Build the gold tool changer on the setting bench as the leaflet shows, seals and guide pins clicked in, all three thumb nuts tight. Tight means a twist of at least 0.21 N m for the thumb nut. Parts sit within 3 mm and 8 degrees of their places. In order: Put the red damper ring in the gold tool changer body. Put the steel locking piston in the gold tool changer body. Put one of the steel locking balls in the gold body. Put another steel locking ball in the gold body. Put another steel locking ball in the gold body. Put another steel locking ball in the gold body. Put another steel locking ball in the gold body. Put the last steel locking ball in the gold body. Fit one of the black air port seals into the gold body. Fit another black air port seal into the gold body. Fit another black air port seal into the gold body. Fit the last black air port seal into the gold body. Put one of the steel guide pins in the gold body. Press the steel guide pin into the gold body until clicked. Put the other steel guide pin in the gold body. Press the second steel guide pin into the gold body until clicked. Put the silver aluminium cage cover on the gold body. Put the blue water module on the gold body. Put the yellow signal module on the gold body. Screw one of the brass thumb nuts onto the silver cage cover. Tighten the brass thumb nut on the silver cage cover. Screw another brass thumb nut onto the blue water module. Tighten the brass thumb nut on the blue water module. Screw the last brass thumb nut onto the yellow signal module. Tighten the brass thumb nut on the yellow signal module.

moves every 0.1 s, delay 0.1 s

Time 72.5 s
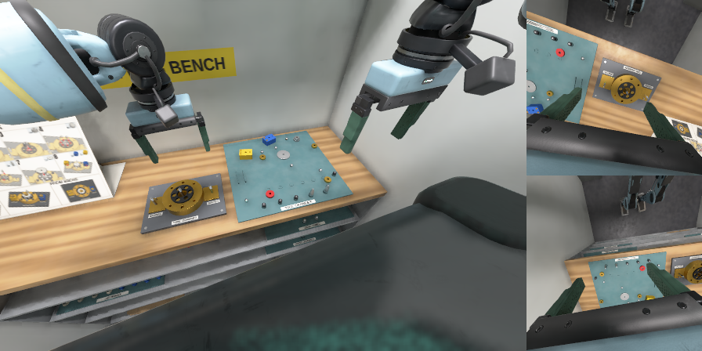C549 R552552317500600500406500465110e621497283 L452573332500600500406500466110e402523274 E480549

hold
E510499
E535497
E568493
E598491
E615489
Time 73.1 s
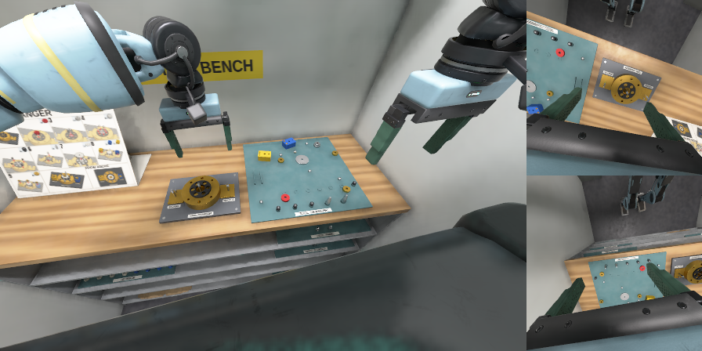C548 R561551309500600500403500476110e626496267 L463572335500600500403500476110e407522282 E493548

E613489
E593491
E560494
hold
hold
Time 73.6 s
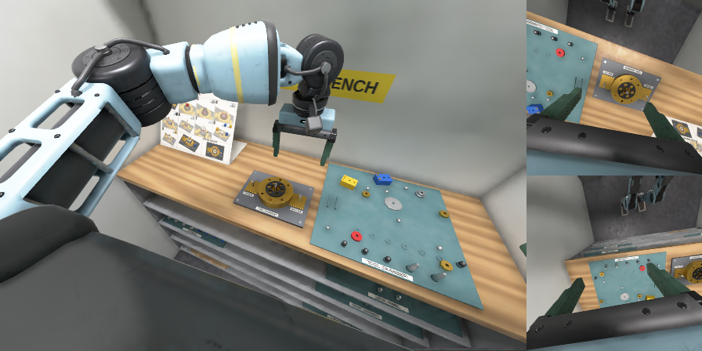C544 R591552265500600500405500530110e625497195 L522573338500600500405500530110e446523323 E519545

hold
hold
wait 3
B503502508
B508505523
B513508540
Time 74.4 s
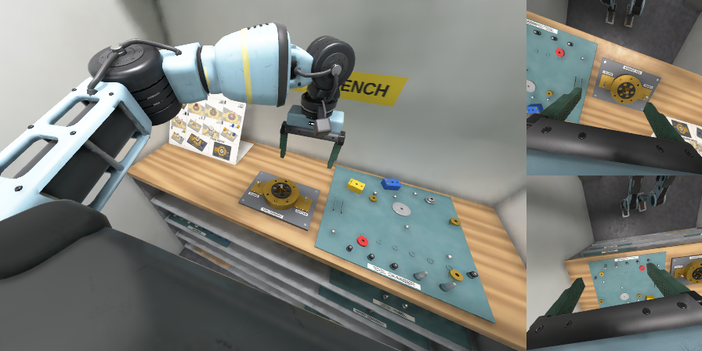C544 R592552262500600500406500533110e623497192 L525573338500600500406500534110e449523325 E520545

B517511554
B520514562
B521515564
B520514562
B517511554
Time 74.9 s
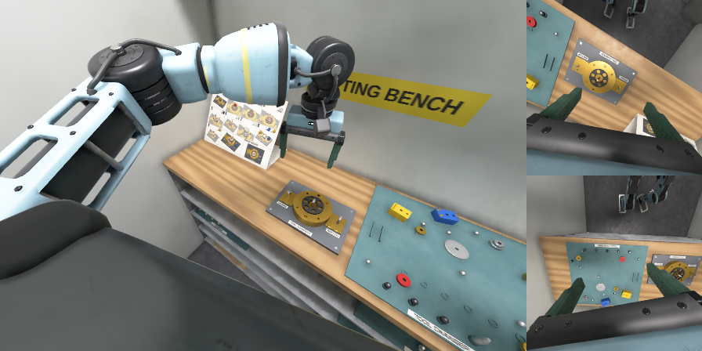C545 R593553266500600500405500532110e624498196 L524574341500600500405500532110e448524327 E520545

B513509542
B508505527
B503502510
hold
hold
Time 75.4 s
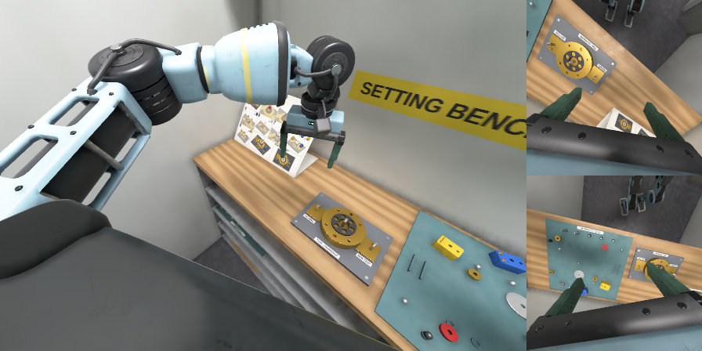C546 R594556263500600500405500533110e626500192 L527577338500600499406500533110e451527324 E520545

hold
hold
hold
hold
hold
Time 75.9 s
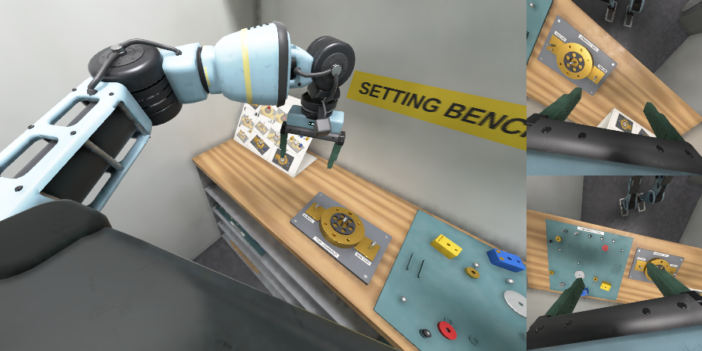C546 R594556263500600500405500533110e626501192 L527577338500600500406500533110e451527324 E520545

E497500
E480502
E451505
E418508
E390511
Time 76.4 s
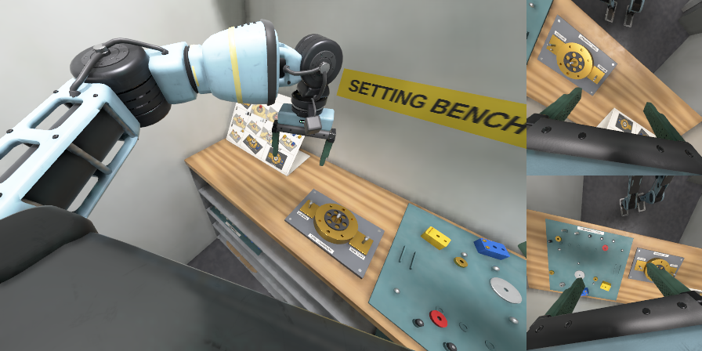C546 R593556267500600500404500528110e628501198 L522577339500600500404500529110e447527322 E516545

E373512
E371512
E383511
E410509
E446505
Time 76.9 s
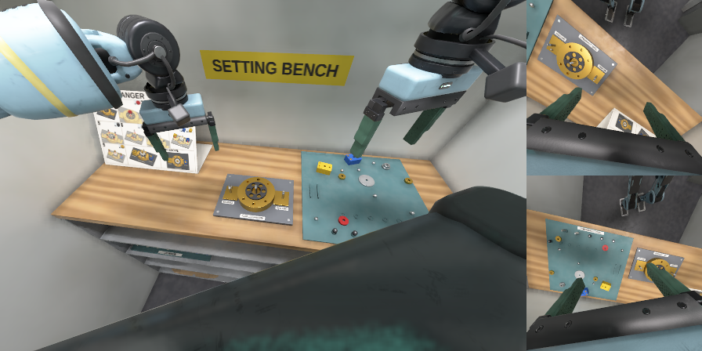C549 R555548314500600500405500470110e623493277 L456569334500600500405500470110e403519278 E479549

hold
hold
hold
hold
hold
hold
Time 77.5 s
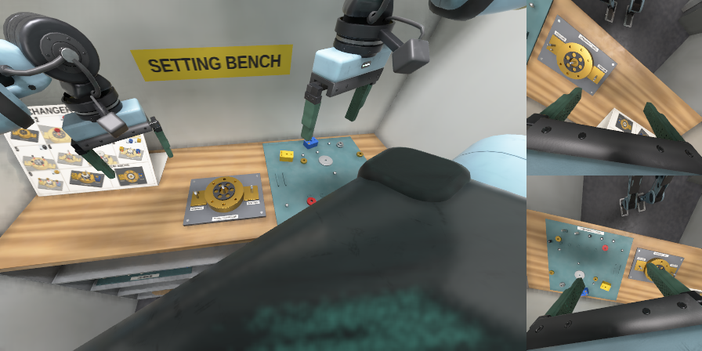C550 R532553323500600500416500446110e607498304 L431573317500600500416500446110e395524249 E468550

L499503499501499497500
L498507499501499494500
L496509498501499493500
L496510498502498492500
L497511498503498490500
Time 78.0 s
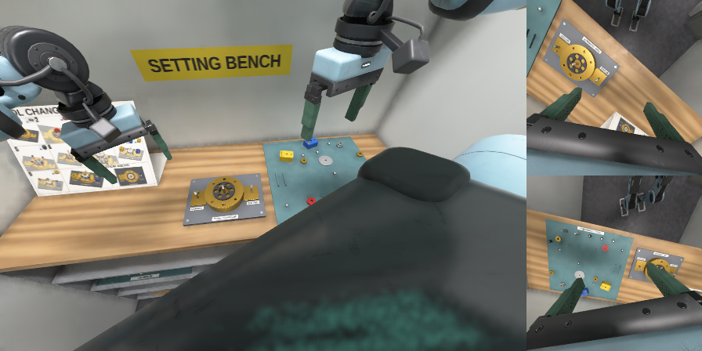C550 R532553323500600500416500446110e607498304 L429577316510599502417510444110e390528245 E468550

L496513498503497489500
L494514497503497488500
L494514497503498487500
L494515498503497486500
L494515498503497486500
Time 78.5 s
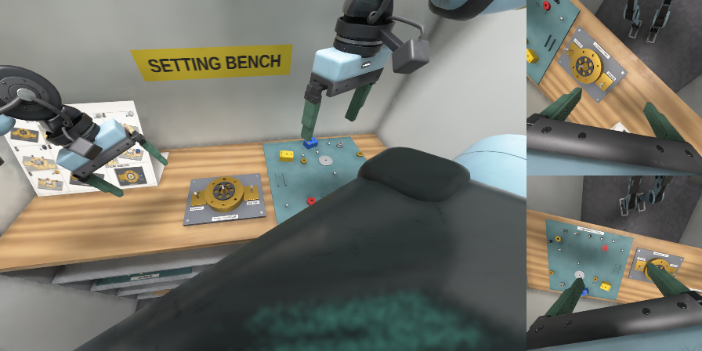C550 R532553323500600500416500446110e607498304 L427584315531595508424530442110e383536239 E468550

L493516497504497486500
L493516496504497485500
L493516496504496484500
L493516497504496484500
L493517497503497485500
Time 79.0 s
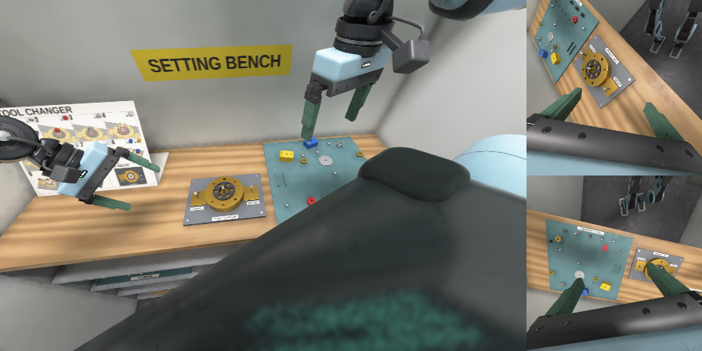C550 R532553323500600500416500446110e607498304 L423593313555581518440554441110e376550229 E468550

L493516497503497485500
L492515497504496485500
L492515497504496485500
L492515497504497485500e500520487
L492515497504497485500
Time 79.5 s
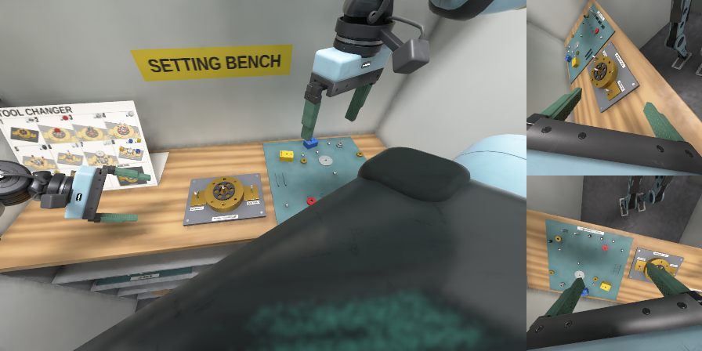C550 R532553323500600500416500446110e607498304 L419601311575561528463572442110e374563220 E468550

L493514497503497486500
L494513497503497487500
L494511497503498488500
L494511498502498489500
L494510498502498490500
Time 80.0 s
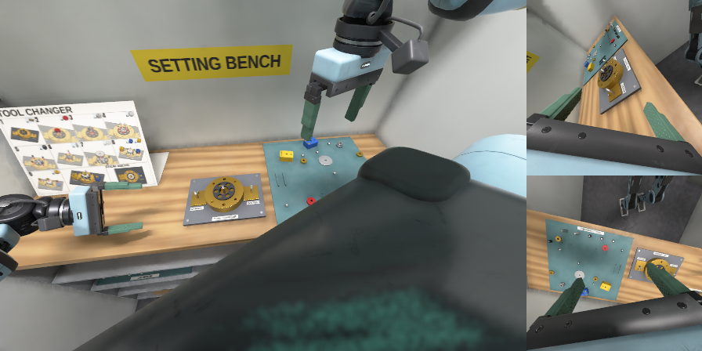C550 R532553323500600500416500446110e607498305 L415609309586538535485583446110e376575215 E468550

L495509498502498491500
L496507498502498492500
L496506499502498493500
hold
hold
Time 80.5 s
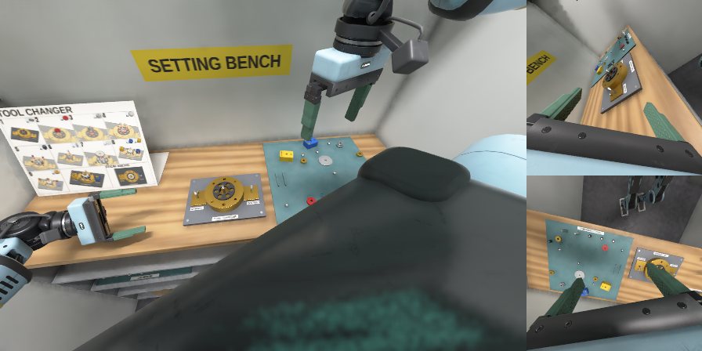C550 R532553323500600500416500446110e607498305 L412613309589524539500586449110e379582213 E468550

hold
hold
hold
R501501501500501500500
R505504504500502500500
R510507507500504500500
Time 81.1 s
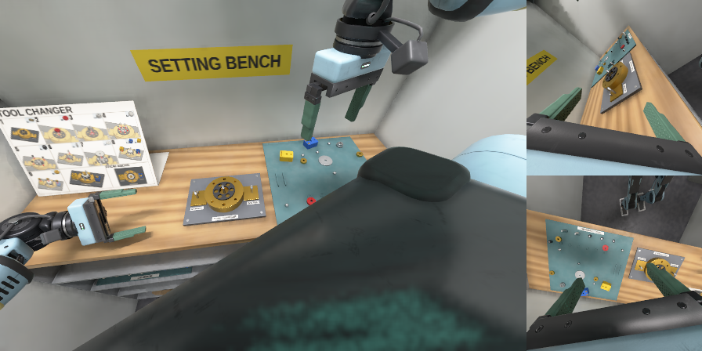C550 R532553324500600500415500447110e607498305 L413613309589524539500586449110e379582213 E468550

R515511510501507500500
R519516513501509500500
R521521514501510500500
R522525514500510500500e519536504
R522530513500511500500
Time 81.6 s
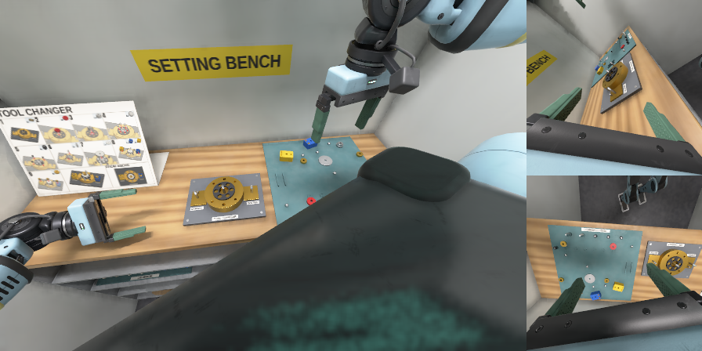C550 R542562330500600501408500460110e614508305 L413613309589524539500586449110e379582213 E468550

R521535511500512499500
R517537508500511499500
R512540506499510499500
R507542503499510499500 L500501500
R502541500500509499500e502553505
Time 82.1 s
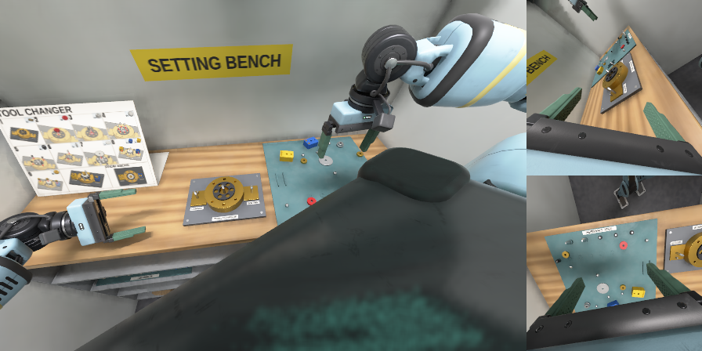C550 R554582338501600499402500481110e625531311 L415612313589524539499586449110e380582218 E468550

R497539498500507500500e497552505
R492536496500505500500e494545504
R489532494500504500500e491541504
R486526494501503500500
R486523494500503500500
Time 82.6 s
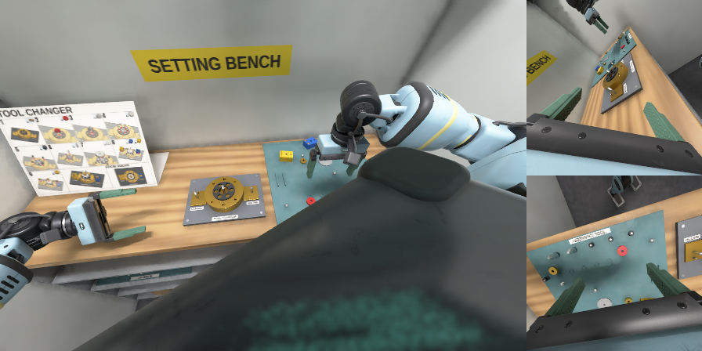C550 R547603333501600499400500492110e620559311 L412613309589524539500586449110e379582213 E468550

R487516495501502500500
R490513495501501500500
R493508497
R496504498500500501500
hold
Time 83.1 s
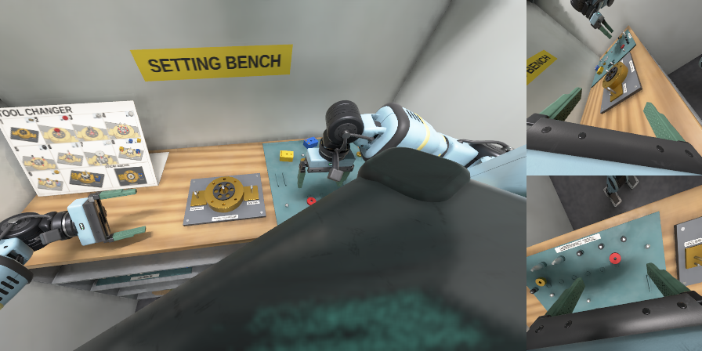C550 R542610331500600500400500495110e615570312 L413613309589524539500586449110e379582213 E468550

hold
R501507500500500500460e502497499
R500515500500500500460e504493499
R500520500500500500460
R500523501500500500460
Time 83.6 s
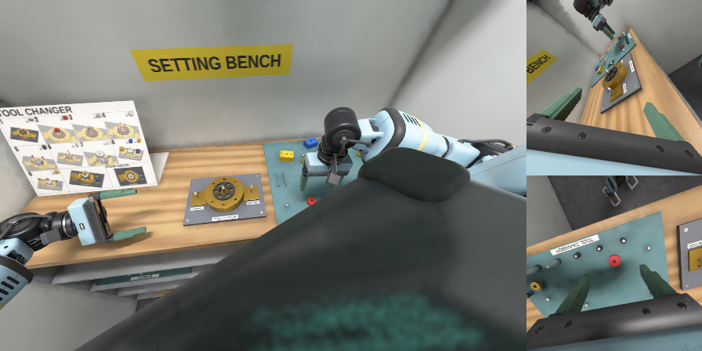C550 R544614334500600500400500495081e618569315 L415612313589524538499586449110e381582218 E468550

R500526500500500500471
R500525501
R499521501
R499517500
R500509500
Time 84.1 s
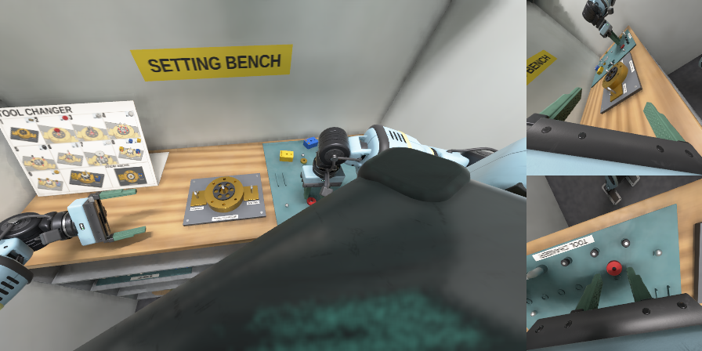C550 R544628334500600500400500496044e618574313 L415612313589524538499586449110e381582218 E468550

hold
R500500500
hold
R500501500
R500504500
R500507500
R500510500
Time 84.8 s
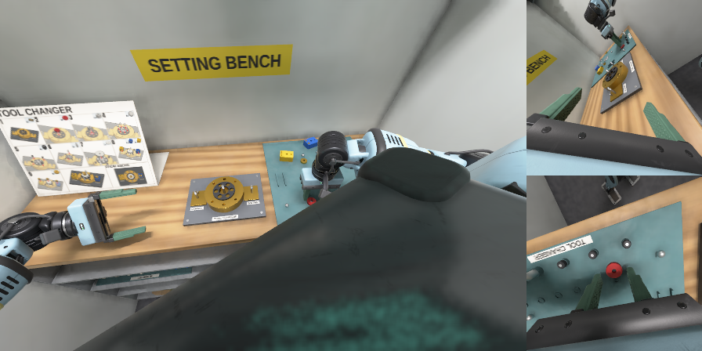C550 R544629335500600500400500496044e618574312 L415612313589524538499586449110e381582218 E468550

R500511500
R500510500
R500507500
hold
hold
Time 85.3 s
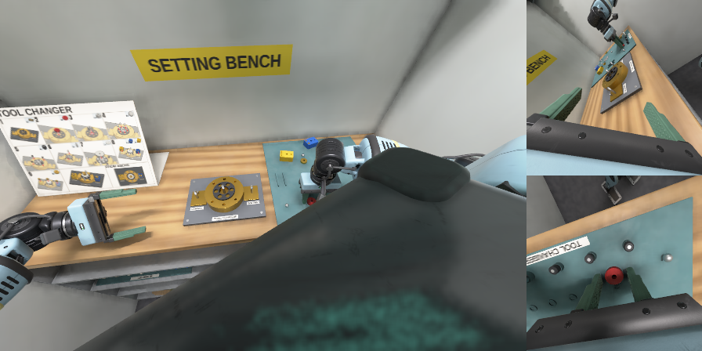C550 R544634335500600500400500495044e618576312 L415612313589524538499586449110e381582218 E468550

R500500500
hold
R500500500500500500460
R500500500500500500460
R500500500500500500463
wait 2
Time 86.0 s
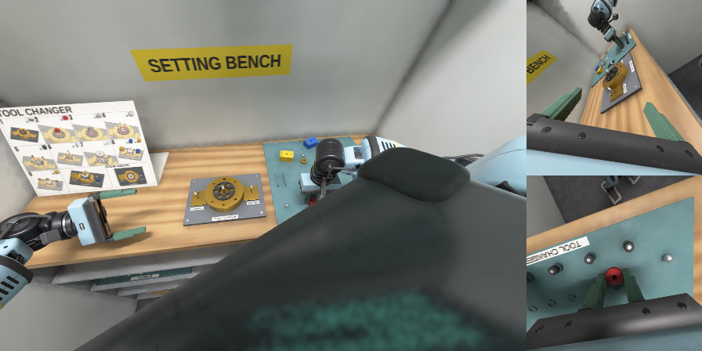C550 R544634335500600500400500495031e618576312 L415612313589524538499586449110e381582218 E468550

hold
R500494500
R500486500
R500478500
R499472500
R497470500
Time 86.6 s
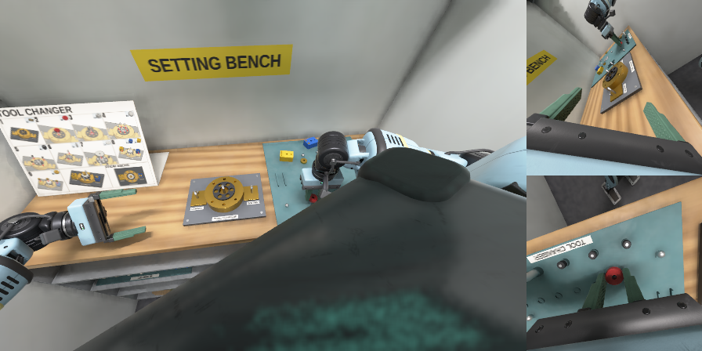C550 R544627334500600500400500495030e618574313 L415612313589524538499586449110e381582218 E468550

R493471501
R485477501499502500500
R476484501499504500500e475515517
R466491503500505500500e466512524
R459494504500506500500e460508527
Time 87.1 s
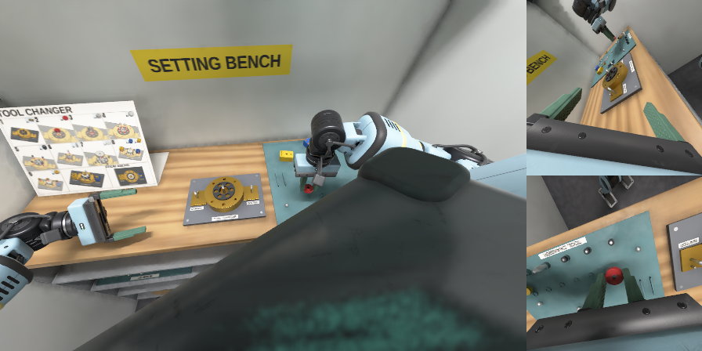C550 R533615331500600500400500499030e609576315 L413613309589524539500586449110e379582213 E468550

R454496503500506500500e456505528
R452496503501506500500e455498527
R450498503500506501500e454494525
R450497504500506501500e454488523
R451498504500507500500e455484520
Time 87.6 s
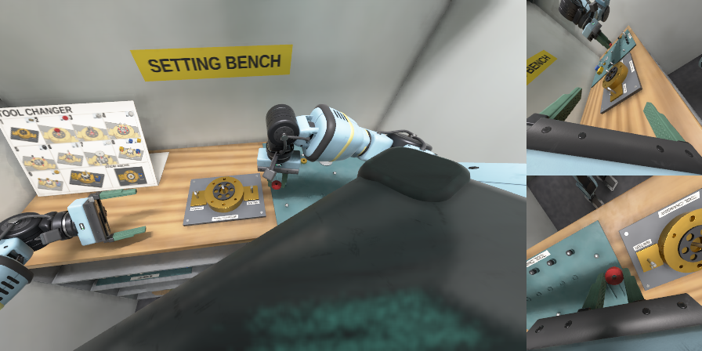C550 R507613333500600499401500511030e584577330 L413613309589524539500586449110e379582213 E468550

R451497503500507501500e455483517
R451497503500506501500e455487512
R453497504500506501500e455487508
R456496504501506501500e458489504
R461498503501505501500
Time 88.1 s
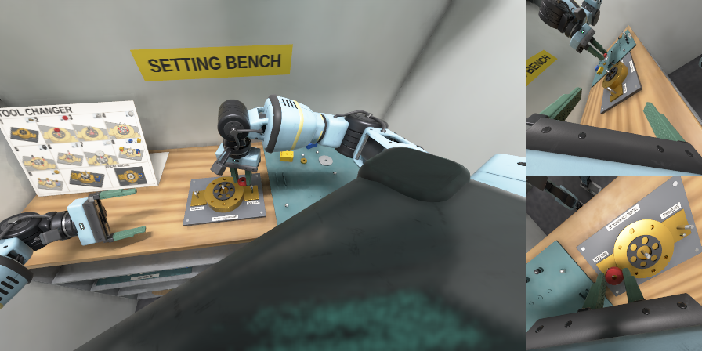C550 R481611339500600500403500525030e557568342 L415612313589524539499586449110e381582218 E468550

R467500502500504500500
R474501501500504500500
R483505501
R491509501
R496510500
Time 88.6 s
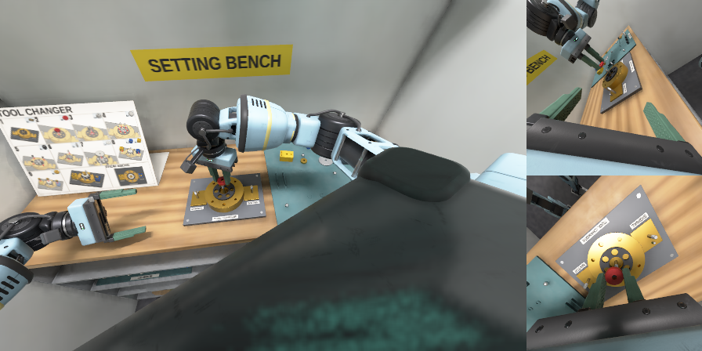C550 R466612335500600500404500529030e543568337 L413613309589524539500586449110e379582213 E468550

R499509500
R500506500
hold
hold
R500503501
R500507501
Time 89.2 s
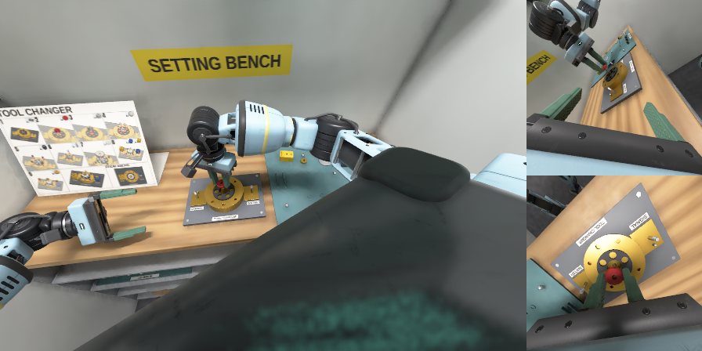C550 R465616335500600500404500529030e542570337 L413613309589524539500586449110e379582213 E468550

R500509500
R500509500
R500509500
R500509500
R500509500
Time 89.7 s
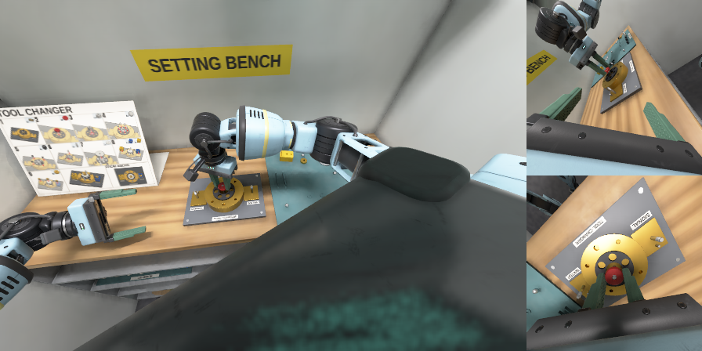C550 R465620336500600500404500529030e542572336 L413613309589524539500586449110e379582213 E468550

R500508500
R500507500
R500505500
R500503500
hold
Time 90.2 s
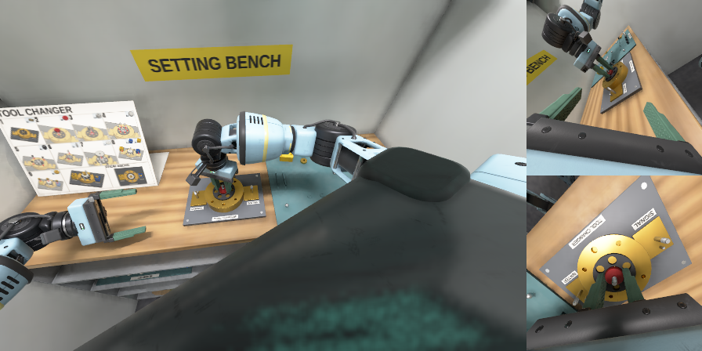C550 R465624336500600500404500529030e542573335 L413613309589524539500586449110e379582213 E468550

hold
R500500500500500500515
R500500500500500500508
hold
hold
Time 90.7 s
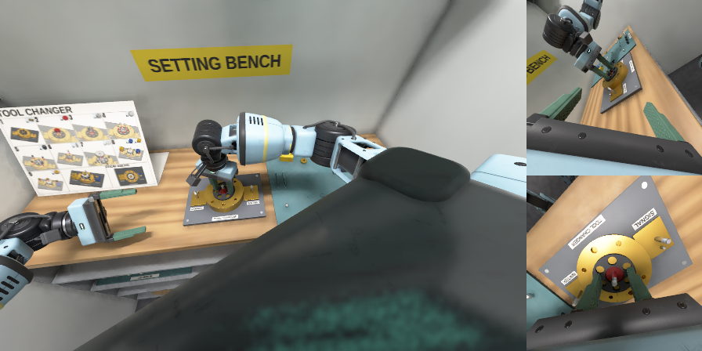C550 R465625336500600500404500529042e542573335 L413613309589524539500586449110e379582213 E468550

hold
hold
R500493500
R500486500
R501480500
R502477501
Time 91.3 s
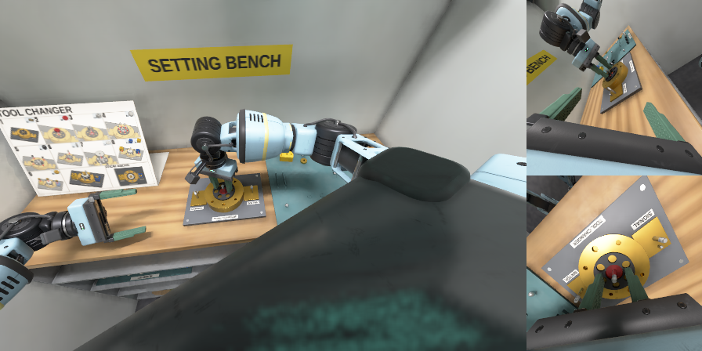C550 R465621336500600500404500529038e542572336 L413613309589524539500586449110e379582213 E468550

R505479503
R510486506
R518493511
R526498515500499500500
R533502518500498500500
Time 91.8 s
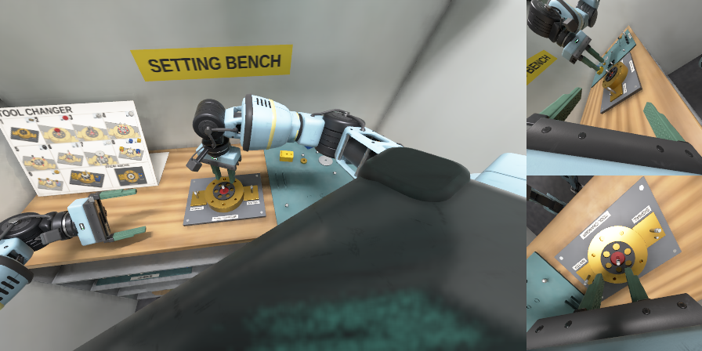C550 R470612339500600500404500529038e547568338 L413613309589524539500586449110e379582213 E468550

R539502521
R542502523500498500500
R542502524
R542502525499498500500
R543502525
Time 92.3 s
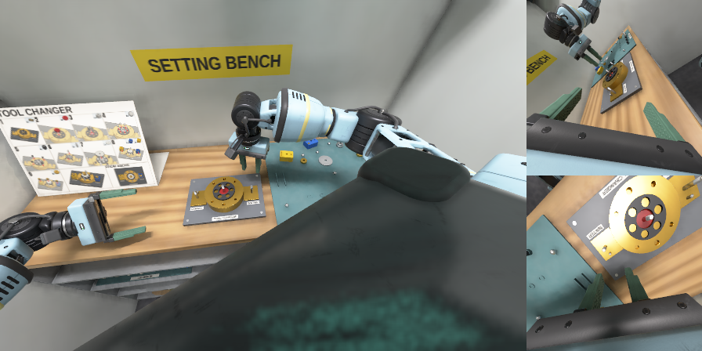C550 R493613352499600500403499526038e571566338 L413613309589524539500586449110e379582213 E468550

R543501525500499499500
R542501524500498499500
R542501524500498500500
R543501525
R542501525501498500500
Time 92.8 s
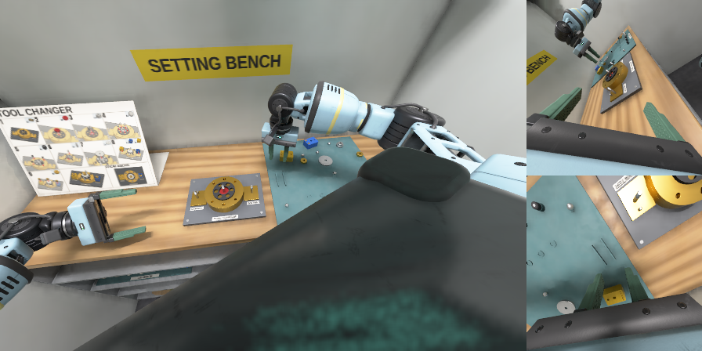C550 R515614364500600499403500523038e585563334 L413613309589524539500586449110e379582213 E468550

R543502525
R543501525500498500500
R543500524
R543501524500499500500
R543502525500498500500
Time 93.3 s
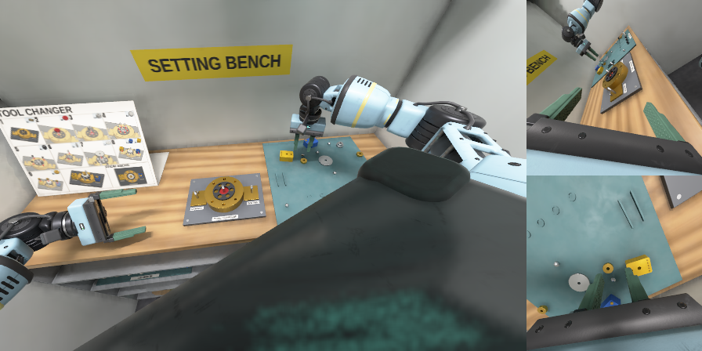C550 R538615378499600500402500519038e598559329 L413613309589524539500586449110e379582213 E468550

R543502525500498499500
R543501525500498499500
R542501525
R543501525501499500500
R542501524501498500500
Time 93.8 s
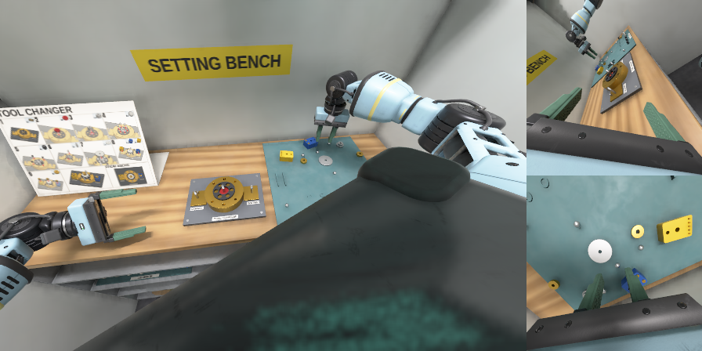C550 R562615393500600499401500516038e602558327 L413613309589524539500586449110e379582213 E468550

R540502523
R536503521500498499500
R530504518
R522509513501499500500
R515514509
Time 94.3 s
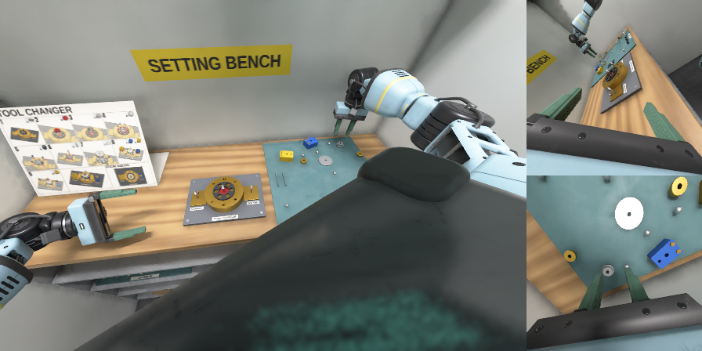C550 R583617405500600499401500513038e598558329 L413613309589524539500586449110e379582213 E468550

R508518505
R502520503
R500517501
R499512500
R500506500
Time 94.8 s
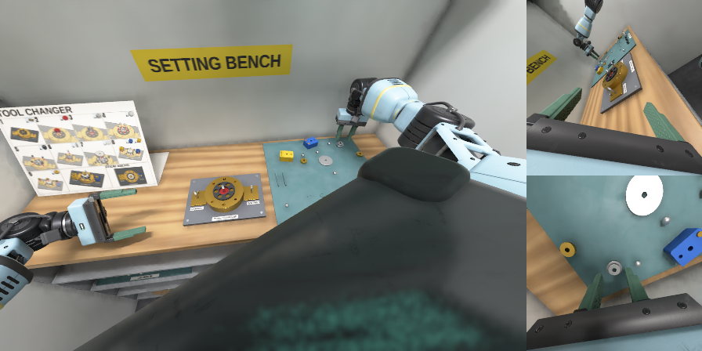C550 R587626407500600500401500512038e594561331 L413613309589524539500586449110e379582213 E468550

hold
hold
R500503500
R500506500
R500509500
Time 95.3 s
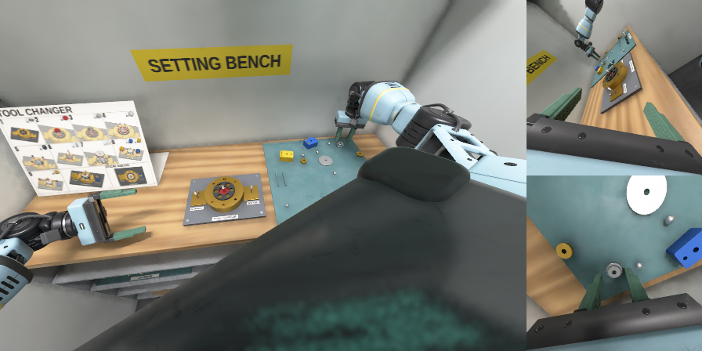C550 R587629407500600500401500512038e593562331 L413613309589524539500586449110e379582213 E468550

R500509500
R500508500
R500505500
R500503500
hold
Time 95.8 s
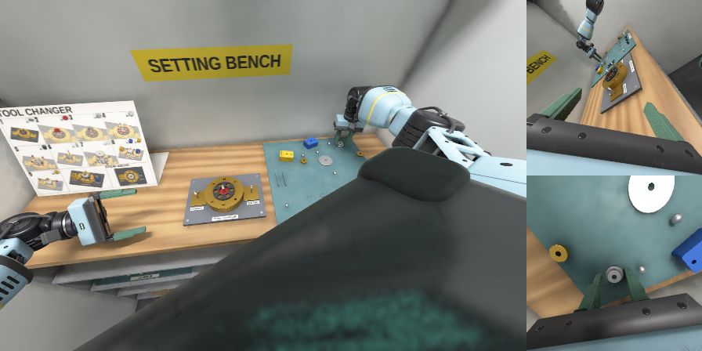C550 R587632407500600500401500512038e592564331 L413613309589524539500586449110e379582213 E468550

hold
hold
R500500499500500500462
hold
hold
hold
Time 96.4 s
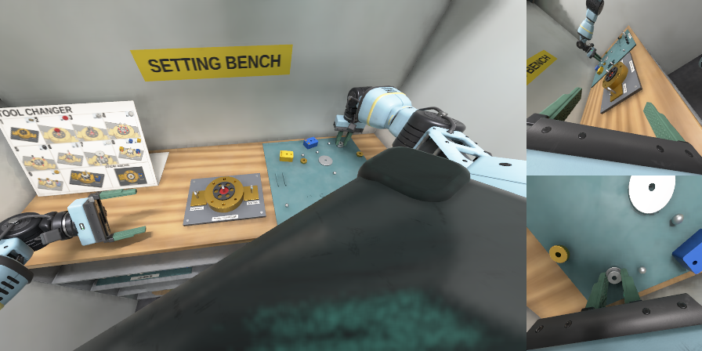C550 R587633407500600500401500512024e592564331 L413613309589524539500586449110e379582213 E468550

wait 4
R500494501
R500487501
R500479500
R499473499
R496472496
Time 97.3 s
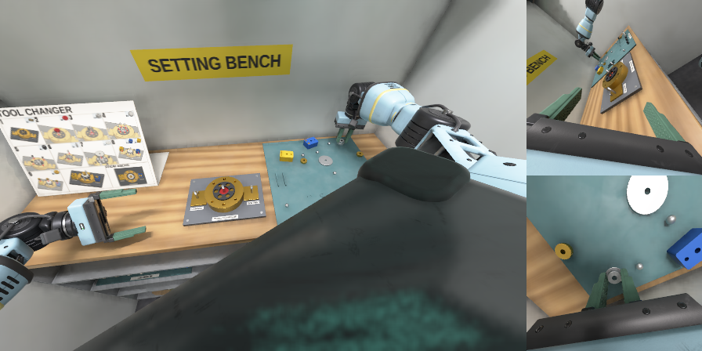C550 R587627407500600500401500512024e593562331 L413613309589524539500586449110e379582213 E468550

R491476494
R484483490500501500500
R476489486499503500500
R468494482499503500500
R462496479500503500500
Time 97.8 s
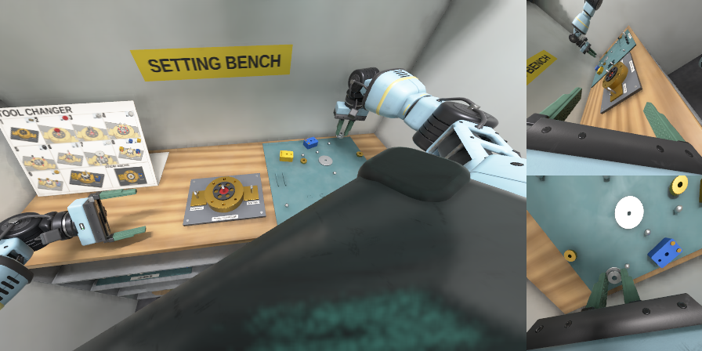C550 R580616403500600500401500514024e600558328 L413613309589524539500586449110e379582213 E468550

R459497477500503500500e506497497
R458498476499504501500
R457498476499504501500
R458497476500503500500
R458498476500503500500
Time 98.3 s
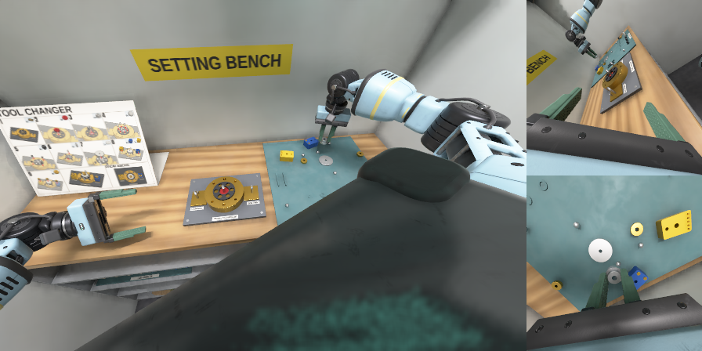C550 R561614393500600500402500522024e605557330 L415612313589524538499586449110e381582218 E468550

R459498476499503500500
R459497476499503501500
R458496477500504501500
R458496476500504500500
R458496476500503500500
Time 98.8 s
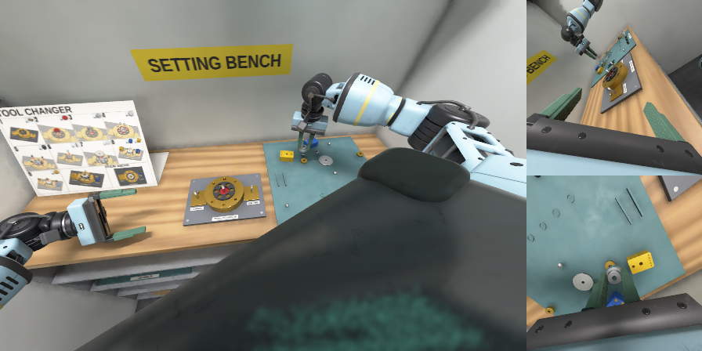C550 R536612379500600500404500529024e597560334 L415612313589524538499586449110e381582218 E468550

R457497476500503500500
R458497476500503500500e475503510
R458497476500503500500
R458497476500504500500
R458498476499504500500
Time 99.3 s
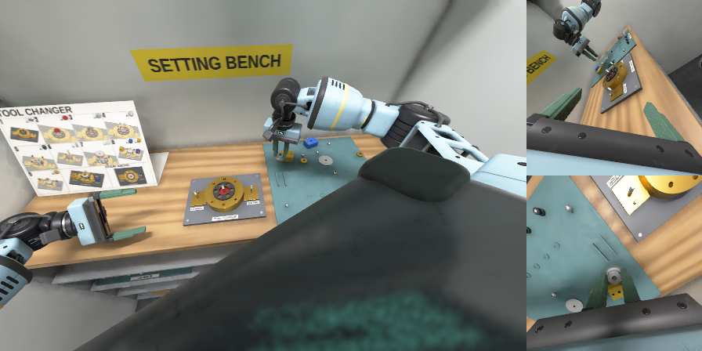C550 R512611365500600500406500535024e582563340 L415612313589524538499586449110e381582218 E468550

R458497476500503501500
R458497476500503501500
R459497476500503500500
R459497476500503500500
R460497477500503500500
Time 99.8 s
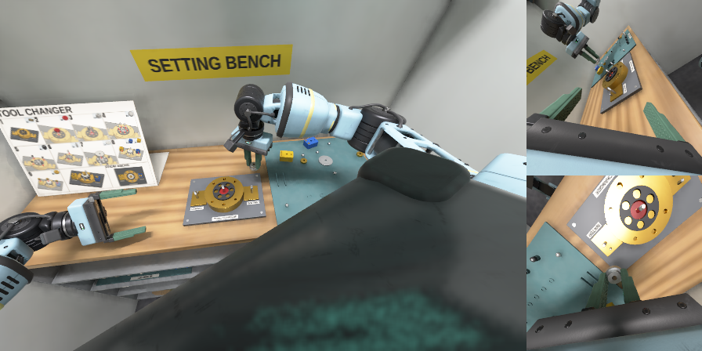C550 R491609353500600500408500540024e567565342 L415612313589524538499586449110e381582218 E468550

R463497479500503500500
R466498481500503501500
R472500484500503501500
R479503488
R486506492500501500500
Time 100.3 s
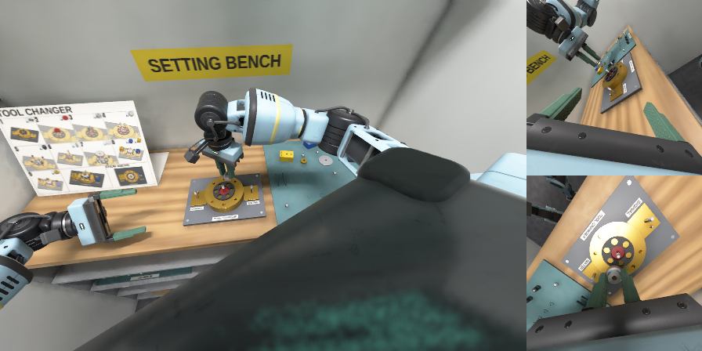C550 R469609338500600500411500545024e545567338 L413613309589524539500586449110e379582213 E468550

R492509495
R497510498
R500509500
R500505500
hold
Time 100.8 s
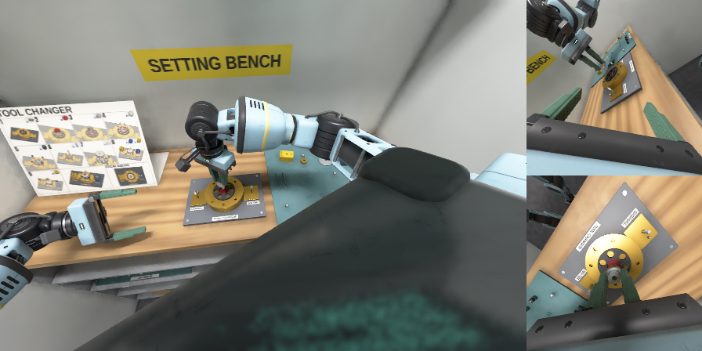C550 R468613340500600500411500546024e544569340 L415612313589524538499586449110e381582218 E468550

hold
hold
R500503500
R500506500
R500508500
R500509500
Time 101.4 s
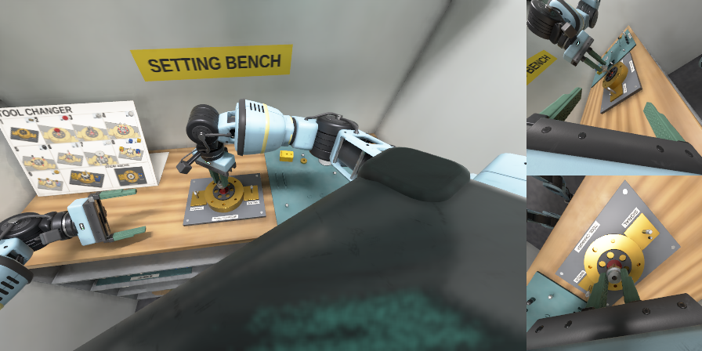C550 R465615335500600500411500546024e542570336 L413613309589524539500586449110e379582213 E468550

R500509500
R500509500
R500509500
R500509500
R500509500
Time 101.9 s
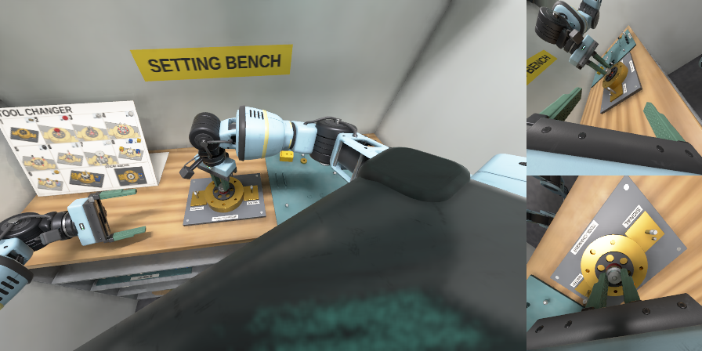C550 R465620335500600500411500546024e542572336 L413613309589524539500586449110e379582213 E468550

R500508500
R500507500
R500505500
R500503500
hold
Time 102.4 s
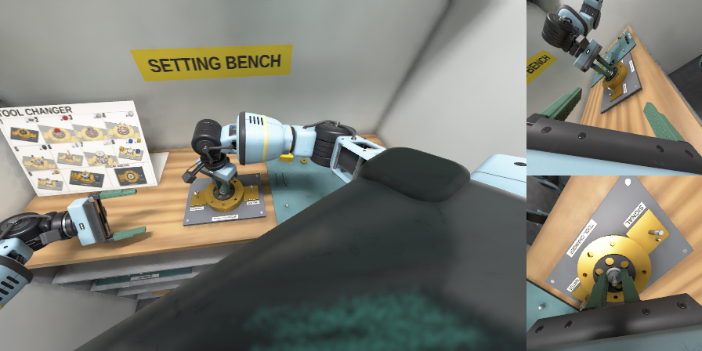C550 R465624335500600500411500546024e542573335 L413613309589524539500586449110e379582213 E468550

hold
R501502500500500500515
R501502500500500500507
R500501500
hold
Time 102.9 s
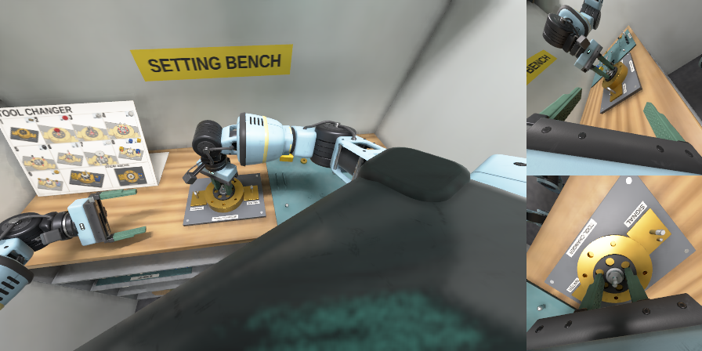C550 R468624340500600500411500546032e545574339 L415613313589524538499586449110e381582218 E468550

R500500500500500500497
R500500500
hold
hold
R500494500
R500488500
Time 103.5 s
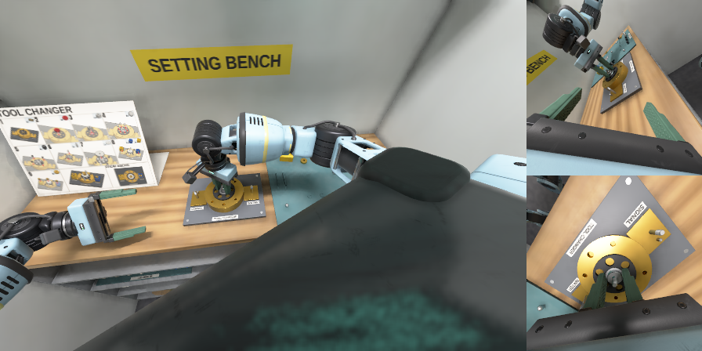C550 R468623340500600500411500546028e545573339 L415613313589524538499586449110e381582218 E468550

R500482500500500500505
R501479500
R503482500500499500496
R506489499500498500500
R510495498500495500500
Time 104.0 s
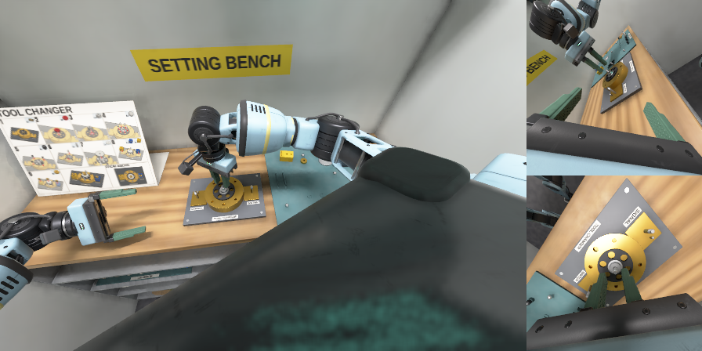C550 R466615335500600500411500545027e542570337 L413613309589524539500586449110e379582213 E468550

R512499497500492500500
R518502496500489500500
R525504495500486499500
R530504495499484499500
R532504494499483500500
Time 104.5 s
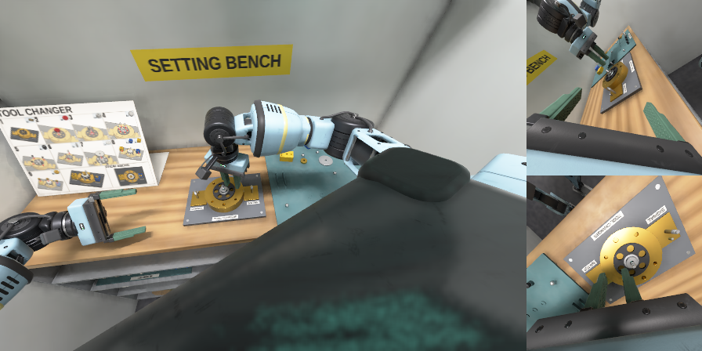C550 R481615337500600500403500523027e557569342 L415612313589524538500586449110e381582218 E468550

R531504494500483500500
R530505494500483500500
R531505494500483500500
R531504494500483499500
R531504494500483499500
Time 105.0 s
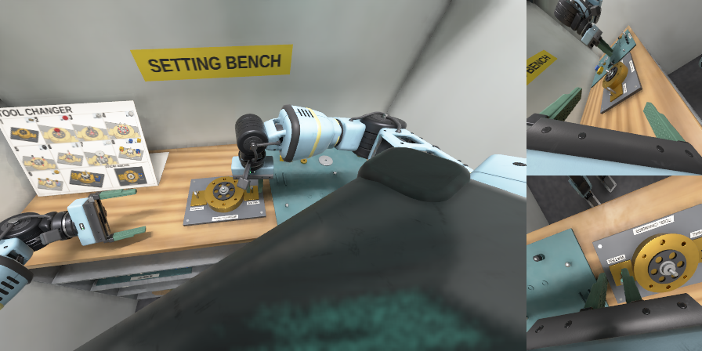C550 R496617334500600500400500494027e571569341 L415612313589524539500586449110e381582218 E468550

R532505494499483500500
R532504494499483500500
R530504495500484500500
R526504495500484500500
R523504495500485500500
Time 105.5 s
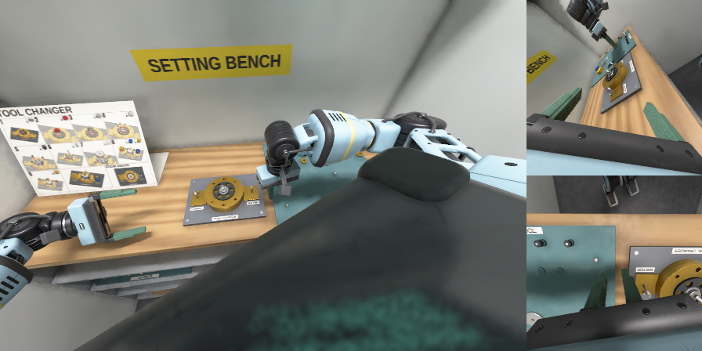C550 R511620327500600500408500462027e586566333 L413613309589524539500586449110e379582213 E468550

R518505497500488499500
R514508498500491499500
R511514498500494500500
R509520498
R506522499
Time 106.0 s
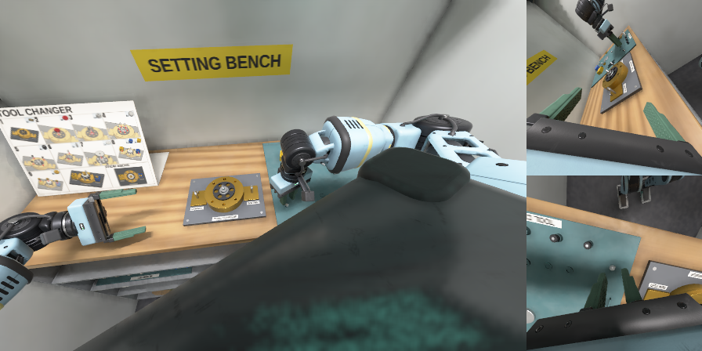C550 R519625326500600500416500445027e596565329 L413613309589524539500586449110e379582213 E468550

R503521500
R500517500
R499512500
hold
R500501499
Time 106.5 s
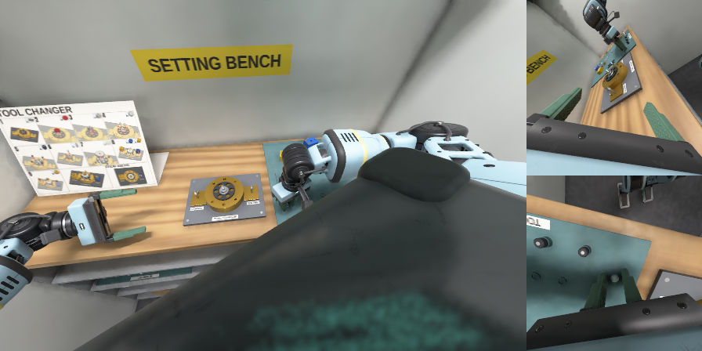C550 R523634329500600500416500446027e599568331 L415612313589524538499586449110e381582218 E468550

hold
hold
R500500500500500500474
hold
hold
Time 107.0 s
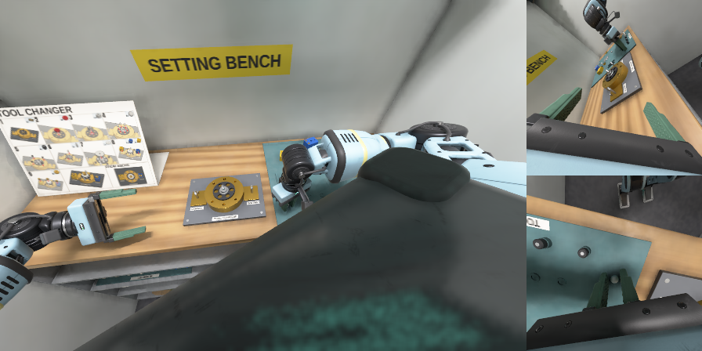C550 R520634325500600500416500445015e596568328 L413613309589524539500586449110e379582213 E468550

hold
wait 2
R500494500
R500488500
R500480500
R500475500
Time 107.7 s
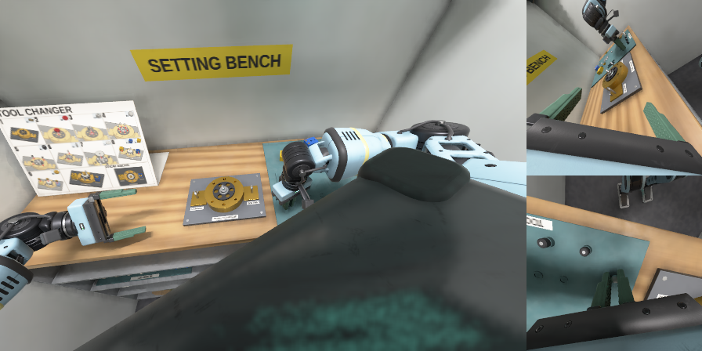C550 R523631329500600500416500446013e599567331 L415612313589524538499586449110e381582218 E468550

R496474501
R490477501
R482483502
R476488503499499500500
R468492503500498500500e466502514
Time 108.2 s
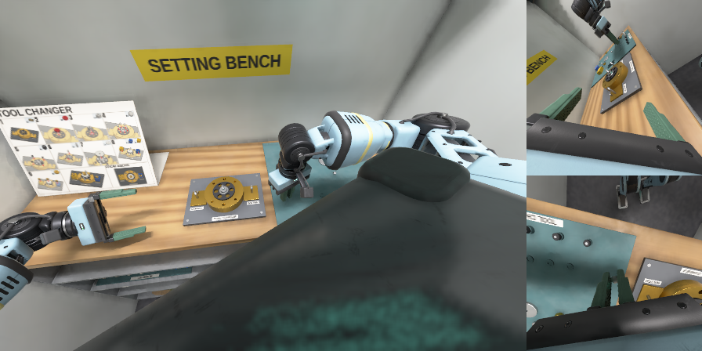C550 R516619326500600500416500445013e593564331 L413613309589524539500586449110e379582213 E468550

R460494504500498500500
R456495504500498500500
R455495504500498500500
R455495504501498500500
R456495503501498500500
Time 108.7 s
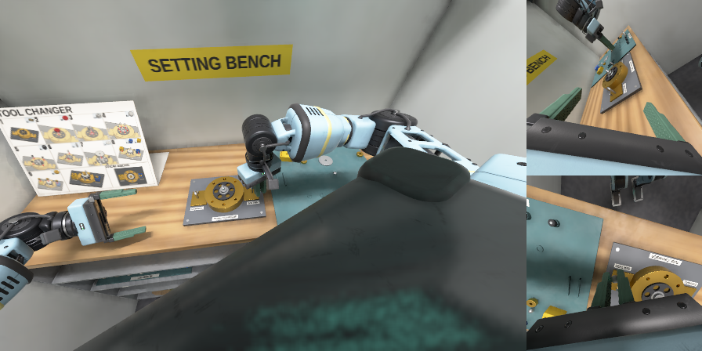C550 R494616328500600499418500442013e570567337 L413613309589524539500586449110e379582213 E468550

R460496503500498501500
R467497503500498501500
R474499502
R479502502
R486510502500499500500
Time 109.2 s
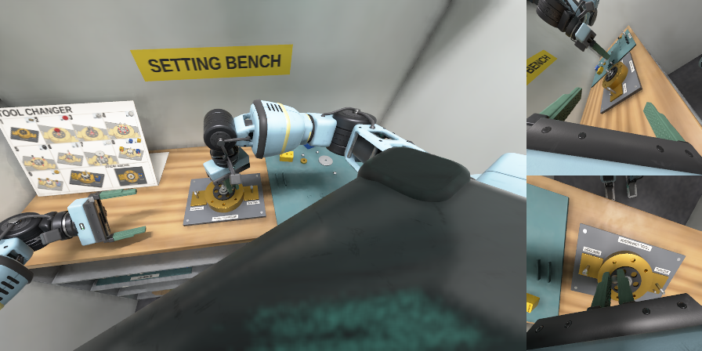C550 R474614329500600500420500440013e550567338 L413613309589524539500586449110e379582213 E468550

R493516501
R497519500
R499519500
R500515500
R500510500
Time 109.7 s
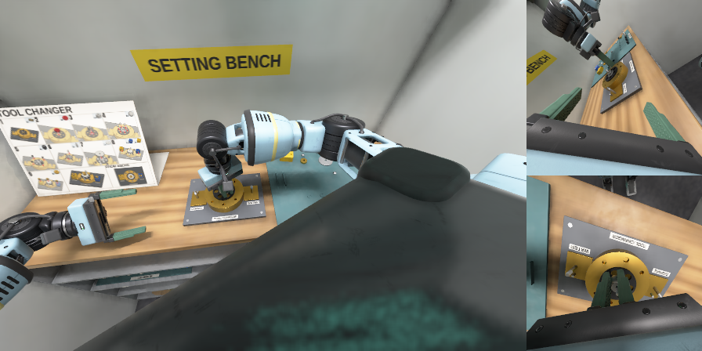C550 R470622329500600500421500439013e546570337 L413613309589524539500586449110e379582213 E468550

R500504500
hold
hold
R500500500500500500514
R500500500500500500506
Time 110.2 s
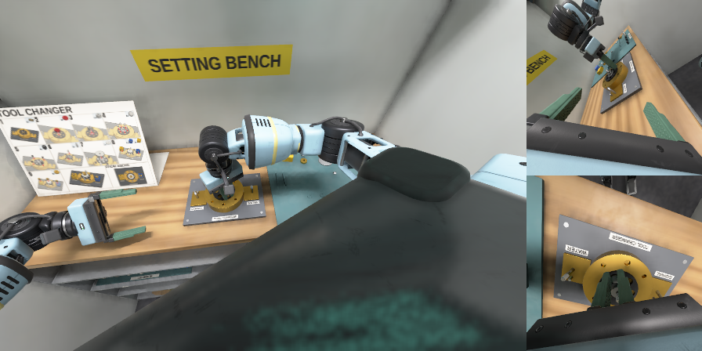C550 R470625329500600500421500439013e547571337 L413613309589524539500586449110e379582213 E468550

hold
hold
hold
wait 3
R500494500
R500487500
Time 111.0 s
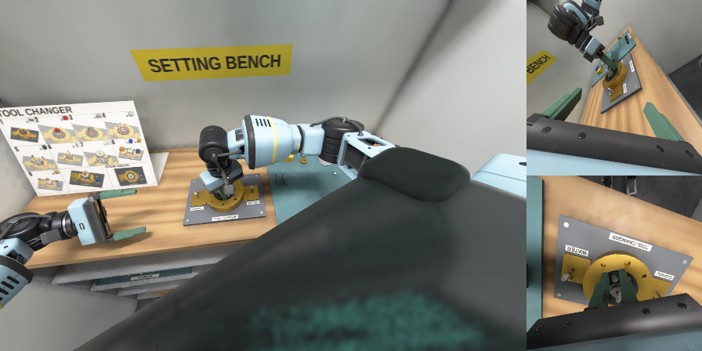C550 R470625329500600500421500439019e547571337 L413613309589524539500586449110e379582213 E468550

R501481500
R502479501500500500508
R505482502500501500500
R511488504500502500500
R519496506500503500500
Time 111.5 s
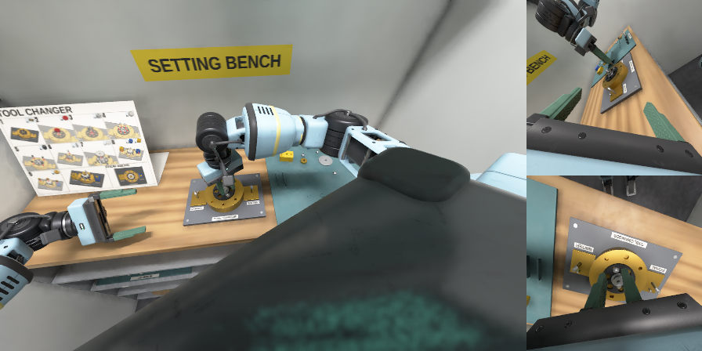C550 R472615330500600500420500440027e549567338 L413613309589524539500586449110e379582213 E468550

R527501509500503500500
R535503512500504500500
R542504514500505500500
R545504515500506500500
R547503516500506500500
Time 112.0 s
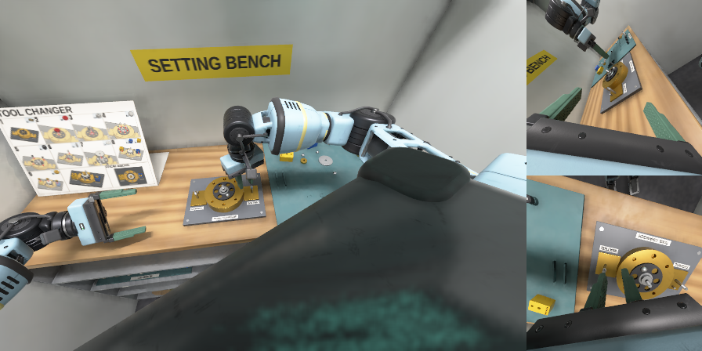C550 R487615335500600500416500445027e564566338 L413613309589524539500586449110e379582213 E468550

R547503516499505499500
R547503517499506499500
R547504516500506500500
R546504516500506500500
R547504516500506500500
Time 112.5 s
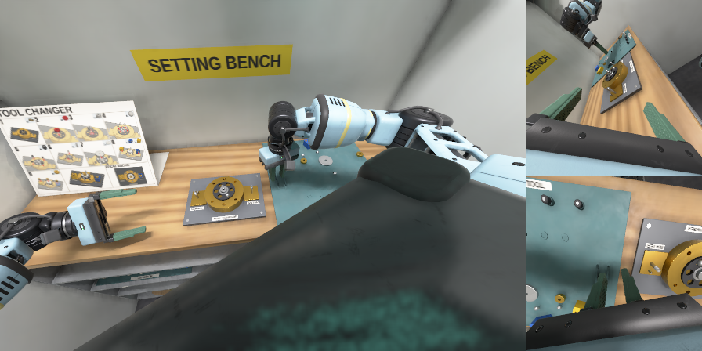C550 R513617345500600500411500455027e590563333 L413613309589524539500586449110e379582213 E468550

R547503516500506500500
R546503516500505499500
R547504517500505499500
R547504516500506500500
R546503516500506500500
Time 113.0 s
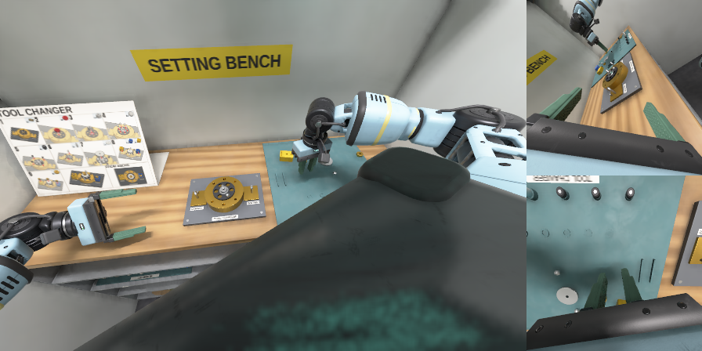C550 R539619354500600500406500465027e609556322 L413613309589524539500586449110e379582213 E468550

R546503516500506500500
R543503515500506500500
R537505513500505500500
R531507511501504500500
R522513507500503499500
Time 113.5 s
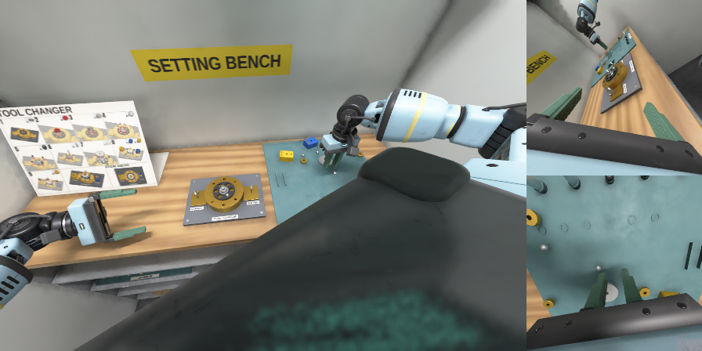C550 R563621362500600499403499475027e619550313 L413613309589524539500586449110e379582213 E468550

R513519504
R506522503
R502522501
R500518500
R500513500
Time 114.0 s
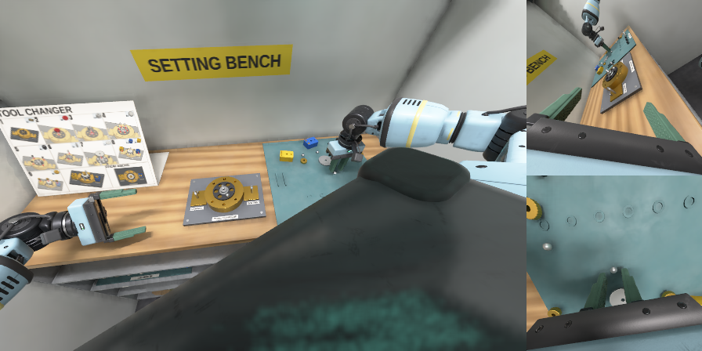C550 R570631365500600499402500478027e620551312 L413613309589524539500586449110e379582213 E468550

hold
R500501500
hold
hold
R500500500500500500474
hold
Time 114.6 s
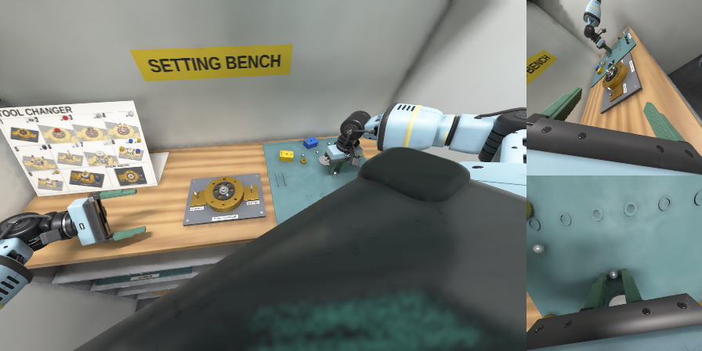C550 R570634365500600499402500478027e619552313 L413613309589524539500586449110e379582213 E468550

hold
hold
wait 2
R500494500
R500487500
R500479500
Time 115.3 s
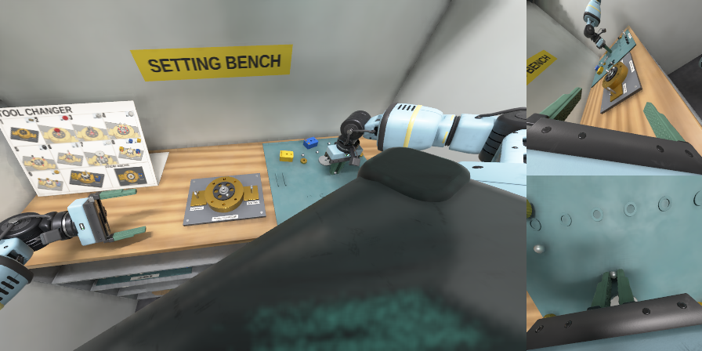C550 R570633365500600499402500478013e619552312 L413613309589524539500586449110e379582213 E468550

R499474500
R494473499
R489477498
R480485496500498500500
R472492494500496500500
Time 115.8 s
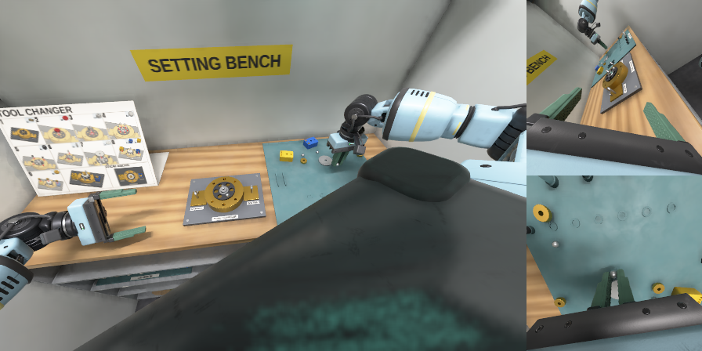C550 R567620364500600500402500478013e620549311 L413613309589524539500586449110e379582213 E468550

R463495493500495500500
R457497492500495500500e482509518
R453498490500494500500e478509521
R453497490500494501500
R452499490500495500500
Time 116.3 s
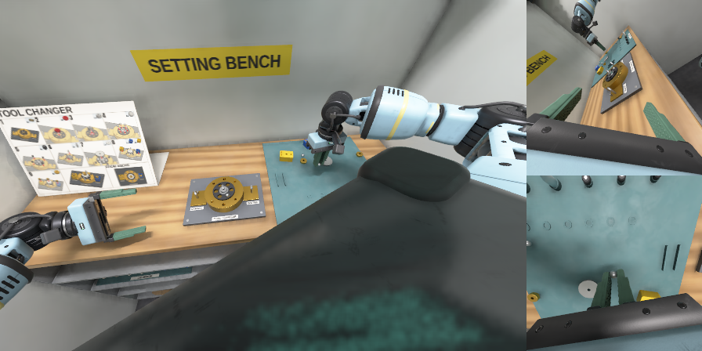C550 R546617360500600500405500469013e612554320 L413613309589524539500586449110e379582213 E468550

R452497492500495500500
R452498491500495500500
R452497490500495501500
R452497490500494501500
R452498490500494500500
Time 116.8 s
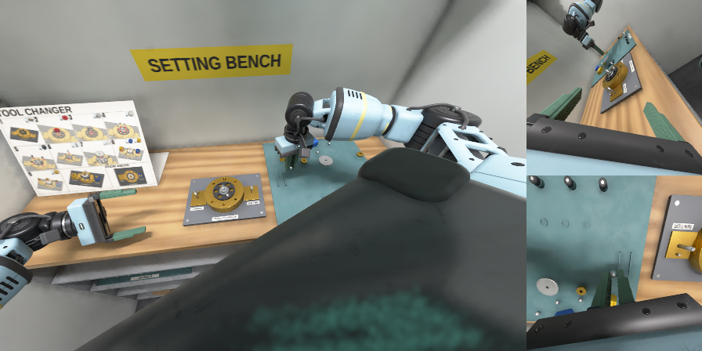C550 R523616358500600500408500460013e596561334 L415612313589524538499586449110e381582218 E468550

R452498490500495500500
R451498491500495500500
R452498491500494500500
R452497491500494500500
R453497490500495500500
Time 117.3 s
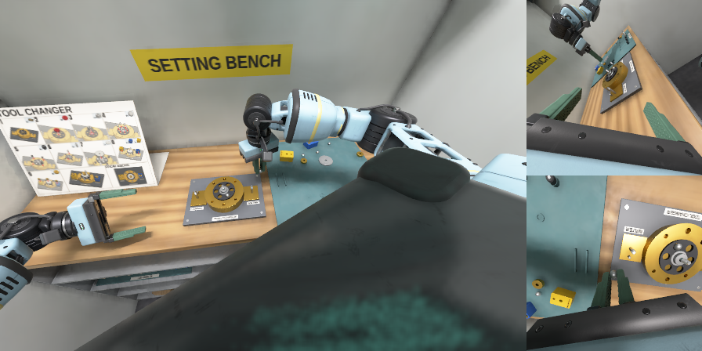C550 R496614353500600499413500450013e572565342 L415612313589524538499586449110e381582218 E468550

R453498490501495501500
R457498491501495501500
R462498492500496500500
R468499494500496500500
R475502495500496501500
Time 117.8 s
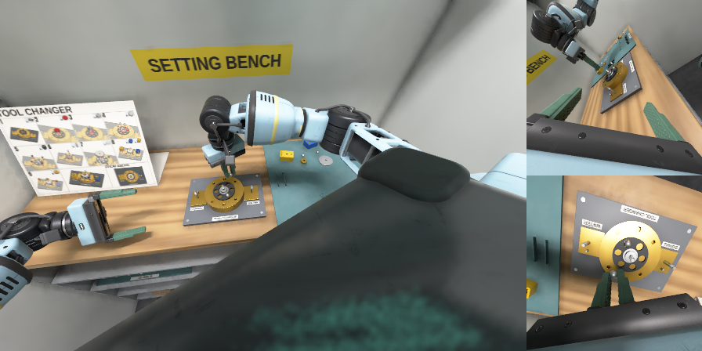C550 R472613348500600500418500443013e548565342 L415612313589524538499586449110e381582218 E468550

R483509497
R490515498
R496519499
R500520500
R500516500
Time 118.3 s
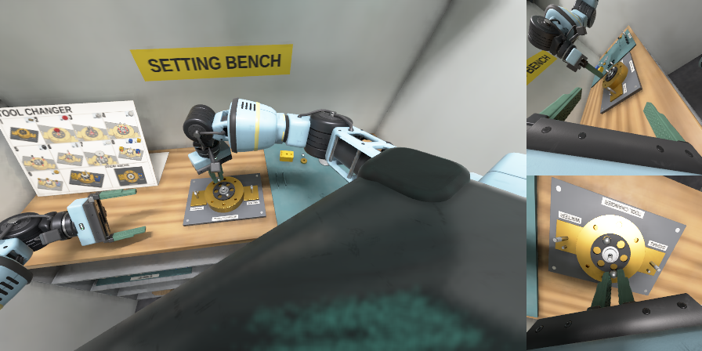C550 R463620346500600500420500440013e540568340 L415612313589524538499586449110e381582218 E468550

R501510500
R500505500
hold
hold
hold
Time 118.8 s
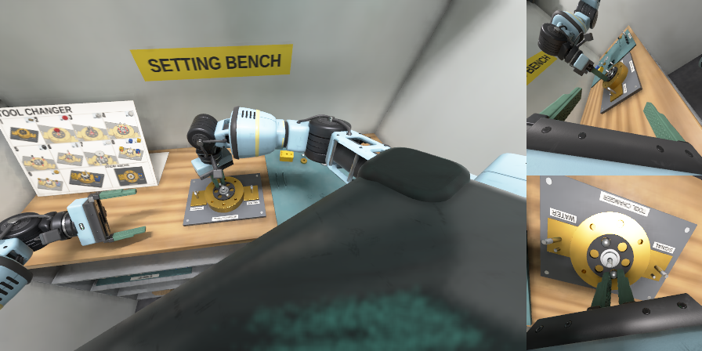C550 R463624346500600500420499440013e540570339 L415612313589524538499586449110e381582218 E468550

R500500500500500499514
R500500500500500499506
hold
hold
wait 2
R500494500
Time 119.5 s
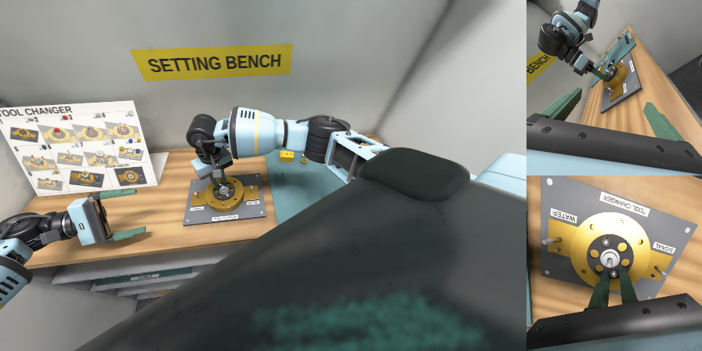C550 R463624346500600500420500440019e540570339 L415612313589524538499586449110e381582218 E468550

R500488500
R500482500
R501480500500500500508
R503482502
R507487504500501500500
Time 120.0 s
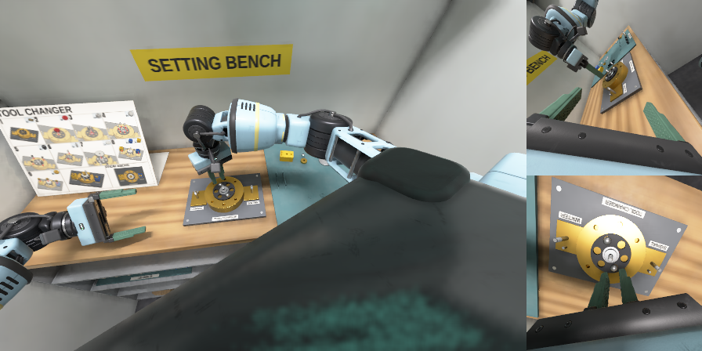C550 R464617346500600500420500440025e540566340 L415612313589524538499586449110e381582218 E468550

R513494508500504500500
R519499511500507500500
R526503515500509500500
R533503519500510500500
R538503522500511500500
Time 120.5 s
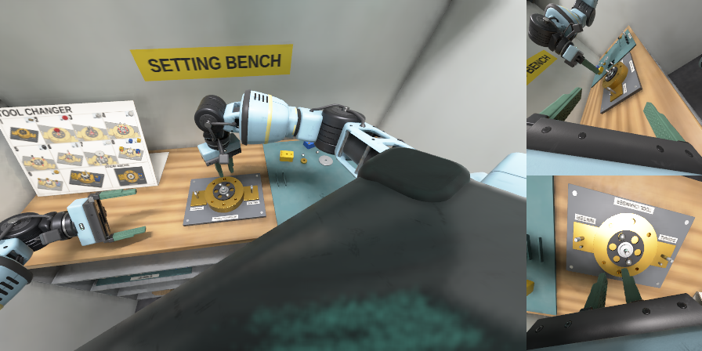C550 R472614351500600500415500448027e549565342 L415612313589524538500586449110e381582218 E468550

R540503523500512500500
R541504524499512500500
R542504524499512500500
R541504524500513500500
R540504524501513500500
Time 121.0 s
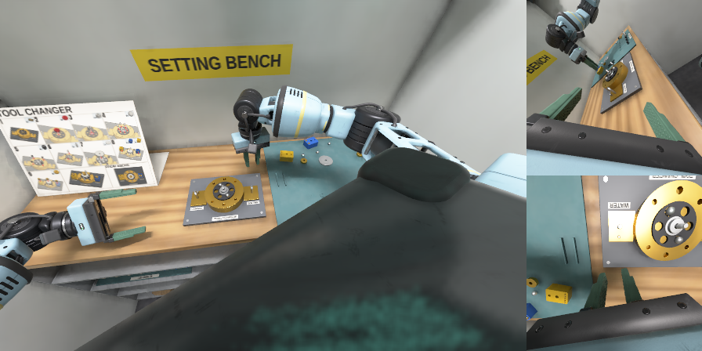C550 R494616364500600499405500468027e568565342 L415612313589524539499586449110e381582218 E468550

R541504524500512499500
R541504524500512499500
R540504524500512500500
R540503523500512500500
R541503523500513500500
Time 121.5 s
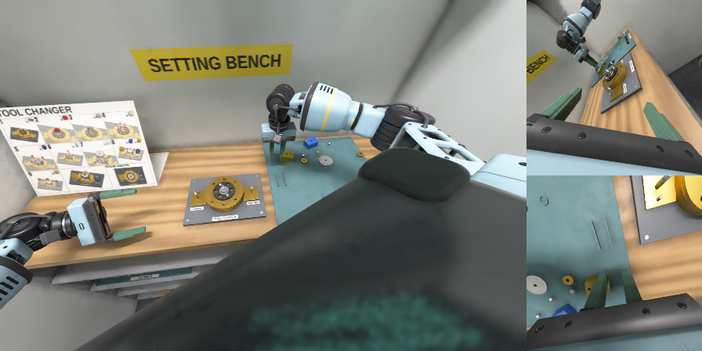C550 R517618377500600500400500491027e584563339 L415612313589524539499586449110e381582218 E468550

R541504523500513500500
R539504522500512500500
R536504521500511500500
R528505516501509500500
R520508511501507500500
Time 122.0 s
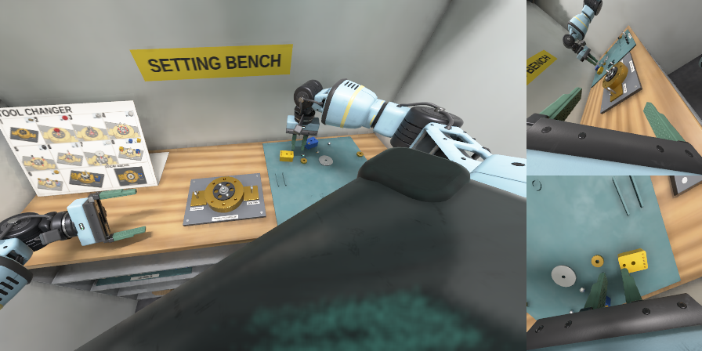C550 R538620390500600499401500515027e593562336 L415612313589524539499586449110e381582218 E468550

R513514508500504499500
R508519506
R504522503500500500500
R501522501
R500517500
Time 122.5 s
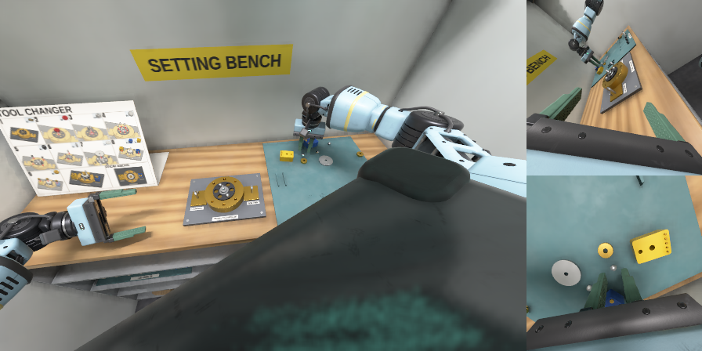C550 R545629394500600499402500522027e594564335 L415612313589524539499586449110e381582218 E468550

R500511499
R500505499
hold
hold
R500500500500500500474
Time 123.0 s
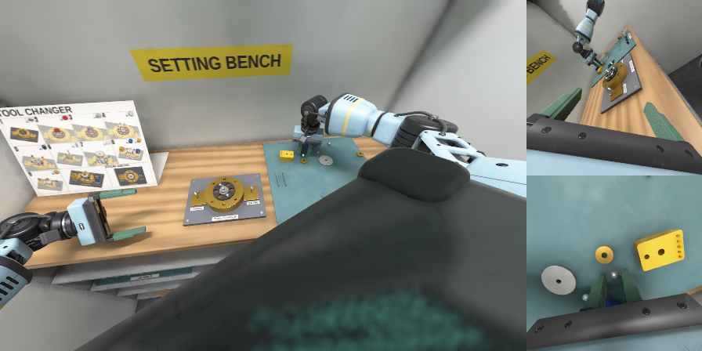C550 R545634394500600500402500522027e593566335 L415612313589524538499586449110e381582218 E468550

hold
hold
hold
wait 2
R500494500
R500487500
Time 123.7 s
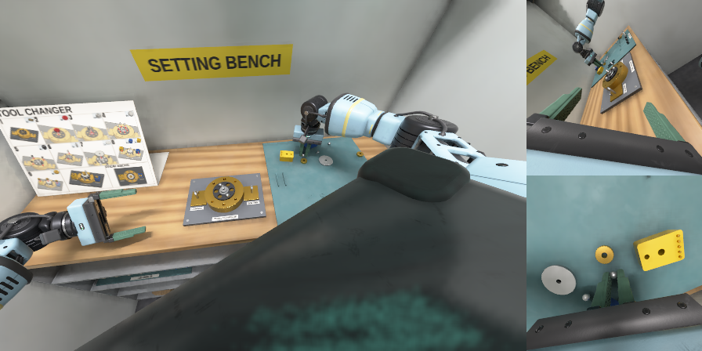C550 R545634394500600500402500522013e593566335 L415612313589524538499586449110e381582218 E468550

R500479500
R499473499
R496473497
R491477494
R484485489500501500500
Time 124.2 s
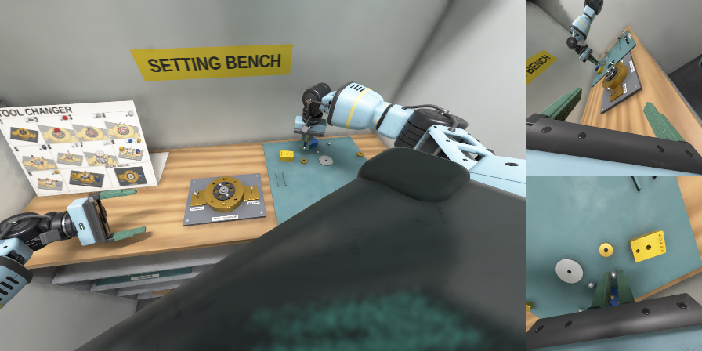C550 R545622393500600500402500522013e595562335 L415612313589524538499586449110e381582218 E468550

R476490485500502500500e494496503
R468494481500503500500e490498505
R462496478500503500500
R460499475499503500500
R459496475
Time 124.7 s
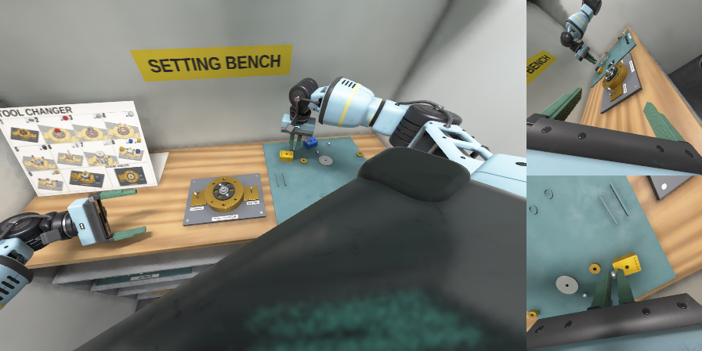C550 R527618380500600500403500525013e588561334 L413613309589524539500586448110e379582213 E468550

R459497474500503500500
R460497475500503500500
R460497475500503500500
R460497475500503500500
R460497475500503500500
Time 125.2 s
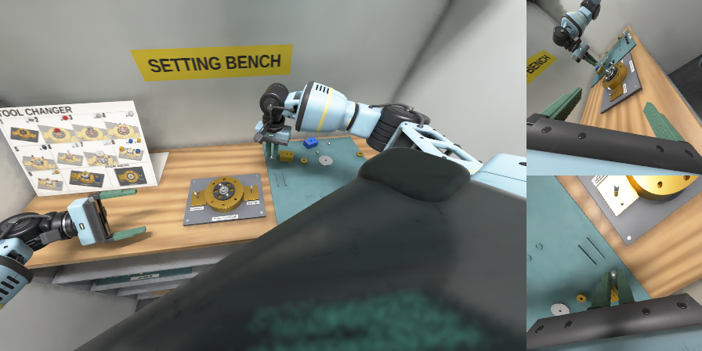C550 R505616366500600500405500530013e576564337 L413613309589524539500586449110e379582213 E468550

R459497474499502501500
R459497474499502501500
R460497475500503500500
R463498477500503500500
R467498480500502500500
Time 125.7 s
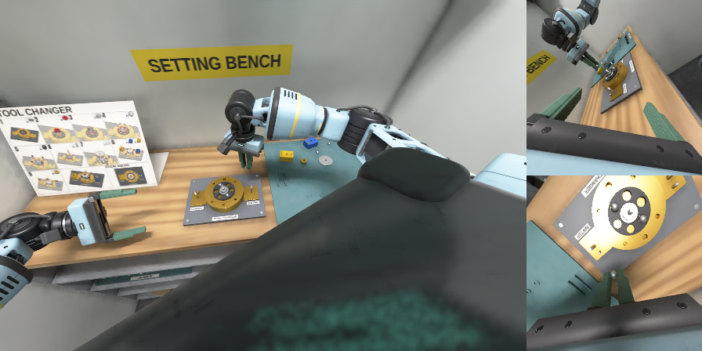C550 R482614352500600500406500535013e558567339 L413613309589524539500586449110e379582213 E468550

R473499484500502500500
R479502487
R486509491
R492516495
R497520497
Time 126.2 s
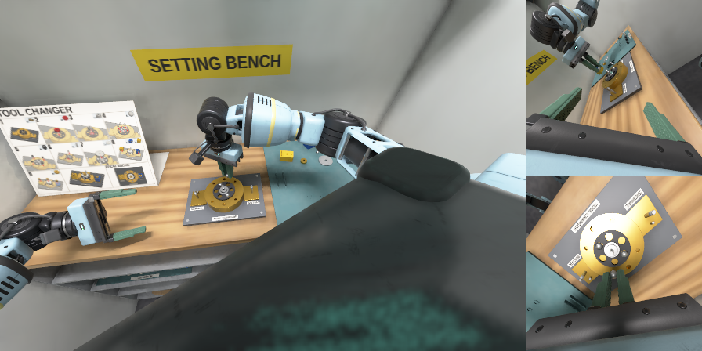C550 R469615343500600500407500538013e545568338 L413613309589524539500586449110e379582213 E468550

R500520499
R501516500
R500510500
R500505500
R500502500
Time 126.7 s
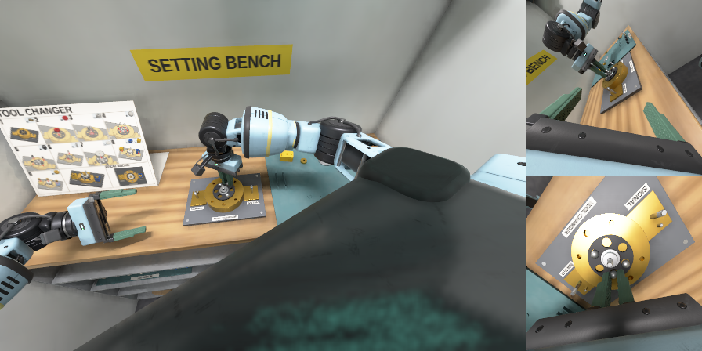C550 R471624347500600500408500538013e547572340 L415612313589524538499586449110e381582218 E468550

R500500500500501500500
hold
hold
R500500500500500500514
R500500500500500500506
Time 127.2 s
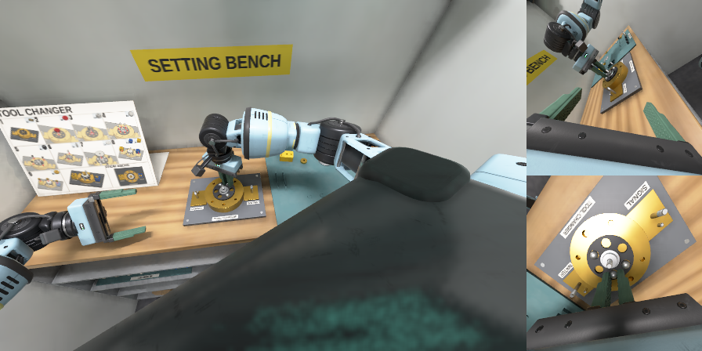C550 R468625342500600500408500539013e545572336 L413613309589524539500586449110e379582213 E468550

hold
hold
hold
hold
R500493500
R500486500
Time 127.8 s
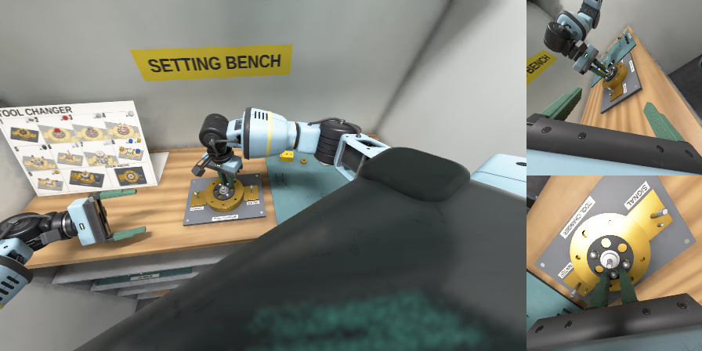C550 R468625342500600500408500539019e545572336 L413613309589524539500586449110e379582213 E468550

R500481501
R502479501500500500508
R505482503500499500500
R510489506
R517496510500498500500
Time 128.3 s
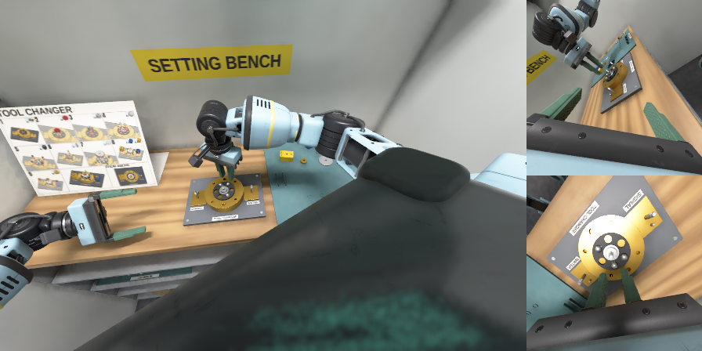C550 R469615343500600500408500538027e546568338 L413613309589524539500586449110e379582213 E468550

R524500514500497500500
R532503518500496500500
R538504522500496500500
R541504524500495500500
R543503524500495500500
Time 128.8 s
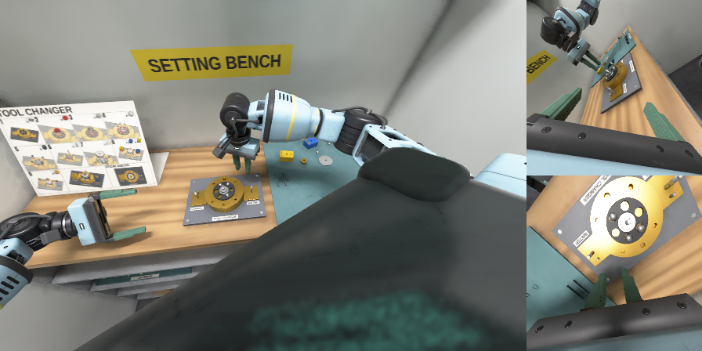C550 R484615352500600500406500533027e560567339 L413613309589524539500586449110e379582213 E468550

R544503524500495500500
R544504524500495500500
R542504523500496500500
R542504524500496499500
R542504524500495499500
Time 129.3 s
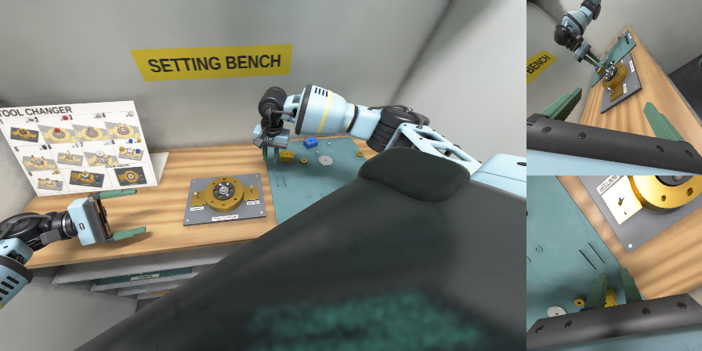C550 R508617365499600500403499524027e579564336 L413613309589524539500586449110e379582213 E468550

R543503525500495500500
R543503525500495500500
R542503525500496500500
R542503525500496500500
R542503524500495500500
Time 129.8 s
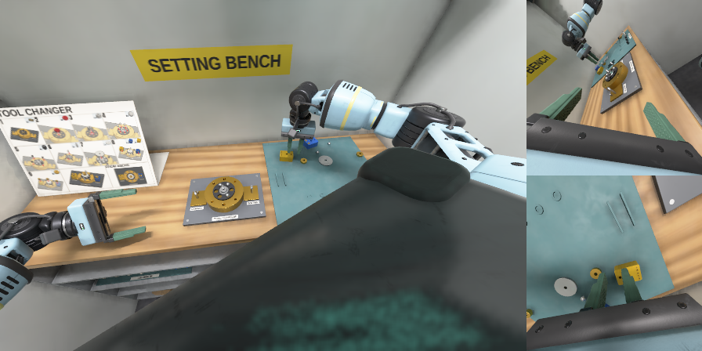C550 R531619379500600500401500515027e592561332 L413613309589524539500586449110e379582213 E468550

R542503523500495500500
R539503521501496499500
R534504519501496499500
R528507516500496500500
R520513511
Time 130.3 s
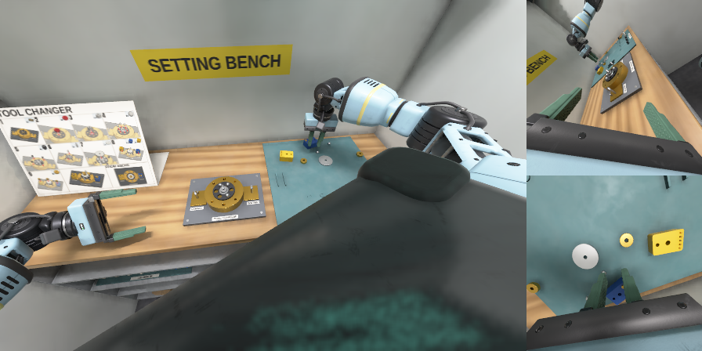C550 R553621392500600500400500506027e597560329 L413613309589524539500586449110e379582213 E468550

R512519507
R506523503
R501522501
R499518500
R499512500
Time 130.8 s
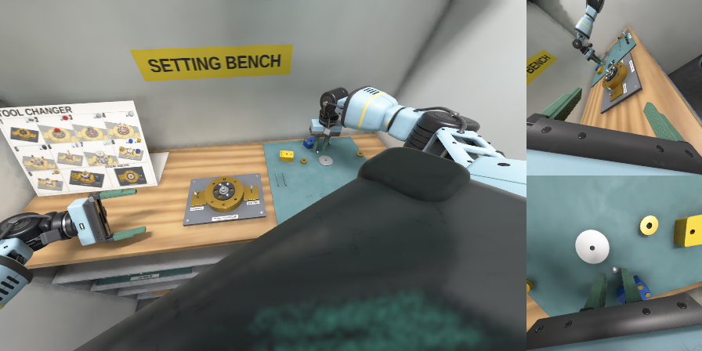C550 R559631395500600499400500504027e596563329 L413613309589524539500586449110e379582213 E468550

R500506500
hold
hold
R500500500500500500474
hold
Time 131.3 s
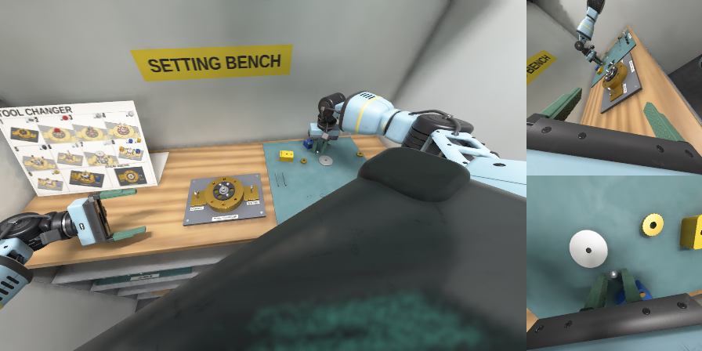C550 R559634395500600500400500504026e595564329 L413613309589524539500586449110e379582213 E468550

hold
hold
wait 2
R500494500
R500487500
R500479500
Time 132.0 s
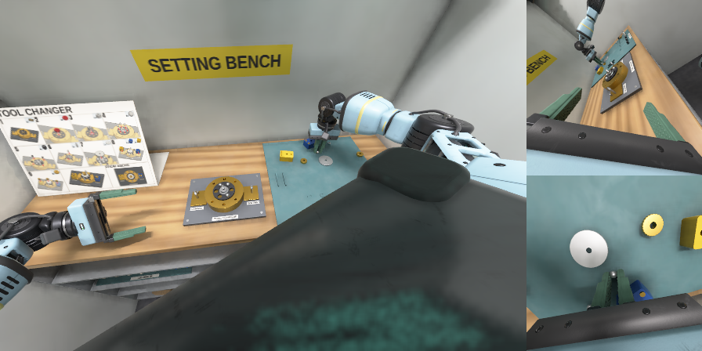C550 R559633395500600500400500504013e596564329 L413613309589524539500586449110e379582213 E468550

R500474500
R496474498
R492478495
R489485493500503500500
R487491491500507500500
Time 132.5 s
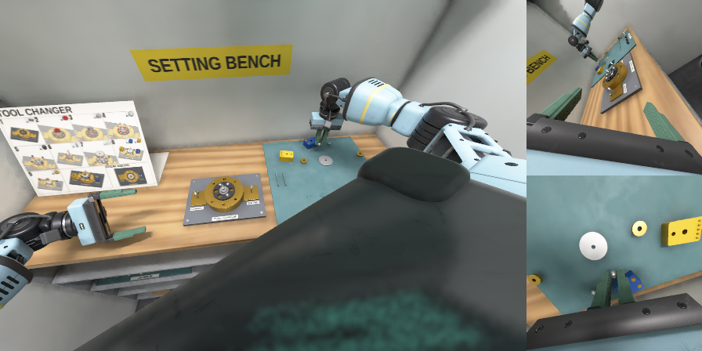C550 R557621394500600500400500504013e598560329 L413613309589524539500586449110e379582213 E468550

R480495486500512500500e500496501
R472497481500515500500
R466497478500516500500
R464498476499517500500
R463498475499517500500
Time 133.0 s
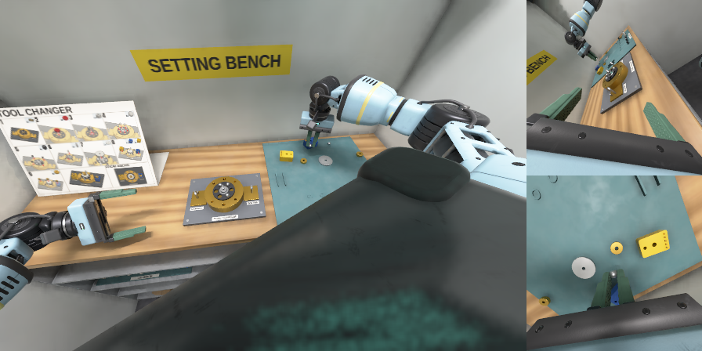C550 R544618386500600500404500527013e597559330 L413613309589524539500586449110e379582213 E468550

R463498474500517501500
R464498475500517500500
R464498475500517500500
R463498476500518500500
R463498476500518500500
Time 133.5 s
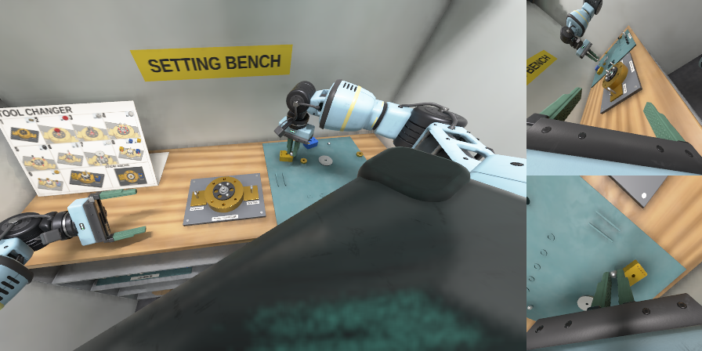C550 R524616372500600500417500556013e590562332 L413613309589524539500586449110e379582213 E468550

R462498476499517501500
R462498475499517501500
R463498475500517500500
R463498475500517500500
R463498475500518500500e471504506
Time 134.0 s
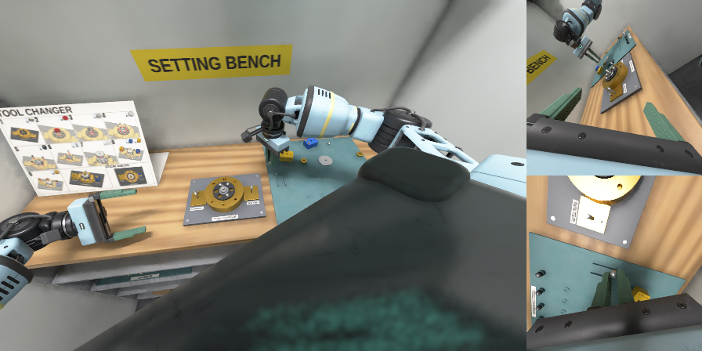C550 R504615358500600500440500580013e577566336 L413613309589524539500586449110e379582213 E468550

R463497475500518500500
R464497475500517500500
R465497476500516500500
R468498479500515500500
R473498482500513500500
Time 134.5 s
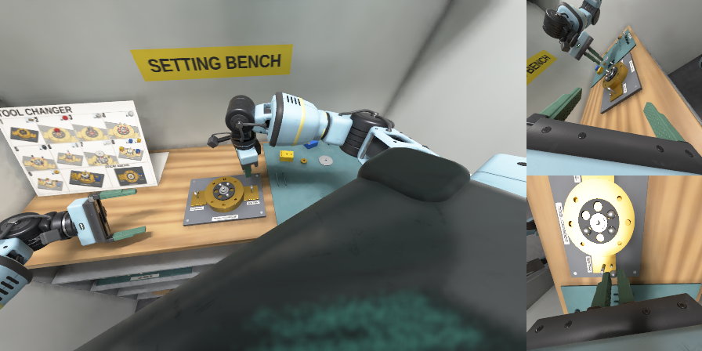C550 R486613348500600500470500596013e562568342 L415612313589524538499586449110e381582218 E468550

R481500487500510501500
R488503492500508501500
R492510495
R494516496500501500500
R497520498
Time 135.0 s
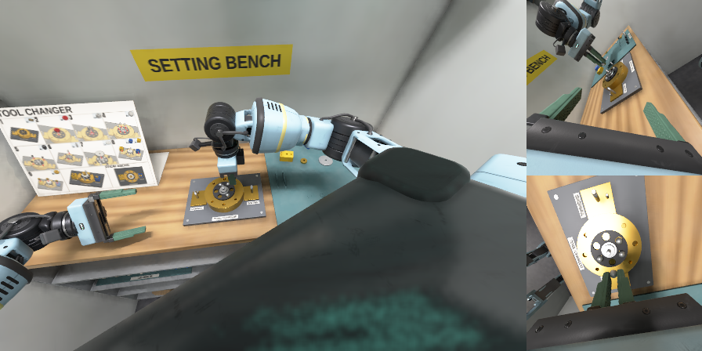C550 R476615341499600500488500599013e553571341 L415612313589524538499586449110e381582218 E468550

R499519499
R500515500
R500510500
hold
R500501500
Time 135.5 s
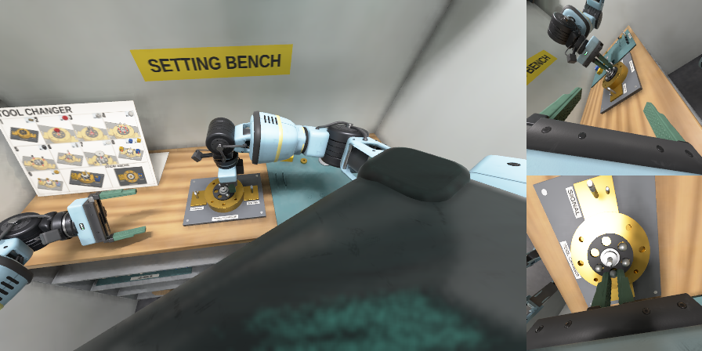C550 R476624341500600500488500599013e553575339 L415612313589524538499586449110e381582218 E468550

hold
hold
R500500500500500500515
R500500500500500500506
hold
hold
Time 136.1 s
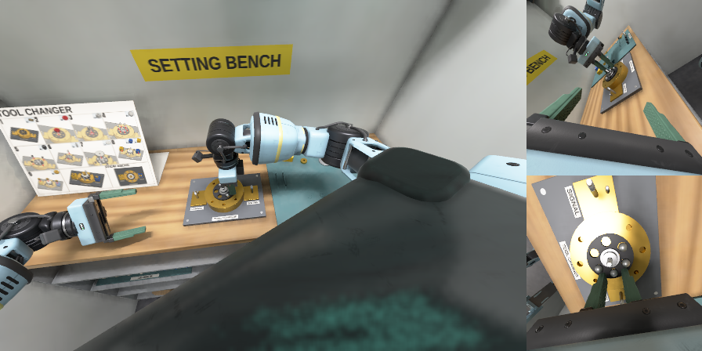C550 R476624341499600500488500599020e553575339 L415612313589524539499586449110e381582218 E468550

hold
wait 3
R500494500
R500487501
R500481501
R501479500500500499508
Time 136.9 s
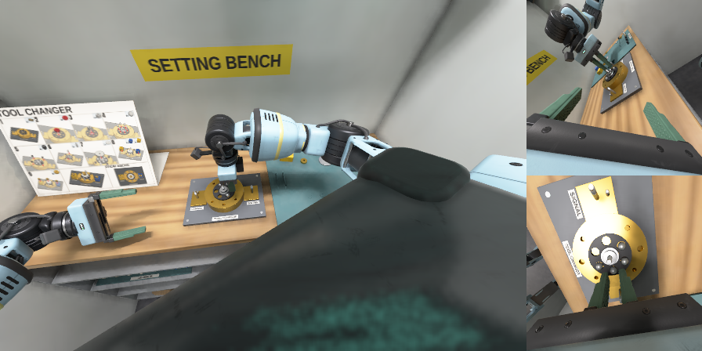C550 R476620341499600500488500599019e553574340 L415612313589524538499586449110e381582218 E468550

R505483500
R511488501
R519495502500499500500
R527500503500498500500
R536502504500497500500
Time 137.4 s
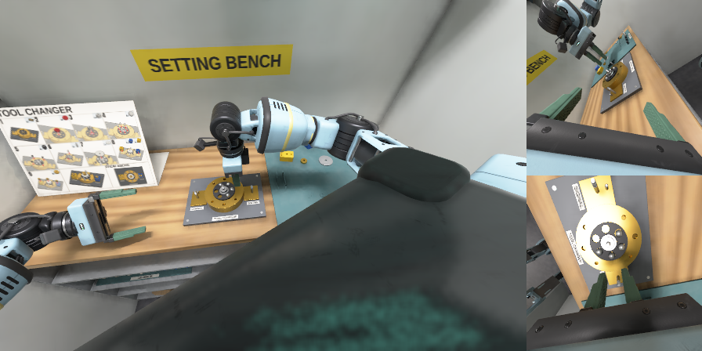C550 R484614342500600500486500599027e560570341 L415612313589524538500586449110e381582218 E468550

R543502505500497500500
R547502505499497500500
R548503505499497500500
R548503506500497500500
R548503505500497500500
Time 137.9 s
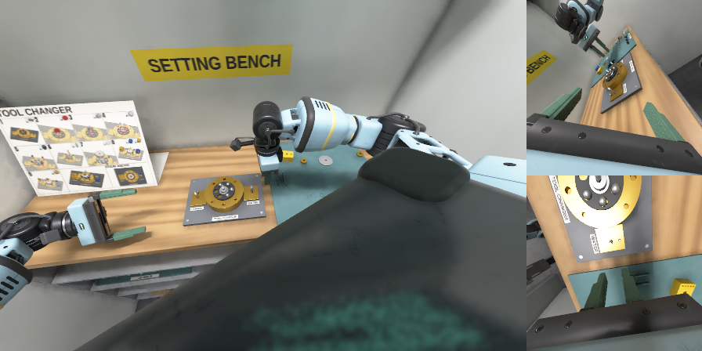C550 R506615344499600500481500598027e580568339 L415612313589524539499586449110e381582218 E468550

R549503505500497499500
R549504506500497499500
R549504506500497500500
R548503506500497500500
R548503506499497500500
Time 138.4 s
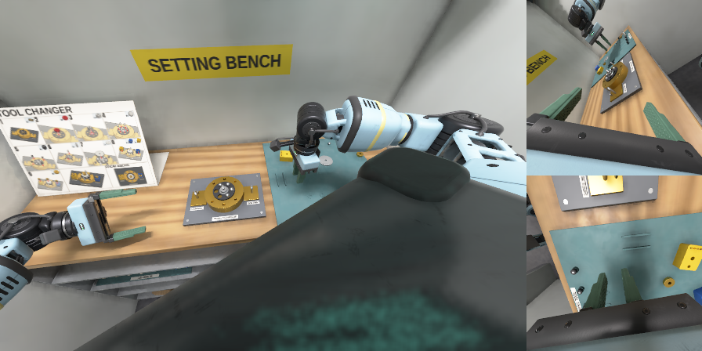C550 R534617347500600501475499597027e606561328 L415612313589524539500586449110e381582218 E468550

R548503505499497500500
R548503505500497500500
R549502505500497500500
R549502505500497500500
R548503506
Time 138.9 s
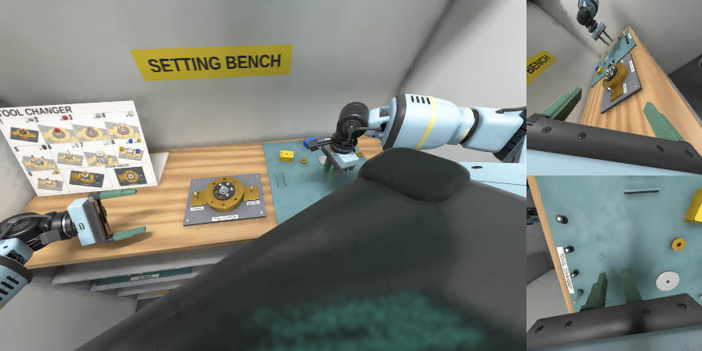C550 R563618351499600500469500595027e626545310 L415612313589524539499586449110e381582218 E468550

R549503506500498499500
R549503505500497499500
R546503506500497500500e510485479
R542504506500497500500e508490483
R537505505500497500500e505492487
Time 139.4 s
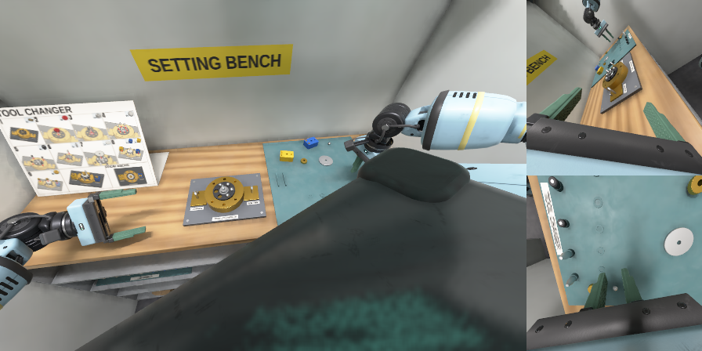C550 R589620354500600500464500593027e633535298 L415613313589524538500586448110e381582218 E468550

R531507505500498500500e503494492
R522515502
R514517502
R506523500
R501522501
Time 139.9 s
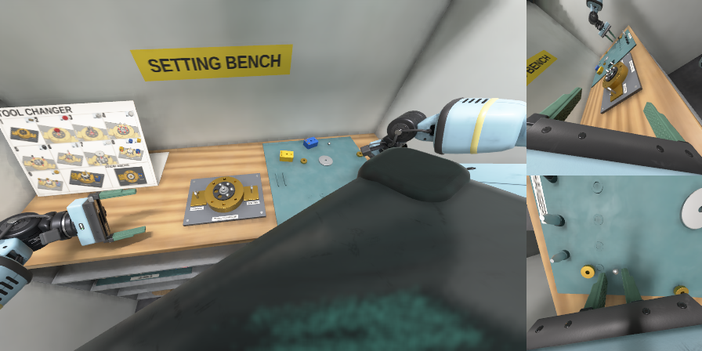C550 R600627355500600500462500593027e633534297 L415612313589524539499586449110e381582218 E468550

R499517500
R500511500
R500505500
hold
hold
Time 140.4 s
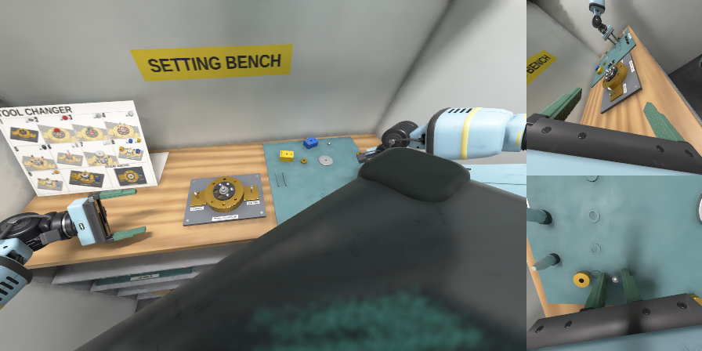C550 R600634355500600500462500593027e632537300 L415612313589524538499586449110e381582218 E468550

R499500500500499500474
hold
hold
hold
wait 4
R500494500
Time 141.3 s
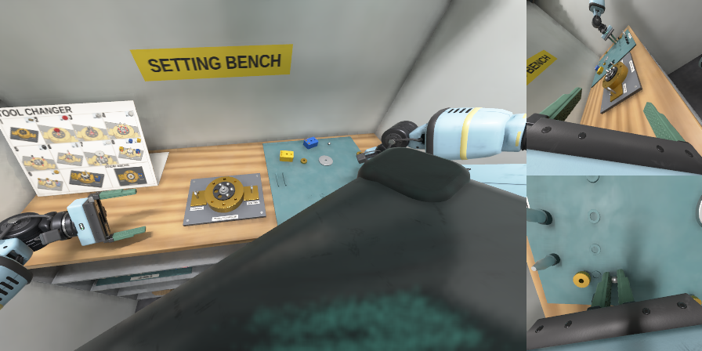C550 R600634355500600500462500592013e632537300 L415612313589524539499586449110e381582218 E468550

R500487500
R500479499
R499474500
R495474499
R490478498
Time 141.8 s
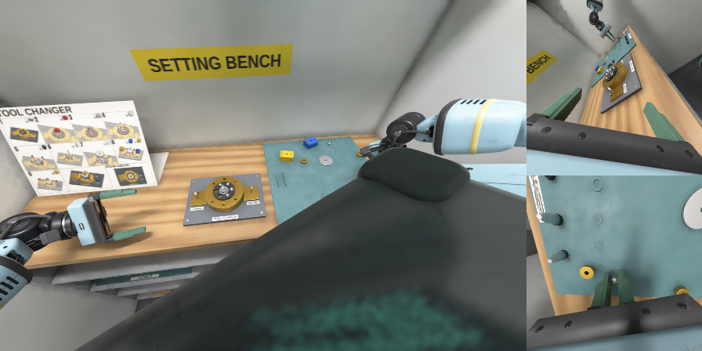C550 R599625355500600500462500592013e633534297 L415612313589524538499586449110e381582218 E468550

R482484498500501500500
R474490498500502500500
R464495497500503500500
R458498496500503500500
R454499495500502500500
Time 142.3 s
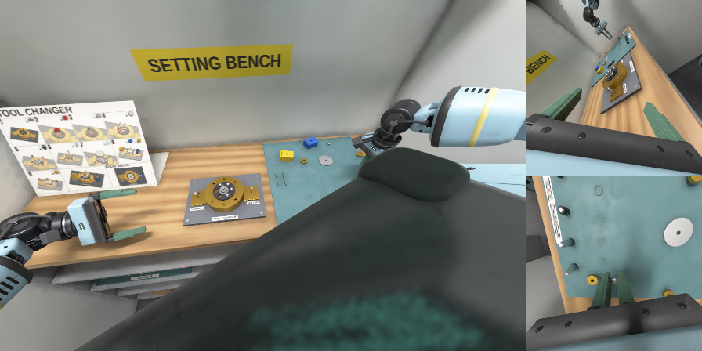C550 R585617354500600500465500594013e632536301 L415612313589524538499586449110e381582218 E468550

R453499495500502500500
R452499495500503500500
R452499494500503500500
R451498494500502501500
R451498495500502501500e475524528
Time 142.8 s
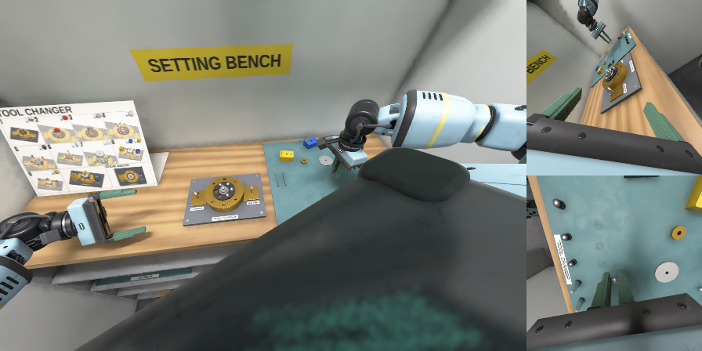C550 R561617351500600500469500595013e625546311 L415612313589524538499586449110e381582218 E468550

R451498494500503500500
R452497495500503500500
R452498494500502500500
R452498495500502500500
R453498494500503500500
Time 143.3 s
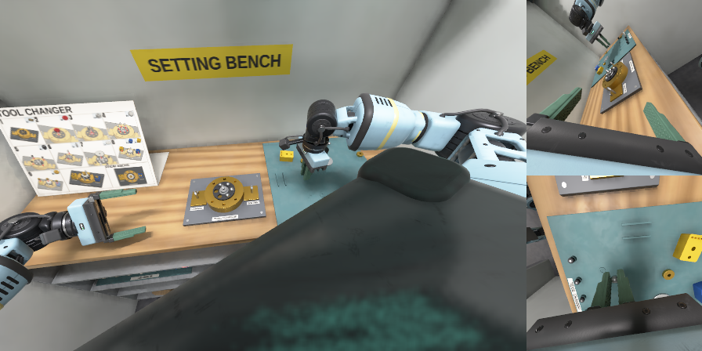C550 R534616348500600500473500596013e609560327 L415612313589524538499586449110e381582218 E468550

R453498494500503500500
R453499494500503500500
R452498494
R453498494500502500500e454507513
R453498494500503501500e454504510
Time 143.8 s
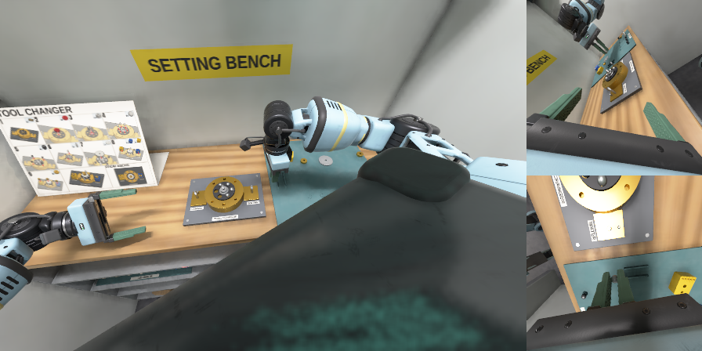C550 R508615345500600500478500598013e584569337 L415612313589524538499586449110e381582218 E468550

R452498494501503501500
R452499494501502500500
R454499495500502500500
R455498495500503500500
R459498495
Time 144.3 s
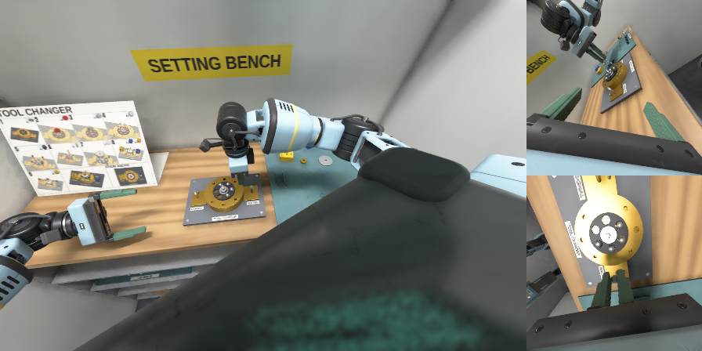C550 R476614337500600500483500599013e550571337 L413613309589524539500586449110e379582213 E468550

R463498495500502501500
R470501496500502501500
R475503497
R483509499
R490515499
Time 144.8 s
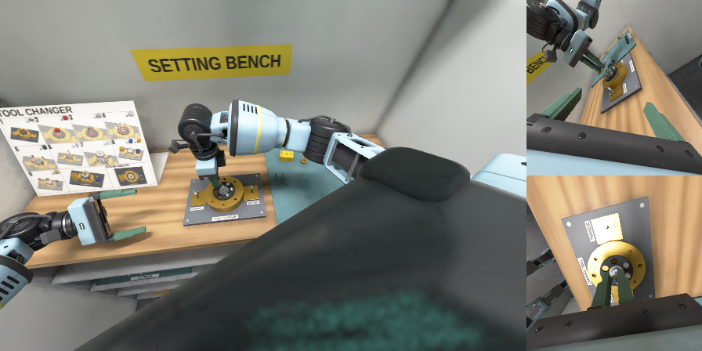C550 R460614335500600500486500599013e536571335 L413613309589524539500586449110e379582213 E468550

R496519499500501500500
R499519500
R500516500
R500511500
R500505500
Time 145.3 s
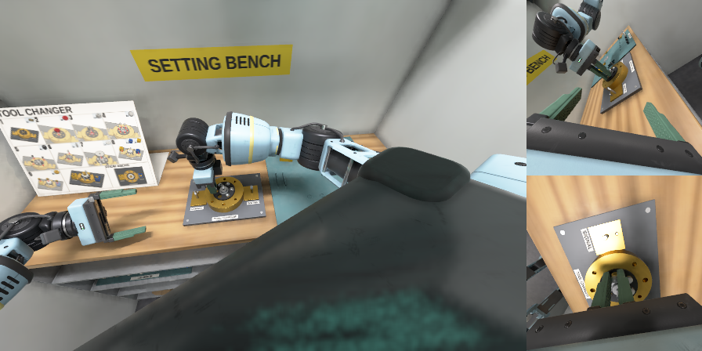C550 R457623334500600500487500599013e534574333 L413613309589524539500586449110e379582213 E468550

hold
hold
hold
R500500500500500500515
R500500500500500500506
hold
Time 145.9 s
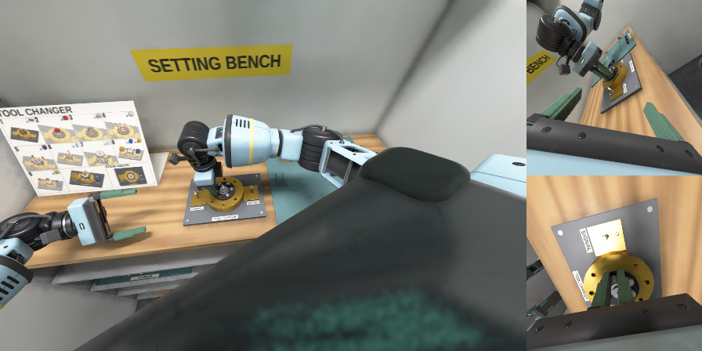C550 R457625334500600500487500599017e534575333 L413613309589524539500586449110e379582213 E468550

hold
hold
hold
R500493500
R500486500
R501480501
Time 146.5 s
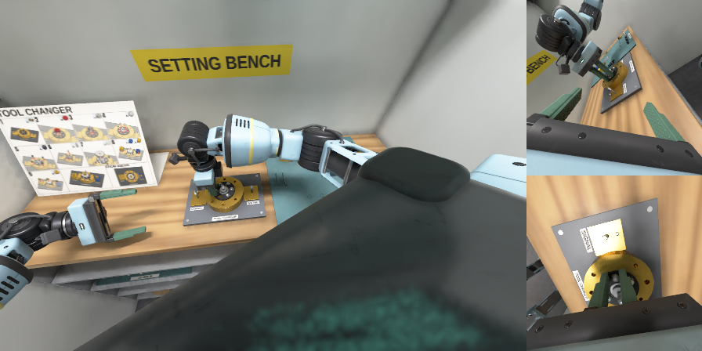C550 R457623334500600500487500599019e534574333 L413613309589524539500586449110e379582213 E468550

R502479501500500500508
R504483502500499500500
R509489505500498500500
R516495510500495500500
R523499515500492500500
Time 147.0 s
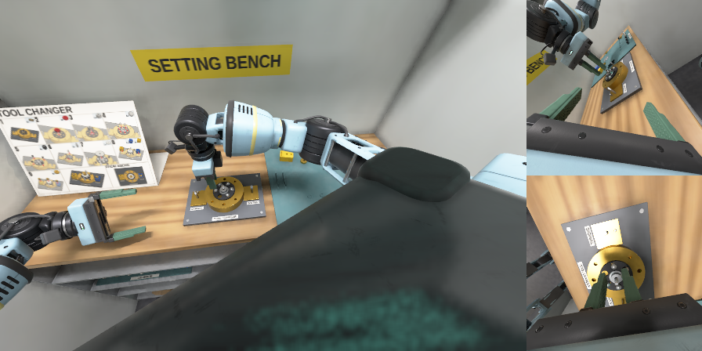C550 R459614336500600500486500599027e536570335 L413613309589524539500586449110e379582213 E468550

R531502520500490500500
R537503523500488500500
R541503525499487500500
R543503526499487500500
R543503526500487500500
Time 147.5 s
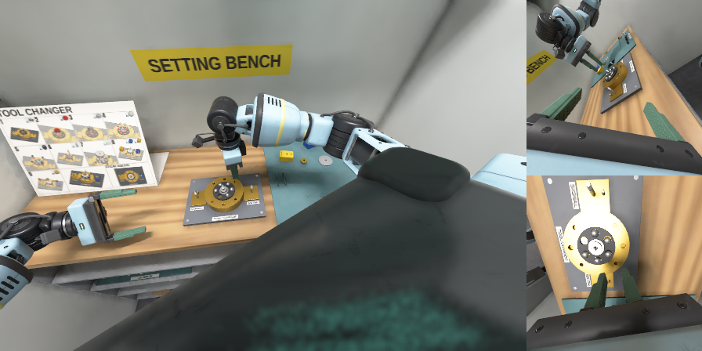C550 R477615347500600500466500594027e553569338 L413613309589524539500586449110e379582213 E468550

R544503526500487499500
R544503526500487499500
R543503526500487500500
R543503527500486500500
R542502527500486500500
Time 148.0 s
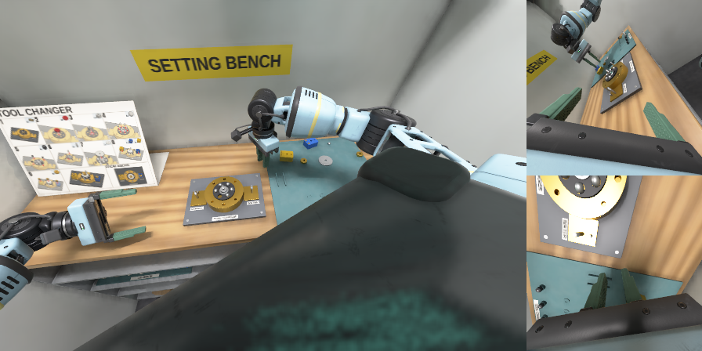C550 R501617362500600500443500582027e574566337 L413613309589524539500586449110e379582213 E468550

R542502527500487500500
R543502526500487500500
R543502526500487500500
R543502526500486500500
R543503525501486500500
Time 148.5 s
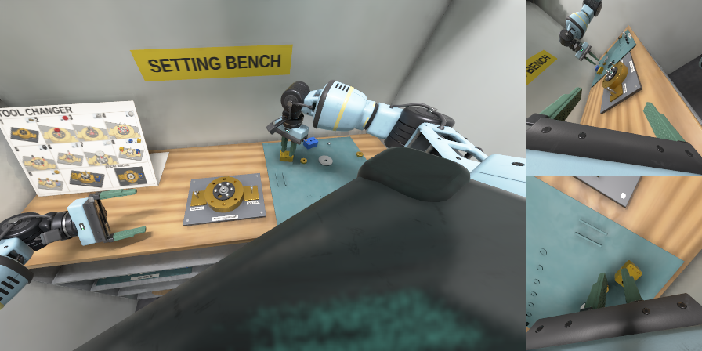C550 R527618378499600499422500563027e590562333 L413613309589524539500586449110e379582213 E468550

R543503525501487500500
R543502526500487499500
R543502527500486499500
R543502527500486500500
R544502527500487500500
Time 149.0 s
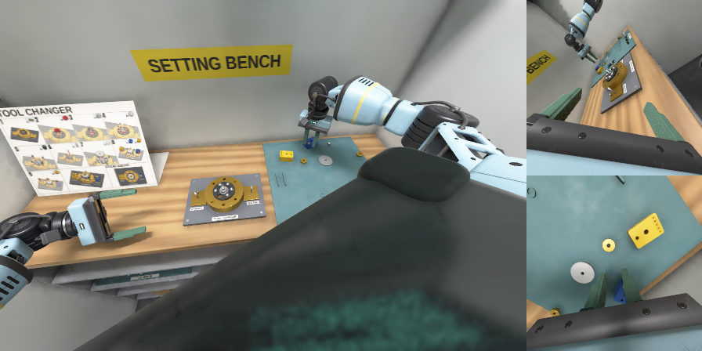C550 R548619391500600500410500543027e595560330 L413613309589524539500586449110e379582213 E468550

R542503526501487500500
R539503524501487500500
R530504519500489499500
R521506514500491499500
R514512509501494500500
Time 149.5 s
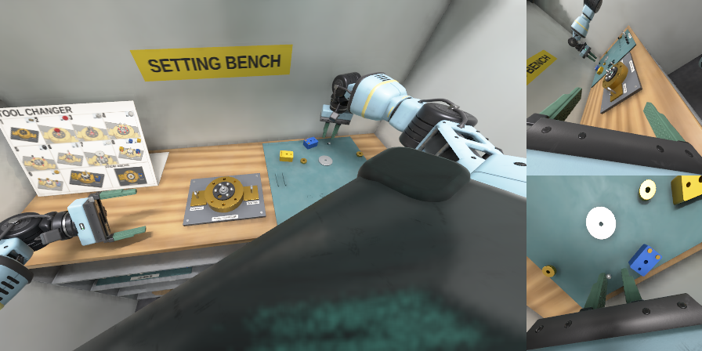C550 R570621405499600499402500521027e593560332 L413613309589524539500586449110e379582213 E468550

R512519507
R506523504
R501523501500500499500
R500519500
R500512501
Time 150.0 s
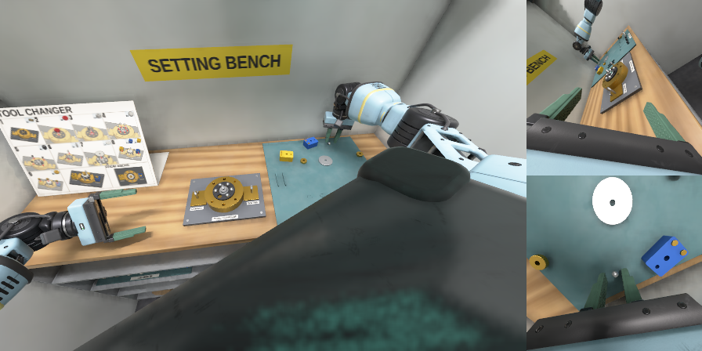C550 R575631408500600500401500516027e588563333 L413613309589524539500586449110e379582213 E468550

R500506500
hold
hold
hold
R500500500500500500474
hold
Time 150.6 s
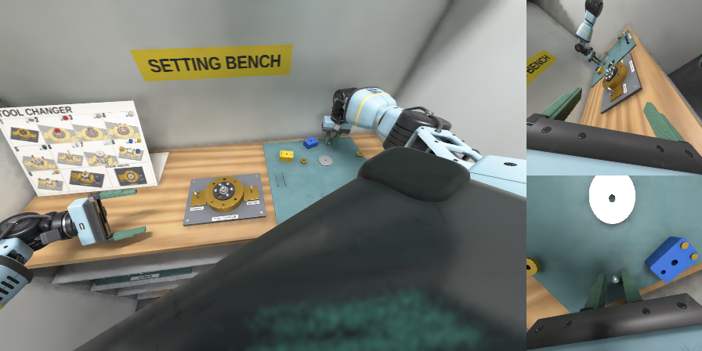C550 R575634408500600500401500516027e587565333 L413613309589524539500586449110e379582213 E468550

hold
hold
hold
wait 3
R500494500
R500487501
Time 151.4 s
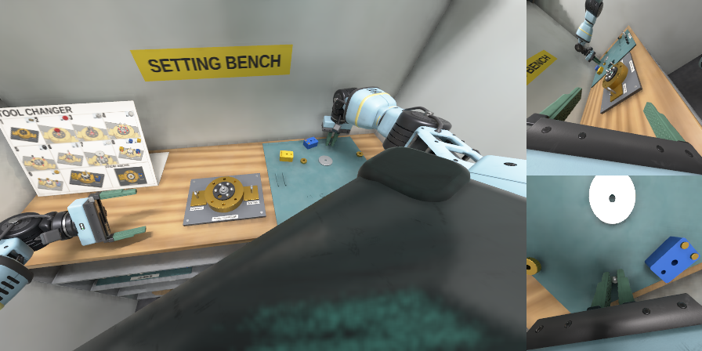C550 R575634408500600500401500516013e587564333 L413613309589524539500586449110e379582213 E468550

R500478500
R499473499
R495473497
R490478493
R483485488500501500500
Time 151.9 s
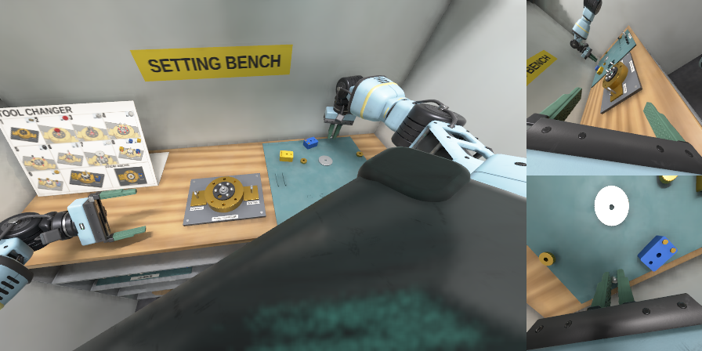C550 R574623408500600500401500516013e591560333 L413613309589524539500586449110e379582213 E468550

R475492482500502500500
R468496477499502500500
R462497474499502501500
R459498473500503501500
R460499472500503500500
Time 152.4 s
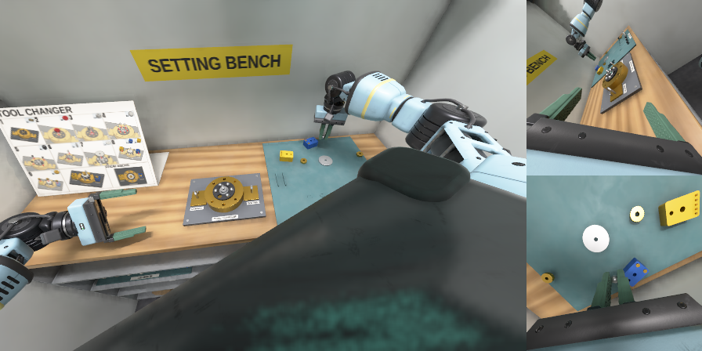C550 R559618397500600500402500519013e597559330 L413613309589524539500586449110e379582213 E468550

R459499471499502500500
R458499471499502501500e494500504
R458499471499503501500
R458498471500502500500
R458498472500502500500
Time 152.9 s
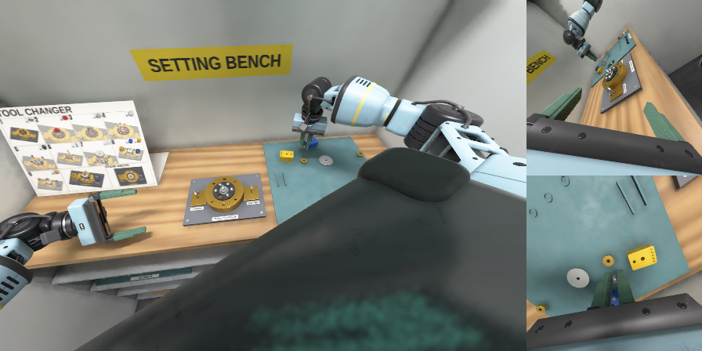C550 R537617383500600500403500525013e596560335 L415612313589524538499586449110e381582218 E468550

R459498472500503500500
R459498472
R460498472499502500500
R459498472499503500500
R459498472
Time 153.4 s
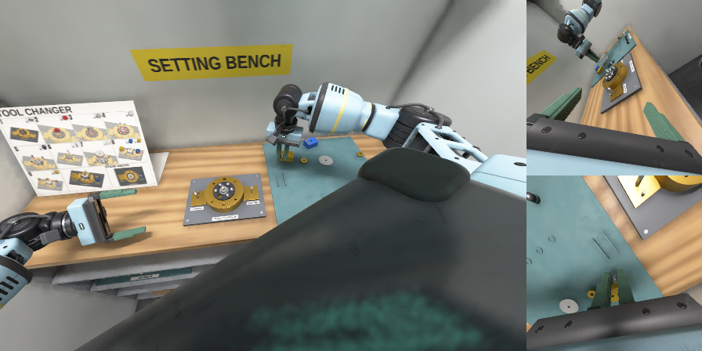C550 R517616369500600500404500529013e587563338 L415612313589524538499586449110e381582218 E468550

R458498471500502501500
R458498471500503501500
R458498471500502500500
R458498472500502500500
R459498472500503500500
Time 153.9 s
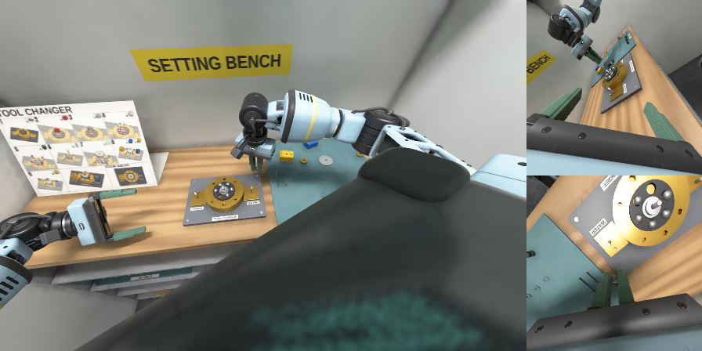C550 R494614353500600500406500533013e569567341 L415612313589524538499586449110e381582218 E468550

R460498472
R463498474500502500500
R467499477500502500500
R472500480500502501500
R477502484
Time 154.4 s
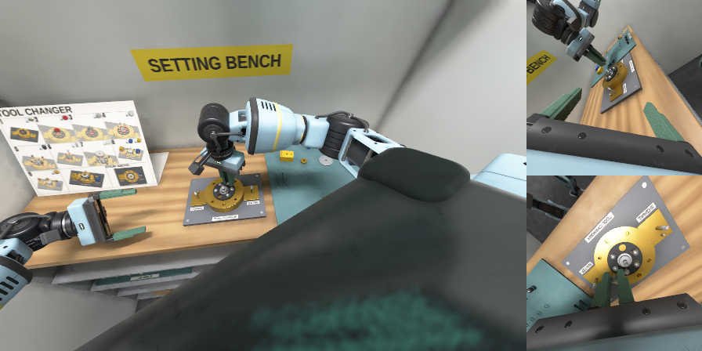C550 R471613337500600500407500538013e546569341 L415612313589524538499586449110e381582218 E468550

R484508489
R490514494
R496519497
R500521499500500500500
R500517500
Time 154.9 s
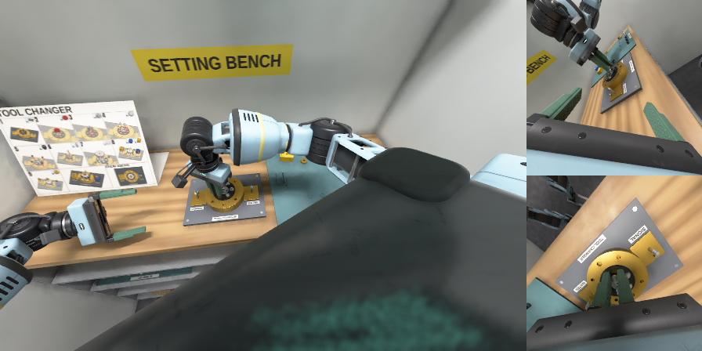C550 R465619332500600500408500539013e541572339 L415612313589524538499586449110e381582218 E468550

R500511500
hold
R500501500
hold
hold
R500500500500500500514
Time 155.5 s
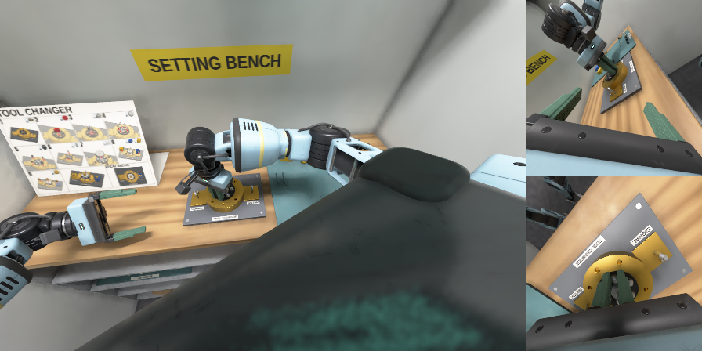C550 R465624332500600500408500539013e542574338 L415612313589524538499586449110e381582218 E468550

R500500500500500500506
hold
hold
hold
hold
R500494500
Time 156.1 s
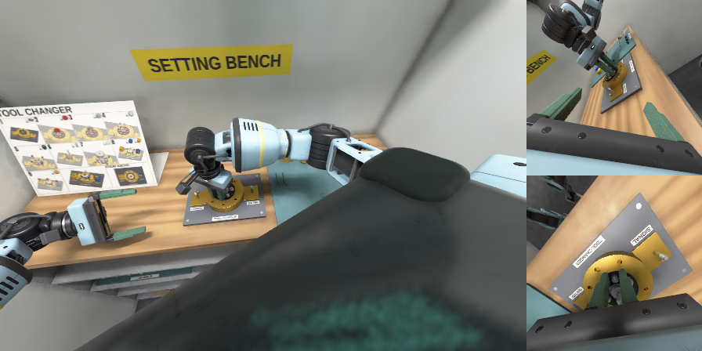C550 R465624332500600500408500539019e542574338 L415612313589524539499586449110e381582218 E468550

R501487500
R501481500
R501479500500500500508
R504482500
R510488499500501499500
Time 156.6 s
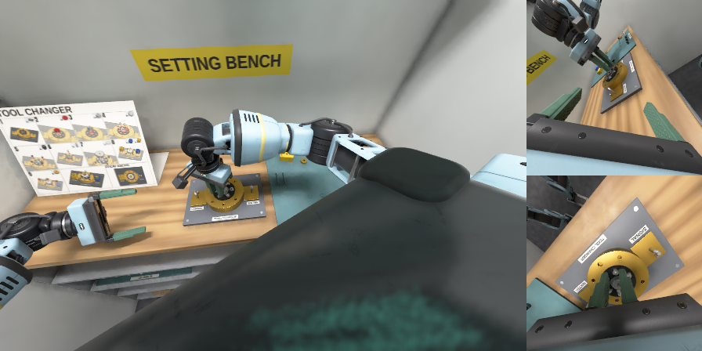C550 R465617332499600500408499539019e542571339 L415612313589524538499586449110e381582218 E468550

R519496497
R526501496500501500500
R535504495
R542505495499501500500
R545505494499502500500
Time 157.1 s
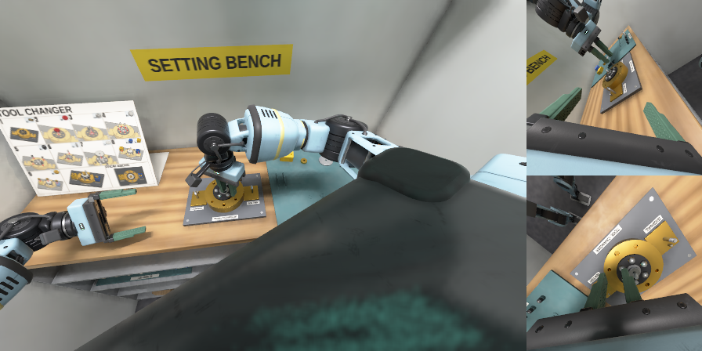C550 R477615331500600500408500540027e553571341 L415612313589524538500586449110e381582218 E468550

R547506493
R547506493500501500500
R547507494500502499500
R548507493
R549506493500502500500
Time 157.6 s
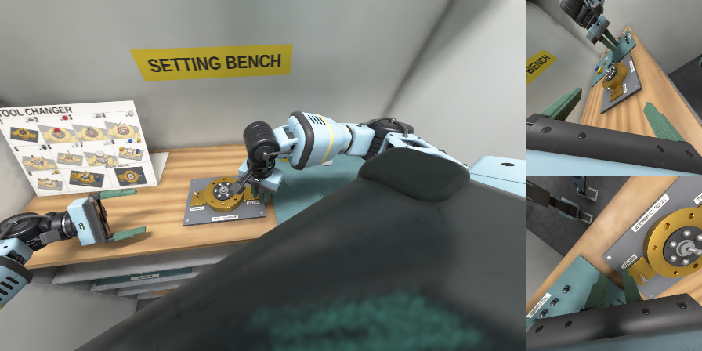C550 R503618327500600500410499543027e579571338 L415612313589524539499586449110e381582218 E468550

R548505493
R546506493499501499500
R541506494499501499500
R534507495500502500500
R525511496
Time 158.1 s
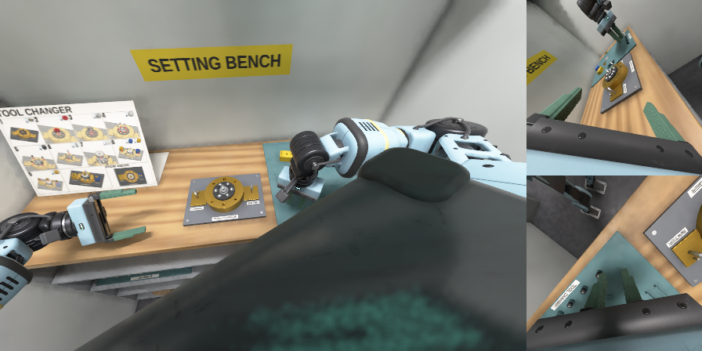C550 R528621324500600500411500545027e605564328 L415612313589524539499586449110e380582218 E468550

R517515497
R509518499
R503519501
R500516501
R500510500
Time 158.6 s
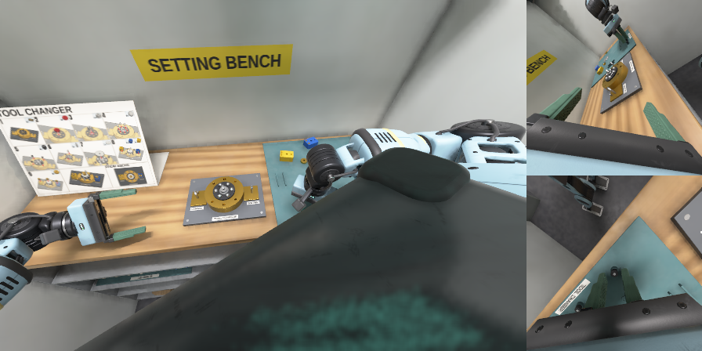C550 R537630323500600500411500546027e613562323 L415612313589524538499586449110e381582218 E468550

R501505500
hold
hold
hold
R500500500500500500474
hold
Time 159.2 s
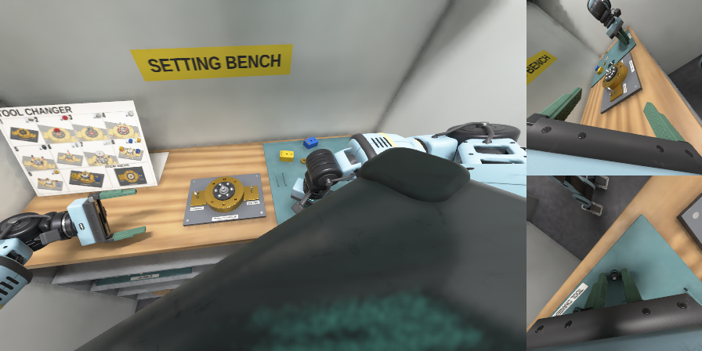C550 R537632323500600500411500546027e613563323 L415612313589524539499586449110e381582218 E468550

hold
hold
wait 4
R500494500
R500488500
R499481500
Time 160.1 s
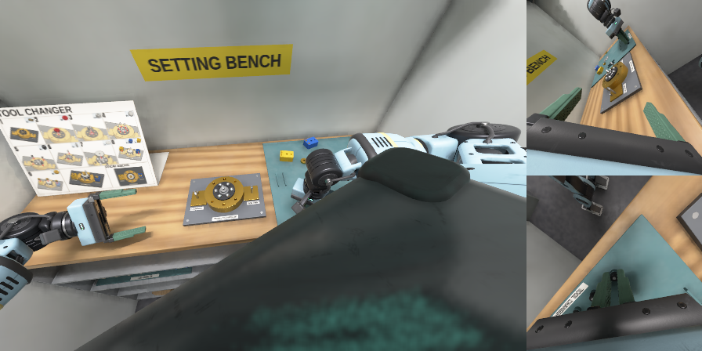C550 R537632322500600500411500546013e613562323 L415612313589524538499586449110e381582218 E468550

R498477501
R493479501
R487484501500501500500e487500510
R478490501500503499500
R469493503499504500500
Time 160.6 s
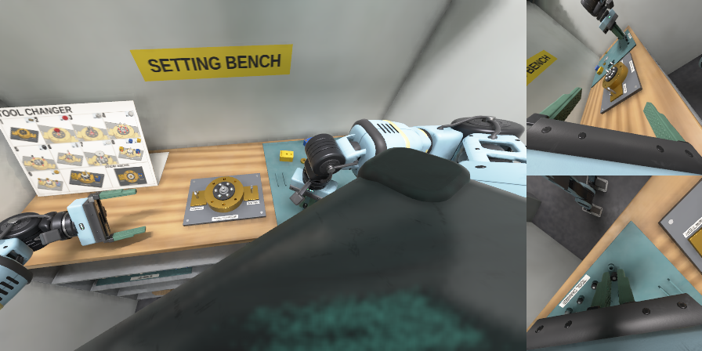C550 R534621323500600500412499547013e611560325 L415612313589524539499586449110e381582218 E468550

R461495504500505500500
R456496504500505500500
R454496504500505500500
R453495504500505500500
R452495504501505501500
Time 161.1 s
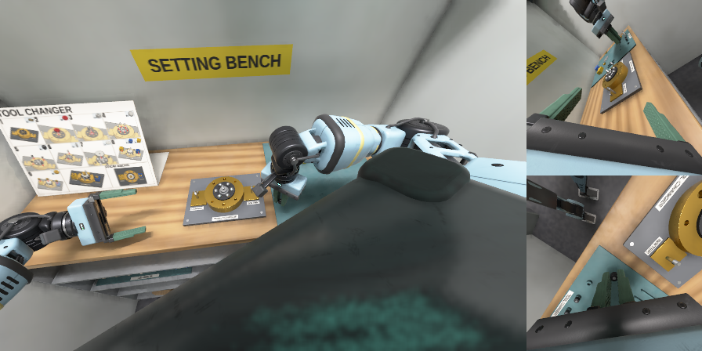C550 R512618325500600499416501555013e588569336 L415612313589524538499586449110e381582218 E468550

R453495504501506501500
R454495504500506500500
R454494504500505500500
R455494504501505501500
R455494504501505501500
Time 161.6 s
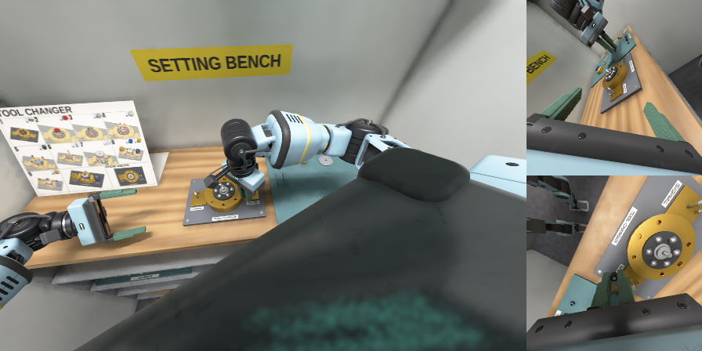C550 R486615327501600499423501563013e561573340 L415612313589524538499586449110e381582218 E468550

R458495503500505500500
R463496503500504500500
R470498503500504501500
R476501502500504501500
R483507501
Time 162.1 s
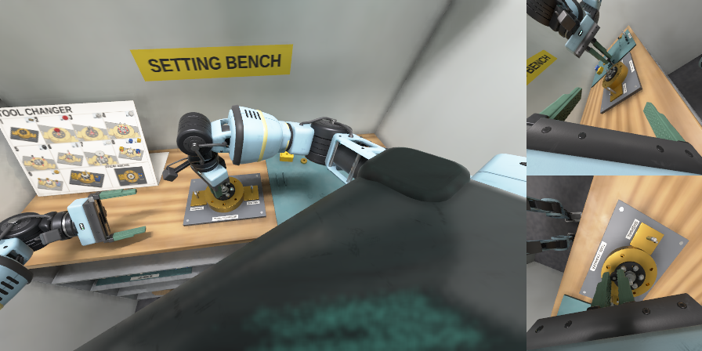C550 R465613329500600499429501570013e540571339 L415612313589524538499586449110e381582218 E468550

R489513501
R495518501
R499518500
R500515500
R501510500
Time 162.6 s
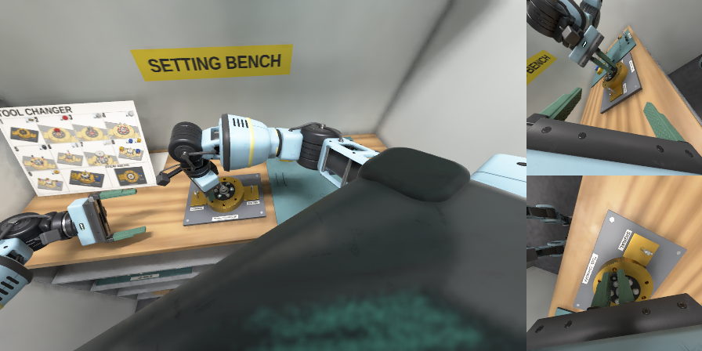C550 R459620329500600499430500571013e536574337 L415612313589524538499586449110e381582218 E468550

R500504500
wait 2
R500500500
hold
R500502500
R500503500
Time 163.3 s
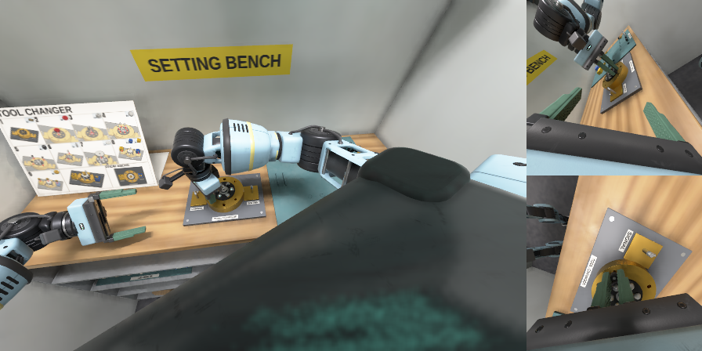C550 R459623329500600500430500571013e536575336 L415612313589524538499586449110e381582218 E468550

R500504500
R500504500
R500504500
R500504500
R500504500
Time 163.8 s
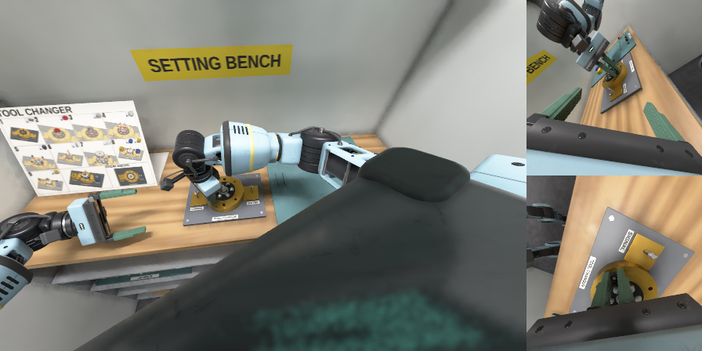C550 R459625329500600500430500571013e536576336 L415612313589524538499586449110e381582218 E468550

R500503500
R500503500
R500504500
hold
hold
R500504500
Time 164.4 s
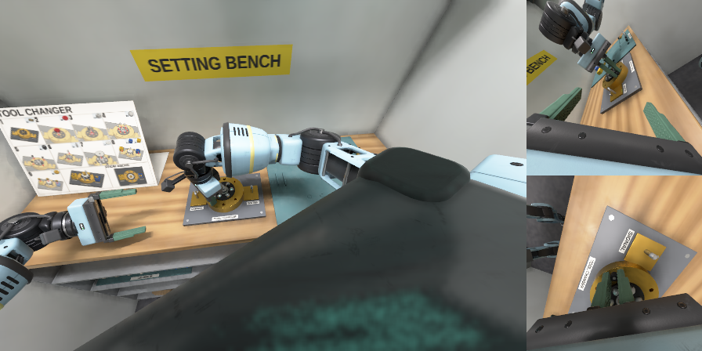C550 R459626329500600500430500571013e536576336 L415613313589524538499586449110e380582218 E468550

R500505500
hold
R500506500
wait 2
R500505500
R500504500
R500502500
R500500500
hold
R500499500
hold
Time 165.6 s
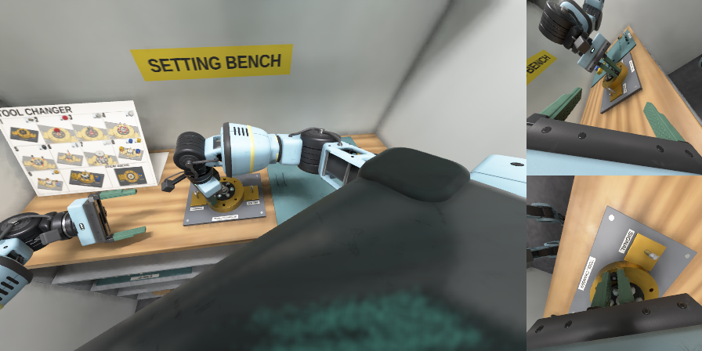C550 R460625329500600500430500571013e536576336 L415612313589524539499586449110e381582218 E468550

hold
R500498500
hold
hold
R500498500500500500514
R500498500500500500508
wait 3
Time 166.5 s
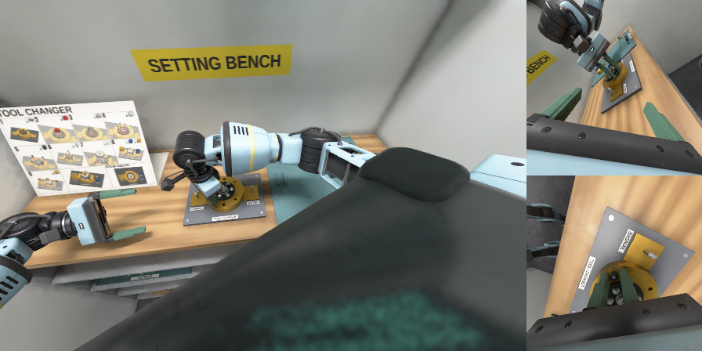C550 R459625329500600500430500571021e536576336 L415612313589524539499586449110e381582218 E468550

hold
hold
R500494499
R500487500
R500480500
R501477500500500500505
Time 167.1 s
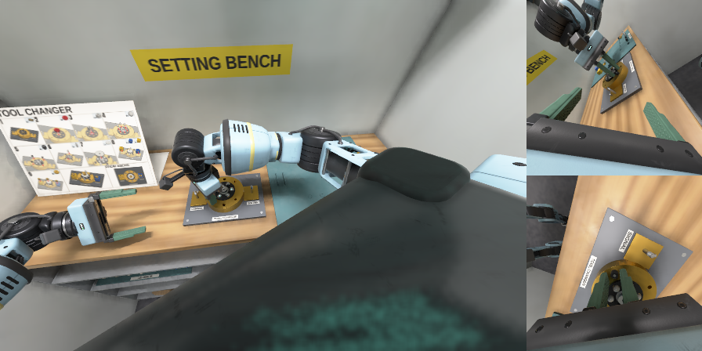C550 R459622329500600500430500571021e536575336 L415612313589524538499586449110e381582218 E468550

R504481500
R508488499500499500500
R515494499500496500500
R522499500500492500500
R532503499500489500500
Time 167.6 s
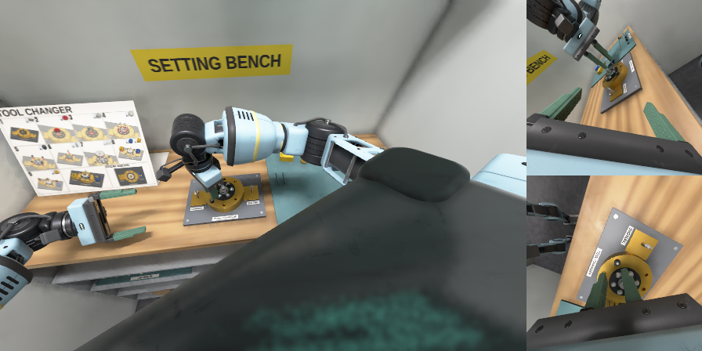C550 R463614329499600500428500569026e539571339 L415612313589524539500586449110e381582218 E468550

R541505498500487499500
R547505498500485499500
R548505498500484500500
R549505497500484500500
R550505497499485499500
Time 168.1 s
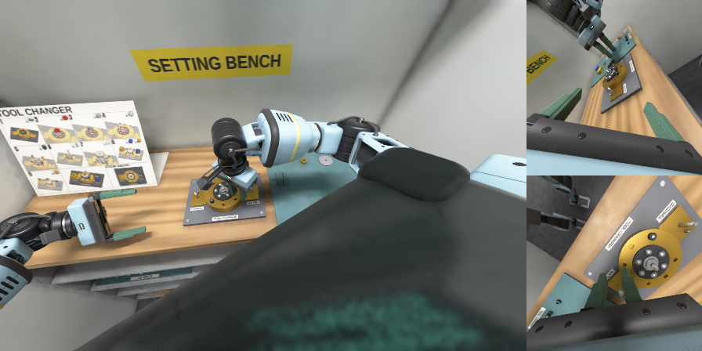C550 R486616328499600501412499548026e561571341 L415612313589524539499586449110e381582218 E468550

R550504497499485499500
R549504497500484500500
R550504497500484500500
R551504497499484499500
R551505497499485499500
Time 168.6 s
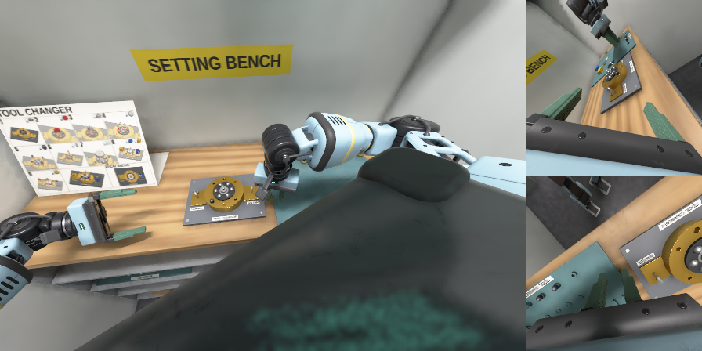C550 R516618326499600500401499517026e596565333 L415612313589524539499586449110e381582218 E468550

R550505498500485500500
R549505498500485500500
R546505497500485500500
R537504498500486499500
R528505499500488499500
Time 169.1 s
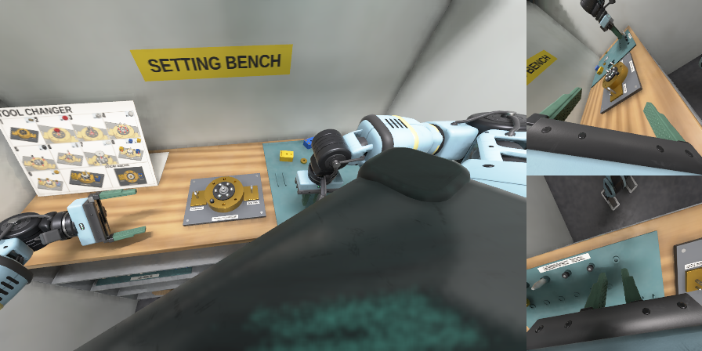C550 R541621325499600500400499490026e617555320 L415612313589524539499586449110e381582218 E468550

R521510499500492500500
R516515499
R510519499
R504520500
R500516500
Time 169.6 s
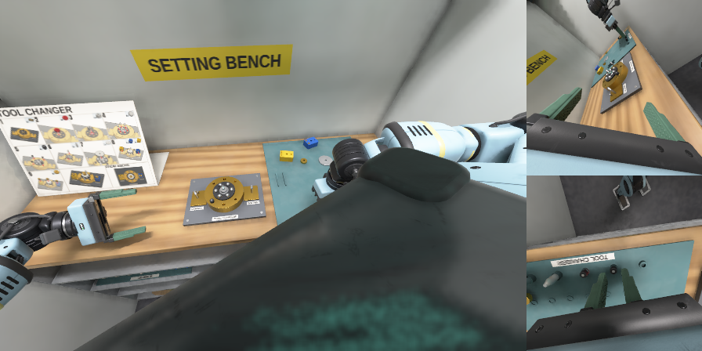C550 R552628324500600500402500478026e624550313 L415612313589524539499586449110e381582218 E468550

R500510500
R500505500
hold
hold
hold
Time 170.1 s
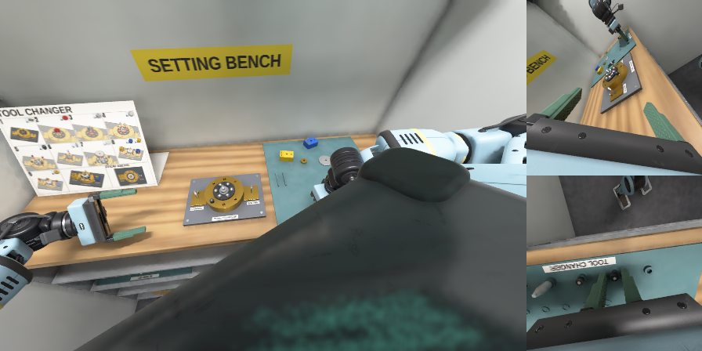C550 R552633324500600500402500478026e624551314 L415612313589524538499586449110e381582218 E468550

R500500500500500500474
hold
hold
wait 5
R500494500
R500487500
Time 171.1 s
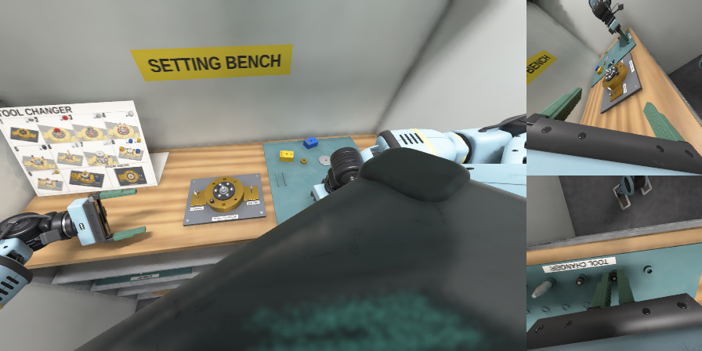C550 R552633324500600500402500478013e624551314 L415612313589524538499586449110e381582218 E468550

R499480500
R497476500
R491479500499499500500
R484485502499498500500
R474490503500496499500
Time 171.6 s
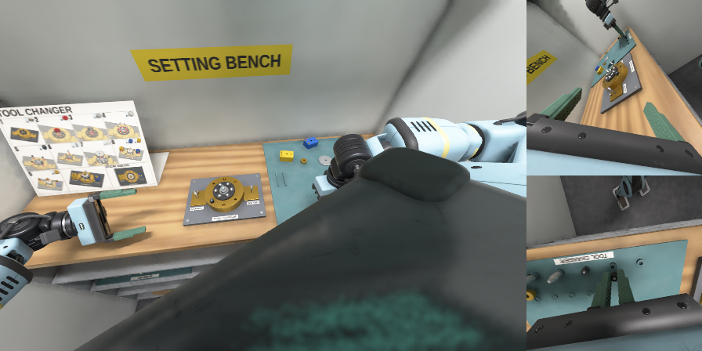C550 R550622324500600500402500478013e624549313 L415612313589524539499586449110e381582218 E468550

R465494503500494500500
R458495505500493500500e463521532
R454494506500493500500
R451494506500493500500
R450494505500493500500
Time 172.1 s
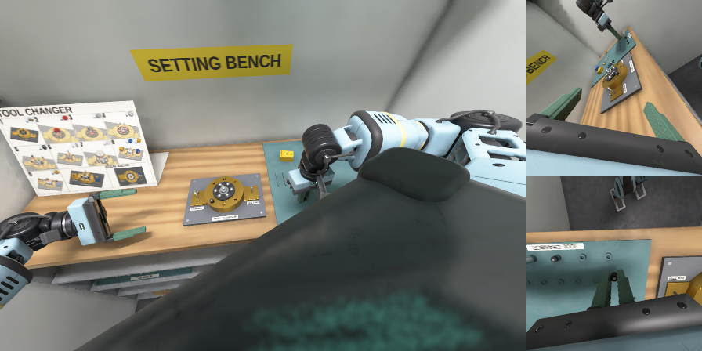C550 R530618327500600500405500467013e607560328 L415612313589524538499586449110e381582218 E468550

R451494505501493501500
R451494504501493501500
R451495504500492500500
R452495504500492500500
R455495504500493500500
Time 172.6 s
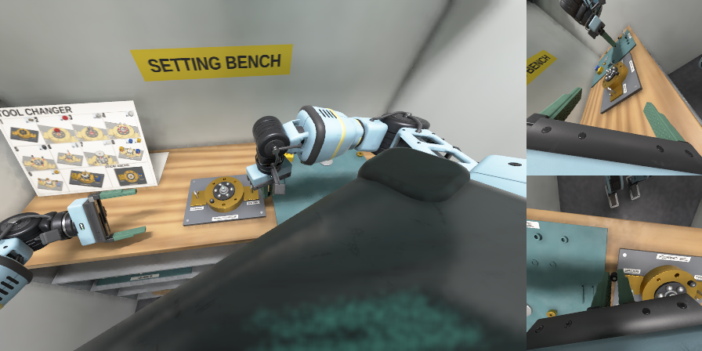C550 R503615329500600499411500454013e579567340 L415612313589524538499586449110e381582218 E468550

R459495503501494501500
R466497503501494501500
R473499503500495500500
R481506502500497500500
R488513501
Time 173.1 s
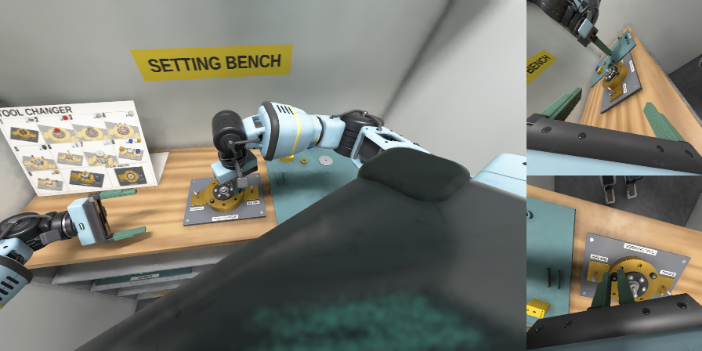C550 R482613331500600500417500444013e558568342 L415612313589524538499586449110e381582218 E468550

R494518501
R498519501
R500515500
R500510500
R500505500
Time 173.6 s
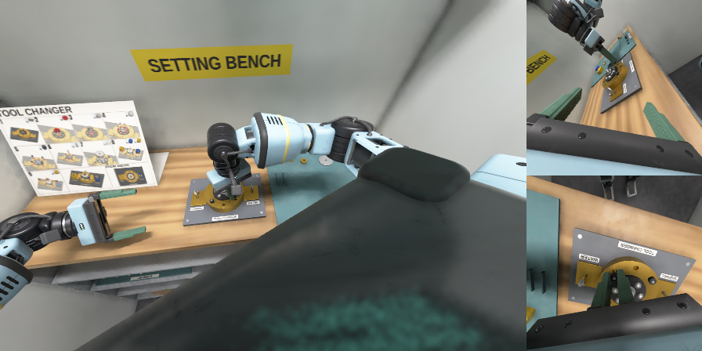C550 R479621331500600500418500443013e555572341 L415612313589524538499586449110e381582218 E468550

hold
R500500500
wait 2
R500502500
R500503500
R500504500
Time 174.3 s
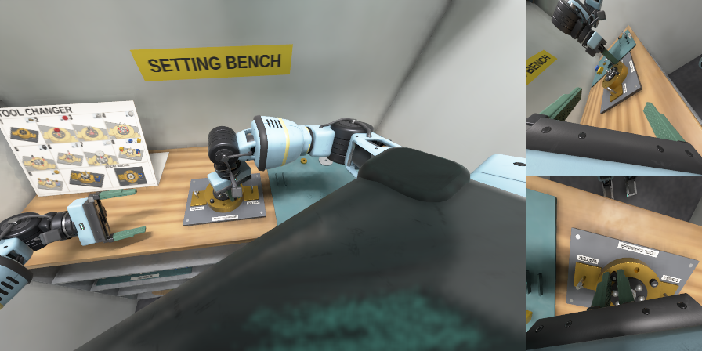C550 R479623331500600500418500443013e555572340 L415612313589524539499586449110e381582218 E468550

R500504500
R500505499
R500505499
R500504500
R500504500
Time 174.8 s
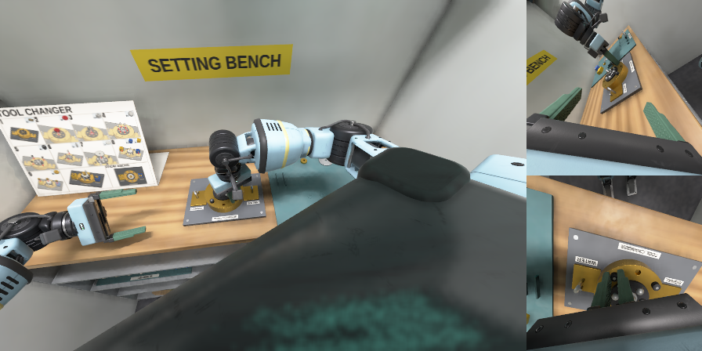C550 R479625331500600500418500443013e555573340 L415612313589524538499586449110e381582218 E468550

R500505500
R500506499
hold
hold
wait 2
R500504499
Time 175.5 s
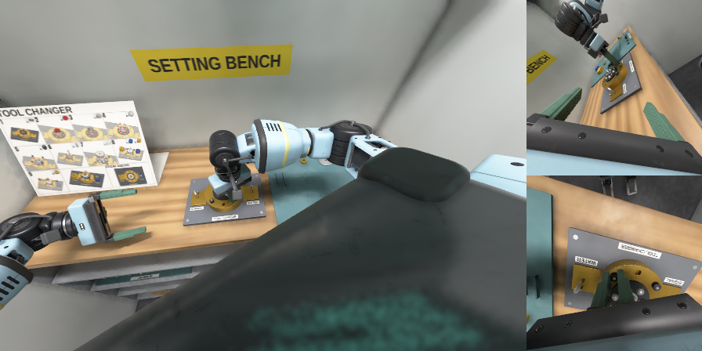C550 R478626332500600500418500443013e555573340 L415613313589524538499586449110e381582218 E468550

R500503499
R500501499
R500500499
R500499499
hold
R500498499
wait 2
R500497499500500500515
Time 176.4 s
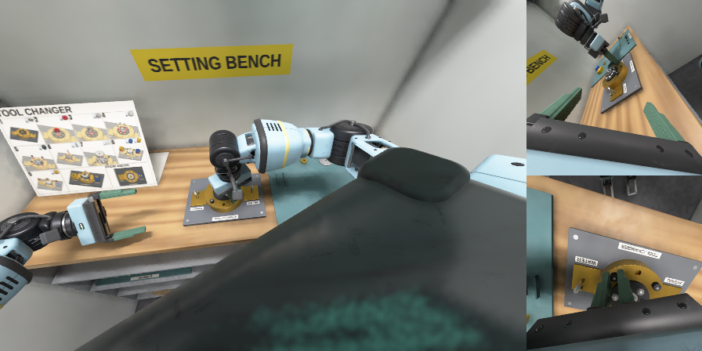C550 R479626331500600500418500443013e555573340 L415612313589524538499586449110e381582218 E468550

R500497499500500500508
R500498500
hold
hold
hold
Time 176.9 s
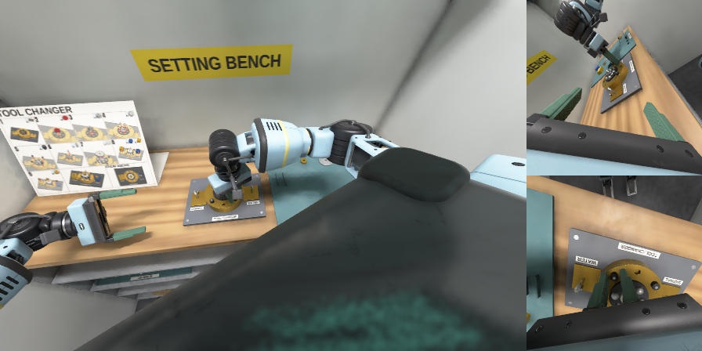C550 R479625331500600500418500443021e555573340 L415612313589524539499586449110e381582218 E468550

hold
R500495500
R500488500
R500482500
R500478500
R503480500
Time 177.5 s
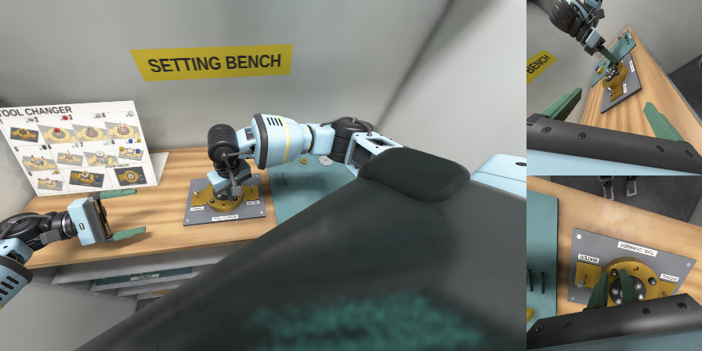C550 R479620331500600500418500443021e555571341 L415612313589524538499586449110e381582218 E468550

R508486500499500500505
R515494499499502500500
R522499498500504500500
R531502498500504500500
R538503498500504500500
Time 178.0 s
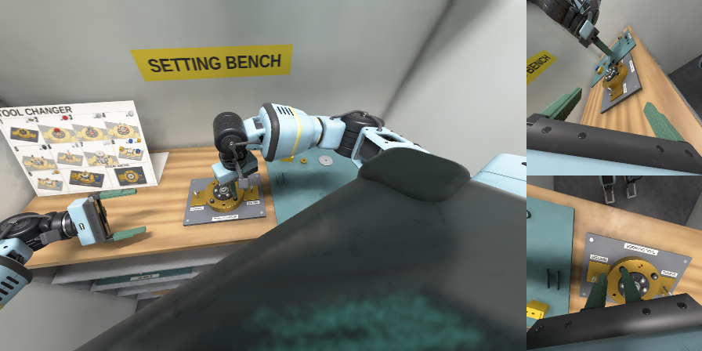C550 R485614331500600500416500446026e561568342 L415612313589524538499586449110e381582218 E468550

R543504498500506500500
R545505497500506500500
R546505497500506499500
R546504498499506499500
R546504498499506500500
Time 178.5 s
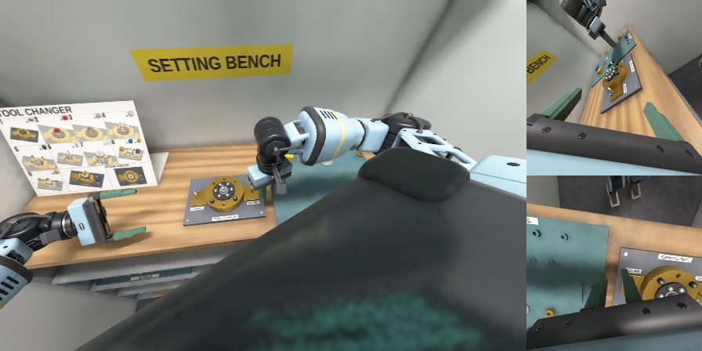C550 R509616330500600500411500455026e585567338 L415612313589524539499586449110e381582218 E468550

R547504497500506500500
R548505497500506500500
R547505497500505500500
R547505497500505499500
R546505497500506499500
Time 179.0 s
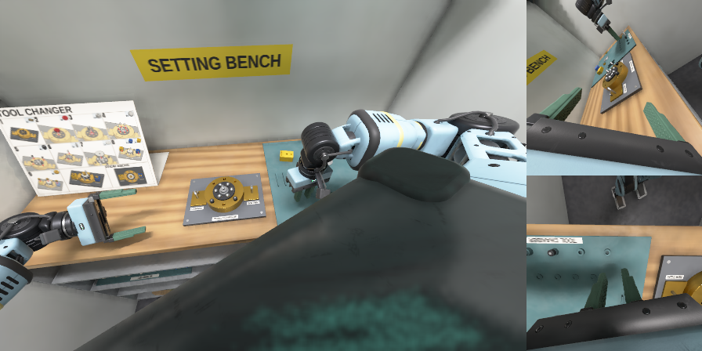C550 R535619328499600500406499465026e612558324 L415612313589524539499586449110e381582218 E468550

R546505497500506500500
R544505497499506500500
R539505498499506500500
R532506498500505500500
R524510499
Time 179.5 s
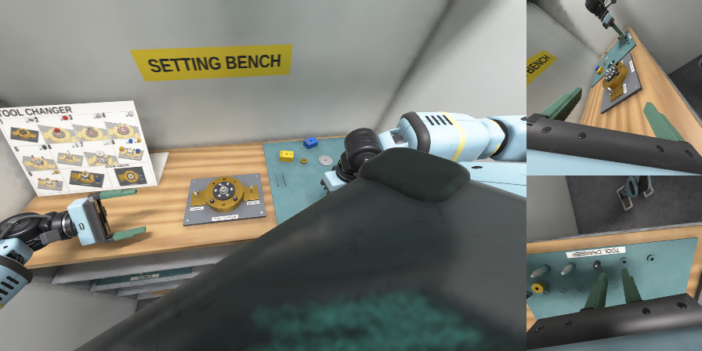C550 R559622327500600500403500476026e629542306 L415612313589524539499586449110e381582218 E468550

R515515499
R508518500
R502519500
R500516499
R500510500
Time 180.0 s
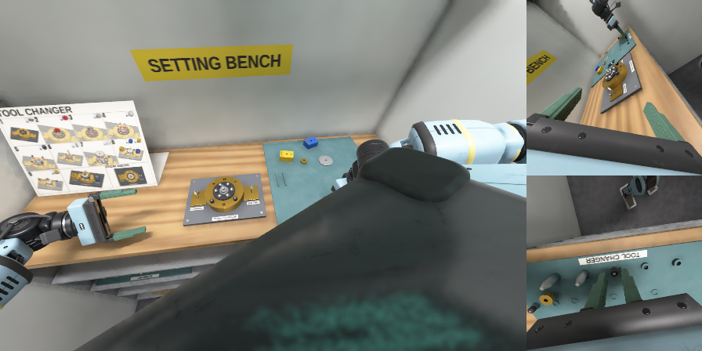C550 R567631326500600500402500478026e631540303 L415612313589524538499586449110e381582218 E468550

hold
R500501500
hold
hold
R500500500500501500474
hold
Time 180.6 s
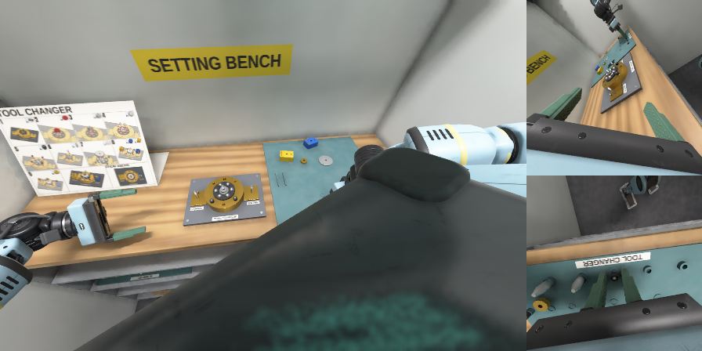C550 R567632326500600500402500478026e631541304 L415612313589524539499586449110e381582218 E468550

R500500500500500500500
hold
hold
hold
R499494500
R499488500
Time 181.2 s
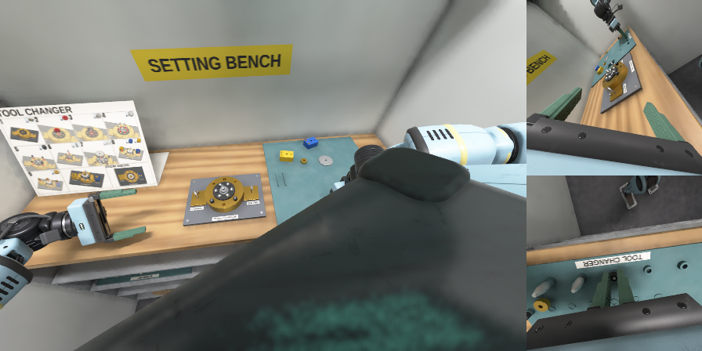C550 R567632326500600500402500479013e631541304 L415612313589524538499586449110e381582218 E468550

R499482500e504497492
R498478500
R493479502
R486484503500499500500
R477491505500497500500
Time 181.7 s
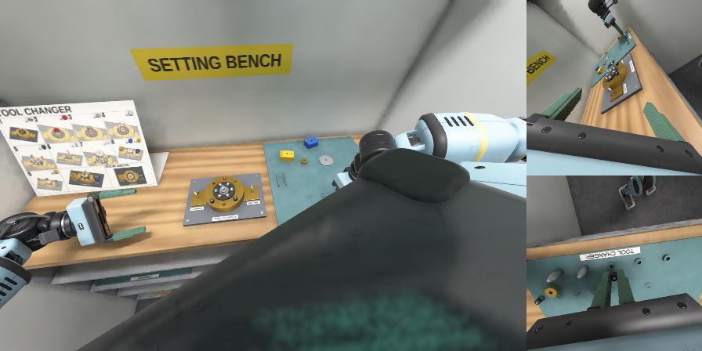C550 R564621326500600500402500478013e632538301 L415612313589524539499586449110e380582218 E468550

R469495507500496500500
R462497508500496500500
R457497509500496500500
R454496509500495500500
R453496509500495500500e460524535
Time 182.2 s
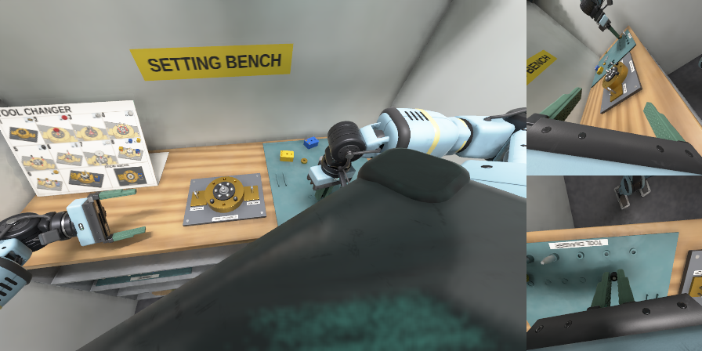C550 R545618330500600500404500471013e622550316 L415612313589524538499586449110e380582217 E468550

R453496510500495500500
R453496510501495500500
R454498509500496500500
R453496509500496500500
R453496509500495500500
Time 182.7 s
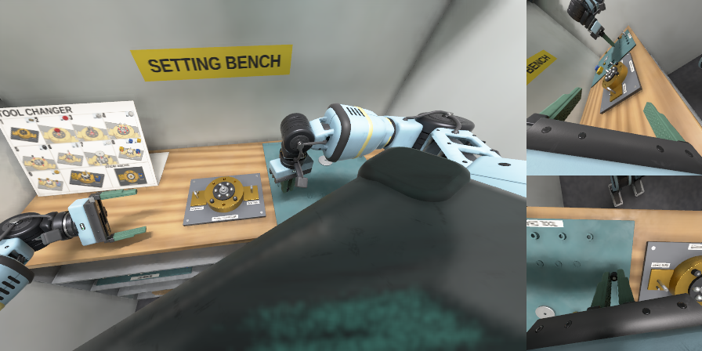C550 R516617332500600499407500462013e595563330 L413613309589524539500586449110e379582213 E468550

R453497509501495501500
R454497510501495501500
R455496510500495500500
R454496509500495500500
R454496509501495500500
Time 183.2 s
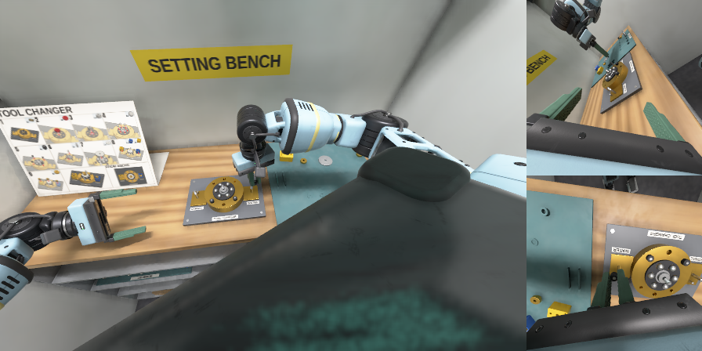C550 R490615337500600499412500453013e569568337 L413613309589524539500586449110e379582213 E468550

R453496509501496501500
R454496509500496501500
R458497508500496500500
R462497507501496501500
R469499506501496501500
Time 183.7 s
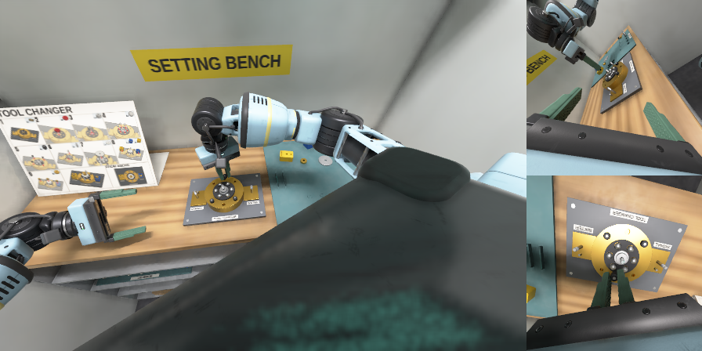C550 R465613342501600499416500446013e544567338 L413613309589524539500586449110e379582213 E468550

R475501506500497500500
R483507504500498500500
R489513502
R495518501
R499519501
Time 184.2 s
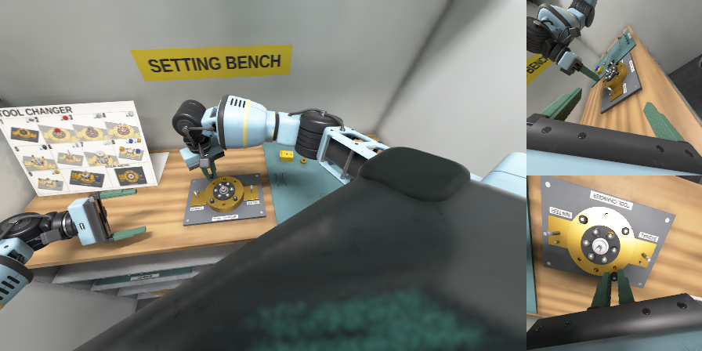C550 R455617344500600500418500443013e531566335 L413613309589524539500586449110e379582213 E468550

R500516500
R500510500
R500505500
hold
hold
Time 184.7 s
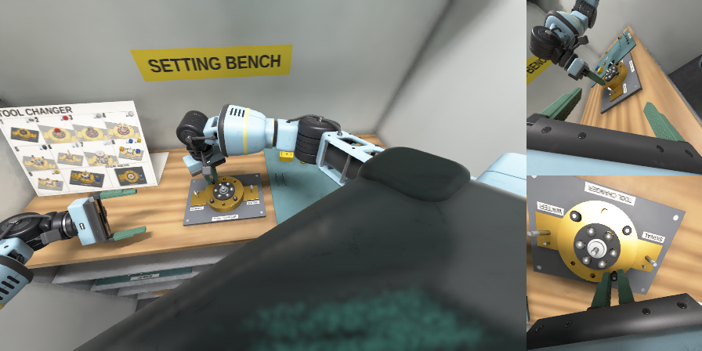C550 R455623344500600500418500443013e531569334 L413613309589524539500586449110e379582213 E468550

R500502500
R500503500
R499504500
R499504500
R500504500
R500504500
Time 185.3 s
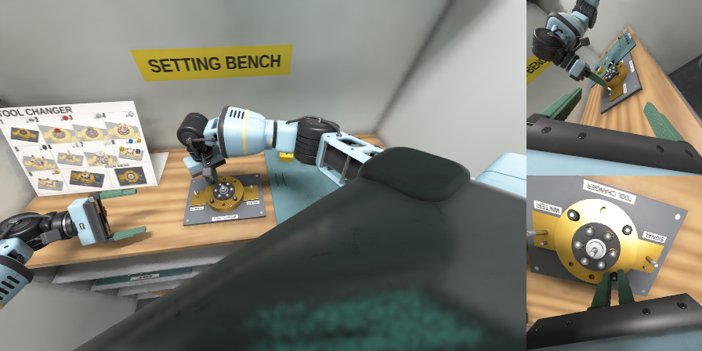C550 R454625344500600500418500443013e531570334 L413613309589524539500586449110e379582213 E468550

R500504500
R500504500
R500505500
R499506500
hold
hold
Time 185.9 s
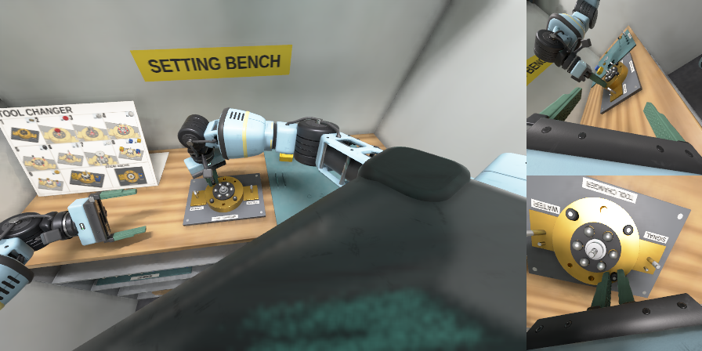C550 R454626344500600500418500443013e530570334 L413613309589524539500586449110e379582214 E468550

hold
hold
R500504500
R500502500
R500501500
R500499500
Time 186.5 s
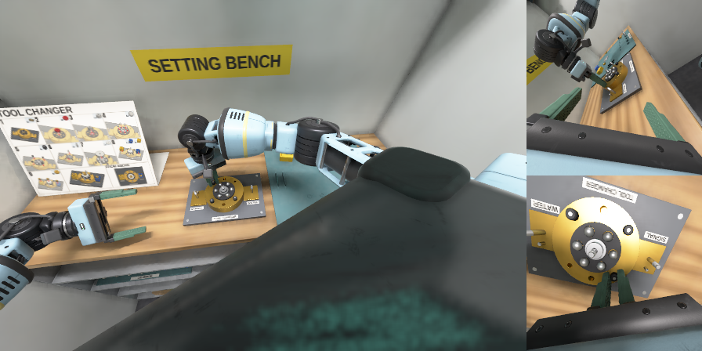C550 R454626344500600500418500443013e531570334 L413613309589524539500586449110e379582213 E468550

hold
R500498500
R500497500
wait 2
R500497500500500500514
R500497500500500500508
hold
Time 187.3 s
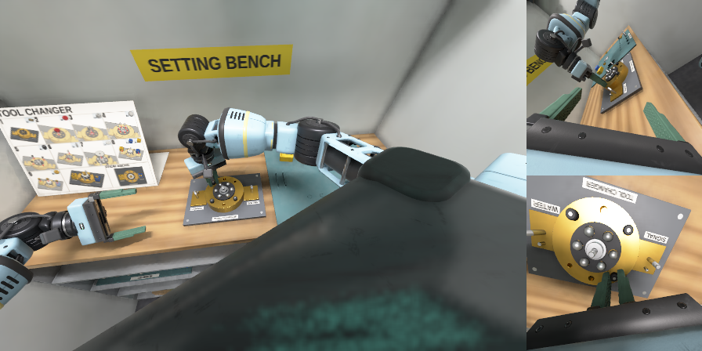C550 R455626344500600500418500443017e531570333 L413613309589524539500586449110e379582213 E468550

hold
hold
hold
hold
R500494500
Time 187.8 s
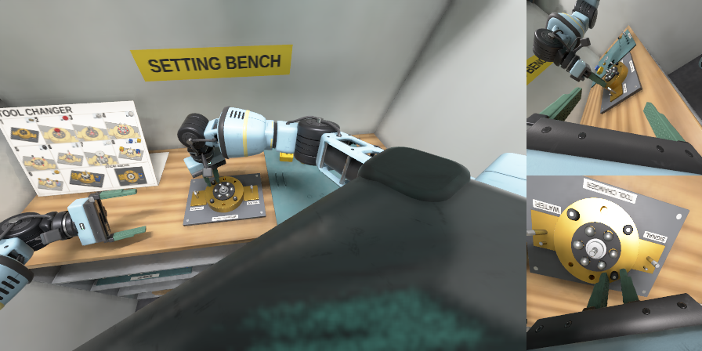C550 R454625344500600500418500443021e531570334 L413613309589524539500586449110e379582213 E468550

R500487500
R500481500
R501479500500500500505
R504481501
R509487500500501500500
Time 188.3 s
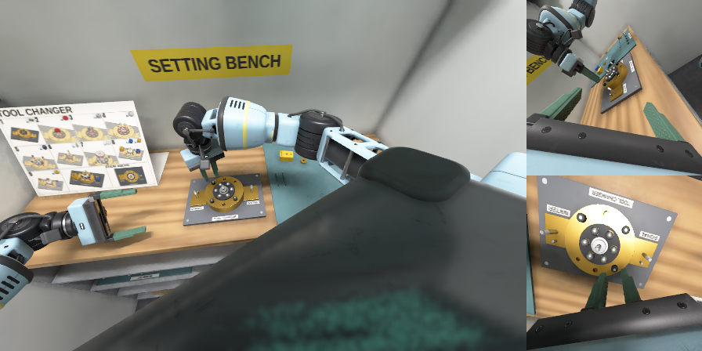C550 R455616344500600500418500442026e531566335 L413613309589524539500586449110e379582213 E468550

R516494500500504500500
R522499500500506500500
R531502500500508500500
R539503500499510500500
R545503500499511500500
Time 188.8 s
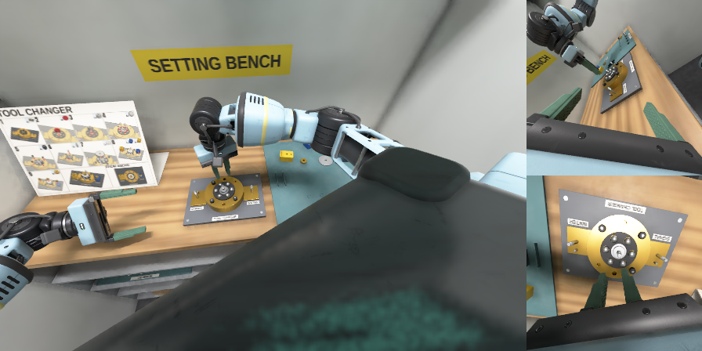C550 R467615344500600500412500452026e542566338 L413613309589524539500586449110e379582213 E468550

R548502500500511500500
R549503500500511500500
R548503500500511499500
R548503500499511499500
R549503500499511500500
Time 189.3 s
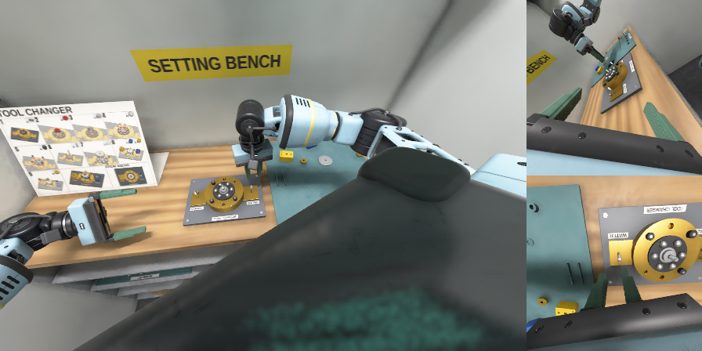C550 R494616344500600500404500471026e568567338 L413613309589524539500586449110e379582213 E468550

R549504500500512500500
R548503501500511500500
R549503501499511500500
R550503500499511499500
R549503500500511499500
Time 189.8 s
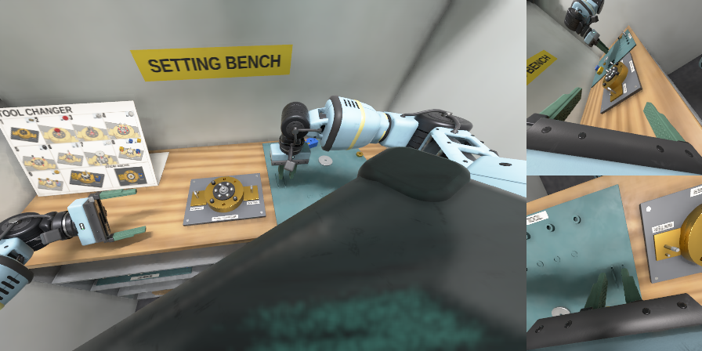C550 R521618345499600500400499493026e594563330 L413613309589524539500586449110e379582213 E468550

R548503501500512500500
R549503501500512500500
R549502500500511500500
R549502500500511500500
R549503500500511500500
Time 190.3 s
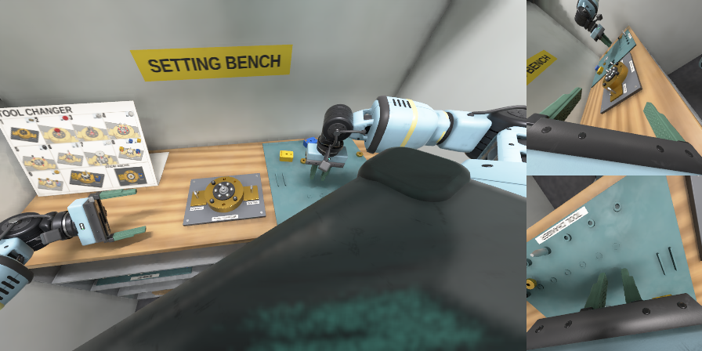C550 R548619345500600500401499515026e616553316 L413613309589524539500586449110e379582213 E468550

R549503500499511500500
R548503501499511500500
R547503501500511499500
R548503500500512499500e514481473
R549502500500512500500e512483473
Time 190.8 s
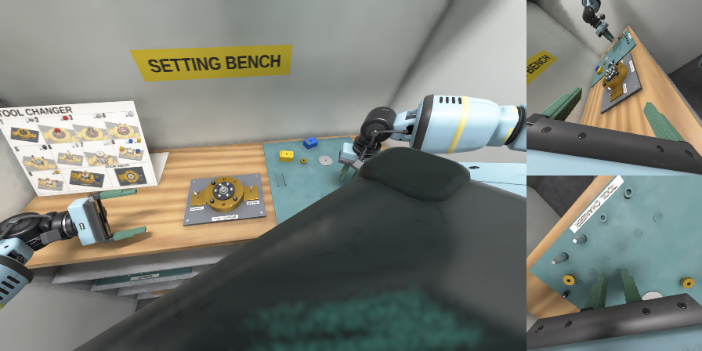C550 R575621346500600500407500536026e628539300 L413613309589524539500586449110e379582213 E468550

R549502501500511500500
R548503500500511500500
R544503500500511500500
R536504499500510500500
R529505499500509500500
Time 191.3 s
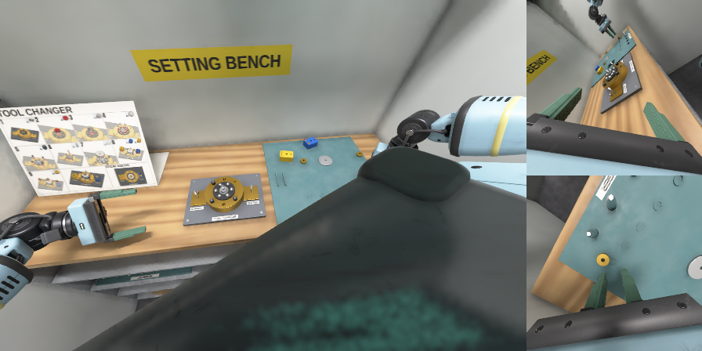C550 R601623346499600500417500555026e633531288 L413613309589524539500586449110e379582213 E468550

R522508500
R515513500500502499500
R508517500
R503519500
R501515500
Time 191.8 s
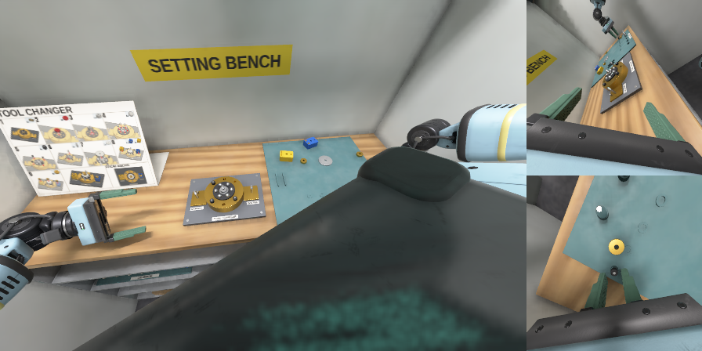C550 R610629346500600500421500561026e633530287 L413613309589524539500586449110e379582213 E468550

R501510500
hold
hold
hold
R499500500
R499500501500500500474
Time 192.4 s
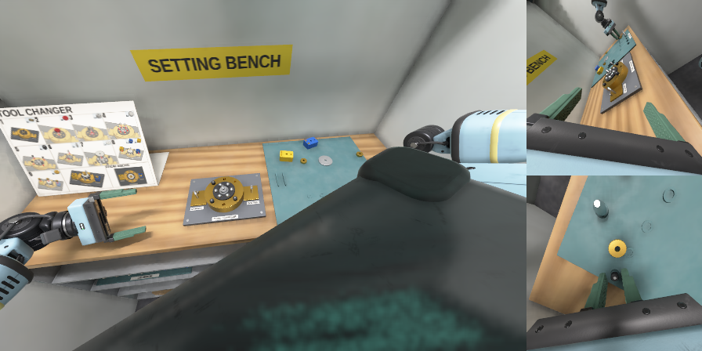C550 R610633346500600500421500561026e633532289 L413613309589524539500586449110e379582213 E468550

hold
R500500500
hold
hold
hold
R500494500e502501495
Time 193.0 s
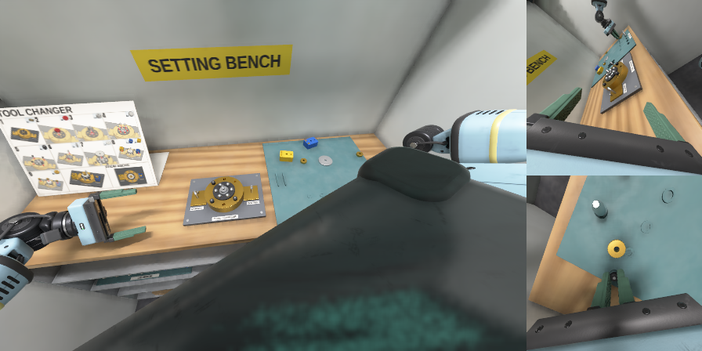C550 R610633346500600500421500561013e633532289 L413613309589524539500586449110e379582213 E468550

R500487500
R500481500
R498477500
R492479500
R485485500
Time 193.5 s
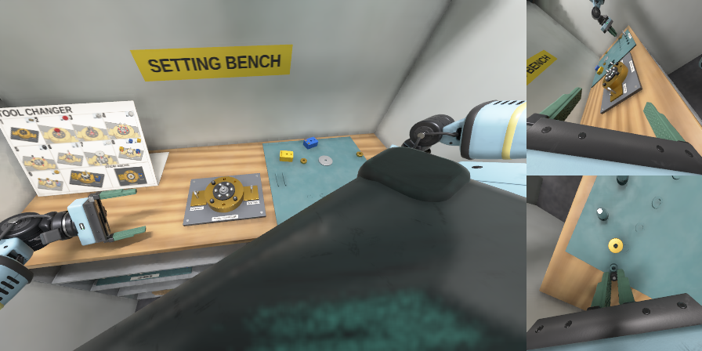C550 R609624346500600500421500561013e634530285 L413613309589524539500586449110e379582213 E468550

R477491501
R468496501
R459498501
R454497501
R451497501
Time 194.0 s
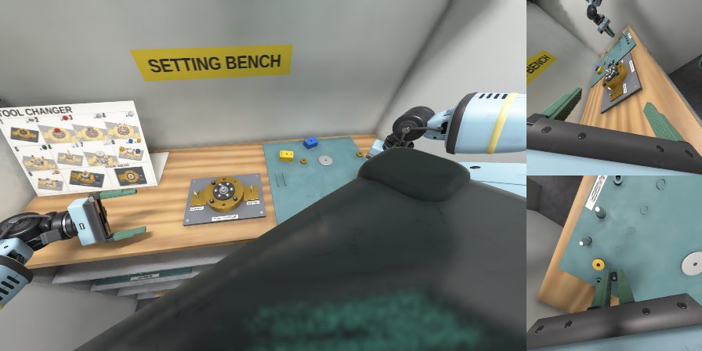C550 R592620346500600500421500561013e633531289 L413613309589524539500586449110e379582213 E468550

R451497501
R452497500500499501500
R452497500
R451497500
R451498501
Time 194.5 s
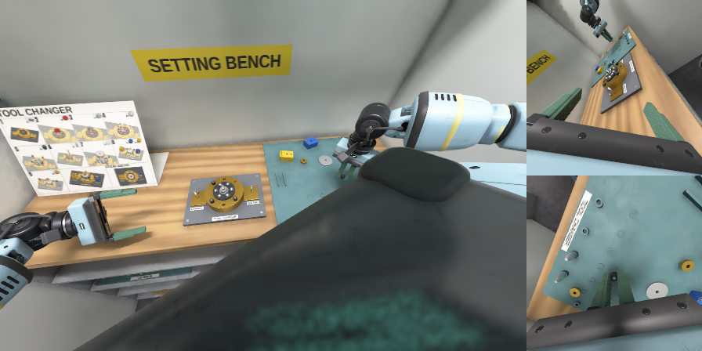C550 R565618346500600500420500560013e627541302 L413613309589524539500586449110e379582213 E468550

R451498501
R452497501
R452497500e468522530
R451497500e464520530
R451497501e461519528
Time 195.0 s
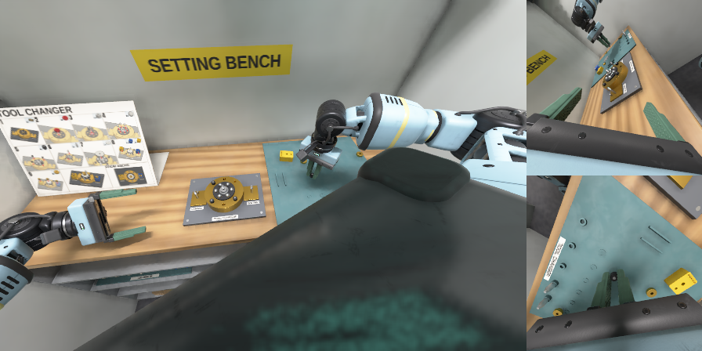C550 R538617346500600500420500560013e613555319 L413613309589524539500586449110e379582213 E468550

R452497500
R451496500
R451498500
R451497501
R451496501
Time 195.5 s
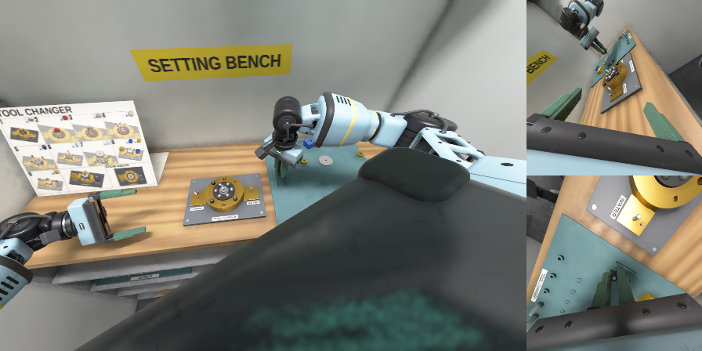C550 R511614350500600499420500561013e587566337 L415612313589524538499586449110e381582218 E468550

R452496501
R453498501
R456498500
R460498500
R466498501
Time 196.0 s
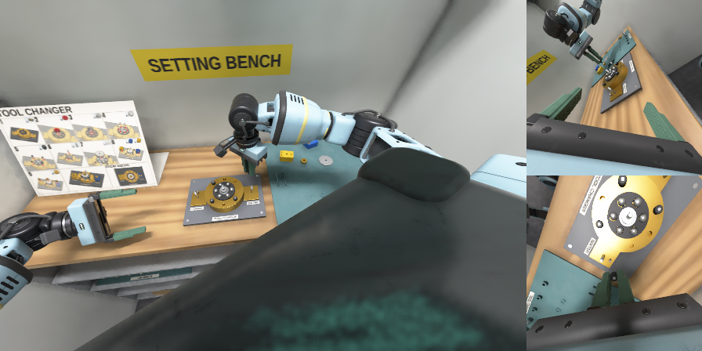C550 R488613350500600499420500561013e566568341 L415612313589524538499586449110e381582218 E468550

R473500501
R481506501
R487513500
R494519499
R498520500
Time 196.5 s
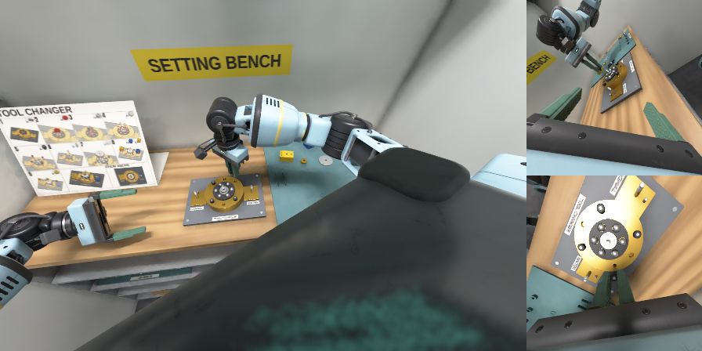C550 R476617350500600500420500561013e553569341 L415612313589524538499586449110e381582218 E468550

R500515500
R500510500
R500505500
hold
hold
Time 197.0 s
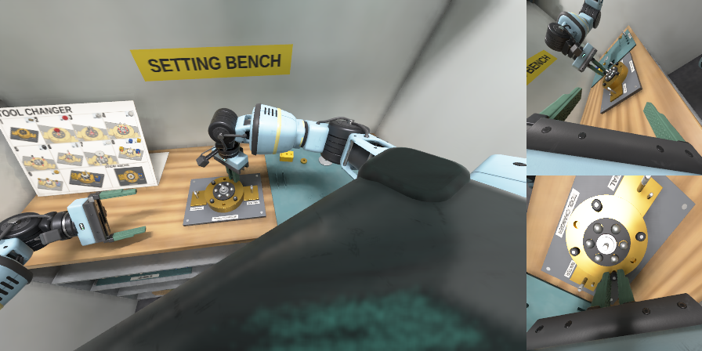C550 R476623350499600500420500561013e552572340 L415612313589524538499586449110e381582218 E468550

R501502500
R501504500
R500504500
R500504500
R500504500
R500504500
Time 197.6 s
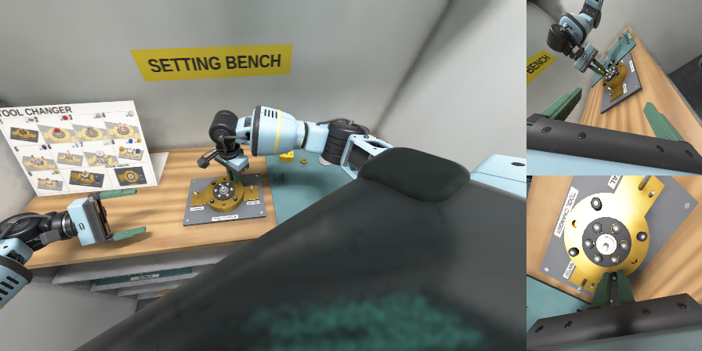C550 R476624350500600500420500561013e553573340 L415612313589524539499586449110e381582218 E468550

R500504500
R500505500
R500506500
R500506500
hold
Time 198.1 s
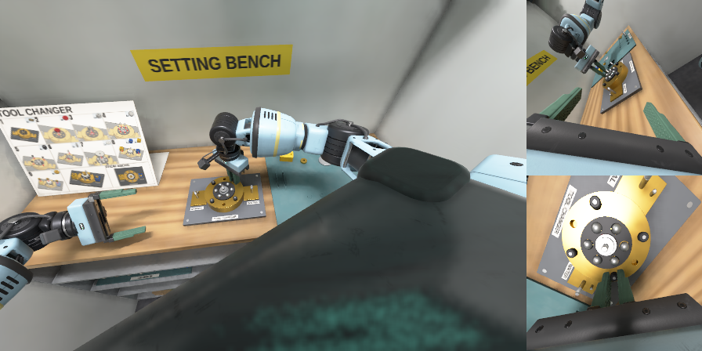C550 R476626351499600500420500561013e553574340 L415612313589524539499586449110e381582218 E468550

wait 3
R500505499
R500503499
R500502499
R500501499
R500500499
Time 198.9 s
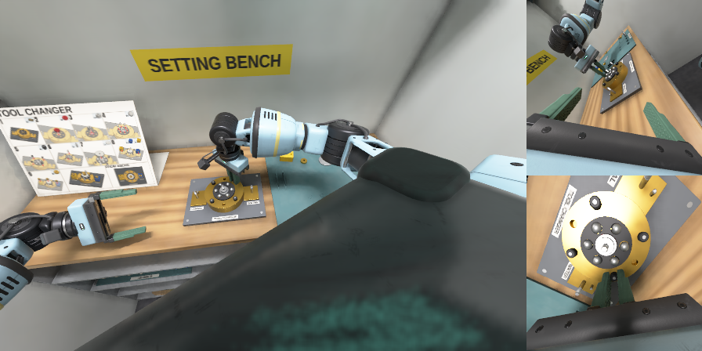C550 R476625350500600500420500561013e553574340 L415612313589524538499586449110e381582218 E468550

R500499500
hold
R500498499
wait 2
R500498499500501500514
R500498499500501500508
hold
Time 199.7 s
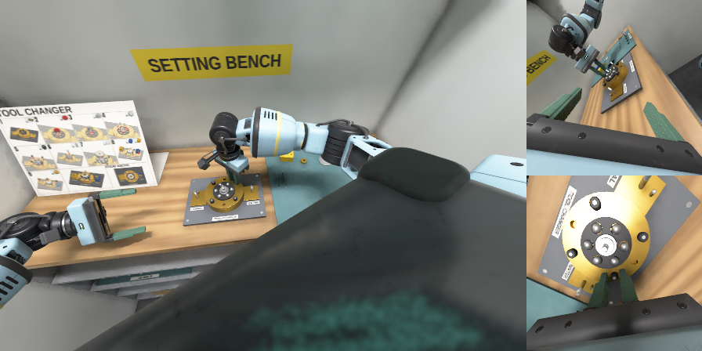C550 R476625350499600500421499561025e553573340 L415612313589524539499586449110e381582218 E468550

hold
hold
hold
hold
R500495500
R500488500
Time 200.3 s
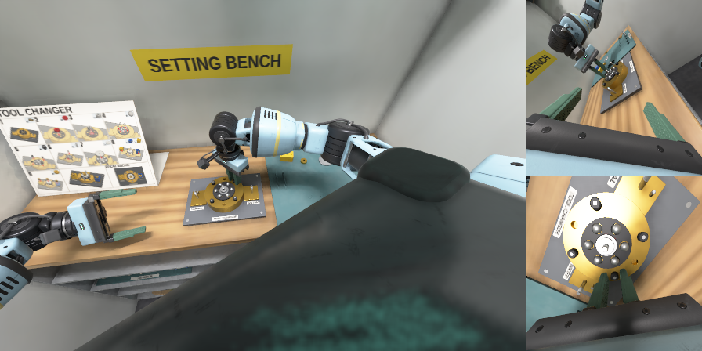C550 R476625350500600500421500561021e553573340 L415612313589524538499586449110e381582218 E468550

R500481500
R501478500
R504480500
R508486498500499499507
R515493497500497500500
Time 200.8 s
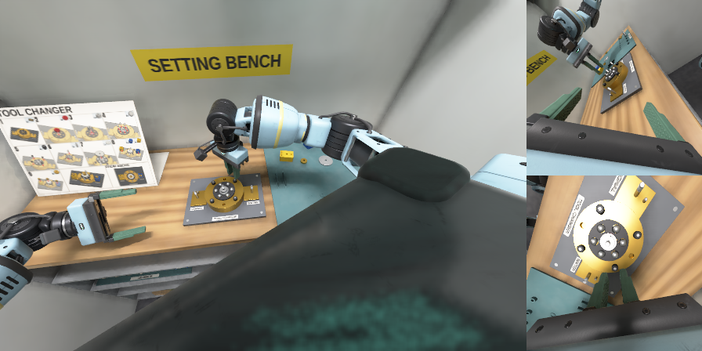C550 R477616350499600500421500561021e553569341 L415612313589524539499586449110e381582218 E468550

R523498495500496500500
R532501493500495500500
R538502492499494500500
R544503491499494500500
R545502491500494500500
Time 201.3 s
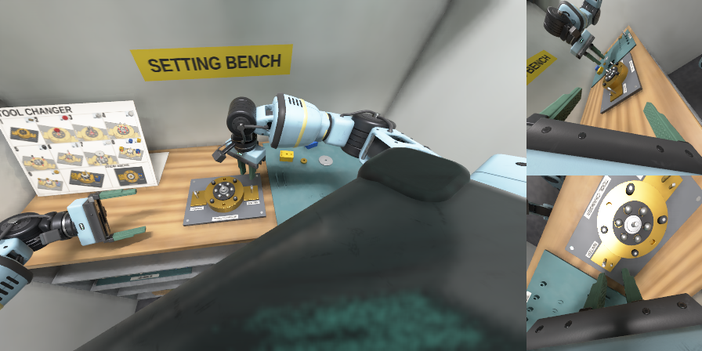C550 R491614347499600500416500555028e568569341 L415612313589524539500586449110e381582218 E468550

R547502491500494499500
R547502490500493499500
R547503490499493500500
R546502490499494500500
R547502490500494499500
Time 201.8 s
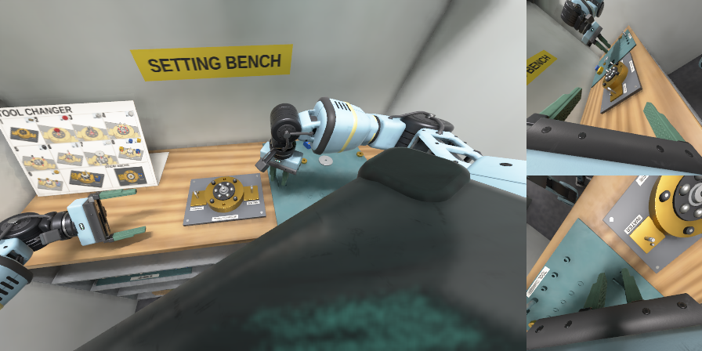C550 R517615342499600500410499544028e594565335 L415612313589524539500586449110e381582218 E468550

R547502489500493499500
R546503489499493500500
R546503490499493500500
R546502490500493500500
R547502490500494500500
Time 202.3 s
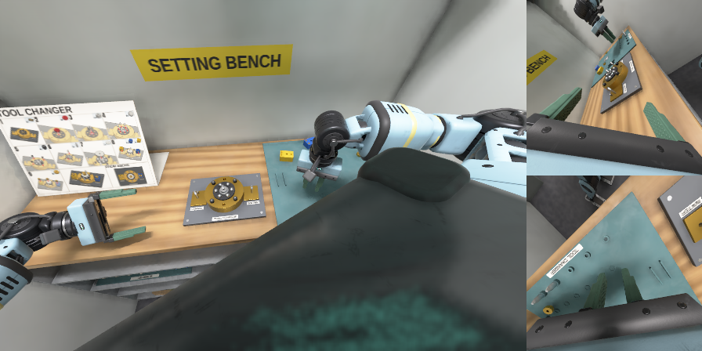C550 R543617336500600500405500532028e618554320 L415612313589524539499586449110e381582218 E468550

R547502489500494500500
R546501489500493500500
R544502491500494499500e519471462
R539503493500495499500
R533505494500495500500
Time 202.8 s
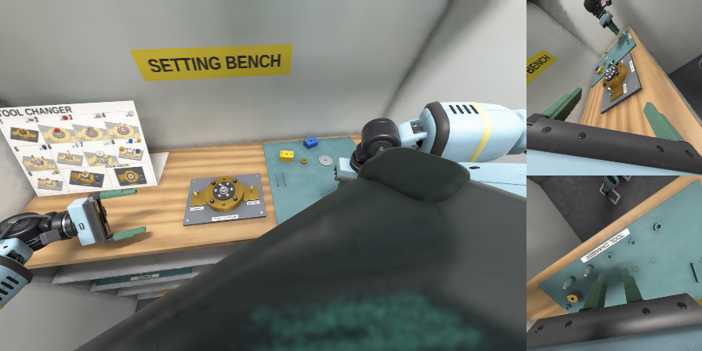C550 R568618331500600500402500520028e633536298 L415612313589524539499586449110e381582218 E468550

R527508495499495500500
R518514496
R511520498
R505522500
R501521500
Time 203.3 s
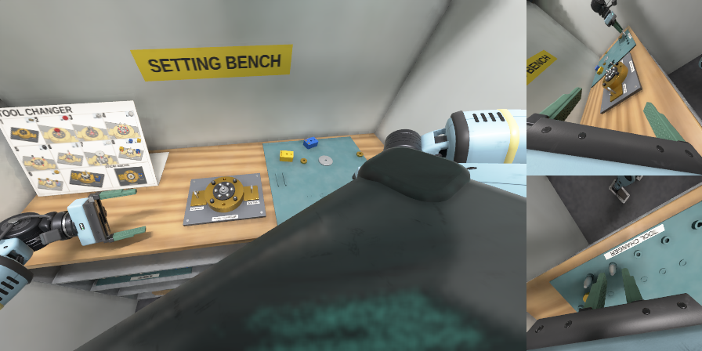C550 R581624328500600499401500513028e635529291 L415612313589524539499586449110e381582218 E468550

R500516500
R500510500
R500505500
hold
hold
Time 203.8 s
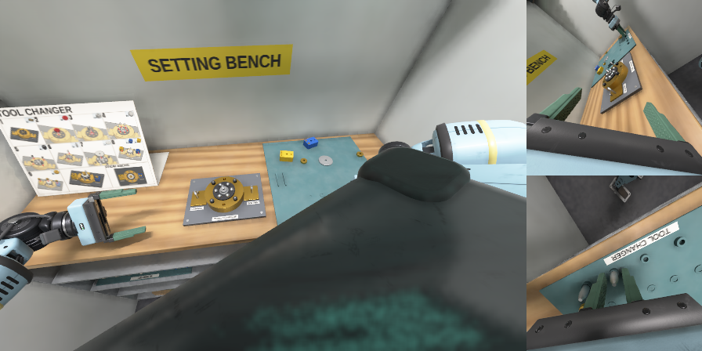C550 R581632328500600499401500513028e634532294 L415612313589524538499586449110e381582218 E468550

hold
R500500500500500500472
hold
R501500500
hold
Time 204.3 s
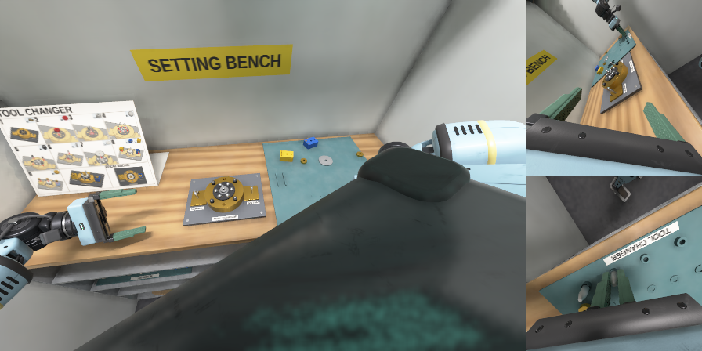C550 R581632328500600499401500513013e634532294 L415612313589524539499586449110e381582218 E468550

hold
hold
R500493500
R500486500
R499479499
R498475500e504494487
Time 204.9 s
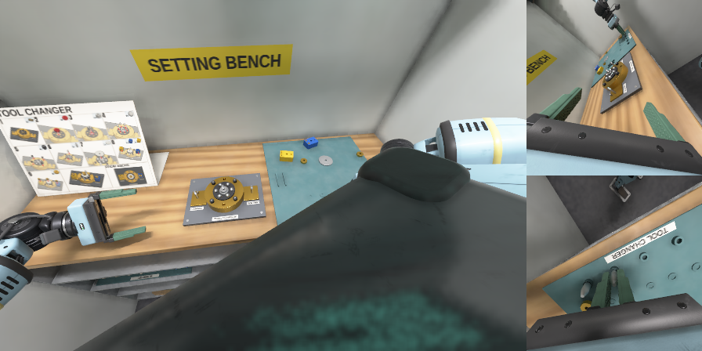C550 R582629328500600500401500513013e635531293 L415612313589524538499586449110e381582218 E468550

R493477501
R487482503500499500500
R478489505500498500500
R469495507500498500500
R461497508500497500500
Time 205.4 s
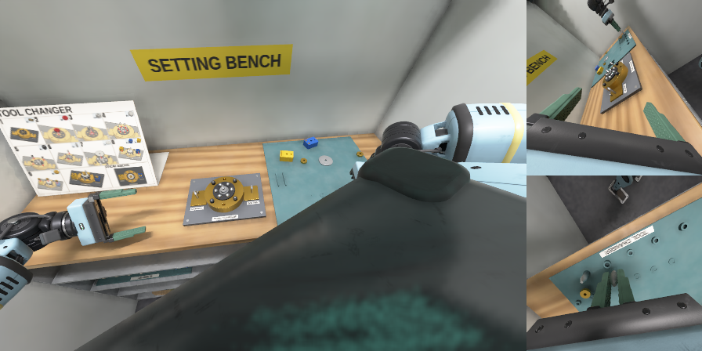C550 R576618329500600500401500512013e635531292 L415612313589524539499586449110e381582218 E468550

R454497509500497500500
R452497511500497500500
R451497512500497500500
R452497511500497500500
R452498510500496500500
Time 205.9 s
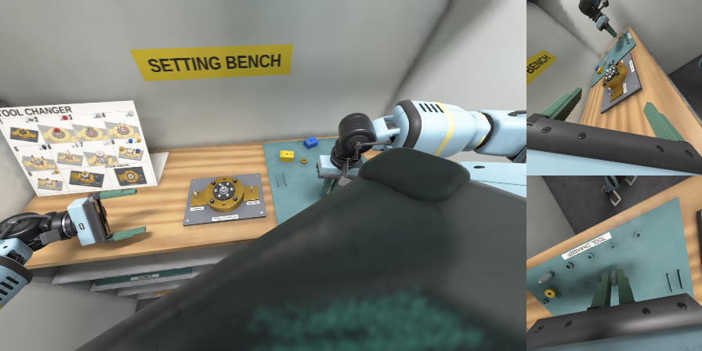C550 R551616335500600499400500506013e624548313 L415612313589524538499586449110e381582218 E468550

R451498510501496500500e459525534
R450497511501497501500
R450496511500497501500
R451498510500497500500
R452497511501497500500
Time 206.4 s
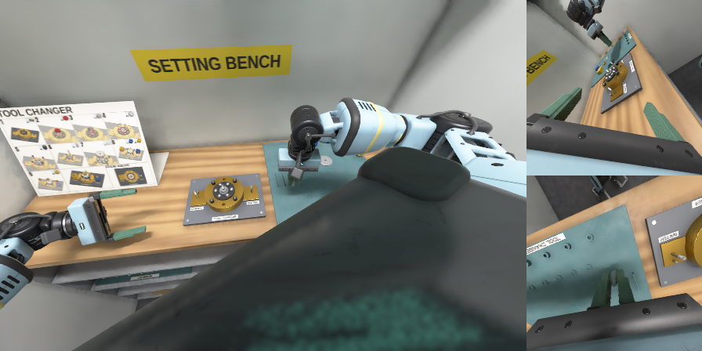C550 R521615337500600499400500499013e598563329 L413613309589524539500586449110e379582214 E468550

R452497511500497500500
R451496511500497500500
R450496511501497500500
R450497511501496501500
R452497510500496501500
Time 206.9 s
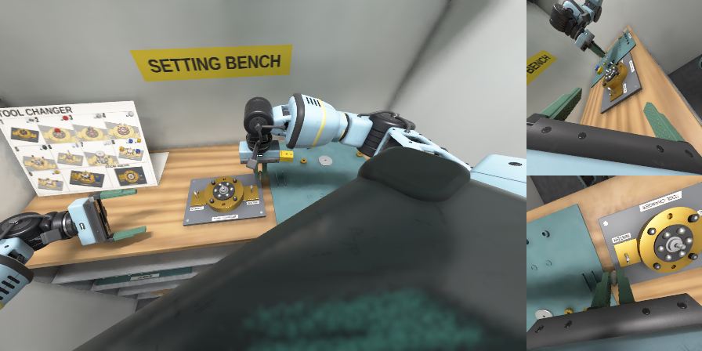C550 R494613343501600500400501494013e570568337 L413613309589524539500586449110e379582213 E468550

R454497510500497501500
R458497510501498500500
R465498508501498500500
R472501506500497501500
R480507505
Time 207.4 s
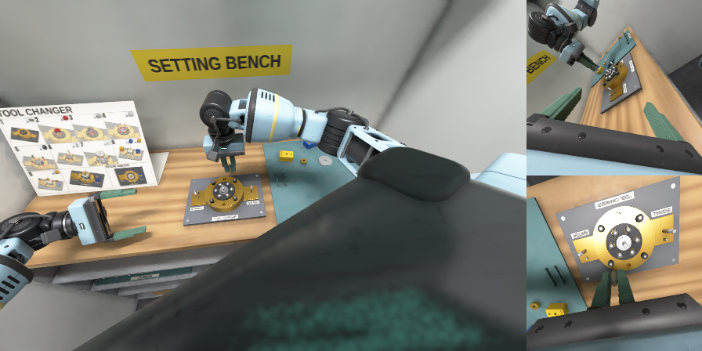C550 R470612347501600500401501488013e545567338 L413613309589524539500586449110e379582213 E468550

R487513503
R494519502
R498520501
R500516500
R500510500
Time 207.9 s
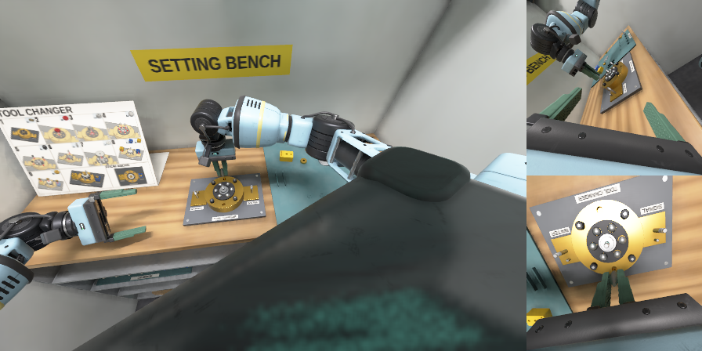C550 R463620349500600499401500486013e539570336 L413613309589524539500586449110e379582213 E468550

R501505500
hold
R500500500
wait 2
R500501500
R500503501
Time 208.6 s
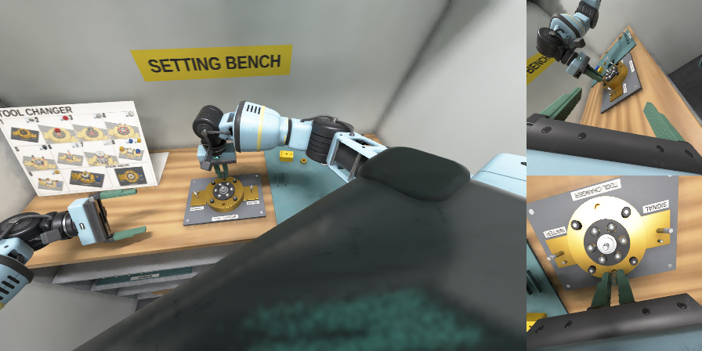C550 R463622349500600500401500486013e539571336 L413613309589524539500586449110e379582213 E468550

R500504501
R499504500
R499504500
R499504500
R499505500
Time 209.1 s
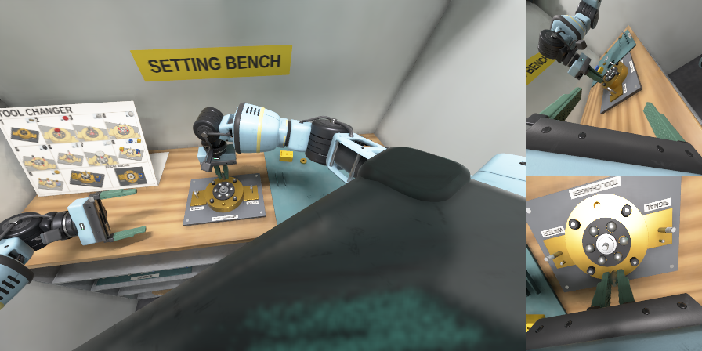C550 R463624349500600500401500486013e539571336 L413613309589524539500586449110e379582214 E468550

R500507500
R500508500
R500508500
R499509500
R499510500
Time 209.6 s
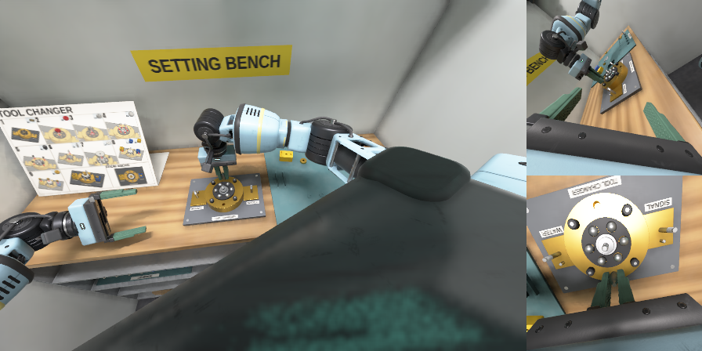C550 R463625350500600500401500486013e539572336 L412613309589524539500586449110e379582214 E468550

hold
hold
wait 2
R500506499
R500504499
R500503499
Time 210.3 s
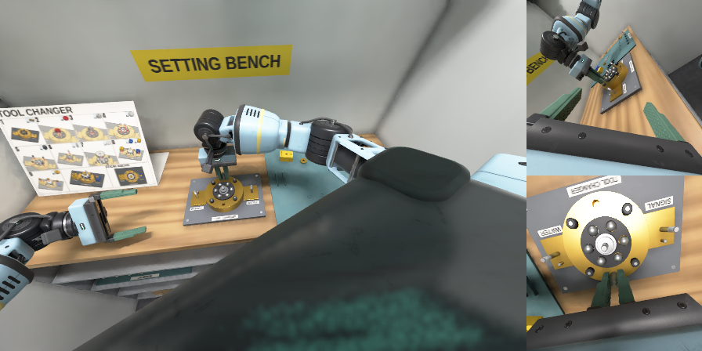C550 R463625350500600500401500486013e539572336 L412613309589524539500586449110e379582214 E468550

R500502499
R500501499
R500500499
hold
R500499499
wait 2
R500498499
hold
R500496499
R500495499
R500494499
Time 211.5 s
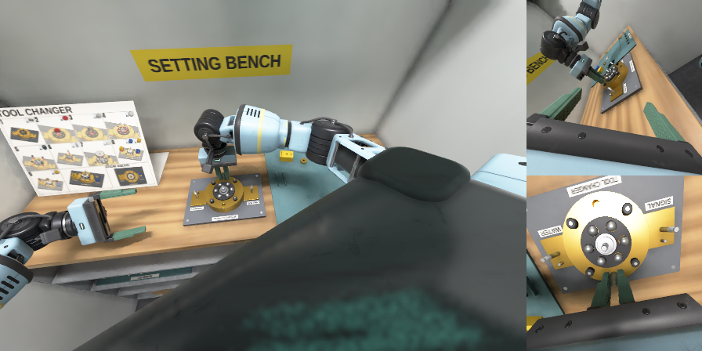C550 R463625349500600500401500486013e539572335 L413613309589524539500586449110e379582213 E468550

hold
hold
R500501500
hold
hold
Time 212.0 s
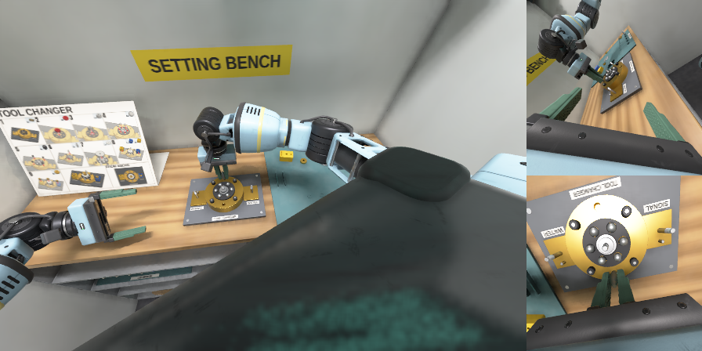C550 R463624349500600500401500486013e539571336 L413613309589524539500586449110e379582214 E468550

R500501501
R500502501
R500503500
R500504500
R500504500
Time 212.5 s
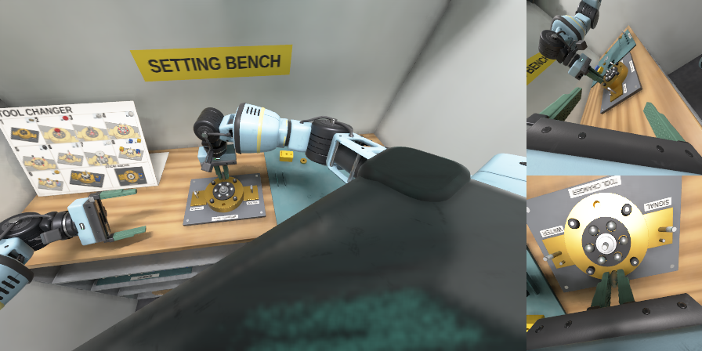C550 R463624349500600500401500486013e539571336 L413613309589524539500586449110e379582213 E468550

R500505500
R500505500
R500506500
R500507500
hold
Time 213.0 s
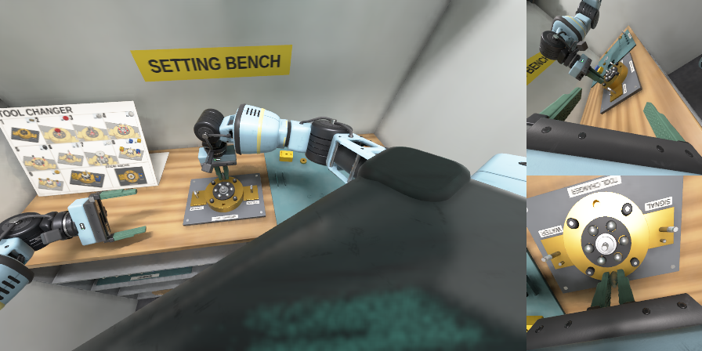C550 R463625350500600500401500486013e539572336 L412613309589524539500586449110e379582214 E468550

hold
R500507500
hold
R500507500
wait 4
R499506500
R499504500
R499502500
R500501500
R500500500
R499500500500500500515
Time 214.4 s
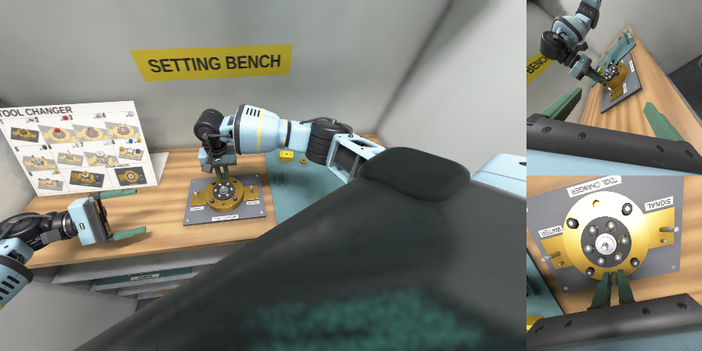C550 R463625349500600500401500486013e539572335 L413613309589524539500586449110e379582213 E468550

R499500500500500500507
hold
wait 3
R501497500
R501492500
R500488500
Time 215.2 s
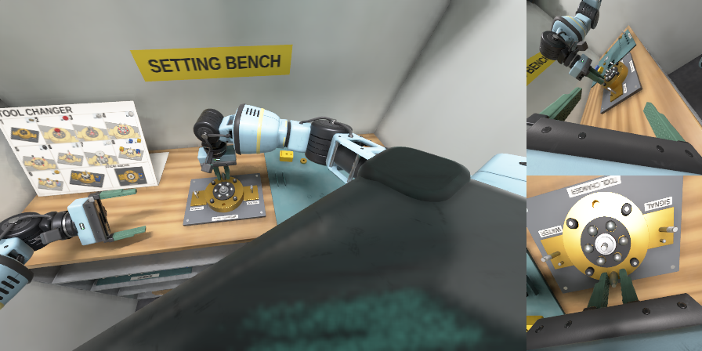C550 R463625349500600500401500486020e539571335 L413613309589524539500586449110e379582213 E468550

R500488499
R500491499
R500494500
R500496501
hold
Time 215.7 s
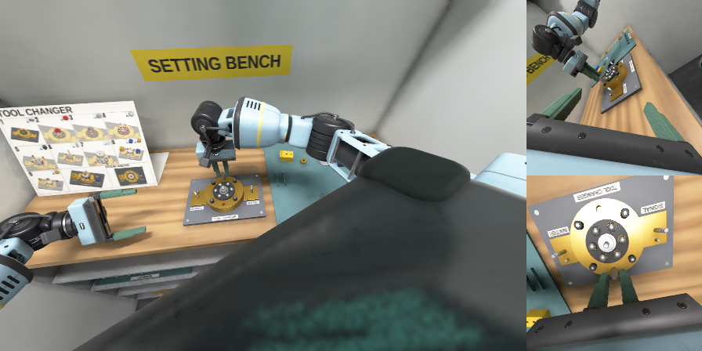C550 R463619349500600500401500486020e539569336 L413613309589524539500586449110e379582213 E468550

hold
hold
R500501500500500500480
hold
hold
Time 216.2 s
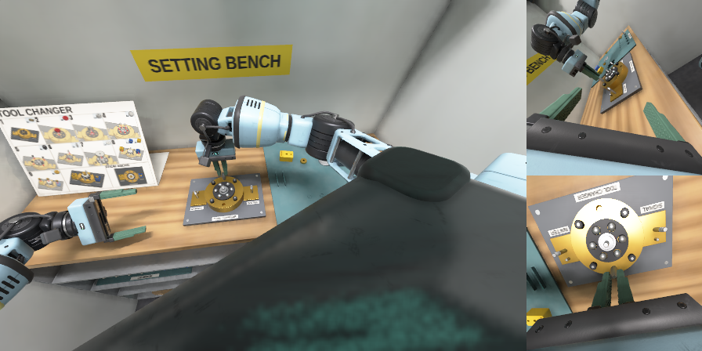C550 R463619349500600500401500486007e539569336 L413613309589524539500586449110e379582213 E468550

hold
hold
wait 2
R500504500
R500505500
R500506500
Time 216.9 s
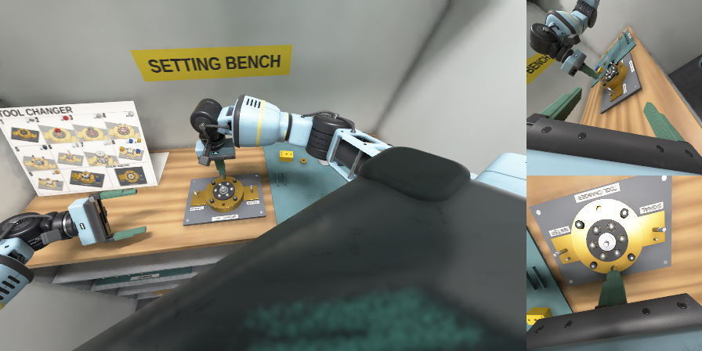C550 R463618349500600500401500486000e539569337 L413613309589524539500586449110e379582214 E468550

R501508500
R501509500
R501510500
hold
R501509501
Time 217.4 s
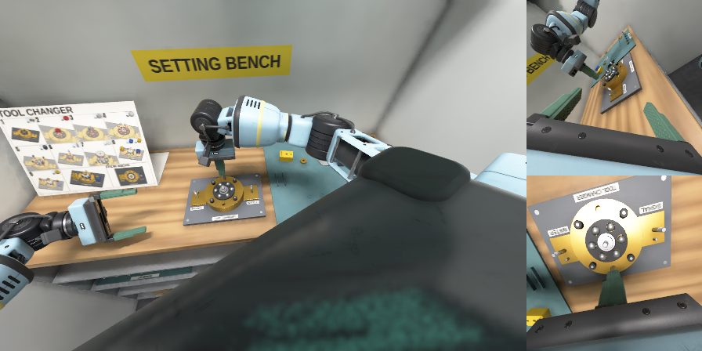C550 R463619350499600500401499486000e539569337 L412613309589524539500586449110e379582214 E468550

hold
R502509501
R502510500
hold
R501511500
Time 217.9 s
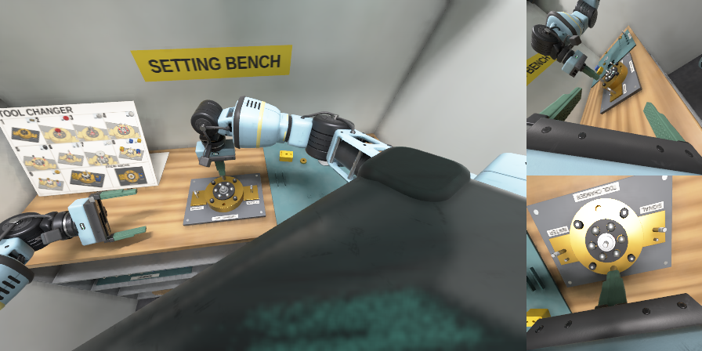C550 R463619350499600500401499486000e539569337 L413613309589524539500586449110e379582214 E468550

hold
hold
hold
R502512500
R502513500
R502514500
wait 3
R502511500
R502509501
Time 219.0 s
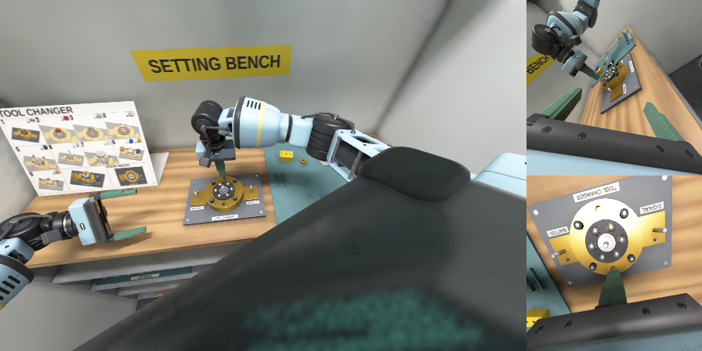C550 R463619350499600500401499486000e539569337 L412613309589524539500586449110e379582214 E468550

R502506501
R501503501
R501501500
R500499500500500500524
R500498500
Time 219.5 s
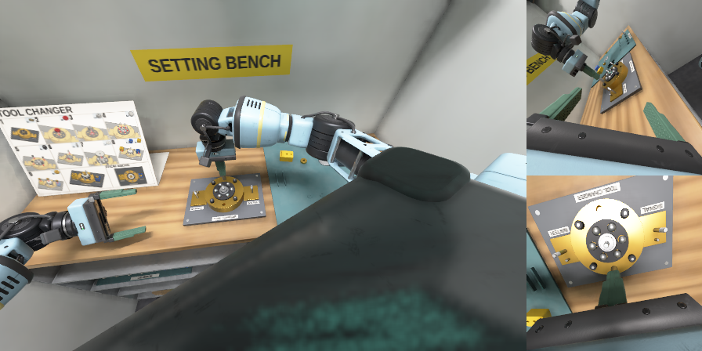C550 R463619349500600500401500486000e539569336 L413613309589524539500586449110e379582213 E468550

hold
hold
hold
R500503500
R500504500
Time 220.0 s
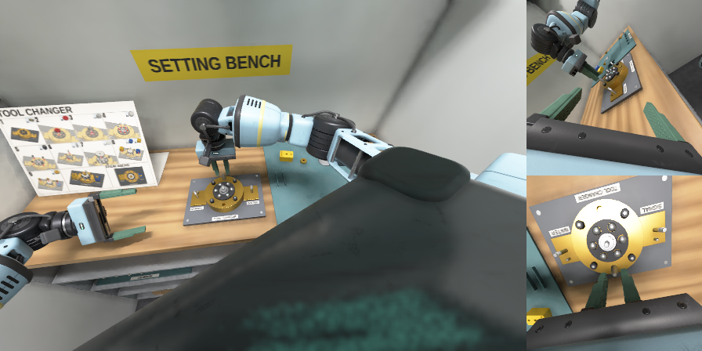C550 R463618349499600500401499486024e539569336 L413613309589524539500586449110e379582213 E468550

R500506500
R500508500
R500509499
R500509500
R500508500
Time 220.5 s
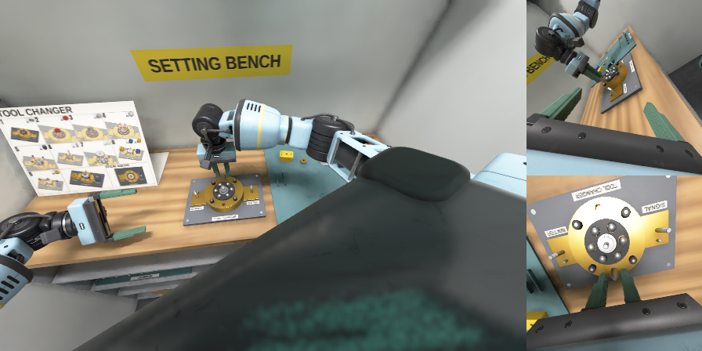C550 R463622349500600500401499486024e539570336 L413613309589524539500586449110e379582213 E468550

R500507500
hold
R500502500
hold
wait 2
R500501500500500500476
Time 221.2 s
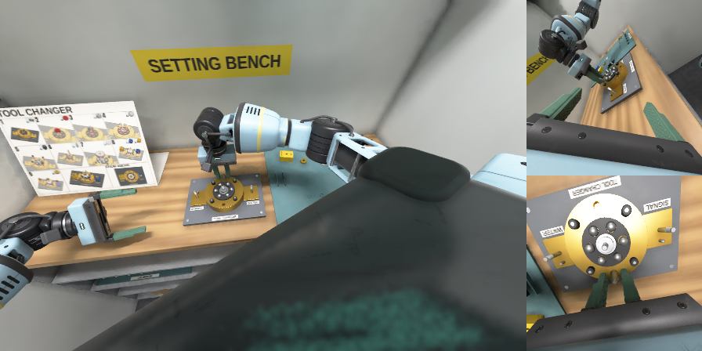C550 R463624349500600500401499486024e539571336 L413613309589524539500586449110e379582213 E468550

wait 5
R500499500
hold
R500498500
hold
hold
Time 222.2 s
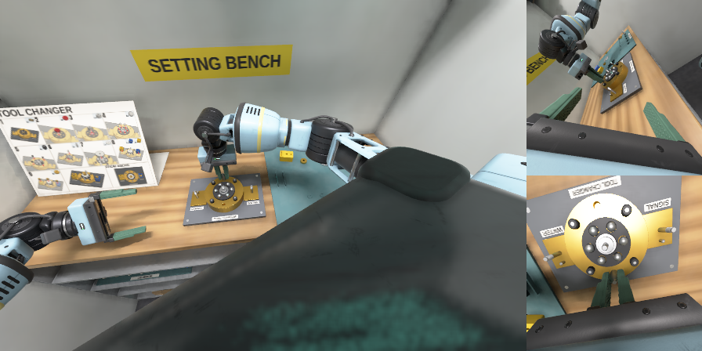C550 R463624349500600500401500486013e539571336 L413613309589524539500586449110e379582213 E468550

hold
hold
R500497500500500500514
R500497500500500500509
hold
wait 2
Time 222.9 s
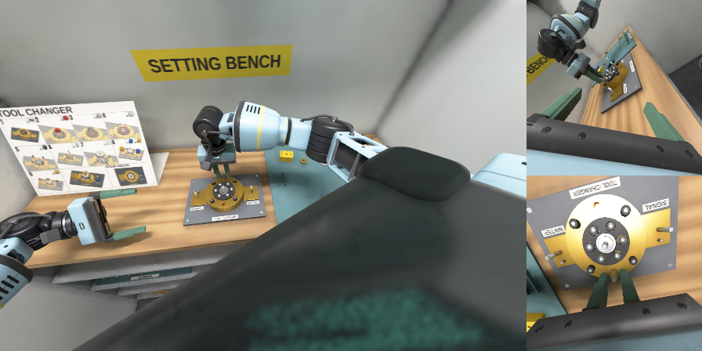C550 R463623349499600500401499486022e539570336 L412613309589524539500586449110e379582214 E468550

hold
hold
R500495499
R500488500
R500481500
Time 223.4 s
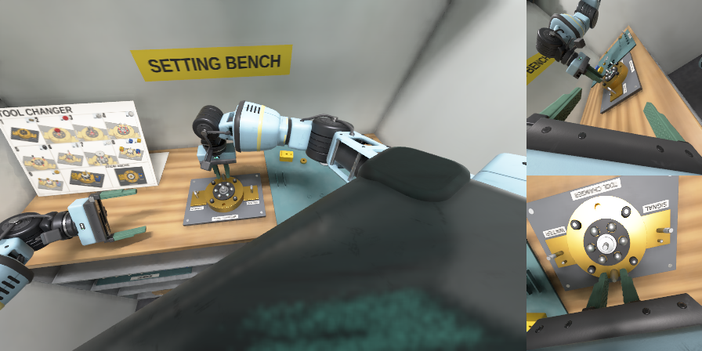C550 R463622349500600500401500486022e539570336 L413613309589524539500586449110e379582213 E468550

R501479500500500500506
R505482499
R510488498500501500500
R518495497500502500500
R526499495500502500500
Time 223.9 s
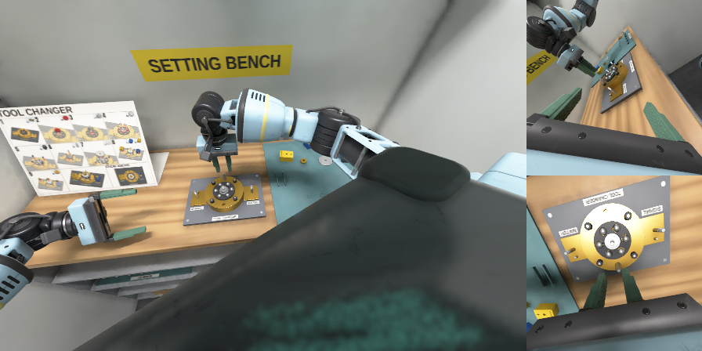C550 R468613348499600500401499488028e544566338 L413613309589524539500586449110e379582213 E468550

R535502493500503499500
R541502493500503499500
R545502492499503500500
R547503491499504500500
R548503491500504500500
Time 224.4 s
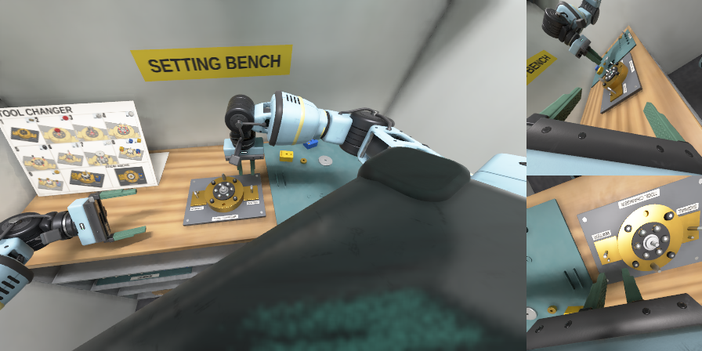C550 R488614345500600500400500493028e562568338 L413613309589524539500586449110e379582213 E468550

R547503491500503500500
R547502491499504500500
R547502491499504499500
R547502492500504499500
R547502492500503500500
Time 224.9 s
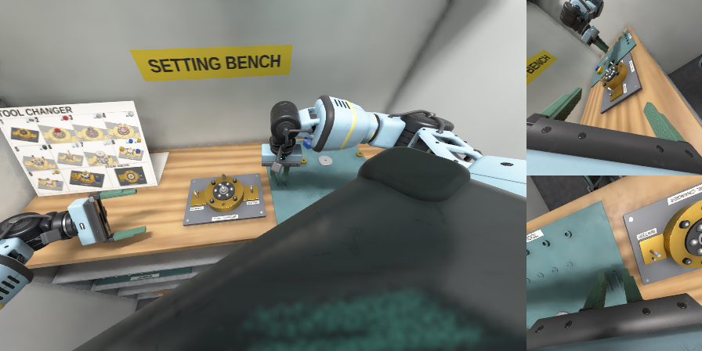C550 R514615340500600500400500500028e588565333 L413613309589524539500586449110e379582213 E468550

R547503492499503500500
R547503492499504500500
R548502493500504500500
R548502492500504500500
R547502491500504499500
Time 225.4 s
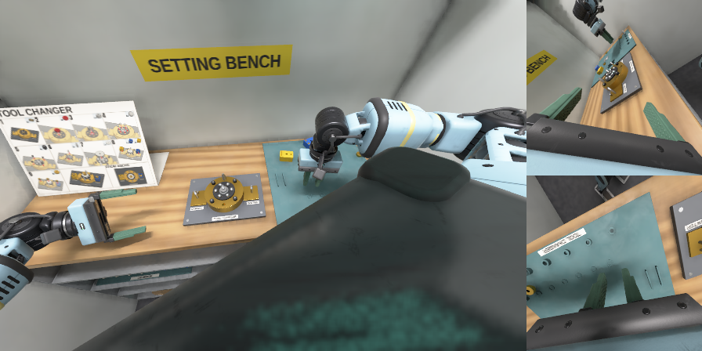C550 R541616336499600500400499507028e613555318 L413613309589524539500586449110e379582213 E468550

R547501491500503499500
R547501491499503500500
R548502491499504500500
R548502490500504500500
R547502491500504500500e513472461
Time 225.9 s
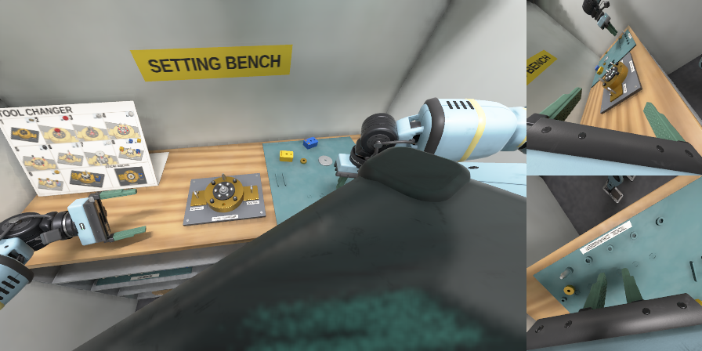C550 R567617331500600500401500514028e629537298 L413613309589524539500586449110e379582213 E468550

R544502492500503500500e509477465
R540503493500503500500e506480470
R534505494500503500500e503485477
R528509495500503500500
R520514497
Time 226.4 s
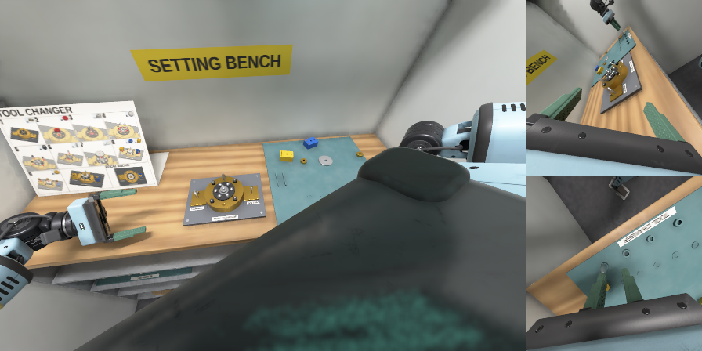C550 R590620327499600500402499521028e634524279 L413613309589524539500586448110e379582213 E468550

R513519498
R505522500
R501521501
R500516500
R500510499
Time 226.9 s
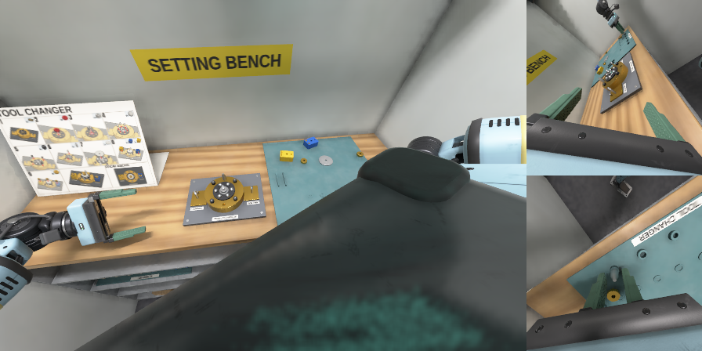C550 R597630330499600500402499522028e636526285 L415612313589524539499586449110e381582218 E468550

R499505500
hold
hold
hold
R500500500500500499472
hold
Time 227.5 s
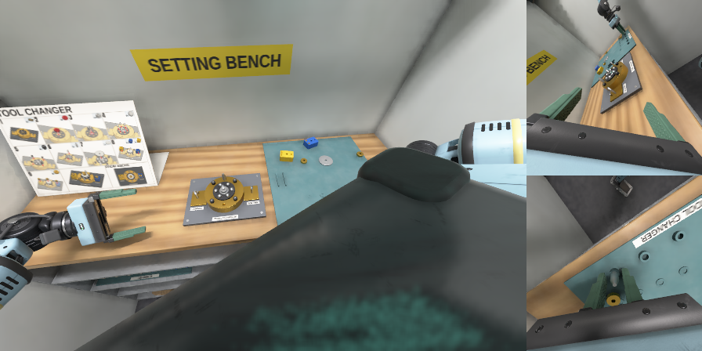C550 R597631330500600500402500522023e636526286 L415612313589524538499586449110e381582218 E468550

hold
hold
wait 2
R500493500
R500486500
R499480500
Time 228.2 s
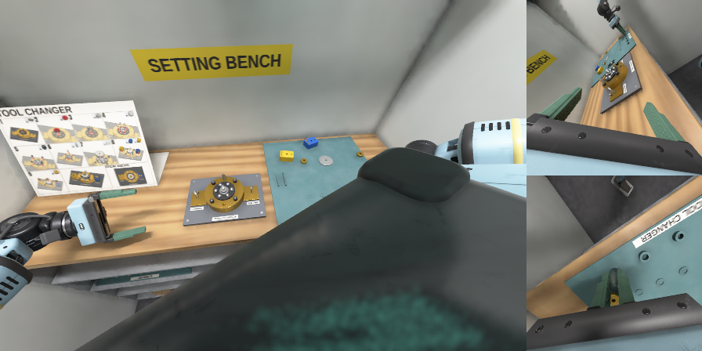C550 R597630330500600500402500522013e636526286 L415612313589524538499586449110e381582218 E468550

R498476500e502494487
R493477501
R487482500
R478490499499498500500
R469495499500497501500
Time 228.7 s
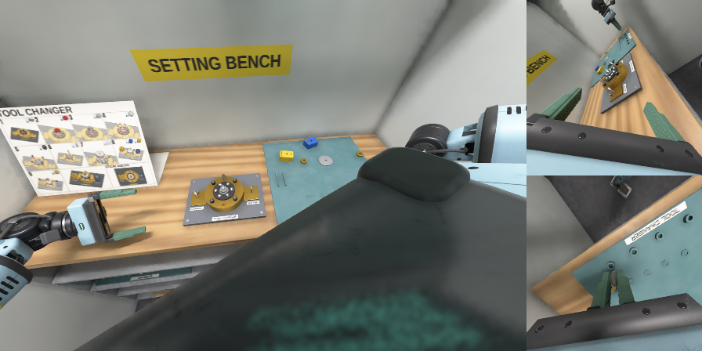C550 R592618330500600500402500521013e636524283 L415612313589524538499586449110e381582218 E468550

R462497500500497500500
R455497499500496500500
R451497499500496500500
R450497499500496500500
R450498498500496501500
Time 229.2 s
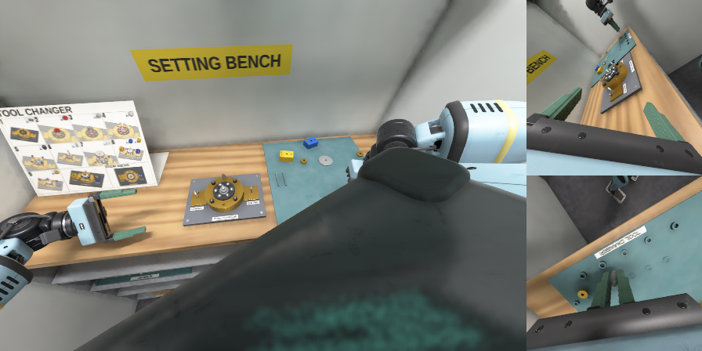C550 R569617329500600500401500514013e632536300 L415612313589524538499586449110e381582218 E468550

R451498498500496501500
R451497499500496500500
R450497499500496500500
R450497499500496500500e459534539
R450497498500496500500e455529536
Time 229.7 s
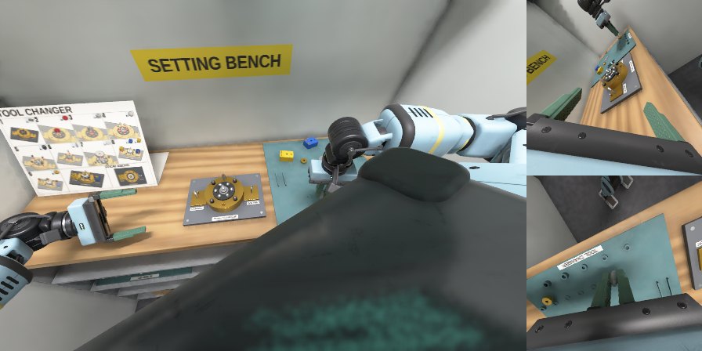C550 R544615328500600500400500507013e620553318 L415612313589524538499586449110e381582218 E468550

R450497498500496500500e452526532
R450497498500496501500
R451497498500496500500
R451496498500496500500
R450497498500496500500
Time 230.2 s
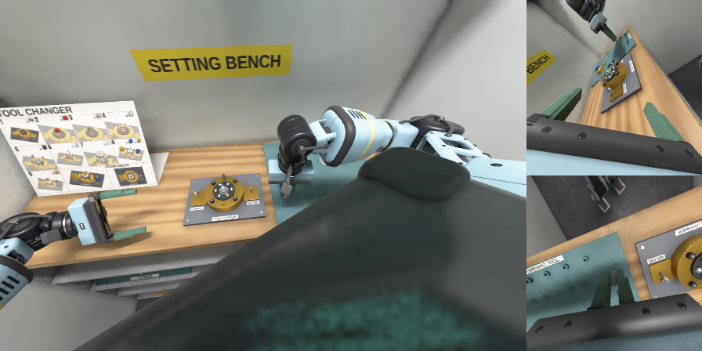C550 R514614324500600499400500499013e590567331 L413613309589524539500586449110e379582213 E468550

R450498498501496501500
R450497498501496501500e448503510
R451497497500496500500e450492509
R455497498500496500500e455490506
R459497500500497501500e461494501
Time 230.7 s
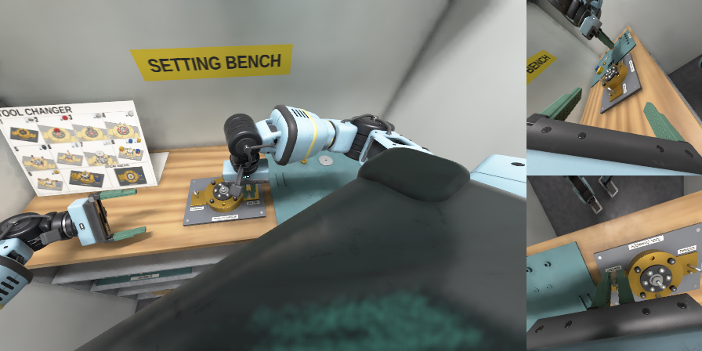C550 R489612326501600500400501492013e563569341 L415612313589524538499586448110e381582218 E468550

R466499500500497501500
R472500500500497501500
R480508500
R488514500
R495519500
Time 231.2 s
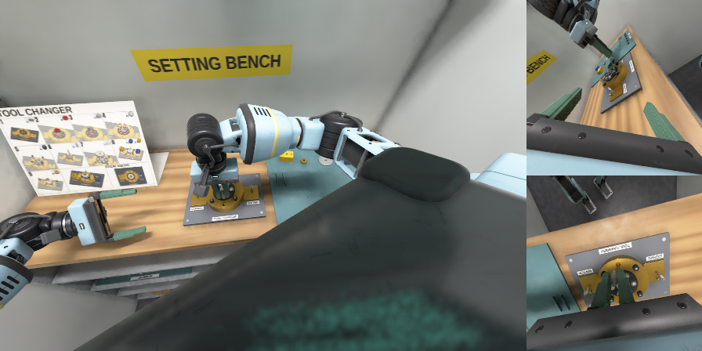C550 R468613322500600499401500487013e543569337 L413613309589524539500586449110e379582213 E468550

R499520500
R500516500
R500510501
R500505500
hold
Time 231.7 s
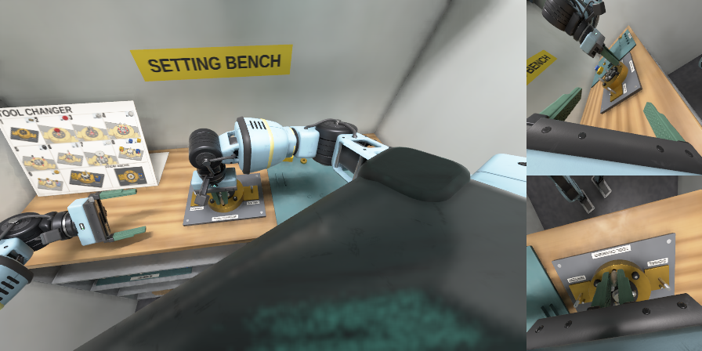C550 R467622322500600500401500486013e543572336 L413613309589524539500586449110e379582213 E468550

R501500500
hold
hold
hold
R499501500
R499503501
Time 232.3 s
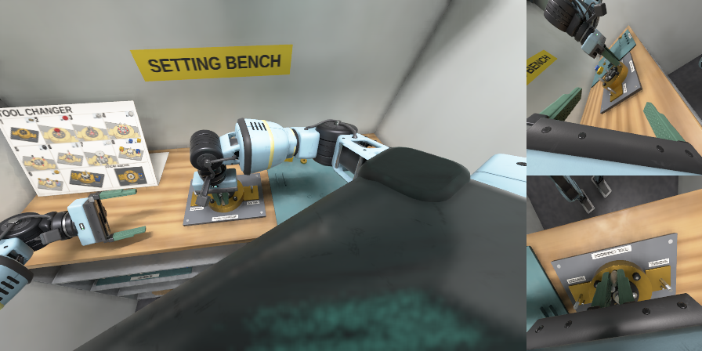C550 R467622322500600500401500487013e543573336 L413613309589524539500586449110e379582213 E468550

R499504501
R499503501
R499503501
R499504501
R499505501
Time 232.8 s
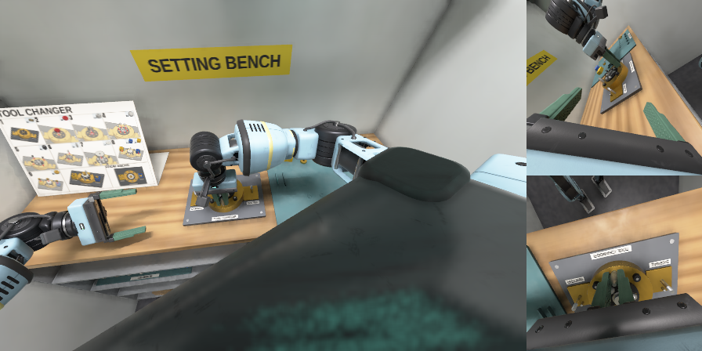C550 R467624322500600499401500486013e542573336 L413613309589524539500586449110e379582213 E468550

R499506501
R499506500
R499506500
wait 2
R499504500
R499503500500500500500
R499502500
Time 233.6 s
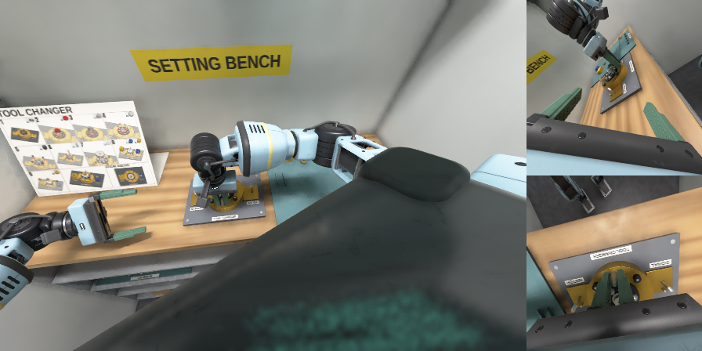C550 R467624322500600500401500487013e542574336 L413613309589524539500586449110e379582214 E468550

R499501500
R499500500
R499500500500500500515
R499500500500500500507
hold
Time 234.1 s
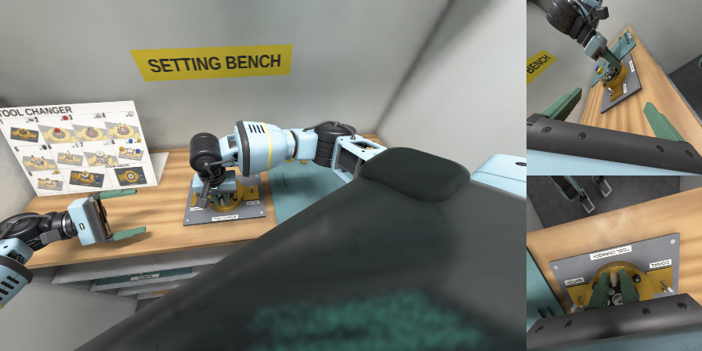C550 R467624322500600500401500487020e542573335 L413613309589524539500586449110e379582213 E468550

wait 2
R500498500
R500495500
R500492500
R500490500
R500490500
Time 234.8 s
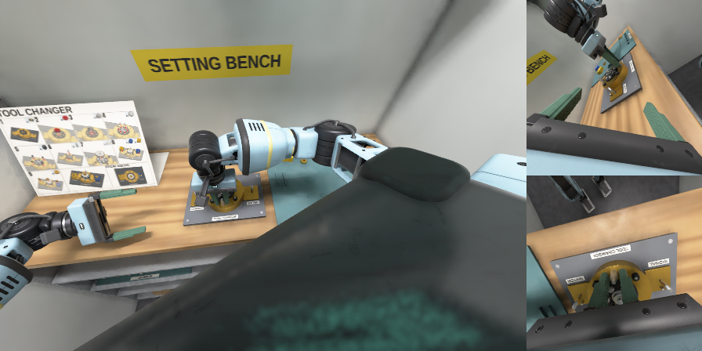C550 R467622322500600500401500487020e542572336 L413613309589524539500586449110e379582213 E468550

R501490500
R501492500
R500494500
hold
hold
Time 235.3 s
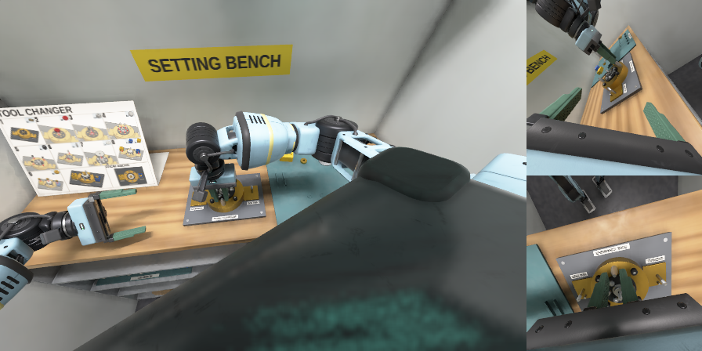C550 R467617322500600500401500487020e542570336 L413613309589524539500586449110e379582213 E468550

R500500500500500500480
hold
hold
hold
hold
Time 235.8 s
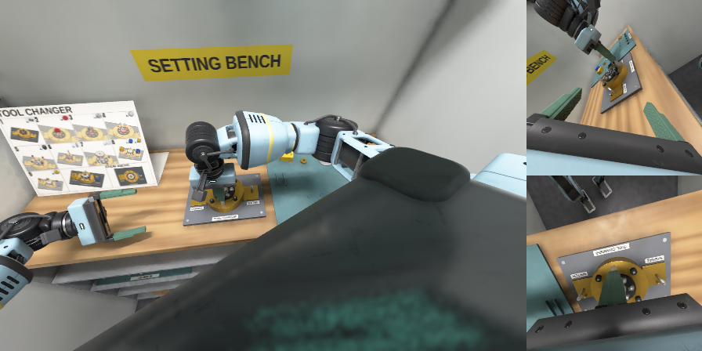C550 R467617322500600500401500487000e542570336 L413613309589524539500586449110e379582213 E468550

hold
R500501500
R500502500
R500503500
R500503500
R500503500
R500505500
R500507500
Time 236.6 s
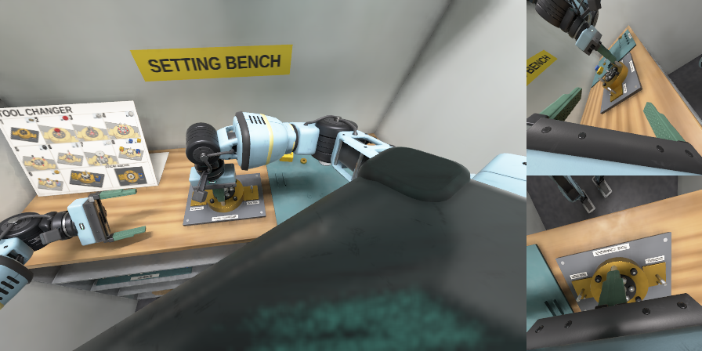C550 R467618322500600500401500487000e542570336 L413613309589524539500586449110e379582213 E468550

R500508500
R501509500
R501511500
R501510500
R501510500
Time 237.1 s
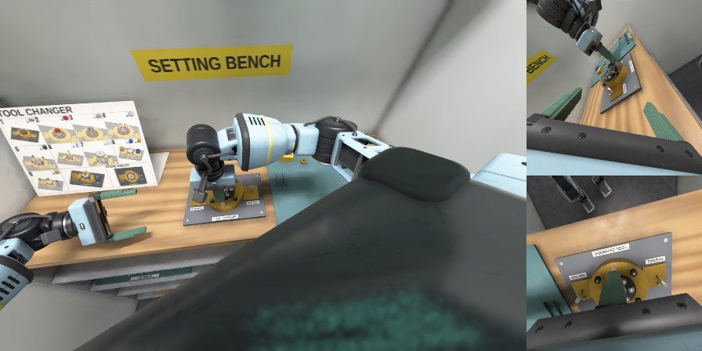C550 R467619322500600500401500487000e542571336 L413613309589524539500586449110e379582214 E468550

R501511500
R501512501
hold
R501513500
hold
hold
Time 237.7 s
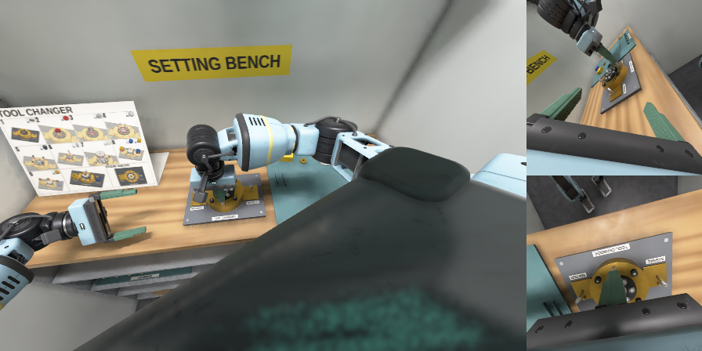C550 R466619323500600500401500487000e542571337 L413613309589524539500586449110e379582214 E468550

hold
R501511501
R501508501
R500506500
R500503500
R500501500
R500499500500500500524
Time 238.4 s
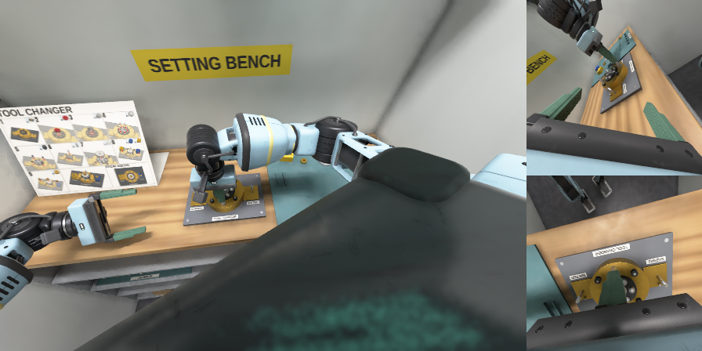C550 R469619327500600500401500487000e545571340 L415612313589524538499586449110e381582218 E468550

hold
R500499500
hold
hold
R500502500
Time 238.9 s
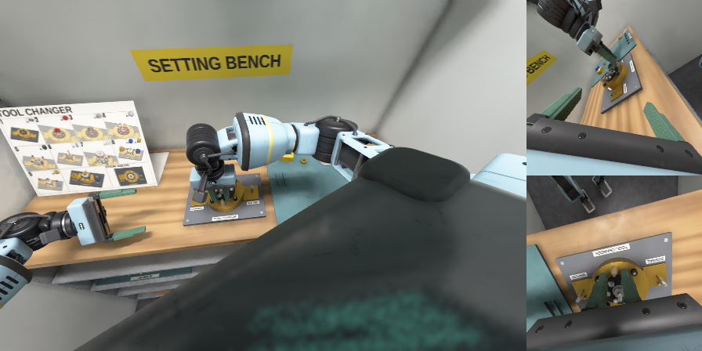C550 R467618322500600500401500487024e542571336 L413612309589524539500586449110e379582213 E468550

R500503500
R500506500
R500508500
R500509500
R500508500
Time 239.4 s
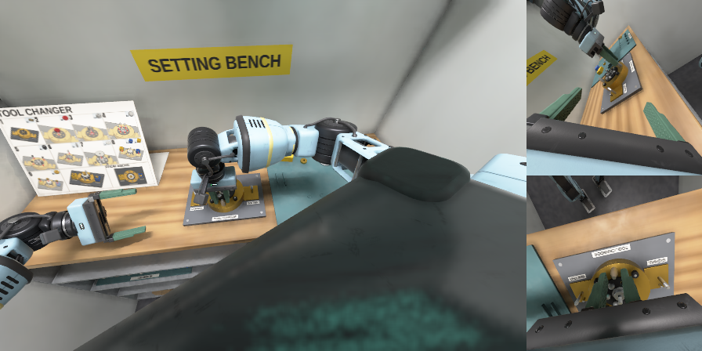C550 R467621322500600500401500487024e542572336 L413613309589524539500586449110e379582213 E468550

R500507500
R500506500
R500504500
R500502500
hold
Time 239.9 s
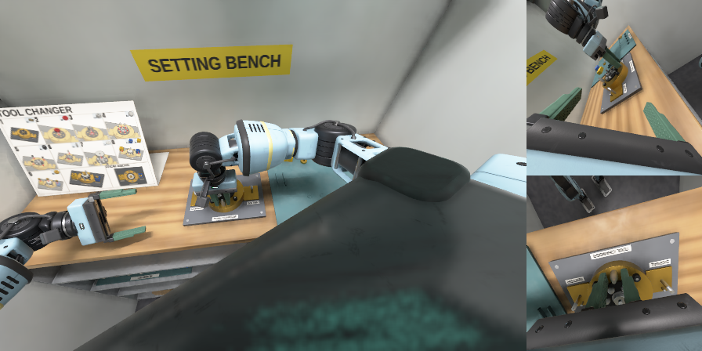C550 R467624322500600500401500487024e542573336 L413613309589524539500586449110e379582213 E468550

hold
R500501500500500500476
hold
R501500500
hold
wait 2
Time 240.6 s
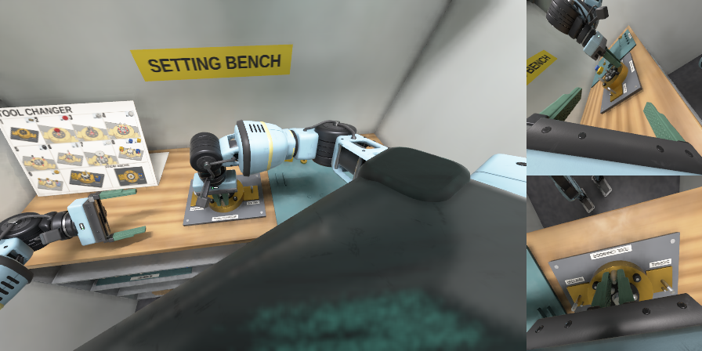C550 R467624322500600500401500487013e543573335 L413613309589524539500586449110e379582213 E468550

R500499500
hold
R500498500
R500497500
hold
hold
hold
R500497500500500500514
R500497500500500500509
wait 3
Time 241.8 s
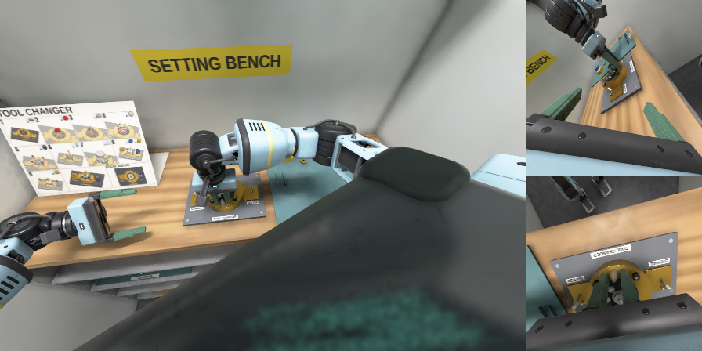C550 R467623322500600500401500487022e542573336 L413613309589524539500586449110e379582213 E468550

hold
R501495500
R501488500
R500481500
R501479500500500500540
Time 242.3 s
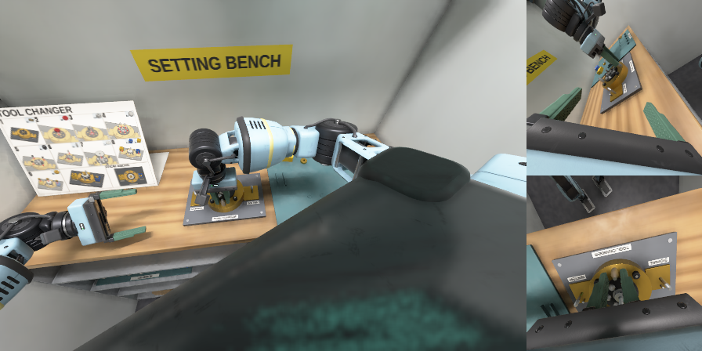C550 R467621322500600500401500487022e543572336 L413613309589524539500586449110e379582213 E468550

R504482502500500500540
R509489506500500500540
R517495511500501500534
R524500514
R531503518500501500500
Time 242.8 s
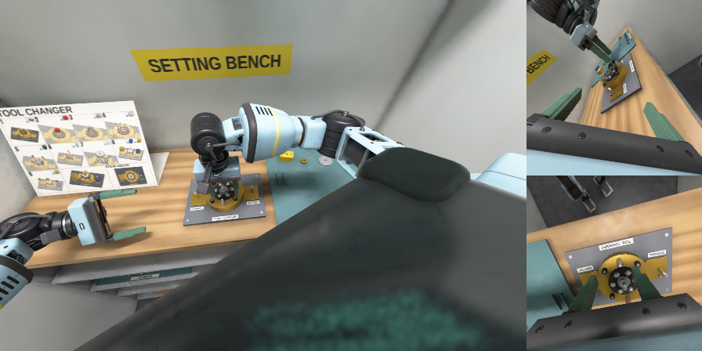C550 R471613325500600500401500487068e547568338 L413613309589524539500586449110e379582213 E468550

R536503522500502500500
R540504525500503500500
R541505525
R542505525500502500500
R543505525500502500500
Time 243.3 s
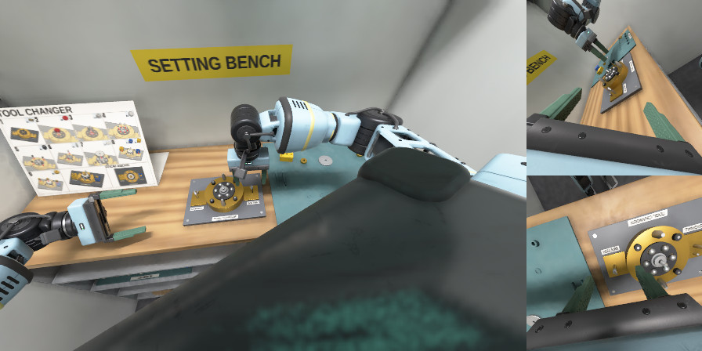C550 R491615337500600500400500490073e568566338 L413613309589524539500586449110e379582213 E468550

R543505525500502500500
R542504525500502500500
R542503525500503499500
R542504525
R542504525500502500500
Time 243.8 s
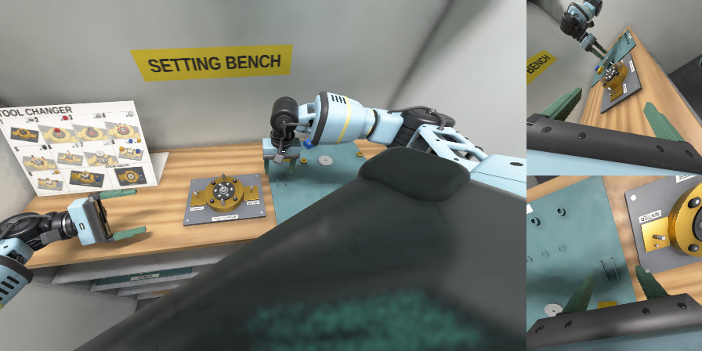C550 R515617351500600500400500495073e590563333 L413613309589524539500586449110e379582213 E468550

R542504525500502500500
R542505525500502500500
R542505525500502500500
R542504525500503500500
R541504525
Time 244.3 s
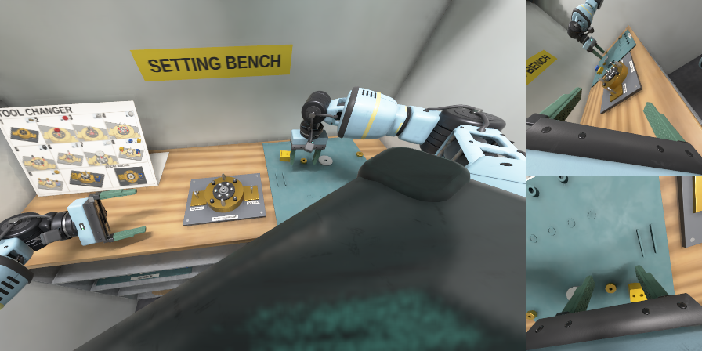C550 R540620367500600499400500499073e606558324 L413613309589524539500586449110e379582213 E468550

R540504524500502500500
R539505523501502499500
R534507520501502499500
R527508516500502500500
R519513511
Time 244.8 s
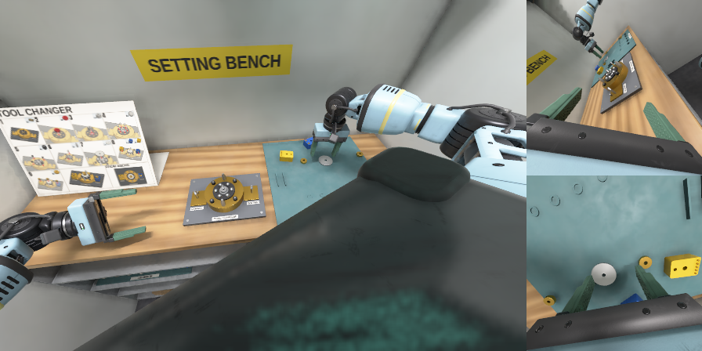C550 R559623379500600500400500503073e610556321 L413613309589524539500586449110e379582213 E468550

R512518507
R506521503
R502521501
R500516500
R499510500
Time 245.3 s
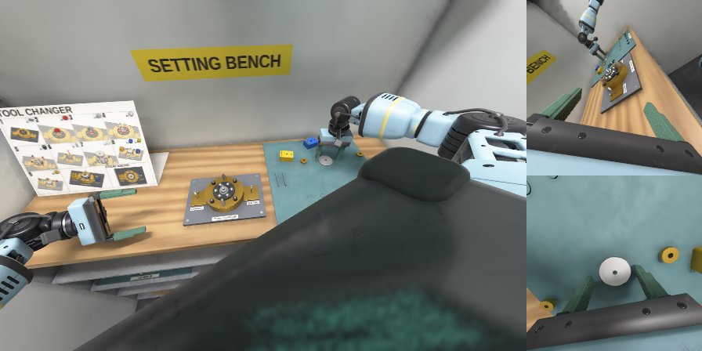C550 R566633382500600499400500503073e609559321 L413613309589524539500586449110e379582213 E468550

R500505500
hold
hold
hold
R499500500500500500460
R499500500500500500460
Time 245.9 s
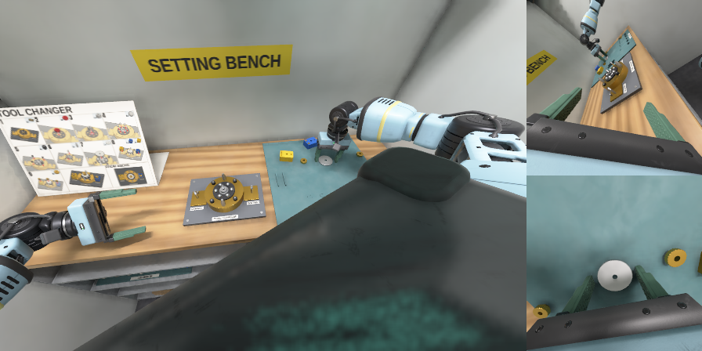C550 R566635382500600500400500504073e609560322 L413613309589524539500586449110e379582213 E468550

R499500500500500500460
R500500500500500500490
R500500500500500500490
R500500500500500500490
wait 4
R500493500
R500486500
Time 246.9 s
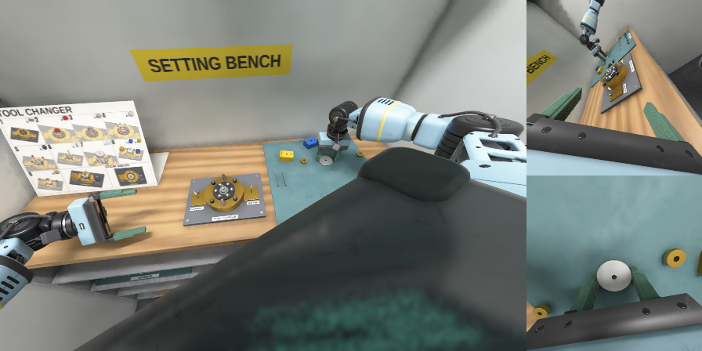C550 R565635382500600500400500504057e608560322 L413613309589524539500586449110e379582213 E468550

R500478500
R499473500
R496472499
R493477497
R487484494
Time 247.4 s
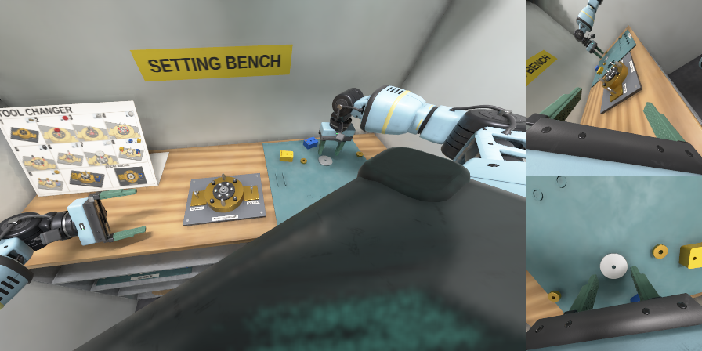C550 R564623382500600500400500504057e610556321 L413613309589524539500586449110e379582213 E468550

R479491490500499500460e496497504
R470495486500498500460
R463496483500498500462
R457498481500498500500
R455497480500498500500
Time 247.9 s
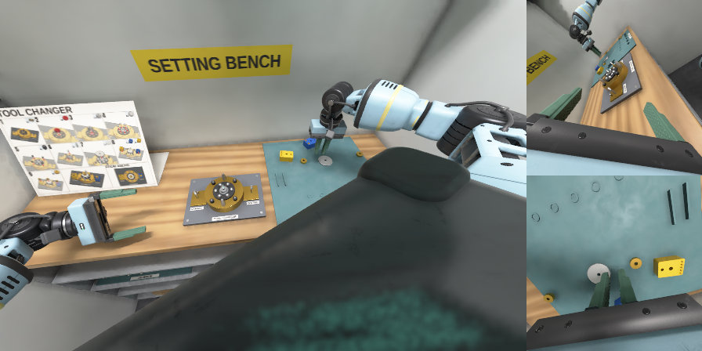C550 R551618376500600500400500501010e607556323 L413613309589524539500586449110e379582213 E468550

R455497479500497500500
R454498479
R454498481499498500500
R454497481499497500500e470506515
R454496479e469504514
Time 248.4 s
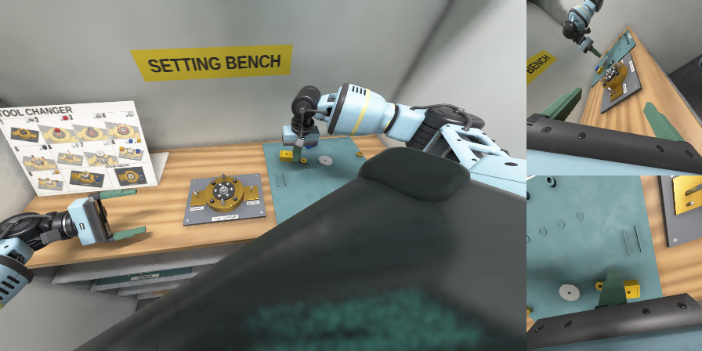C550 R523616363500600500400500497000e592562332 L413613309589524539500586449110e379582213 E468550

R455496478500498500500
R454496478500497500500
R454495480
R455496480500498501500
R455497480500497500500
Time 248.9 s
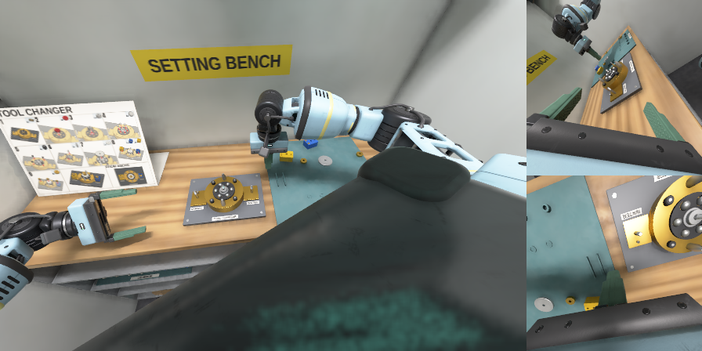C550 R501614352500600500400500493000e576564337 L413613309589524539500586449110e379582213 E468550

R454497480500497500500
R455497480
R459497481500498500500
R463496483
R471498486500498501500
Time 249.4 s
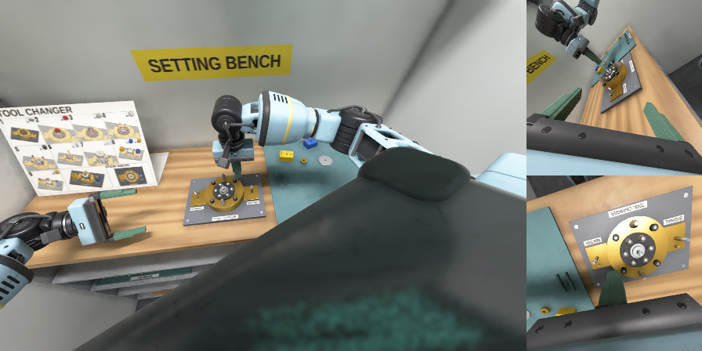C550 R476612341501600500401501488000e552566339 L413613309589524539500586449110e379582213 E468550

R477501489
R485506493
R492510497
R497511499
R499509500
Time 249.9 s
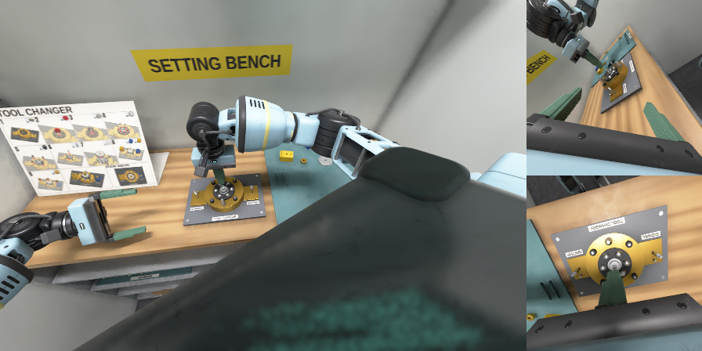C550 R465614336500600500401500487000e542567337 L413613309589524539500586449110e379582213 E468550

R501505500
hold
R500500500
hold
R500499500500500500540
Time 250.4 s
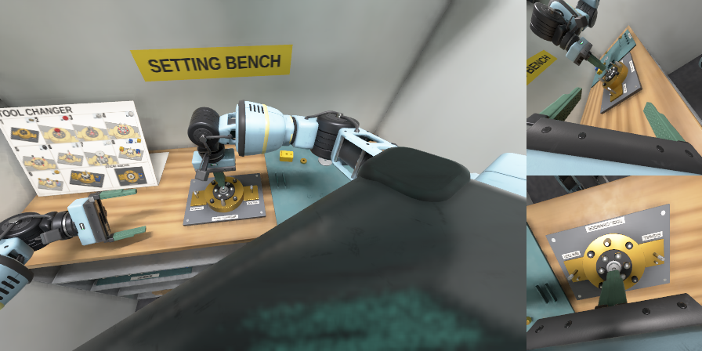C550 R465616336500600500401500487000e542568337 L413613309589524539500586449110e379582213 E468550

R500495500500500500540
R501490501500500500540
R504490502500500500540
R509493504500500500539
R516497507500501500500
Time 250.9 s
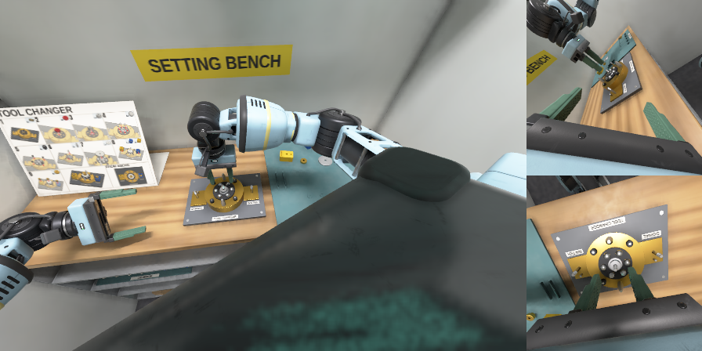C550 R466613336500600500401500487055e543567338 L413613309589524539500586449110e379582213 E468550

R523501510
R531504513500501500500
R537504516500502500500
R541504519500502500500
R543503520500502499500
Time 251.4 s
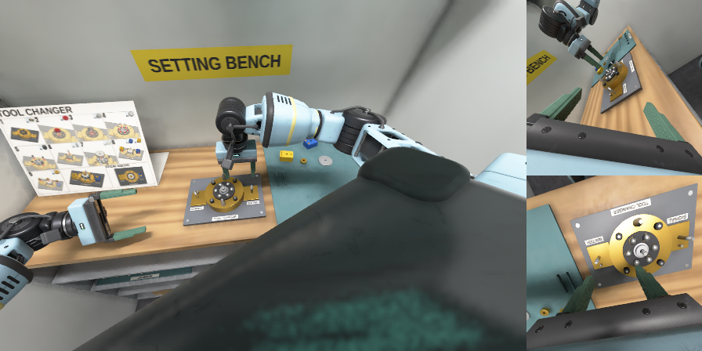C550 R482614344499600500401499489073e557567339 L413613309589524539500586449110e379582213 E468550

R544504520500502499500
R544505520500503500500
R545505519
R545505520500502500500
R544505519499502500500
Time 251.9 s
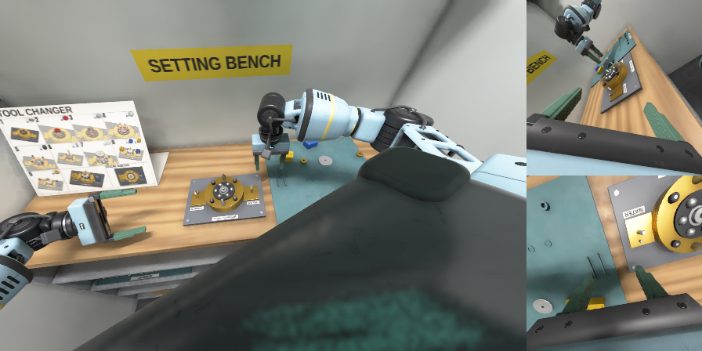C550 R507616355500600500400500493073e579565336 L413613309589524539500586449110e379582213 E468550

R544504520499503500500
R543504520
R543505520501502499500
R543505520501502499500
R543505520500502500500
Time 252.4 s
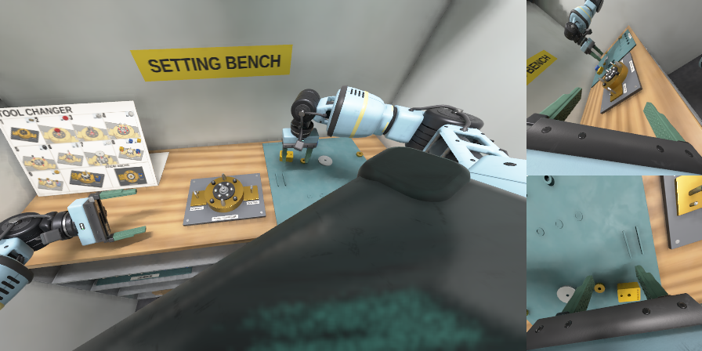C550 R531619366500600500400500497073e597561329 L413613309589524539500586449110e379582213 E468550

R543504519500503500500
R543505519500503500500
R541504518500502500500
R538505517500502500500
R533507515
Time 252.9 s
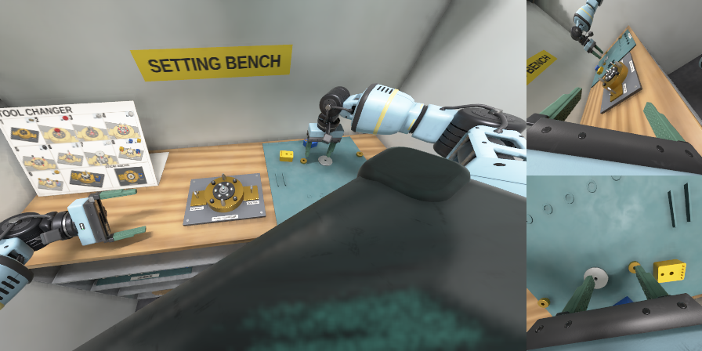C550 R554621377500600500400500502073e607557323 L413613309589524539500586449110e379582213 E468550

R526509513500501500500
R517514508
R510520504
R505522502
R501521501
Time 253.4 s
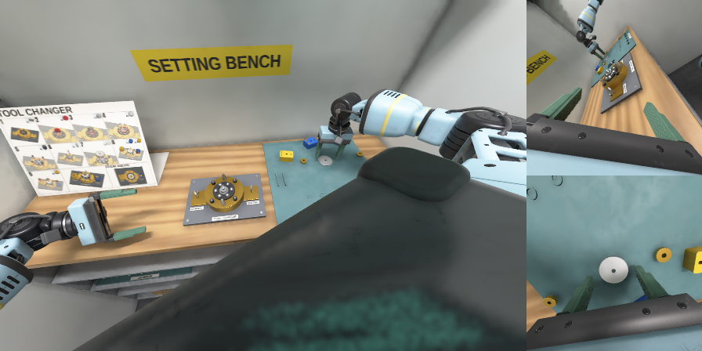C550 R565629382499600499400499503073e610558321 L413613309589524539500586449110e379582213 E468550

R500515500
R500510500
hold
R500501500
hold
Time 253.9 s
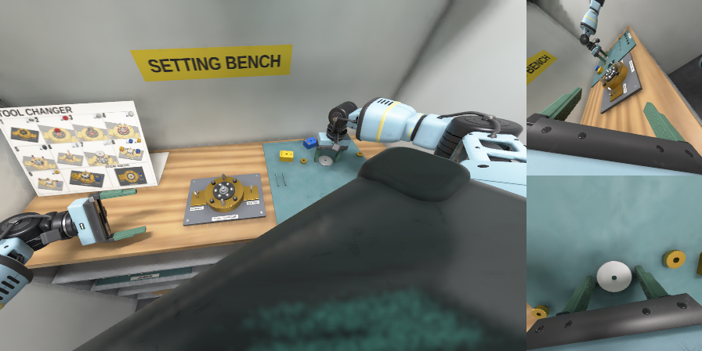C550 R565635382500600500400500503073e608560322 L413613309589524539500586449110e379582213 E468550

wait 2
R500500500500501500496
hold
R500500500500500500496
hold
R500500500500500500496
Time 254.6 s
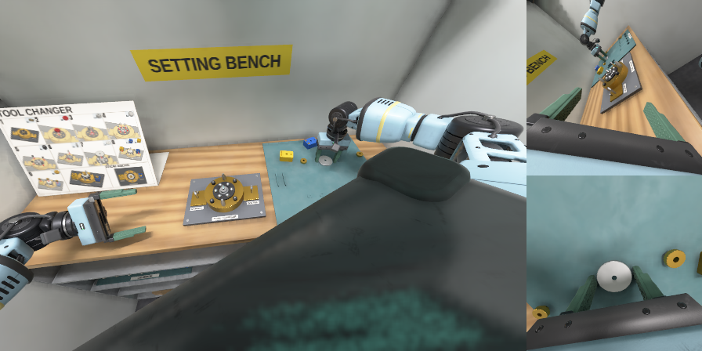C550 R565635382500600500400500504065e608560322 L413613309589524539500586449110e379582213 E468550

hold
R500500500500500500496
hold
R500500500500500500496
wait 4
R500499500
R500498500
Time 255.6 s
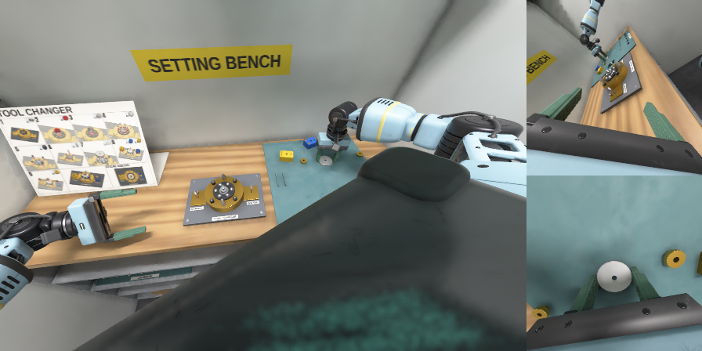C550 R565635382500600500400500504057e608560322 L413613309589524539500586449110e379582213 E468550

R500497500
R500496500
R500496501
hold
hold
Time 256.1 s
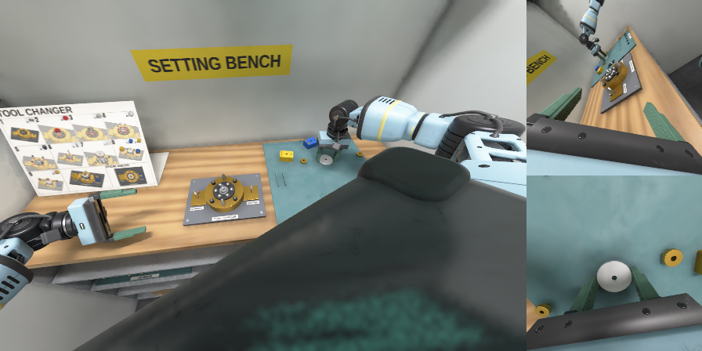C550 R565634382500600500400500504057e609560321 L413613309589524539500586449110e379582213 E468550

hold
R500495500
R500490500
R500483499
R500479499
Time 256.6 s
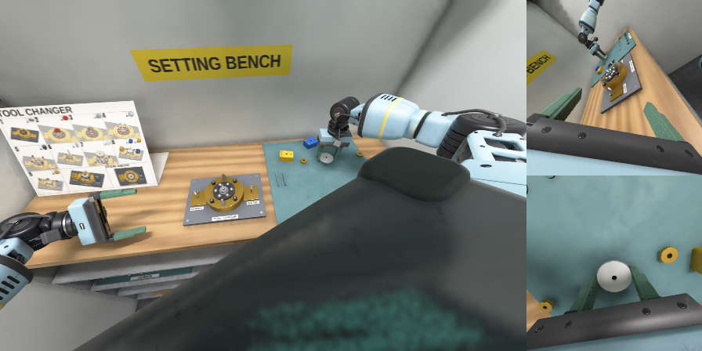C550 R565631382500600500400500504057e609559321 L413613309589524539500586449110e379582213 E468550

R498477500
R496478499
R492483496
R487487494500499500500e499495502
R480492491e496497504
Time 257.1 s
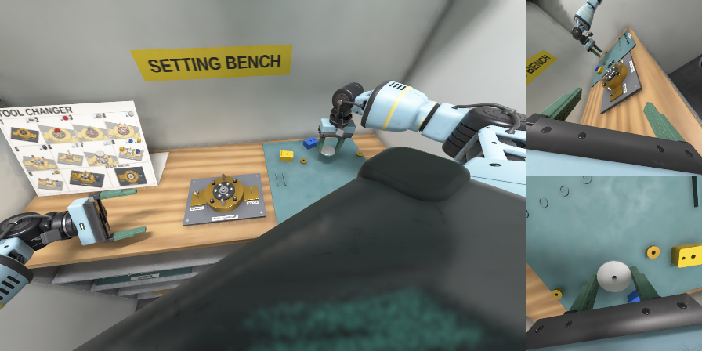C550 R562620381500600500400500504057e610556321 L413613309589524539500586449110e379582213 E468550

R475496489500499500500
R469498486500498500500
R465499484500498500500
R463497483500498500500
R463497483500498500500
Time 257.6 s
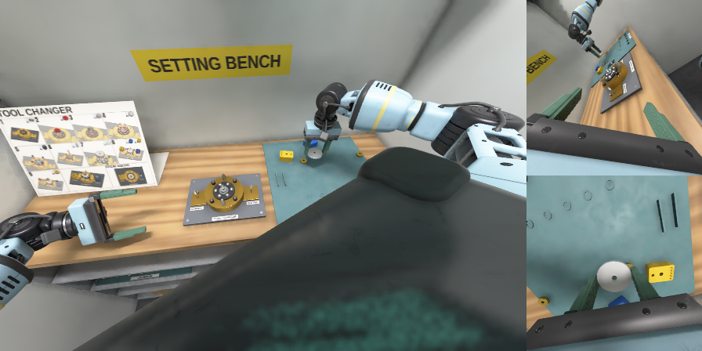C550 R546618373500600500400500501057e606557324 L413613309589524539500586449110e379582213 E468550

R462498482500498500500
R463498482499498500500
R462497483499498500500
R462497483500498500500
R462498482e477503512
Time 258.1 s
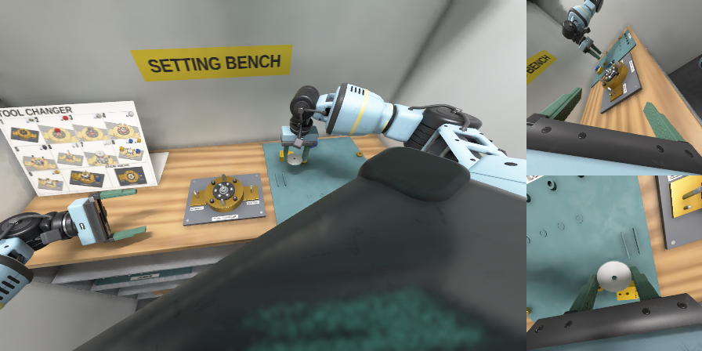C550 R525616364500600500400500497057e596561330 L413613309589524539500586449110e379582213 E468550

R463498482500498500500
R462497483
R462497484500498501500
R462498484500498500500
R462497483500498500500
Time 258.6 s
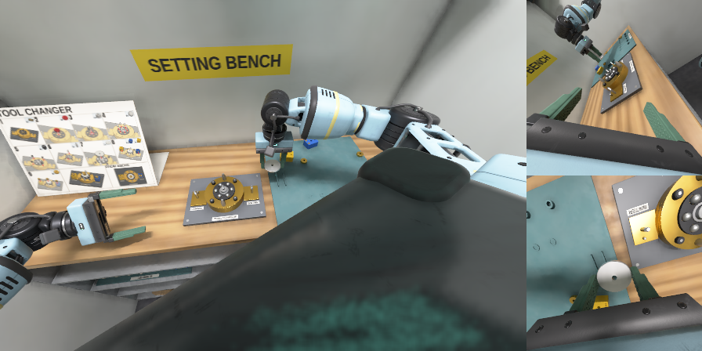C550 R508614358500600500400500494057e584563339 L415612313589524539499586449110e381582218 E468550

R462497483500498500500
R463497483500498500500
R463497482500498501500
R463497482500498501500
R465498484500498500500
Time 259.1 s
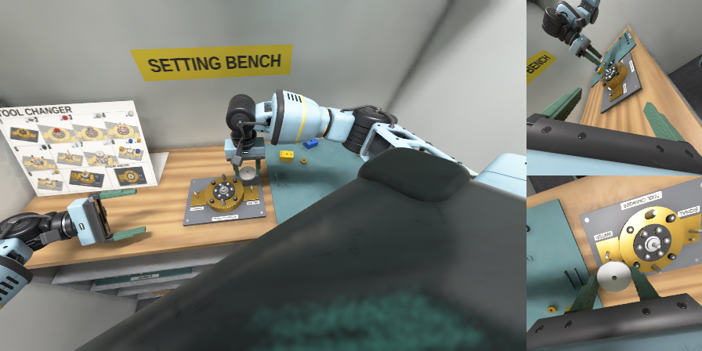C550 R485613347500600500400500490057e561566342 L415612313589524538499586449110e381582218 E468550

R468498486500498500500
R472498488
R477498490500499500500
R482501492
R486504494
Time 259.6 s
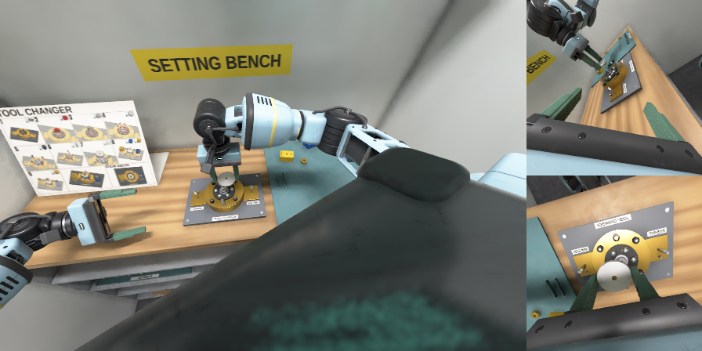C550 R471612341500600500401500488057e548566342 L415612313589524538499586449110e381582218 E468550

R491507496500499501500
R496508498
R499508500
R500507500
hold
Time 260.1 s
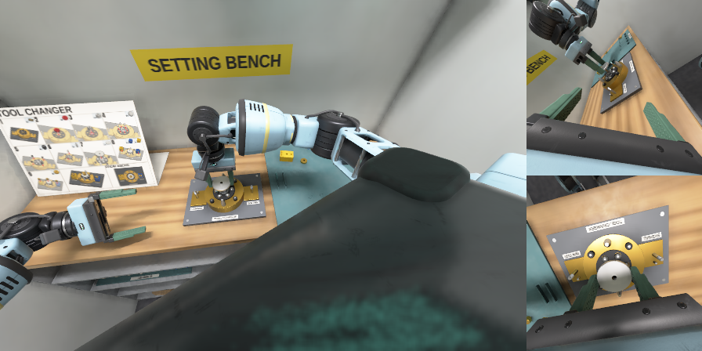C550 R468616340499600500401499487057e545568341 L415612313589524538499586449110e381582218 E468550

hold
hold
R501502501
R501505501
R501507501
R500506501
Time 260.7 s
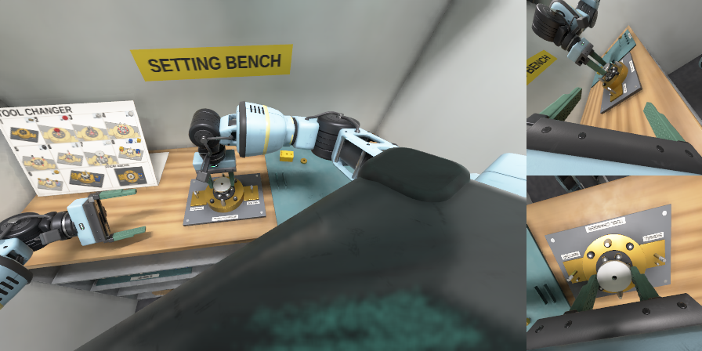C550 R468617340500600500401499487057e545569341 L415612313589524538499586449110e381582218 E468550

R500506500
R500506500
R500506500
R500505500
R500505500
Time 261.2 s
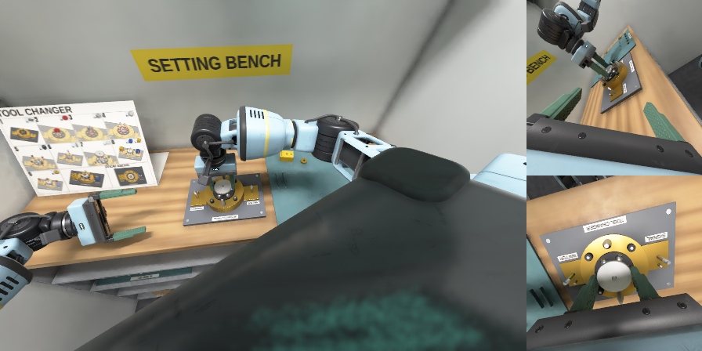C550 R468621340499600500401499487057e545570340 L415612313589524538499586449110e381582218 E468550

R500503500
R501502500
hold
hold
R500500500500500499514
R500500500500500499509
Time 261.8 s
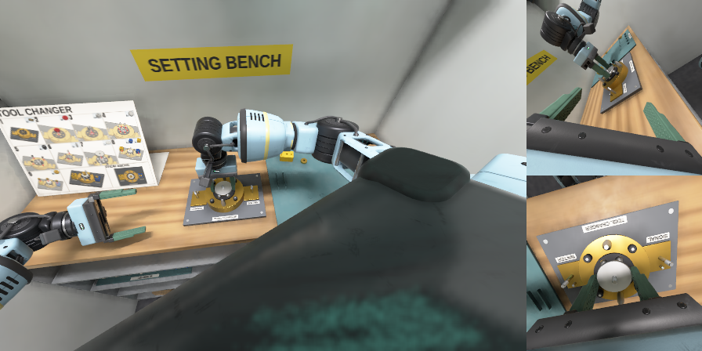C550 R468622340499600500401499487057e545571340 L415612313589524538499586449110e381582218 E468550

hold
hold
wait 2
R500494500
R500487500
R501482501
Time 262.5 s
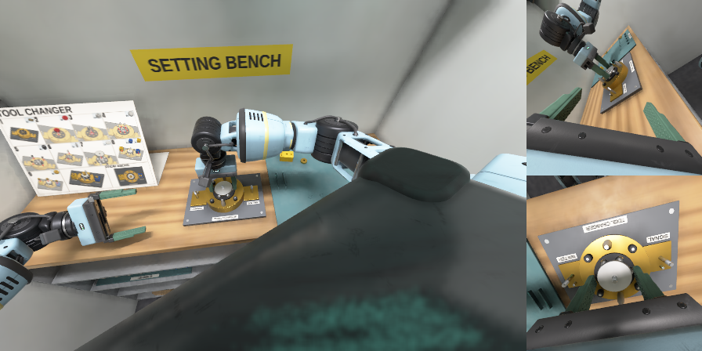C550 R468621340500600500401500487066e545570340 L415612313589524538499586449110e381582218 E468550

R503481502500501500505
R505486503500503500500
R506493503499505500500
R509497506498509501497
R513499508498513502500
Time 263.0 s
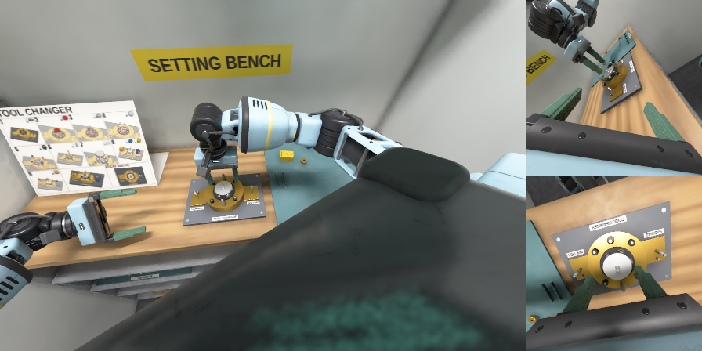C550 R470614341500600499400500491071e547567341 L415612313589524539499586449110e381582218 E468550

R517500510498516502500
R519500511497517502500
R520500512497518502500
R520500513497518501500
R520500513497518502500
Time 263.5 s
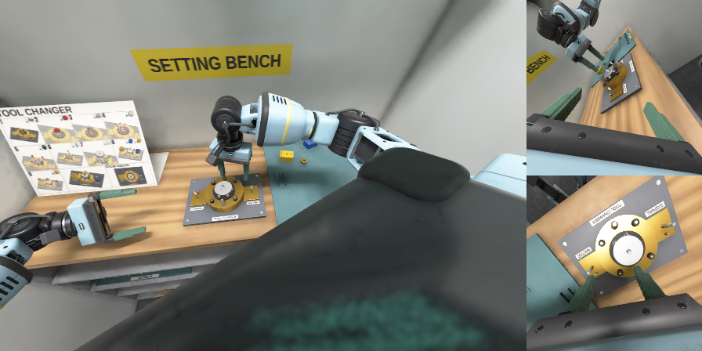C550 R479613346495600495402496521068e558568342 L415612313589524539499586449110e381582218 E468550

R520500513497518502500
R520500513497518502500
R520501513497518502500
R520500512497518502500
R520500512497518501500
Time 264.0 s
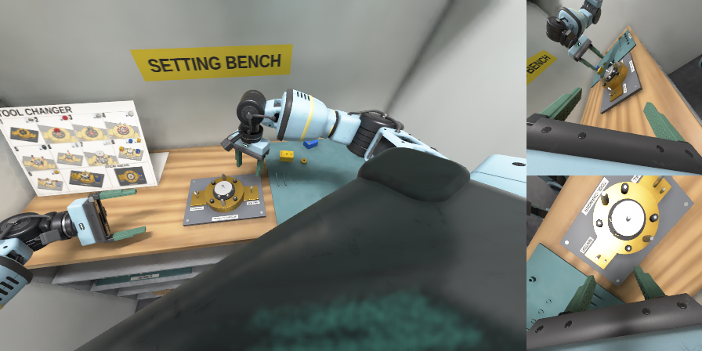C550 R490613354489599492416495554068e571568341 L415612313589524539499586449110e381582218 E468550

R520500513497518502500
R520500513497518502500
R521500513497518502500
R520500513497518502500
R520501514497518501500
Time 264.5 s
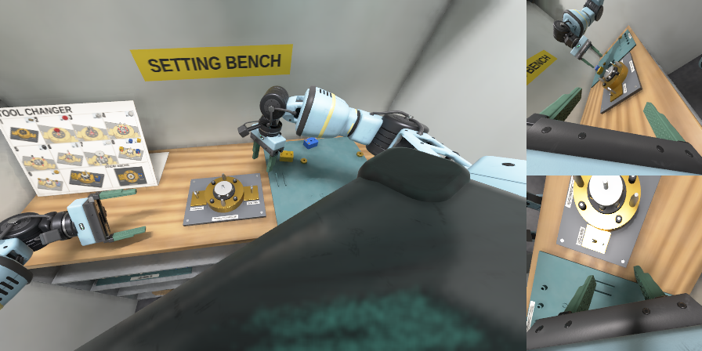C550 R502613361483598491440496580068e583568338 L415612313589524539499586449110e381582218 E468550

R520501514497518502500
R519501514498518502500
R520501515498518502500
R520502516499518503500
R519502517501518504500
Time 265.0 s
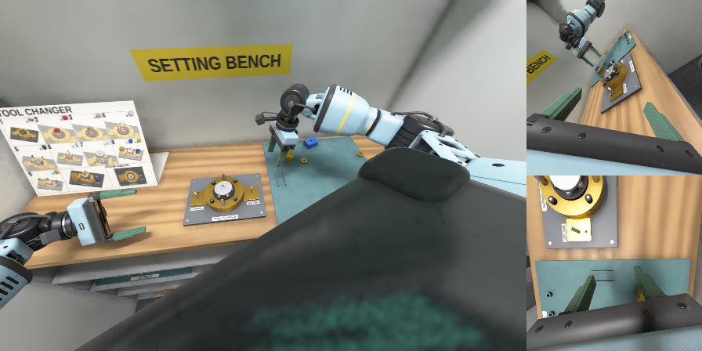C550 R513614369476597493471500596068e592567335 L415612313589524539499586449110e381582218 E468550

R519502518502518503500
R519502518502518503500
R520503518502517504500
R520502518502517504500
R521503518502518503500
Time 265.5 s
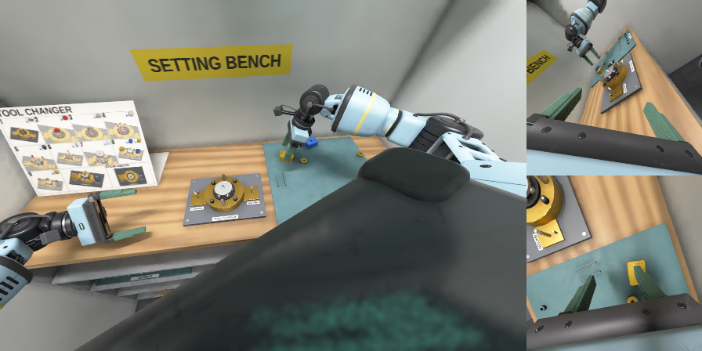C550 R523615378469595505505496600068e602564330 L415612313589524539499586449110e381582218 E468550

R520503519502518503500
R520503519501518504500
R520502519502518504500
R520503519502518504500
R521502519502518504500
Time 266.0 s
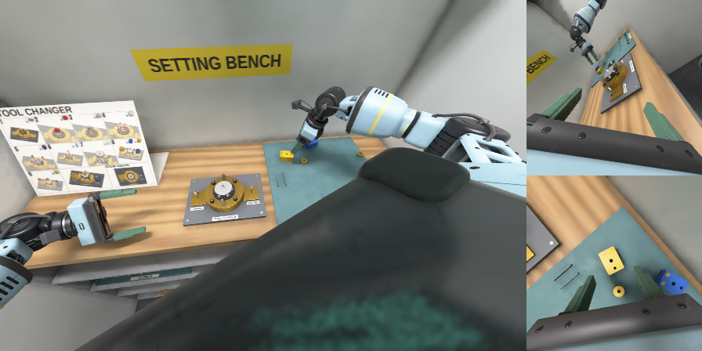C550 R536616390467592521542495590068e610562325 L415612313589524539499586449110e381582218 E468550

R521502519501518503500
R521502520502518503500
R520503519502518504500
R521503519502518504500
R521502518502518503500
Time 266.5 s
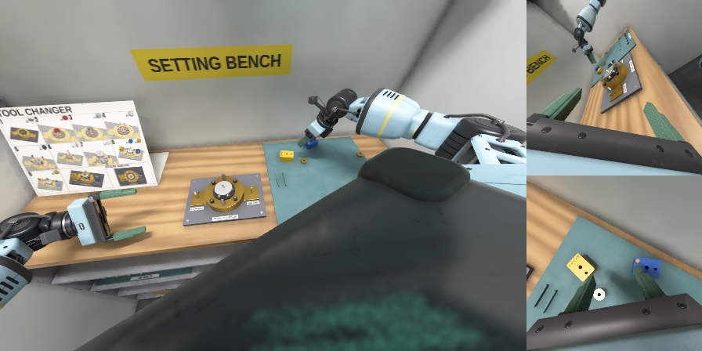C550 R546618400470589533569496573068e613561323 L415612313589524539499586449110e381582218 E468550

R520503517501517503500
R515502513501515503500
R510503510502513502500
R507506509501508501500
R505511510500504501500
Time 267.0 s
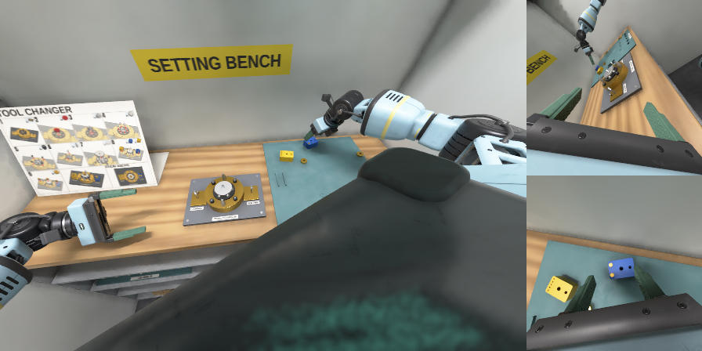C550 R555619408476587544587499549068e613561322 L415612313589524539499586449110e381582218 E468550

R502515510
R499518508
R498520505
R498520503e493506503
R499516502
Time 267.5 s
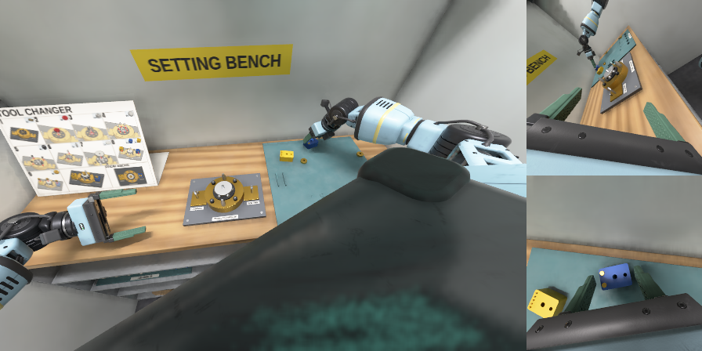C550 R556628412477587544589500546068e610566324 L415612313589524538499586449110e381582218 E468550

R500510501
R500507499
hold
hold
hold
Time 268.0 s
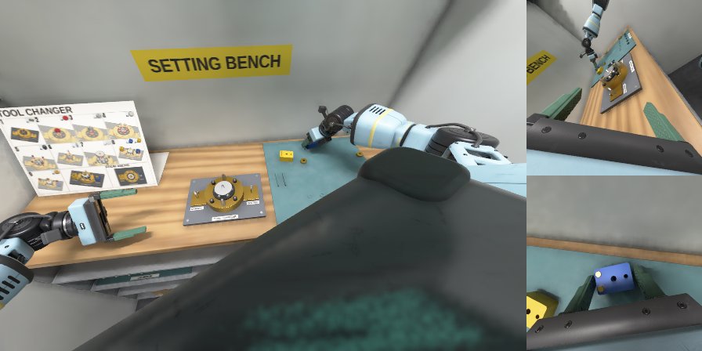C550 R552633409477587544589500546068e605568322 L413613309589524539500586449110e379582213 E468550

R500500500500500500460
R500500500500500500460
R500500500500500500460
R500500500500500500460
R500500500500500500490
R500500500500500500490
R500500500500500500490
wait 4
R501495499
R502489498
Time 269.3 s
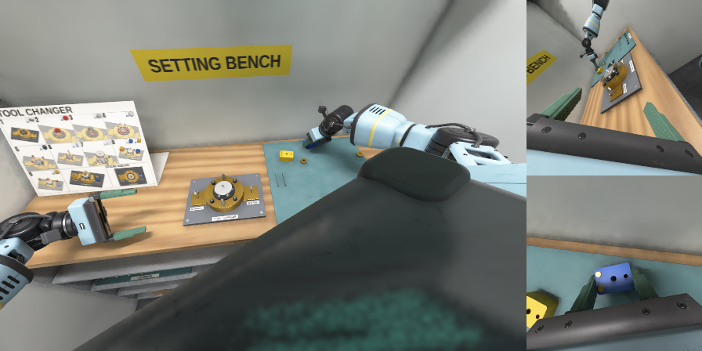C550 R552633409477587544589500546056e605568322 L413613309589524539500586449110e379582213 E468550

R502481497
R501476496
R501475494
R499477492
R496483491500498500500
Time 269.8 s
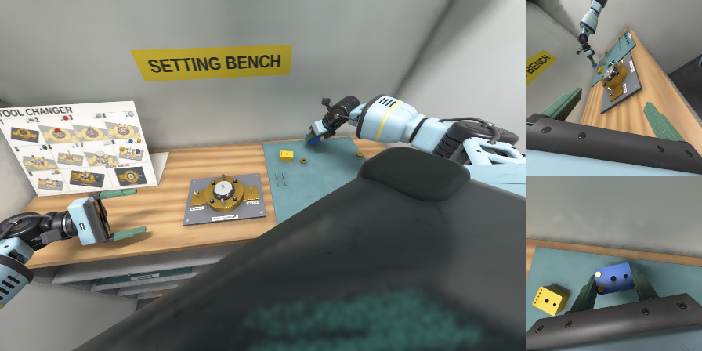C550 R553622407477587545589500546056e610562320 L413613309589524539500586449110e379582213 E468550

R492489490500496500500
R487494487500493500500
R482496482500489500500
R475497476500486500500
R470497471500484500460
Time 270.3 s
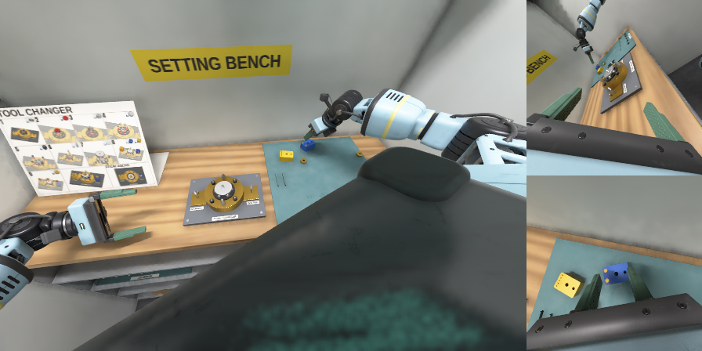C550 R547617400472586542583500555046e612560319 L413613309589524539500586449110e379582213 E468550

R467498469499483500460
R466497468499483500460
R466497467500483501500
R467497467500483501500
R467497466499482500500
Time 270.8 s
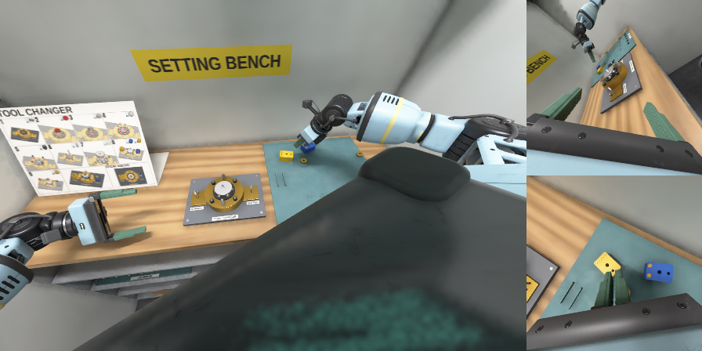C550 R530616383461586531562500579000e612560319 L413613309589524539500586449110e379582213 E468550

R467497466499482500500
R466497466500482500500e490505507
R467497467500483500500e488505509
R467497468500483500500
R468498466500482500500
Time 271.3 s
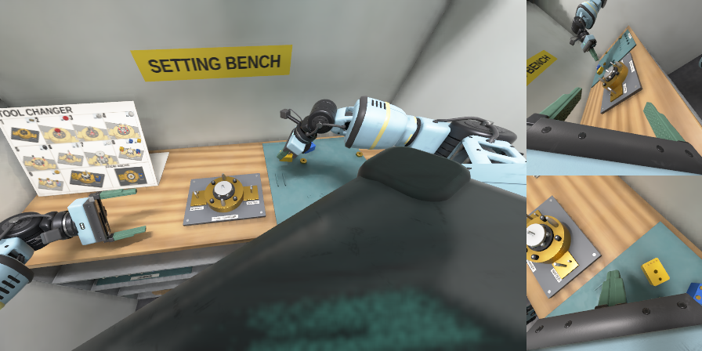C550 R512614364453586517532499595000e607563322 L412613309589524539500586449110e379582214 E468550

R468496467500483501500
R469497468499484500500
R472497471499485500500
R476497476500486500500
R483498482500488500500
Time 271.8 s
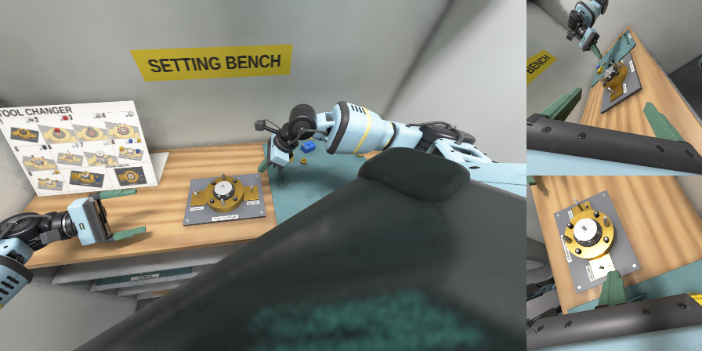C550 R495612346450587500501500600000e597569327 L413613309589524539500586449110e379582213 E468550

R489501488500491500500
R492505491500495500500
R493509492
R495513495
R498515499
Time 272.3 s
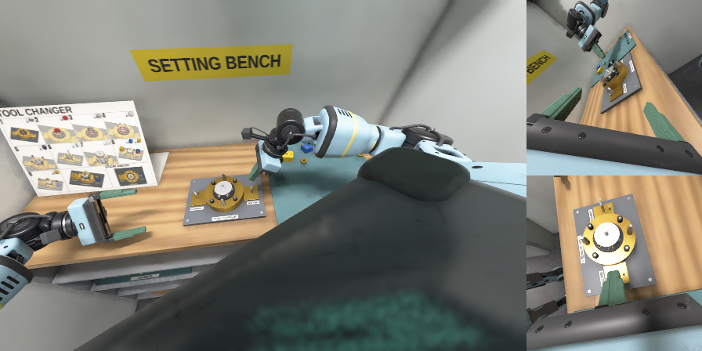C550 R488614339451587494487500599000e591573329 L413613309589524539500586449110e379582213 E468550

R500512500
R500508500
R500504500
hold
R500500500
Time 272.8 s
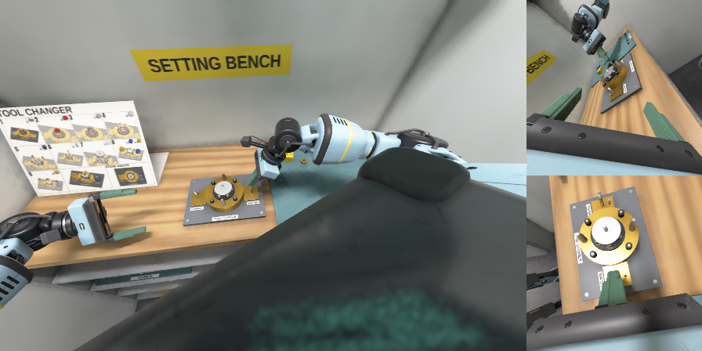C550 R488619338450587494487500599000e591575328 L413613309589524539500586449110e379582213 E468550

hold
R501500501500500500540
R504500504500502500540
R508500508500505500540
R513500513499508499540
R518499519499510498540
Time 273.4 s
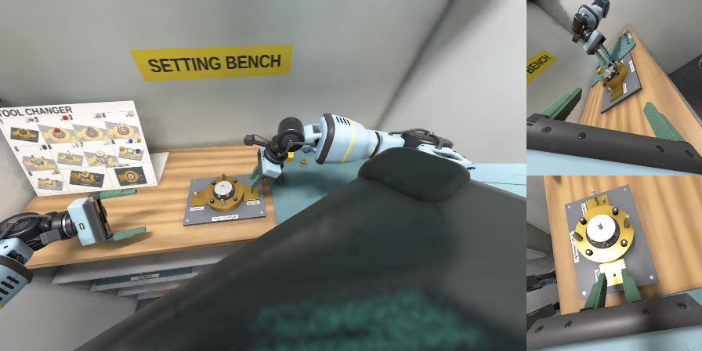C550 R491619342451587497494500600041e594574327 L413613309589524539500586449110e379582213 E468550

R524499524499513498529
R528499527499516498500
R530499529499517498500
R531499530499517498500e516486494
R531499531499517497500e514486495
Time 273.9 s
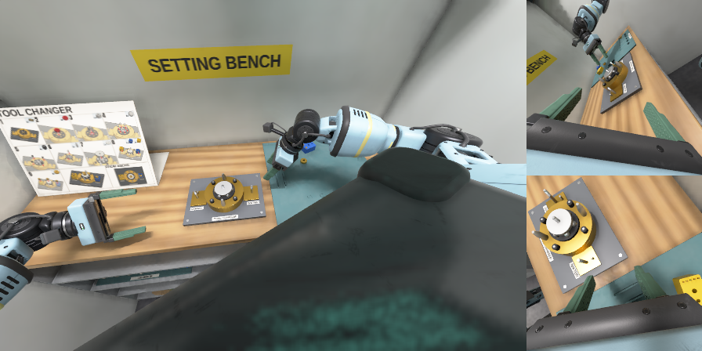C550 R504619355454589507520502598070e601569325 L413613309589524539500586449110e379582213 E468550

R531499531499517497500
R531499531499517497500
R533499531499518498500
R532500531499518498500
R532500530499517497500
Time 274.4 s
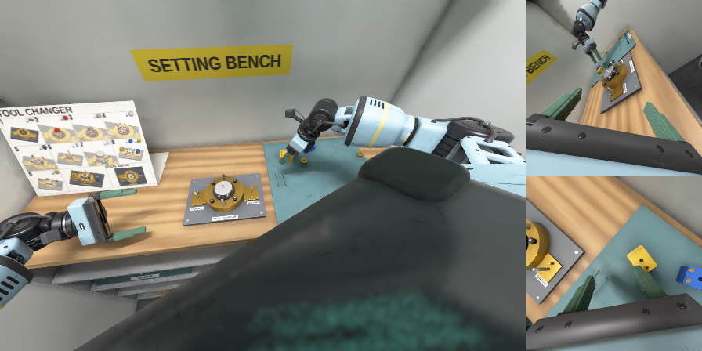C550 R522618373463591519551503586070e607563322 L413613309589524539500586449110e379582213 E468550

R532499530499517497500
R532498530499517497500
R532499529499517498500
R531500528499517498500
R525501524499516497500
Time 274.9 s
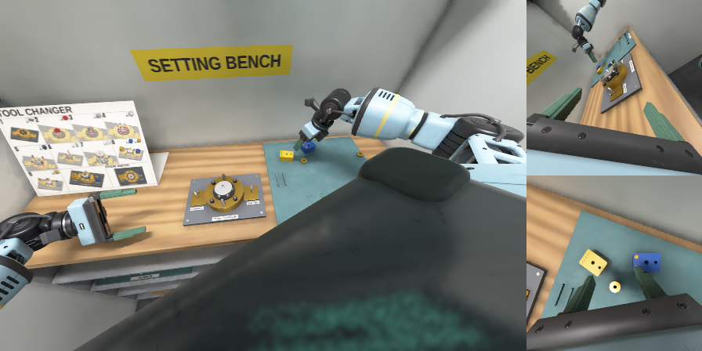C550 R540618389475593527576502565070e609561321 L413613309589524539500586449110e379582213 E468550

R519502519499514498500
R514505515500510499500
R511509512500505499500
R508518510500502499500
R504525509
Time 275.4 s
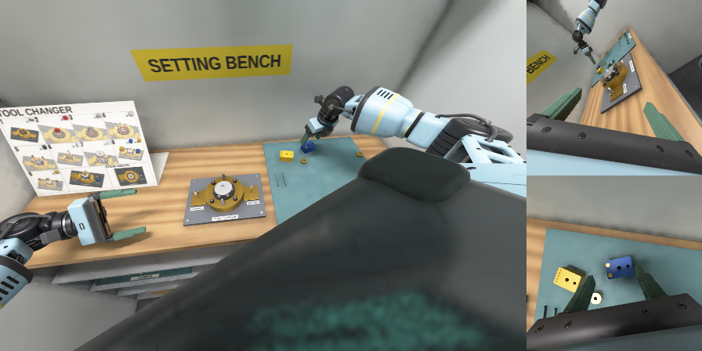C550 R548621399483594530587500549070e607563322 L413613309589524539500586449110e379582213 E468550

R501526507
R499523505
R500516503
R499511502
R500505501
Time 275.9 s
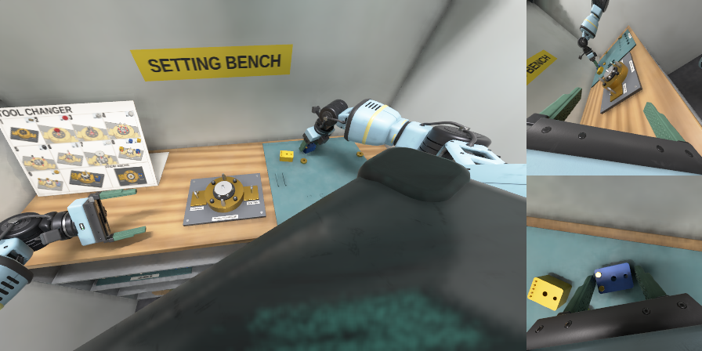C550 R552633405483594530588500548070e605568327 L415612313589524538499586449110e381582218 E468550

hold
hold
R499500499500500500495
hold
R500500500500500500495
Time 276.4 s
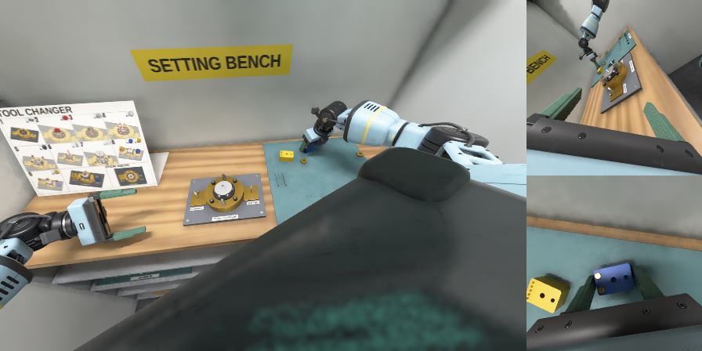C550 R548634402483594530587500549065e602569324 L413613309589524539500586449110e379582213 E468550

R500500500
R500500500500500500495
hold
R500500500500500500495
hold
R500500500500500500495
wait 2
R500499500
R500498500
R500497500
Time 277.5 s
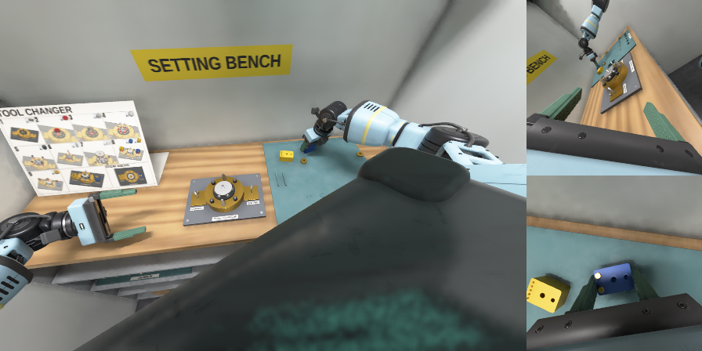C550 R549634402483594530587500549056e602569324 L413613309589524539500586449110e379582213 E468550

R500496500
R500496500
R500495500
R500495500
R500496500
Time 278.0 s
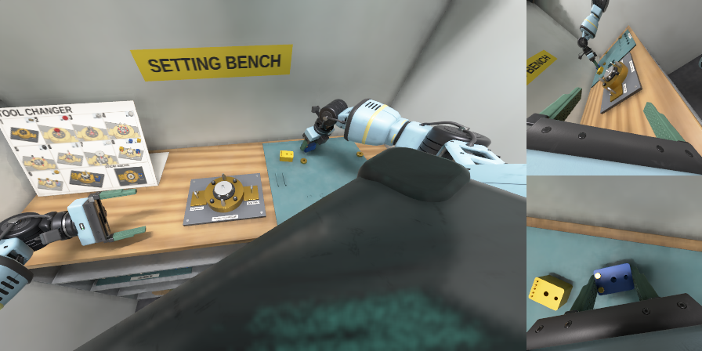C550 R548632402483594530587500549056e603568324 L413613309589524539500586449110e379582213 E468550

hold
R500499500
hold
hold
R500495499
R500490499
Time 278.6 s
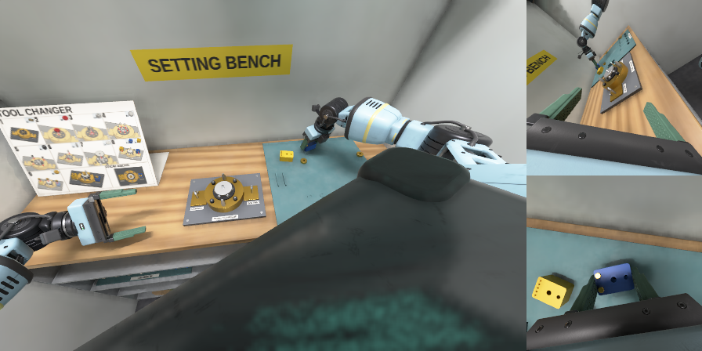C550 R548631401483594530587500549056e603567324 L413613309589524539500586449110e379582213 E468550

R500484499
R499482498
R498482496
R496485494
R494489494500497500500e502493500
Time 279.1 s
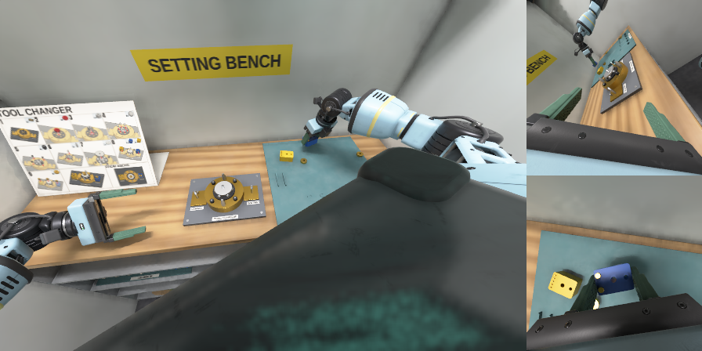C550 R548622400483594530587500549056e605565323 L413613309589524539500586449110e379582213 E468550

R491494492500494500500e502494500
R487497487500492500500
R482499482500489500500
R478498478500487500500
R474498474499486500500
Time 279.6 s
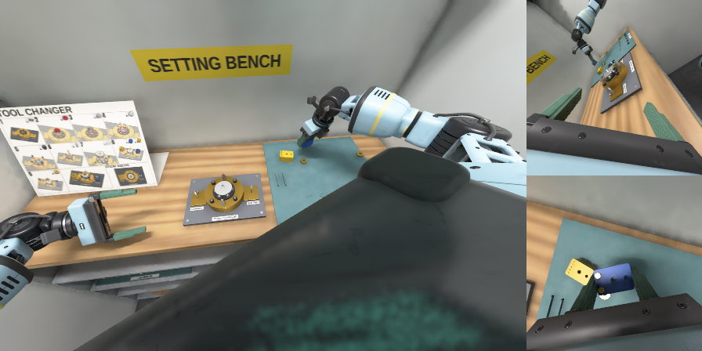C550 R541619393479594528579499561056e606562323 L413613309589524539500586449110e379582213 E468550

R472498472499484500500
R472498472500484500500
R472498472500484500500
R471498472499484500500
R471498472499484501500
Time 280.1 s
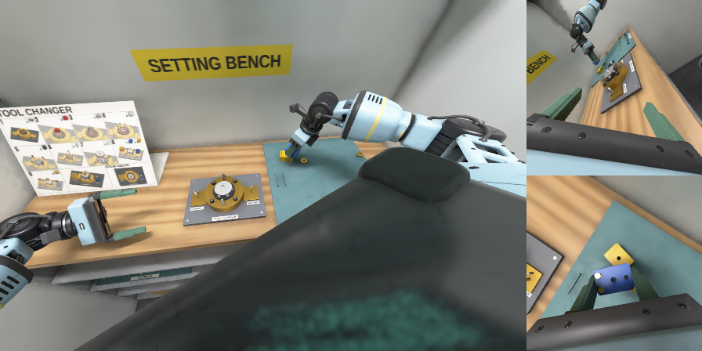C550 R524618376472594519555500584056e604564324 L413613309589524539500586449110e379582213 E468550

R471498471500484501500
R472499471500484500500
R472499471500484500500
R472498472500485500500
R472498472500485500500
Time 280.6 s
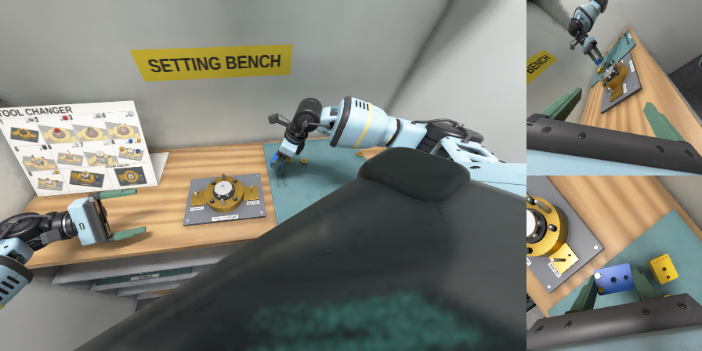C550 R510617361467594510530500595056e600567326 L413613309589524539500586449110e379582213 E468550

R471498471500484500500e483505508
R472498472500484500500
R475498474500486500500
R478499476499487500500
R481498480499489501500
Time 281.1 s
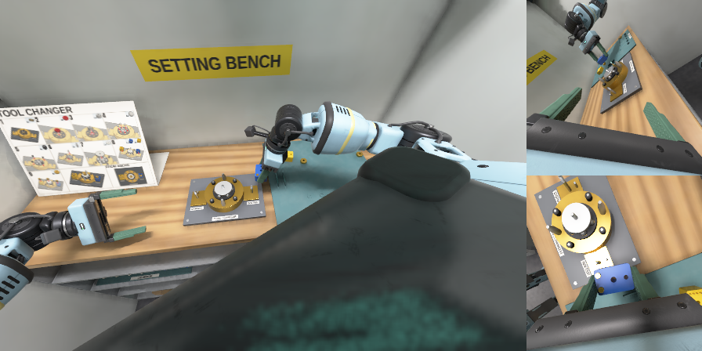C550 R494617345466594500499500600056e588572331 L413613309589524539500586449110e379582213 E468550

R485499485500491500500
R490501489500493500500
R493502492500496500500
R495505495500498500500
R497508497
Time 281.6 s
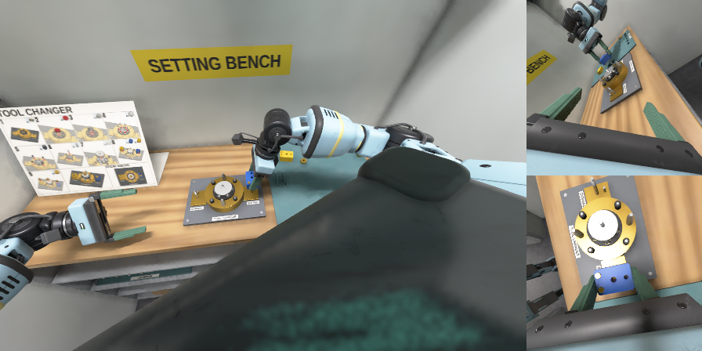C550 R489617339466594496488500599056e584573332 L413613309589524539500586449110e379582213 E468550

R499508499
R500506500
hold
hold
hold
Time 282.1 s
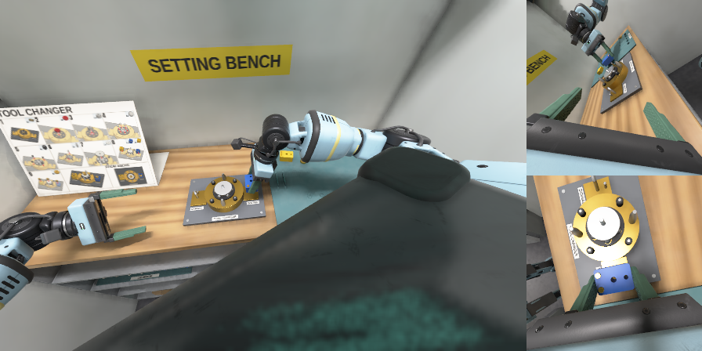C550 R488620339466594496488500599056e583575331 L413613309589524539500586449110e379582213 E468550

R500501501
R500502501500499500500
hold
R500501500
R500502500
R500503500
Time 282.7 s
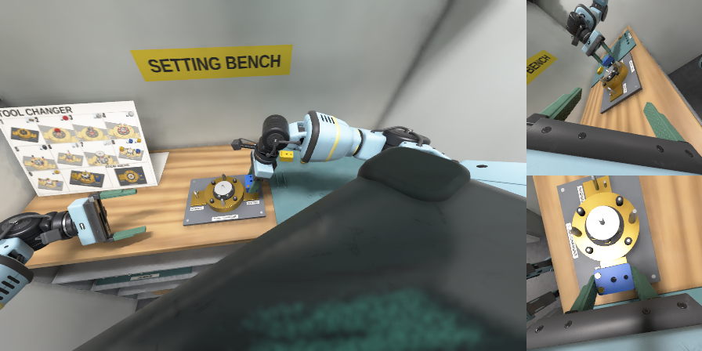C550 R488621339466594496487500599056e583575331 L413613309589524539500586449110e379582213 E468550

R500503500
R500503500
R500504500
R500506500
R500507500
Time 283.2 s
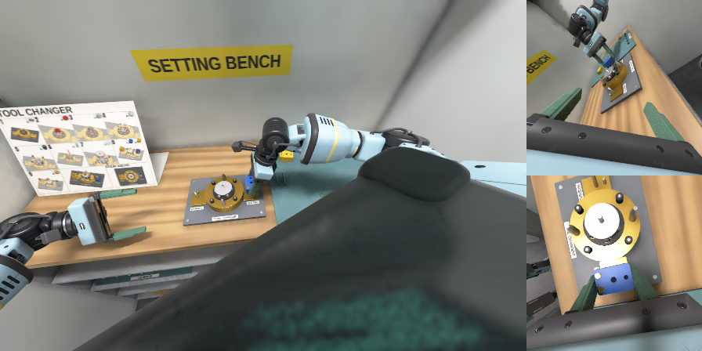C550 R488623339466594496487500599056e583576331 L413613309589524539500586449110e379582213 E468550

R500507500
R500507500
R500507500
R500506500
R500504500
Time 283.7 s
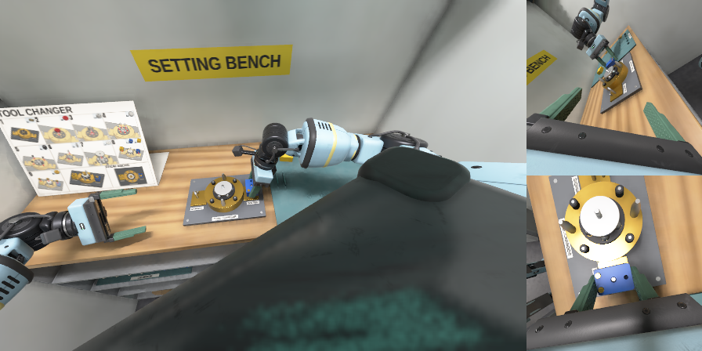C550 R488627339466594496487500599056e583578330 L413613309589524539500586449110e379582213 E468550

R500503500
R500503500
R500503500
R500503500
R500504500
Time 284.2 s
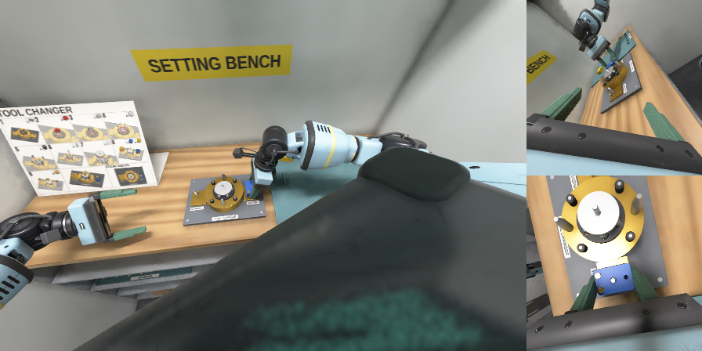C550 R488629339466594496487500599056e583578330 L413613309589524539500586449110e379582213 E468550

R500504500
R500503500
R500502500
R500502500
hold
R500502500
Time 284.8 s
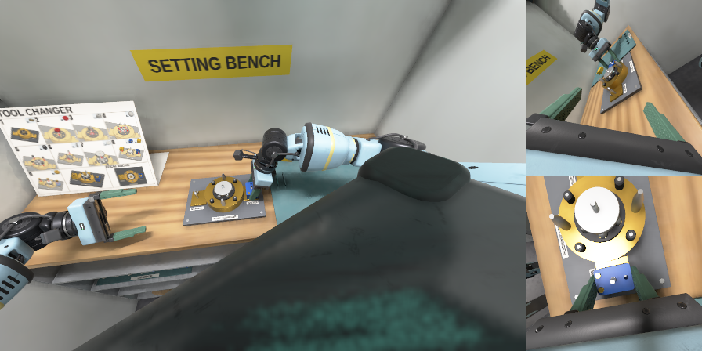C550 R488631339466594495487500599056e583579330 L413613309589524539500586449110e379582214 E468550

hold
hold
R500501500500500500515
R500501500500500500513
R500500500
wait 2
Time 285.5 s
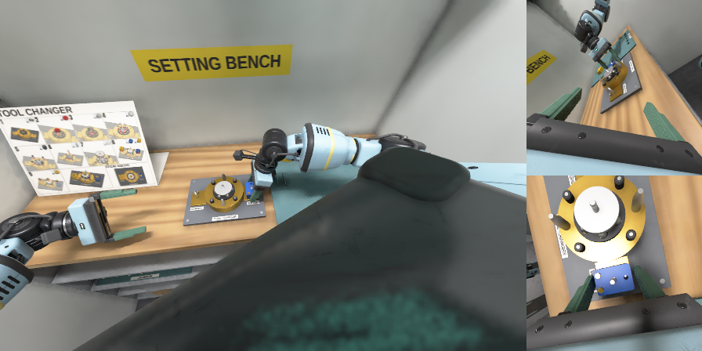C550 R488631339466594495487500599069e583579330 L413613309589524539500586449110e379582213 E468550

hold
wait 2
R500494500
R500487500
R500479500
R501475501
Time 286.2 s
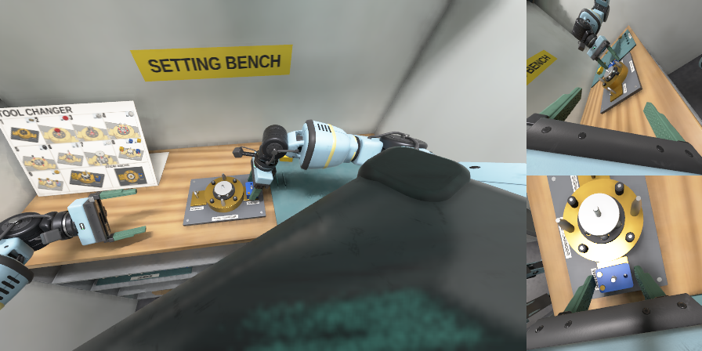C550 R488627339466594495487500599069e583578330 L413613309589524539500586449110e379582213 E468550

R502477502
R502481503500501500500
R503488504500503500500
R504495506499506499500
R505498508499510499500
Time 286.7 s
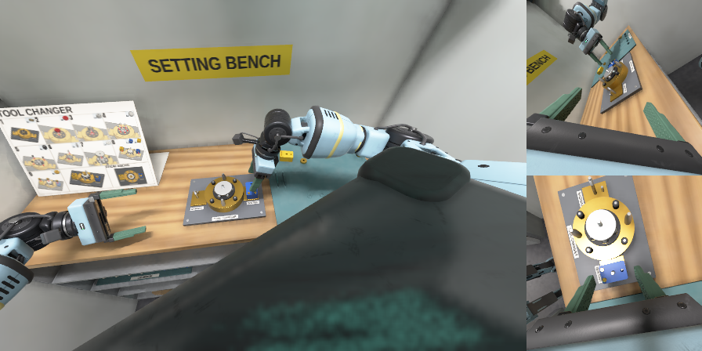C550 R489617340466594497490500600069e584574332 L413613309589524539500586449110e379582213 E468550

R507499510499513499500
R509500513499516499500
R511501516499517499500
R512501517499517498500
R512502516498517498500e505495500
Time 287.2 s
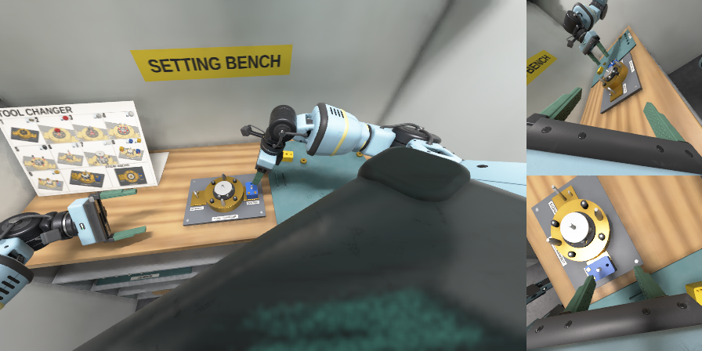C550 R494617348468595504518502598069e587573331 L413613309589524539500586449110e379582213 E468550

R511502516498517499500
R512501517499518499500
R512501516499518498500
R512501516499517498500
R512501516499517499500
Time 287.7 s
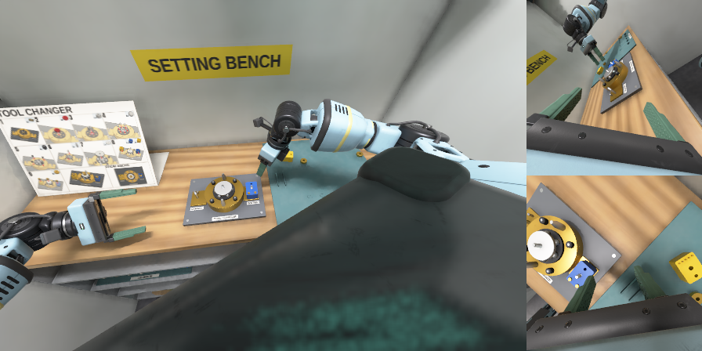C550 R500618356473596511550504587069e589571330 L413613309589524539500586449110e379582213 E468550

R512501516499517499500
R512501516499517498500
R512500516499517498500
R512500516499517499500
R512501516499517499500
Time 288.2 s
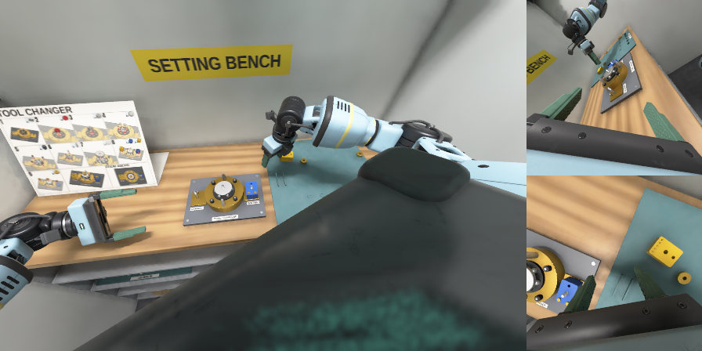C550 R507618366480597516575504566069e590571330 L413613309589524539500586449110e379582213 E468550

R512501515498517498500
R512501515498517498500
R512501516499518498500
R512501516499517499500
R513501515499517499500
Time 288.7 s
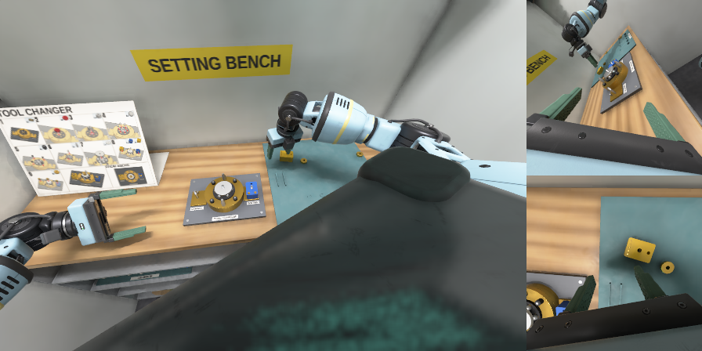C550 R514619374489598519593503537069e589571331 L413613309589524539500586449110e379582213 E468550

R513501515499517498500
R511501514499517498500
R511501513499517498500
R509502511499515499500
R506503508499514499500
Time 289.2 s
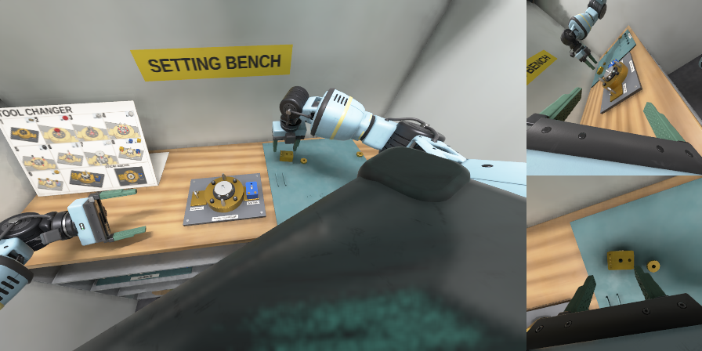C550 R520619382498598519600501505069e587571331 L413613309589524539500586449110e379582213 E468550

R505504507499511499500
R505507507500507499500
R505514506
R504522505
R502524502500500500500
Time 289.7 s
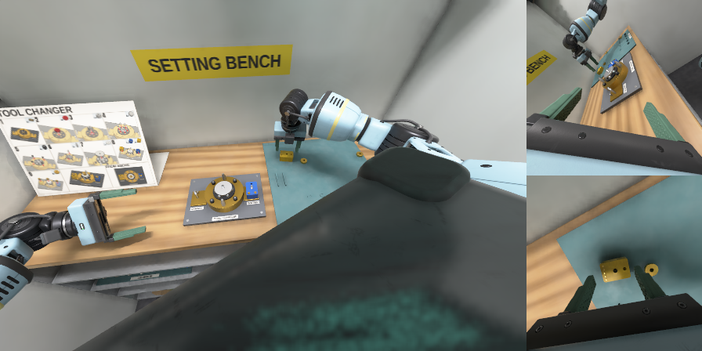C550 R523626386502598518600500491069e585573332 L413613309589524539500586449110e379582213 E468550

R500522501
R500516500
R500511500
R500505500
hold
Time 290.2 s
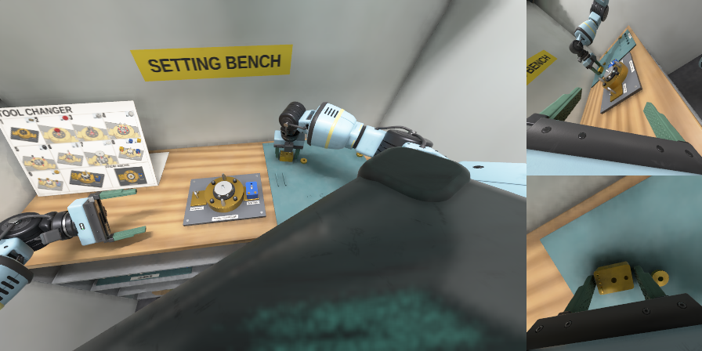C550 R523634386502598518600500491069e584576331 L413613309589524539500586449110e379582213 E468550

hold
R500500500500500500495
hold
R500500500500500500495
hold
R500500500500500500495
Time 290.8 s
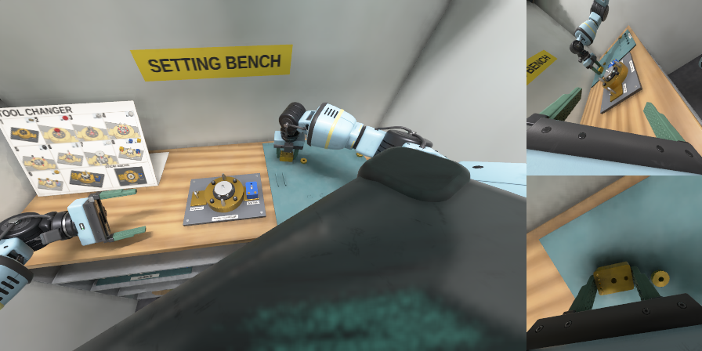C550 R523634386502598518600500491059e584576331 L413613309589524539500586449110e379582213 E468550

hold
R500500500500500500495
hold
R500500500500500500495
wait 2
R500499500
R500498500
R500497500
R500496500
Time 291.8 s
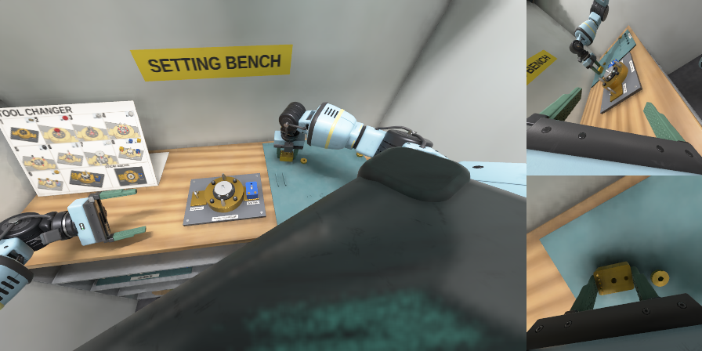C550 R523633386502598518600500491056e584576331 L413613309589524539500586449110e379582213 E468550

R499493500
R498490500
R498484500
R497481499
R493481498
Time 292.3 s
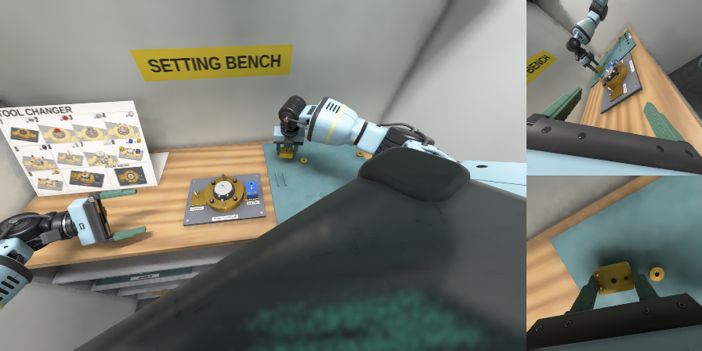C550 R522627386502598518600500491056e584574331 L413613309589524539500586449110e379582213 E468550

R490483497500499500500
R489488497500496500500
R488493497500492500500
R483496495500488500500
R477498493500486500500
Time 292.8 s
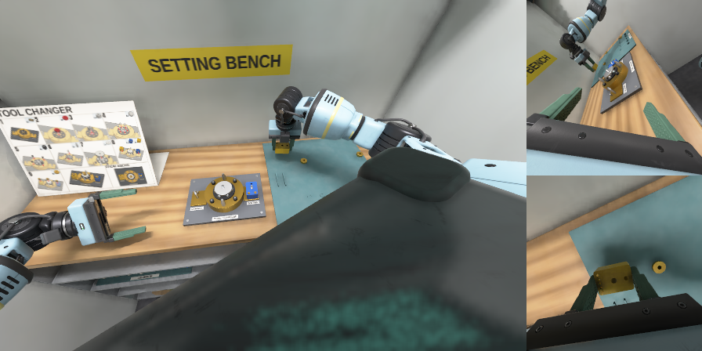C550 R517621385500598518600500499056e582572333 L413613309589524539500586449110e379582213 E468550

R473498492500484500500
R470496491500483500500e484498506
R469496491500482500500e482497506
R468497490500482500500
R468496490500482501500
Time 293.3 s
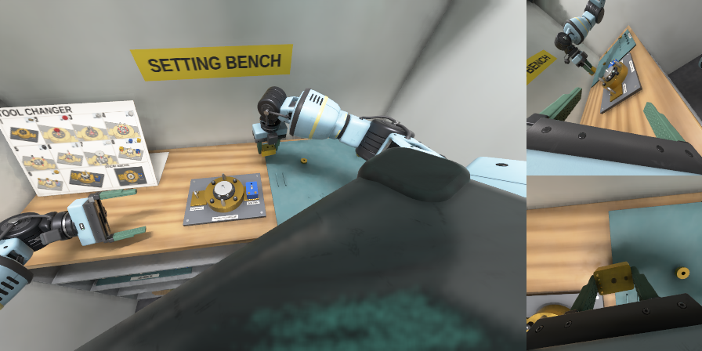C550 R504619384495598517595499531056e576572339 L415612313589524538499586449110e381582218 E468550

R468497491500482501500
R469497491500482500500
R469497490500482500500
R469497490500483500500
R469497490500483500500
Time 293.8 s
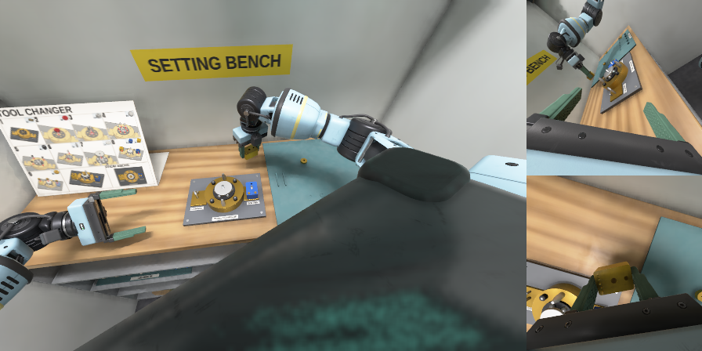C550 R486617378489598514579500561056e564572341 L415612313589524538499586449110e381582218 E468550

R469496490500482500500
R469496490500482500500
R469497489500482500500
R468497489500482501500
R470498489500482501500
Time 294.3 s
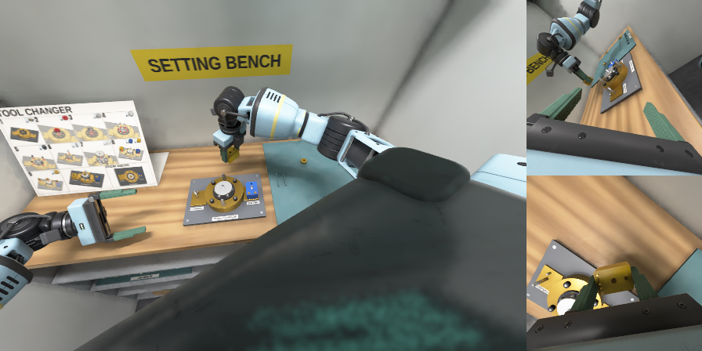C550 R469615372485598509554500584056e551570341 L415612313589524538499586449110e381582218 E468550

R473498489500482500500
R477497489500482500500
R480498487500482500500
R480499483500485500500
R478499477500488500500
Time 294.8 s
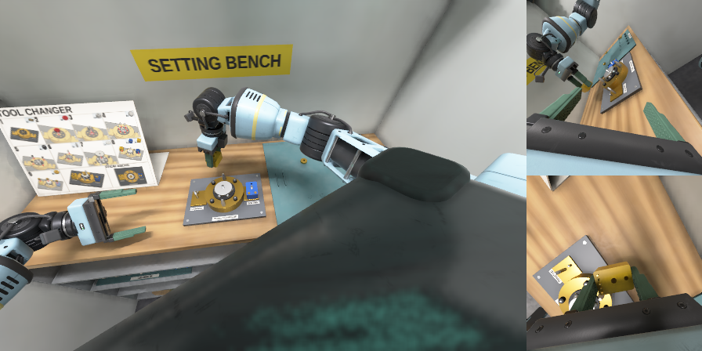C550 R456615366483598504522500598056e539568339 L415612313589524538499586449110e381582218 E468550

R480499470500489500500
R483500466500489500500
R488502466500489500500
R492501468500490500500
R494501472500491500500
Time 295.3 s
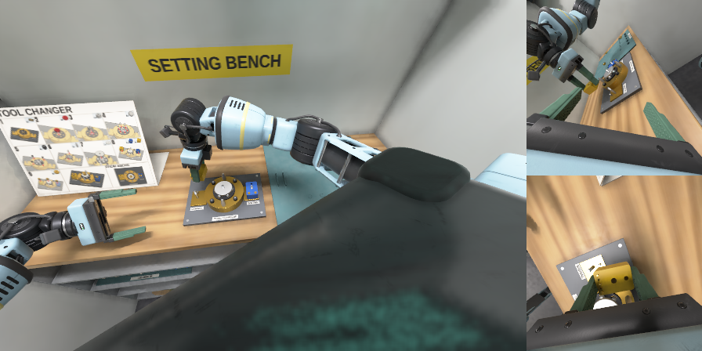C550 R447615349483598500501500600056e532569337 L415612313589524538499586449110e381582218 E468550

R494501475499492500500
R495503480499494500500
R497504486500495500500
R498507492
R499509496
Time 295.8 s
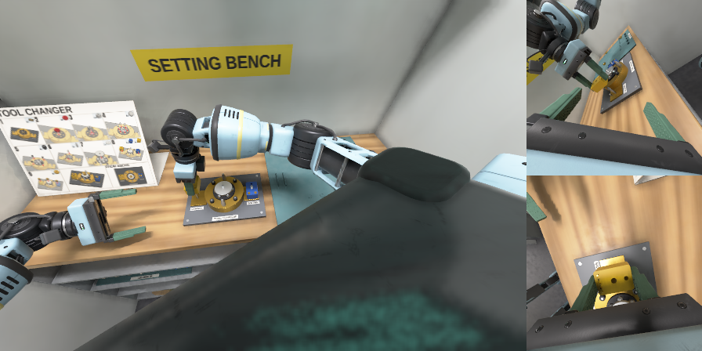C550 R444616338483598498488500599056e530571336 L415612313589524538499586449110e381582218 E468550

R500508499
R500506500
hold
hold
hold
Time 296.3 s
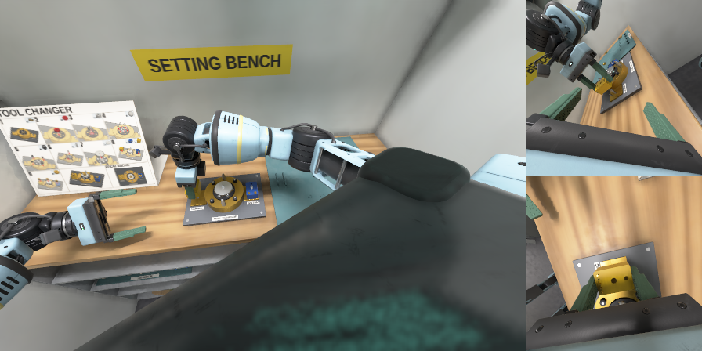C550 R444620337483598498488500599056e530573335 L415612313589524538499586449110e381582218 E468550

R500501500
R499501500
R499502500
R500502500
R500502499
R500502500
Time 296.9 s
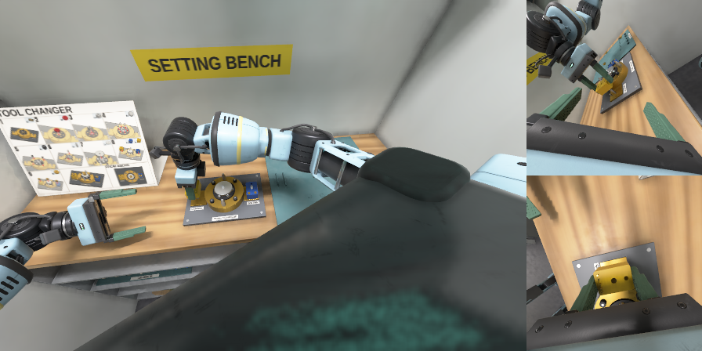C550 R444621337483598498488500599056e530573335 L415612313589524538499586449110e381582218 E468550

R500503500
R500503500
R500504500
R500505500
R500507499
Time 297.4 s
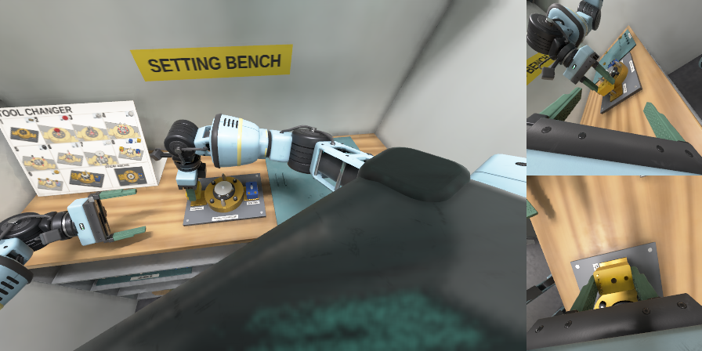C550 R444623337483598498488500599056e530574334 L415612313589524538499586449110e381582218 E468550

R500507500
R500507500
R500507500
R500505500
R500504500
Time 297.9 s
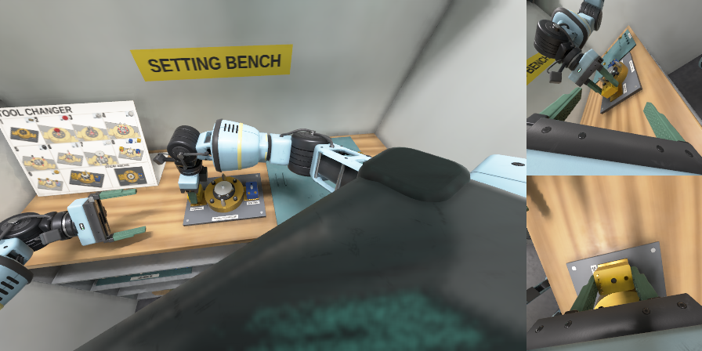C550 R444627337483598498488500599056e530576334 L415612313589524538499586449110e381582218 E468550

R500504500
R500503500
R500503500
R500503499
R500504499
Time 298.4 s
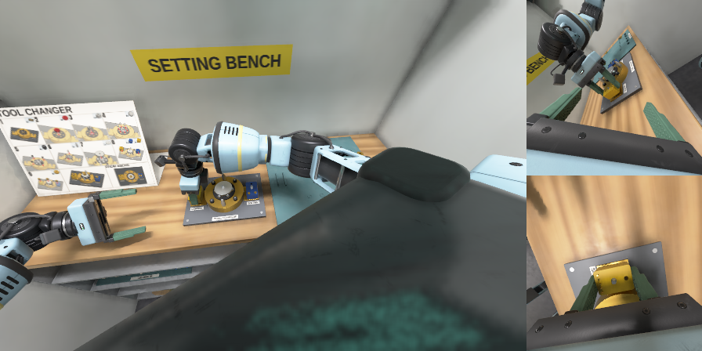C550 R444629337483598498488500599056e530577333 L415612313589524538499586449110e381582218 E468550

R500503500
R500503500
hold
R500501500
R500501500
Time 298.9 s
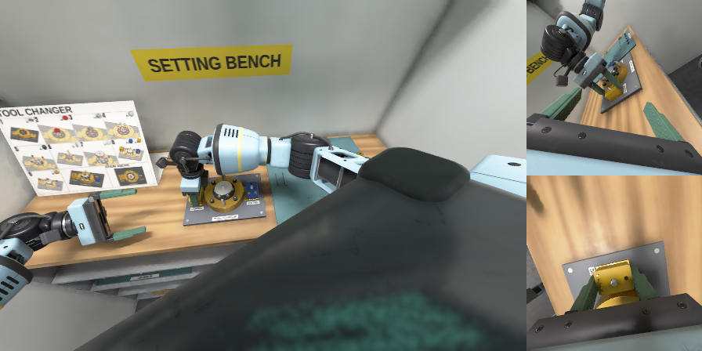C550 R444630337483598498488500599056e530578333 L415612313589524538499586449110e381582218 E468550

hold
hold
R500500500500500500515
R500500500500500500511
hold
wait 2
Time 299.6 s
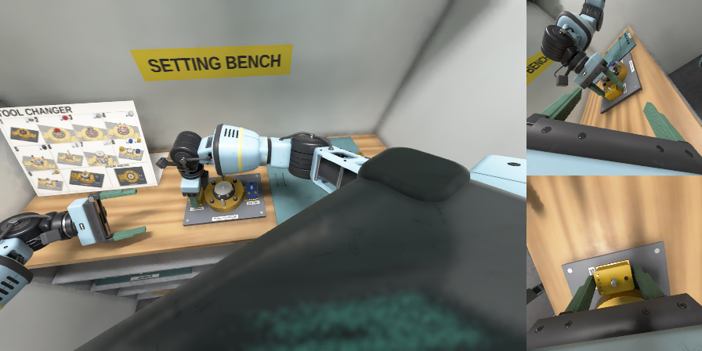C550 R444630337483598498488500599067e530578333 L415612313589524538499586449110e381582218 E468550

hold
R500494500
R500486500
R500478500
R500473499
R500471500
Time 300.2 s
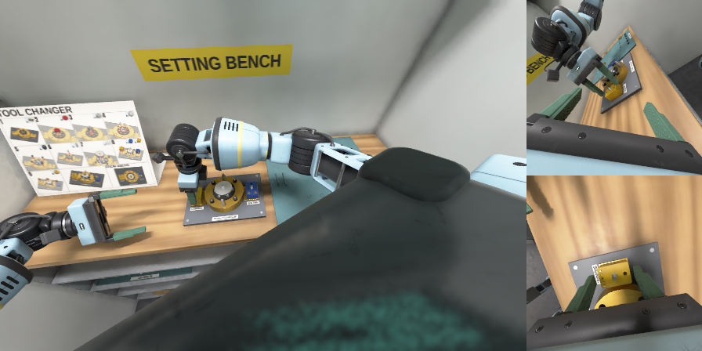C550 R444623337482598498488500599067e530575334 L415612313589524538499586449110e381582218 E468550

R501473501500500500495
R505480502500499500500
R509487504500497500495
R513494506500494499500
R516498507501490499495
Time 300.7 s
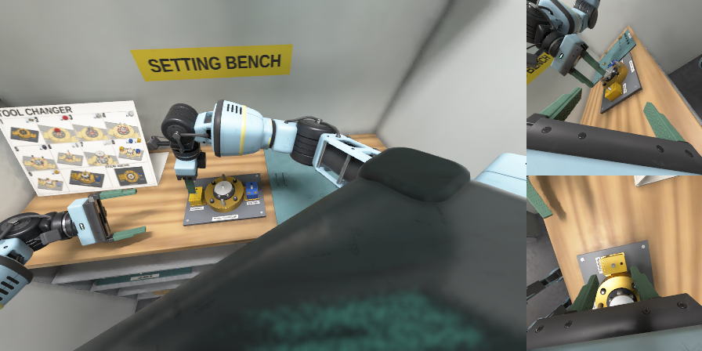C550 R447612338483598498483500599057e533569337 L415612313589524538499586449110e381582218 E468550

R523502511501487499500
R530503513501484499495
R534503515501483499500
R535502515502483499494
R536502516502482499500
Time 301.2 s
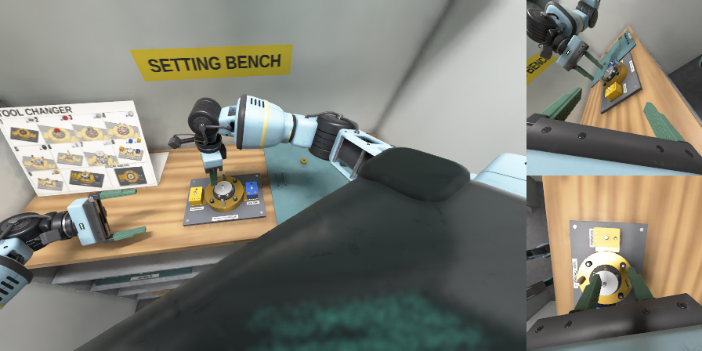C550 R461613345485599496458497591042e544569340 L415612313589524539499586449110e381582218 E468550

R536503516501482498500
R535504516501483498500
R534503516502483499500
R534502516502483499500
R535502516501482499500
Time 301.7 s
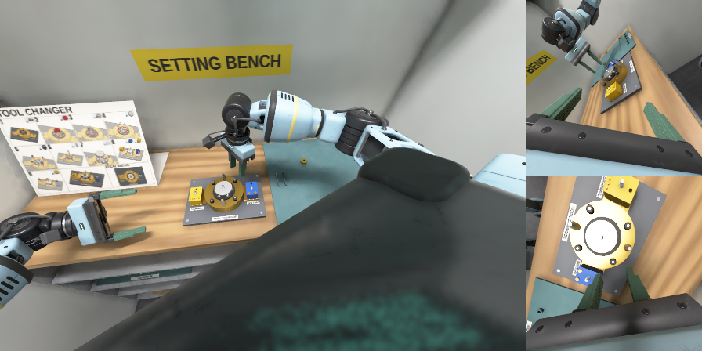C550 R481614354489599495430495572041e561567342 L415612313589524539499586449110e381582218 E468550

R535503516501482498500
R535503516502483498500
R535503516502483499500
R535503516501482499500
R535502517501482499500
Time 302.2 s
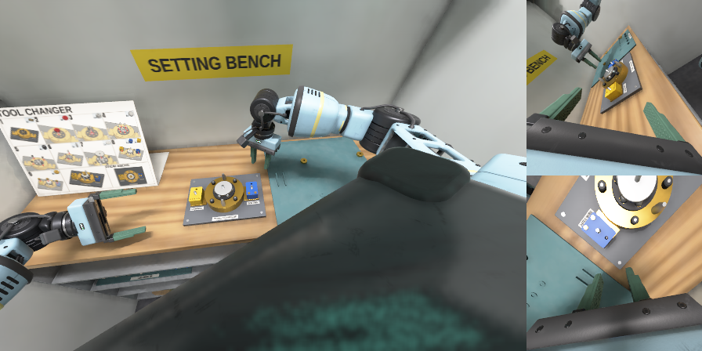C550 R501616363493600495410496544041e576565341 L415612313589524539499586449110e381582218 E468550

R535503517502483499500
R535503516502483498500
R536502516502482498500
R536502517502482499500
R536503517502483499500
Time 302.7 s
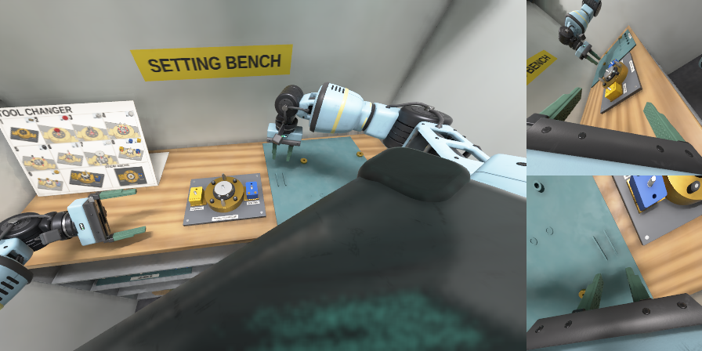C550 R520617372496600497401497511041e589562338 L415612313589524539499586449110e381582218 E468550

R535503516501483499500
R533503516501483499500
R529502514502484498500
R524503512502485498500
R518505509501489499500
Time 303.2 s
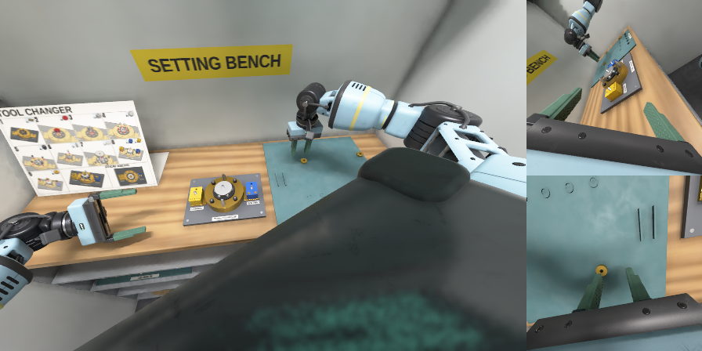C550 R538619380499600499402499479041e598560334 L415612313589524539499586449110e381582218 E468550

R514508506501493500500
R510516504501496500500
R508523503
R504524502
R501522501
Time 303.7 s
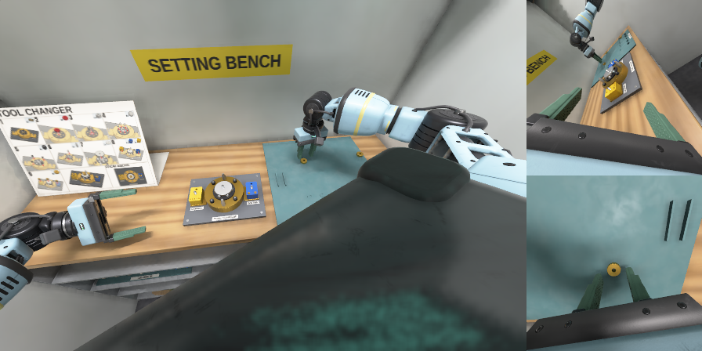C550 R545627383500600500405500470041e601561332 L415612313589524539499586449110e381582218 E468550

R499517500
R500511500
R500505500
hold
hold
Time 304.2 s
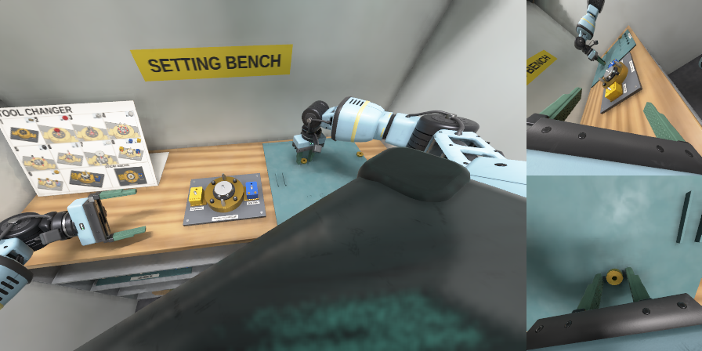C550 R544634383500600500405500470041e600563332 L415612313589524538499586449110e381582218 E468550

hold
R500500500500500500495
hold
R500500501500500500495
hold
R499499500500500500495
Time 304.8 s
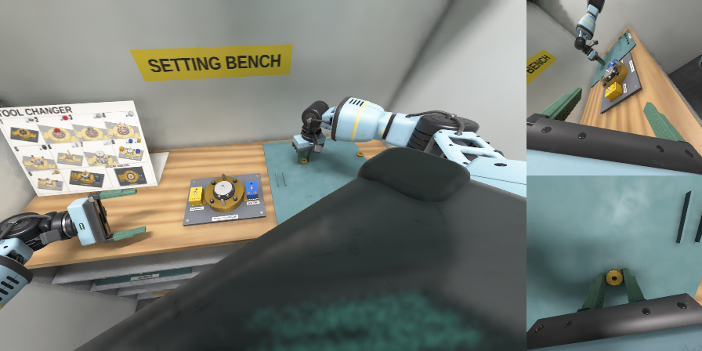C550 R544634384500600500405500470031e600564332 L415612313589524539499586449110e381582218 E468550

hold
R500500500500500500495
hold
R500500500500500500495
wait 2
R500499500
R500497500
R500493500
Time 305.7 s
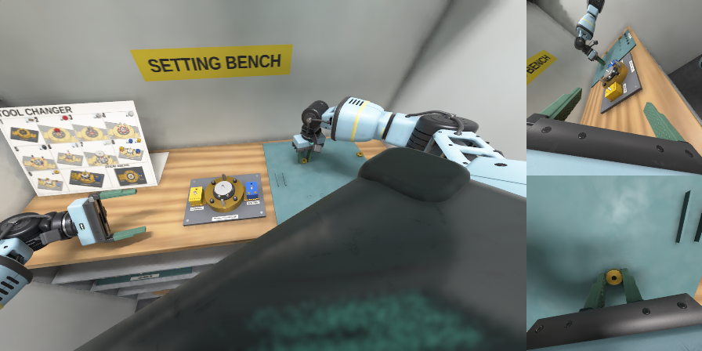C550 R544634384500600500405500470028e600564332 L415612313589524538499586449110e381582218 E468550

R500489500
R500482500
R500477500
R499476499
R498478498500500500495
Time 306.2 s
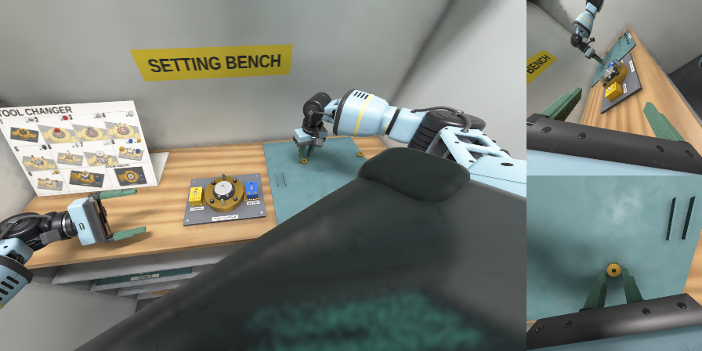C550 R544626384500600500405500470024e601561332 L415612313589524538499586449110e381582218 E468550

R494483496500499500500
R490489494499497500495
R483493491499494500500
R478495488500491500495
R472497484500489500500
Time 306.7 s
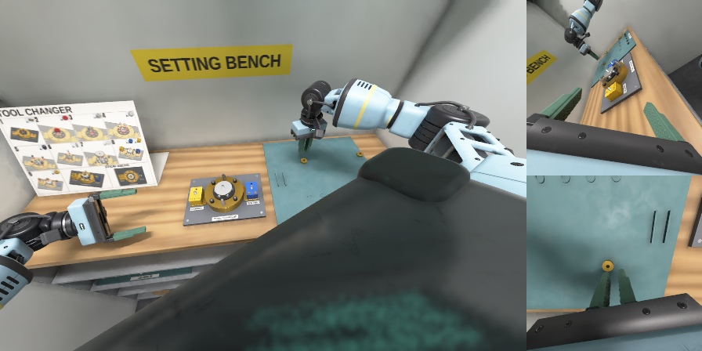C550 R539617381500600500406500465016e600559333 L415612313589524538499586449110e381582218 E468550

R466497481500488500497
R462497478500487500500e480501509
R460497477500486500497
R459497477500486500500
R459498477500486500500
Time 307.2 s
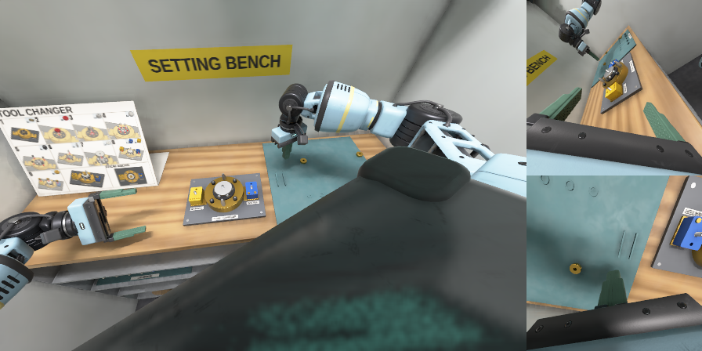C550 R517616366500600500417500444000e588561334 L412613309589524539500586449110e379582214 E468550

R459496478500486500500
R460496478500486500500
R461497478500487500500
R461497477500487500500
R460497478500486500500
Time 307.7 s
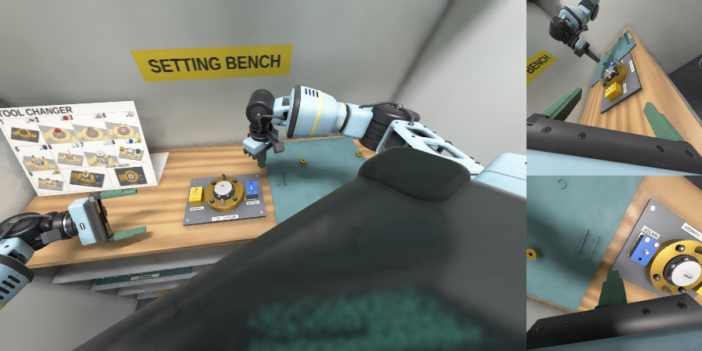C550 R495614354500600500435500424000e571564338 L413613309589524539500586449110e379582214 E468550

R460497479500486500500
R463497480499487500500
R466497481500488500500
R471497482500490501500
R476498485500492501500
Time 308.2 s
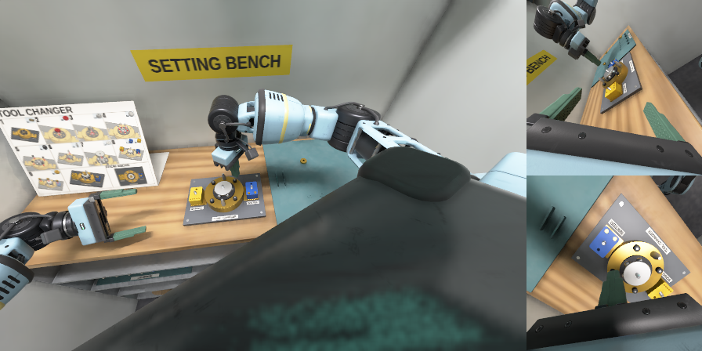C550 R474613342501600500457500410000e551564339 L413613309589524539500586449110e379582214 E468550

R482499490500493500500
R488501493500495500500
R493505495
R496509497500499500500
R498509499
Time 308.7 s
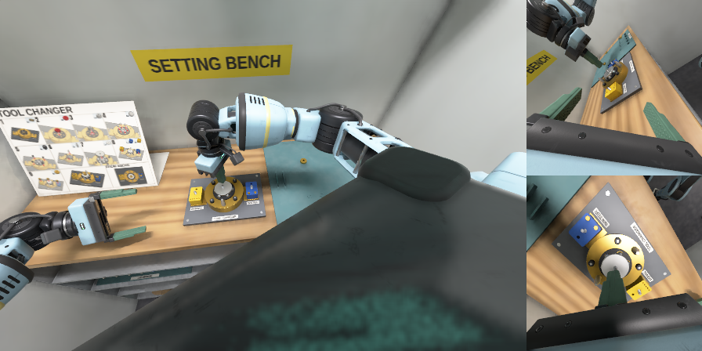C550 R466613336500600500467500406000e542565338 L413613309589524539500586449110e379582214 E468550

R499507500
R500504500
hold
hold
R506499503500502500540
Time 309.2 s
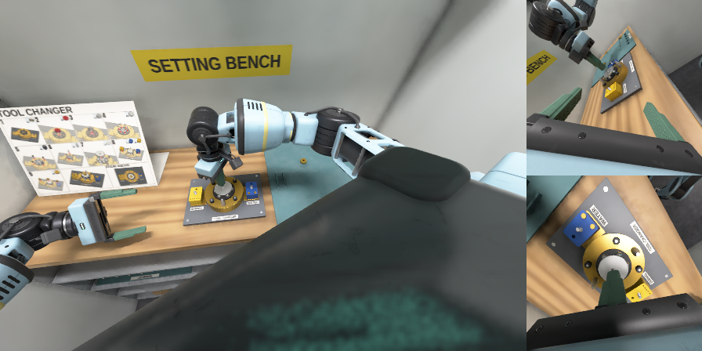C550 R465616336500600500467500405000e542566338 L413613309589524539500586449110e379582214 E468550

R512498507500503500540
R518497511500504500535
R524496514500506500500
R530498517500508500500
R535500519500510500500
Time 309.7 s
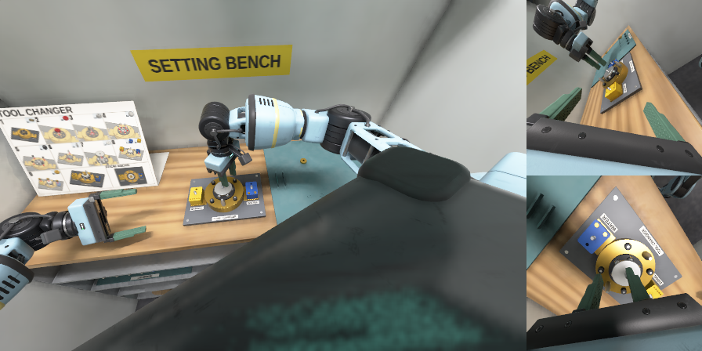C550 R472615340500600500461500408042e549565339 L412613309589524539500586449110e379582214 E468550

R539502522500512500500
R541504524500512500500
R542505524500512500500
R542504524500512500500
R542504524500512500500
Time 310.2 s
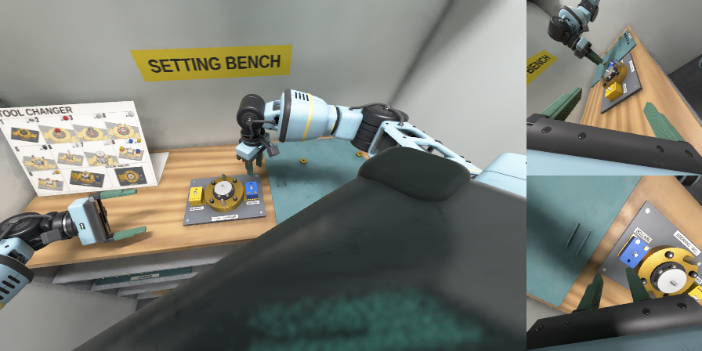C550 R494616353500600500442500418042e570564338 L412613309589524539500586449110e379582214 E468550

R542505524500512500500
R542505524500512500500
R542504524500511500500
R543505524500512500500
R542505523500512499500
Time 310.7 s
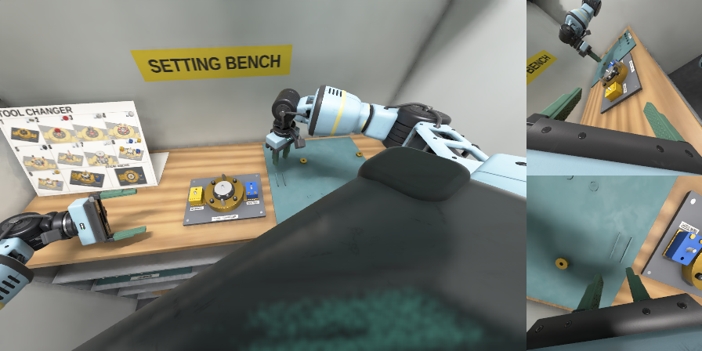C550 R517619366500600500425500434042e587562334 L412613309589524539500586449110e379582214 E468550

R539503522500511499500
R535503519500510500500
R528505515500509500500
R520509511500507500500
R513516508
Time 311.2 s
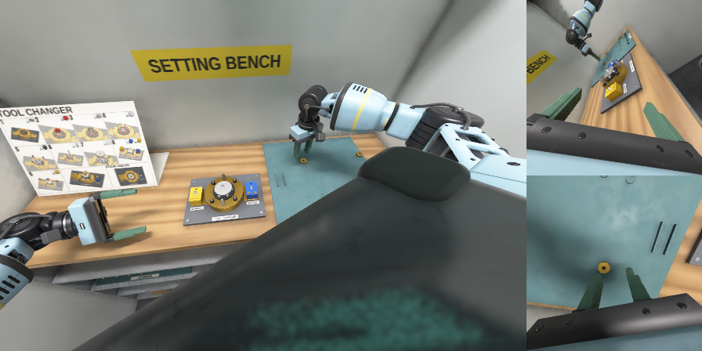C550 R537621377500600500413500450042e597560329 L413613309589524539500586449110e379582214 E468550

R508522506
R503523503
R501521500
R500515499
R499510500
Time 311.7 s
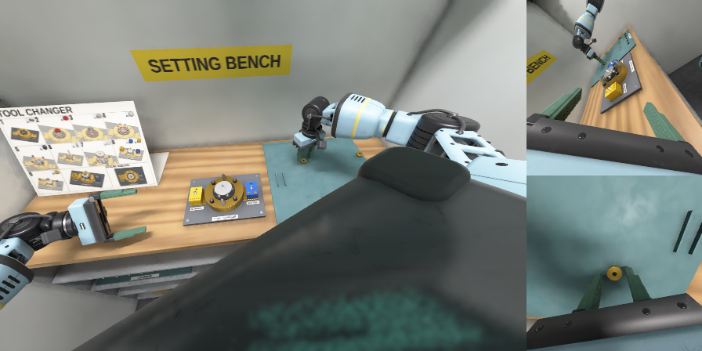C550 R541632380500600499412500453042e597563329 L413613309589524539500586449110e379582214 E468550

R500506500
R500502500
hold
hold
R500500500500501500495
hold
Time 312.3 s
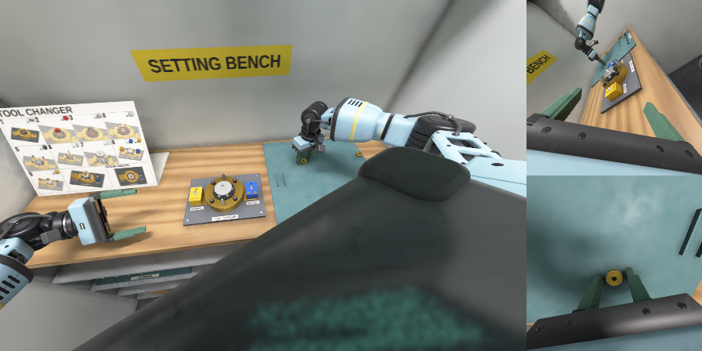C550 R541635380500600500412500453042e597564329 L412613309589524539500586449110e379582214 E468550

R500500500500500500495
R500500500500500500495
R500500500500500500495
R500500500500500500495
R500500500500500500495
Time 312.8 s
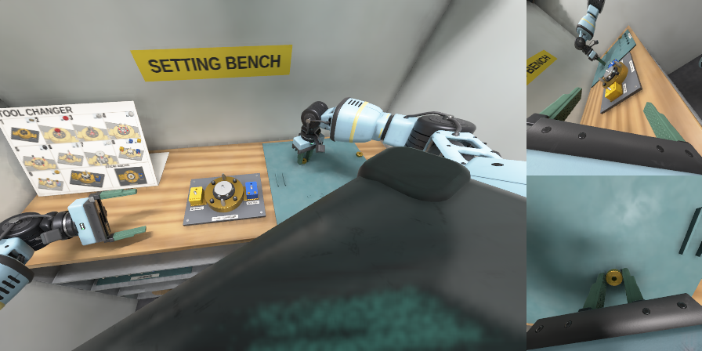C550 R541635380500600500411500454029e597564329 L412613309589524539500586449110e379582214 E468550

hold
hold
R500500500500500500495
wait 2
R500499500
R500498500
R500497500
R500497500
R500497500
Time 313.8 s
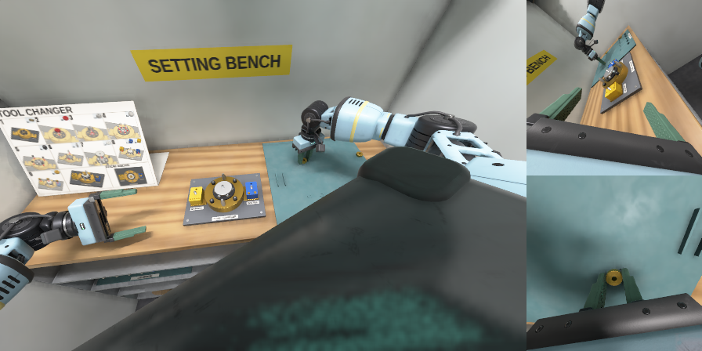C550 R541634380500600500411500454028e597564329 L413613309589524539500586449110e379582214 E468550

R500496500
R500496500
R500497500
hold
hold
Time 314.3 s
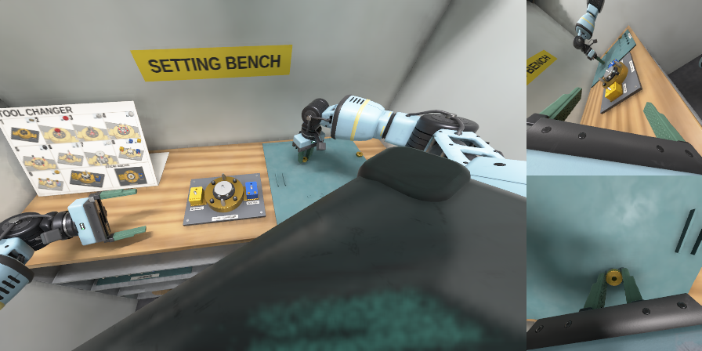C550 R541632380500600500411500454028e597564329 L412613309589524539500586449110e379582214 E468550

hold
R500495500
R499489500
R498484500
R496481498
R493482497
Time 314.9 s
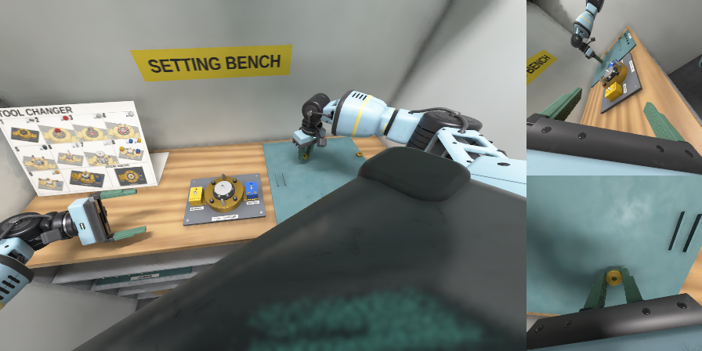C550 R541627380500600500411500453028e597562329 L412613309589524539500586449110e379582214 E468550

R490485495500499500500
R486490492500496500500e497495504
R483493490500493500500
R477496486500491500500
R470495484500489500500
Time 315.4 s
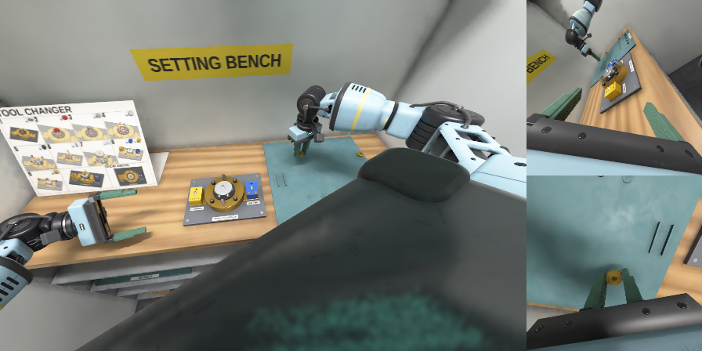C550 R537620379500600500415500448028e599559333 L415612313589524538499586448110e381582218 E468550

R466496481500489500500
R464496480500488500500
R463496480500488500500
R463495479499488500500
R463495479500488500500
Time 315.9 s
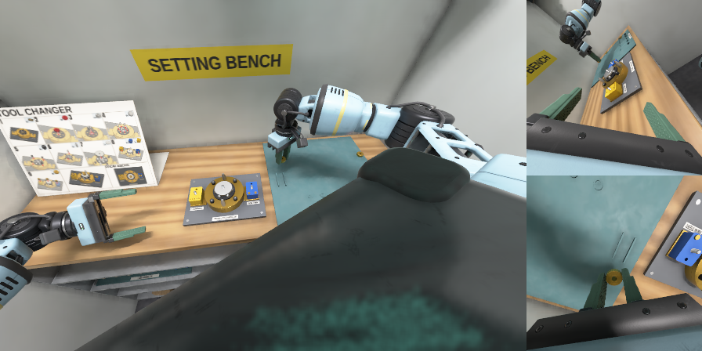C550 R517618368500600500429500430028e589561337 L415612313589524538499586449110e381582218 E468550

R463495479500488500500
R464495479500488500500
R464495479500488500500
R464495479500488500500
R463496479500488501500
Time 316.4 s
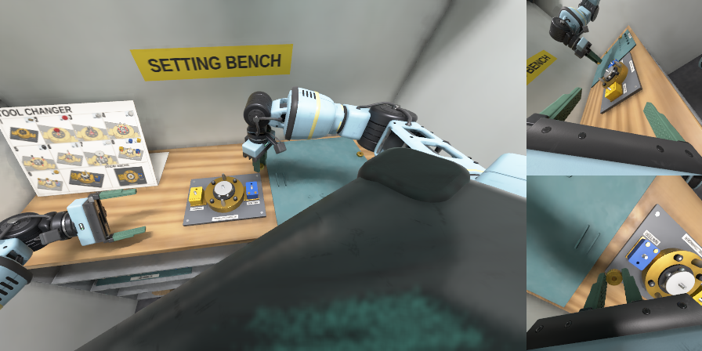C550 R497615356501600500447500415028e574563342 L415612313589524538499586449110e381582218 E468550

R464496479499489501500
R465496479500489500500
R468496481500489500500
R471496484500490500500
R475497486500492500500
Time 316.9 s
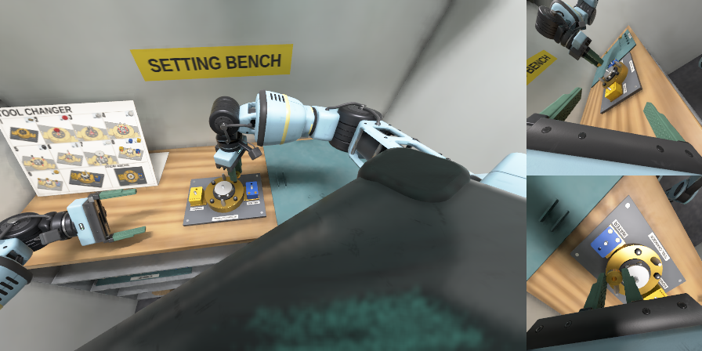C550 R476612345500600500468500405028e553564343 L415612313589524538499586449110e381582218 E468550

R479497488500493500500
R485499491500495501500
R490501494500497501500
R494505496500498500500
R497508498
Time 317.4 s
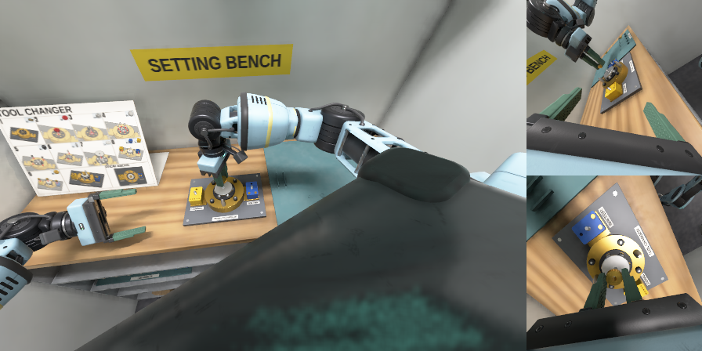C550 R469612340500600500476500403028e546564342 L415612313589524538499586449110e381582218 E468550

R498509499
R499506500
R500503500
hold
hold
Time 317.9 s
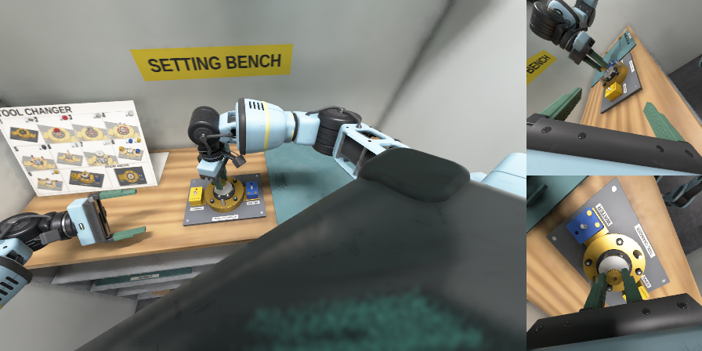C550 R468616340500600500477500403028e545565341 L415612313589524538499586449110e381582218 E468550

hold
R500500500
R500501500
R500502500
R500503500
hold
R500502501
R500502501
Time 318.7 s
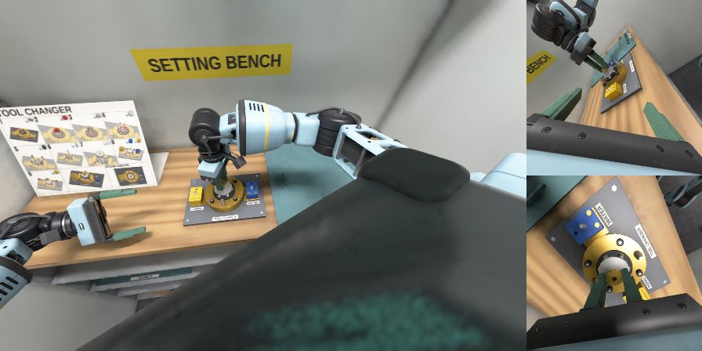C550 R468617340500600500477500403028e545566341 L415612313589524538499586449110e381582218 E468550

R500502500
hold
R500501500
hold
hold
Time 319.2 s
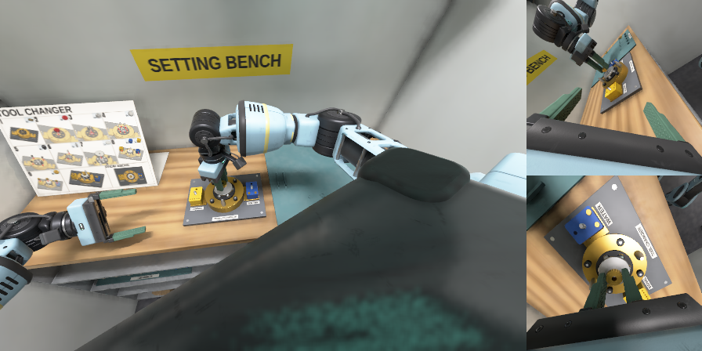C550 R468618340500600500477500403028e545566341 L415612313589524538499586449110e381582218 E468550

hold
R500500500
R500501500
R500502500
R500502500
R500502500
hold
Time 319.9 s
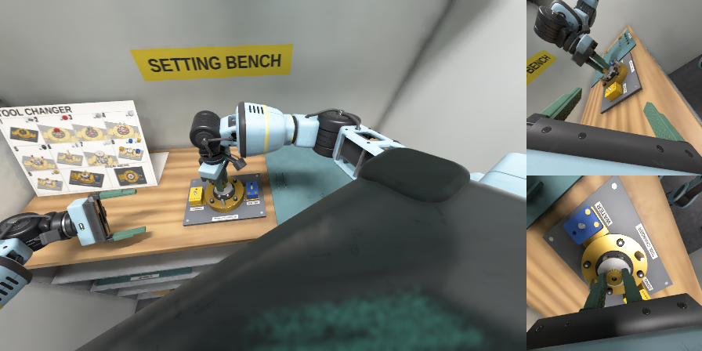C550 R468619340500600500477500403028e545567341 L415612313589524538499586449110e381582218 E468550

hold
R500500500500509500490
R500500500500521500500
R500501500500534500500
R500501500500544500500
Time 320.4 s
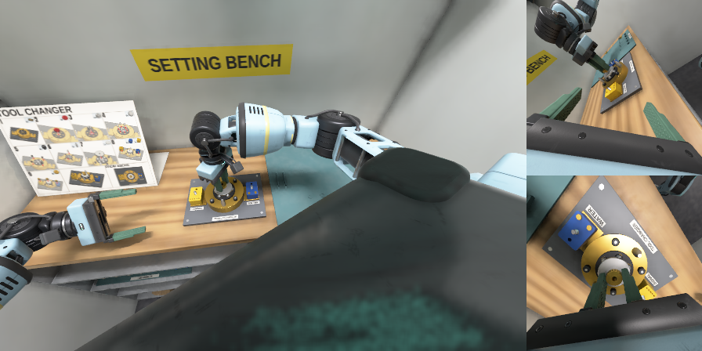C550 R468619340500600500456500410027e545567341 L415612313589524538499586449110e381582218 E468550

R500501500500548500500
R500501500500549500500
R500501500500550500500
R501501501500550500500
R501501501500550500500
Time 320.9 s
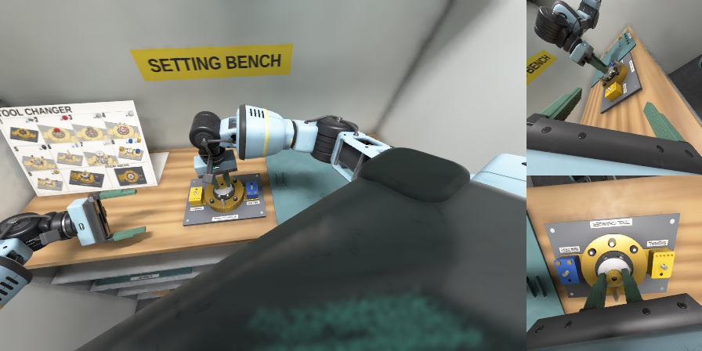C550 R468619340500600500402500481027e545571340 L415612313589524538499586449110e381582218 E468550

R501501501500550500500
R501501501500550500500
R501501501500549500500
R501501500500549500500
R501501500500550500500
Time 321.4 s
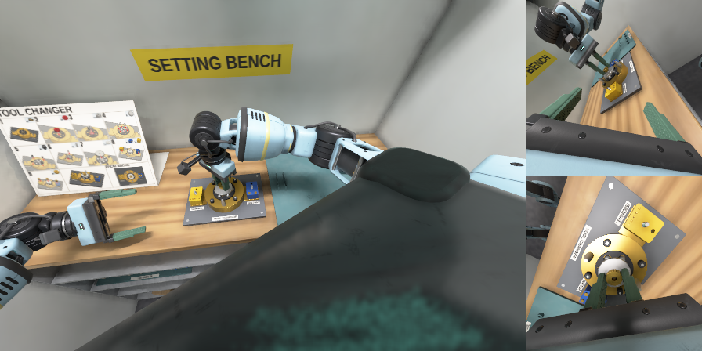C550 R468619340500600500427500569027e545575338 L415612313589524538499586449110e381582218 E468550

R501501500500550500500e500500499
R501501500500550500500
R501501500500549500500
R501501500500550499500e500499501
R501501500500550500500e500498501
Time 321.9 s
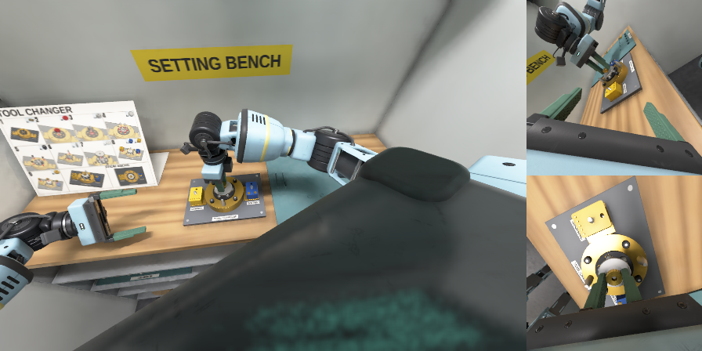C550 R465619336500600500522500598027e541577334 L413613309589524539500586449110e379582213 E468550

R501501500500550500500e500502499
R501501500500549500500e500498501
R501501500500548500500e500499501
R501501500499541500500
R501501500499532500500e500502499
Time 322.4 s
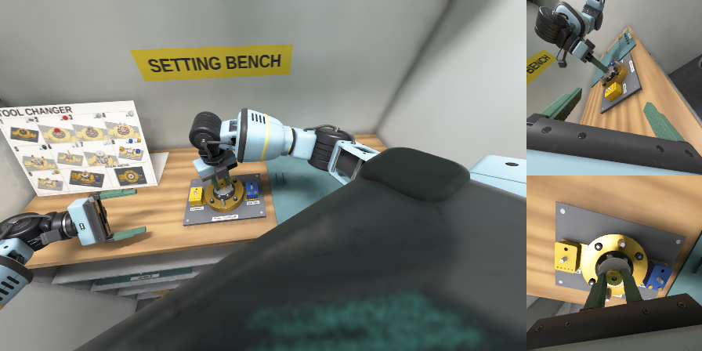C550 R468619340500600501587500549027e544576338 L415613313589524538500586449110e381582218 E468550

R501501500500518500500e500498500
Re500498501
hold
hold
R501501500500509500500
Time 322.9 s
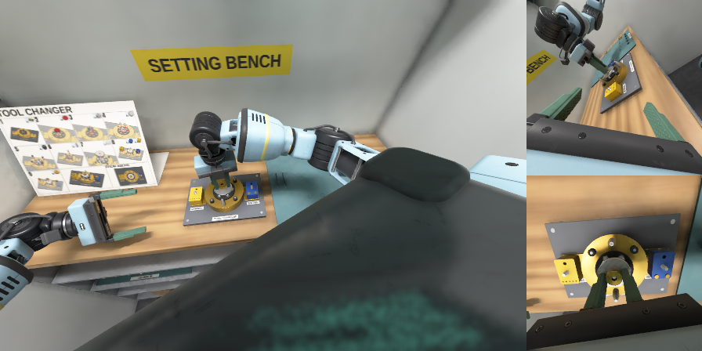C550 R468619340500600500596500528027e544576338 L415613313589524538500586449110e381582218 E468550

R501501500500521500500
R501501500500534500500e500498501
R501501500500544500500e500497501
R501501500499548500500e499503498
R501501500499549500500e500500500
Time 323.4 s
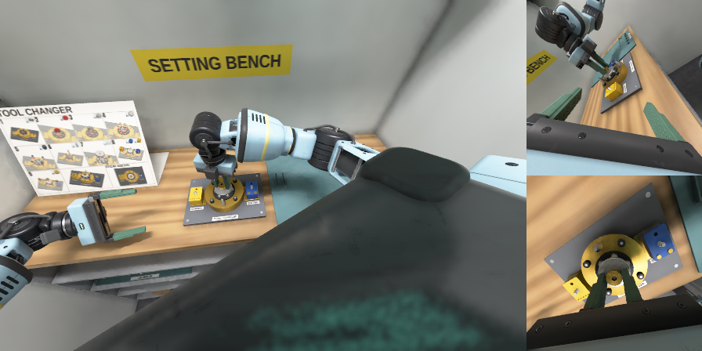C550 R465619336500600501596500472027e542576334 L413613309589524539500586449110e379582213 E468550

R500501500500550500500e500498501
R500501500500549499500
R500501500500541500500
R500501500500532500515
R500501500500517500507
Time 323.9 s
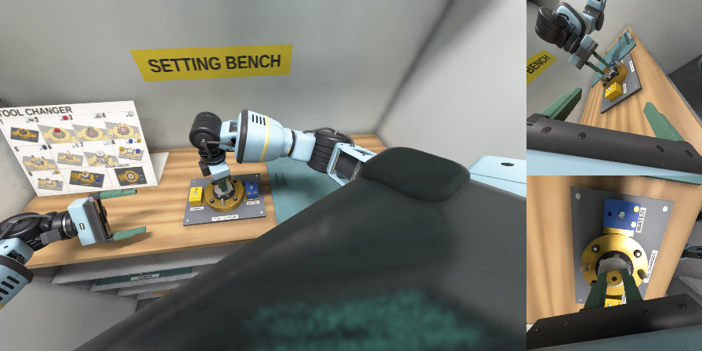C550 R465619336500600500542500409027e541578333 L413613309589524539500586449110e379582213 E468550

R500501500500505500500
hold
R500499500500498500500
R500499500500490500500
R500500500500479500500
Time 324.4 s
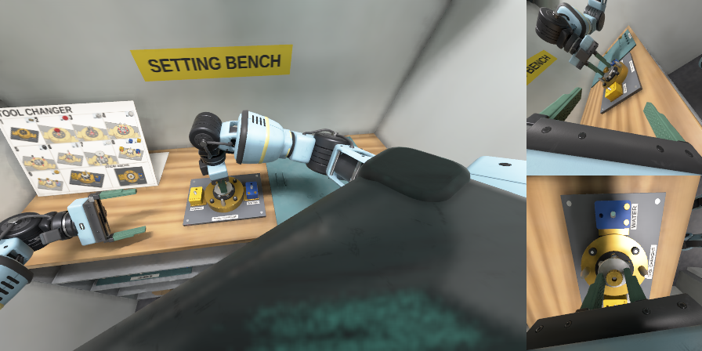C550 R465619336500600500538500408034e541579333 L413613309589524539500586449110e379582213 E468550

R500500500500464500500
R500500500500452500500
R500500500500448500500
R500500500500447500500
R500499500500447500500
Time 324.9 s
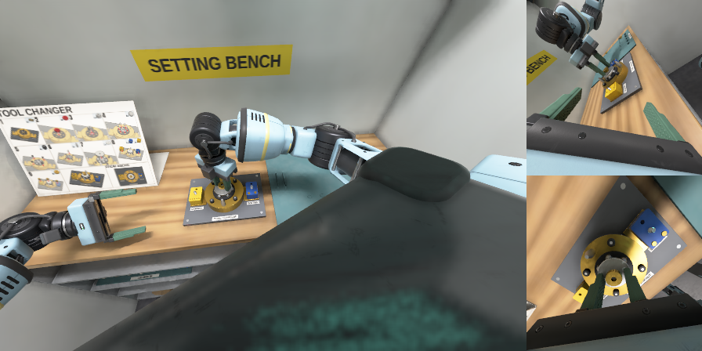C550 R465620336500600500592500460034e542575335 L413613309589524539500586449110e379582213 E468550

R500500500500446500500
R500500500500446500500
R500500500500446500500
R500500501500447500500
R500500500500447500500
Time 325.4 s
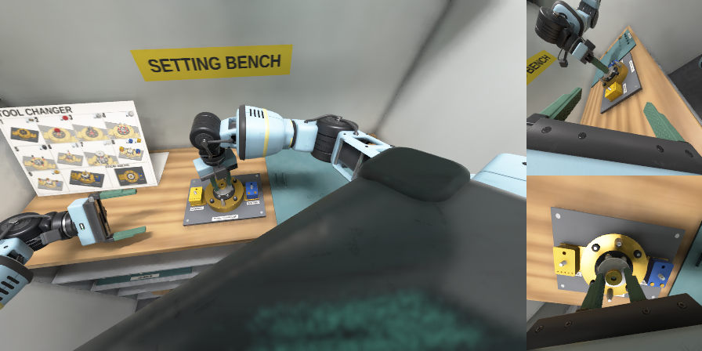C550 R465619336500600501581500558034e542570336 L413613309589524539500586449110e379582213 E468550

R500500500500447500500
R500499500500446500500
R500500500500446500500
R500500500500446500500
R500500500500446500500
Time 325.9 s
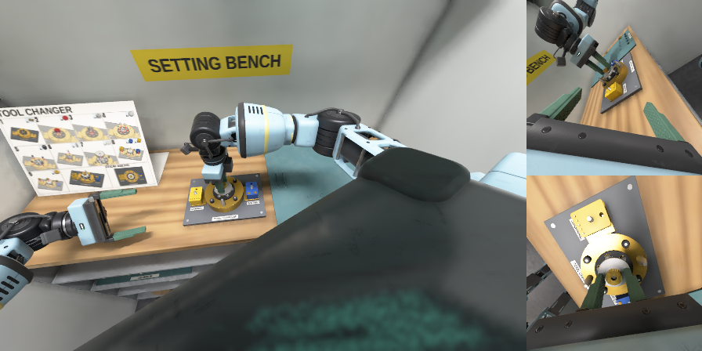C550 R465619336500600500483500599034e542566338 L413613309589524539500586449110e379582213 E468550

R500500500500446500500
R500500500500447500500
R500499500500447500500
R500500500500447500500
R500500500500447500500
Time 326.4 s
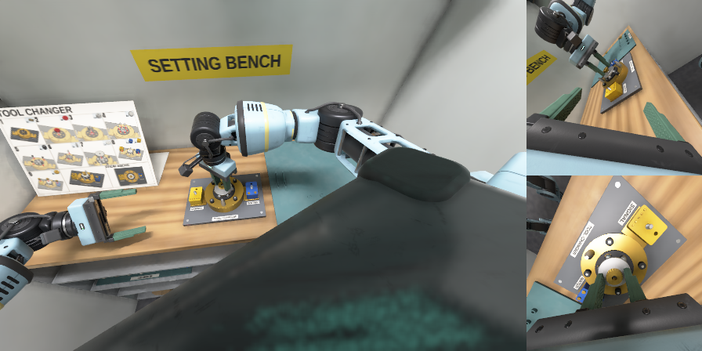C550 R465619336499600500407499536034e543563339 L413613309589524539500586449110e379582213 E468550

R500500500500447499500
R500500500500446499500
R500500500500447500500
R500499500500446500500
R500499500500446500500
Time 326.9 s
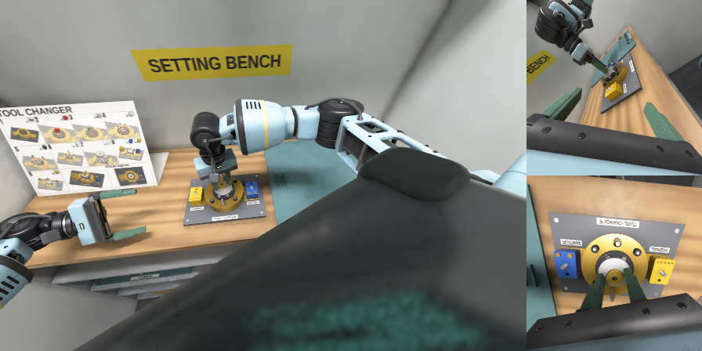C550 R465619336500600500414500448034e542560339 L413613309589524539500586449110e379582213 E468550

R500500500500448500500
R500500500500456500500
R500500500500466500500
R500500500500481500500
hold
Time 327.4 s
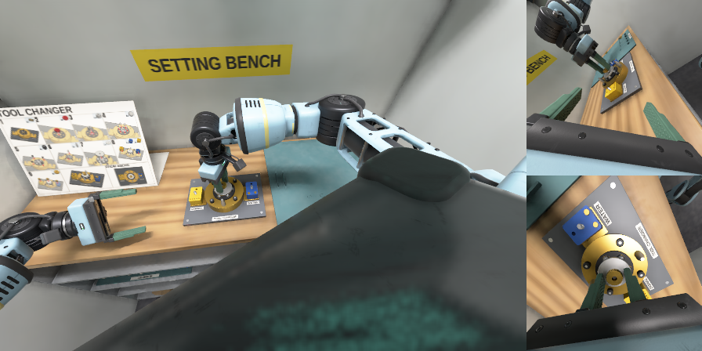C550 R465619336500600500480500402034e542558339 L413613309589524539500586449110e379582213 E468550

hold
R500500500500500500466
hold
hold
hold
R500500500500502500500
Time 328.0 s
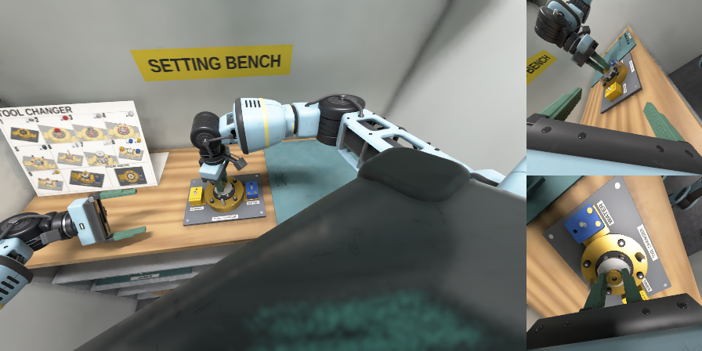C550 R465619336500600500481500402027e542558339 L413613309589524539500586449110e379582213 E468550

R500500500500511500500
R500500500500521500500
R500500500500536500500
R500500500500548500500
R500500500500552500500
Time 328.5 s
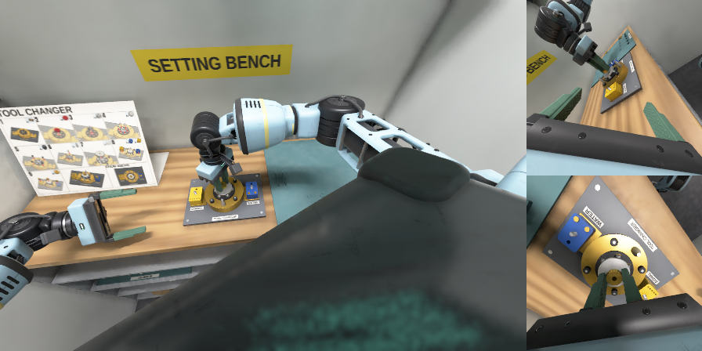C550 R465619336500600500450500413027e542559339 L413613309589524539500586449110e379582213 E468550

R500500500500553500500
R500500501500553500500
R500500501500554500500
R500500501500554500500e500502500
R500500501500553500500e501502500
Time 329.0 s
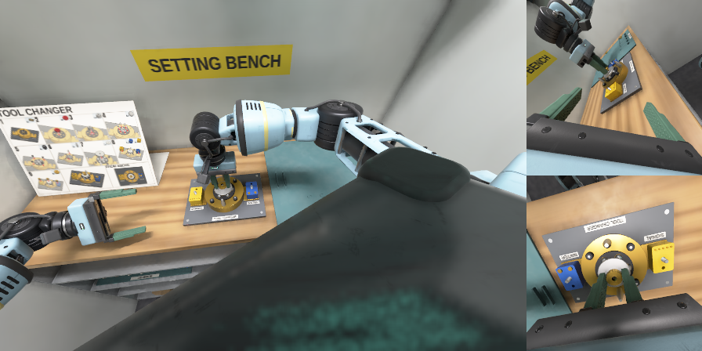C550 R465619336500600500400500497027e542562339 L413613309589524539500586449110e379582213 E468550

R501500501500554500500e501504499
R501500501500554500500
R501500501500554500500
R501500501500553500500
R501500501500553500500
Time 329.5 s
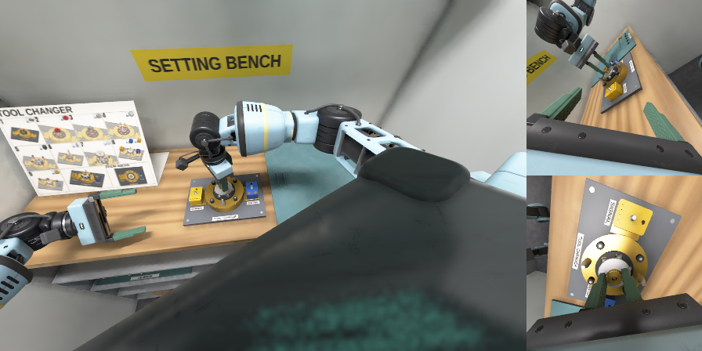C550 R465619336500600500446500584027e542564338 L413613309589524539500586449110e379582213 E468550

R501500501500553500500
R501500501500554500500
R501500500500554500500
R501500500500553499500
R501500500500554499500
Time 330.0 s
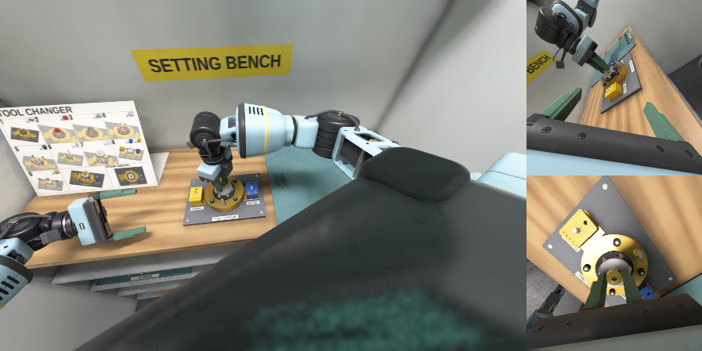C550 R465619336499600500543500590027e542568337 L413613309589524539500586449110e379582213 E468550

R501500500500554500500
R501500500500554500500
R501500500500553500500
R501500500500553500500
R501500500500553500500
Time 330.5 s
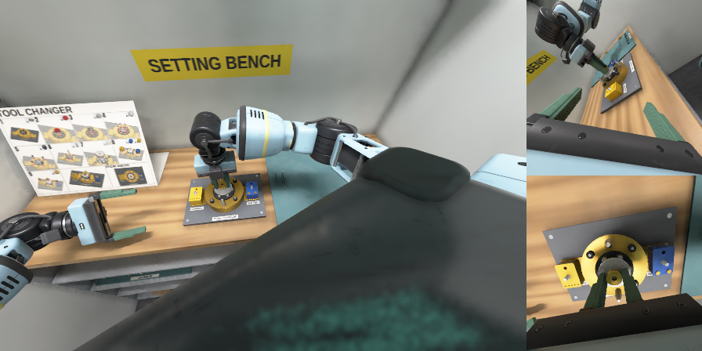C550 R465619336500600500600500509027e542572336 L413613309589524539500586449110e379582213 E468550

R501500500500553500500
R501500500500554500500
R500500500500552500500
R500500500500544500500
R500500500500534500500
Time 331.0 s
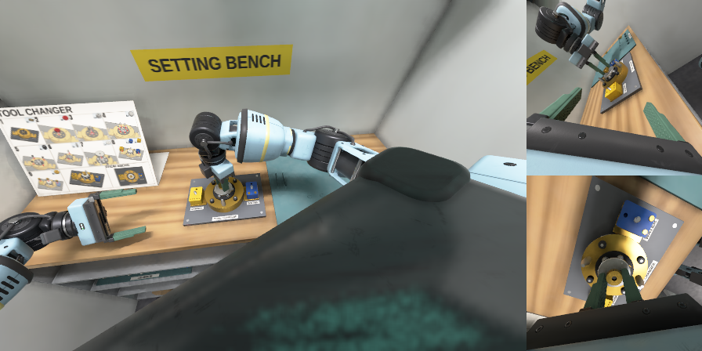C550 R465619336500600500561500420027e541578334 L413613309589524539500586449110e379582213 E468550

R500500500500519500500
R500500500500506500500
hold
hold
R500500500500500500514
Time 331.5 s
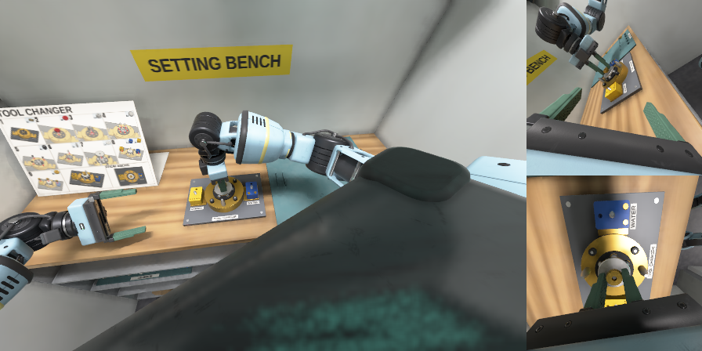C550 R465619336500600500532500405027e541579333 L413613309589524539500586449110e379582213 E468550

R500500500500500500507
hold
hold
hold
hold
R500500500500494500500
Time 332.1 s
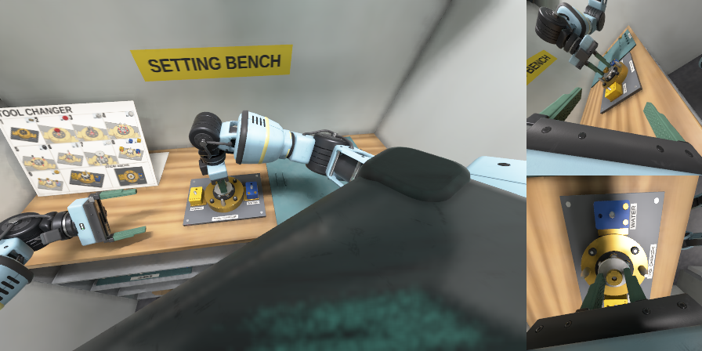C550 R465619336500600500532500405034e541579333 L413613309589524539500586449110e379582213 E468550

R500500500500484500500
R500500500500471500500
R500500500500458500500
R500500500500450500500
R500500500500447500500
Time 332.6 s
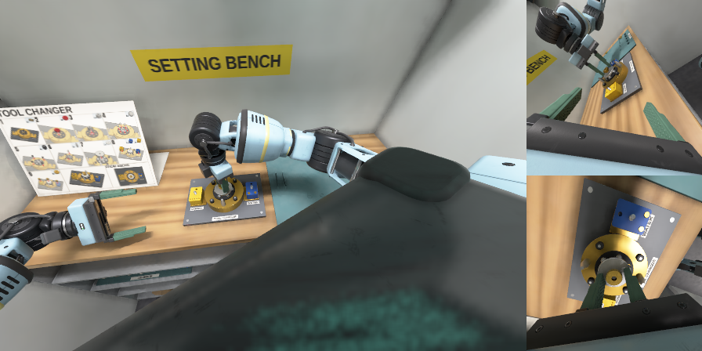C550 R465620336500600500568500427034e541577334 L413613309589524539500586449110e379582213 E468550

R500500500500446500500
R500500500500446500500
R500500500500446500500
R500499500500447500500
R500500500500447500500
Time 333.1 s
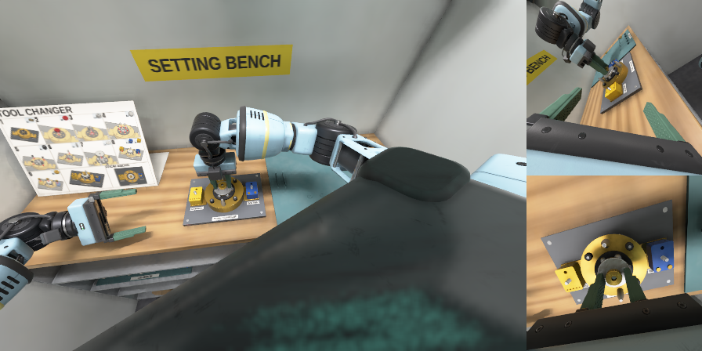C550 R465620336500600500598500521034e542572336 L413613309589524539500586449110e379582213 E468550

R500500500500447500500
R500500500500446500500
R501500501500446500500
R500500501500447500500
R500500500500447500500
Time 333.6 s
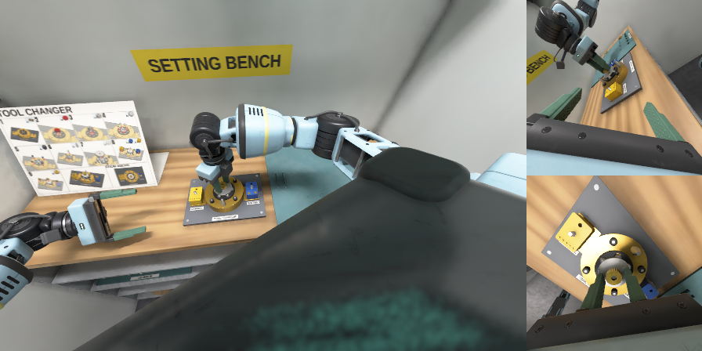C550 R465619336500600501533500594034e542568337 L413613309589524539500586449110e379582213 E468550

R500500499500447500500
R500500499500447500500
R500500500500446500500
R500499501500446500500
R500500500500447500500
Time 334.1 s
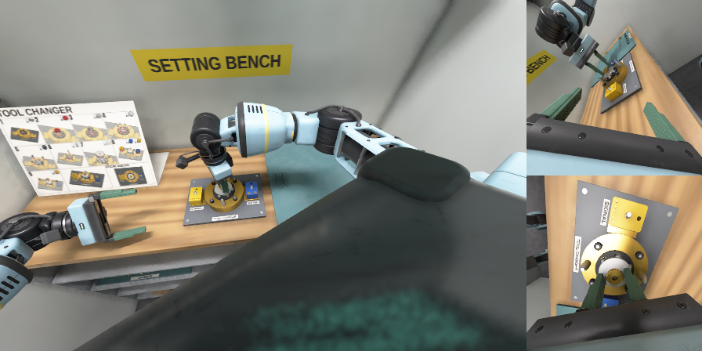C550 R465620336500600500437499577034e543564338 L413613309589524539500586449110e379582213 E468550

R500501500500446499500
R500500500500446499500
R499499500500447500500
R500500500499447500500
R500500500499447500500
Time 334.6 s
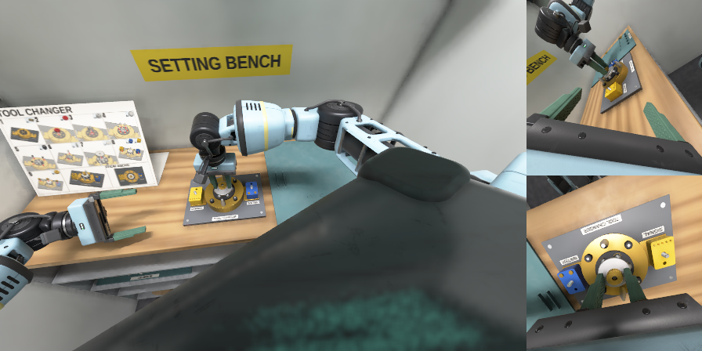C550 R465620336500600500401500486034e542561339 L413613309589524539500586449110e379582213 E468550

R500500500500447500500
R500499500500446500500
R500499500500452500500
R500500500500460500500
R500501500500473500500
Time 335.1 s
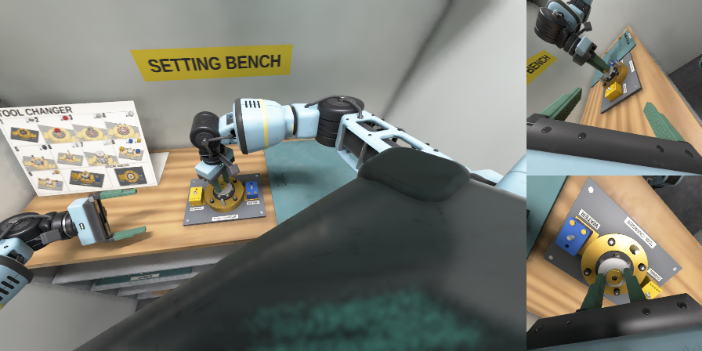C550 R465619336500600500457500409034e542559339 L413613309589524539500586449110e379582213 E468550

R500500500500488500500
hold
hold
R500500500500501500466
hold
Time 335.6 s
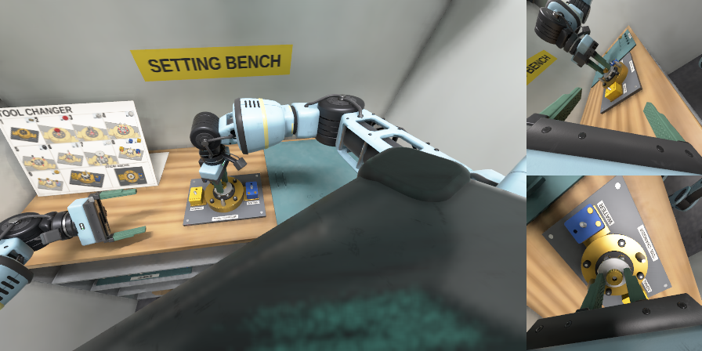C550 R465619336500600500481500402034e542559339 L413613309589524539500586449110e379582213 E468550

hold
hold
R500500500500505500500
R500500500500515500500
R500500501500529500500
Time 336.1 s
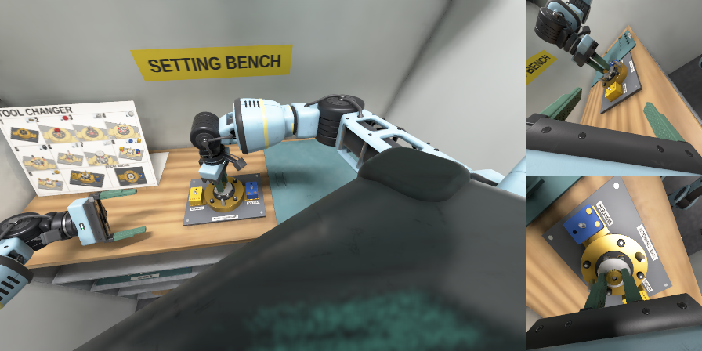C550 R465619336500600500478500403027e542559339 L413613309589524539500586449110e379582213 E468550

R500500501500543500500
R500500501500551500500
R500500501500553500500e500501500
R500500501500554500500
R500500501501554500500
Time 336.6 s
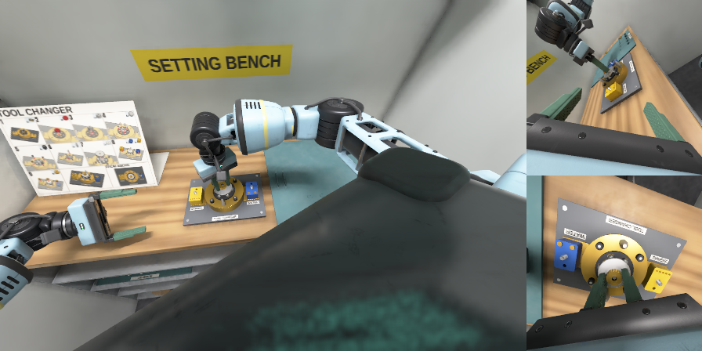C550 R465619336500600499415500448027e542560339 L413613309589524539500586449110e379582213 E468550

R500500501501553500500
R501500501500553500500
R501500501500553500500
R501500501500554500500
R501500501500554500500
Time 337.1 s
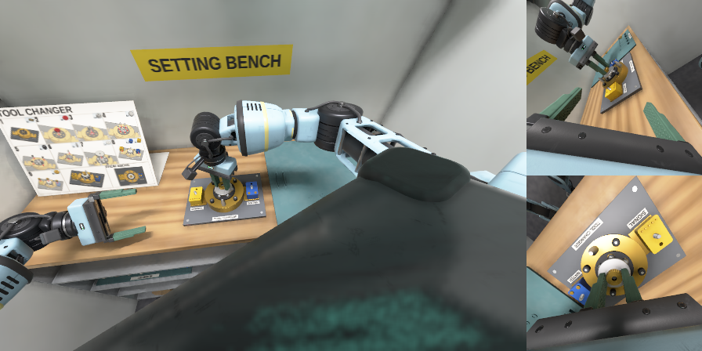C550 R465619336500600500411500546027e542563338 L413613309589524539500586449110e379582213 E468550

R501500501500554499500
R501500500500554499500
R501500500500554500500
R501500500500553500500
R501500500500553500500
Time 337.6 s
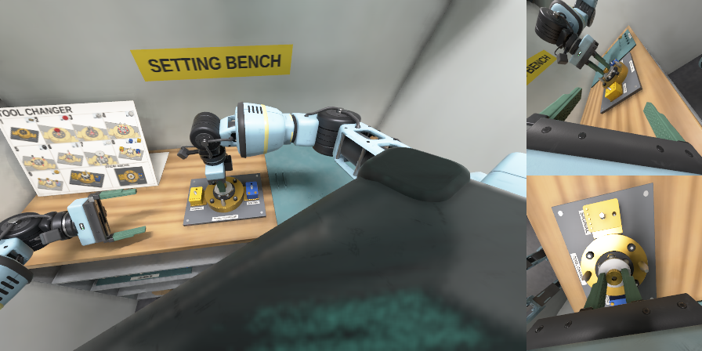C550 R465619336499600500504500600027e543567337 L413613309589524539500586449110e379582213 E468550

R501500500500553499500
R501500500500554499500
R501500500500554500500
R501500500500554500500
R501500500500553500500
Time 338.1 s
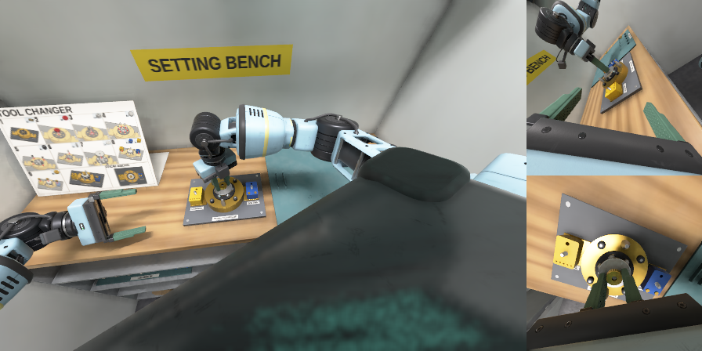C550 R465620336500600500582500557027e542570336 L413613309589524539500586449110e379582213 E468550

R501500500500553500500
R501500500500554500500e499505498
R501500500500553500500
R501500500500553500500
R500500500500553500500
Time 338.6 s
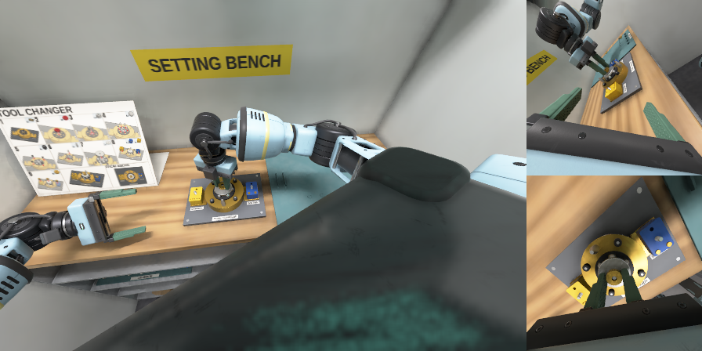C550 R465620336500600500592500460027e542574335 L413613309589524539500586449110e379582213 E468550

R500500500500549500500
R500500500500540500500
R500500500500527500500
R500500500500512500500
hold
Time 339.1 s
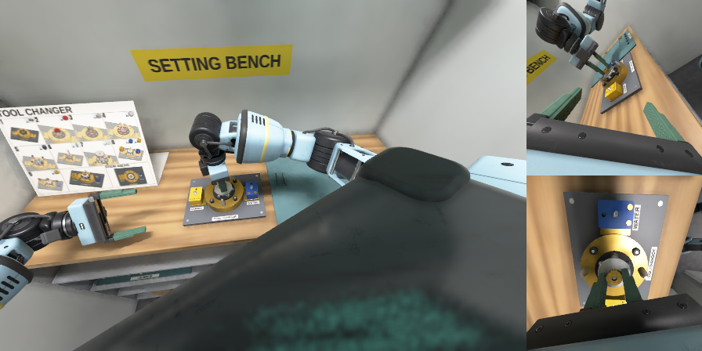C550 R465620336500600500535500406027e541578333 L413613309589524539500586449110e379582213 E468550

hold
R500500500500500500515
R500500500500500500507
hold
hold
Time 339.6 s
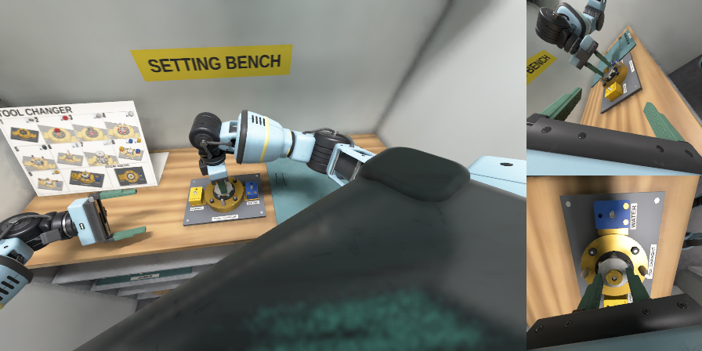C550 R465620336500600500532500405035e541578333 L413613309589524539500586449110e379582213 E468550

R500500500500498500500
R500500500500490500500
R500500500500479500500
R500500500500464500500
R500500500500452500500
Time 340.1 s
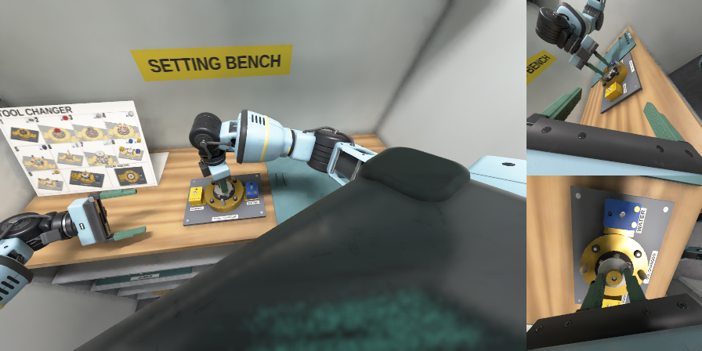C550 R465620336500600500554500416034e541578334 L413613309589524539500586449110e379582213 E468550

R500499500500448500500
R501500500500446500500
R500500500500446500500
R500500500500447500500
R500499500500446500500
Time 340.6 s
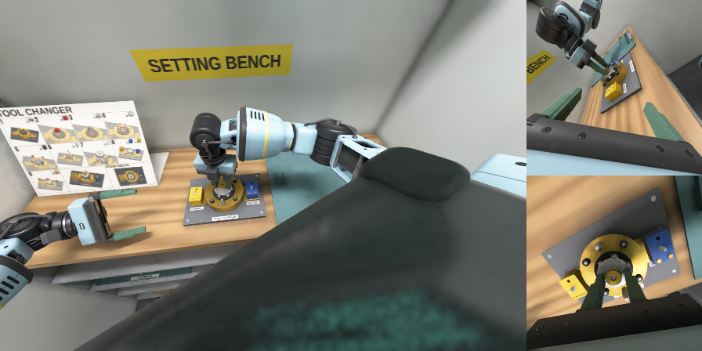C550 R465620336500600501600500500034e542573336 L413613309589524539500586449110e379582213 E468550

R500500500500446500500
R500500500500446500500
R500500500500447500500
R500500500500446500500
R500500500500446500500
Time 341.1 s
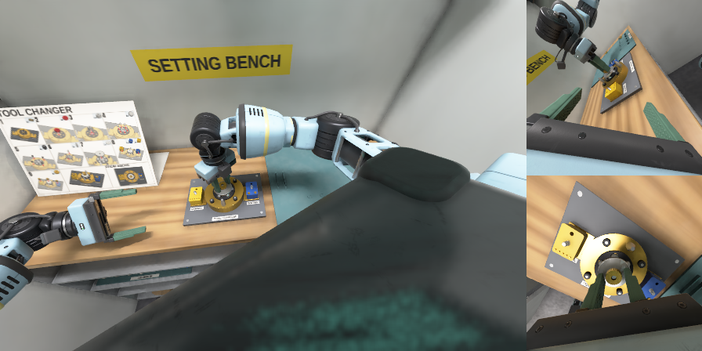C550 R465620336500600501552500585034e542568337 L413613309589524539500586449110e379582213 E468550

R500500500500447500500
R500500500500447500500
R500500500500446500500
R500500500500446500500
R500499500500446500500
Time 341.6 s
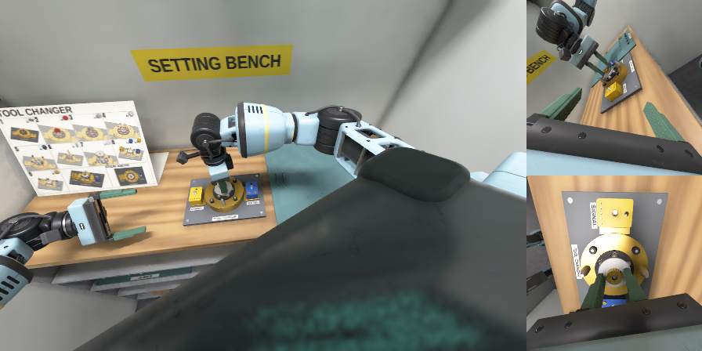C550 R465620336500600500454500589034e543565338 L413613309589524539500586449110e379582213 E468550

R500500500500446500500
R500500500500447499500
R500500501500447499500
R500500500500446500500
R500500500499446500500
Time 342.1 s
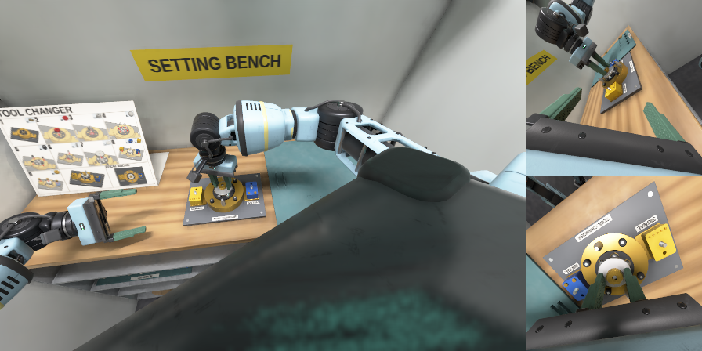C550 R465620336500600500400500507034e542562339 L413613309589524539500586449110e379582213 E468550

R500500500500447500500
R500500500500447500500
R500500500500447500500
R500500500500447500500
R500500500500456500500
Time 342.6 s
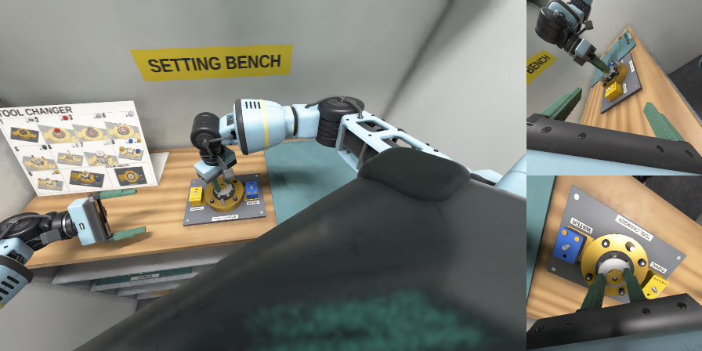C550 R465620336500600500442500419034e542559339 L413613309589524539500586449110e379582213 E468550

R500499500500466500500
R500500500500481500500
hold
R500500500
R500500500500500500466
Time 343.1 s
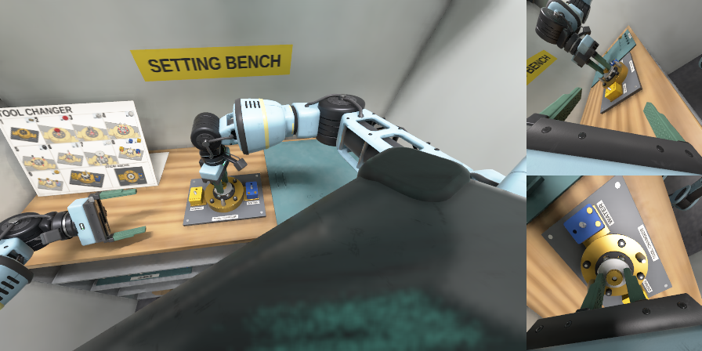C550 R465620336500600500481500402034e542558339 L413613309589524539500586449110e379582213 E468550

hold
hold
hold
R500500500500502500500
R500500500500511500500
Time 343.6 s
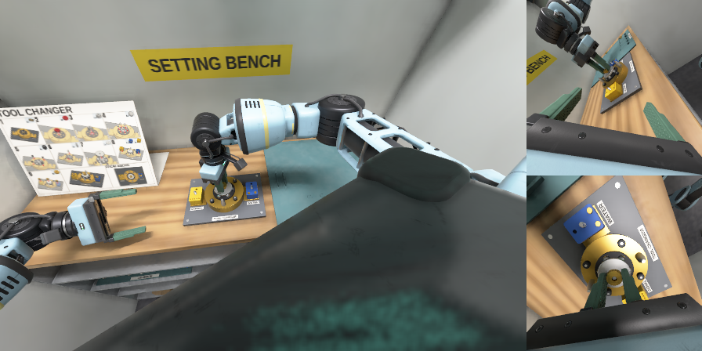C550 R465620336500600500481500402026e542558339 L413613309589524539500586449110e379582213 E468550

R500500500500522500500
R500500500500536500500
R500500500500547500500
R500500501500552500500
R500500501500554500500
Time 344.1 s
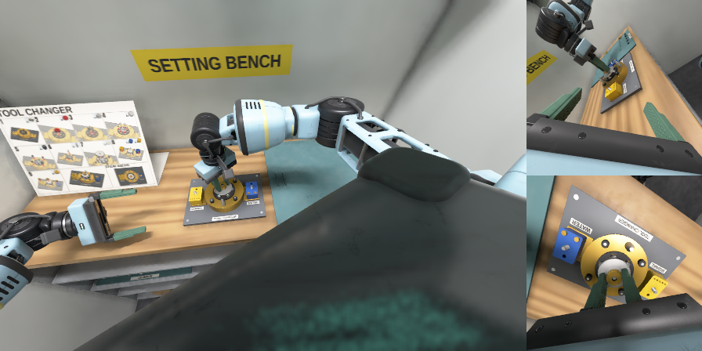C550 R465620336500600500427500431026e542560339 L413613309589524539500586449110e379582213 E468550

R500500501500554500500e500501500
R500500501500554500500
R500500501500554500500
R501500501500554500500
R501500501500553500500
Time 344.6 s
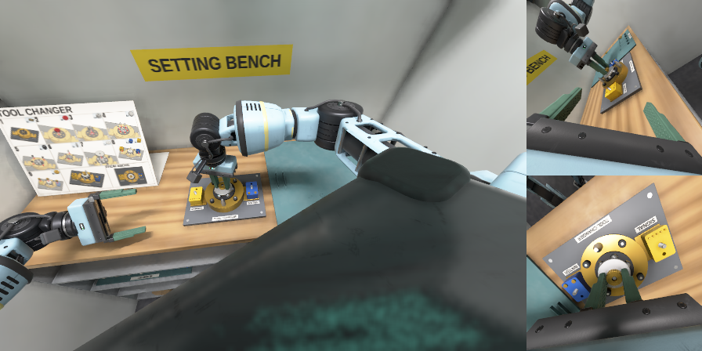C550 R468620340500600500407500538026e545562342 L415612313589524539499586449110e381582218 E468550

R501500501500553500500
R501500501500554500500
R501500501500554500500
R501500501500553500500
R502500501500554500500
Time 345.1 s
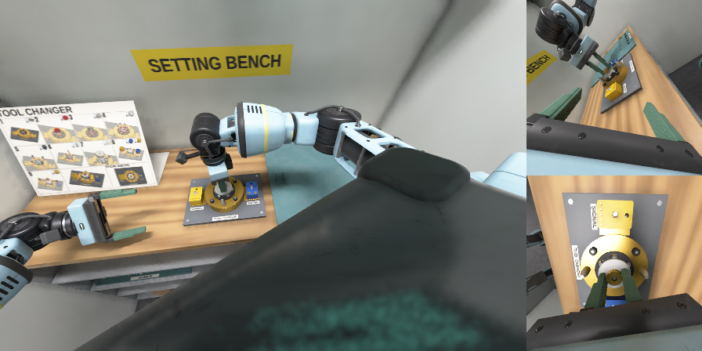C550 R468620340500600500474500597026e545565342 L415612313589524539499586449110e381582218 E468550

R502500501500554500500
R502500501500554500500
R502500500500553500500
R502500500499554500500
R501500500499553500500
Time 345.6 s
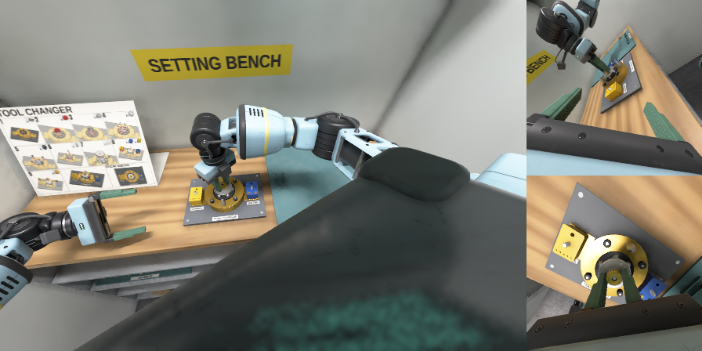C550 R468620340499600501569500573026e545569341 L415613313589524538500586449110e381582218 E468550

R501500500500554499500
R501500500500554500500
R501500500500553500500
R501500500500553500500e499505498
R501500499500554500500
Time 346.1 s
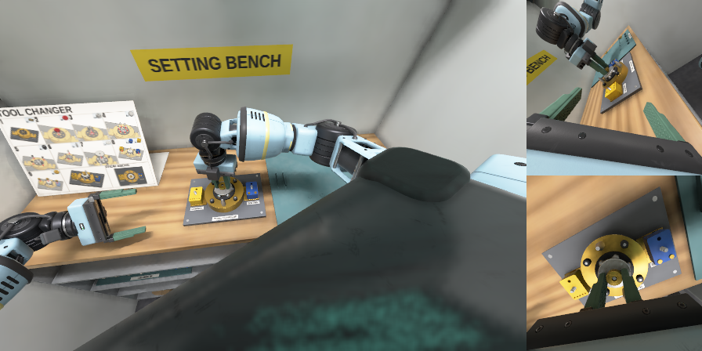C550 R468620340500600501598500479026e545573339 L415613313589524538499586449110e381582218 E468550

R500500499499554500500
R500500499499553500500
R500500499500545500500
R500500500500534500500
R500500500500519500500
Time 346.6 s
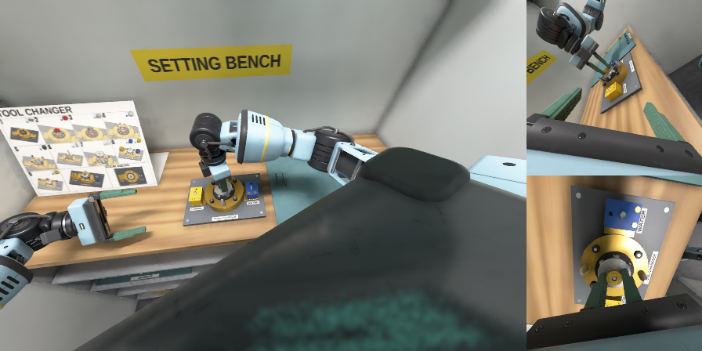C550 R465620336500600500543500409026e541577334 L413613309589524539500586449110e379582213 E468550

hold
R500500500500501500500
hold
R500500500500500500515
R500500500500500500508
hold
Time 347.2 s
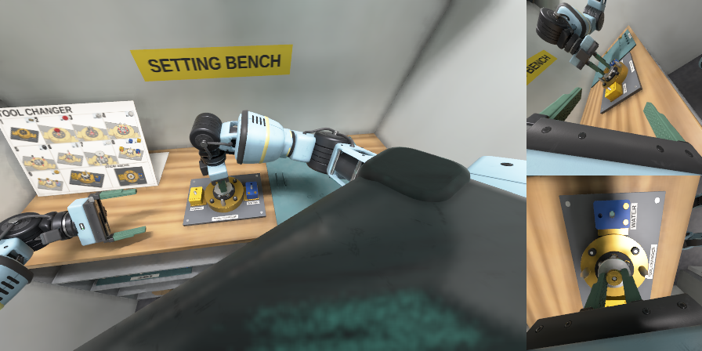C550 R465620336500600500532500405027e541578333 L413613309589524539500586449110e379582213 E468550

hold
R500500500500498500500
R500500500500490500500
R500499500500480500500
R500499500500466500500
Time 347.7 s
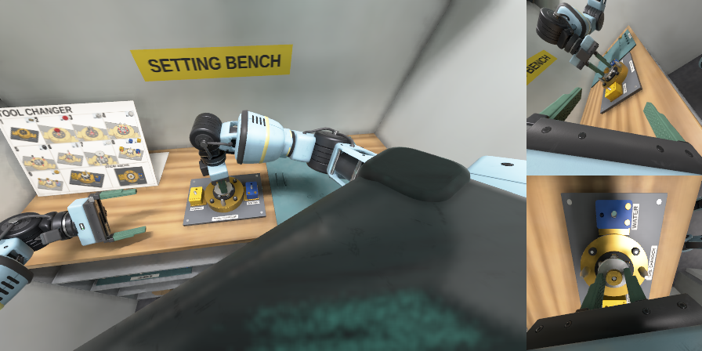C550 R465620336500600500538500408034e541578333 L413613309589524539500586449110e379582213 E468550

R500500500500454500500
R500500500500450500500
R500500500500449500500
R500500500500449500500
R500500500500449500500
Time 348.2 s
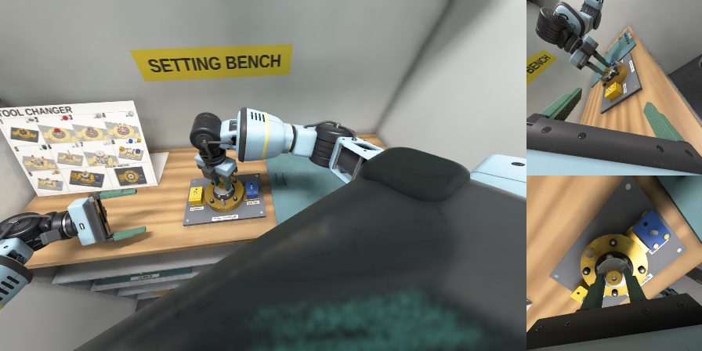C550 R465620336500600500594500465034e542574335 L413613309589524539500586449110e379582213 E468550

R500500500500449500500
R500500500500449500500
R500500500500449500500
R500500500500449500500
R500500500500449500500
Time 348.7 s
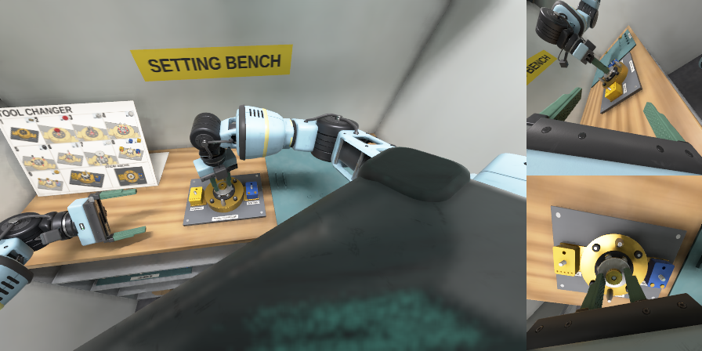C550 R465620336500600500581500558034e542569337 L413613309589524539500586449110e379582213 E468550

R500499500500449500500
R500500500500449500500
R500500500500449500500
R500500500500448500500
R500500500500448500500
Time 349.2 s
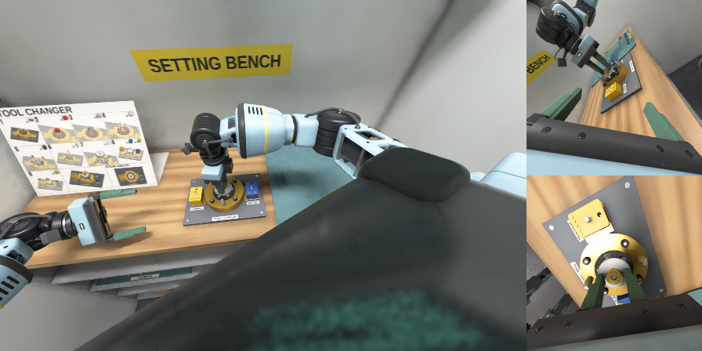C550 R465620336500600500497500600034e542566338 L413613309589524539500586449110e379582213 E468550

R500500500500449500500
R499500500500450500500
R500500500500449500500
R500500500499449500500
R500500500500450500500
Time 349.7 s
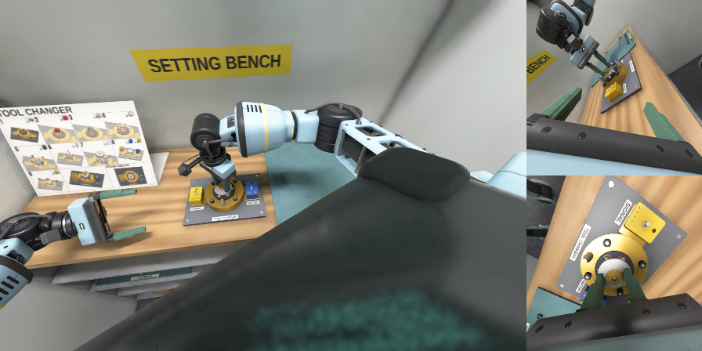C550 R465620336500600500415499553034e542563338 L413613309589524539500586449110e379582213 E468550

R500500500500451500500
R500500500500457500500
R500500501500467500500
R500500500500482500500
hold
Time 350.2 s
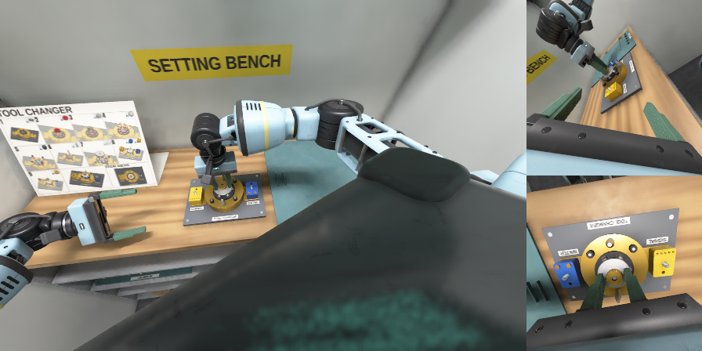C550 R465620336500600500404500472034e542561339 L413613309589524539500586449110e379582213 E468550

R500500500
R500500500500500500466
hold
hold
hold
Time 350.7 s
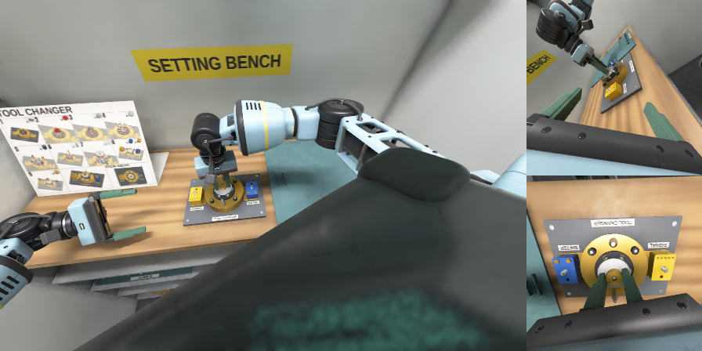C550 R465620336499600500405499467028e542561339 L413613309589524539500586449110e379582213 E468550

R501500500500502499500
R501500500500510499500
R501500500500520500500
R501500500500533500500
R501500500500544500500
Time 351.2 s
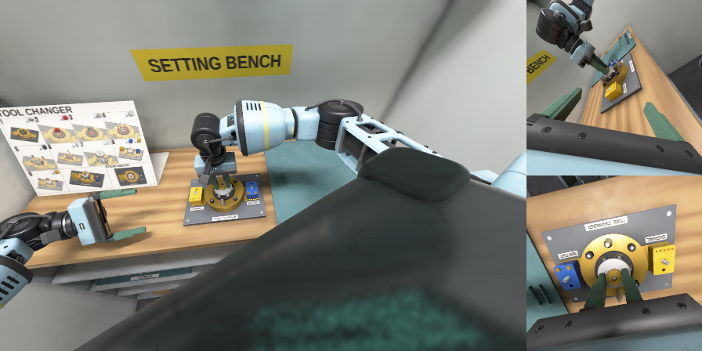C550 R465620336500600500401500489027e543561339 L413613309589524539500586449110e379582213 E468550

R501500500500549500500
R501500500500550500500
R501500500500550500500
R501500500500550500500e499501500
R501499500500550500500
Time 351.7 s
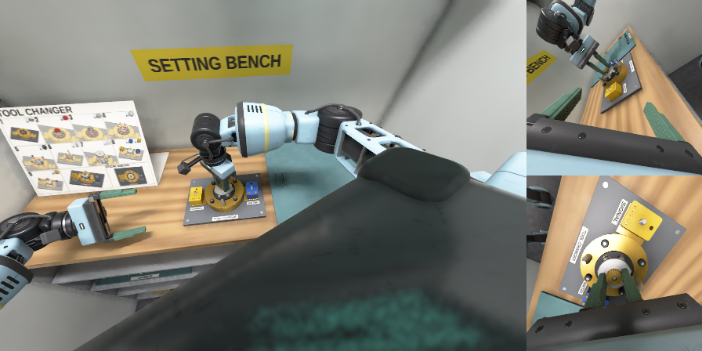C550 R465620336499600500432500573027e543564338 L413613309589524539500586449110e379582213 E468550

R501499500500549500500
R501499500500549500500
R501499500500548500500
R501499500500543500500
R500499500500537500500
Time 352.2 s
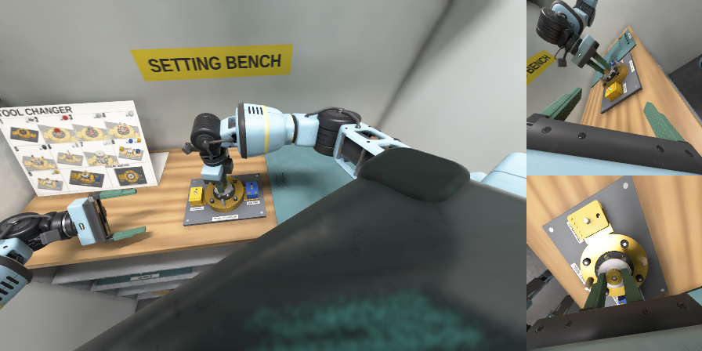C550 R468620340500600500525500597028e545566341 L415612313589524539499586449110e381582218 E468550

R500499500500531500500
R500500501500525500500
R500500501500519500500
R500500501500515500500
R500500501500509500500
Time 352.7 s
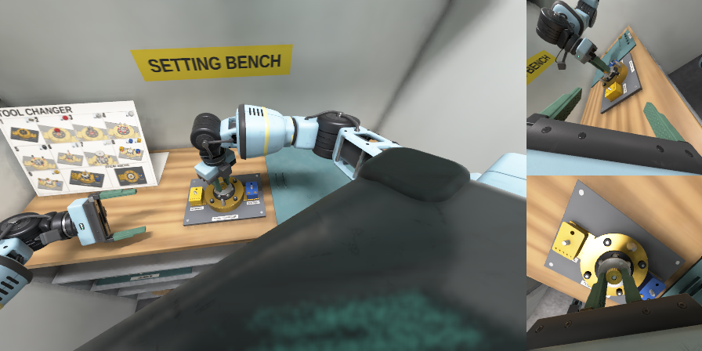C550 R468620340500600500564500577026e545568341 L415612313589524539499586449110e381582218 E468550

hold
R500500501500501500500
hold
R500500501500501500500
R500500501500506500500
R500500501500512500500
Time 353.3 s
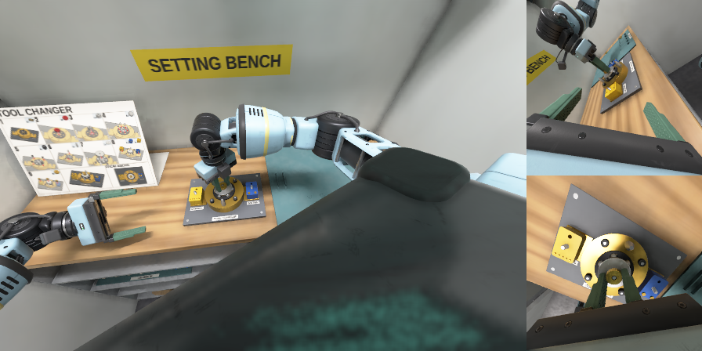C550 R468620340500600500566500575026e545568341 L415612313589524538499586449110e381582218 E468550

R500500501500518500500
R500500501500522500500
R501500501500523500500
R501500500500523500500
R501500500500521500500
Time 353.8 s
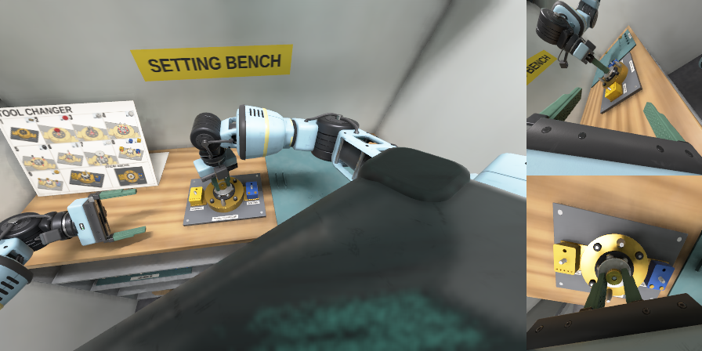C550 R468620340500600500587500549027e545570340 L415612313589524538499586449110e381582218 E468550

R501500500500517499500
R501500500500513499500
R501500501500510500500
R501500501500506500500
hold
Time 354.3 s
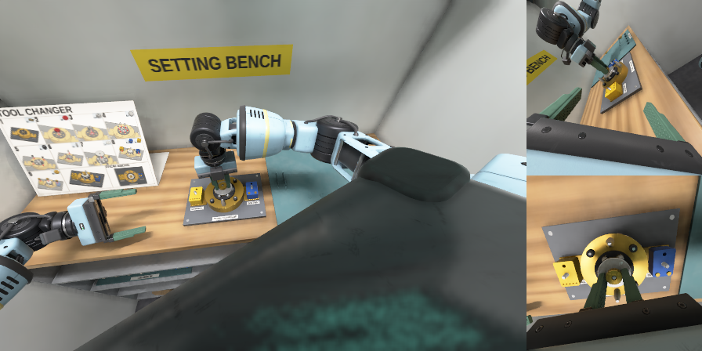C550 R468620340500600500598500522027e545571340 L415612313589524538499586449110e381582218 E468550

hold
R501500500500504500500
R501500500500507500500
hold
R501501501500501499500
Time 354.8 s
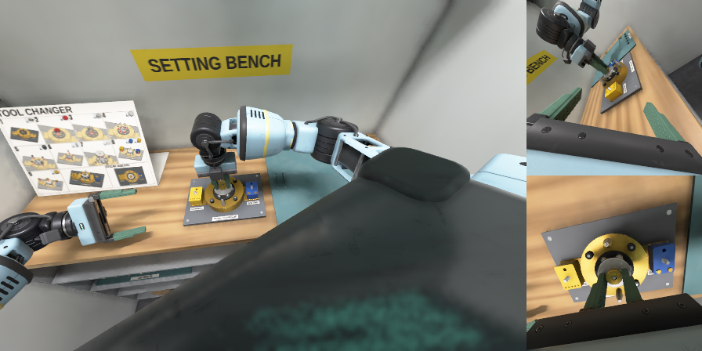C550 R468620340499600500599501514027e545571340 L415612313589524538499586449110e381582218 E468550

hold
hold
R501500501501503500500
R501500501501507500500
hold
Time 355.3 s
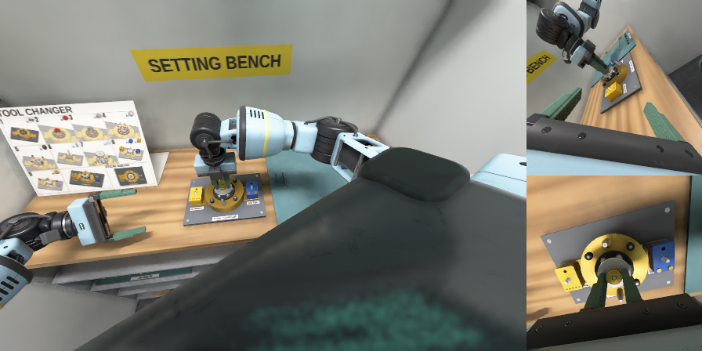C550 R468620340500600500599500510027e545571340 L415613313589524539499586449110e381582218 E468550

hold
hold
R501500500500504500500
R501500500500507500500
R501500500500505499500
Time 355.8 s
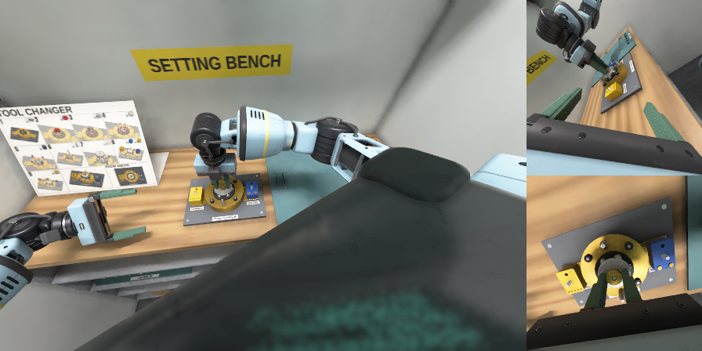C550 R468620340500600500600500504027e545572340 L415612313589524538499586449110e381582218 E468550

hold
hold
R501500500500501500515
hold
hold
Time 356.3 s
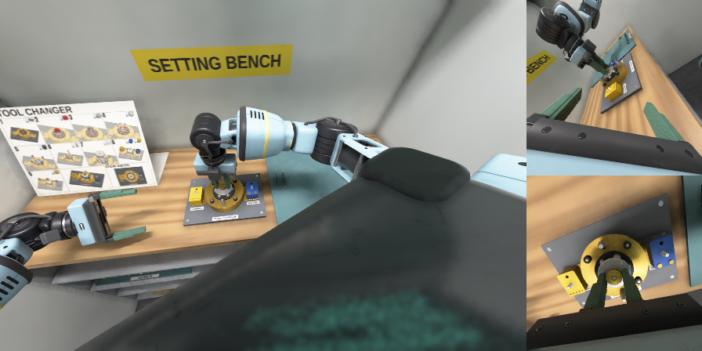C550 R468620340500600501600500499035e545572340 L415612313589524538499586449110e381582218 E468550

hold
hold
hold
hold
R500494500
R500488500
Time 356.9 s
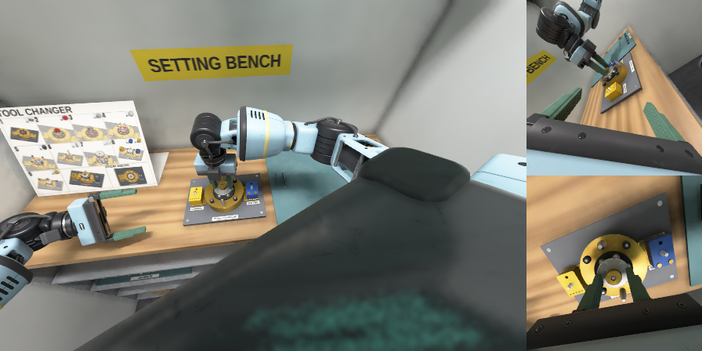C550 R468620340500600500600500499041e545572340 L415612313589524538499586449110e381582218 E468550

R501483501
R502483501
R505488502500498500500
R509493503500496500500
R515497506500492500500
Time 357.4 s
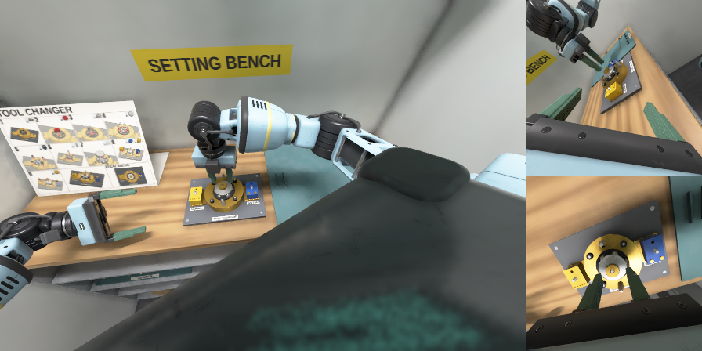C550 R469612341500600501600500500041e546568341 L415612313589524539499586449110e381582218 E468550

R522500509500488500500
R529503511499486500500
R534503513499484500500
R536503514500483500500
R537503514500482500500
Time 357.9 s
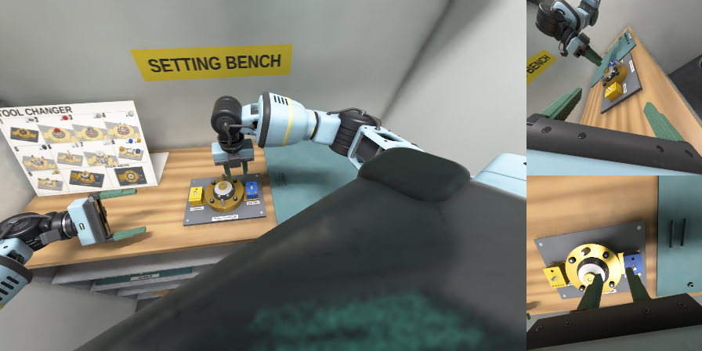C550 R482612346500600500597500523041e559567342 L415612313589524539500586449110e381582218 E468550

R536503513500482499500
R536502514500483499500
R536502514500483500500
R536503514500483500500
R536503514500483500500
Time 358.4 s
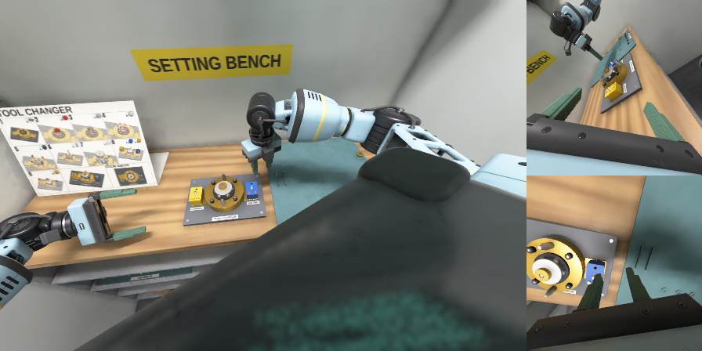C550 R502614353500600500584500554041e578565340 L415612313589524539500586449110e381582218 E468550

R536503513500483500500
R536502514500482500500
R537502514500482500500
R537503514500483500500
R536503513500483500500
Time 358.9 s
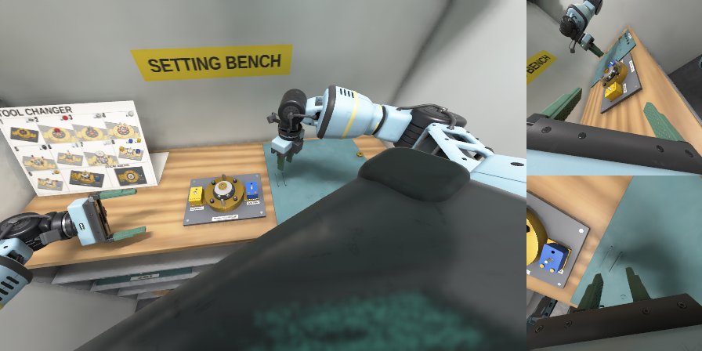C550 R523615361499600500562500579041e596561335 L415612313589524539500586449110e381582218 E468550

R536502514500483500500
R537502514500482499500
R536502514500482500500
R536503515500483500500
R537503515500483500500
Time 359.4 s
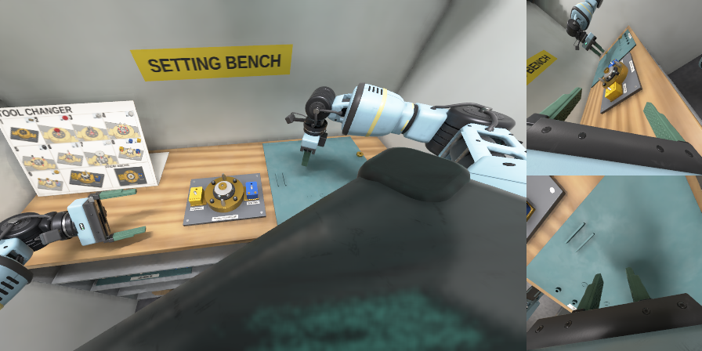C550 R543616369500600500532500595041e608557328 L415612313589524539499586449110e381582218 E468550

R537503514500482500500
R536502513500482500500
R535502514500483500500
R536503514500483499500
R536503514501483500500
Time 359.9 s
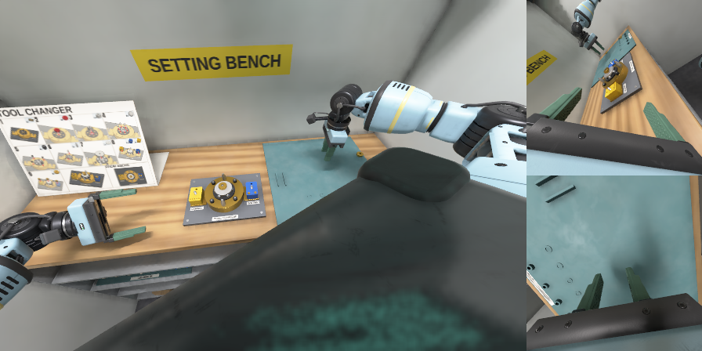C550 R565618378500600500496500600041e617553321 L415612313589524539499586449110e381582218 E468550

R536502514501482500500
R536502515500482500500
R536503515500483500500
R537503514500483500500
R537502513500482499500
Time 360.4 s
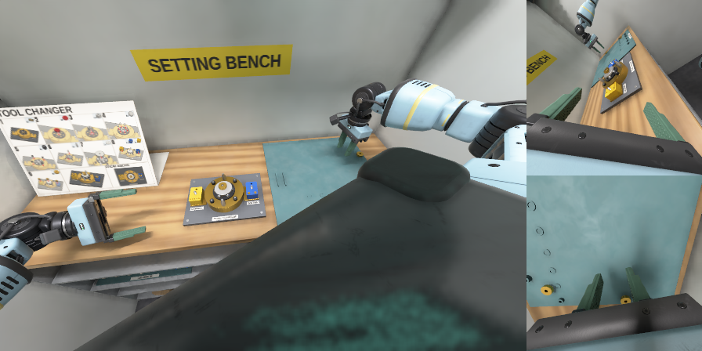C550 R583619385499600500466500594041e620551318 L415612313589524539499586449110e381582218 E468550

R536501513500482499500
R532502512500483500500
R526503510500485500500
R519504508501488500500
R514506505501492500500
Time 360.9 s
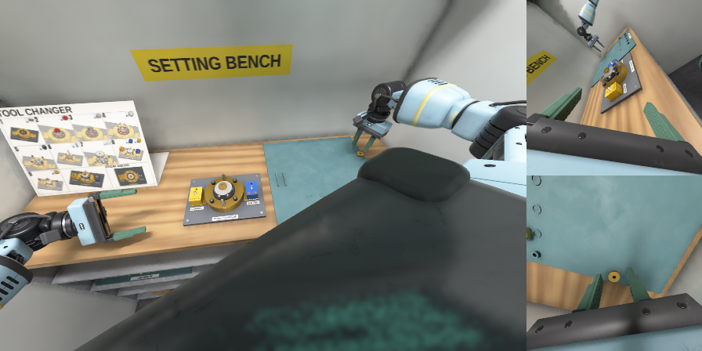C550 R603621392500600499437500577041e619552318 L415612313589524539499586449110e381582218 E468550

R511513504500496499500
R509520504e494503506
R505523502500500500500e495504505
R501520501
R500516499
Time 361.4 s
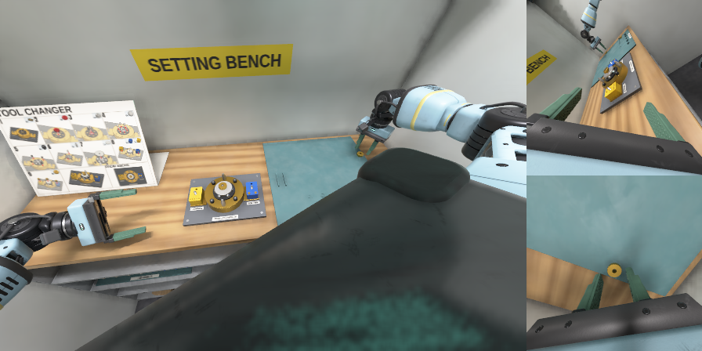C550 R607628394500600500433500574041e617553320 L415612313589524538499586448110e381582218 E468550

R500511500
R500505500
hold
hold
hold
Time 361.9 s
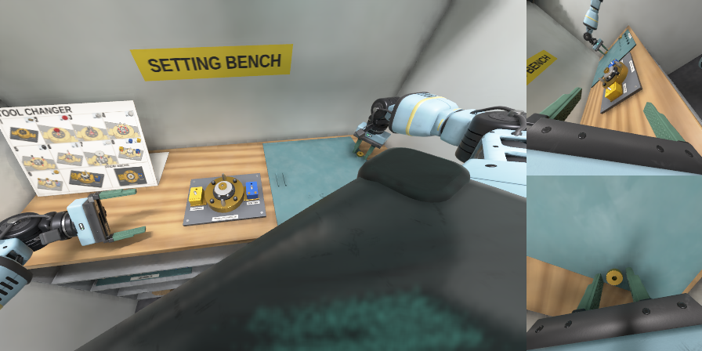C550 R607634394500600500433500574041e616555321 L415612313589524538499586449110e381582218 E468550

R500500500500500500495
hold
R500500500500500500495
hold
R500500500500500500495
hold
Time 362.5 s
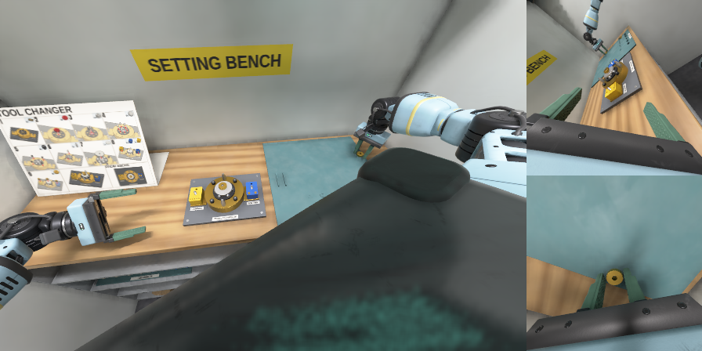C550 R607634394500600500433500574028e616555321 L415612313589524538499586449110e381582218 E468550

R500500500500500500495
hold
R500500500500500500495
hold
R500500500500500500504
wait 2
R500499500
R500498500
R500497500
R501497500
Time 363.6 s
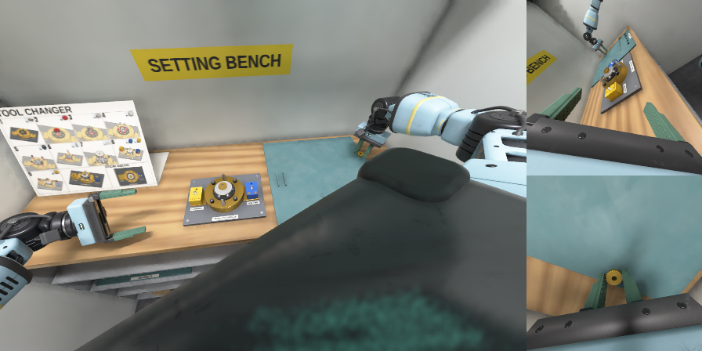C550 R607633394500600500433500574027e617555321 L415612313589524538499586449110e381582218 E468550

R501497500
R500496500
R500495501
R500495501
hold
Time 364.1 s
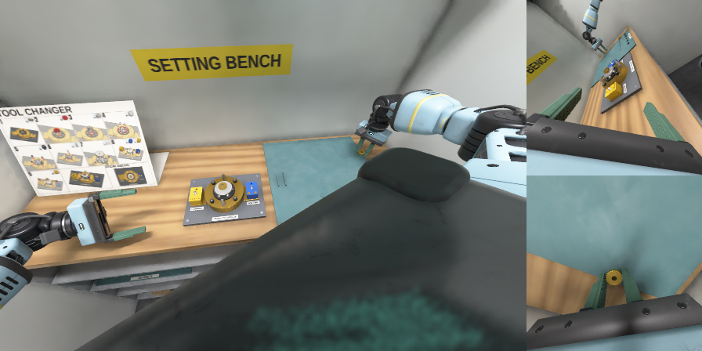C550 R608631394500600500433500574027e617554320 L415612313589524538499586449110e381582218 E468550

hold
hold
R499495499
R498490499
R497487499
R495486498
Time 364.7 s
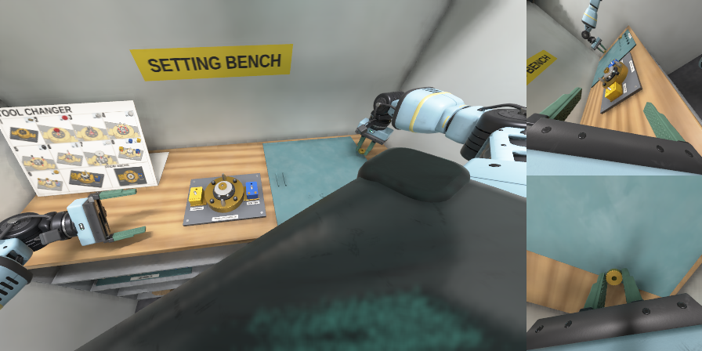C550 R607628394500600500433500574027e618553320 L415612313589524538499586449110e381582218 E468550

R492488496500499500500
R488491494500498500500
R485494494500494500500
R484497493500490500500
R478498490499486500500
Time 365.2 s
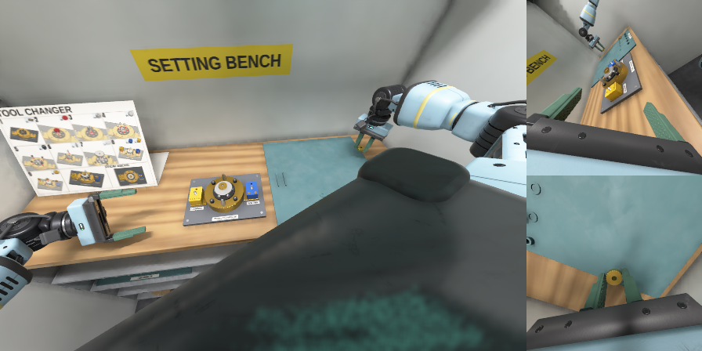C550 R602623391500600500429500571027e620551318 L415612313589524538499586449110e381582218 E468550

R470499487499484500500
R464498485500483500500
R463498483500483501500
R463497483500483501500
R463497484500483500500
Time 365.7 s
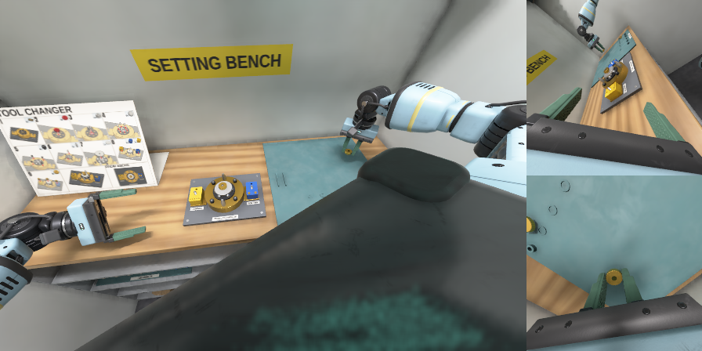C550 R585622384500600500411500546027e621551317 L415612313589524538499586449110e381582218 E468550

R462497484500483500500
R463498484499483500500
R463498484499482500500
R463498484500482501500
R464497484500483501500e490502509
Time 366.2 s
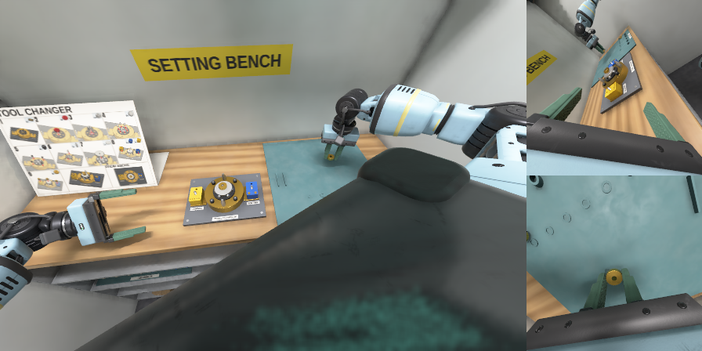C550 R565621375500600500401500515027e617553320 L415612313589524538499586449110e381582218 E468550

R465497484500483500500
R463497484500482500500
R462499483499482500500
R462497484500483500500
R462497484500483500500
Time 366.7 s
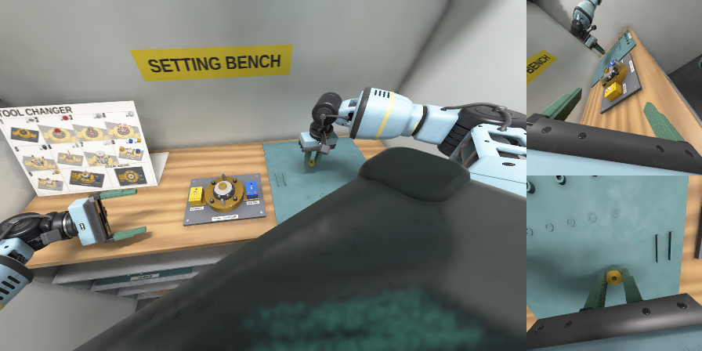C550 R541620362500600500402500480027e607556323 L413613309589524539500586449110e379582213 E468550

R463498485500483500500
R463498484500483500500
R463498483500483500500
R463498483500482500500e473504513
R464498484500482500500
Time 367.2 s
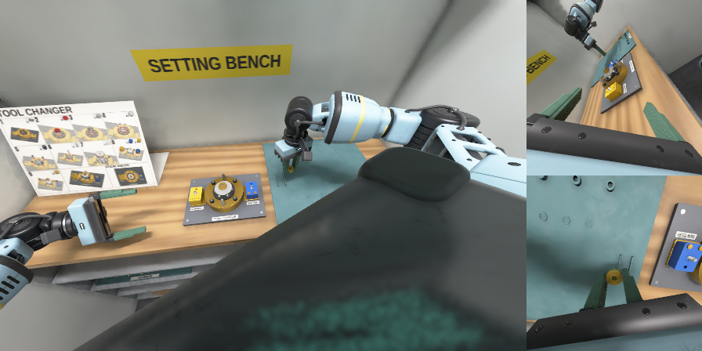C550 R520618353500600500414500449027e594561331 L413613309589524539500586449110e379582213 E468550

R463497484500483500500
R464497485500484500500
R467497486500484501500
R470498487500486501500
R474498489500488500500
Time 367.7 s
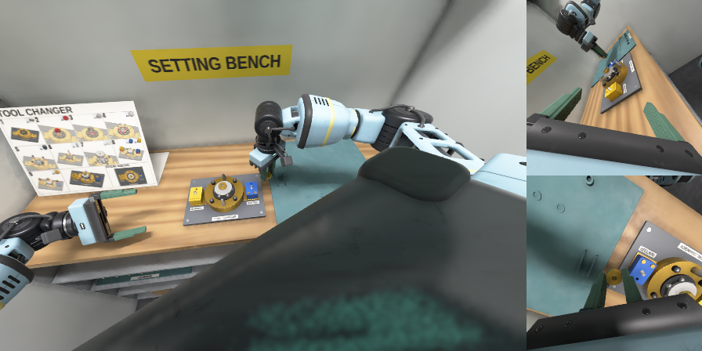C550 R501617345500600500435500424027e578564337 L413613309589524539500586449110e379582214 E468550

R480499492500489500500
R485500494500491500500
R489501495500494500500
R492503496500497500500
R495506498
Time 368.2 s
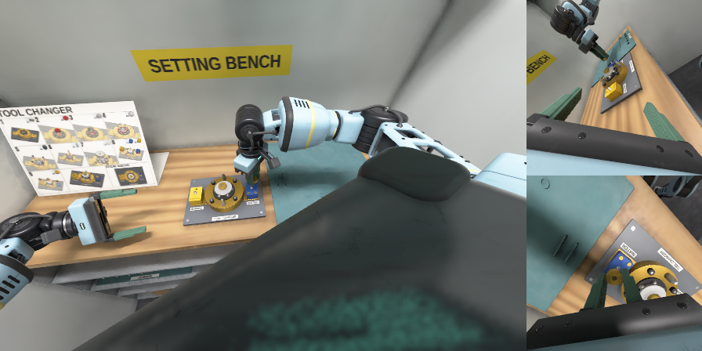C550 R490617340500600500450500413027e567565338 L413613309589524539500586449110e379582214 E468550

R497509499
R499508499
R500506499
hold
hold
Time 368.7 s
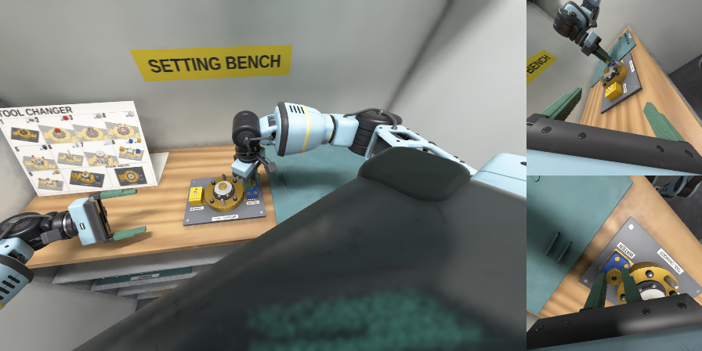C550 R489621339500600500451500413027e566567338 L413613309589524539500586449110e379582214 E468550

hold
R500501501500497500500
R500501501500493500500
R500502500500491500500
R500502500500490500500
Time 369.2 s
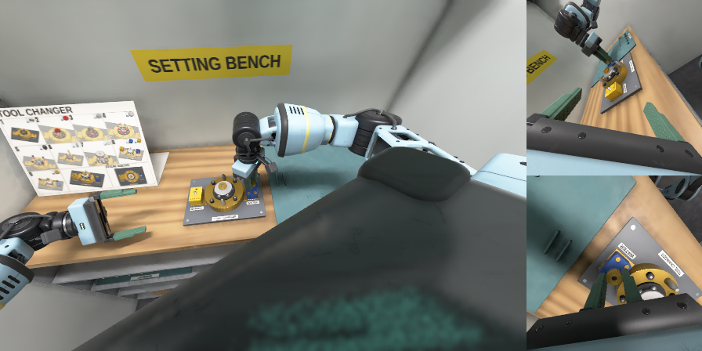C550 R489621339500600500455500410027e566567338 L412613309589524539500586449110e379582214 E468550

R500502500500489500500
R500502500500489500500
R500503499500490500500
R500504500500491500500
R500503500
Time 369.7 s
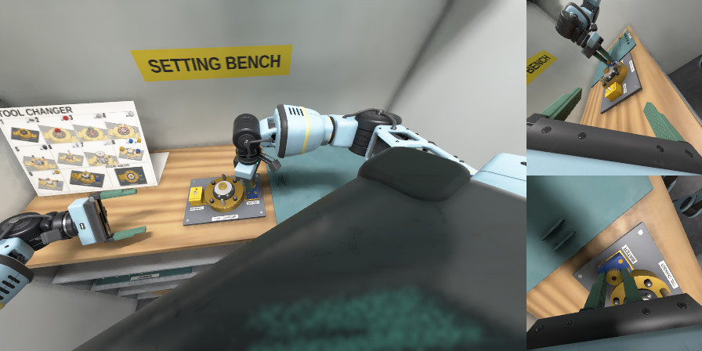C550 R489623339500600500474500403027e566567338 L412613309589524539500586449110e379582214 E468550

R500503500500498500500
R500502500
R500502500
hold
hold
R500502500500511500490
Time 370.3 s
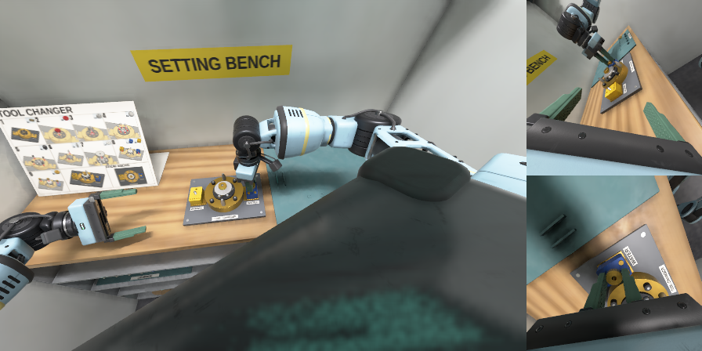C550 R489624339500600500479500402027e566567338 L412613309589524539500586449110e379582214 E468550

R500502500500523500500
R500502500500537500500
R500502500500548500500
R500502500500553500500
R500502500500554500500
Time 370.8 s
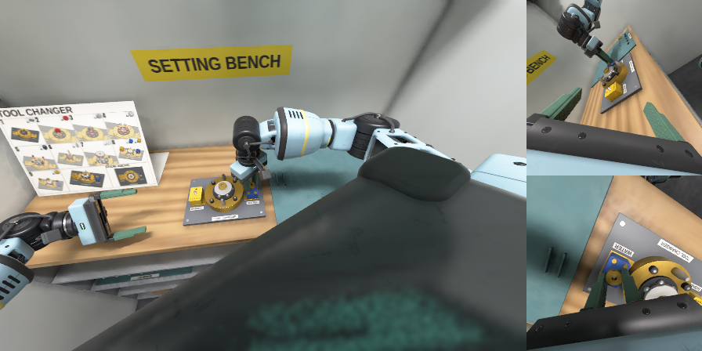C550 R489624339500600500426500433026e566569338 L413613309589524539500586449110e379582214 E468550

R500501500500555500500
R500501500500554500500
R500501500500554500500
R500501500500554500500
R500501500500554500500
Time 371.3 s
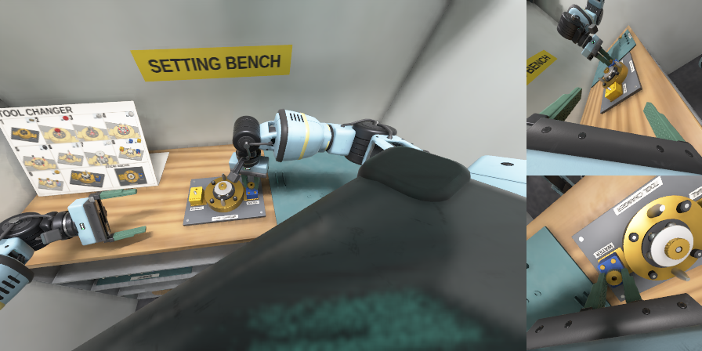C550 R489624339500600500407500538026e566574336 L413613309589524539500586449110e379582214 E468550

R500501500500554500500
R500501500500554500500
R500501500500554500500
R499501500500554500500
R499501500500553500500
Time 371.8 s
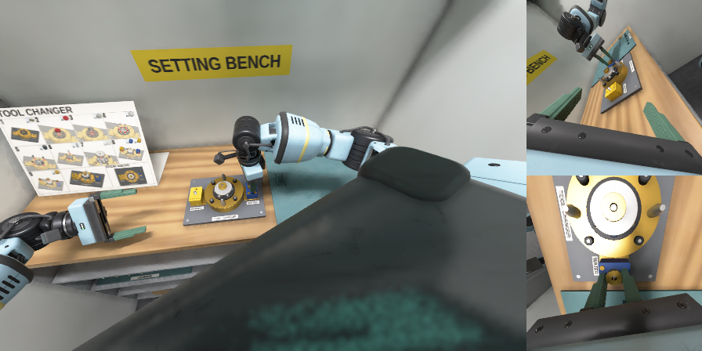C550 R489624339500600500475500597026e565578335 L412613309589524539500586449110e379582214 E468550

R499501500500553500500e499506498
R499501500500554500500
R499501500500553500500
R500501500500553500500
R500501500500553500500
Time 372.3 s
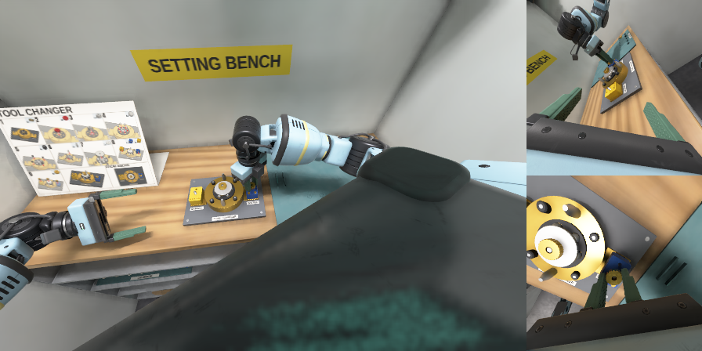C550 R489624339500600500569500572026e565582333 L413613309589524539500586449110e379582213 E468550

R500501500500554500500
R500500501500554500500
R500500501500554500500
R500500501500553500500
R500500501500554500500
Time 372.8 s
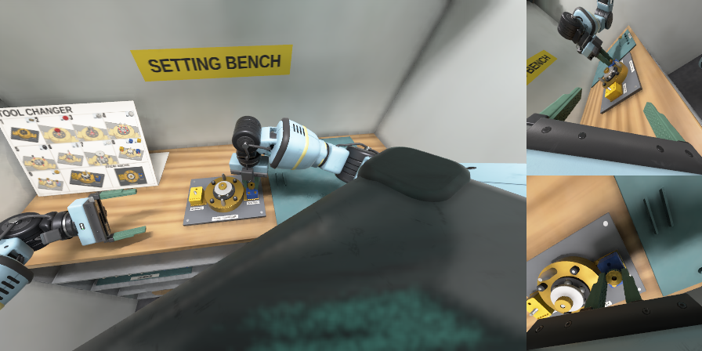C550 R489624339500600500598500478026e563588330 L413613309589524539500586449110e379582213 E468550

R500500501500554500500
R500500501500552500500
R500500501500544500500e498503498
R500500500500534500500e503492506
R500500500500519500500e503491506
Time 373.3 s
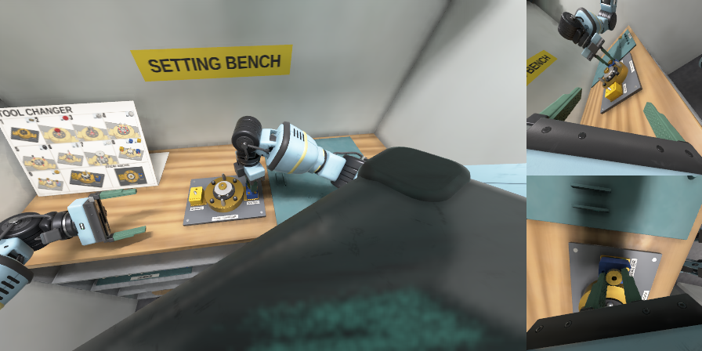C550 R489624339500600500541500409026e561593326 L413613309589524539500586449110e379582213 E468550

R500500500500506500500
hold
hold
R500500500500500500515
R500500500500500500508
hold
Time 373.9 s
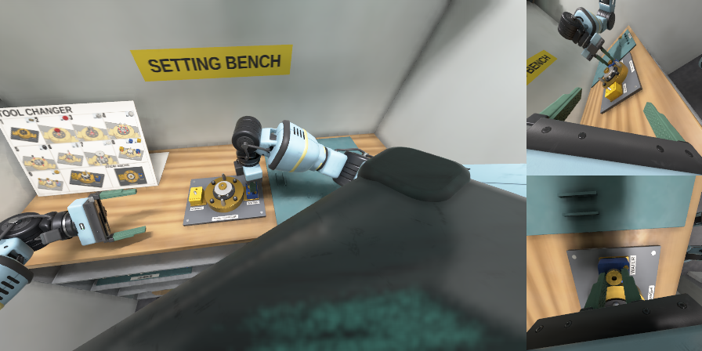C550 R489624339500600500530500405026e562591328 L413613309589524539500586449110e379582213 E468550

hold
R500500500500498500500
R500500500500489500500e503489507
R500500500500478500500e505484510
R500500501500464500500e506478512
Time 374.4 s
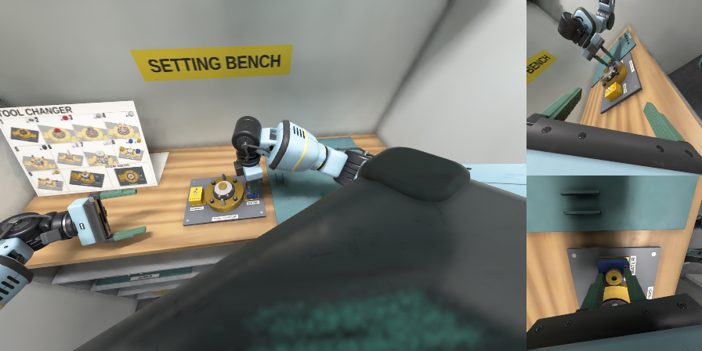C550 R489624339500600500537500407034e563589329 L413613309589524539500586449110e379582213 E468550

R500500500500453500500e505478511
R501499500500448500500
R500500500500446500500
R500500500500447500500
R500500500500447500500
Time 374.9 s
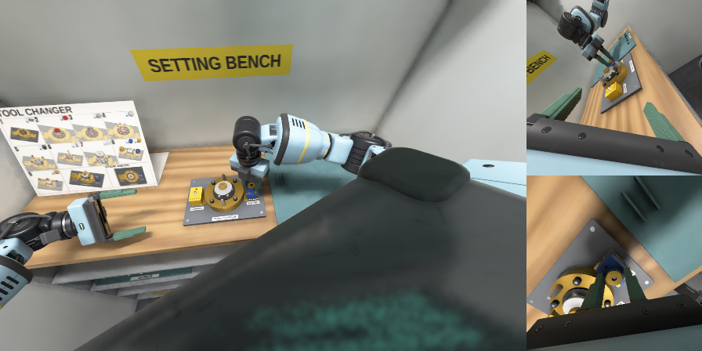C550 R491624343500600500595500467034e568580337 L415612313589524539499586449110e381582218 E468550

R500500500500447500500
R500499500500447500500
R500500500500446500500
R500500500500446500500
R500500500500447500500
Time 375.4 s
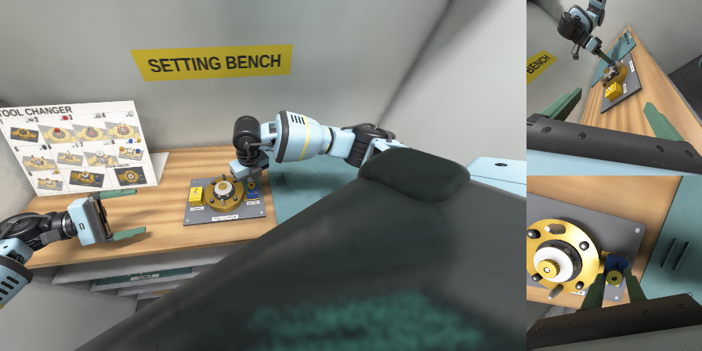C550 R491623343500600501577500564034e568575339 L415612313589524538499586449110e381582218 E468550

R500499500500447500500
R500500500500446500500
R500500500500446500500
R500500500499447500500
R500500500499447500500
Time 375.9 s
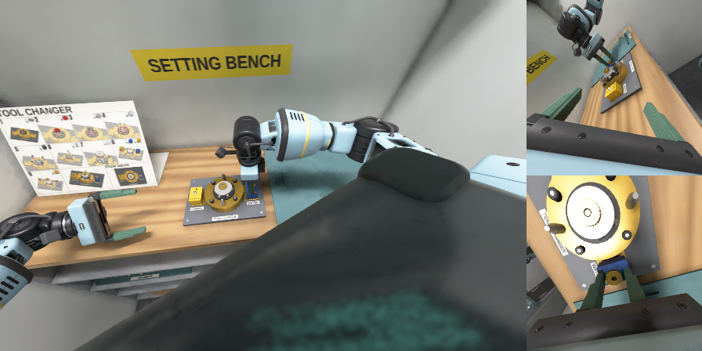C550 R492623343500600500485499599034e569571340 L415612313589524538499586449110e381582218 E468550

R500500500500447500500
R500500500500446500500
R500500500500446500500
R500500500500447500500e500491502
R500500500500447500500e500490502
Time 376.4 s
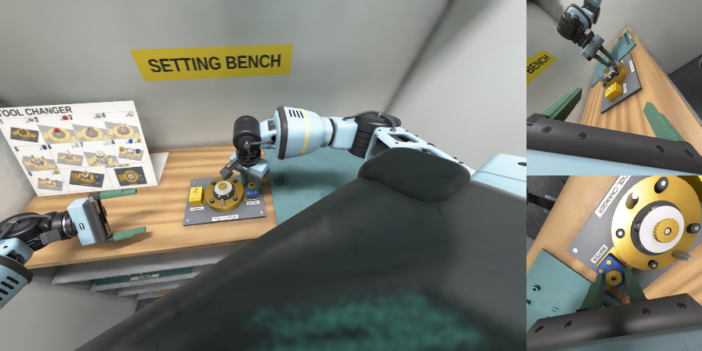C550 R492624343500600500408500538034e569568341 L415612313589524538499586449110e381582218 E468550

R500500500500447500500
R500500500500447500500
R500499500500447500500
R500500500500446500500
R500500500500448500500
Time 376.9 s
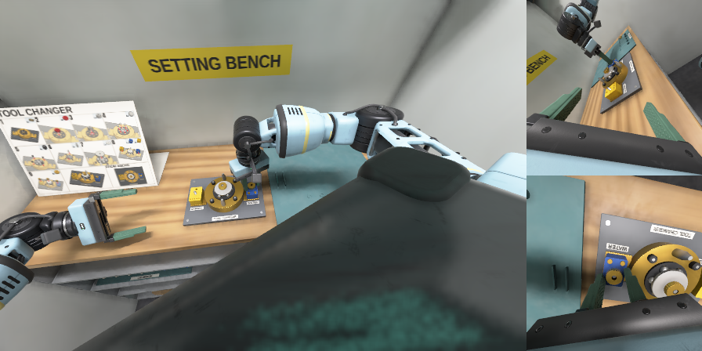C550 R489624339500600500419500441034e566564339 L413613309589524539500586449110e379582213 E468550

R500500500500456500500
R500500500500466500500
R500500500500481500500
R500500500500494500500
hold
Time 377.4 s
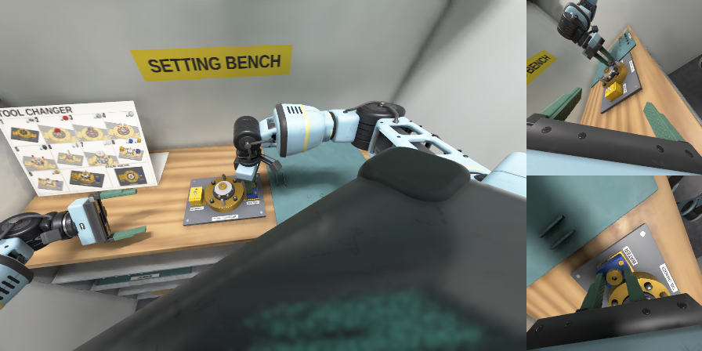C550 R489624339500600500478500402034e566563339 L413613309589524539500586449110e379582213 E468550

R500499500500500500466
hold
hold
hold
R500500500500502500500
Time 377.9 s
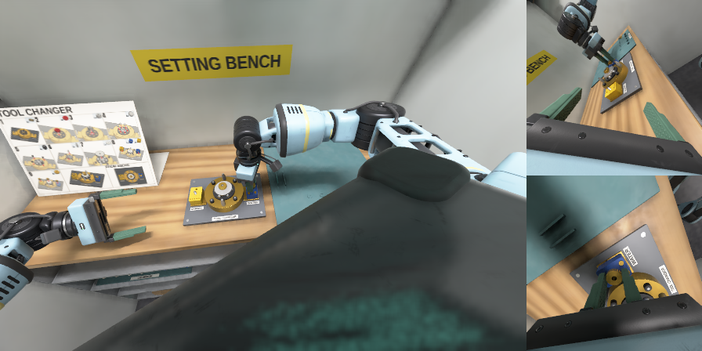C550 R489624339500600500479500402027e566563339 L413613309589524539500586449110e379582213 E468550

R500500500500511500500
R500500500500522500500
R500500500500535500500
R500500500500547500500
R500500500500553500500
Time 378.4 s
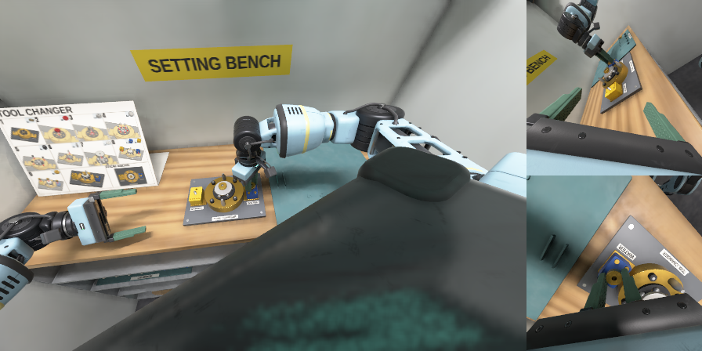C550 R489624339500600500441500419026e566564339 L413613309589524539500586449110e379582213 E468550

R500500500500554500500
R500500500500554500500e500502500
R500500500500553500500
R500500500500553500500
R500500500500554500500
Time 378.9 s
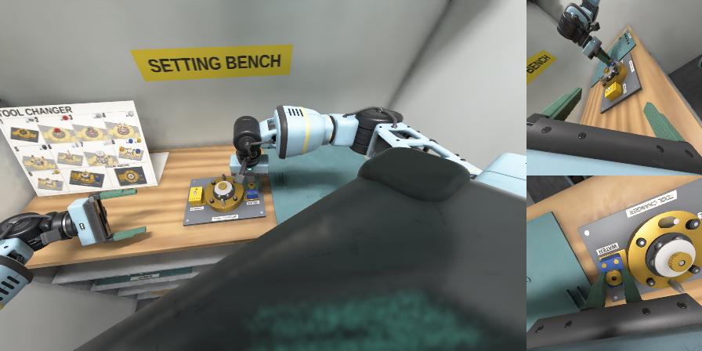C550 R489624339500600500400500508026e566566338 L413613309589524539500586449110e379582213 E468550

R500500500500554500500
R500500501500553500500
R500500501500554500500
R500500501500553500500
R500500501500554500500
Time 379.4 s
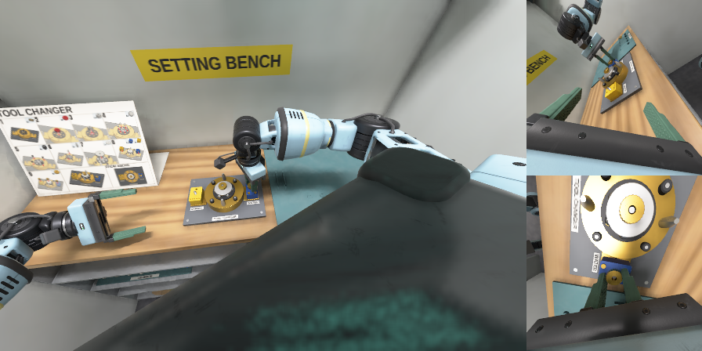C550 R489624339500600500456500590026e566570337 L413613309589524539500586449110e379582213 E468550

R500500500500554500500
R500500500500554500500
R500500500500553500500e500504499
R500500500500554500500
R500500500500554500500
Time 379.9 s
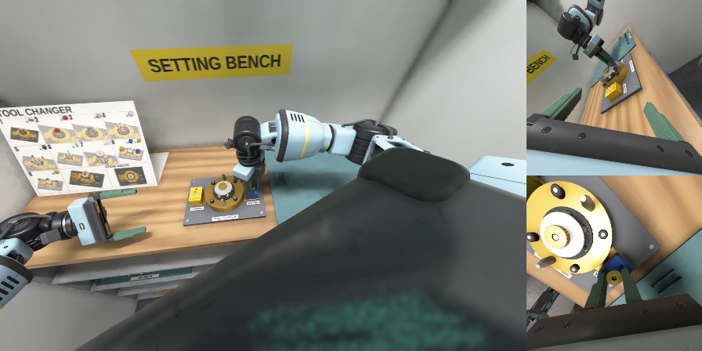C550 R492624343500600500554500584026e569573340 L415613313589524538499586449110e381582218 E468550

R500500500500553500500
R500500500500553500500
R500500500500553500500
R500500500500554500500
R500500500500554500500
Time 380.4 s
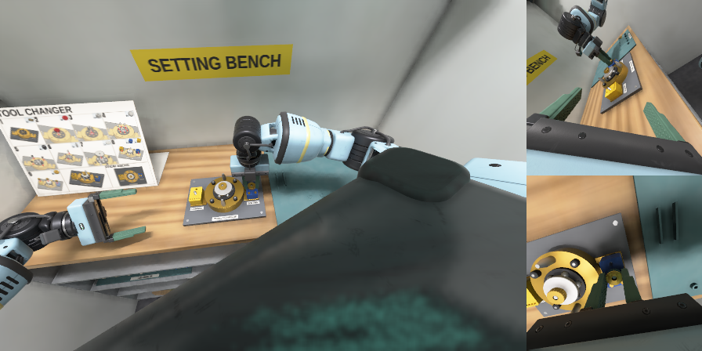C550 R492624343500600500600500497026e568577338 L415612313589524539499586449110e381582218 E468550

R500500500500554500500
R500500500500554500500
R500500500500552500500
R500500500500544500500
R500500500500534500500
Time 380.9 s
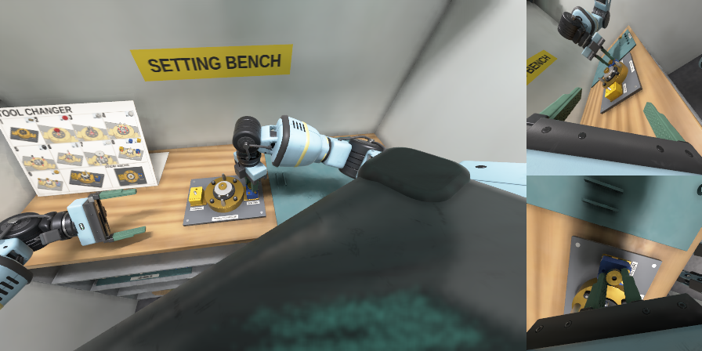C550 R492624343500600500552500415026e567583335 L415612313589524539499586449110e381582218 E468550

R500500500500519500500
hold
hold
R500500500500500500515
R500500500500500500508
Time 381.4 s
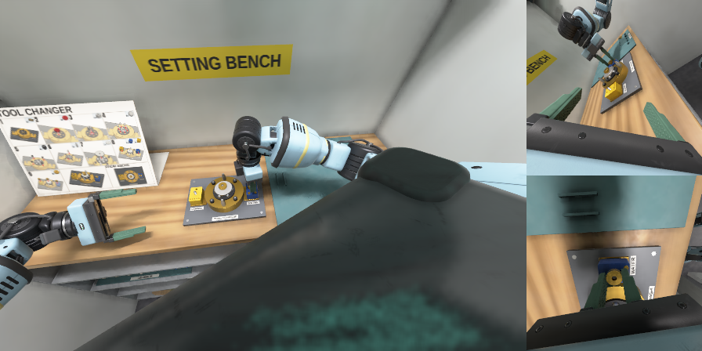C550 R492624343500600500530500405029e567585335 L415612313589524539499586449110e381582218 E468550

hold
hold
R500500500500498500500
R500500500500490500500
R500500500500479500500
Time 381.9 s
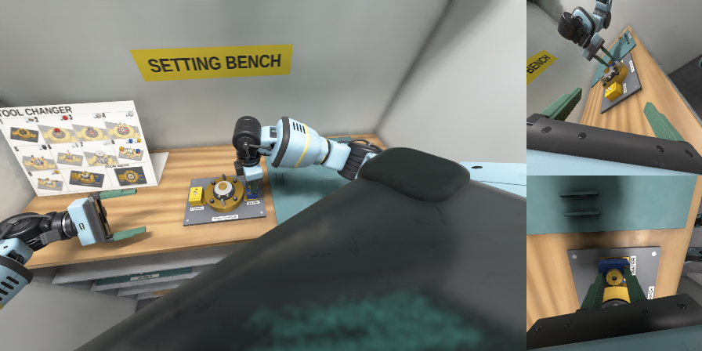C550 R492624343500600500533500406034e567585335 L415612313589524538499586449110e381582218 E468550

R500499500500464500500
R500499500500452500500
R500500500500448500500
R500501500500447500500
R500500500500447500500
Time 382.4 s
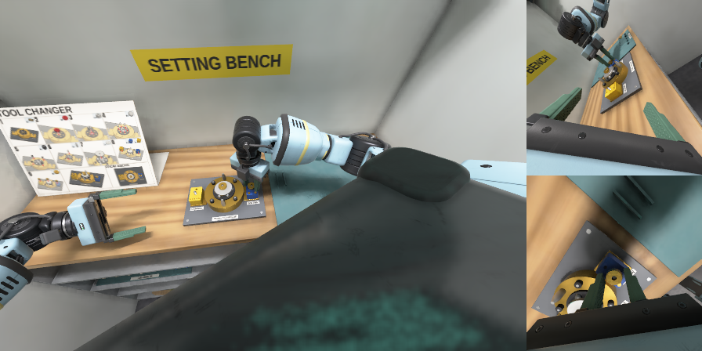C550 R492624343500600500591500458034e568581336 L415612313589524538499586449110e381582218 E468550

R500499500500446500500e502487505
R500500500500446500500
R500500501500446500500
R500500500500447500500
R500499500500446500500
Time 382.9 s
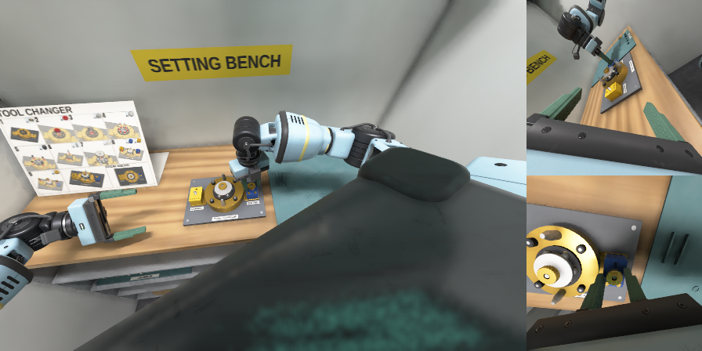C550 R489624339500600500583500556034e566576335 L413613309589524539500586449110e379582213 E468550

R500500500500446500500
R500500500500447500500
R500500500500447500500
R500499500500446500500
R500500500499447500500
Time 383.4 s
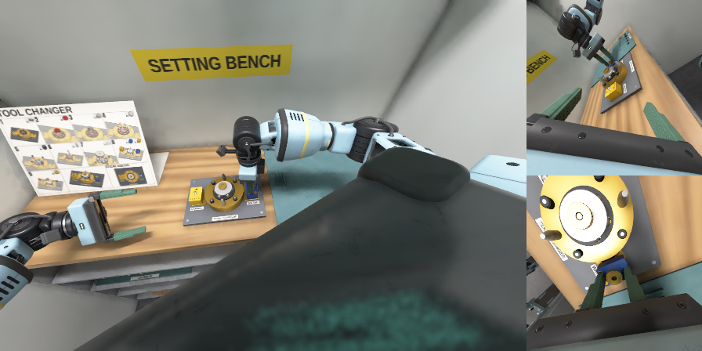C550 R489624339500600501495499600034e566572337 L413613309589524539500586449110e379582213 E468550

R500500500499447500500
R500500500500446500500
R500500500500447500500
R500500500500447500500
R500500500500446500500
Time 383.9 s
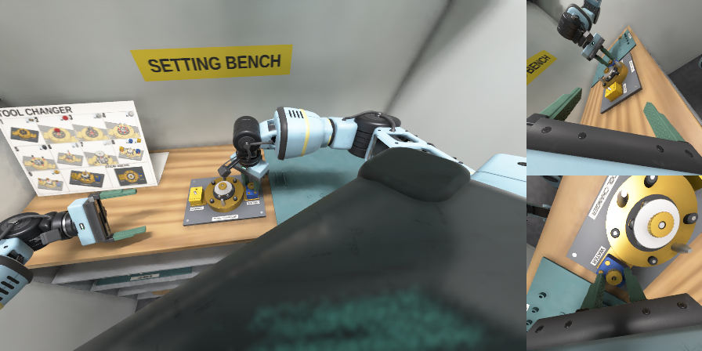C550 R489624339500600500412500548034e566568338 L413613309589524539500586449110e379582213 E468550

R500500500500446500500
R500500500500447500500
R500500500500447500500e500491502
R500500500500446500500
R500499500500446500500
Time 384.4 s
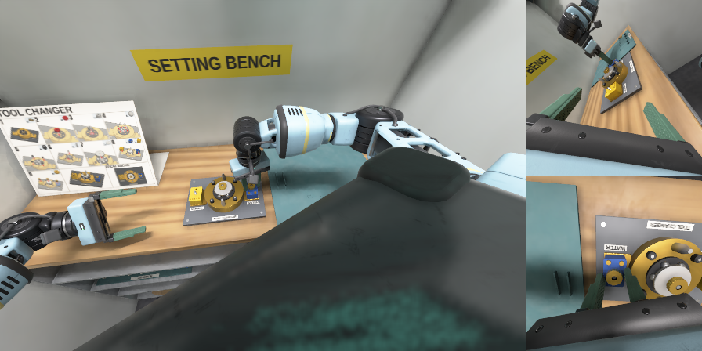C550 R489624339500600500414500450034e566565339 L413613309589524539500586449110e379582213 E468550

R500500500500448500500
R500500500500456500500
R500500500500466500500
R500500500500481500500
R500500500
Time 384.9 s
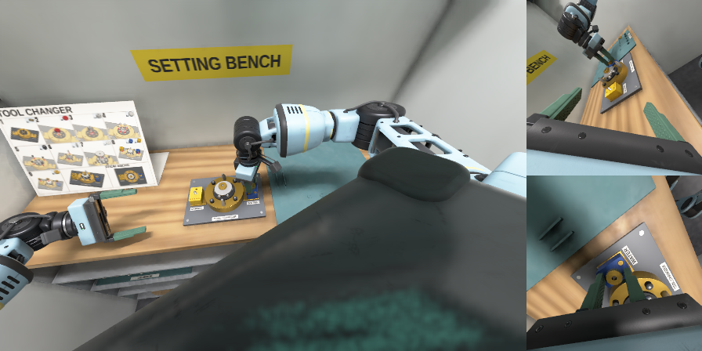C550 R489624339500600500477500403034e566562339 L413613309589524539500586449110e379582213 E468550

hold
R500500500500500500466
hold
hold
hold
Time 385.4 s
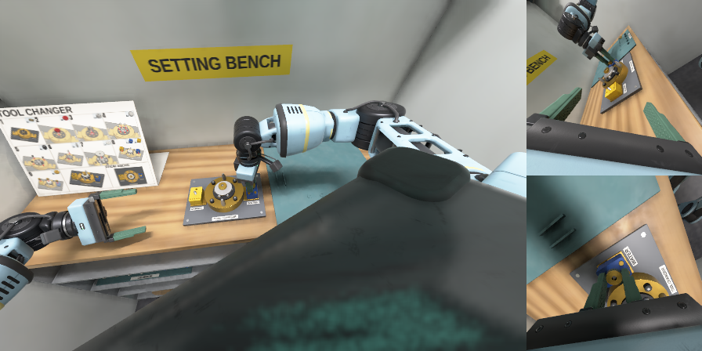C550 R489624339500600500479500402027e566562339 L413613309589524539500586449110e379582213 E468550

R500500500500502500500
R500500500500511500500
R500500500500522500500
R500500500500535500500
R500500500500547500500
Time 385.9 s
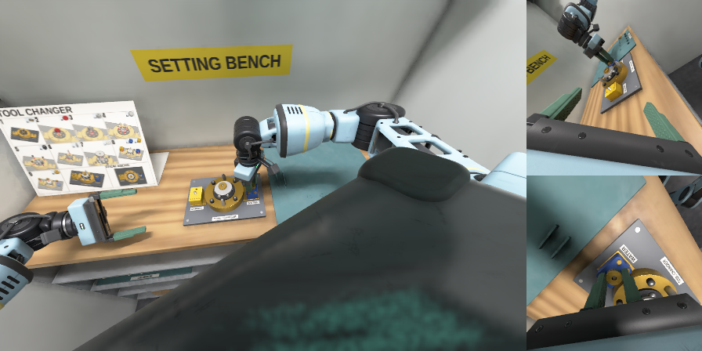C550 R489624339500600500456500410027e566563339 L413613309589524539500586449110e379582213 E468550

R500500500500552500500
R500500500500554500500
R500500500500554500500e500503500
R500500500500554500500e500502500
R500500500500554500500
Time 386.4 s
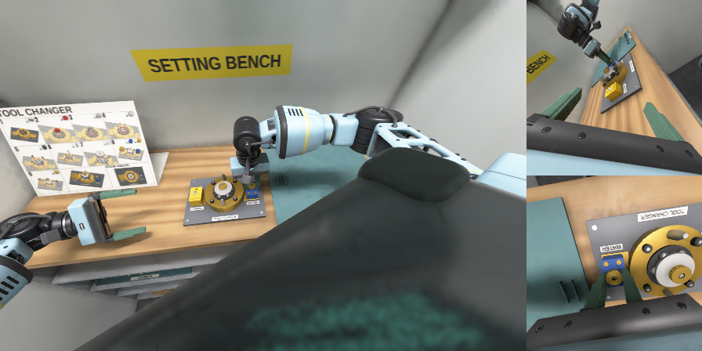C550 R489624339500600500401500488027e566565338 L413613309589524539500586449110e379582213 E468550

R500500500500554500500
R500500500500553500500
R500500500500553500500
R500500500500554500500
R500500500500554500500
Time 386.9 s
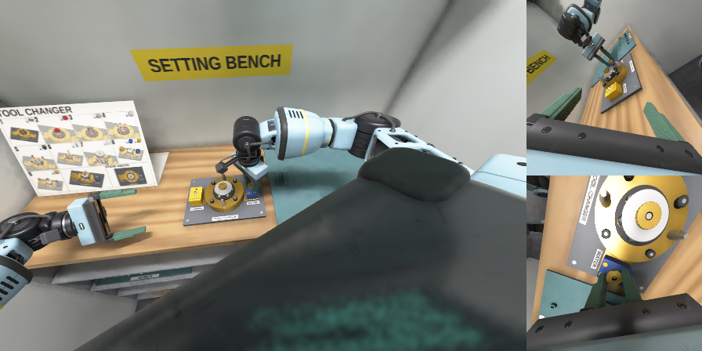C550 R492624343500600500439500579026e569568341 L415612313589524539499586449110e381582218 E468550

R500500500500554500500
R500500500500553500500
R500500500500553500500
R500500500500554500500
R500500500500554500500
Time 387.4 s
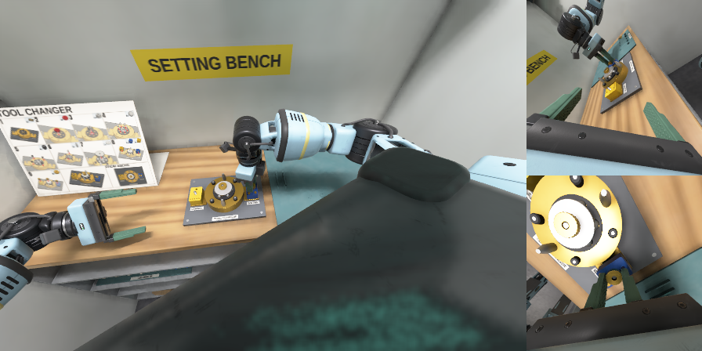C550 R492624343500600500536500593026e569573340 L415612313589524538499586449110e381582218 E468550

R500500500500554500500e500504498
R500500500500554500500
R500500500500553500500
R500500500500554500500
R500500500500554500500
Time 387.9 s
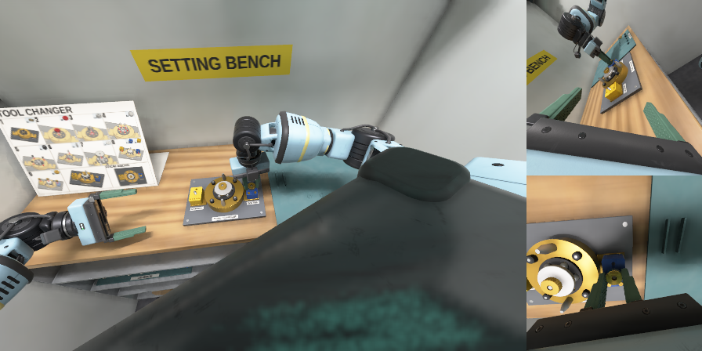C550 R489624339500600500600500508026e566578335 L413613309589524539500586449110e379582213 E468550

R500500500500553500500
R500500500500553500500
R500500500500554500500
R500500500500552500500
R500500500500544500500
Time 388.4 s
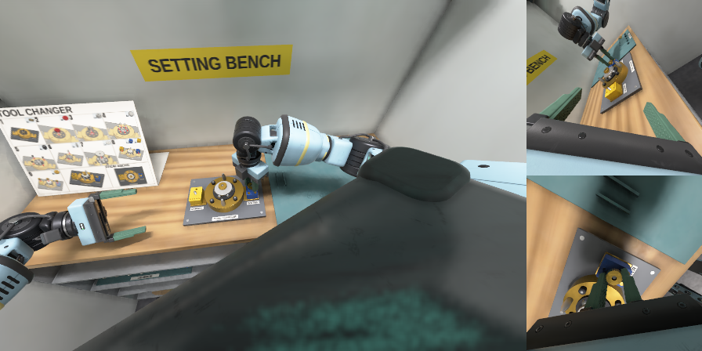C550 R489624339500600500567500426026e565582333 L413613309589524539500586449110e379582213 E468550

R500500500500534500500
R500500500500520500500
hold
hold
hold
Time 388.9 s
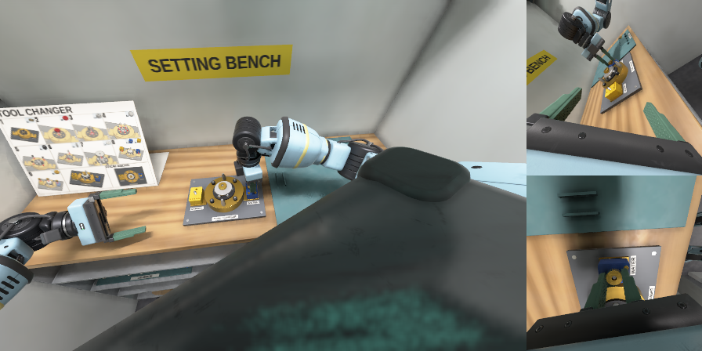C550 R489624339500600500530500405026e564585331 L413613309589524539500586449110e379582213 E468550

R500500500500500500515
R500500500500500500508
hold
hold
R500500500500494500500
R500500500500484500500
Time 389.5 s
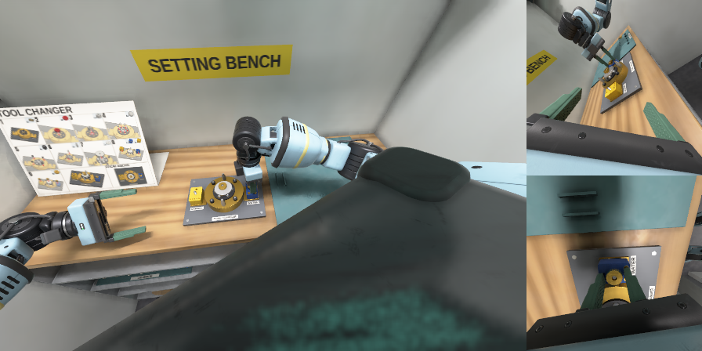C550 R489624339500600500530500405034e564585331 L413613309589524539500586449110e379582213 E468550

R500500500500471500500
R500500500500458500500
R500500500500450500500
R500500500500447500500
R500499501500446500500
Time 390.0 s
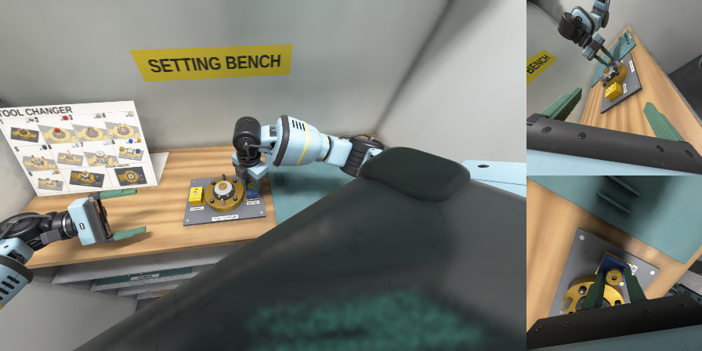C550 R489624339500600500581500441034e565582333 L413613309589524539500586449110e379582213 E468550

R500500500500446500500
R500500500500446500500
R500500500500447500500
R500500500500447500500
R500500500500446500500
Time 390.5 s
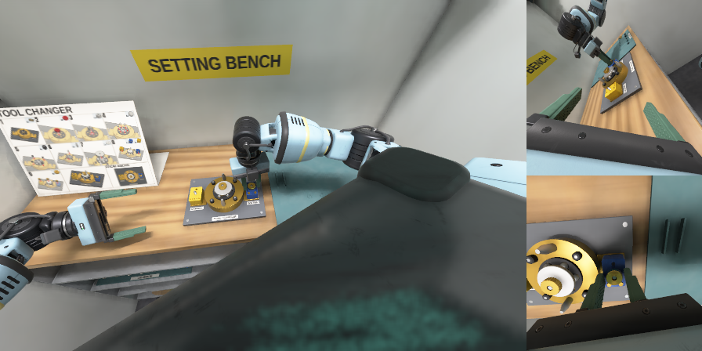C550 R489624339500600500592500538034e565577335 L413613309589524539500586449110e379582213 E468550

R500500500500446500500e501489504
R500500500500447500500
R500500500500447500500
R500499500500447500500
R500500500500447500500
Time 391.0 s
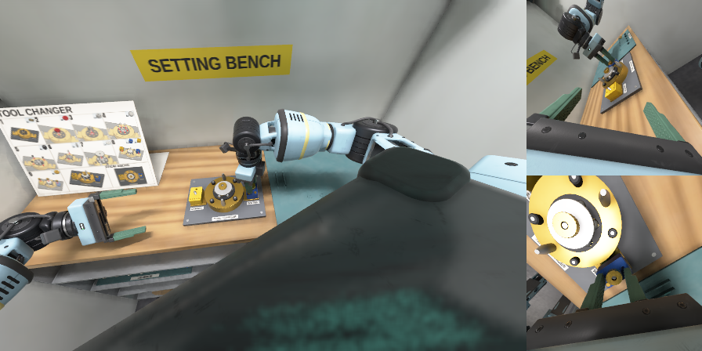C550 R489624339500600500515500599034e566572337 L413613309589524539500586449110e379582213 E468550

R500500500499446500500
R500500500499446500500
R500499501500447500500
R500500500500447500500
R500500500500446500500
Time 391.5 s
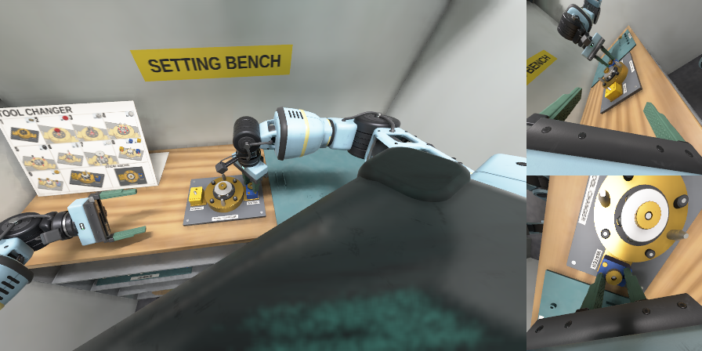C550 R489624339500600500424500565034e566568338 L413613309589524539500586449110e379582213 E468550

R500500500500446500500
R500500500500447500500
R500500500500447500500
R500500500500447500500
R500500500500446500500
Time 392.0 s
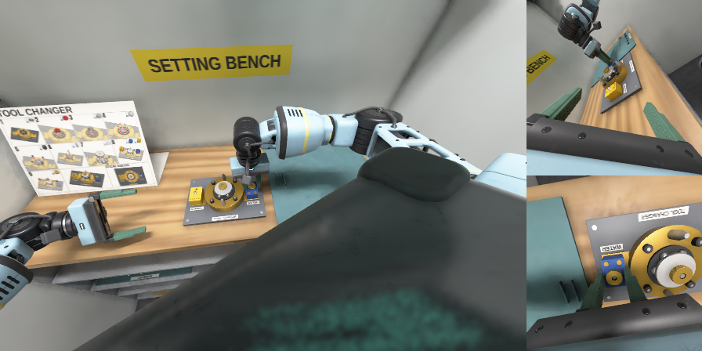C550 R489624339500600500405500468034e566566338 L413613309589524539500586449110e379582213 E468550

R500500499500446500500e499492502
R500499500500451500500
R500500500500460500500
R500500500500474500500
R500500500500488500500
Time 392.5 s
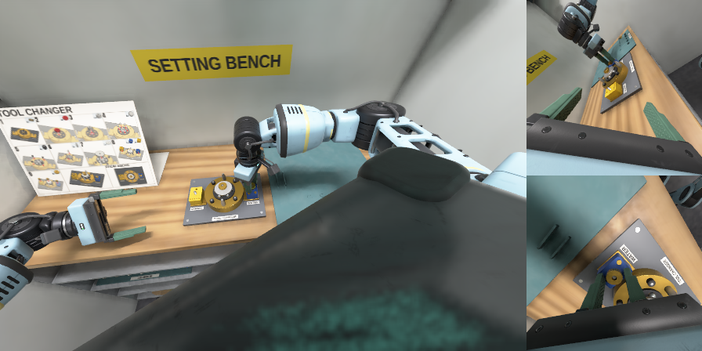C550 R489624339500600500469500405034e566562339 L413613309589524539500586449110e379582213 E468550

hold
hold
R500500500500501500466
hold
hold
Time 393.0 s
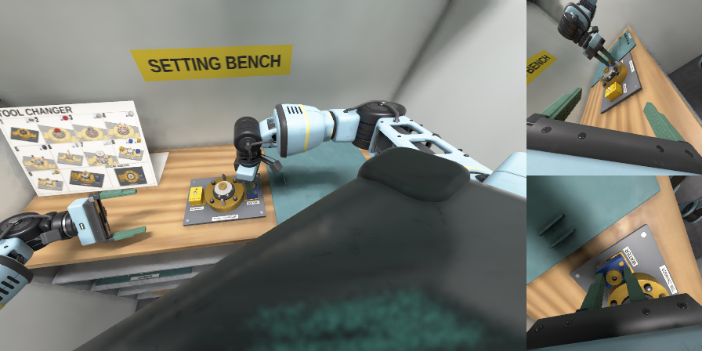C550 R489624339500600500479500402032e566562339 L413613309589524539500586449110e379582213 E468550

hold
R500500500500505500500
R500500500500515500500
R500500500500529500500
R500500500500543500500
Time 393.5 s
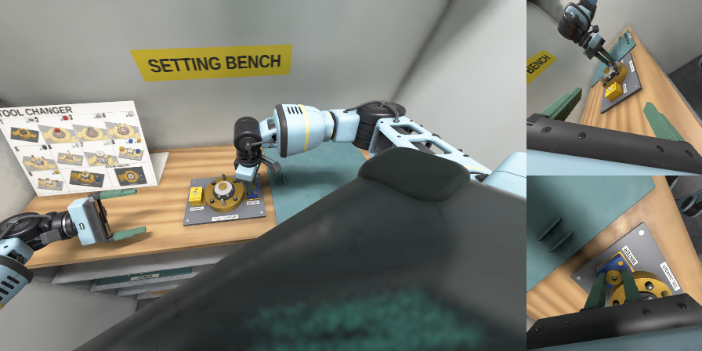C550 R489624339500600500469500405027e566562339 L413613309589524539500586449110e379582213 E468550

R500500500500550500500
R500500501500553500500
R500500501499554500500
R500500501500553500500e500503500
R500500501500553500500e500502500
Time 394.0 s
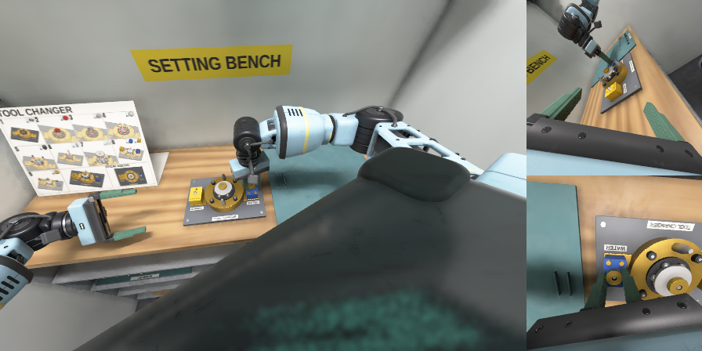C550 R489624339500600500405500468026e566566339 L413613309589524539500586449110e379582213 E468550

R500500501500554500500
R500500501500554500500
R500500501500554500500
R500500500500554500500
R500500500500554500500
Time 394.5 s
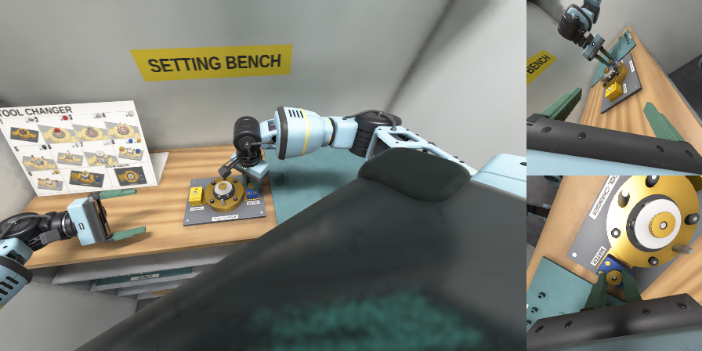C550 R492624343500600499424500565026e569568341 L415612313589524539499586449110e381582218 E468550

R500500500500554500500
R500500500500553500500
R500500500500554500500
R500500500500554500500
R500500500500553500500
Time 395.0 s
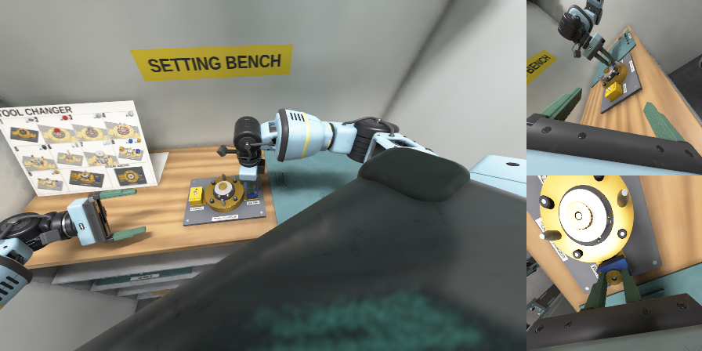C550 R492624343499600500517500599026e569572340 L415612313589524539499586449110e381582218 E468550

R500500500500553499500
R500500500500553499500e499504498
R500500500500554500500
R500500500500554500500
R500500500500554500500
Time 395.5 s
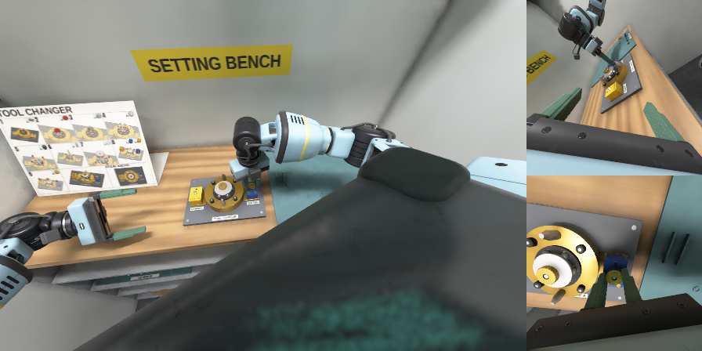C550 R489624339500600500596500528026e566577335 L413613309589524539500586449110e379582213 E468550

R500500500500553500500
R500500500500553500500
R500500500500554500500
R500500500500553500500
R500500500500549500500
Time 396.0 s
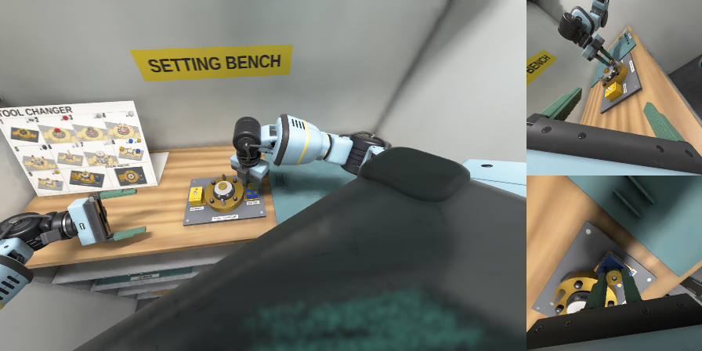C550 R489624339500600500581500441026e565581333 L413613309589524539500586449110e379582213 E468550

R500500500500540500500
R500500500500527500500
R500500500500511500500
hold
hold
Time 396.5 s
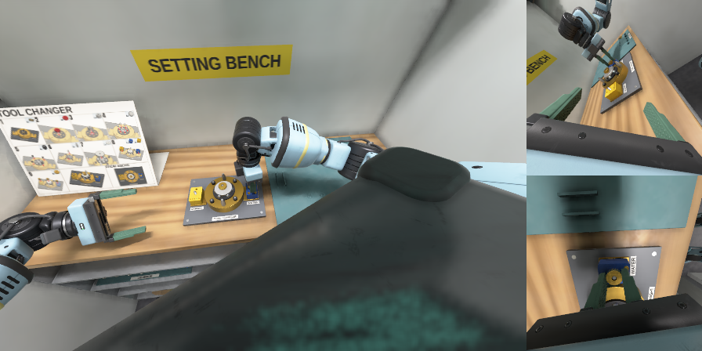C550 R489624339500600500531500405026e564585331 L413613309589524539500586449110e379582213 E468550

R500500500500506500500
R500500500500511500500
R500500500500508500500
hold
hold
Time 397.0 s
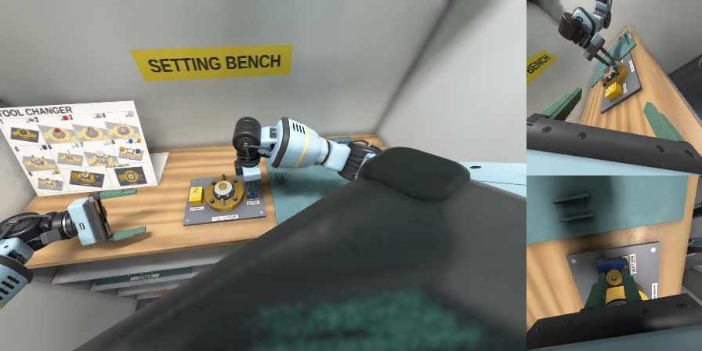C550 R489624339500600500520500402026e564586331 L413613309589524539500586449110e379582213 E468550

R500500500500500500515
R500500500500500500508
hold
hold
R500500500500498500500
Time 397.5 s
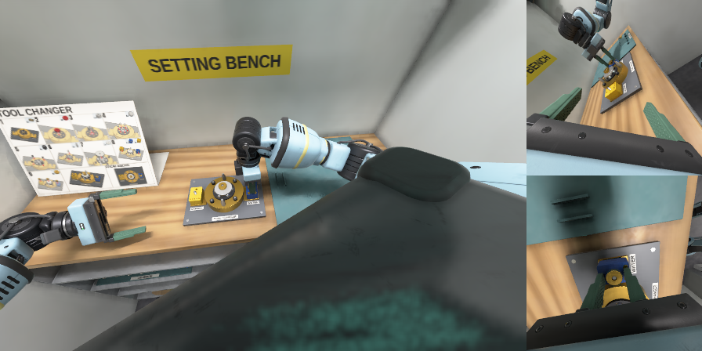C550 R489625339500600500520500402034e564586331 L413613309589524539500586449110e379582213 E468550

R500500500500490500500
R500500500500479500500
R500500500500464500500
R500500500500452500500
R500500500500447500500
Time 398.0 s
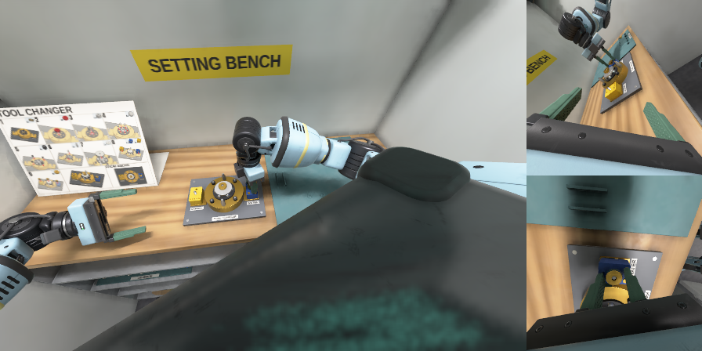C550 R489625339500600500551500414034e564584332 L413613309589524539500586449110e379582213 E468550

R500500500500447500500
R500500500500447500500
R500500500500447500500
R500500500500446500500
R500500500500446500500e502488505
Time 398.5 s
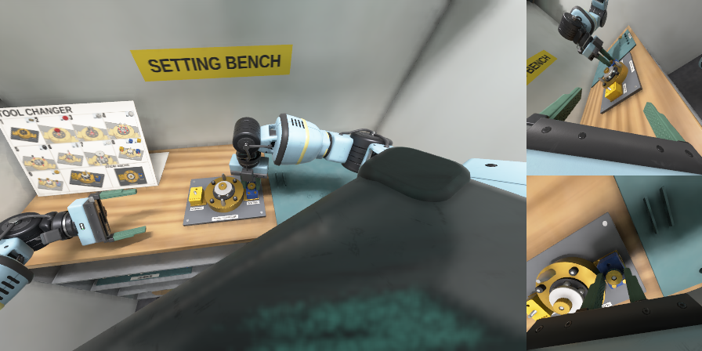C550 R489625339500600500600500497034e565579334 L413613309589524539500586449110e379582213 E468550

R500499500500447500500
R500499501500447500500
R500500500500446500500
R500500500500446500500
R500500500500447500500
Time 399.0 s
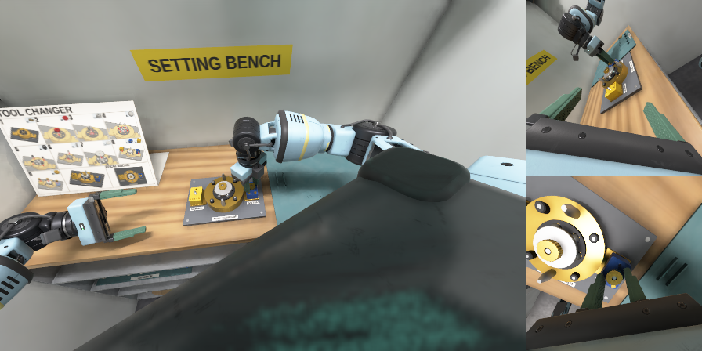C550 R489624339500600500554500584034e566573336 L413613309589524539500586449110e379582213 E468550

R500500500500447500500
R500500500499446500500
R500499500499447500500
R500500500500447500500
R500500500500447500500
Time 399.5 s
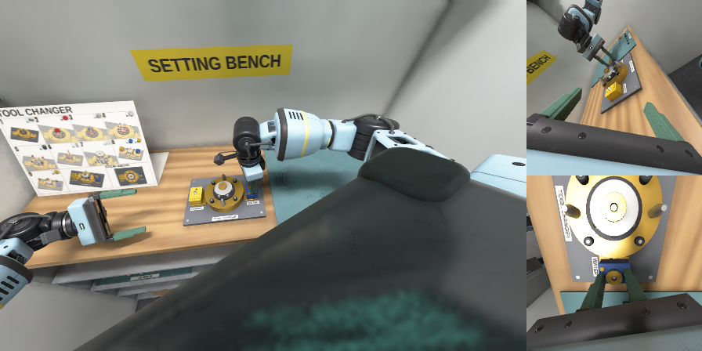C550 R489624339500600500456500590034e566570337 L413613309589524539500586449110e379582213 E468550

R500500500500446500500
R500500500500446500500
R500500500500446500500
R500500500500446500500
R500500500500447500500
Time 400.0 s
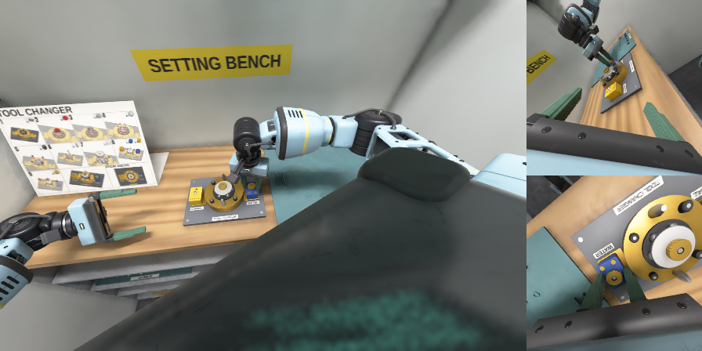C550 R489624339500600500400500508034e566567338 L413613309589524539500586449110e379582213 E468550

R500499500500447500500e499491502
R500499500500447500500
R500500500500448500500
R500501500500455500500
R500500500500465499500
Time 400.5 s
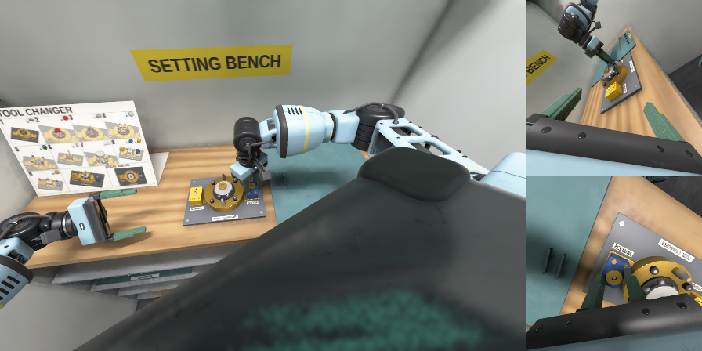C550 R489624339500600500440500420034e566563339 L413613309589524539500586449110e379582213 E468550

R500500500500481499500
R500500500500494500500
hold
R500500500500500500466
hold
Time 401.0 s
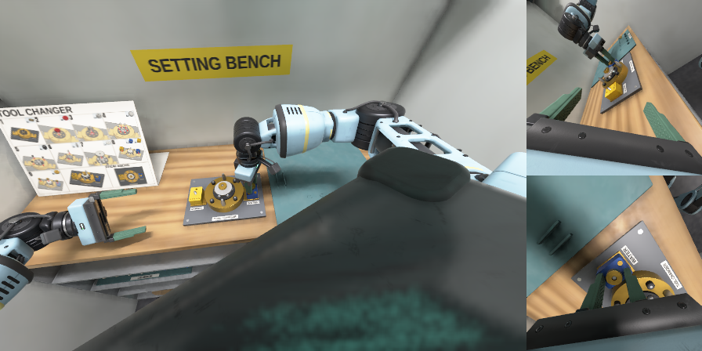C550 R489625339500600500469500405034e566562339 L413613309589524539500586449110e379582213 E468550

hold
hold
R500500500500502500500
R500500500500510500500
R500500500500521500500
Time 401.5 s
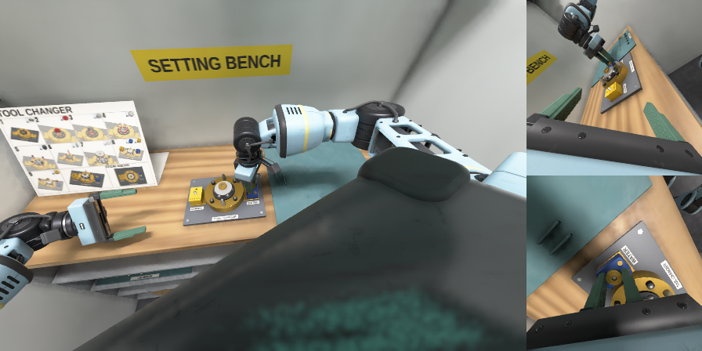C550 R489625339500600500468500405027e566562339 L413613309589524539500586449110e379582213 E468550

R500500500500534500500
R500500500500545500500
R500500501500550500500
R500500501500550500500
R500500500500551500500e501502500
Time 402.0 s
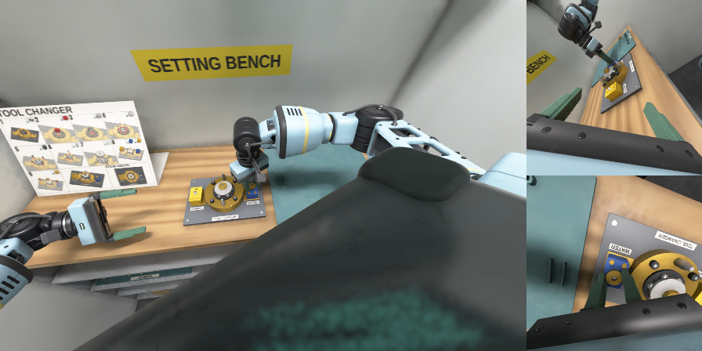C550 R489625339500600500416500446026e566565339 L413613309589524539500586449110e379582213 E468550

R500500500500551500500
R500500501500551500500
R500500501500551500500
R500500501500550500500
R500500501501551500500
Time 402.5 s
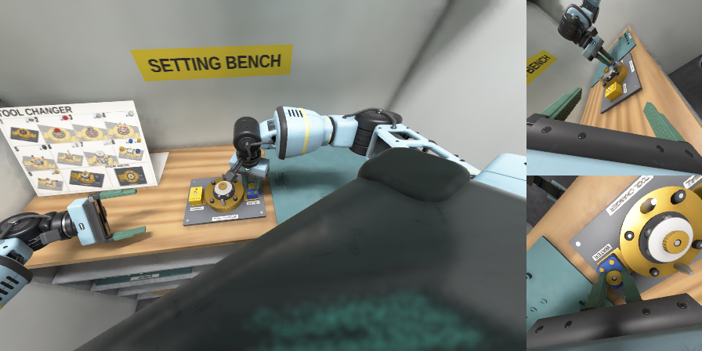C550 R492624343500600499408500540026e569567342 L415612313589524539499586449110e381582218 E468550

R500500501501551500500
R500500501500551500500
R500500501500551500500
R500500501500550500500
R500500501500551500500
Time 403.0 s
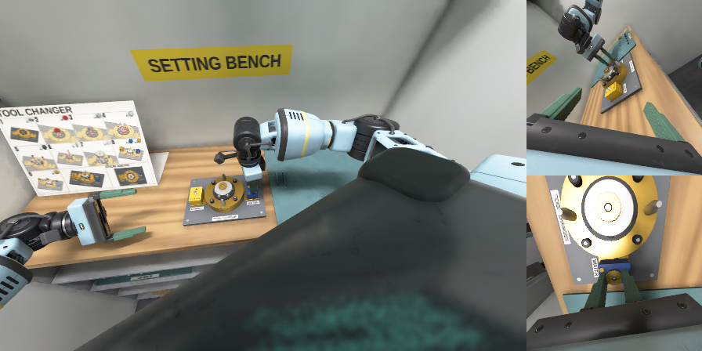C550 R492624343500600500481500598026e569570341 L415612313589524539499586449110e381582218 E468550

R500500501501552500500
R500500500501552500500e500504498
R500500500500552500500e500504498
R500500500500551500500
R500501500500550500500
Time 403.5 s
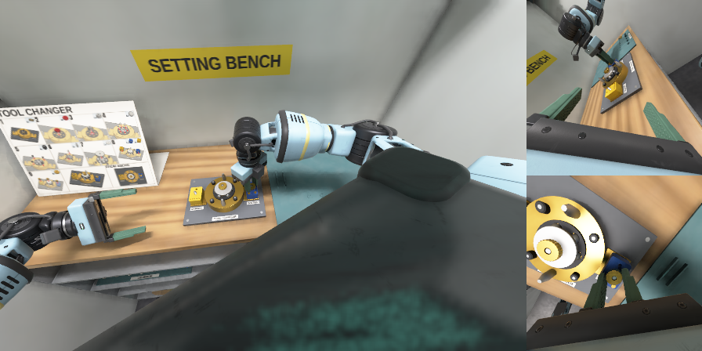C550 R489624339500600500570500572027e566574336 L413613309589524539500586449110e379582213 E468550

R500500500500547500500
R500500500500543500500
R500500500500537500500
R500501499500532500500
R500501499500528500500
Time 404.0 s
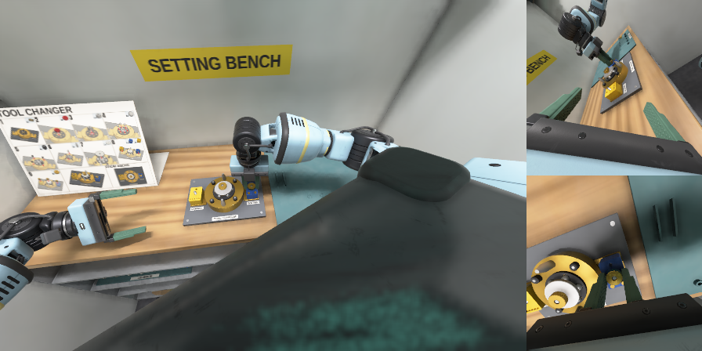C550 R489625339500600500600500490028e565579334 L413613309589524539500586449110e379582213 E468550

R500500500500524500500
R500500500500520500500
R500500500500515500500
R500500500500508500500
hold
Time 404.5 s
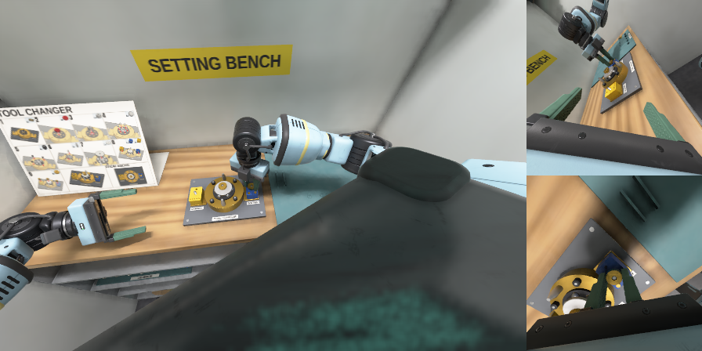C550 R489625339500600501590500455027e565580333 L413613309589524539500586449110e379582213 E468550

hold
R500500500500507500500
R500500500500512500500
R500500500500509500500
hold
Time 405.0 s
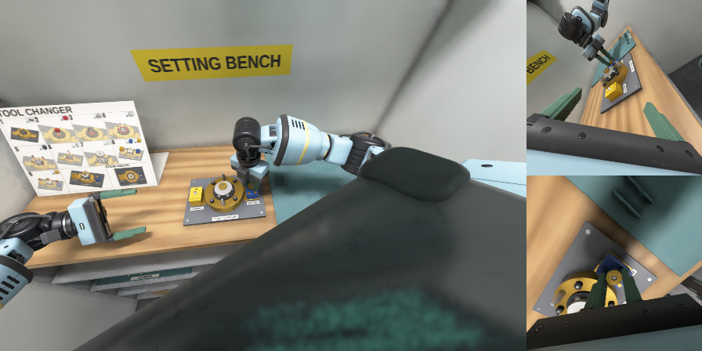C550 R489625339500600500584500445027e565581333 L413613309589524539500586449110e379582213 E468550

hold
R500500500500501500515
hold
hold
hold
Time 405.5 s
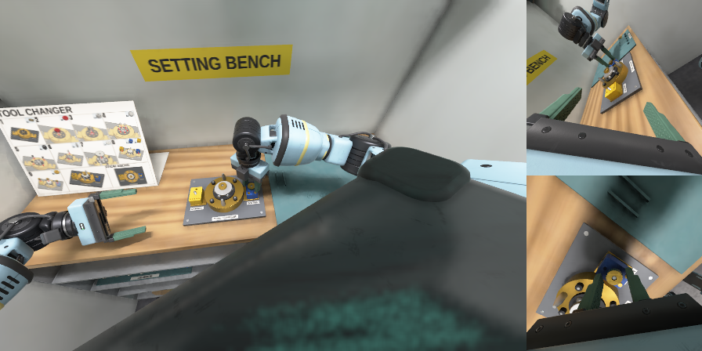C550 R489625339500600500583500444042e565581333 L413613309589524539500586449110e379582213 E468550

hold
hold
R500494500
R500487500
R501482500e500489505
R503482500e503485507
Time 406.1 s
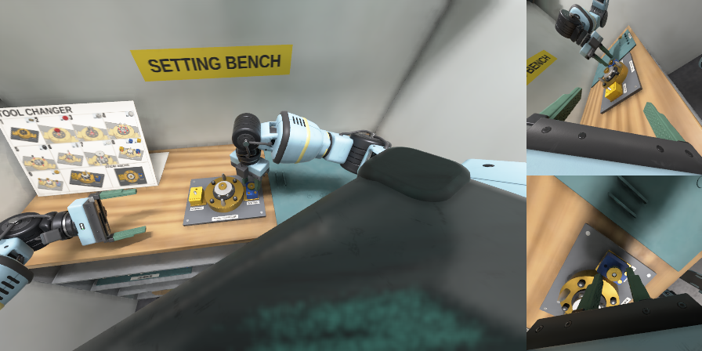C550 R489621339500600500583500444042e565580334 L413613309589524539500586449110e379582213 E468550

R506487500500498500500e506485505
R509493500499495500500e509489503
R513497500499491500500e513492501
R517501500500488500500
R522500500500485500500
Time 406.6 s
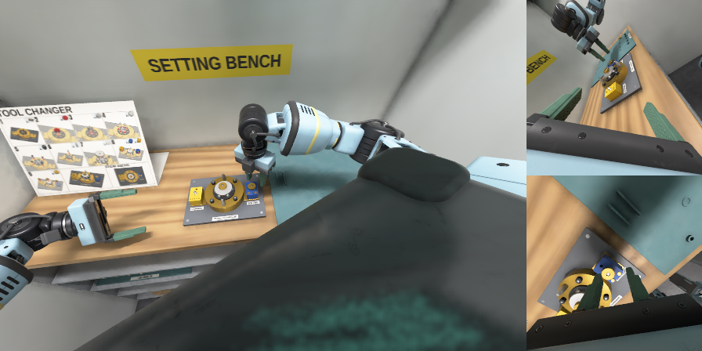C550 R497616343500600500588500452042e572573339 L415613313589524538500586449110e381582218 E468550

R527502500500483500500
R529502500500482500500
R529501500500482500500
R529501500500482500500
R529501500500482500500
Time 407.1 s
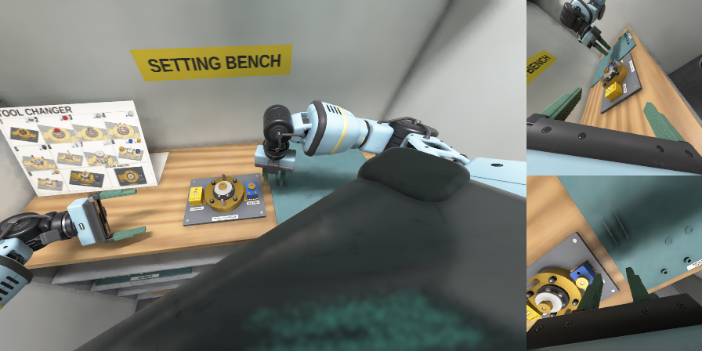C550 R512616343500600500599500483042e587570336 L415612313589524539499586449110e381582218 E468550

R529502500500482500500
R528502500500483500500
R527501499500482499500
R527501499500482499500
R528501500499483500500
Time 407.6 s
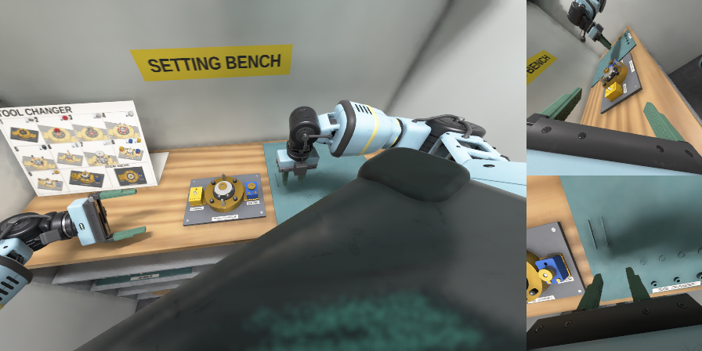C550 R527617343500600501598500518042e602564330 L415612313589524539499586449110e381582218 E468550

R529501500499482500500
R529502500500482500500
R529502500500482500500
R529501500500482500500
R529501500500482500500
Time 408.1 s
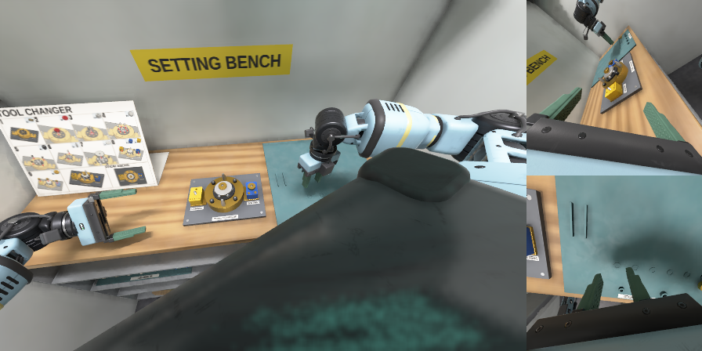C550 R543618343500600500587500550042e616556322 L415612313589524539499586449110e381582218 E468550

R528501500500482500500
R528501499500482500500
R529501500500482500500
R529501500500482500500
R529501500500482500500
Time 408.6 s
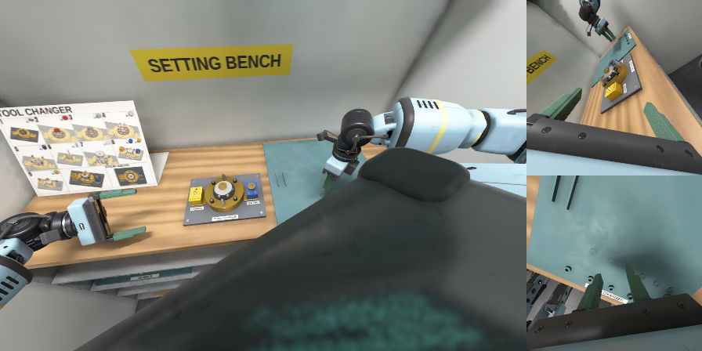C550 R559619343500600500564500577042e626546311 L415612313589524539500586449110e381582218 E468550

R529501500500482500500
R529502500500482500500
R528502499500482500500
R528502499500482500500
R528501500500482500500
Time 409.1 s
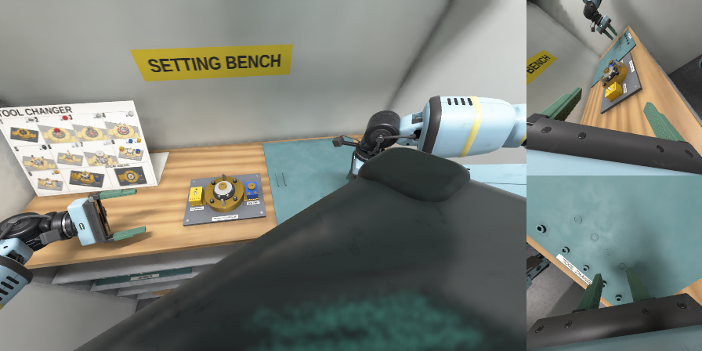C550 R575619342500600500534500594042e632536301 L415612313589524539499586449110e381582218 E468550

R528501500500482500500
R529501500500482500500
R529502500500482500500
R528502500500482500500
R525502499500483499500e503494489
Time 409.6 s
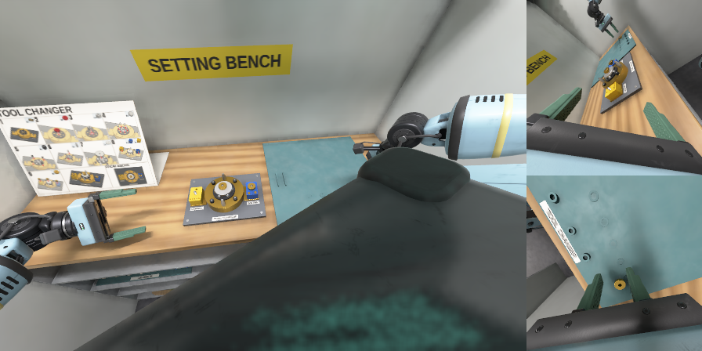C550 R591620342499600500500500600042e634527292 L415612313589524539499586449110e381582218 E468550

R520502500500484499500
R515503501500487500500
R511505500500490500500
R511511499
R511519499500499500500
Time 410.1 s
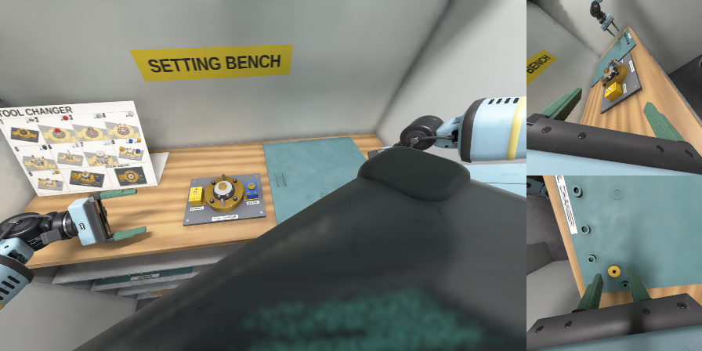C550 R598623339500600500475500597042e633525285 L413613309589524539500586449110e379582213 E468550

R506523500
R502522500
R500517500
R500511500
R500505499
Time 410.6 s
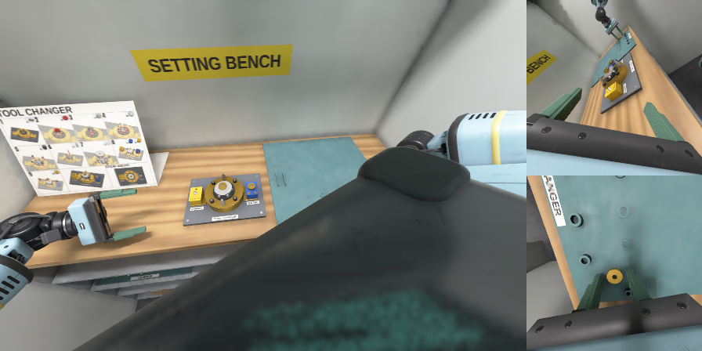C550 R600634339500600500475500597042e632529289 L413613309589524539500586449110e379582213 E468550

hold
hold
hold
R500500501500500500495
R500500502
R500500502500500500495
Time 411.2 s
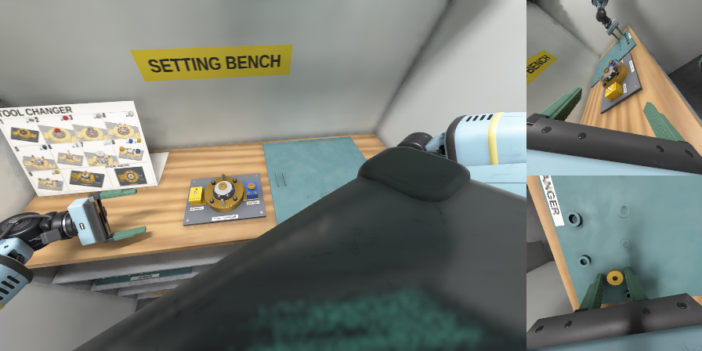C550 R600634339500600500475500597037e632529290 L413613309589524539500586449110e379582213 E468550

hold
R500500500500500500495
hold
R500500500500500500495
hold
R500500500500500500495
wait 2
R500499500
R500498500
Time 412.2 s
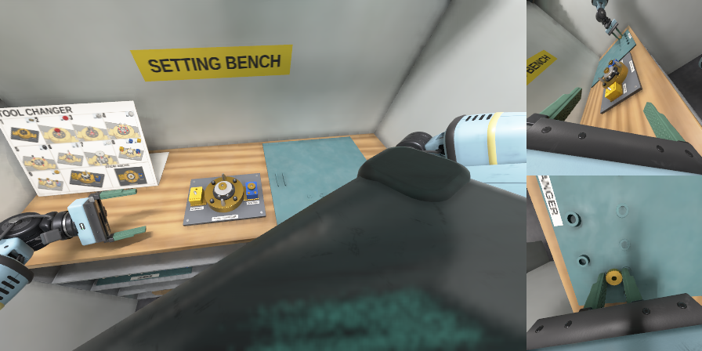C550 R600634339500600500475500597028e632529290 L413613309589524539500586449110e379582213 E468550

R500497500
R500497500
R500496500
R500495500
R500495500
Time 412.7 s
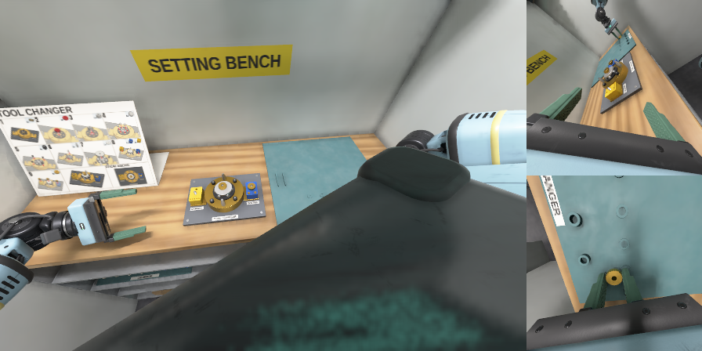C550 R600633339500600500475500597028e632529289 L413613309589524539500586449110e379582213 E468550

R500496500
R500497500
hold
hold
hold
R500496500
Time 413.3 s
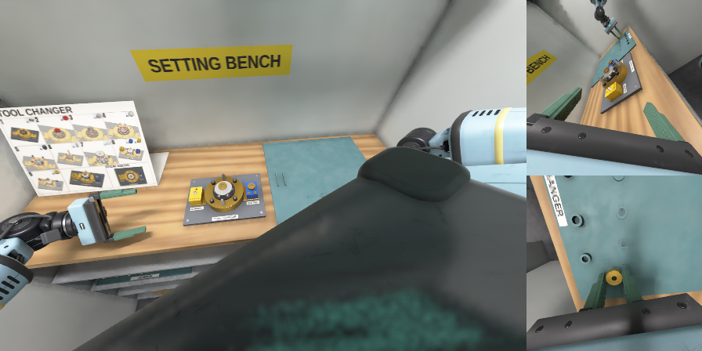C550 R600631339500600500475500597028e632528289 L413613309589524539500586449110e379582213 E468550

R499490500
R498485500
R497481499e502496490
R495480499
R493482500
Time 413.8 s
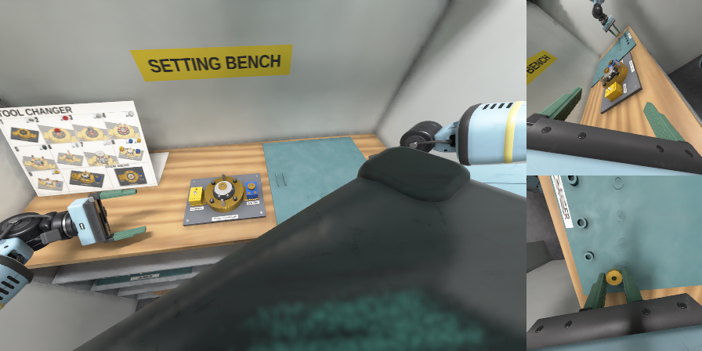C550 R599625339500600500475500597028e633526286 L413613309589524539500586449110e379582213 E468550

R491486500500498500500
R489492500500497500500
R487495500500493500500
R485497500500489500500
R479499499500487500500
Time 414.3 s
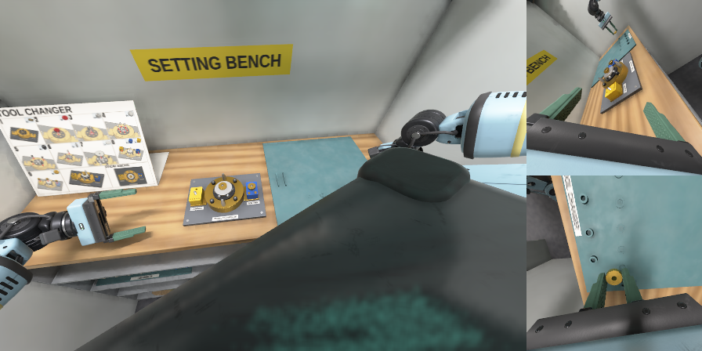C550 R597618342500600500470500595028e635524287 L415612313589524539499586449110e381582218 E468550

R472499499500485500500
R467498499500484500500
R465498499500483500500
R465499499500483500500
R465499500500483500500
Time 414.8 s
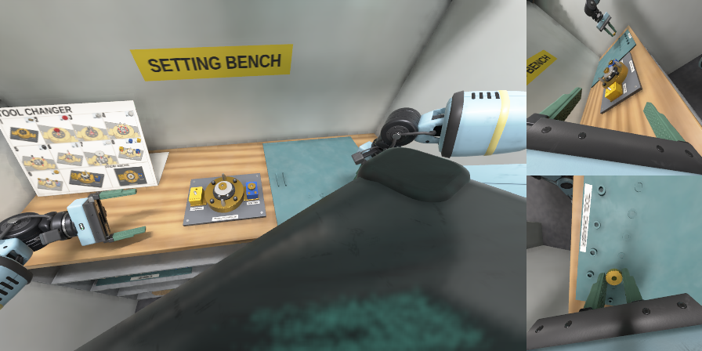C550 R581617342500600500443500582028e633530295 L415612313589524538499586449110e381582218 E468550

R464498499499483500500
R464498498499483500500
R464498498500482501500
R464498498500482501500
R464498499500483500500
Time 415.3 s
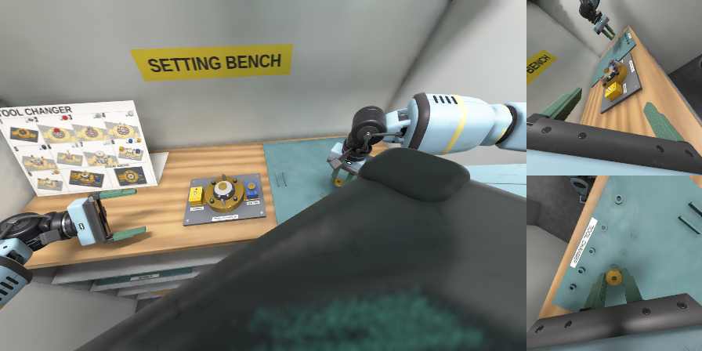C550 R561616341500600500419500559028e628542307 L415612313589524538499586449110e381582218 E468550

R464498499500483500500
R464499500500483500500
R464499499500483500500e473523524
R464498499501482500500
R464498499501482500500
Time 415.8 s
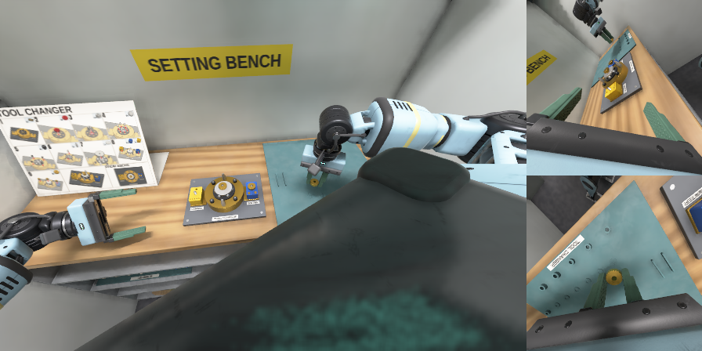C550 R541615340500600499404500529028e616557321 L415612313589524538499586449110e381582218 E468550

R464500498500483500500
R464498499500483500500
R465498499500483500500
R465498499500483500500
R464498499500483500500
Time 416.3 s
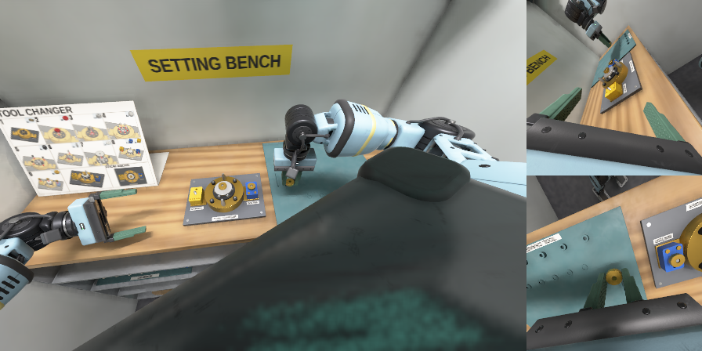C550 R519615336500600500400500495028e595567329 L413613309589524539500586449110e379582213 E468550

R464498499500483500500
R464499498500482501500
R464498498500482501500
R465498499500483500500
R464498499500483500500
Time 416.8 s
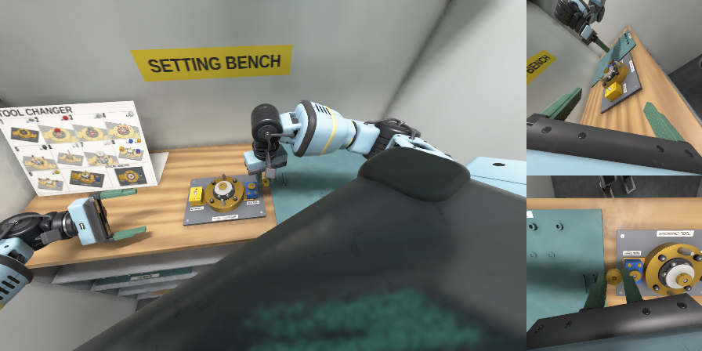C550 R499614335500600500407500462028e575572335 L413613309589524539500586449110e379582213 E468550

R464499499501483500500
R464499499501483500500
R464498499500483501500
R464498499500482501500
R464498499500482500500
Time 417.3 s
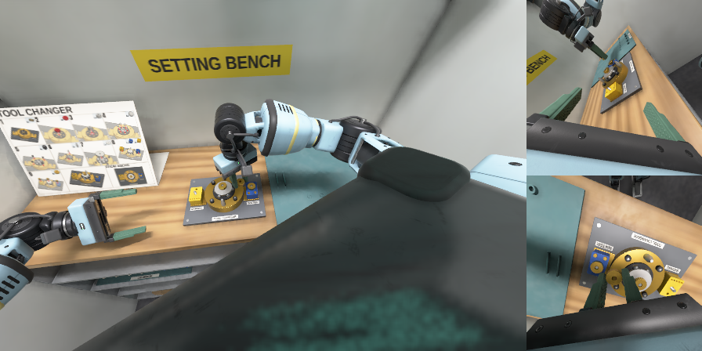C550 R479613334500600500425500434028e554572337 L413613309589524539500586449110e379582213 E468550

R464498499500483500500
R465498499500483501500
R465498499501483501500
R467498499501484500500
R469497499500485500500
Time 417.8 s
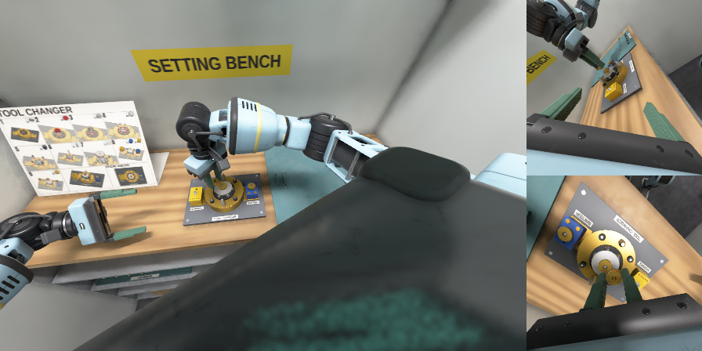C550 R459612334500600500451500413028e535569335 L413613309589524539500586449110e379582213 E468550

R473498498500487500500
R476498499500489501500
R483500499500490501500
R489500500501492500500
R491502500501495500500
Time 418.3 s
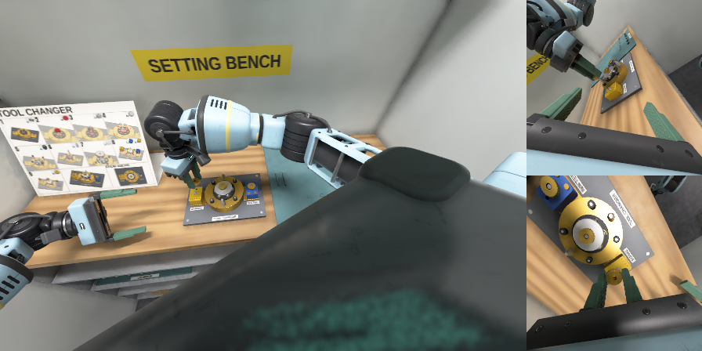C550 R445611333500600499474500403028e522565331 L413613309589524539500586449110e379582213 E468550

R492505500
R495511499500499500500
R498515499
R499516500
R499514501
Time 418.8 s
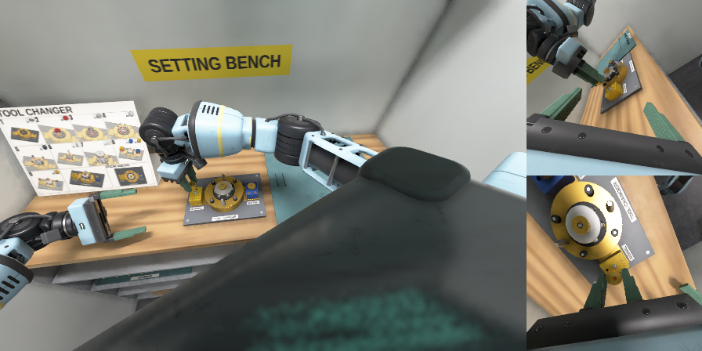C550 R441616333501600500479500402028e518566329 L413613309589524539500586449110e379582213 E468550

R500511500
R500507500
hold
hold
hold
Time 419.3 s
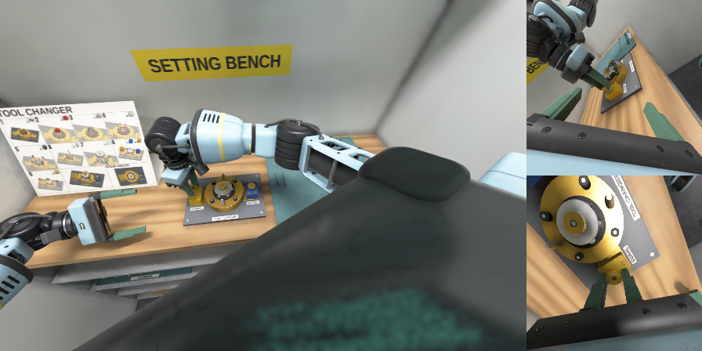C550 R441621333500600500479500402028e518568329 L413613309589524539500586449110e379582213 E468550

R500501499
hold
R500502500
R500502501
R500503500
R500503500
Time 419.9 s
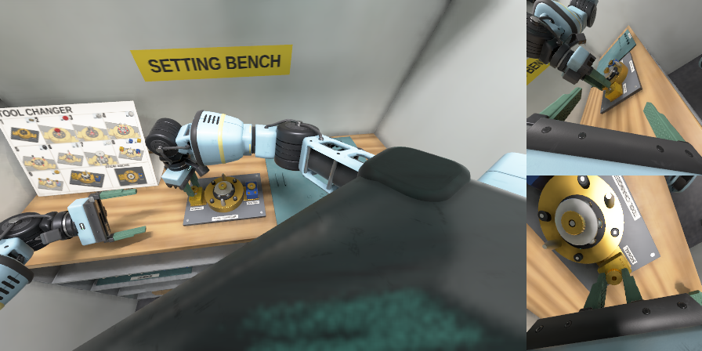C550 R441622333500600500479500402028e518569328 L413613309589524539500586449110e379582213 E468550

R500503500
R500503500
hold
R500502500
R500502500
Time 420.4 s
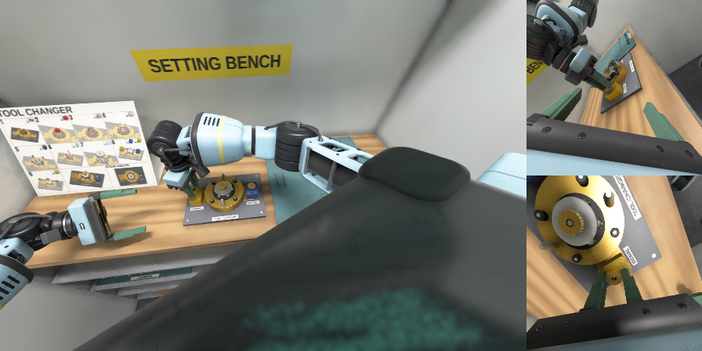C550 R441623333500600500479500402028e518569328 L413613309589524539500586449110e379582213 E468550

R500502500
R500501500
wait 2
R500501500500510500490
R500501500500523500500
R500501500500537500500
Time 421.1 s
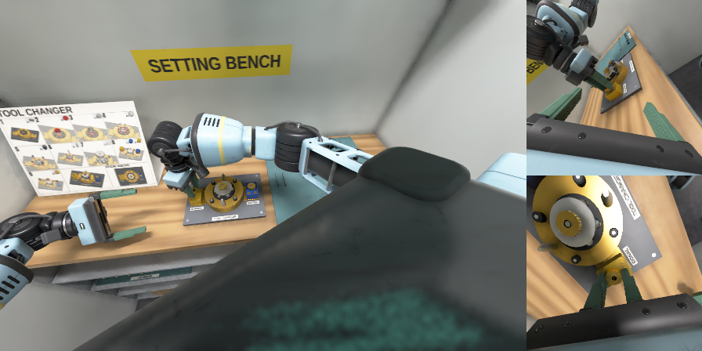C550 R441624333500600500473500404028e518570328 L413613309589524539500586449110e379582214 E468550

R500501500500548500500e500510497
R500501500500553500500
R500501500500553500500
R500501500500554501500
R500501500500554501500
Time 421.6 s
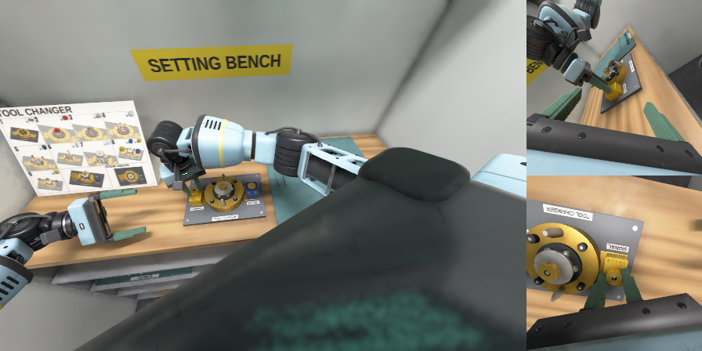C550 R444623337500600500409500459027e520573330 L415612313589524539499586449110e381582218 E468550

R500501500500554500500e499511494
R500501500500554500500
R499501500500555500500
R499501500500555500500
R499501500500554501500
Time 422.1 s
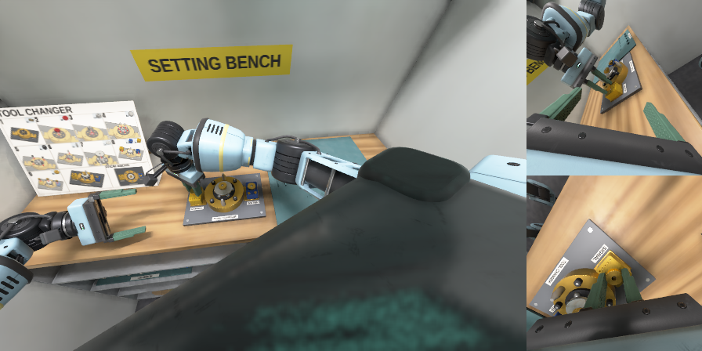C550 R441624333500600500417500556027e517578324 L413613309589524539500586449110e379582213 E468550

R499501500500553501500e498512492
R499501500500555500500e497513491
R499501500500555500500e497511492
R499501500500554500500e497510492
R499501500500553500500e497510491
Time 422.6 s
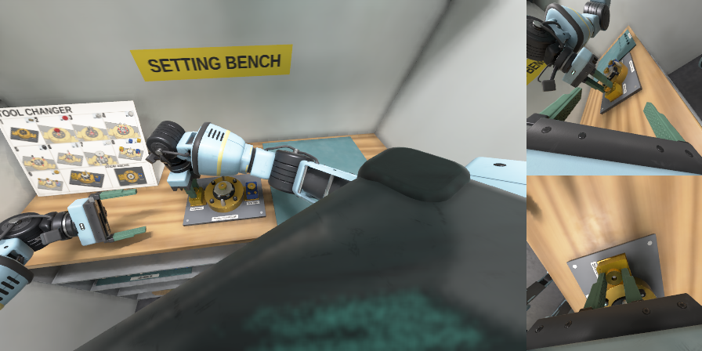C550 R444623337500600500506500600027e518583324 L415613313589524538499586449110e381582218 E468550

R499501500501554500500e496511490
R499500500501554500500e496511489
R499500500500554500500e495510489
R499500500500554501500e495509488
R499500501500553500500e497506492
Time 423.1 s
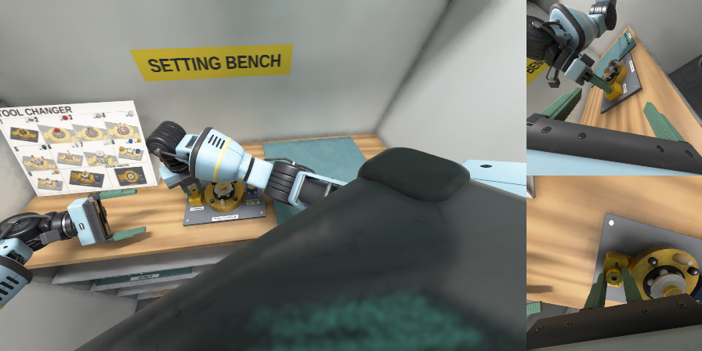C550 R444623337500600500588500547027e516589319 L415612313589524538499586449110e381582218 E468550

R499500501500552500500e498502497
R500500501500552500500e500501500
R500500501500551500500e501499501
R500500501501551500500e500500499
R500500500501551500500e500500500
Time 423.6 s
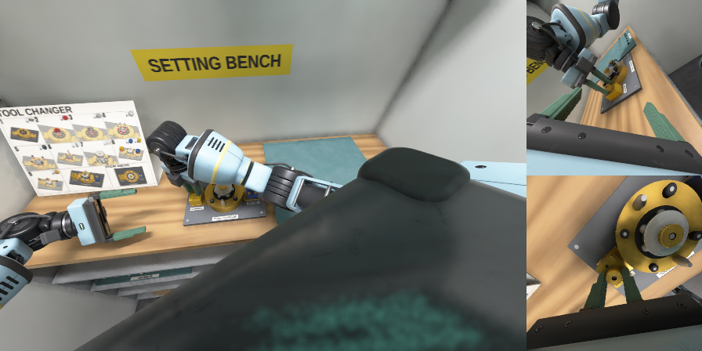C550 R444623337500600500588500452027e515590317 L415612313589524539499586449110e381582218 E468550

R500500500500546500500e502497504
R500500500500537500500e504494508
R500500500500524500500e503495507
Re501498503
hold
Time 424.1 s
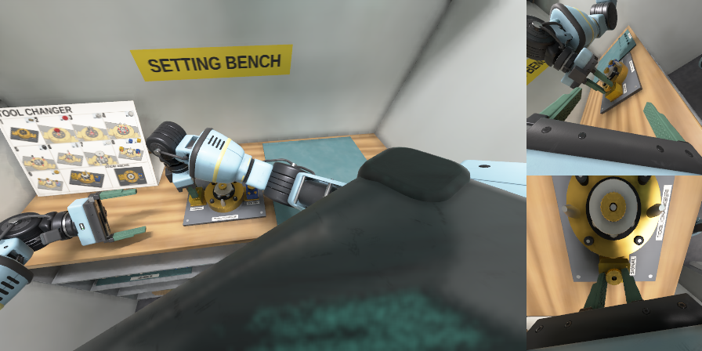C550 R441624333500600500532500405027e514589315 L413613309589524539500586449110e379582213 E468550

R500500500500500500500
R500501500500500500514
R500501500500500500507
hold
hold
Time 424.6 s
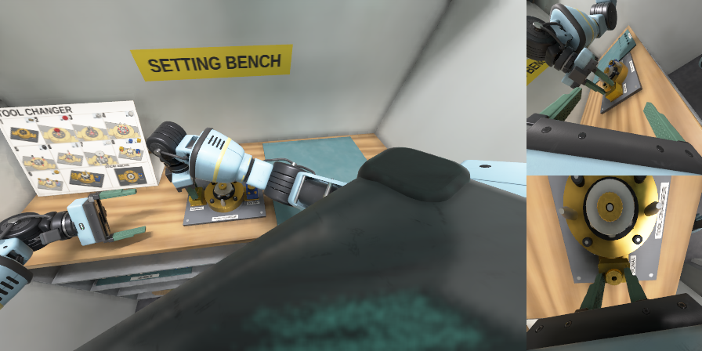C550 R444624337500600500530500405040e516588319 L415612313589524539499586449110e381582218 E468550

hold
R500499500500493500500e503494505
R500499500500482500500e506487512
R500500501500468500500e507483516
R500501500500455500500e506485514
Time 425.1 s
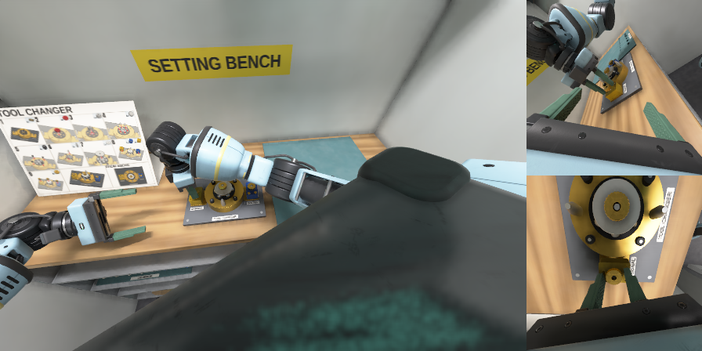C550 R441624333500600500543500410034e515586318 L413613309589524539500586449110e379582213 E468550

R500499500500449500500
R500499500500447500500
R500500500499447500500
R500500500499446500500
R500499501500447500500
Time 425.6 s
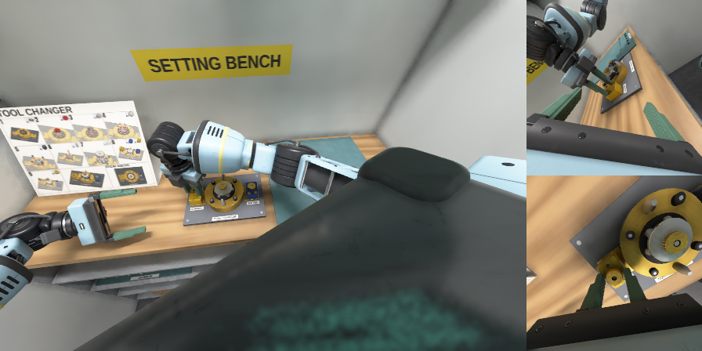C550 R441624333500600500598500482034e517579324 L413613309589524539500586449110e379582213 E468550

R500500500500447500500
R500500500500447500500
R500500500500447500500
R500499500500446500500
R500500500499446500500
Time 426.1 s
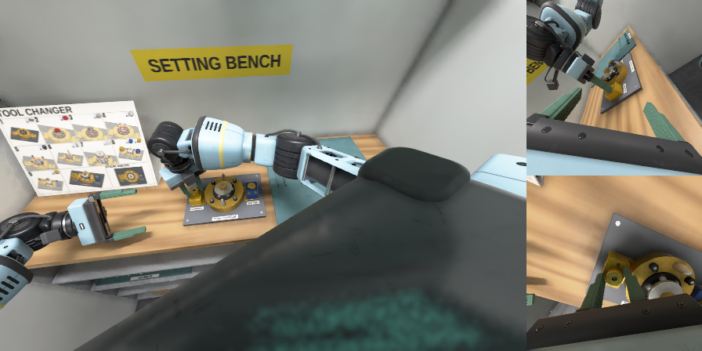C550 R441624333500600501567499574034e518574326 L413613309589524539500586449110e379582213 E468550

R500499500499447500500e501496502
R500500500500447500500
R500500500500447501500
R500499500500447501500
R500500500500447500500
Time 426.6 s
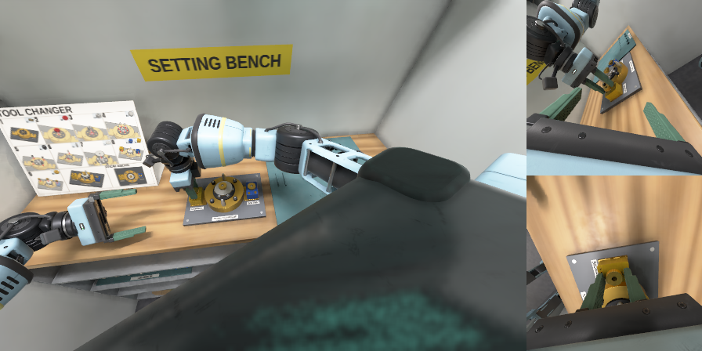C550 R444623337499600500462500592034e521569332 L415612313589524538499586449110e381582218 E468550

R500500500500447499500
R500499500500447500500
R500500499500446500500
R500500500500446500500
R500499500500446500500
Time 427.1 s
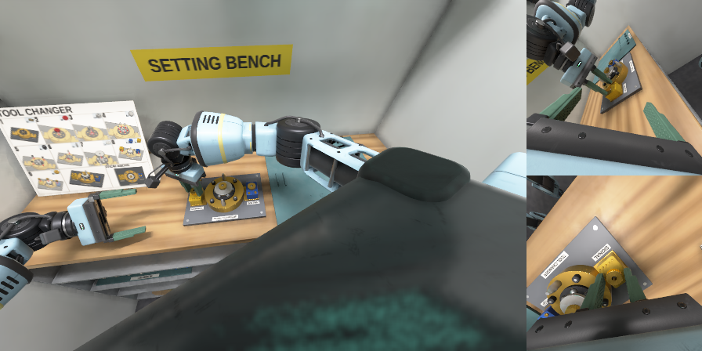C550 R444623337500600500403500525034e521566333 L415612313589524539499586449110e381582218 E468550

R500500501500447500500
R500500500500446500500
R500500500500447500500
R500500500500447500500
R500500500500453499500
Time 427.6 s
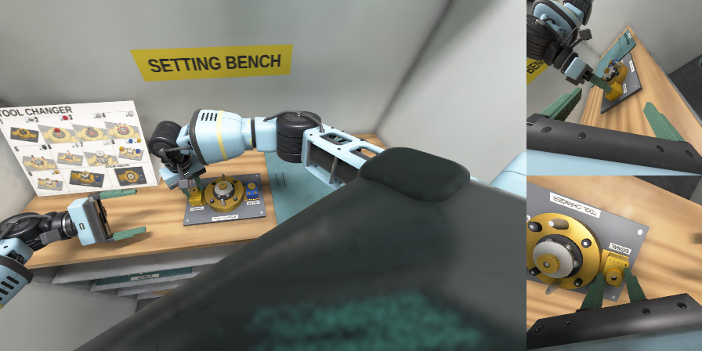C550 R444623337500600500428500431034e521563334 L415612313589524538499586449110e381582218 E468550

R500500500500462499500
R500499500500476500500
hold
hold
R500501500500500500466
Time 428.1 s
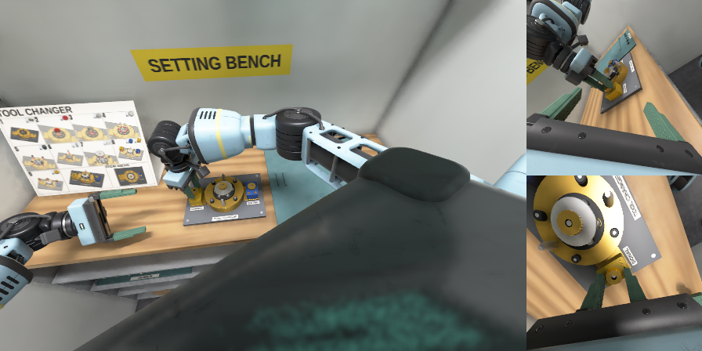C550 R444623337500600500478500402034e521561334 L415612313589524538499586449110e381582218 E468550

hold
hold
hold
hold
R500500500500507500500
R500500500500518500500
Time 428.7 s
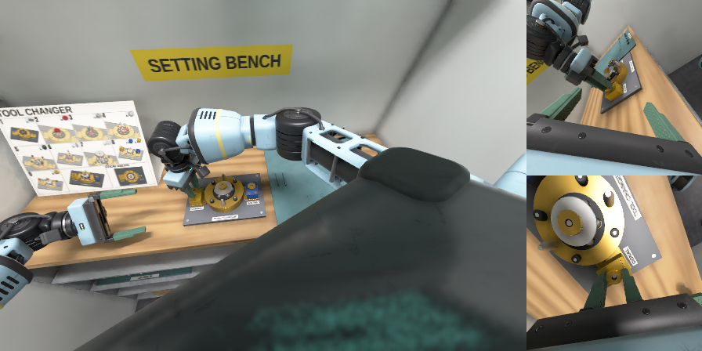C550 R444623337500600500478500402027e521561334 L415612313589524538499586449110e381582218 E468550

R500500500500532500500e500506498
R500500500500545500500
R500500500500552500500
R500500500500553500500
R500500500500553500500
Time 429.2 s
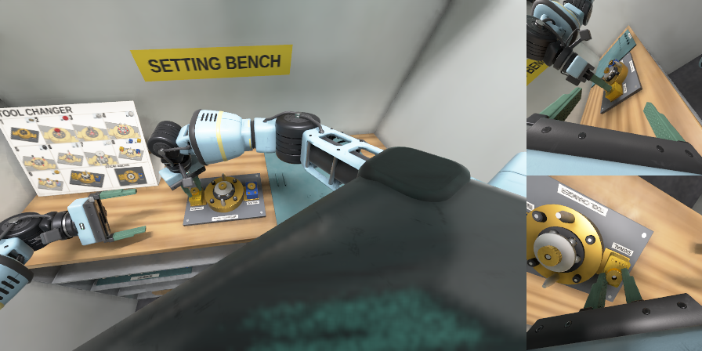C550 R441624333500600500423500437027e518564330 L413613309589524539500586449110e379582213 E468550

R500500500500554500500
R500500500500554500500
R500500500500554500500
R500500500500554500500
R500500500500553500500
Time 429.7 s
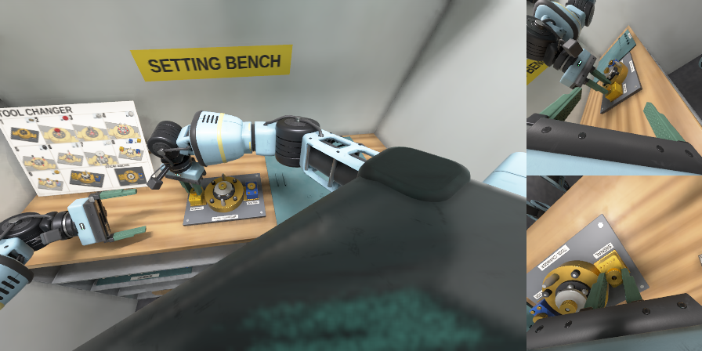C550 R441624333500600500406500533027e518567329 L413613309589524539500586449110e379582213 E468550

R500500500500553500500
R500500500500553500500e500510497
R500500500500554500500
R499500500500554500500
R499501500500553500500
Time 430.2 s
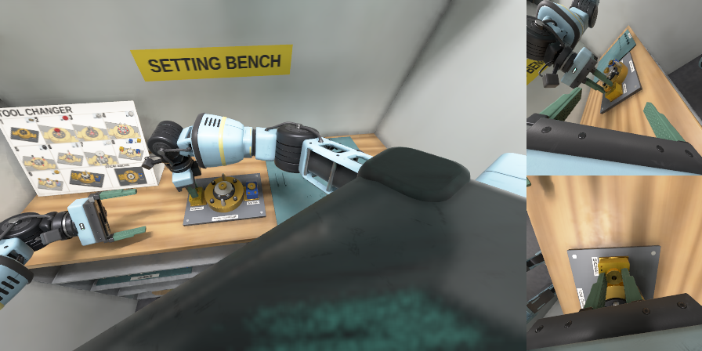C550 R441624333500600500489500599027e518571328 L413613309589524539500586449110e379582213 E468550

R499501500500553500500
R499501500500553500500
R500500500500554500500
R500500500501554500500
R499500500501554500500
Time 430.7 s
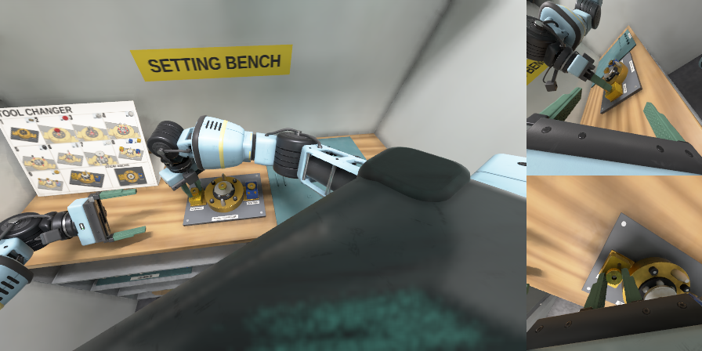C550 R441624333500600500579500561027e518575326 L413613309589524539500586449110e379582213 E468550

R499500500500554500500
R499500500500554500500e498512493
R500500500500553500500
R500500500500553500500
R500500500500554500500
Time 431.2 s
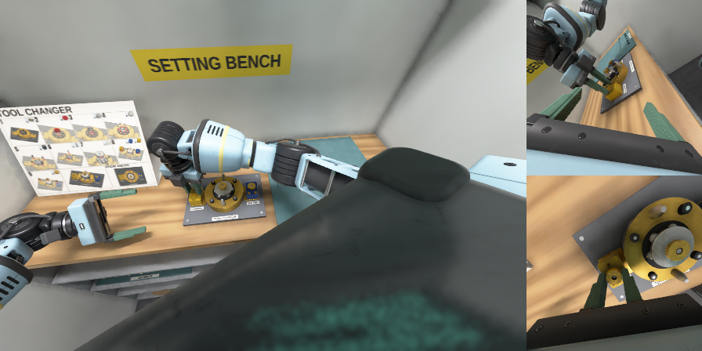C550 R444623337500600500596500473027e520579327 L415613313589524538499586449110e381582218 E468550

R500500500500554500500
R500500500500547500500
R500500500500538500500
R500500500500524500500
R500500500500509500500
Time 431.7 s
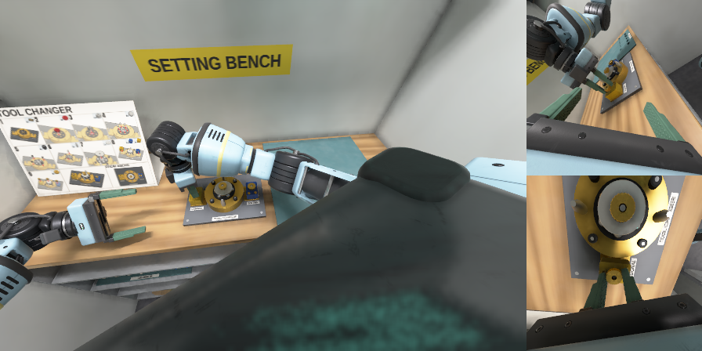C550 R444623337500600500537500407027e518583324 L415612313589524539499586449110e381582218 E468550

hold
hold
R500500500500500500514
R500500500500500500507
hold
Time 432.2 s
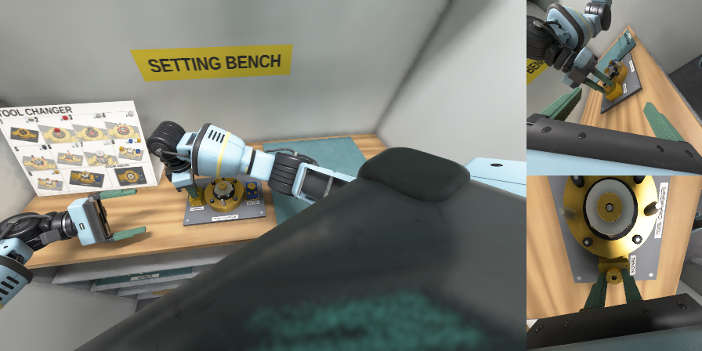C550 R444623337500600500530500404034e518584324 L415612313589524538499586449110e381582218 E468550

hold
R500500500500497500500
R500500500500487500500
R500500500500476500500
R500500500500462500500
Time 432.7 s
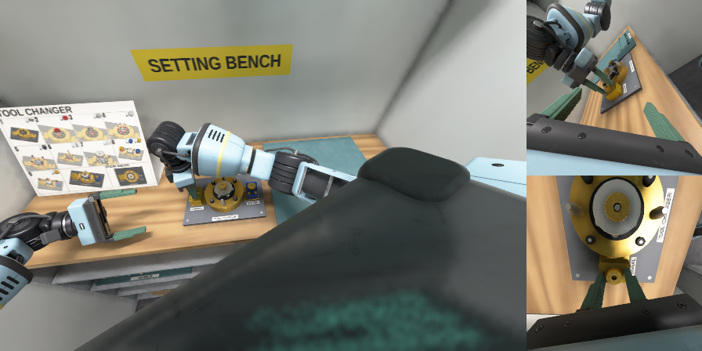C550 R444624337500600500543500410034e518583324 L415612313589524538499586449110e381582218 E468550

R500500501500451500500
R500500500500447500500
R500500500500447500500
R500500500500447500500
R500499500500447500500e502494504
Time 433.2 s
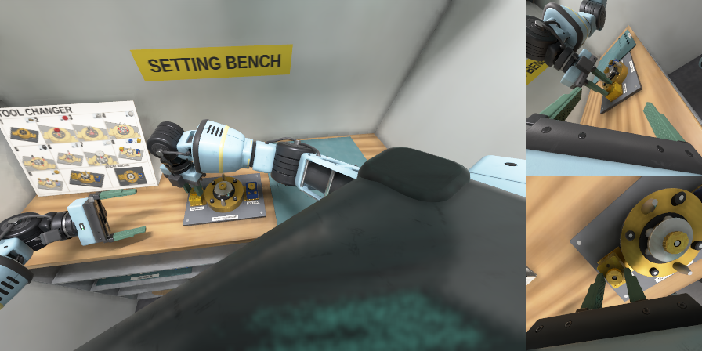C550 R444624337500600501598500481034e520578328 L415612313589524538499586449110e381582218 E468550

R500500500499446500500
R500500500499446500500
R500499500500447500500
R500500500500447500500
R500500500500447500500
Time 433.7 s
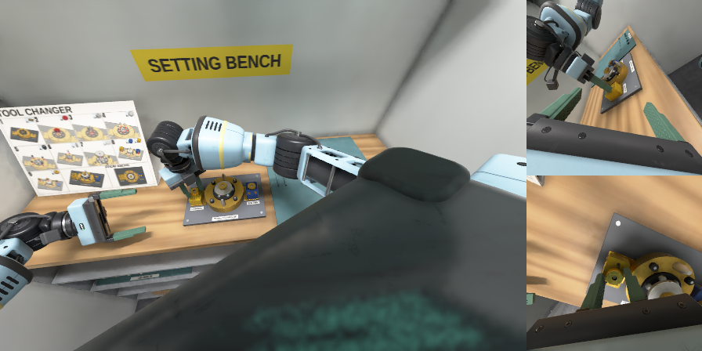C550 R444623337500600500567500574034e520574330 L415612313589524538499586449110e381582218 E468550

R500500500500446501500
R500500500500446500500
R500500500500447500500
R500499500499447500500
R500500500500447500500
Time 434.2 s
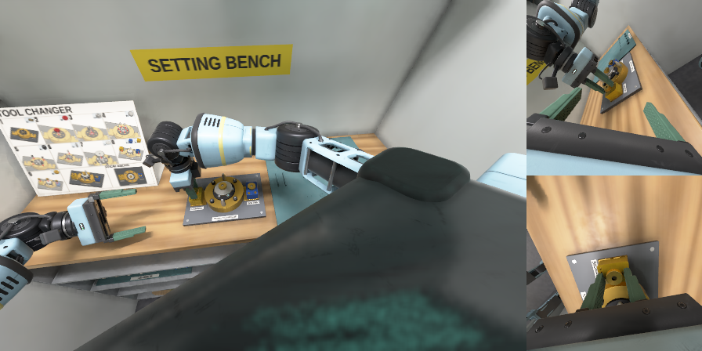C550 R444623337500600500472500596034e521569332 L415612313589524539499586449110e381582218 E468550

R499500500500446500500
R500500500500446500500
R500500500500447500500
R500500500500447500500e500498500
R500500500500447500500
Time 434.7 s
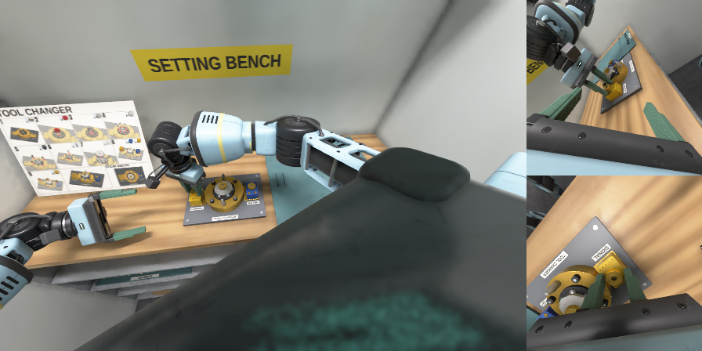C550 R444623337500600500403500525034e521566333 L415612313589524539499586449110e381582218 E468550

R500500500500446500500
R500500500500446500500
R500500500500447500500
R501500500500446499500
R500500500500449500500
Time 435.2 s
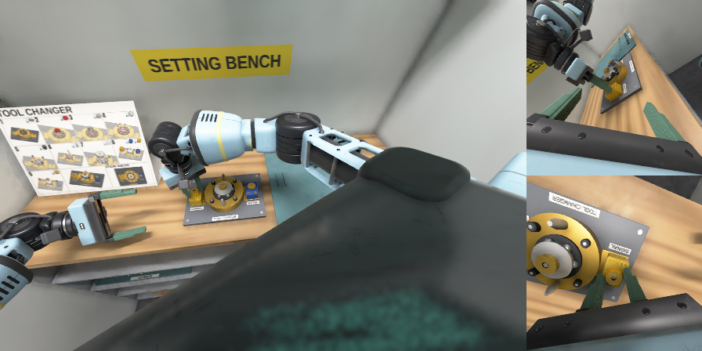C550 R441624333500600500429500430034e518564330 L413613309589524539500586449110e379582213 E468550

R500500500500458500500
R500500501500469500500
R500499500500484500500
hold
R500500500
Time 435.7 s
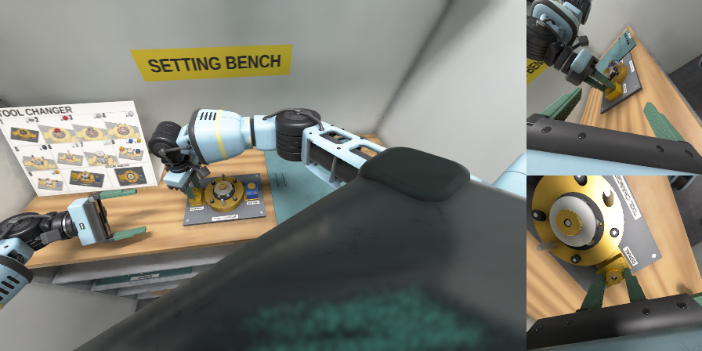C550 R441624333500600500479500402034e518562330 L413613309589524539500586449110e379582213 E468550

R500500501500500500466
R500500500
hold
hold
R500500500500503500500
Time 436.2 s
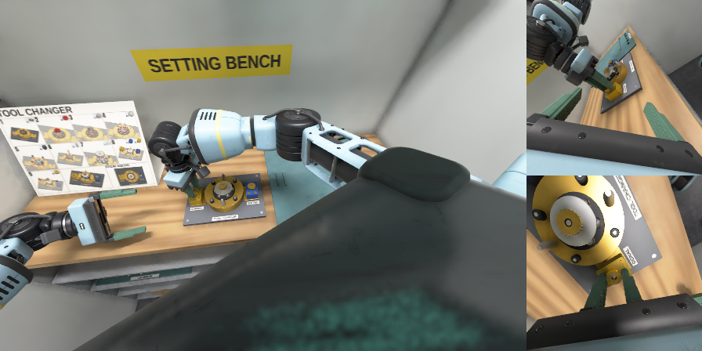C550 R441624333500600500479500402027e518562330 L413613309589524539500586449110e379582213 E468550

R500500500500513500500
R500500500500525500500
R500500500500538500500
R500500500500549500500
R500500500500553500500
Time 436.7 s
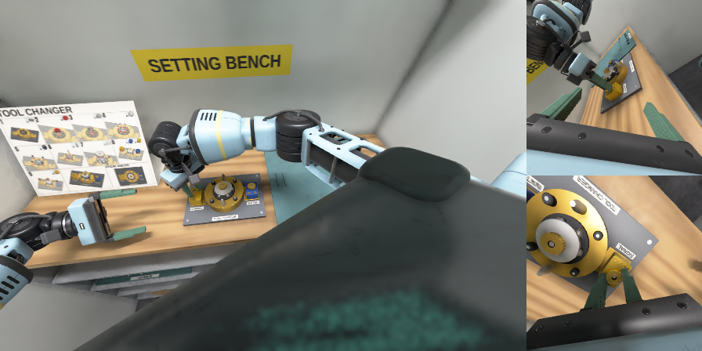C550 R441624333500600500438500422027e518563330 L413613309589524539500586449110e379582213 E468550

R500500500500553500500
R500500500500554500500e500508498
R500500500500554500500
R500500500500553500500
R499500500500553500500
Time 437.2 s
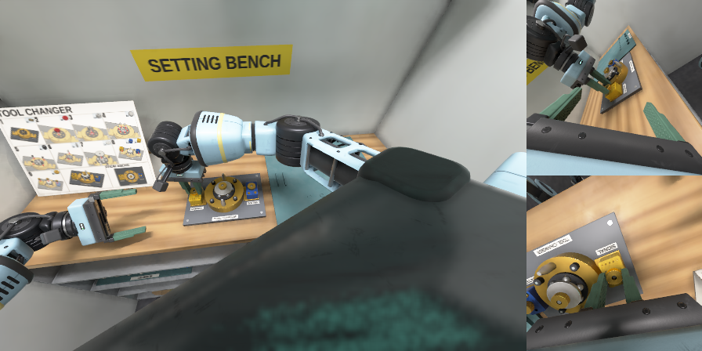C550 R441624333500600500401500513027e518566329 L413613309589524539500586449110e379582213 E468550

R499500500500554500500
R499500500500554500500
R499500500500554501500
R499500500500554501500
R499500500500554500500
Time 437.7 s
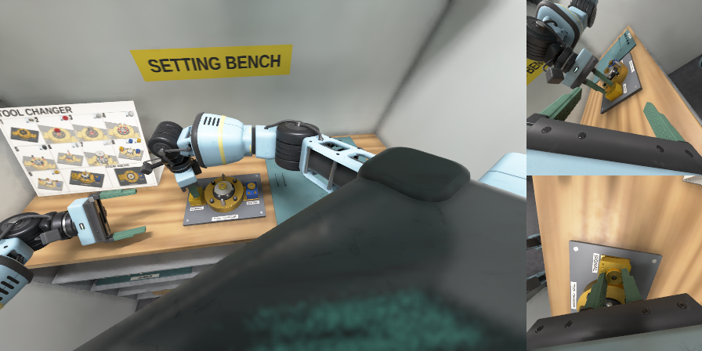C550 R441624333500600500460500592027e518569329 L413613309589524539500586449110e379582213 E468550

R499500500500553500500
R499500500500554500500e499510496
R500500500500554500500
R500500500500554500500
R500500500500553500500
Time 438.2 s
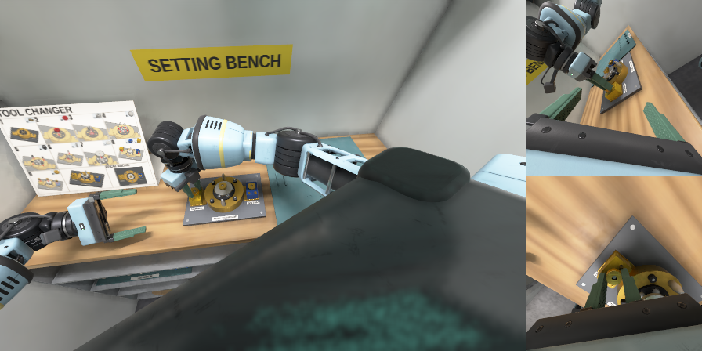C550 R444624337500600500558500582026e521573331 L415612313589524538499586449110e381582218 E468550

R500500500500554500500
R500500500500554500500
R500500500500553500500
R499500500500554500500
R499500500500554500500e497511493
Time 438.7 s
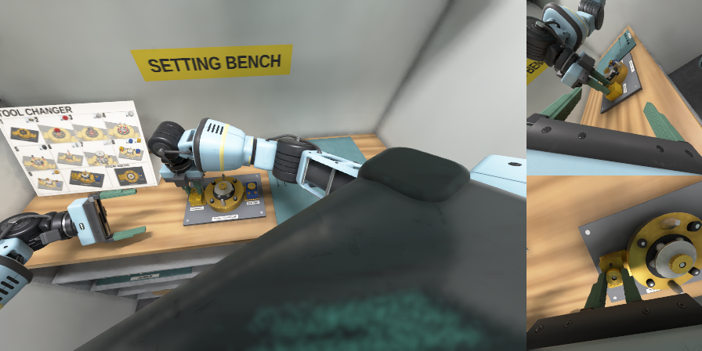C550 R441624333500600500600500494026e518577325 L413613309589524539500586449110e379582213 E468550

R500500500500554500500e497512492
R500500500500553500500
R499500500500550500500
R499500500500542500500
R499500500500532500500
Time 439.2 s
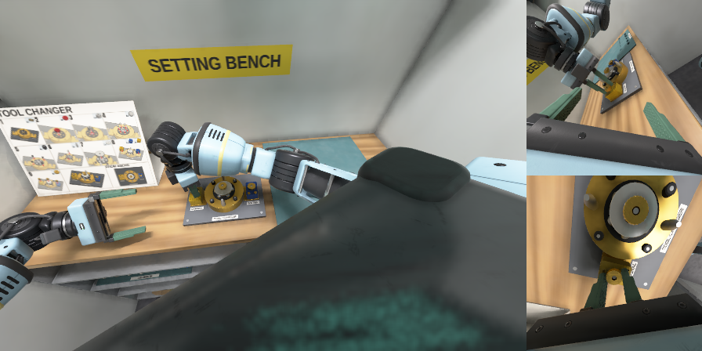C550 R441624333500600500544500410026e516583320 L413613309589524539500586449110e379582213 E468550

R499500500500516500500
R499500500500505500500
hold
hold
R499500500500499500514
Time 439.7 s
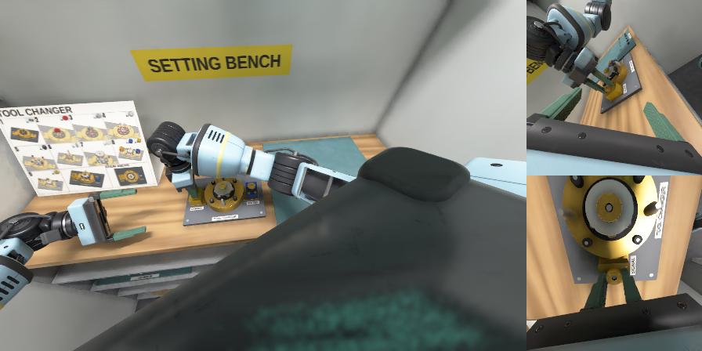C550 R441624333501600500530500405026e516584320 L413613309589524539500586449110e379582213 E468550

R499500500500499500508
hold
hold
R500500500500496500500
R500500500500487500500
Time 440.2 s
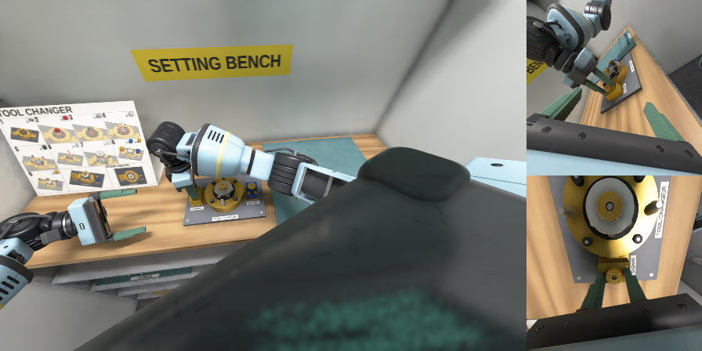C550 R441624333501600500531500405034e516584320 L413613309589524539500586449110e379582213 E468550

R500500500500476500500
R500500500500462500500
R501500500500451500500
R501500500500447500500
R500499500500447500500
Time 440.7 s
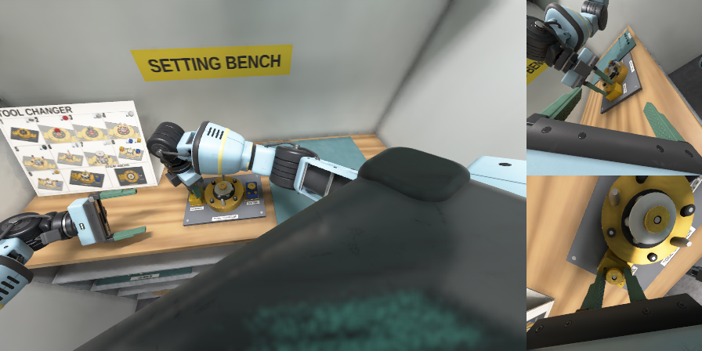C550 R441624333501600501583500444034e517581322 L413613309589524539500586449110e379582213 E468550

R500500500499446500500
R500500501499446500500
R500500500500447500500
R500500500500447500500
R500500500500446500500e501495503
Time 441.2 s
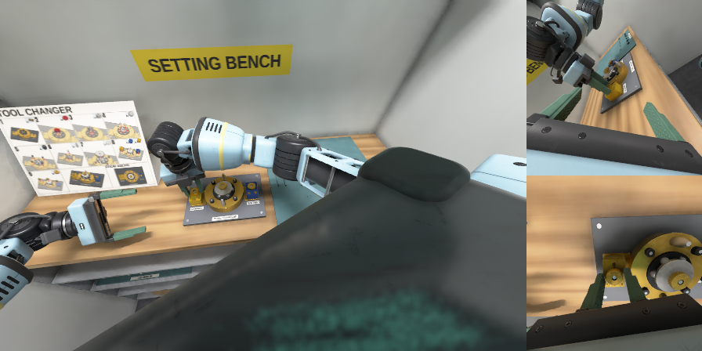C550 R441624333500600500591499542034e518575326 L413613309589524539500586449110e379582213 E468550

R500499500500447501500
R500500499499447500500
R500500500500446500500
R500500500500446500500
R500500501500447500500
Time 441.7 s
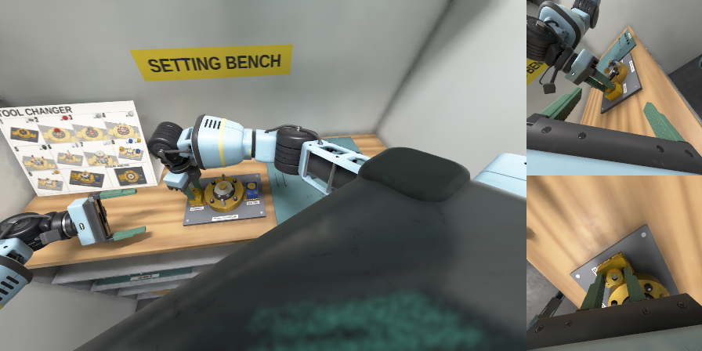C550 R444624337500600500512500599034e521571331 L415612313589524539499586449110e381582218 E468550

R500499500500447500500
R500500500500446500500
R500500500500447500500
R500500500499447500500
R500500500499446500500
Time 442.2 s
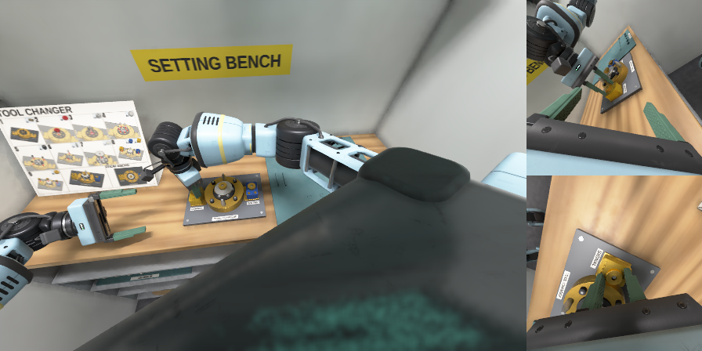C550 R444624337500600500421500562034e521567333 L415612313589524539499586449110e381582218 E468550

R500500500500446500500
R500500500500447500500
R500500500500447500500
R500499500500447500500
R500499500500446500500
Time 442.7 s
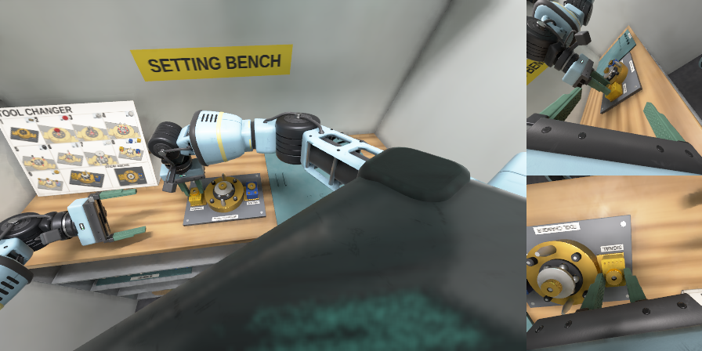C550 R444624337500600500406500465034e521564334 L415612313589524538499586449110e381582218 E468550

R500500500500446500500
R500501500500449500500
R500500500500457500500
R500500500500469500500
R500500500500484500500
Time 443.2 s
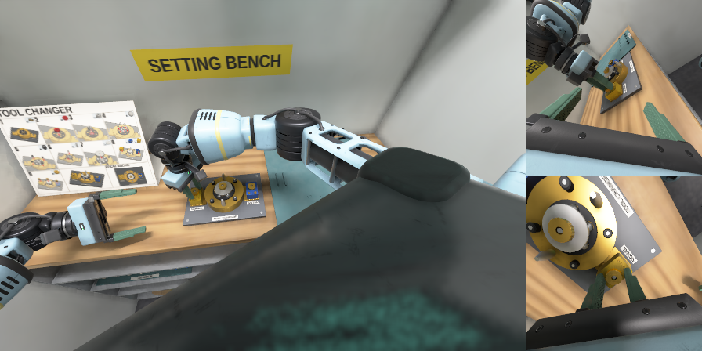C550 R444624337500600500470500405034e521562334 L415612313589524538499586449110e381582218 E468550

hold
hold
R500500500500501500466
hold
R500500500500500500500
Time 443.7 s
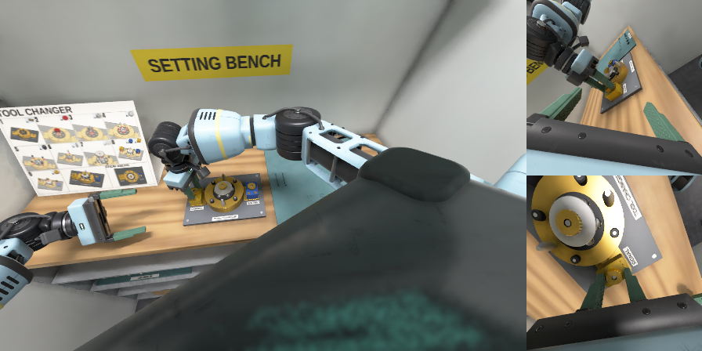C550 R444624337500600500478500402028e521561334 L415612313589524538499586449110e381582218 E468550

hold
R500500500500503500500
R500500500500512500500e500505499
R500500500500524500500
R500500500500539500500
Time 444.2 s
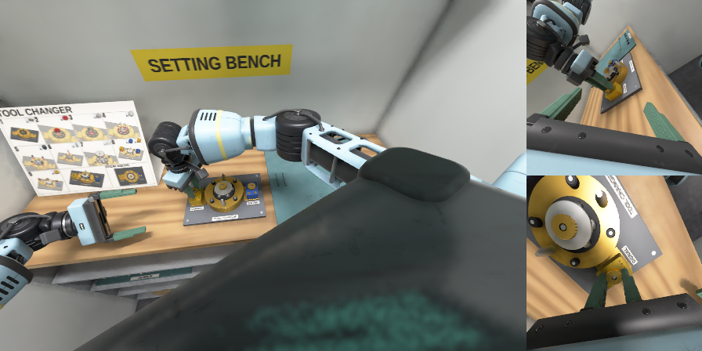C550 R444624337500600500466500406026e521562334 L415612313589524538499586449110e381582218 E468550

R500500500500549500500
R500500500500553500500
R500500500500554500500
R500500500500554500500
R500500500500553500500
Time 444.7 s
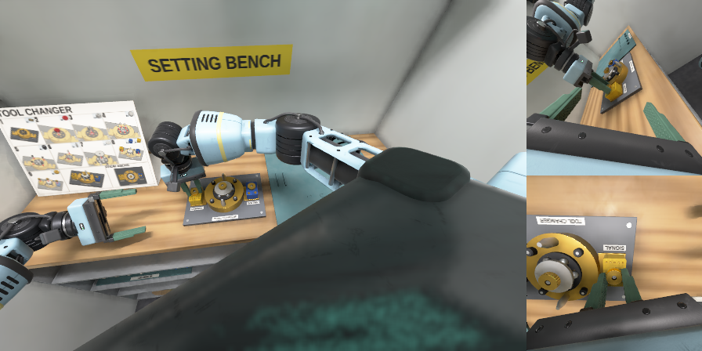C550 R444624337500600500404500473026e521564334 L415612313589524538499586449110e381582218 E468550

R500500500500553500500
R500500500500553500500
R500500500500554500500
R500500500500554500500
R500500500500554500500
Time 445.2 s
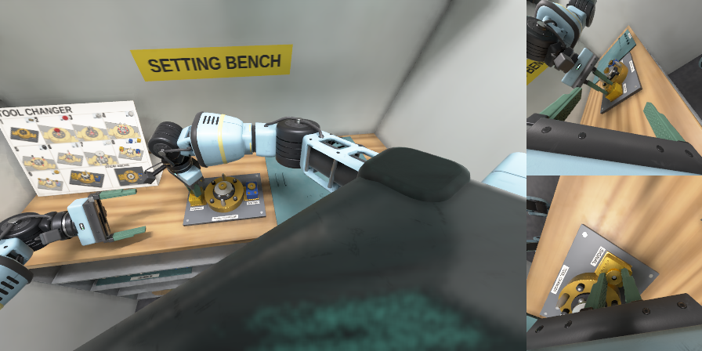C550 R441624333500600500426500568026e518567329 L413613309589524539500586449110e379582213 E468550

R499500500500553500500e500509496
R499500500500554500500
R500500500500554500500
R500500500500553500500
R499500500500553500500
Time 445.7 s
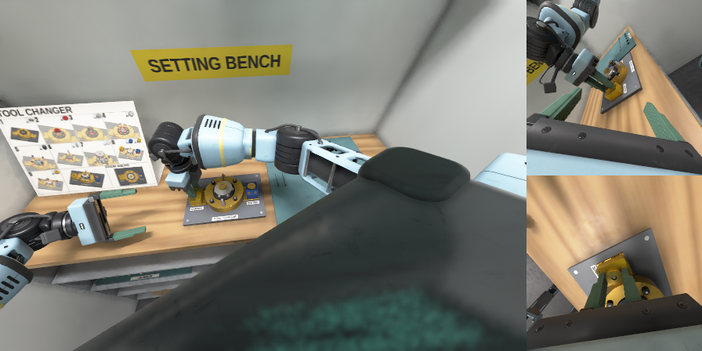C550 R441624333500600500520500598026e518571328 L413613309589524539500586449110e379582213 E468550

R499500500500553500500
R499500500500554500500
R500500500500554500500
R500500500500553500500
R499500500500553500500e498511494
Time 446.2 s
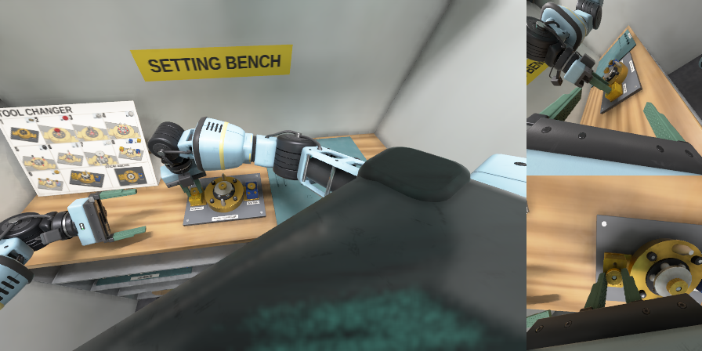C550 R441624333500600500597500524026e518576326 L413613309589524539500586449110e379582213 E468550

R499500500500553500500
R499500501500554500500
R500500501500554500500
R500500501500554500500
R500500500500551500500
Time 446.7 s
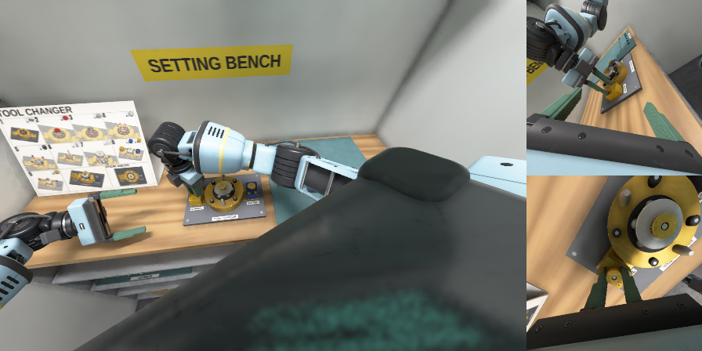C550 R441624333500600500578500437026e517580323 L413613309589524539500586449110e379582213 E468550

R500500500500542500500
R500500500500531500500
R500500500500516500500
R500500501500505500500
hold
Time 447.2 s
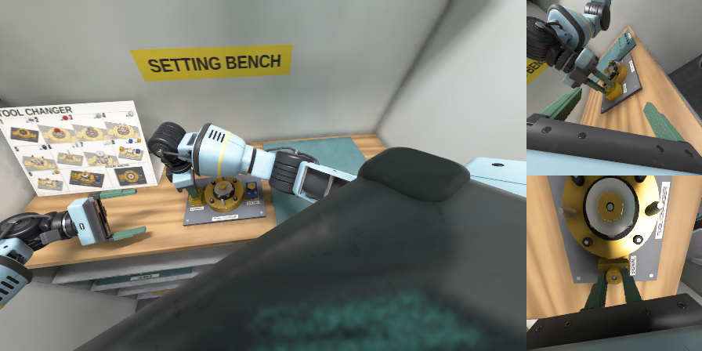C550 R441624333500600500531500405026e516583321 L413613309589524539500586449110e379582213 E468550

hold
R500500500500500500514
R500500500500500500508
hold
R500500500
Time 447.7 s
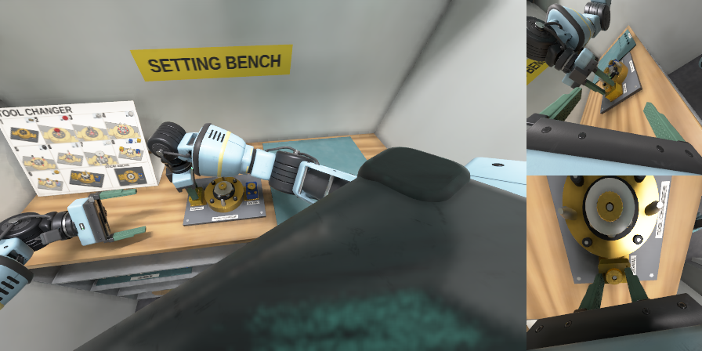C550 R441624333500600500530500405034e516583320 L413613309589524539500586449110e379582213 E468550

R500500500500497500500
R500500500500488500500
R500500500500476500500
R500500500500462500500
R500500500500451500500
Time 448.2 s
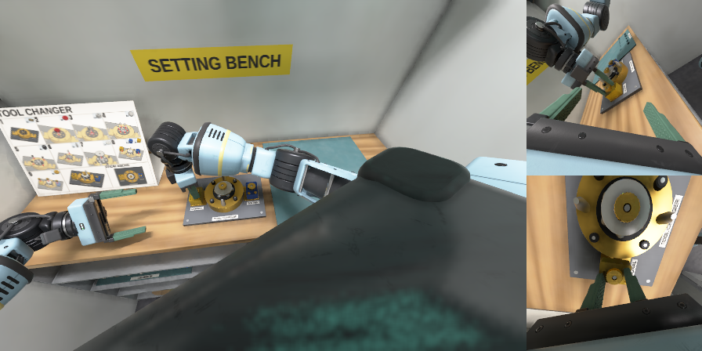C550 R441624333500600500555500416034e517582321 L413613309589524539500586449110e379582213 E468550

R500499500500448500500
R500500500500448500500e501494504
R500500500500448500500
R500500500500448500500
R500499500500447500500
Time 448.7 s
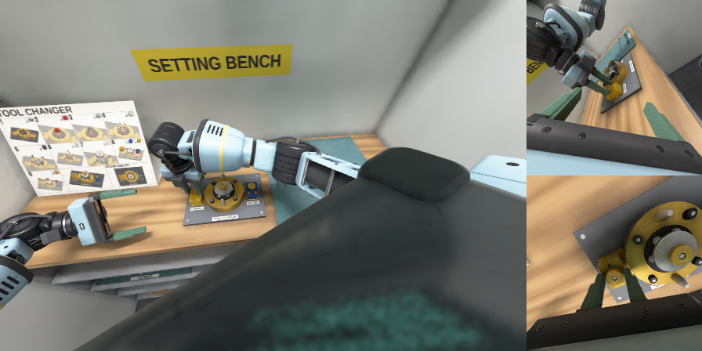C550 R444624337500600500600500499034e520578328 L415613313589524538499586449110e381582218 E468550

R500500500500447500500
R499500500500448500500
R500500500500448500500
R500500500500447500500
R500499500500448500500
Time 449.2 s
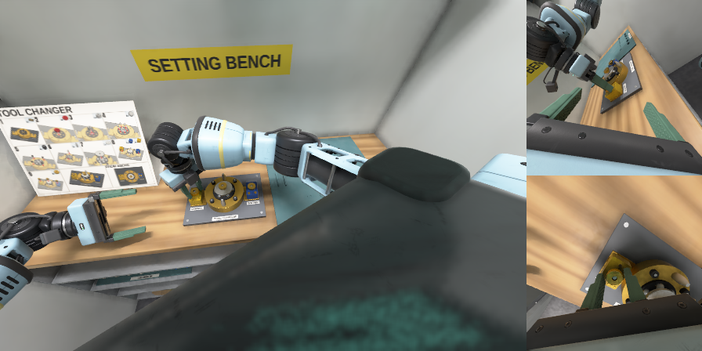C550 R441624333500600501545499590034e518572327 L413613309589524539500586449110e379582213 E468550

R500500500499448500500
R500500500499447500500
R500500500500447500500
R500500500500447500500
R500500500500448500500
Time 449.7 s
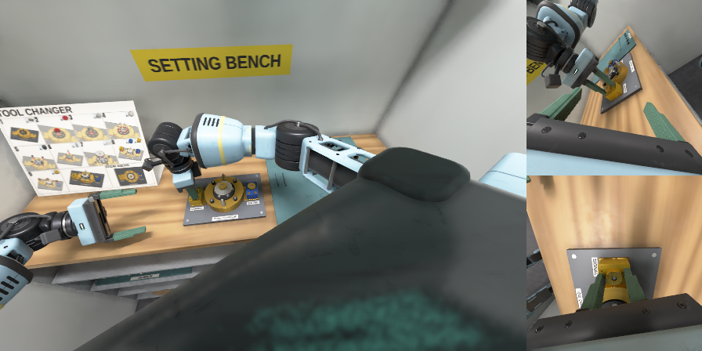C550 R441624332500600500457500590034e518569328 L413613309589524539500586449110e379582213 E468550

R500500500500447500500
R500500500500447500500
R500499500499450500500e501498501
R500500500499458500500
R500500500500470500500
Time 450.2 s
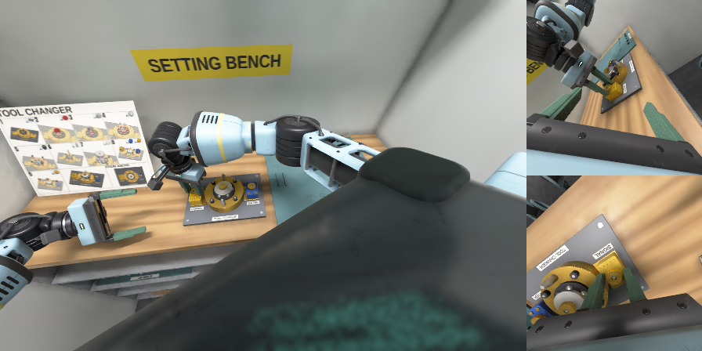C550 R444624337500600500401500516034e521566333 L415613313589524538499586449110e381582218 E468550

R500499500500484500500
hold
R500501500500500500500
R500500500500501500466
R500500500
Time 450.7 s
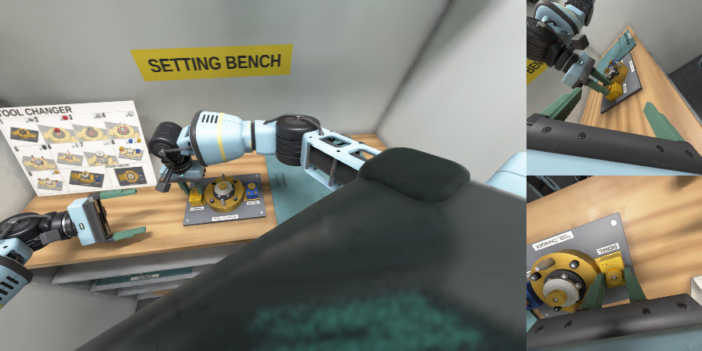C550 R444624337500600500400500496032e521565333 L415612313589524539499586449110e381582218 E468550

hold
hold
R500500500500503500500
R500500500500512500500
R500500500500523500500
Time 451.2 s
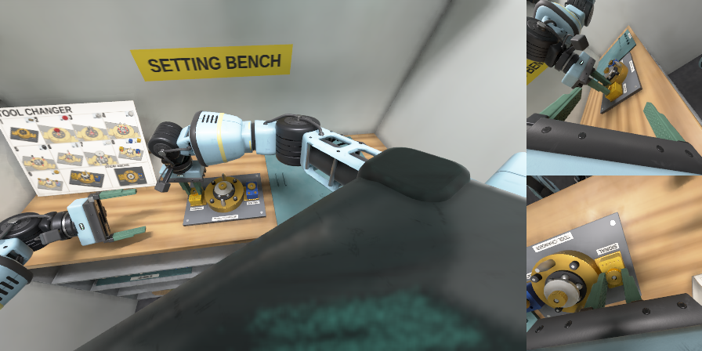C550 R444624337500600500400500500026e521565333 L415612313589524538499586449110e381582218 E468550

R500500500500537500500
R500500500500548500500
R500500500500552500500
R499500500500552500500
R499500500500552500500
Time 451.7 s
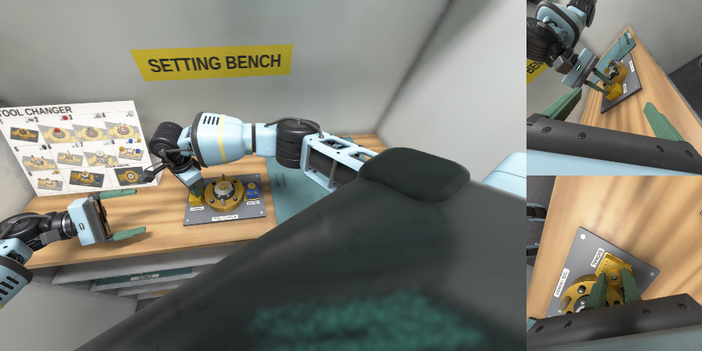C550 R444624337500600500438500579026e521568333 L415612313589524538499586449110e381582218 E468550

R499500500500552500500
R499500500500552500500e500509496
R499500500500553500500
R499500500500552500500
R499500500500552500500
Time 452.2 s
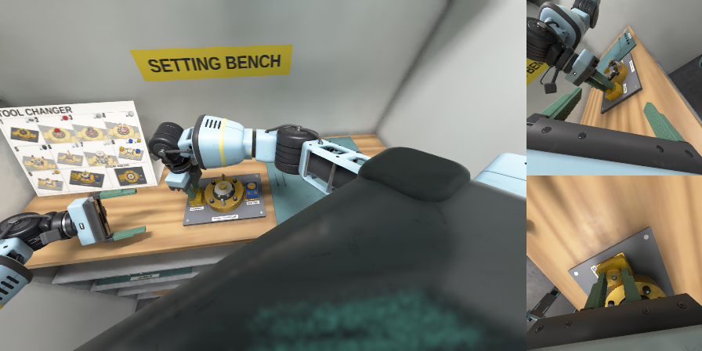C550 R441624333500600500523500597026e518571328 L413613309589524539500586449110e379582213 E468550

R499500500500552500500
R500500500500552500500
R500500500500553500500
R500500500500552500500
R500500500500548500500
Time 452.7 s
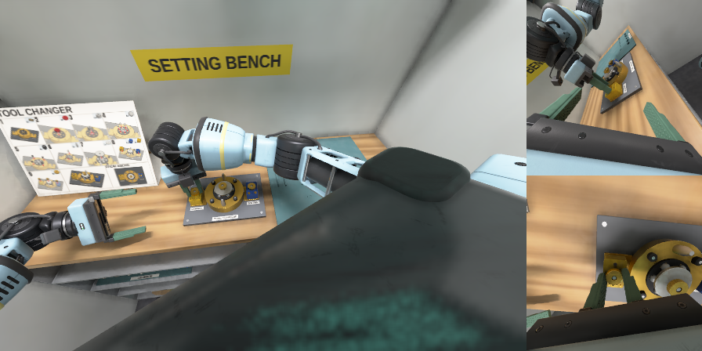C550 R441624333500600500597500526028e518576326 L413613309589524539500586449110e379582213 E468550

R500500500500544500500
R500500500500537500500e498509495
R500500500500532500500
R500500500500528500500
R500500500500524500500
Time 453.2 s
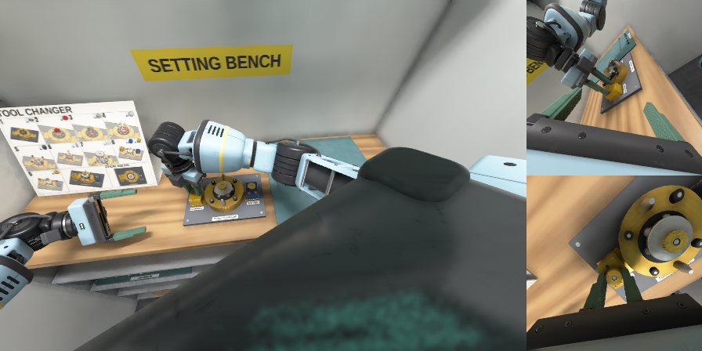C550 R441624333500600500593500463028e517579324 L413613309589524539500586449110e379582213 E468550

R500500500500520500500
R500500500500515500500
R500500500500508500500
hold
hold
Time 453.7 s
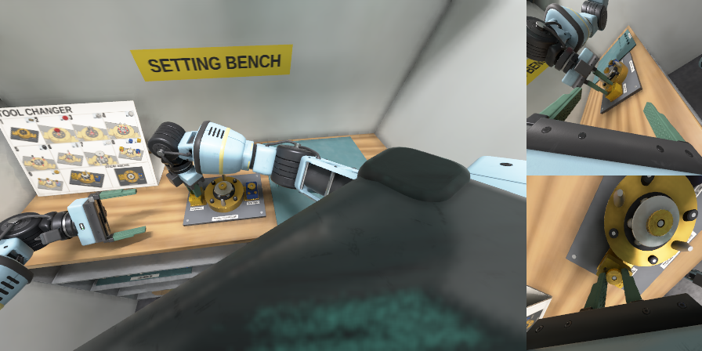C550 R441624333500600500580500440027e517580323 L413613309589524539500586449110e379582213 E468550

R500500500500506500500
R500500500500511500500
R500500500500509500500
hold
hold
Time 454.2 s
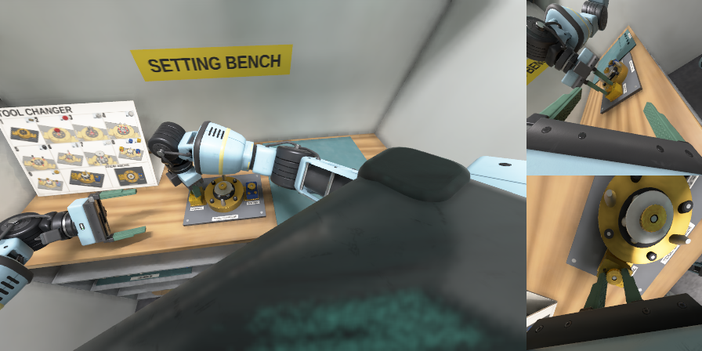C550 R441624333500600500574500432027e517581323 L413613309589524539500586449110e379582213 E468550

R500500500500501500514
hold
hold
hold
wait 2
R499494500
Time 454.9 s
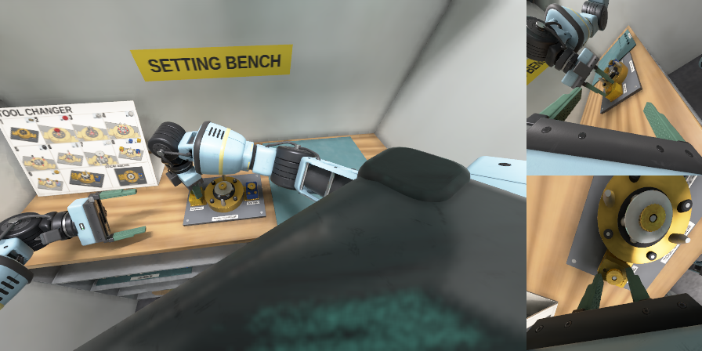C550 R441624333500600500573500432041e517581323 L413613309589524539500586449110e379582213 E468550

R499487499 L500499499
R500478499 L500498498
R501473500e500480509 L500498497
R502470501e503472514 L500498496
R505472501500500500540e506472515 L499497495
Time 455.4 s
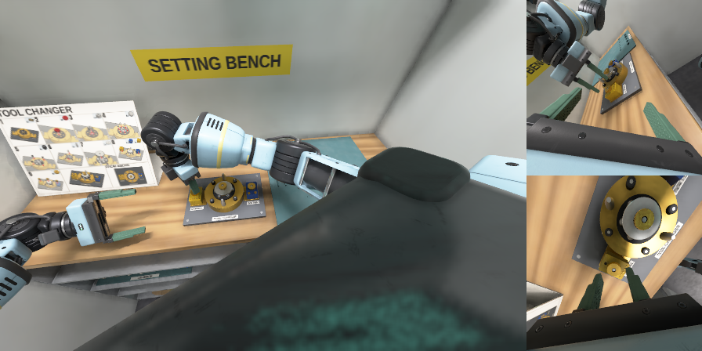C550 R441616333500600500573500432041e517576325 L413612308589524539500586449110e378582212 E468550

R511481500500498500540e511479514 L500497494
R516487499500495500540e517484513 L500495494
R524493498499490500540e525486515 L501495494
R533496498499487500534e533490516 L501496493
R542496499500485500500e541495515 L500495492
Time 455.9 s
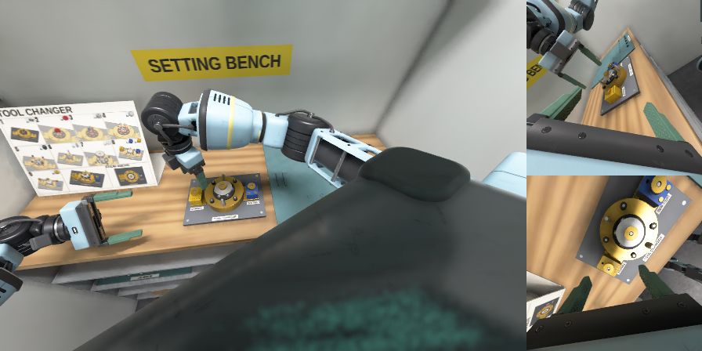C550 R449606332500600501578501438091e525565333 L413610305589524539500586449110e377581209 E468550

R547496498500484500500e546491514 L500494492
R550497498499483499500e548490512 L501495492
R550497498499483499500 L501496492
R549497498499483500500 L500495492
R549496498500483500500 L500494493
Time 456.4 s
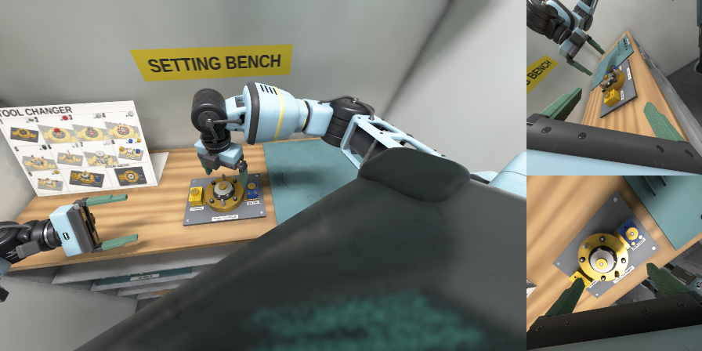C550 R477604336500600500593500464110e553560344 L415607305589524539499586448110e377579209 E468550

R549496497500483499500 L501495493
R549496497500483499500 L501496492
R548496497500484499500 L500496493
R546496498499484500500 L500496494
R542497499499485500500 L500496495
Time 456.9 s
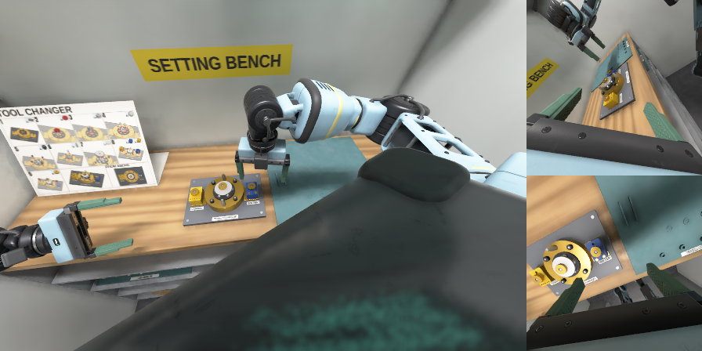C550 R504601334500600501600500495110e580558341 L416604301589524539499586449110e376578204 E468550

R538498499500487499500 L501496495
R531498499500490499500 L500497495
R524498499500492500500 L499498496
R517498499500494500500
R512499499500496500500 L500499499
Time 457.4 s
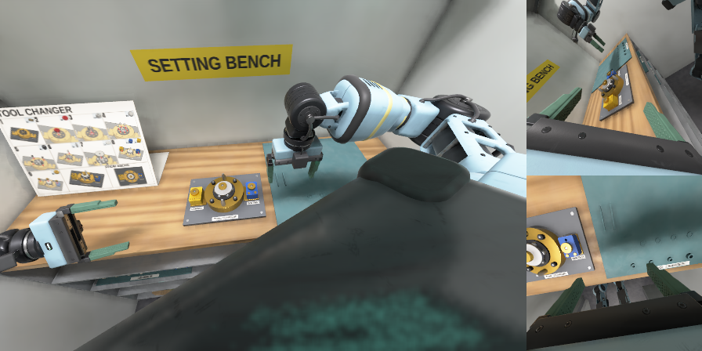C550 R523600333500600500598500518110e599555334 L416603298589524539499586449110e375577201 E468550

R506500500
hold
hold
hold
hold
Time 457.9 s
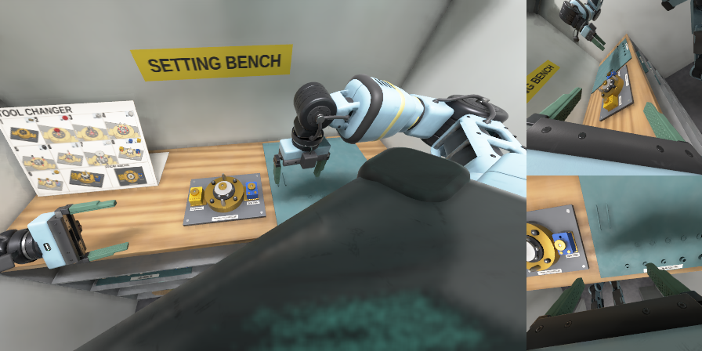C550 R526600333500600500598500522110e603554332 L416602298589524539499586449110e375577201 E468550

hold
hold
hold
hold
hold
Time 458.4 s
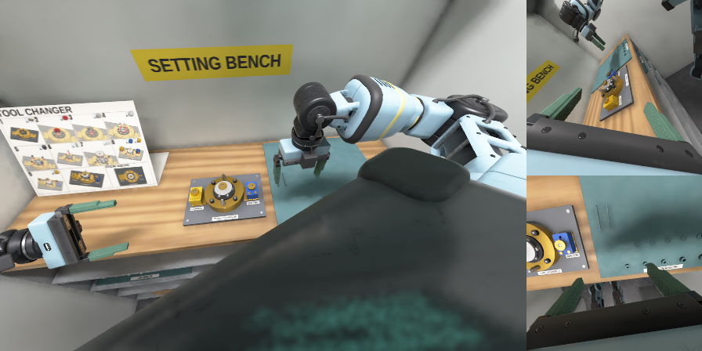C550 R526600333500600500598500521110e603554332 L416602298589524538499586449110e375577201 E468550

done
